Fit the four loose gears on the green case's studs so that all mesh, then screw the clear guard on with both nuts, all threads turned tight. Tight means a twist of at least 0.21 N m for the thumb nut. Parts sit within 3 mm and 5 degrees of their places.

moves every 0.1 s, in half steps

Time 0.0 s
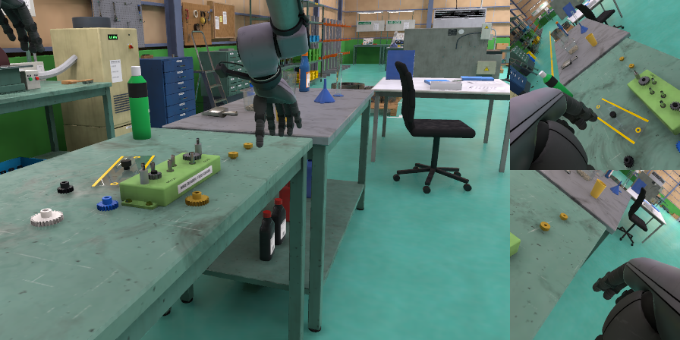C517 R507552484500600500535500594096t515488623i526605624m505606625r484606622l460602603e503451399 L386502459500600500465500406096t515512623i526395624m505394625r484394622l460398603e345468363

hold
B502496494
B506487480
B510476462
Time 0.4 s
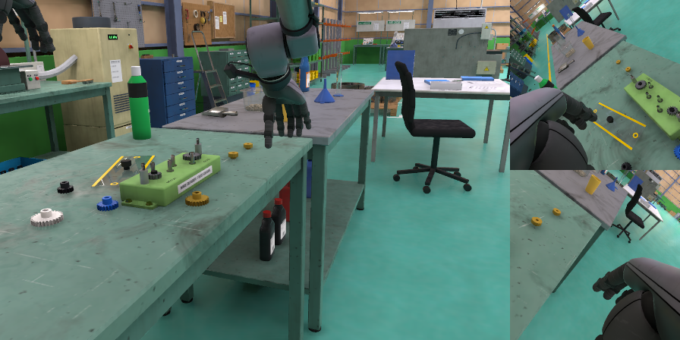C517 R516552481500600500539500592096t515488623i526605624m505606625r484606622l460602603e506451397 L394502461500600500461500408096t515512623i526395624m505394625r484394622l460398603e348468366

B513468448
B514465443
B513469450
B510477463
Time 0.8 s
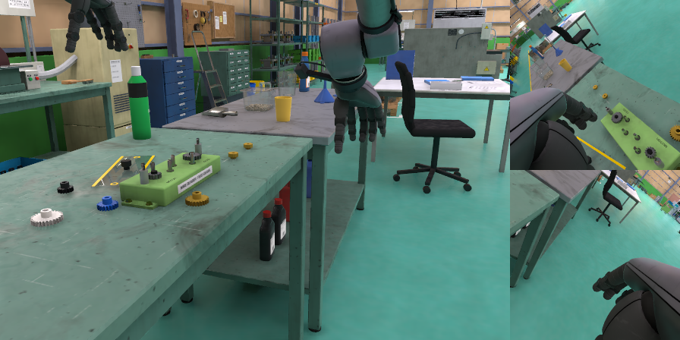C517 R551552466500600500553500585096t515488623i526605624m505606625r484606622l460602603e528451385 L428502466500600500447500415096t515512623i526395624m505394625r484394622l460398603e367468378

B505488482
hold
hold
hold
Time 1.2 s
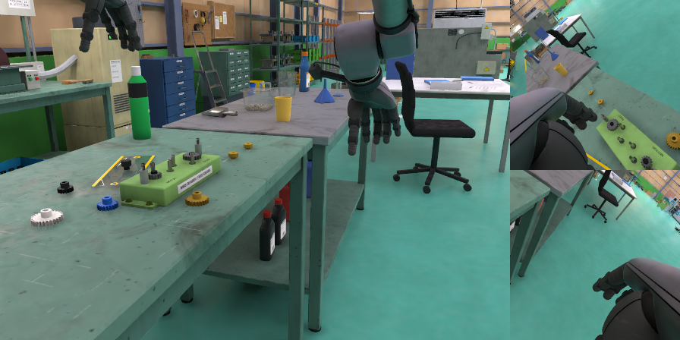C517 R554552464500600500554500584096t515488623i526605624m505606625r484606622l460602603e532451382 L431502466500600500446500416096t515512623i526395624m505394625r484394622l460398603e371468381

hold
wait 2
R500504500 L500504500
R500514500e500514500 L500514500e500514500
R500526500e500524500 L500524500e500526500
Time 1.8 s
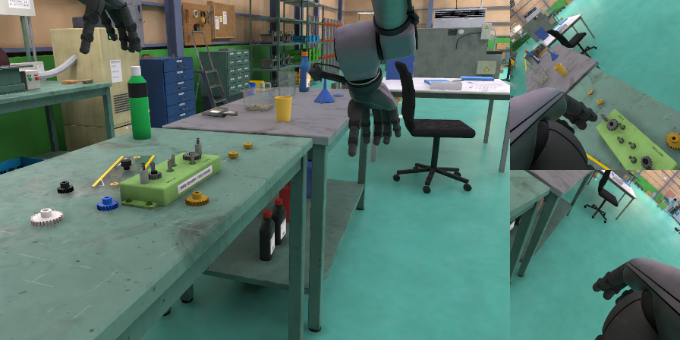C517 R555553464500600500554500584096t515488623i526605624m505606625r484606622l460602603e532452382 L431504466500600500446500416096t515512623i526395624m505394625r484394622l460398603e371469381

R500534500e500536500 L500534500e500536500
R501544502e500540500 L500544500e502542499
R500554500e499544498 L500552500e503546497
R501556502e499548498 L500554500e503546497
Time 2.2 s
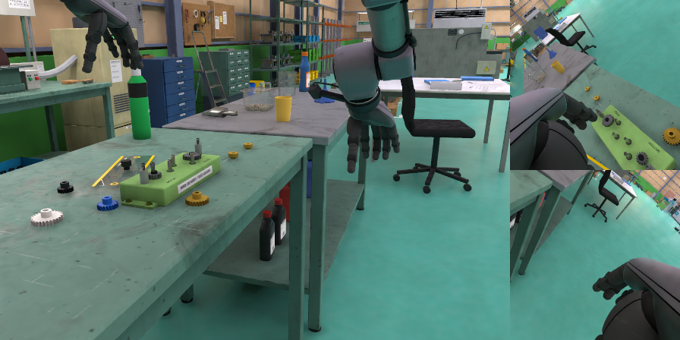C517 R555563464500600501554499584096t515488623i526605624m505606625r484606622l460602603e532460382 L431513466500600500446500416096t515512623i526395624m505394625r484394622l460398603e371478380

R501552504e499546498 L500548500e501544497
R502552506e499546498 L500548500e501546497
R501550504e499546498 L500546500e502544499
R501550504e500544500 L500544500e500544500
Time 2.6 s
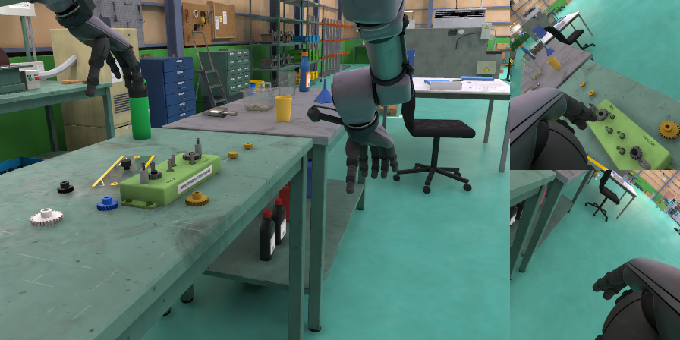C517 R554573464501600501554499584096t515488623i526605624m505606625r484606622l460602603e532471382 L431524466500600500446500416096t515512623i526395624m505394625r484394622l460398603e371488380

R502552506e500546500 L500546500e500546500
R502550506e500546500 L500546500e500544500
R502548506e500546500 L500544500e500544500
R502550506e500544500 L500544500e500544500
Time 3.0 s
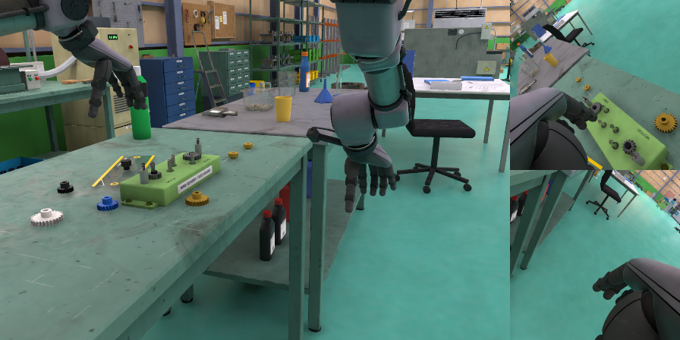C517 R554583464501600501554499584096t515488623i526605624m505606625r484606622l460602603e532481382 L431533466500600500446500416096t515512623i526395624m505394625r484394622l460398603e371498380

R503552503e499546498 L500546500e502544499
R503550503e499546498 L500546500e500544500
R502548506e500544500 L500544500e500544500
R502550506e500544500 L500546500e500544500
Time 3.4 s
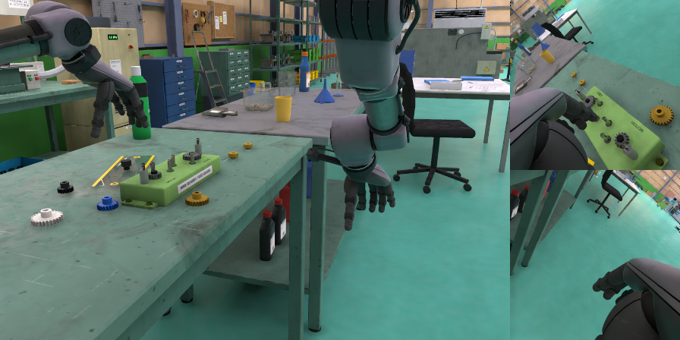C517 R555593464501600501554499584096t515488623i526605624m505606625r484606622l460602603e532491382 L431543466500600500446500416096t515512623i526395624m505394625r484394622l460398603e371508380

R501548504e500544500 L500544500e500544500
R503542503e501542502 L500538500e497542503
R501530504e500536500 L500526500e495534506
R501518502e500522500 L500516500e499520503
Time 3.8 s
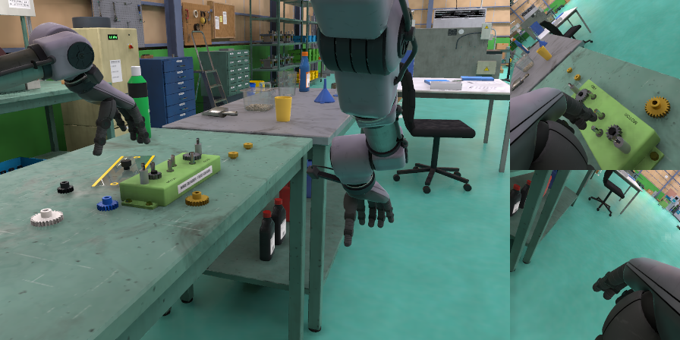C517 R555601464500600500554500584096t515488623i526605624m505606625r484606622l460602603e532500382 L431551466500600500446500416096t515512623i526395624m505394625r484394622l460398603e371517381

Re500508500
R500502500
hold
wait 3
Lr500504501
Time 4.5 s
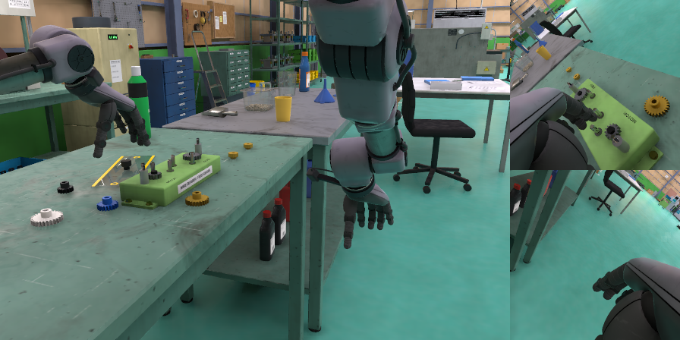C517 R555602464500600500554500584096t515488623i526605624m505606625r484606622l460602603e532501382 L431552466500600500446500416096t515512623i526395624m505394625r484394622l460398603e371518381

Lr502523499l503512505
Lr505557480l509542503
Lr504560455l513562480
Lr502539450l509549456
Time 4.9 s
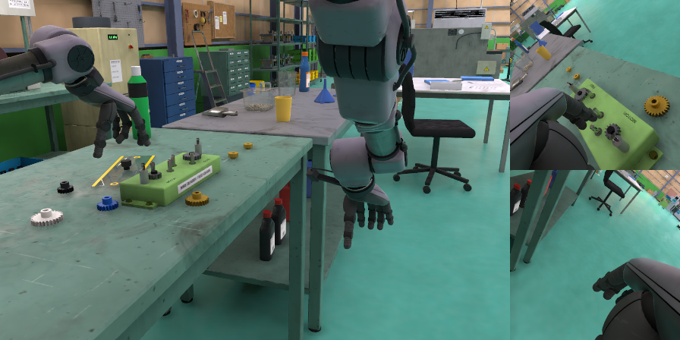C517 R555602464500600500554500584096t515488623i526605624m505606625r484606622l460602603e532501382 L431552466500600500446500416096t515512623i526395624m505394625r488449603l469440606e371518381

Ll504522455
Lr500502487
Lr500500494
L504502501t500498501i500502501m500502500l500500497
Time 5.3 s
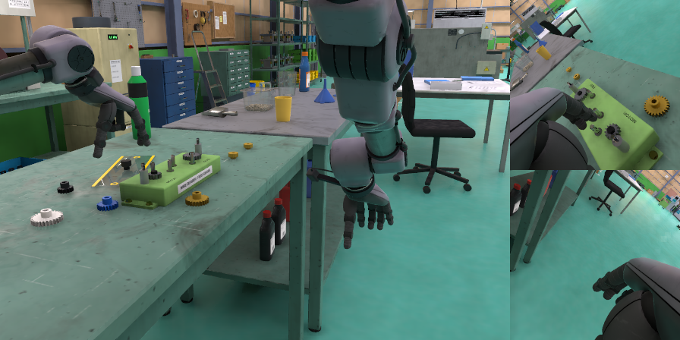C517 R555602464500600500554500584096t515488623i526605624m505606625r484606622l460602603e532501382 L431552466500600500446500416096t515512623i526395624m505394625r489461569l473462561e371518381

L515502501500502500500t500494501i499505501m500506500r500499497
L528502504500504500500t500491501i499509501m500509500
L537502505500504500500t500490501i499510500m500511500
L544502505500504500500t500490500i499510500m500511500
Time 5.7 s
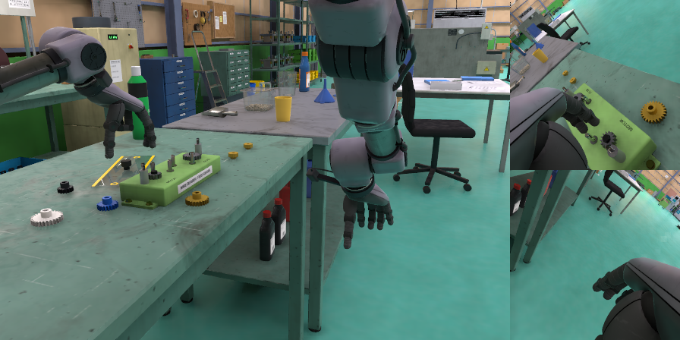C517 R555602464500600500554500584096t515488623i526605624m505606625r484606622l460602603e532501382 L436553466500600500444500417085t515503624i525404626m505403625r489460566l473462559e380522380

L546504506500506500500t500489500i499510500m500511500
L549504508500506500500t500489500i499510500m500511500
L551506509500506500500t500489500i499511500m500511500
L556508510500508500500t500489500i499511500m500511500
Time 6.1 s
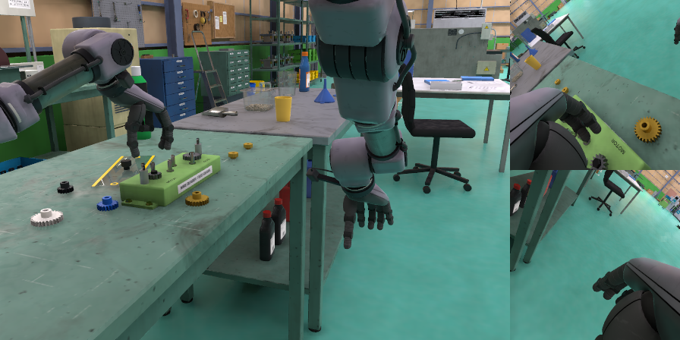C517 R555602464500600500554500584096t515488623i526605624m505606625r484606622l460602603e532501382 L445553468500600500441500419062t515492624i524415626m505415625r489460566l473462559e397527379

L560508510500508500500t500489500i499511500m500511500
L560506510500508500500t500492500i500505500m500505500
L558506511500508500500t500498500i500504500m500504500
L554512512500506500500t500501500m500501500
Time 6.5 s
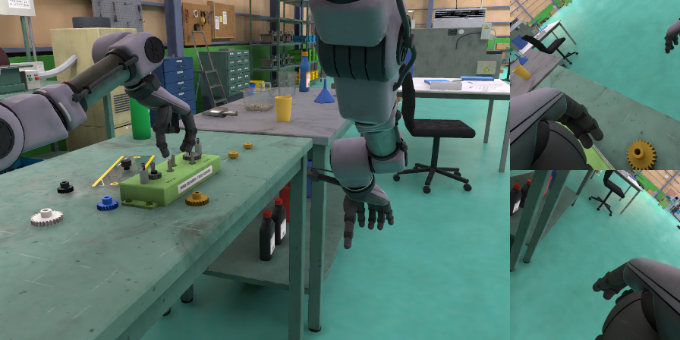C517 R555602464500600500554500584096t515488623i526605624m505606625r484606622l460602603e532501382 L459555470500600500436500423039t515480624i523426626m505426625r489460566l473462559e414528381

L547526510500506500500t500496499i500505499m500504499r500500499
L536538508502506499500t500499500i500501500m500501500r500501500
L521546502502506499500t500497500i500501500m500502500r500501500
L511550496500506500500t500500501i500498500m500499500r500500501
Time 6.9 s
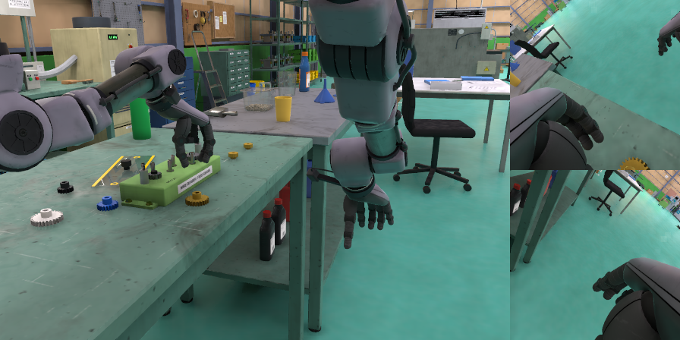C517 R555602464500600500554500584096t515488623i526605624m505606625r484606622l460602603e532501382 L468563472500600500432500426035t515479624i523429625m505428625r489460566l473462559e421527382

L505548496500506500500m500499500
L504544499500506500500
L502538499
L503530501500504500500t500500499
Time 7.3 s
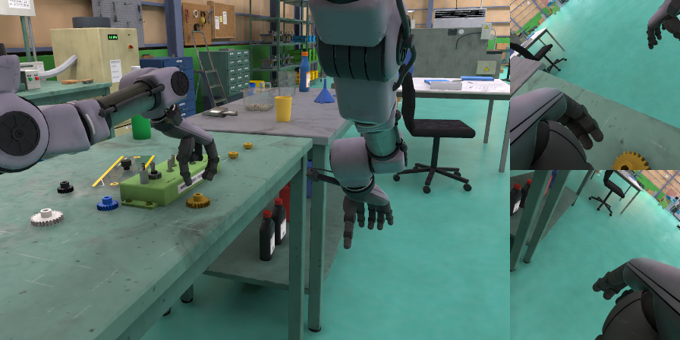C517 R555602464500600500554500584096t515488623i526605624m505606625r484606622l460602603e532501382 L469572472500600500429500429036t515479625i523428625m505428625r489460566l473462559e420528382

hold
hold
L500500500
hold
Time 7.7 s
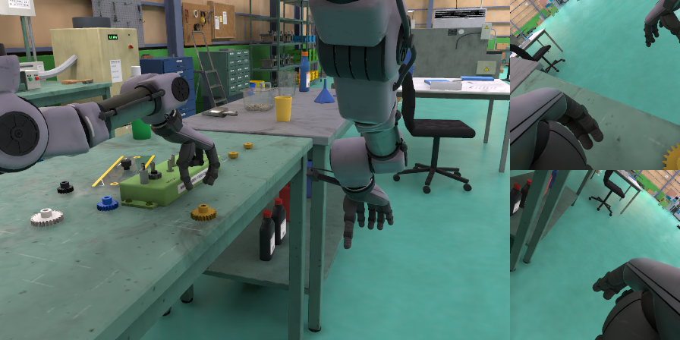C517 R555602464500600500554500584096t515488623i526605624m505606625r484606622l460602603e532501382 L469574472500600500429500430036t515479624i523428625m505428625r489460566l473462559e420528382

hold
hold
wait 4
L501500491502506499500t500499500i500501500m500502500
L504500480502514499500t500498500m500501500r500500499
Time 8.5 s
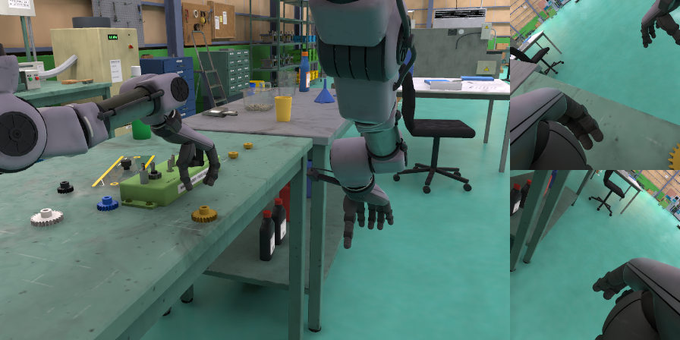C517 R555602465500600500554500584096t515488623i526605624m505606625r484606622l460602603e532501382 L469574470500600500426500432035t515478624i523428625m505428625r489460566l473462559e419528382

L504498473500518500500t500491499i500504500m500504499r500500498l500500499
L506496471498522501500t500499500i500501500m500501500r500500499l500500501
L506496467500526500500t500495499i500503499m500503499l500500499
L507498462500528500500t500503501i500499500m500499501r500500501l500500501
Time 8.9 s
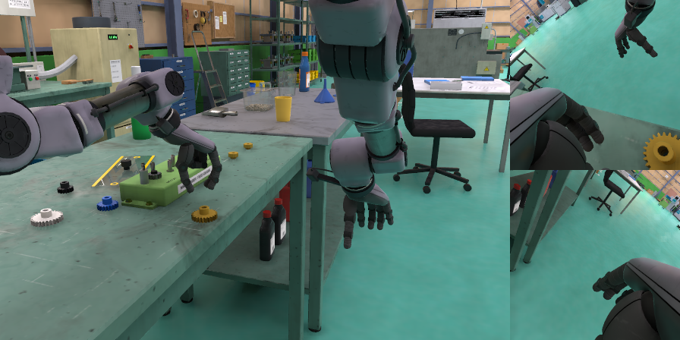C517 R555602465500600500554500584096t515488623i526605624m505606625r484606622l460602603e532501382 L470573464500600501416500446027t515474623i522431625m505431624r489460565l473462559e419527379

L508496460499528498500
L510496459497528499500
L509496462498528501500
L508498464500528500500
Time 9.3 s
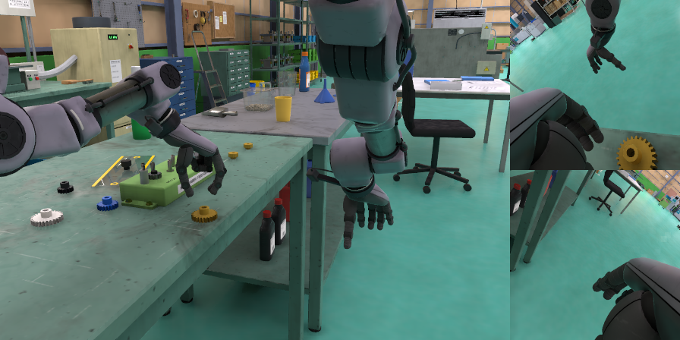C517 R555602464500600500554500584096t515488623i526605624m505606625r484606622l460602603e532501382 L472573455500600501406500465032t515476625i523430625m505430625r489460566l473462560e419527375

L507500468500526500500
L506504471500522500500
L505510477499520498500
L503514484497516499500
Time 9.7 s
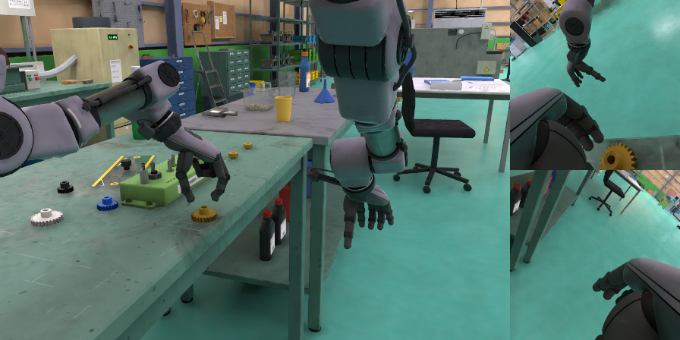C517 R555602464500600500554500584096t515488623i526605624m505606625r484606622l460602603e532501382 L474574449501600501402501481032t515476625i523429625m505430625r489460566l473462560e419527373

L500510494498510501500
hold
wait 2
L500500500
L501502497
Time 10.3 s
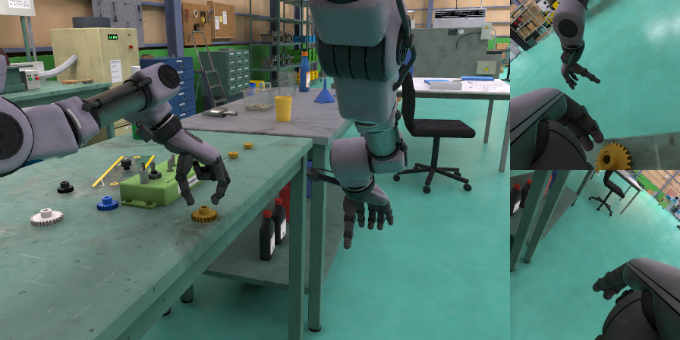C517 R555602464500600500554500584096t515488623i526605624m505606625r484606622l460602603e532501382 L474575449500600500401500484032t515476625i523429625m505430625r489460566l473462560e419527374

L501506497
L501510497
L502512499
L502512499
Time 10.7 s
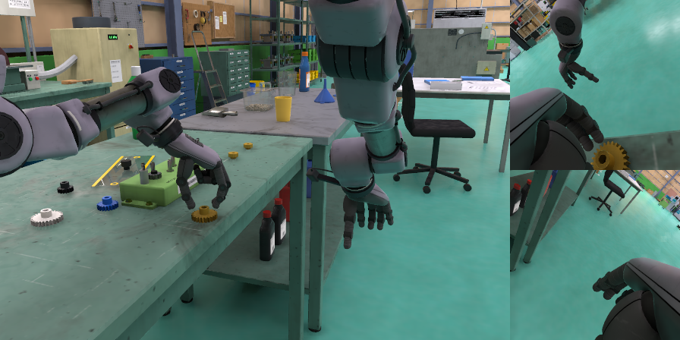C517 R555602464500600500554500584096t515488623i526605624m505606625r484606622l460602603e532501382 L474577449500600500401500484032t515476625i523429625m505430625r489460566l473462560e419527373

L502510499
L501510497
L499508498
L499506498
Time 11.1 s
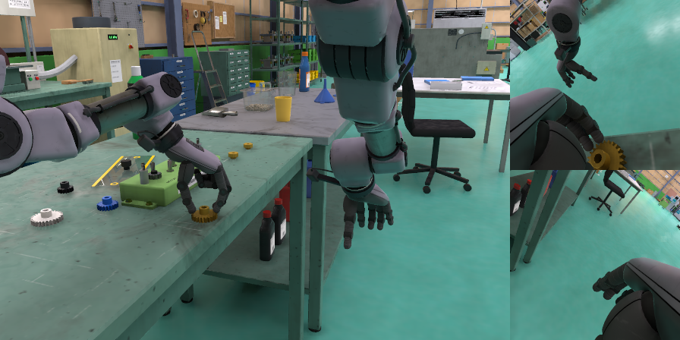C517 R555602464500600500554500584096t515488623i526605624m505606625r484606622l460602603e532501382 L474579448500600500401500484032t515476625i523429625m505430625r489460566l473462560e419527373

L500502500
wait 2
Lt500496500i500502500m500503500
L502502499t500494500i500504500m500505500
Lm500505500
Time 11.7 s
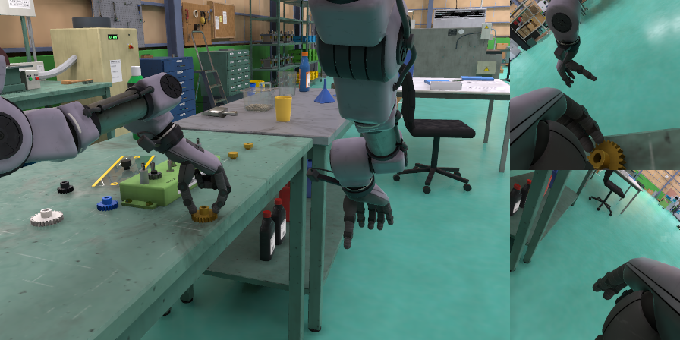C517 R555602464500600500554500584096t515488623i526605624m505606625r484606622l460602603e532501382 L474579448500600500401500484027t515473625i522431625m505432626r489460566l473462560e419527373

L500502500t500495500i500504500m500506500
Lt500496500i500504500m500505500
Lt500495500i500504500m500506500
Lt500500499i500504500m500506500
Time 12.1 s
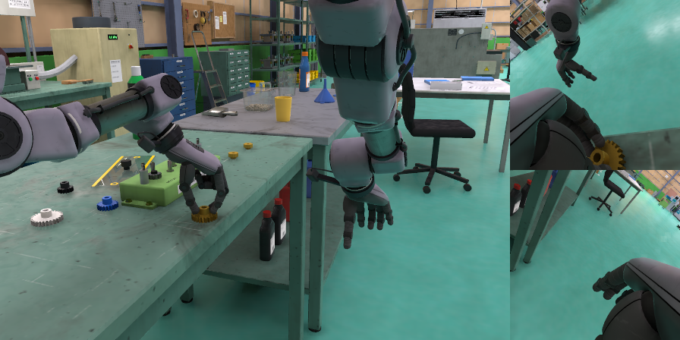C517 R555602464500600500554500584096t515488623i526605624m505606625r484606622l460602603e532501382 L474579448500600500401500484017t515470625i522436625m505438626r489460566l473462560e419527373

Li500504500m500503499
Li500504500m500500499
Li500504500
Lt500500501i500505500
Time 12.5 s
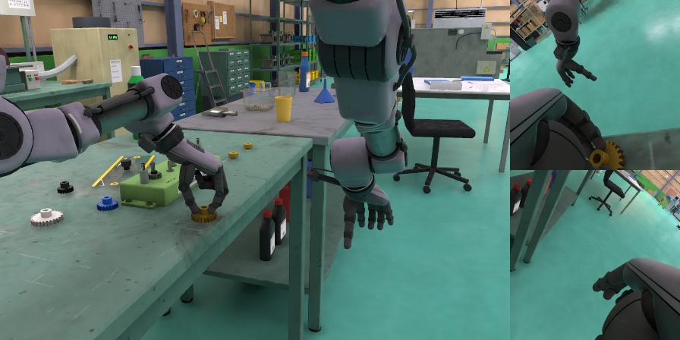C517 R555602464500600500554500584096t515488623i526605624m505606625r484606622l460602603e532501382 L474579448500600500401500484016t515471624i522440625m505439625r489460566l473462560e419527373

Lt500497499i500501499m500502499
Lt501488497i500504498m500506498r500500498l500500498
Lt501485495i500505497m500507497r500500497
Lt501489497i500505498m500505498l500500497
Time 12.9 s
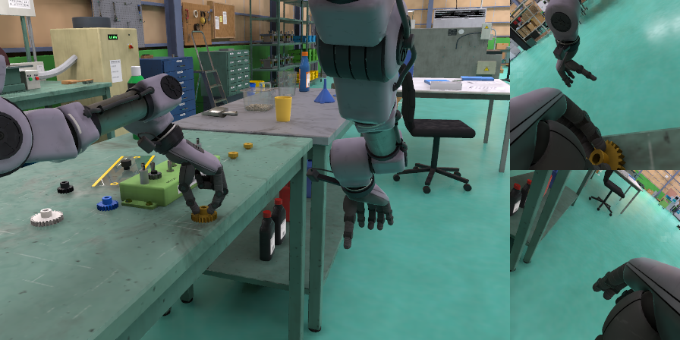C517 R555602464500600500554500584096t515488623i526605624m505606625r484606622l460602603e532501382 L474580448500600500401500484012t515468624i521441625m505440625r489460564l473462558e419527373

Lt501488497i500506499m500506498r500500497
L500492500r500500497l500500498
L501478502l500500498
L499466504i500506498m500507497r500500497l500500498
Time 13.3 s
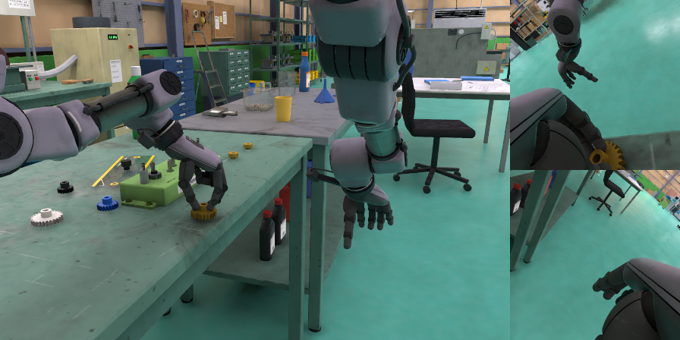C517 R555602464500600500554500584096t515488623i526605624m505606625r484606622l460602603e532501382 L474577448500600500401500484012t516468624i521441625m505440625r489460561l473462556e419527373

L495458510
L490454516r500499497l500499498
L486456521t501486495i499507497m500508496l500499498
L483456526500496500500t501484495i499508497m500509496r500499498l500499498
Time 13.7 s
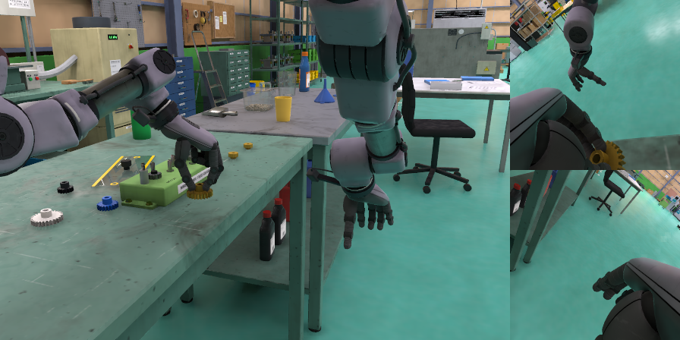C517 R555602464500600500554500584096t515488623i526605624m505606625r484606622l460602603e532501382 L472567452500600500401500483012t515468624i521442625m505441625r488459557l473461553e418527376

L480456529500490500500t501483494r500499499l500499498
L475454533500484500500m500509496r500499499
L470456537500480500500r500499499
L465458542500478500500
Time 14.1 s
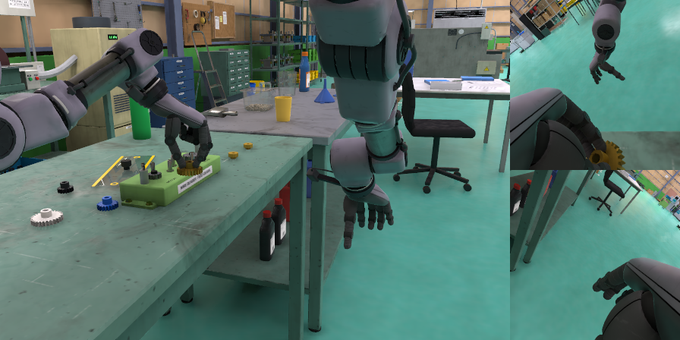C517 R555602464500600500554500584096t515488623i526605624m505606625r484606622l460602603e532501382 L466558459500600500404501471011t515468624i521442625m505441625r488458556l472461552e412528382

L463464543500476500500
L461474548500472500500
L460486553500472500500r500499500l500499499
L459492555500472500500
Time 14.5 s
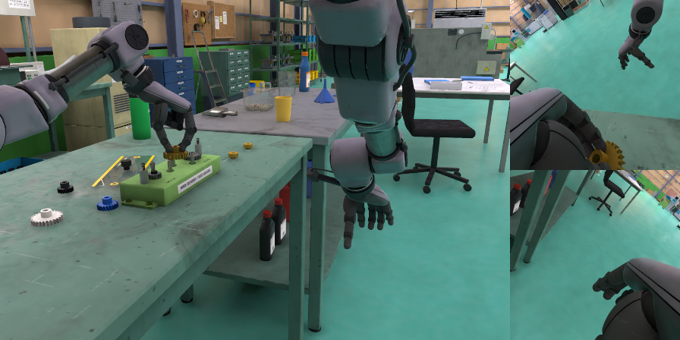C517 R555602464500600500554500584096t515488623i526605624m505606625r484606622l460602603e532501382 L457553470500600500412500452011t515468624i521442625m505441625r488457556l472460551e401527391

L460496553500470500500
L461498550501470502500
L461498548501470502500
L462498546502472499500
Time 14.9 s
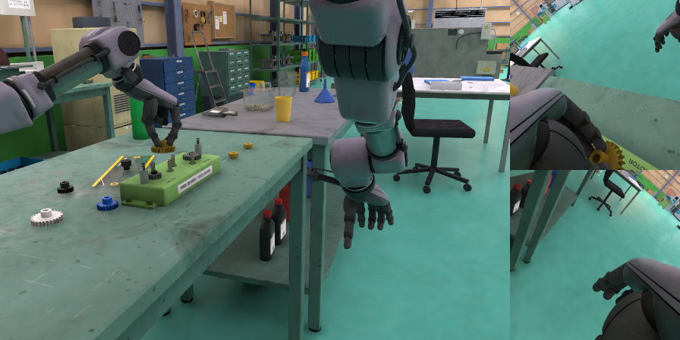C517 R555602464500600500554500584096t515488623i526605624m505606625r484606622l460602603e532501382 L449552481500600500425500434011t515468624i521442625m505441625r488457556l472460551e392525398

L461502544502472499500
L466510538500474500500
L474516531501476502500
L483522520501480502500
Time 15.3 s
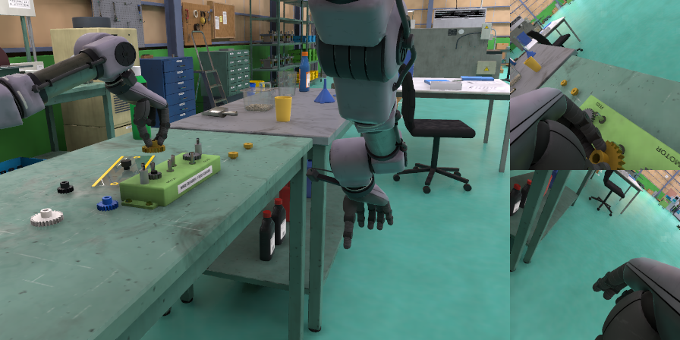C517 R555602464500600500554500584096t515488623i526605624m505606625r484606622l460602603e532501382 L442555489500600500439500421011t515468624i521442625m505441625r488457556l472460551e387523401

L494528508500482500500
L500524500502486499500
hold
hold
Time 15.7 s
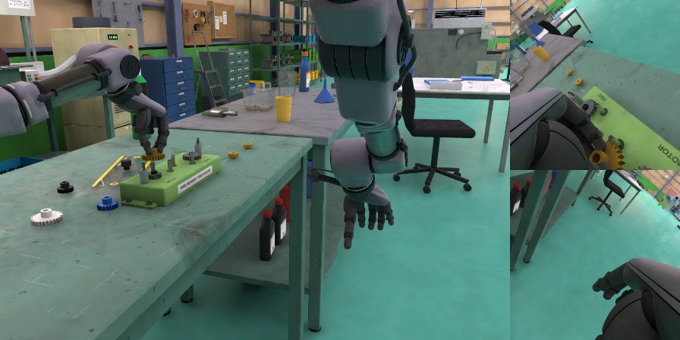C517 R555602464500600500554500584096t515488623i526605624m505606625r484606622l460602603e532501382 L442559489500600500445500416011t515468624i521442625m505441625r488457556l472460551e390524398

hold
hold
L498500501
L496502499500498500500
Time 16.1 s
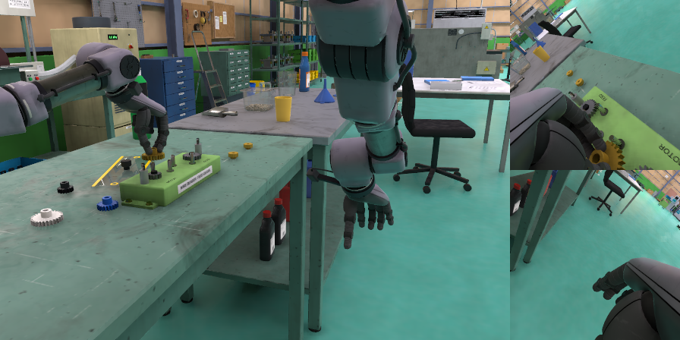C517 R555602464500600500554500584096t515488623i526605624m505606625r484606622l460602603e532501382 L441559489500600500445500416011t515468624i521442625m505441625r488457556l472460551e390524398

L496504499502498499500
L497504497
L497504497501498497500
L497502499
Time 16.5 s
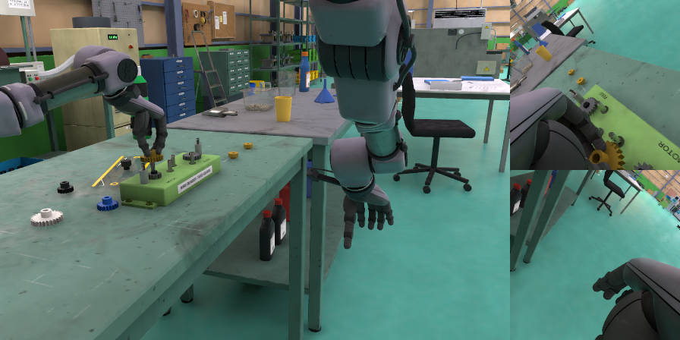C517 R555602464500600500554500584096t515488623i526605624m505606625r484606622l460602603e532501382 L441560488501600502447502415011t515468624i521442625m505441625r488457556l472460551e389524397

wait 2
L500500500
L500502500
L500504500
L500504500
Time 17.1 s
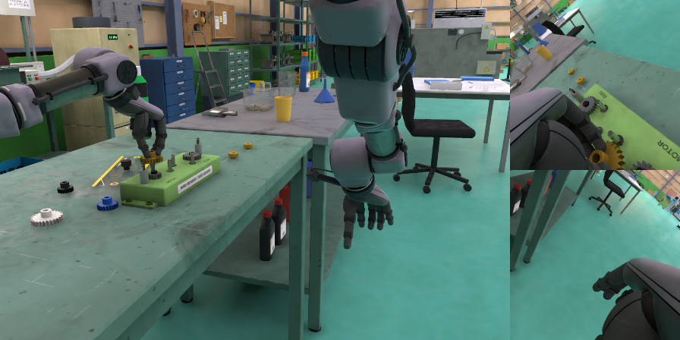C517 R555602464500600500554500584096t515488623i526605624m505606625r484606622l460602603e532501382 L441561488501600501447502415011t515468624i521442625m505441625r488457556l472460551e389524397

L500504500
L500504500
L500504500
L500504500
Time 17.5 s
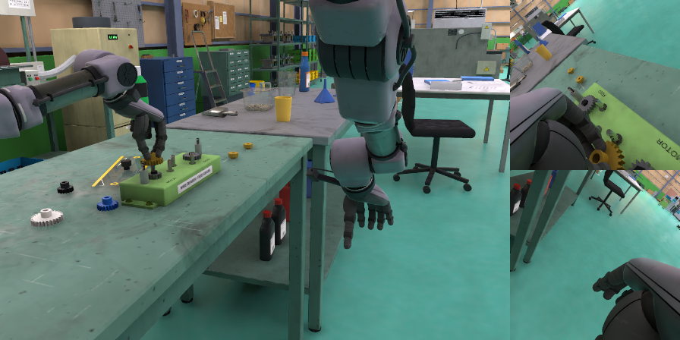C517 R555602464500600500554500584096t515488623i526605624m505606625r484606622l460602603e532501382 L441562488501600502447502415011t515468624i521442625m505441625r488457556l472460551e389524396

L500504500
L499506498m500510495
L497506499
L498506501
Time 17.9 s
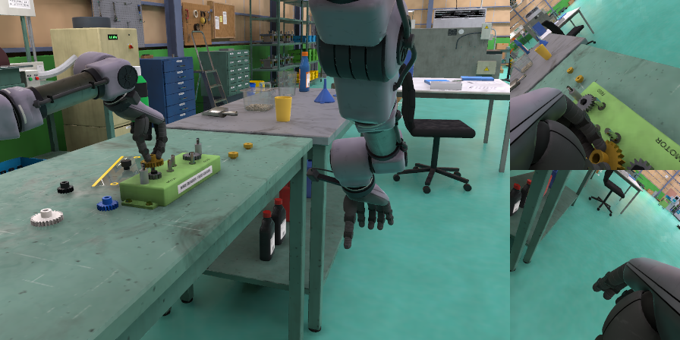C517 R555602464500600500554500584096t515488623i526605624m505606625r484606622l460602603e532501382 L441563488502600502447502415011t515468624i521442625m505441625r488457556l472460551e389525396

L498506501
hold
L498504501
L498504501
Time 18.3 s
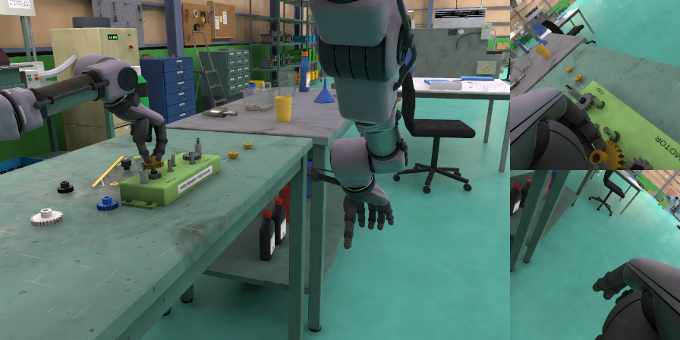C517 R555602464500600500554500584096t515488623i526605624m505606625r484606622l460602603e532501382 L441564488502600502447502415011t515468624i521442625m505441625r488457556l472460551e389525396

L498504501
L498504501
L498498501
hold
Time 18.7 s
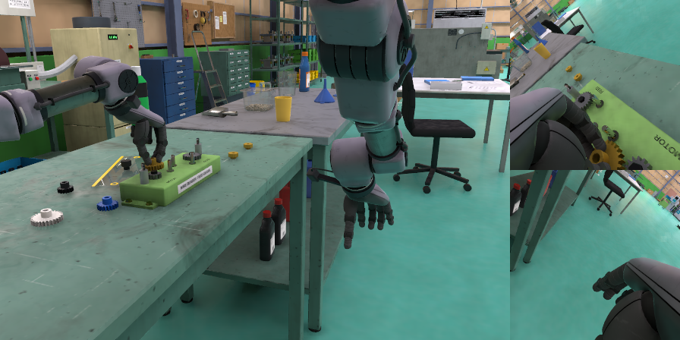C517 R555602464500600500554500584096t515488623i526605624m505606625r484606622l460602603e532501382 L441565488502600501447502415011t516468624i521442625m505441625r488457556l472460551e389525396

hold
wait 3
L496498499
L496500501
L498502501t500484495
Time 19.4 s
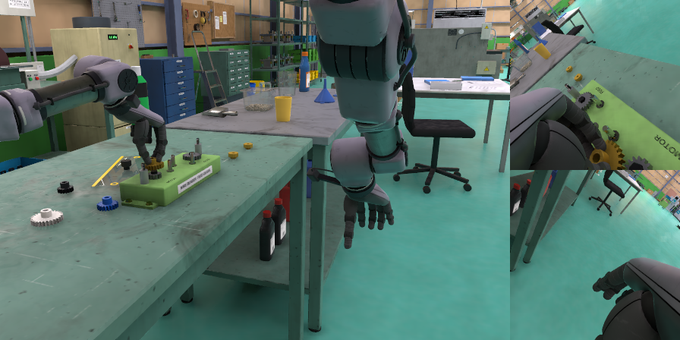C517 R555602464500600500554500584096t515488623i526605624m505606625r484606622l460602603e532501382 L440565488502600501447502415011t516468624i521442625m505441625r488457556l472460551e389525396

L500504500
L500504500
L498504501
L498504501
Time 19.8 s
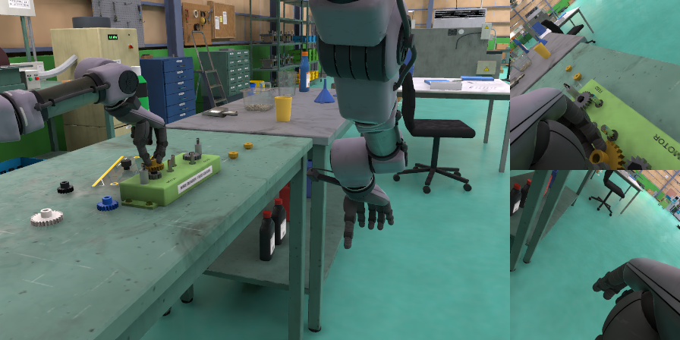C517 R555602464500600500554500584096t515488623i526605624m505606625r484606622l460602603e532501382 L441566488502600502447502415012t515468624i521442625m505441625r488457556l472460551e390525396

L498504501
L497504499
hold
L499502498
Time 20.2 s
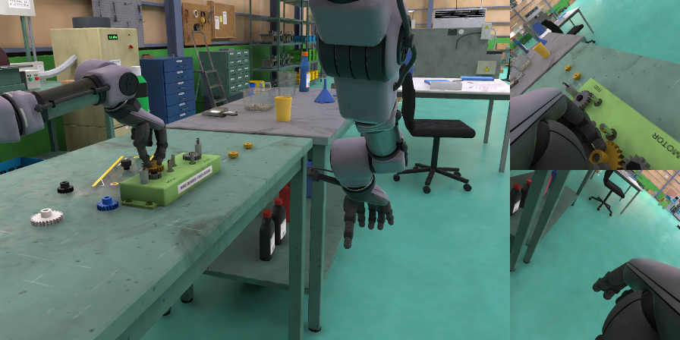C517 R555602464500600500554500584096t515488623i526605624m505606625r484606622l460602603e532501382 L441566488502600502447502415011t515468624i521442625m505440625r488457556l472460551e390525395

L499504498
L498504501
L498504501
L498504501
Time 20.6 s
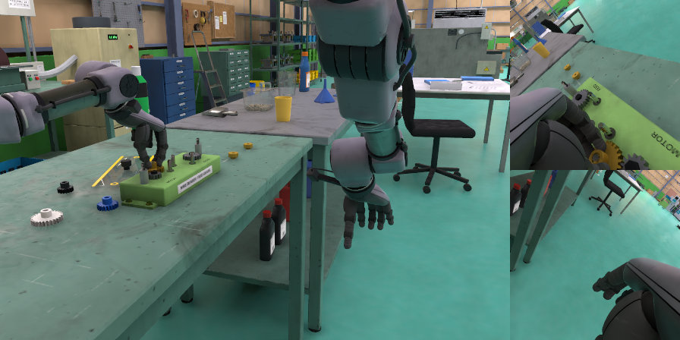C517 R555602464500600500554500584096t515488623i526605624m505606625r484606622l460602603e532501382 L441567488502600501447502415011t515468624i521442625m505440625r488457556l472460551e390525395

hold
hold
hold
L498500501500498500500
L498502501500496500500
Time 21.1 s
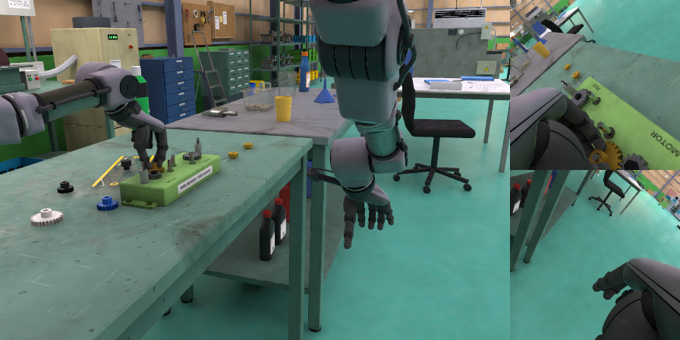C517 R555602464500600500554500584096t515488623i526605624m505606625r484606622l460602603e532501382 L441568488502600501447502415012t515468624i521442625m505440625r488457556l472460551e390525395

L498502501501496502500
L498504501501496502500
hold
L498498501500500500500
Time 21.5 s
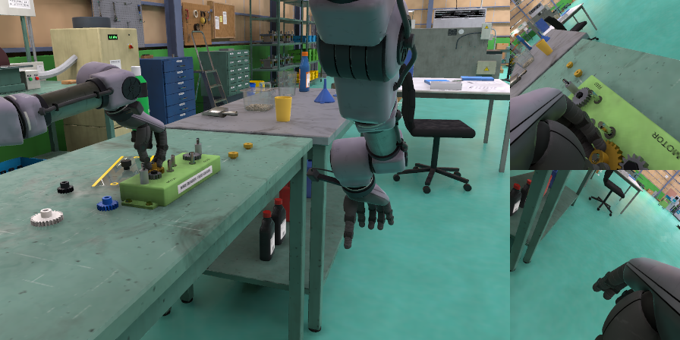C517 R555602464500600500554500584096t515488623i526605624m505606625r484606622l460602603e532501382 L441568488501600502449502414011t515468624i521442625m505441625r488457556l472460551e391525395

L498498501500502500500
L498500501
hold
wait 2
Lt502485495i500507497m500509496
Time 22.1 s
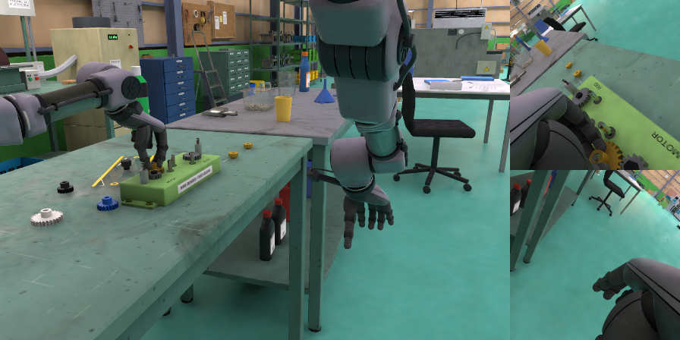C517 R555602464500600500554500584096t515488623i526605624m505606625r484606622l460602603e532501382 L441568488501600502449502414012t515468624i521442625m505441625r488457556l472460551e391525395

Lt501493498i500503499m500504498
Lt500501500i500499500m500499500
hold
Lt499501500
Li500499500m500499500
Lt500502500i500498500m500498500
Lt500506500i501493500m500494500r500501501l500501501
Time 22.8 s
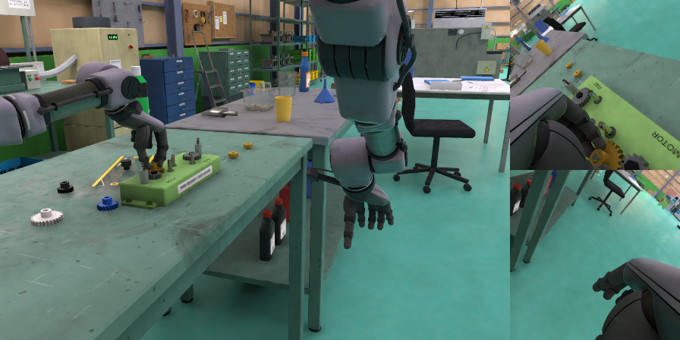C517 R555602464500600500554500584096t515488623i526605624m505606625r484606622l460602603e532501382 L441568488501600502449502414016t515470624i522439625m505438625r488457556l472460551e391525395

Lt500508500i501490500m500493500r500501505l500501504
Lt500505500i501493500r500501505l501503505
Lt500501500i500497500r500501505l501502506
Lr500501505l500501505
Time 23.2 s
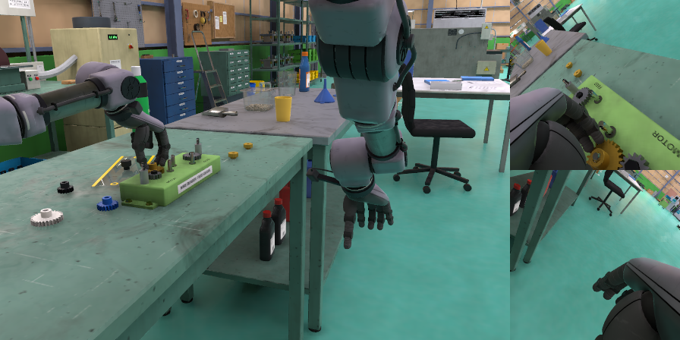C517 R555602464500600500554500584096t515488623i526605624m505606625r484606622l460602603e532501382 L440568488501600502449502414031t515477624i522431625m505431625r488458561l473463556e391525395

Lr500501504
Lr500501503
Lr500501502l500500501
Lt500501500i500499500m500499500
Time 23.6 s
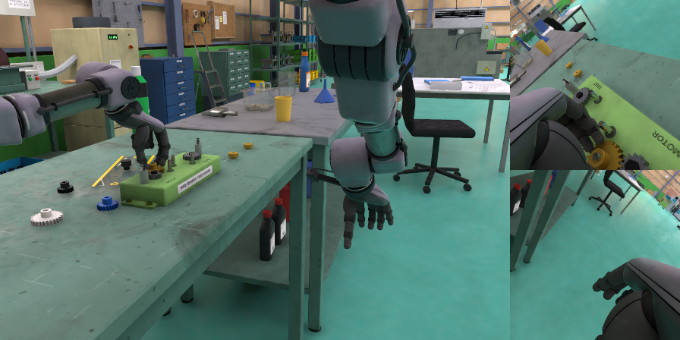C517 R555602464500600500554500584096t515488623i526605624m505606625r484606622l460602603e532501382 L440568488501600502449502414030t515476624i522431625m505431625r489460566l473462559e391525395

L499488498
L499470498m500499500
L494458500
L486452502
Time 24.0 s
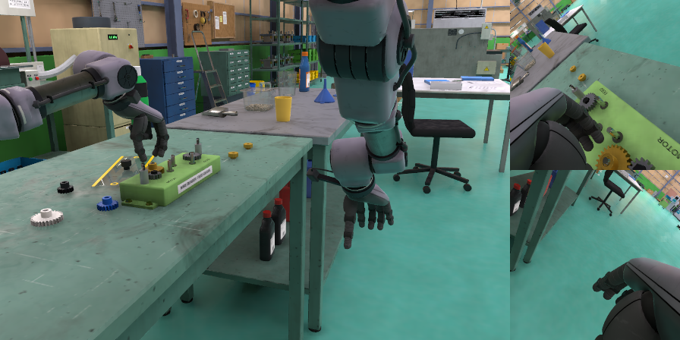C517 R555602464500600500554500584096t515488623i526605624m505606625r484606622l460602603e532501382 L440561488501600502449502414032t515477624i523430625m505430625r489460566l473462559e389525396

L468464504
L447480504
L432496503
L426504505
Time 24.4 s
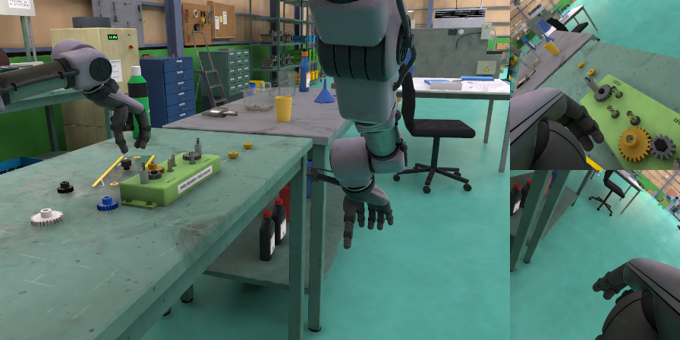C517 R554602464500600500554500584096t515488623i526605624m505606625r484606622l460602603e532501382 L428558489501600502449502414032t515477624i523430625m505430625r489460566l473462559e373518399

L424508505498500501500
L422510506
L419510509
L418508511
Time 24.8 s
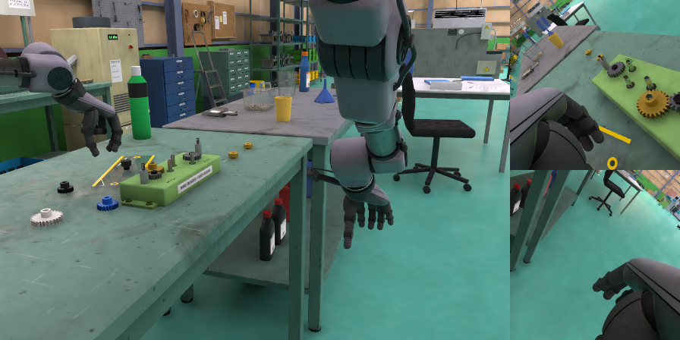C517 R555602464500600500554500584096t515488623i526605624m505606625r484606622l460602603e532501382 L411559490500600501448501414032t515477624i523430625m505430625r489460566l473462559e352502404

L421508508
L422510504
L429518500
L437526499498500501500
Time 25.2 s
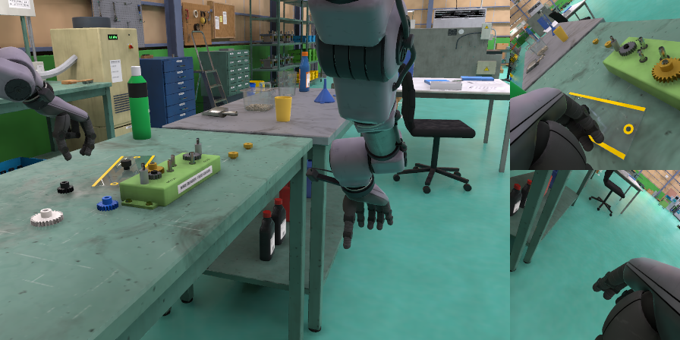C517 R554602465500600500554500584096t515488623i526605624m505606625r484606622l460602603e532501382 L395563491500600501448501414032t515477624i523430625m505430625r489460566l473462559e339482409

L450536501
L467544502
L481548500
L484546497
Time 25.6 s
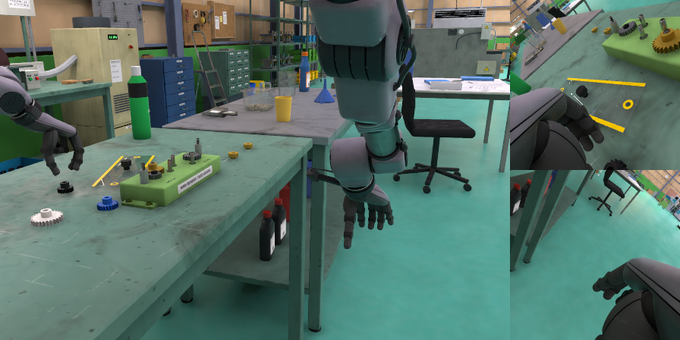C517 R555602464500600500554500584096t515488623i526605624m505606625r484606622l460602603e532501382 L388572491500600500448500414032t515477624i523430625m505430625r489460566l473462559e340486407

L489532497
hold
hold
hold
L500502500
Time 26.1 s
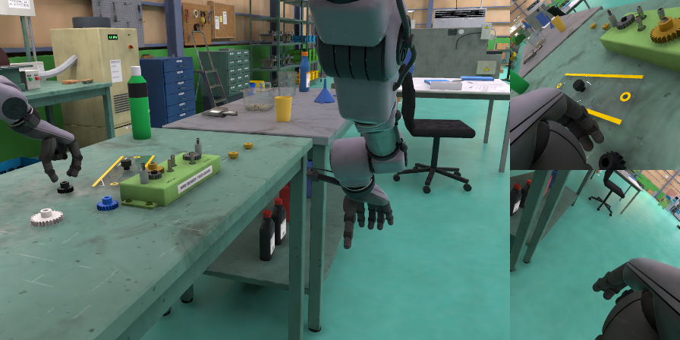C517 R555602464500600500554500584096t515488623i526605624m505606625r484606622l460602603e532501382 L387575491500600500449500414032t515477624i523430625m505430625r489460566l473462559e342490405

L501506502
L503510501
L503512501
L503512501
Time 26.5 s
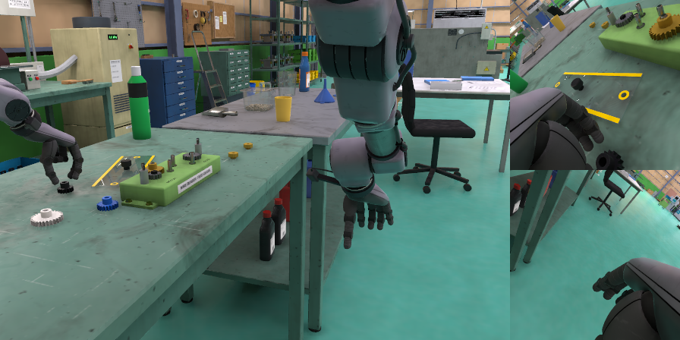C517 R555602464500600500554500584096t515488623i526605624m505606625r484606622l460602603e532501382 L387576491500600500448500414032t515477624i523430625m505430625r489460566l473462559e344492404

L503510501
L500510500
L500510500
L501508502
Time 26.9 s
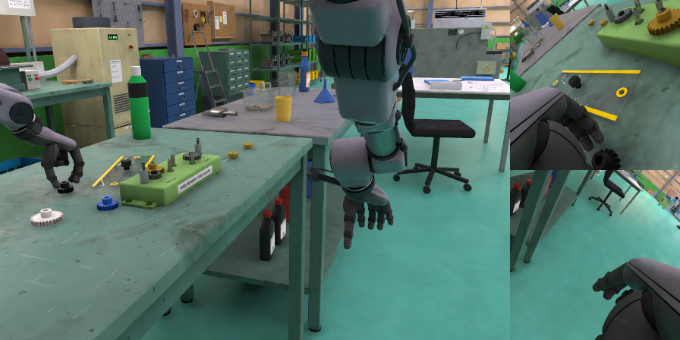C517 R555602464500600500554500584096t515488623i526605624m505606625r484606622l460602603e532501382 L387579491500600500448500414032t515477624i523430625m505430625r489460566l473462559e345495403

hold
L500502500
hold
hold
L499500498t500499500i500502500m500502500
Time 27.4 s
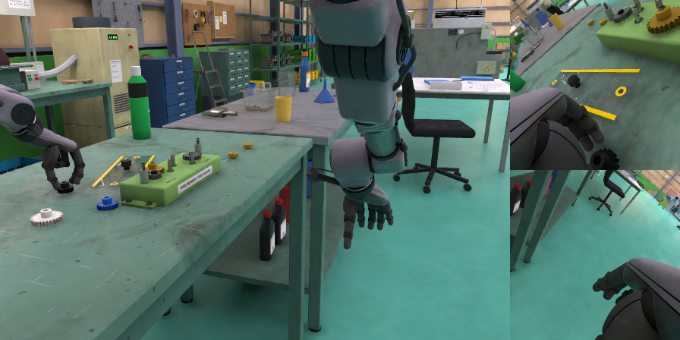C517 R555602464500600500554500584096t515488623i526605624m505606625r484606622l460602603e532501382 L387579491500600500449500414032t515477624i523430625m505430625r489460566l473462559e346496403

L497502497t500496500i500505500m500505500
hold
Lt500496500i500505500m500505500
Lt500497500i500505500m500505500
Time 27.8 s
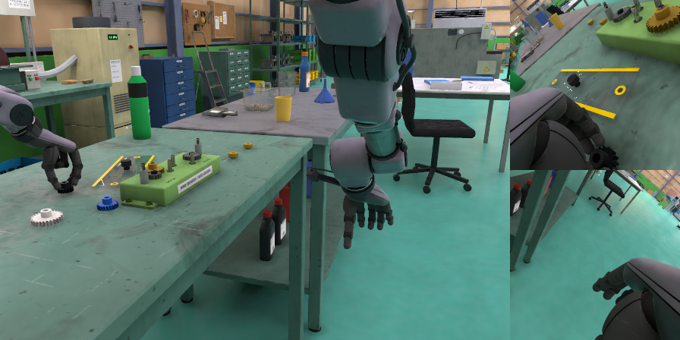C517 R555602464500600500554500584096t515488623i526605624m505606625r484606622l460602603e532501382 L387580491500600500449500414023t515473624i522435625m505435625r489460566l473462559e346496403

Lt500497500i500505500m500500501
Lt500497500i500505500m500499500
Lt500501500i500505500
Lt500502500i500505500
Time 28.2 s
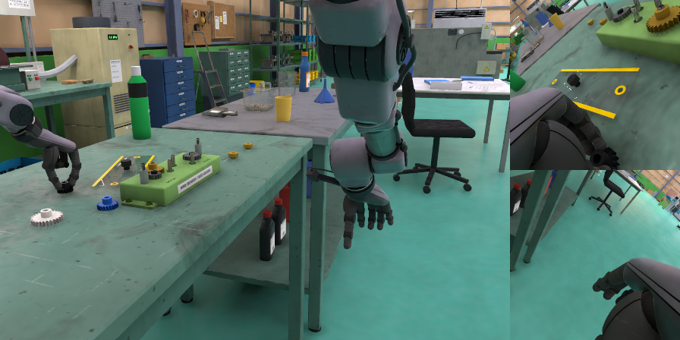C517 R555602464500600500554500584096t515488623i526605624m505606625r484606622l460602603e532501382 L387580491500600500449500414018t515471624i522440626m505435625r489460566l473462559e346495403

Lt500499500i500501500m500501500
Lt501491498i500503498m500505498r500500499l500500499
Lt501487497i500504498m500506498r500500497l500500497
Lt501491498m500504499
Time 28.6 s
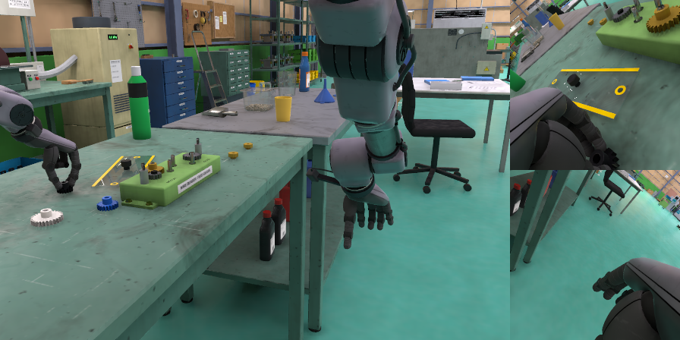C517 R555602464500600500554500584096t515488623i526605624m505606625r484606622l460602603e532501382 L387580491500600500449500414014t515469624i522441625m505439624r489460565l473462558e346495403

Li499506498r500500497
Lt501492498i499508497m500503499r500500497l500500498
Lt501489497i499509497m500504498l500500498
Lt502488497r500500497l500500498
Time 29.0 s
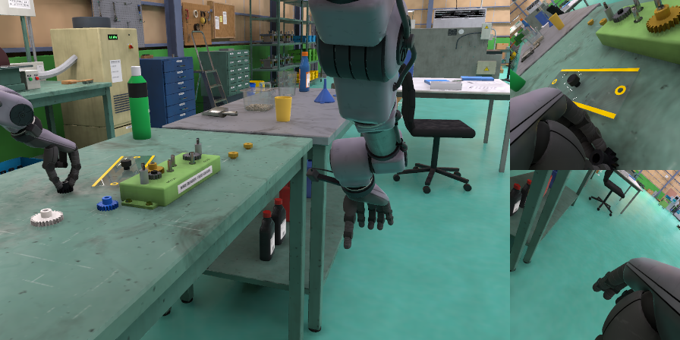C517 R555602464500600500554500584096t515488623i526605624m505606625r484606622l460602603e532501382 L387580491500600500449500414013t514469624i521442625m505440624r489460561l473462555e346495403

Lt502487496m500504498r500499497l500500498
L500498500t502486496i499509497l500499498
L500484500500498500500m500505498r500499497l500499498
L498466501t502486496r500499498l500499498
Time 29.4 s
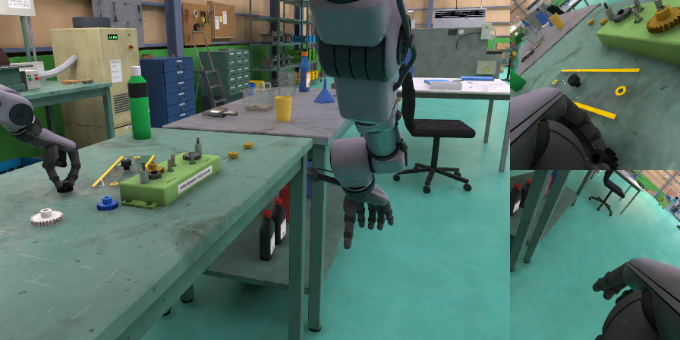C517 R555602464500600500554500584096t515488623i526605624m505606625r484606622l460602603e532501382 L387578491500600500449500414012t515469624i521442625m505440624r488459558l473462553e345494403

L499452503500498500500i499510497
L503448503500498500500t502484495r500499499l500499499
L519448500500498500500t503482495i499511496m500506498r500499499
L537454499500498500500t503482494l500499499
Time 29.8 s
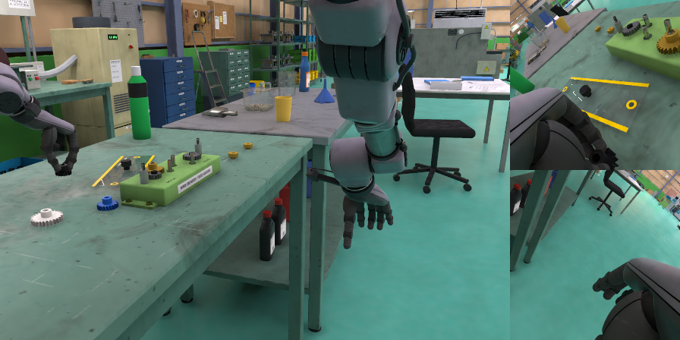C517 R554602464500600500554500584096t515488623i526605624m505606625r484606622l460602603e532501382 L388568491500600500450500413012t515468624i521442626m505440624r488458556l472461551e338483408

L555466501500496500500m500507497
L567476506
L575484506499498498500
L578484502500498500500
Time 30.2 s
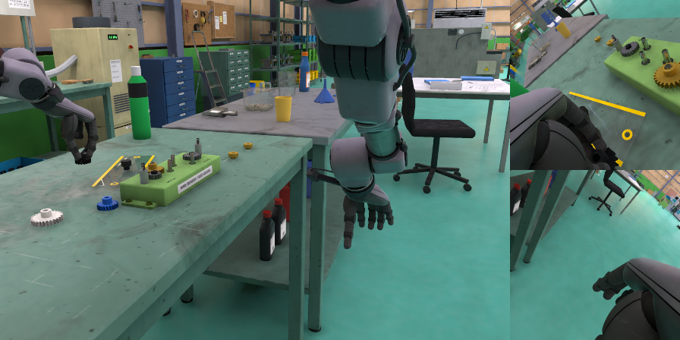C517 R555602464500600500554500584096t515488623i526605624m505606625r484606622l460602603e532501382 L402562492500600500452500412011t515468624i521442625m505441624r488457556l472460551e344492406

L580482502500496500500
L582480501500496500500
L585482503500496500500
L582484501
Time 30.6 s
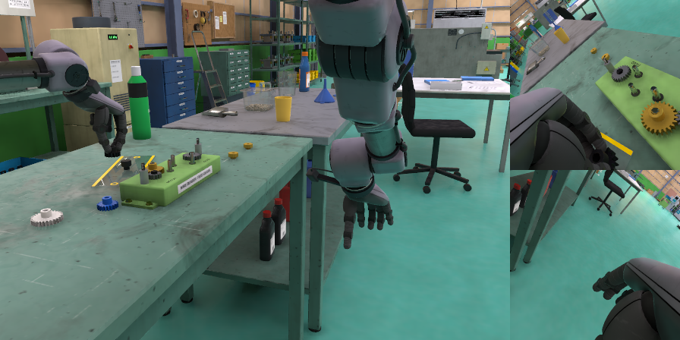C517 R555602464500600500554500584096t515488623i526605624m505606625r484606622l460602603e532501382 L419558492500600500455500411011t515468624i521442625m505441624r488457556l472460551e362511403

L576484503500498500500
L571482507500496500500
L567488506
L566496502500498500500
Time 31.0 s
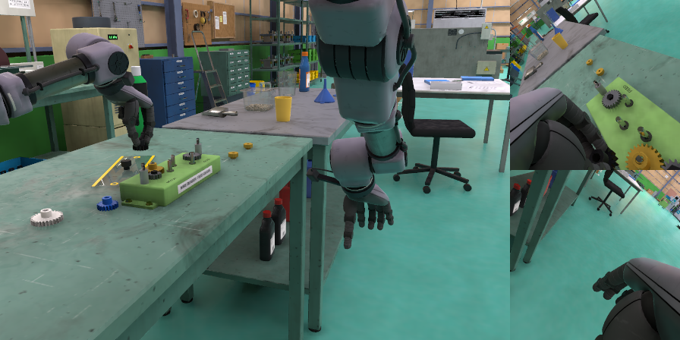C517 R555602464500600500554500584096t515488623i526605624m505606625r484606622l460602603e532501382 L435555494500600500457500410011t515468624i521442625m505441624r488457556l472460551e385522402

L561506500500498500500
L552516500500498500500
L544524499501498502500
L536524495
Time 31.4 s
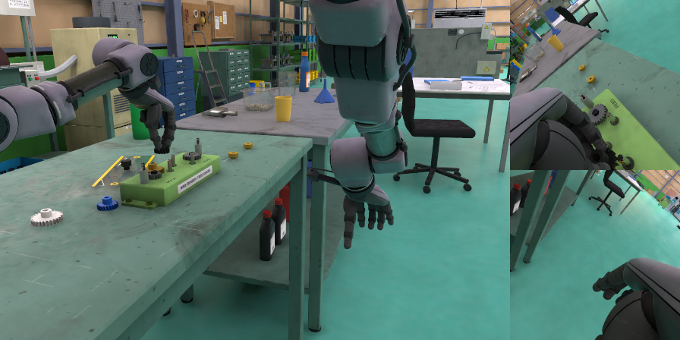C517 R555602464500600500554500584096t515488623i526605624m505606625r484606622l460602603e532501382 L447558493500600500458500409011t515468624i521442625m505441624r488457556l472460551e402526400

L522514495500498500500
hold
L499500503
hold
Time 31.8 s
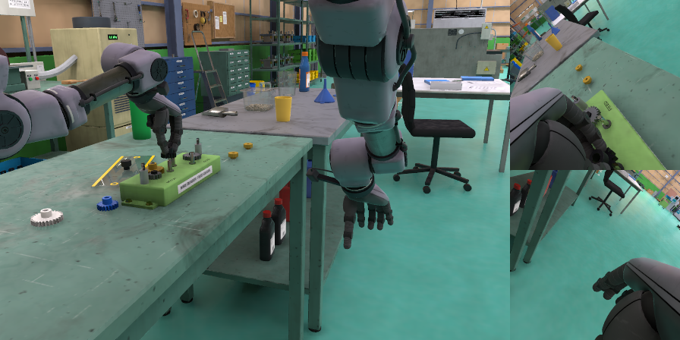C517 R555602464500600500554500584096t515488623i526605624m505606625r484606622l460602603e532501382 L450560493500600500459500409011t515468624i521442625m505441624r488457556l472460551e406527399

L500500500
L500502500501504497500
L501506502
L499506503501502497500
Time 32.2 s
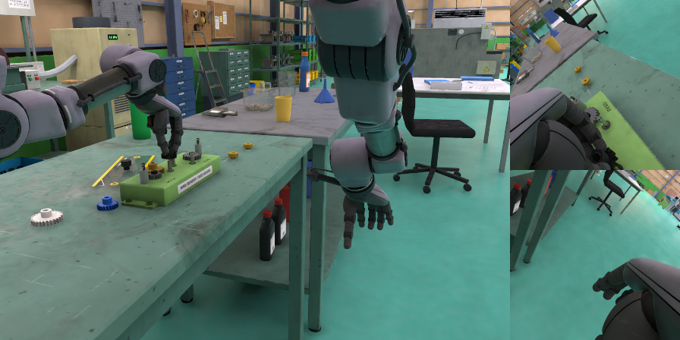C517 R555602464500600500554500584096t515488623i526605624m505606625r484606622l460602603e532501382 L450561493501600500457501410011t515468624i521442625m505441624r488457556l472460551e405527399

L500504500
L498506501
L500508500
L501506502
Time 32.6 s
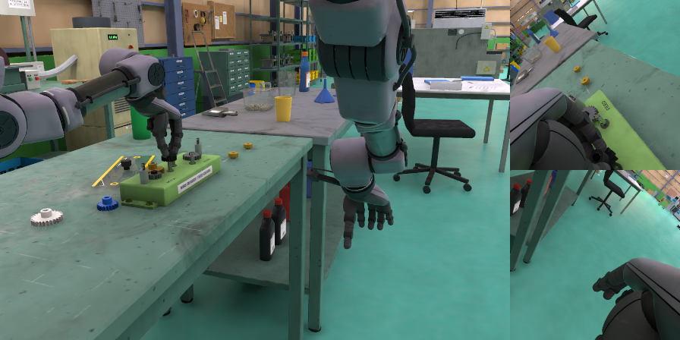C517 R555602464500600500554500584096t515488623i526605624m505606625r484606622l460602603e532501382 L450562493502600501457501410011t515468624i521442625m505441624r488457556l472460551e404527399

L500504500
L500504500
L500506500
L498504501
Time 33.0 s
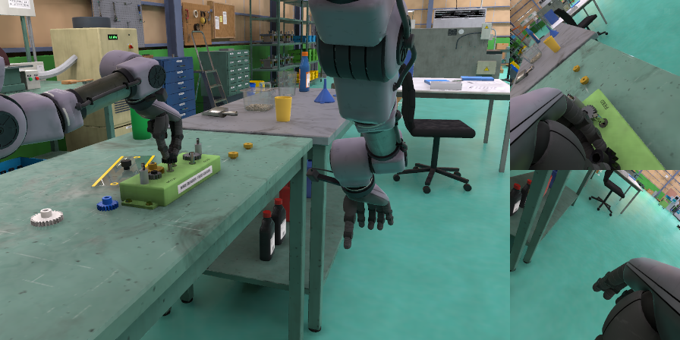C517 R555602464500600500554500584096t515488623i526605624m505606625r484606622l460602603e532501382 L450563493502600501457501410012t515468624i521442625m505441624r488457556l472460551e404527399

L499504503
L499504503
L500506500
L498506501
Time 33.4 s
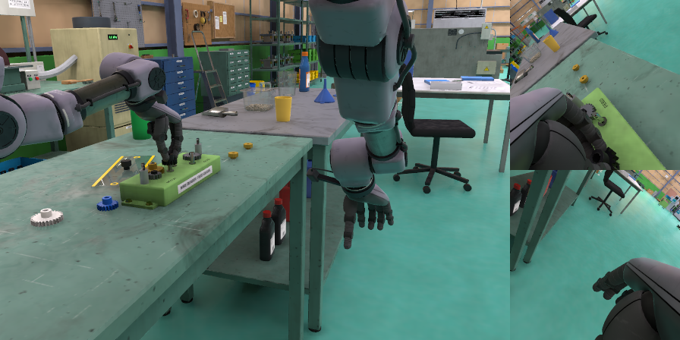C517 R555602464500600500554500584096t515488623i526605624m505606625r484606622l460602603e532501382 L450564493502600501457501410012t515468624i521442625m505441624r488457556l472460551e404527398

L498506501
L500506500
hold
L501504502
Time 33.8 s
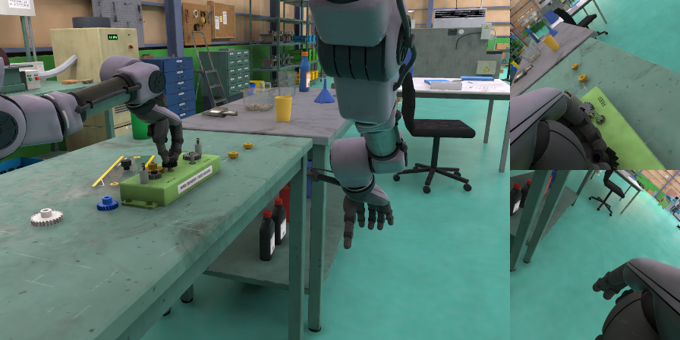C517 R555602464500600500554500584096t515488623i526605624m505606625r484606622l460602603e532501382 L450565493502600501457502410011t515468624i521442625m505441624r488457556l472460551e404527398

L499504503
L501506502
L501506502
L501504502
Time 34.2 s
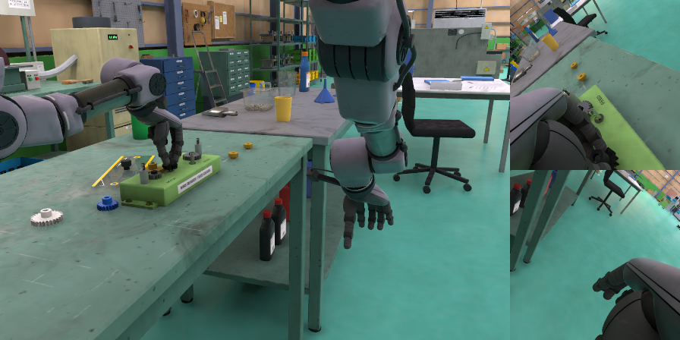C517 R555602464500600500554500584096t515488623i526605624m505606625r484606622l460602603e532501382 L450567493502600501457501410012t515468624i521442625m505441624r488457556l472460551e405527398

L501504502
L501504502
L501504502
L499504503
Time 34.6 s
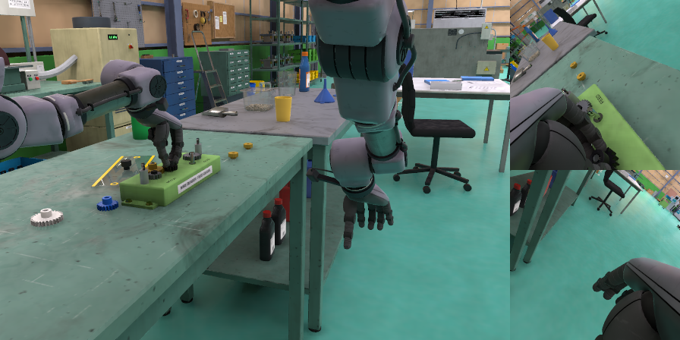C517 R555602464500600500554500584096t515488623i526605624m505606625r484606622l460602603e532501382 L450568493502600501457501410012t515469624i521442625m505442624r488457556l472460551e405527398

L499504503t501482494
hold
hold
L500502500t500491497i500505498m500503498
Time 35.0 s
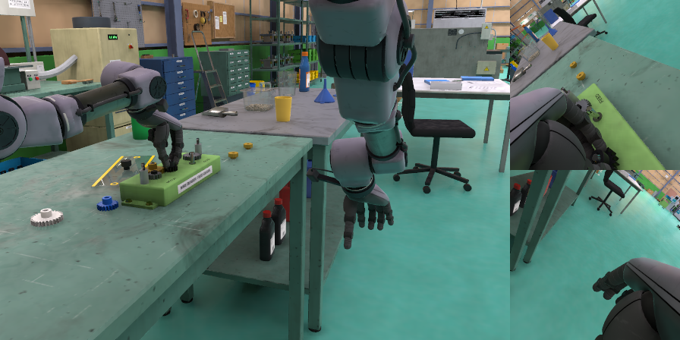C517 R555602464500600500554500584096t515488623i526605624m505606625r484606622l460602603e532501382 L450568493502600501457502410012t515469624i521442625m505442624r488457556l472460551e405527398

Lt501500500i500500501m500501500
Lt500501500i500499500m500499500
hold
Lt500500499i500498500m500498500
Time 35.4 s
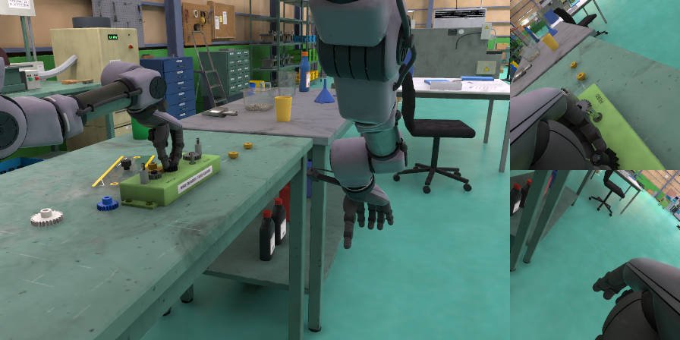C517 R555602464500600500554500584096t515488623i526605624m505606625r484606622l460602603e532501382 L450568494502600501457502410015t515471624i521441625m505440624r488457556l472460551e405527398

Li500498500
Lt500504500i501494500m500495500r500500501
Lt500506501i501489500m500494501r500502505l500501504
Lt500505501i501489500m500494501r500503506
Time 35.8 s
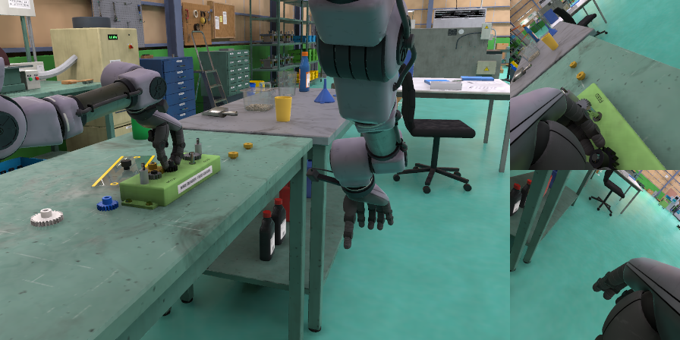C517 R555602464500600500554500584096t515488623i526605624m505606625r484606622l460602603e532501382 L450568494502600501457502410025t516474624i522433625m505435624r488459558l472461553e405527398

Li500495500m500496501r500502507l500501504
Lt499502500r500501505l500501505
Li500502500m500498501r500500504
L499498498t499504500i500499500m500496501l500501504
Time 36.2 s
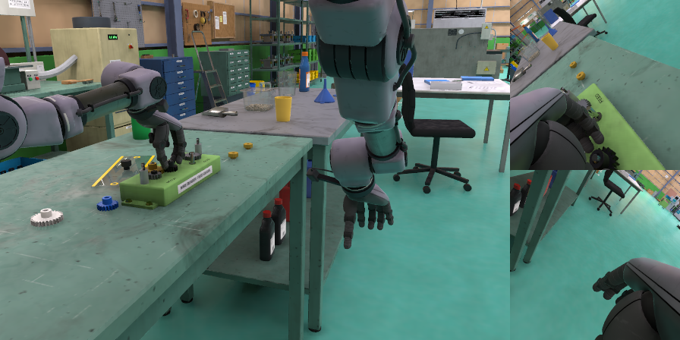C517 R555602464500600500554500584096t515488623i526605624m505606625r484606622l460602603e532501382 L450568493502600501457502410028t515475624i522431625m505432625r489460565l473462558e405527398

L499488498t499505500i500499500
L497474499r500500501
L498462501500496500500t500500501
L498456501498488501500t500498500m500500499
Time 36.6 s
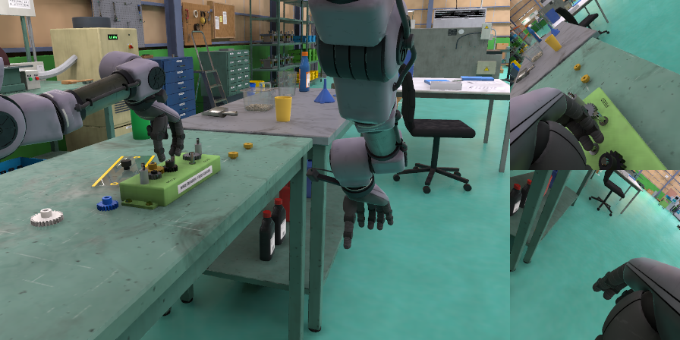C517 R555602464500600500554500584096t515488623i526605624m505606625r484606622l460602603e532501382 L449562493501600501459501409034t515479625i523430625m505429626r489460566l473462560e404527398

L496452495498482501500
L490454488500476500500
L476468476500472500500
L464484465498472501500
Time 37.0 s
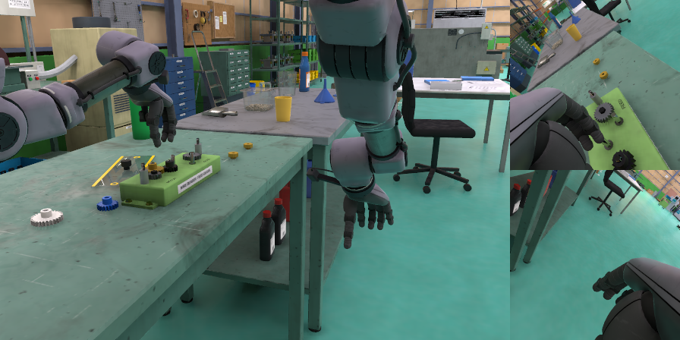C517 R555602464500600500554500584096t515488623i526605624m505606625r484606622l460602603e532501382 L446554490502600501477501403032t515477624i523430625m505429625r489460566l473462560e406527396

L456494455498470501500
L453500452498466501500
L453502452499466503500
L456502455501466502500
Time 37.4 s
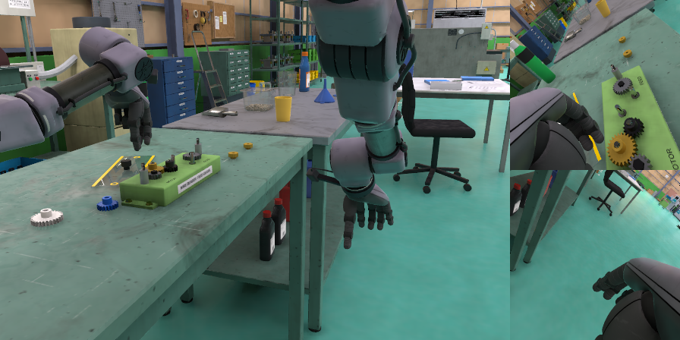C517 R555602464500600500554500584096t515488623i526605624m505606625r484606622l460602603e532501382 L436553479501600500502500400032t515477624i523430625m505429625r489460566l473462560e402528385

L455502456500466500500
L453502456498466501500
L453504456498468501500
L456512455499468503500
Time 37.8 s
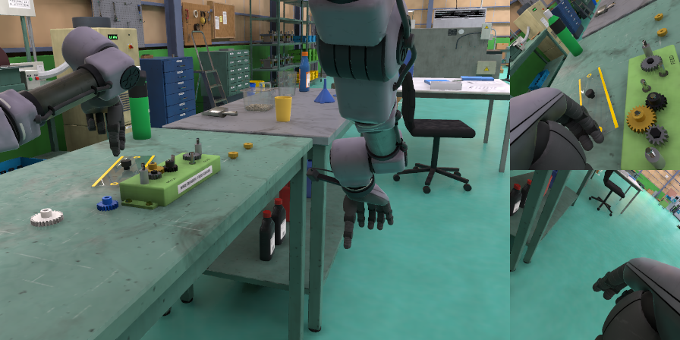C517 R555602464500600500554500584096t515488623i526605624m505606625r484606622l460602603e532501382 L426554470501600500526500403032t515477624i523430625m505429625r489460566l473462560e398527375

L465526463499470503500
L475540474498472501500
L486548488500476500500
L492552496500480500500
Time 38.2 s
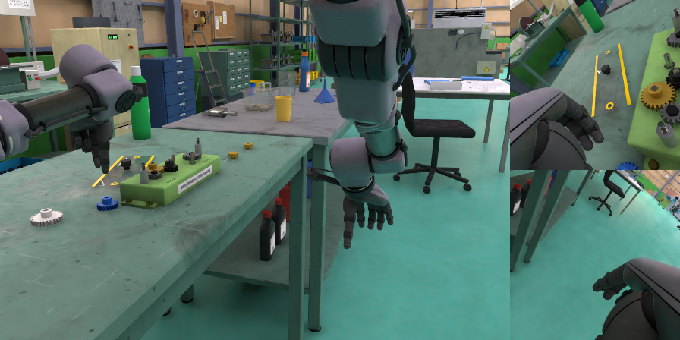C517 R555602464500600500554500584096t515488623i526605624m505606625r484606622l460602603e532501382 L421563465501600500545500411032t515477624i523430625m505429625r489460566l473462560e398525369

L499552498500486500500
L501546497
L502538499
L501534502
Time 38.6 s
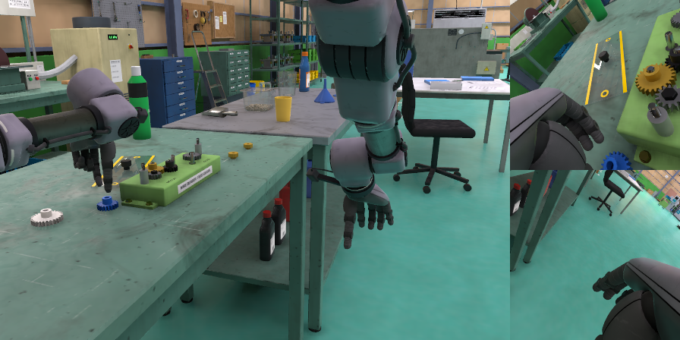C517 R555602464500600500554500584096t515488623i526605624m505606625r484606622l460602603e532501382 L421571465501600500549500413032t515477624i523430625m505429625r489460566l473462560e399525368

L501520502
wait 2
L500500500
L500502500
L500506500
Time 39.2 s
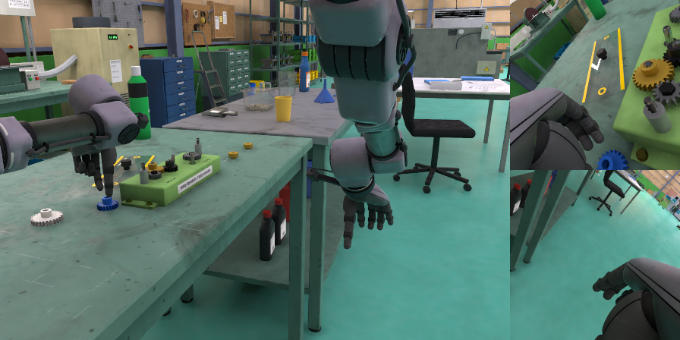C517 R555602464500600500554500584096t515488623i526605624m505606625r484606622l460602603e532501382 L421574465501600500549500413032t515477624i523430625m505429625r489460566l473462560e399526368

L500510500
L500510500
L500512500
L500512500
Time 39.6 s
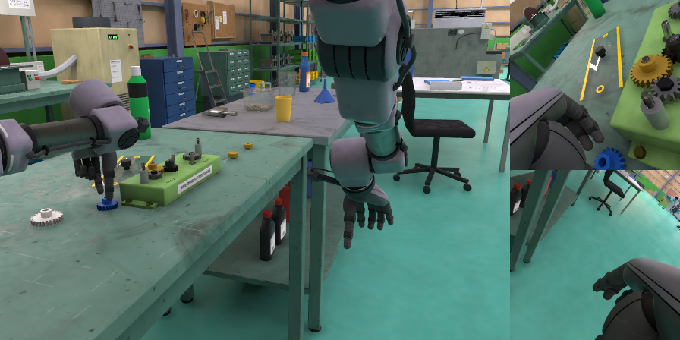C517 R555602464500600500554500584096t515488623i526605624m505606625r484606622l460602603e532501382 L421576465501600500549500413032t515477624i523430625m505429625r489460566l473462560e399526368

L500512500
L498512501
L498510501
L500508500
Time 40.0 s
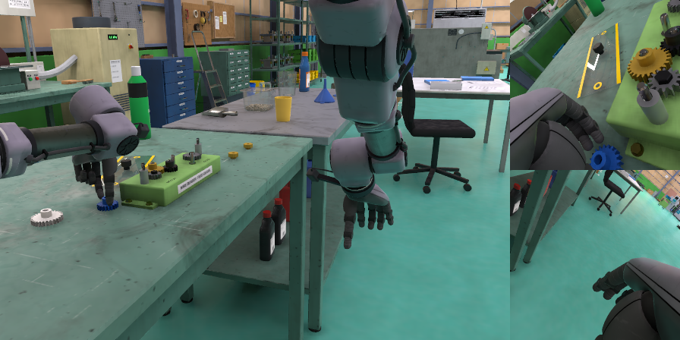C517 R555602464500600500554500584096t515488623i526605624m505606625r484606622l460602603e532501382 L421579465501600500549500413032t515477624i523430625m505429625r489460566l473462560e399526368

hold
hold
hold
L499500498t500498500i500503500m500502500
Lt500496500i500505500m500504500
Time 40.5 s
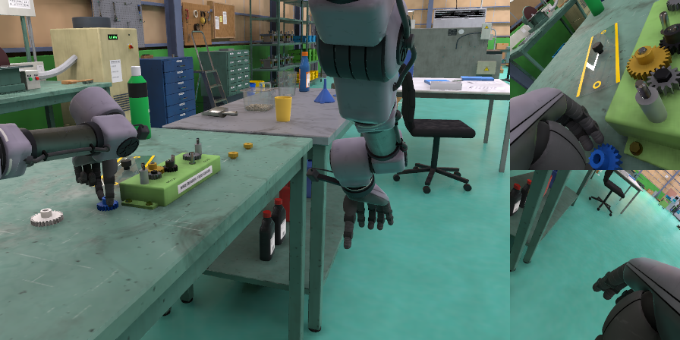C517 R555602464500600500554500584096t515488623i526605624m505606625r484606622l460602603e532501382 L421579465501600500549500413030t515476624i522431625m505430625r489460566l473462560e399526368

hold
Lt500496500i500505500m500504500
Lt500496500i500505500m500504500
L502502499i500505500m500504500
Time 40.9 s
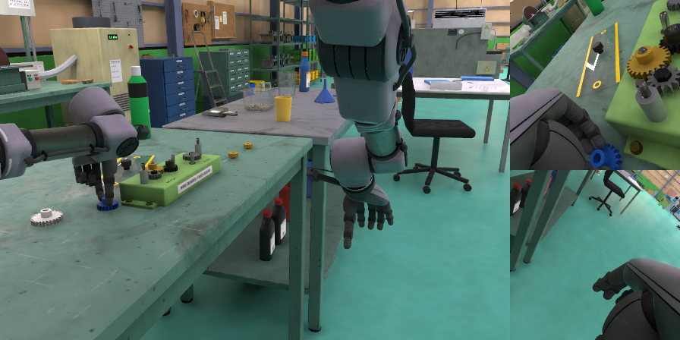C517 R555602464500600500554500584096t515488623i526605624m505606625r484606622l460602603e532501382 L421579465501600500549500413020t515471624i522437625m505435625r489460566l473462560e399525368

Lt500496500i500505500m500504500
Lt500501500i500505500m500504500
Li500501500m500504501
Lm500504500
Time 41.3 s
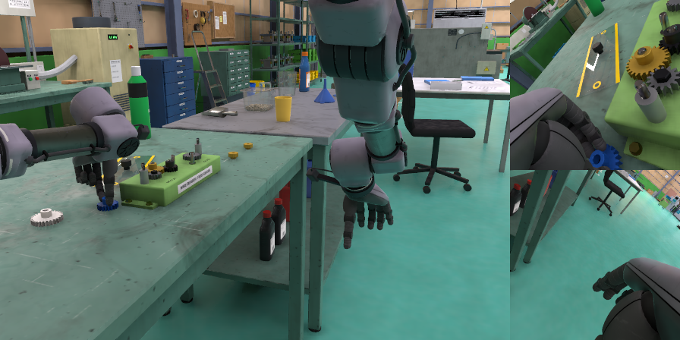C517 R555602465500600500554500584096t515488623i526605624m505606625r484606622l460602603e532501382 L421579465501600500549500413016t514472624i522440626m505439625r489460566l473462560e399526368

L499502498m500505500
Lt501497500i500502500m500501500
Lt501489497i500506498m500504498r500500498l500500498
Lt502482495i499509497m500506497r500500497
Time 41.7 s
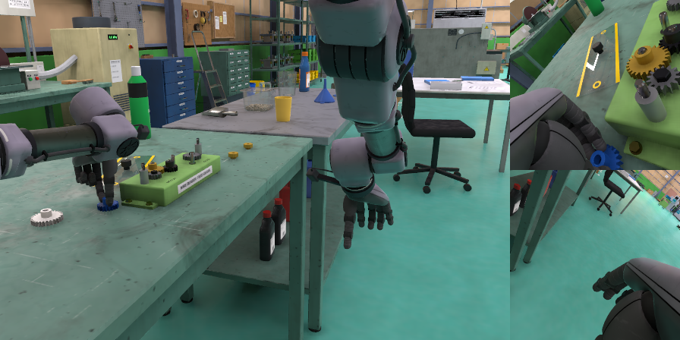C517 R555602464500600500554500584096t515488623i526605624m505606625r484606622l460602603e532501382 L421579464501600500549500413013t515470624i521442625m505442625r489460565l473462559e399525368

Lt502482495i499509497m500507497l500500497
Lm500508496r500500497
Lt501487497i499507498m500506497r500500497l500500498
Lt501485496m500507497l500500498
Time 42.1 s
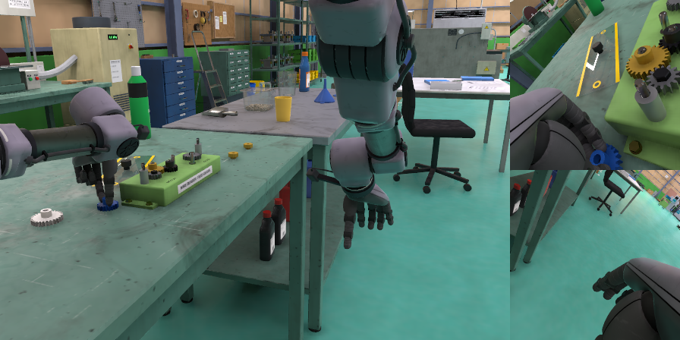C517 R555602464500600500554500584096t515488623i526605624m505606625r484606622l460602603e532501382 L421579464501600500549500413012t515469624i521443625m505442625r489460562l473462556e399525368

Lt501487496m500506497r500500497l500500498
Lt501485495i499508497m500507497l500500498
Lt502483495i499509497m500508497r500499497l500499498
Lt501487496i499507497m500506497l500499498
Lt501486496r500499498l500499498
Lt501487496r500499498l500499498
Lt502486496
Lt501487496r500499499l500499499
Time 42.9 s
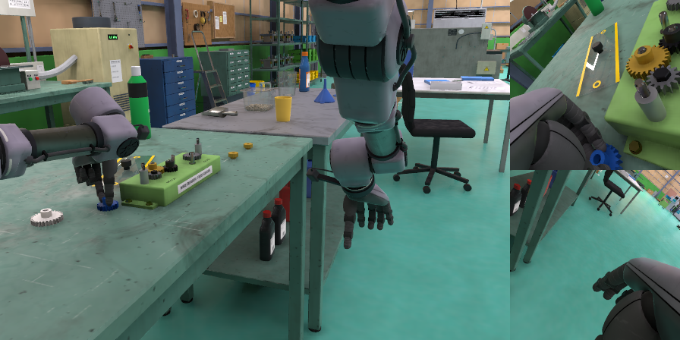C517 R555602464500600500554500584096t515488623i526605624m505606625r484606622l460602603e532501382 L421580464501600500549500413012t515470624i521443625m505442625r488458556l472460551e399525368

Lr500499500l500499499
Lr500499500
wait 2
L500484500
L501464502
L503452503
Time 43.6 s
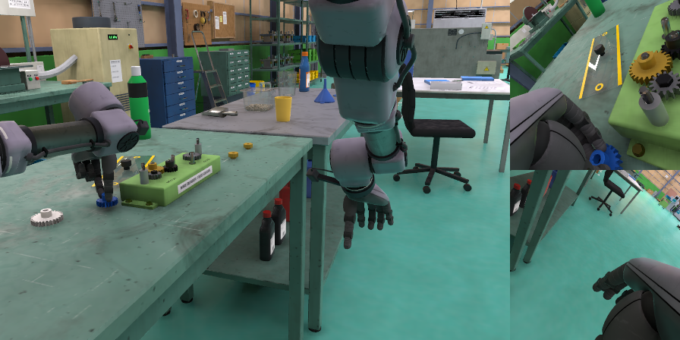C517 R555602464500600500554500584096t515488623i526605624m505606625r484606622l460602603e532501382 L421576465501600500549500413012t515470624i521443625m505442625r488457556l472460550e399525368

L503446503
L501440502
L499434503
L505432509499506503500
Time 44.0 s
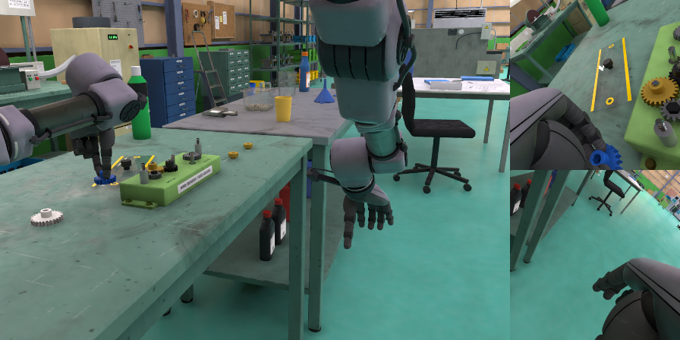C517 R555602464500600500554500584096t515488623i526605624m505606625r484606622l460602603e532501382 L421563465501600500549500413012t515470624i521443625m505442625r488457556l472460550e400526369

L516438518499512503500t502485495m500507497
L534458533500516500500t502487496m500506497
L546476546500518500500
L556488558500522500500m500506498
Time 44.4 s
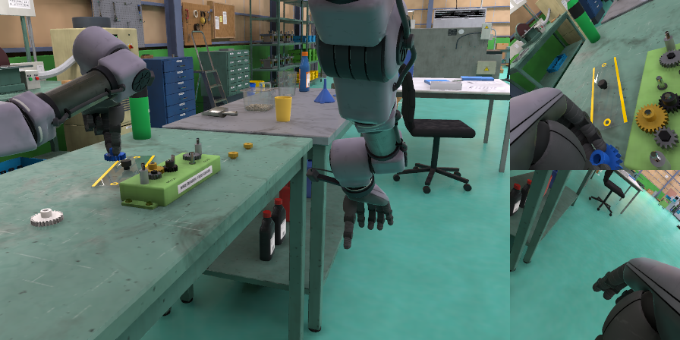C517 R555602464500600500554500584096t515488623i526605624m505606625r484606622l460602603e532501382 L427554472500600500539500408012t515470624i521442625m505442625r488457556l472460550e406528377

L557494562500524500500
L556498564500524500500t501486496
L553498563500524500500t501484495i499508497m500507496
L553500563502526499500t501482494i499509497m500508496
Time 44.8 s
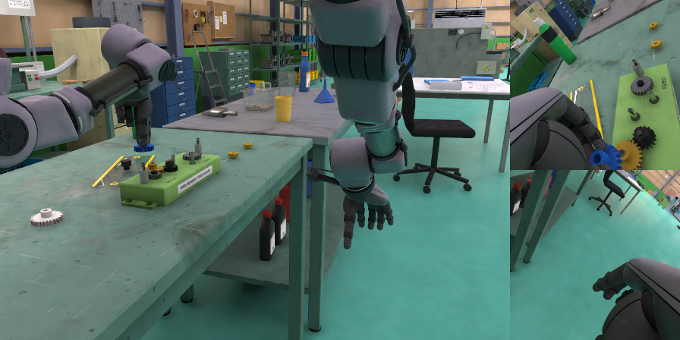C517 R555602464500600500554500584096t515488623i526605624m505606625r484606622l460602603e532501382 L440553485499600499521499402012t515469624i521442625m505442625r488457556l472460550e414528390

L553502561502528499500t501481494i499510497m500509496
L550500558501528497500
L547498554499526498500
L543500551500524500500
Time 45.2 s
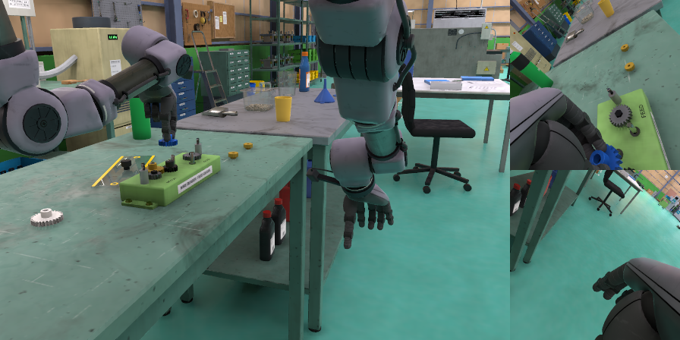C517 R555602464500600500554500584096t515488623i526605624m505606625r484606622l460602603e532501382 L449553496500600500503500400011t514469624i521443625m505442625r488457556l472460550e419526402

L542502547502524499500
L537510543502522499500
L532522540502520499500
L523530526500516500500
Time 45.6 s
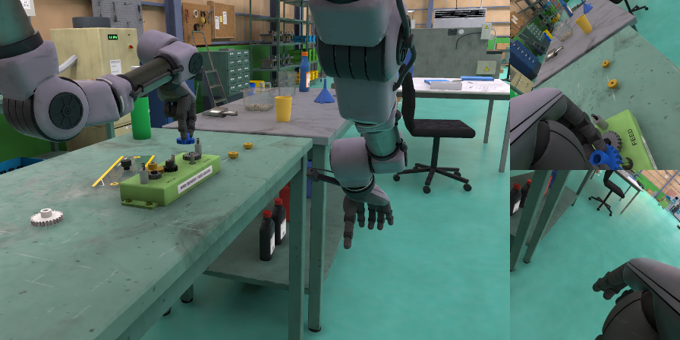C517 R555602464500600500554500584096t515488623i526605624m505606625r484606622l460602603e532501382 L459555508499600500484500401011t514469624i521443625m505442625r488457556l472460550e423523411

L513532515500514500500
L506522506
hold
L499500498501500497500t502487496i499507497m500506497
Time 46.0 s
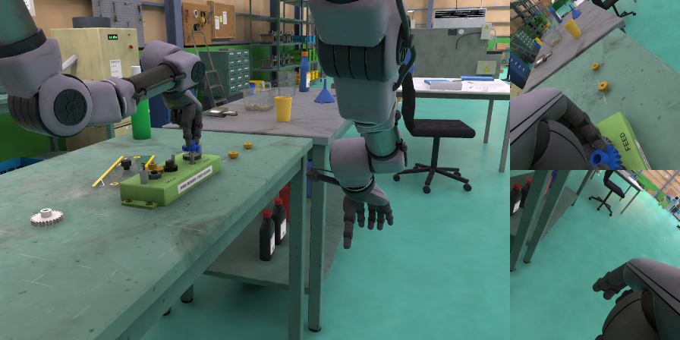C517 R555602464500600500554500584096t515488623i526605624m505606625r484606622l460602603e532501382 L460560510499600500478500402011t514469624i521443625m505442625r488457556l472460550e424523413

hold
hold
hold
L501502497500498500500
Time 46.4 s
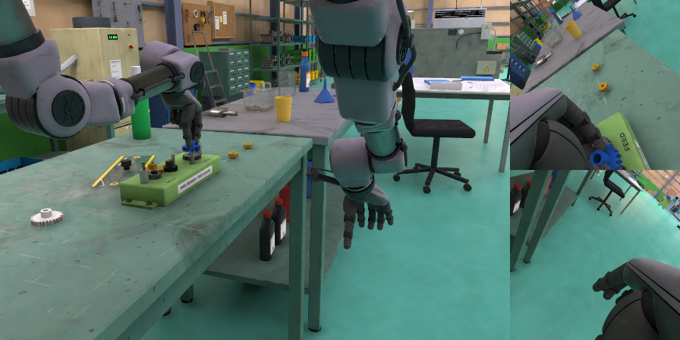C517 R555602464500600500554500584096t515488623i526605624m505606625r484606622l460602603e532501382 L460560510500600500478500402012t515469624i521442625m505442625r488457556l472460550e423523412

L502504493500494500500
L502506493
L501508497
L502506499
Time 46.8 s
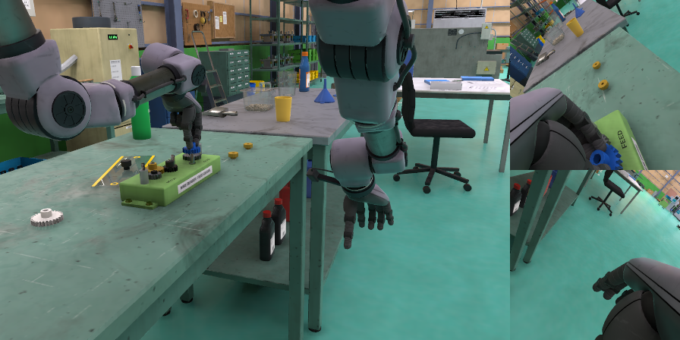C517 R555602464500600500554500584096t515488623i526605624m505606625r484606622l460602603e532501382 L461561509500600500481500402012t515469624i521442625m505442625r488457556l472460550e424523411

L502506499
L500506500
L500506500
L500506500
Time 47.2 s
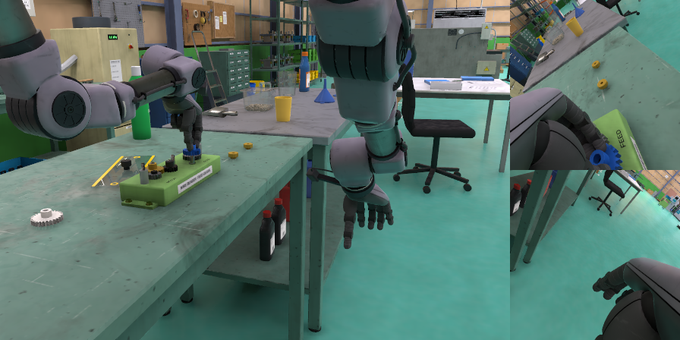C517 R555602465500600500554500584096t515488623i526605624m505606625r484606622l460602603e532501382 L461562509500600500481500402012t515469624i521442625m505442625r488457556l472460550e424523411

L500506500
L499508498
L499508498t501487497
L499508498t501487496
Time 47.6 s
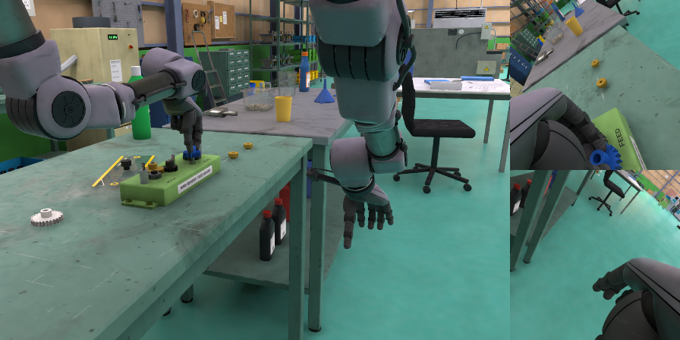C517 R555602465500600500554500584096t515488623i526605624m505606625r484606622l460602603e532501382 L461563509500600500481500402012t515469624i521442625m505442625r488457556l472460550e424523411

L499506498t501485495i499509497m500508497
L499506498t501482494m500508496
L499508498i499510496m500509496
L501508497
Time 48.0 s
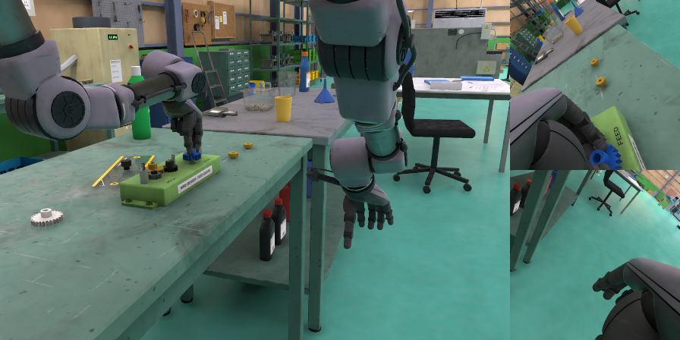C517 R555602465500600500554500584096t515488623i526605624m505606625r484606622l460602603e532501382 L461565509500600500481500402011t515469624i521442625m505442625r488457556l472460550e423523411

L501506497
L499506498
L499506498
L499506498
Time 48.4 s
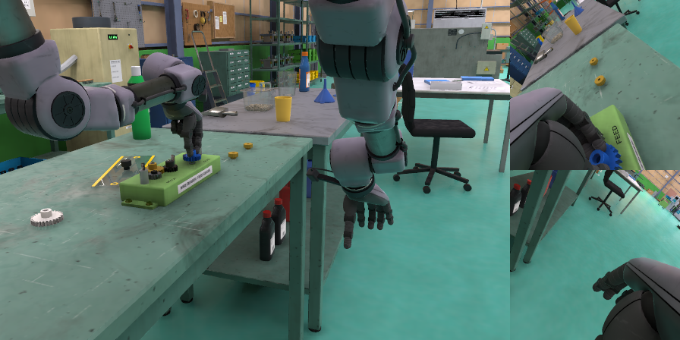C517 R555602465500600500554500584096t515488623i526605624m505606625r484606622l460602603e532501382 L461566509500600500481500402011t514469624i521442625m505442625r488457556l472460550e423523410

L501506497
L501506497
L501506497
L501506497
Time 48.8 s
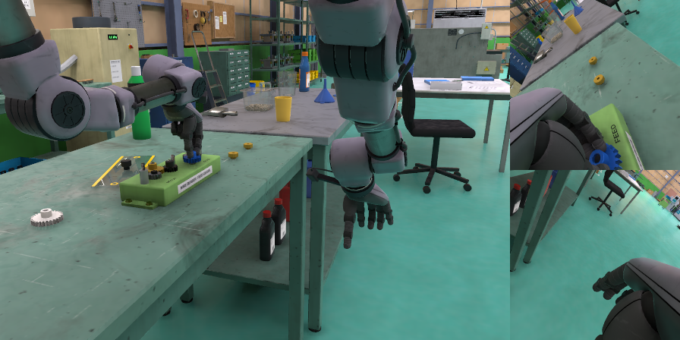C517 R555602465500600500554500584096t515488623i526605624m505606625r484606622l460602603e532501382 L461567509500600500481500402011t514469624i521442625m505442625r488457556l472460550e424523410

L501506497
L501506497
L499506498
hold
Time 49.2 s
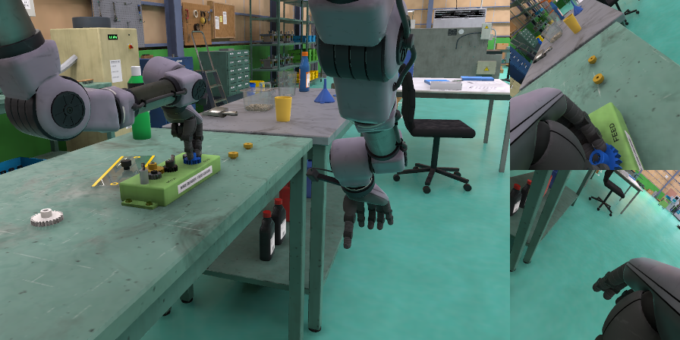C517 R555602465500600500554500584096t515488623i526605624m505606625r484606622l460602603e532501382 L461568509500600500481500402011t514469624i521442625m505442625r488457556l472460550e423523410

hold
Lt503482494
hold
L501502497500498500500
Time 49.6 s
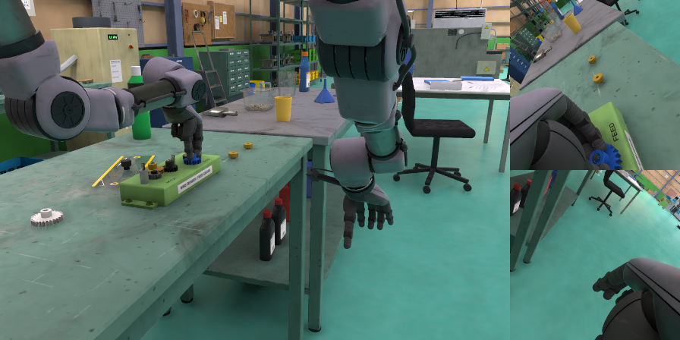C517 R555602465500600500554500584096t515488623i526605624m505606625r484606622l460602603e532501382 L461568509500600500481500402011t515469624i521442625m505442625r488457556l472460550e423524410

L501502497500494500500
L501502497500490500500
L501502497500486500500
L501502497500486500500
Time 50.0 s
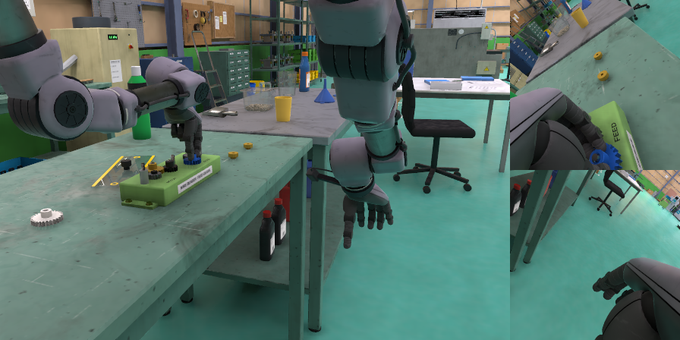C517 R555602465500600500554500584096t515488623i526605624m505606625r484606622l460602603e532501382 L461568509500600500489500401011t515468624i521442625m505442625r488457556l472460550e425523410

L501502497500492500500
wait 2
Lt501491498i500505499m500505498
Lt500499500i500501500m500501500
Lt500501500i500499500m500499500
hold
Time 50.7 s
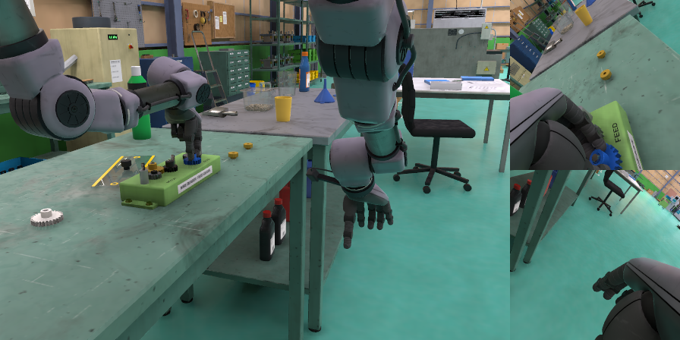C517 R555602465500600500554500584096t515488623i526605624m505606625r484606622l460602603e532501382 L461568509500600501491501400014t514470624i522441625m505440626r488457556l472460550e426523410

Lt500501500i500499500m500499500
Lt500501500i500499500m500499500
Lt500505500i501495500m500495500
Lt500506500i501490499m500491499r500502505l500501504
Lt500504500i501489499m500490499r500501505l501502506
Lt501501500i501490500m500492500r500501505l501502507
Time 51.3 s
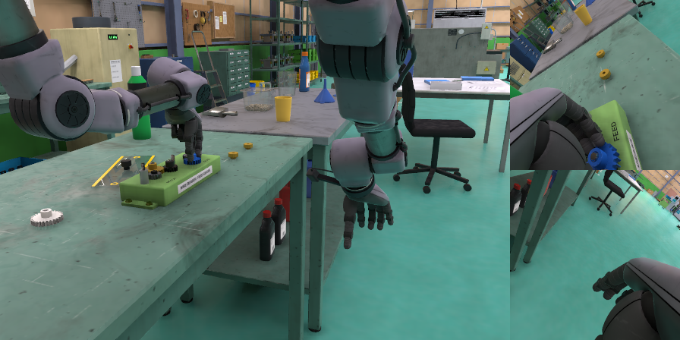C517 R555602464500600500554500584096t515488623i526605624m505606625r484606622l460602603e532501382 L461568508500600500491500400028t514475624i522432624m505432624r488459560l473461554e426523410

Li500497501r500501505
Lt500499500i500502501r500501505l500500503
Lm500499501r500501504l500500502
Li500503500
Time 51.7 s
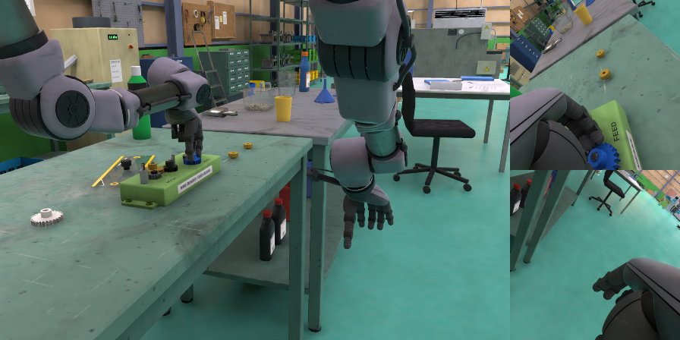C517 R555602464500600500554500584096t515488623i526605624m505606625r484606622l460602603e532501382 L461568509500600500491500400030t515475624i522430625m505429624r489460565l473462559e426523410

Lm500500501
L500490500t500502500i500498500m500498501
L499472498i500498500
L499456498m500499500
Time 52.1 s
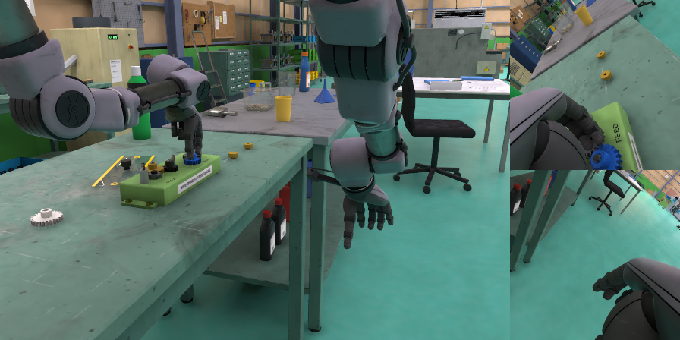C517 R555602464500600500554500584096t515488623i526605624m505606625r484606622l460602603e532501382 L461566508500600501491501400032t515476624i523430625m505428625r489460566l473462559e426523410

L500448500m500501500
L492448494
L478452482
L460466466m500501500
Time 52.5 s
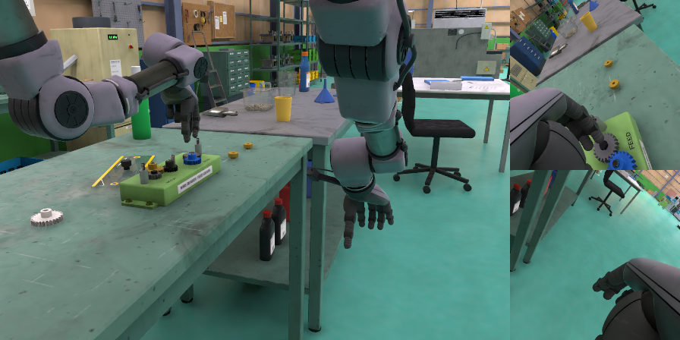C517 R555602465500600500554500584096t515488623i526605624m505606625r484606622l460602603e532501382 L459554507500600501491501400032t515476624i523430625m505429625r489460566l473462559e424524409

L448484454
L441496445498502501500
L438502442
L435502441500502500500
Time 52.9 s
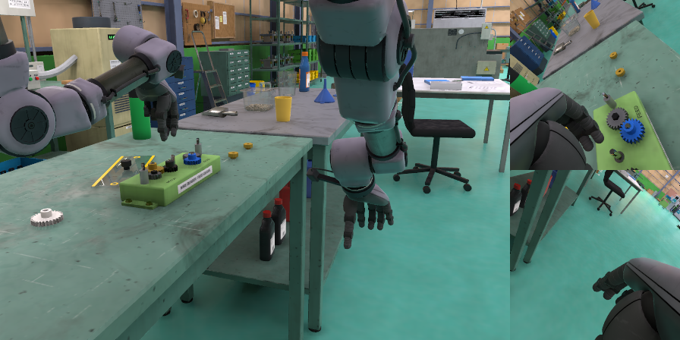C517 R555602464500600500554500584096t515488623i526605624m505606625r484606622l460602603e532501382 L447552495500600501490501400031t515476624i523430625m505430625r489460566l473462559e412527400

L435504439500504500500
L435506439
L433506435498502501500
L435506434498504501500
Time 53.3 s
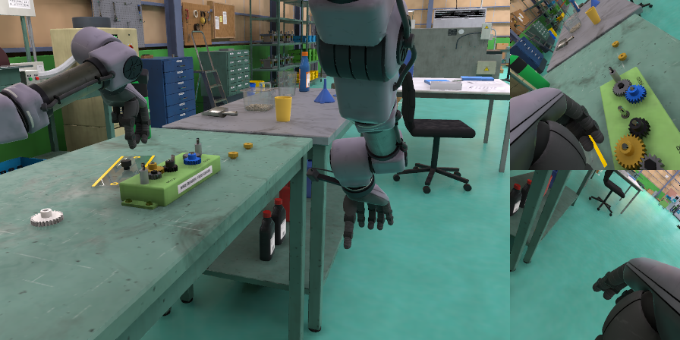C517 R555602464500600500554500584096t515488623i526605624m505606625r484606622l460602603e532501382 L432553482500600501488501401031t515476624i523430625m505430625r489460566l473462559e392526388

L434504437
L430504438500502500500
L429502441500504500500
L431502440
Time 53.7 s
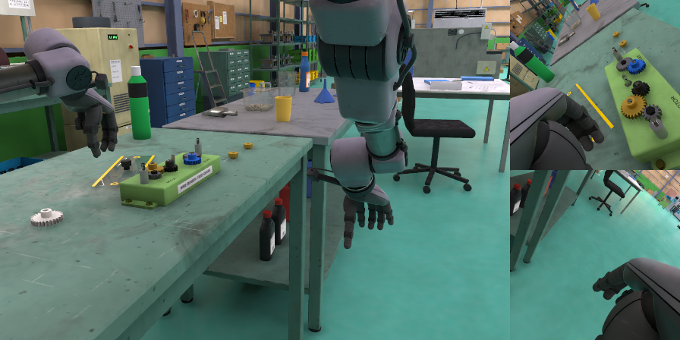C517 R555602464500600500554500584096t515488623i526605624m505606625r484606622l460602603e532501382 L417554468499600501485501401031t515476624i523430625m505430625r489460566l473462559e365515378

L437504440497502499500
L443510440497502499500
L445518444500504500500
L453532452
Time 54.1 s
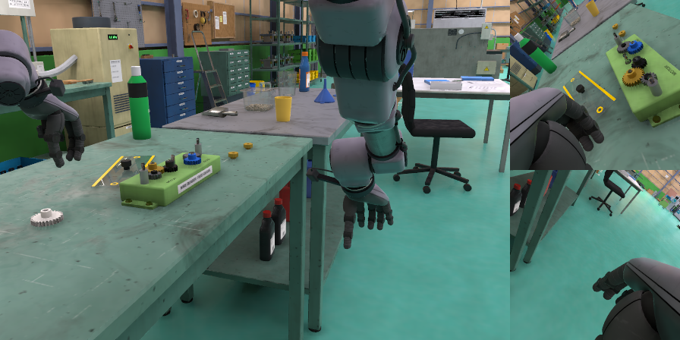C517 R555602464500600500554500584096t515488623i526605624m505606625r484606622l460602603e532501382 L405556455500600500483500401031t515476624i523430625m505430625r489460566l473462559e342492375

L464548465500502500500
L476558476
L483558485498502501500
L486554490
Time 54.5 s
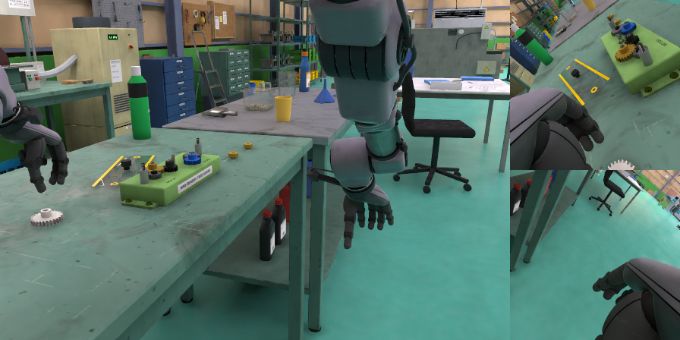C517 R555602464500600500554500584096t515488623i526605624m505606625r484606622l460602603e532501382 L398567449499600500482500402031t515476624i523430625m505430625r489460566l473462559e343491368

L487548492
L491534492
L497516497
L500504500
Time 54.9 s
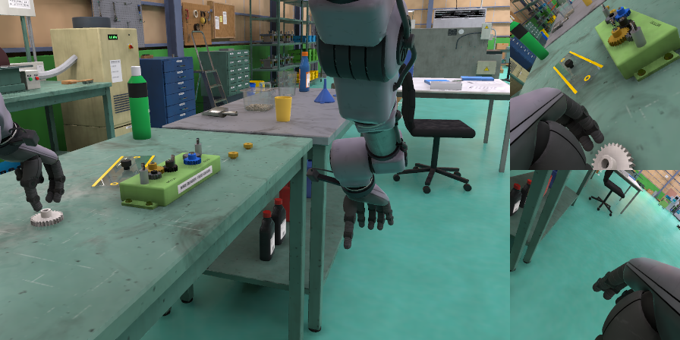C517 R555602464500600500554500584096t515488623i526605624m505606625r484606622l460602603e532501382 L397575448499600500482500402031t515476624i523430625m505430625r489460566l473462559e347495364

hold
hold
L500502500
L500506500
L499510498
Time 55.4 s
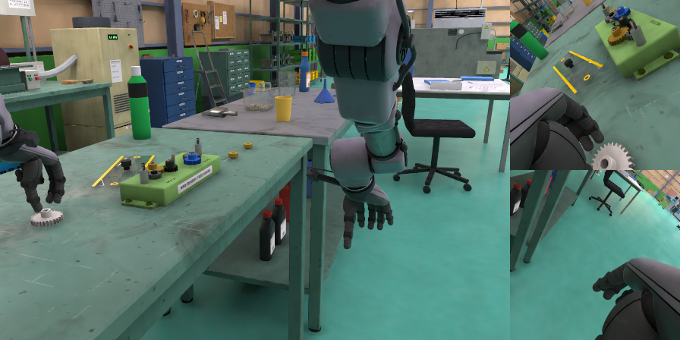C517 R555602464500600500554500584096t515488623i526605624m505606625r484606622l460602603e532501382 L397575448499600500482500402031t515476624i523430625m505430625r489460566l473462559e347496363

L499510498
L499510498
L499512498501500497500
L502512499
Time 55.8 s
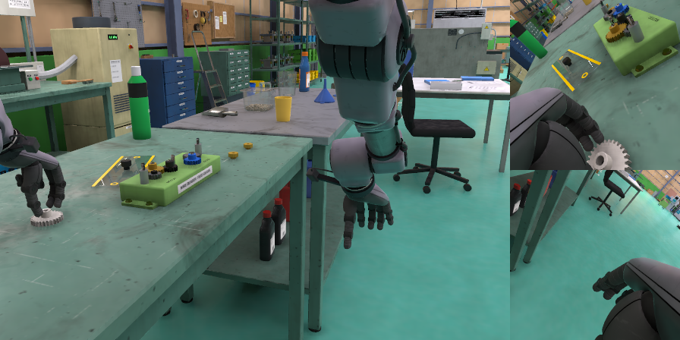C517 R555602464500600500554500584096t515488623i526605624m505606625r484606622l460602603e532501382 L397578447500600500482500402031t515476624i523430625m505430625r489460566l473462559e349497362

L500510500500500500500
L501508502
L501506502
hold
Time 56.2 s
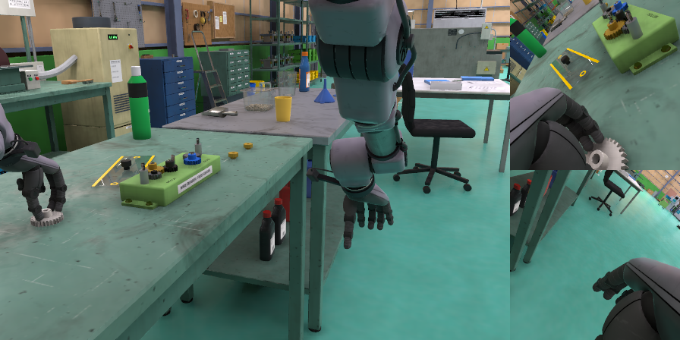C517 R555602464500600500554500584096t515488623i526605624m505606625r484606622l460602603e532501382 L397579448500600500482500402031t515476624i523430625m505430625r489460566l473462559e350498362

hold
L499500498i500501500m500501500
Lt500496500i500505500m500505500
L497500499
Li500505500m500505500
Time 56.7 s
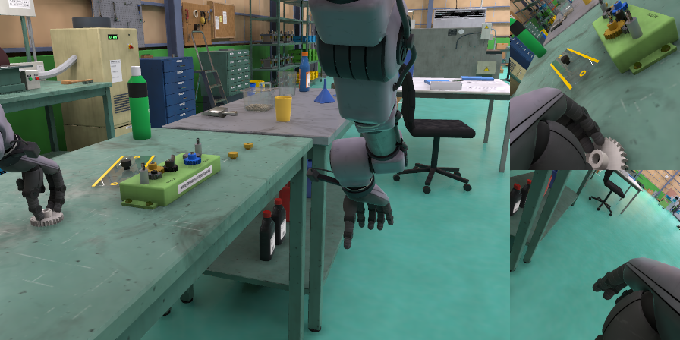C517 R555602464500600500554500584096t515488623i526605624m505606625r484606622l460602603e532501382 L397579447500600500482500402025t515474624i522433625m505434625r489460566l473462559e350498362

Lt500497500i500505500m500505500
Lt500497500i500505500m500505500
Lt500497500i500505500m500505500
Lt500497500i499505500m500505500
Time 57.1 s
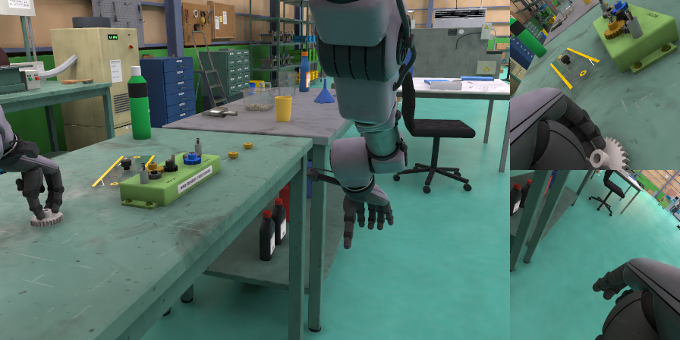C517 R555602464500600500554500584096t515488623i526605624m505606625r484606622l460602603e532501382 L396579447500600500482500402017t515471624i522439625m505439625r489460566l473462559e350498362

Lt500496500i499505500m500505500
Lt500501501i499506500m500500499
Lt501493498i500503498m500503498r500500499
Lt502485495i500506497m500506496r500500497l500500497
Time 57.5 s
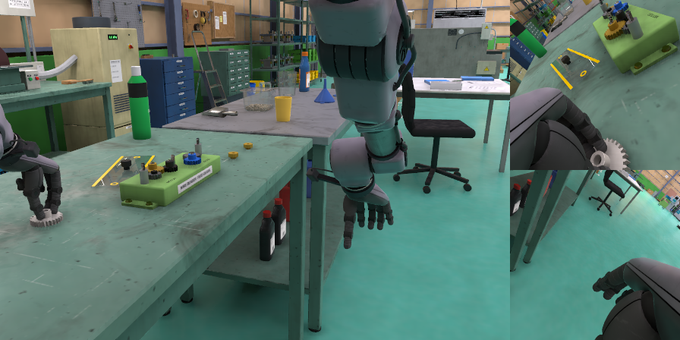C517 R555602464500600500554500584096t515488623i526605624m505606625r484606622l460602603e532501382 L397579447500600500482500402014t515471625i521442626m505441625r489460566l473462559e350498362

Lt502481494i500506497m500508497
Lt501486496m500506498r500500497
Lr500500497l500500498
Lt501488497l500500498
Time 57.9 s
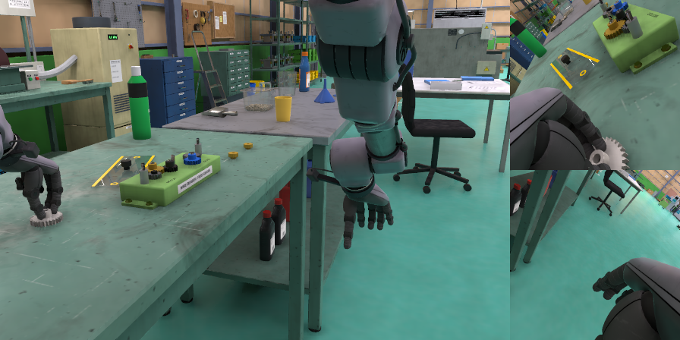C517 R555602464500600500554500584096t515488623i526605624m505606625r484606622l460602603e532501382 L396579447500600500482500402012t515469624i521442625m505441625r489460562l473462556e350498362

Lr500500497l500500498
hold
L502498499t501487496r500499497l500499498
L501482497
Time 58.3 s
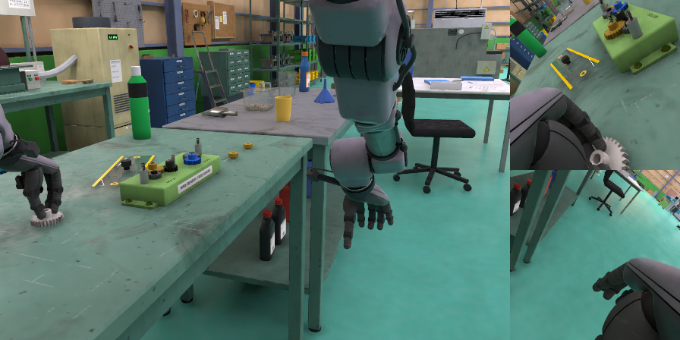C517 R555602464500600500554500584096t515488623i526605624m505606625r484606622l460602603e532501382 L397579447500600500482500402012t515469624i521442625m505441625r488459558l473462554e350498362

L499464498
L498452501r500499498l500499498
L501450504
L511450513
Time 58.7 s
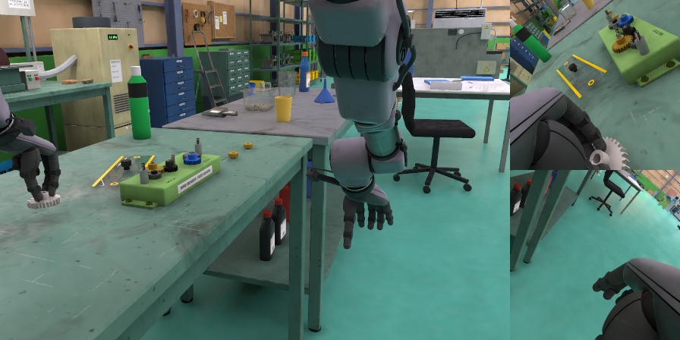C517 R555602464500600500554500584096t515488623i526605624m505606625r484606622l460602603e532501382 L397569448500600500482500402012t515469624i521442625m505441625r488458556l472461552e343491366

L520450525500502500500
L530454537500504500500
L539460544500506500500
L548462552500506500500
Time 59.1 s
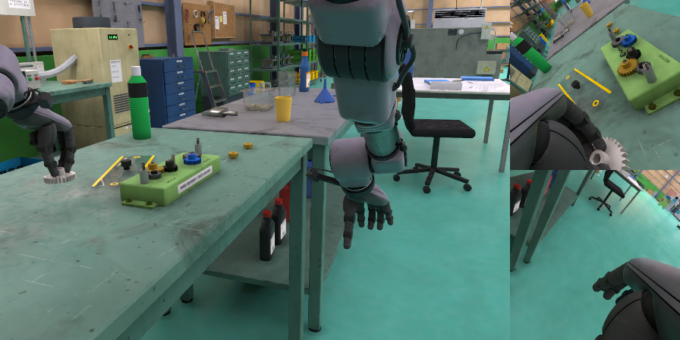C517 R555602464500600500554500584096t515488623i526605624m505606625r484606622l460602603e532501382 L404559456500600500479500402012t515469624i521442625m505441625r488458556l472461551e340490375

L551466555500508500500
L554468556500508500500
L554472556500508500500
L559482559500508500500
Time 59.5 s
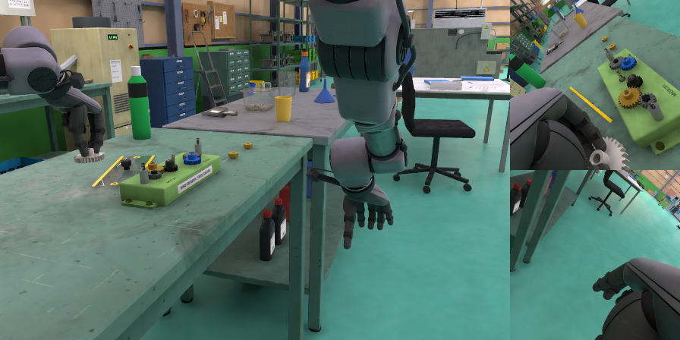C517 R555602464500600500554500584096t515488623i526605624m505606625r484606622l460602603e532501382 L415553468500600500473500404012t515469624i521442625m505441625r488458556l472461551e351504383

L560492563500510500500
L564498564500510500500
L562500562501510502500t502485496m500507497r500499500l500499499
L561500560500510500500t502483494i499508497m500508496
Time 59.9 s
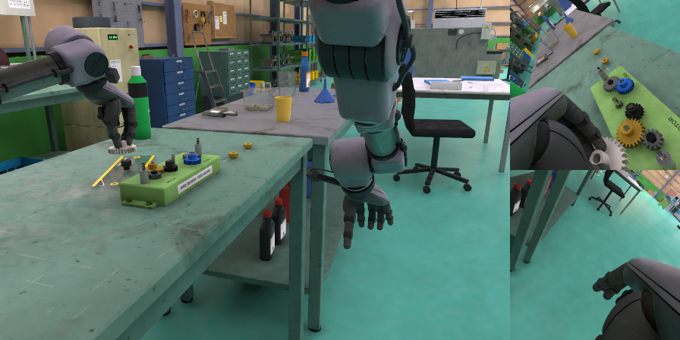C517 R555602464500600500554500584096t515488623i526605624m505606625r484606622l460602603e532501382 L427553480500600500467500406012t515469624i521442625m505441625r488458556l472460551e373519392

L558500557502510499500t502482494i499509497m500509496
L551500555502508499500
L551500555500508500500
L550500553501508502500
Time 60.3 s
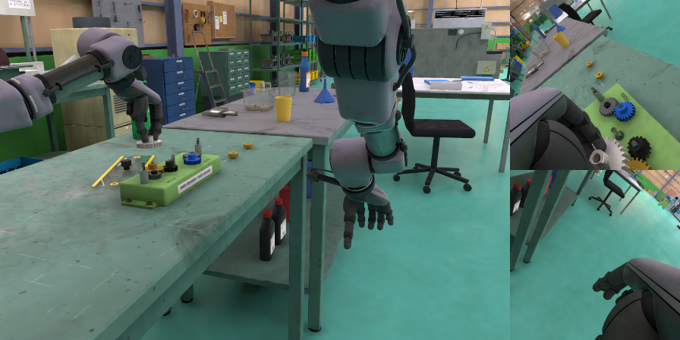C517 R555602464500600500554500584096t515488623i526605624m505606625r484606622l460602603e532501382 L440553494500600499459499409011t515468624i521442625m505441625r488457556l472460550e391524402

L549502549503508501500
L543510543502508499500
L532520534500508500500
L520530525500506500500
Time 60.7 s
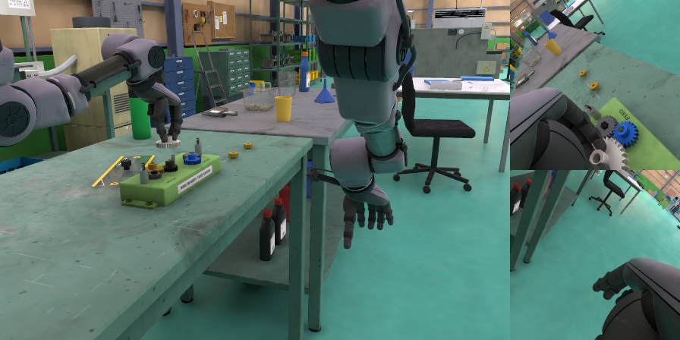C517 R555602464500600500554500584096t515488623i526605624m505606625r484606622l460602603e532501382 L449556503500600500454499411011t515468624i521442625m505441625r488457556l472460550e403524410

L513532515502504499500
L506522506
Lt502485495i499508497m500508497
L500500500500500500500t502488496i500507497m500506497
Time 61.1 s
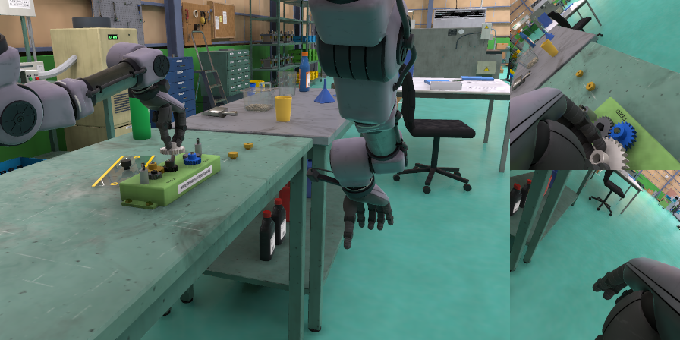C517 R555602464500600500554500584096t515488623i526605624m505606625r484606622l460602603e532501382 L450560504500600500453500412012t515468624i521442625m505441625r488457556l472460550e405524410

hold
hold
L497502499t501487496i500506498m500506498
L496504499
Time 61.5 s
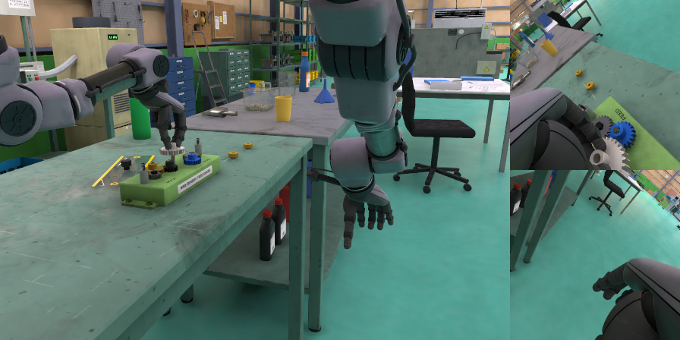C517 R555602464500600500554500584096t515488623i526605624m505606625r484606622l460602603e532501382 L449560504500600500453500412012t515469624i521442625m505442625r488457556l472460550e405524410

L496504501
L498504501
L500504500
L502506499
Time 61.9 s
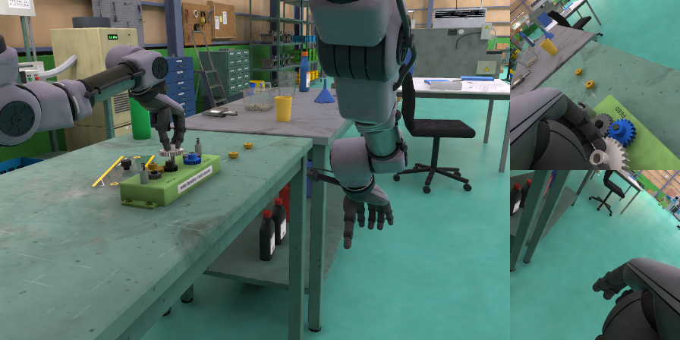C517 R555602464500600500554500584096t515488623i526605624m505606625r484606622l460602603e532501382 L449561504500600500453500412012t515469624i521442625m505441625r488457556l472460550e405524410

L502508499
L501506502
L500506500
L499506498
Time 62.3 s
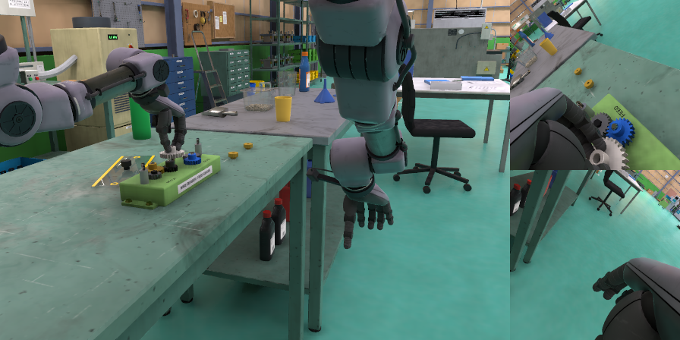C517 R555602465500600500554500584096t515488623i526605624m505606625r484606622l460602603e532501382 L449562504500600500453500412012t515469624i521442625m505441625r488457556l472460550e405524410

L499506498
L499508498t501486496m500507497
L499506498t502485495i499508497m500508496
L499506498t502483494i499509497m500509496
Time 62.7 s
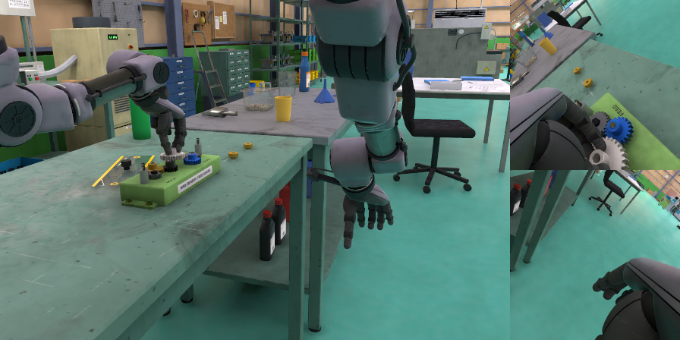C517 R555602465500600500554500584096t515488623i526605624m505606625r484606622l460602603e532501382 L449563504500600500453500412012t515468624i521442625m505441625r488457556l472460550e405524410

L499506498t502482494
L497506499
L497506499i499510497
L497508499
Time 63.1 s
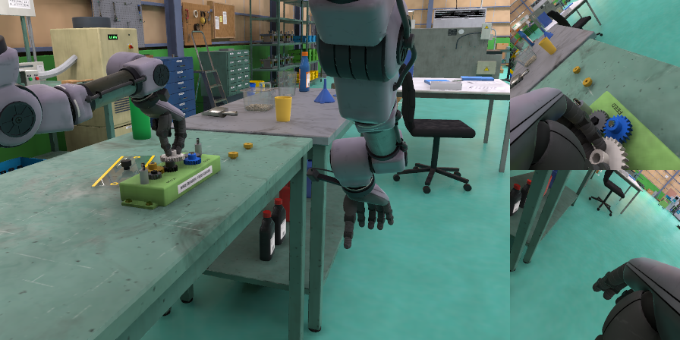C517 R555602465500600500554500584096t515488623i526605624m505606625r484606622l460602603e532501382 L449565504500600500453500412011t515468624i521441625m505441625r488457556l472460550e405525409

L497508499
L498508501
L498508501
L498506501
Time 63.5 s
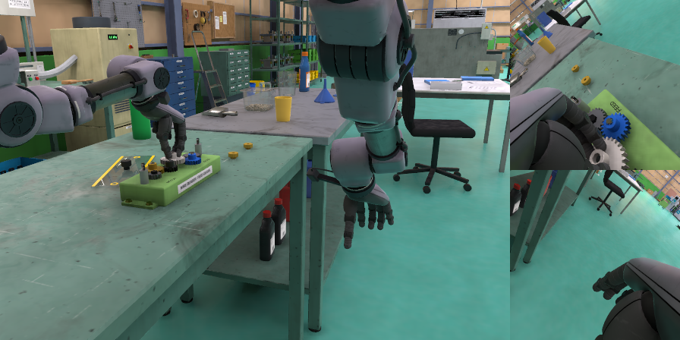C517 R555602464500600500554500584096t515488623i526605624m505606625r484606622l460602603e532501382 L449566504500600500453500412011t515468624i521441625m505441625r488457556l472460550e405525409

L498504501
L497504499
L499506498
L499506498
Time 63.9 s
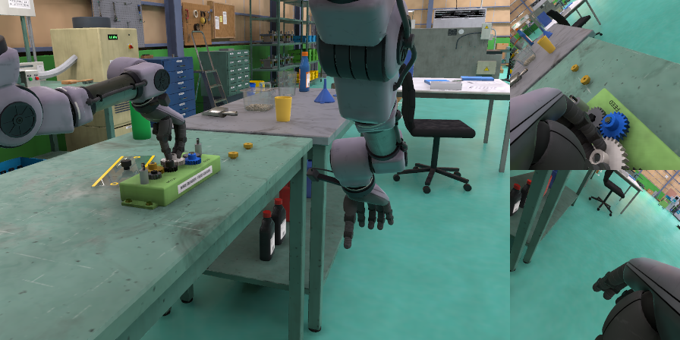C517 R555602465500600500554500584096t515488623i526605624m505606625r484606622l460602603e532501382 L449567504500600500453500412011t515468624i521441625m505441625r488457556l472460550e405525409

L500506500
L500506500
hold
Lt501488496i500507497m500506497
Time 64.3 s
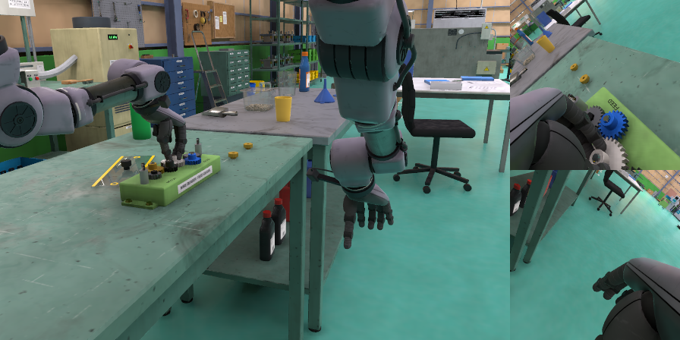C517 R555602464500600500554500584096t515488623i526605624m505606625r484606622l460602603e532501382 L449568504500600500453500412011t515468624i521442625m505441625r488457556l472460550e406525409

hold
hold
Lt501494499i500503499m500503499
L498498501t500499500i500500501m500500501
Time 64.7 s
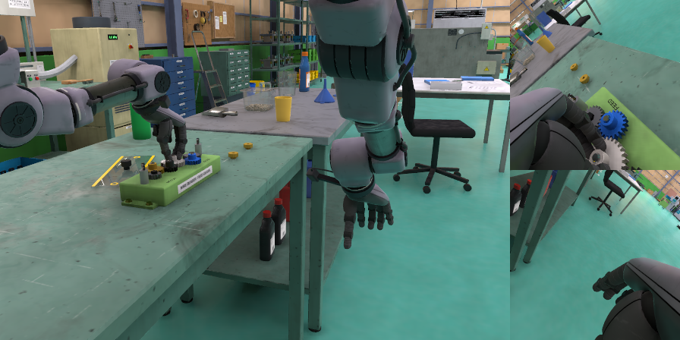C517 R555602464500600500554500584096t515488623i526605624m505606625r484606622l460602603e532501382 L449568504500600500453500412013t515469624i521441625m505441625r488457556l472460550e406525409

Lt500501500
Li500499500m500499500
Lm500499499
L499500498t500501500i500499499
Lt500505500i500495500m500495500
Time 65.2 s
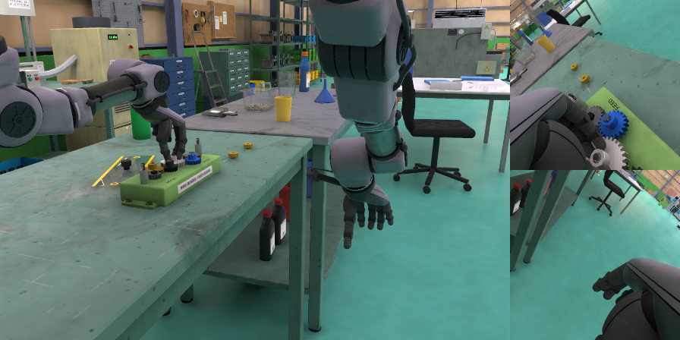C517 R555602464500600500554500584096t515488623i526605624m505606625r484606622l460602603e532501382 L449568504500600500453500412017t515471624i522439625m505439625r488457556l472460550e406525409

Lt500506500i501492499m500492499r500502505l500501504
Lt500504500i501493500m500493500r500501505
Lt500500501i500497500m500497500r500501505l500501504
Lt500498500r500501505l500501504
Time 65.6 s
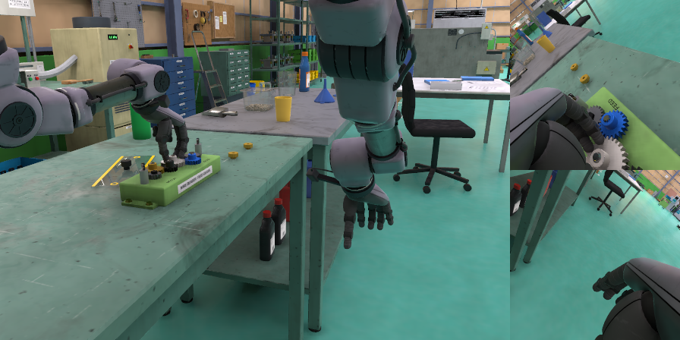C517 R555602464500600500554500584096t515488623i526605624m505606625r484606622l460602603e532501382 L449568504500600500453500412028t515475624i522432625m505432625r488459561l473461555e406525409

Lr500501505l500501504
Lr500501504l500501504
hold
hold
L501484502t500504500i500496500m500496500
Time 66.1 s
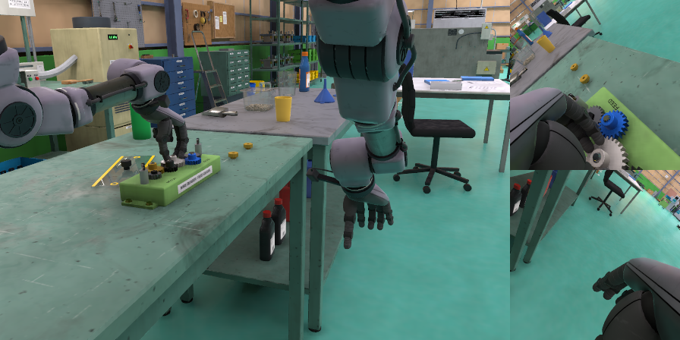C517 R555602464500600500554500584096t515488623i526605624m505606625r484606622l460602603e532501382 L449568504500600500453500412026t515473624i522432625m505432625r489460566l473462559e406525409

L499468503t500507500i501494500m500494500
L495456504502496499500
L489458506500492500500
L474464517500488500500
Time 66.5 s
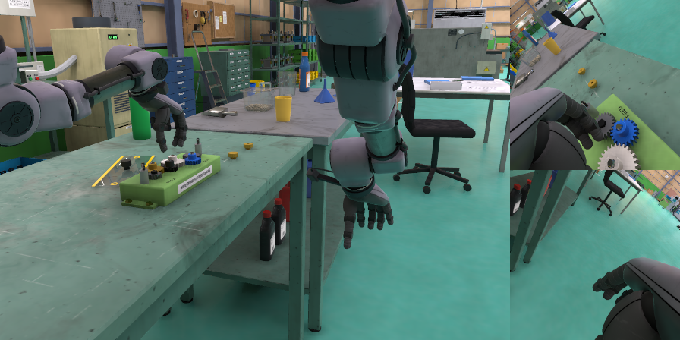C517 R555602464500600500554500584096t515488623i526605624m505606625r484606622l460602603e532501382 L448560505500600500455500411038t515480624i523427625m505427625r489460566l473462559e404524410

L460476532500484500500
L449490539500480500500
L446502540500476500500
L444508541500474500500
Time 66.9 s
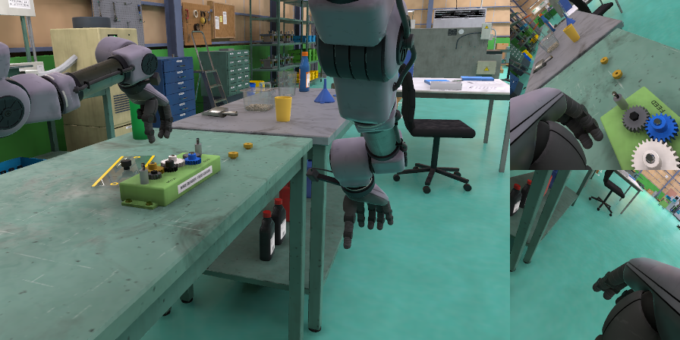C517 R555602464500600500554500584096t515488623i526605624m505606625r484606622l460602603e532501382 L438557512500600500469500405039t515480624i523426625m505426625r489460566l473462559e398521416

L442510543500472500500
L441508544500472500500
L441508544501470502500
L441508544501470502500
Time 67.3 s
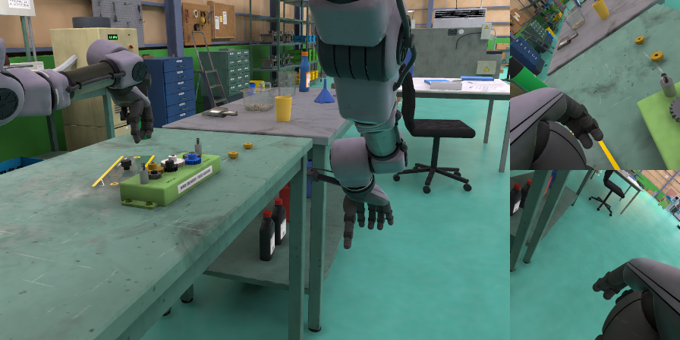C517 R555602464500600500554500584096t515488623i526605624m505606625r484606622l460602603e532501382 L425559522500600500490500401039t515480624i523426625m505426625r489460566l473462559e393518422

L446512540500472500500
L452520534500474500500
L462532525501474502500
L476540516503478501500
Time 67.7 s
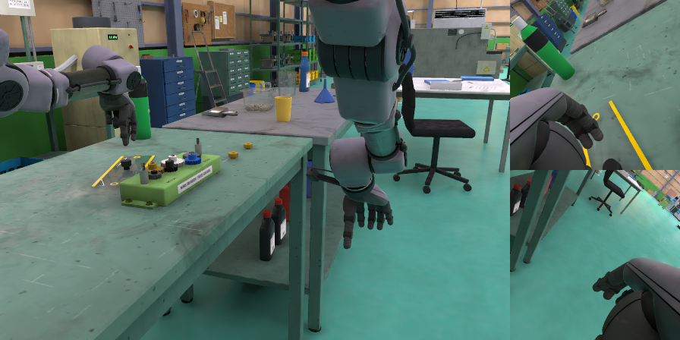C517 R555602464500600500554500584096t515488623i526605624m505606625r484606622l460602603e532501382 L414563529500600499510499400039t515480624i523426625m505426625r489460566l473462559e393516426

L487544511503480501500
L490542507500486500500
L492534507500492500500
L495520504501496502500
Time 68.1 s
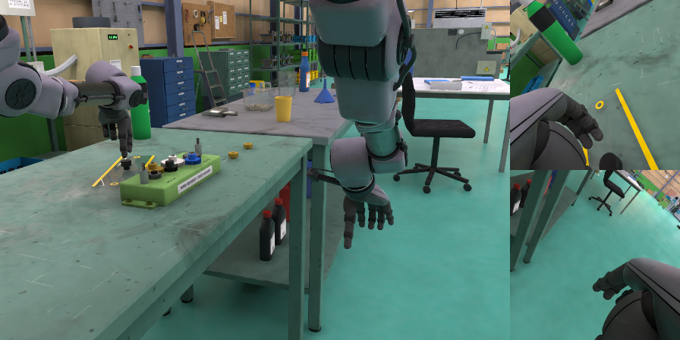C517 R555602464500600500554500584096t515488623i526605624m505606625r484606622l460602603e532501382 L412572531500600500521500402039t515480624i523426625m505426625r489460566l473462559e398516428

hold
hold
L500500500
hold
L500504500
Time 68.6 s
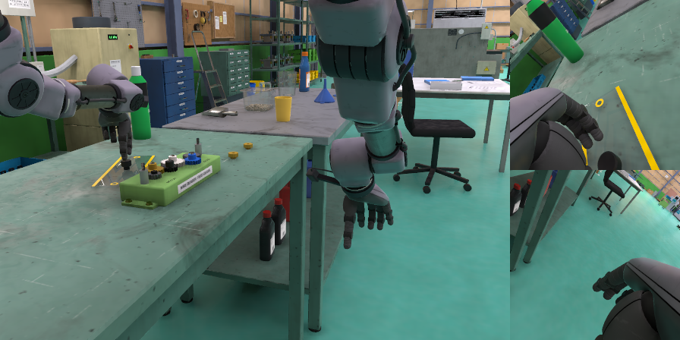C517 R555602464500600500554500584096t515488623i526605624m505606625r484606622l460602603e532501382 L412573531500600500521500402039t515480624i523426625m505426625r489460566l473462559e398516428

L502508499
L502510499
L502512499
L501512502
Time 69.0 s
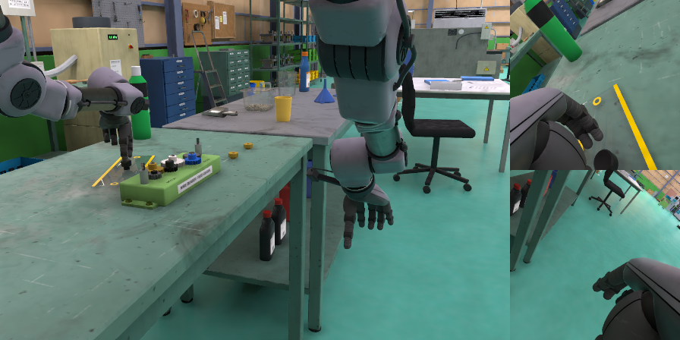C517 R555602464500600500554500584096t515488623i526605624m505606625r484606622l460602603e532501382 L412575531500600500521500402039t515480624i523426625m505426625r489460566l473462559e399516428

L500512500
L500512500
L499514498
L502512499
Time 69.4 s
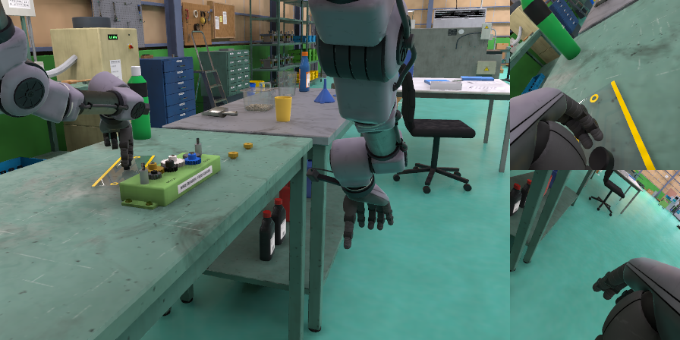C517 R555602464500600500554500584096t515488623i526605624m505606625r484606622l460602603e532501382 L412578531499600500521500402039t515480624i523426625m505426625r489460566l473462559e400516428

L502510499
L500508500
L500504500
hold
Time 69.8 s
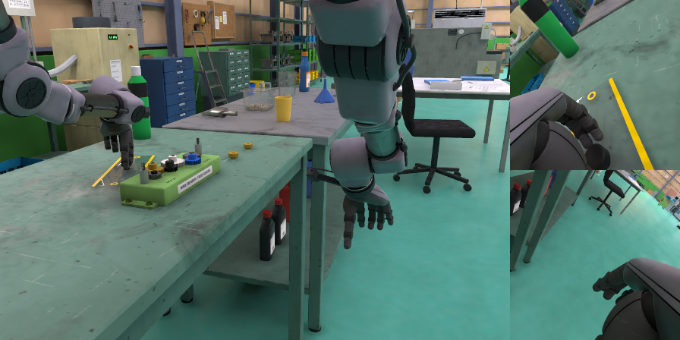C517 R555602464500600500554500584096t515488623i526605624m505606625r484606622l460602603e532501382 L412579531499600500521500402039t515480624i523426625m505426625r489460566l473462559e401516428

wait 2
Lt500496500i500503500m500504500
Lt500495500i500505500m500505500
Lm500505500
Lt500496500i500505500m500505500
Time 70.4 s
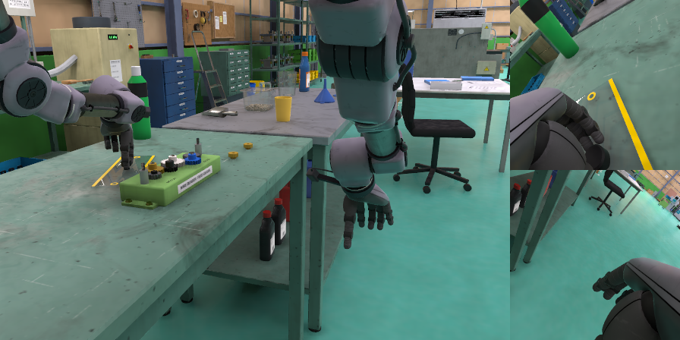C517 R555602464500600500554500584096t515488623i526605624m505606625r484606622l460602603e532501382 L412579531500600500521500402029t515476624i522431625m505431625r489460566l473462559e401516428

Lt500497500i500505500m500505500
Lt500497500i500505500m500505500
Lt500497500i500505500m500505500
L501500502t500501500i500505500m500500499
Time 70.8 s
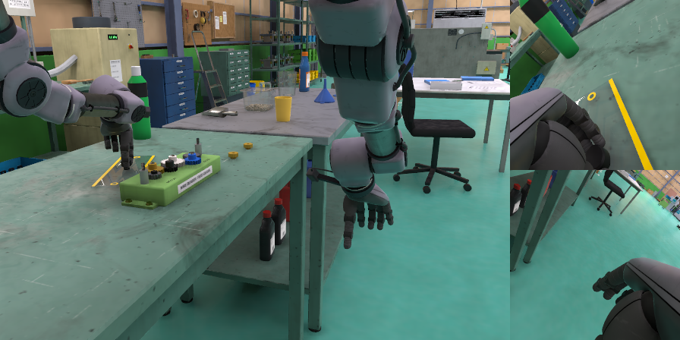C517 R555602464500600500554500584096t515488623i526605624m505606625r484606622l460602603e532501382 L412579531499600500521500402023t515474624i522436626m505436626r489460566l473462559e401516429

Lt500499500i500501500m500502499
L500500500t501488497i500505498m500506497r500500499l500500499
Lt502477494i499509497m500510497r500500497l500500497
Lt502479494
Li499509497m500510497r500500497
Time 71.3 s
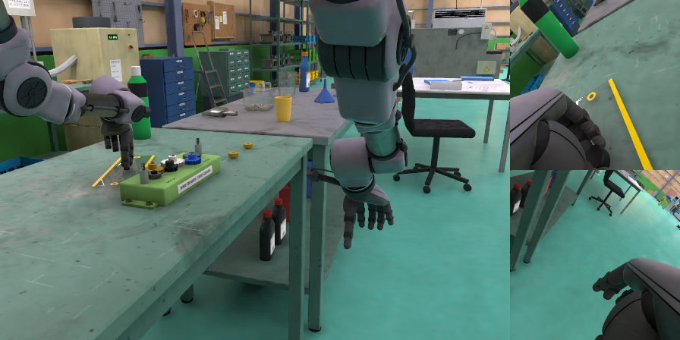C517 R555602464500600500554500584096t515488623i526605624m505606625r484606622l460602603e532501382 L412579531500600500521500402020t515472624i522437625m505436625r489460563l473462557e401516429

Li499510497m500510496r500500497l500500498
Ll500500498
Lr500500497l500500498
Li499509497r500499497l500499498
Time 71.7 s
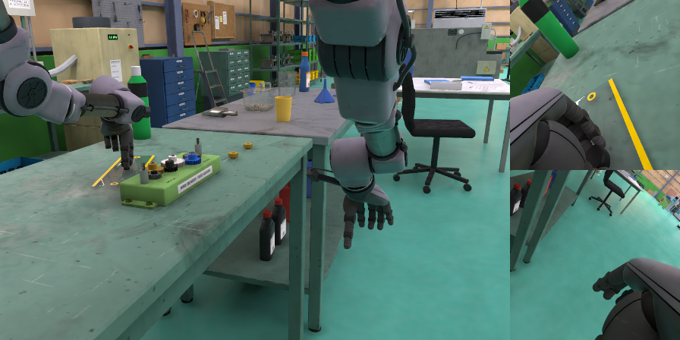C517 R555602464500600500554500584096t515488623i526605624m505606625r484606622l460602603e532501382 L412579532499600500521500402020t515472624i522438625m505437625r489460560l473462555e401516429

hold
Lr500499498l500499498
hold
L500498500r500499498l500499498
L500488500
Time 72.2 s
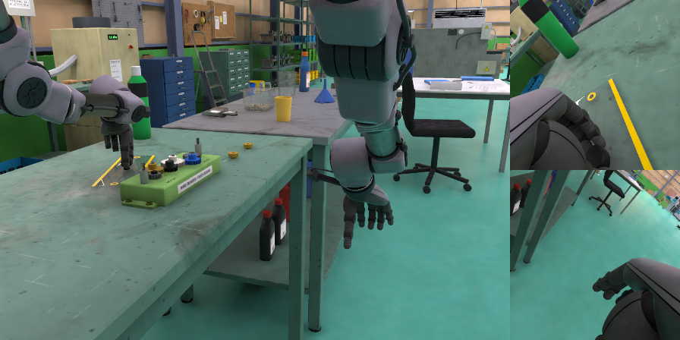C517 R555602464500600500554500584096t515488623i526605624m505606625r484606622l460602603e532501382 L412579531499600500521500402020t514472624i522438625m505437625r488458557l472461552e401516429

L502476499
L502466499t503479493i499510497m500510496r500499499
L499462498t503480494i499509497
L499458498t503478493i499511497m500511496
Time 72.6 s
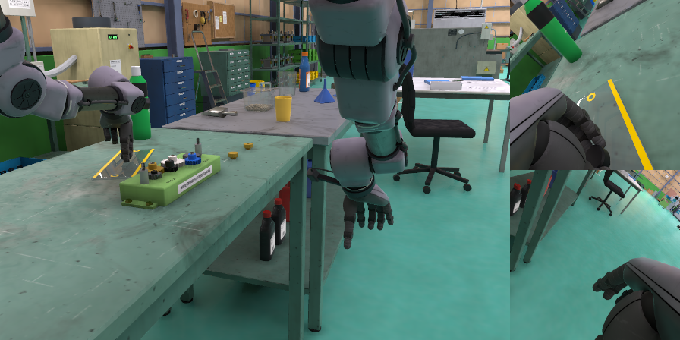C517 R555602464500600500554500584096t515488623i526605624m505606625r484606622l460602603e532501382 L412574531500600500521500402020t515472624i522438625m505437625r488457556l472460551e399516428

L501454502500504500500t503475491i499512495m500512495
L503452503499506498500t503472490i499514495m500513494
L503450501499506498500
L502448499500508500500m500514494
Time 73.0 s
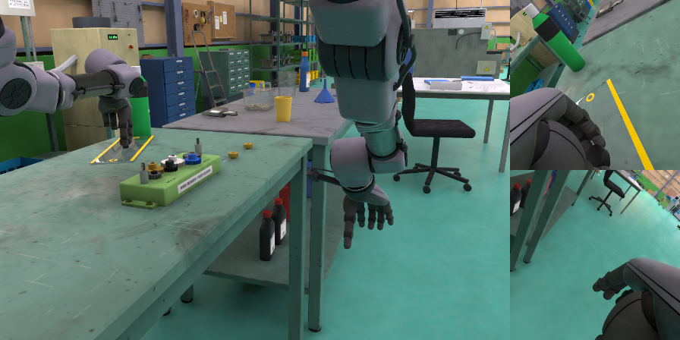C517 R555602464500600500554500584096t515488623i526605624m505606625r484606622l460602603e532501382 L413563531500600500518500402019t515472624i522438625m505437625r488457555l472460551e395515428

L505450496500510500500
L513452489500510500500
L522452483500510500500
L533466477498510501500
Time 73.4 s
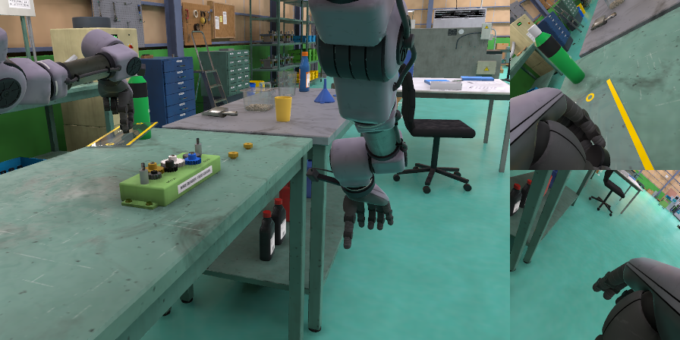C517 R555602464500600500554500584096t515488623i526605624m505606625r484606622l460602603e532501382 L415552529500600501511501401019t515472624i522438625m505437625r488457555l472460551e391515427

L542482472498512501500
L544494467500512500500
L545498463499512498500
L547500462499512498500
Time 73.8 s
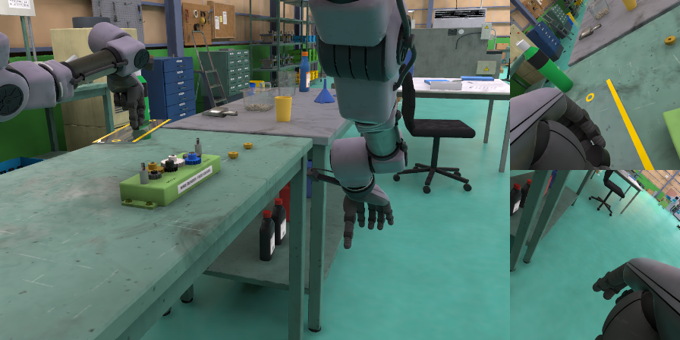C517 R555602464500600500554500584096t515488623i526605624m505606625r484606622l460602603e532501382 L423550523500600500503500400019t515472624i522438625m505437625r488457555l472460551e394518423

L547500464500512500500
L545500465500512500500
L542500466500512500500
L540498466498510501500
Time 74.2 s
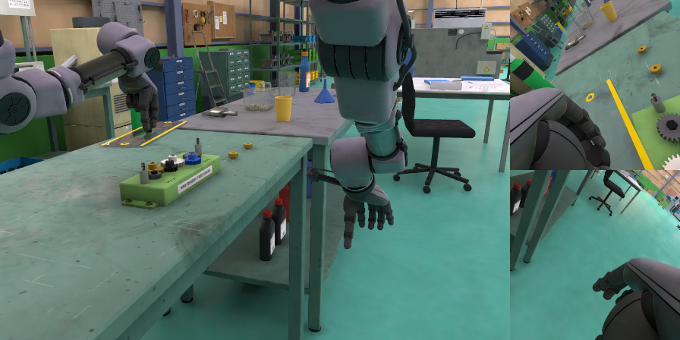C517 R555602464500600500554500584096t515488623i526605624m505606625r484606622l460602603e532501382 L434550514500600501493501400019t515472624i522438625m505437625r488457555l472460551e400521417

L540498466498510501500
L543498470499510498500
L541498470500510500500
L537500471500508500500
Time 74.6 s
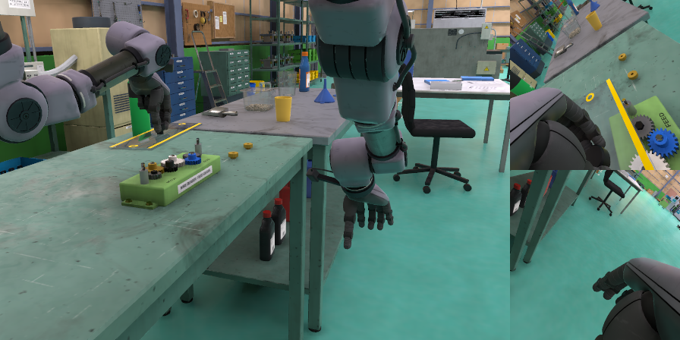C517 R555602464500600500554500584096t515488623i526605624m505606625r484606622l460602603e532501382 L443550507500600500486500401019t515472624i522438625m505437625r488457555l472460551e407524412

L534504475500506500500
L529508478500506500500t502473490m500513495
L526512481
L517518486
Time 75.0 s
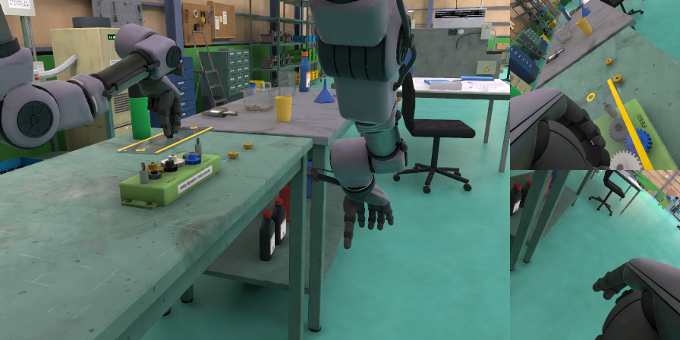C517 R555602464500600500554500584096t515488623i526605624m505606625r484606622l460602603e532501382 L450552502500600500482500402019t514472624i522438625m505436626r488457555l472460551e413525407

L510520491
L505514494
hold
hold
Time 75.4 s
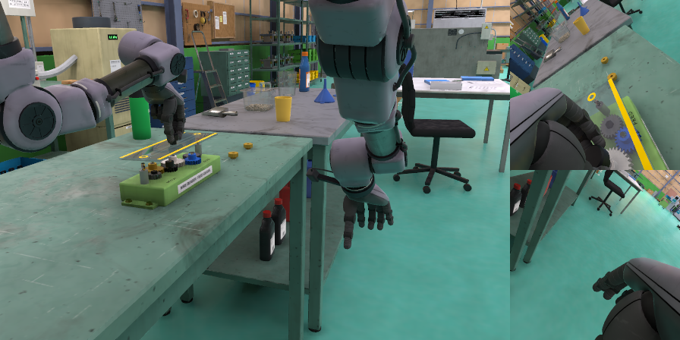C517 R555602464500600500554500584096t515488623i526605624m505606625r484606622l460602603e532501382 L451555501500600500482500402019t514471624i522438625m505436626r488457555l472460551e415526405

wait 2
L499500498
L501502497501502502500
L501504497501502504500
L500504500503500503500
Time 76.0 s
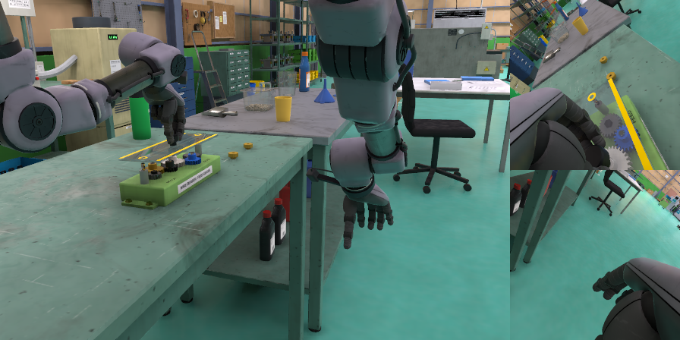C517 R555602464500600500554500584096t515488623i526605624m505606625r484606622l460602603e532501382 L451555501498600501481500402019t514471624i522438625m505436626r488457555l472460551e415526404

L500502500503500503500
L501502497
hold
hold
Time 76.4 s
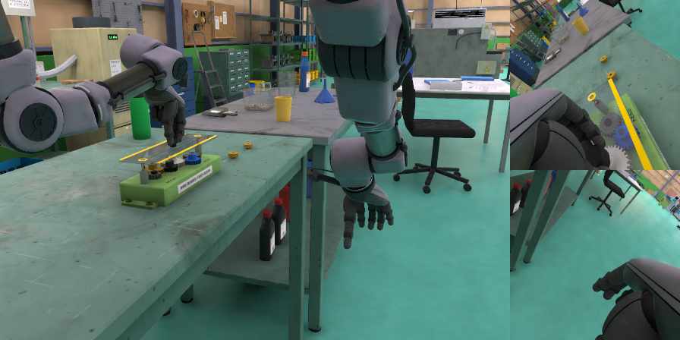C517 R555602464500600500554500584096t515488623i526605624m505606625r484606622l460602603e532501382 L451556500497600502481501402019t514471624i522438625m505436626r488457555l472460551e416526403

hold
L501500502
L499502503501500502500
L498502501
L500504500
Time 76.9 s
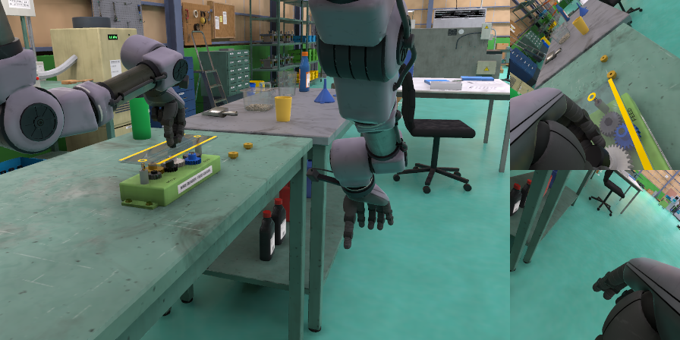C517 R555602464500600500554500584096t515488623i526605624m505606625r484606622l460602603e532501382 L451557501496600502481502402019t514471624i522438625m505436626r488457555l472460551e416526403

L499504498
L499504498
hold
L500502500
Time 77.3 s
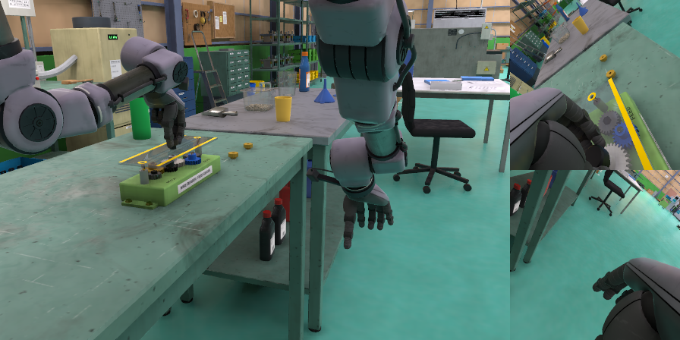C517 R555602464500600500554500584096t515488623i526605624m505606625r484606622l460602603e532501382 L451558500496600502481502402019t514471624i522438625m505436626r488457555l472460551e416526403

L500504500
hold
hold
L500500500
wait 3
L500500500
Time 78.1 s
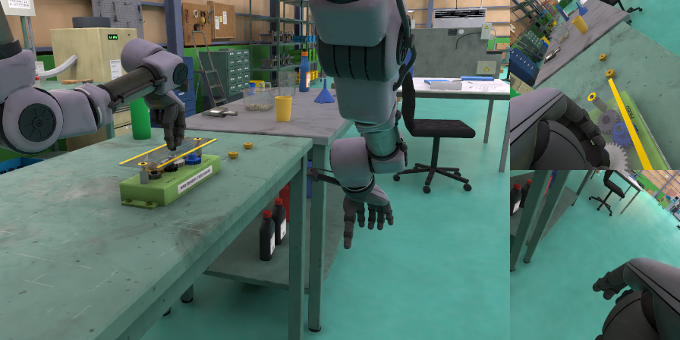C517 R555602464500600500554500584096t515488623i526605624m505606625r484606622l460602603e532501382 L451558500496600502481501402019t514471624i522437625m505436626r488457555l472460551e416526403

L500502500
L500502500
L500502500
L498502501t504473490m500514494
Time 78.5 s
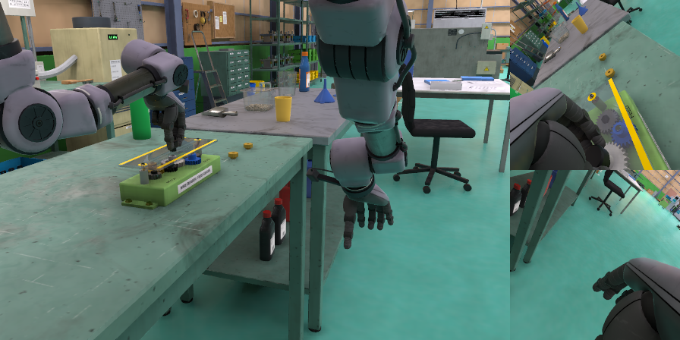C517 R555602464500600500554500584096t515488623i526605624m505606625r484606622l460602603e532501382 L451559500496600502481501402019t514471624i522437625m505436626r488457555l472460551e416526403

L498502501
L498502501
L500502500
L500504500
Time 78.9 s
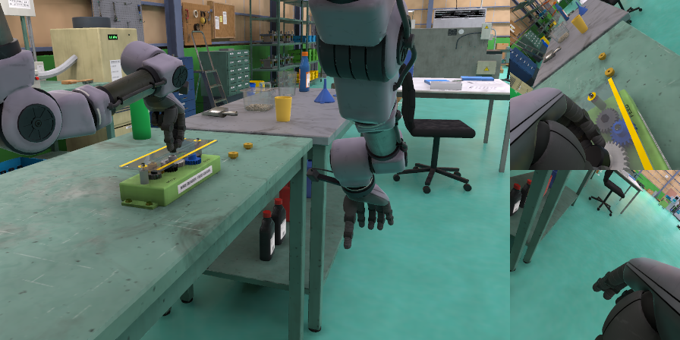C517 R555602464500600500554500584096t515488623i526605624m505606625r484606622l460602603e532501382 L451560500496600502481501402019t515471624i522437625m505436626r488457555l472460551e416526403

L500504500
L500504500
L500504500
hold
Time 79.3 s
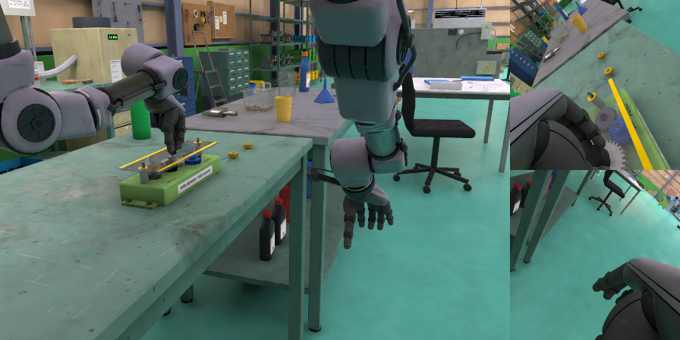C517 R555602464500600500554500584096t515488623i526605624m505606625r484606622l460602603e532501382 L451561500496600502481501402019t515471624i522437625m505436626r488457555l472460551e416526402

hold
L500502500t503479493i499510496m500511495
Lt501493498i500503499m500504499
Lt500501500i500499500m500499500
hold
Li500499500m500499500
Lt500501500i500499500m500499500
Lt500502500i500497500m500497500
Lt500506500i501492500m500492500r500501503l500501502
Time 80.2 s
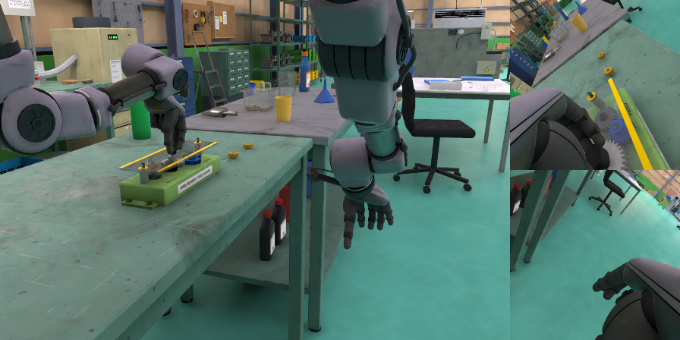C517 R555602464500600500554500584096t515488623i526605624m505606625r484606622l460602603e532501382 L451561500496600502481501402026t514475624i522434625m505433626r488457555l472460551e416526402

Lt500507500i501492500m500492499r500502506l500502505
Lt501504500r500502508l501502506
Lm500499500r500502506l500501505
Lr500501504l500500504
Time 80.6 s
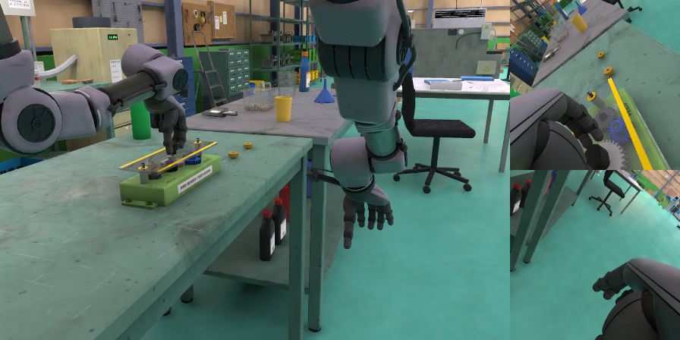C517 R555602464500600500554500584096t515488623i526605624m505606625r484606622l460602603e532501382 L451561500496600502481501402038t515480624i523427625m505426625r489460564l473462557e416526402

Lr500500503l500500502
Lr500500502
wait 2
L502476499
L503452501
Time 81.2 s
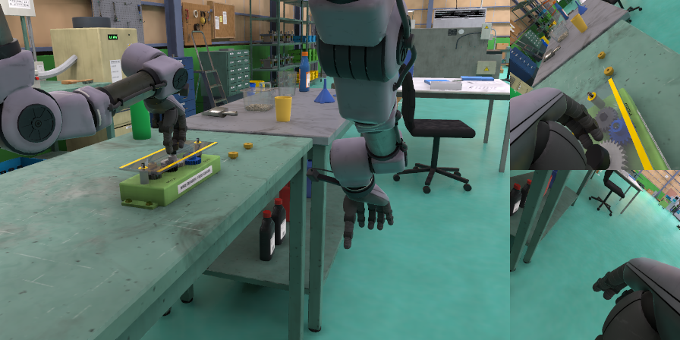C517 R555602464500600500554500584096t515488623i526605624m505606625r484606622l460602603e532501382 L451559500496600502481501402038t515480624i523427625m505427626r489460566l473462559e416526403

L509442514500502500500
L515446533499504498500
L523468553499506498500l500500501
L527488567497508499500
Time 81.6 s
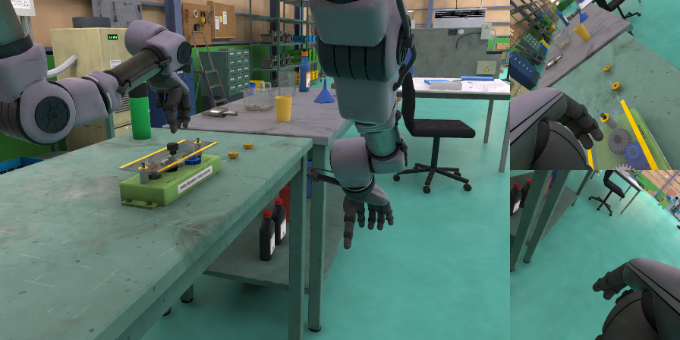C517 R555602464500600500554500584096t515488623i526605624m505606625r484606622l460602603e532501382 L454549507497600502479502402038t515480624i523427625m505427626r489460566l473462559e419524411

L531498572497510497500
L533498571499510496500
L528498562499510496500
L522498550499508498500
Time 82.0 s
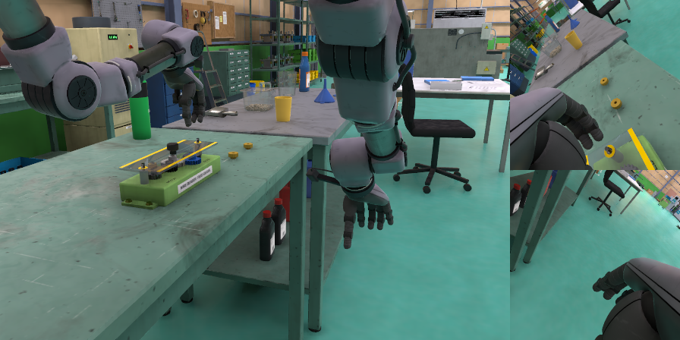C517 R555602465500600500554500584096t515488623i526605624m505606625r484606622l460602603e532501382 L461548522499600500471500404038t515480624i523427625m505427626r489460566l473462560e424517425

L513500527
L505500509
hold
hold
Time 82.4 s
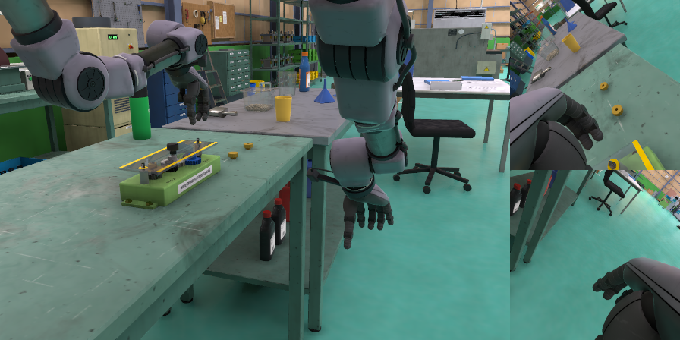C517 R555602464500600500554500584096t515488623i526605624m505606625r484606622l460602603e532501382 L462548525500600500470500405038t515480624i523427625m505427626r489460566l473462560e426515428

hold
L497500499 B500500499
L494502495 B501501497
L489502493500498500500 B502502495
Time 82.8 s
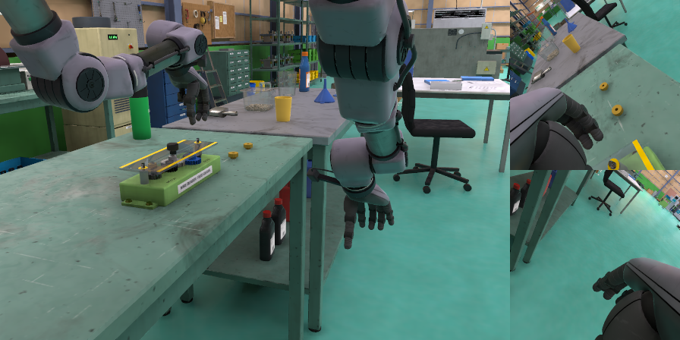C517 R555602464500600500554500584096t515488623i526605624m505606625r484606622l460602603e532501382 L462549525500600500469500405038t515480624i523427625m505427626r489460566l473462560e425516428

L483500493 B503503493
L479498492500496500500 B504504491
L476500489500494500500 B505505490
L473500488500494500500 B506506488
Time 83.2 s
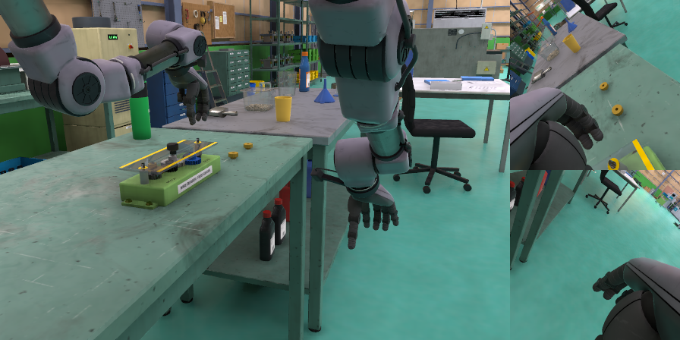C517 R557602464500600500556500583096t515488623i526605624m505606625r484606622l460602603e533501382 L462549525500600500470500405038t515480624i523427625m505427626r489460566l473462560e423517429

L470500484500494500500 B507506486
L467500483500494500500 B507506484
L462500480499494498500 B507507483
L458500480500494500500 B508508482
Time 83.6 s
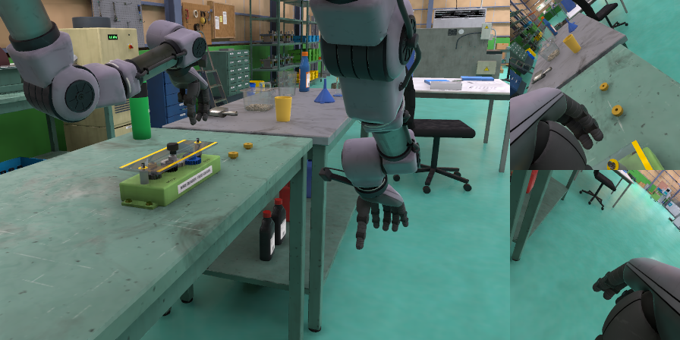C517 R562602463500600500560500580096t515488623i526605624m505606625r484606622l460602603e534501382 L463548525500600501470501405038t515480624i523427625m505427626r489460566l473462560e419520431

L454502479498492501500 B509509480
L453500477498492501500 B510509479
L452500475500492500500 B510509478
L450500474500490500500 B510510477
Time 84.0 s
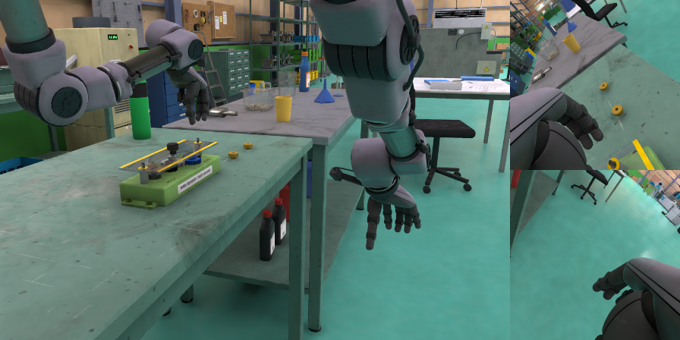C517 R568602461500600500565500576096t515488623i526605624m505606625r484606622l460602603e535501383 L462548525500600500470500405038t515480624i523427625m505427626r489460566l473462560e413522435

L450500474500490500500 B510510477
L447500473500490500500 B511510476
L445500473500490500500 B512510475
L448500475498490501500 B511511476
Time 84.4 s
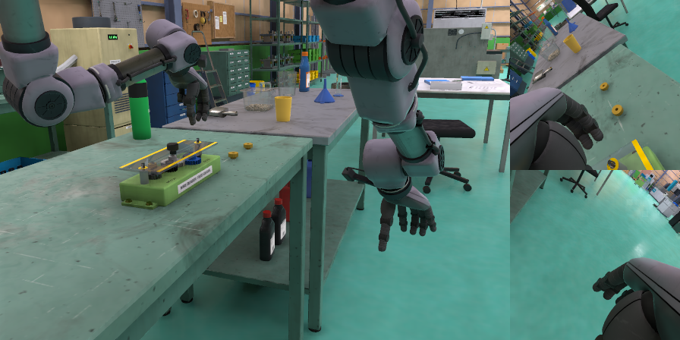C517 R575602459500600500570500571096t515488623i526605624m505606625r484606622l460602603e536501383 L462548525500600501470501405038t515480624i523427625m505427626r489460566l473462560e405522440

L448500475498490501500 B511511476
L445502473500490500500 B511510476
L447502473499492498500 B511510476
L450500474497492499500 B510510477
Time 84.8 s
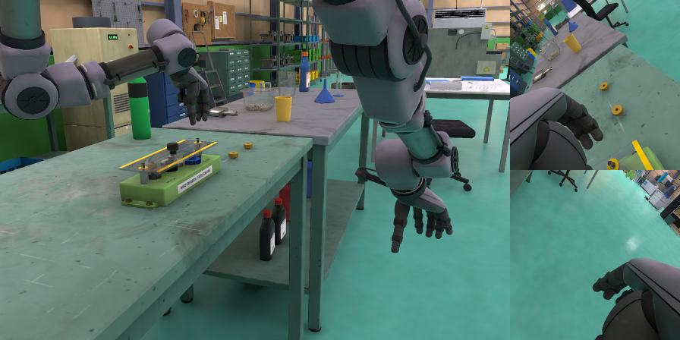C517 R582602456500600500575500566096t515488623i526605624m505606625r484606622l460602603e537501384 L463549525500600501470501405038t515480624i523427625m505427626r489460566l473462560e395519448

L448500476498490501500 B510510477
L452500475500490500500 B510509478
L457500476500492500500 B510509479
L457500478500494500500 B509508481
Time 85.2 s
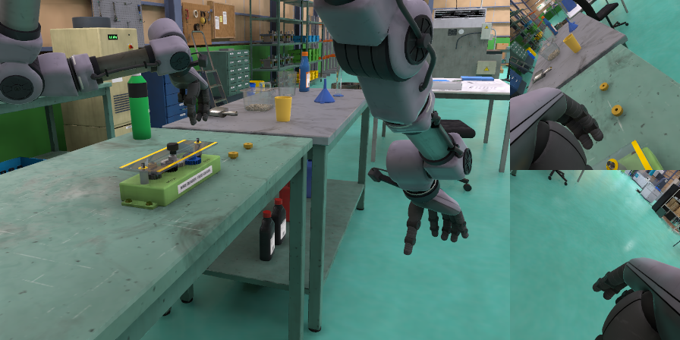C517 R588602453500600500580500561096t515488623i526605624m505606625r484606622l460602603e539501384 L463548525500600500470501405038t515480624i523427625m505427626r489460566l473462560e387513457

L458500480500494500500 B508508482
L463500482498494501500 B507507483
L467500483498494501500 B507507484
L470500486500494500500 B506506486
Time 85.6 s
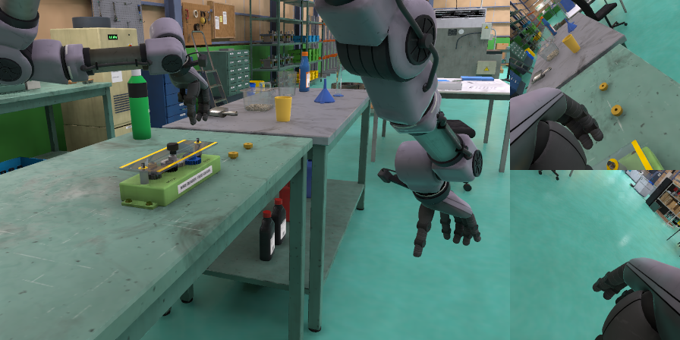C517 R592602451500600500583500556096t515488623i526605624m505606625r484606622l460602603e539501384 L463548525500600500470500405038t515480624i523427625m505427626r489460566l473462560e380505466

L473500488500494500500 B506505488
L477502486 B505504490
L482500491500498500500 B504504492
L485500492500498500500 B503503493
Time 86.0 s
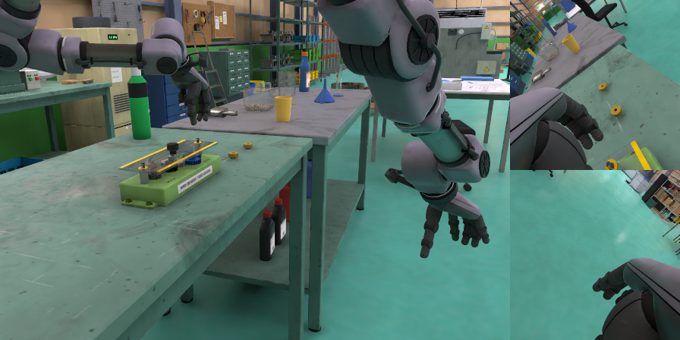C517 R595602449500600500584500554096t515488623i526605624m505606625r484606622l460602603e540501384 L463548525500600501470500405038t515480624i523427625m505427626r489460566l473462560e377499473

L490500495500498500500 B502502495
hold
L497500499
hold
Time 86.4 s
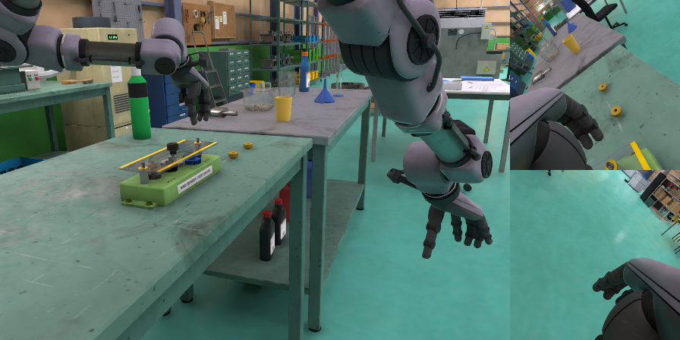C517 R596602449500600500585500553096t515488623i526605624m505606625r484606622l460602603e540501384 L463548525500600501470501405038t515480624i523427625m505427626r489460566l473462560e377497475

hold
hold
hold
Lt499502501i500497501m500502499
Lt499511502i501487502m500515490
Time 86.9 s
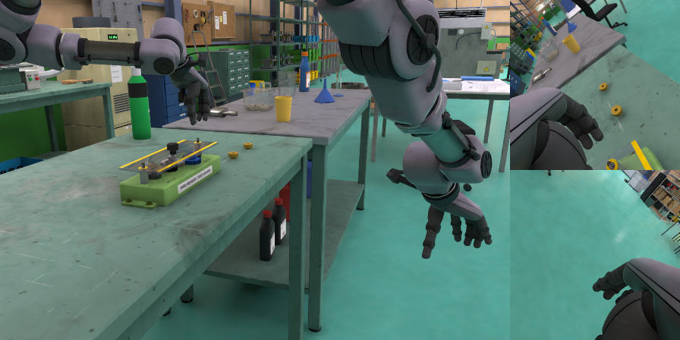C517 R596602449500600500585500553096t515488623i526605624m505606625r484606622l460602603e540501384 L463548525500600501470501405038t515480624i523426626m505427625r489460566l473462560e377497475

Lt500522501i502480502m500528471
Lt501525499i503474499m500525459
Lt501522497i502481497m500514464
hold
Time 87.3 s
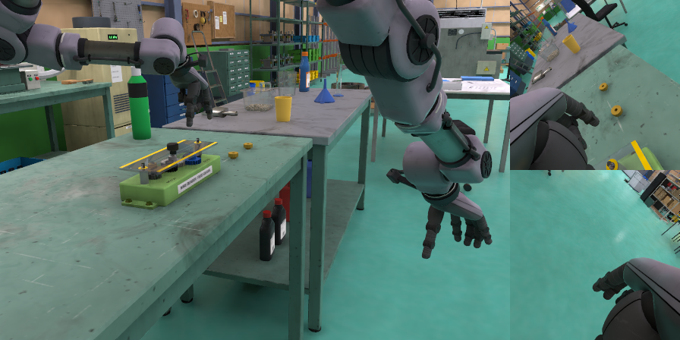C517 R596602449500600500585500553096t515488623i526605624m505606625r484606622l460602603e540501384 L463548525500600501470501405063t515506625i525399626m505456585r489460566l473462560e377497475

Lm500502492
Lm500500495
Lt499500500i500504501
L506502511t499496501i499508501
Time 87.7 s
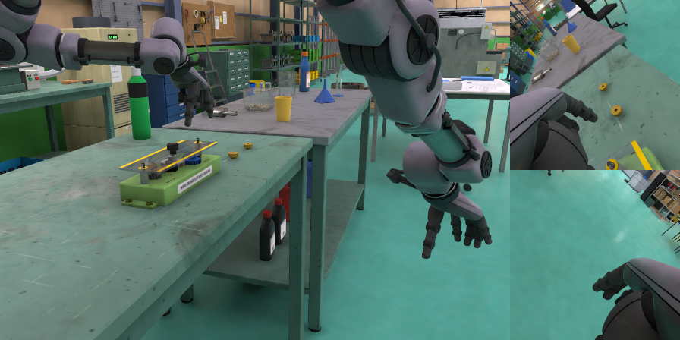C517 R596602449500600500585500553096t515488623i526605624m505606625r484606622l460602603e540501384 L463548525500600501470500405070t515512623i526396625m505457575r489460566l473462560e377497475

L512506525t500493501i499510501
L518506538t500490501i499510500
L523504545500502500500t500489500i499510500
L524506549t500489500i499511500
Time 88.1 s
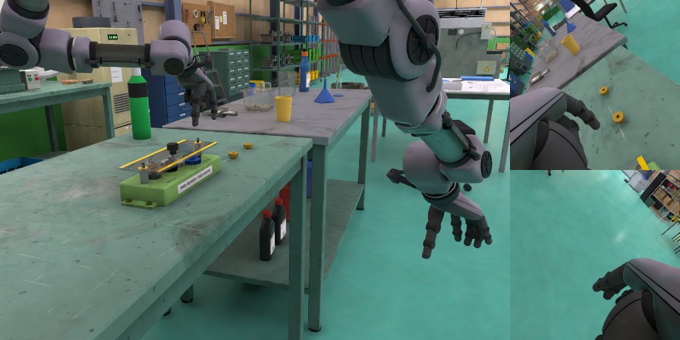C517 R596602449500600500585500553096t515488623i526605624m505606625r484606622l460602603e540501384 L466550532500600500469500405053t515501624i524410626m505457575r489460566l473462560e382500478

L527510552t500489500i499511500
L528512554t500489500i499511500
L528512556t500489500i500504500
L529512564502502499500t500490500i500505500
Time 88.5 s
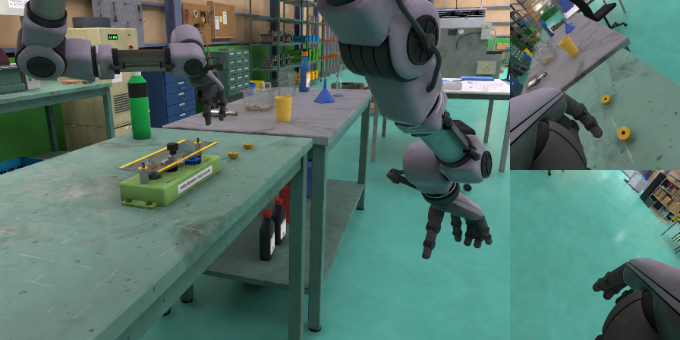C517 R596602449500600500585500553096t515488623i526605624m505606625r484606622l460602603e540501384 L472552544500600500469500405034t515488624i523422626m505457575r489460566l473462560e392506480

L531512566t500498500i499506499m500500499l500500499
L531514566t500503500i500501500
L531518566500502500500t500501500i500501500
L531520566t500496500
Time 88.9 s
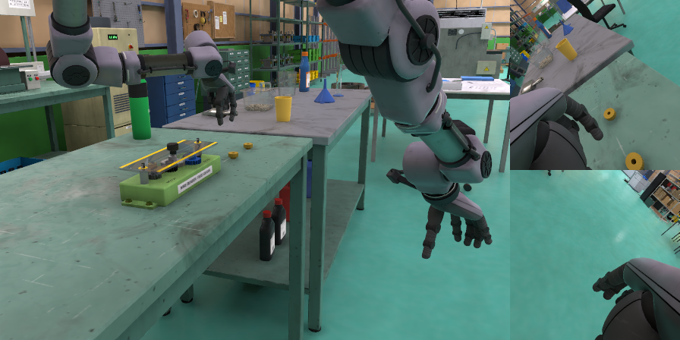C517 R596602449500600500585500553096t515488623i526605624m505606625r484606622l460602603e540501384 L479555558500600499467499406031t515486624i523425626m505457574r489460566l473462559e406510484

L531522566t500490499i499510498m500500499r500500499
L531524566t500499500i500501500m500500501r500500501l500500501
L531526566502502499500t500499500i500498500m500500501r500500501
L530524562t500502500m500500501
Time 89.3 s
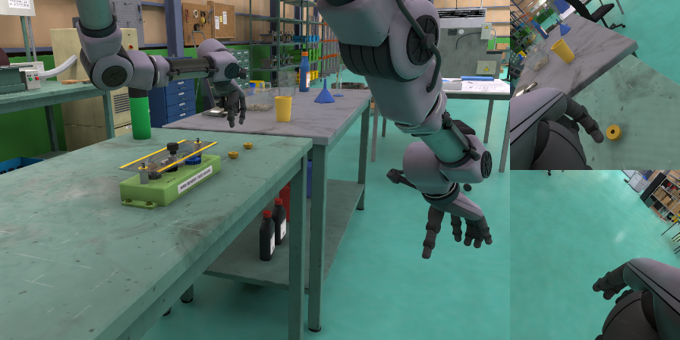C517 R596602449500600500585500553096t515488623i526605624m505606625r484606622l460602603e540501384 L486561573500600499466499406024t515481624i523428625m505457574r489460566l473462560e423512488

L527520559
L525524553r500500499
L521528548503500501500
L517536534
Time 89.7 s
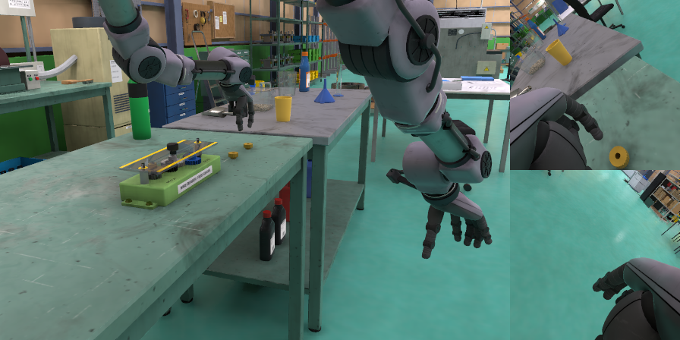C517 R596602449500600500585500553096t515488623i526605624m505606625r484606622l460602603e540501384 L491566585500600499466499406025t515482624i523425625m505457574r489460566l473462560e439508493

L510542520
L503544510502502499500
L500538506
L499524504
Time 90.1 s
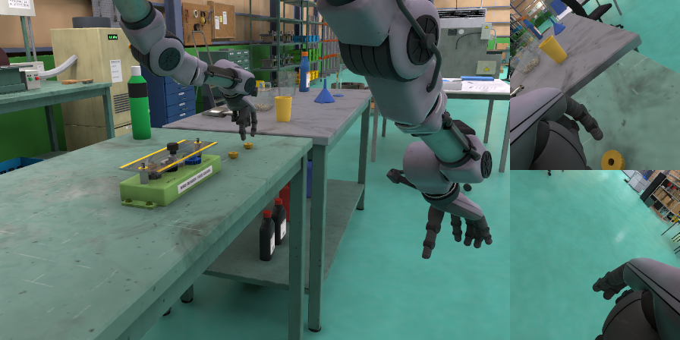C517 R596602449500600500585500553096t515488623i526605624m505606625r484606622l460602603e540501384 L492574588500600500465500407025t515482624i523425625m505457574r489460566l473462560e448505495

L501510502
hold
hold
hold
L500504500
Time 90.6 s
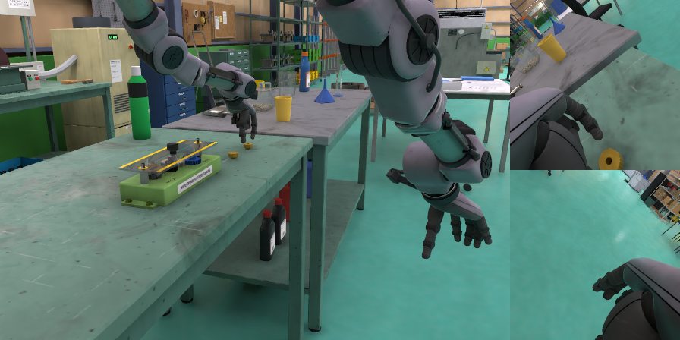C517 R596602449500600500585500553096t515488623i526605624m505606625r484606622l460602603e540501384 L493576588500600500465500406025t515482624i523425625m505457574r489460566l473462560e449505495

L500510500
L501512502
L501510502
L499510503
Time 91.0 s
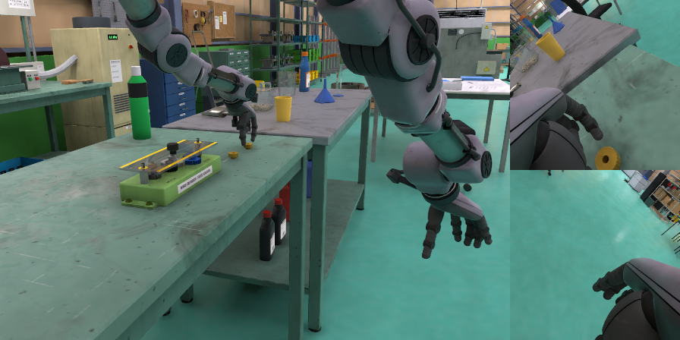C517 R596602449500600500585500553096t515488623i526605624m505606625r484606622l460602603e540501384 L493578588500600500465500406025t515482624i523425625m505457574r489460566l473462560e451504495

L498512501
L498512501
L500510500
L500510500
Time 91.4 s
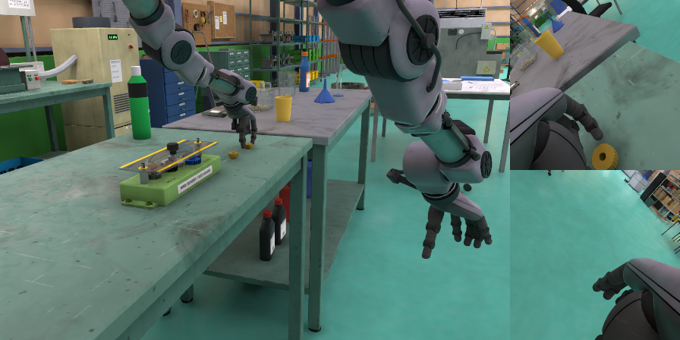C517 R596602449500600500585500553096t515488623i526605624m505606625r484606622l460602603e540501384 L492580588500600500465500406025t515482624i523425625m505457574r489460566l473462560e453503496

L500508500
L500504500
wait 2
Lt500498500i500502500
Lt500496500i500504500
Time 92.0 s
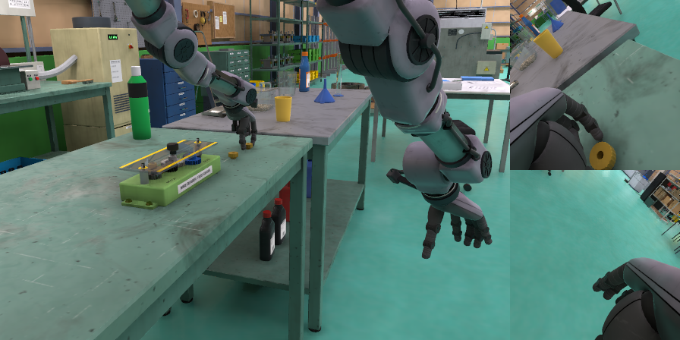C517 R596602449500600500585500553096t515488623i526605624m505606625r484606622l460602603e540501384 L492581588500600500465500406024t515481624i523426625m505457574r489460566l473462560e454502496

L500502500
Lt500496500i500504500
Lt500497500i500504500
Lt500497500i500504500
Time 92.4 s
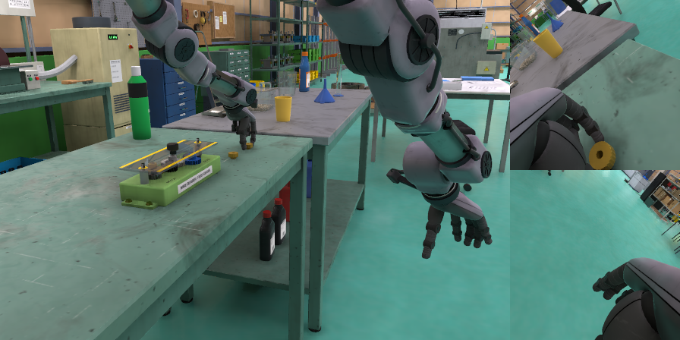C517 R596602449500600500585500553096t515488623i526605624m505606625r484606622l460602603e540501384 L492582588500600500465500406017t515476624i522431625m505457574r489460566l473462560e455502497

Lt500497500i500504500
Lt500497500i500504500
Lt500496500i500504500
Lt500498500i500502500l500500499
Lt501494499i500506498m500500498r500500498l500500498
L500500500t501490498i499510497m500500497r500500497l500500497
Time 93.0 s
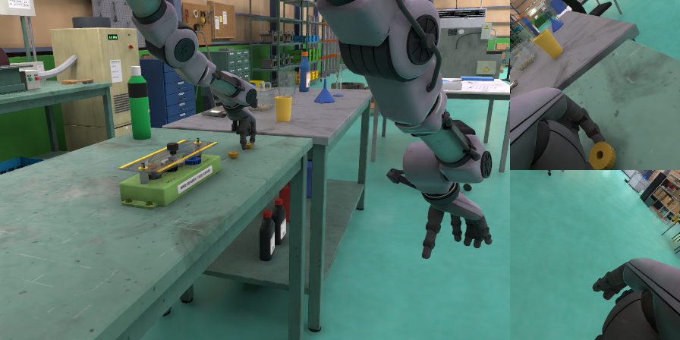C517 R596602449500600500585500553096t515488623i526605624m505606625r484606622l460602603e540501384 L492582588500600500465500406014t515474624i522435625m505457573r489460565l473462559e455502497

Lm500500497
Lt501488497i499511497m500500497r500500497l500500498
Lm500500497r500500497l500500498
Lm500500497l500500498
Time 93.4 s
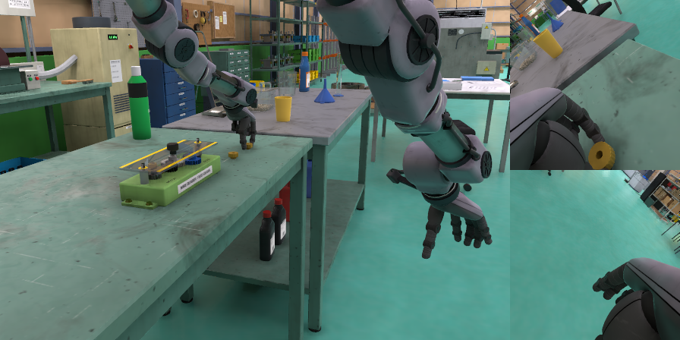C517 R596602449500600500585500553096t515488623i526605624m505606625r484606622l460602603e540501384 L492582588500600500465500406012t514473624i522435625m505457569r489460561l473462556e455502497

Lm500500497r500500497l500500498
hold
Lt503489498i499512497m500500497r500499497l500499498
hold
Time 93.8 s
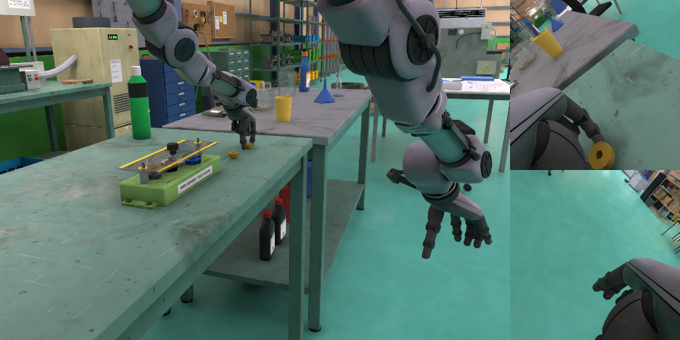C517 R596602449500600500585500553096t515488623i526605624m505606625r484606622l460602603e540501384 L492582588500600500465500406012t514473624i522435626m505456566r488459558l473462554e455502497

Lm500500497l500499498
Lr500499499l500499498
hold
Lm500499499r500499499l500499499
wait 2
L499484498
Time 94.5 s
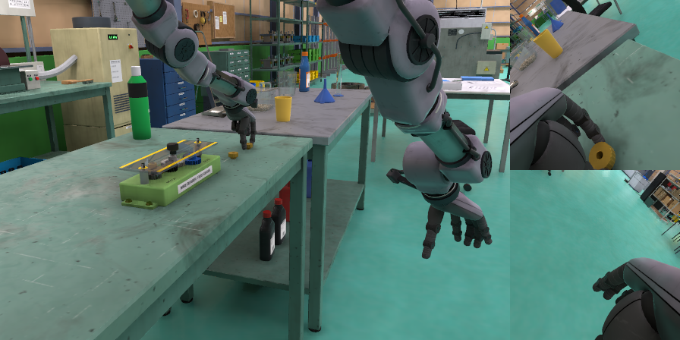C517 R596602449500600500585500553096t515488623i526605624m505606625r484606622l460602603e540501384 L492582588500600500465500406013t514474624i522435626m505456563r488458556l472460551e455502497

L499468498
L495456497
L494452494498500501500
L491450480498498501500
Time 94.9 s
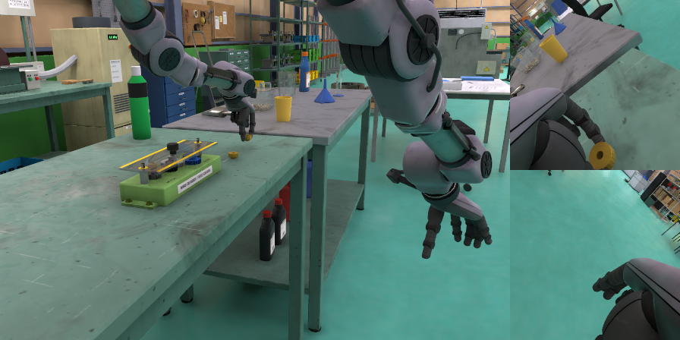C517 R596602449500600500585500553096t515488623i526605624m505606625r484606622l460602603e540501384 L492573587500600500465500406013t515474624i522435626m505456563r488458556l472460551e446506494

L485452467
L473458456500498500500
L465462450500496500500
L464466446498496501500
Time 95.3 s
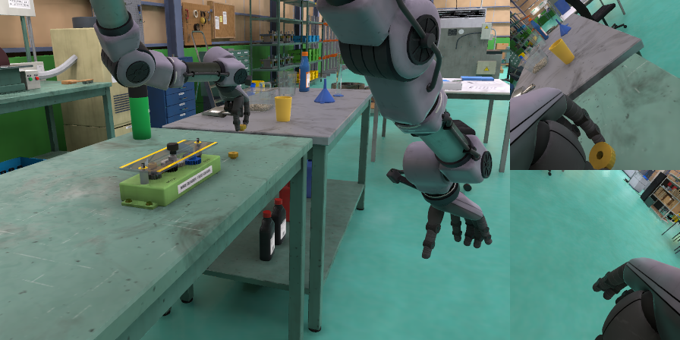C517 R596602449500600500585500553096t515488623i526605624m505606625r484606622l460602603e540501384 L487564579500600501467501406013t515474624i522435626m505456563r488458556l472460551e429511490

L464466440498496501500
L464468438498494501500
L463468436497494499500
L464468434497494499500
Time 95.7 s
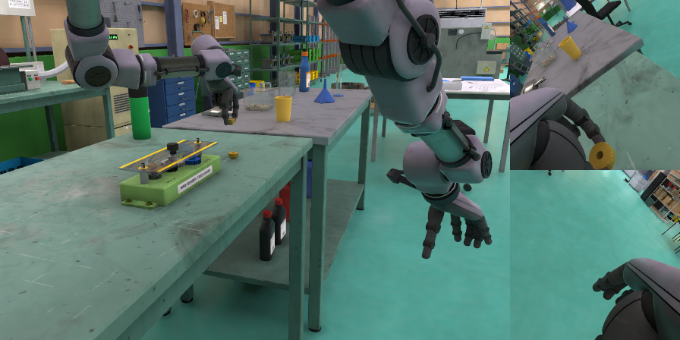C517 R596602449500600500585500553096t515488623i526605624m505606625r484606622l460602603e540501384 L479556565500600500471500404013t515474624i522435626m505456563r488458556l472460551e411511486

L464470432498494501500
L464480434498494501500
L463490436498494501500
L461498437498494501500
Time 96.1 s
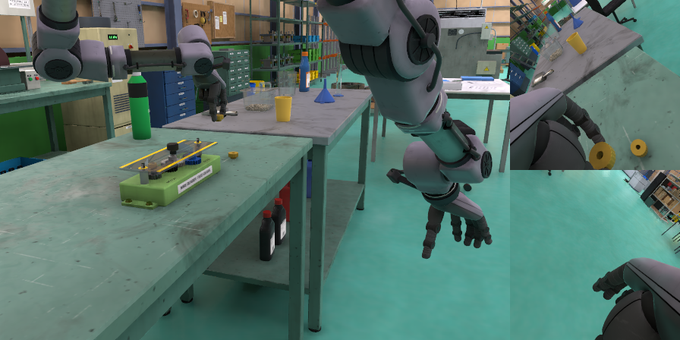C517 R596602449500600500585500553096t515488623i526605624m505606625r484606622l460602603e540501384 L472552550500600500475500403013t515474624i522435626m505456563r488458556l472460551e395506483

L463502436500494500500
L464504440500494500500
L466504446497494499500
L472506452497496499500
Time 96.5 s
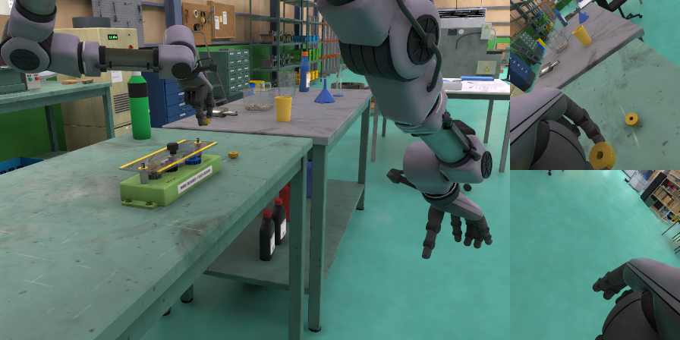C517 R596602448500600500585500553096t515488623i526605624m505606625r484606622l460602603e540501384 L464552537500600500480500402013t515474624i522435626m505456563r488458556l472460551e383501479

L478514457498496501500
L488526468
L497534484
L501522496
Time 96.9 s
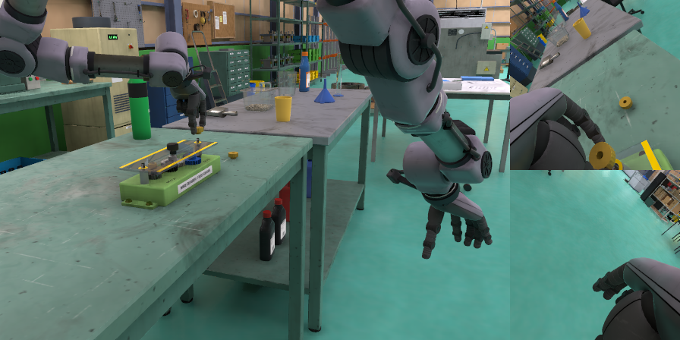C517 R596602448500600500585500553096t515488623i526605624m505606625r484606622l460602603e540501384 L461557530500600500482499402013t515474624i522435626m505456563r488458556l472460551e382504471

hold
hold
hold
hold
L497502499
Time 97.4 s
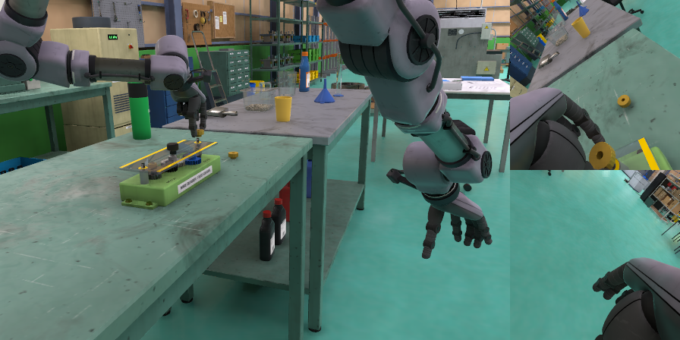C517 R596602449500600500585500553096t515488623i526605624m505606625r484606622l460602603e540501384 L461558530500600499482499402013t515474624i522435626m505456563r488458556l472460551e382505470

hold
L497502499
L497502499
hold
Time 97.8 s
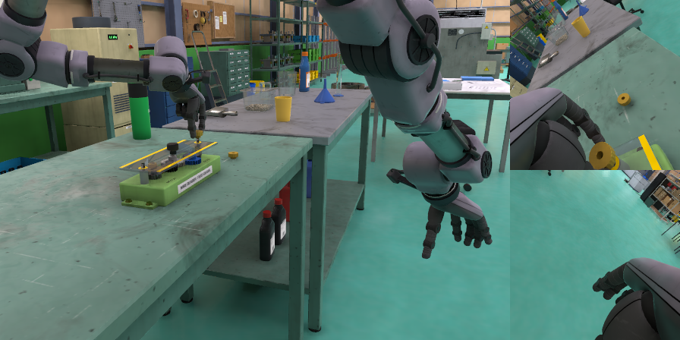C517 R596602449500600500585500553096t515488623i526605624m505606625r484606622l460602603e540501384 L460559530500600499482499402013t515474624i522435626m505456563r488458556l472460551e382505470

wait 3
L502500499
hold
L501502497
hold
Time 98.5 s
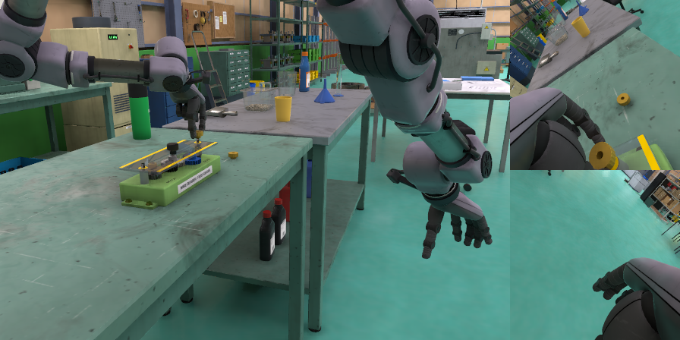C517 R596602449500600500585500553096t515488623i526605624m505606625r484606622l460602603e540501384 L460559530500600499482499402013t515474624i522435626m505456563r488458556l472460551e382505469

L500502500
L499502503502500499500
L500502500
L499502498
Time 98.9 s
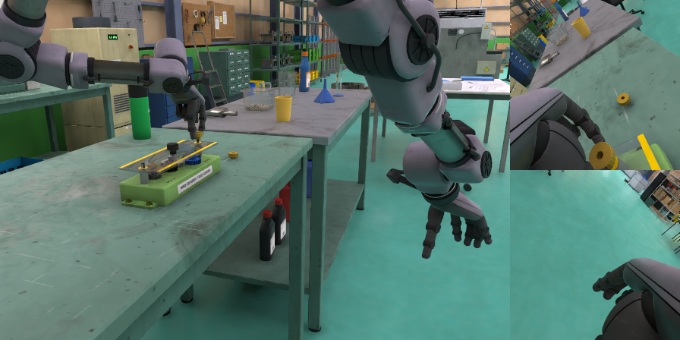C517 R596602449500600500585500553096t515488623i526605624m505606625r484606622l460602603e540501384 L460559530500600500482500402013t515474624i522435626m505456563r488458556l472460551e382506468

hold
L498502501
hold
L500502500
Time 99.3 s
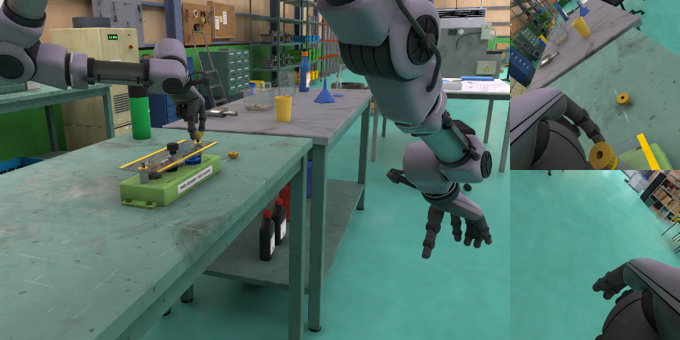C517 R596602449500600500585500553096t515488623i526605624m505606625r484606622l460602603e540501384 L460559530500600500482500402013t515474624i522435626m505456563r488458556l472460551e382505468

L502504499
hold
L499504498
L497502499
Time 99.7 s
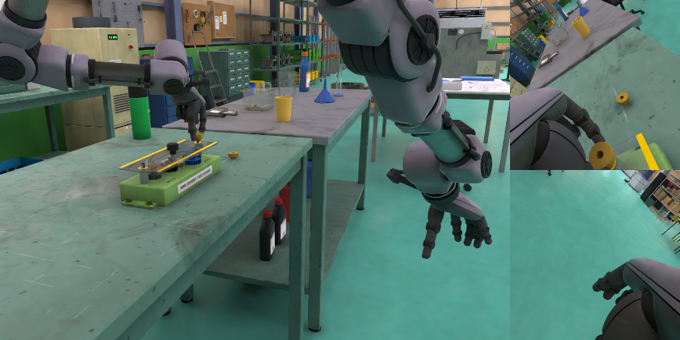C517 R596602449500600500585500553096t515488623i526605624m505606625r484606622l460602603e540501384 L460560530500600500481500402013t515473624i522435626m505456563r488458556l472460551e382506467

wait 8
L499500498
hold
L500502500
hold
hold
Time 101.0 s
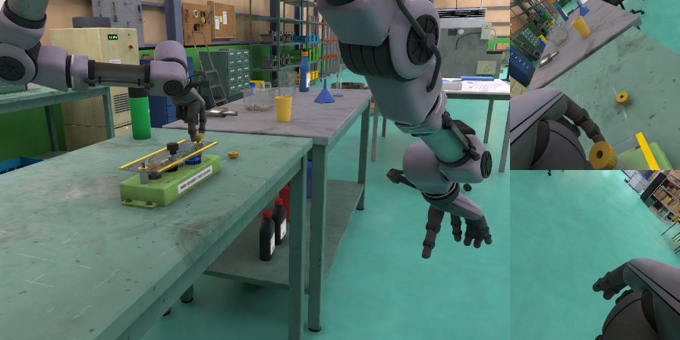C517 R596602449500600500585500553096t515488623i526605624m505606625r484606622l460602603e540501384 L460561530500600500482500402013t515473624i522435626m505455563r488457556l472460551e382506467

hold
hold
hold
hold
hold
hold
Lt501490497i499511496m500499499r500499500
Lt501491498
Li499510497
hold
Lt501491498
Lt501492498i499509497
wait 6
L500500500500506500500
L500500500500518500500
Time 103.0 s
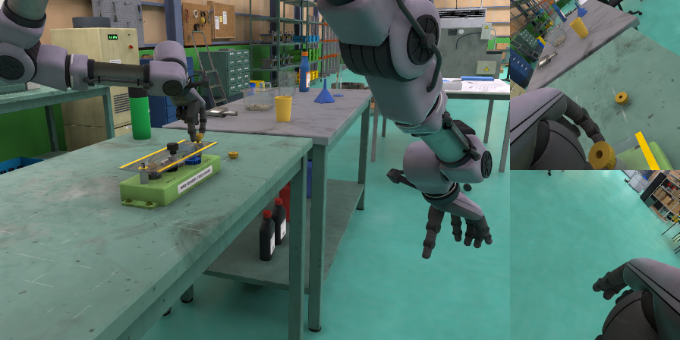C517 R596602449500600500585500553096t515488623i526605624m505606625r484606622l460602603e540501384 L460561530500600500478500402013t514473624i522435625m505455562r488457556l472460551e382506468

L498500501500528500500
L498500501500532500500
L499500498500532500500
L499500498500532500500
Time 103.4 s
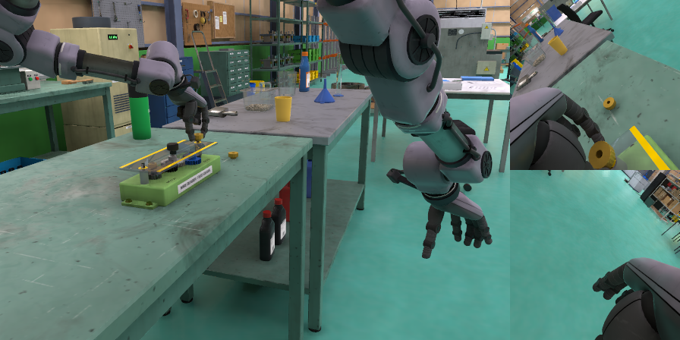C517 R596602449500600500585500553096t515488623i526605624m505606625r484606622l460602603e540501384 L460561530500600501456500410013t515473624i522434625m505455562r488457556l472460551e376498474

L499500498498532501500
L499500498498530501500
L500500500499530498500
L500500500499532498500
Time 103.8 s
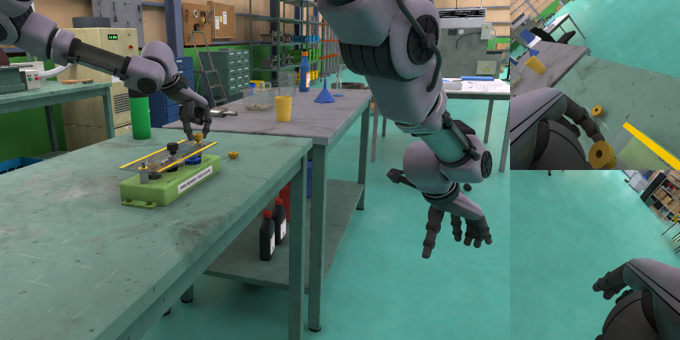C517 R596602449500600500585500553096t515488623i526605624m505606625r484606622l460602603e540501384 L460561530500600500437500422013t515472624i522434625m505455562r488457556l472460551e373487481

L497500499500532500500
L499500498500532500500
L500502500498530501500
L500502500498530501500
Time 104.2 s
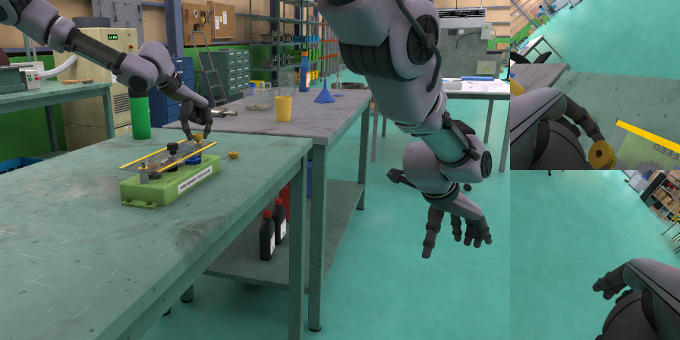C517 R596602449500600500585500553096t515488623i526605624m505606625r484606622l460602603e540501384 L461561530500600500421500439013t514472624i522434625m505455562r488457556l472460551e372478489

L499500498500532500500
L499500498500532500500
L498502501498530501500
L500502500498530501500
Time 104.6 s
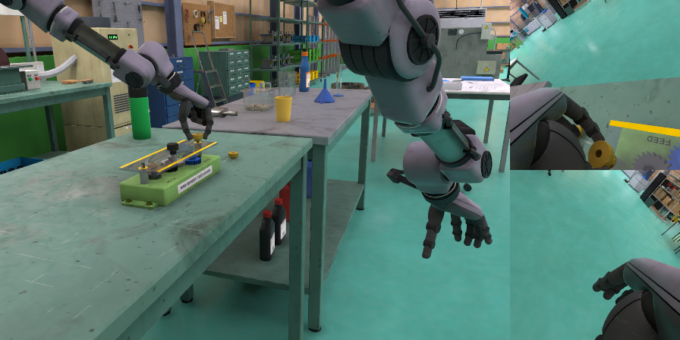C517 R596602449500600500585500553096t515488623i526605624m505606625r484606622l460602603e540501384 L461561530500600500409500459013t514472624i522433625m505455562r488457556l472460551e374469496

L499500498500524500500
L497500499500512500500
hold
hold
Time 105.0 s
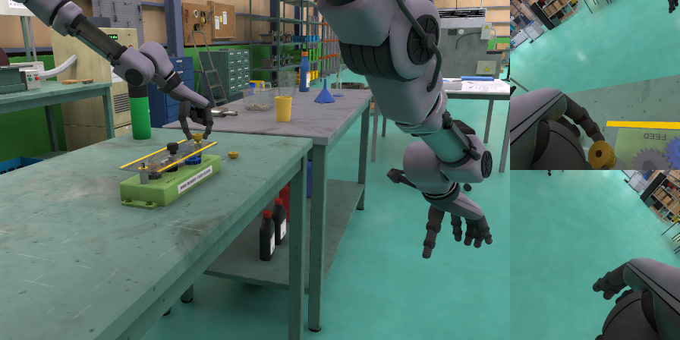C517 R596602449500600500585500553096t515488623i526605624m505606625r484606622l460602603e540501384 L461561530500600500406500467013t514472624i522433625m505455562r488457556l472460551e375466499

L497502499500500500500
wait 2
Lt501497499i500505499
Lt501500500i500501500
L499500498t500501500i500499500
Lt500501500
Lt500501500i500499500
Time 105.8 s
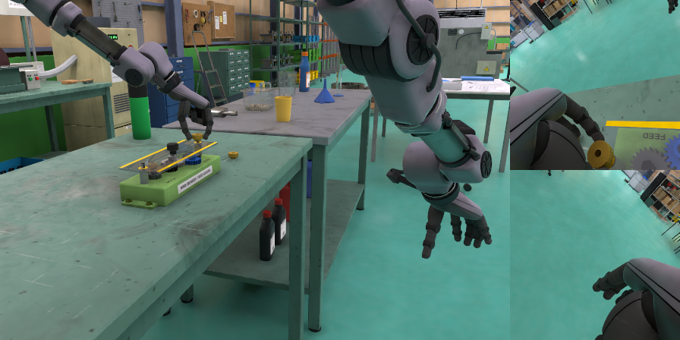C517 R596602449500600500585500553096t515488623i526605624m505606625r484606622l460602603e540501384 L461561530500600500406500467015t514473624i522431626m505455562r488457556l472460551e375466499

Lt500502500
Lt500503500i500497500
hold
Lt500503500i500499500m500501502r500501501l500501501
Lm500502506r500501505l500501504
Lm500502507r500503507l500501504
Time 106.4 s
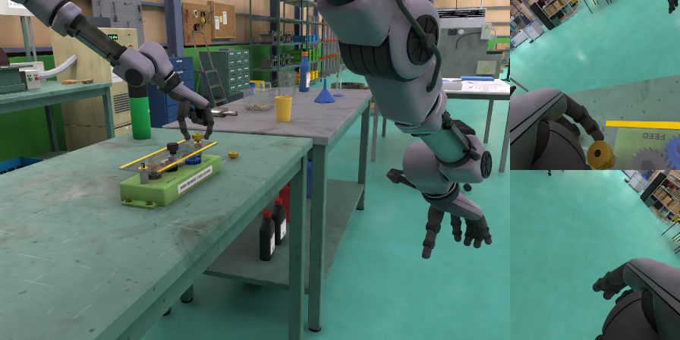C517 R596602449500600500585500553096t515488623i526605624m505606625r484606622l460602603e540501384 L461561530500600500406500467019t514477624i523429626m505456566r488458559l473461553e375466499

Lt501501501m500501507r500502507l500501505
Lm500500506r500501505l500501504
Lt501501500r500500503l500501504
Lm500500503
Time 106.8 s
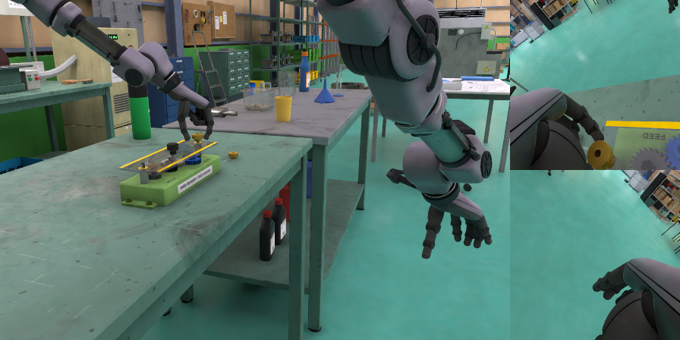C517 R596602449500600500585500553096t515488623i526605624m505606625r484606622l460602603e540501384 L461561530500600500406500467020t515478624i523429626m505457573r489460565l473462559e375466499

hold
L500500500500488500500
L500500500500464500500
L499500498500448500500
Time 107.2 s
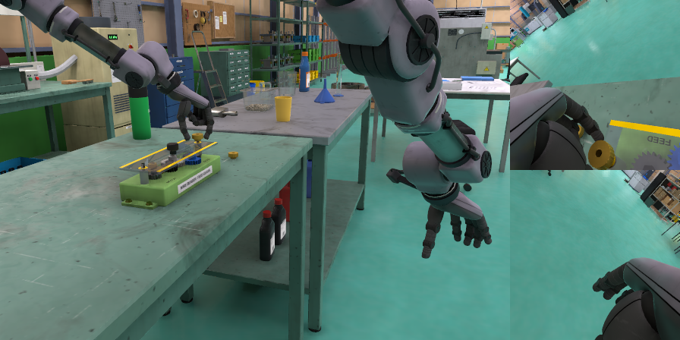C517 R596602449500600500585500553096t515488623i526605624m505606625r484606622l460602603e540501384 L460561530500600500413500451020t515479624i523429626m505457574r489460566l473462559e374470496

L501500497500444500500
L502500499502446499500
L502500499502450499500
L501502497500450500500
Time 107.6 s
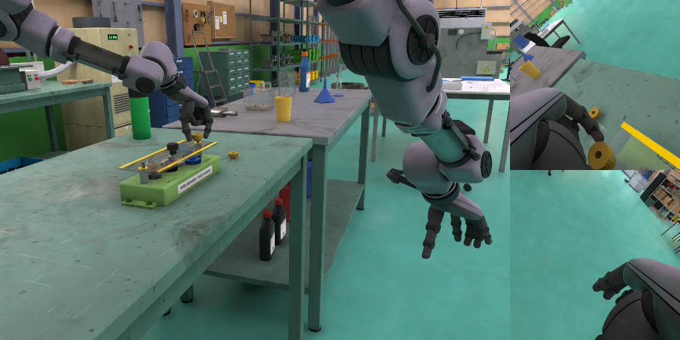C517 R596602449500600500585500553096t515488623i526605624m505606625r484606622l460602603e540501384 L461561530500600500439500421020t515479624i523429626m505457574r489460566l473462559e372485483

L501500497500450500500
L501500497501448502500
L500500500501448502500
L500500500500452500500
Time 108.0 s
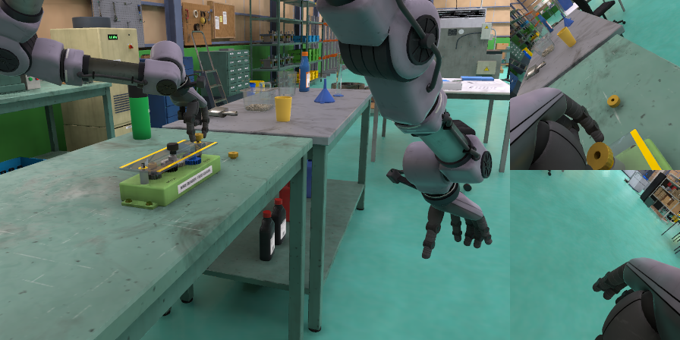C517 R596602449500600500585500553096t515488623i526605624m505606625r484606622l460602603e540501384 L461561530500600500473500404020t515479624i523429626m505457574r489460566l473462559e379502470

L500500500500470500500
L500500500501490502500
hold
hold
hold
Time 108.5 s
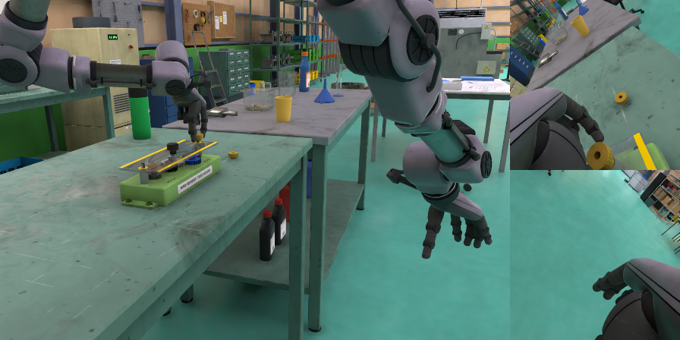C517 R596602449500600500585500553096t515488623i526605624m505606625r484606622l460602603e540501384 L461561530500600500482500402020t515479624i523429626m505457574r489460566l473462559e383507467

hold
L498500501
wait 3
Lt500499500i500502500
Lt500496500i500506500
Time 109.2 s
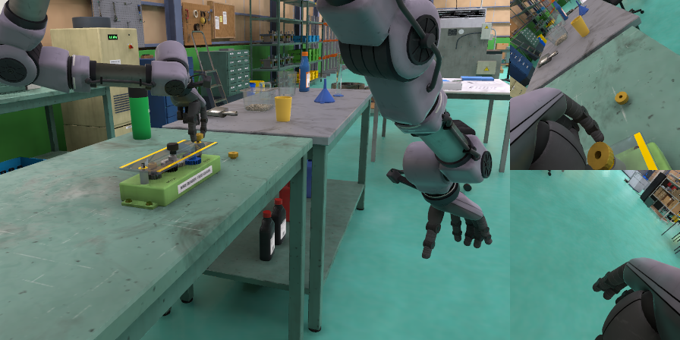C517 R596602449500600500585500553096t515488623i526605624m505606625r484606622l460602603e540501384 L461561530500600500482500402020t515478624i523429626m505457574r489460566l473462559e383507467

hold
Lt500496501i500506500
Lt500497501i500501500
Lt500501500i500502499
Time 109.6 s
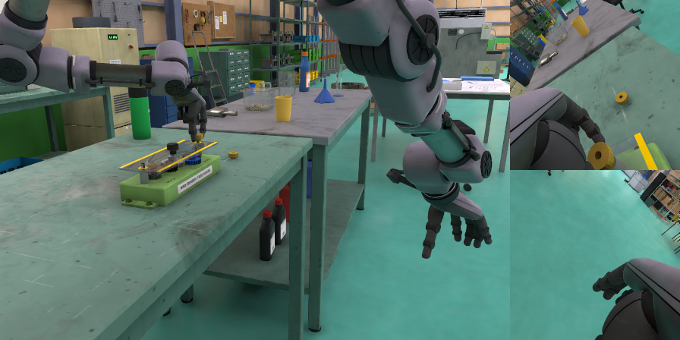C517 R596602449500600500585500553096t515488623i526605624m505606625r484606622l460602603e540501384 L461561530500600500481500402014t515475625i522434626m505457574r489460566l473462559e383507467

Lt500496499i499507498m500500499
Lt500492498i499511497m500500497r500500497l500500497
hold
Lt501492498i499510497m500500497r500500497
Lm500500497r500500497l500500498
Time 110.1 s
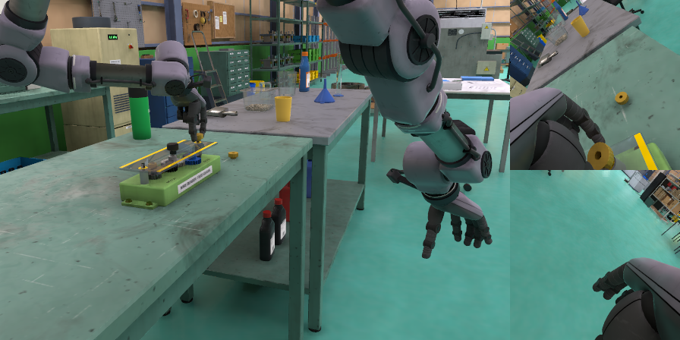C517 R596602449500600500585500553096t515488623i526605624m505606625r484606622l460602603e540501384 L461561530500600500482500402013t515474624i522435626m505457571r489460562l473462556e383507467

Lm500500497l500500498
Lm500500497r500500497l500500498
hold
Lm500500497r500499497l500499498
hold
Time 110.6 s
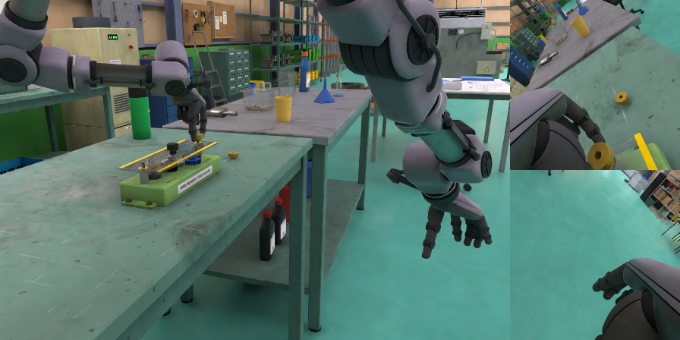C517 R596602449500600500585500553096t515488623i526605624m505606625r484606622l460602603e540501384 L461561530500600500482500402013t515474624i522435626m505457566r488459558l473462554e383507467

Lm500500497r500499498l500499498
hold
Lm500499498r500499499l500499498
hold
L500500500500504500500
L500500500500522500500
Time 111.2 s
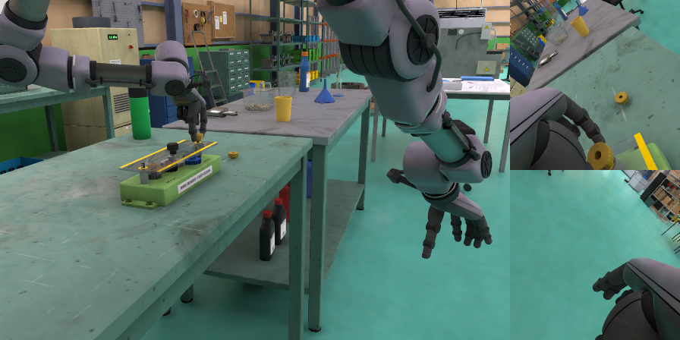C517 R596602449500600500585500553096t515488623i526605624m505606625r484606622l460602603e540501384 L461561530500600500481500402013t515474624i522435626m505456563r488458556l472460551e383507467

L500500500500542500500
L500500500500552500500
L500500500499554498500
L500500500499552498500
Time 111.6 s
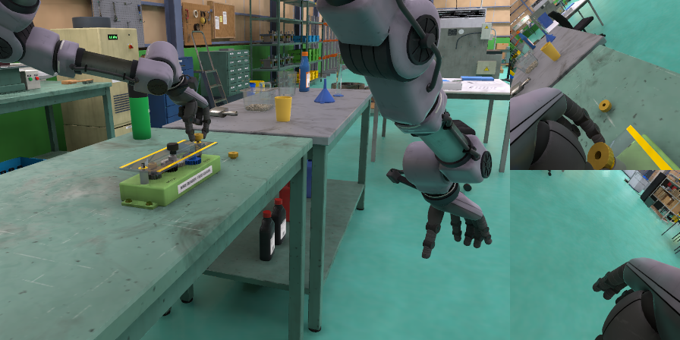C517 R596602449500600500585500553096t515488623i526605624m505606625r484606622l460602603e540501384 L461561530500600501449500414013t515474624i522435625m505456563r488458556l472460551e375494477

L499500498500552500500
L501500497498554501500
L502500499497552499500
L500500500499548498500
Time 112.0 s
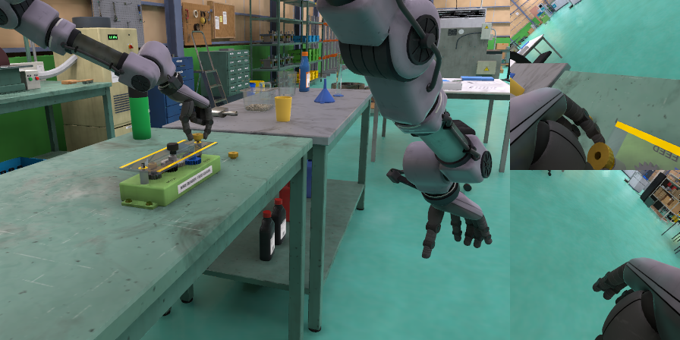C517 R596602449500600500585500553096t515488623i526605624m505606625r484606622l460602603e540501384 L461561530500600500420500440013t515474624i522435626m505456563r488458556l472460551e372478489

L500500500500544500500
L500500500498540501500
L499500498498538501500
L502498499500538500500
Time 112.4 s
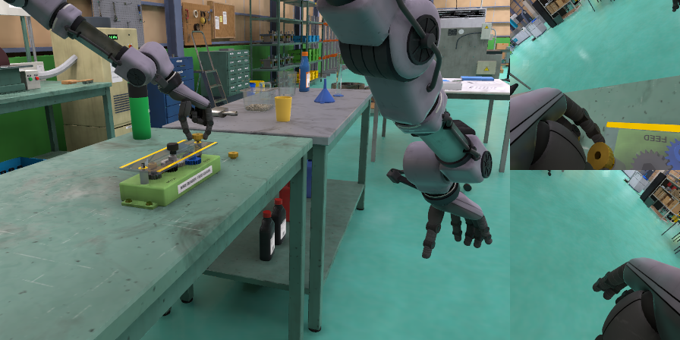C517 R596602449500600500585500553096t515488623i526605624m505606625r484606622l460602603e540501384 L461561530500600500405500468013t515474624i522435626m505456563r488458556l472460551e375467498

L502498499500534500500
L500500500500520500500
L500500500
hold
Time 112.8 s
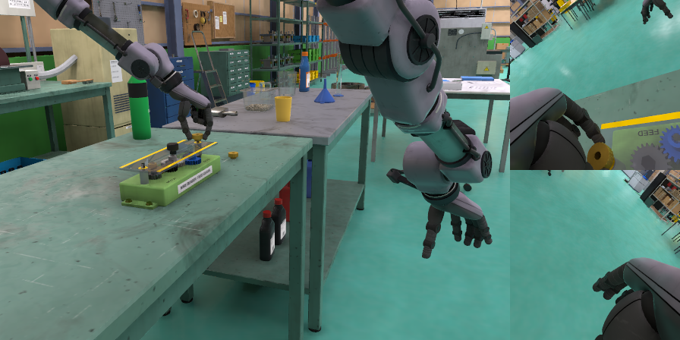C517 R596602449500600500585500553096t515488623i526605624m505606625r484606622l460602603e540501384 L461561530500600501401500483013t515474624i522435625m505456563r488458556l472460551e378462503

hold
Lt500495499i499507498
Lt500498500i500502500
Lt500501500i500499500
hold
Lt500501500i500499500
Lt500501500i500499500
Lt500503500i500497500
Lt500503500
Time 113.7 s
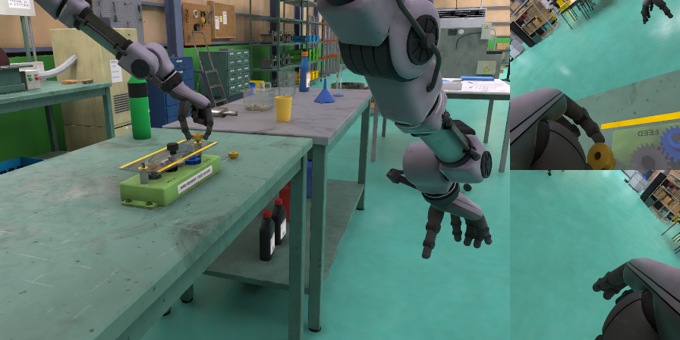C517 R596602449500600500585500553096t515488623i526605624m505606625r484606622l460602603e540501384 L461561530500600500401500483017t514476624i522432626m505456563r488458556l472460551e378462503

Li500496500m500501504r500501503l500501503
Lm500500506r500501505l500502505
Lt501500500m500500506r500501505l501502505
Lm500500506r500501506l500501505
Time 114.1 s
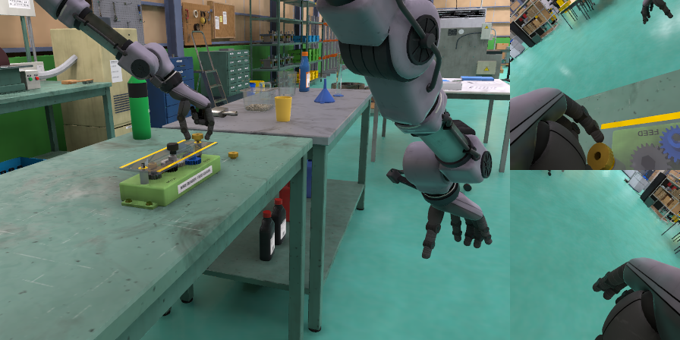C517 R596602449500600500585500553096t515488623i526605624m505606625r484606622l460602603e540501384 L461561530500600500401500483021t514479624i523429626m505456568r488459560l473462554e378462503

Lm500500505r500501505l500500504
hold
Lm500500502
hold
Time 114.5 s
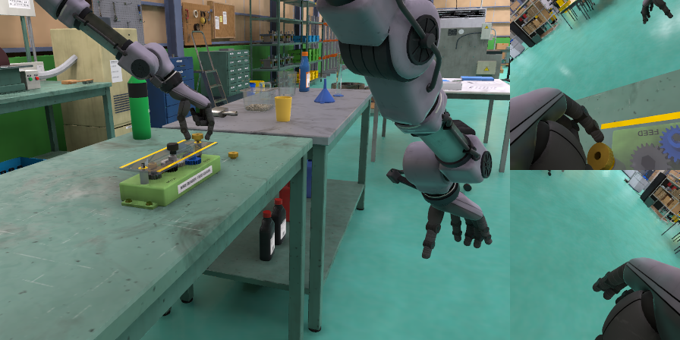C517 R596602449500600500585500553096t515488623i526605624m505606625r484606622l460602603e540501384 L461561530500600500401500483021t515478624i523428626m505456574r489460566l473462559e378462503

L500500500500496500500
L500500500500484500500
L499500498500472500500
L499502498500464500500
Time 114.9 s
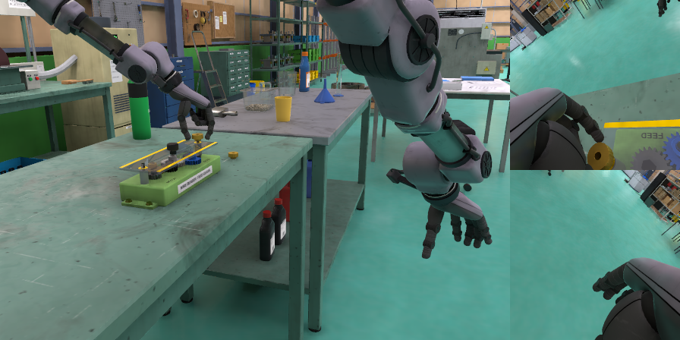C517 R596602449500600500585500553096t515488623i526605624m505606625r484606622l460602603e540501384 L461561530499600500405500469021t515478624i523428626m505457574r489460566l473462559e376465500

L499500498500464500500
L499500498500464500500
L500500500502458499500
L502502499502450499500
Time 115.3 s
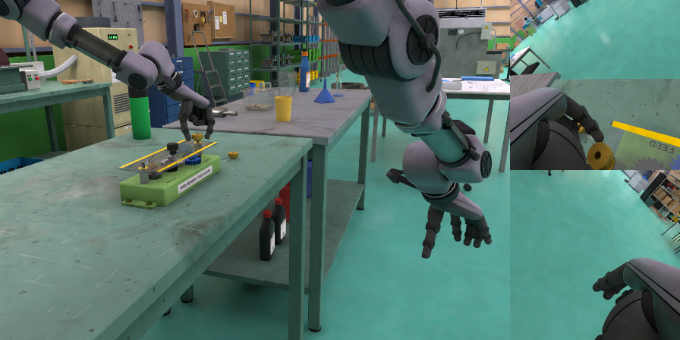C517 R596602449500600500585500553096t515488623i526605624m505606625r484606622l460602603e540501384 L461561530499600501418500442021t515478624i523428626m505457574r489460566l473462559e373475492

L501500497500448500500
L501500497500448500500
L500500500502450499500
L501500497500450500500
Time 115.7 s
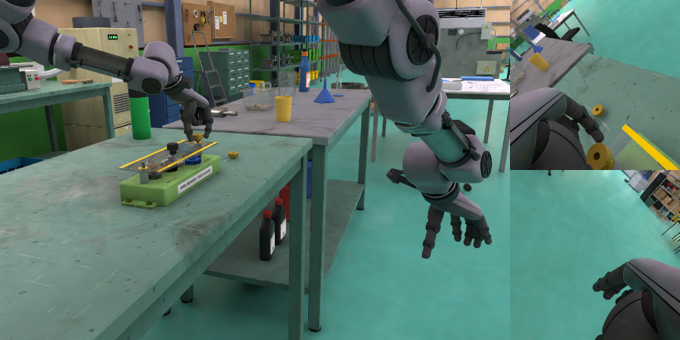C517 R596602449500600500585500553096t515488623i526605624m505606625r484606622l460602603e540501384 L461561530500600500447500415021t515478624i523428626m505457574r489460566l473462559e374491479

L499500498500450500500
L500500500501448502500
L500500500501442502500
L502500499501438502500
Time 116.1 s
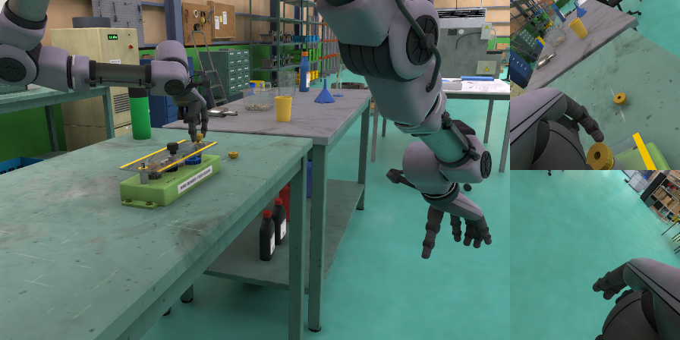C517 R596602449500600500585500553096t515488623i526605624m505606625r484606622l460602603e540501384 L461561530500600500486500401021t515478624i523428626m505457574r489460566l473462559e383507467

L502502499501438502500
L500502500501438502500
L500500500501438502500
L500500500501438502500
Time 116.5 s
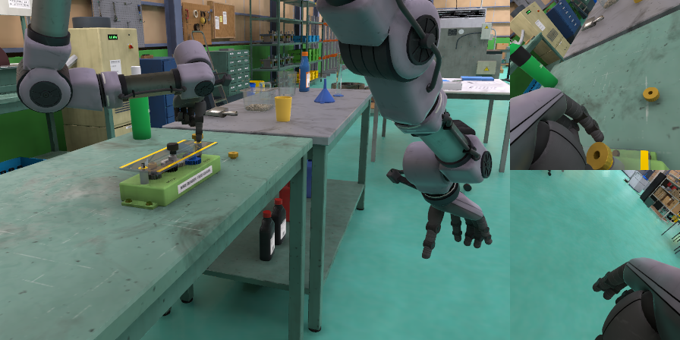C517 R596602449500600500585500553096t515488623i526605624m505606625r484606622l460602603e540501384 L461561529500600500531500405021t515478624i523428626m505457574r489460566l473462559e400519459

L501502502501440502500
L501502502500438500500
L501500502498458501500
L501500502499482503500
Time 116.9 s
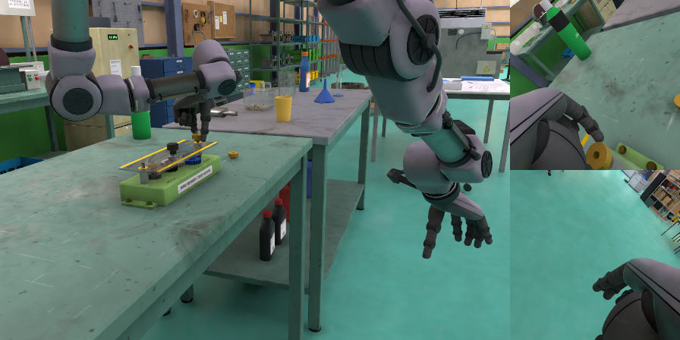C517 R596602449500600500585500553096t515488623i526605624m505606625r484606622l460602603e540501384 L461561530500600500564500423021t515478624i523428626m505457574r489460566l473462559e413523459

L498500501
hold
hold
L498500501
hold
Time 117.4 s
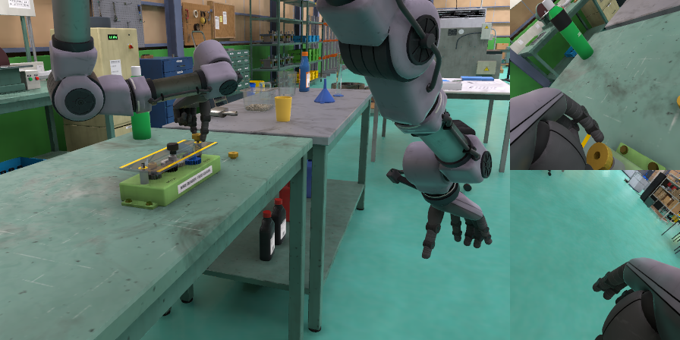C517 R596602449500600500585500553096t515488623i526605624m505606625r484606622l460602603e540501384 L461561530499600500564500423021t515478624i523428626m505457574r489460566l473462559e414524459

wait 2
Lt500498500i500503500
Lt500495500i500506500
hold
Lt500496500i500506500
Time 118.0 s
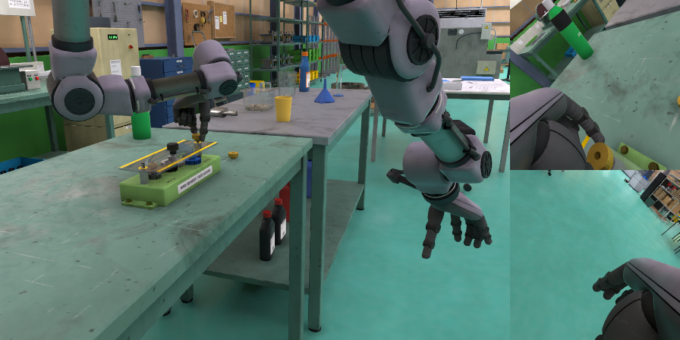C517 R596602449500600500585500553096t515488623i526605624m505606625r484606622l460602603e540501384 L461561529499600500564500423015t515475624i522433626m505457574r489460566l473462559e414523459

Lt500501500
Lt500497499i499505498
Lt500492498i499509497m500500497r500500497l500500498
hold
Lt501492499i499509498m500500497r500500497l500500497
L500500500m500500497r500500497
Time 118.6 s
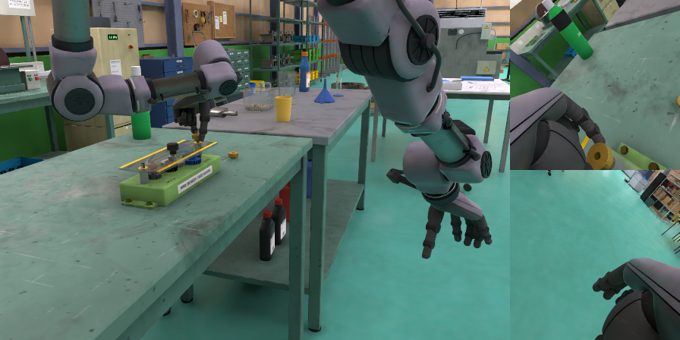C517 R596602449500600500585500553096t515488623i526605624m505606625r484606622l460602603e540501384 L461561530499600500564500423013t515474624i522435626m505456571r489460563l473462557e414523459

Lm500500497l500500498
Lt501492498m500500497r500500497l500500498
Lm500500497r500499497l500500498
hold
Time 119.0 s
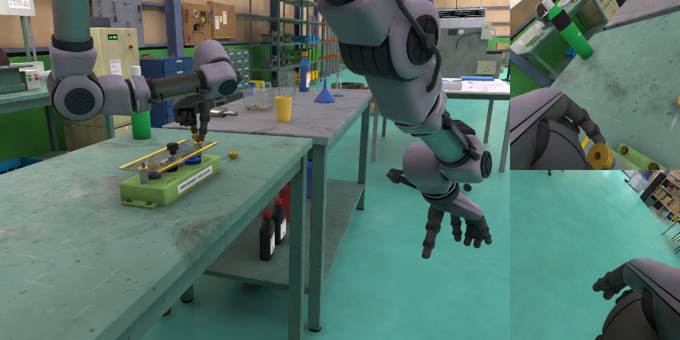C517 R596602449500600500585500553096t515488623i526605624m505606625r484606622l460602603e540501384 L461561530499600500564500423013t515474624i522435626m505456567r489460559l473462554e414523460

Lm500500497r500499497l500499498
hold
hold
L500500500500510500500m500499498r500499499l500499498
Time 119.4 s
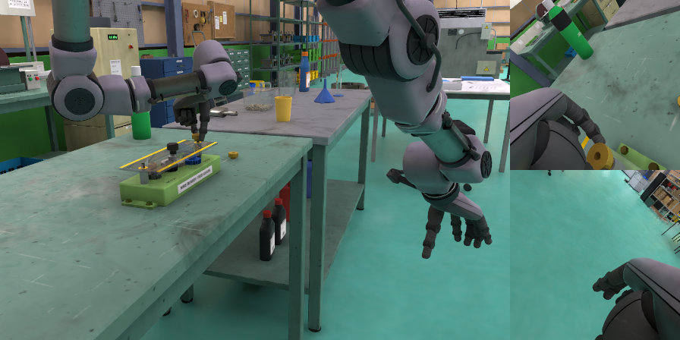C517 R596602449500600500585500553096t515488623i526605624m505606625r484606622l460602603e540501384 L461561530499600500564500423013t515474624i522435626m505456565r488459556l473461553e414523460

L500500500500538500500
L500500500500562500500
L500500500500572500500
L500500500499572498500
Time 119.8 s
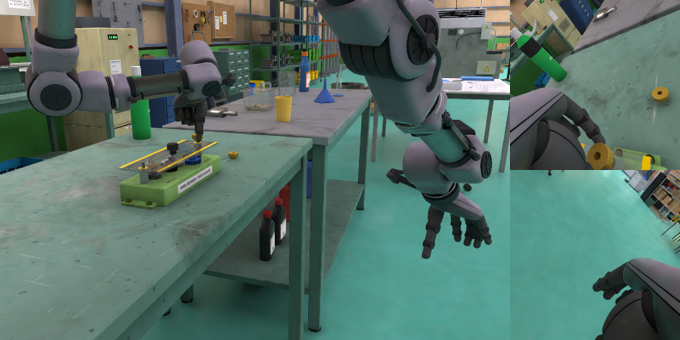C517 R596602449500600500585500553096t515488623i526605624m505606625r484606622l460602603e540501384 L461561530498600500530500405014t515474624i522435626m505455563r488458556l472461551e402520459

L500500500499568498500
L500500500499568498500
L500500500499564498500
L500500500499558498500
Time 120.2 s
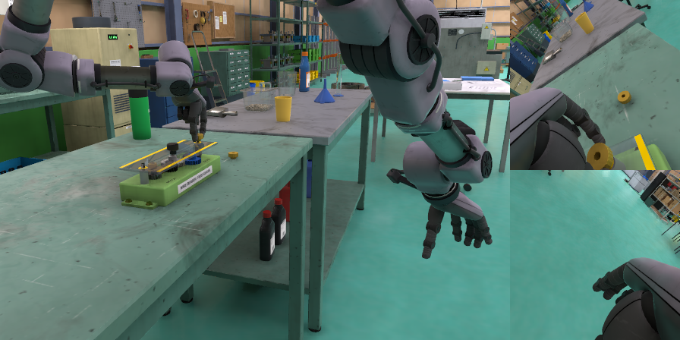C517 R596602449500600500585500553096t515488623i526605624m505606625r484606622l460602603e540501384 L461561530499600501480500402014t515474624i522435626m505455563r488458556l472461551e384508466

L502500499499554498500
L502500499499556498500
L500500500499554498500
L500500500497554499500
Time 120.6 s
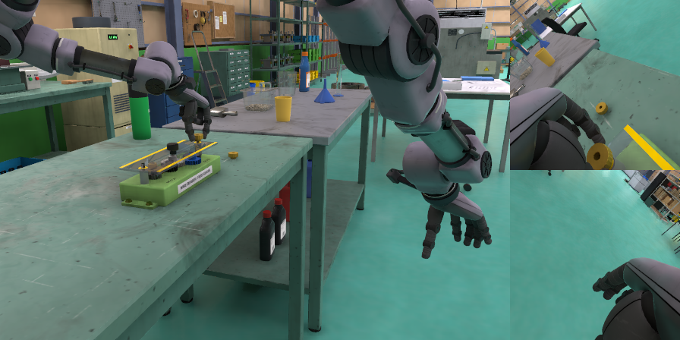C517 R596602449500600500585500553096t515488623i526605624m505606625r484606622l460602603e540501384 L461561530499600501443500418014t515474624i522435626m505455563r488458556l472461551e374492478

L500500500497552499500
L500500500499552498500
L502500499500550500500
L500500500500544500500
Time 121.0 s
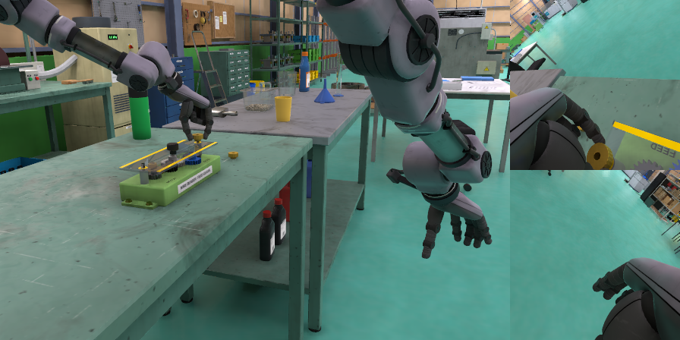C517 R596602449500600500585500553096t515488623i526605624m505606625r484606622l460602603e540501384 L461561530500600501416500445014t515474624i522435626m505455563r488458556l472461551e372476491

L500500500498540501500
L500500500498540501500
L500500500500540500500
L500500500500538500500
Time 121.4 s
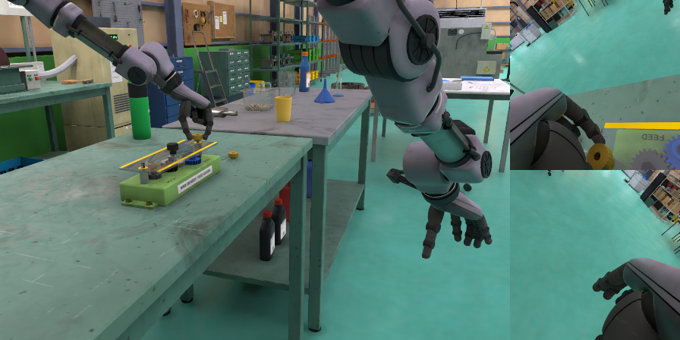C517 R596602449500600500585500553096t515488623i526605624m505606625r484606622l460602603e540501384 L461561530500600501404500473014t515474624i522435626m505455563r488458556l472461551e376466499

L500500500500524500500
hold
L499500498498502501500
hold
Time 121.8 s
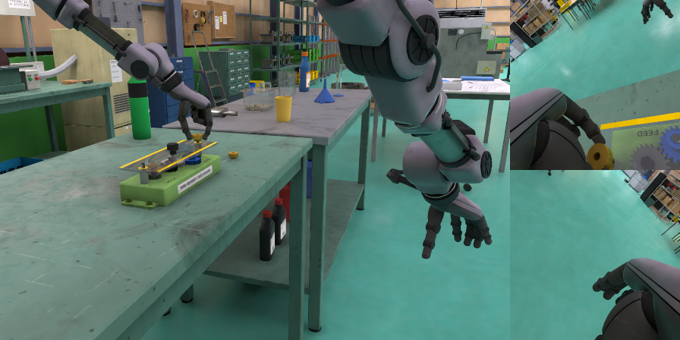C517 R596602449500600500585500553096t515488623i526605624m505606625r484606622l460602603e540501384 L461561530500600500401500483014t514474624i522435626m505455563r488458556l472461551e378462503

L500500500500500500500
hold
Lt501494499i499507498l500499500
Lt501498499i500503499
Lt500501500i500499500l500501500
Ll500501500
Lt500501500i500499500
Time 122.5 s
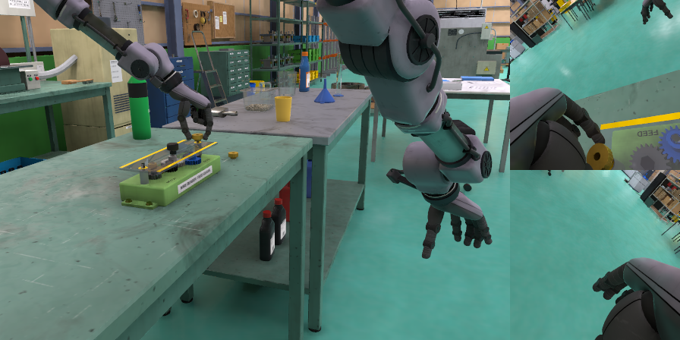C517 R596602449500600500585500553096t515488623i526605624m505606625r484606622l460602603e540501384 L461561530500600500401500483017t514476624i522433626m505455563r488458556l472461551e378462503

Lt500501500i500499500
Lt500503500i500497500
Lt500504500i500496500
Lt500503500i500495500m500501504r500501503l500501503
Lt500501500i500497500m500500506r500502506l500501504
Lt501499500m500500506r500502508l500501506
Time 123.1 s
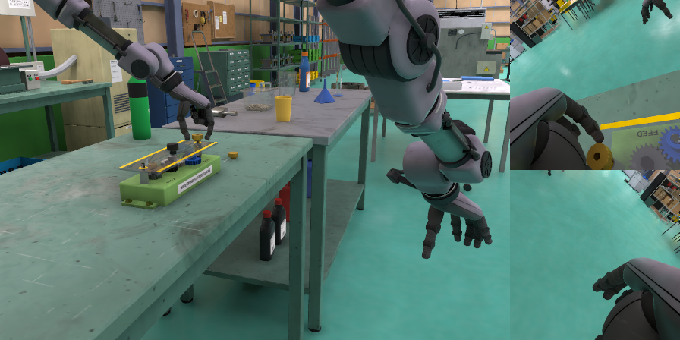C517 R596602449500600500585500553096t515488623i526605624m505606625r484606622l460602603e540501384 L461561530500600500401500483022t514479624i523428626m505456566r488459559l473462553e378462503

Lm500500506l500501505
Lm500501505r500500504l500501504
Lm500501504
Lr500500502
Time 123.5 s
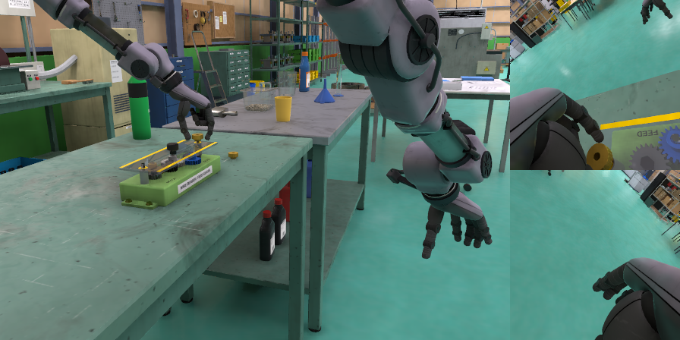C517 R596602449500600500585500553096t515488623i526605624m505606625r484606622l460602603e540501384 L461561530500600500401500483021t515478624i523428626m505457573r489460565l473463559e378462503

Ll500500501
L500500500500498500500
L500500500500486500500
L499500498500474500500
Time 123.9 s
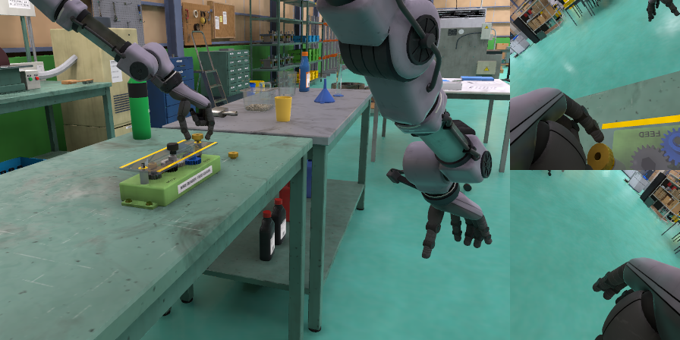C517 R596602449500600500585500553096t515488623i526605624m505606625r484606622l460602603e540501384 L461561530500600500403500477020t515478624i523428626m505457574r489460566l473463560e377464501

L499500498500466500500
L500500500500464500500
L500500500500464500500
L499500498500458500500
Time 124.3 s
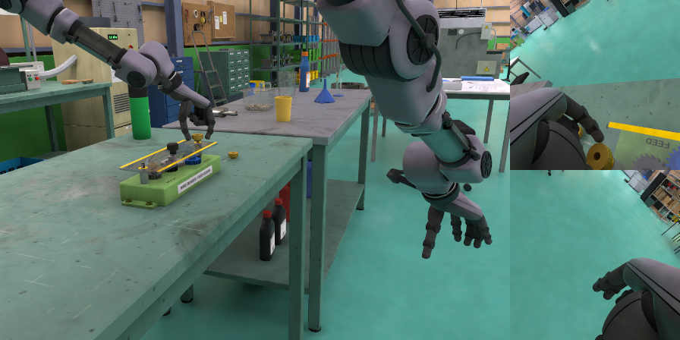C517 R596602449500600500585500553096t515488623i526605624m505606625r484606622l460602603e540501384 L461561530499600500413500451020t515478624i523428626m505457574r489460566l473463560e373471495

L499502498500452500500
L500502500502450499500
L500500500502448499500
L500500500500448500500
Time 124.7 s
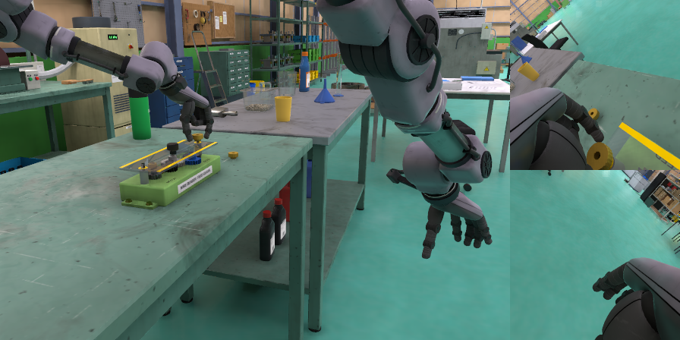C517 R596602449500600500585500553096t515488623i526605624m505606625r484606622l460602603e540501384 L461561530500600500438500422020t515478624i523428626m505457574r489460566l473463560e372486483

L501500497500450500500
L501500497500450500500
L502500499501448502500
L500500500501444502500
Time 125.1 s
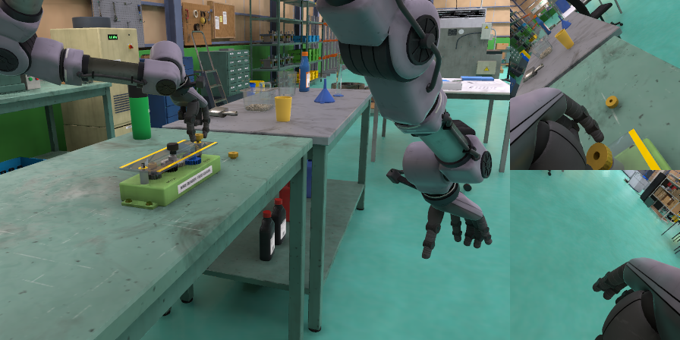C517 R596602449500600500585500553096t515488623i526605624m505606625r484606622l460602603e540501384 L461561530500600500472500404020t515478624i523428626m505457574r489460566l473463560e379502470

L500500500501440502500
L500502500501440502500
L501502502501438502500
L501500502501438502500
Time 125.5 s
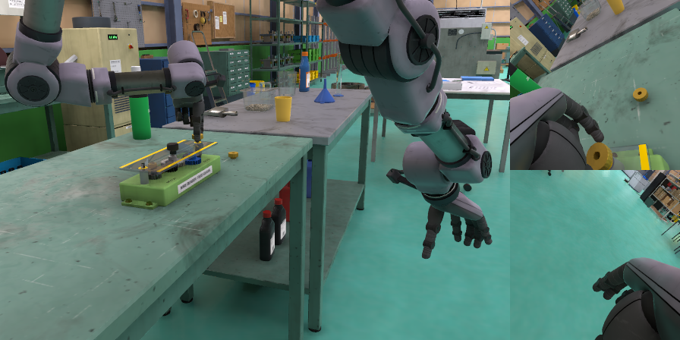C517 R596602449500600500585500553096t515488623i526605624m505606625r484606622l460602603e540501384 L461561530500600500518500402020t515478624i523428626m505457574r489460566l473463560e394516461

L500500500501438502500
L500502500501438502500
L500502500501438502500
L501500502499452503500
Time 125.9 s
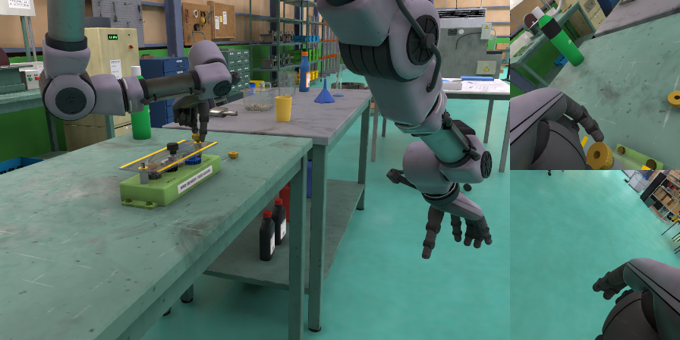C517 R596602449500600500585500553096t515488623i526605624m505606625r484606622l460602603e540501384 L461561529500600500559500419020t515478624i523428626m505457574r489460566l473463560e410523458

L501500502498478501500
hold
L498502501501500502500
hold
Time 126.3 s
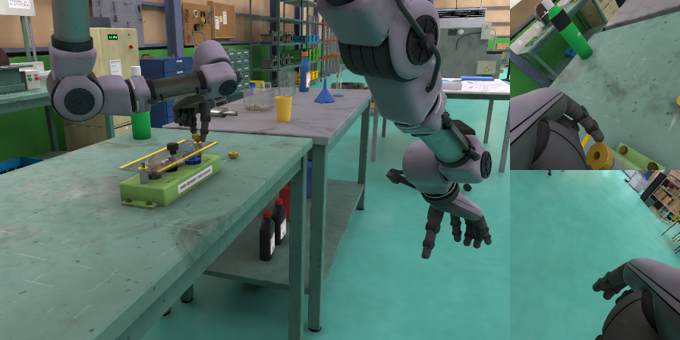C517 R596602449500600500585500553096t515488623i526605624m505606625r484606622l460602603e540501384 L461561530499600500564500423020t515478624i523428626m505457574r489460566l473463560e414524459

L501500502
hold
L498500501
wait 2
Lt500498501i500505500
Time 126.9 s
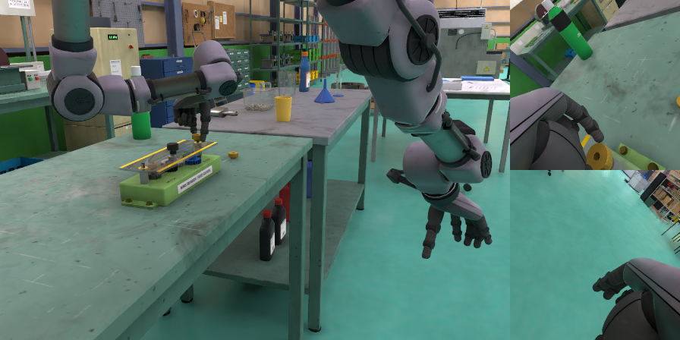C517 R596602449500600500585500553096t515488623i526605624m505606625r484606622l460602603e540501384 L461561530499600500564500423020t515478624i523428626m505457574r489460566l473463560e414524459

Lt500496501i500506500
Lt500496500i500507499
Lt500494500i500507500
Lt500499500i500504500
Lt500495499i500505499r500500499
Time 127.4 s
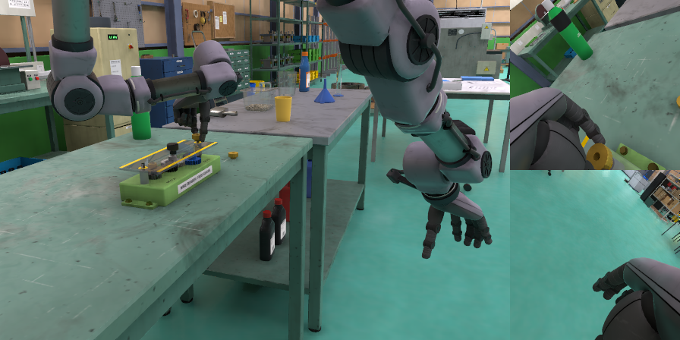C517 R596602449500600500585500553096t515488623i526605624m505606625r484606622l460602603e540501384 L461561530499600500564501423014t515475625i522435626m505457574r489460566l473463560e414523459

Lt500490498i499508497m500500497r500500497l500500498
hold
Lt501489497i499510497m500500497r500500497l500500497
Lm500500497r500500497
Lm500500497l500500498
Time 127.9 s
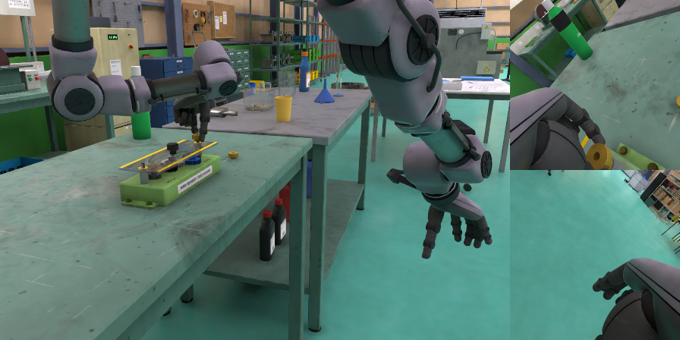C517 R596602449500600500585500553096t515488623i526605624m505606625r484606622l460602603e540501384 L461561530499600500564500423013t514474624i522435626m505457570r489460562l473463557e414524459

Lm500500497r500500497l500500498
hold
Lm500500497r500499497l500500498
hold
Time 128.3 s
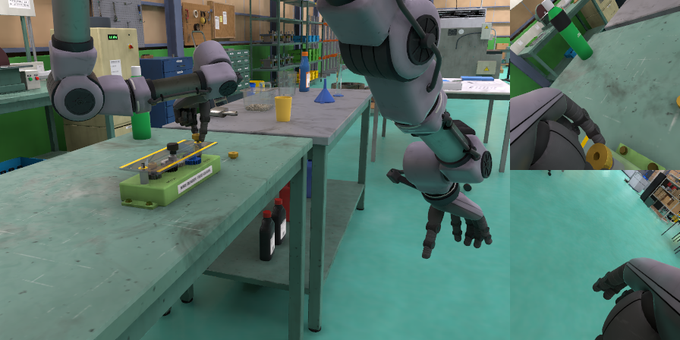C517 R596602449500600500585500553096t515488623i526605624m505606625r484606622l460602603e540501384 L461561530499600500564501423013t514474624i522435626m505457566r488459558l473463554e414524459

Lm500500497r500499498l500499498
hold
Lm500499498r500499498l500499498
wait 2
L500500500500516500500m500499499r500499500l500499499
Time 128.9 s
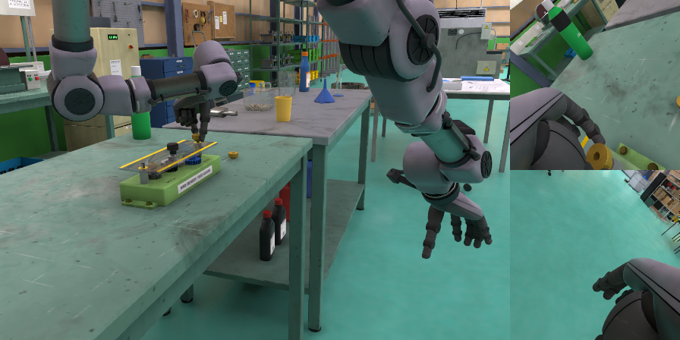C517 R596602449500600500585500553096t515488623i526605624m505606625r484606622l460602603e540501384 L461561530499600500563500422013t514474624i522435626m505456563r488458556l473462552e414524459

L500500500500542500500
L498498501499562498500
L498500501499568498500
L500500500500568500500
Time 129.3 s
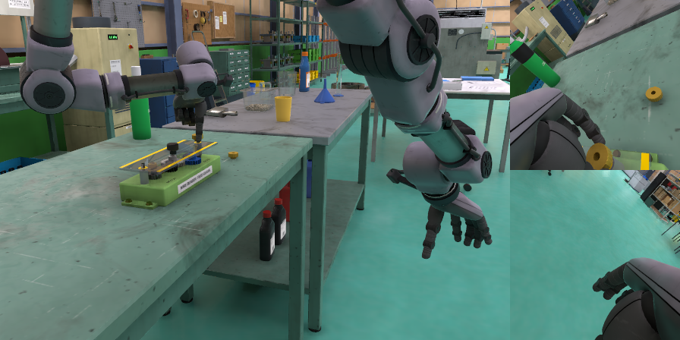C517 R596602449500600500585500553096t515488623i526605624m505606625r484606622l460602603e540501384 L461561530499600500523500403014t515474624i522436626m505455562r488457556l472461551e401520459

L500498500500570500500
L500498500499566498500
L500500500499562498500
L500500500499558498500
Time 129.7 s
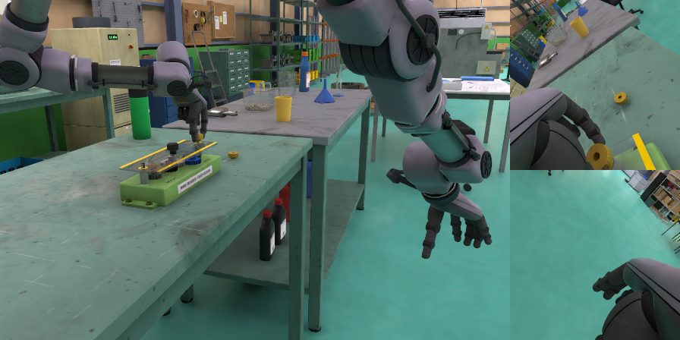C517 R596602449500600500585500553096t515488623i526605624m505606625r484606622l460602603e540501384 L461561530499600501476500403014t515474624i522435626m505455562r488457556l472461551e384508466

L500498500499558498500
L500498500499556498500
L502500499499554498500
L502500499497554499500
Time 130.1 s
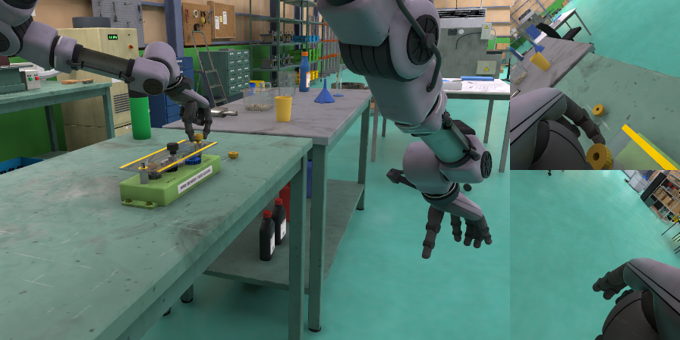C517 R596602449500600500585500553096t515488623i526605624m505606625r484606622l460602603e540501384 L461561530500600501439501421013t514474624i522435626m505455562r488457556l472461551e374493478

L500498500498552501500
L500498500500554500500
L500500500499558498500
L500500500497562499500
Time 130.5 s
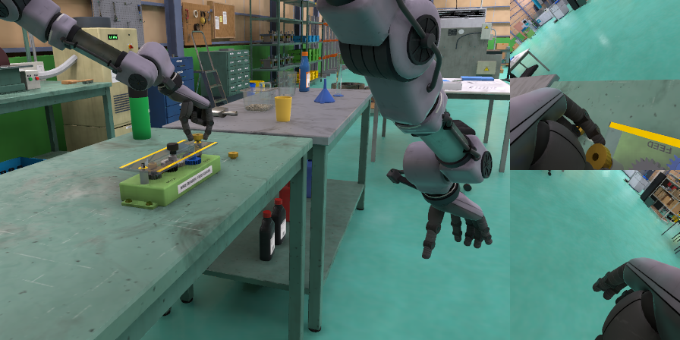C517 R596602449500600500585500553096t515488623i526605624m505606625r484606622l460602603e540501384 L461561529500600501412500452013t515473624i522435626m505455562r488457556l472461551e372475491

L501498502498546501500
L501498502500522500500
L501500502500506500500
hold
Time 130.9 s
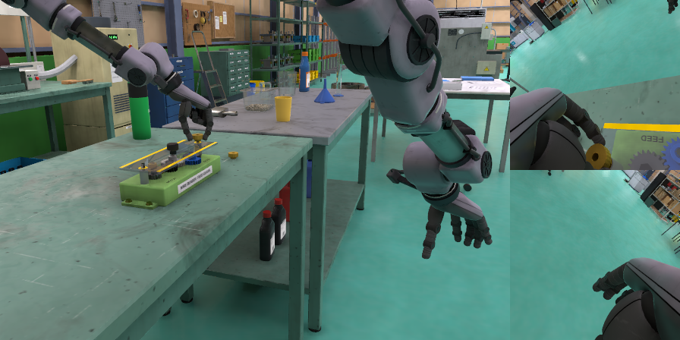C517 R596602448500600500585500553096t515488623i526605624m505606625r484606622l460602603e540501384 L461561529500600500406500467013t515473624i522436626m505455562r488457556l472461551e375469497

Lt499493499i499507498m500500501l500499500
L501498502t499494499i499506498m500501502r500501501l500500501
Lt499492499m500501503r500501502l500500502
Lt500493499
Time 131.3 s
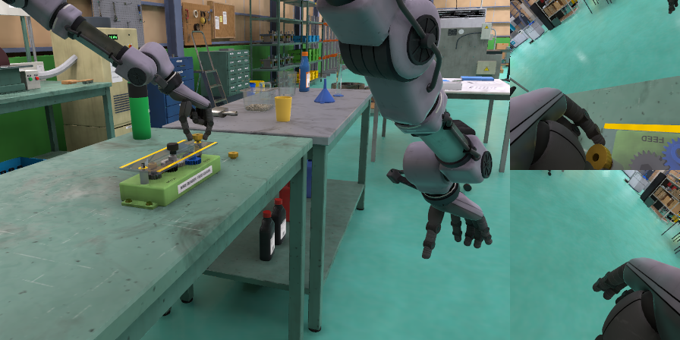C517 R596602448500600500585500553096t515488623i526605624m505606625r484606622l460602603e540501384 L462561529500600500406500467013t515474625i522436625m505456565r488458557l472461552e375468497

Lt500496499i500503499m500500501
Lt500500499i500501500m500499498r500499499l500500499
Lt500501500i500499500
Lt500501500
Lt500501500i500499500r500500499
Lt500501500i500499500
Lt500505500i501495500m500500501
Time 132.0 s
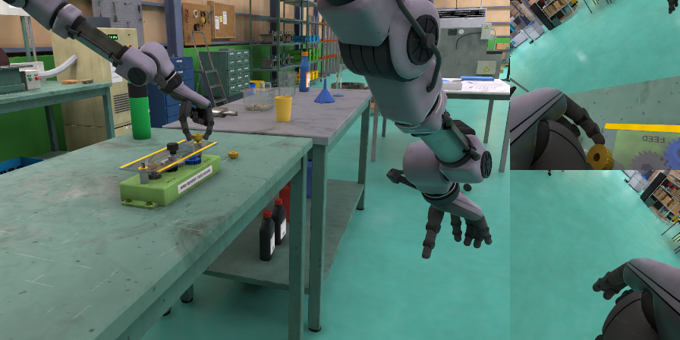C517 R596602449500600500585500553096t515488623i526605624m505606625r484606622l460602603e540501384 L462561530500600500406500467017t515476624i522434626m505455563r488457556l472461552e375468497

Lt500504500m500501505r500502504l500501503
Lt500502500m500502507r500501505l500501505
Lt500499500m500501508r500501505
Lm500500506r500501505l500501505
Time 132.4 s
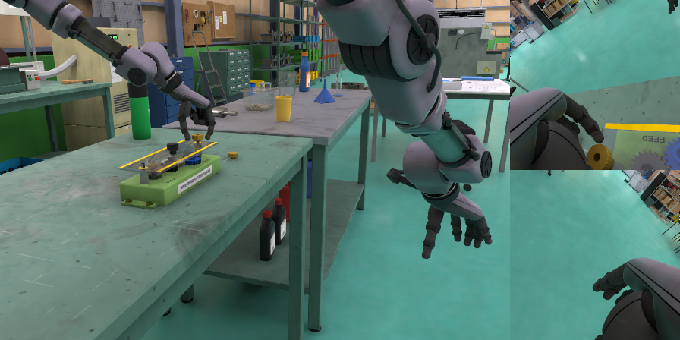C517 R596602449500600500585500553096t515488623i526605624m505606625r484606622l460602603e540501384 L462561530500600500406500467021t515479625i523429626m505457570r488459561l473462556e375468497

Lr500501505
Lm500500502r500501504
Ll500500501
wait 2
Lt500496500i500504500
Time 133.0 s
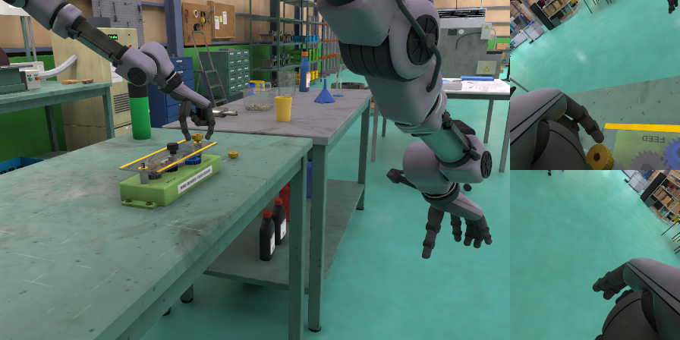C517 R596602449500600500585500553096t515488623i526605624m505606625r484606622l460602603e540501384 L462561530500600500406500467020t515478625i523429626m505457574r489460566l473462559e375468497

Lt500494500i499505500
Li499505500
Lt500499500i499505500
Lt500501500i499506500
Lt500496499i500503499
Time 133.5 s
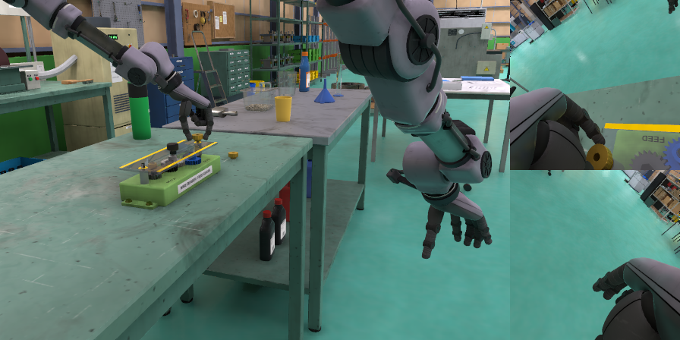C517 R596602449500600500585500553096t515488623i526605624m505606625r484606622l460602603e540501384 L462561530500600500406500467015t515476625i522435626m505457574r489460566l473462559e375468497

Lt501491498i500506498m500500498r500500498l500500498
Lt501490498i500507497m500500497r500500497
Lt501490498m500500497l500500497
Lm500500497r500500497
Lm500500497r500500497l500500498
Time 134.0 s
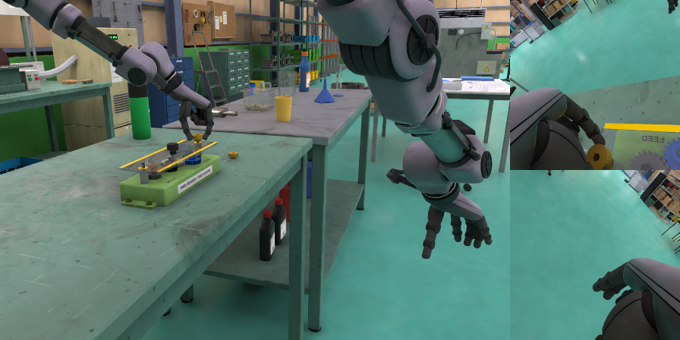C517 R596602449500600500585500553096t515488623i526605624m505606625r484606622l460602603e540501384 L461561529500600500406500467013t515474624i522436625m505457571r489460563l473462556e375468497

Lm500500497l500500498
Lm500500497r500500497l500500498
hold
Lm500500497r500499498l500499498
hold
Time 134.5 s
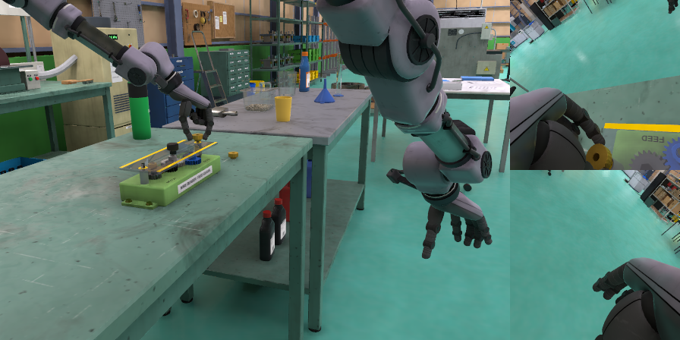C517 R596602449500600500585500553096t515488623i526605624m505606625r484606622l460602603e540501384 L461561529500600500406500467013t515474624i522436625m505456566r488459558l473462553e375468497

hold
Lm500499499r500499499l500499499
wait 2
Lt501496499i500504499
Lt500499500i500501500m500501500r500501501
Lt500501500i500499500
hold
Lt500501500i500499500
Lt500501500i500499500
Lt500504500i500496500
Lt500503500i500497500
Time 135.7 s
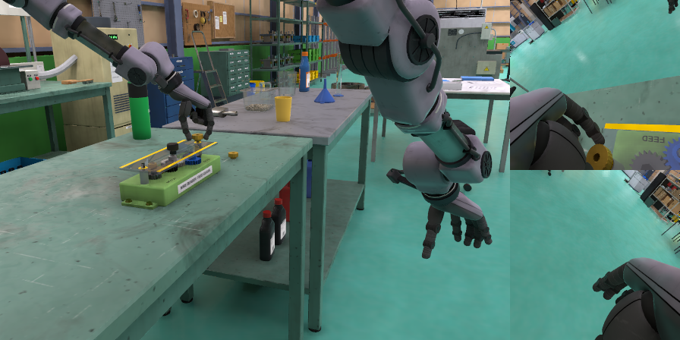C517 R596602449500600500585500553096t515488623i526605624m505606625r484606622l460602603e540501384 L462561530500600500406500467017t515477625i522433626m505456564r488459558l472461552e375468497

Lt500502500i500497500m500500503r500500502l500501502
Lm500500506r500501504l500501504
Lt500499500i500499500m500500506r500501506l500501505
Lm500500506l500501505
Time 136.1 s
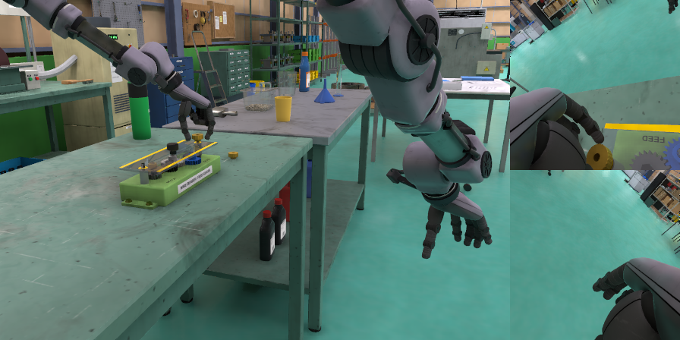C517 R596602449500600500585500553096t515488623i526605624m505606625r484606622l460602603e540501384 L462561530500600500406500467020t515479625i523430626m505457569r489460562l473462556e375468497

Lm500500504r500500503
Lm500500503r500500502
Ll500500501
hold
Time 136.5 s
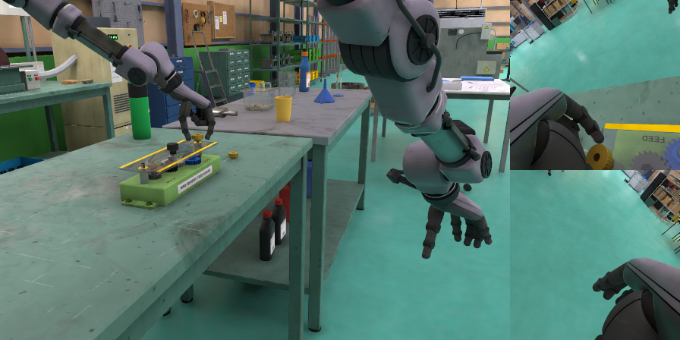C517 R596602449500600500585500553096t515488623i526605624m505606625r484606622l460602603e540501384 L462561530500600500406500467019t515478625i523430626m505457574r489460566l473462559e375468497

L500500500500486500500
L499500498500462500500
L499502498500446500500
L499502498500444500500
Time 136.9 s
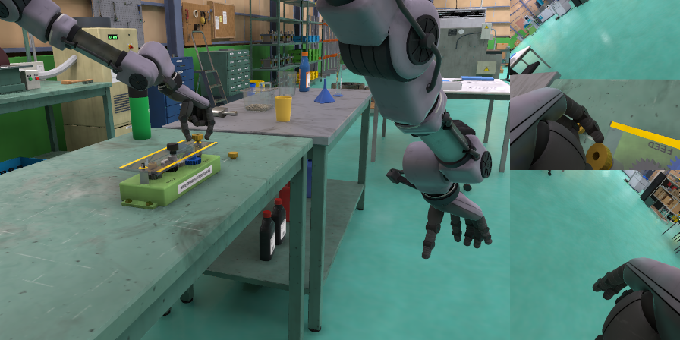C517 R596602449500600500585500553096t515488623i526605624m505606625r484606622l460602603e540501384 L461561530500600500419500441019t515478625i523430626m505457574r489460566l473462559e372476491

L502500499500444500500
L500500500502448499500
L499500498502450499500
L499500498500448500500
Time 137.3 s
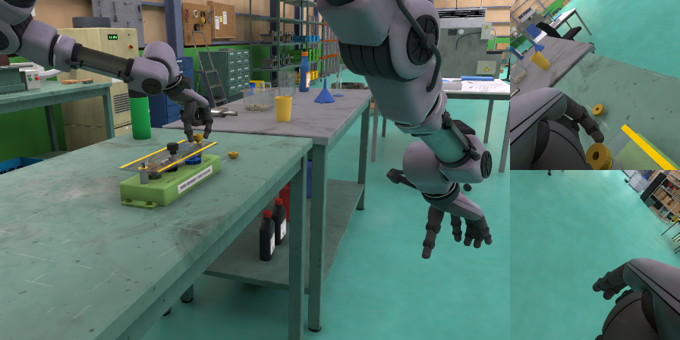C517 R596602449500600500585500553096t515488623i526605624m505606625r484606622l460602603e540501384 L461561529500600500448500415019t515478625i523430626m505457574r489460566l473462559e374492478

L502500499500446500500
L502500499501446502500
L502500499501454502500
L500500500501474502500
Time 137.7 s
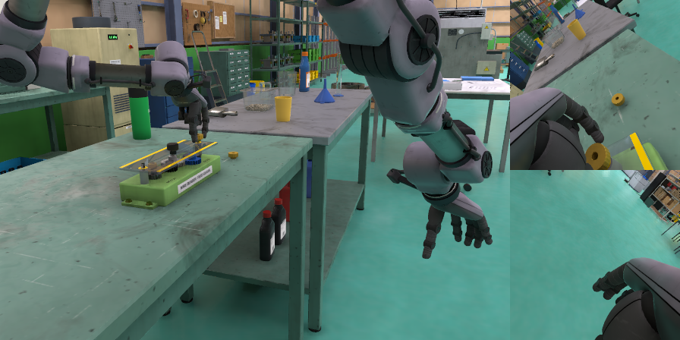C517 R596602448500600500585500553096t515488623i526605624m505606625r484606622l460602603e540501384 L462561529500600500481500402019t515478625i523430626m505457574r489460566l473462559e383507467

hold
L499500503
hold
hold
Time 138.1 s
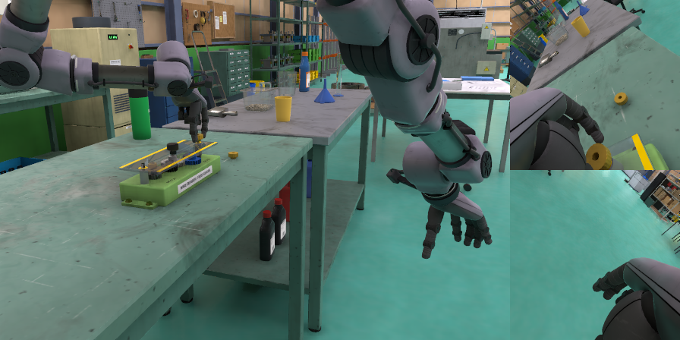C517 R596602449500600500585500553096t515488623i526605624m505606625r484606622l460602603e540501384 L462561529500600500482500402019t515478625i523430626m505457574r489460566l473462559e385509465

hold
hold
Lt501496500i500503500
Lt500494500i499505500
hold
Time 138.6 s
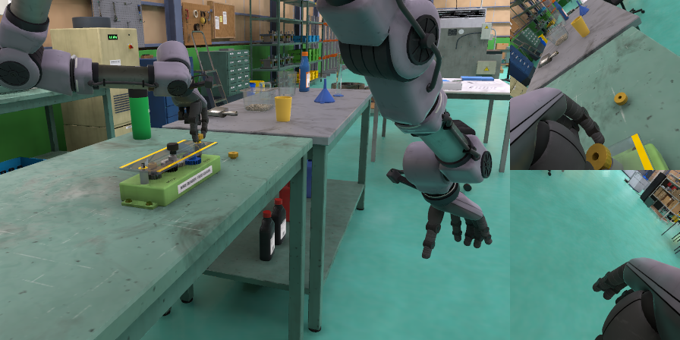C517 R596602449500600500585500553096t515488623i526605624m505606625r484606622l460602603e540501384 L462561529500600500482500402014t515474625i522433626m505457574r489460566l473462559e385509465

Lt500495500i500505500
Lt500498499i500502499
Lt501494498i500506498m500500499r500500499l500500499
Lt501492498i500507498m500500497r500500497l500500497
hold
Lm500500497r500500497
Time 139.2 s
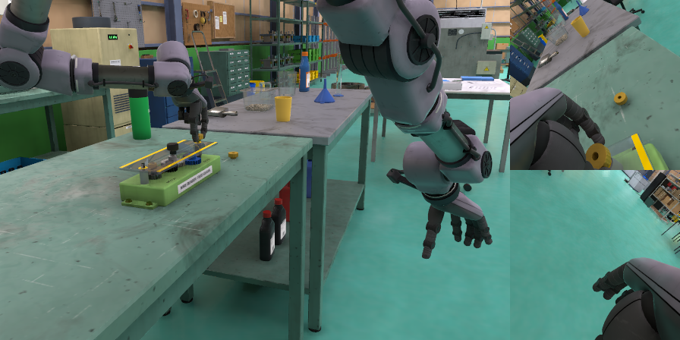C517 R596602449500600500585500553096t515488623i526605624m505606625r484606622l460602603e540501384 L462561529500600500482500402012t515473624i522435625m505457571r489460563l473462557e385509465

Li500507498m500500497r500500497l500500498
Lt501492498m500500497l500500498
Lm500500497r500500497l500500498
Lm500500497r500499497l500499498
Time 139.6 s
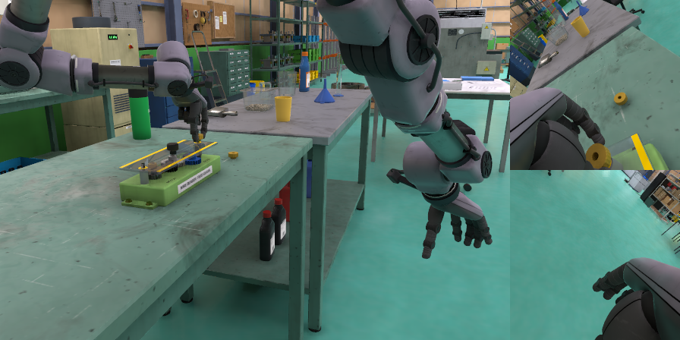C517 R596602449500600500585500553096t515488623i526605624m505606625r484606622l460602603e540501384 L462561529500600500482500402012t515473624i522435625m505457568r489460560l473462555e385509465

Li500508498m500500497l500499498
hold
Lm500499498r500499498l500499498
hold
hold
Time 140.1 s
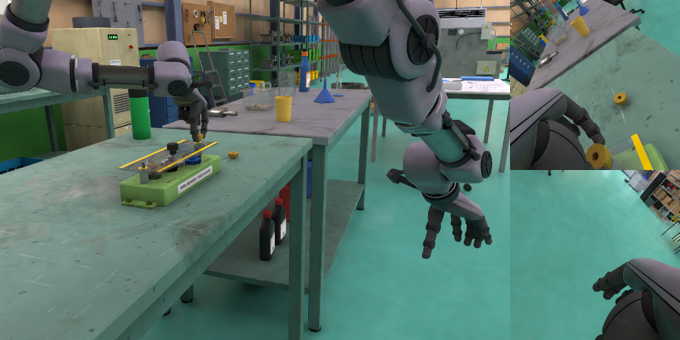C517 R596602449500600500585500553096t515488623i526605624m505606625r484606622l460602603e540501384 L462561529500600500482500402012t515473624i522435625m505456564r488458557l472461552e385509465

L498500501500506500500m500499498r500499499l500499499
L498500501500518500500
L498500501500526500500
L498500501500530500500
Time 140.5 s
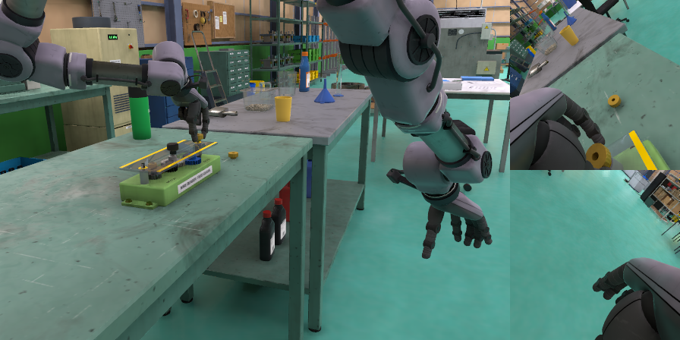C517 R596602449500600500585500553096t515488623i526605624m505606625r484606622l460602603e540501384 L462561529500600501469500405013t515473624i522435625m505455562r488458556l472460551e381505468

L500500500500532500500
L500500500500532500500
L500500500499530498500
L500500500499532498500
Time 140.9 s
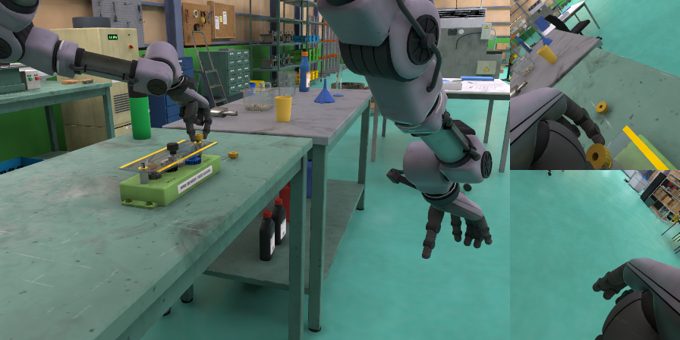C517 R596602449500600500585500553096t515488623i526605624m505606625r484606622l460602603e540501384 L462561529500600501447501415013t515473624i522435625m505455562r488458556l472460551e375496475

L501500502498532501500
L501500502498532501500
L500500500500532500500
L498498501500530500500
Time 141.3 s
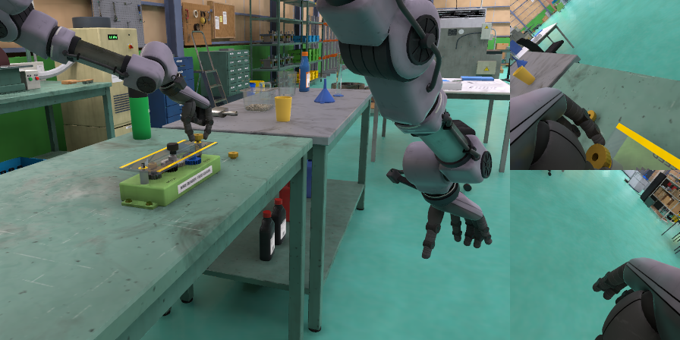C517 R596602449500600500585500553096t515488623i526605624m505606625r484606622l460602603e540501384 L462561529500600500431500428013t515473624i522436625m505455562r488458556l472460551e373486483

L498500501500530500500
L500500500500532500500
L500500500500532500500
L501500502500526500500
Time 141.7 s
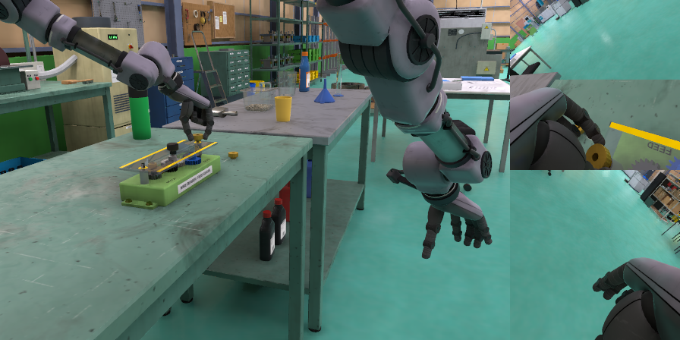C517 R596602449500600500585500553096t515488623i526605624m505606625r484606622l460602603e540501384 L461561529499600501415500448013t516473624i522436625m505455562r488458556l472460551e372476490

L501500502499514498500
hold
Lt499491498i500506498
hold
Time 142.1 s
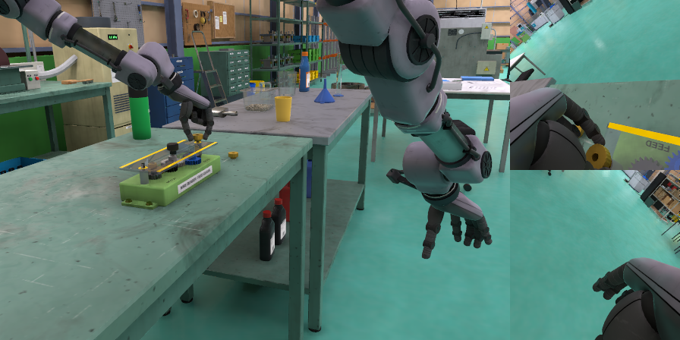C517 R596602448500600500585500553096t515488623i526605624m505606625r484606622l460602603e540501384 L462561529500600500413500451013t515473624i522436625m505455562r488458556l472460551e373474492

Lt500495499i500504499
Lt501499500i500501500
Lt501501500i500499500
L500500500
Lt500501500i500499500
Li500499500
Lt500503500i500497500
Li500497500
Li500497500m500501502r500501502l500501501
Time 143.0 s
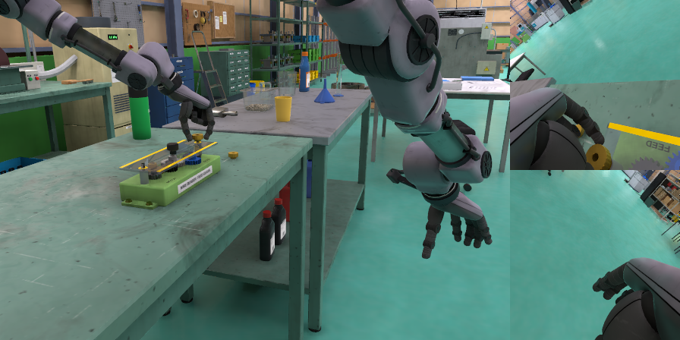C517 R596602449500600500585500553096t515488623i526605624m505606625r484606622l460602603e540501384 L462561529500600500413500451019t516477624i522432625m505455562r488458556l472460551e373474492

Li500498500m500501506r500501505l500501504
Lr500501505l501502505
Lt499500500i500499500m500500506r500501506l501502506
Lm500500506r500501505l500501504
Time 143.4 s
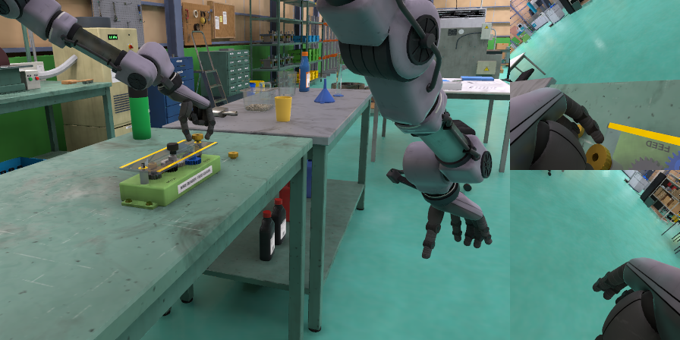C517 R596602449500600500585500553096t515488623i526605624m505606625r484606622l460602603e540501384 L462561529500600500413500451020t516478624i523430625m505456568r489459561l473462556e373474492

Lr500501504l500500503
Lm500500504l500500502
Lr500500501
L500500500500492500500r500500501
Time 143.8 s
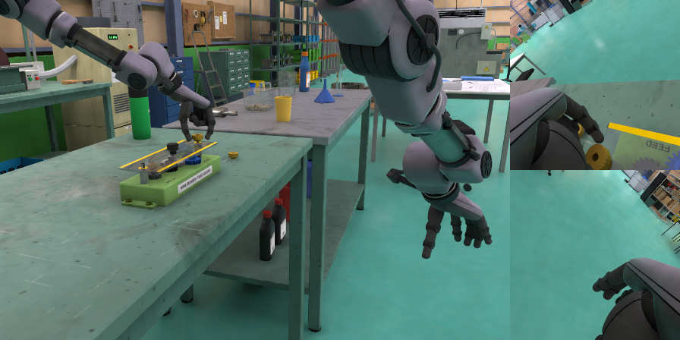C517 R596602449500600500585500553096t515488623i526605624m505606625r484606622l460602603e540501384 L462561529500600500413500451020t515478624i523430625m505456574r489460565l473462559e373474492

L500500500500472500500
L500500500500454500500
L500500500500446500500
L500500500500444500500
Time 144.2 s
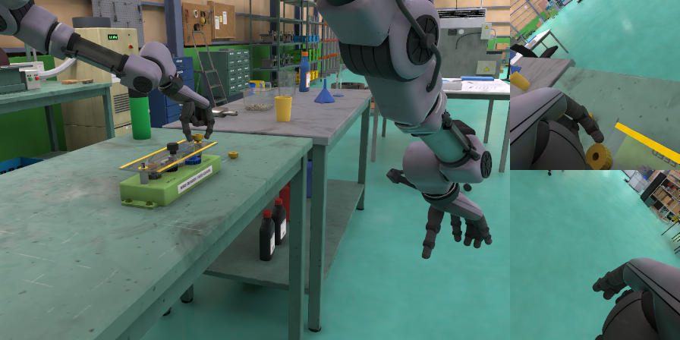C517 R596602449500600500585500553096t515488623i526605624m505606625r484606622l460602603e540501384 L461561529500600500431500428020t515478624i523430625m505456574r489460566l473462559e372485484

L502500499500446500500
L499500498503448501500
L500500500503448501500
L500500500500442500500
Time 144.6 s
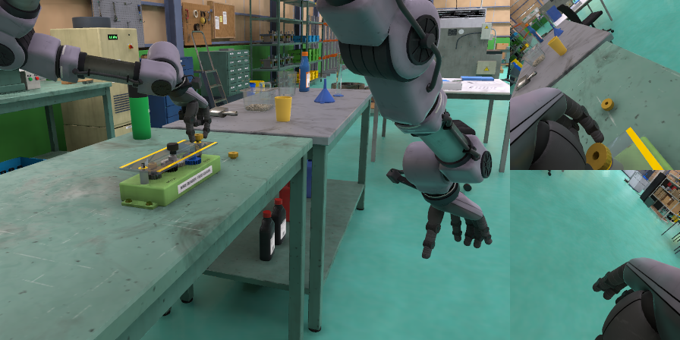C517 R596602449500600500585500553096t515488623i526605624m505606625r484606622l460602603e540501384 L461561529500600501464501407020t515478624i523430625m505456574r489460566l473462559e378501471

L500500500500438500500
L502500499501448502500
L502502499501472502500
hold
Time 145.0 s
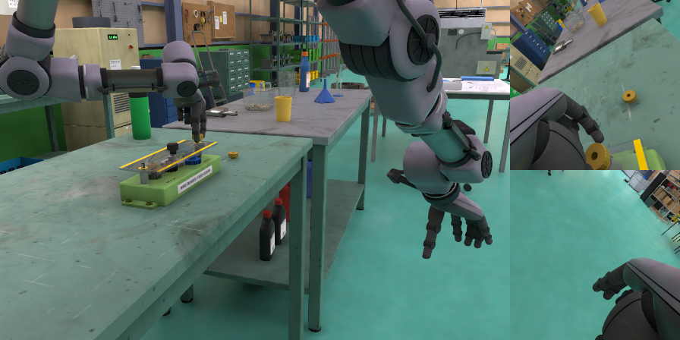C517 R596602448500600500585500553096t515488623i526605624m505606625r484606622l460602603e540501384 L462561529501600500499500400020t515478624i523430625m505456574r489460566l473462559e390513462

hold
hold
L500500500
hold
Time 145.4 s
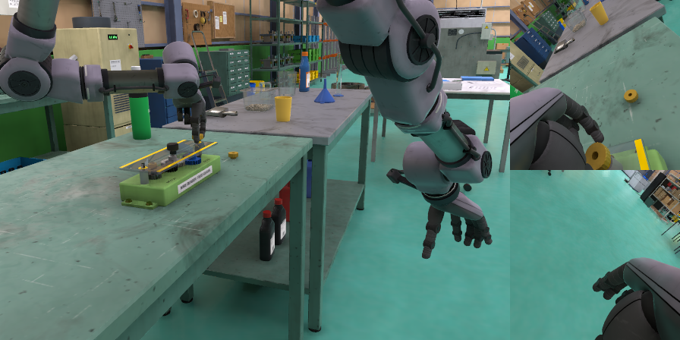C517 R596602449500600500585500553096t515488623i526605624m505606625r484606622l460602603e540501384 L462561529500600501499501400020t515478624i523430625m505456574r489460566l473462559e390514462

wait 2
Lt500499500
Lt500495500i499503500
hold
Lt500495500i499504500
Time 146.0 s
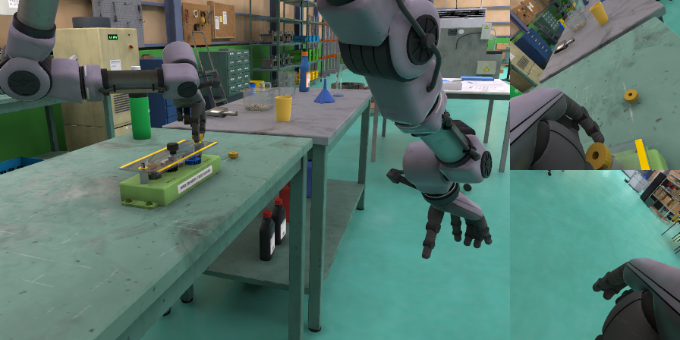C517 R596602449500600500585500553096t515488623i526605624m505606625r484606622l460602603e540501384 L461561529500600501499501400015t515474624i522432625m505456574r489460566l473462559e390514462

Lt500496500i499504500
Lt500501500
Lt501497499i500502499
Lt501494498i500505498m500500497r500500497l500500498
L498500501
Lt501493499i500505499m500500497r500500497l500500497
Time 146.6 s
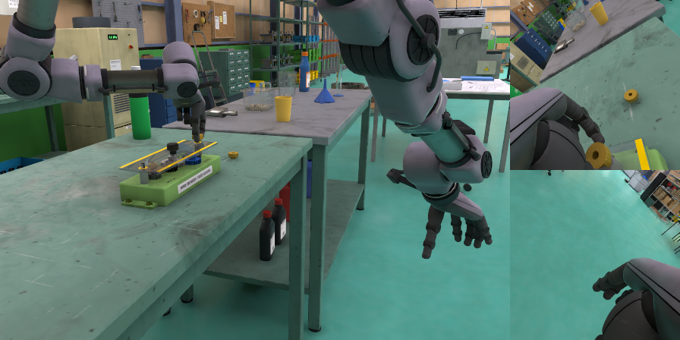C517 R596602449500600500585500553096t515488623i526605624m505606625r484606622l460602603e540501384 L461561529500600501499501400012t515473624i522434625m505456572r489460563l473462558e390513462

Lm500500497r500500497
Li499506499m500500497l500500498
Lm500500497r500500497l500500498
Lm500500497r500499497l500500498
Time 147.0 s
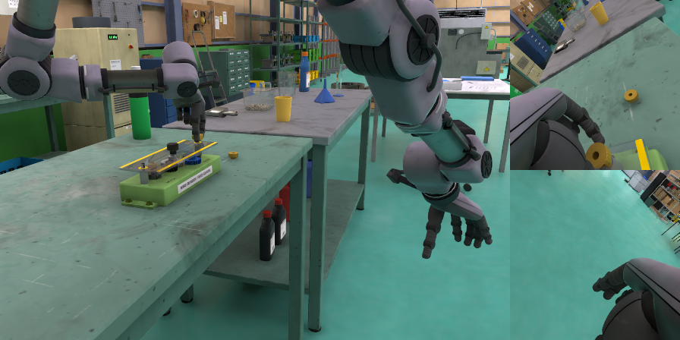C517 R596602449500600500585500553096t515488623i526605624m505606625r484606622l460602603e540501384 L461561529500600501499501400012t515472624i522434625m505456568r489460560l473462555e390513462

Lt500493498m500500497l500499498
Lm500500497l500499498
Lr500499499
Lt501492498i500507498r500499499l500499499
Lt501491498m500499498r500499498l500499499
Lr500499498l500499499
L500500500500502500500l500499498
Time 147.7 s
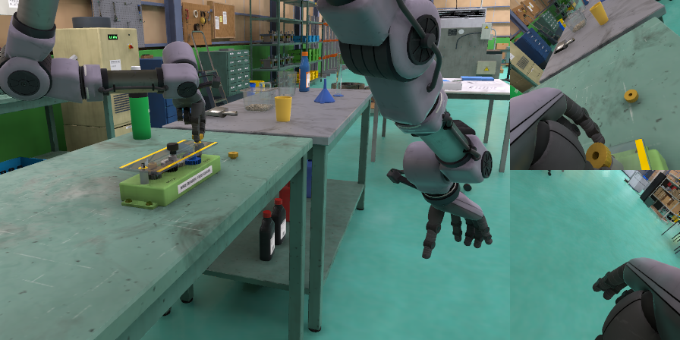C517 R596602449500600500585500553096t515488623i526605624m505606625r484606622l460602603e540501384 L461561529500600501499501400012t515472624i522434625m505455563r488458557l472461552e390513462

L500500500500520500500
L499498503500544500500
L499498503500558500500
L498500501500558500500
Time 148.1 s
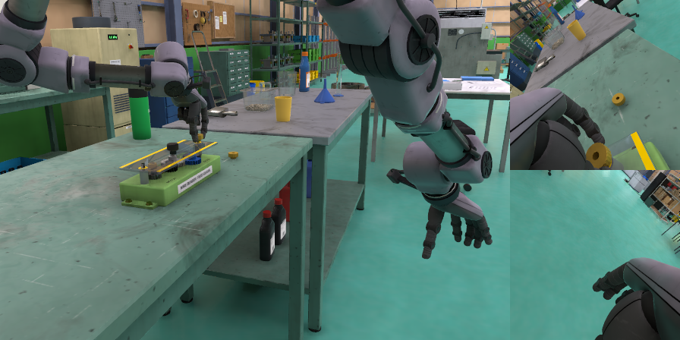C517 R596602448500600500585500553096t515488623i526605624m505606625r484606622l460602603e540501384 L461561529500600501473501404013t516472624i522435625m505455563r488457556l472460551e381505468

L500500500500556500500
L500498500499554498500
L499498503499554498500
L501500502500554500500
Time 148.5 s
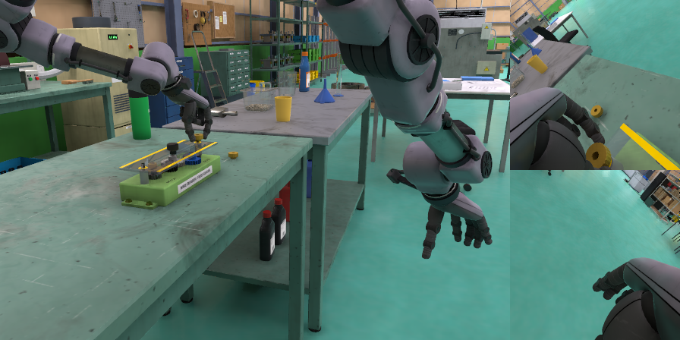C517 R596602449500600500585500553096t515488623i526605624m505606625r484606622l460602603e540501384 L461561529500600501437501422012t516472624i522434625m505455563r488457556l472460551e373489480

L500500500500554500500
L500498500497554499500
L501498502497540499500
hold
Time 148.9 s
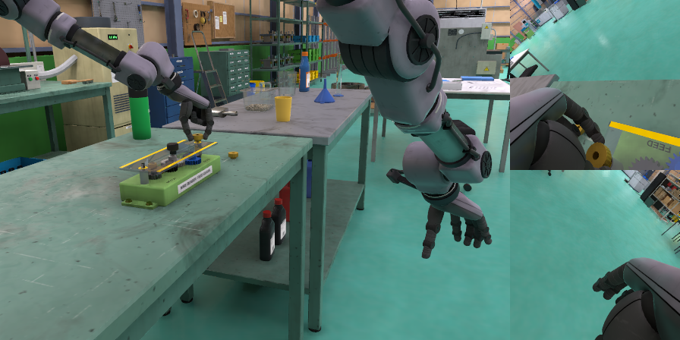C517 R596602449500600500585500553096t515488623i526605624m505606625r484606622l460602603e540501384 L461561529500600500414500450012t516472624i522434625m505455563r488457556l472460551e373474492

L503500501500504500500
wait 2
Lt500492498
L500500500t500497499i500503499
Lt500501500i500499500
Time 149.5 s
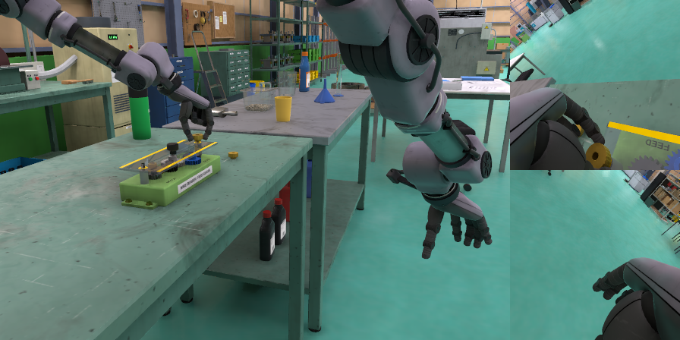C517 R596602449500600500585500553096t515488623i526605624m505606625r484606622l460602603e540501384 L461561529500600500413500451013t515473624i522434625m505455563r488457556l472460551e373474492

hold
Li500499500
Lt500501500i500499500
Lt500502500i500498500
Lt500503500i500497500
Li500498500m500500501
Lt500502500m500501505r500502505l500501504
Li500499500m500502507r500501505l501503505
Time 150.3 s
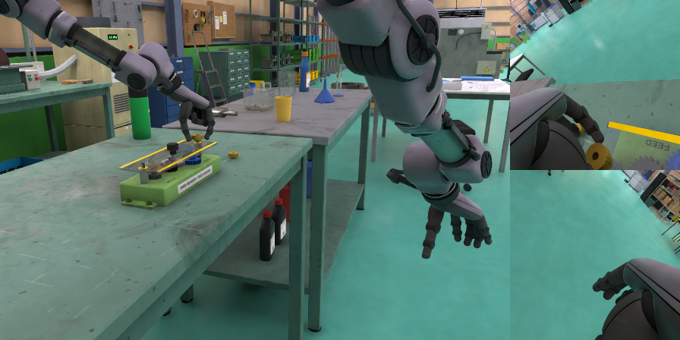C517 R596602449500600500585500553096t515488623i526605624m505606625r484606622l460602603e540501384 L461561529500600500413500451019t515477624i523430625m505456566r488458558l472461553e373474492

Lt500501500m500502508r500501505l501502506
Lm500500506r500501505l500501505
Lr500501505
Lr500501504l500500502
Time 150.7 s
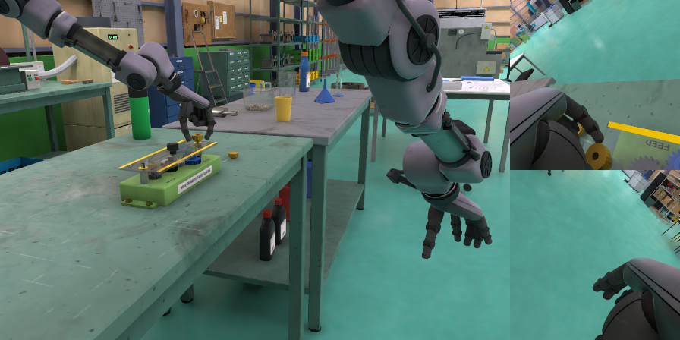C517 R596602449500600500585500553096t515488623i526605624m505606625r484606622l460602603e540501384 L461561529500600500413500451019t515477624i523430625m505456573r489460565l473462558e373474492

Lm500500501l500500501
L500500500500484500500
L501500502500462500500
L502500499500448500500
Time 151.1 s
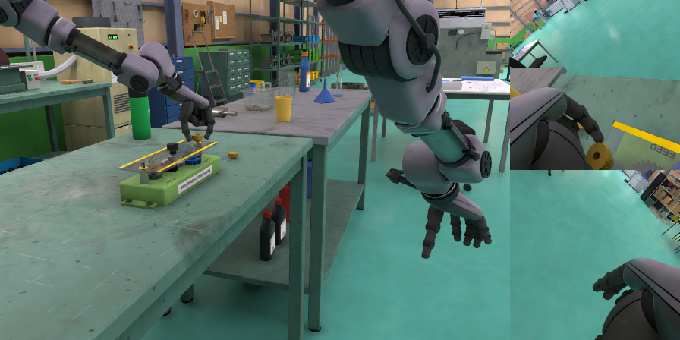C517 R596602449500600500585500553096t515488623i526605624m505606625r484606622l460602603e540501384 L461561530500600500423500436019t515478624i523430625m505456574r489460566l473462559e372478489

L499500498500446500500
L500500500500448500500
L500500500502448499500
L500500500503448501500
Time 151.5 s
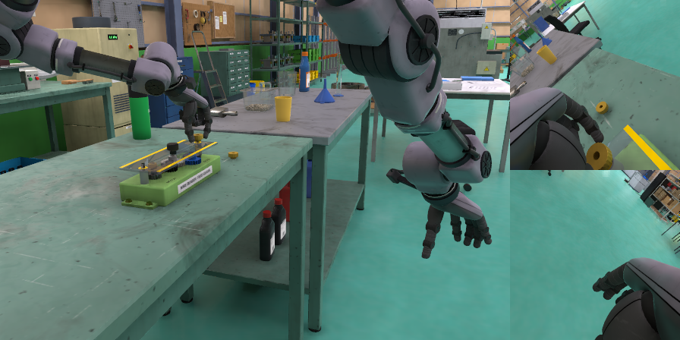C517 R596602449500600500585500553096t515488623i526605624m505606625r484606622l460602603e540501384 L461561530501600500454501411019t515478624i523430625m505456574r489460566l473462559e375494476

L499500498501446502500
L502500499500440500500
L502500499500438500500
L500500500501458502500
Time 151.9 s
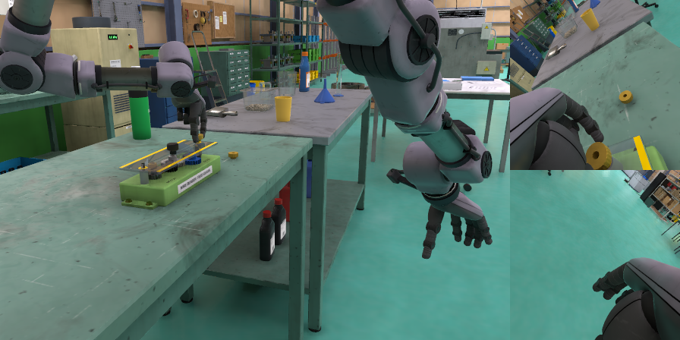C517 R596602448500600500585500553096t515488623i526605624m505606625r484606622l460602603e540501384 L461561529501600500495500400019t515478624i523430625m505456574r489460566l473462559e386511464

L498500501501482502500
hold
hold
L501500502
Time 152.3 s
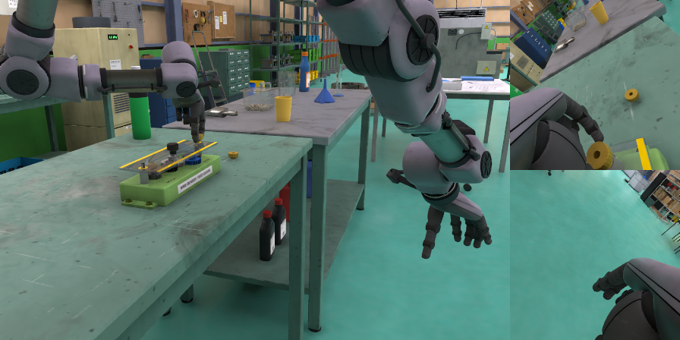C517 R596602449500600500585500553096t515488623i526605624m505606625r484606622l460602603e540501384 L461561529500600500499500400019t515478624i523430625m505456574r489460566l473462559e389513462

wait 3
Li500499500
Lt500496500i500503500
Lt500495500
Li500504500
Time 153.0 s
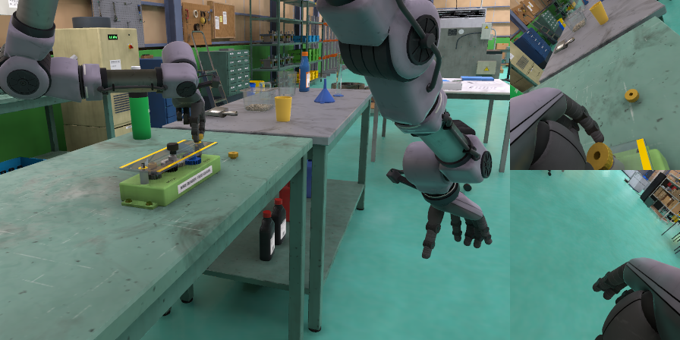C517 R596602449500600500585500553096t515488623i526605624m505606625r484606622l460602603e540501384 L461561530500600500499500400016t515475624i522431625m505456574r489460566l473462559e389513462

Lt500496500i500504500
Lt500501500
Lt500499500i500500501
Lt500494499i500504499m500500499r500500499l500500499
Lt501491498i500506498m500500497r500500497l500500497
hold
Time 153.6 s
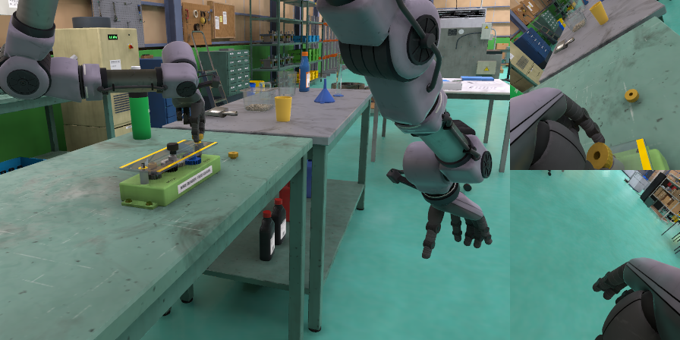C517 R596602449500600500585500553096t515488623i526605624m505606625r484606622l460602603e540501384 L461561530500600500499500400013t515473624i522434625m505456573r489460565l473462558e389513462

Lt500491498i499508498m500500497r500500497
Lm500500497r500500497l500500498
Lt500491498m500500497l500500498
Lm500500497r500500497l500500498
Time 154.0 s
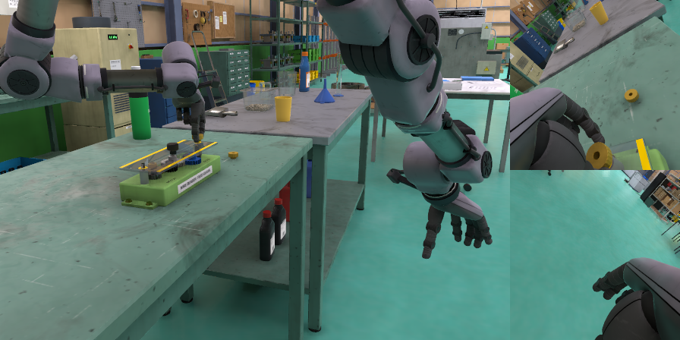C517 R596602449500600500585500553096t515488623i526605624m505606625r484606622l460602603e540501384 L461561530500600500499500400012t515473624i522434625m505456569r489460561l473462555e390513462

Lt501490498m500500497r500499497l500499498
Lm500500497l500499498
Lm500500497r500499498l500499498
hold
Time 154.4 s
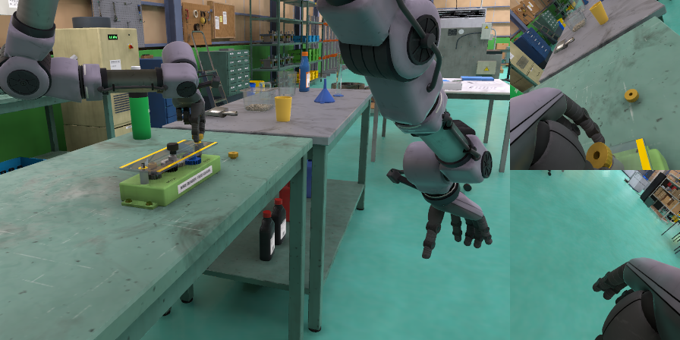C517 R596602449500600500585500553096t515488623i526605624m505606625r484606622l460602603e540501384 L461561529500600500499500400012t515473624i522434625m505456566r488459558l473461553e390513462

Lm500499498r500499498l500499499
hold
hold
L499500503500518500500
L500500500500542500500
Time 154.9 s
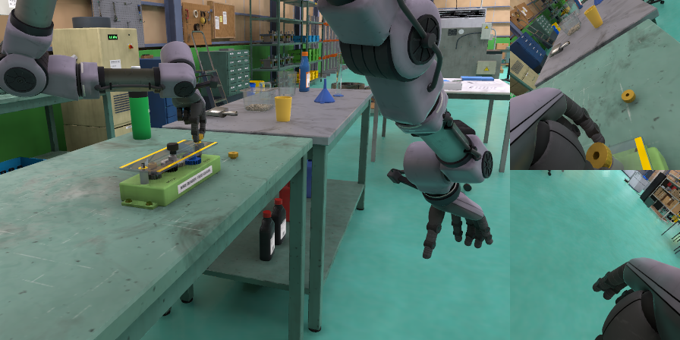C517 R596602448500600500585500553096t515488623i526605624m505606625r484606622l460602603e540501384 L461561530500600500490500401013t515473624i522434625m505455563r488458556l472461552e388512463

L498500501500558500500
L500500500500560500500
L500500500500556500500
L500500500499554498500
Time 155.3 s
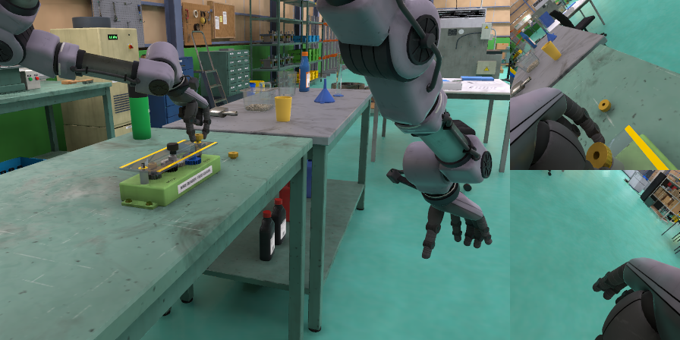C517 R596602449500600500585500553096t515488623i526605624m505606625r484606622l460602603e540501384 L461561529499600501450500413013t515472624i522434625m505455563r488458556l472461552e376497474

L500500500499552498500
L500500500500554500500
L500500500500554500500
L500500500497554499500
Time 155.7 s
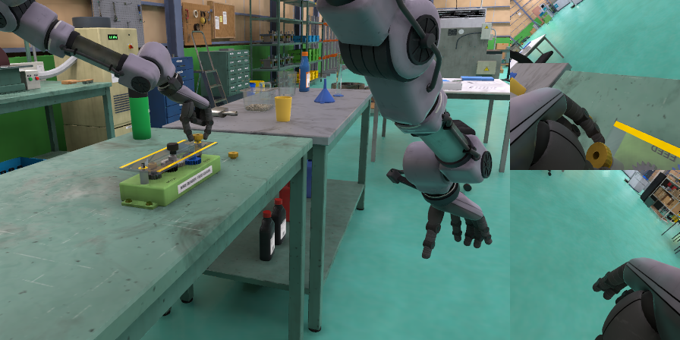C517 R596602449500600500585500553096t515488623i526605624m505606625r484606622l460602603e540501384 L461561529500600501420500440012t515472624i522434625m505455563r488458556l472461552e372481487

L500500500497542499500
hold
L500500500500504500500
hold
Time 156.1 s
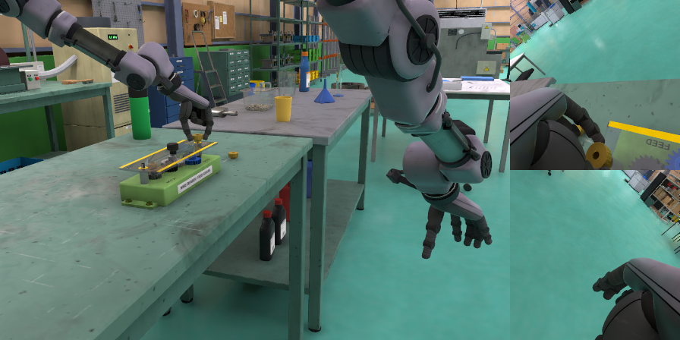C517 R596602449500600500585500553096t515488623i526605624m505606625r484606622l460602603e540501384 L461561529500600501413500451012t514472624i522434625m505455563r488458556l472461552e373473493

Lt501492498r500499500l500499499
Lt501496499i500504499
Lt499500500i500499500r500501500l500501500
Lt500501500r500501500l500501501
Li500499500
Lt500501500
Lt500501500i500499500
Lt500504500i500497500
hold
Lm500501504r500501503l500501502
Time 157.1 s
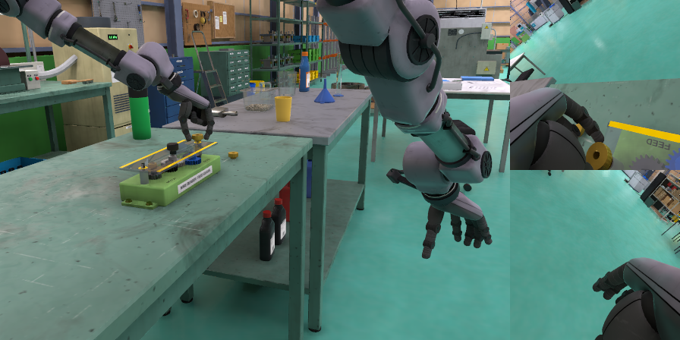C517 R596602449500600500585500553096t515488623i526605624m505606625r484606622l460602603e540501384 L461561529500600501413500451019t514477625i523430626m505455563r488458556l472461552e373473493

Lm500501507r500501505l500501504
Lm500502507r500501505l500502505
Lt501500500m500500506r500501506l500501505
Lm500500504r500501505
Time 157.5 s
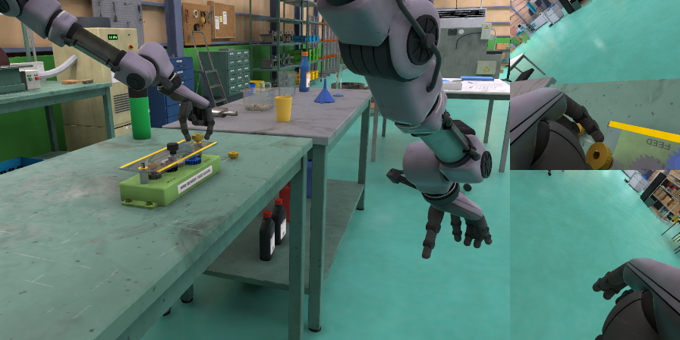C517 R596602449500600500585500553096t515488623i526605624m505606625r484606622l460602603e540501384 L461561529500600501413500451019t514478625i523429626m505457571r489460562l473463557e373473493

Lm500499503l500500502
Lr500500502l500500501
Lm500500501l500500501
L500500500500486500500
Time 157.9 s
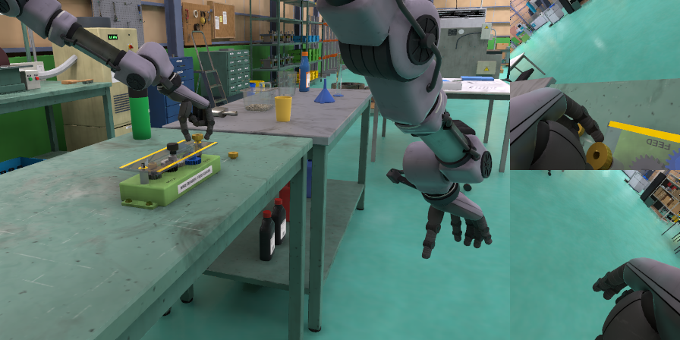C517 R596602449500600500585500553096t515488623i526605624m505606625r484606622l460602603e540501384 L461561530500600501413500450020t515478625i523429626m505456574r489460566l473463559e373473493

L500500500500464500500
L501500497500450500500
L501500497500446500500
L500500500500446500500
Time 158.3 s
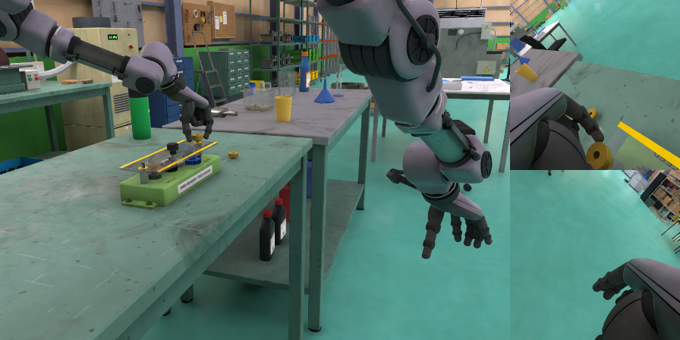C517 R596602449500600500585500553096t515488623i526605624m505606625r484606622l460602603e540501384 L461561529500600500437500423020t515478625i523429626m505457574r489460566l473463560e372485483

L500500500502446499500
L500500500502448499500
L502500499500446500500
L501500502501442502500
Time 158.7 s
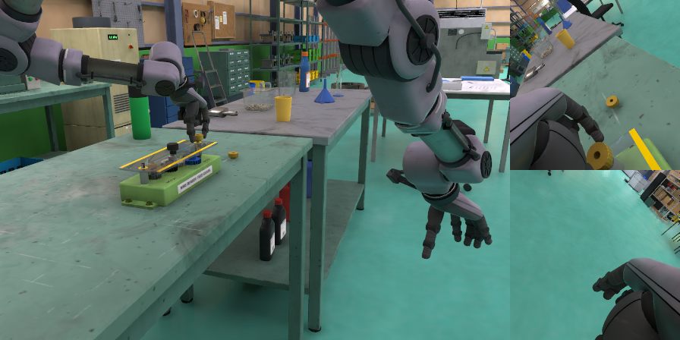C517 R596602449500600500585500553096t515488623i526605624m505606625r484606622l460602603e540501384 L461561530501600500472500404020t515478625i523429626m505457574r489460566l473463560e379502470

L500500500501438502500
L501502497500454500500
L502502499501478502500
L499500503
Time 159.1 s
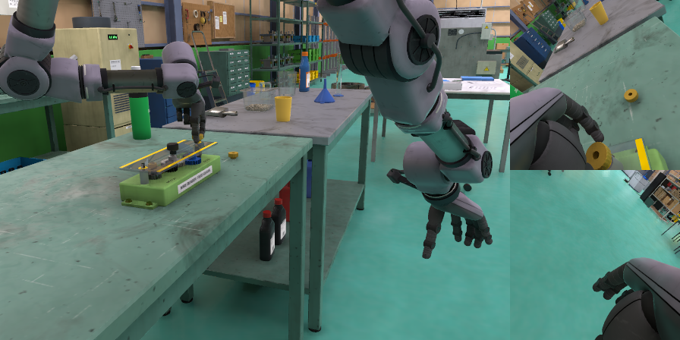C517 R596602449500600500585500553096t515488623i526605624m505606625r484606622l460602603e540501384 L461561529500600500499500400020t515478625i523429626m505457574r489460566l473463560e390513462

hold
L498500501
L498500501
hold
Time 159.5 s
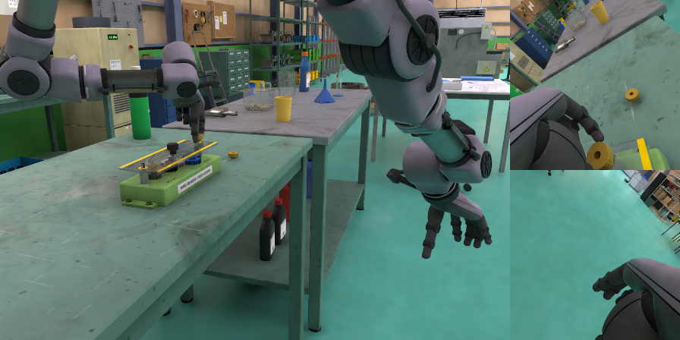C517 R596602449500600500585500553096t515488623i526605624m505606625r484606622l460602603e540501384 L461561530500600501499501400020t515478625i523429626m505457574r489460566l473463560e390513462

hold
Lt500497500i500502500
Lt500494500i500505500
hold
Lt500495500i500505500
Lt500498499i500502499
Lt500494498i499506498m500500499r500500499l500500499
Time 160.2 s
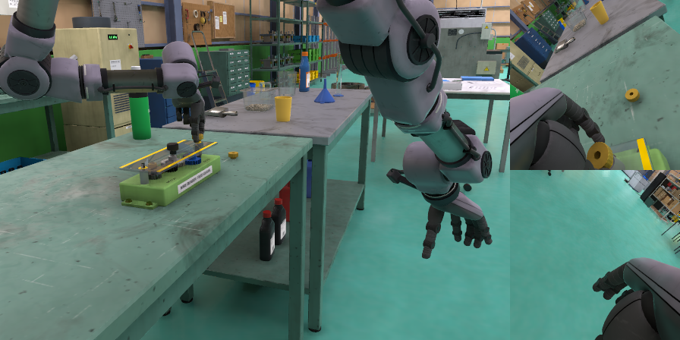C517 R596602449500600500585500553096t515488623i526605624m505606625r484606622l460602603e540501384 L461561530500600501499501400014t515474625i522433626m505457574r489460566l473463559e390513462

Lt500492498i499508498m500500497r500500497l500500497
hold
Lm500500497r500500497
Lt501492498m500500497r500500497l500500498
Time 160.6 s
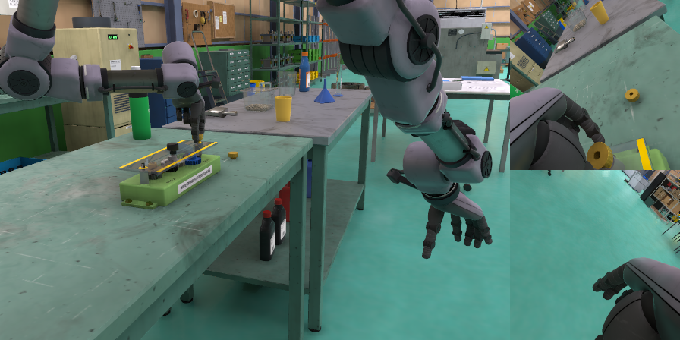C517 R596602449500600500585500553096t515488623i526605624m505606625r484606622l460602603e540501384 L461561530500600501499501400013t515473624i522434626m505457571r489460562l473463557e390513462

Li499508498m500500497l500500498
Lm500500497r500500497l500500498
Lm500500497r500499497l500500498
Lm500500497l500499498
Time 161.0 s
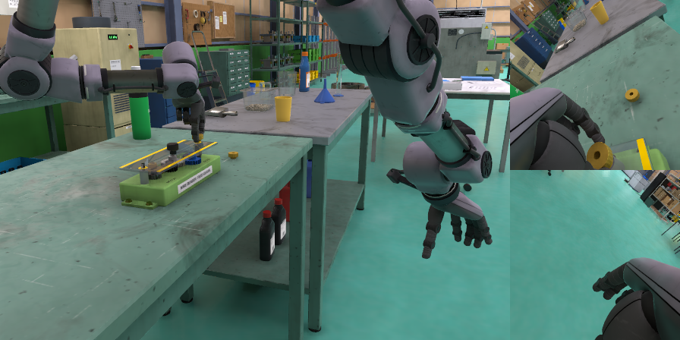C517 R596602449500600500585500553096t515488623i526605624m505606625r484606622l460602603e540501384 L461561530500600501499501400013t515473624i522434626m505456567r488460559l473462554e390513462

hold
Lm500500497r500499498l500499498
hold
hold
L498500501500506500500m500499499r500499499l500499499
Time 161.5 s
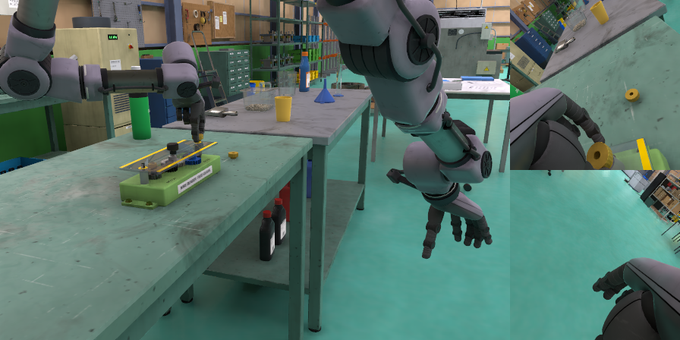C517 R596602449500600500585500553096t515488623i526605624m505606625r484606622l460602603e540501384 L461561530500600501499501400013t515473624i522434626m505456563r488458556l473461552e390513462

L498500501500528500500
L498500501500550500500
L498500501500560500500
L500500500500556500500
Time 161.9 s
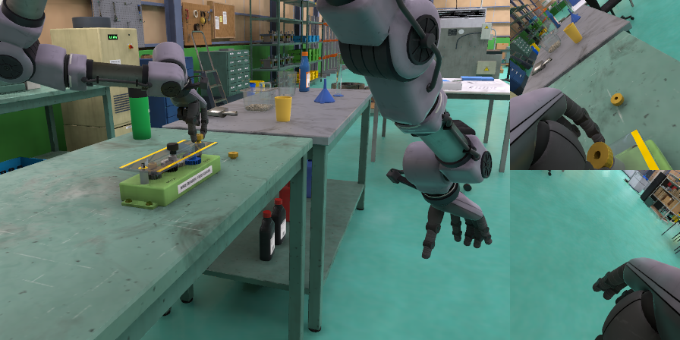C517 R596602449500600500585500553096t515488623i526605624m505606625r484606622l460602603e540501384 L461561530499600501469501405013t515473624i522434626m505455563r488457556l472460551e380504469

L500500500497554499500
L500500500497554499500
L498500501500554500500
L500500500500552500500
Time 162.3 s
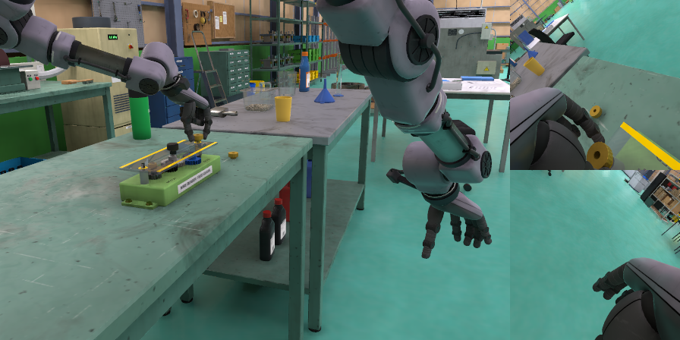C517 R596602449500600500585500553096t515488623i526605624m505606625r484606622l460602603e540501384 L461561530500600501435500424013t515473624i522434626m505455563r488457556l472460551e373487481

L500498500497552499500
L500498500497552499500
L500500500500536500500
hold
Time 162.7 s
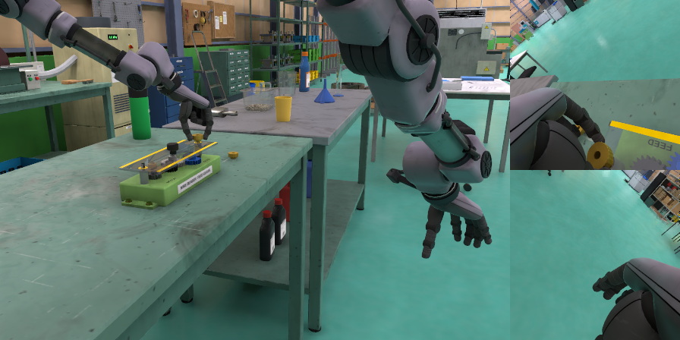C517 R596602449500600500585500553096t515488623i526605624m505606625r484606622l460602603e540501384 L461561530500600501413500450013t515473624i522434626m505455563r488457556l472460551e373474492

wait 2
Lt500494499i499507498l500499500
Lt500498499i500503499
Lt500501500i500499500l500501500
Ll500501500
Lt500501500i500499500
Lt500501500i500499500
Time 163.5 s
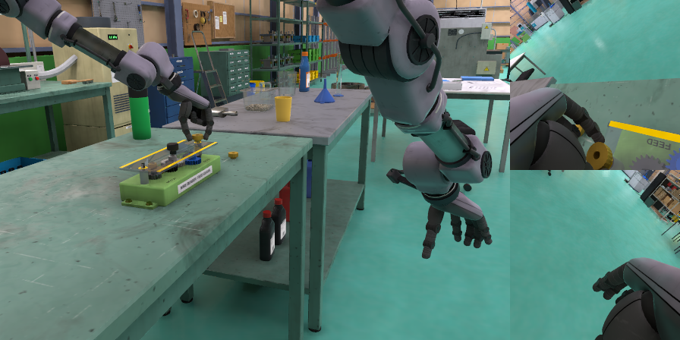C517 R596602449500600500585500553096t515488623i526605624m505606625r484606622l460602603e540501384 L461561530500600501413500451017t515475624i522431626m505455563r488457556l472461551e373473493

Lt500503500i500497500
hold
Lm500501504r500501503l500501503
Lm500500506r500501505l500501504
Lm500500506r500501506l500502505
Lm500500506r500501506l500501505
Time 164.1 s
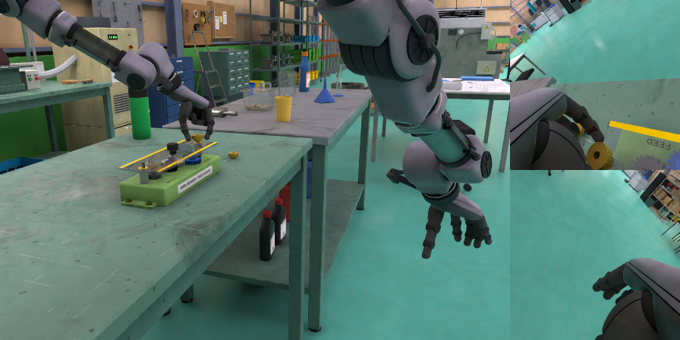C517 R596602449500600500585500553096t515488623i526605624m505606625r484606622l460602603e540501384 L461561530500600501413500451019t515477624i523429626m505456568r488459560l473462555e373473493

Lm500501505r500501505l500500504
Lm500501504l500500503
hold
L500500500500498500500m500500501r500500501
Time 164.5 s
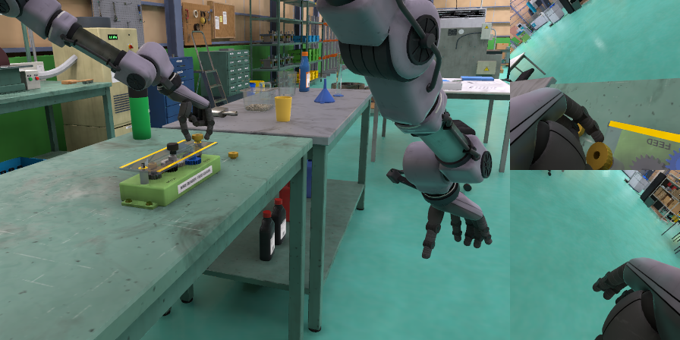C517 R596602449500600500585500553096t515488623i526605624m505606625r484606622l460602603e540501384 L461561530500600501413500451019t515477624i523429626m505457573r489460565l473463559e373473493

L500500500500480500500
L500500500500458500500
L501500497500446500500
L501500497500446500500
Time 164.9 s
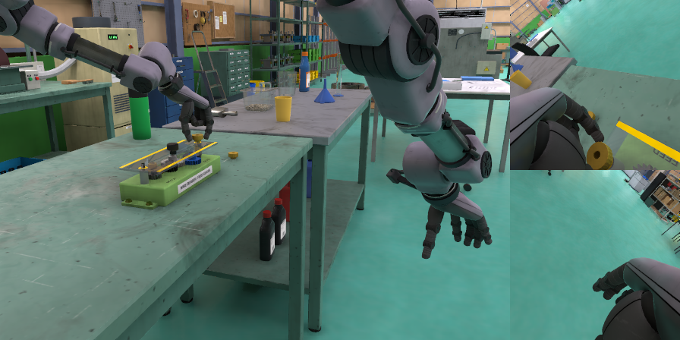C517 R596602449500600500585500553096t515488623i526605624m505606625r484606622l460602603e540501384 L461561530500600500432500427019t515477624i523429626m505457574r489460566l473463559e372483485

L500500500502446499500
L500500500502448499500
L502500499500448500500
L502500499501444502500
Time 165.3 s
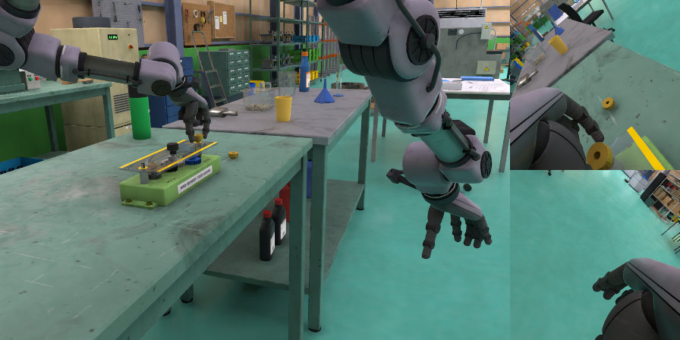C517 R596602449500600500585500553096t515488623i526605624m505606625r484606622l460602603e540501384 L461561530500600500465500406019t515477624i523429626m505457574r489460566l473463559e377499472

L500500500501440502500
L501502497500442500500
L502500499500462500500
L500500500501484502500
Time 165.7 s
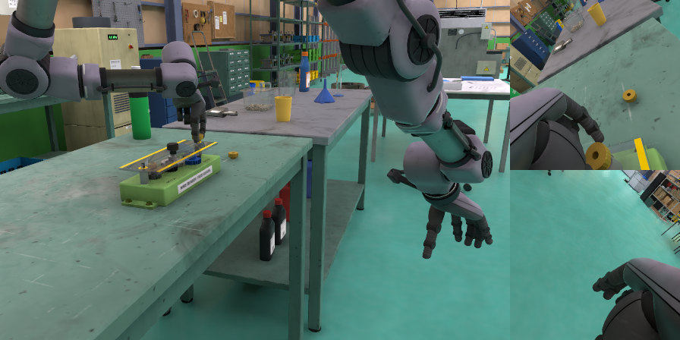C517 R596602448500600500585500553096t515488623i526605624m505606625r484606622l460602603e540501384 L461561529500600500498500400019t515477624i523429626m505457574r489460566l473463559e389513462

hold
hold
hold
L501500502
hold
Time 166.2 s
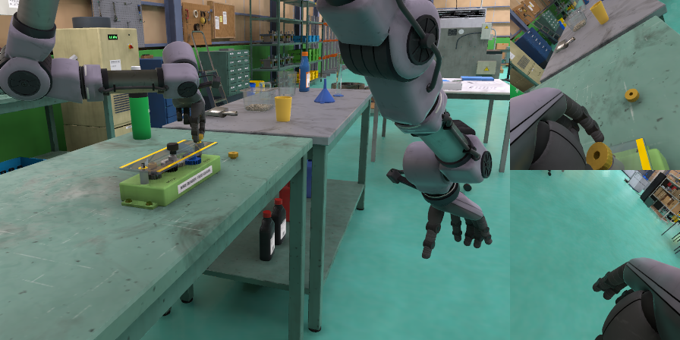C517 R596602449500600500585500553096t515488623i526605624m505606625r484606622l460602603e540501384 L461561530500600501499501400019t515477624i523429626m505457574r489460566l473463559e390513462

hold
hold
Lt501498501i500504500
Lt500496500i499506499
Lt500495500i499506500
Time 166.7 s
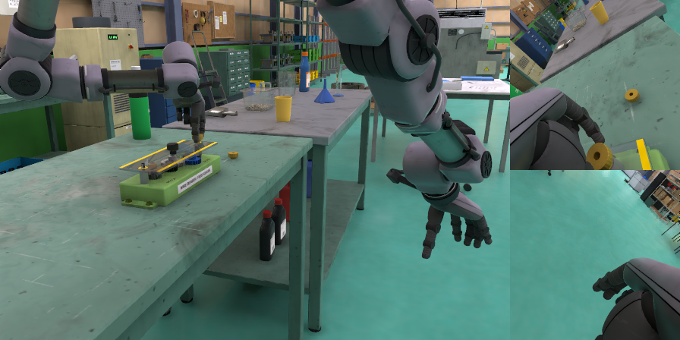C517 R596602449500600500585500553096t515488623i526605624m505606625r484606622l460602603e540501384 L461561530500600501499501400015t515475625i522433626m505457574r489460566l473463559e390513462

Lt500495500i500506500
Lt500498500i500502500
Lt501494499i500506498m500500499r500500498l500500499
Lt501492498i500507497m500500497r500500497l500500497
Lt501490497i499509497
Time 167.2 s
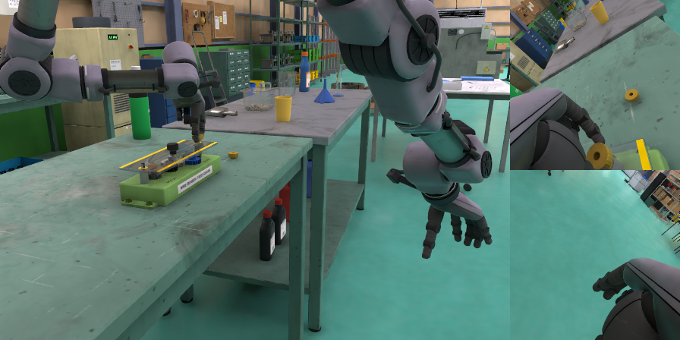C517 R596602449500600500585500553096t515488623i526605624m505606625r484606622l460602603e540501384 L461561530500600501499501400012t515473625i522435625m505457572r489460564l473463558e390513462

Lt501490498i499509498m500500497r500500497
L498500501m500500497r500500497l500500498
Lm500500497l500500498
Lm500500497r500500497l500500498
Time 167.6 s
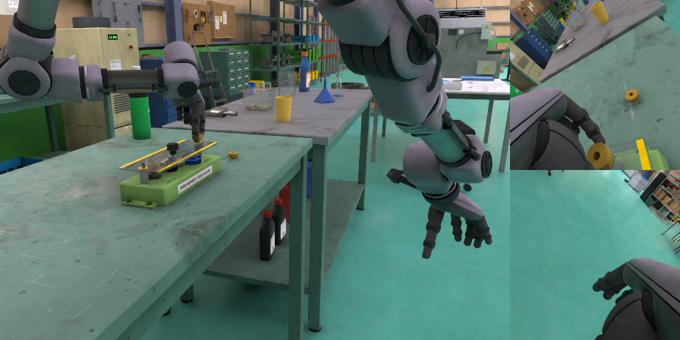C517 R596602449500600500585500553096t515488623i526605624m505606625r484606622l460602603e540501384 L461561530500600501499501400012t515473625i522435626m505457568r489460560l473463555e390513462

Li499510497m500500497l500499498
Lm500500497r500499497l500499498
hold
Lm500499498r500499498l500499498
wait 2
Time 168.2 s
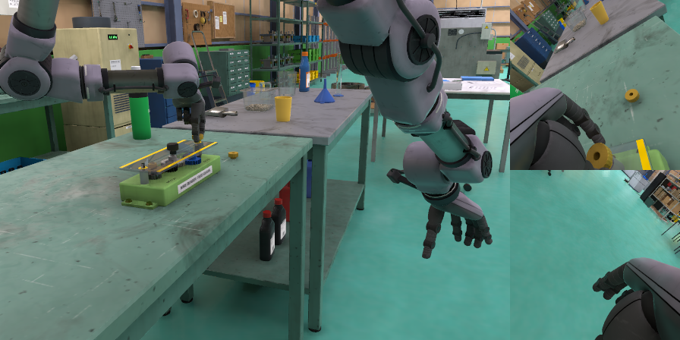C517 R596602449500600500585500553096t515488623i526605624m505606625r484606622l460602603e540501384 L461561530500600501499501400013t515473625i522435626m505456564r488458557l473461552e390513462

L500500500500512500500m500499498r500499499l500499499
L500500500500536500500
L498500501500556500500
L497500499500560500500
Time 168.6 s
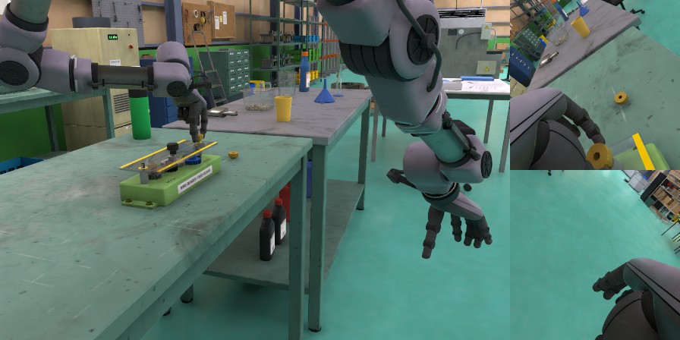C517 R596602449500600500585500553096t515488623i526605624m505606625r484606622l460602603e540501384 L461561530499600501476501403013t515473625i522435626m505455562r488457556l472460551e383507467

L497500499500556500500
L499500498500554500500
L499500498497554499500
L500500500497554499500
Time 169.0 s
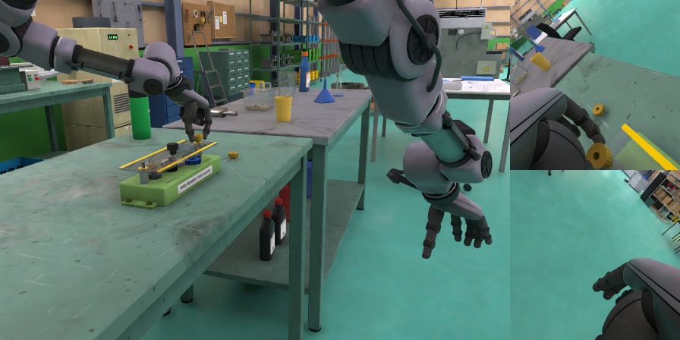C517 R596602449500600500585500553096t515488623i526605624m505606625r484606622l460602603e540501384 L461561529499600501439500420013t515473625i522435626m505455562r488457556l472460551e373490479

L500500500500554500500
L499500498500556500500
L500500500497544499500
L500500500497524499500
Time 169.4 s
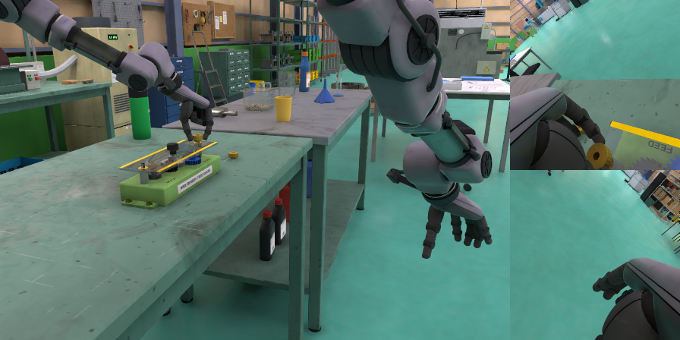C517 R596602449500600500585500553096t515488623i526605624m505606625r484606622l460602603e540501384 L461561530500600501414500449013t515473625i522435626m505455562r488457556l472460551e372475491

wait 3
Lt501495499i500506499
Lt500499500i500501500
Lt500501500i500499500
hold
Lt500501500i500499500
Lt500501500i500499500
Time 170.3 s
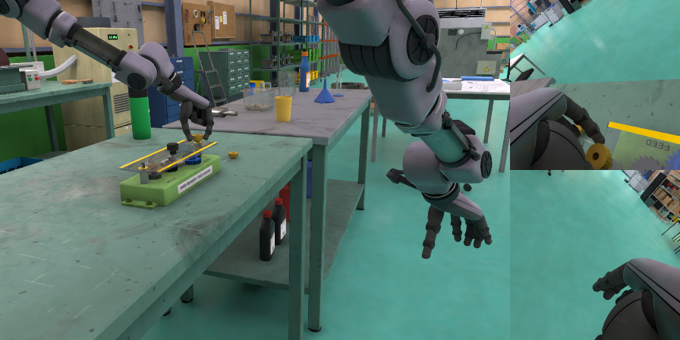C517 R596602449500600500585500553096t515488623i526605624m505606625r484606622l460602603e540501384 L461561529500600500413500451015t514475625i522433626m505455562r488457556l472460551e373474492

Lt500505500i500496500
Lm500501505r500502504l500501504
Lt500503500m500502507r500503506l501502505
Lt501500500m500501508r500503507l501502506
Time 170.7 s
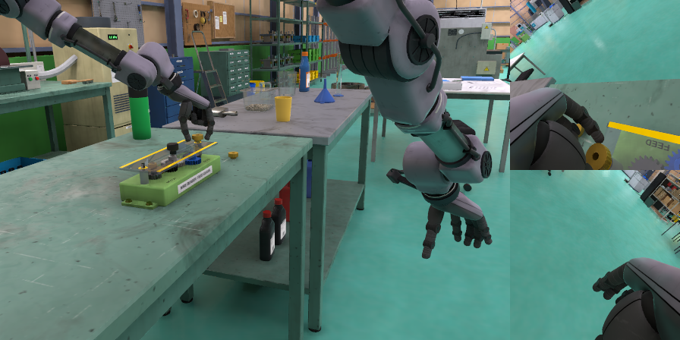C517 R596602449500600500585500553096t515488623i526605624m505606625r484606622l460602603e540501384 L461561529500600500413500451021t514479625i523429626m505457568r489460560l473462555e373474492

Lm500500506r500501506l500501504
Lm500500505l500500503
Lr500499503l500500502
hold
Ll500500501
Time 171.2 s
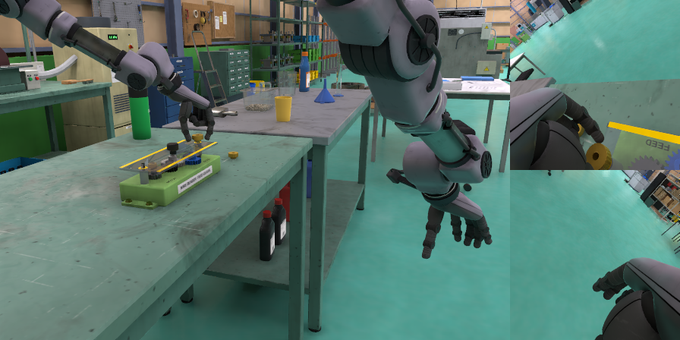C517 R596602449500600500585500553096t515488623i526605624m505606625r484606622l460602603e540501384 L461561529500600500413500451020t515478625i523429626m505457574r489460566l473462559e373474492

hold
hold
L500500500500490500500
L500500500500468500500
L500500500500452500500
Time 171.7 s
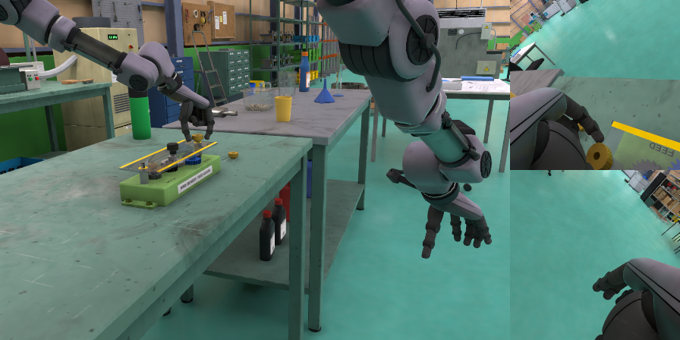C517 R596602449500600500585500553096t515488623i526605624m505606625r484606622l460602603e540501384 L461561529500600500422500438020t515478625i523429626m505457574r489460566l473462559e372477490

L499500498500446500500
L500500500502448499500
L500500500502448499500
L499500498501448502500
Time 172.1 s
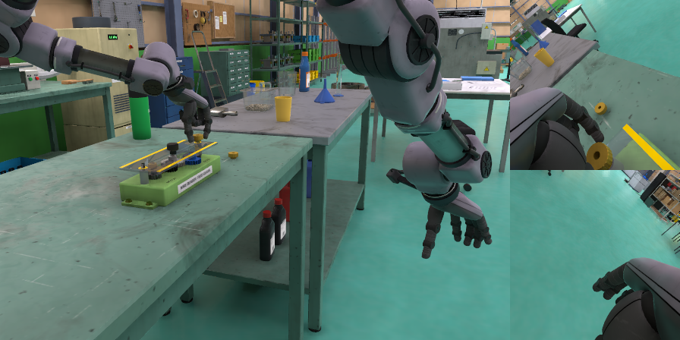C517 R596602449500600500585500553096t515488623i526605624m505606625r484606622l460602603e540501384 L461561529500600500451501413020t515478625i523429626m505457574r489460566l473462559e374493477

L499500498501446502500
L500500500500442500500
L500500500500438500500
L500500500501450502500
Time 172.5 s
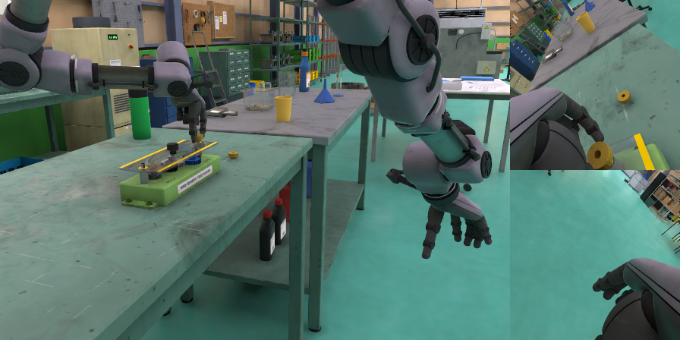C517 R596602449500600500585500553096t515488623i526605624m505606625r484606622l460602603e540501384 L461561529501600500492500400020t515478625i523429626m505457574r489460566l473462559e385509465

L502502499501474502500
L501502502501492502500
hold
hold
L500500500
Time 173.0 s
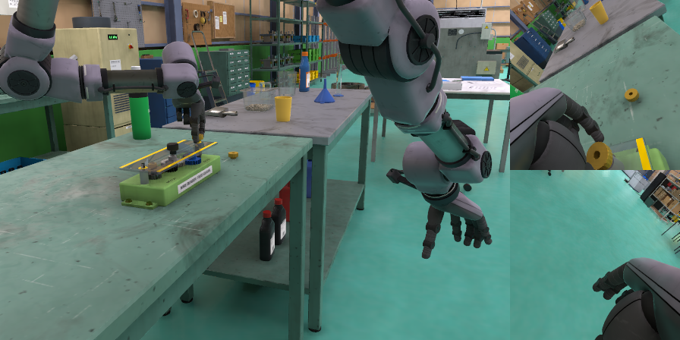C517 R596602449500600500585500553096t515488623i526605624m505606625r484606622l460602603e540501384 L461561529500600500499500400020t515478625i523429626m505457574r489460566l473462559e390513462

L498500501
hold
hold
hold
Lt500495500i500505500
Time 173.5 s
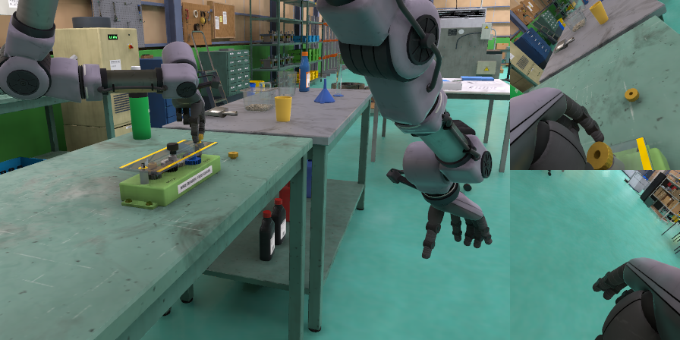C517 R596602449500600500585500553096t515488623i526605624m505606625r484606622l460602603e540501384 L461561529500600500499500400020t515478625i523429626m505457574r489460566l473462559e390513462

Lt500493500i499507500
hold
Lt500494499i500502499
Li499506498
Lt501491497i499510497m500500497r500500497l500500498
Lt501491497i499511497
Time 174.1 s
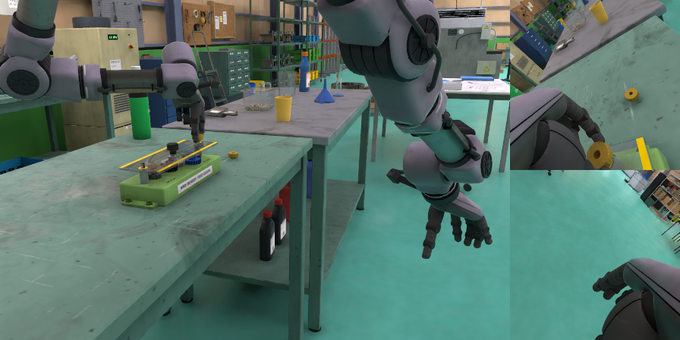C517 R596602449500600500585500553096t515488623i526605624m505606625r484606622l460602603e540501384 L461561529500600500499500400012t515473624i522434626m505457572r489460564l473462558e390513462

Lm500500497r500500497l500500497
Lm500500497r500500497
Lm500500497l500500498
Lm500500497r500500497l500500498
hold
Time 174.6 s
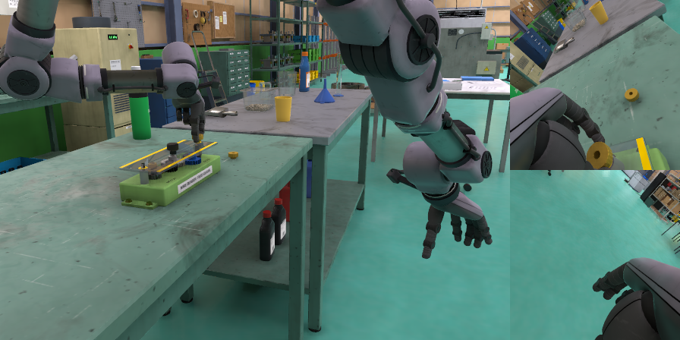C517 R596602449500600500585500553096t515488623i526605624m505606625r484606622l460602603e540501384 L461561530500600500499500400012t515473624i522434626m505457568r489460560l473462555e390513462

Lm500500497r500499497l500500498
hold
Lm500500497r500499498l500499498
hold
Lm500499498r500499498l500499498
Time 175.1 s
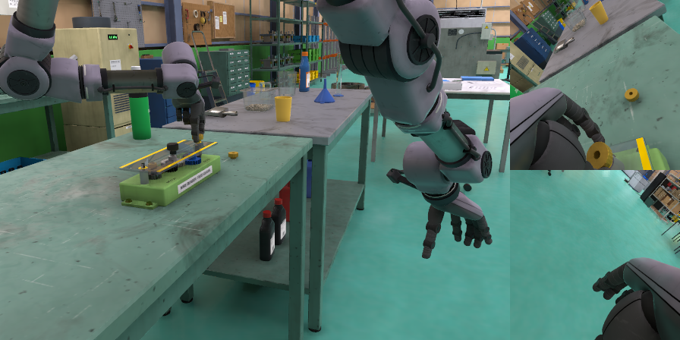C517 R596602449500600500585500553096t515488623i526605624m505606625r484606622l460602603e540501384 L461561529500600500499500400013t515473624i522434626m505456563r488458556l473461552e390513462

hold
L500498500500502500500
L500498500500522500500m500499499r500499500l500499499
L498498501500546500500
L498498501500558500500
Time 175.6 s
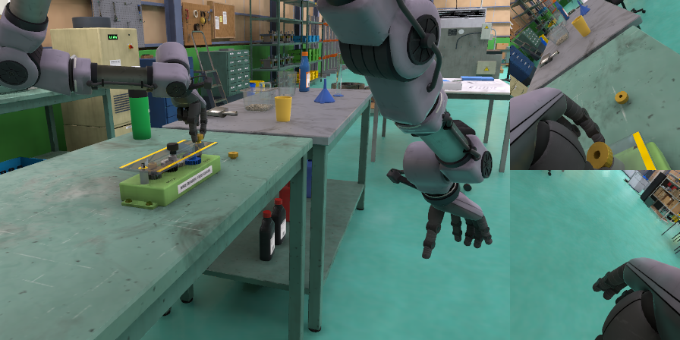C517 R596602449500600500585500553096t515488623i526605624m505606625r484606622l460602603e540501384 L461561530499600501477501403013t515473624i522434626m505455562r488457556l472460551e384508465

L500500500500558500500
L500498500499556498500
L499498498499552498500
L500498500498552501500
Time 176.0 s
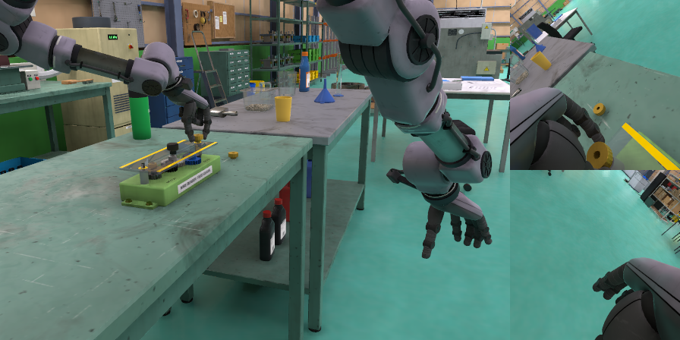C517 R596602449500600500585500553096t515488623i526605624m505606625r484606622l460602603e540501384 L461561529500600501440501420013t515472624i522434626m505455562r488457556l472460551e374492477

L500500500498554501500
L500498500499554498500
L500498500499554498500
L500498500498538501500
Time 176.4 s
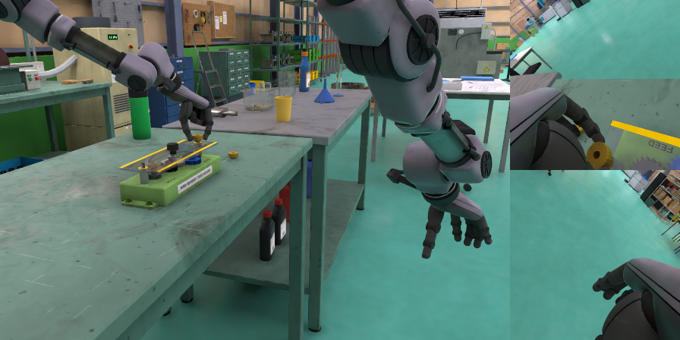C517 R596602449500600500585500553096t515488623i526605624m505606625r484606622l460602603e540501384 L461561530500600501414500449013t515472624i522434626m505455562r488457556l472460551e372476490

L502498499498516501500
hold
hold
L500500500t501493499i499509498
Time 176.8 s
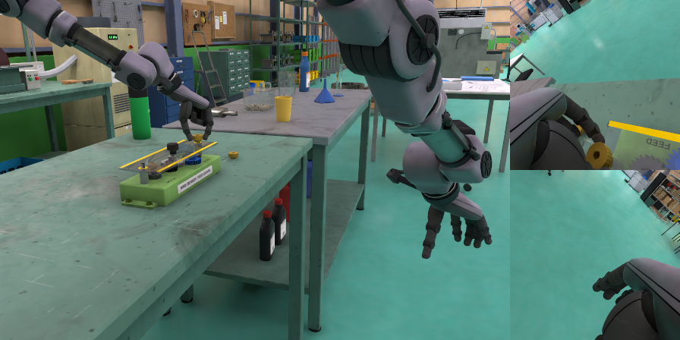C517 R596602449500600500585500553096t515488623i526605624m505606625r484606622l460602603e540501384 L461561530500600500413500452013t515472624i522434626m505455562r488457556l472460551e373473493

Lt501497499i500504499
Lt500501500i500499500
hold
Li500499500
Lt500501500i500499500
Lt500502500i500498500
Lt500503500i500497500
Lm500501502r500501502l500501502
Lm500501507r500501505l500501504
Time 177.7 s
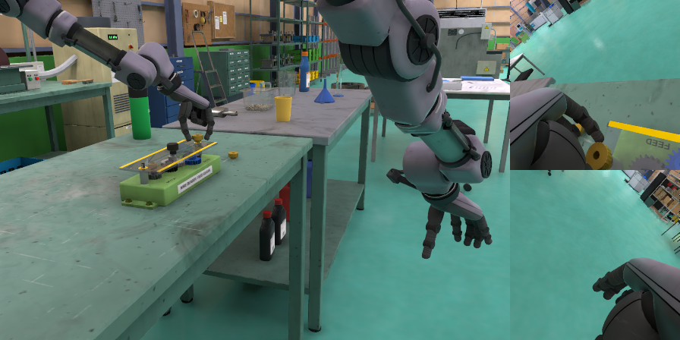C517 R596602449500600500585500553096t515488623i526605624m505606625r484606622l460602603e540501384 L461561529500600500413500452019t514477624i523429626m505455563r488458557l472461552e373473493

Lm500501508r500501505l501502506
Lt501501500m500501507r500501505l500502505
Lm500500505r500501505l500501504
Lm500500504r500501504l500500503
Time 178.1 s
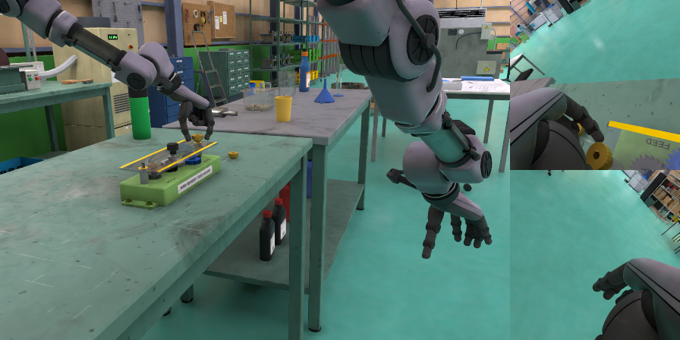C517 R596602449500600500585500553096t515488623i526605624m505606625r484606622l460602603e540501384 L461561529500600500413500452019t515477624i523429626m505457572r489459564l473463558e373473493

Lr500501503
hold
L500500500500498500500
L500500500500482500500
L500500500500460500500
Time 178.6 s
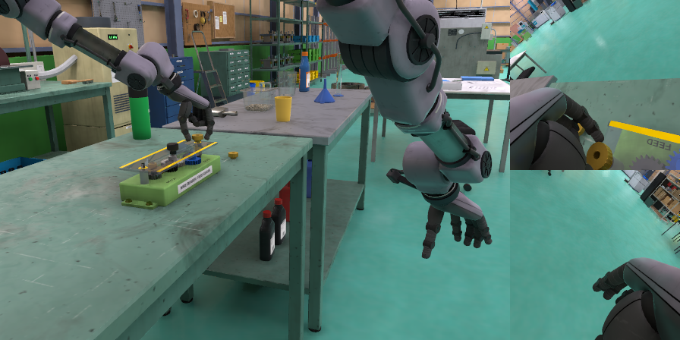C517 R596602449500600500585500553096t515488623i526605624m505606625r484606622l460602603e540501384 L461561530500600500415500447020t515477624i523429626m505456574r489460566l473462559e372475491

L501500497500448500500
L501500497500446500500
L500500500502446499500
L500500500503448501500
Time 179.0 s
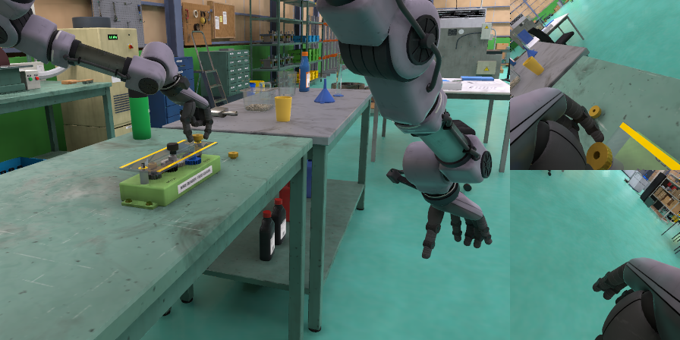C517 R596602449500600500585500553096t515488623i526605624m505606625r484606622l460602603e540501384 L461561530500600500442500418020t515478624i523429626m505456574r489460566l473462559e373491479

L500500500501450502500
L502500499500446500500
L500500500500440500500
L499500498501440502500
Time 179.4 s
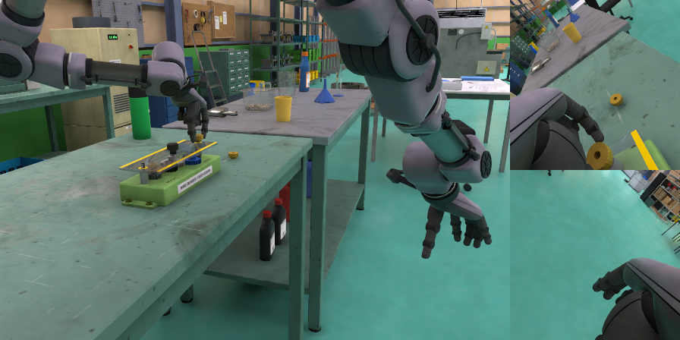C517 R596602449500600500585500553096t515488623i526605624m505606625r484606622l460602603e540501384 L461561529500600500480500402020t515478624i523429626m505456574r489460566l473462559e383507467

L500500500501458502500
hold
L498500501
hold
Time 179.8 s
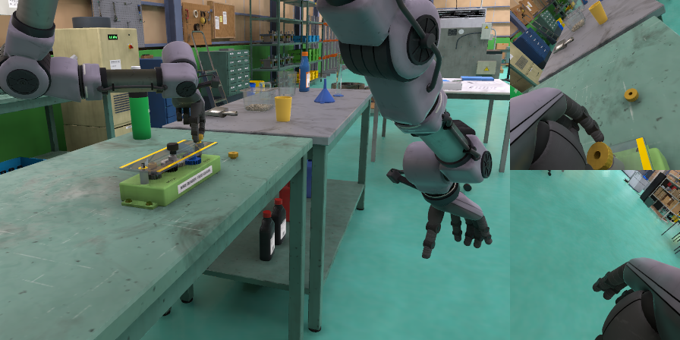C517 R596602449500600500585500553096t515488623i526605624m505606625r484606622l460602603e540501384 L461561529500600500498500400020t515478624i523429626m505456574r489460566l473462559e389513462

L500500500500500500500
hold
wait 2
Li500502499
Lt500496500i500506499
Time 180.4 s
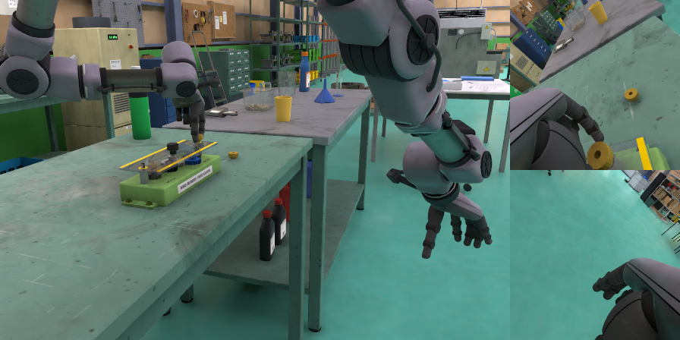C517 R596602449500600500585500553096t515488623i526605624m505606625r484606622l460602603e540501384 L461561529500600500498500400019t515478624i523430626m505456574r489460566l473462559e389513462

hold
Li500504500
Lt499497500i500498500
Lt499500500i500501500
Lt500497499i500504499m500500498r500500499l500500499
Lm500500497r500500497l500500498
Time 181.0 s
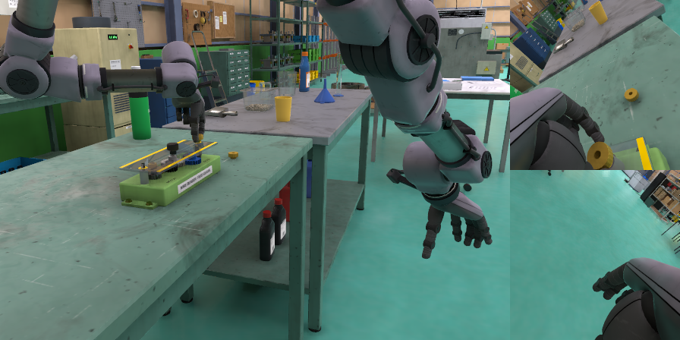C517 R596602449500600500585500553096t515488623i526605624m505606625r484606622l460602603e540501384 L461561529500600500498500400014t515474624i522432625m505456574r489460566l473462559e389513462

Lm500500497l500500497
Lm500500497r500500497
Lm500500497r500499498l500499498
Lr500499498
Li500504499l500499499
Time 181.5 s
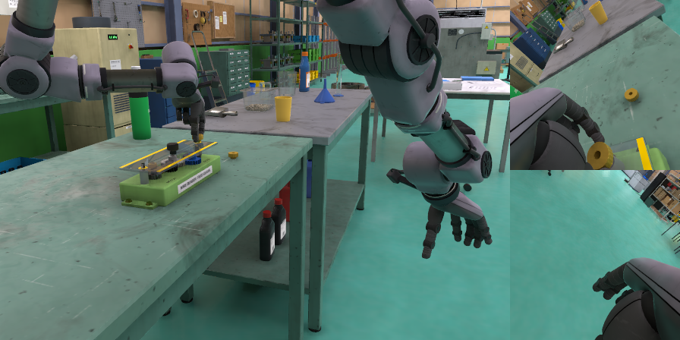C517 R596602449500600500585500553096t515488623i526605624m505606625r484606622l460602603e540501384 L461561529500600500498500400014t515474624i522433625m505456569r488459561l473461556e389513462

L500500500
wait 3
L500500500500510500500t501496500i500505499m500500499r500500499l500500499
L500500500500532500500m500500498
L498500501500552500500r500500498
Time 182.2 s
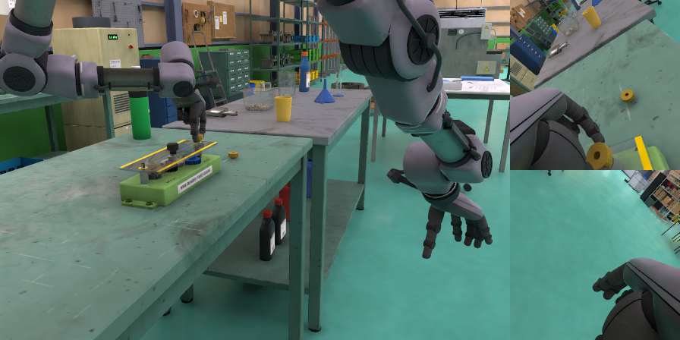C517 R596602449500600500585500553096t515488623i526605624m505606625r484606622l460602603e540501384 L461561529500600500488500401013t515473624i522434625m505456568r488459560l473461555e386510464

L498500501500558500500t500494499i500506499l500500499
L500500500500556500500i499507498m500499498r500499498l500499498
L499500498499554498500t499492498r500499498
L499500498499554498500m500499497r500499498l500499498
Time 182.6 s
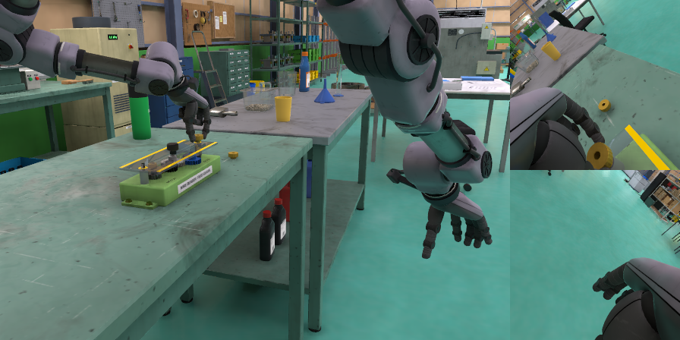C517 R596602449500600500585500553096t515488623i526605624m505606625r484606622l460602603e540501384 L461561530499600501449500414013t515473624i522434625m505455565r488458558l472460553e375495476

L500500500500554500500i499508498r500499498
L500502500498554501500i499509498m500500498
L500500500498554501500
L500500500499548498500
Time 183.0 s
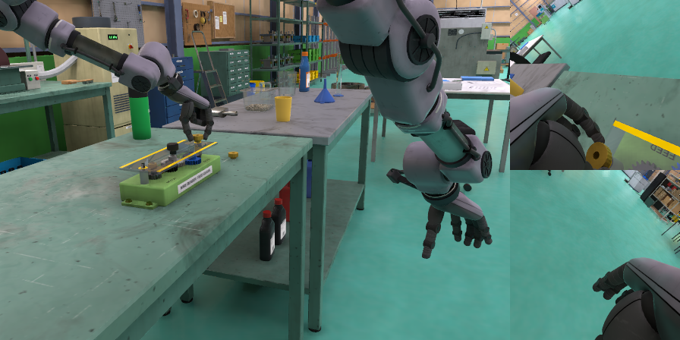C517 R596602449500600500585500553096t515488623i526605624m505606625r484606622l460602603e540501384 L461561529499600501419500441013t514472624i522434625m505455563r488457556l472460552e372478489

L500500500499528498500
hold
hold
Lt501495499i500505499l500500499
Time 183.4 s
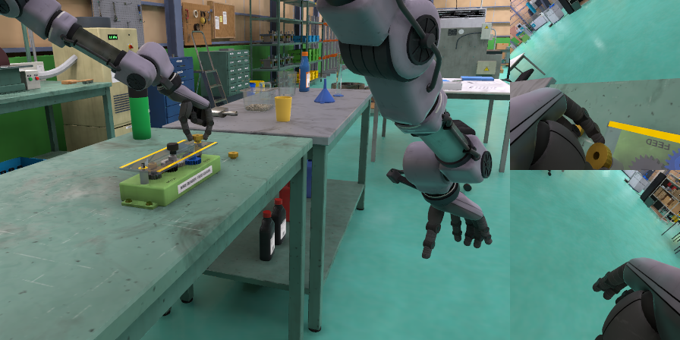C517 R596602449500600500585500553096t515488623i526605624m505606625r484606622l460602603e540501384 L461561529500600501413500451013t514473624i522434625m505455563r488457556l472460551e373474493

Lt500499500i500501500l500500499
Lt500501500i500499500l500500501
Ll500500501
Lt500501500i500499500
Lt500501500i500499500
Lt500503500i500497500
Lt500502500i500498500
Lm500501504r500501504l500501503
Lt501501500i500499500m500502507r500501505l500501504
Lm500501509r500501505l500501505
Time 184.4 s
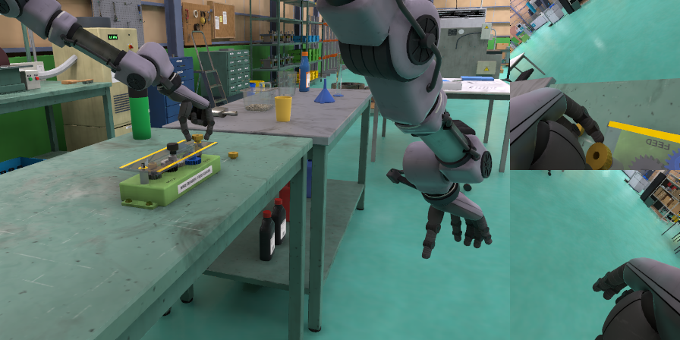C517 R596602449500600500585500553096t515488623i526605624m505606625r484606622l460602603e540501384 L461561529500600501413500451018t514476624i523430626m505457566r488458559l473461554e373473493

Lt501501500r500501505l500501504
Lm500499504r500501504l500501503
Lm500500502r500501504l500501502
hold
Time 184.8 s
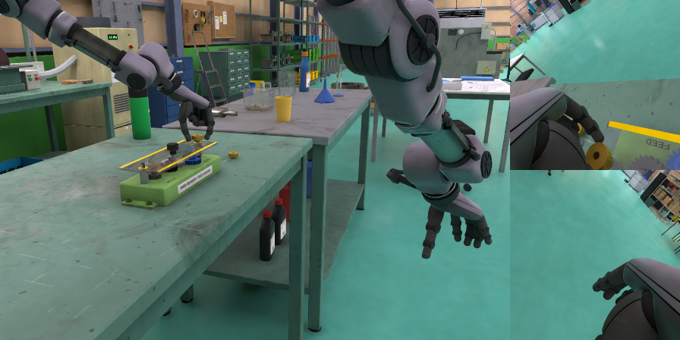C517 R596602449500600500585500553096t515488623i526605624m505606625r484606622l460602603e540501384 L461561529500600501413500451019t515477624i523429626m505456573r489459565l473462559e373473493

L500500500500494500500m500500501
L500500500500474500500
L499500498500454500500
L501500497500446500500
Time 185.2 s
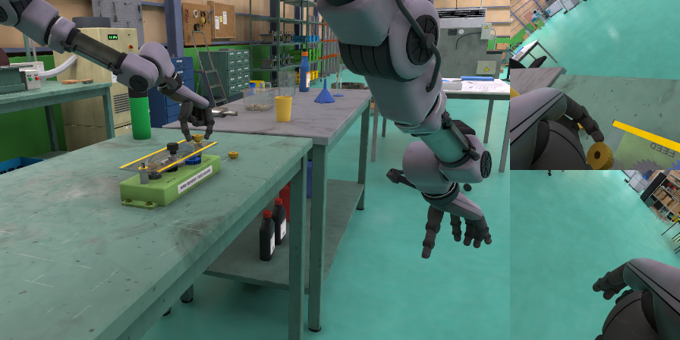C517 R596602449500600500585500553096t515488623i526605624m505606625r484606622l460602603e540501384 L461561529500600500423500436019t515477624i523429626m505456574r489459566l473462559e372480487

L502500499502446499500
L502500499502448499500
L499500498501448502500
L500500500501446502500
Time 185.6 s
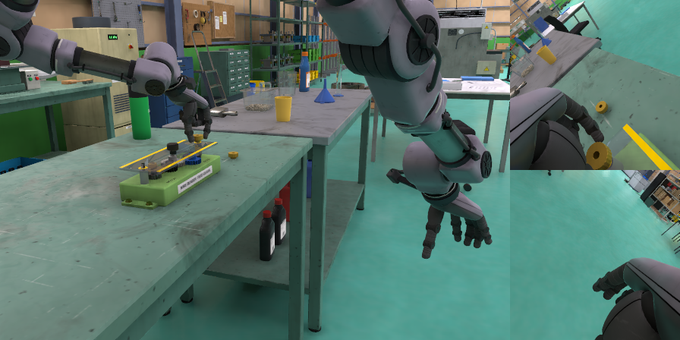C517 R596602449500600500585500553096t515488623i526605624m505606625r484606622l460602603e540501384 L461561529500600500454500411019t515477624i523429626m505456574r489459566l473462559e376497474

L500500500500444500500
L500500500500440500500
L500500500501446502500
L502502499501468502500
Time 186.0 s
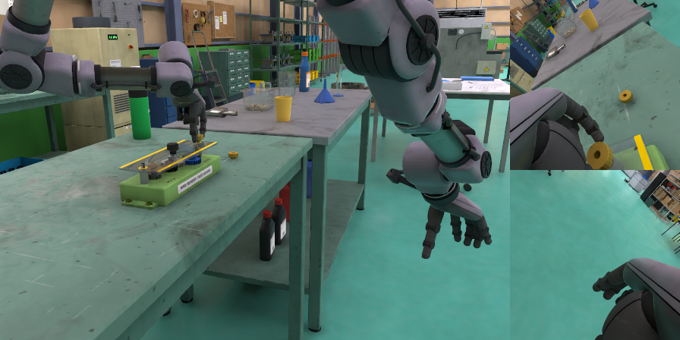C517 R596602449500600500585500553096t515488623i526605624m505606625r484606622l460602603e540501384 L461561529500600500494500400019t515477624i523429626m505456574r489459566l473462559e388512463

L500502500
hold
hold
L500500500
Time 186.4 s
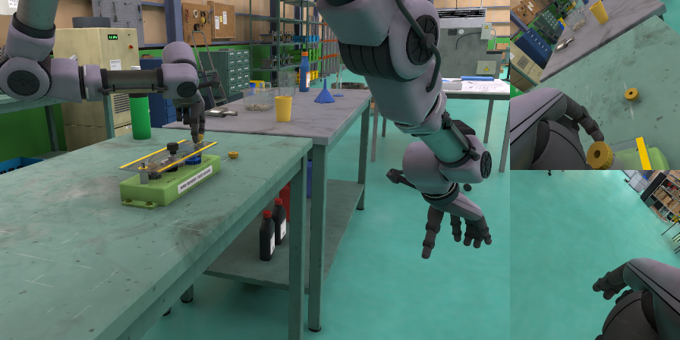C517 R596602449500600500585500553096t515488623i526605624m505606625r484606622l460602603e540501384 L461561529499600500499500400019t515477624i523429626m505456574r489459566l473462559e390513462

hold
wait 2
Li500501500
Lt500497500i500504500
Lt500496500i500505500
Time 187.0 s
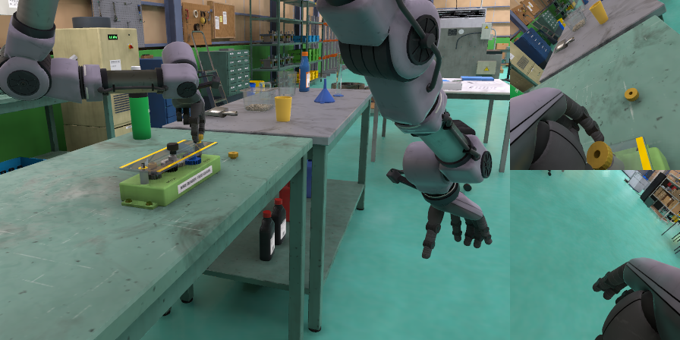C517 R596602449500600500585500553096t515488623i526605624m505606625r484606622l460602603e540501384 L461561529499600500499500400017t515476624i522431626m505456574r489459566l473462559e390513462

Li500505500
Lt500496500i500500499
L500500500
Lt500499500i500504499
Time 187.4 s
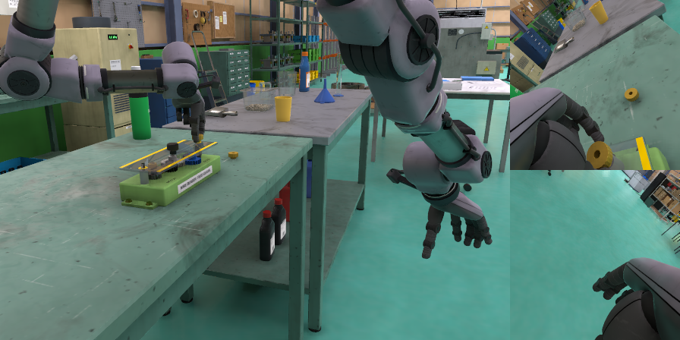C517 R596602449500600500585500553096t515488623i526605624m505606625r484606622l460602603e540501384 L461561529499600500499500400014t515473624i522431625m505456574r489459566l473462559e390513462

Lt500498499i499507499m500500498r500500498l500500499
Lm500500497r500500497l500500498
Lm500500497l500500497
Lm500500497r500500497
Lm500500497l500499498
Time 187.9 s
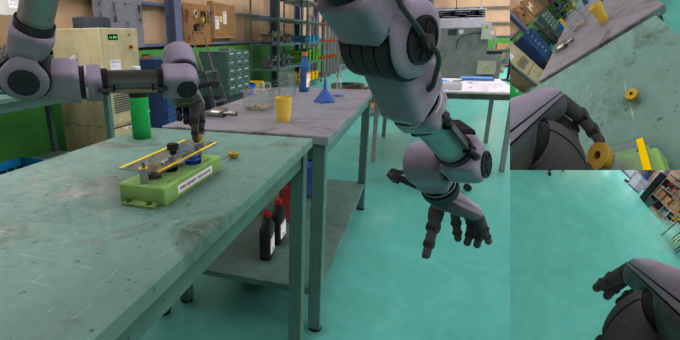C517 R596602449500600500585500553096t515488623i526605624m505606625r484606622l460602603e540501384 L461561529499600500499500400014t515474624i522434625m505456571r489459563l473462556e390513462

hold
Lr500499499l500499499
hold
hold
Lt500496500i499506499m500500499r500500499l500500499
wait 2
Lt501496499m500500499r500500499
hold
L499500498500518500500i500507498l500500499
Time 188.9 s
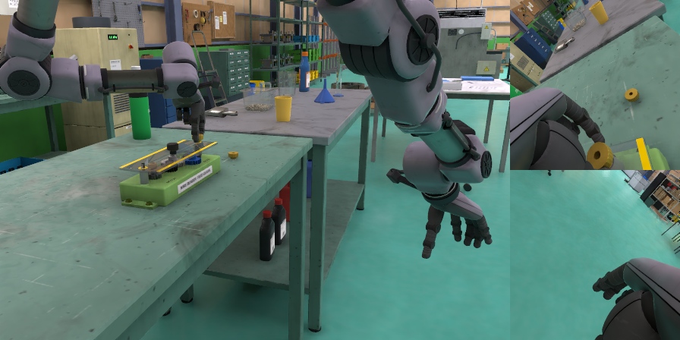C517 R596602449500600500585500553096t515488623i526605624m505606625r484606622l460602603e540501384 L461561529499600500499500400013t515473624i522434626m505456567r488459559l473461554e390513462

L500500500500544500500t500495499m500499499
L498500501500558500500i499508498r500499499
L498500501500560500500t500494499m500500498l500499499
L500500500499558498500t500493499i499509498m500500498r500499498
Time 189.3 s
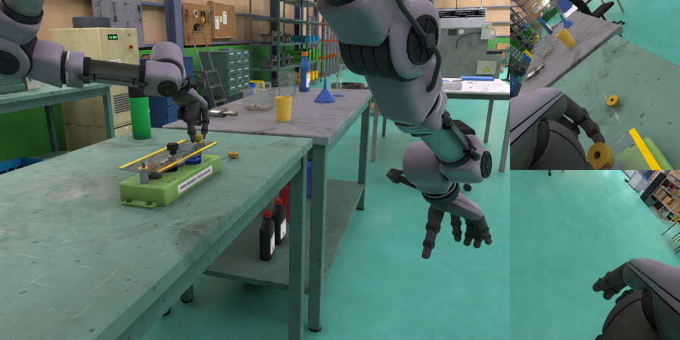C517 R596602449500600500585500553096t515488623i526605624m505606625r484606622l460602603e540501384 L461561530499600501463501407013t515473624i522434626m505456566r488458559l473461553e378501471

L499500498499554498500m500500498l500499498
L499500498500554500500m500499498r500500498
L500500500498554501500t501493498
L500500500498556501500
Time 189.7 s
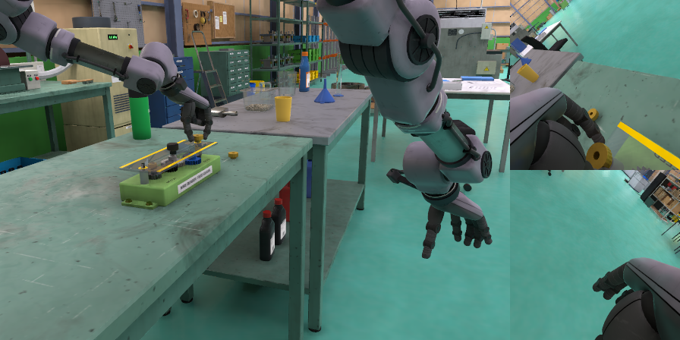C517 R596602449500600500585500553096t515488623i526605624m505606625r484606622l460602603e540501384 L461561529499600501429500429013t514473624i522434626m505455563r488458556l472460551e372485484

L500500500500554500500
L499500498499540498500
hold
hold
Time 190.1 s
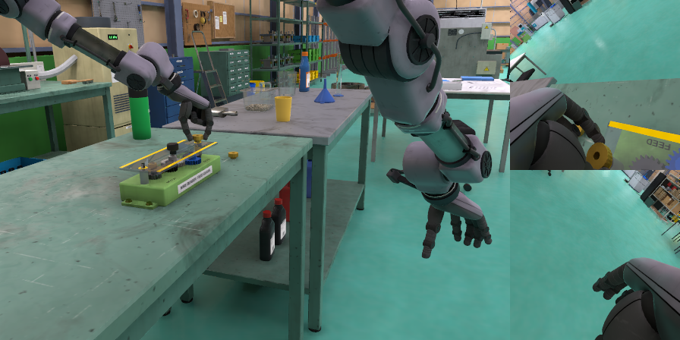C517 R596602449500600500585500553096t515488623i526605624m505606625r484606622l460602603e540501384 L461561529500600501413501451013t515473624i522434626m505455563r488458556l472460551e372474492

hold
Lt501494499i499508498r500499500
Lt501497499i500504499
Lt500501500i500499500r500501500
Lr500501500
Lt500501500i500499500
Lt500501500
Lt500502500i500498500
Lt500503500i500497500
Lm500500501
Lm500501505r500501505l500501504
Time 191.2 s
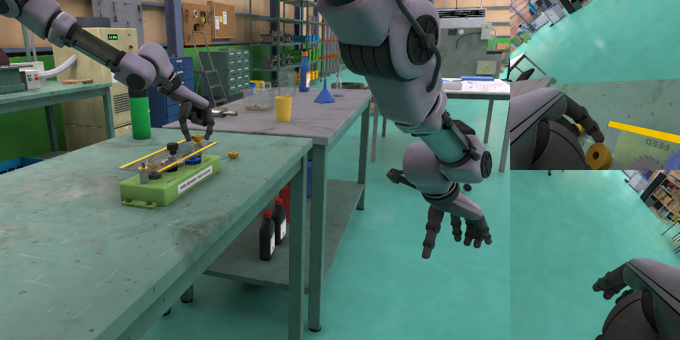C517 R596602449500600500585500553096t515488623i526605624m505606625r484606622l460602603e540501384 L461561529500600501413501451019t514477624i523430626m505455564r488458556l472460551e372474492

Lm500502507l501502505
Lt501501501m500502508r500501505l501502506
Lm500500506r500501505l500501504
Lr500501505l500500503
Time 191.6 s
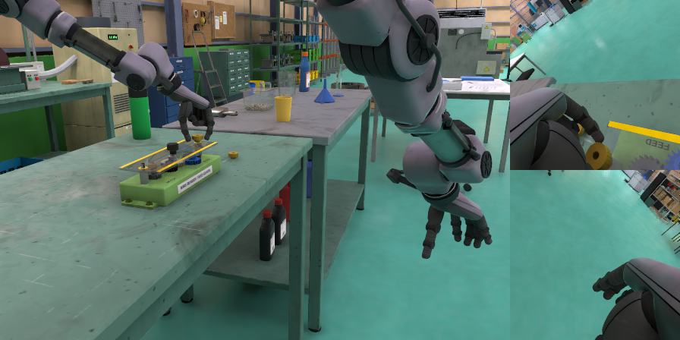C517 R596602449500600500585500553096t515488623i526605624m505606625r484606622l460602603e540501384 L461561529500600501413500451020t515478625i523429626m505457573r489460563l473462558e373474492

Ll500500502
Lm500500501
Lt500499500i500501500
L500500500500474500500t500502500i500498500
L500500500500438500500
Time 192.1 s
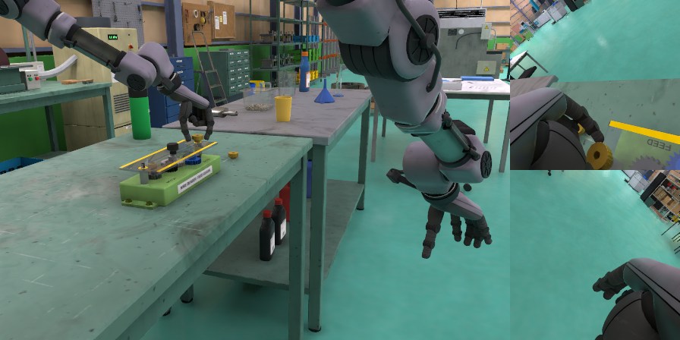C517 R596602449500600500585500553096t515488623i526605624m505606625r484606622l460602603e540501384 L461561530500600501417500445020t515478625i523430626m505456574r489460566l473462559e372476490

L501500497500418500500
L501500497500412500500
L500500500501412502500
L500500500501410502500
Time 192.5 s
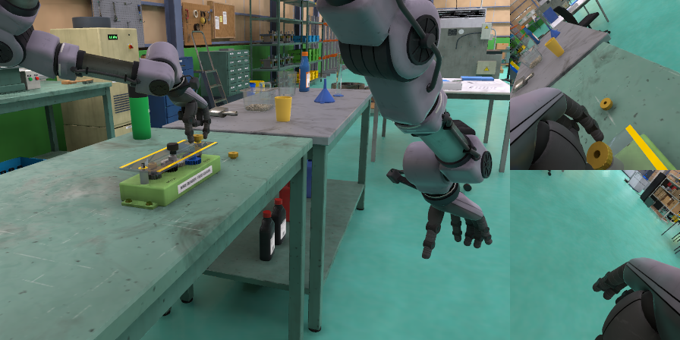C517 R596602449500600500585500553096t515488623i526605624m505606625r484606622l460602603e540501384 L461561530500600500464500407023t515480625i523427626m505456574r489460566l473462559e378501471

L500500500500408500500
L500500500501410502500
L498500501501410502500
L500500500501412502500
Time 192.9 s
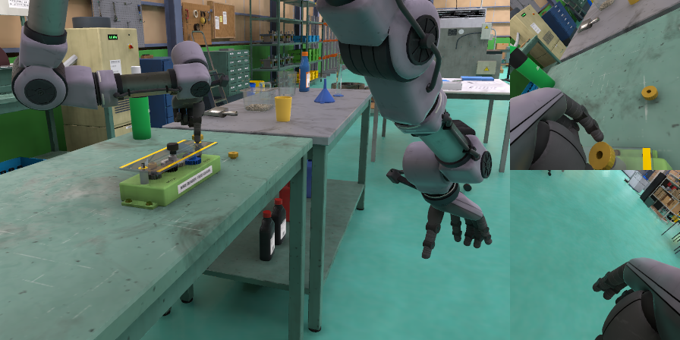C517 R596602449500600500585500553096t515488623i526605624m505606625r484606622l460602603e540501384 L460561530500600500531500405023t515480625i523427626m505456574r489460566l473462559e400519459

L502500499501438502500
L502498499501470502500
hold
hold
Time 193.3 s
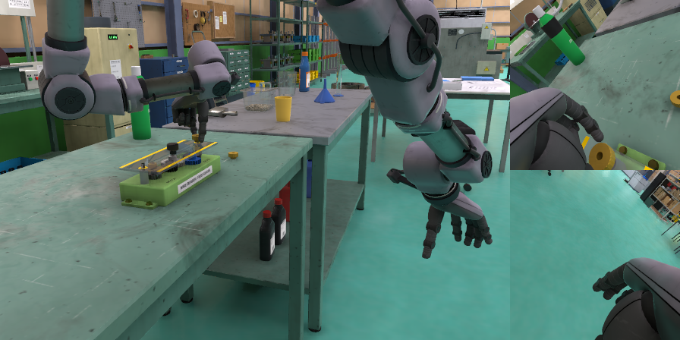C517 R596602449500600500585500553096t515488623i526605624m505606625r484606622l460602603e540501384 L460561529500600500556500417023t515480625i523427626m505456574r489460566l473462559e410523459

Lt500497500i500502500
Lt500494500i499506500
Lt500493500i499507500
Lt500493500i499507500
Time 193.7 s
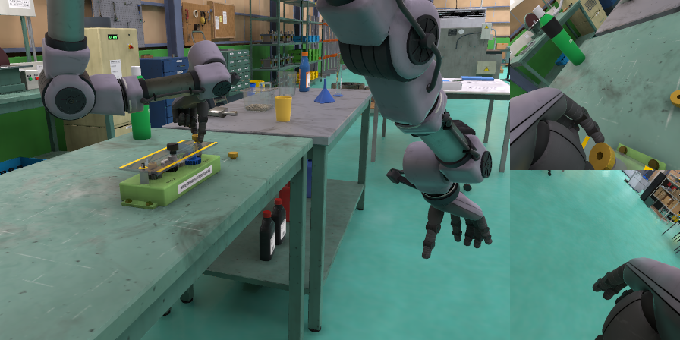C517 R596602449500600500585500553096t515488623i526605624m505606625r484606622l460602603e540501384 L461561529500600500556500417017t515476625i522431626m505456574r489460566l473462559e410523459

Lt500499499i499507499
Lt500495499i499505499
Lt501491497i499509497m500500498r500500498l500500499
Lt501486497i499512496m500500497r500500497l500500497
Li499512496m500500497
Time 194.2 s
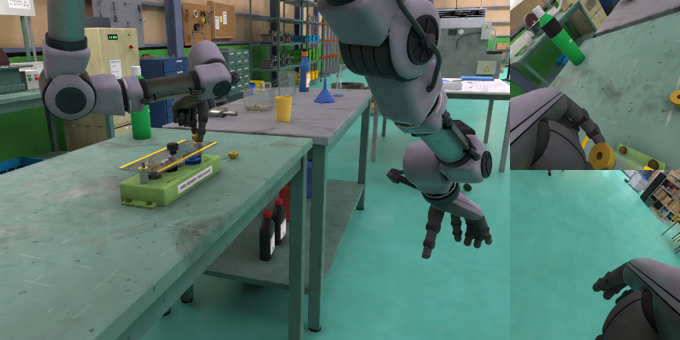C517 R596602449500600500585500553096t515488623i526605624m505606625r484606622l460602603e540501384 L461561529500600500556500417013t515474624i522435626m505456572r489460564l473462557e410523459

Lt501488497m500500497r500500497
Lt501492498i499508498m500500497r500500497l500500498
Lt501494499i500505499m500500497l500500498
Lm500500497r500499498
Ll500499499
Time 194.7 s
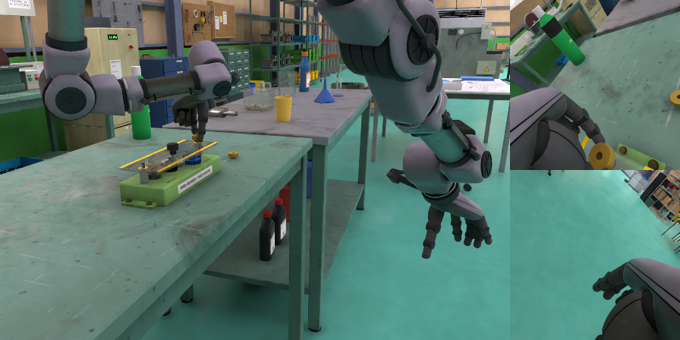C517 R596602449500600500585500553096t515488623i526605624m505606625r484606622l460602603e540501384 L461561529499600500556500417014t515474625i522434626m505456568r489460560l473462555e410523459

hold
hold
L500500500500504500500
L500500500500516500500
L500500500500526500500
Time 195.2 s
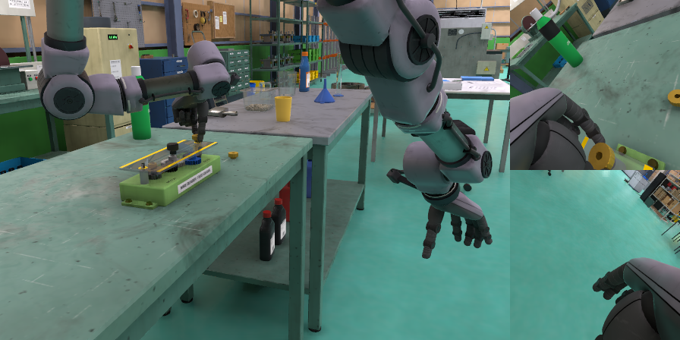C517 R596602449500600500585500553096t515488623i526605624m505606625r484606622l460602603e540501384 L461561530499600500552500415014t515474625i522434626m505456567r488459560l473462554e409522459

L497500499500530500500
L498500501500532500500
L500500500500532500500t500493499i499507498
L499500498500532500500t500491498i499508497r500499499l500499499
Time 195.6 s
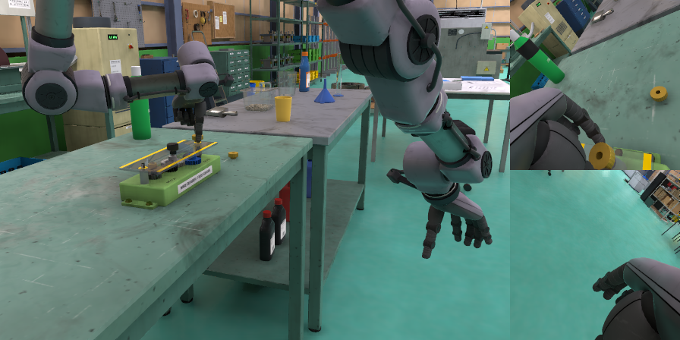C517 R596602449500600500585500553096t515488623i526605624m505606625r484606622l460602603e540501384 L461561530499600500531500405014t515474625i522434626m505456567r488459560l473462554e401520459

L500500500500530500500t500490498i499510497m500499498r500499498l500499498
L500502500497532499500i499511497r500499498
L500500500497532499500t500489497i499512496m500499497r500499498l500499498
L497500499500532500500t501488497i499513496r500499498
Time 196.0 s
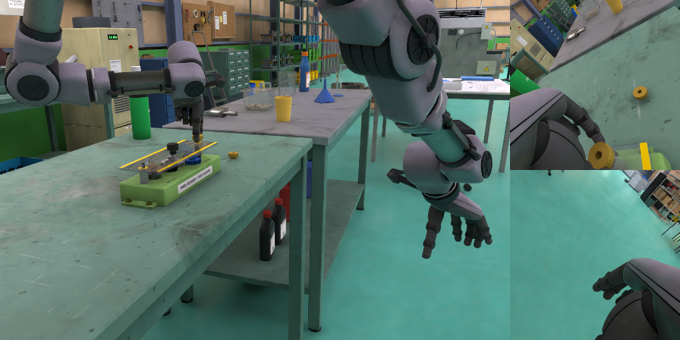C517 R596602449500600500585500553096t515488623i526605624m505606625r484606622l460602603e540501384 L461561530499600500508500400013t514473625i522434626m505455564r488458557l472460552e393515461

L497500499500530500500
L500500500499530498500m500500499
L500500500499530498500t501489497
L500500500500532500500
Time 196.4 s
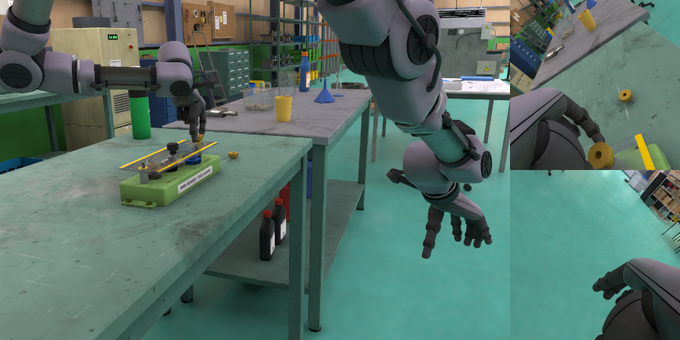C517 R596602449500600500585500553096t515488623i526605624m505606625r484606622l460602603e540501384 L461561530499600500485500401013t514473624i522434626m505455563r488457556l472460551e385509465

L500500500500532500500
L500500500500530500500
L500498500499530498500
L499500498497528499500
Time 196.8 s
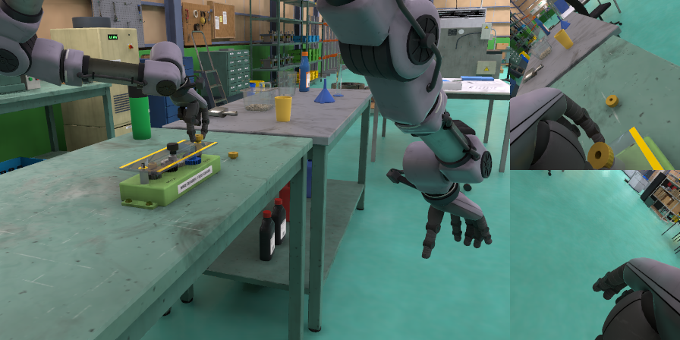C517 R596602449500600500585500553096t515488623i526605624m505606625r484606622l460602603e540501384 L461561530499600500463500407013t514473624i522434626m505455563r488457556l472460551e378501471

hold
L499500498500506500500
L499500498t502490498i499512497l500500499
hold
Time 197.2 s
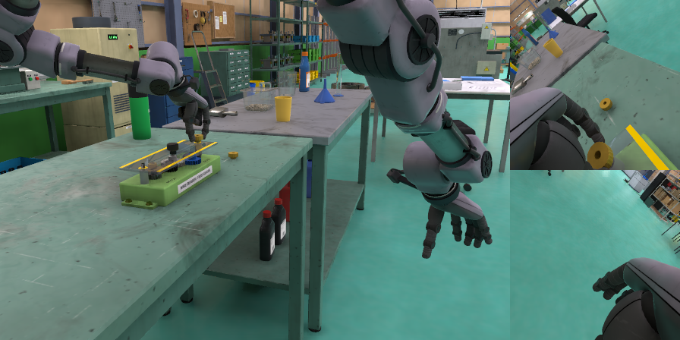C517 R596602449500600500585500553096t515488623i526605624m505606625r484606622l460602603e540501384 L461561530499600500456500410013t514472624i522434626m505455563r488457556l472460551e376498474

L500500500500504500500i499513496
L500500500500522500500t502492498i499511497
L500500500498538501500t502496499i500507498m500500501l500500501
L498500501498546501500t502495499i499508498m500500502r500501501
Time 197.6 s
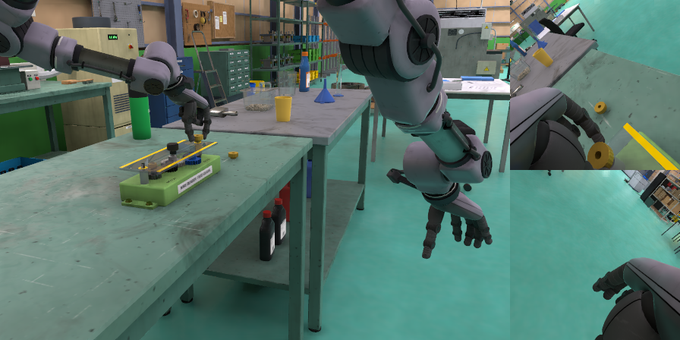C517 R596602449500600500585500553096t515488623i526605624m505606625r484606622l460602603e540501384 L461561530499600500443499418013t515473624i522434626m505455563r488457556l472460551e374491479

L499500498499546498500t501493499i499509498l500501502
L500498500499546498500t500491498i499511497l500500501
L500498500498542501500t501490498i499512497m500500499
L500500500498524501500i499513496r500499499l500499499
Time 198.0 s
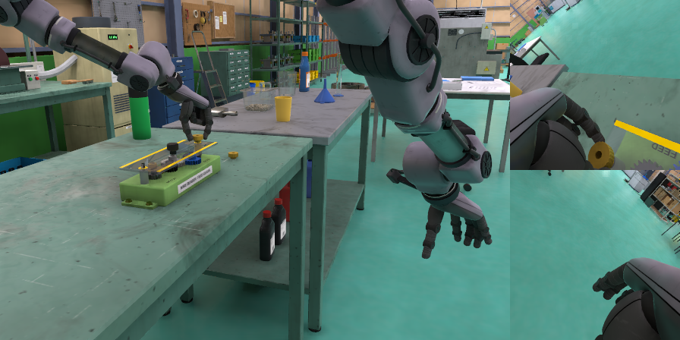C517 R596602449500600500585500553096t515488623i526605624m505606625r484606622l460602603e540501384 L461561530499600500419499441013t515473624i522433626m505455564r488458557l472460552e372477490

L502500499t501489497i499514496
Lt501492498i499511497m500500499
Lt501493498i499509497
L500500500t501496499i500506499
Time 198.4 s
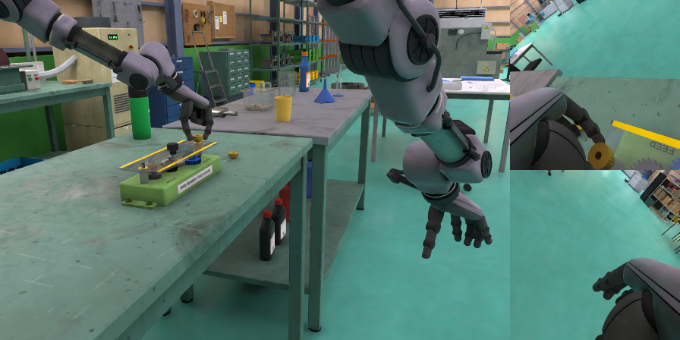C517 R596602449500600500585500553096t515488623i526605624m505606625r484606622l460602603e540501384 L461561530499600500417499444014t514473624i522434626m505455563r488457556l472460551e372476491

Lt500499500i500501500
Lt500499500i500499500m500500501
Lt500501500
Li500499500
Lt500501500
Lt500503500i500497500
hold
Li500498500m500501502r500501502l500501502
Lt501500500m500501505r500501505l500501504
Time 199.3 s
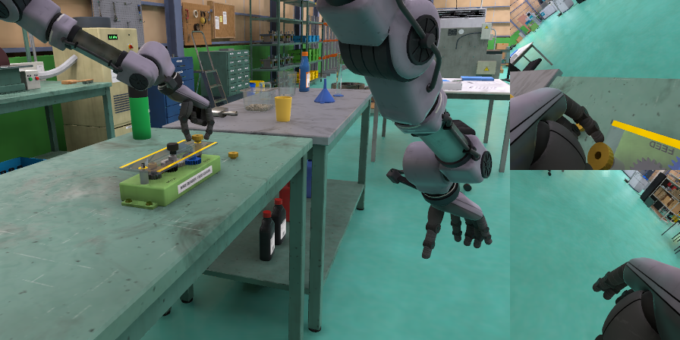C517 R596602449500600500585500553096t515488623i526605624m505606625r484606622l460602603e540501384 L461561530499600500417499444020t514477624i523430626m505455564r488457556l472460552e373476491

Li500501500m500500506r500501505l500501504
Lm500500506r500501505l500501504
Lm500500505r500501505l500501504
Lm500501504r500501504l500501503
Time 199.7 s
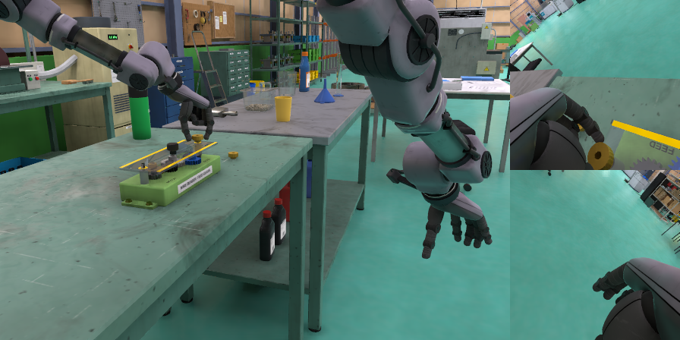C517 R596602449500600500585500553096t515488623i526605624m505606625r484606622l460602603e540501384 L461561530499600500417499444019t515477624i522430626m505456572r489459563l473461557e373476491

Lr500501503l500501502
Ll500501501
L500500500500494500500
L500500500500474500500
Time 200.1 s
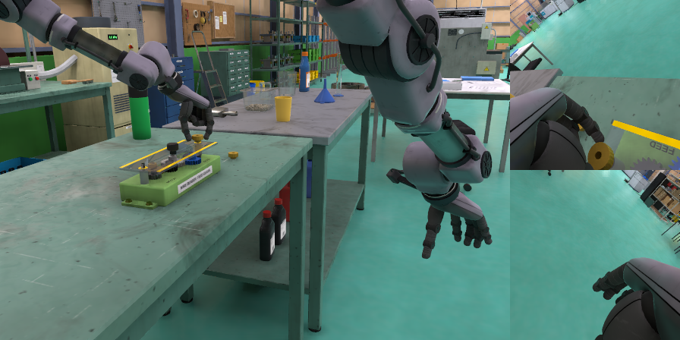C517 R596602449500600500585500553096t515488623i526605624m505606625r484606622l460602603e540501384 L461561530499600500418499442018t515477624i522430626m505457574r489460566l473462559e372476491

L499500498500456500500
L499500496500448500500
L499500498502446499500
L502500499503448501500
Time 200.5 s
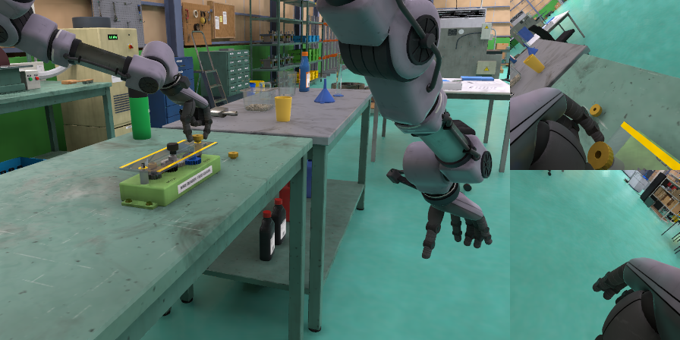C517 R596602449500600500585500553096t515488623i526605624m505606625r484606622l460602603e540501384 L461561530500600499444499417018t515477624i522430626m505457574r489460566l473462559e373490479

L501500497501448502500
L501500497501450502500
L500500500503446501500
L502500499500440500500
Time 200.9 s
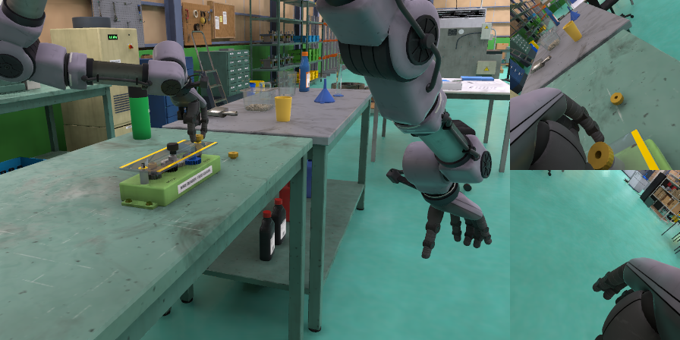C517 R596602449500600500585500553096t515488623i526605624m505606625r484606622l460602603e540501384 L461561529500600500480500402018t515477624i522430626m505457574r489460566l473462559e383507467

L502500499500444500500
L500502500501466502500
L500502500501486502500
hold
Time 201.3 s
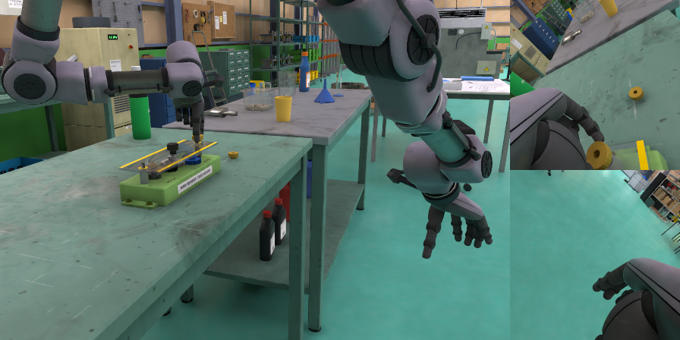C517 R596602449500600500585500553096t515488623i526605624m505606625r484606622l460602603e540501384 L461561529500600499508499400018t515477624i522430626m505457574r489460566l473462559e393515461

hold
L498500501
hold
hold
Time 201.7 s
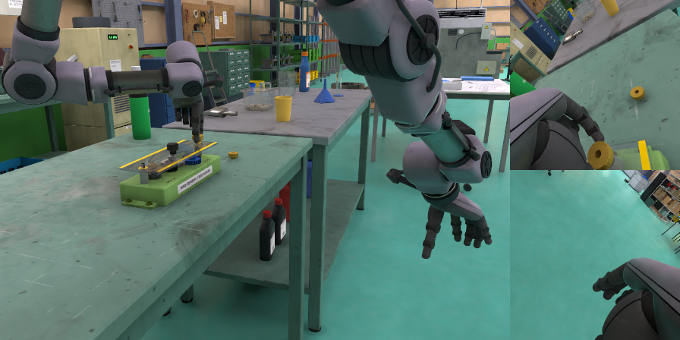C517 R596602449500600500585500553096t515488623i526605624m505606625r484606622l460602603e540501384 L461561529500600499508499400018t515477624i522430626m505457574r489460566l473462559e393515461

hold
Lt500498500i500503500
Lt500495500i499506500
Lt500495500i499507500
Lt500495500i500501499
Lt500498500i500505499
Lt500494498i499510497m500500499r500500499
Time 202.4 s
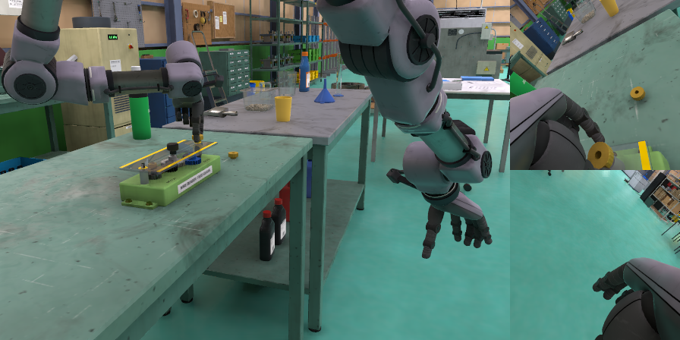C517 R596602449500600500585500553096t515488623i526605624m505606625r484606622l460602603e540501384 L461561529500600499508500400013t515473625i522432626m505457574r489460566l473462559e393515461

Lt501490497i499514496m500500497r500500497l500500497
Lt501489497i499515496
Lm500500497r500500497
Li499514496m500500497r500500497l500500498
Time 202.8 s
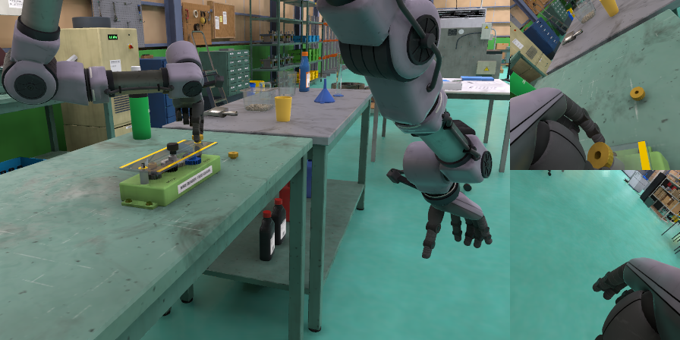C517 R596602449500600500585500553096t515488623i526605624m505606625r484606622l460602603e540501384 L461561529500600500508500400012t515472624i522434626m505457571r489460563l473462556e393515461

Lm500500497l500500498
Lm500500497r500500497l500500498
hold
L500500500m500500497r500499497l500499498
hold
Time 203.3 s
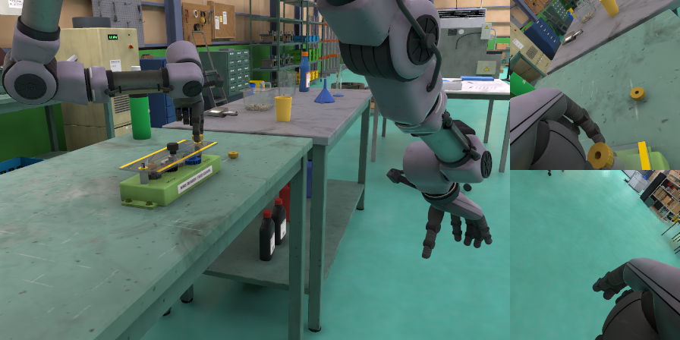C517 R596602449500600500585500553096t515488623i526605624m505606625r484606622l460602603e540501384 L461561529500600500508500400012t515473624i522434626m505457567r489460559l473462554e393515461

Lm500500497r500499498l500499498
hold
Lm500499498r500499499l500499499
hold
hold
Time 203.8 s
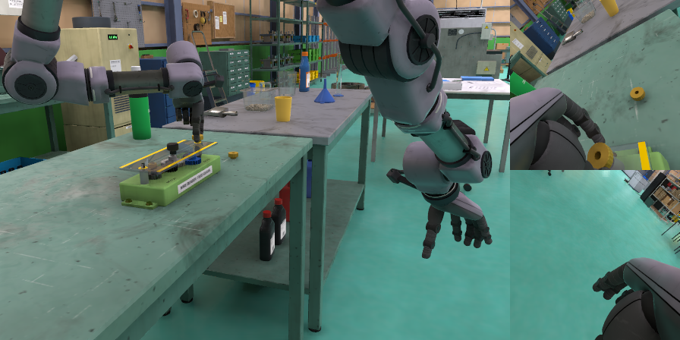C517 R596602449500600500585500553096t515488623i526605624m505606625r484606622l460602603e540501384 L461561530500600500508500400012t515473624i522434626m505456563r488458556l472461552e393515461

L500500500500514500500
L500500500500538500500
L498500501500556500500
L499500498500560500500
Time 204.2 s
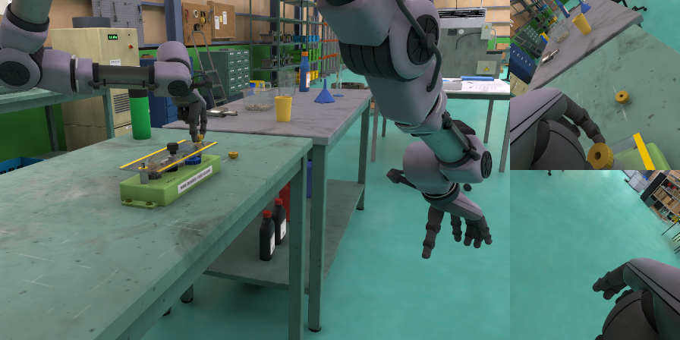C517 R596602449500600500585500553096t515488623i526605624m505606625r484606622l460602603e540501384 L461561530499600500478500402013t515473624i522435626m505456563r488458556l472461552e385509466

L499500498500558500500
L499500498497556499500
L499500498497554499500
L499498498497554499500
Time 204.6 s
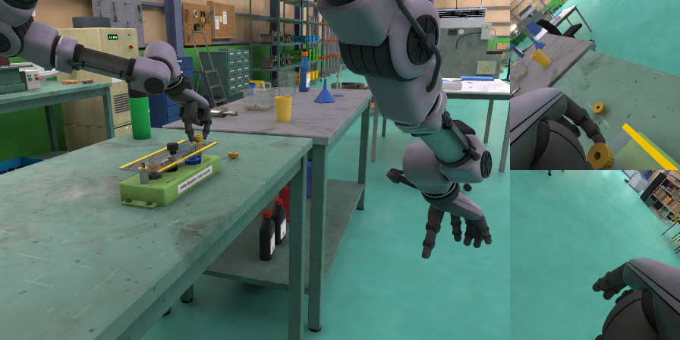C517 R596602449500600500585500553096t515488623i526605624m505606625r484606622l460602603e540501384 L461561530499600500441499419012t514473624i522435626m505456563r488458556l472461552e374493478

L501498497499554498500
L502500499499552498500
L502500499498540501500
L502498499498520501500
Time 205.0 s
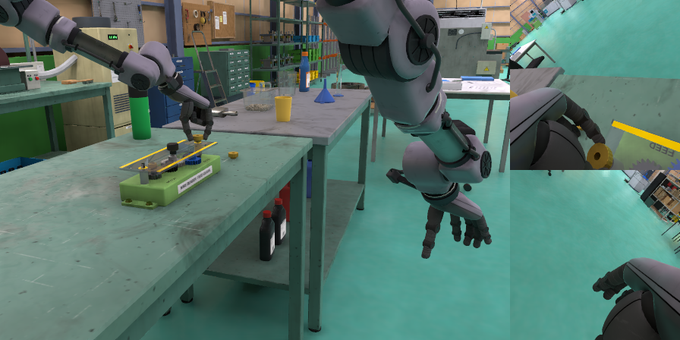C517 R596602449500600500585500553096t515488623i526605624m505606625r484606622l460602603e540501384 L461561530499600500418499443012t514473624i522435626m505456563r488458556l472461552e372478489

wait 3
L500500500t501494499i499507498
Lt501500500i500499500
Lt500501500
Li500499500
Lt500501500
Li500499500
Lt500504500i500497500
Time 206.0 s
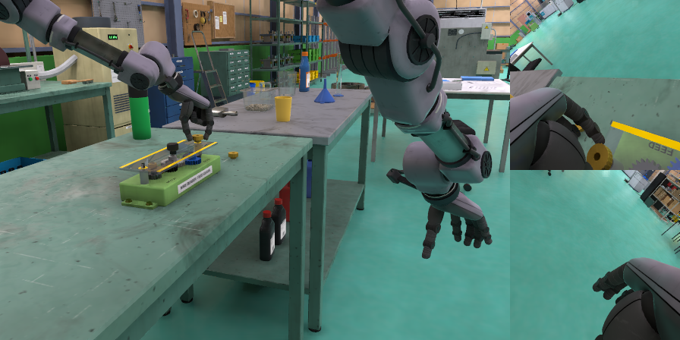C517 R596602449500600500585500553096t515488623i526605624m505606625r484606622l460602603e540501384 L461561530499600500417499444016t514475624i522433626m505456563r488458556l472461552e373477490

Lt500503500
Lm500501503r500501502l500501502
Lt501500500m500500506r500501505l500501504
Lt501499500m500502507r500502506l500501505
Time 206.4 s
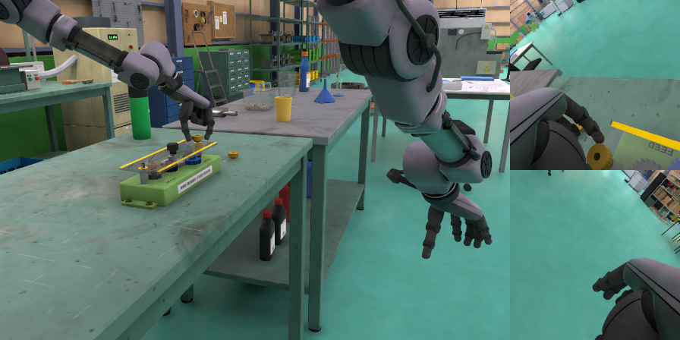C517 R596602449500600500585500553096t515488623i526605624m505606625r484606622l460602603e540501384 L461561530499600500418499443019t514478624i523430626m505456566r488459558l473461553e373477490

Lm500500506r500501506l500501505
Lm500500505r500501505l500501504
Lm500499504
hold
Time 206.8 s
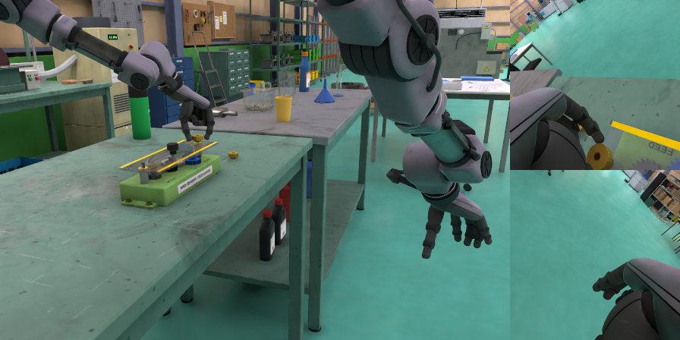C517 R596602449500600500585500553096t515488623i526605624m505606625r484606622l460602603e540501384 L461561530499600500418499443018t514477624i523430626m505457573r489460565l473463559e373477490

hold
L500500500500488500500
L500500500500468500500
L501500497500452500500
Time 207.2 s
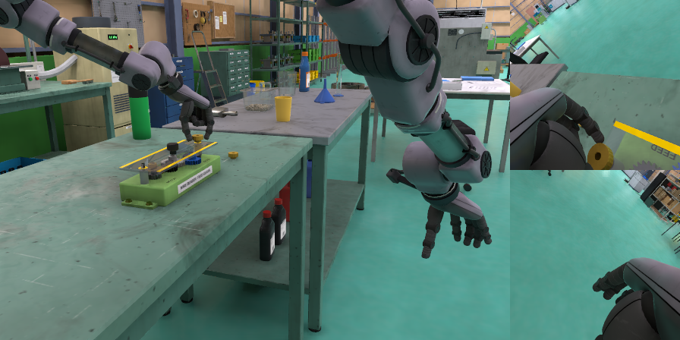C517 R596602449500600500585500553096t515488623i526605624m505606625r484606622l460602603e540501384 L461561530499600499424499435018t514477624i523430626m505456574r489460566l473463559e372481487

L499500498501448502500
L499500498503446501500
L500500500502446499500
L501500497500448500500
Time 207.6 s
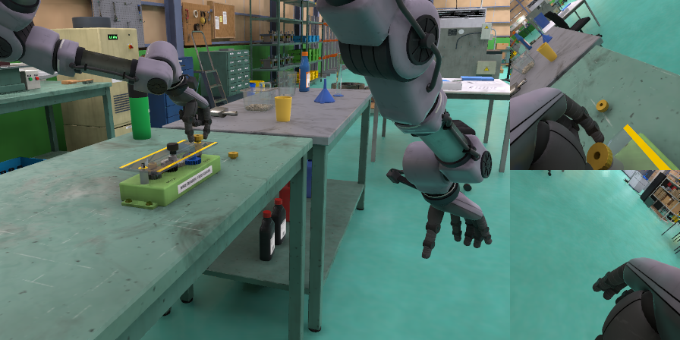C517 R596602449500600500585500553096t515488623i526605624m505606625r484606622l460602603e540501384 L461561529499600499455499410018t514477624i523430626m505456574r489460566l473463559e376497474

L500500500501444502500
L500500500501442502500
L500502500501438502500
L500500500501452502500
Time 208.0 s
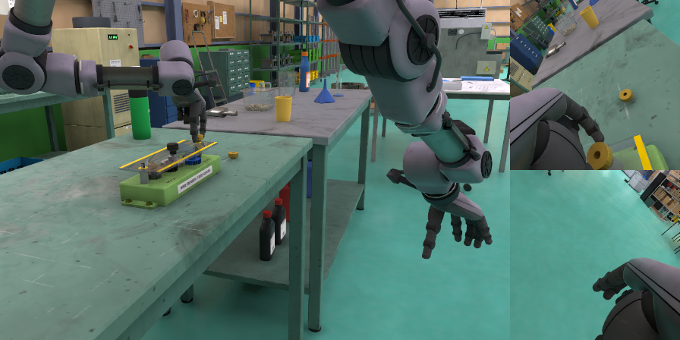C517 R596602449500600500585500553096t515488623i526605624m505606625r484606622l460602603e540501384 L461561529500600499497499400018t514477624i523430626m505456574r489460566l473463559e389512463

L502500499501476502500
hold
hold
hold
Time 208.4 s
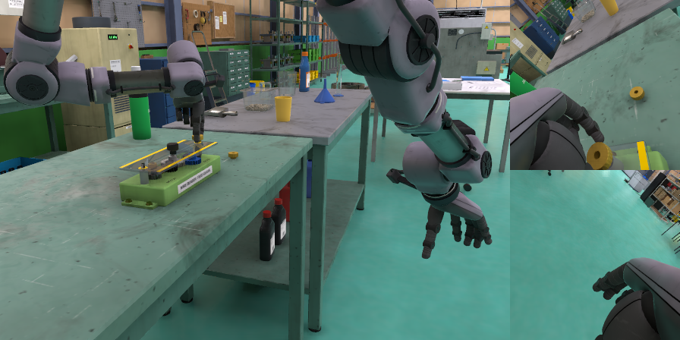C517 R596602449500600500585500553096t515488623i526605624m505606625r484606622l460602603e540501384 L461561529499600499508499400018t514477624i523430626m505456574r489460566l473463559e394516461

L498500501
hold
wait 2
Lt501498500i500504500
Lt500495500i499507500
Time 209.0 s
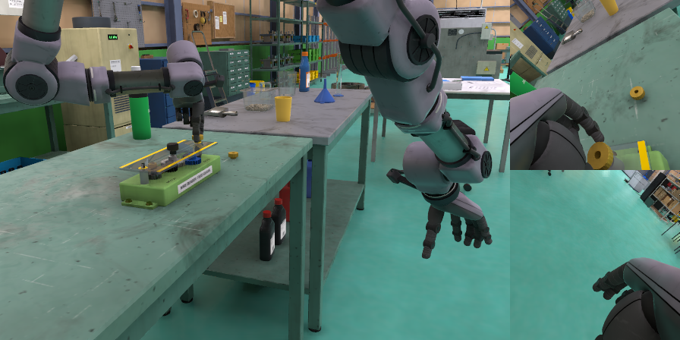C517 R596602449500600500585500553096t515488623i526605624m505606625r484606622l460602603e540501384 L461561529499600499508499400018t515477624i522431626m505456574r489460566l473463559e393515461

Lt500495500i499507499
Lt500495500i500502499
Lt500498500i499506499
Lt501494499i499510498m500500499r500500499
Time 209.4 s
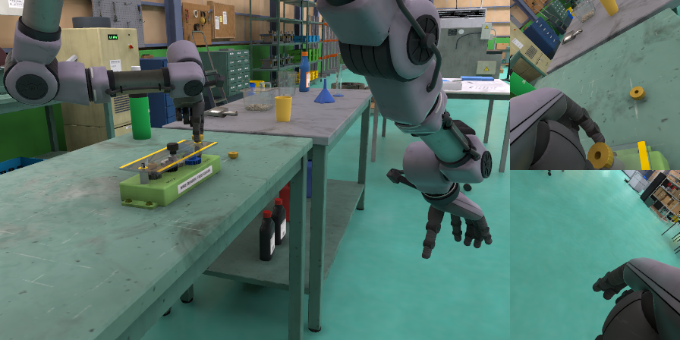C517 R596602449500600500585500553096t515488623i526605624m505606625r484606622l460602603e540501384 L461561529499600499508499400013t515473625i522433626m505456574r489460566l473463559e393515461

Lt501490497i499515496m500500497r500500497l500500498
Lt501489497i499516495
Lm500500497r500500497l500500497
Lm500500497r500500497
L500500500m500500497l500500498
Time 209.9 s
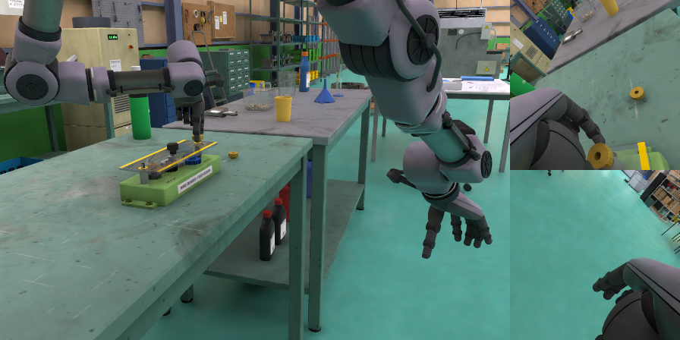C517 R596602449500600500585500553096t515488623i526605624m505606625r484606622l460602603e540501384 L461561530499600499508499400012t515472624i522435626m505456570r489460562l473463556e393515461

Lm500500497r500500497l500500498
hold
Lm500500497r500499497l500499498
hold
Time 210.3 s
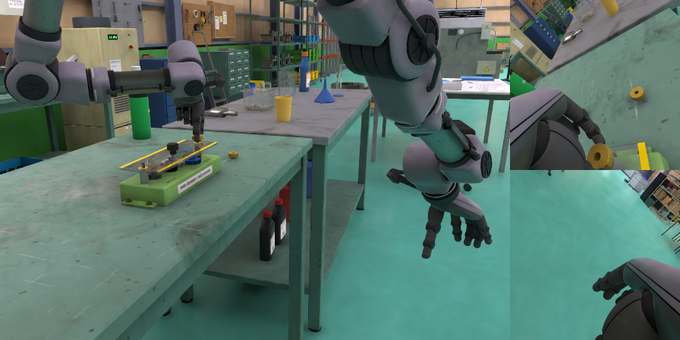C517 R596602449500600500585500553096t515488623i526605624m505606625r484606622l460602603e540501384 L461561530499600499508499400012t514473624i522435626m505456566r488460558l473462554e394516461

hold
Lm500499497r500499499l500499498
hold
hold
L499500498500514500500r500499499l500499499
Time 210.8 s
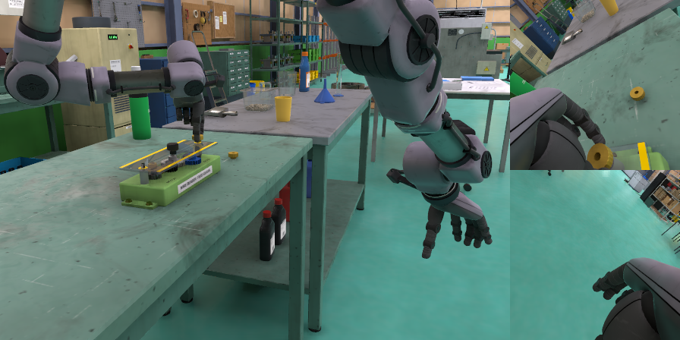C517 R596602449500600500585500553096t515488623i526605624m505606625r484606622l460602603e540501384 L461561530499600499508499400012t514473624i522435626m505455563r488458557l472461552e393516461

L500500500500540500500
L498500501500558500500
L500500500499560498500
L499500498499556498500
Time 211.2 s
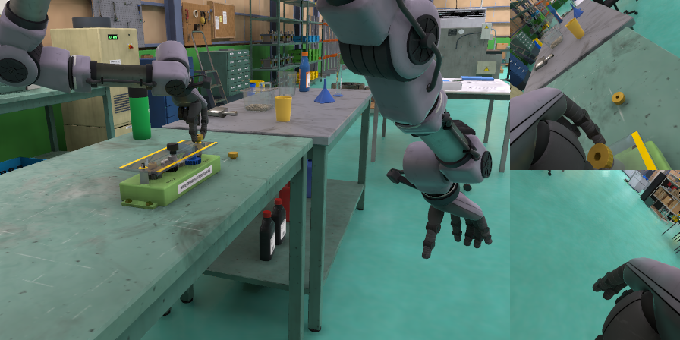C517 R596602449500600500585500553096t515488623i526605624m505606625r484606622l460602603e540501384 L461561530498600500473499404013t514473624i522436626m505455563r488458556l472460551e382505468

L499500498499554498500
L502500499497554499500
L502500499498554501500
L501500497500554500500
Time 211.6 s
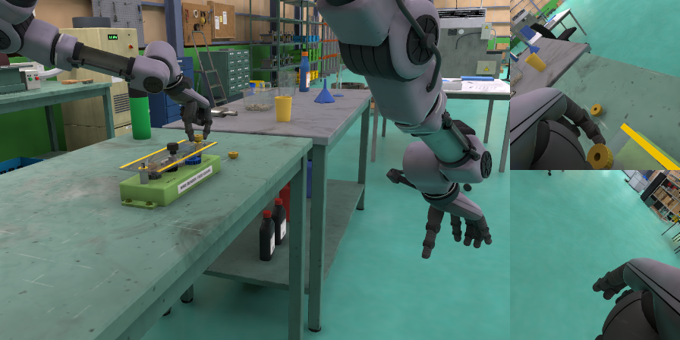C517 R596602449500600500585500553096t515488623i526605624m505606625r484606622l460602603e540501384 L461561530498600500437499422013t514473624i522436626m505455563r488458556l472460551e374490480

L501500497499554498500
L500498500497544499500
hold
hold
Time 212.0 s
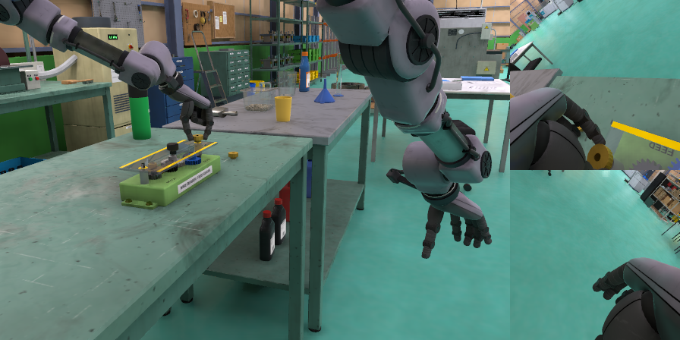C517 R596602449500600500585500553096t515488623i526605624m505606625r484606622l460602603e540501384 L461561530498600500418499443013t514473624i522436626m505455563r488458556l472460551e373477490

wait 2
L500500500t501494498i499507498
Lt500499500i500501500
Lt500501500i500499500
hold
Lt500501500i500499500
Li500499500
Lt500504500i500496500
hold
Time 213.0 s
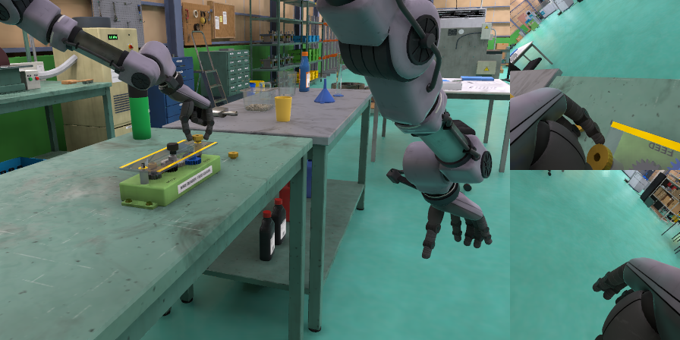C517 R596602449500600500585500553096t515488623i526605624m505606625r484606622l460602603e540501384 L461561530499600500418499443018t513477625i522432626m505455563r488458556l472460551e373477490

Lt501502500m500501503r500501503l500501502
Lt501499500m500501506r500501505l501502505
Lr500501506l501502506
Lt501499500m500500506r500501506l500501505
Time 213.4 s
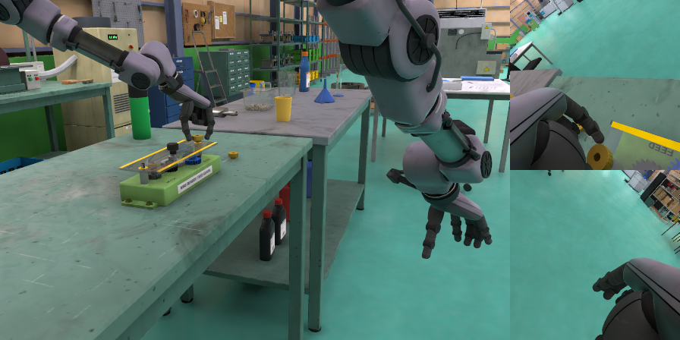C517 R596602449500600500585500553096t515488623i526605624m505606625r484606622l460602603e540501384 L461561530499600500418499443019t514477624i523430626m505456568r488459561l473462556e373477490

Lm500500506r500501505l500500504
hold
Lm500500503
Lr500500501
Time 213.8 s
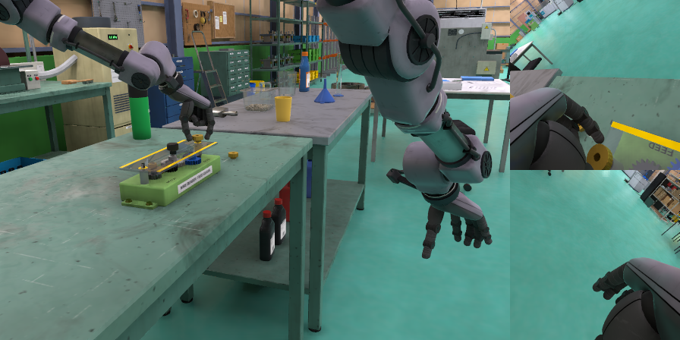C517 R596602449500600500585500553096t515488623i526605624m505606625r484606622l460602603e540501384 L461561530499600500418499443019t515477625i523430626m505456574r489460565l473462559e373477490

L500500500500488500500
L500500500500468500500
L499500498500452500500
L499500498500448500500
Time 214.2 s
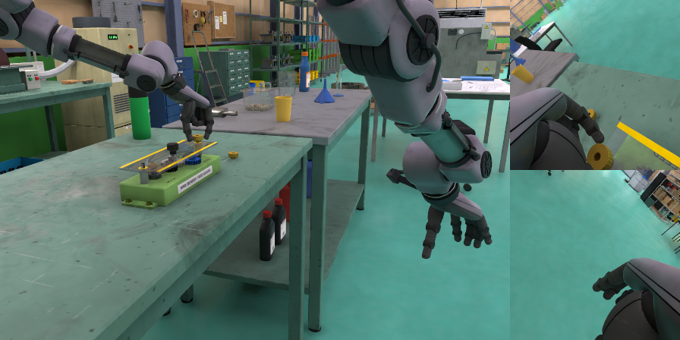C517 R596602449500600500585500553096t515488623i526605624m505606625r484606622l460602603e540501384 L461561529499600499435498424019t515477625i523430626m505456574r489460566l473462559e373485484

L500500500503446501500
L500500500503448501500
L501500497500448500500
L501500497500448500500
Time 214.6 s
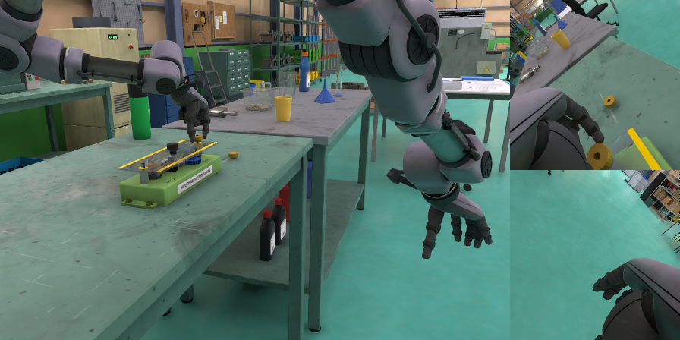C517 R596602449500600500585500553096t515488623i526605624m505606625r484606622l460602603e540501384 L461561529499600499469499405019t515477625i523430626m505456574r489460566l473462559e379501471

L502500499501444502500
L502502499501438502500
L502500499501450502500
L500500500501474502500
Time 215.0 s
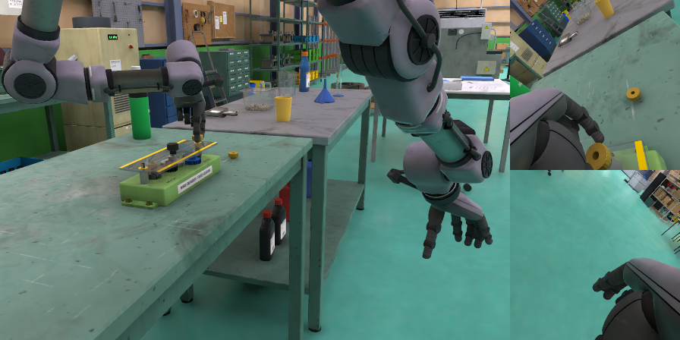C517 R596602448500600500585500553096t515488623i526605624m505606625r484606622l460602603e540501384 L462561529500600499507499400019t515477625i523430626m505456574r489460566l473462559e392515462

L498500501501492502500
L496502501
hold
L498500501
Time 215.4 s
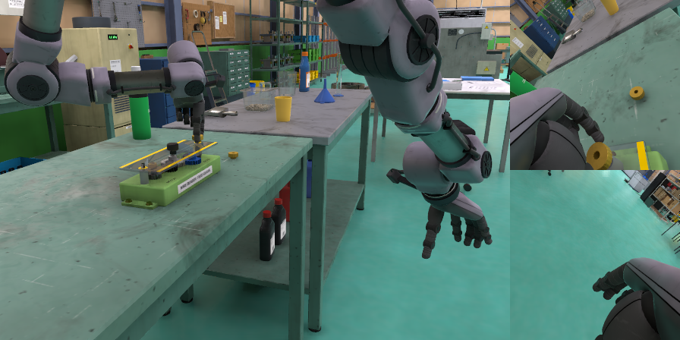C517 R596602449500600500585500553096t515488623i526605624m505606625r484606622l460602603e540501384 L461561529499600499508499400019t515477625i523430626m505456574r489460566l473462559e394516461

hold
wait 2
Lt500496500i499506499
Lt500494500i499507499
Li499507500
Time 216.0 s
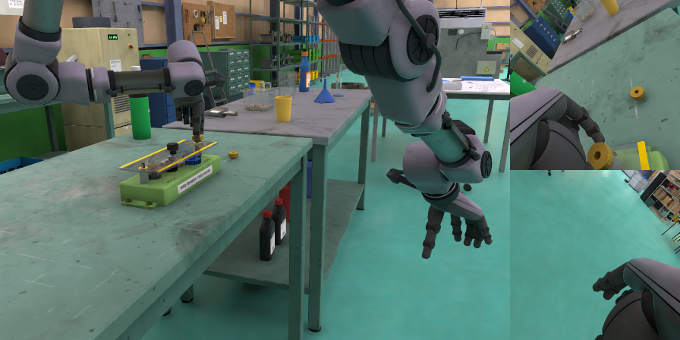C517 R596602449500600500585500553096t515488623i526605624m505606625r484606622l460602603e540501384 L461561529499600499508499400015t515474625i522433626m505456574r489460566l473462559e394516461

Lt500495500i500501500
Lt501497499i500504499
Lt501493498i500508497m500500498r500500498l500500499
Lt501489497i499513496m500500497r500500497l500500497
Lm500500497
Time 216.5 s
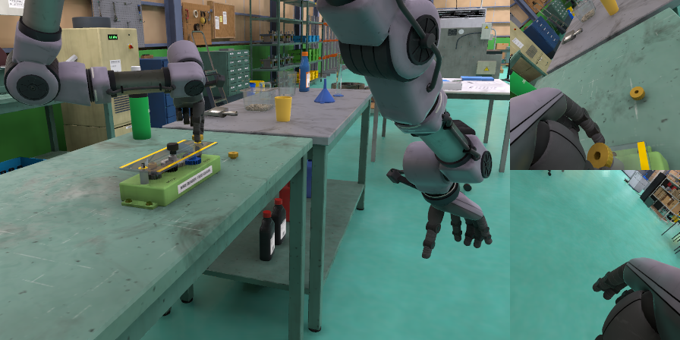C517 R596602449500600500585500553096t515488623i526605624m505606625r484606622l460602603e540501384 L461561529499600499508499400012t515472624i522434626m505456572r489460564l473462557e394516461

Lt501489497i499513496m500500497r500500497
Lm500500497r500500497l500500498
Lm500500497l500500498
Lm500500497r500500497l500500498
Lm500500497l500499498
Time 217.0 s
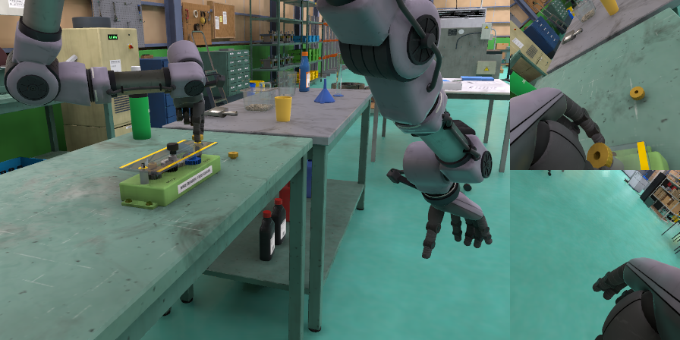C517 R596602449500600500585500553096t515488623i526605624m505606625r484606622l460602603e540501384 L461561529499600499508499400011t515472624i522434626m505456568r489460560l473462555e394516461

hold
Lm500500497r500499498l500499498
hold
hold
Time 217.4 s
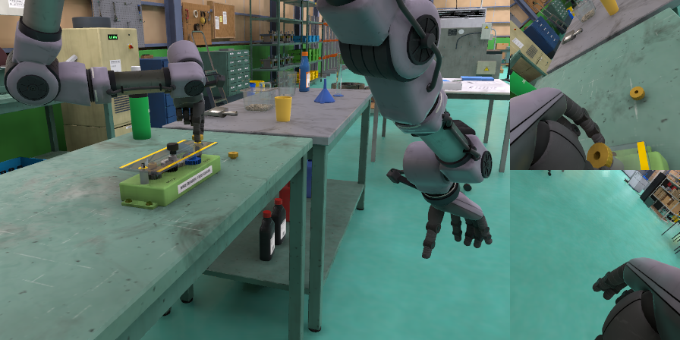C517 R596602449500600500585500553096t515488623i526605624m505606625r484606622l460602603e540501384 L461561529499600499508499400011t515472624i522434626m505456564r488459557l473461552e394516461

L498500501500512500500m500499498r500499499l500499499
L498500501500536500500
L498500501500554500500
L500500500499560498500
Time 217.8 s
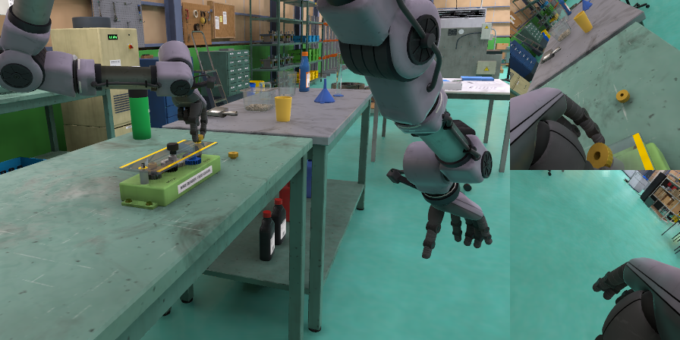C517 R596602449500600500585500553096t515488623i526605624m505606625r484606622l460602603e540501384 L461561529498600499480499402012t515472624i522434625m505455563r488458557l472460551e386510465

L500500500499558498500
L500498500499556498500
L500500500498554501500
L500500500498554501500
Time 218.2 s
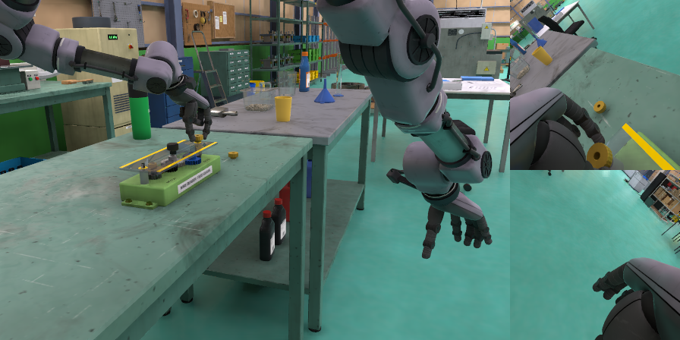C517 R596602449500600500585500553096t515488623i526605624m505606625r484606622l460602603e540501384 L461561529498600500443498418012t515472624i522435625m505455562r488458557l472460551e375494477

L502498499499556498500
L502498499499554498500
L502498499497544499500
L502498499497524499500
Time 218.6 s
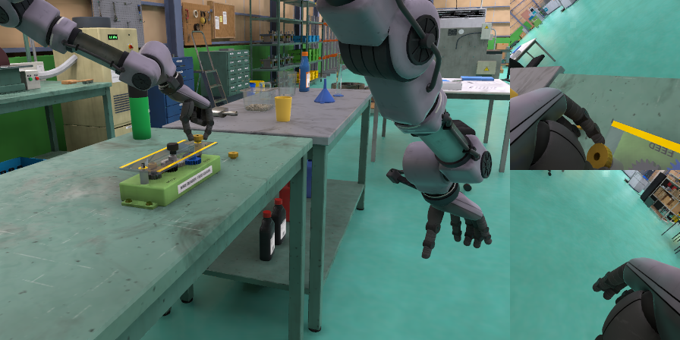C517 R596602449500600500585500553096t515488623i526605624m505606625r484606622l460602603e540501384 L461561529498600500418498443012t514472624i522435625m505455562r488458557l472460551e372479489

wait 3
L500500500t501493499i499506499
Lt500499500i500501500
Lt500501500i500499500
hold
Lt500501500i500499500
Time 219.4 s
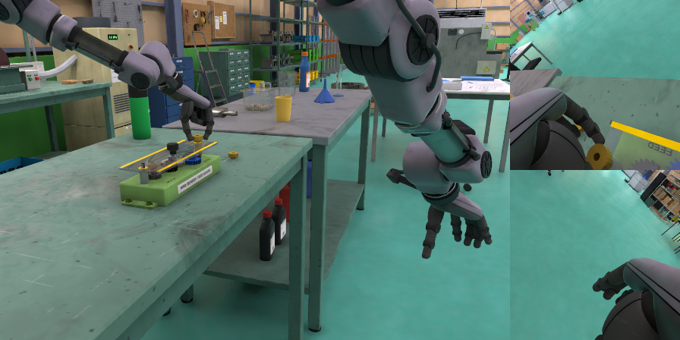C517 R596602449500600500585500553096t515488623i526605624m505606625r484606622l460602603e540501384 L461561529499600499418498443015t514475624i522432626m505455562r488458557l472460551e373477490

Li500499500
Lt500502500i500498500
hold
Lm500500502r500501501l500501501
Lt501501500m500501506r500501505l500501504
Lm500502507r500502506l501502505
Lm500501507r500501506l500502505
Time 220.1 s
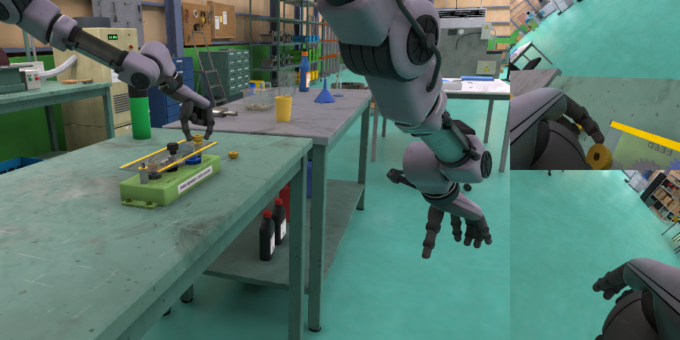C517 R596602449500600500585500553096t515488623i526605624m505606625r484606622l460602603e540501384 L461561529499600499418498443017t514476624i522431626m505457568r489459561l473461555e373477490

Li500499500m500500506r500501505l500501504
Ll500500503
Lr500500502
Lm500500501
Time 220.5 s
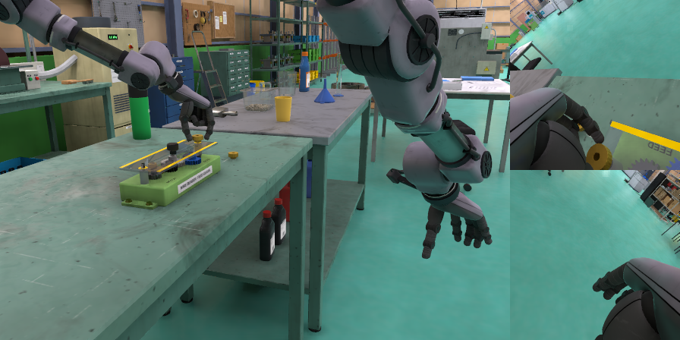C517 R596602449500600500585500553096t515488623i526605624m505606625r484606622l460602603e540501384 L461561529499600499418498443018t515476624i523430626m505457573r489460566l473462559e373477490

L500500500500490500500
L500500500500470500500
L500500500500452500500
L499500498500446500500
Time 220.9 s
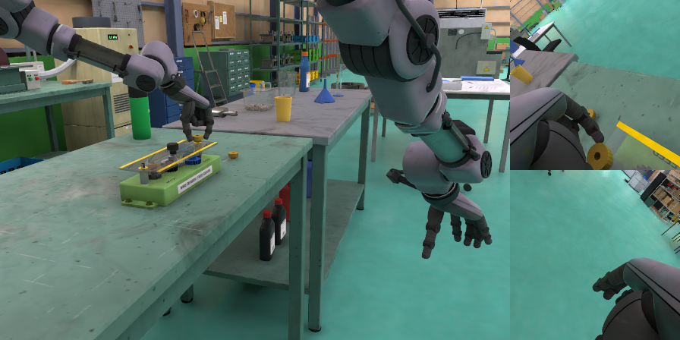C517 R596602449500600500585500553096t515488623i526605624m505606625r484606622l460602603e540501384 L461561529499600499435498424018t515476624i523430626m505457574r489460566l473462559e373484484

L502500499503446501500
L500500500503448501500
L501500497500448500500
L500500500500446500500
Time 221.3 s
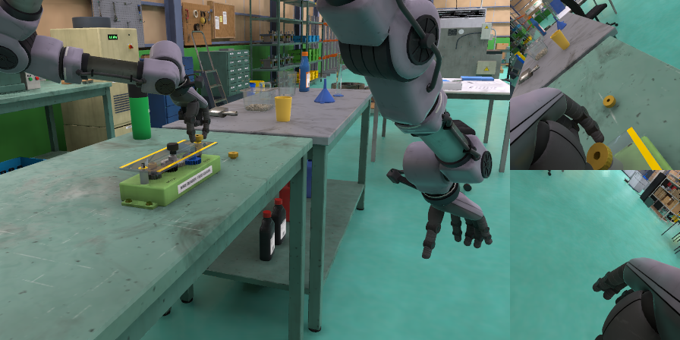C517 R596602449500600500585500553096t515488623i526605624m505606625r484606622l460602603e540501384 L461561529500600499469499405018t515476624i523430626m505457574r489460566l473462559e379501472

L502500499501442502500
L502500499501440502500
L502500499501450502500
L500500500501474502500
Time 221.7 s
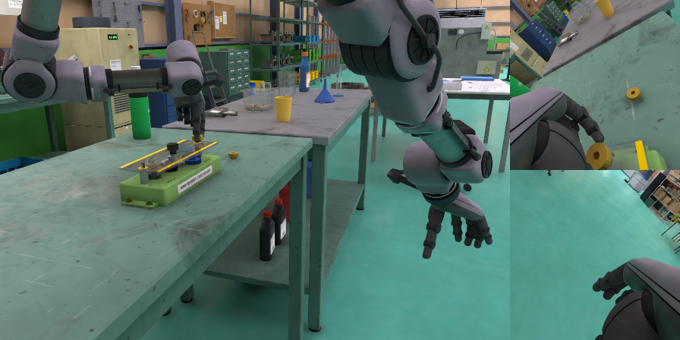C517 R596602449500600500585500553096t515488623i526605624m505606625r484606622l460602603e540501384 L462561529500600498507498400018t515476624i523430626m505457574r489460566l473462559e392515462

L498502501
hold
L498500501
hold
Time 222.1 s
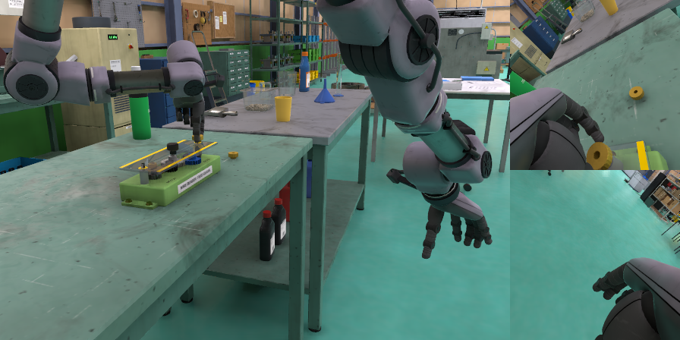C517 R596602449500600500585500553096t515488623i526605624m505606625r484606622l460602603e540501384 L461561529499600499508499400018t515476624i523430626m505457574r489460566l473462559e393515461

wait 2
Lt500498500i500502500
Lt500495500i499505500
hold
Lt500495500i500501500
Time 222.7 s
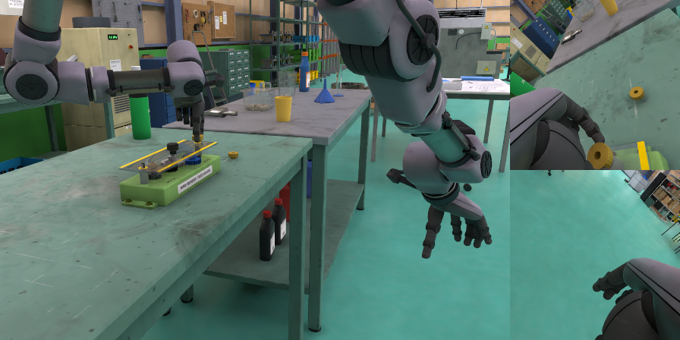C517 R596602449500600500585500553096t515488623i526605624m505606625r484606622l460602603e540501384 L461561529499600499508499400013t515473625i522432626m505457574r489460566l473462559e393515461

Lt501499499i500503499
Lt501495499i500507498m500500499r500500499l500500499
Lt501491498i499512497m500500497r500500497l500500497
Lt501490498i499512497
Lm500500497r500500497
Lm500500497r500500497l500500498
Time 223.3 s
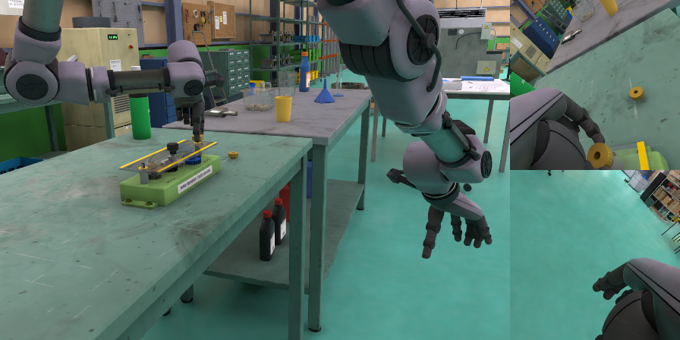C517 R596602449500600500585500553096t515488623i526605624m505606625r484606622l460602603e540501384 L461561529499600499508499400011t515472624i522434626m505457571r489460563l473462556e393515461

Li499511497m500500497l500500498
Lt501490497m500500497r500500497l500500498
Li499512496m500500497r500499497l500499498
Lt501489497m500500497l500499498
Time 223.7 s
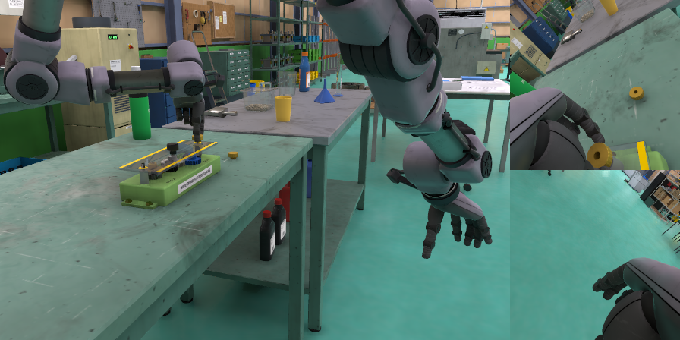C517 R596602449500600500585500553096t515488623i526605624m505606625r484606622l460602603e540501384 L461561529499600499508499400011t515472624i522434626m505457567r489460559l473462554e393515461

Lm500500497r500499498l500499498
hold
Li499512497m500499498r500499498l500499498
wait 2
L498500501500510500500
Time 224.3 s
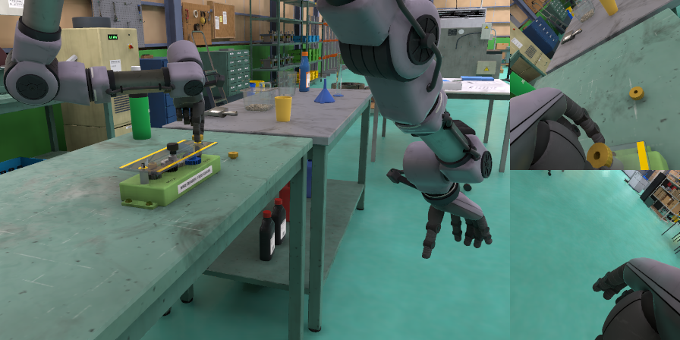C517 R596602449500600500585500553096t515488623i526605624m505606625r484606622l460602603e540501384 L461561529499600499508499400012t515472624i522434626m505456563r488458556l472460551e393515461

L498500501500536500500
L498500501500556500500
L498500501500560500500
L500500500499558498500
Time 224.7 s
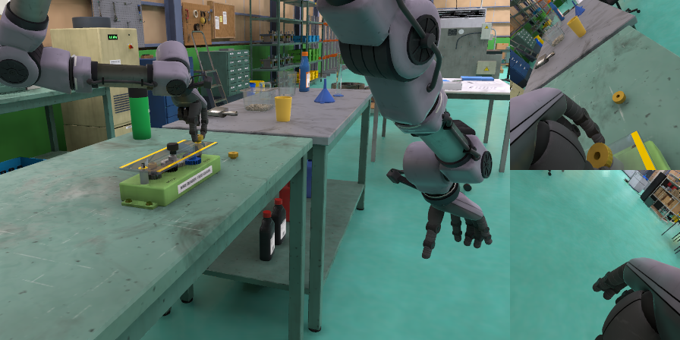C517 R596602449500600500585500553096t515488623i526605624m505606625r484606622l460602603e540501384 L461561529498600499474499403012t515472624i522434626m505456563r488458556l472460551e382506468

L500500500497556499500
L500500500497554499500
L500500500500554500500
L500500500500554500500
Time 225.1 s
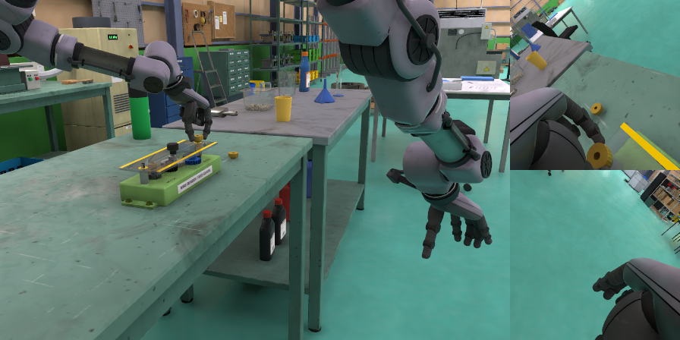C517 R596602449500600500585500553096t515488623i526605624m505606625r484606622l460602603e540501384 L461561529498600500438499421012t515472624i522434626m505456563r488458556l472460551e374490480

L500500500497554499500
L500500500497544499500
L500500500499522498500
hold
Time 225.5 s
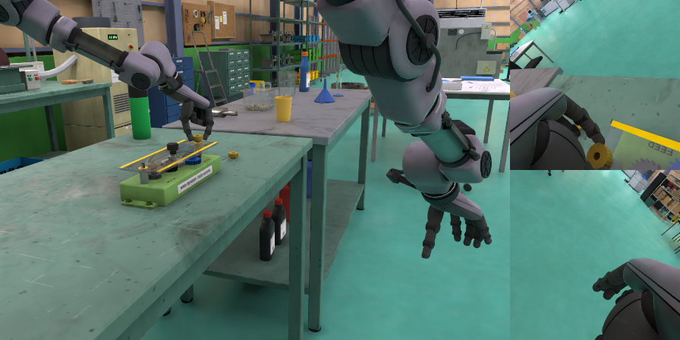C517 R596602449500600500585500553096t515488623i526605624m505606625r484606622l460602603e540501384 L461561529498600500418498443012t514472624i522434626m505456563r488458556l472460551e372478490

L500500500500502500500
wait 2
Lt501494499i499506499
Lt500499500i500501500
Lt500501500i500499500
hold
Lt500501500i500499500
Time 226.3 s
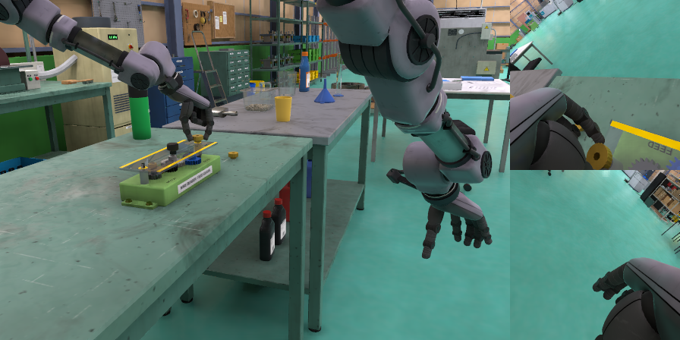C517 R596602449500600500585500553096t515488623i526605624m505606625r484606622l460602603e540501384 L461561529498600500418498443016t514474624i522432626m505456563r488458556l472460551e372477490

Li500499500
Lt500503500i500497500
hold
Li500499500m500500502r500501502l500501502
Lt501501500m500501506r500501505l500501504
Lm500500506r500502506l500501504
Lm500500506r500501506l500501505
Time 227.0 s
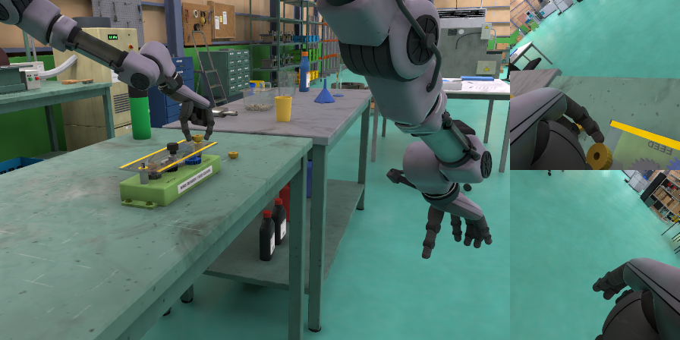C517 R596602449500600500585500553096t515488623i526605624m505606625r484606622l460602603e540501384 L461561529498600500418498443018t515477624i522430626m505456568r489459560l473461554e372477490

Lm500500505r500501505l500501505
Lm500501504r500500504
Lm500500503
hold
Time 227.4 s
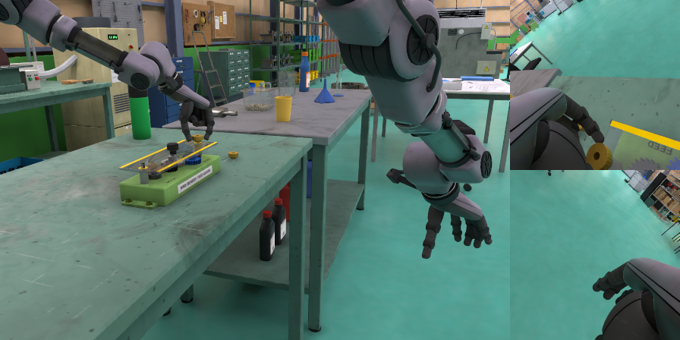C517 R596602449500600500585500553096t515488623i526605624m505606625r484606622l460602603e540501384 L461561529498600500418498443018t515477624i522430626m505457573r489460566l473462559e372477490

L500500500500490500500
L500500500500468500500
L500500500500452500500
L502500499500448500500
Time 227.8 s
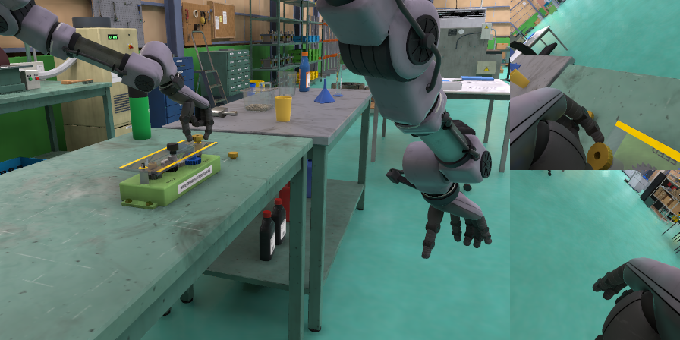C517 R596602449500600500585500553096t515488623i526605624m505606625r484606622l460602603e540501384 L461561529499600499431498428018t515477624i522430626m505456574r489460566l473462559e373485484

L502500499502448499500
L500500500503448501500
L499500498501446502500
L502500499500446500500
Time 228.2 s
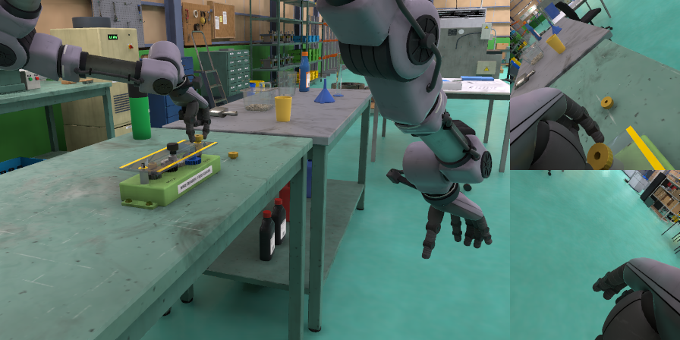C517 R596602449500600500585500553096t515488623i526605624m505606625r484606622l460602603e540501384 L461561529499600499464499407018t515477624i522430626m505456574r489460566l473462559e379501471

L502500499500442500500
L500500500501440502500
L500500500501448502500
L500502500501472502500
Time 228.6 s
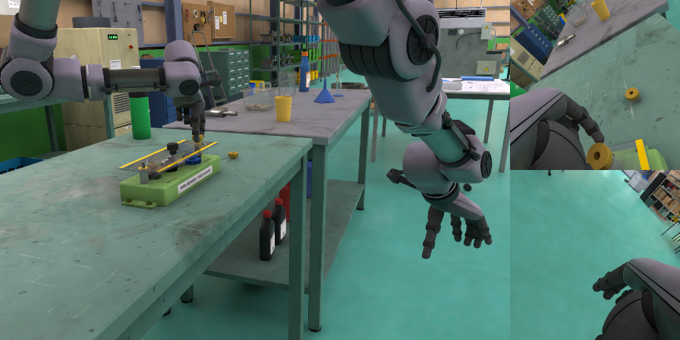C517 R596602448500600500585500553096t515488623i526605624m505606625r484606622l460602603e540501384 L461561529500600499505499400018t515477624i522430626m505456574r489460566l473462559e392515462

hold
hold
hold
L500500500
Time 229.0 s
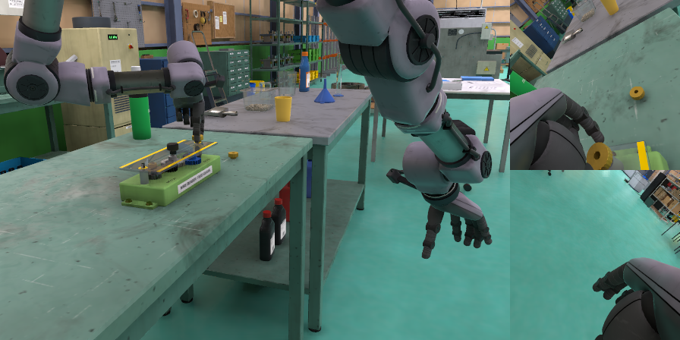C517 R596602449500600500585500553096t515488623i526605624m505606625r484606622l460602603e540501384 L461561529499600499508499400018t515477624i522430626m505456574r489460566l473462559e394516461

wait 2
Lt500497500i499504500
Lt500495500i499506500
Li499506500
Lt500496500i500501499
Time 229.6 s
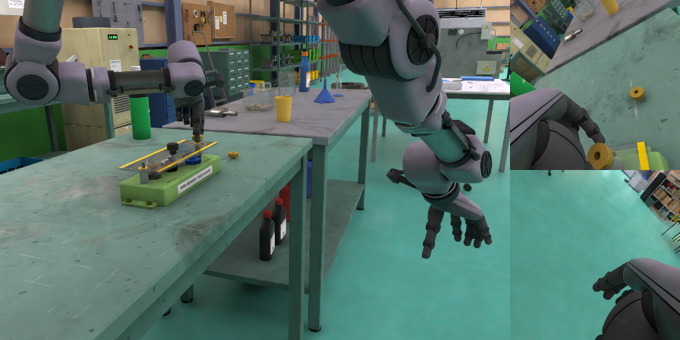C517 R596602449500600500585500553096t515488623i526605624m505606625r484606622l460602603e540501384 L461561529499600499508499400013t515473625i522433626m505456574r489460566l473462559e394516461

Lt500498499i499506498
Lt501493498i499510497m500500498r500500498l500500499
Lt501490497i499514496m500500497r500500497l500500497
Lt501489497i499514496m500500497
Lm500500497r500500497
Lm500500497r500500497l500500498
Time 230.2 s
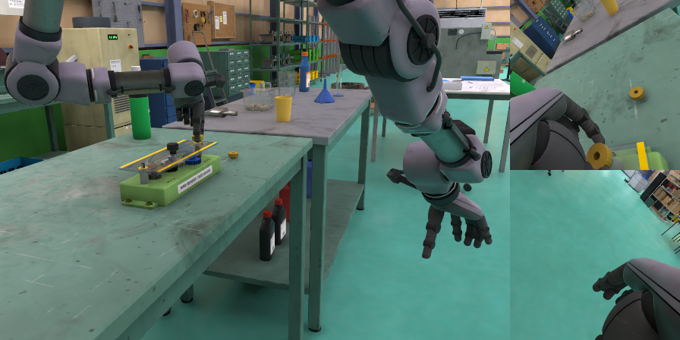C517 R596602449500600500585500553096t515488623i526605624m505606625r484606622l460602603e540501384 L461561529499600499508499400012t515472624i522435626m505456570r489460562l473462556e394516461

Lt501490498m500500497l500500498
Lm500500497r500500497l500500498
Lm500500497l500499498
hold
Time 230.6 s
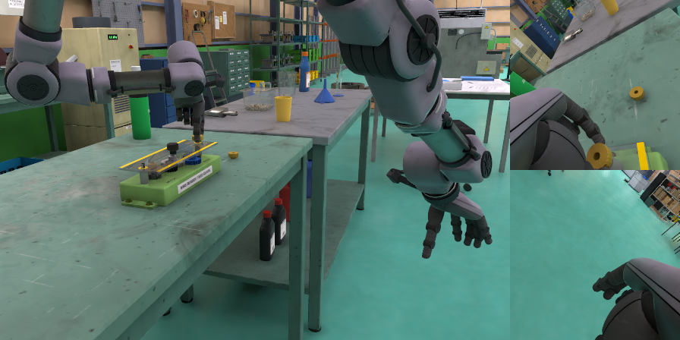C517 R596602449500600500585500553096t515488623i526605624m505606625r484606622l460602603e540501384 L461561529499600499508499400012t515472624i522435626m505456566r489460559l473462553e394516461

L498500501m500500497r500499498l500499498
hold
hold
L500500500500504500500m500499498r500499499l500499499
L500500500500524500500
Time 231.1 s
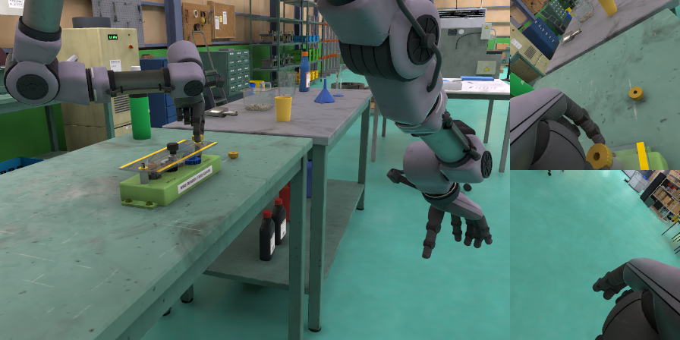C517 R596602449500600500585500553096t515488623i526605624m505606625r484606622l460602603e540501384 L462561530499600499505499400012t514473624i522435626m505455563r488458557l472461552e393515462

L498500501500546500500
L498500501500558500500r500499499l500499499
L500498500500558500500
L499500498499556498500
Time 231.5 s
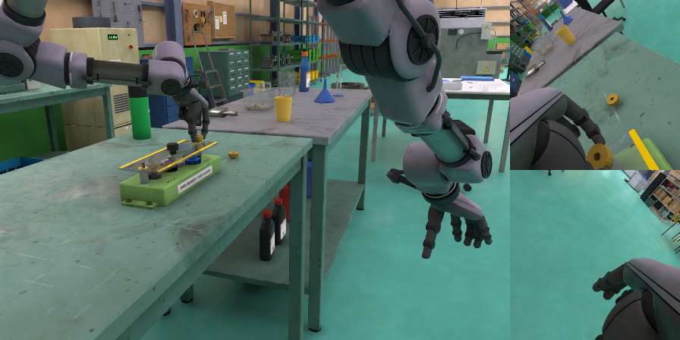C517 R596602449500600500585500553096t515488623i526605624m505606625r484606622l460602603e540501384 L461561530498600500464499407013t515473624i522435626m505455562r488457556l472460551e381505469

L499500498499554498500
L500498500499554498500
L500500500497554499500
L500500500498554501500
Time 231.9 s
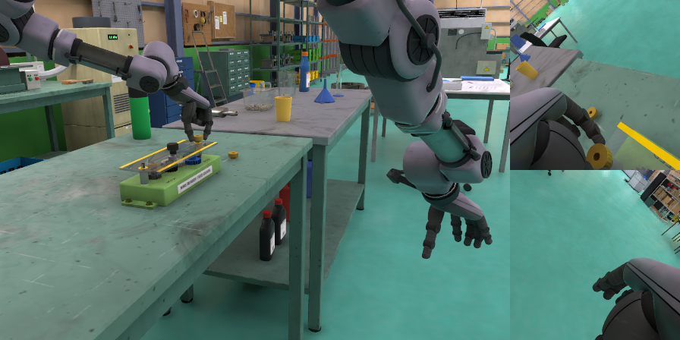C517 R596602449500600500585500553096t515488623i526605624m505606625r484606622l460602603e540501384 L461561530498600500430498428012t514473624i522435626m505455562r488457556l472459551e373488482

L502498499500550500500
L502498499499534498500
hold
hold
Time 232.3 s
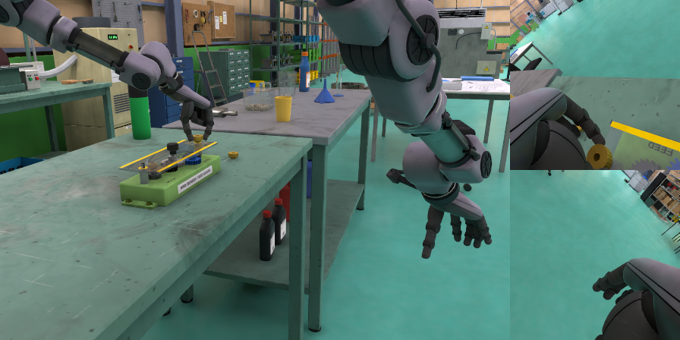C517 R596602449500600500585500553096t515488623i526605624m505606625r484606622l460602603e540501384 L461561529498600500418499443012t514473624i522436626m505455562r488457556l472459551e373478489

L500500500500500500500t501491498i499509497
Lt501497499i500503499
Lt500501500i500499500
hold
Lt500501500i500499500
Lt500501500
Lt500503500i500498500
Li500497500
Lm500501502r500501502l500501501
Lt501500500m500501506r500501505l500501504
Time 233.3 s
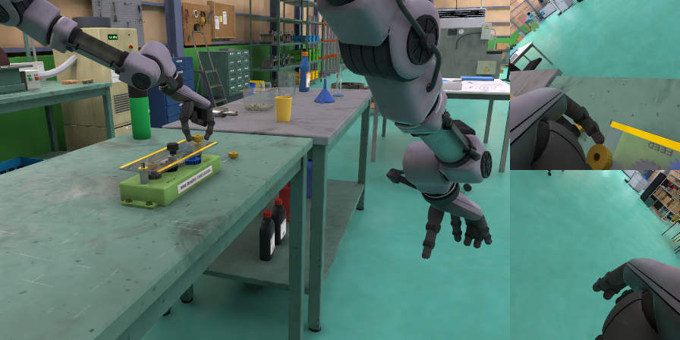C517 R596602449500600500585500553096t515488623i526605624m505606625r484606622l460602603e540501384 L461561529498600500418499443019t514477624i522431626m505455563r488458556l472460551e373478489

Lr500501505
Lm500500506r500501506l500501504
Lm500500506r500501505l500501504
Lr500501504l500501504
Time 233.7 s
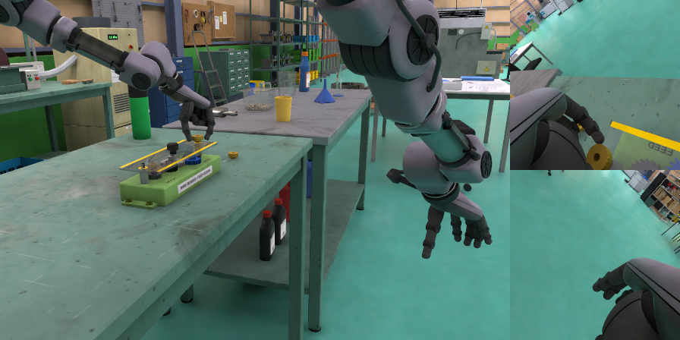C517 R596602449500600500585500553096t515488623i526605624m505606625r484606622l460602603e540501384 L461561529498600500418499443018t515477624i522430626m505456571r489459563l473461556e373478489

Lm500500503r500501503l500501504
L500500500500498500500m500500502
L500500500500480500500
L500500500500458500500
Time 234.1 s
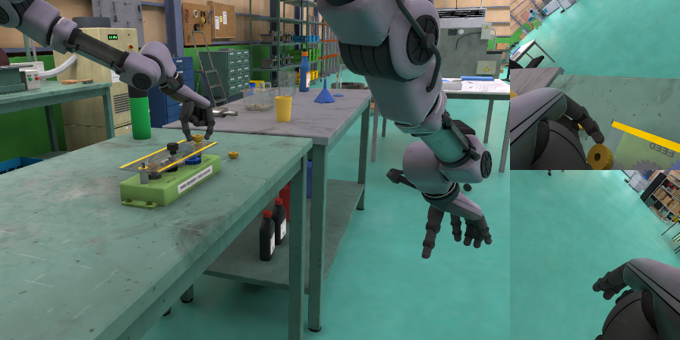C517 R596602449500600500585500553096t515488623i526605624m505606625r484606622l460602603e540501384 L461561530498600500421499439018t515477624i522430626m505456574r489460566l473462560e372480488

L499502498500446500500
L499500498500446500500
L500500500503446501500
L500500500503446501500
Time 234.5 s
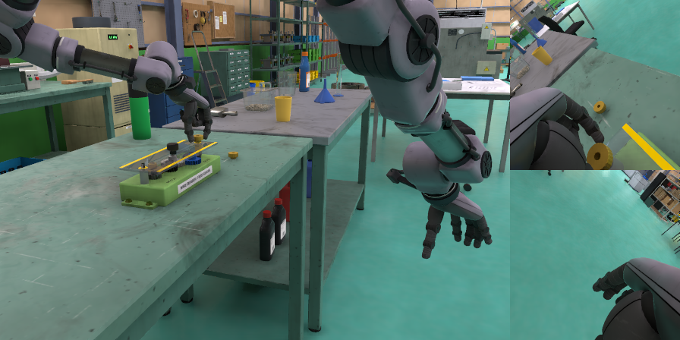C517 R596602449500600500585500553096t515488623i526605624m505606625r484606622l460602603e540501384 L461561530499600500452499412018t515477624i522430626m505456574r489460566l473462560e376496475

L501500497500446500500
L500500500500442500500
L500500500501440502500
L502500499501442502500
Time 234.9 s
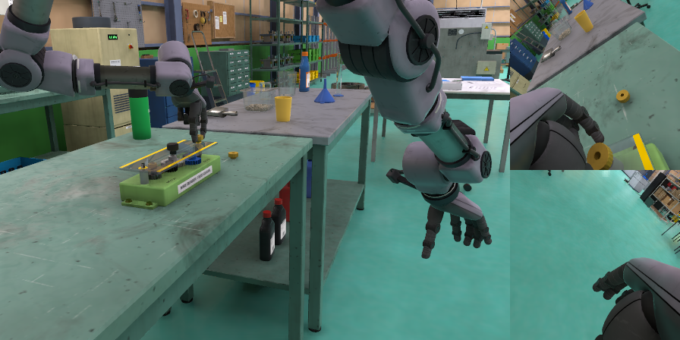C517 R596602449500600500585500553096t515488623i526605624m505606625r484606622l460602603e540501384 L461561529499600499492499400018t515477624i522430626m505456574r489460566l473462560e388511464

L502500499501464502500
hold
L499500503501498502500
hold
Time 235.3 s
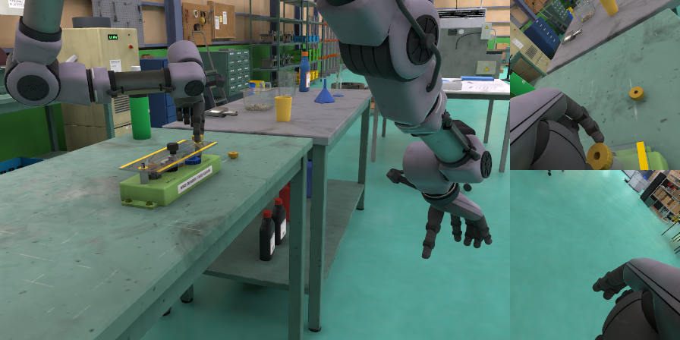C517 R596602449500600500585500553096t515488623i526605624m505606625r484606622l460602603e540501384 L461561529499600499508499400018t515477624i522430626m505456574r489460566l473462560e394516461

L500502500
L498502501
hold
hold
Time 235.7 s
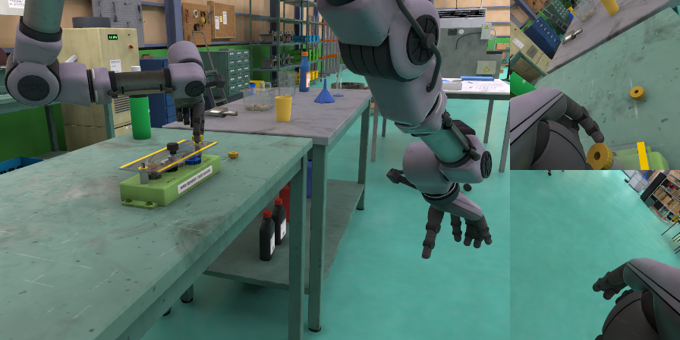C517 R596602449500600500585500553096t515488623i526605624m505606625r484606622l460602603e540501384 L461561530499600499508499400018t515477624i522430626m505456574r489460566l473462560e394516461

hold
Lt500497500i499504500
Lt500495500i499505500
Li499506500
Lt500496500i500501500
Li500505498
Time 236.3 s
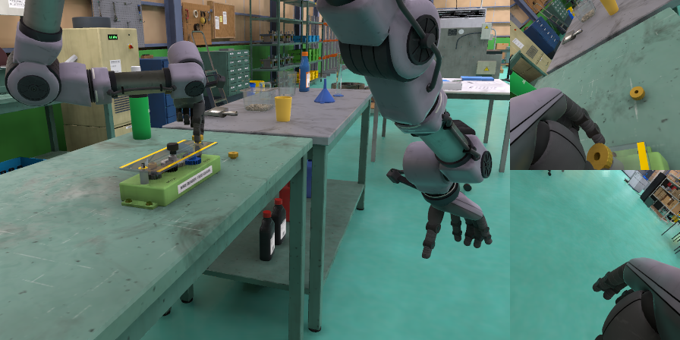C517 R596602449500600500585500553096t515488623i526605624m505606625r484606622l460602603e540501384 L461561530499600499508499400013t515473625i522434626m505456574r489460566l473462560e394516461

Lt501493498i499509497m500500498r500499498l500500498
Lt501489497i499513496m500500497r500500497
Lm500500497l500500497
Lt501489497m500500497r500500497
Lm500500497r500500497l500500498
Lm500500497l500500498
L498498501m500500497r500500497l500500498
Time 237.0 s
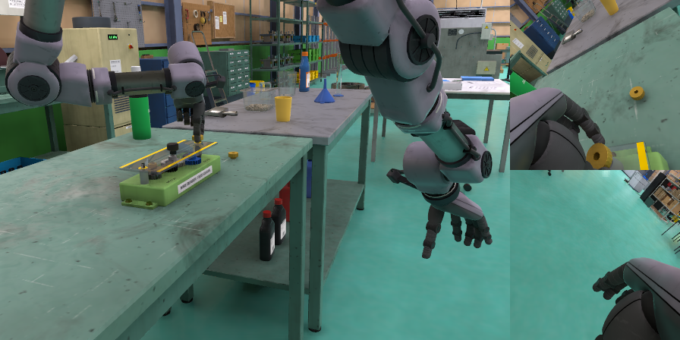C517 R596602449500600500585500553096t515488623i526605624m505606625r484606622l460602603e540501384 L461561530499600499508499400012t515472624i522435625m505456569r489460561l473462556e394516461

hold
Lm500500497r500499497l500499498
hold
Lm500500497r500499498l500499498
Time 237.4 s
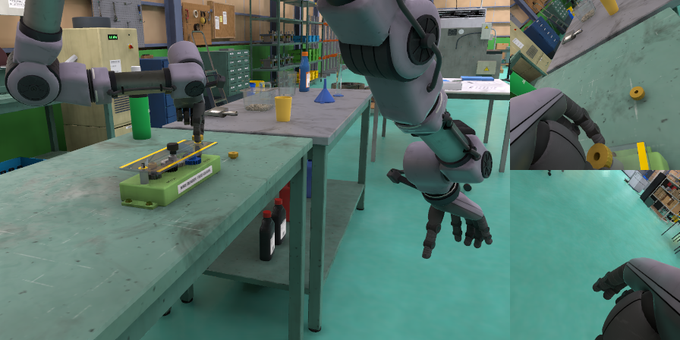C517 R596602449500600500585500553096t515488623i526605624m505606625r484606622l460602603e540501384 L461561530499600499508499400012t515473624i522435625m505456566r488459558l473461553e394516461

hold
hold
L500500500500514500500m500499498r500499499l500499498
L500500500500538500500
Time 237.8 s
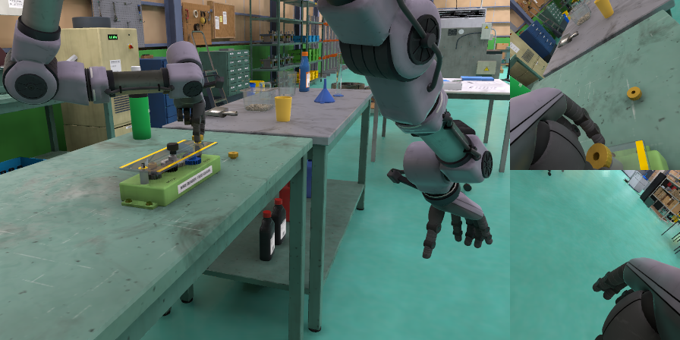C517 R596602449500600500585500553096t515488623i526605624m505606625r484606622l460602603e540501384 L461561530498600499500499400012t515472624i522435625m505456563r488458556l472460551e393515462

L498498501500556500500
L498498501500560500500
L500498500499556498500
L500498500497556499500
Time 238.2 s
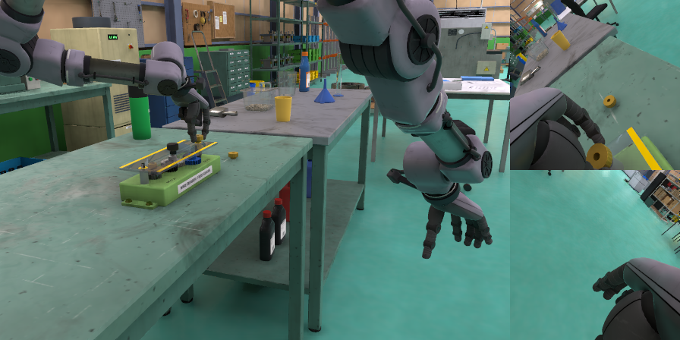C517 R596602448500600500585500553096t515488623i526605624m505606625r484606622l460602603e540501384 L461561529498600500459499409012t515473624i522435625m505455562r488458556l472460551e380503470

L500498500497556499500
L500498500499554498500
L500498500499554498500
L500500500498552501500
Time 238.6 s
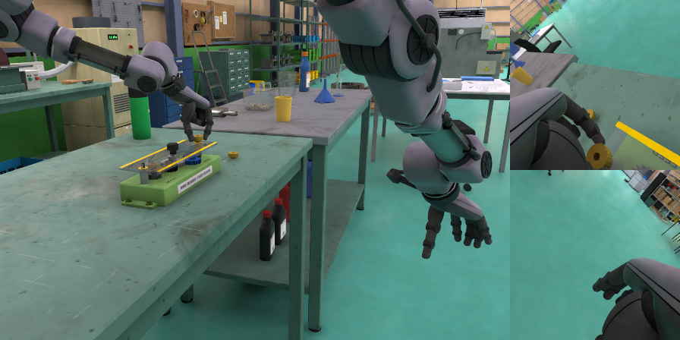C517 R596602449500600500585500553096t515488623i526605624m505606625r484606622l460602603e540501384 L461561529498600500427499432012t515472624i522435625m505455562r488458556l472460551e373486483

L500498500498542501500
L500498500499522498500
hold
hold
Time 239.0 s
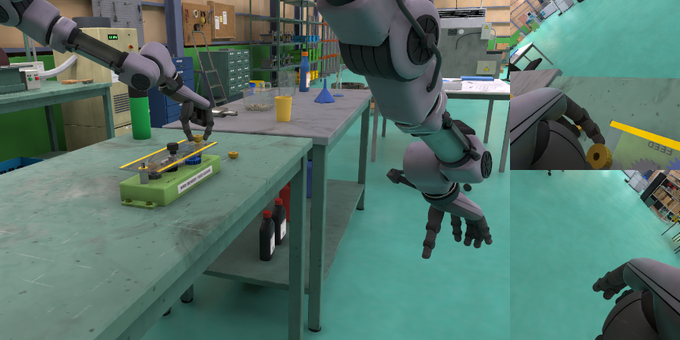C517 R596602449500600500585500553096t515488623i526605624m505606625r484606622l460602603e540501384 L461561529499600500418499443012t514472624i522435625m505455562r488458556l472460551e372478489

hold
L500500500t501495499i500506499
Lt500499500i500501500
Lt500501500i500499500
hold
Lt500501500i500499500
Lt500501500i500499500
Lt500502500i500498500
hold
Lm500501504r500501503l500501503
Li500499500m500502507r500501505l500501504
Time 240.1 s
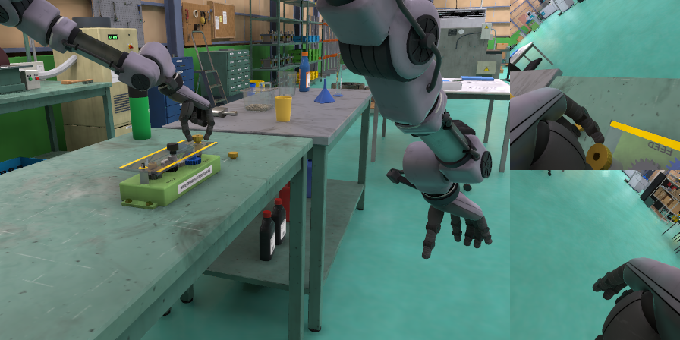C517 R596602449500600500585500553096t515488623i526605624m505606625r484606622l460602603e540501384 L461561529499600500418499443018t514476624i522431626m505455563r488458557l472460551e372478489

Lt501501500m500502508r500501506l500501505
Lm500500506r500501506l500501505
Lm500499505r500501505l500501504
Ll500501503
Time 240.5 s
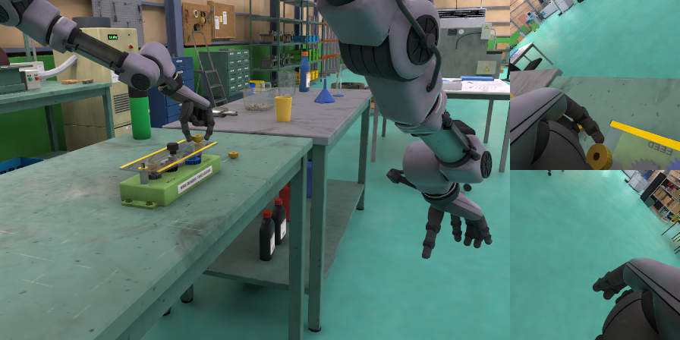C517 R596602449500600500585500553096t515488623i526605624m505606625r484606622l460602603e540501384 L461561529499600500418499443018t515477624i522431626m505457572r489460564l473462557e372478489

hold
Lm500500501r500500501l500500501
L500500500500488500500l500500501
L500500500500466500500
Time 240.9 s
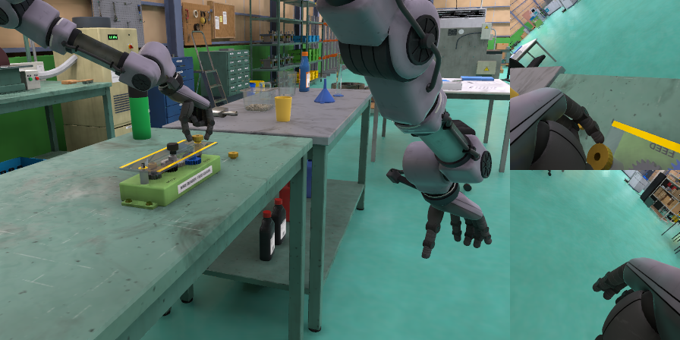C517 R596602449500600500585500553096t515488623i526605624m505606625r484606622l460602603e540501384 L461561530499600500422499438018t515477624i522431626m505456574r489460566l473462559e372479488

L500500500500450500500
L500500500502446499500
L500500500503446501500
L499500498501446502500
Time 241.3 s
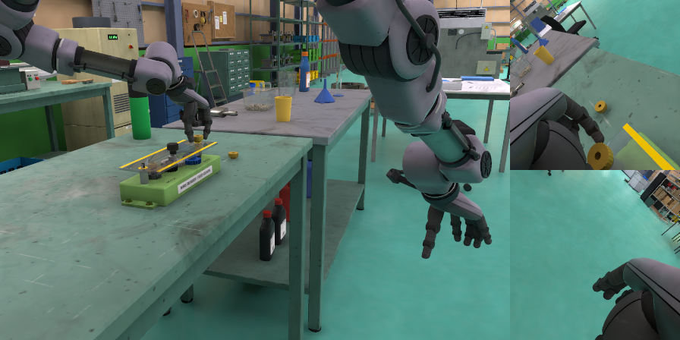C517 R596602449500600500585500553096t515488623i526605624m505606625r484606622l460602603e540501384 L461561530499600500452499412018t515477624i522431626m505456574r489460566l473462560e375495476

L501500497500446500500
L500500500500444500500
L500502500501442502500
L500500500501438502500
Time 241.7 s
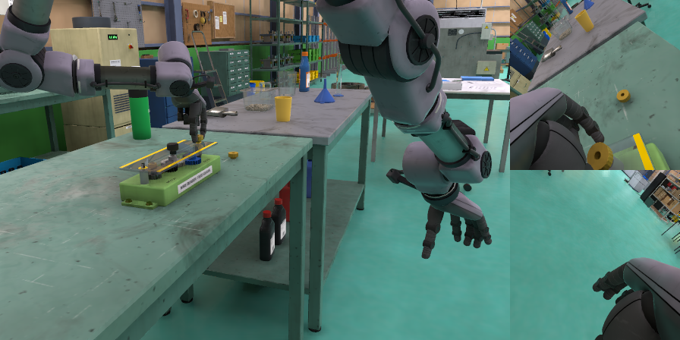C517 R596602449500600500585500553096t515488623i526605624m505606625r484606622l460602603e540501384 L461561529499600499487499401018t515477624i522431626m505456574r489460566l473462560e386510465

L502500499501452502500
hold
L498500501501496502500
L496502501
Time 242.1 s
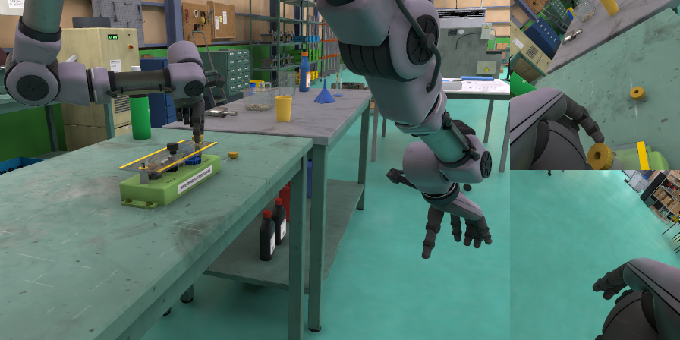C517 R596602449500600500585500553096t515488623i526605624m505606625r484606622l460602603e540501384 L461561529499600499508499400018t515477624i522431626m505456574r489460566l473462560e394516461

hold
L498500501
hold
hold
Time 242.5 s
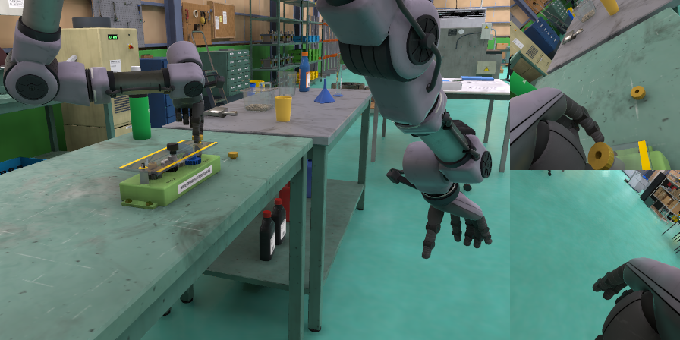C517 R596602449500600500585500553096t515488623i526605624m505606625r484606622l460602603e540501384 L461561529499600499508499400018t515477624i522431626m505456574r489460566l473462560e393516461

hold
Lt500498500i500503500
Lt500496500i500506500
Lt500496500
Lt500496500i500501499
Lt500499500i500504499
Lt500495499i499509498m500500499r500500499l500500499
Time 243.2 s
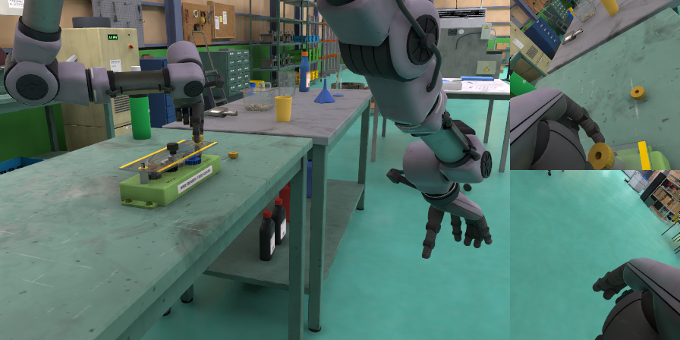C517 R596602449500600500585500553096t515488623i526605624m505606625r484606622l460602603e540501384 L461561529499600499508499400014t515474624i522433626m505456574r489460566l473462560e393516461

Lt501491498i499513497m500500497r500500497l500500497
Lt501489497i499514496
Lt501489497i499514496m500500497r500500497
Lm500500497r500500497l500500498
Lm500500497l500500498
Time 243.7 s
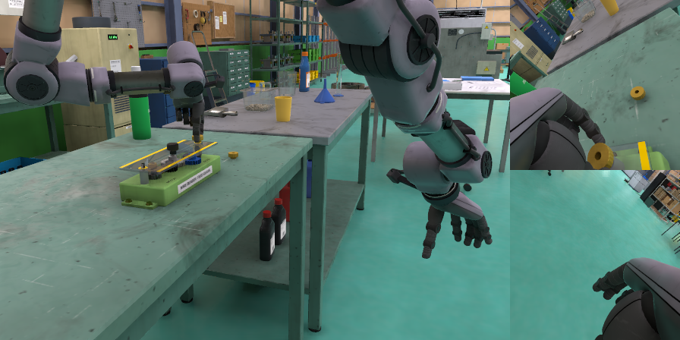C517 R596602449500600500585500553096t515488623i526605624m505606625r484606622l460602603e540501384 L461561530499600499508499400012t515473624i522435626m505456570r489460562l473462556e393516461

L500500500m500500497r500500497l500500498
Lm500500497r500499497l500500498
hold
Lm500500497r500499497l500499498
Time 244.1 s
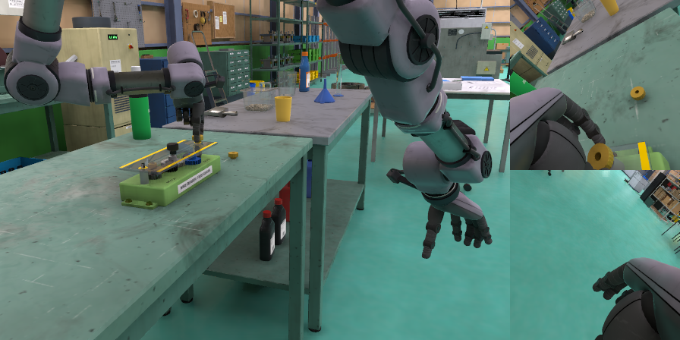C517 R596602449500600500585500553096t515488623i526605624m505606625r484606622l460602603e540501384 L461561530499600499508499400012t515473624i522435626m505456566r488459558l473462554e394516461

hold
hold
L499500498500506500500m500499498r500499499l500499499
L500500500500528500500
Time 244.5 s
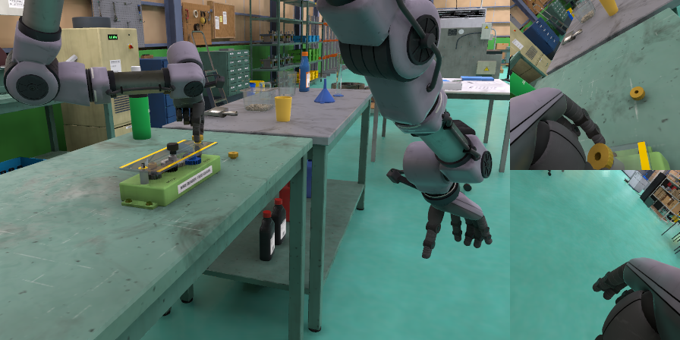C517 R596602449500600500585500553096t515488623i526605624m505606625r484606622l460602603e540501384 L461561530499600499506499400012t515473624i522435626m505456564r488458556l473461552e393515461

L500500500500550500500
L498500501500560500500r500499500l500499499
L500500500500560500500
L499500498497556499500
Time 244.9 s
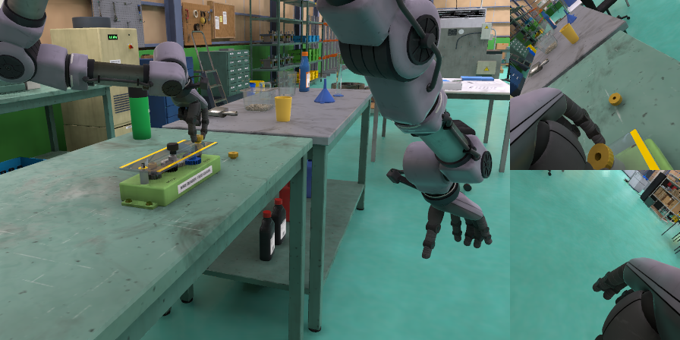C517 R596602449500600500585500553096t515488623i526605624m505606625r484606622l460602603e540501384 L461561530498600500467500406013t515474624i522435626m505455563r488457556l472460551e381504469

L499500498497554499500
L500500500499554498500
L499500498499556498500
L500500500498556501500
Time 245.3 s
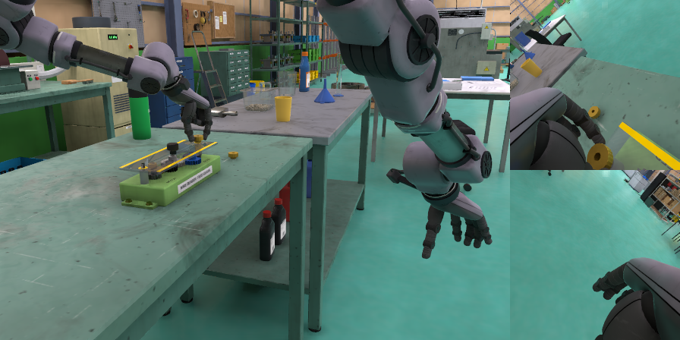C517 R596602449500600500585500553096t515488623i526605624m505606625r484606622l460602603e540501384 L461561530499600501433500426013t514473624i522435626m505455563r488457556l472460551e373487482

L502500499498548501500
L502498499497528499500
L500498500t501491498i499510497
Lt501495499i499506498m500500501
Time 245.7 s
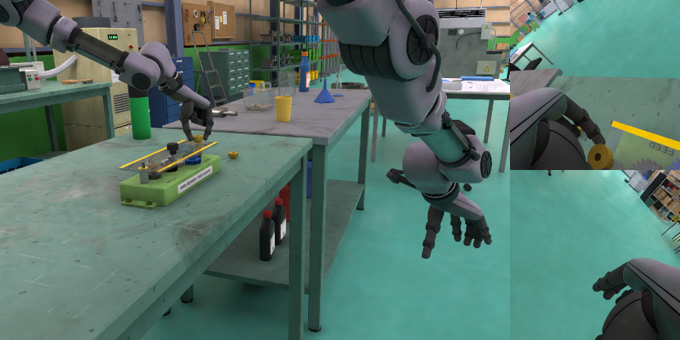C517 R596602449500600500585500553096t515488623i526605624m505606625r484606622l460602603e540501384 L461561530499600500418499443013t514473624i522435626m505455563r488457556l472460551e373478490

Lm500500502r500501501l500501501
L500500500t501497500i500504499
Lt500499500i500501500m500500499r500500501l500499500
Lt500500499i500501500r500499499l500499499
Lt500500499i500499500
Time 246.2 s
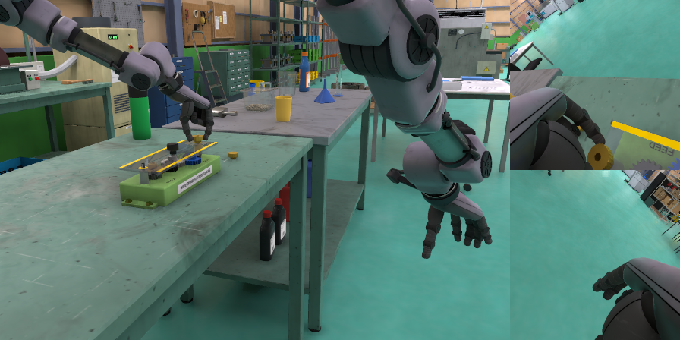C517 R596602449500600500585500553096t515488623i526605624m505606625r484606622l460602603e540501384 L461561530499600500418499443015t514475624i522434626m505455563r488457556l472460551e373478490

Lt500501500
Li500499500
Lt500503500i500497500
Lt500502500i500498500
Lt500501500i500497500m500501503r500501503l500501502
Lt501499500m500501507r500501505l500501504
Lm500502507r500501505l500501504
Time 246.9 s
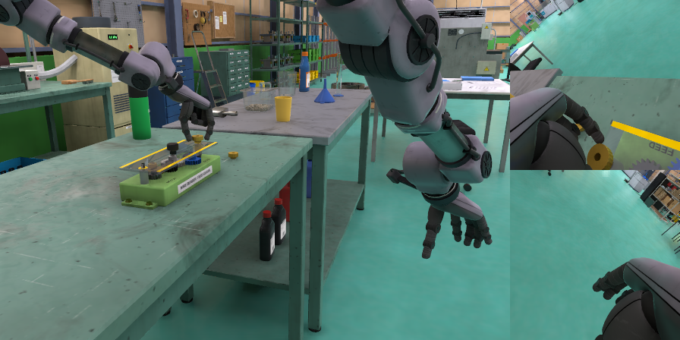C517 R596602449500600500585500553096t515488623i526605624m505606625r484606622l460602603e540501384 L461561530499600500418499443019t514477624i523430626m505457567r488458559l472461553e373478490

Lm500500506r500501505l500501505
Lm500500505r500501505l500501504
Li500501499r500502504l500501504
Lr500501503
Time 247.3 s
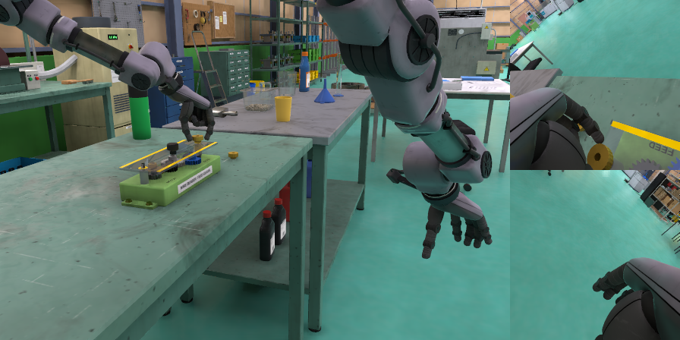C517 R596602449500600500585500553096t515488623i526605624m505606625r484606622l460602603e540501384 L461561530499600500418499443018t515477624i522430626m505457573r489460565l473462559e373478490

L500500500500494500500m500500501
L500500500500472500500
L499500498500454500500
L499502498500448500500
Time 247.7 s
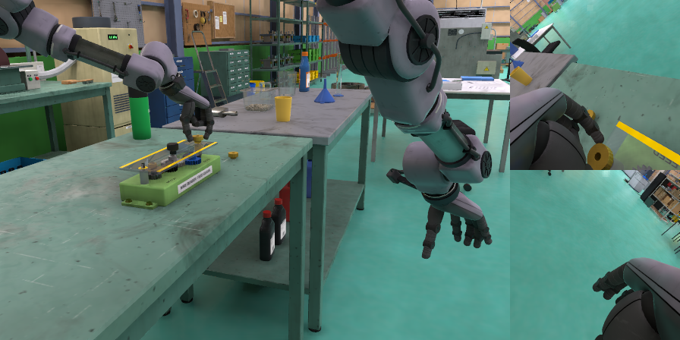C517 R596602449500600500585500553096t515488623i526605624m505606625r484606622l460602603e540501384 L461561530499600499433499426018t515477624i522431625m505457574r489460566l473462559e373484484

L499500498502446499500
L501500497503446501500
L501500497501446502500
L502500499500444500500
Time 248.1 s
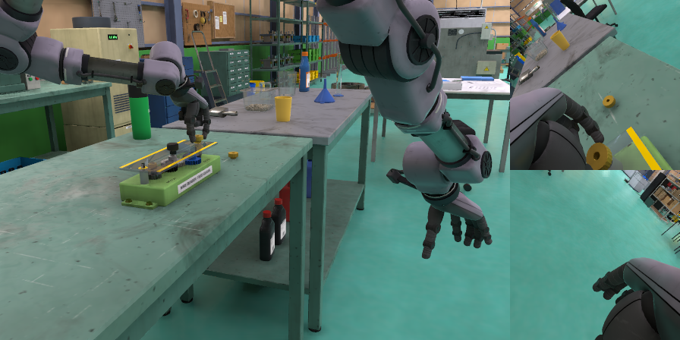C517 R596602448500600500585500553096t515488623i526605624m505606625r484606622l460602603e540501384 L461561529499600499468499405018t515477624i522431625m505457574r489460566l473462559e379501471

L500500500501442502500
L498502501501440502500
L500502500501448502500
L500500500501472502500
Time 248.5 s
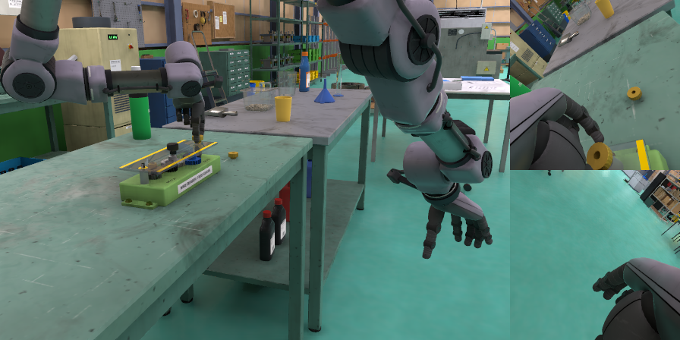C517 R596602449500600500585500553096t515488623i526605624m505606625r484606622l460602603e540501384 L461561529500600499507499400018t515477624i522431625m505457574r489460566l473462559e392515462

hold
hold
hold
hold
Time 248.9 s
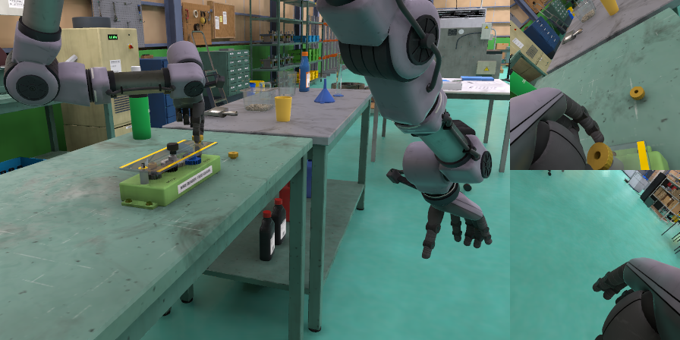C517 R596602449500600500585500553096t515488623i526605624m505606625r484606622l460602603e540501384 L461561529499600499508499400018t515477624i522431625m505457574r489460566l473462559e394516461

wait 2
Lt500499500i500501500
Lt500496500i500503500
hold
Li500504500
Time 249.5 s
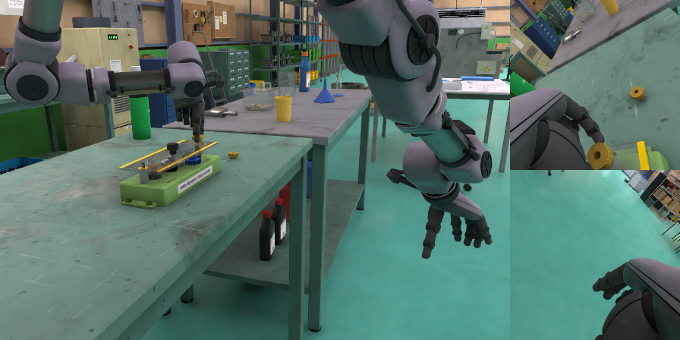C517 R596602449500600500585500553096t515488623i526605624m505606625r484606622l460602603e540501384 L461561529499600499508499400014t515473624i522433626m505457574r489460566l473462559e394516461

Lt500497500i500499500
Lt500499500i500502500
Lt501497499i500504499m500500498r500500498l500500498
Lm500500497r500500497
Lt501496499i500505499m500500497l500500497
Lm500500497r500500497
Lm500500497r500500497l500500498
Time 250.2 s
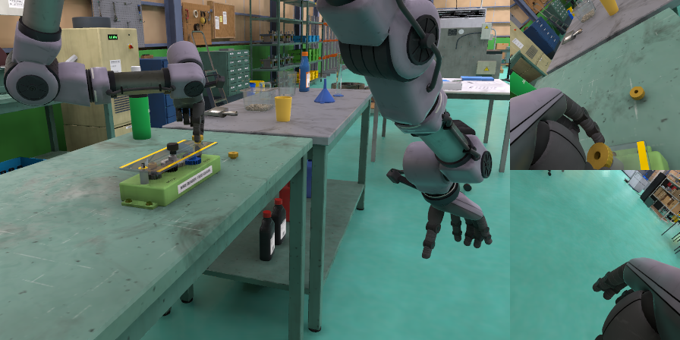C517 R596602449500600500585500553096t515488623i526605624m505606625r484606622l460602603e540501384 L461561529499600499508499400013t515473624i522433625m505457570r489460563l473462556e394516461

Lt500495500i499505499m500500497l500499498
Lr500499498
Lt500495499m500499498r500499498l500499498
Lt501494499i500507499m500499498
hold
Lr500499499l500500499
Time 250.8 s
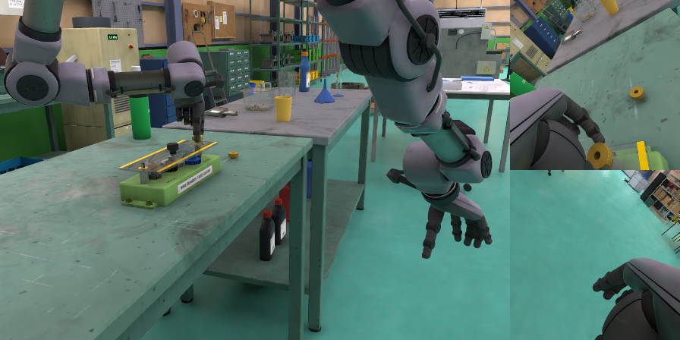C517 R596602449500600500585500553096t515488623i526605624m505606625r484606622l460602603e540501384 L461561529499600499508499400013t515472624i522434626m505456566r488458559l473461553e394516461

Lt500493499i499508498m500500499
Lr500499499
Lt501493498m500500499r500500499
L498500501500510500500t501492498m500500499l500499499
L498502501500534500500r500500499
L498500501500554500500i499509497m500499499
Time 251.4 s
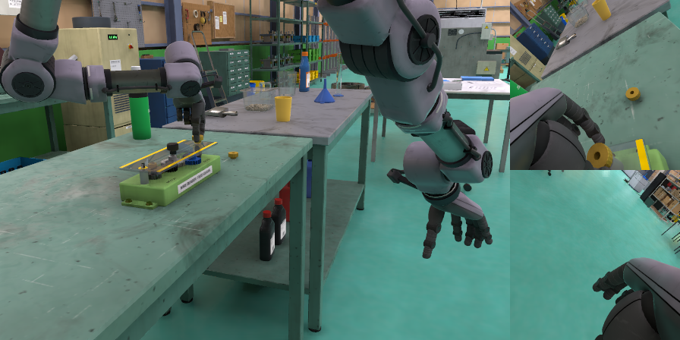C517 R596602449500600500585500553096t515488623i526605624m505606625r484606622l460602603e540501384 L461561529499600499497499400012t515472624i522434626m505456565r488458557l472460552e390513463

L498500501500560500500t501490498i499510497m500499499r500499499l500500499
L500500500499558498500t501489497i499511496
L500500500499554498500i499511497m500500499
L500498500500554500500r500500499
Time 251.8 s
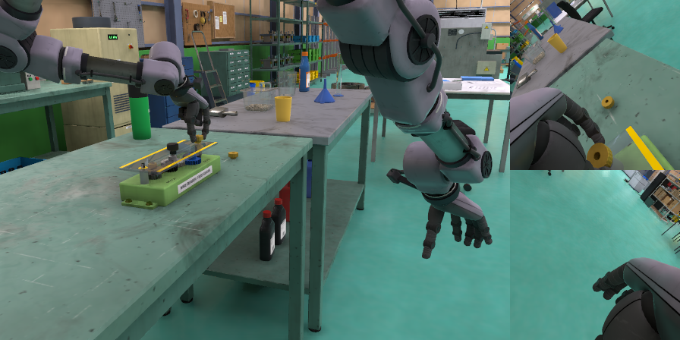C517 R596602449500600500585500553096t515488623i526605624m505606625r484606622l460602603e540501384 L461561529499600500456499410012t515472624i522434625m505455564r488457556l472460551e377499473

L500498500498554501500
L500500500497554499500
L500500500499554498500
L500498500499546498500
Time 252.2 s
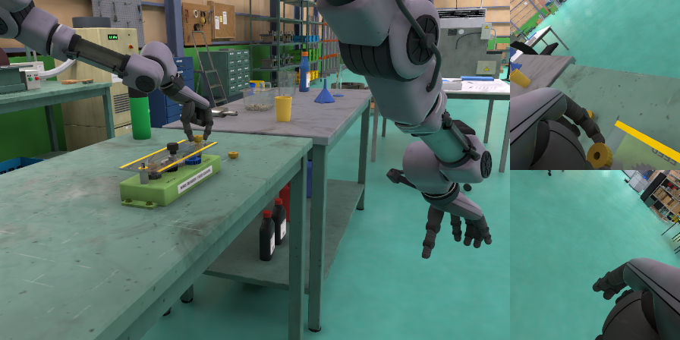C517 R596602449500600500585500553096t515488623i526605624m505606625r484606622l460602603e540501384 L461561529498600500425499434012t515472624i522434626m505455563r488457556l472460551e372482486

hold
L503498501498508501500
L502500499
hold
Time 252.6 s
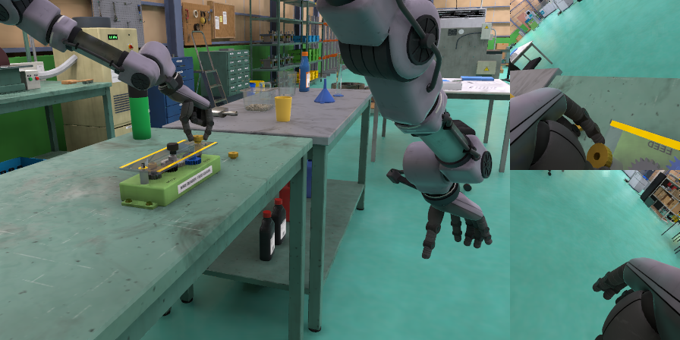C517 R596602449500600500585500553096t515488623i526605624m505606625r484606622l460602603e540501384 L461561529498600500418498443012t515472624i522434626m505455563r488457556l472460551e373477490

hold
Lt501493498i500507498
Lt500499500i500501500
Lt500501500i500499500
hold
Lt500501500i500499500
Li500499500
Lt500502500i500497500
Li500498500
Lm500500501
Lt501501500m500501505r500502505l500501504
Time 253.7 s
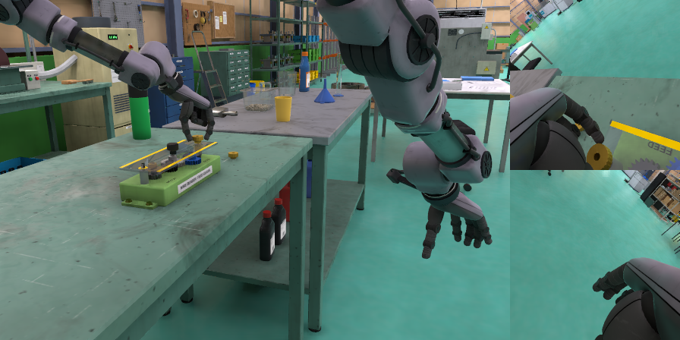C517 R596602449500600500585500553096t515488623i526605624m505606625r484606622l460602603e540501384 L461561529498600499418498443018t514476624i522430626m505455564r488457556l472460551e373477490

Lm500502507r500503506l501502505
Lm500502508r500502507l501502506
Lt500501500m500500506r500501506l500501504
Ll500500503
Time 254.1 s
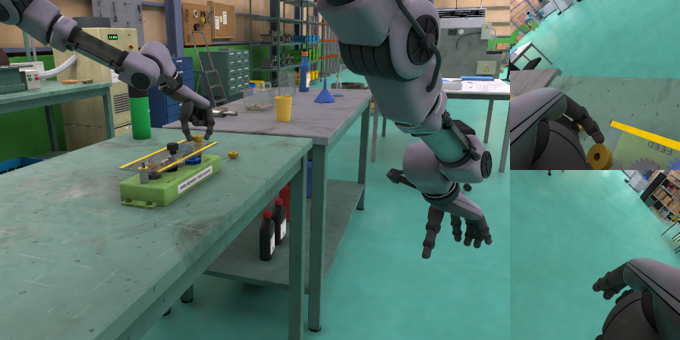C517 R596602449500600500585500553096t515488623i526605624m505606625r484606622l460602603e540501384 L461561529498600499418498443018t515476624i522430626m505457572r489460564l473462558e373477490

Lm500499502l500500502
L500500500502486499500t500503500i500498500r500500501
L500500500502452499500t500504500i500497500m500500501
L500502500500424500500t500503500
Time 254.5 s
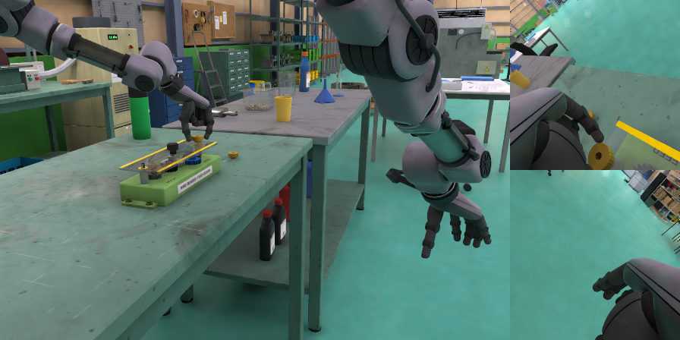C517 R596602449500600500585500553096t515488623i526605624m505606625r484606622l460602603e540501384 L461561530499600500433499426022t515479624i523428626m505456574r489460566l473462559e372483485

L499502498502412499500i500498500
L500500500502410499500
L500500500502412499500
L498502501503412501500
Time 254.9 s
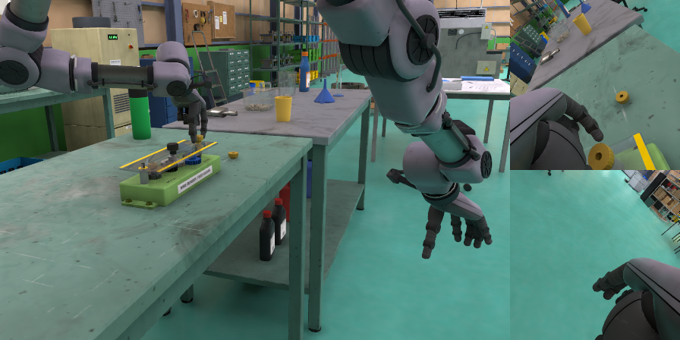C517 R596602449500600500585500553096t515488623i526605624m505606625r484606622l460602603e540501384 L461561530500600500492500400023t515480624i523427626m505456574r489460566l473462559e384508466

L498502501501410502500
L499500498501410502500
L499500498501412502500
L501502496501426502500
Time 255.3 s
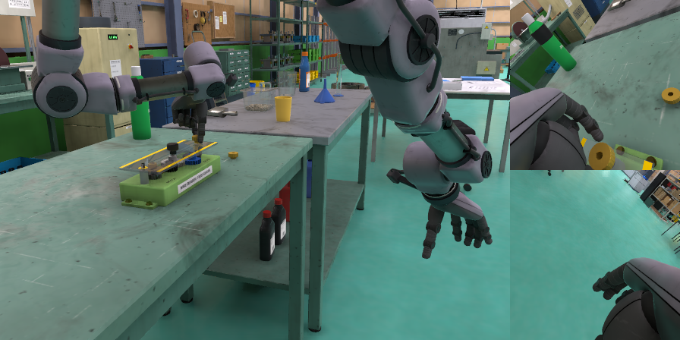C517 R596602449500600500585500553096t515488623i526605624m505606625r484606622l460602603e540501384 L461562529501600500554500416023t515480624i523427626m505456574r489460566l473462559e406522459

L499500498501458502500
L499500498501486502500
hold
hold
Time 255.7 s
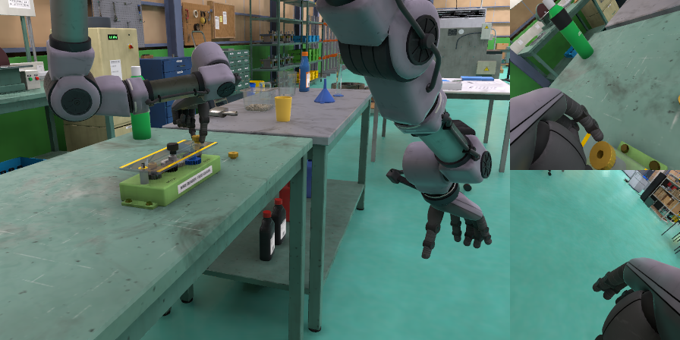C517 R596602449500600500585500553096t515488623i526605624m505606625r484606622l460602603e540501384 L460562529500600500564501423023t515480624i523427626m505456574r489460566l473462559e413524459

Lt500497500i500504500
Lt500495500i499506500
Lt500495500
Lt500496500i499506500
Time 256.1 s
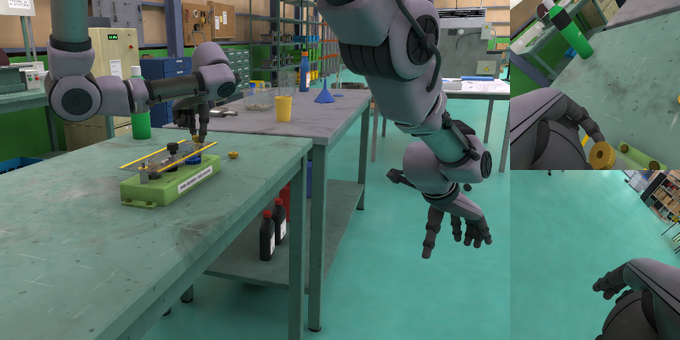C517 R596602449500600500585500553096t515488623i526605624m505606625r484606622l460602603e540501384 L461562529500600500564501423015t515475624i522432626m505456574r489460566l473462559e413524459

Lt500496500i499506500
Lt500496500i500501499
Lt500499500i500504499
Lt500495499i499508498m500500499r500500499l500500499
Lt501491497i499513496m500500497r500500497l500500497
Lt501489497i499514496
Lt501488497i499514496m500500497r500500497
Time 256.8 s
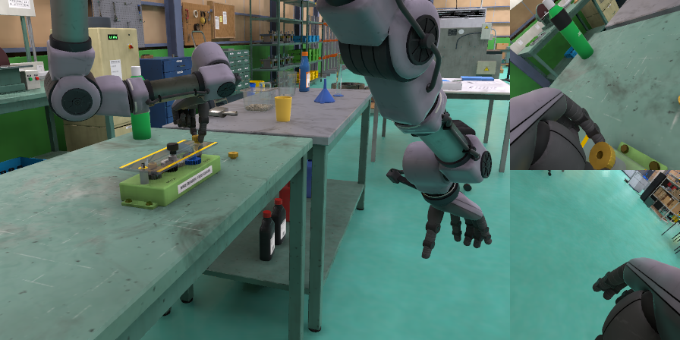C517 R596602449500600500585500553096t515488623i526605624m505606625r484606622l460602603e540501384 L460562529500600500564501423013t515474624i522435626m505456572r489460563l473462557e413524459

Lm500500497r500500497l500500498
Lm500500497l500500498
Lm500500497r500500497l500500498
Lm500500497r500499497l500499498
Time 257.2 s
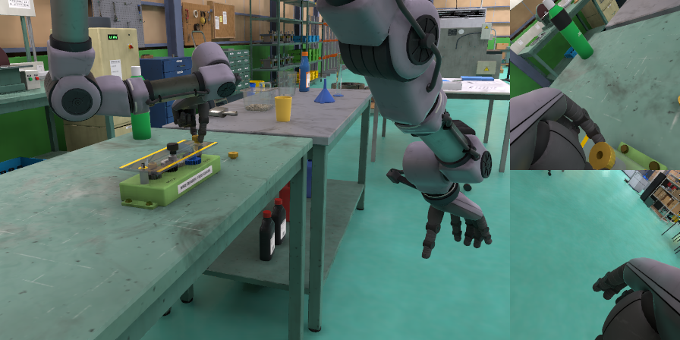C517 R596602449500600500585500553096t515488623i526605624m505606625r484606622l460602603e540501384 L460562529500600501564501423013t514473624i522435626m505456568r489460560l473462554e413524459

L500500500500510500500
L501500502500532500500m500500497r500499498l500499498
L499500503500550500500
L499500503500558500500t503489498m500500497r500499498l500499498
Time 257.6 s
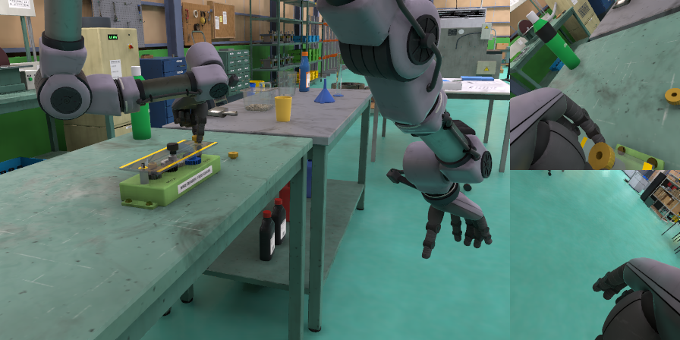C517 R596602449500600500585500553096t515488623i526605624m505606625r484606622l460602603e540501384 L460562530499600501547501412013t514474624i522435626m505456565r488459557l473461552e407522458

L498500501499558498500
L498498501499558498500
L498498501500558500500
L499500503500558500500
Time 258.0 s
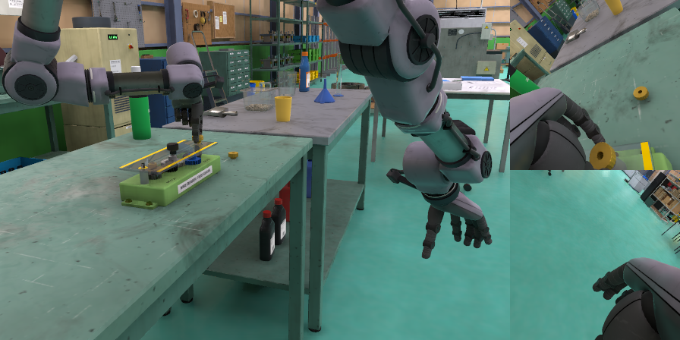C517 R596602449500600500585500553096t515488623i526605624m505606625r484606622l460602603e540501384 L460561530499600501505501400013t515474624i522435626m505456563r488458556l472461551e391514461

L499500503499558498500
L501500502499560498500
L501500502499558498500
L501500502499558498500
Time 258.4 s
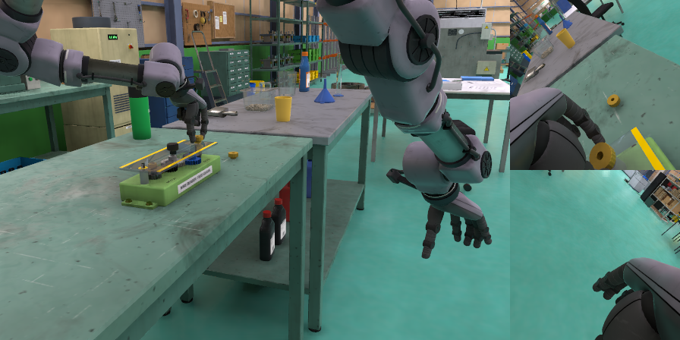C517 R596602449500600500585500553096t515488623i526605624m505606625r484606622l460602603e540501384 L461562530500600501462501407013t515474625i522435626m505456563r488458556l472461551e378500472

L501500502500560500500
L503500501500558500500
L503500501499558498500
L501500502497560499500
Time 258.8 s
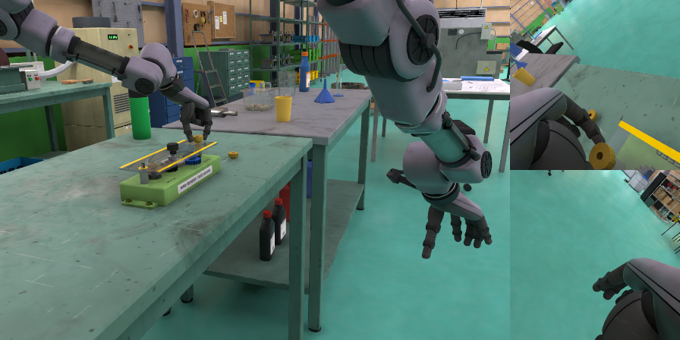C517 R596602449500600500585500553096t515488623i526605624m505606625r484606622l460602603e540501384 L461562530500600501426501433013t515474625i522435626m505456563r488458556l472461551e372483485

L500500500498548501500
L500500500500526500500
L498500501
hold
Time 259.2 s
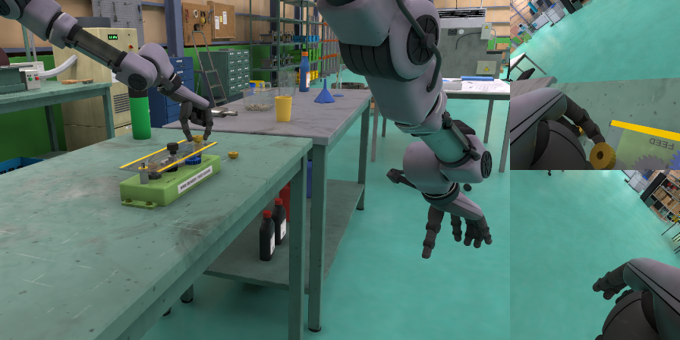C517 R596602449500600500585500553096t515488623i526605624m505606625r484606622l460602603e540501384 L461561531500600501413501451013t515474625i522435626m505456563r488458556l472461551e373474492

hold
Lt500493498i499508498m500499500r500499500
Lt500499500i500501500m500499500r500499500
Lt500501500i500499500m500501500r500501500
Lm500501500r500501500
L500500500t500501500i500500499
Lt500501500i500499500
Lt500504500i500496500
Lt500505500i501493500m500500505r500501504l500501503
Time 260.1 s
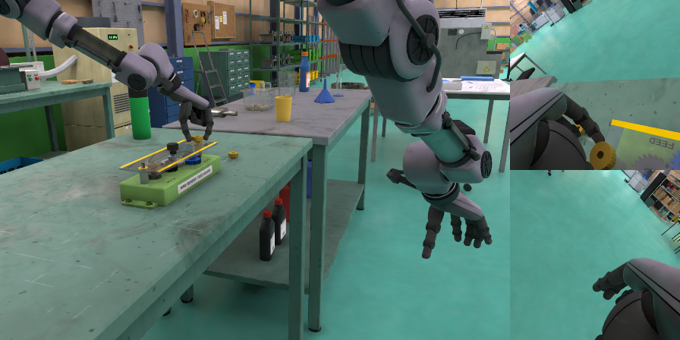C517 R596602449500600500585500553096t515488623i526605624m505606625r484606622l460602603e540501384 L461562531500600500413501450017t515476625i522432626m505456563r488458556l472461551e373474492

Lt500504500i501496500m500500506r500501505l500501504
Lt499501500m500500508r500500507l500501505
Lm500500506r500501506l500501505
Lm500500505r500501505l500501504
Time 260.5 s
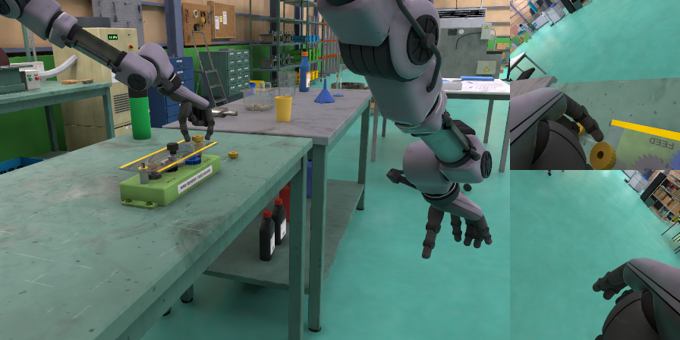C517 R596602449500600500585500553096t515488623i526605624m505606625r484606622l460602603e540501384 L461561531500600500413501450022t515480625i523427626m505457571r489459563l473462556e373474492

hold
hold
L499500498500470500500l500500501
L497500499500438500500
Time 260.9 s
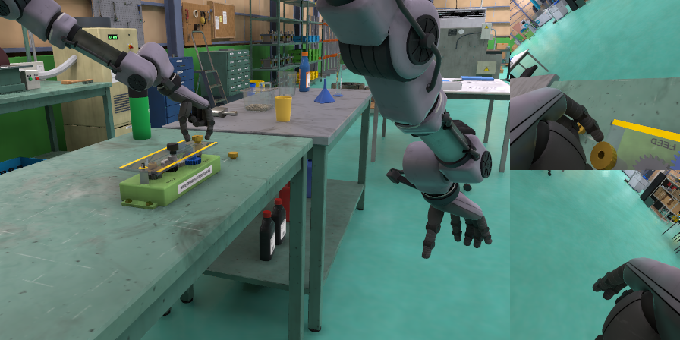C517 R596602449500600500585500553096t515488623i526605624m505606625r484606622l460602603e540501384 L461561531500600500418500443022t515479625i523427626m505457574r489460566l473463559e372477490

L496502495500426500500
L497500497500424500500
L497500497500424500500
L499500496500426500500
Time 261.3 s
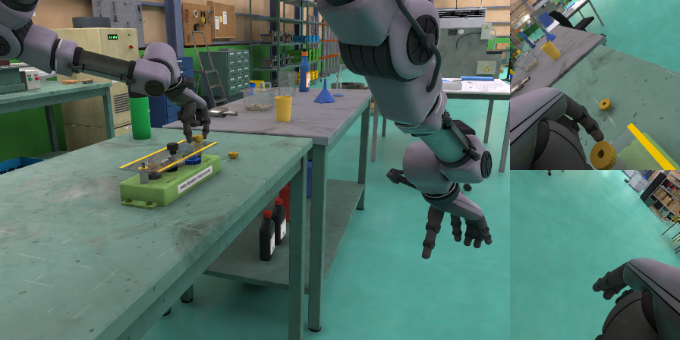C517 R596602449500600500585500553096t515488623i526605624m505606625r484606622l460602603e540501384 L460561530501600500459500409022t515479625i523427626m505457574r489460566l473462559e376497474

L499502496501424502500
L499500498501424502500
L499500498501424502500
L499500498501430502500
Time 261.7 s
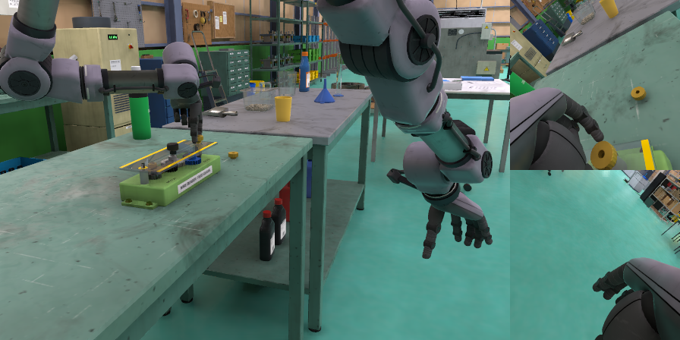C517 R596602449500600500585500553096t515488623i526605624m505606625r484606622l460602603e540501384 L460561530501600500513500401022t515479625i523427626m505457574r489460566l473462559e392515461

L501502497499454503500
hold
hold
hold
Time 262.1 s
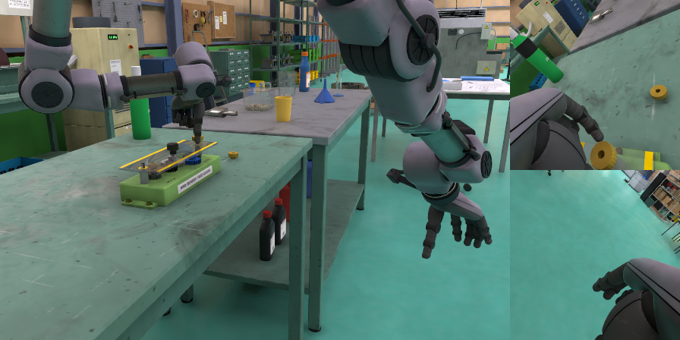C517 R596602449500600500585500553096t515488623i526605624m505606625r484606622l460602603e540501384 L460562529500600500533500406022t515479625i523427626m505457574r489460566l473462559e400519459

Lt501497500i500504500
Lt500494500i499507500
hold
Lt500495500i499507500
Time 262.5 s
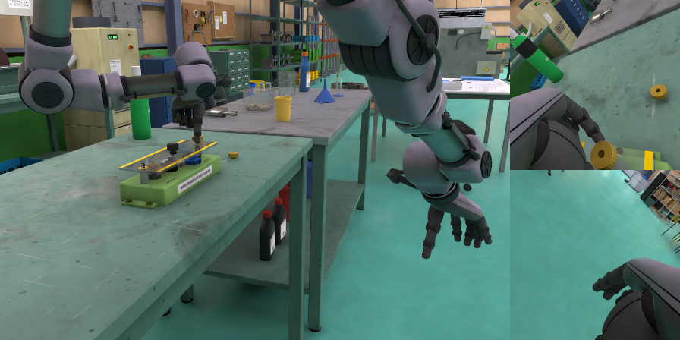C517 R596602449500600500585500553096t515488623i526605624m505606625r484606622l460602603e540501384 L460562529500600500533500406015t515475625i522433626m505457574r489460566l473462559e401520459

Lt500495499i500502499
Lt501494498i499509497
Lt502483495i499519493m500500497r500499498l500500498
Lt503474491i498528489r500500497
Lt503472490i497529488m500500497l500500497
Lm500500497r500500497
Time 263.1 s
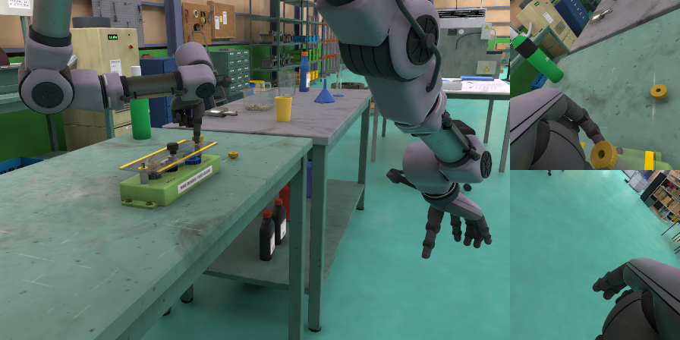C517 R596602449500600500585500553096t515488623i526605624m505606625r484606622l460602603e540501384 L460562529500600500533500406011t513472624i522435625m505457571r489460563l473462557e401520459

Lm500500497r500500497l500500498
Lm500500497l500500498
Lt506474491m500500497r500500497l500500498
hold
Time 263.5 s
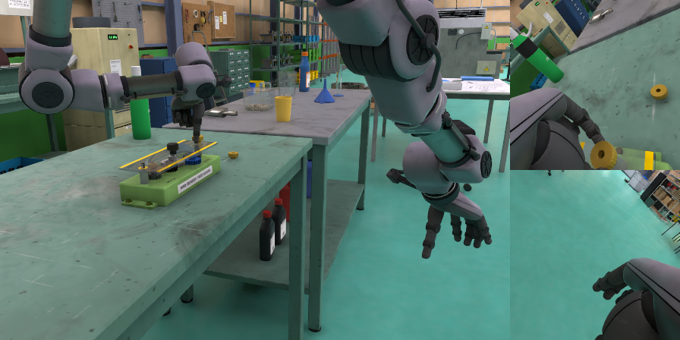C517 R596602449500600500585500553096t515488623i526605624m505606625r484606622l460602603e540501384 L460562529500600500533500406011t513472624i522435626m505457567r489460560l473462555e401520459

L502500499500508500500m500500497r500499497l500499498
L502500499500516500500
L502500499500518500500
L504500499499518498500m500499498r500499499l500499498
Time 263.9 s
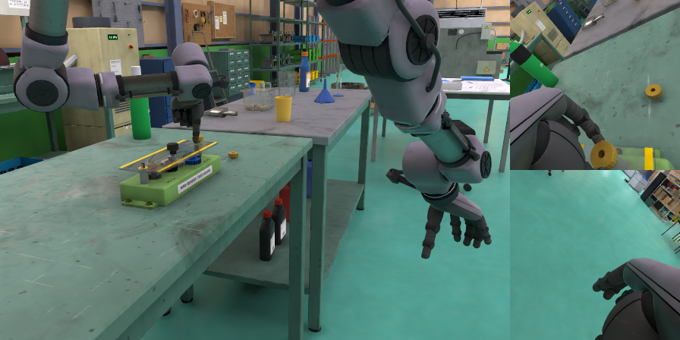C517 R595602449500600500585500553096t515488623i526605624m505606625r484606622l460602603e540501384 L460562530499600500525500403011t514472624i522435626m505457564r488459557l473462553e398518459

L504500499499520498500
L504498499500520500500
L504498499500518500500m500499499r500499499l500499499
L502500499499518498500
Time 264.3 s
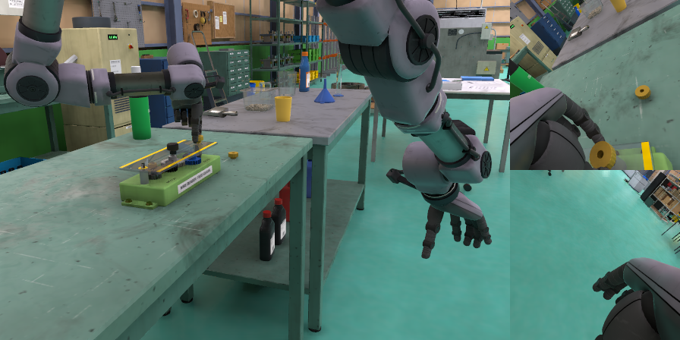C517 R596602449500600500585500553096t515488623i526605624m505606625r484606622l460602603e540501384 L460562530499600500511500401011t514472624i522435626m505455563r488458556l472461551e393516460

L502498499499520498500
L502498499500520500500
L501498497500518500500
L503498497499518498500
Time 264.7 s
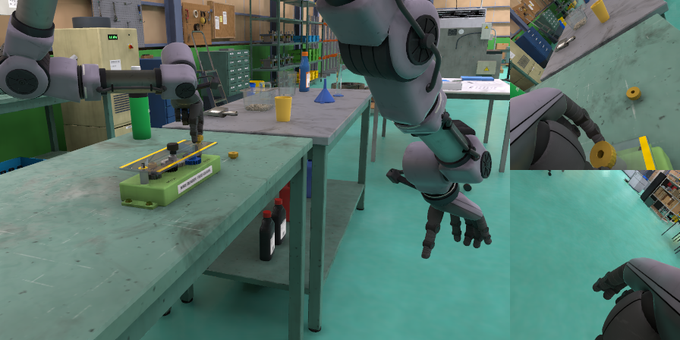C517 R596602449500600500585500553096t515488623i526605624m505606625r484606622l460602603e540501384 L460562530500600500498500400012t515472624i522435626m505455562r488457556l472460551e388512463

L504498499499520498500
L504498499500520500500
L503498497500520500500
L503498497499520498500
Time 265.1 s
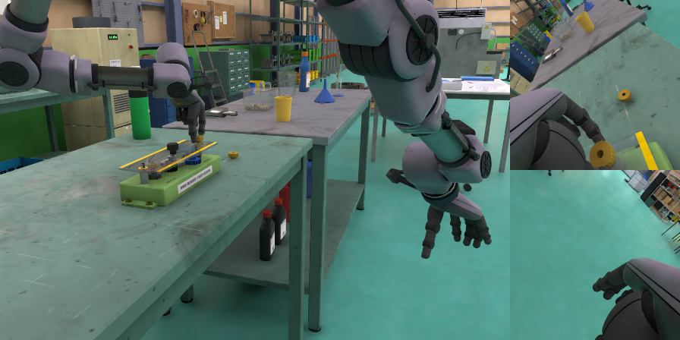C517 R596602449500600500585500553096t515488623i526605624m505606625r484606622l460602603e540501384 L460562530499600500484500401012t515472624i522435626m505455562r488457556l472460551e384508465

L502498499499520498500
L502498499500520500500
L504500499500520500500
L502500499497520499500
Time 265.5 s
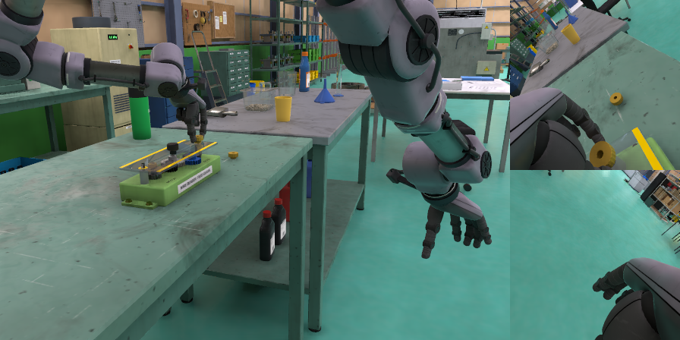C517 R596602449500600500585500553096t515488623i526605624m505606625r484606622l460602603e540501384 L460562530500600501470501405012t516472624i522435626m505455562r488457556l472460551e380504469

L502498499497518499500
L502498499500518500500
L501500497500514500500
L502500499500510500500
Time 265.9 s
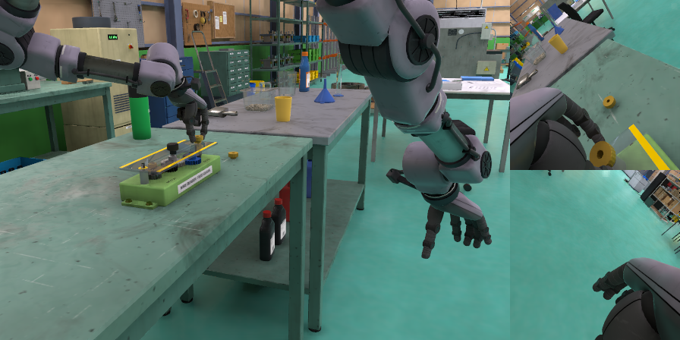C517 R596602449500600500585500553096t515488623i526605624m505606625r484606622l460602603e540501384 L460562530500600500460500409012t517472624i522435626m505455562r488457556l472460551e377499473

L502500499500508500500
L501500497500508500500t501473490
L501500497499508498500
L502500499499508498500
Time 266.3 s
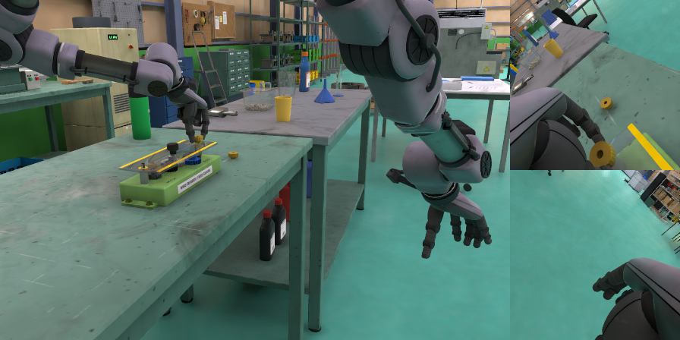C517 R596602449500600500585500553096t515488623i526605624m505606625r484606622l460602603e540501384 L460562530500600501455501411012t516472624i522435626m505455562r488457556l472460551e376497474

L502500499498508501500
L501500497498508501500
L501500497500508500500
L501500497500508500500
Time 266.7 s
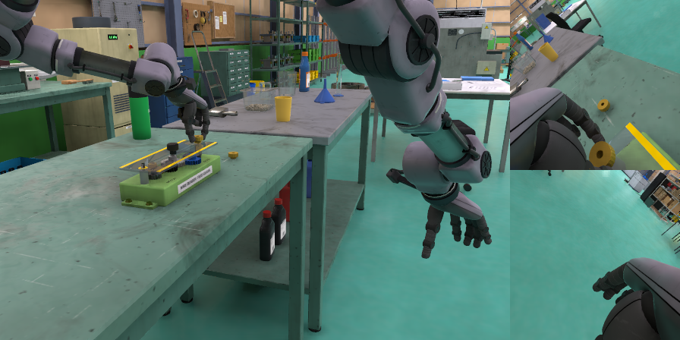C517 R596602449500600500585500553096t515488623i526605624m505606625r484606622l460602603e540501384 L460562530500600500451500413012t516472624i522435626m505455562r488457556l472460551e375495476

L501500497500508500500
L499498498500508500500t500474490
L499500498500506500500
L502500499500508500500
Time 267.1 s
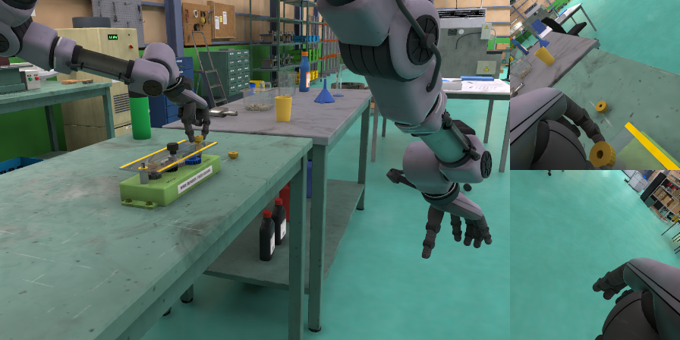C517 R596602449500600500585500553096t515488623i526605624m505606625r484606622l460602603e540501384 L460562530500600500447500415012t516472624i522435626m505455562r488457556l472460551e374493477

L502500499500508500500
L500500500498508501500
L500500500498508501500
L500500500500508500500
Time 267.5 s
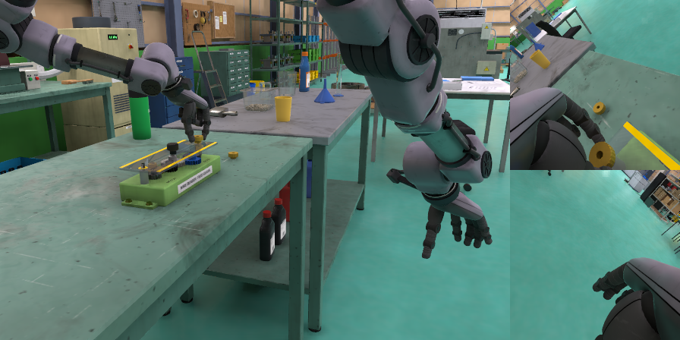C517 R596602449500600500585500553096t515488623i526605624m505606625r484606622l460602603e540501384 L461562530500600500443500418013t516473624i522435626m505455562r488457556l472460551e374491479

L499500498500508500500
L498500501500508500500
L497498503500508500500
L497498503501508502500
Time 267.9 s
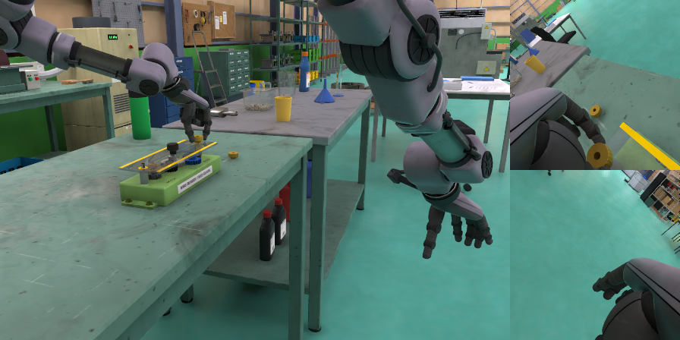C517 R596602448500600500585500553096t515488623i526605624m505606625r484606622l460602603e540501384 L461562530501600500439500421012t515472624i522435626m505455562r488457556l472460551e373489480

L497500503501506502500
L497500503500508500500
L497498503500512500500
L497498503501516502500
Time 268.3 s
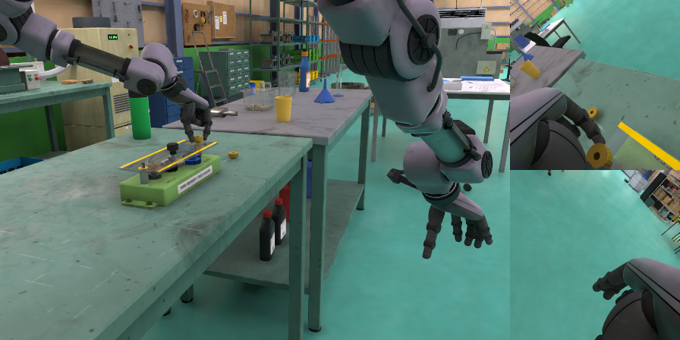C517 R596602448500600500585500553096t515488623i526605624m505606625r484606622l460602603e540501384 L461562530501600500435501424012t515472624i522436626m505455562r488457556l472460551e372487482

L497500503501520502500
L497498503500520500500
L497498505500520500500t499474491
L497500505501518502500
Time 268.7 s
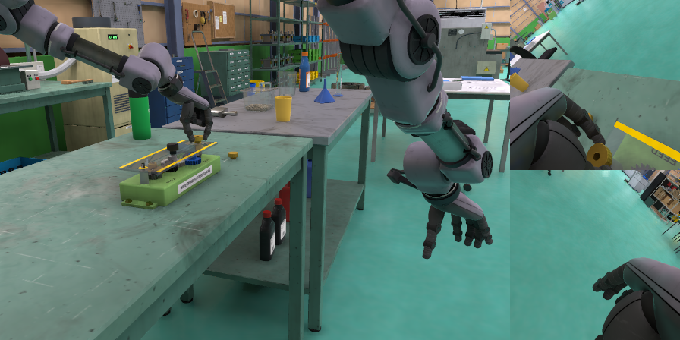C517 R596602448500600500585500553096t515488623i526605624m505606625r484606622l460602603e540501384 L461562529501600500425501434012t517472624i522436626m505455562r488457556l472460551e372482486

L497500505501514502500
L495500506500510500500
L493500511501508502500
L493500511501508502500
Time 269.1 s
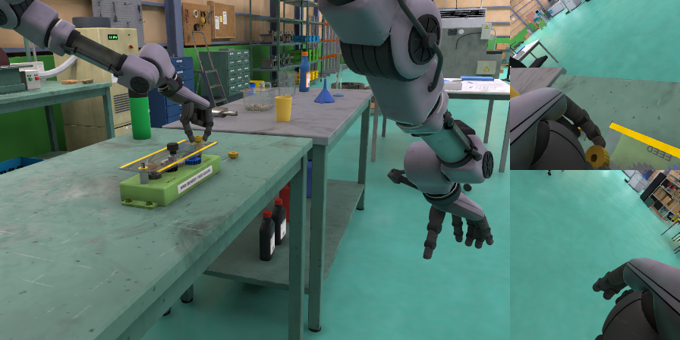C517 R596602448500600500585500553096t515488623i526605624m505606625r484606622l460602603e540501384 L462562529501600500420501440010t515472624i522438625m505455562r488457556l472460551e372479488

L495500510501506502500
L493500513501506502500
hold
Li498524489
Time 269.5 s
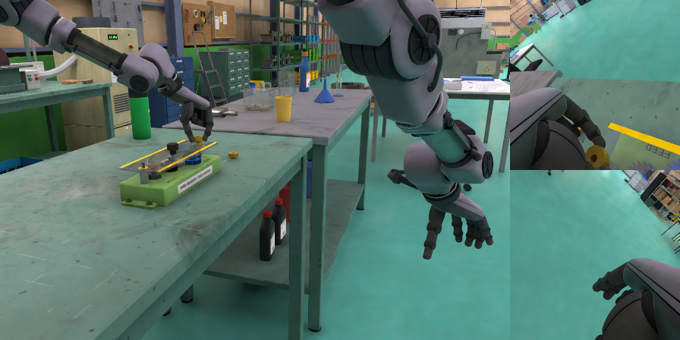C517 R596602448500600500585500553096t515488623i526605624m505606625r484606622l460602603e540501384 L462562529501600499418500443010t515472624i522438625m505455562r488457556l472460551e372478489

hold
hold
L497498505500500500500
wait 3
L499498503500500500500
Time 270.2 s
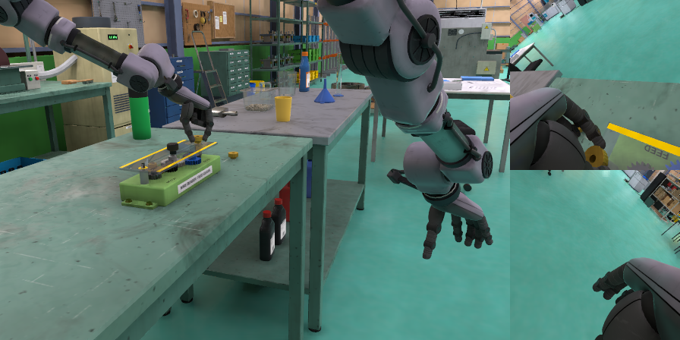C517 R596602448500600500585500553096t515488623i526605624m505606625r484606622l460602603e540501384 L462562528502600498418501443009t514471624i522439625m505455562r488457556l472460551e372478489

hold
hold
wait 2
L499498503500500500500
hold
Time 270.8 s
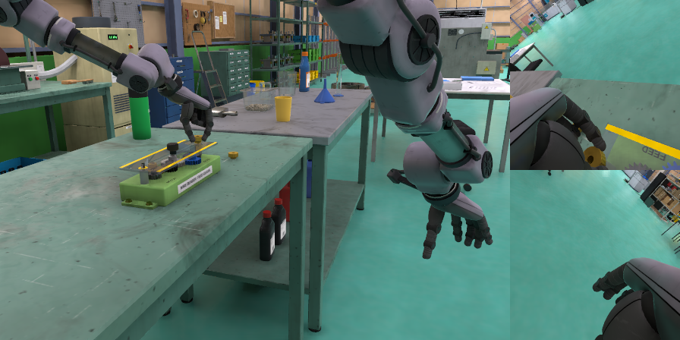C517 R596602448500600500585500553096t515488623i526605624m505606625r484606622l460602603e540501384 L462562527503600498418501443004t512469623i521444623m505455562r488457556l472460551e372478489

Lt505473490i498524489
hold
hold
hold
Lt503485495i499509496m500501503r500501503l500501502
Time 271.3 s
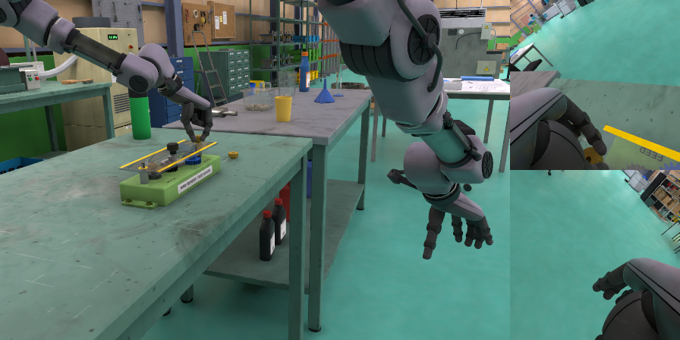C517 R596602448500600500585500553096t515488623i526605624m505606625r484606622l460602603e540501384 L462562527503600498418501443001t513467623i521446623m505455562r488457556l472460551e372478489

Lt502502500i501492501m500502507r500503506l501502505
Lt502512501i502482502m500500508r500502506
L497500509t501514501i502481502m500500506r500501506l500501505
Lt500513501i502483502m500500506r500500505l500501505
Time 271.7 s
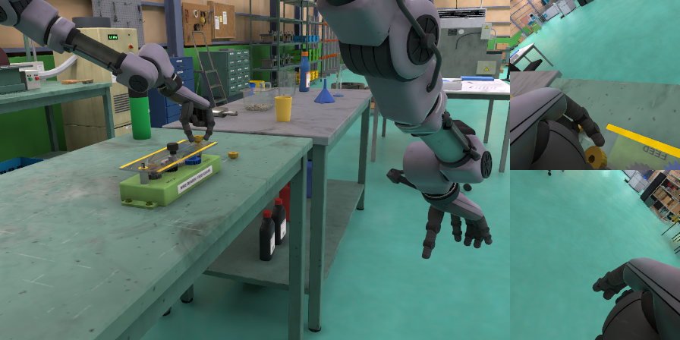C517 R596602449500600500585500553096t515488623i526605624m505606625r484606622l460602603e540501384 L462561528502600498418501443018t515476624i522431625m505456570r489460562l473462556e372478489

Lt500505500i501494500
Li500501500l500500502
Lt500499500
Lt500499500
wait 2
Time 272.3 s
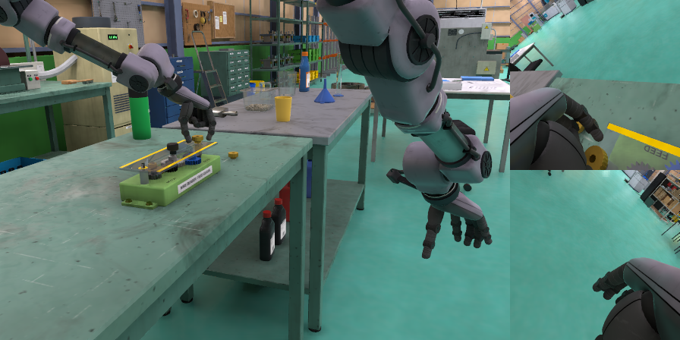C517 R596602449500600500585500553096t515488623i526605624m505606625r484606622l460602603e540501384 L462562528502600498418501443024t515481624i523427625m505456574r489460566l473462560e372478489

L496498508503494503500
L493496513504486505500
L495494510503482503500
L499494503501478502500
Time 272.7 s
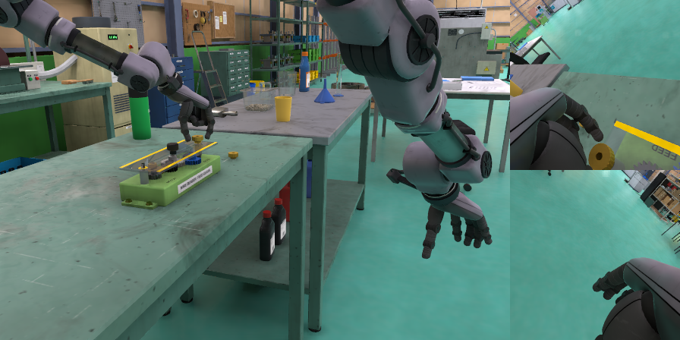C517 R596602449500600500585500553096t515488623i526605624m505606625r484606622l460602603e540501384 L461561530500600500423500436024t515481624i523427625m505456574r489460566l473462560e372479488

L499494498500474500500
L499492498500470500500
L500492500501470502500
L501490502501468502500
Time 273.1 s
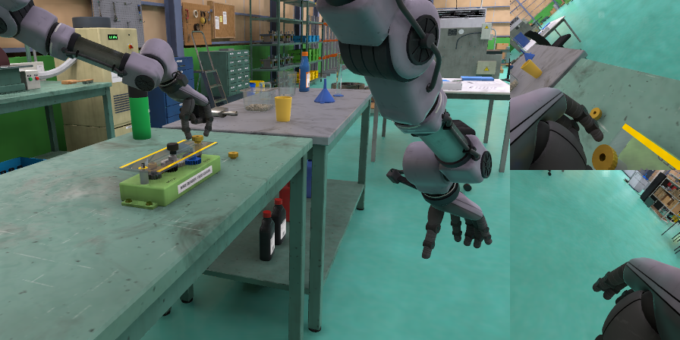C517 R596602449500600500585500553096t515488623i526605624m505606625r484606622l460602603e540501384 L461559530499600500438499421024t515481624i523427625m505456574r489460566l473462560e372485484

L502490499501468502500
L500490500501466502500
L502492499501466502500
L502494499501466502500
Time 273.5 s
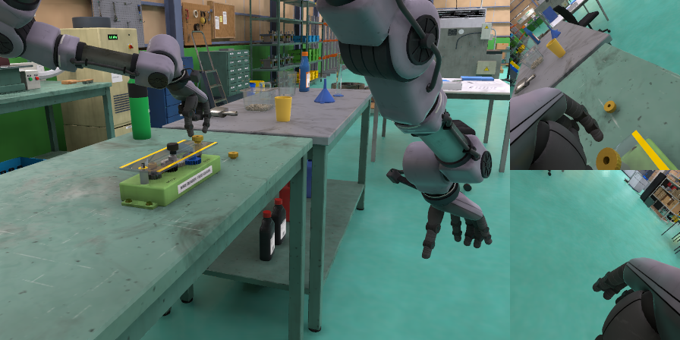C517 R596602449500600500585500553096t515488623i526605624m505606625r484606622l460602603e540501384 L461557530499600500460499408024t515481624i523427625m505456574r489460566l473462560e376495477

L501494502501466502500
L501492502501468502500
L499492504501470502500
L499494504501470502500
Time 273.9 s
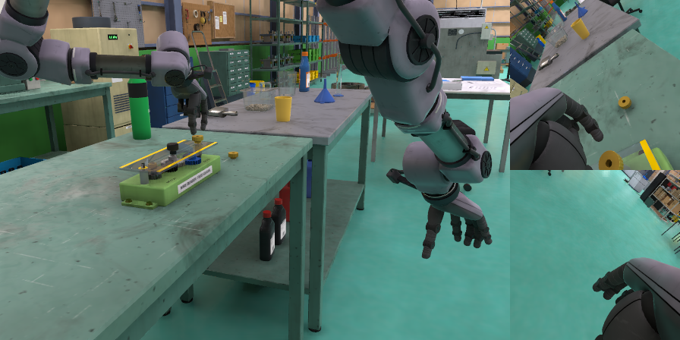C517 R596602449500600500585500553096t515488623i526605624m505606625r484606622l460602603e540501384 L461556530498600499483499401024t515481624i523427625m505456574r489460566l473462560e383505471

L500496506501472502500
L500496506501476502500
L499496504500480500500
L499496503500482500500
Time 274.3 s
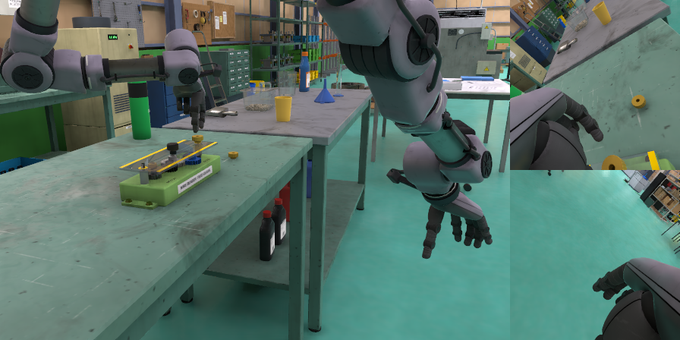C517 R596602449500600500585500553096t515488623i526605624m505606625r484606622l460602603e540501384 L461555532498600499502499400024t515481624i523427625m505456574r489460566l473462560e389511468

hold
L502500499501496502500
hold
hold
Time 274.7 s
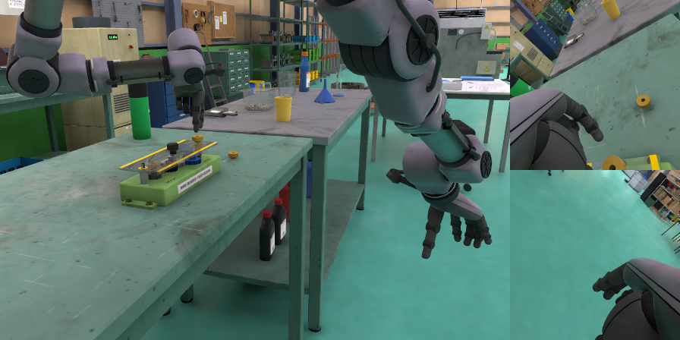C517 R596602449500600500585500553096t515488623i526605624m505606625r484606622l460602603e540501384 L461555531497600499507499400024t515481624i523427625m505456574r489460566l473462560e392513467

hold
Lt500503501i500495501m500500504
Lt499513502i501487502m500498521
Lt500523501i502476501m500477542
Lt500525499i502476499m500445545
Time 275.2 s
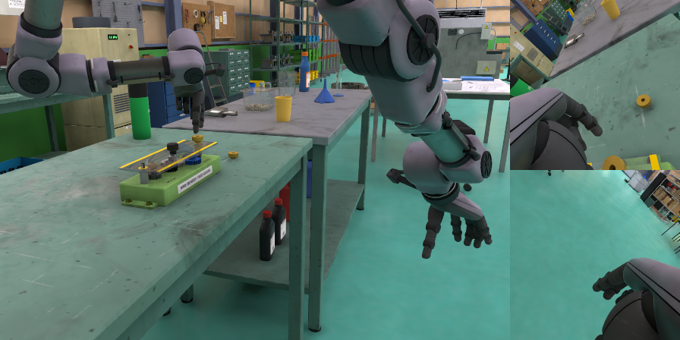C517 R596602449500600500585500553096t515488623i526605624m505606625r484606622l460602603e540501384 L461554532497600499507499400044t515493626i524413628m505454597r489460566l473462560e392513467

Lt500519497m500446529
Li501490497m500464510
Lm500482500
hold
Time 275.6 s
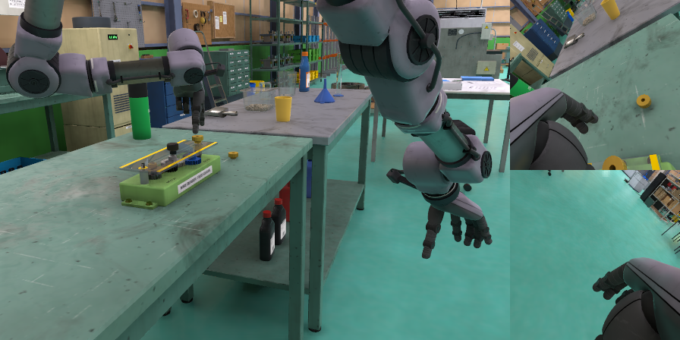C517 R596602449500600500585500553096t515488623i526605624m505606625r484606622l460602603e540501384 L461554532497600499507499400096t515511623i526397625m505399626r489460566l473462560e392513467

Lt500498501i500501500m500500499
L500502500t500495501i500504500m500507499
L499504498t500491501i499507500m500511500
L501506496t500489501i499507499m500511500
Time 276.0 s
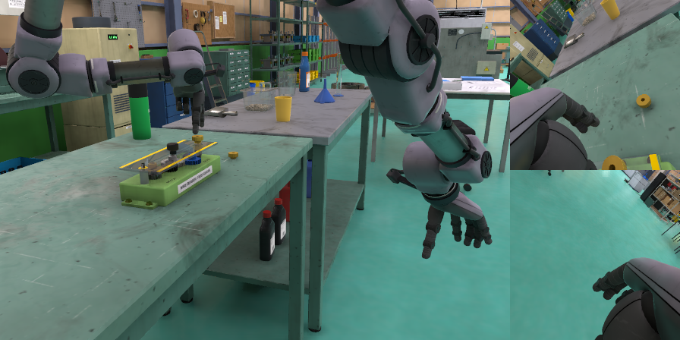C517 R596602449500600500585500553096t515488623i526605624m505606625r484606622l460602603e540501384 L461555531497600499507499400090t515508624i525403627m505402625r489460566l473462560e392513467

L501508496501500497500t500489500m500511500
L503508495i500505499m500511500
L503510495t500496499i499507500m500511500
L503510495t500495500i499509500m500511500
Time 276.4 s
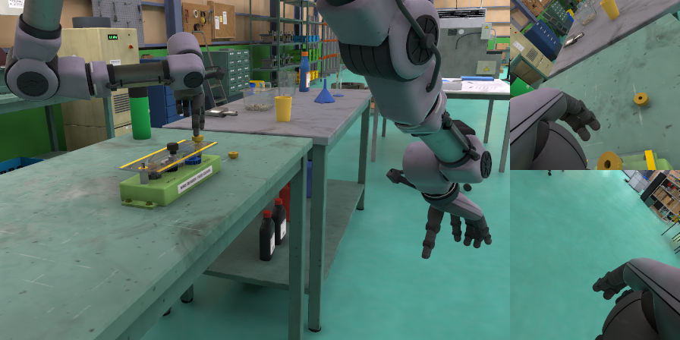C517 R596602449500600500585500553096t515488623i526605624m505606625r484606622l460602603e540501384 L461557530498600500507500400068t515496624i524411626m505416625r489460566l473462560e393514464

L501508496t500492500i499511500m500505500
L499510496499500498500t500490500i499510500m500505500
L499510498t500490500i500504500m500503500
L499510498t500496500i500504500
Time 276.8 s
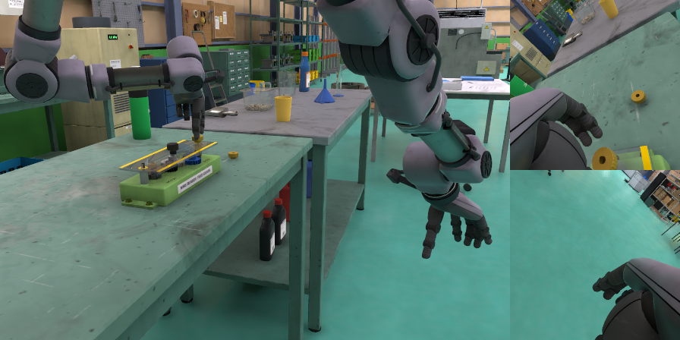C517 R596602449500600500585500553096t515488623i526605624m505606625r484606622l460602603e540501384 L461559530499600499507499400048t515486625i523423626m505423625r489460566l473462560e393515463

L502508499502500499500t500497500
L500508500m500501500
L500508500t501493499i500504499m500504499r500500499l500500499
L500508500499500498500t500498500i500500499m500500499r500500501l500501500
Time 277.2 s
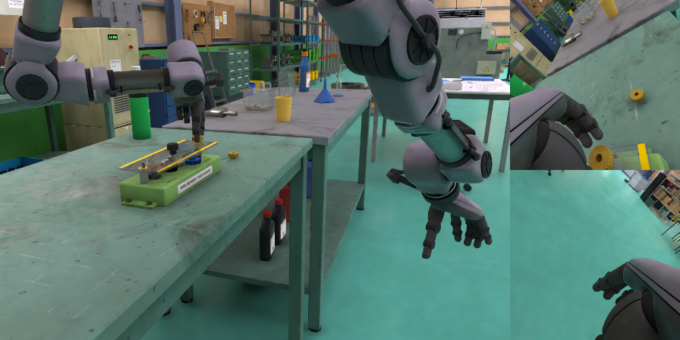C517 R596602449500600500585500553096t515488623i526605624m505606625r484606622l460602603e540501384 L461561530499600500507500400042t515482624i523425625m505426625r489460566l473462559e393516461

L501506502i500499500m500499500l500500501
Lr500500501l500500501
L500502500
hold
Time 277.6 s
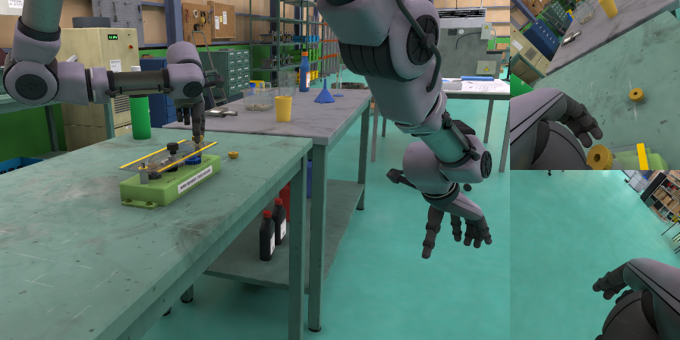C517 R596602449500600500585500553096t515488623i526605624m505606625r484606622l460602603e540501384 L462561530500600500507500400042t515482625i523424625m505425625r489460566l473463560e393515461

hold
Lt500497500i500502500m500502500
Lt500494500i500505500m500505500
hold
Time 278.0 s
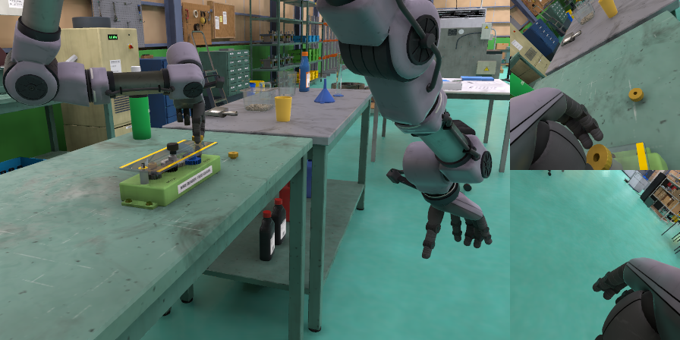C517 R596602449500600500585500553096t515488623i526605624m505606625r484606622l460602603e540501384 L462562530500600500507500400035t515478625i523427625m505428625r489460566l473463560e393516461

Lt500495500i500505500m500505500
Lt500495500i500505500m500505500
Lt500495500i500505500m500505500
Lt500500499i500505500m500505500
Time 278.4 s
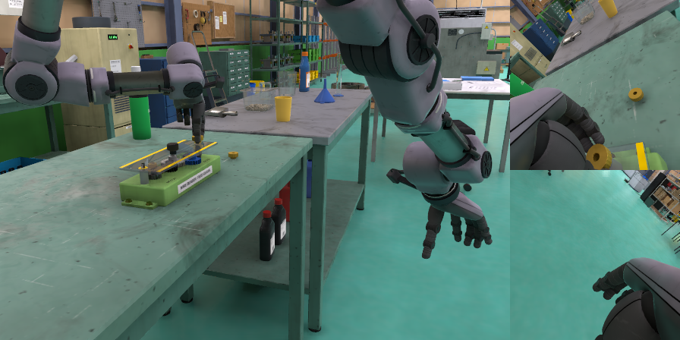C517 R596602449500600500585500553096t515488623i526605624m505606625r484606622l460602603e540501384 L462562530500600500507500400026t515474625i522433625m505433625r489460566l473463560e393516461

Lt500501500i500505500m500505500
Lt500497500i500501500m500501500
Lt501484496i500505498m500505497r500500498l500500498
Lt503472491i499510496m500510495r500500497l500500497
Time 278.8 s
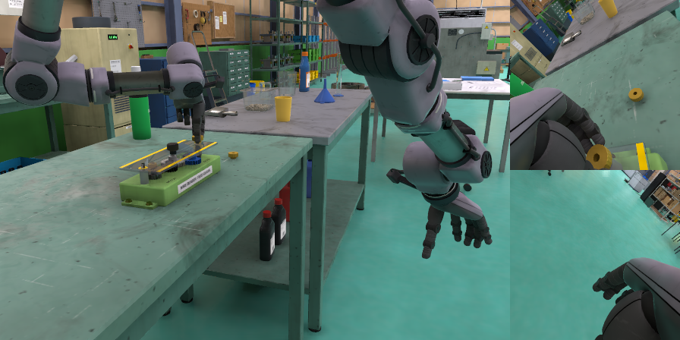C517 R596602449500600500585500553096t515488623i526605624m505606625r484606622l460602603e540501384 L462562530500600500507500400023t515473624i522435625m505435625r489460565l473463559e393516461

Lt504465486i499515494m500514493
L501500502t504468487r500500497l500500497
Li499515495m500515494r500500497
Ll500500498
Lr500500497l500500498
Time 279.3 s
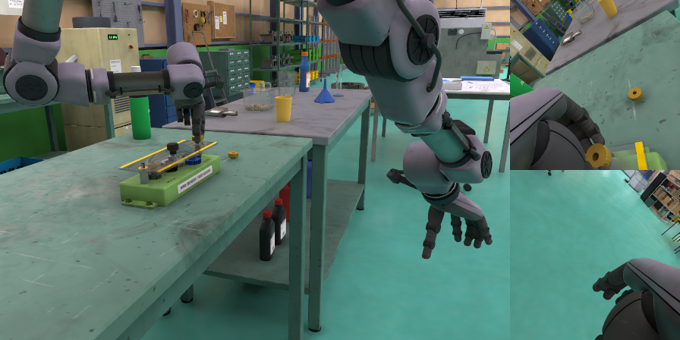C517 R596602448500600500585500553096t515488623i526605624m505606625r484606622l460602603e540501384 L462562530500600500507500400021t514471624i522436625m505435625r489460561l473463555e393516461

hold
Lr500499497l500499498
hold
hold
Lr500499498l500499498
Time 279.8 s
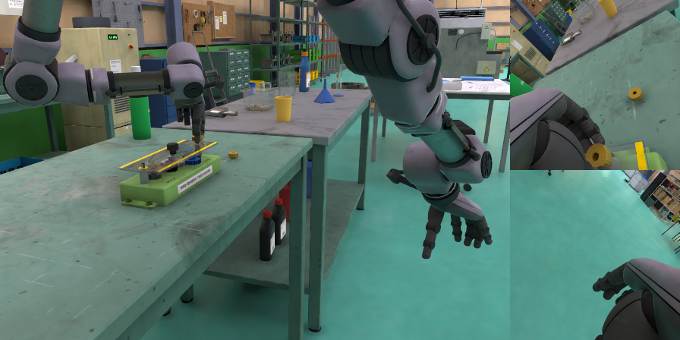C517 R596602448500600500585500553096t515488623i526605624m505606625r484606622l460602603e540501384 L462562530500600500507500400021t514471624i522435625m505435625r488458557l473461552e393516461

hold
hold
hold
Lt505468487r500499499l500499499
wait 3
L501498502500504500500
L502498499500510500500
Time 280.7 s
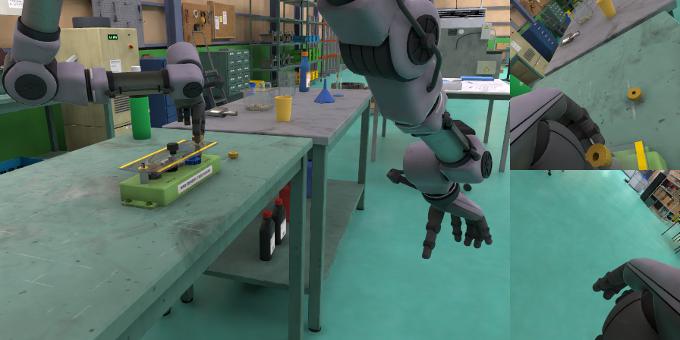C517 R596602449500600500585500553096t515488623i526605624m505606625r484606622l460602603e540501384 L462562529500600500504500400021t515471624i522435625m505435625r488457555l472460550e393515461

L503498501502512499500
L503498501502512499500
L501498502500512500500
L501498502499512498500
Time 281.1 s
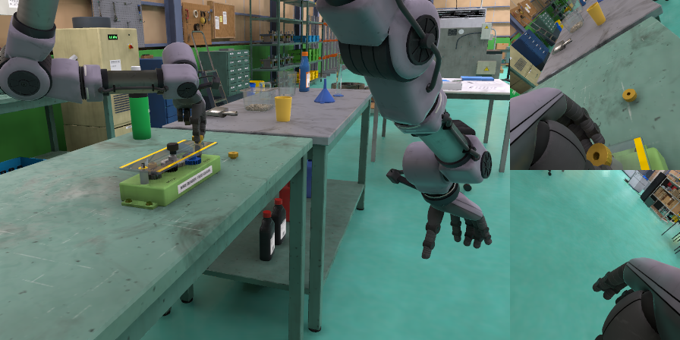C517 R596602449500600500585500553096t515488623i526605624m505606625r484606622l460602603e540501384 L461562529500600500496500400021t516471624i522435625m505436625r488457555l472460550e390513462

hold
hold
hold
L503498501500502500500
hold
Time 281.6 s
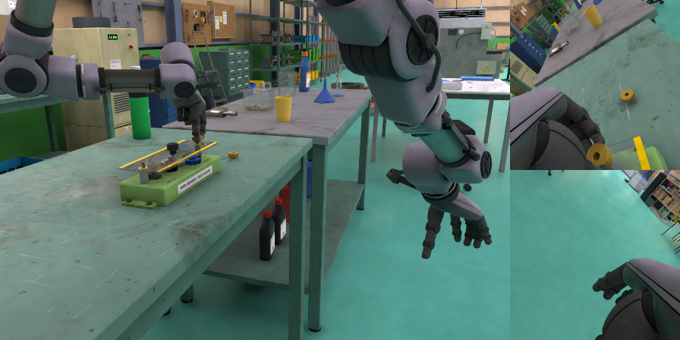C517 R596602448500600500585500553096t515488623i526605624m505606625r484606622l460602603e540501384 L461562529500600500494500400021t517471624i522435625m505436625r488457555l472460550e388512463

hold
L503498501500506500500t501469487i499516495
L503498501500510500500
L503498501500512500500
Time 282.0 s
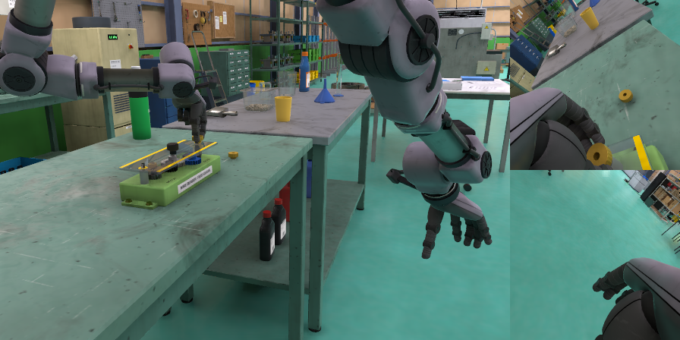C517 R596602449500600500585500553096t515488623i526605624m505606625r484606622l460602603e540501384 L461562529500600500490500400021t517471624i522435625m505436625r488457555l472460550e387511464

L503498501500514500500
L503498501500514500500
L503498501499514498500
Lt498469488
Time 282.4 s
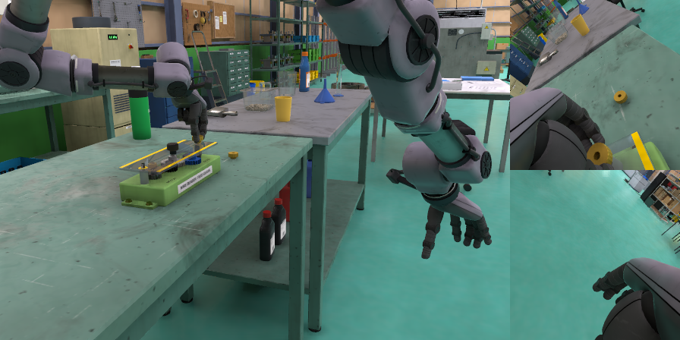C517 R596602449500600500585500553096t515488623i526605624m505606625r484606622l460602603e540501384 L461562529500600500481500402020t518471624i522435625m505436625r488457555l472460550e384508466

hold
L504498501502502499500
hold
hold
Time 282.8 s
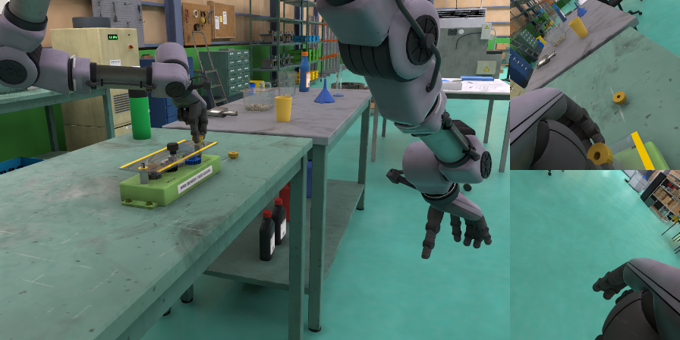C517 R596602449500600500585500553096t515488623i526605624m505606625r484606622l460602603e540501384 L461562529500600500480500402020t518471624i522435625m505436625r488457555l472460550e384508466

L504498501500506500500t496469487m500513494
L504500501500508500500
L504500501500508500500
hold
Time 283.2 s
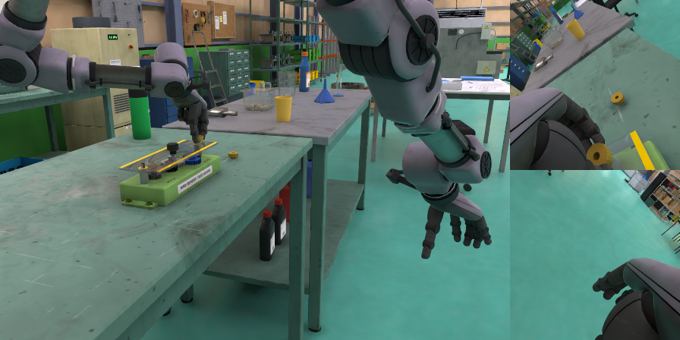C517 R595602449500600500585500553096t515488623i526605624m505606625r484606622l460602603e540501384 L461562529500600500477500403020t517471624i522435625m505436625r488457555l472460550e383507466

hold
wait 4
Lt496469488
L502500499500500500500
hold
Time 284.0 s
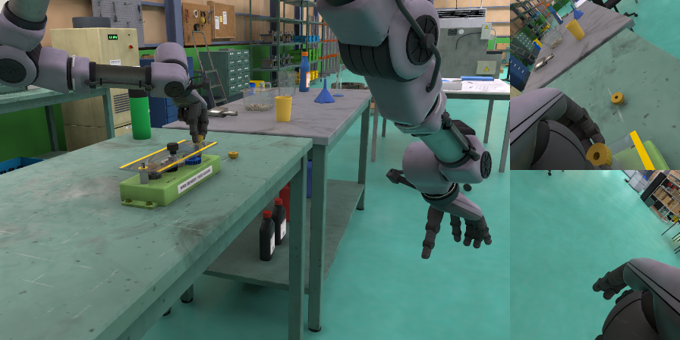C517 R596602449500600500585500553096t515488623i526605624m505606625r484606622l460602603e540501384 L461562529500600500478500403021t515471624i522435625m505436625r488457555l472460550e383507466

hold
hold
L500500500500500500500
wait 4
Lt499484495i500508498m500507497
Lt501500500i500501500m500501500
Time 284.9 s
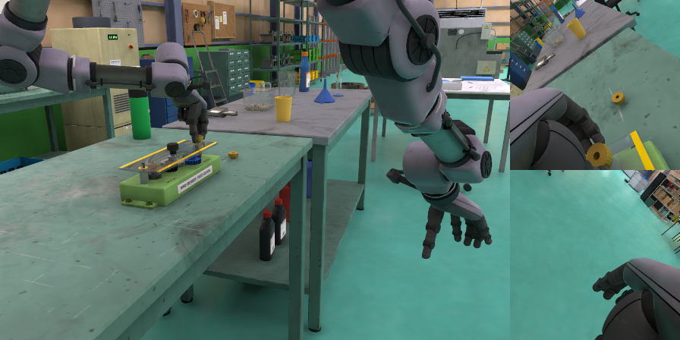C517 R596602449500600500585500553096t515488623i526605624m505606625r484606622l460602603e540501384 L461562529500600500479500402021t515472624i522434625m505435625r488457555l472460550e384508466

Lt500501500i500499500m500499500
L502500499
Lt499500500i500499500m500499500
Lt499500500i500499500m500499500
Lt499504500i500495500m500495500r500500501
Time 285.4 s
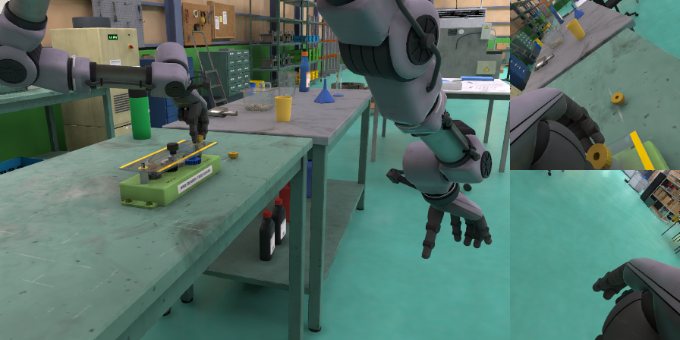C517 R596602449500600500585500553096t515488623i526605624m505606625r484606622l460602603e540501384 L461562529500600500478500402026t515474625i522432626m505433625r488457555l472460550e384508466

Lt499509500i501492500m500491500r500502505l500501504
Lm500490500r500501505l501503505
Lt500504500i500497500m500496500r500501505l501502506
Lr500501505l500501505
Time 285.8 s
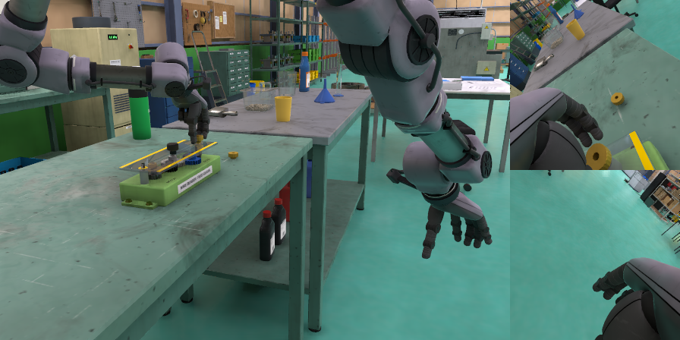C517 R596602449500600500585500553096t515488623i526605624m505606625r484606622l460602603e540501384 L462562529500600500478500403042t514482625i523425626m505424625r488459561l473463556e384508466

Lm500502500r500501505l500500504
Lr500501504
Lt501499500
hold
hold
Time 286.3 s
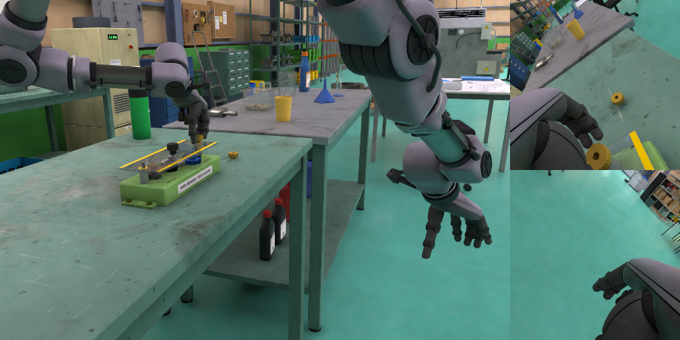C517 R596602449500600500585500553096t515488623i526605624m505606625r484606622l460602603e540501384 L461562529500600500478500403040t515481625i523425626m505426625r489460566l473462559e384508466

L500484500499504498500t500501500i500499500m500499500
L500468500
L502460508500502500500
L511462513
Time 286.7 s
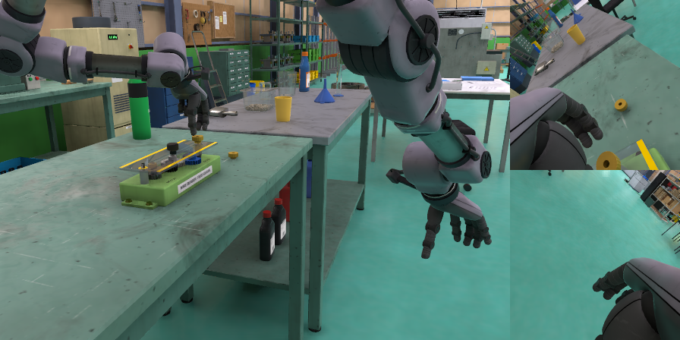C517 R596602449500600500585500553096t515488623i526605624m505606625r484606622l460602603e540501384 L462555530500600500476500403042t515482625i523425626m505425625r489460566l473462559e380503471

L521474527
L530486541500502500500
L537496551
L542502554
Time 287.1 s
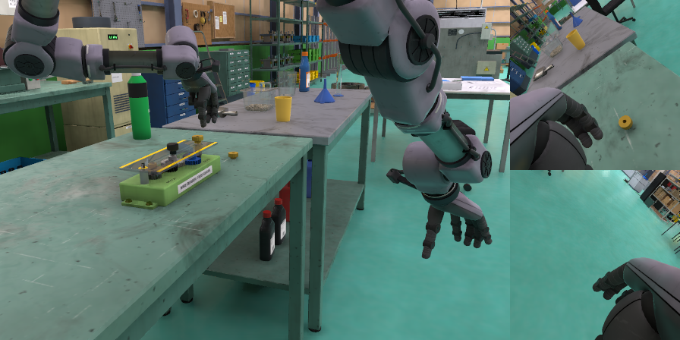C517 R596602449500600500585500553096t515488623i526605624m505606625r484606622l460602603e540501384 L469553539500600500475500403042t515482625i523425626m505425625r489460566l473462559e387504477

L547504556
L547504556500502500500
L545504557
L540508554
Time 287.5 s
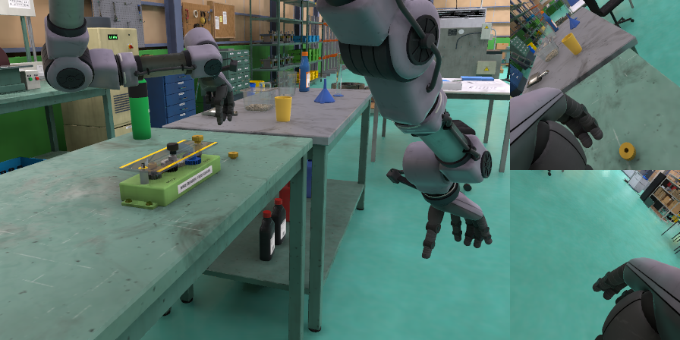C517 R596602449500600500585500553096t515488623i526605624m505606625r484606622l460602603e540501384 L478554552500600499474499403042t515482625i523425626m505425625r489460566l473462559e403512480

L534522548502502499500
L528538542
L517552528
L507558515
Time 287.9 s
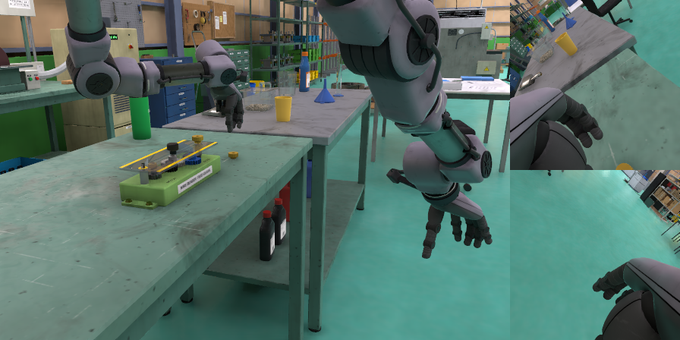C517 R596602449500600500585500553096t515488623i526605624m505606625r484606622l460602603e540501384 L484562560500600499473499404042t515482625i523425626m505425625r489460566l473462559e416515480

L500558506
L497552503
L499542503502502499500
L500536500
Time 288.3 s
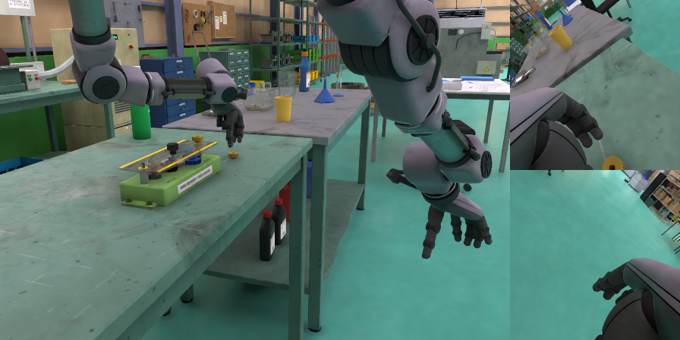C517 R596602449500600500585500553096t515488623i526605624m505606625r484606622l460602603e540501384 L483573560500600500472500404042t515482625i523425626m505425625r489460566l473462559e420518478

L499520498
hold
hold
hold
L500502500
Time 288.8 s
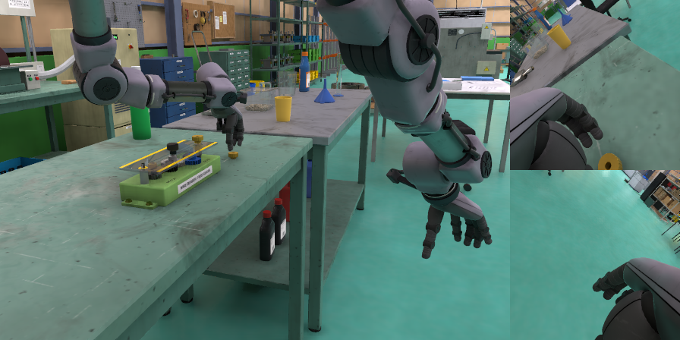C517 R596602449500600500585500553096t515488623i526605624m505606625r484606622l460602603e540501384 L483574560500600500472500404042t515482625i523425626m505425625r489460566l473462559e420518477

L500506500
L500510500
L500512500
L500514500
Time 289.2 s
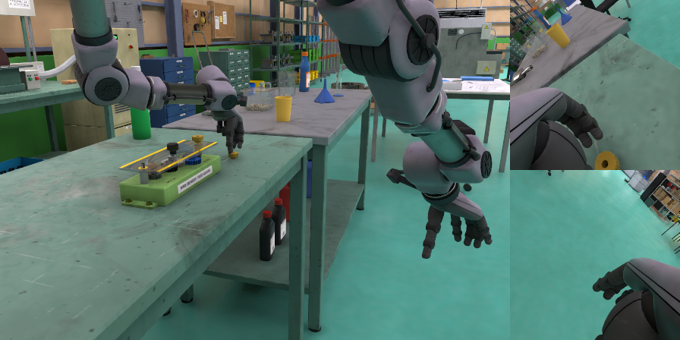C517 R596602449500600500585500553096t515488623i526605624m505606625r484606622l460602603e540501384 L483577560500600500472500404042t515482625i523425626m505425625r489460566l473462559e421519476

L500512500500498500500
L499512498
L500512500
L500512500
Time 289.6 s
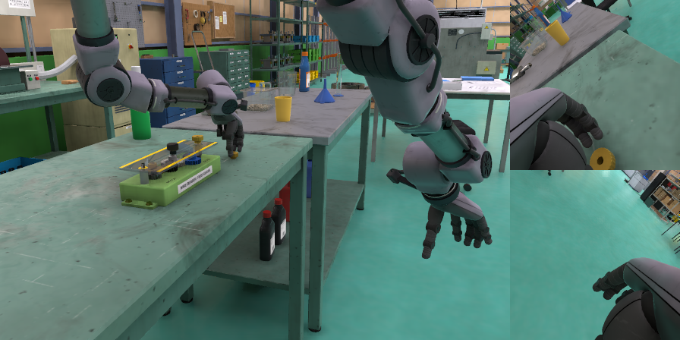C517 R596602449500600500585500553096t515488623i526605624m505606625r484606622l460602603e540501384 L483579560500600500473500404042t515482625i523425626m505425625r489460566l473462559e422519476

L500512500
L500512500
L500512500
L500510500
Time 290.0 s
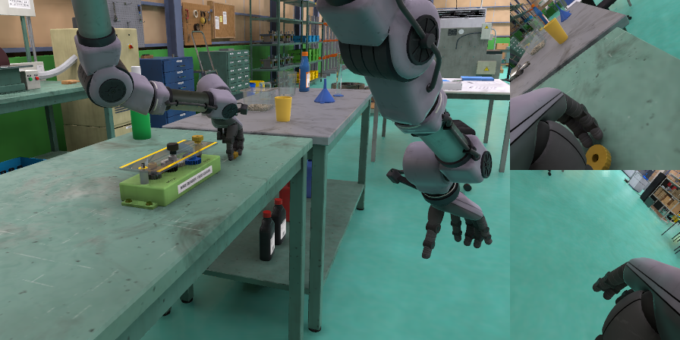C517 R596602449500600500585500553096t515488623i526605624m505606625r484606622l460602603e540501384 L483582560500600500473500404042t515482625i523425626m505425625r489460566l473462559e423519475

hold
hold
L499500498
hold
Lt500499499
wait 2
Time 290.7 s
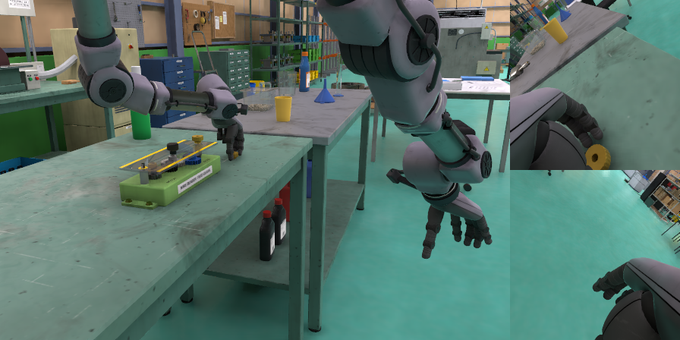C517 R596602449500600500585500553096t515488623i526605624m505606625r484606622l460602603e540501384 L483582560500600500473500404041t515481624i523425626m505425625r489460566l473462559e424519475

hold
L498498501t500498501i500504500m500503500
L496498499t500496501i499506500m500505500
Lm500505500
L500498500t500495500i499506500m500505500
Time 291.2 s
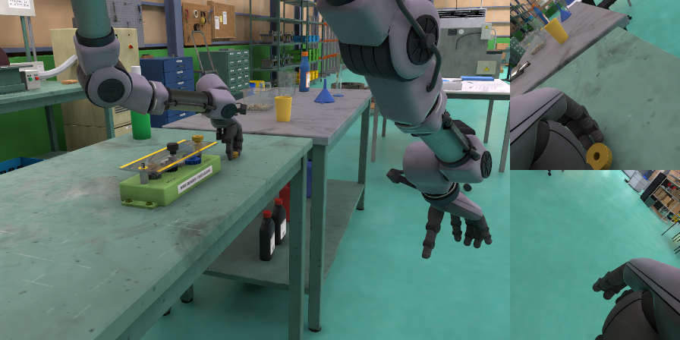C517 R596602449500600500585500553096t515488623i526605624m505606625r484606622l460602603e540501384 L483582560500600500473500404034t515478625i523430626m505429625r489460566l473462559e423519475

Lt500495500i499506500m500505500
Lt500495500i499506500m500505500
Lt500495500i499506500m500505500
Lt500500499i500501500m500505500
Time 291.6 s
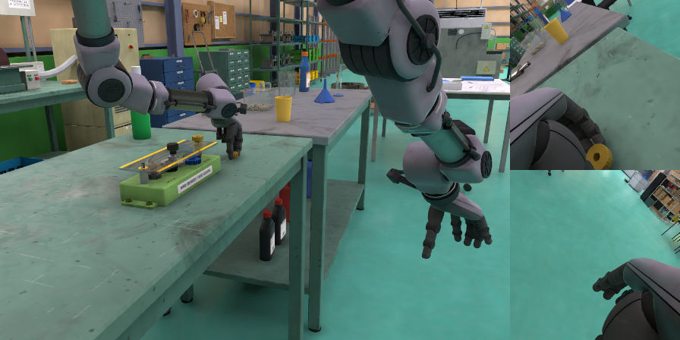C517 R596602449500600500585500553096t515488623i526605624m505606625r484606622l460602603e540501384 L483581560500600500473500404025t515474625i522435626m505434625r489460566l473462559e423519475

Lt500497499i500503499m500501500
Lt501491498i500505498m500502499r500500499
Lt501486497i499507498m500503498r500500497l500500497
Lt501488497i500506498
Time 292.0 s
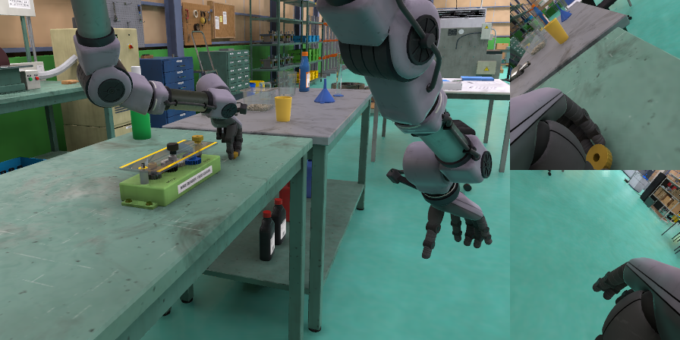C517 R596602449500600500585500553096t515488623i526605624m505606625r484606622l460602603e540501384 L483581560500600500473500404023t515474625i522436626m505435625r489460565l473462559e423519475

Lr500500497
Lm500504498r500500497l500500498
L500500500l500500498
Lt502489498r500500497l500500498
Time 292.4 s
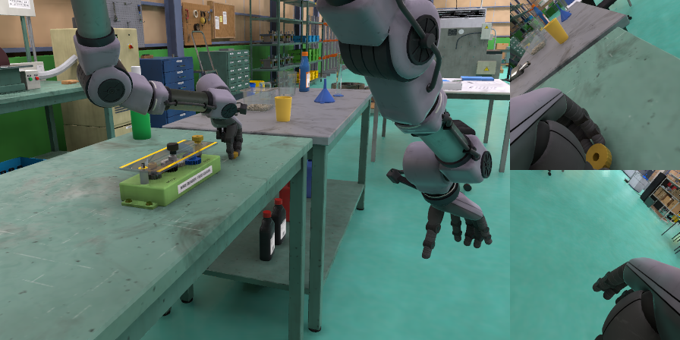C517 R596602449500600500585500553096t515488623i526605624m505606625r484606622l460602603e540501384 L483582560500600500473500404023t515473624i522436625m505435625r489460561l473462555e423519475

Li499507499r500499497l500499498
Ll500499498
L500496500r500499498l500499498
L500482500
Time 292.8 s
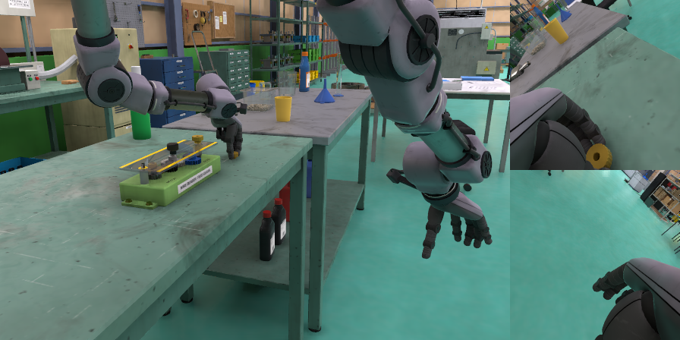C517 R596602449500600500585500553096t515488623i526605624m505606625r484606622l460602603e540501384 L483581560500600500473500404023t515473625i522436626m505435625r488459558l473462553e423519475

L501466497t501488497i499507498r500499498l500499498
L501452497m500505499
L499448498501498502500t501487497i499508498r500499499l500499499
L494442495501496502500t501486496i499508497m500506498
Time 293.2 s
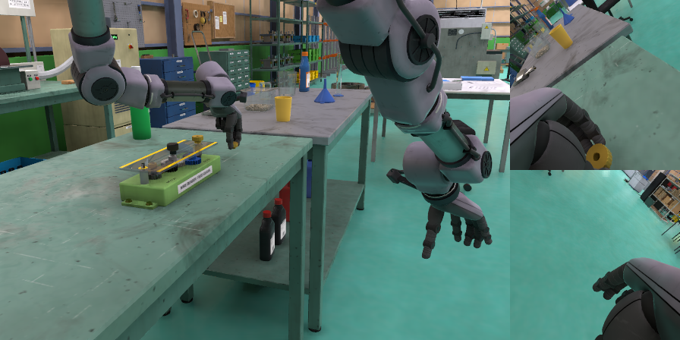C517 R596602449500600500585500553096t515488623i526605624m505606625r484606622l460602603e540501384 L483572559500600501474501403022t515473624i522436626m505435625r488458556l472461551e419518477

L491440490500494500500l500499500
L483442478498492501500
L475444468498490501500t502486497
L468446458498488501500
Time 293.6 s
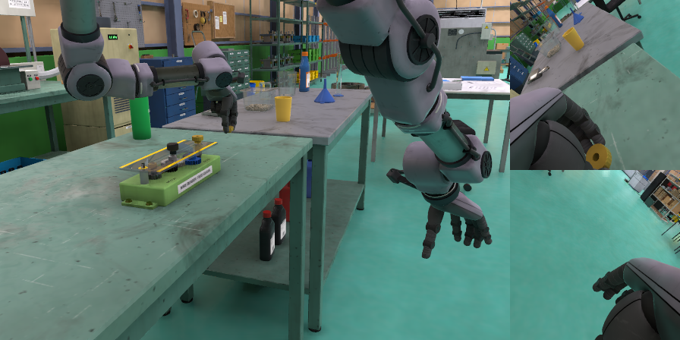C517 R596602449500600500585500553096t515488623i526605624m505606625r484606622l460602603e540501384 L479560555500600500480500402022t514473624i522436625m505436625r488457556l472460551e411516478

L463448449500488500500
L460456441500486500500
L459466435498486501500
L459482431498484501500
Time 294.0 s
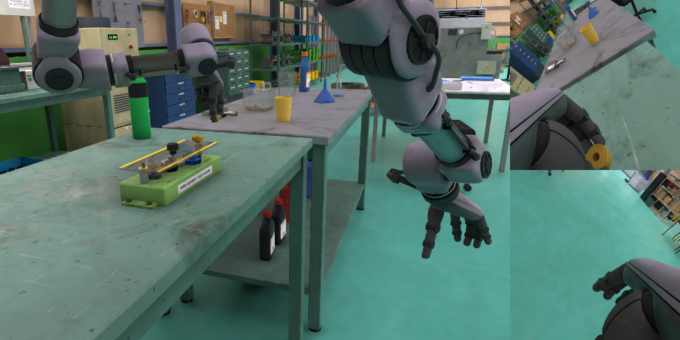C517 R596602449500600500585500553096t515488623i526605624m505606625r484606622l460602603e540501384 L471550543500600501489501401022t515473625i522436625m505436625r488457556l472460551e398511476

L462492426498484501500
L465500421498484501500
L468502424498484501500
L466500427498484501500
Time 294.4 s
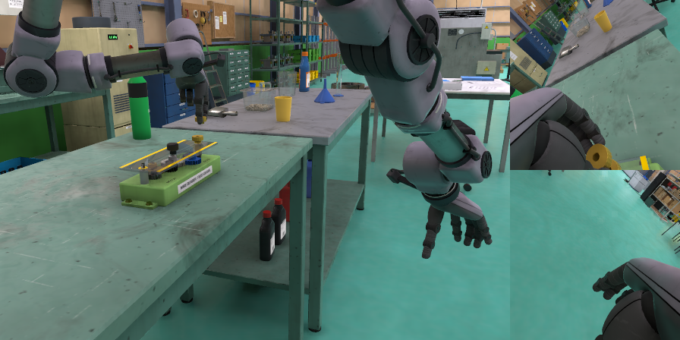C517 R596602449500600500585500553096t515488623i526605624m505606625r484606622l460602603e540501384 L464549526500600500502500400022t515473625i522436625m505436625r488457556l472460551e391513464

L463498430498486501500
L464500432501486502500
L468502432501486502500
L474504433498486501500
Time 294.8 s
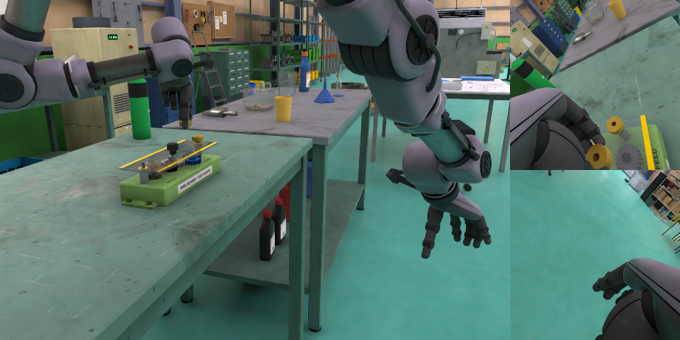C517 R596602449500600500585500553096t515488623i526605624m505606625r484606622l460602603e540501384 L456549511500600501512501401022t515473625i522436625m505436625r488457556l472460551e389516446

L474504437498486501500
L473502441500488500500
L475500447500488500500
L477500453498490501500
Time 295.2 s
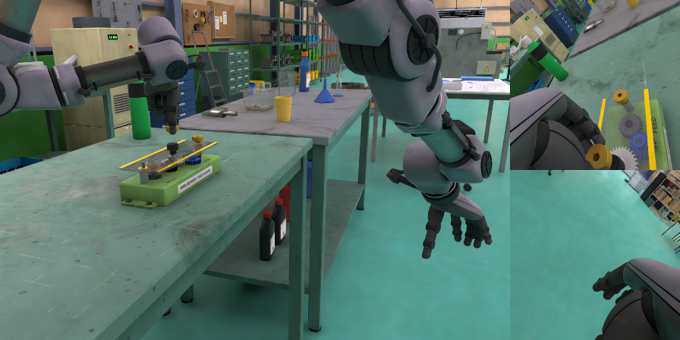C517 R596602448500600500585500553096t515488623i526605624m505606625r484606622l460602603e540501384 L451549498500600500522500402022t515473625i522436625m505436625r488457556l472460551e391517426

L482500462498492501500
L488500476500496500500
hold
hold
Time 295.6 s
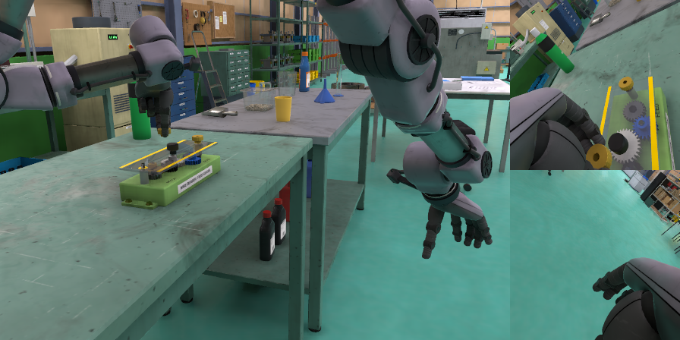C517 R596602448500600500585500553096t515488623i526605624m505606625r484606622l460602603e540501384 L448549493500600500525500403022t515473625i522436625m505436625r488457556l472460551e392515417

hold
hold
L503500501
L503500503 B499499501
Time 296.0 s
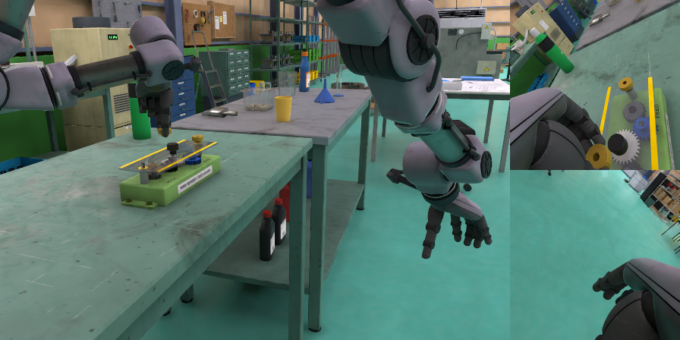C517 R596602449500600500585500553096t515488623i526605624m505606625r484606622l460602603e540501384 L448549493500600500525500403022t515473625i522436625m505436625r488457556l472460551e392515417

L506500506 B498498502
L507500508 B497497503
L509498510500502500500t503486496 B496497504
L511498513 B495496504
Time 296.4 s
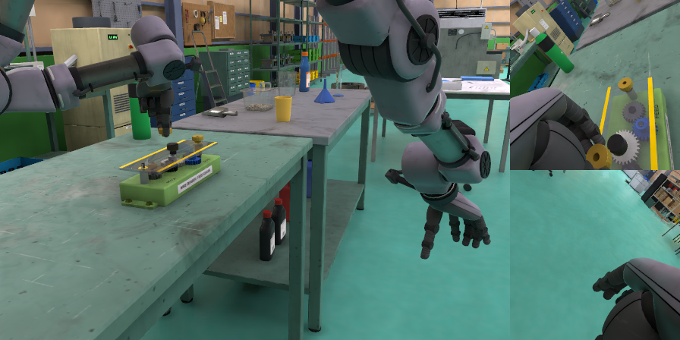C517 R595602448500600500584500554096t515488623i526605624m505606625r484606622l460602603e540501383 L448549493500600500525500403022t515473625i522436625m505436625r488457556l472460551e393517418

L513500515500502500500 B494495505
L516500516500504500500 B494494506
L516500516 B493494507
L517498520500502500500 B492493507
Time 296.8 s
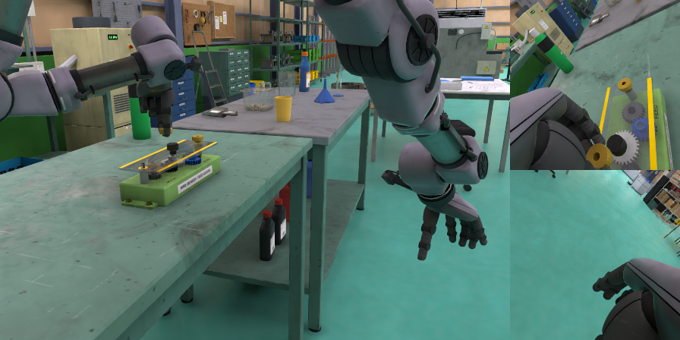C517 R592602447500600500583500555096t515488623i526605624m505606625r484606622l460602603e539501381 L448549493500600500525500403022t516473624i522436625m505436625r488457556l472460551e393519418

L517500522500502500500 B491493508
L522500522500504500500 B491492508
L523498526500504500500 B491492509
L523500526500504500500 B490491509
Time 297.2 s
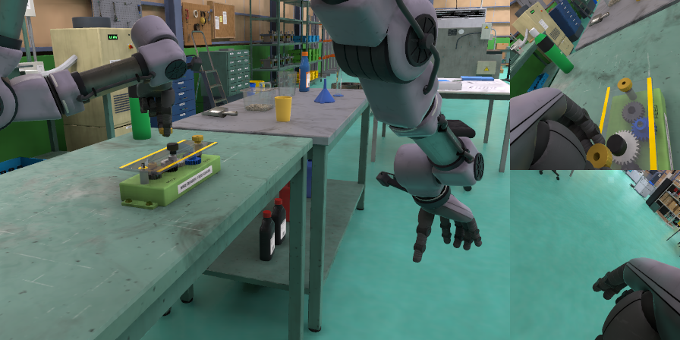C517 R589602446500600500582500557096t515488623i526605624m505606625r484606622l460602603e537501378 L449549493500600499525500403022t516473624i522436625m505436625r488457556l472460551e394521419

L526500529500504500500 B489490510
L526500528500504500500 B489490510
L529498531502504499500t500486497 B488490511
L527498531502504499500 B488490511
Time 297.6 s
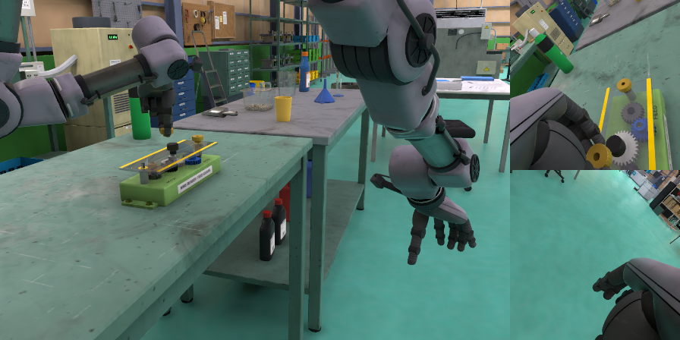C517 R585602444500600500580500560096t515488623i526605624m505606625r484606622l460602603e536501375 L449549494500600500525500403022t515473624i522436625m505436625r488457556l472460551e395523418

L527498531500506500500 B488489512
L529500533500506500500 B488489512
L532500534500504500500 B487489512
L529500533500504500500 B487489512
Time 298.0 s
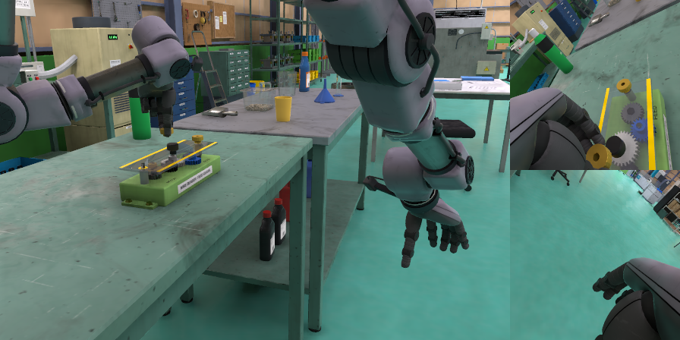C517 R581602441500600500578500563096t515488623i526605624m505606625r484606622l460602603e534501371 L449549494500600500525500403022t514473625i522436625m505436625r488457556l472460551e398525417

L529498533500506500500 B487488512
L529498533 B487488512
L532500534502504499500 B487489512
L529500533502506499500 B487489512
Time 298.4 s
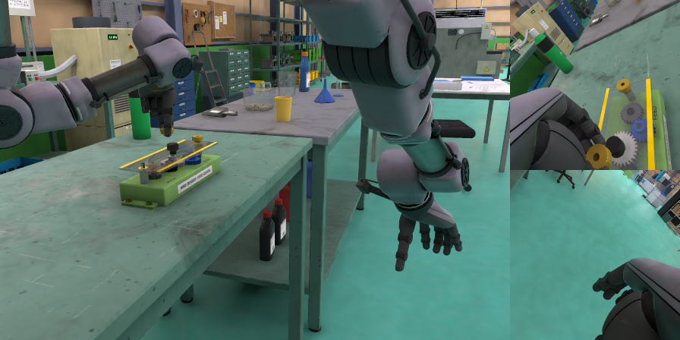C517 R577602439500600500575500566096t515488623i526605624m505606625r484606622l460602603e533501366 L449549494500600500525500403022t514473625i522436625m505436625r488457556l472460551e401526414

L527498533500506500500 B488489512
L529498533500504500500 B488489512
L529500531500504500500 B488489511
L528500529500504500500 B488490511
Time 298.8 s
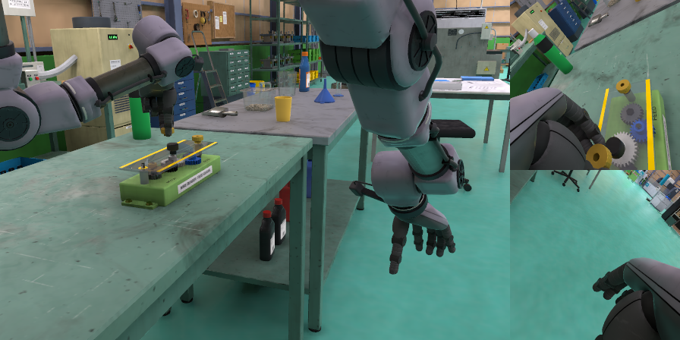C517 R573602436500600500573500568096t515488623i526605624m505606625r484606622l460602603e531501362 L449549494500600499525499403022t514473625i522436625m505436625r488457556l472460551e404526412

L526500528502504499500t503486496 B488490510
L526498529502504499500 B489490510
L523500526500504500500 B489491510
L523500526500504500500 B490492509
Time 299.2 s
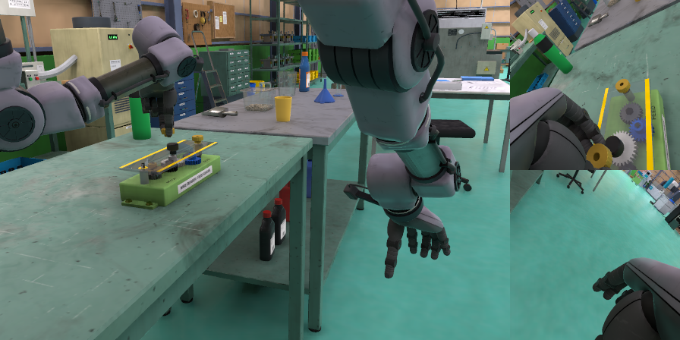C517 R570602434500600500571500570096t515488623i526605624m505606625r484606622l460602603e530501359 L450549494500600500525500403022t516473624i522436625m505436625r488457556l472460551e407526409

L521498527 B491492509
L520498523500504500500 B492492508
L519498519 B492493507
L516500518502502499500 B492494507
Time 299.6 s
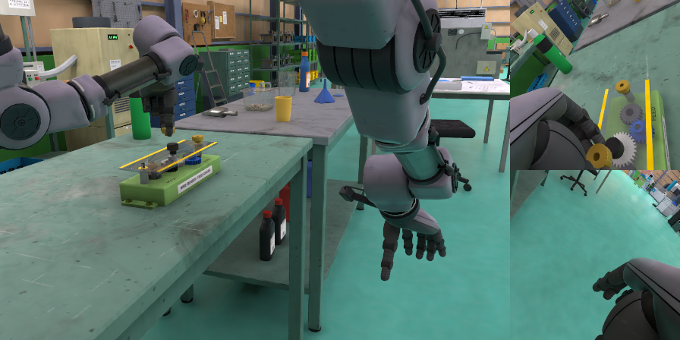C517 R567602432500600500569500572096t515488623i526605624m505606625r484606622l460602603e529501356 L450549494500600500525500403022t516473624i522436625m505436625r488457556l472460551e410525407

L514500517502502499500 B493494506
L513500515500502500500 B494495505
L512498513500502500500 B495495505
L510500512500502500500t500486496 B496496504
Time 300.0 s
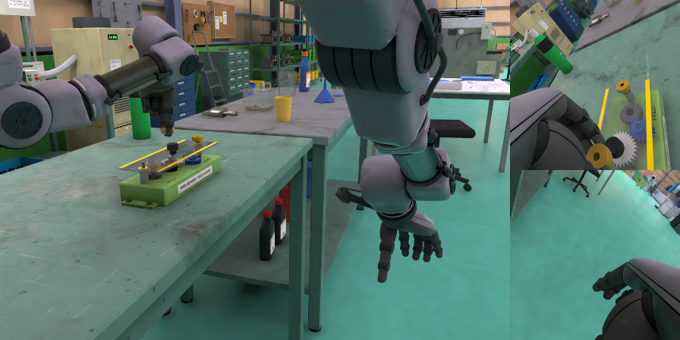C517 R566602431500600500568500573096t515488623i526605624m505606625r484606622l460602603e529501354 L450549494500600500525500403022t516473624i522436625m505436625r488457556l472460551e411524405

L507500508 B497497503
L506500506 B498498502
L504498505 B498499502
hold
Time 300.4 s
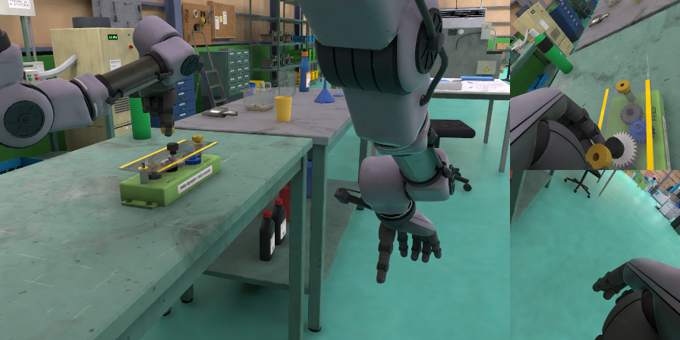C517 R565602430500600500568500574096t515488623i526605624m505606625r484606622l460602603e529501353 L450549494500600500526500403022t514473624i522436625m505436625r488457556l472460551e412524404

hold
hold
hold
hold
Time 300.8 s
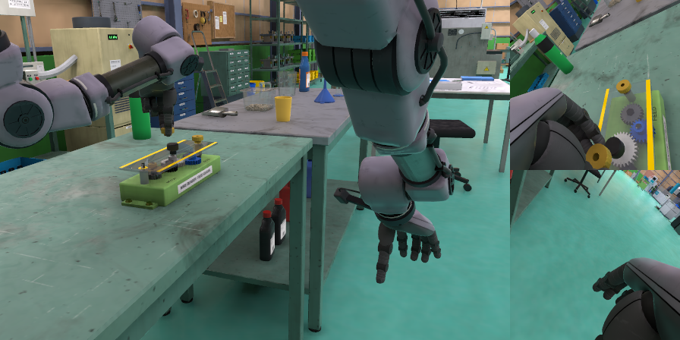C517 R565602430500600500568500574096t515488623i526605624m505606625r484606622l460602603e529501353 L450549494500600500526500403022t514473624i522436625m505436625r488457556l472460551e412524404

L492500488500494500500
L485500473500488500500t503486497
L482502462500484500500
L483502459500482500500
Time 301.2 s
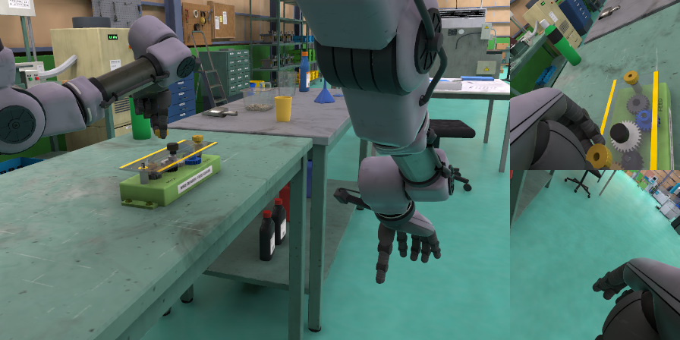C517 R565602430500600500568500574096t515488623i526605624m505606625r484606622l460602603e529501353 L447549488500600500534500406022t515473625i522436625m505436625r488457556l472460551e411525401

L479502454500478500500
L479502452500476500500
L477502448498476501500
L479506452498478501500
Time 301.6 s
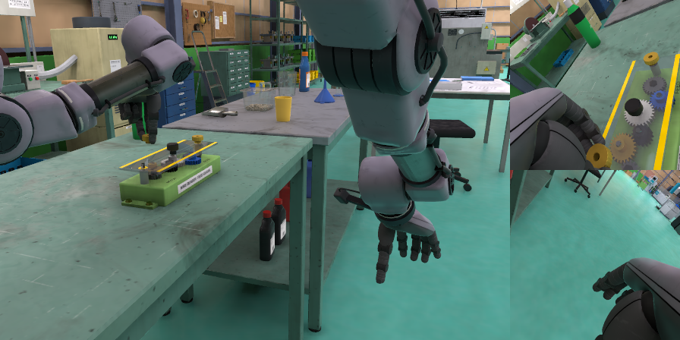C517 R565602430500600500568500574096t515488623i526605624m505606625r484606622l460602603e529501353 L442550477500600500550500414022t515473625i522436625m505436625r488457556l472460551e411527392

L482516464500480500500
L487528473500480500500
L493532485498482501500
L496530495499486503500
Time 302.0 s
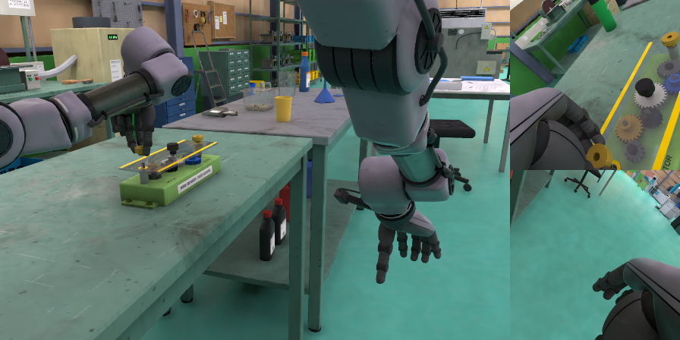C517 R565602430500600500568500574096t515488623i526605624m505606625r484606622l460602603e529501353 L440555472500600500562500421022t515473625i522436625m505436625r488457556l472460551e411528387

L498518501501492502500
L500506500500496500500
hold
L501500502
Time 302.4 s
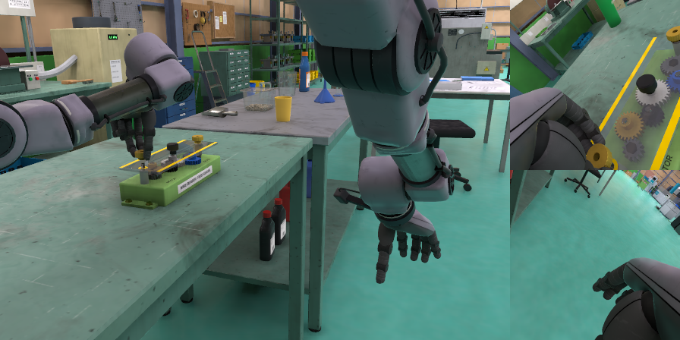C517 R565602430500600500568500574096t515488623i526605624m505606625r484606622l460602603e528501353 L440557472500600500564500423022t515473625i522436625m505436625r488457556l472460551e411528386

hold
L500502500t501486496
L501506497
L501508497
L500506500
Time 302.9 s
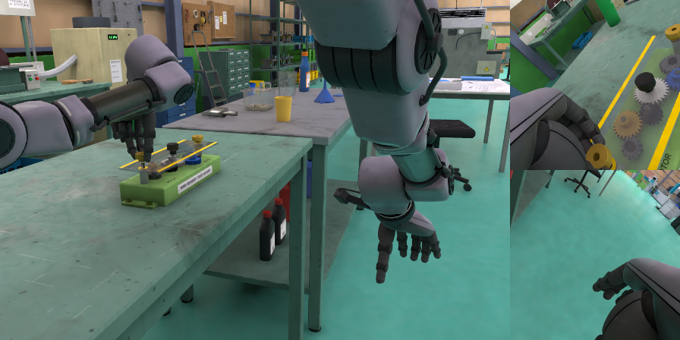C517 R565602430500600500568500574096t515488623i526605624m505606625r484606622l460602603e528501353 L440558472500600500564500423022t515473624i522436625m505436625r488457556l472460551e411528386

L500506500
hold
L500504500
hold
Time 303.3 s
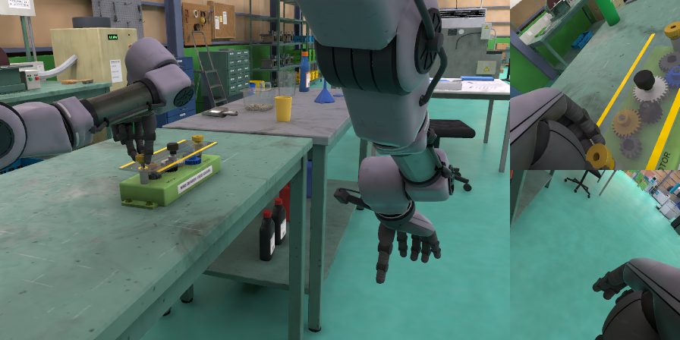C517 R565602430500600500568500574096t515488623i526605624m505606625r484606622l460602603e528501353 L440559472500600500564500423022t515473624i522436625m505436625r488457556l472460551e411528386

L499502503
L500504500
L500504500
L500504500
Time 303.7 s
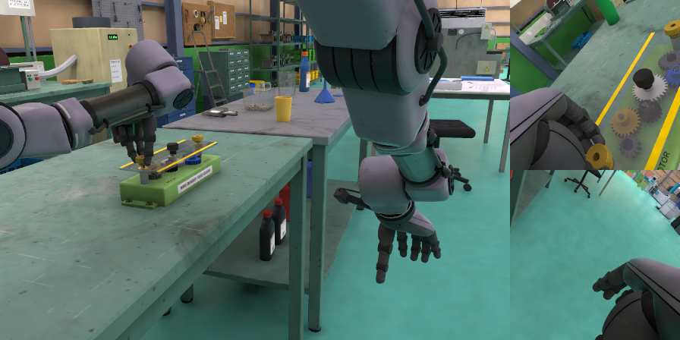C517 R565602430500600500568500574096t515488623i526605624m505606625r484606622l460602603e528501353 L440560472500600500564500423022t515473624i522436625m505436625r488457556l472460551e411528386

hold
L498502501
L498502501
hold
L500502500
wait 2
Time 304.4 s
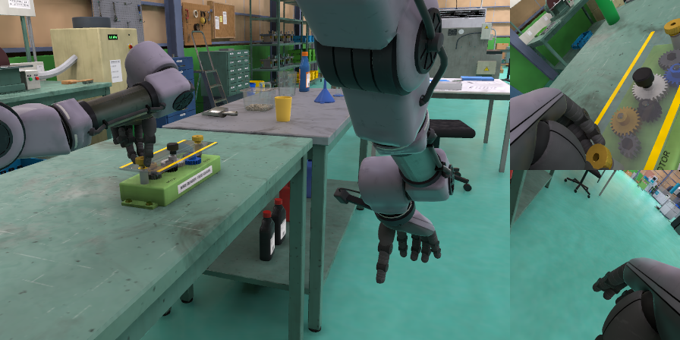C517 R565602430500600500568500574096t515488623i526605624m505606625r484606622l460602603e528501353 L439561472500600500564500423022t515473624i522436625m505436625r488457556l472460551e411528386

L500502500500532500500
L500502500500562500500
L499502498500574500500
L502502499500576500500
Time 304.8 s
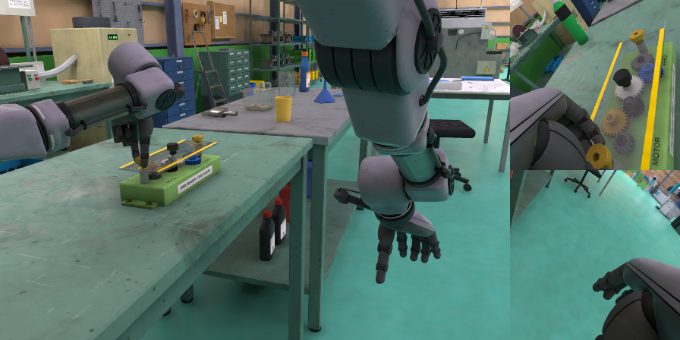C517 R565602430500600500568500574096t515488623i526605624m505606625r484606622l460602603e528501353 L440561472499600500533500406022t515473624i522436625m505436625r488457556l472460551e402528382

L502502499499578498500
L501502497499576498500
L499502498499576498500
L500502500499576498500
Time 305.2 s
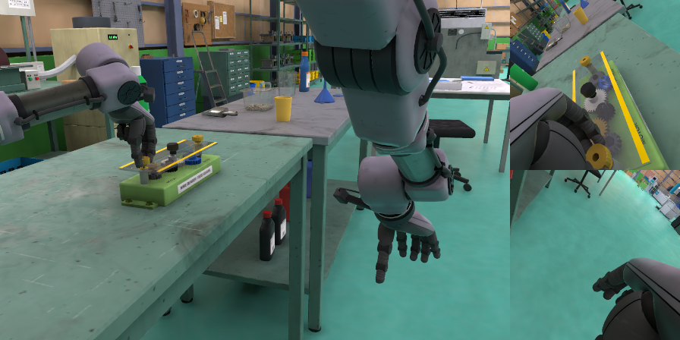C517 R565602430500600500568500574096t515488623i526605624m505606625r484606622l460602603e529501353 L440561472499600500477500403022t515473624i522436625m505436625r488457556l472460551e383524385

L502502499499576498500
L502502499499576498500
L501502497499576498500
L499502498499576498500
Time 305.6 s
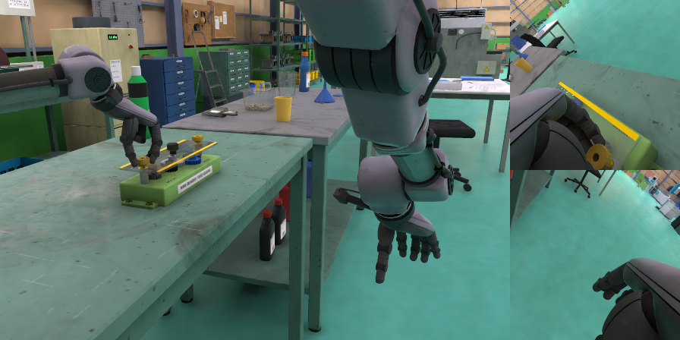C517 R565602430500600500568500574096t515488623i526605624m505606625r484606622l460602603e528501353 L440561472499600500429499429022t515474624i522436625m505436625r488457556l472460551e366514396

L499502498499576498500i500506498
L501502497499574498500
L499502498497576499500
L500502500498576501500
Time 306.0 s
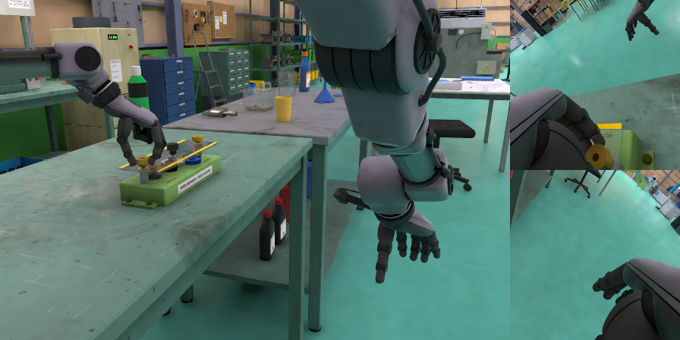C517 R565602430500600500568500574096t515488623i526605624m505606625r484606622l460602603e528501353 L440561471499600501402500478022t515473624i522436625m505436625r488457556l472460551e359503411

L500502500500574500500
L499500498499574498500
L499502498497574499500
L499502498498570501500
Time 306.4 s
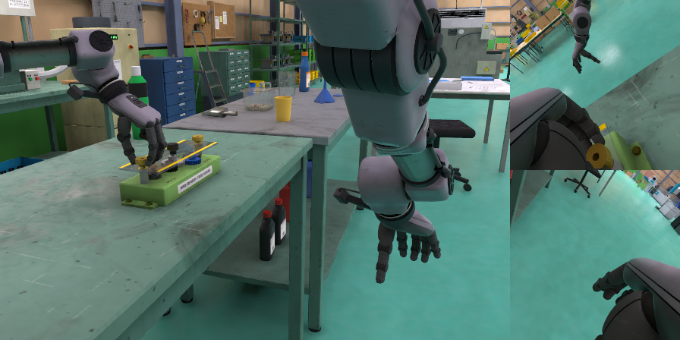C517 R565602430500600500568500574096t515488623i526605624m505606625r484606622l460602603e528501353 L439561471500600501405500532022t515473624i522436625m505436625r488457556l472460551e367504419

L501502497498546501500
L501502497
hold
hold
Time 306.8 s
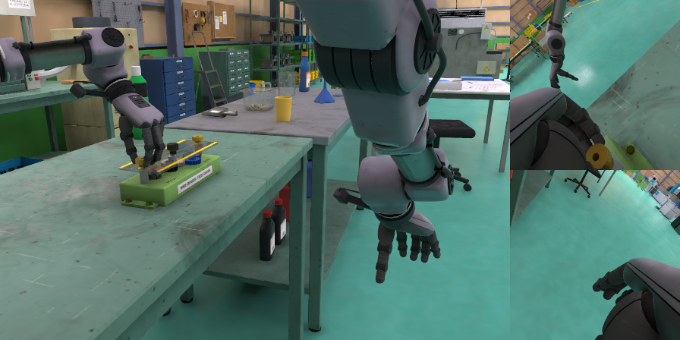C517 R565602430500600500568500574096t515488623i526605624m505606625r484606622l460602603e528501353 L439561471500600500414500551022t515473624i522436625m505436625r488457556l472460551e373506422

Lt500489497i500505499m500504498
Lt500496500i500502500m500501500
Lt500501500i500499500m500499500
hold
Li500499500m500499500
Lt500500499i500498500m500499500
Lt500502500i500497500m500497500
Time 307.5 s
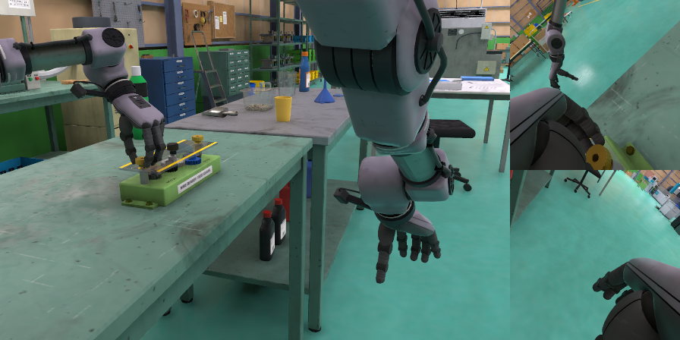C517 R565602430500600500568500574096t515488623i526605624m505606625r484606622l460602603e528501353 L440561471500600500414500550027t515476624i522434625m505434625r488457556l472460551e373506422

Lt500506500i501493500m500492500r500501503l500501502
Lr500502506l500501504
Lt500503500r500503507l500501504
Lt500499500i500498500r500501506l500501505
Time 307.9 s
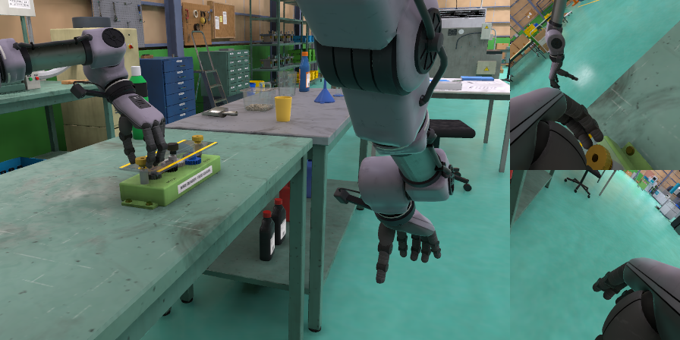C517 R565602430500600500568500574096t515488623i526605624m505606625r484606622l460602603e529501353 L440561471500600500414500550039t515481624i523428625m505427625r489460562l473461555e373506422

Lt500499500r500500504l500501504
Lr500500503l500501504
Ll500501502
hold
hold
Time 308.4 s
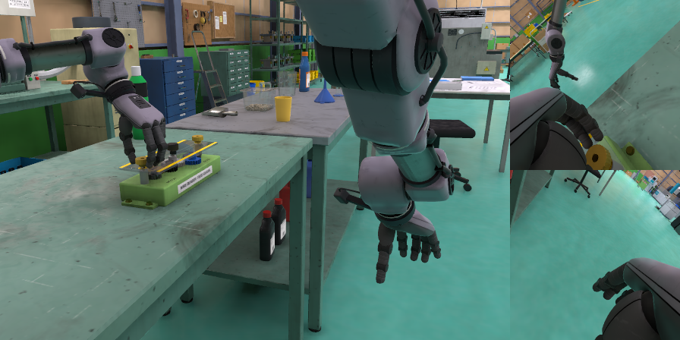C517 R565602430500600500568500574096t515488623i526605624m505606625r484606622l460602603e528501353 L440561471500600500414500550038t515480624i523427625m505427625r489460566l473462559e373506422

L500502500500464500500
L500502500500426500500
L496502499500410500500
L500500500500408500500
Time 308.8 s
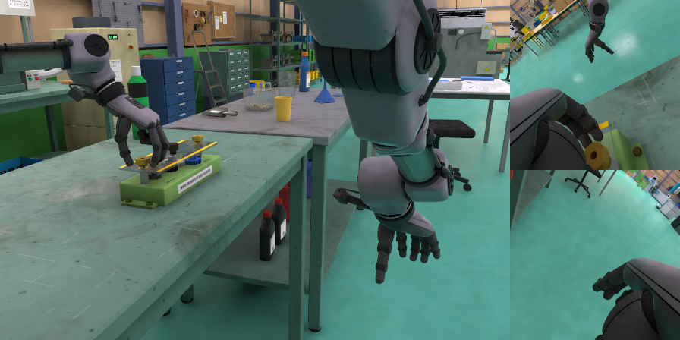C517 R564602430500600500568500574096t515488623i526605624m505606625r484606622l460602603e529501353 L439561471499600500400499510038t515480624i523427625m505427625r489460566l473462559e363503416

L503498501502408499500
L502498499502410499500
L502500499502410499500
L503500501502408499500
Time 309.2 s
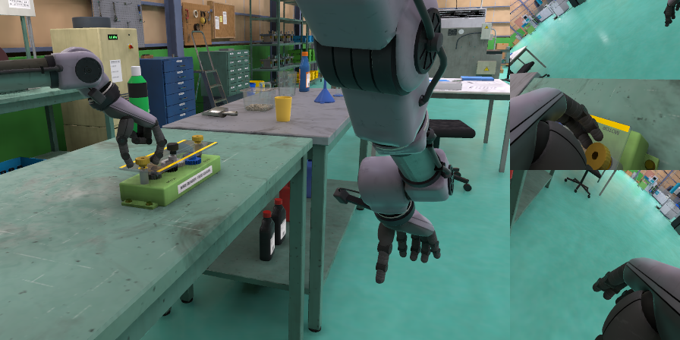C517 R565602430500600500568500574096t515488623i526605624m505606625r484606622l460602603e529501353 L439561471500600499422499438038t515480624i523427625m505427625r489460566l473462559e361509402

L503500501502408499500
L501498502503410501500
L501498502503408501500
L500500500503408501500
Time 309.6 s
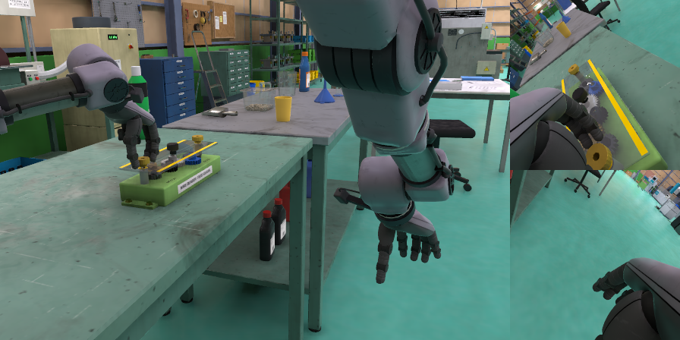C517 R565602430500600500568500574096t515488623i526605624m505606625r484606622l460602603e528501353 L440561472501600500478500403038t515480624i523427625m505427625r489460566l473462559e379522387

L500500500501406502500
L500500500501410502500
L501500502501408502500
L500500500499410503500
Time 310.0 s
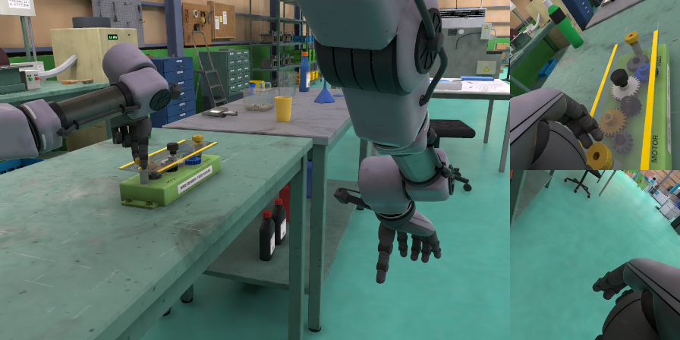C517 R565602430500600500568500574096t515488623i526605624m505606625r484606622l460602603e528501353 L439561472501600500543499410038t515480624i523427625m505427625r489460566l473462559e401528382

L500500500499406503500
L501498502499414504500
L501498502501444504500
L500498500501480502500
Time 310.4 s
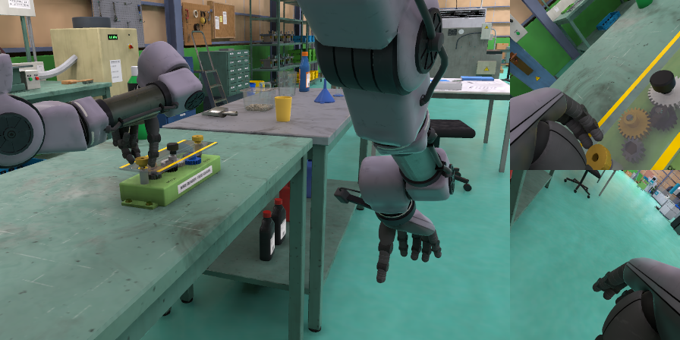C517 R565602430500600500568500574096t515488623i526605624m505606625r484606622l460602603e528501353 L439561472500600500581500441038t515480624i523427625m505427625r489460566l473462559e416527389

hold
hold
Lt500498500i500501500m500501500
Lt500495500i500504500m500504500
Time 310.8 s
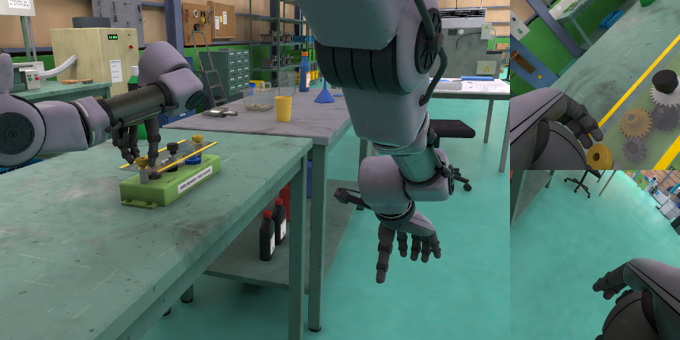C517 R565602430500600500568500574096t515488623i526605624m505606625r484606622l460602603e528501353 L439561472500600500581500442037t515479624i523427625m505427625r489460566l473462559e416527389

hold
Lt500495500i500504500m500504500
Lt500496500i500504500m500504500
Lt500501500i500504500m500504500
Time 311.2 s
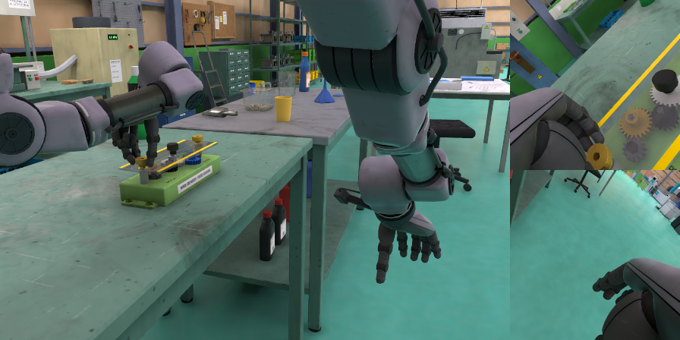C517 R565602430500600500568500574096t515488623i526605624m505606625r484606622l460602603e528501353 L439561472500600500581500442027t515475625i522433625m505432625r489460566l473462559e416527389

Li500504500m500504500
Li500504500m500504500
Li500505500m500504500
Lt500499500i500501500m500499500
Lt500494499i500502499m500501499r500500499
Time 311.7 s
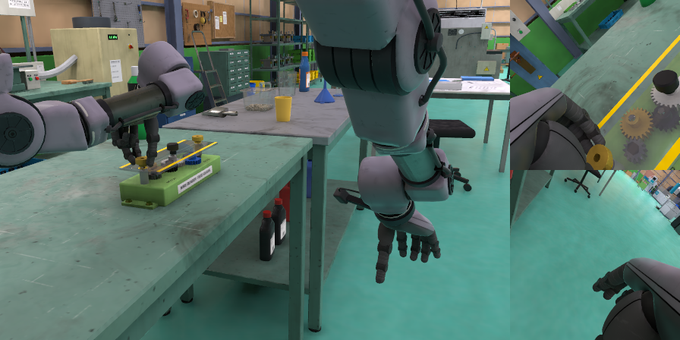C517 R565602430500600500568500574096t515488623i526605624m505606625r484606622l460602603e529501353 L439561472500600500581500442026t515477624i522436626m505435625r489460566l473462559e416527389

Lt501489498i500504498m500504498r500500497l500500498
Lt501488497i500505498
Lt501492499m500504499r500500497l500500497
Lm500504499r500500497
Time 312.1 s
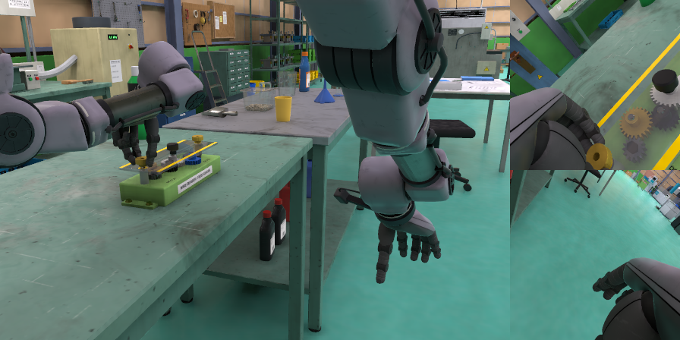C517 R565602430500600500568500574096t515488623i526605624m505606625r484606622l460602603e529501353 L439561472500600500581500442024t515474624i522435625m505436625r489460562l473462557e416527389

L500500500l500500498
Lt500492498r500500497l500500498
L500500500500504500500
L500500500500530500500t500491498r500499497l500499498
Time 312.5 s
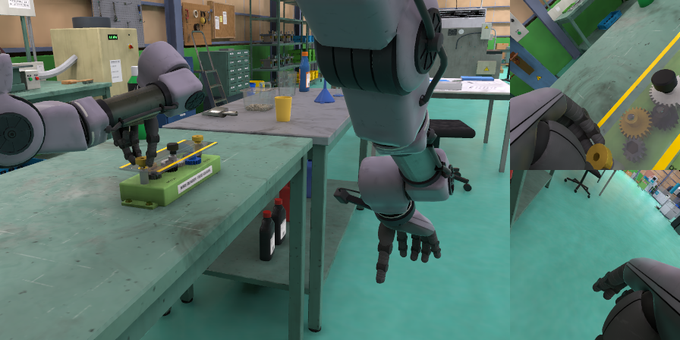C517 R565602430500600500568500574096t515488623i526605624m505606625r484606622l460602603e528501353 L439561472500600500579500439023t515474624i522435625m505436625r489460559l473462554e416527389

L502502499500556500500
L502502499500568500500i500506499m500505498r500499498l500499498
L502502499500570500500t501490498r500499498l500499498
L502502499500570500500t501488497i499507498m500506498r500499499
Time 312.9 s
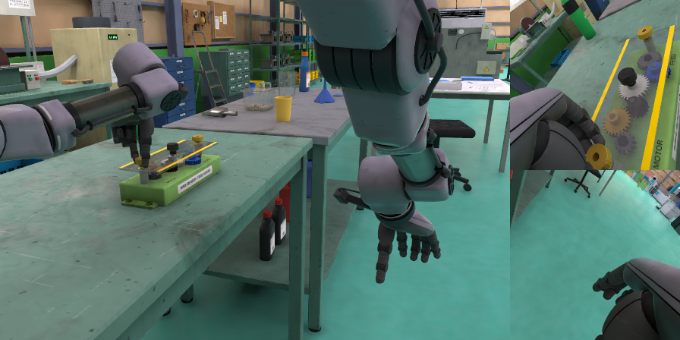C517 R565602430500600500568500574096t515488623i526605624m505606625r484606622l460602603e529501353 L440561472499600500539500408023t515474624i522436625m505436625r488459556l472461552e406528383

L502502499499570498500r500499499
L502502499499568498500r500498499l500499499
L504502499499570498500
L503500497499570498500
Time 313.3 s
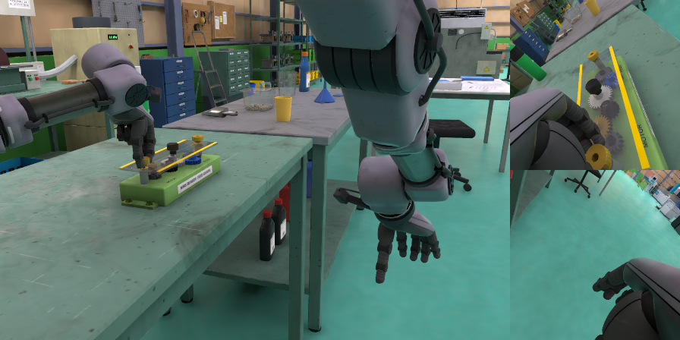C517 R564602430500600500568500574096t515488623i526605624m505606625r484606622l460602603e529501353 L440561472499600500489500401023t514474624i522436625m505436625r488457555l472460551e390526383

L501500497499568498500
L501502497499570498500
L501502497499570498500
L499500498499568498500
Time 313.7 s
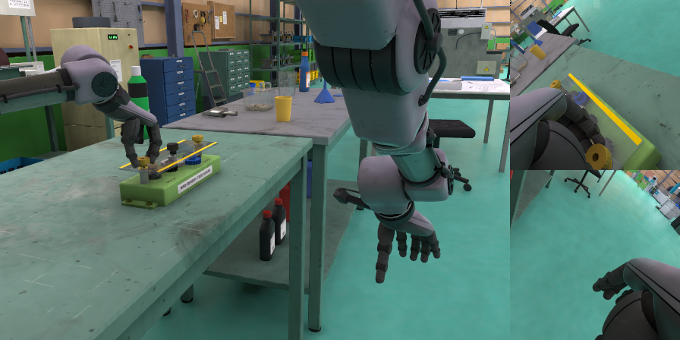C517 R565602430500600500568500574096t515488623i526605624m505606625r484606622l460602603e529501353 L440561472499600500440500420023t514474624i522436625m505436625r488457555l472460551e372518391

L499500498499570498500
L499502498499570498500
L499500498499570498500
L499500496497568499500
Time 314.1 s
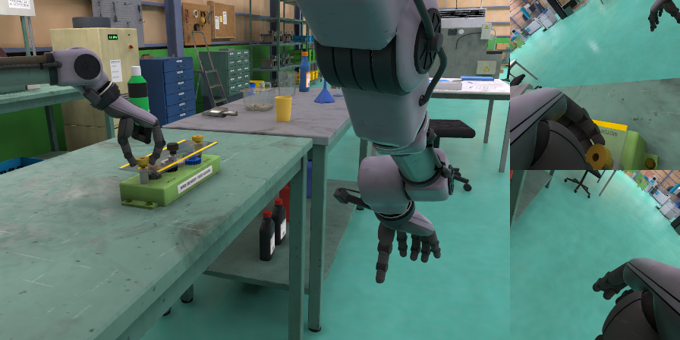C517 R565602430500600500568500574096t515488623i526605624m505606625r484606622l460602603e529501353 L440561471500600501408500460023t515474624i522436625m505436625r488457555l472460551e360507404

L499502498498568501500
L499500498498570501500
L499500498497570499500
L499500498497570499500
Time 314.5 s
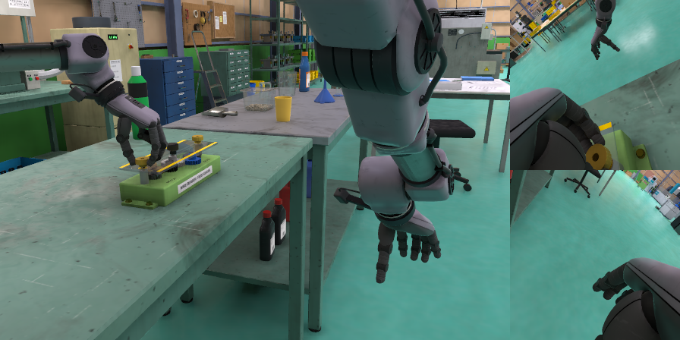C517 R565602430500600500568500574096t515488623i526605624m505606625r484606622l460602603e528501353 L440561471500600501401500511023t515474624i522436625m505436625r488457555l472460551e361502415

L499500498500572500500
L499500498500570500500
L499500498498564501500
L499502498498540501500
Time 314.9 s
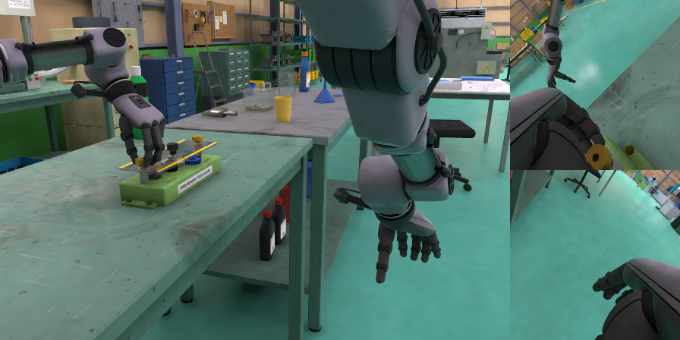C517 R565602430500600500568500574096t515488623i526605624m505606625r484606622l460602603e528501353 L440561471501600500417500556023t515474624i522436625m505436625r488456555l472460551e373506422

hold
L499500498501502502500
hold
hold
Lt502491498i500504499m500504498
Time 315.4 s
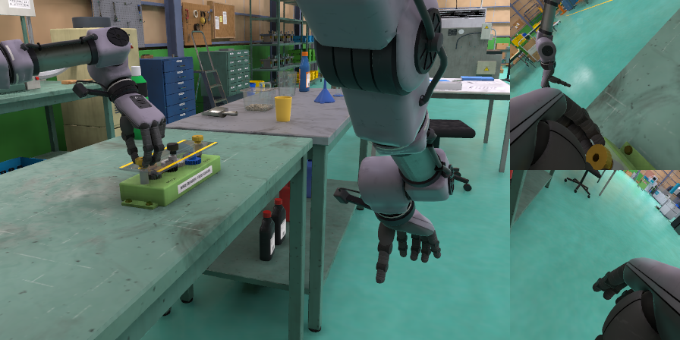C517 R565602430500600500568500574096t515488623i526605624m505606625r484606622l460602603e528501353 L440561471500600500419500558024t515475624i522436625m505436625r488457555l472460551e376507422

Lt501497500i500501500m500502500
Lt500501500i500499500m500499500
hold
Li500499500m500499500
Lt500501500i500499500m500499500
Lt500503500i500497500m500497500
Lt500506500i501493500m500492500r500501503l500501502
Lt500504500r500501505l500501504
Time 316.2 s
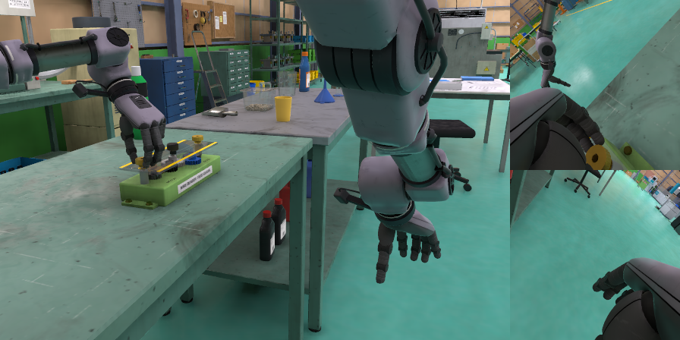C517 R565602430500600500568500574096t515488623i526605624m505606625r484606622l460602603e528501353 L439561471500600500419500558032t515479624i522432625m505432625r488457556l472460551e375507422

Lt500501500i500495500r500501505l500501504
Lr500501505l500501505
Lr500501505l500501504
Lr500501504l500501504
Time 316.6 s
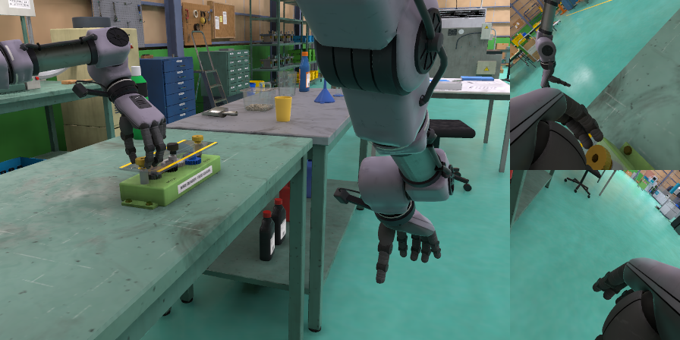C517 R565602430500600500568500574096t515488623i526605624m505606625r484606622l460602603e528501353 L439561471500600500419500558038t515480624i523427625m505427625r488458563l473462557e375507422

Lr500502503
Lr500501502
L500500500500494500500
L500500500500462500500
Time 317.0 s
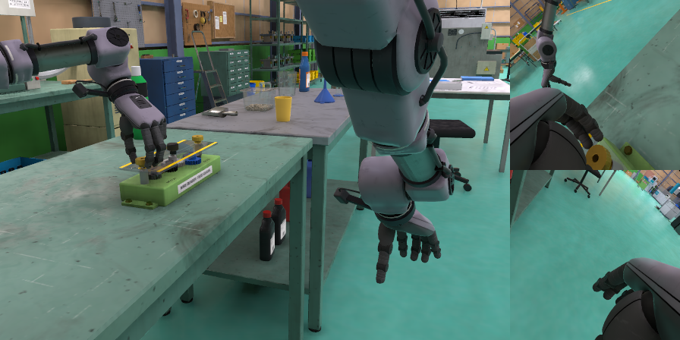C517 R565602430500600500568500574096t515488623i526605624m505606625r484606622l460602603e528501353 L439561471500600500418500557038t515480624i523427625m505427625r489460566l473462559e375507422

L500502500500426500500
L498502501500410500500
L502500499499408498500
L504498501501406497500
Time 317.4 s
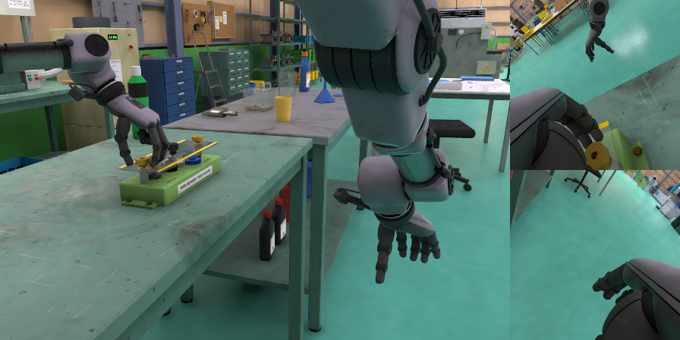C517 R565602430500600500568500574096t515488623i526605624m505606625r484606622l460602603e529501353 L439561471499600500400499501038t515480624i523427625m505427625r489460566l473462559e361502415

L502500499501404497500
L502500499502404499500
L503498501502406499500
L503498501502406499500
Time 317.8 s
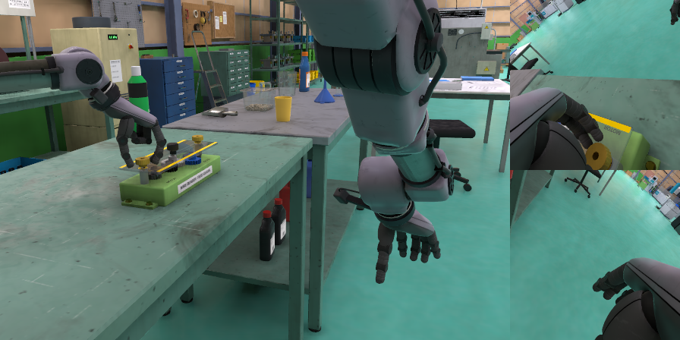C517 R565602430500600500568500574096t515488623i526605624m505606625r484606622l460602603e529501353 L440561471500600499424499436038t515480624i523427625m505427625r489460566l473462559e363511399

L501500502503406501500
L501502502503404501500
L502502499503406501500
L502500499501406502500
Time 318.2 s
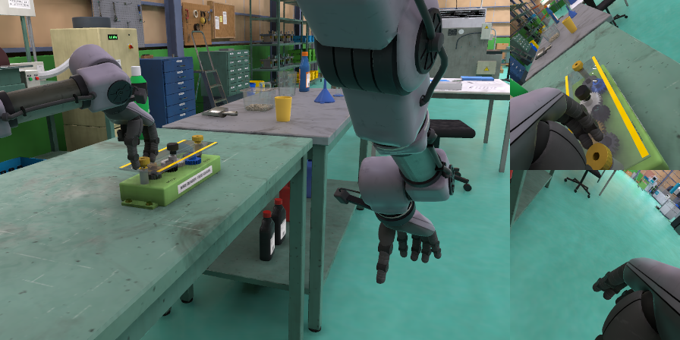C517 R565602430500600500568500574096t515488623i526605624m505606625r484606622l460602603e529501353 L439561472501600500474500403038t515480624i523427625m505427625r489460566l473462559e384524385

L502500499501404502500
L503500501501404502500
L503500501499408503500
L501500502499406503500
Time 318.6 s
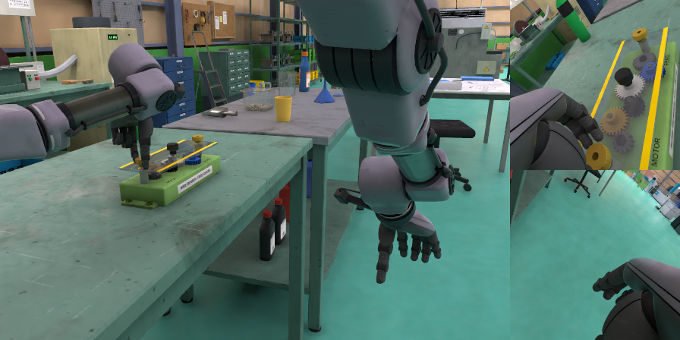C517 R565602430500600500568500574096t515488623i526605624m505606625r484606622l460602603e528501353 L440561472501600500550499413038t515480624i523427625m505427625r489460566l473462559e406528384

L500500500501410502500
L500498500501444502500
L500498500
hold
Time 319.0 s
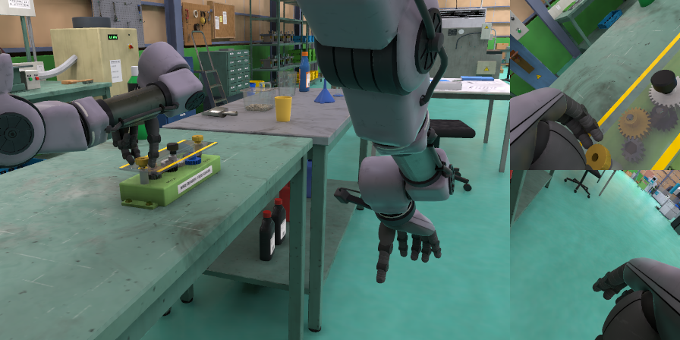C517 R565602430500600500568500574096t515488623i526605624m505606625r484606622l460602603e528501353 L439561472501600500581500442038t515480624i523427625m505427625r489460566l473462559e416527389

hold
Lt500498500m500502500
Lt500495500i500503500m500505500
Lt500495500
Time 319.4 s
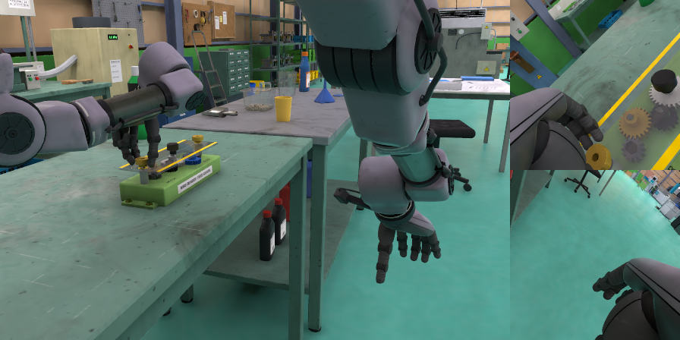C517 R565602430500600500568500574096t515488623i526605624m505606625r484606622l460602603e528501353 L439561472500600500581500441033t515477624i523429625m505430625r489460566l473462559e416527389

Lt500495500i500503500m500505500
Lt500496500i500503500m500505500
Lt500501500i500503500m500505500
Lt500501500i500503501m500505500
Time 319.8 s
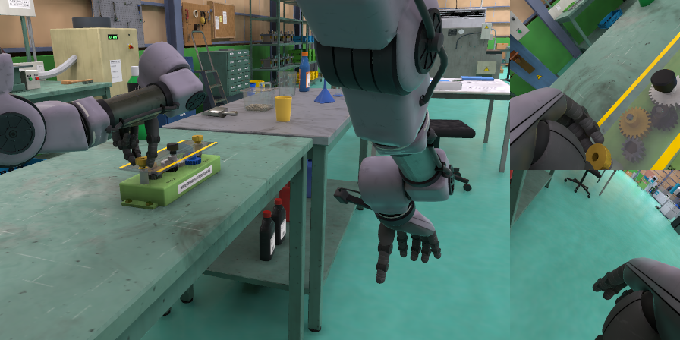C517 R565602430500600500568500574096t515488623i526605624m505606625r484606622l460602603e528501353 L439561472500600500581500441027t515475625i522432625m505434626r489460566l473462559e416527389

Li500503501m500500499
Li500504500m500499499
Li499506500
Li499507500
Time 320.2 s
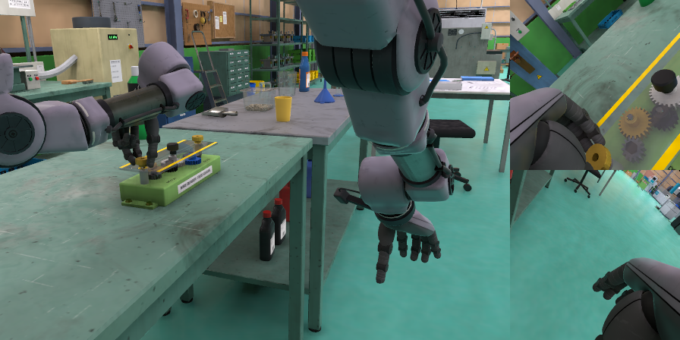C517 R565602430500600500568500574096t515488623i526605624m505606625r484606622l460602603e528501353 L439561472500600500581500441026t515476625i522436626m505434625r489460566l473462559e416527389

Lt501495499i500503499m500502500
Lt501491498i500504498m500503499r500500497l500500498
L501502497t501490498m500503499
Li500505498m500503499r500500497l500500497
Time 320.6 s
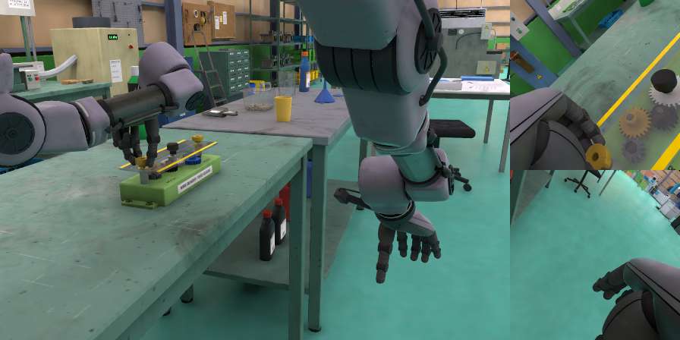C517 R565602430500600500568500574096t515488623i526605624m505606625r484606622l460602603e528501353 L439561472500600500581500441024t515474624i522436626m505435625r489460563l473462557e416527389

Lm500504499r500500497
Ll500500498
Lr500500497l500500498
hold
L500500500500504500500r500499497l500499498
L499500498500528500500
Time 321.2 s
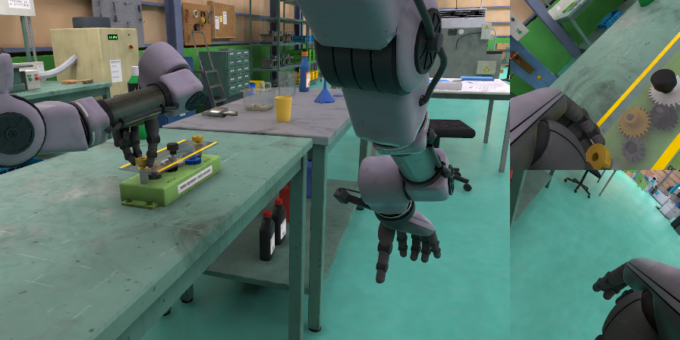C517 R565602430500600500568500574096t515488623i526605624m505606625r484606622l460602603e528501353 L439561472500600500580500441023t515474624i522436625m505435625r489459559l473462554e416527389

L499500498500556500500t500492498r500499497l500499498
L499500498500568500500t500491498i500506499r500499498l500499498
L499500498500570500500t500490498
L501500497500570500500t500489497i499508498m500505498r500499499l500499498
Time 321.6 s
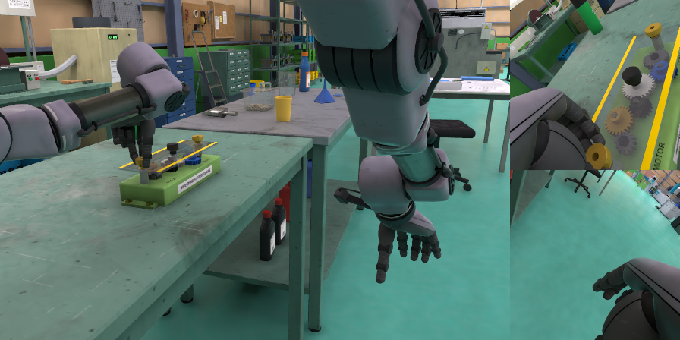C517 R565602430500600500568500574096t515488623i526605624m505606625r484606622l460602603e529501353 L440561472500600500546500411023t516474624i522435626m505435625r488458556l472460552e406528383

L501500497500572500500t500488497
L500500500499572498500t499489497
L499498498499570498500
L499498498501570497500
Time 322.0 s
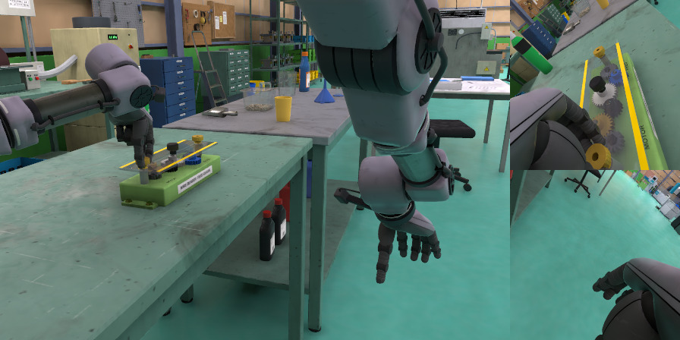C517 R565602430500600500568500574096t515488623i526605624m505606625r484606622l460602603e529501353 L440561472499600500496500400023t515473624i522436626m505435625r488457556l472460550e390526383

L499500498501570497500
L497500499500570500500
L498500501500570500500
L497500499499572498500
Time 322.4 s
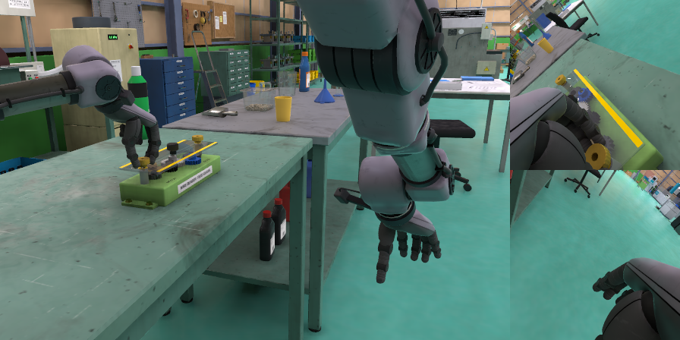C517 R565602430500600500568500574096t515488623i526605624m505606625r484606622l460602603e529501353 L440561471499600501447500416023t514473624i522436625m505435625r488457556l472460550e372518391

L497500499497572499500
L500500500497570499500
L498500501499570498500
L498500501499570498500
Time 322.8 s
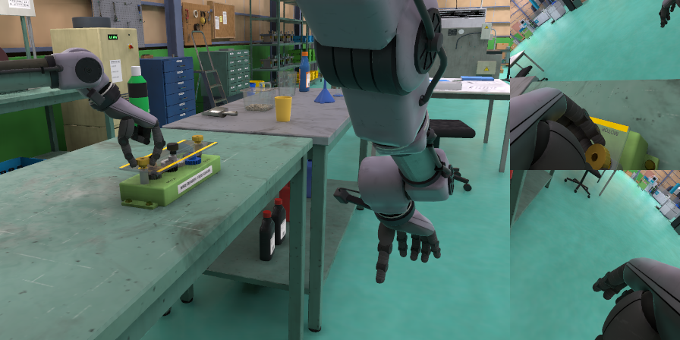C517 R565602430500600500568500574096t515488623i526605624m505606625r484606622l460602603e528501353 L440561471500600501411500453023t514473624i522436625m505435625r488457556l472460550e360507404

L498500501500572500500
L498500501498570501500
L498500501498570501500t502488497m500506498
L498498501498570501500
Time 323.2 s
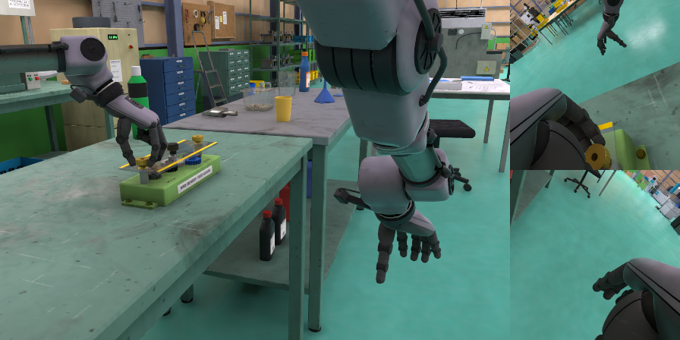C517 R565602430500600500568500574096t515488623i526605624m505606625r484606622l460602603e528501353 L440561471499600501400499504023t514473624i522436625m505435625r488457556l472460550e362502415

L498498501497572499500
L500500500497570499500
L500498500500566500500
L500498500500544500500
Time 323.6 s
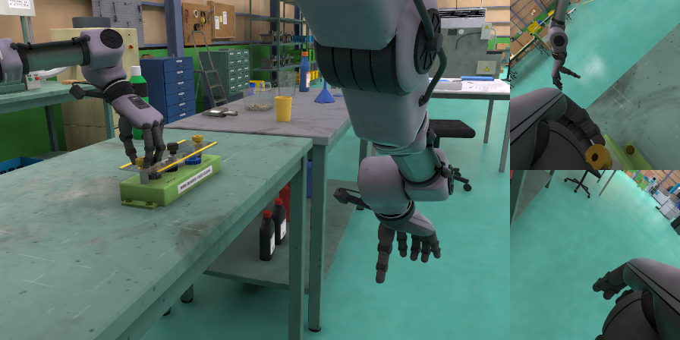C517 R565602430500600500568500574096t515488623i526605624m505606625r484606622l460602603e528501353 L439561471501600500412500548023t515474624i522436625m505435624r488457556l472460550e373506422

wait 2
Lt500492499i500505499m500503499
Lt500494499i500503499m500502499
Lt500498500i500501500m500501500
L500500500t500500499i500499500m500499500
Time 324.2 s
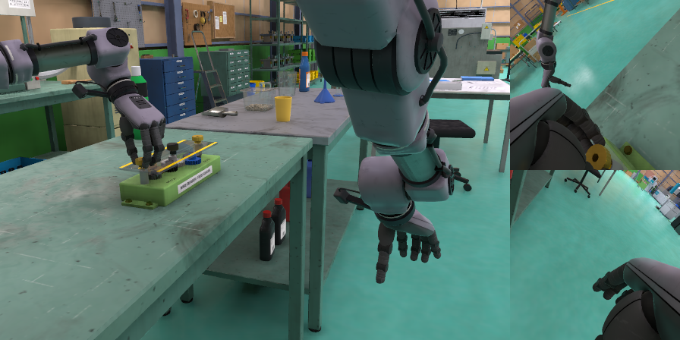C517 R565602430500600500568500574096t515488623i526605624m505606625r484606622l460602603e528501353 L439561471501600500419500558025t515475624i522435626m505435625r488457556l472460550e375507422

hold
Lt500500499i500499500m500499500
Lt500501500i500499500m500499500
Lt500503500i500497500m500497500
Lt500506501i501493500m500494500r500501503l500501503
Lm500494500r500502506l500501504
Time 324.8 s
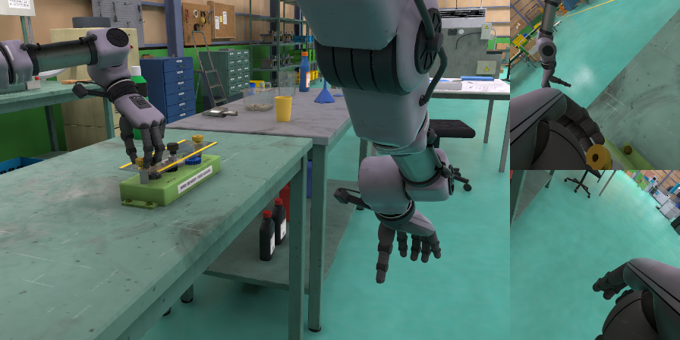C517 R565602430500600500568500574096t515488623i526605624m505606625r484606622l460602603e528501353 L439561471501600500419500558032t515478624i522432626m505431625r488458556l472460551e375507422

Lt500502500r500503507l500501504
Lt500499500i500498500r500501506l500501505
Lr500500504l500501504
Lr500500503l500501504
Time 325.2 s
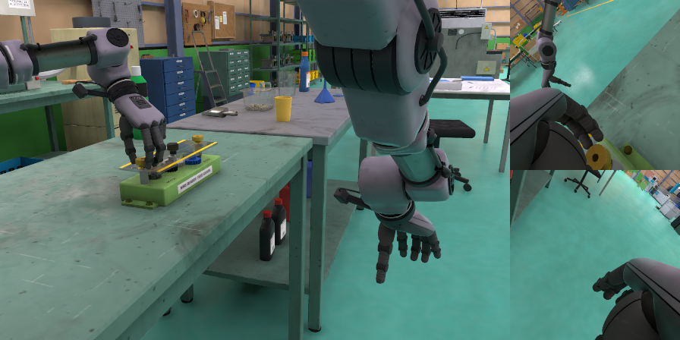C517 R565602430500600500568500574096t515488623i526605624m505606625r484606622l460602603e528501353 L439561471501600500419500558038t515480624i523427626m505427625r489460564l473462557e375507422

hold
hold
L500500500501462502500
L500500500501422502500
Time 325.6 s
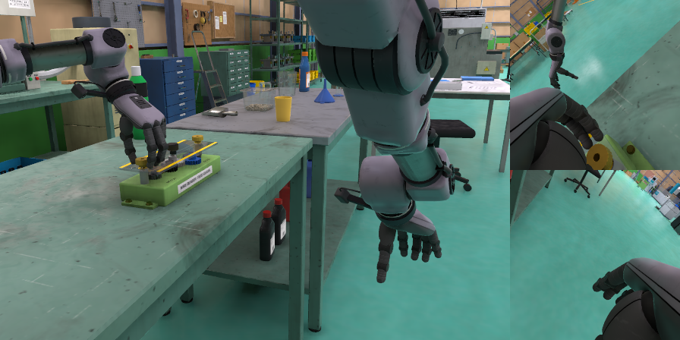C517 R565602430500600500568500574096t515488623i526605624m505606625r484606622l460602603e528501353 L440561471499600500409499542038t515480624i523427626m505427625r489460566l473462559e373506421

L497502499500406500500
L502500499499404498500
L504500501501404497500
L504500499501406497500
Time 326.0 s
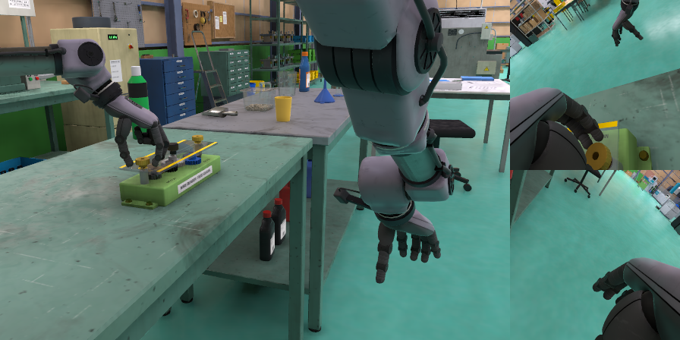C517 R565602430500600500568500574096t515488623i526605624m505606625r484606622l460602603e529501353 L439561471499600499403499474038t515480624i523427626m505427625r489460566l473462559e360503412

L501500497502406499500
L502500499502404499500
L503500501502404499500
L503498501503404501500
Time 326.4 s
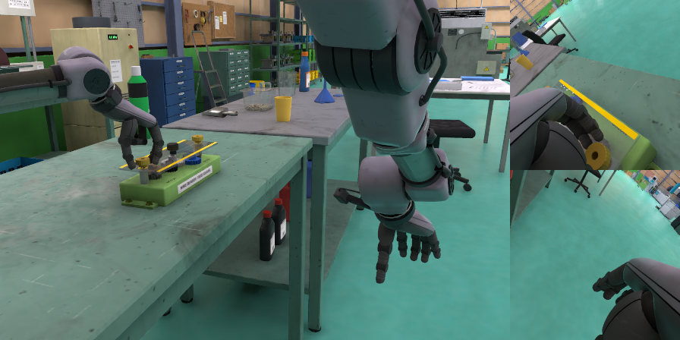C517 R565602430500600500568500574096t515488623i526605624m505606625r484606622l460602603e529501353 L440561471500600499443499418038t515480624i523427626m505427625r489460566l473462559e367515395

L503498501503406501500
L501500502503406501500
L501502502501406502500
L501500502501404502500
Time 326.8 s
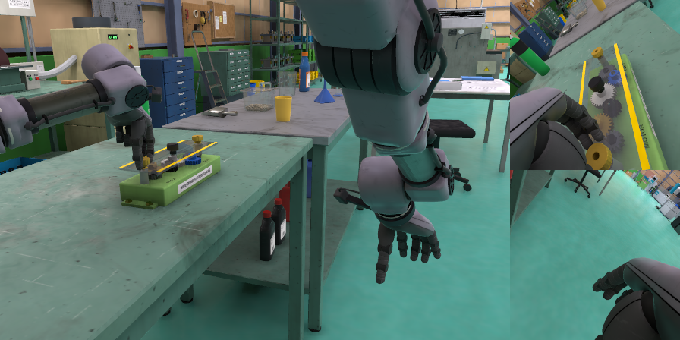C517 R565602430500600500568500574096t515488623i526605624m505606625r484606622l460602603e528501353 L439561472501600499509499400038t515480624i523427626m505427625r489460566l473462559e390526383

L500500500501404502500
L500500500501406504500
L500500500499406503500
L502498499499410503500
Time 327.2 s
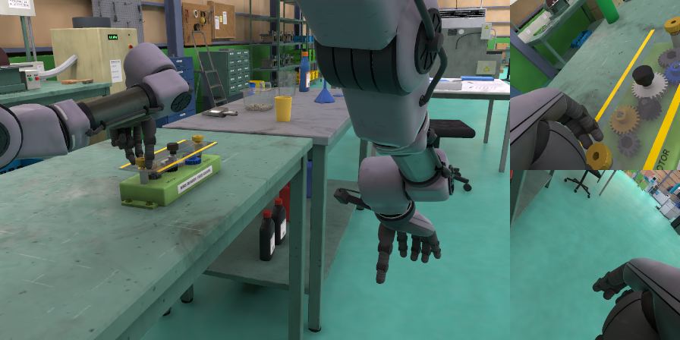C517 R565602430500600500568500574096t515488623i526605624m505606625r484606622l460602603e528501353 L439561472501600500571499429038t515480624i523427626m505427625r489460566l473462559e410528385

L502498499501442502500
hold
hold
hold
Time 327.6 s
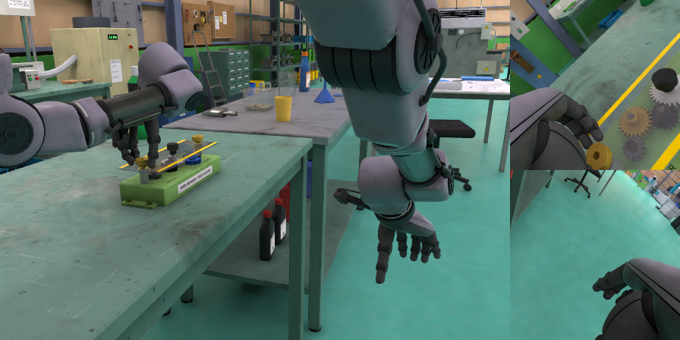C517 R565602430500600500568500574096t515488623i526605624m505606625r484606622l460602603e528501353 L439561472500600500581500442038t515480624i523427626m505427625r489460566l473462559e416527389

Lt500498500i500503500m500501501
Lt500495500i499507500m500504501
Lt500495500m500505500
Lt500495500i499507500m500506500
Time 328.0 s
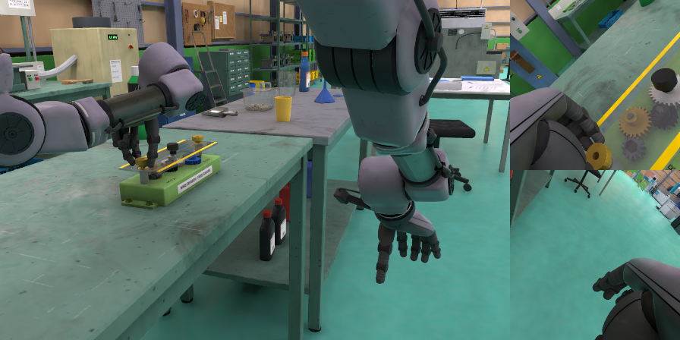C517 R565602430500600500568500574096t515488623i526605624m505606625r484606622l460602603e528501353 L440561472500600500581500442028t515475624i522433626m505431625r489460566l473462559e416527389

Lt500496500i499507500m500506500
Lt500496500i500502499m500505500
L500500500t500499500i500504499m500501500
Lt500494498i500506498m500502498
L500500500t501489497i499508498m500504498r500500497l500500498
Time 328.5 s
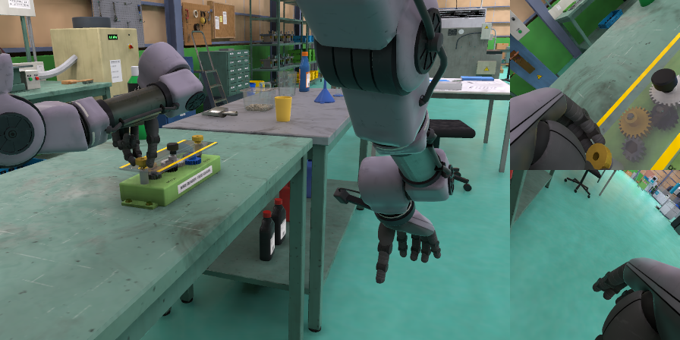C517 R565602430500600500568500574096t515488623i526605624m505606625r484606622l460602603e528501353 L439561472500600500581500442024t515474624i522435626m505434625r489460566l473462559e416527389

Lt501486496i499510497m500506497
Lm500506498r500500497l500500497
Lr500500497
Li499509498l500500498
Lr500500497l500500498
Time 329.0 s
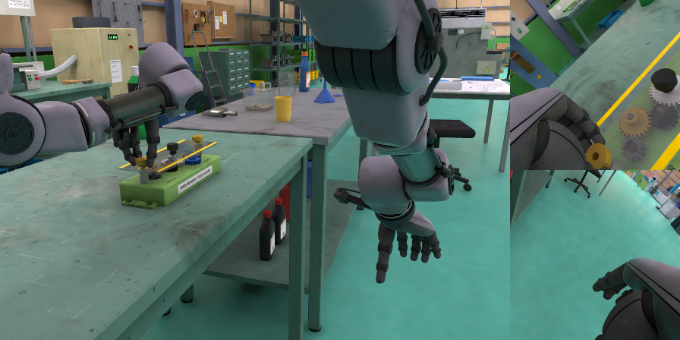C517 R565602430500600500568500574096t515488623i526605624m505606625r484606622l460602603e529501353 L439561472500600500581500442023t515473624i522435626m505435625r489460561l473462556e416527389

hold
L500500500500504500500r500499497l500499498
L500500500500528500500
L500500500500556500500r500499498l500499498
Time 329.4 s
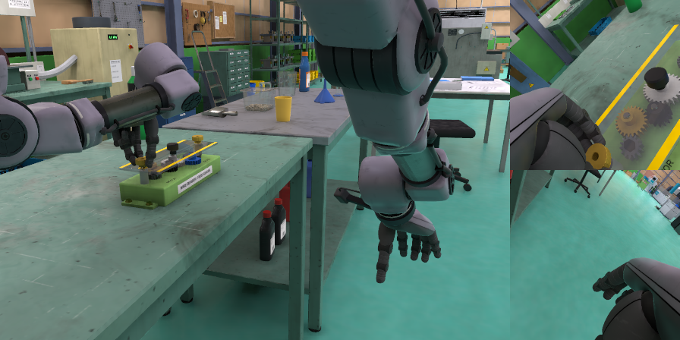C517 R565602430500600500568500574096t515488623i526605624m505606625r484606622l460602603e529501353 L440561472500600500572500430023t515473624i522436626m505435625r488459558l473461553e414527388

L500500500500568500500
L500500500500570500500r500499499l500499498
L500500500500570500500
L500500500500570500500
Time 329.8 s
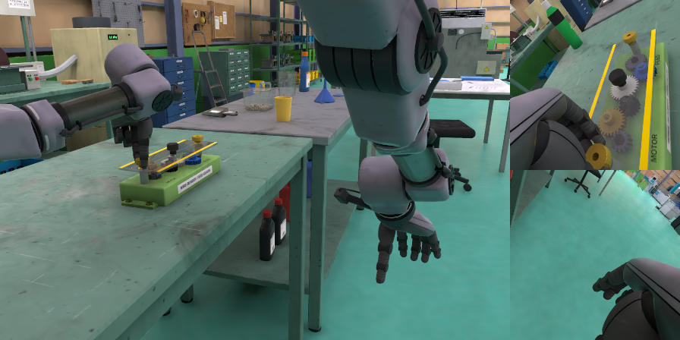C517 R565602430500600500568500574096t515488623i526605624m505606625r484606622l460602603e529501353 L440561472499600500528500404023t515473624i522436626m505435625r488458557l472460551e402528382

L500500500499570498500r500499499l500499499
L500500500499570498500
L499500498499572498500
L499500498499570498500
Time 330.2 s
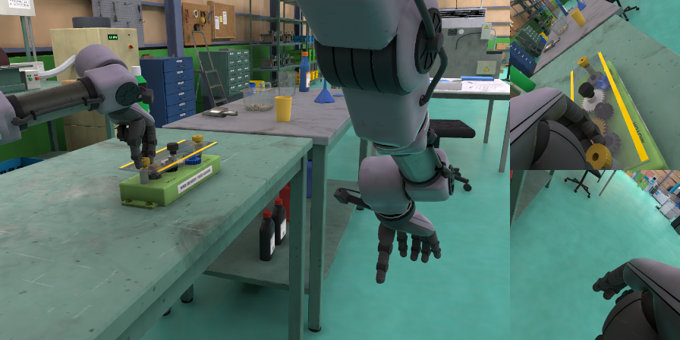C517 R565602430500600500568500574096t515488623i526605624m505606625r484606622l460602603e529501353 L440561472499600500476500403023t515473624i522436626m505435625r488457556l472459551e385524384

L499500498499570498500
L500500500499570498500
L499502498500570500500
L499502498500570500500
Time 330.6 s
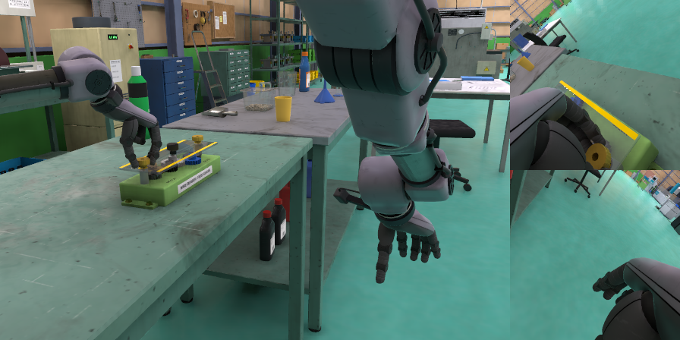C517 R565602430500600500568500574096t515488623i526605624m505606625r484606622l460602603e529501353 L440561471499600501431500428023t515473624i522436626m505435625r488457556l472459550e368516394

L497502499497570499500
L497500499497572499500
L499502498497570499500
L500502500497572499500
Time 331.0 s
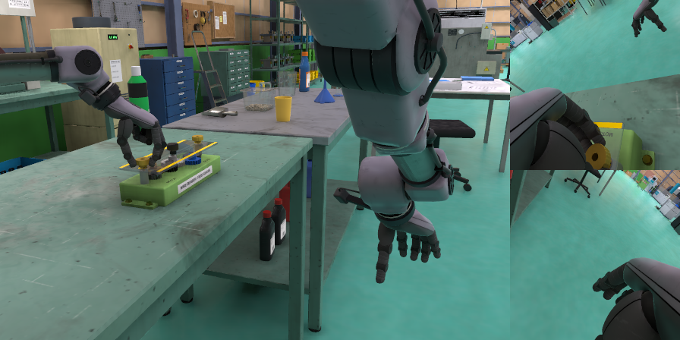C517 R565602430500600500568500574096t515488623i526605624m505606625r484606622l460602603e529501353 L440562471499600501404500472023t515474624i522436626m505435625r488457556l472459550e360505407

L498500501497570499500
L497500499500568500500
L499500498500570500500
L499502498498570501500
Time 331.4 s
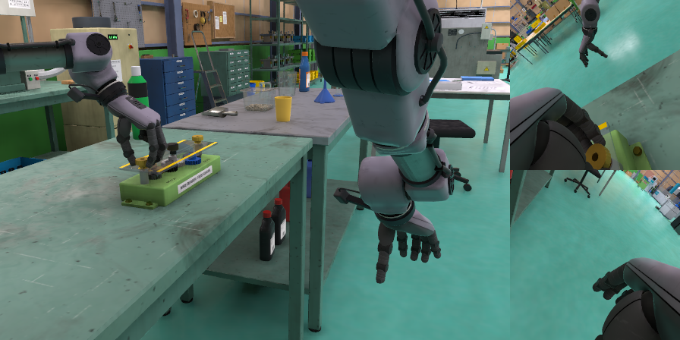C517 R565602430500600500568500574096t515488623i526605624m505606625r484606622l460602603e528501353 L439562471500600501403500523023t515473624i522436626m505435625r488457556l472459550e363503417

L500500500498572501500
L500500500498566501500
L500500500498540501500
hold
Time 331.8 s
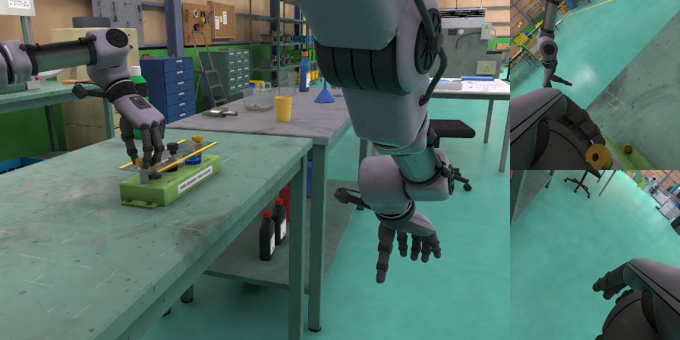C517 R565602430500600500568500574096t515488623i526605624m505606625r484606622l460602603e528501353 L439561471501600500419500558023t515474624i522436626m505436625r488457556l472459550e375507422

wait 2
Lt501490498i500506498m500503499
Lt500497500i500502500m500501500
Lt500501500i500499500m500499500
hold
Li500499500m500499500
Lt500501500i500499500m500499500
Lt500503500i500497500m500497500
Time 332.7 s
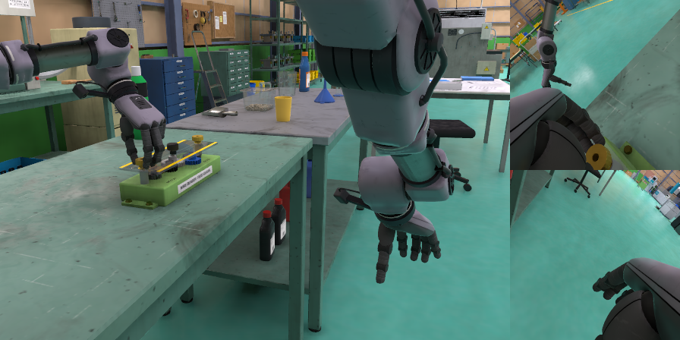C517 R565602430500600500568500574096t515488623i526605624m505606625r484606622l460602603e528501353 L439561471500600500418500558027t515476624i522434626m505434625r488457556l472459550e376507422

Lt500507500i501492500m500493500r500501503l500501502
Lt500505500i501492499r500502506l501502505
Lt500502500r500503507l501502506
Lt500499500i500498499r500501506l501502506
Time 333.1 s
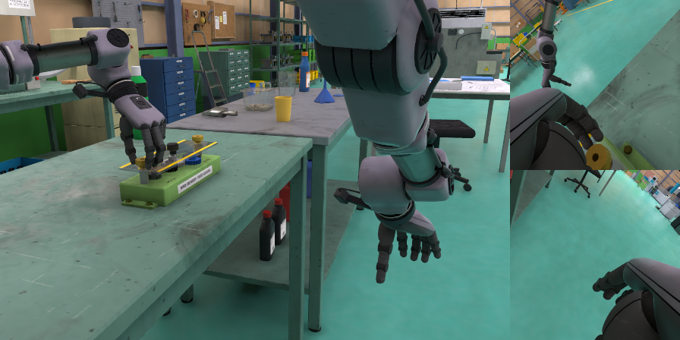C517 R565602430500600500568500574096t515488623i526605624m505606625r484606622l460602603e528501353 L439561471500600500418500558039t515481624i523427625m505427625r489460561l473462555e376507422

Lr500500504l500501504
Lr500500503
Ll500500501
Ll500500501
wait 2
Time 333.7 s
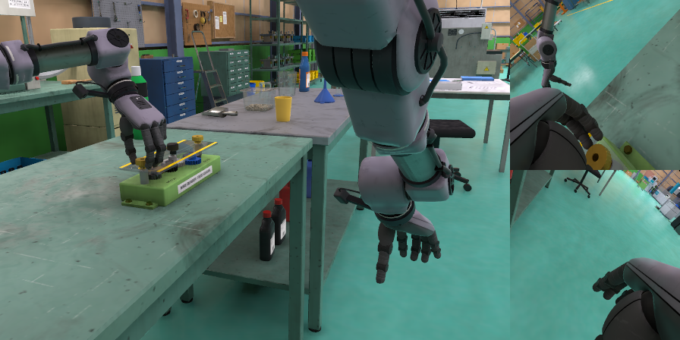C517 R565602430500600500568500574096t515488623i526605624m505606625r484606622l460602603e528501353 L439561471500600500418500558038t515480624i523426625m505427625r489460566l473463559e376507422

L500500500500462500500
L500500500500424500500
L497500499500408500500
L500500500500406500500
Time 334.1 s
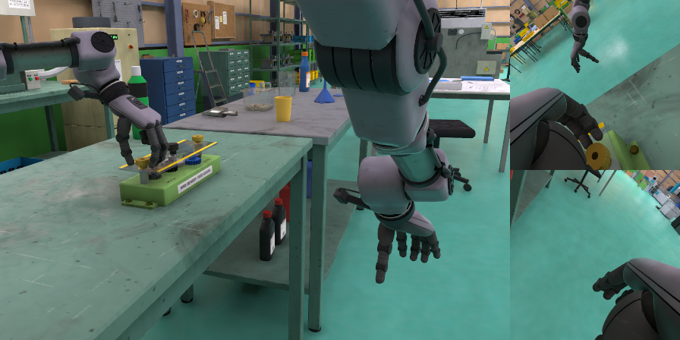C517 R564602430500600500568500574096t515488623i526605624m505606625r484606622l460602603e529501353 L439562471499600500401499517038t515480624i523426625m505427625r489460566l473462559e364503417

L502500499501406497500
L504500499501406497500
L504500499502406499500
L504500501502406499500
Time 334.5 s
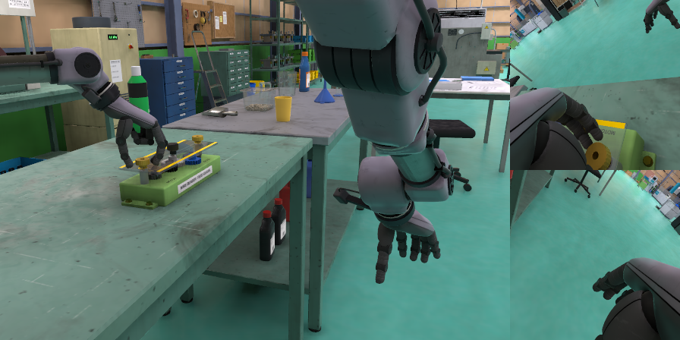C517 R565602430500600500568500574096t515488623i526605624m505606625r484606622l460602603e529501353 L439562471499600499414499450038t515480624i523426625m505427625r489460566l473462559e361508403

L504500499502406499500
L502500499503406501500
L500500500503406501500
L501500502503404501500
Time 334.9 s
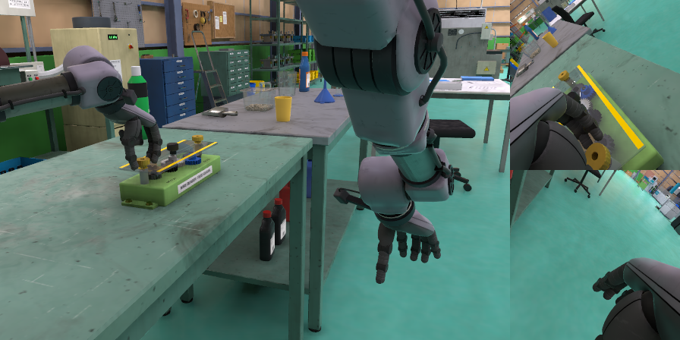C517 R565602430500600500568500574096t515488623i526605624m505606625r484606622l460602603e528501353 L440562471500600499465500406038t515480624i523426625m505427625r489460566l473462559e378521387

L499500503501404502500
L501500502501406502500
L501500502501406502500
L502498499501404502500
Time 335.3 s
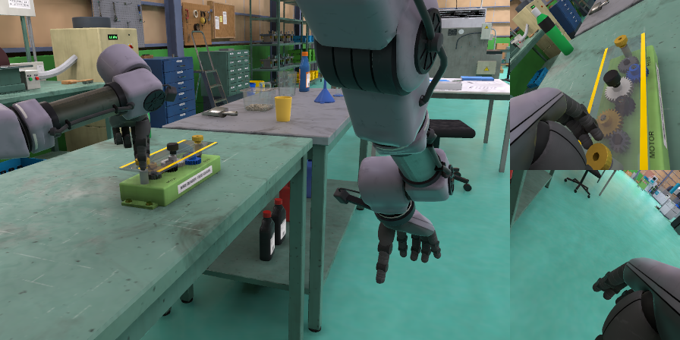C517 R565602430500600500568500574096t515488623i526605624m505606625r484606622l460602603e528501353 L439562472501600500534499406038t515480624i523426625m505427625r489460566l473462559e401527382

L502498499499404503500
L500500500499412503500
L500500500501444502500
hold
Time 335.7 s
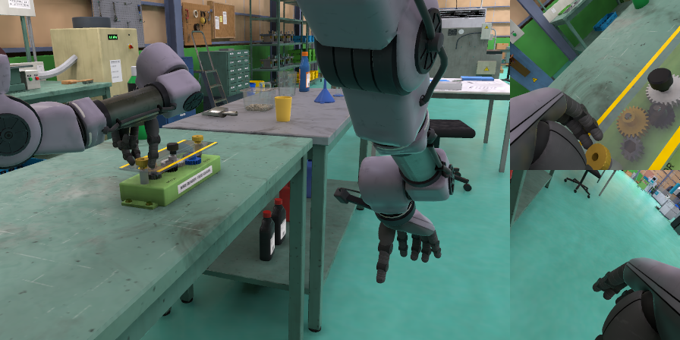C517 R565602430500600500568500574096t515488623i526605624m505606625r484606622l460602603e528501353 L440561472501600500580500440038t515480624i523426625m505427625r489460566l473462559e415527389

L499500498499496503500
L500500500
hold
Lt500498500i500501500m500502500
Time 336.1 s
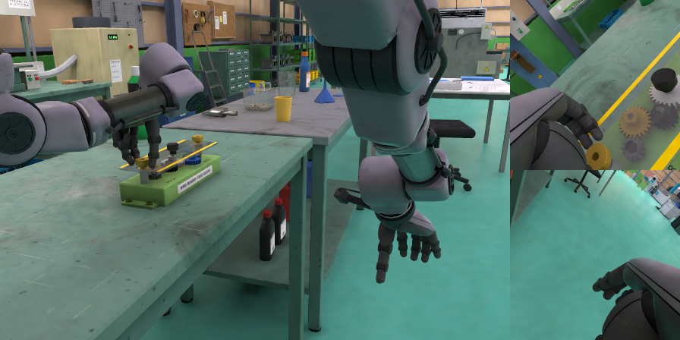C517 R565602430500600500568500574096t515488623i526605624m505606625r484606622l460602603e528501353 L439561472500600500581500442038t515480624i523426625m505427625r489460566l473462559e416527389

Lt500495500i500504500m500505500
hold
Lt500495500i500504500m500505500
Lt500496500i500503500m500505500
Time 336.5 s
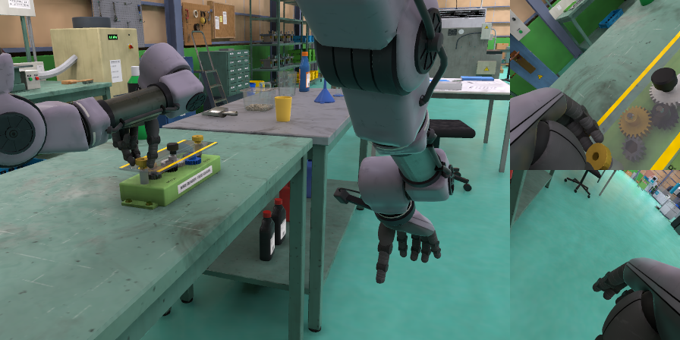C517 R565602430500600500568500574096t515488623i526605624m505606625r484606622l460602603e528501353 L439562472500600500581500442029t515475624i523430625m505432625r489460566l473462559e416527389

Lt500496500i500503500m500505500
Lt500501500i500504500m500505500
Lm500500499
Li500504500m500499499
Li500504500
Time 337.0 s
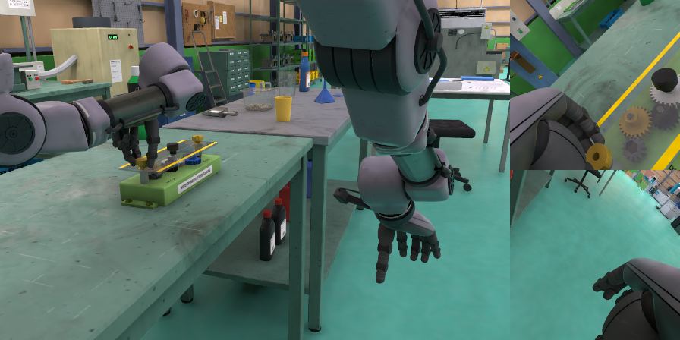C517 R565602430500600500568500574096t515488623i526605624m505606625r484606622l460602603e528501353 L439561472500600500581500442027t515476625i522435625m505434625r489460566l473462559e416527389

Lt500497500i500499500m500501500
Lt500492498i500502499m500504499r500500499l500500499
Lt500491498r500500497l500500497
Lt500493498
Li500504499m500504499r500500497
Lt501492498m500505498r500500497l500500498
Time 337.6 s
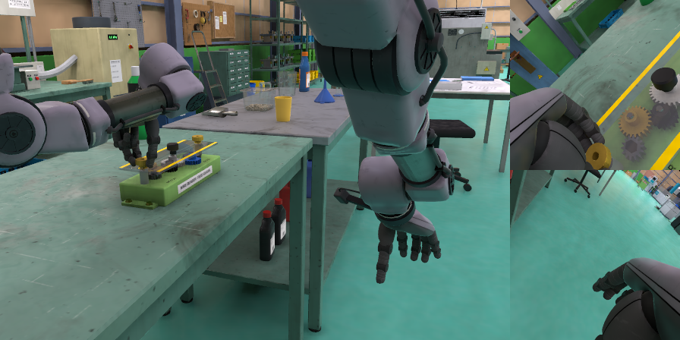C517 R565602430500600500568500574096t515488623i526605624m505606625r484606622l460602603e529501353 L439562472500600500581500442024t515474624i522435625m505435625r489460563l473462557e416527389

Ll500500498
L500500500500504500500t501491498r500500497l500500498
L500500500500530500500i500504499r500499497l500500498
L500500500500556500500t500491498l500499498
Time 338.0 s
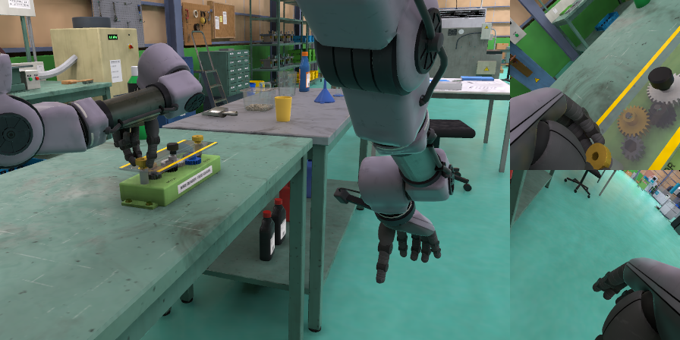C517 R565602430500600500568500574096t515488623i526605624m505606625r484606622l460602603e528501353 L439562472499600500576500435024t515474624i522435625m505435625r489460559l473462554e415527388

L500500500499568498500r500499498l500499498
L500500500499570498500t500490498i500505499m500505499r500499498l500499498
L502498499502570499500t500488498
L502500499502572499500t500488497i500505499m500506498r500499499l500499499
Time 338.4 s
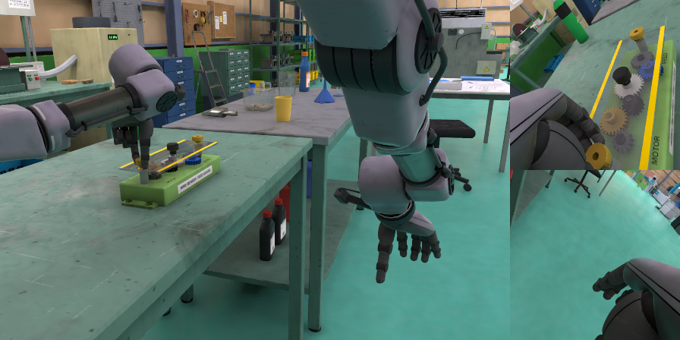C517 R565602430500600500568500574096t515488623i526605624m505606625r484606622l460602603e529501353 L440562472499600500534500406023t515474624i522435625m505435625r488458557l473461552e402528382

L500500500499570498500i500506498r500499499
L500500500499570498500r500499499l500499499
L502500499499570498500
L501500497499570498500
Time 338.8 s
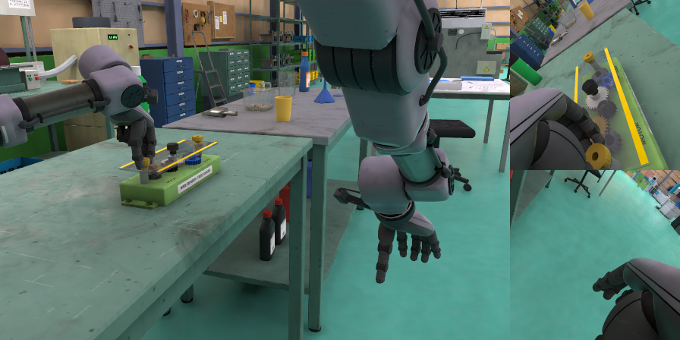C517 R565602430500600500568500574096t515488623i526605624m505606625r484606622l460602603e529501353 L440562472499600500483500401023t515473624i522435625m505435625r488457556l472460551e386524384

L499498498499572498500
L499498498499570498500
L499498498499570498500
L499498498499570498500
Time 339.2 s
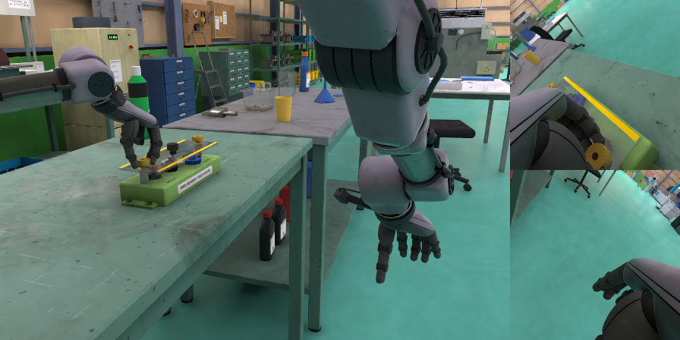C517 R565602430500600500568500574096t515488623i526605624m505606625r484606622l460602603e529501353 L440562471499600500435500424023t515473624i522435625m505435625r488457555l472460551e368515394

L499498498499570498500
L499498498497570499500
L499498498497568499500
L499498498497570499500
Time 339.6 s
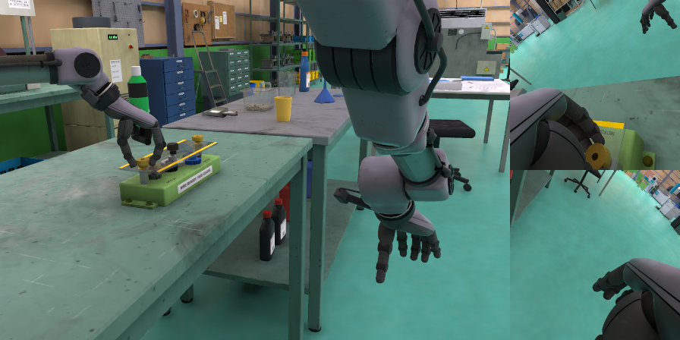C517 R565602430500600500568500574096t515488623i526605624m505606625r484606622l460602603e528501353 L440562471500600501406500466023t514473624i522435625m505435625r488457555l472460551e359505407

L500498500500570500500
L500496500500570500500
L502496499498572501500
L502498499498570501500
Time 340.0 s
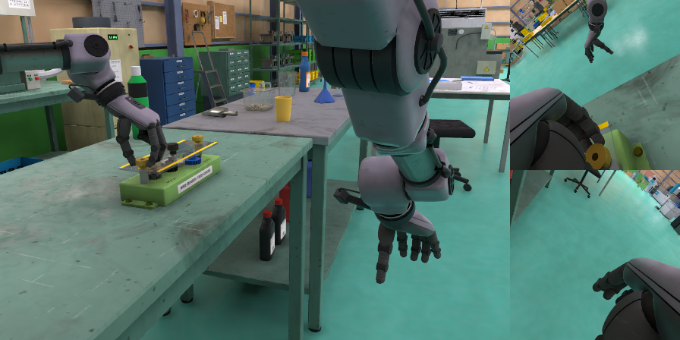C517 R565602430500600500568500574096t515488623i526605624m505606625r484606622l460602603e528501353 L439562471499600501402499517023t515473624i522435625m505435625r488457555l472460551e364503417

L502498499499570498500
L502498499500566500500
L502498499498542501500t502488497i500504499m500507497
hold
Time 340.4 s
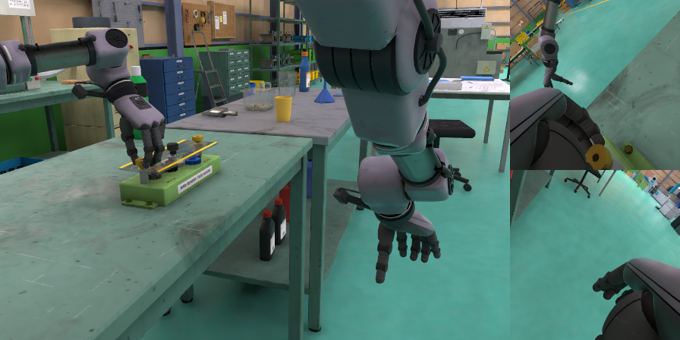C517 R565602430500600500568500574096t515488623i526605624m505606625r484606622l460602603e528501353 L439562471501600500418500558023t515474624i522436624m505436625r488457555l472460551e375507422

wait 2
Lt501490498i500503500m500504499
Lt500497500i500501500m500501500
Lt500501500i500499500m500499500
hold
Li500499500m500499500
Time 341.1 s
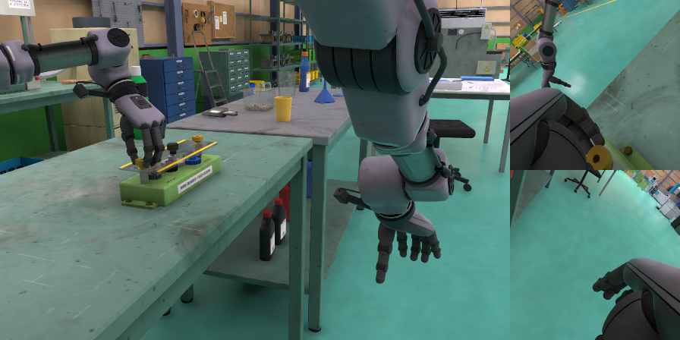C517 R565602430500600500568500574096t515488623i526605624m505606625r484606622l460602603e528501353 L440561471500600500419500558027t516477624i522435625m505435625r488457555l472460551e376507422

Lt500500499i500498500m500498500
Lt500502500i500496500m500497500
Lt500505500i501494500m500493500r500501503l500501502
Li501494500m500493500r500501505l500501504
Lt500502500r500501506l500501505
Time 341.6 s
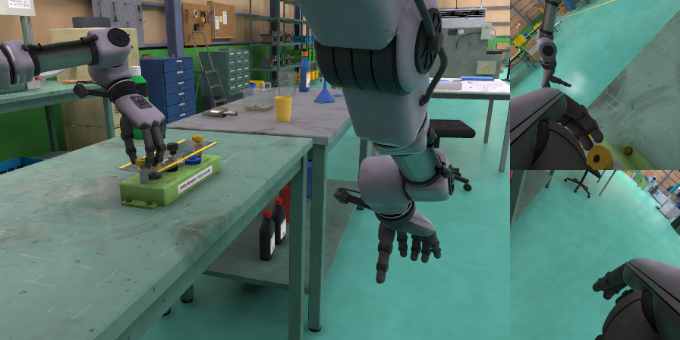C517 R565602430500600500568500574096t515488623i526605624m505606625r484606622l460602603e529501353 L440561471500600500419500558038t515481624i523428625m505428625r488458559l473461553e376507422

Lt500499500r500501506l500501505
Li500499501r500501505l500501504
Lr500501504l500501503
hold
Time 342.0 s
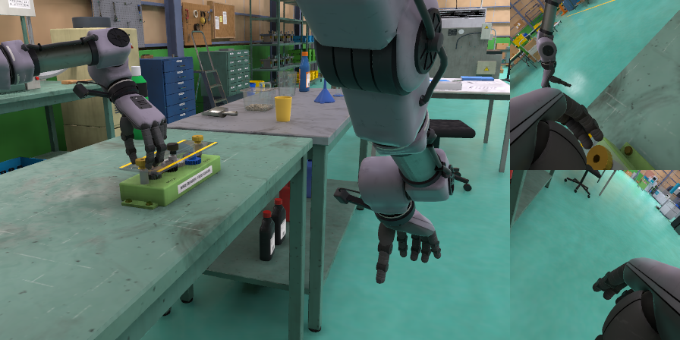C517 R565602430500600500568500574096t515488623i526605624m505606625r484606622l460602603e528501353 L440561471500600500419500558038t516480624i523427626m505427625r489460565l473462558e376507422

Ll500500501
L500500500500494500500l500500501
L500502500501462502500
L498502501501426502500
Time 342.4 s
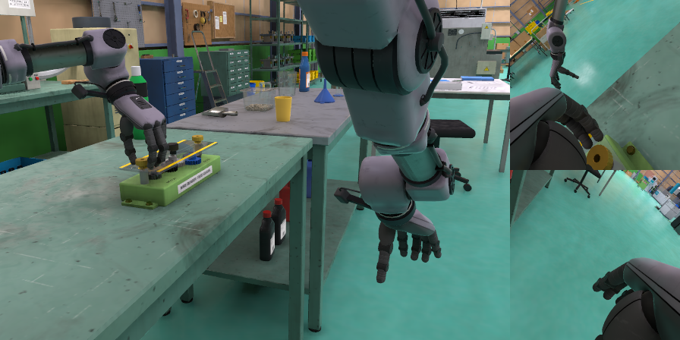C517 R565602430500600500568500574096t515488623i526605624m505606625r484606622l460602603e529501353 L440562471499600500409499542038t516480624i523427626m505427625r489460566l473462559e373506421

L497500499500408500500
L500498500501406497500
L502498499501404497500
L502500499501406497500
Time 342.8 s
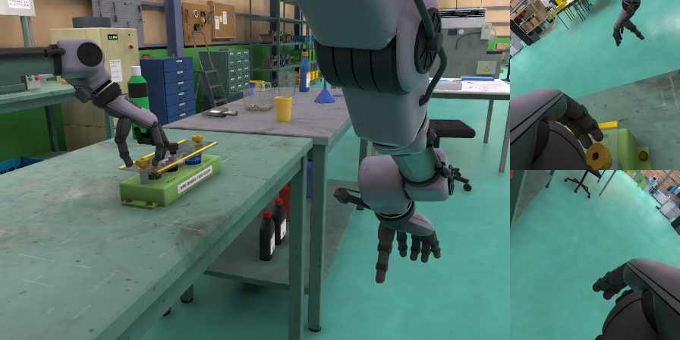C517 R565602430500600500568500574096t515488623i526605624m505606625r484606622l460602603e529501353 L439561471499600499403499474038t516480624i523427626m505427625r489460566l473462560e360503411

L502500499502408499500
L503500501502404499500
L503500501502406499500
L501500502503408501500
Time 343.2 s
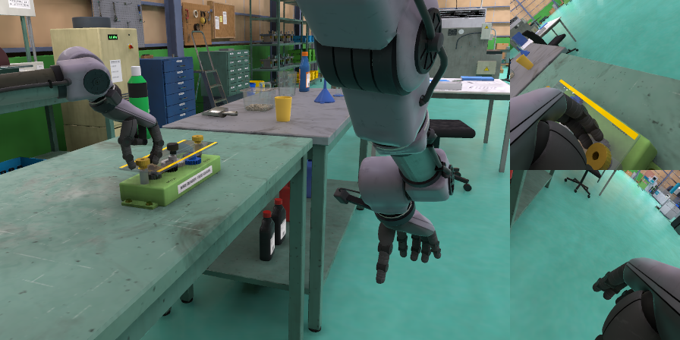C517 R565602430500600500568500574096t515488623i526605624m505606625r484606622l460602603e529501353 L440561471500600499442499418038t516480624i523427626m505427625r489460566l473462560e367515395

L501498502503406501500
L501500502503402501500
L501502502501406502500
L503500501501406502500
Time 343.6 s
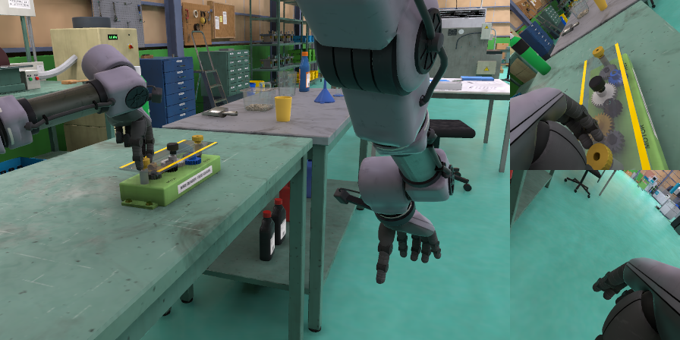C517 R565602430500600500568500574096t515488623i526605624m505606625r484606622l460602603e528501353 L439562472501600499509499400038t516480624i523427626m505427625r489460566l473462560e390526383

L502500499501406504500
L502500499499406503500
L500500500499404503500
L501498502501412502500
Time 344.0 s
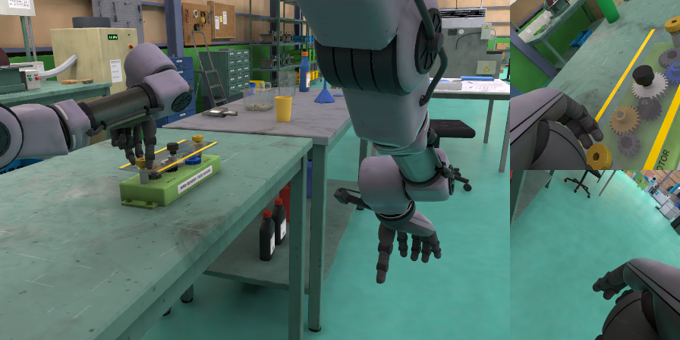C517 R565602430500600500568500574096t515488623i526605624m505606625r484606622l460602603e528501353 L439562472501600500570499429038t516480624i523427626m505427625r489460566l473462560e410528386

L502498499501444502500
L500500500499478503500
hold
hold
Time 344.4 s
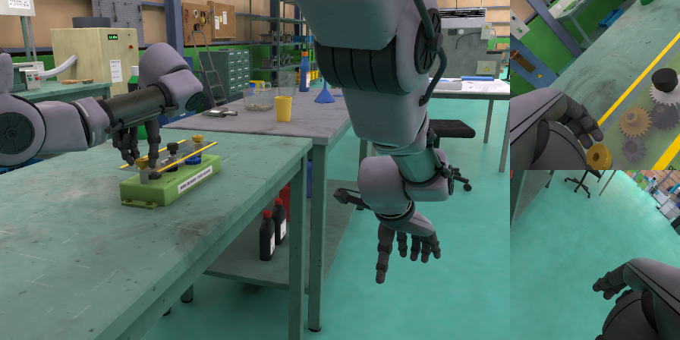C517 R565602430500600500568500574096t515488623i526605624m505606625r484606622l460602603e528501353 L439562472500600500581500442038t516480624i523427626m505427625r489460566l473462560e416527390

Lt499498500i500503500m500501500
Lt499495500i499506500m500504500
hold
Lt500496500i499506499m500504500
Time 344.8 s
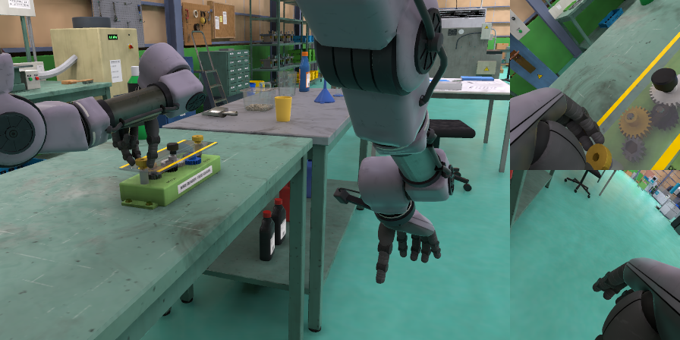C517 R565602430500600500568500574096t515488623i526605624m505606625r484606622l460602603e528501353 L439562472500600500581500442029t515476624i522432626m505430625r489460566l473462560e416527390

Lt500496500i499506499m500504500
Lt500501500i499506500m500504500
Li500499500m500504500
Li500499500m500504500
Lm500504501
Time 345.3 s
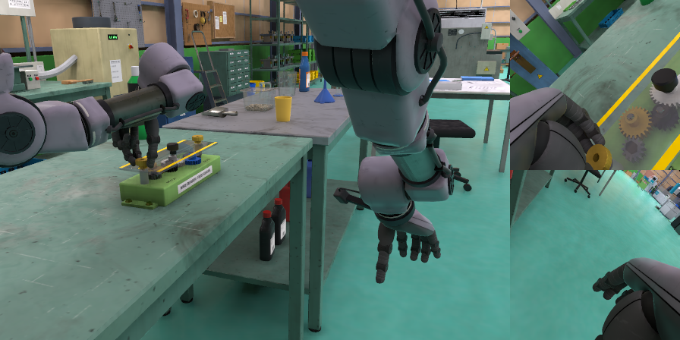C517 R565602430500600500568500574096t515488623i526605624m505606625r484606622l460602603e528501353 L439561472500600500581500442027t515477624i522434625m505435625r489460566l473462560e416527390

Lt501497500i500502500m500501500
Lt501493499i500504499m500502499r500500499l500500499
Lr500500497l500500497
hold
Lt500493498i500504499m500503498r500500497
Lt500492498i500505499m500504498r500500497l500500498
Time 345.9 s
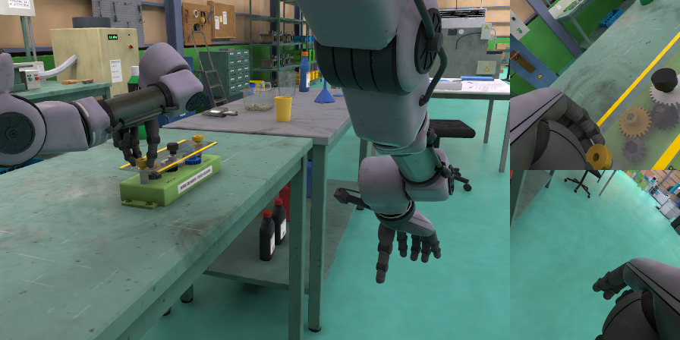C517 R565602430500600500568500574096t515488623i526605624m505606625r484606622l460602603e528501353 L439562472500600500581500442024t515475624i522435625m505435625r489460563l473462557e416527390

Ll500500498
Lt500492499r500500497l500500498
L500500500500504500500r500499497l500500498
L500500500500530500500
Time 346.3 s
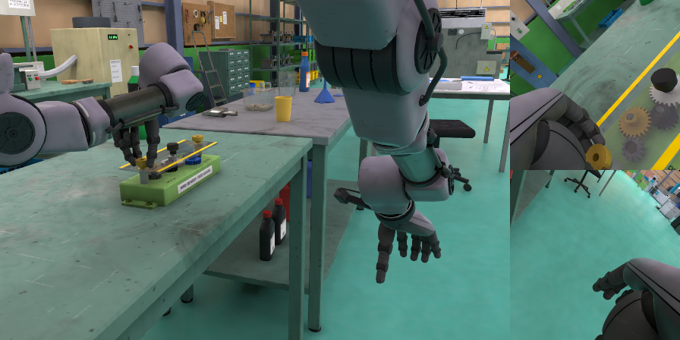C517 R565602430500600500568500574096t515488623i526605624m505606625r484606622l460602603e528501353 L439562472500600500581500441024t515474624i522436625m505435625r488459559l473462554e416527389

L500500500500556500500r500499498l500499498
L499500498500566500500
L499500498500570500500t501490498i500506499m500505499r500499498l500499498
L499498498502570499500t501489497
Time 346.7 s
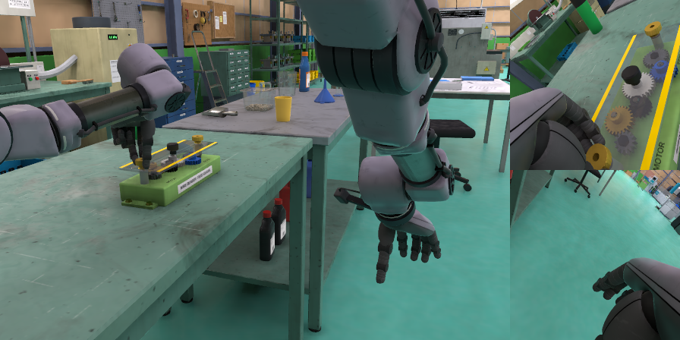C517 R565602430500600500568500574096t515488623i526605624m505606625r484606622l460602603e529501353 L439562472499600499546500411024t515474625i522435625m505436625r488458557l473461552e406528383

L499498498501570497500t501488497i499507498m500506498r500499499l500499499
L500500500499570498500t500488497
L500500500500572500500i499508498l500499499
L501500497500570500500
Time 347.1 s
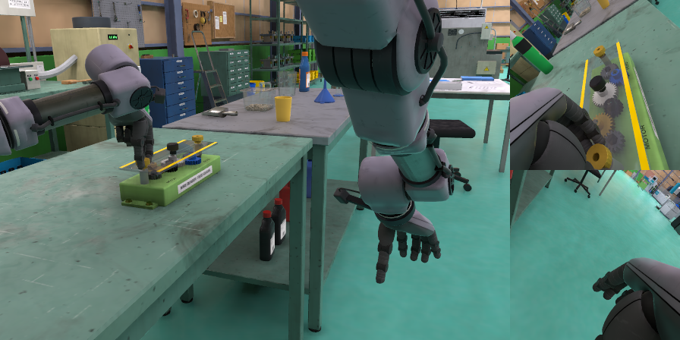C517 R565602430500600500568500574096t515488623i526605624m505606625r484606622l460602603e529501353 L440562472499600500496500400023t515474624i522436625m505436625r488457556l472461551e390526383

L499500498499570498500
L499500498499570498500
L499498498499570498500
L499498498497570499500
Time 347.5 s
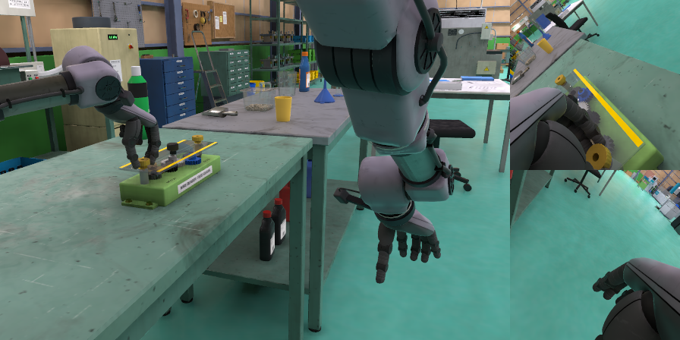C517 R565602430500600500568500574096t515488623i526605624m505606625r484606622l460602603e529501353 L440561472499600501447500415023t515474624i522436626m505436625r488457556l472460551e372518390

L499500498497572499500
L497500499499570498500
L497498499499568498500
L497498499497570499500
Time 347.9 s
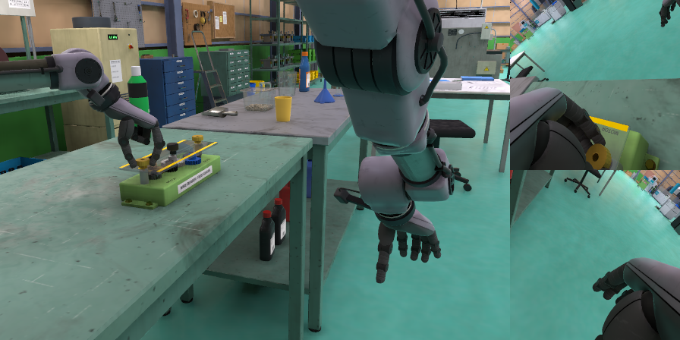C517 R565602430500600500568500574096t515488623i526605624m505606625r484606622l460602603e529501353 L440562471499600501411500454023t515474624i522436626m505435625r488457556l472460551e360507404

L498500501498572501500
L498500501498570501500
L500500500497570499500
L498500501497572499500
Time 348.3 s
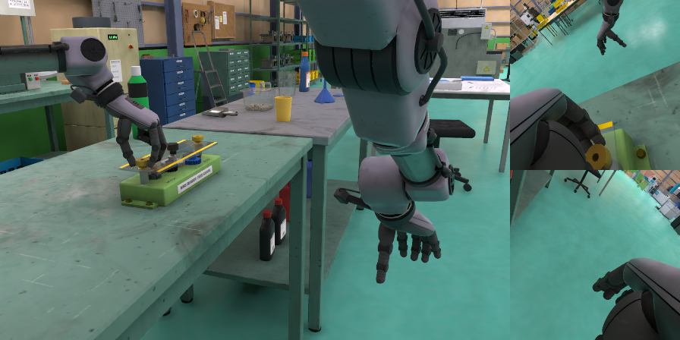C517 R565602430500600500568500574096t515488623i526605624m505606625r484606622l460602603e528501353 L440562471500600501400500504023t515474624i522436626m505436625r488457556l472460551e362503415

L498500501500570500500
L498500501500570500500
L498500501498566501500
L500500500498542501500
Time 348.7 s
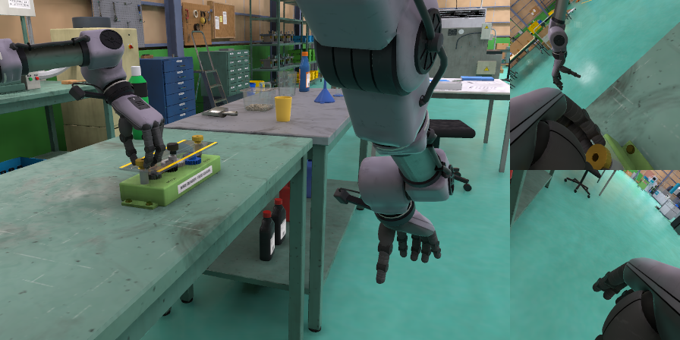C517 R565602430500600500568500574096t515488623i526605624m505606625r484606622l460602603e528501353 L439562471501600501412500548023t515474624i522436626m505436625r488457556l472460551e373506422

L500500500498516501500m500505499
hold
Lt500492498i500505498m500503499
Lt500494498i500504498m500502499
Lt500498500i500501500m500501500
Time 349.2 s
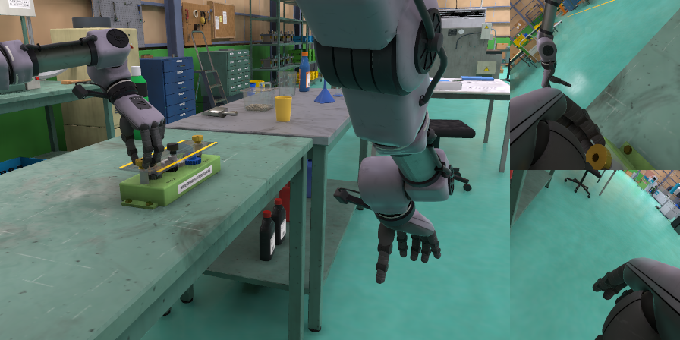C517 R565602430500600500568500574096t515488623i526605624m505606625r484606622l460602603e528501353 L439562471501600500419501558024t515475624i522436625m505435625r488457556l472460551e376507422

Lt500499500i500500501m500499500
Lt500501500i500499500
Li500499500m500499500
L500500500t500501500m500499500
Lt500503500i500497500m500497500
Lt500506500i501492500m500493500r500501503l500501503
Lm500493500r500502506l501502505
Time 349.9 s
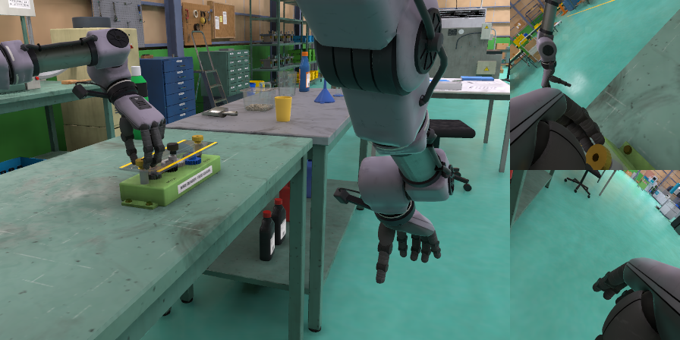C517 R565602430500600500568500574096t515488623i526605624m505606625r484606622l460602603e528501353 L439562471501600500419500558032t515479624i522431626m505431626r488458556l472460551e376507422

Lt500502500r500503507l501502507
Lt500499500r500501506
Lr500500504l500500504
Lr500500503
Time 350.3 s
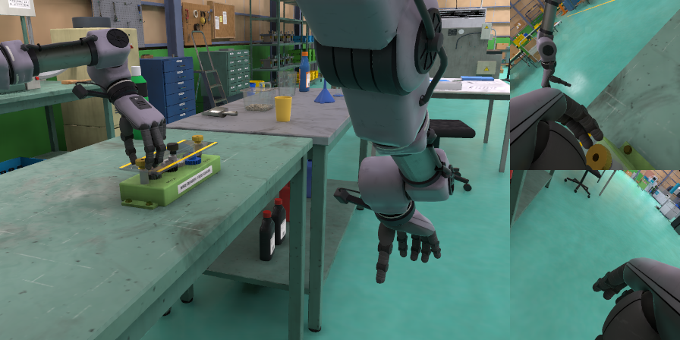C517 R565602430500600500568500574096t515488623i526605624m505606625r484606622l460602603e528501353 L439562471501600500419500558039t515480624i523426626m505426626r489460564l473463558e376507422

hold
hold
L500500500501462502500
L501500502501422502500
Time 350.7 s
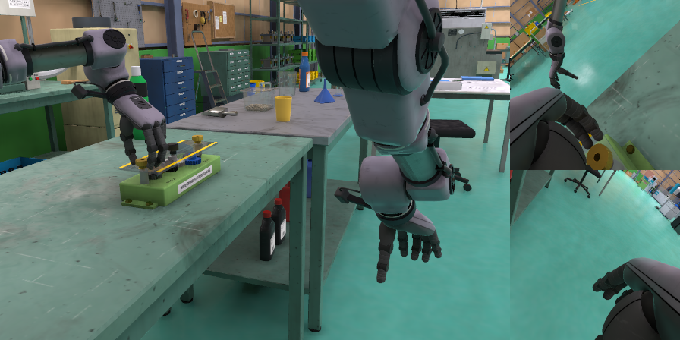C517 R565602430500600500568500574096t515488623i526605624m505606625r484606622l460602603e528501353 L440562471499600500409499541038t515480624i523426626m505426626r489460566l473462559e373506421

L497500499500406500500
L502500499501408497500
L504498501501406497500
L504498499501404497500
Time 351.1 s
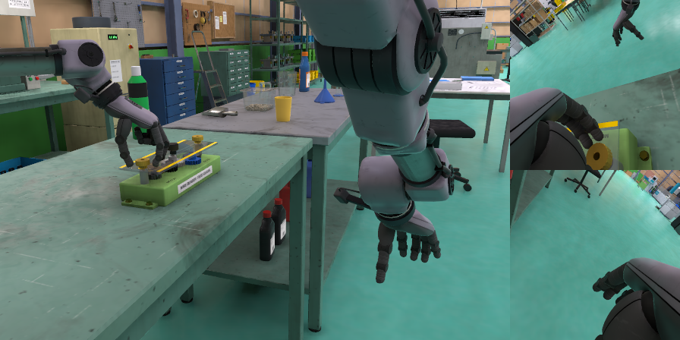C517 R565602430500600500568500574096t515488623i526605624m505606625r484606622l460602603e529501353 L439561472499600499404499474038t515480624i523426626m505426626r489460566l473462559e360503412

L502500499502406499500
L502500499502406499500
L502500499502406499500
L501500502503406501500
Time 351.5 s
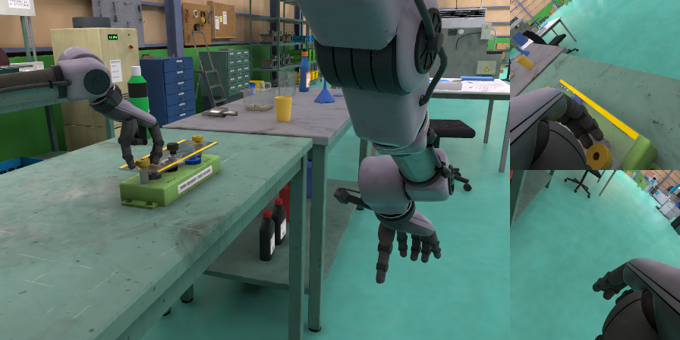C517 R565602430500600500568500574096t515488623i526605624m505606625r484606622l460602603e529501353 L440562472500600499443499418038t515480624i523426626m505426626r489460566l473462559e367515395

L501500502503406501500
L501500502501406502500
L500500500501404502500
L503500501501404502500
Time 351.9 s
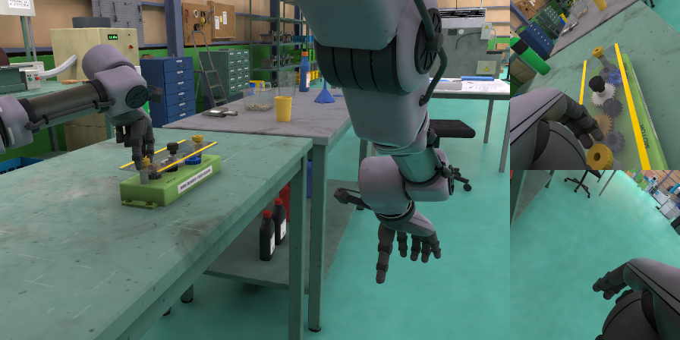C517 R565602430500600500568500574096t515488623i526605624m505606625r484606622l460602603e528501353 L439562472501600499509499400038t515480624i523426626m505426626r489460566l473462559e390526383

L503500501501406502500
L503500501501406504500
L500500500501404504500
L501498497501412502500
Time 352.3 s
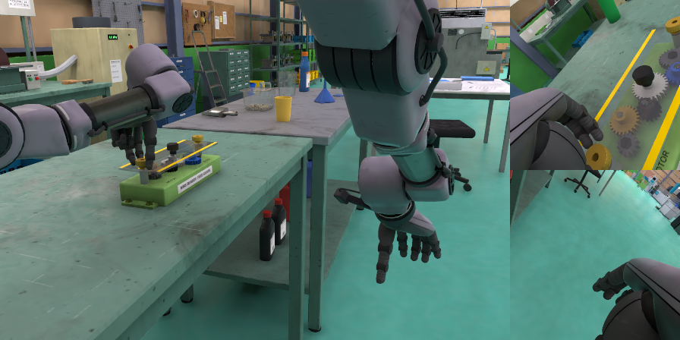C517 R565602430500600500568500574096t515488623i526605624m505606625r484606622l460602603e528501353 L440562472501600500571500429038t515480624i523426626m505426626r489460566l473462559e411528386

L499498498499446503500
L500500500499480503500
hold
hold
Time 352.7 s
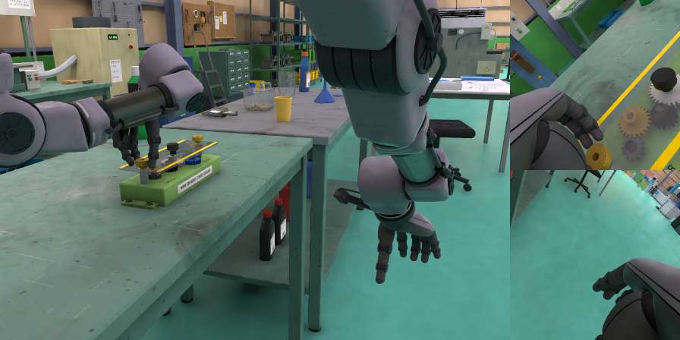C517 R565602430500600500568500574096t515488623i526605624m505606625r484606622l460602603e528501353 L439562472500600500581500442038t515480624i523426626m505426626r489460566l473462559e416527389

Lt500498500i500504500m500502500
Lt500495500i499507500m500506500
hold
Lt500496500i499507499m500506499
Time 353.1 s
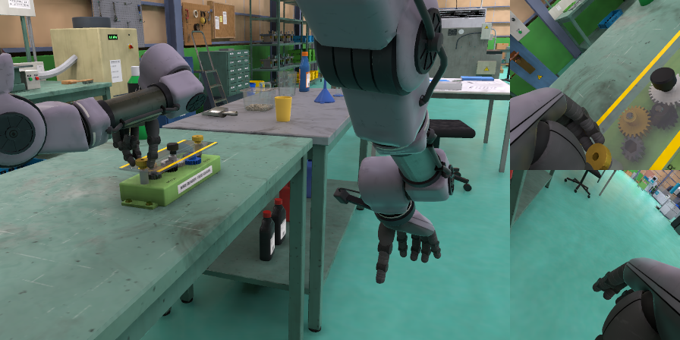C517 R565602430500600500568500574096t515488623i526605624m505606625r484606622l460602603e528501353 L440562472500600500581500441028t515476624i522433626m505432626r489460566l473462559e416527389

Lt500496500i499507499m500506499
Lt500496500i499506500m500505500
Lt501500500i500501500m500499500
Lt501494499i500503499m500501499r500500499
Lt501489497i500505498m500503498r500500497l500500497
Lt501487497i499507498m500506498
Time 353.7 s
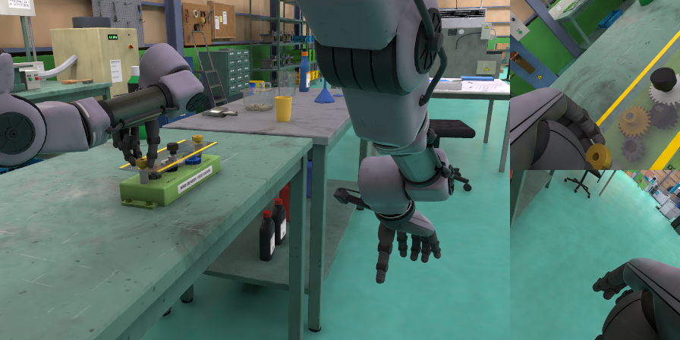C517 R565602430500600500568500574096t515488623i526605624m505606625r484606622l460602603e528501353 L440562472500600500581500441024t515474624i522435626m505434625r489460565l473462559e416527389

Lr500500497
Lt501488497i499509498m500507498r500500497l500500498
Lm500506498l500500498
Lr500500497l500500498
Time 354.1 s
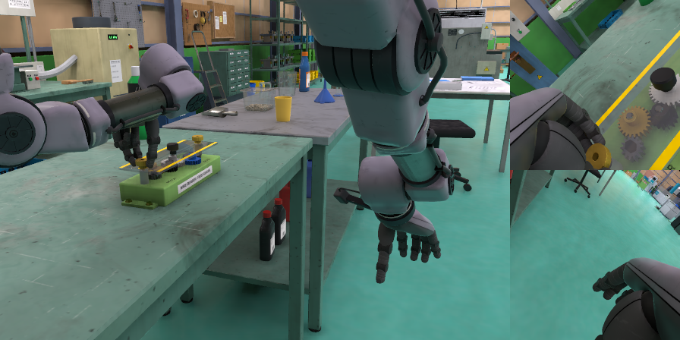C517 R565602430500600500568500574096t515488623i526605624m505606625r484606622l460602603e528501353 L440562472500600500581500441023t515473624i522435626m505435625r489460561l473462555e416527389

Lr500499497l500499498
L500500500500504500500
L500500500500528500500t500487497r500499498l500499498
L499500498500554500500
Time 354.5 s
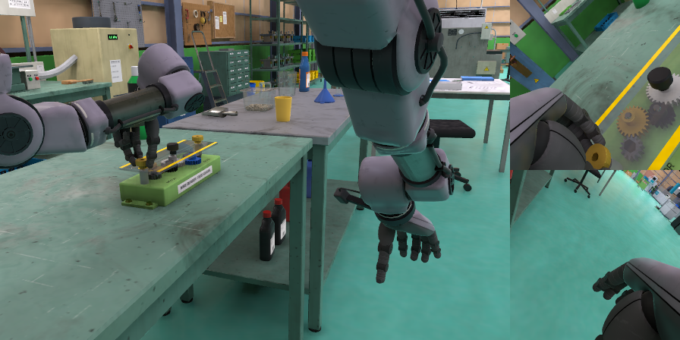C517 R565602430500600500568500574096t515488623i526605624m505606625r484606622l460602603e528501353 L440562472500600500579500439023t515473624i522436626m505435625r488459558l473461553e415527388

L499500498499568498500r500499498l500499498
L500500500499570498500
L500500500500570500500
L500500500502570499500
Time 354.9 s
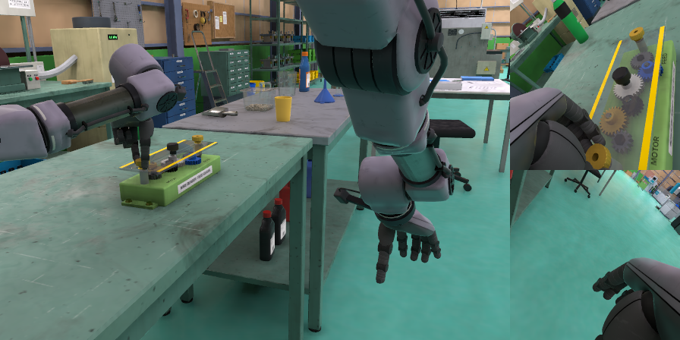C517 R565602430500600500568500574096t515488623i526605624m505606625r484606622l460602603e529501353 L440562472499600499534500406023t515474624i522436626m505435625r488458556l472460551e402528382

L500500500502570499500
L498500501499572498500
L500500500499572498500
L499500498500572500500
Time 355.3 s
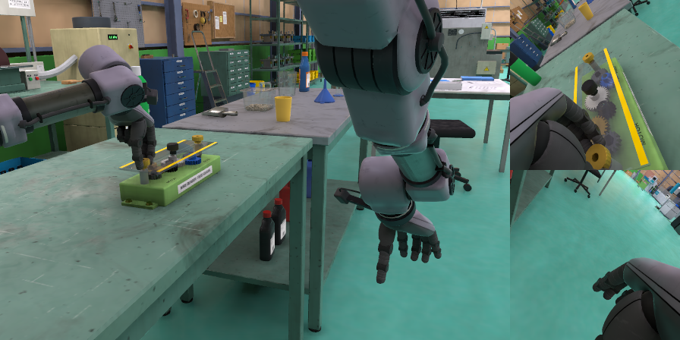C517 R565602430500600500568500574096t515488623i526605624m505606625r484606622l460602603e529501353 L440562472499600500483500402023t514474624i522436626m505435625r488458556l472460551e385524384

L499500498500570500500
L499500498499570498500
L498500501499570498500
L498500501499570498500
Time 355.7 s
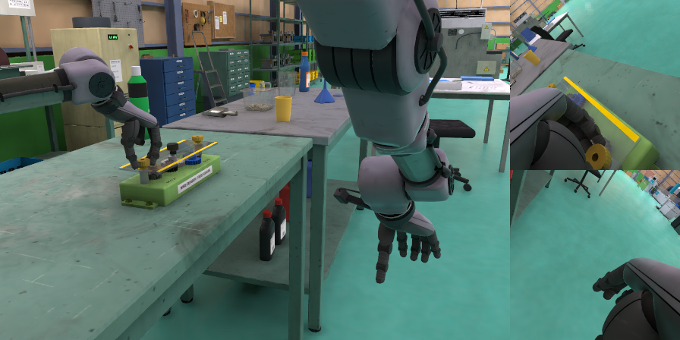C517 R565602430500600500568500574096t515488623i526605624m505606625r484606622l460602603e529501353 L440562471499600501436500423023t514474624i522436626m505435625r488458556l472460551e369516393

L500500500497570499500
L498500501497570499500
L500498500499570498500
L500498500500570500500
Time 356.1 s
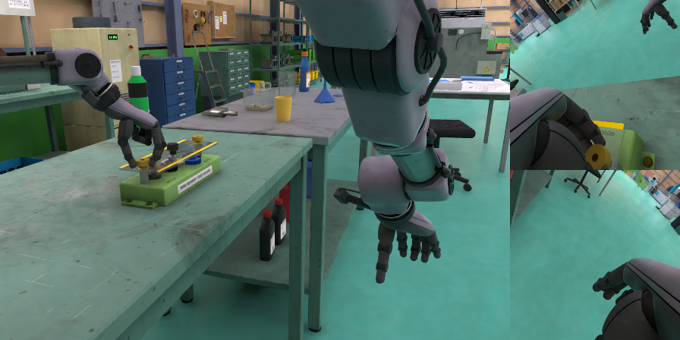C517 R565602430500600500568500574096t515488623i526605624m505606625r484606622l460602603e528501353 L440562471500600501406500466023t514474624i522436626m505435625r488458556l472460551e360506407

L498498501498570501500
L501498502497572499500
L501498502497572499500
L501498502500570500500t502486496m500504499r500499500
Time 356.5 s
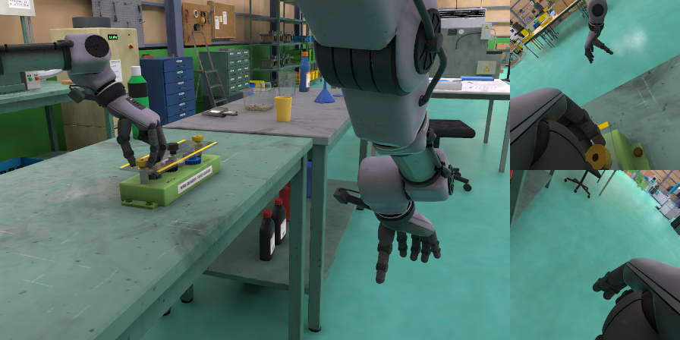C517 R565602430500600500568500574096t515488623i526605624m505606625r484606622l460602603e528501353 L440562471500600500401500517023t514474624i522436626m505435625r488458556l472460551e364503417

L501498502500570500500
L501498502498566501500
L500498500498542501500
hold
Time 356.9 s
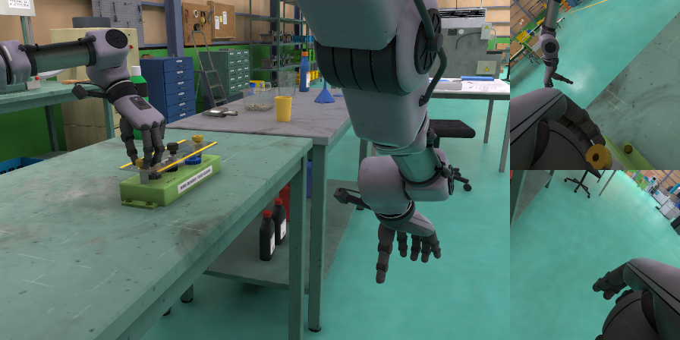C517 R565602430500600500568500574096t515488623i526605624m505606625r484606622l460602603e528501353 L439562471500600500418500557023t515474624i522436626m505436625r488457556l472460551e375507422

hold
L503498501
Lt500490498i500506498m500503499
Lt500497500i500502500m500501500
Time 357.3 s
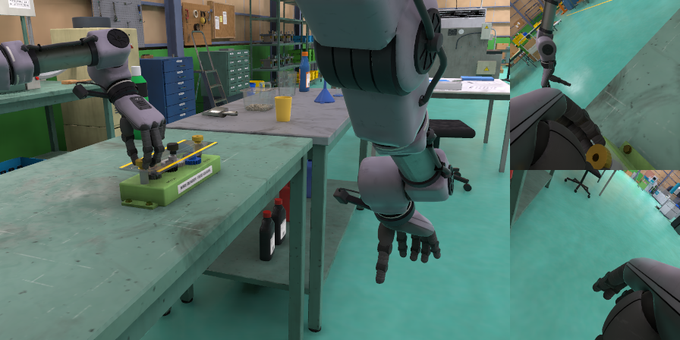C517 R565602430500600500568500574096t515488623i526605624m505606625r484606622l460602603e528501353 L439562471500600500419500558023t515474624i522436626m505435625r488457556l472460551e376507422

Lt500501500i500499500m500499500
hold
L500498500i500499500m500499500
Lt500500499i500499500m500498500
Lt500502500i500497500m500496500
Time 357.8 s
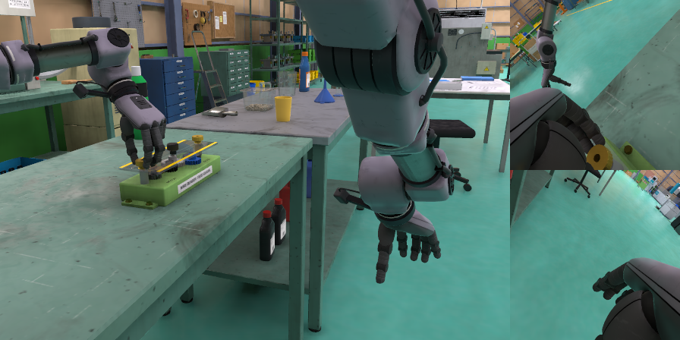C517 R565602430500600500568500574096t515488623i526605624m505606625r484606622l460602603e529501353 L440561471500600500419500558027t515476624i522434626m505434625r488457556l472460551e376507422

Lt500506500i501492500m500493500r500501503l500501502
Lt500506500i501492499r500502506l500501504
Lt500503500m500496500r500503507l501502505
Lt500499500i500498500r500501506l500501505
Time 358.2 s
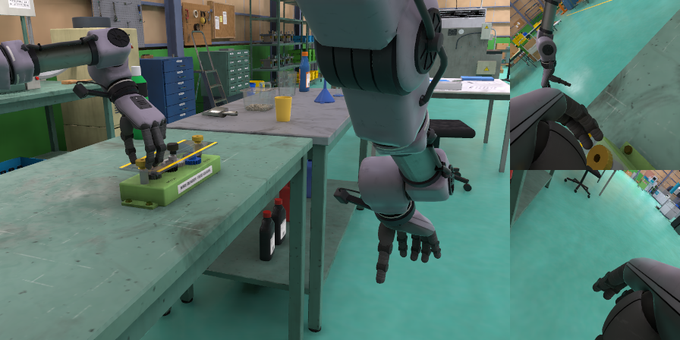C517 R565602430500600500568500574096t515488623i526605624m505606625r484606622l460602603e529501353 L440561471500600500419500558040t515482624i523426625m505427625r489460562l473462556e376507422

Lr500501504l500501504
Ll500500503
Li500501500
Lr500500501
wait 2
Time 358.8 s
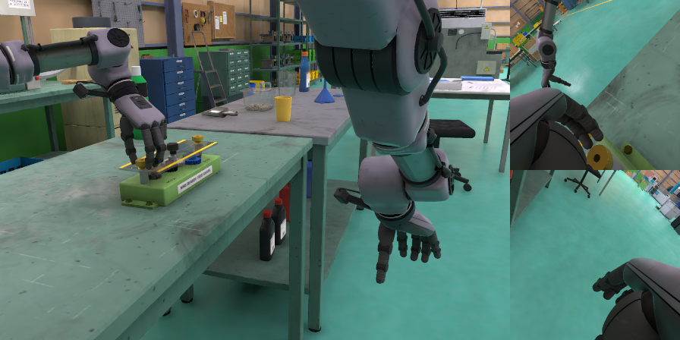C517 R565602430500600500568500574096t515488623i526605624m505606625r484606622l460602603e528501353 L440561471500600500419500558038t515480624i523427626m505427625r489460566l473462559e376507422

L500502500500462500500
L501502502500422500500
L497502499500408500500
L500500500501406497500
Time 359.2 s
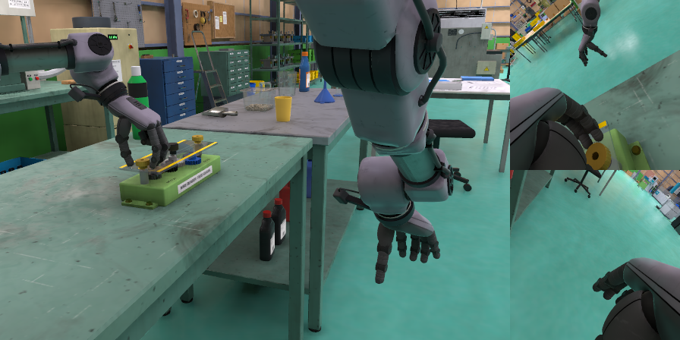C517 R564602430500600500568500574096t515488623i526605624m505606625r484606622l460602603e529501353 L439562471499600500400499508038t515480624i523427626m505427625r489460566l473462559e365504417

L502498499501406497500
L502498499501406497500
L502500499502406499500
L502500499502406499500
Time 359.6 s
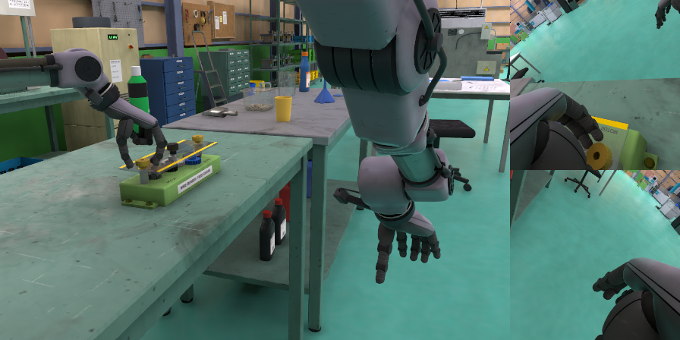C517 R565602430500600500568500574096t515488623i526605624m505606625r484606622l460602603e529501353 L439562472499600499418499443038t515480624i523427626m505427625r489460566l473462559e361508404

L502500499502404499500
L503500501502404499500
L503500501503406501500
L501500502501404502500
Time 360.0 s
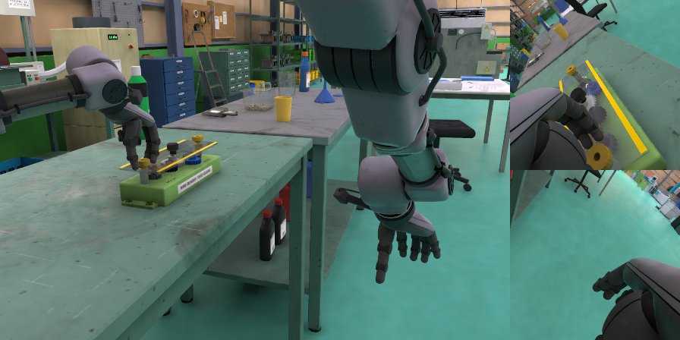C517 R565602430500600500568500574096t515488623i526605624m505606625r484606622l460602603e528501353 L440562472501600500475500403038t515480624i523427626m505427625r489460566l473462559e378522387

L500500500501406502500
L501500502501406502500
L500500500501406502500
L500500500501404502500
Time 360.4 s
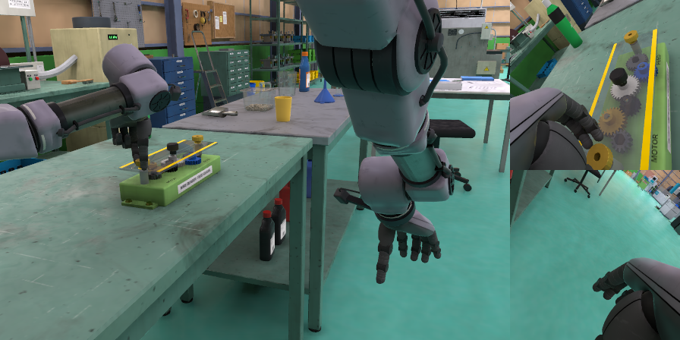C517 R565602430500600500568500574096t515488623i526605624m505606625r484606622l460602603e528501353 L439562472501600500542499409038t515480624i523427626m505427625r489460566l473462559e401527382

L502500499499406503500
L503498501499410503500
L503498501501444502500
L500498500501480502500
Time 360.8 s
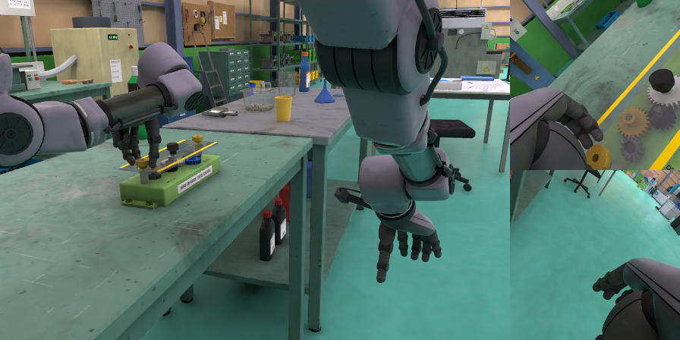C517 R565602430500600500568500574096t515488623i526605624m505606625r484606622l460602603e528501353 L440562472501600500581500441038t515480624i523427626m505427625r489460566l473462559e415527389

L497500499499496503500
L500500500
Lt500498500i500503500m500502500
Lt500495500i499506500m500505500
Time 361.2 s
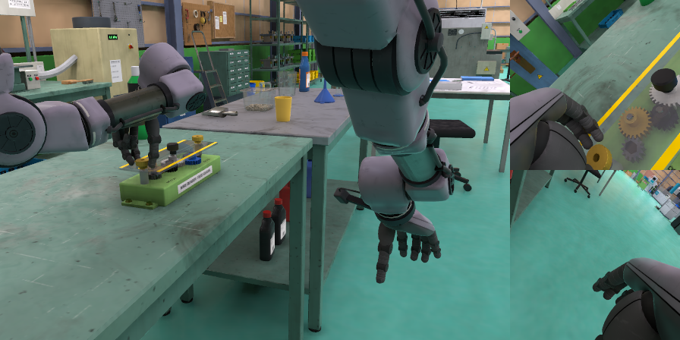C517 R565602430500600500568500574096t515488623i526605624m505606625r484606622l460602603e528501353 L439561472500600500581500442036t515479624i523428626m505428625r489460566l473462559e416527389

Li499506500
Lt499496500i499507500m500505500
Lt499496500i499507500m500505500
Lt500501500i499507500m500505500
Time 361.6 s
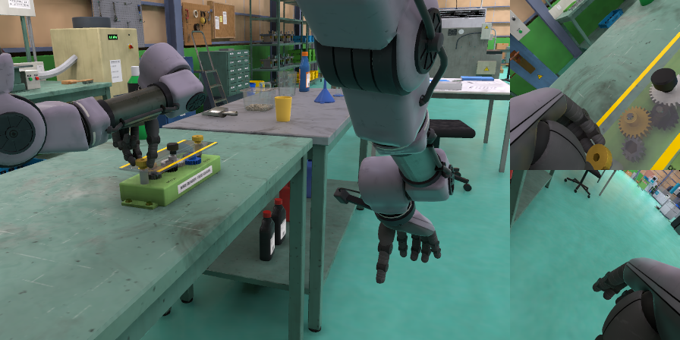C517 R565602430500600500568500574096t515488623i526605624m505606625r484606622l460602603e528501353 L439561472500600500581500442025t515475625i522435626m505434625r489460566l473462559e416527389

Li500502499m500505500
Lt500497500i500504499m500501500
Lt500490498i500506498m500501499r500500499l500500499
Lt501485497i499508498m500503498r500500497l500500497
Lt501485496i499509497m500505497
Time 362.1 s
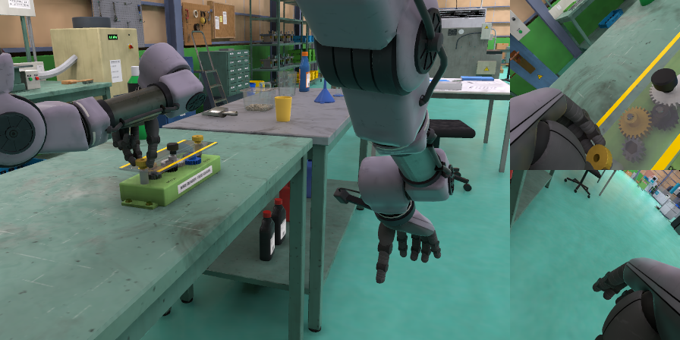C517 R565602430500600500568500574096t515488623i526605624m505606625r484606622l460602603e528501353 L439561472500600500581500442024t515474624i522436626m505435625r489460565l473462558e416527390

Li499510497m500506497r500500497
Lm500506498r500500497l500500498
Ll500500498
Lr500500497l500500498
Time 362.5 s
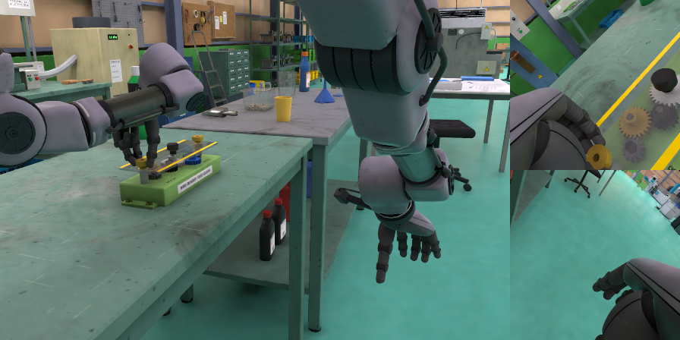C517 R565602430500600500568500574096t515488623i526605624m505606625r484606622l460602603e528501353 L439562472500600500581500442023t515474624i522436626m505436625r489460561l473462555e416527390

L499500498500504500500r500499497l500499498
L499500498500528500500
L500500500500556500500r500499498l500499498
L499500498500568500500
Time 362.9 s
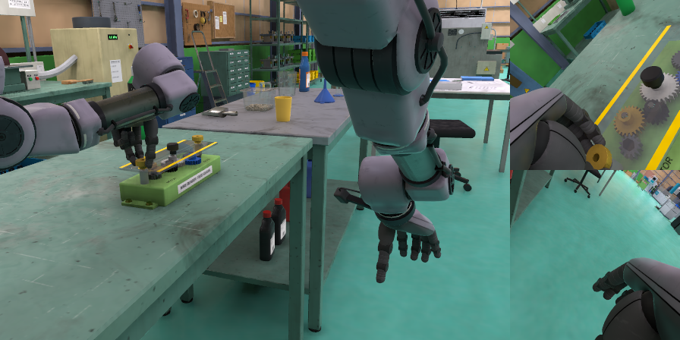C517 R565602430500600500568500574096t515488623i526605624m505606625r484606622l460602603e529501353 L439562472500600500568500427023t515474624i522436626m505436625r488459558l473461553e412528386

L499500498500572500500r500499498l500499498
L499500498499572498500
L499500498499572498500
L499500498502570499500
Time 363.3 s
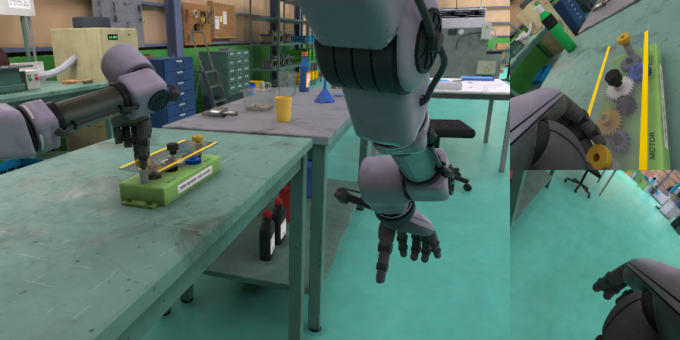C517 R565602430500600500568500574096t515488623i526605624m505606625r484606622l460602603e529501353 L440562472499600499522499403023t515474624i522436626m505436625r488458556l472460551e398527382

L499500498502572499500
L499500498499572498500
L500500500499572498500
L499500498499570498500
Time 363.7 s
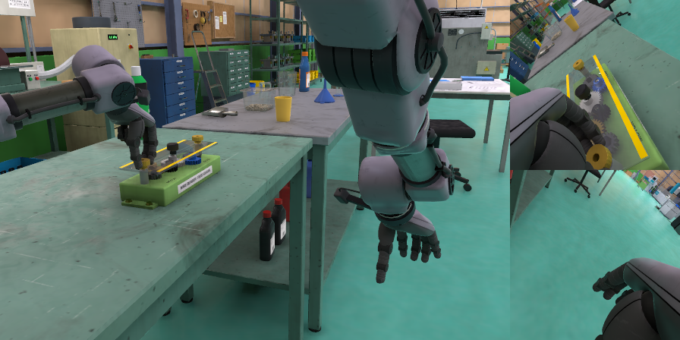C517 R565602430500600500568500574096t515488623i526605624m505606625r484606622l460602603e529501353 L440562472499600500470500405023t515474624i522436626m505436625r488458556l472460551e381523386

L497498499500570500500
L497500499500570500500
L497500499499572498500
L497500499497572499500
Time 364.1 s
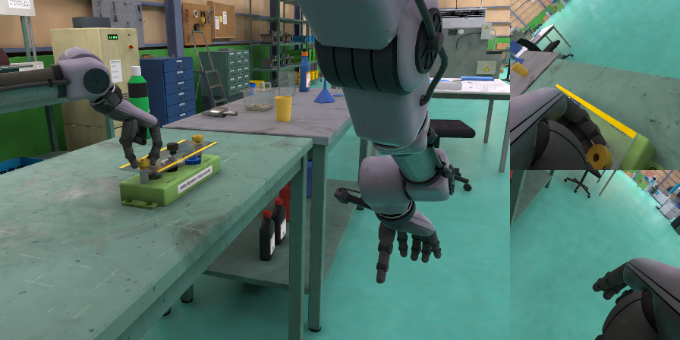C517 R565602430500600500568500574096t515488623i526605624m505606625r484606622l460602603e529501353 L440562471499600501427500432023t515474624i522436626m505436625r488458556l472460551e365513397

L497500499497572499500
L498500501499570498500
L498500501500570500500
L497500499500570500500
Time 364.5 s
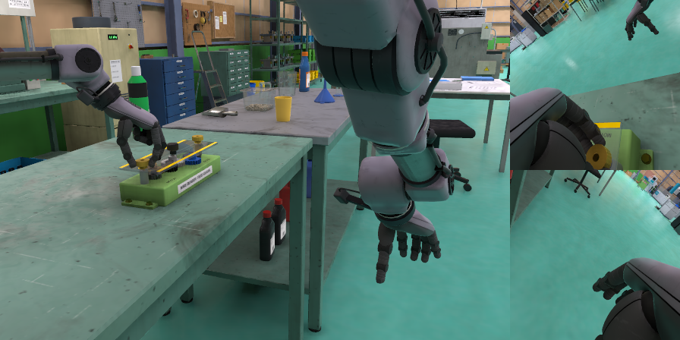C517 R565602430500600500568500574096t515488623i526605624m505606625r484606622l460602603e528501353 L440562471499600501403500478023t515474624i522436626m505436625r488458556l472460551e360504410

L496498499498572501500t499487497r500499500l500499500
L496498501498570501500
L498500501498572501500
L499500503498572501500
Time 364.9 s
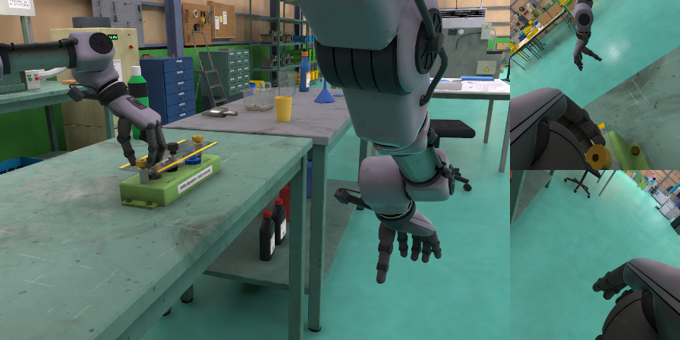C517 R565602430500600500568500574096t515488623i526605624m505606625r484606622l460602603e528501353 L439562471500600501404499529023t514474624i522436626m505435625r488457556l472460551e367504419

L499500503500568500500
L499500503500542500500t502487497
L499498503498516501500
hold
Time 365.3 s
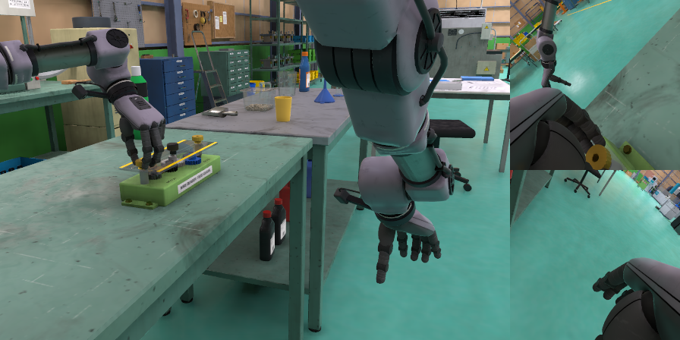C517 R565602430500600500568500574096t515488623i526605624m505606625r484606622l460602603e528501353 L439562471500600500419500558023t514474624i522436626m505435625r488457556l472460551e376507422

hold
Lt501490497i499507498m500504498
Lt500497499i500502499m500502499
Lt500501500i500499500m500499500
hold
Lt500501500m500499500
L500500500t500501500i500499500m500499500
Lt500503500i500497500m500497500
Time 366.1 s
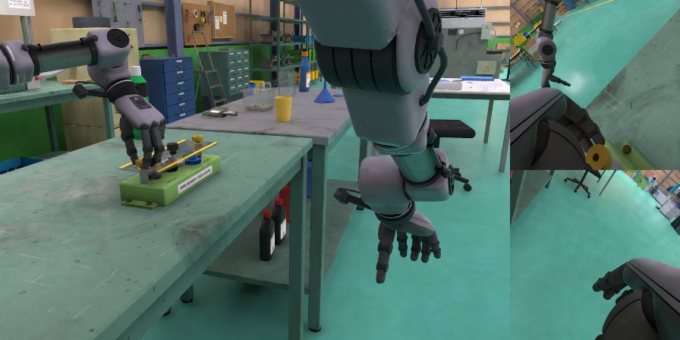C517 R565602430500600500568500574096t515488623i526605624m505606625r484606622l460602603e528501353 L439562471500600500419500558027t514476624i522434626m505433625r488457556l472460551e376507422

Lt500506500i501492499m500494500r500501503l500501502
Li501492499m500494500r500502506l500501504
Lt501502500i500495500r500503507l500501504
Lr500501505l500501505
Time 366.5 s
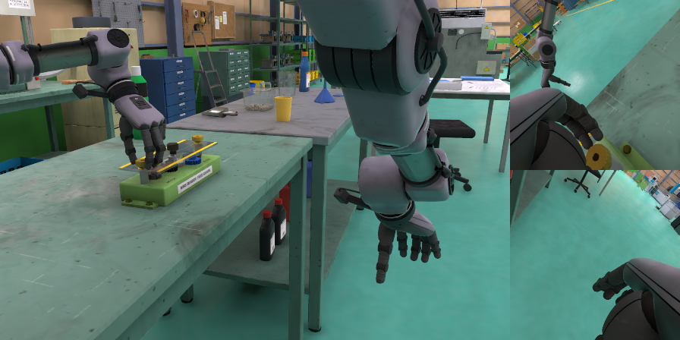C517 R565602430500600500568500574096t515488623i526605624m505606625r484606622l460602603e528501353 L439562471500600500419500558039t515481624i523426626m505427625r489460562l473461555e376507422

Lr500500504
Lr500500503l500501503
Ll500501502
hold
hold
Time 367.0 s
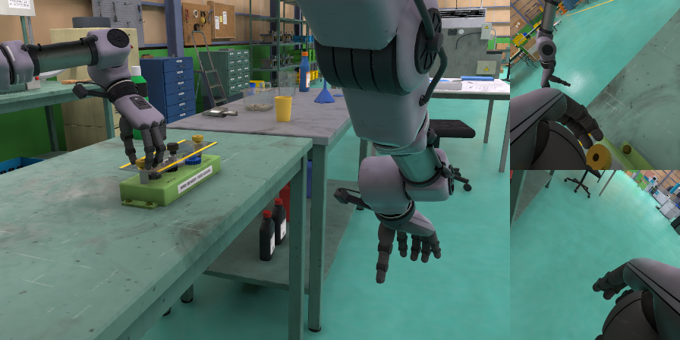C517 R565602430500600500568500574096t515488623i526605624m505606625r484606622l460602603e528501353 L439562471500600500419500558038t515480624i523426626m505427625r489460566l473462559e376507422

L501500502500462500500
L501502502500422500500
L497502499502408499500
L501500497502404499500
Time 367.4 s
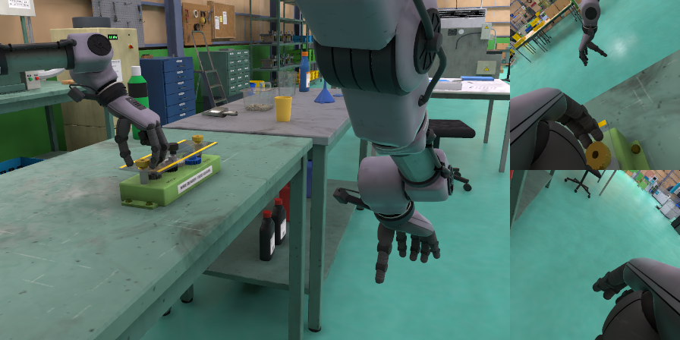C517 R564602430500600500568500574096t515488623i526605624m505606625r484606622l460602603e529501353 L439562471499600500400499508038t515480624i523426626m505427625r489460566l473462559e364503417

L504500499501406497500
L504500501501408497500
L502500499502408499500
L502500499502408499500
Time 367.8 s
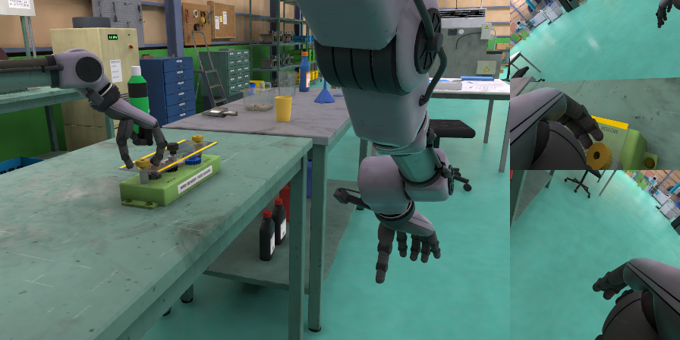C517 R565602430500600500568500574096t515488623i526605624m505606625r484606622l460602603e529501353 L439562472499600499418499443038t515480624i523426626m505427625r489460566l473462559e361508403

L502500499502406499500
L503500501502404499500
L503500501503404501500
L500500500501406502500
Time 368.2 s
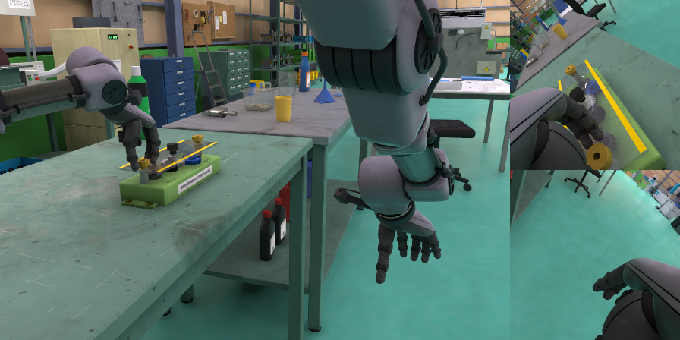C517 R565602430500600500568500574096t515488623i526605624m505606625r484606622l460602603e529501353 L439562472501600499474499403038t515480624i523426626m505427625r489460566l473462559e378521387

L500500500501404502500
L500500500501406504500
L502500499501406504500
L503500501501404502500
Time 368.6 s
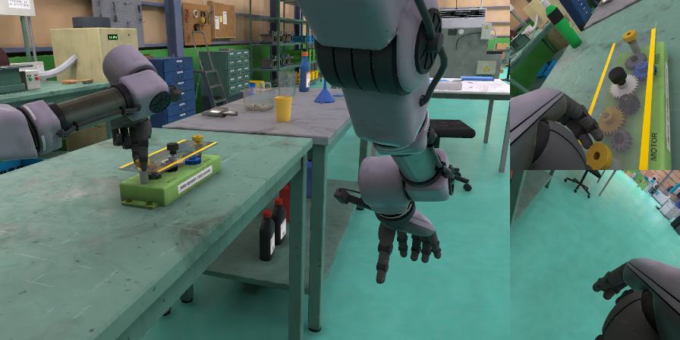C517 R565602430500600500568500574096t515488623i526605624m505606625r484606622l460602603e528501353 L439562472501600500543499410038t515480624i523426626m505427625r489460566l473462559e401528382

L500500500501404502500
L498500501499412503500i500500499
L500500500499444503500
L500498500
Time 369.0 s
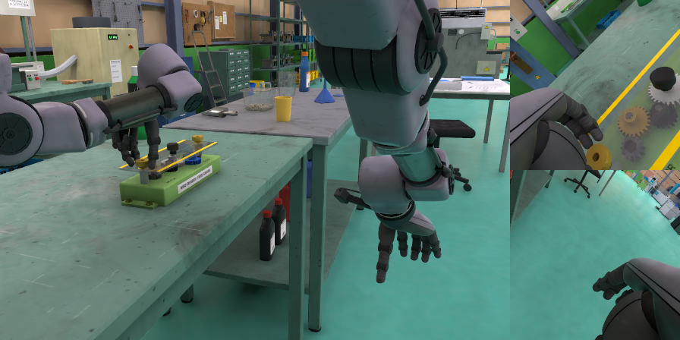C517 R565602430500600500568500574096t515488623i526605624m505606625r484606622l460602603e528501353 L439562472500600500581500442038t515480624i523427625m505427625r489460566l473462559e415527389

hold
hold
Lt500499500m500502500
Lt500495500i500504500m500505500
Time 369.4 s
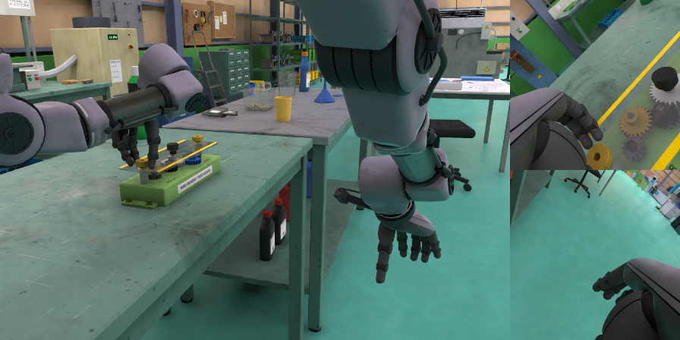C517 R565602430500600500568500574096t515488623i526605624m505606625r484606622l460602603e528501353 L439562472500600500581500442037t515480624i523427625m505428625r489460566l473462559e416527389

hold
Lt500496500m500505500
Lt500496500i500503500m500505500
Lt500501500i500503500m500505500
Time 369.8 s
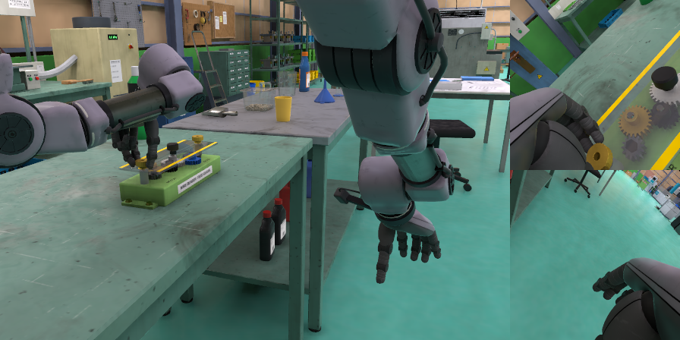C517 R565602430500600500568500574096t515488623i526605624m505606625r484606622l460602603e528501353 L439562472500600499581500442028t515475624i522431625m505434625r489460566l473462559e416527389

Li500503501m500505500
Li500503501m500501500
Li500504500
Li499506500
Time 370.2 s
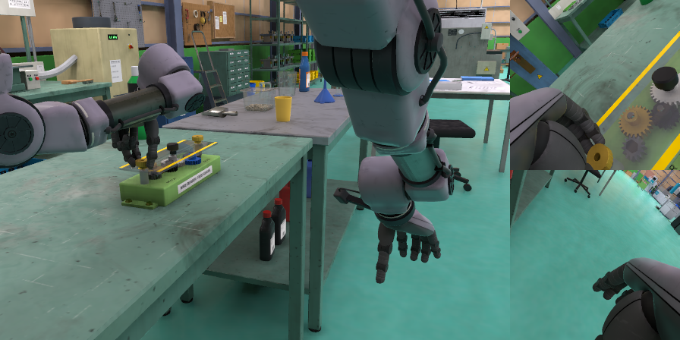C517 R565602430500600500568500574096t515488623i526605624m505606625r484606622l460602603e528501353 L439562472500600500581500442027t515477624i522435626m505435626r489460566l473462559e416527389

Li499506500
Lt500495499i500503499m500503499
Lt501491498i500504498m500505498r500500497l500500498
Lt501487497i500506497m500506497
Lt501490498m500505498r500500497l500500497
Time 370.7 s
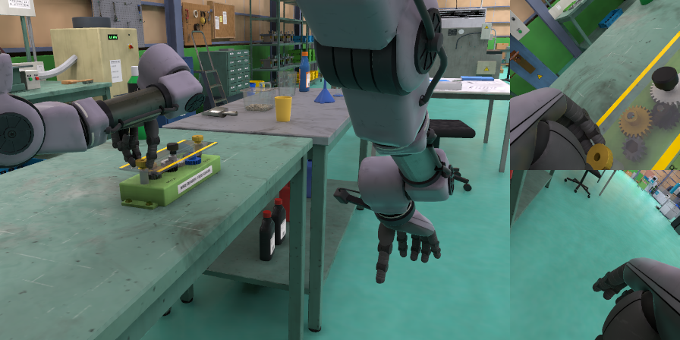C517 R565602430500600500568500574096t515488623i526605624m505606625r484606622l460602603e528501353 L439562472500600500581500442024t515475624i522436625m505437625r489460564l473462558e416527389

Lt500493499i500505499m500504499r500500497
Lr500500497l500500498
Ll500500498
Lr500499497l500500498
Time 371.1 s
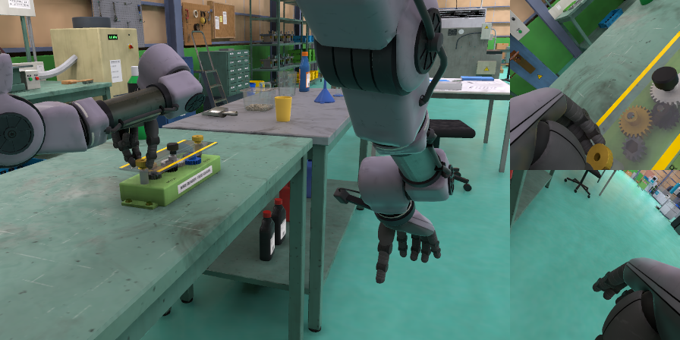C517 R565602430500600500568500574096t515488623i526605624m505606625r484606622l460602603e528501353 L439562472500600500581500442024t515475624i522436626m505437625r489460560l473462555e416527389

L502500499500504500500
L502500499500528500500r500499497l500499498
L502500499500556500500
L502500499500568500500
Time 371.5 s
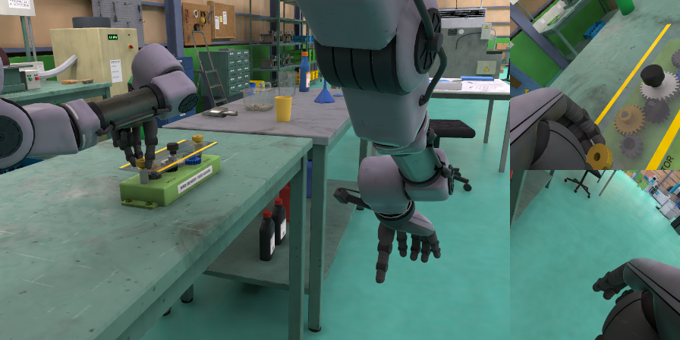C517 R565602430500600500568500574096t515488623i526605624m505606625r484606622l460602603e529501353 L439562472499600499568500426024t515475624i522436626m505437625r488459557l473461553e412528386

L503500501501570497500t501492498i500506498r500499499l500499498
L502500499501570497500t501491498i499507498m500505498
L502502499499570498500t501492498i500506498r500499499
L502502499500570500500r500499499l500499499
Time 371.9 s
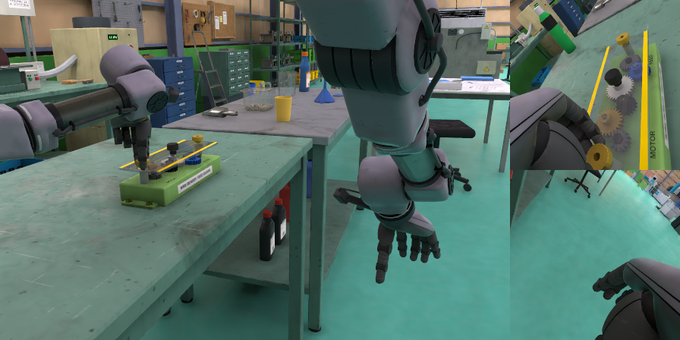C517 R565602430500600500568500574096t515488623i526605624m505606625r484606622l460602603e529501353 L439562472499600500521500402023t515475624i522436625m505437625r488458556l472461551e398527382

L502500499500568500500i500505499
L501502497499570498500m500504499
L501502497499570498500
L501500496499570498500
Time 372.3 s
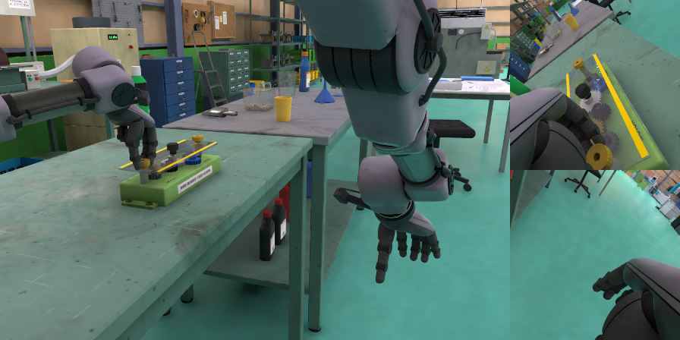C517 R565602430500600500568500574096t515488623i526605624m505606625r484606622l460602603e529501353 L439562472499600500470500405023t516475624i522436626m505437625r488457556l472460550e381523386

L501500496499570498500
L499500496499570498500t499491499i499508498m500505498
L499500498497572499500t499490498i499508497m500506497
L501500497497568499500t498490498
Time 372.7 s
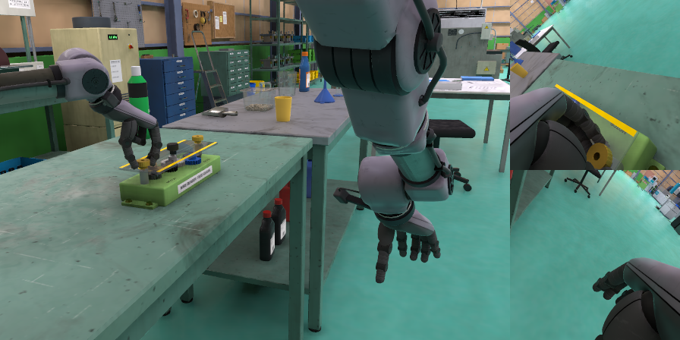C517 R565602430500600500568500574096t515488623i526605624m505606625r484606622l460602603e529501353 L440562472499600501426500433022t517474624i522435626m505437625r488457556l472460550e365513397

L501500497497570499500
L501500496499570498500
L499500496499566498500
L499500498500494500500
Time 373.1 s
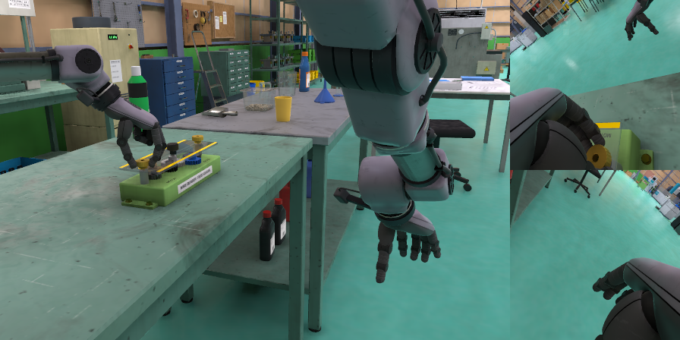C517 R565602430500600500568500574096t515488623i526605624m505606625r484606622l460602603e528501353 L440562471500600501403500477022t518474624i522437625m505437625r488457556l472460550e359504410

L499500503
Lt495490497i500505499
hold
hold
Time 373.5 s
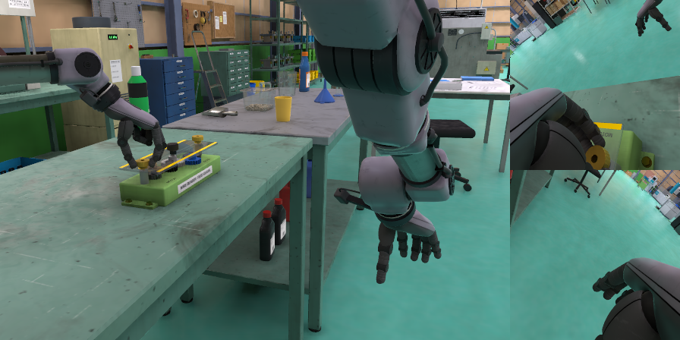C517 R565602430500600500568500574096t515488623i526605624m505606625r484606622l460602603e529501353 L440562471500600501407500463022t515474624i522437625m505436625r488457556l472460550e360506406

hold
Lt500482495i499508498m500512496r500500501l500500501
Lt501471490i499514496m500517493
Lt501471489i499514495m500517492
Lt501470489i499514495m500518492
Lr500500499
hold
L497500505501504502500
L497500505501510502500
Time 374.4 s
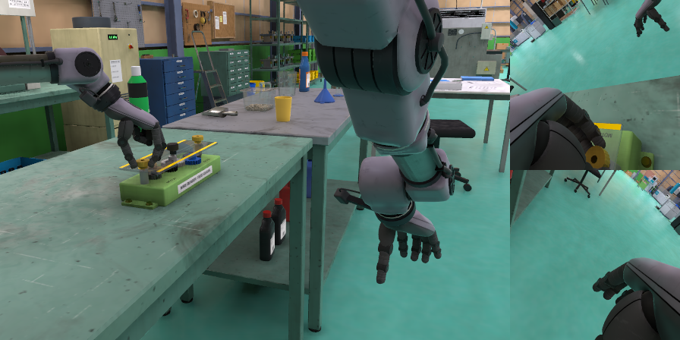C517 R565602430500600500568500574096t515488623i526605624m505606625r484606622l460602603e528501353 L440562471500600501406500465020t515473624i522439625m505437625r488457556l472460551e360506406

L497500505500512500500
L495500506500512500500
L497500505501514502500
L497500505501514502500
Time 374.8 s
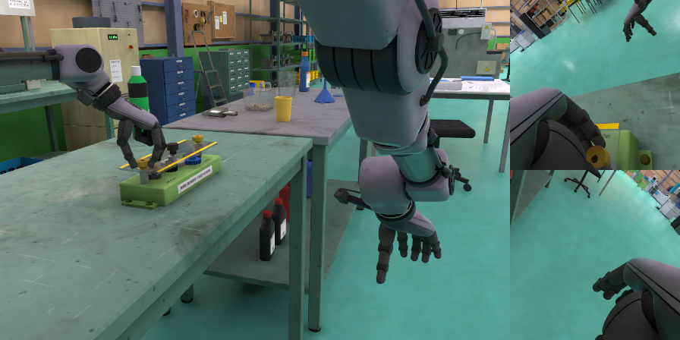C517 R565602430500600500568500574096t515488623i526605624m505606625r484606622l460602603e528501353 L440562471500600501403500474020t517473624i522439625m505437625r488457555l472460551e360505409

hold
hold
Lt498470488l500500499
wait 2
L497500503500506500500
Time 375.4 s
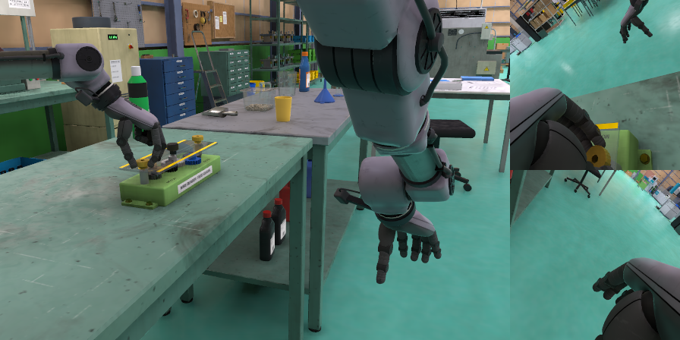C517 R565602430500600500568500574096t515488623i526605624m505606625r484606622l460602603e528501353 L440562471500600501403500476020t518473624i522438625m505437625r488457555l472460550e360504409

L497500503500510500500t497470488
L497502503501512502500
L497502503501512502500
Lt495470488
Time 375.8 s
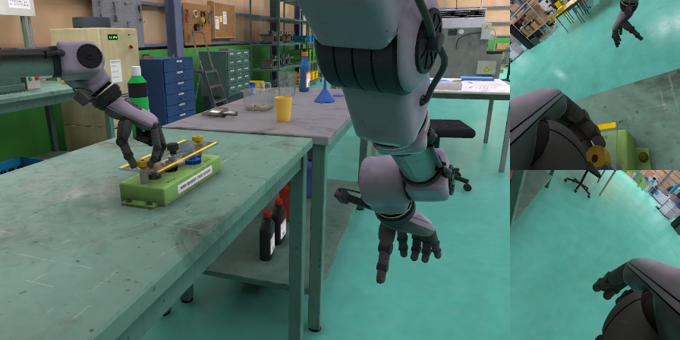C517 R565602430500600500568500574096t515488623i526605624m505606625r484606622l460602603e528501353 L440562471500600501401500483020t518473624i522438625m505437625r488457555l472460550e360503411

L497500503500504500500
hold
hold
L499502504501508502500
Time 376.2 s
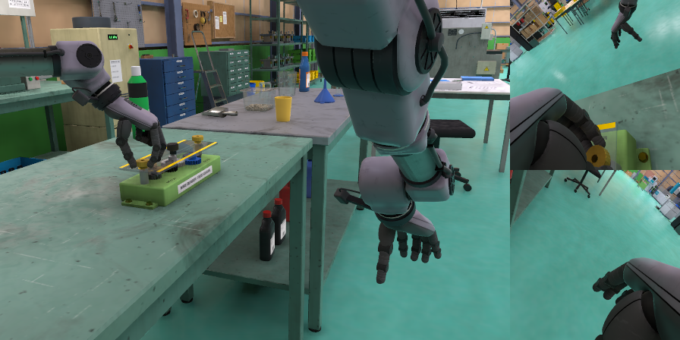C517 R565602430500600500568500574096t515488623i526605624m505606625r484606622l460602603e528501353 L440562471501600501401501485020t517473624i522438625m505437625r488457555l472460550e359503411

L499502504501512502500
L499500504501510502500
hold
Lt494470488m500518491
hold
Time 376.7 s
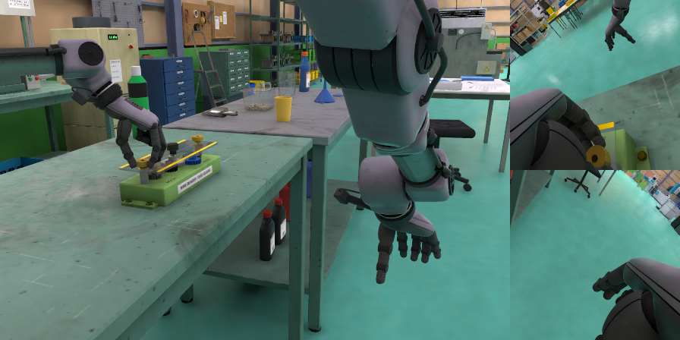C517 R565602430500600500568500574096t515488623i526605624m505606625r484606622l460602603e528501353 L440562471500600501401500490020t517473624i522438625m505437625r488457555l472460550e360503412

L497502505500502500500
L497502505500506500500
L499502504501508502500
L499502504501506502500
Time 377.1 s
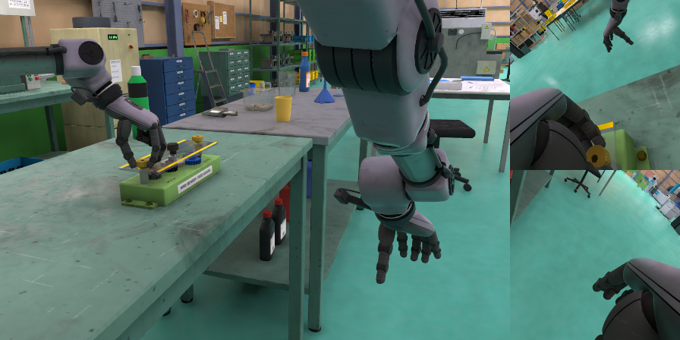C517 R565602430500600500568500574096t515488623i526605624m505606625r484606622l460602603e528501353 L440562471500600501400500492020t517473624i522438625m505437625r488457555l472460550e360503413

Lt493470488i499513496
hold
hold
L501500502500500500500
hold
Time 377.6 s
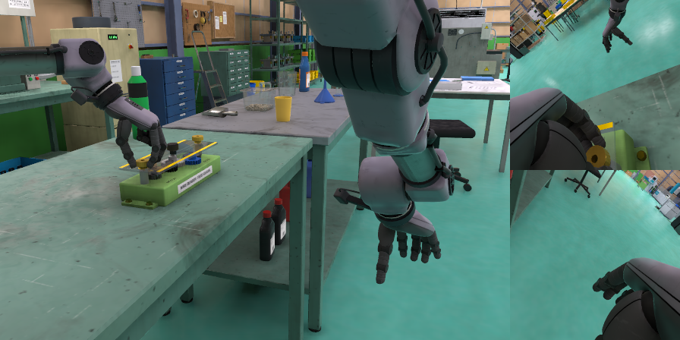C517 R565602430500600500568500574096t515488623i526605624m505606625r484606622l460602603e528501353 L440562471500600501400500492020t517473624i522438625m505437625r488457555l472460550e360503413

hold
hold
L501500502500500500500
Lt492470488
hold
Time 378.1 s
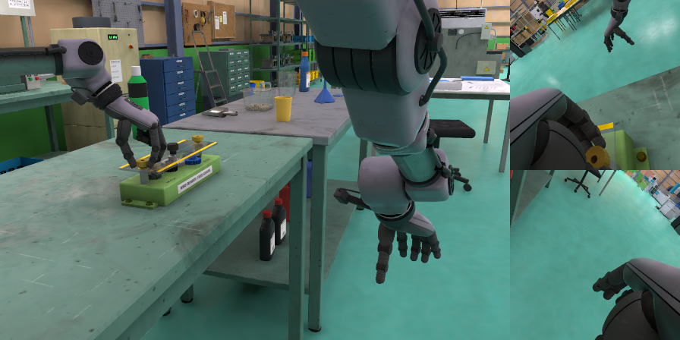C517 R565602430500600500568500574096t515488623i526605624m505606625r484606622l460602603e529501353 L440562471501600501400501491020t516473624i522439625m505437625r488457555l472460550e360503412

L501500502
Lt497479493i500508497m500513494
Lt499494499i500502500m500504499
Lt501500500i500499500m500501500
Lt500501500i500499500m500499500
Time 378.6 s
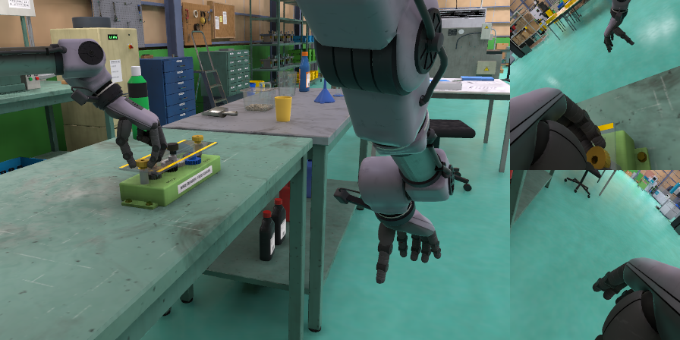C517 R565602430500600500568500574096t515488623i526605624m505606625r484606622l460602603e529501353 L440562471501600501400501491023t517475624i522438626m505436626r488457555l472460550e360503412

Li500499500
Lt498500500i500499500m500499500
Lt498503500i500497500m500497500
Lt498506500i501490500m500492500r500501503l500501503
Lt498508500i501488500m500490500r500503506l500501504
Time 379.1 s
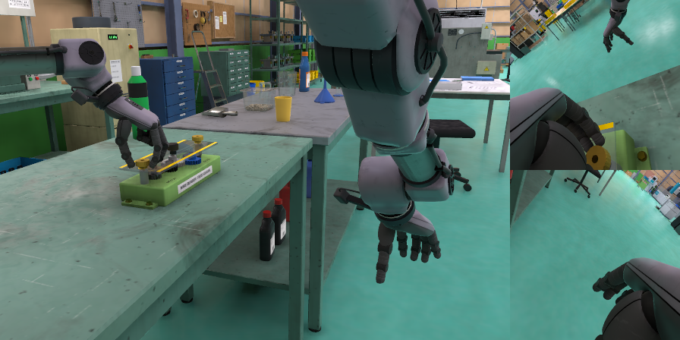C517 R565602430500600500568500574096t515488623i526605624m505606625r484606622l460602603e528501353 L440562471500600501400500492034t516480624i522431626m505430625r488458557l472460552e360503413

Lt499504500i501492500m500493500r500502508l500501505
Lt499500500r500502506l500501505
Lt500498500r500500504l500501504
Lr500500503l500501503
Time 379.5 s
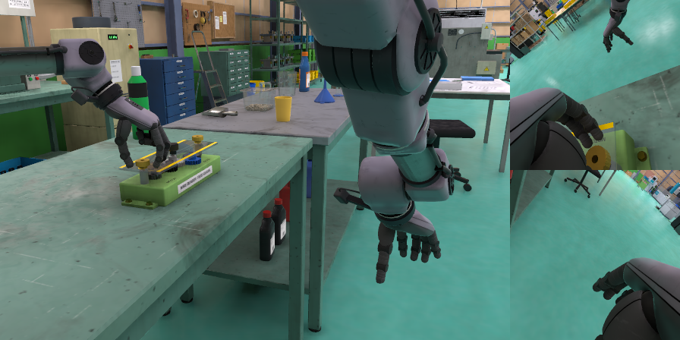C517 R565602430500600500568500574096t515488623i526605624m505606625r484606622l460602603e528501353 L440562471500600501400500492041t515481624i523426625m505425625r489460565l473462558e360503413

Ll500501502
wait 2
L500498500
R500492500e500492500 L500492500e500492500
R500478500e500478500 L500478500e500478500
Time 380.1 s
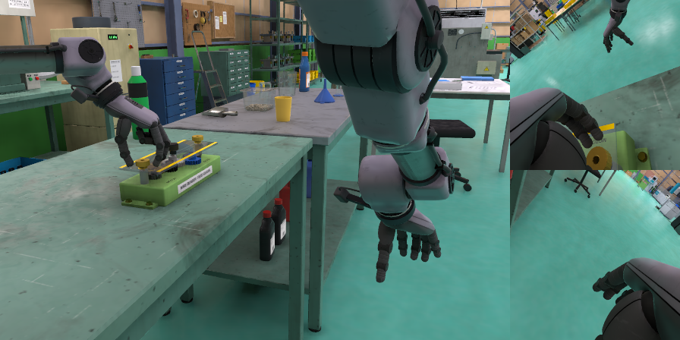C517 R565601430500600500568500574096t515488623i526605624m505606625r484606622l460602603e529500353 L440561471500600501400500492040t515481624i523426625m505425625r489460566l473462559e360502413

R500462500e499466498 L500464500e500464500
R500452500e491470490 L500452500e498454501
R499444498e474488477 L500446500e495448504
R497446499e480482483 L500448500e495450504
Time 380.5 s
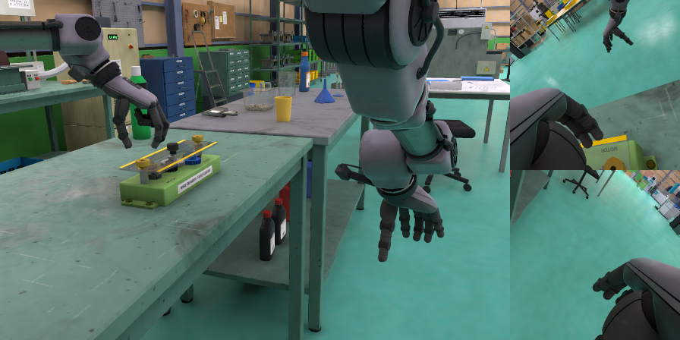C517 R565590430501600499568500573096t515488623i526605624m505606625r484606622l460602603e526495350 L440550471500600501400500492040t515481624i523426625m505425625r489460566l473462559e360493413

R497452499e492464494 L500452500e499454503
R502450499e497458499 L502452499e498454501
R501452497e500458500 L500456500e498456501
R499454498e503452503 L498456501e500456500
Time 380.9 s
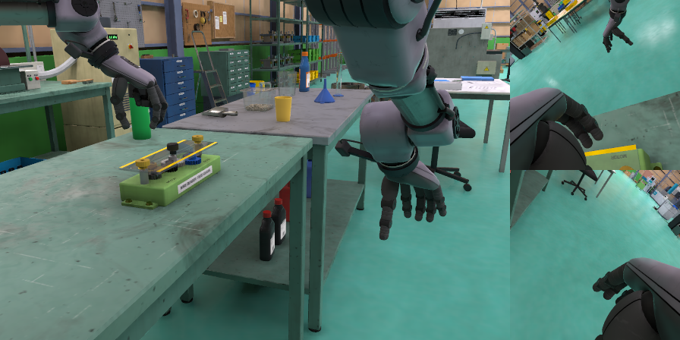C517 R565580430501600499568500573096t515488623i526605624m505606625r484606622l460602603e524486349 L440540471500600501400500492040t515481624i523426625m505425625r489460566l473462559e359482413

R499456498e506450505 L500456500e500456500
R500452500e503452501 L500454500e500454500
R499458498e512442511 L500460500e501458497
R499468498e529420526 L500468500e506466494
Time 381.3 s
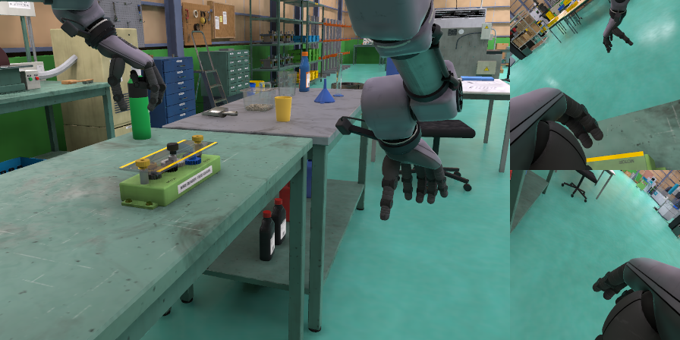C517 R565571430500600500568500573096t515488623i526605624m505606625r484606622l460602603e526475350 L440531471500600501400500492040t515481624i523426625m505425625r489460566l473462559e360473413

R502482499e523446520 L502484499e505482496
Re506484506
hold
hold
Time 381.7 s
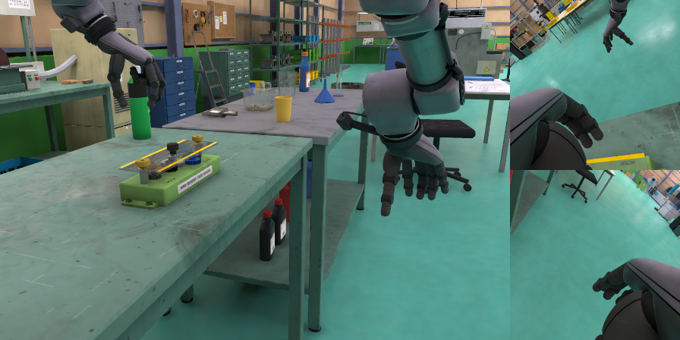C517 R565570430500600500568500574096t515488623i526605624m505606625r484606622l460602603e528468353 L440530471500600501400500492040t515481624i523426625m505425625r489460566l473462559e360471412

hold
hold
L497498499500494500500t500504500i500496500m500496500
L495498497500486500500t500507500i501493500m500493500
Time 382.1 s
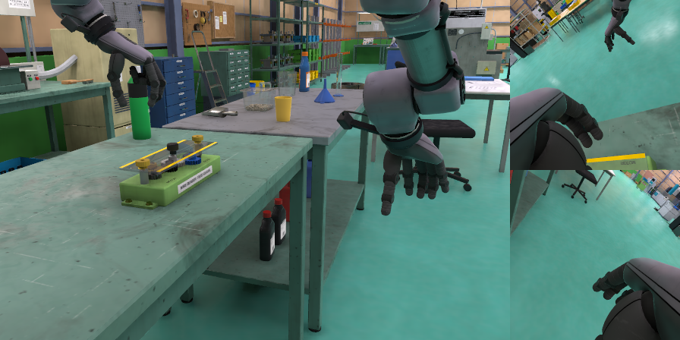C517 R565570430500600500568500574096t515488623i526605624m505606625r484606622l460602603e528468353 L440529471500600501401500489044t515482624i523424626m505423626r489460566l473462559e360470412

L492498496500482500500t500510500i501490500m500490500
L492498496500480500500t500511500i501489500m500489500
L492500496500478500500t500512500i501489500m500489500
L492500494500476500500t500512500i501489500m500489500
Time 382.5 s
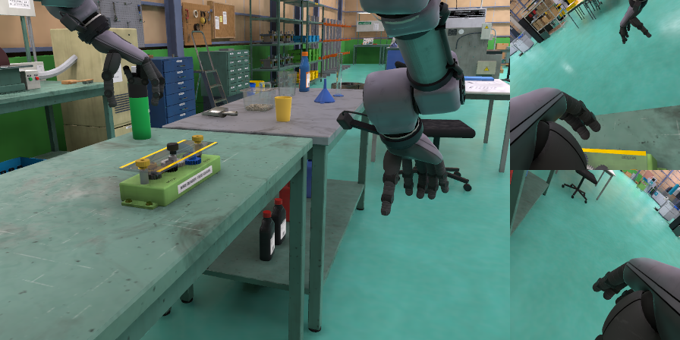C517 R565570430500600500568500574096t515488623i526605624m505606625r484606622l460602603e528468353 L438529470500600501404500473071t515496624i524410626m505410626r489460566l473462559e357469410

L489500493500474500500t500512500i501489500m500489500
L489498493500472500500t500511500i501489500m500489500
L490498495500472500500t501510499i501490499m500489500
L490500495500470500500t501507499
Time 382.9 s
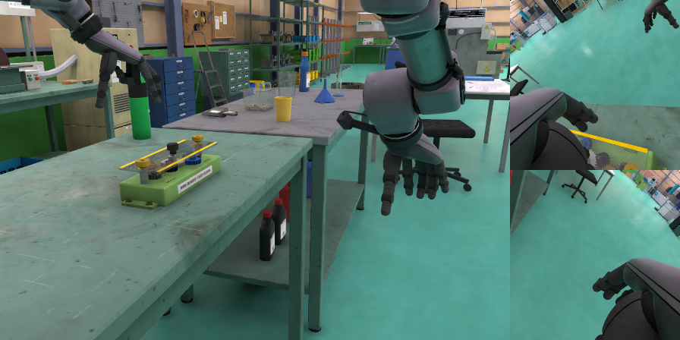C517 R565570430500600500568500574096t515488623i526605624m505606625r484606622l460602603e529468353 L436529469500600500411500454096t515510624i526396625m505396626r489460566l473462559e354469405

L489500493500470500500
L489500491500470500500
L487500492500470500500
L487500493500470500500
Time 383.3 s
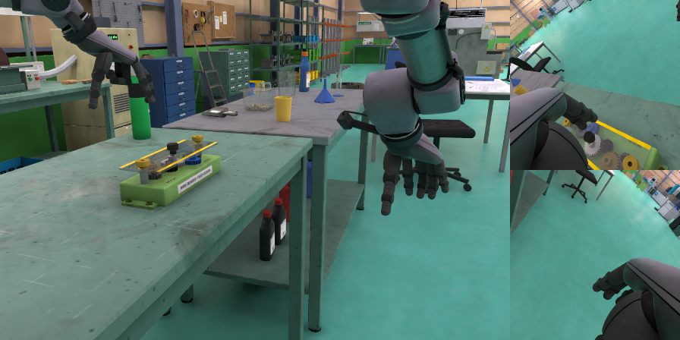C517 R565570430500600500568500574096t515488623i526605624m505606625r484606622l460602603e529468353 L433529467501600500424500435096t515512623i526396625m505394626r489460566l473462559e353471399

L487500493501470502500
L489500493501470502500
L489500493500470500500
L490500495500472500500
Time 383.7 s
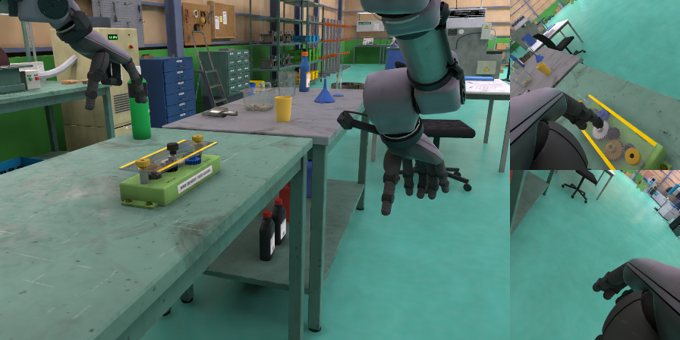C517 R565570430500600500568500574096t515488623i526605624m505606625r484606622l460602603e529468353 L431529465500600500441500419096t515512623i526396625m505394626r489460566l473462559e355474392

L490500495500474500500
L492500494500476500500
L490500495501476502500
L492500496501480502500
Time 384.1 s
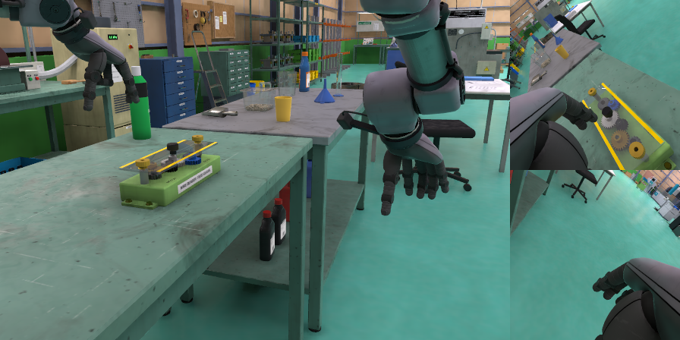C517 R565570430500600500568500574096t515488623i526605624m505606625r484606622l460602603e529468353 L429529464500600500457500410096t515512623i526396625m505394626r489460566l473462559e357477387

L495500497500482500500
L495498497500484500500
L495498497
hold
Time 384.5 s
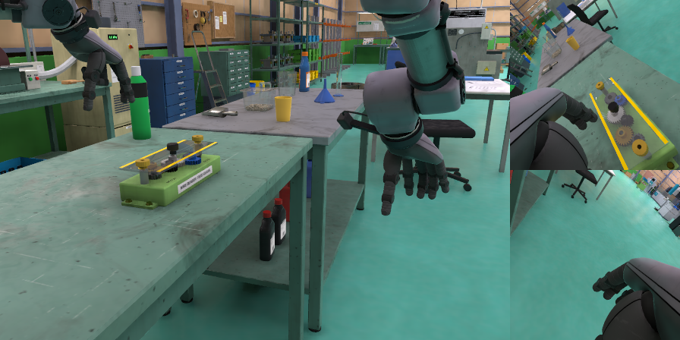C517 R565570430500600500568500574096t515488623i526605624m505606625r484606622l460602603e529468353 L428529464500600500465500406096t515512623i526396625m505394626r489460566l473462559e359479384

L500500500500500500500
hold
hold
hold
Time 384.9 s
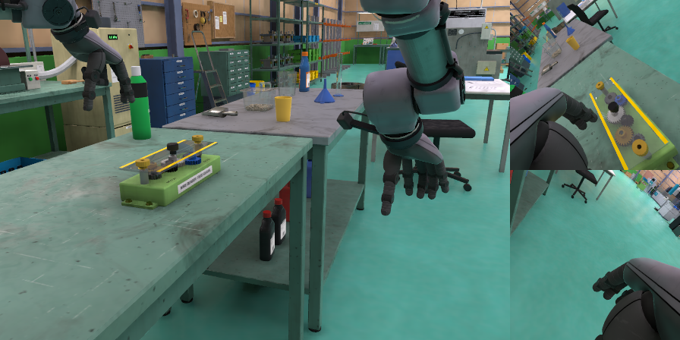C517 R565570430500600500568500574096t515488623i526605624m505606625r484606622l460602603e529468353 L428529464500600500465500406096t515512623i526396625m505394626r489460566l473462559e360479384

hold
hold
hold
hold
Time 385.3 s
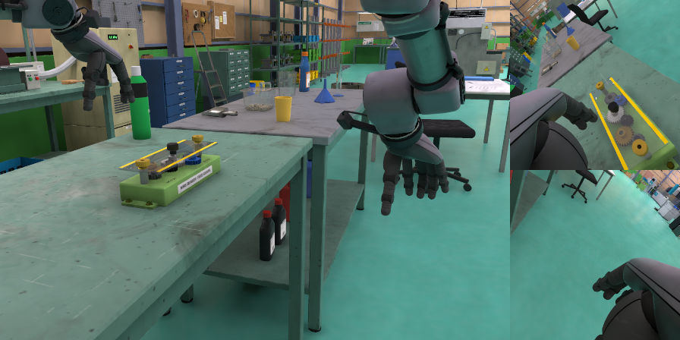C517 R565570430500600500568500574096t515488623i526605624m505606625r484606622l460602603e529468353 L428529464500600500465500406096t515512623i526396625m505394626r489460566l473462559e360479384

hold
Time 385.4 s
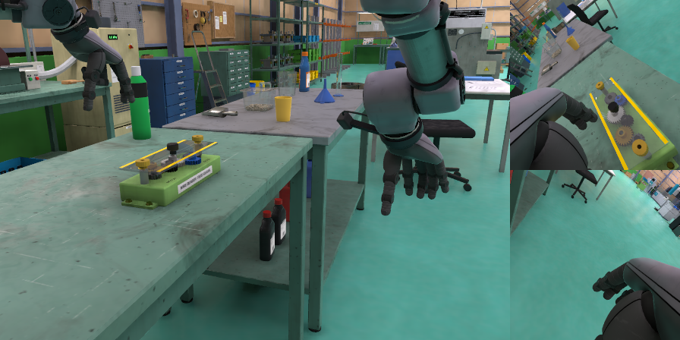C517 R565570430500600500568500574096t515488623i526605624m505606625r484606622l460602603e529468353 L428529464500600500465500406096t515512623i526396625m505394626r489460566l473462559e360479384

hold
hold
hold
hold
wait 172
done
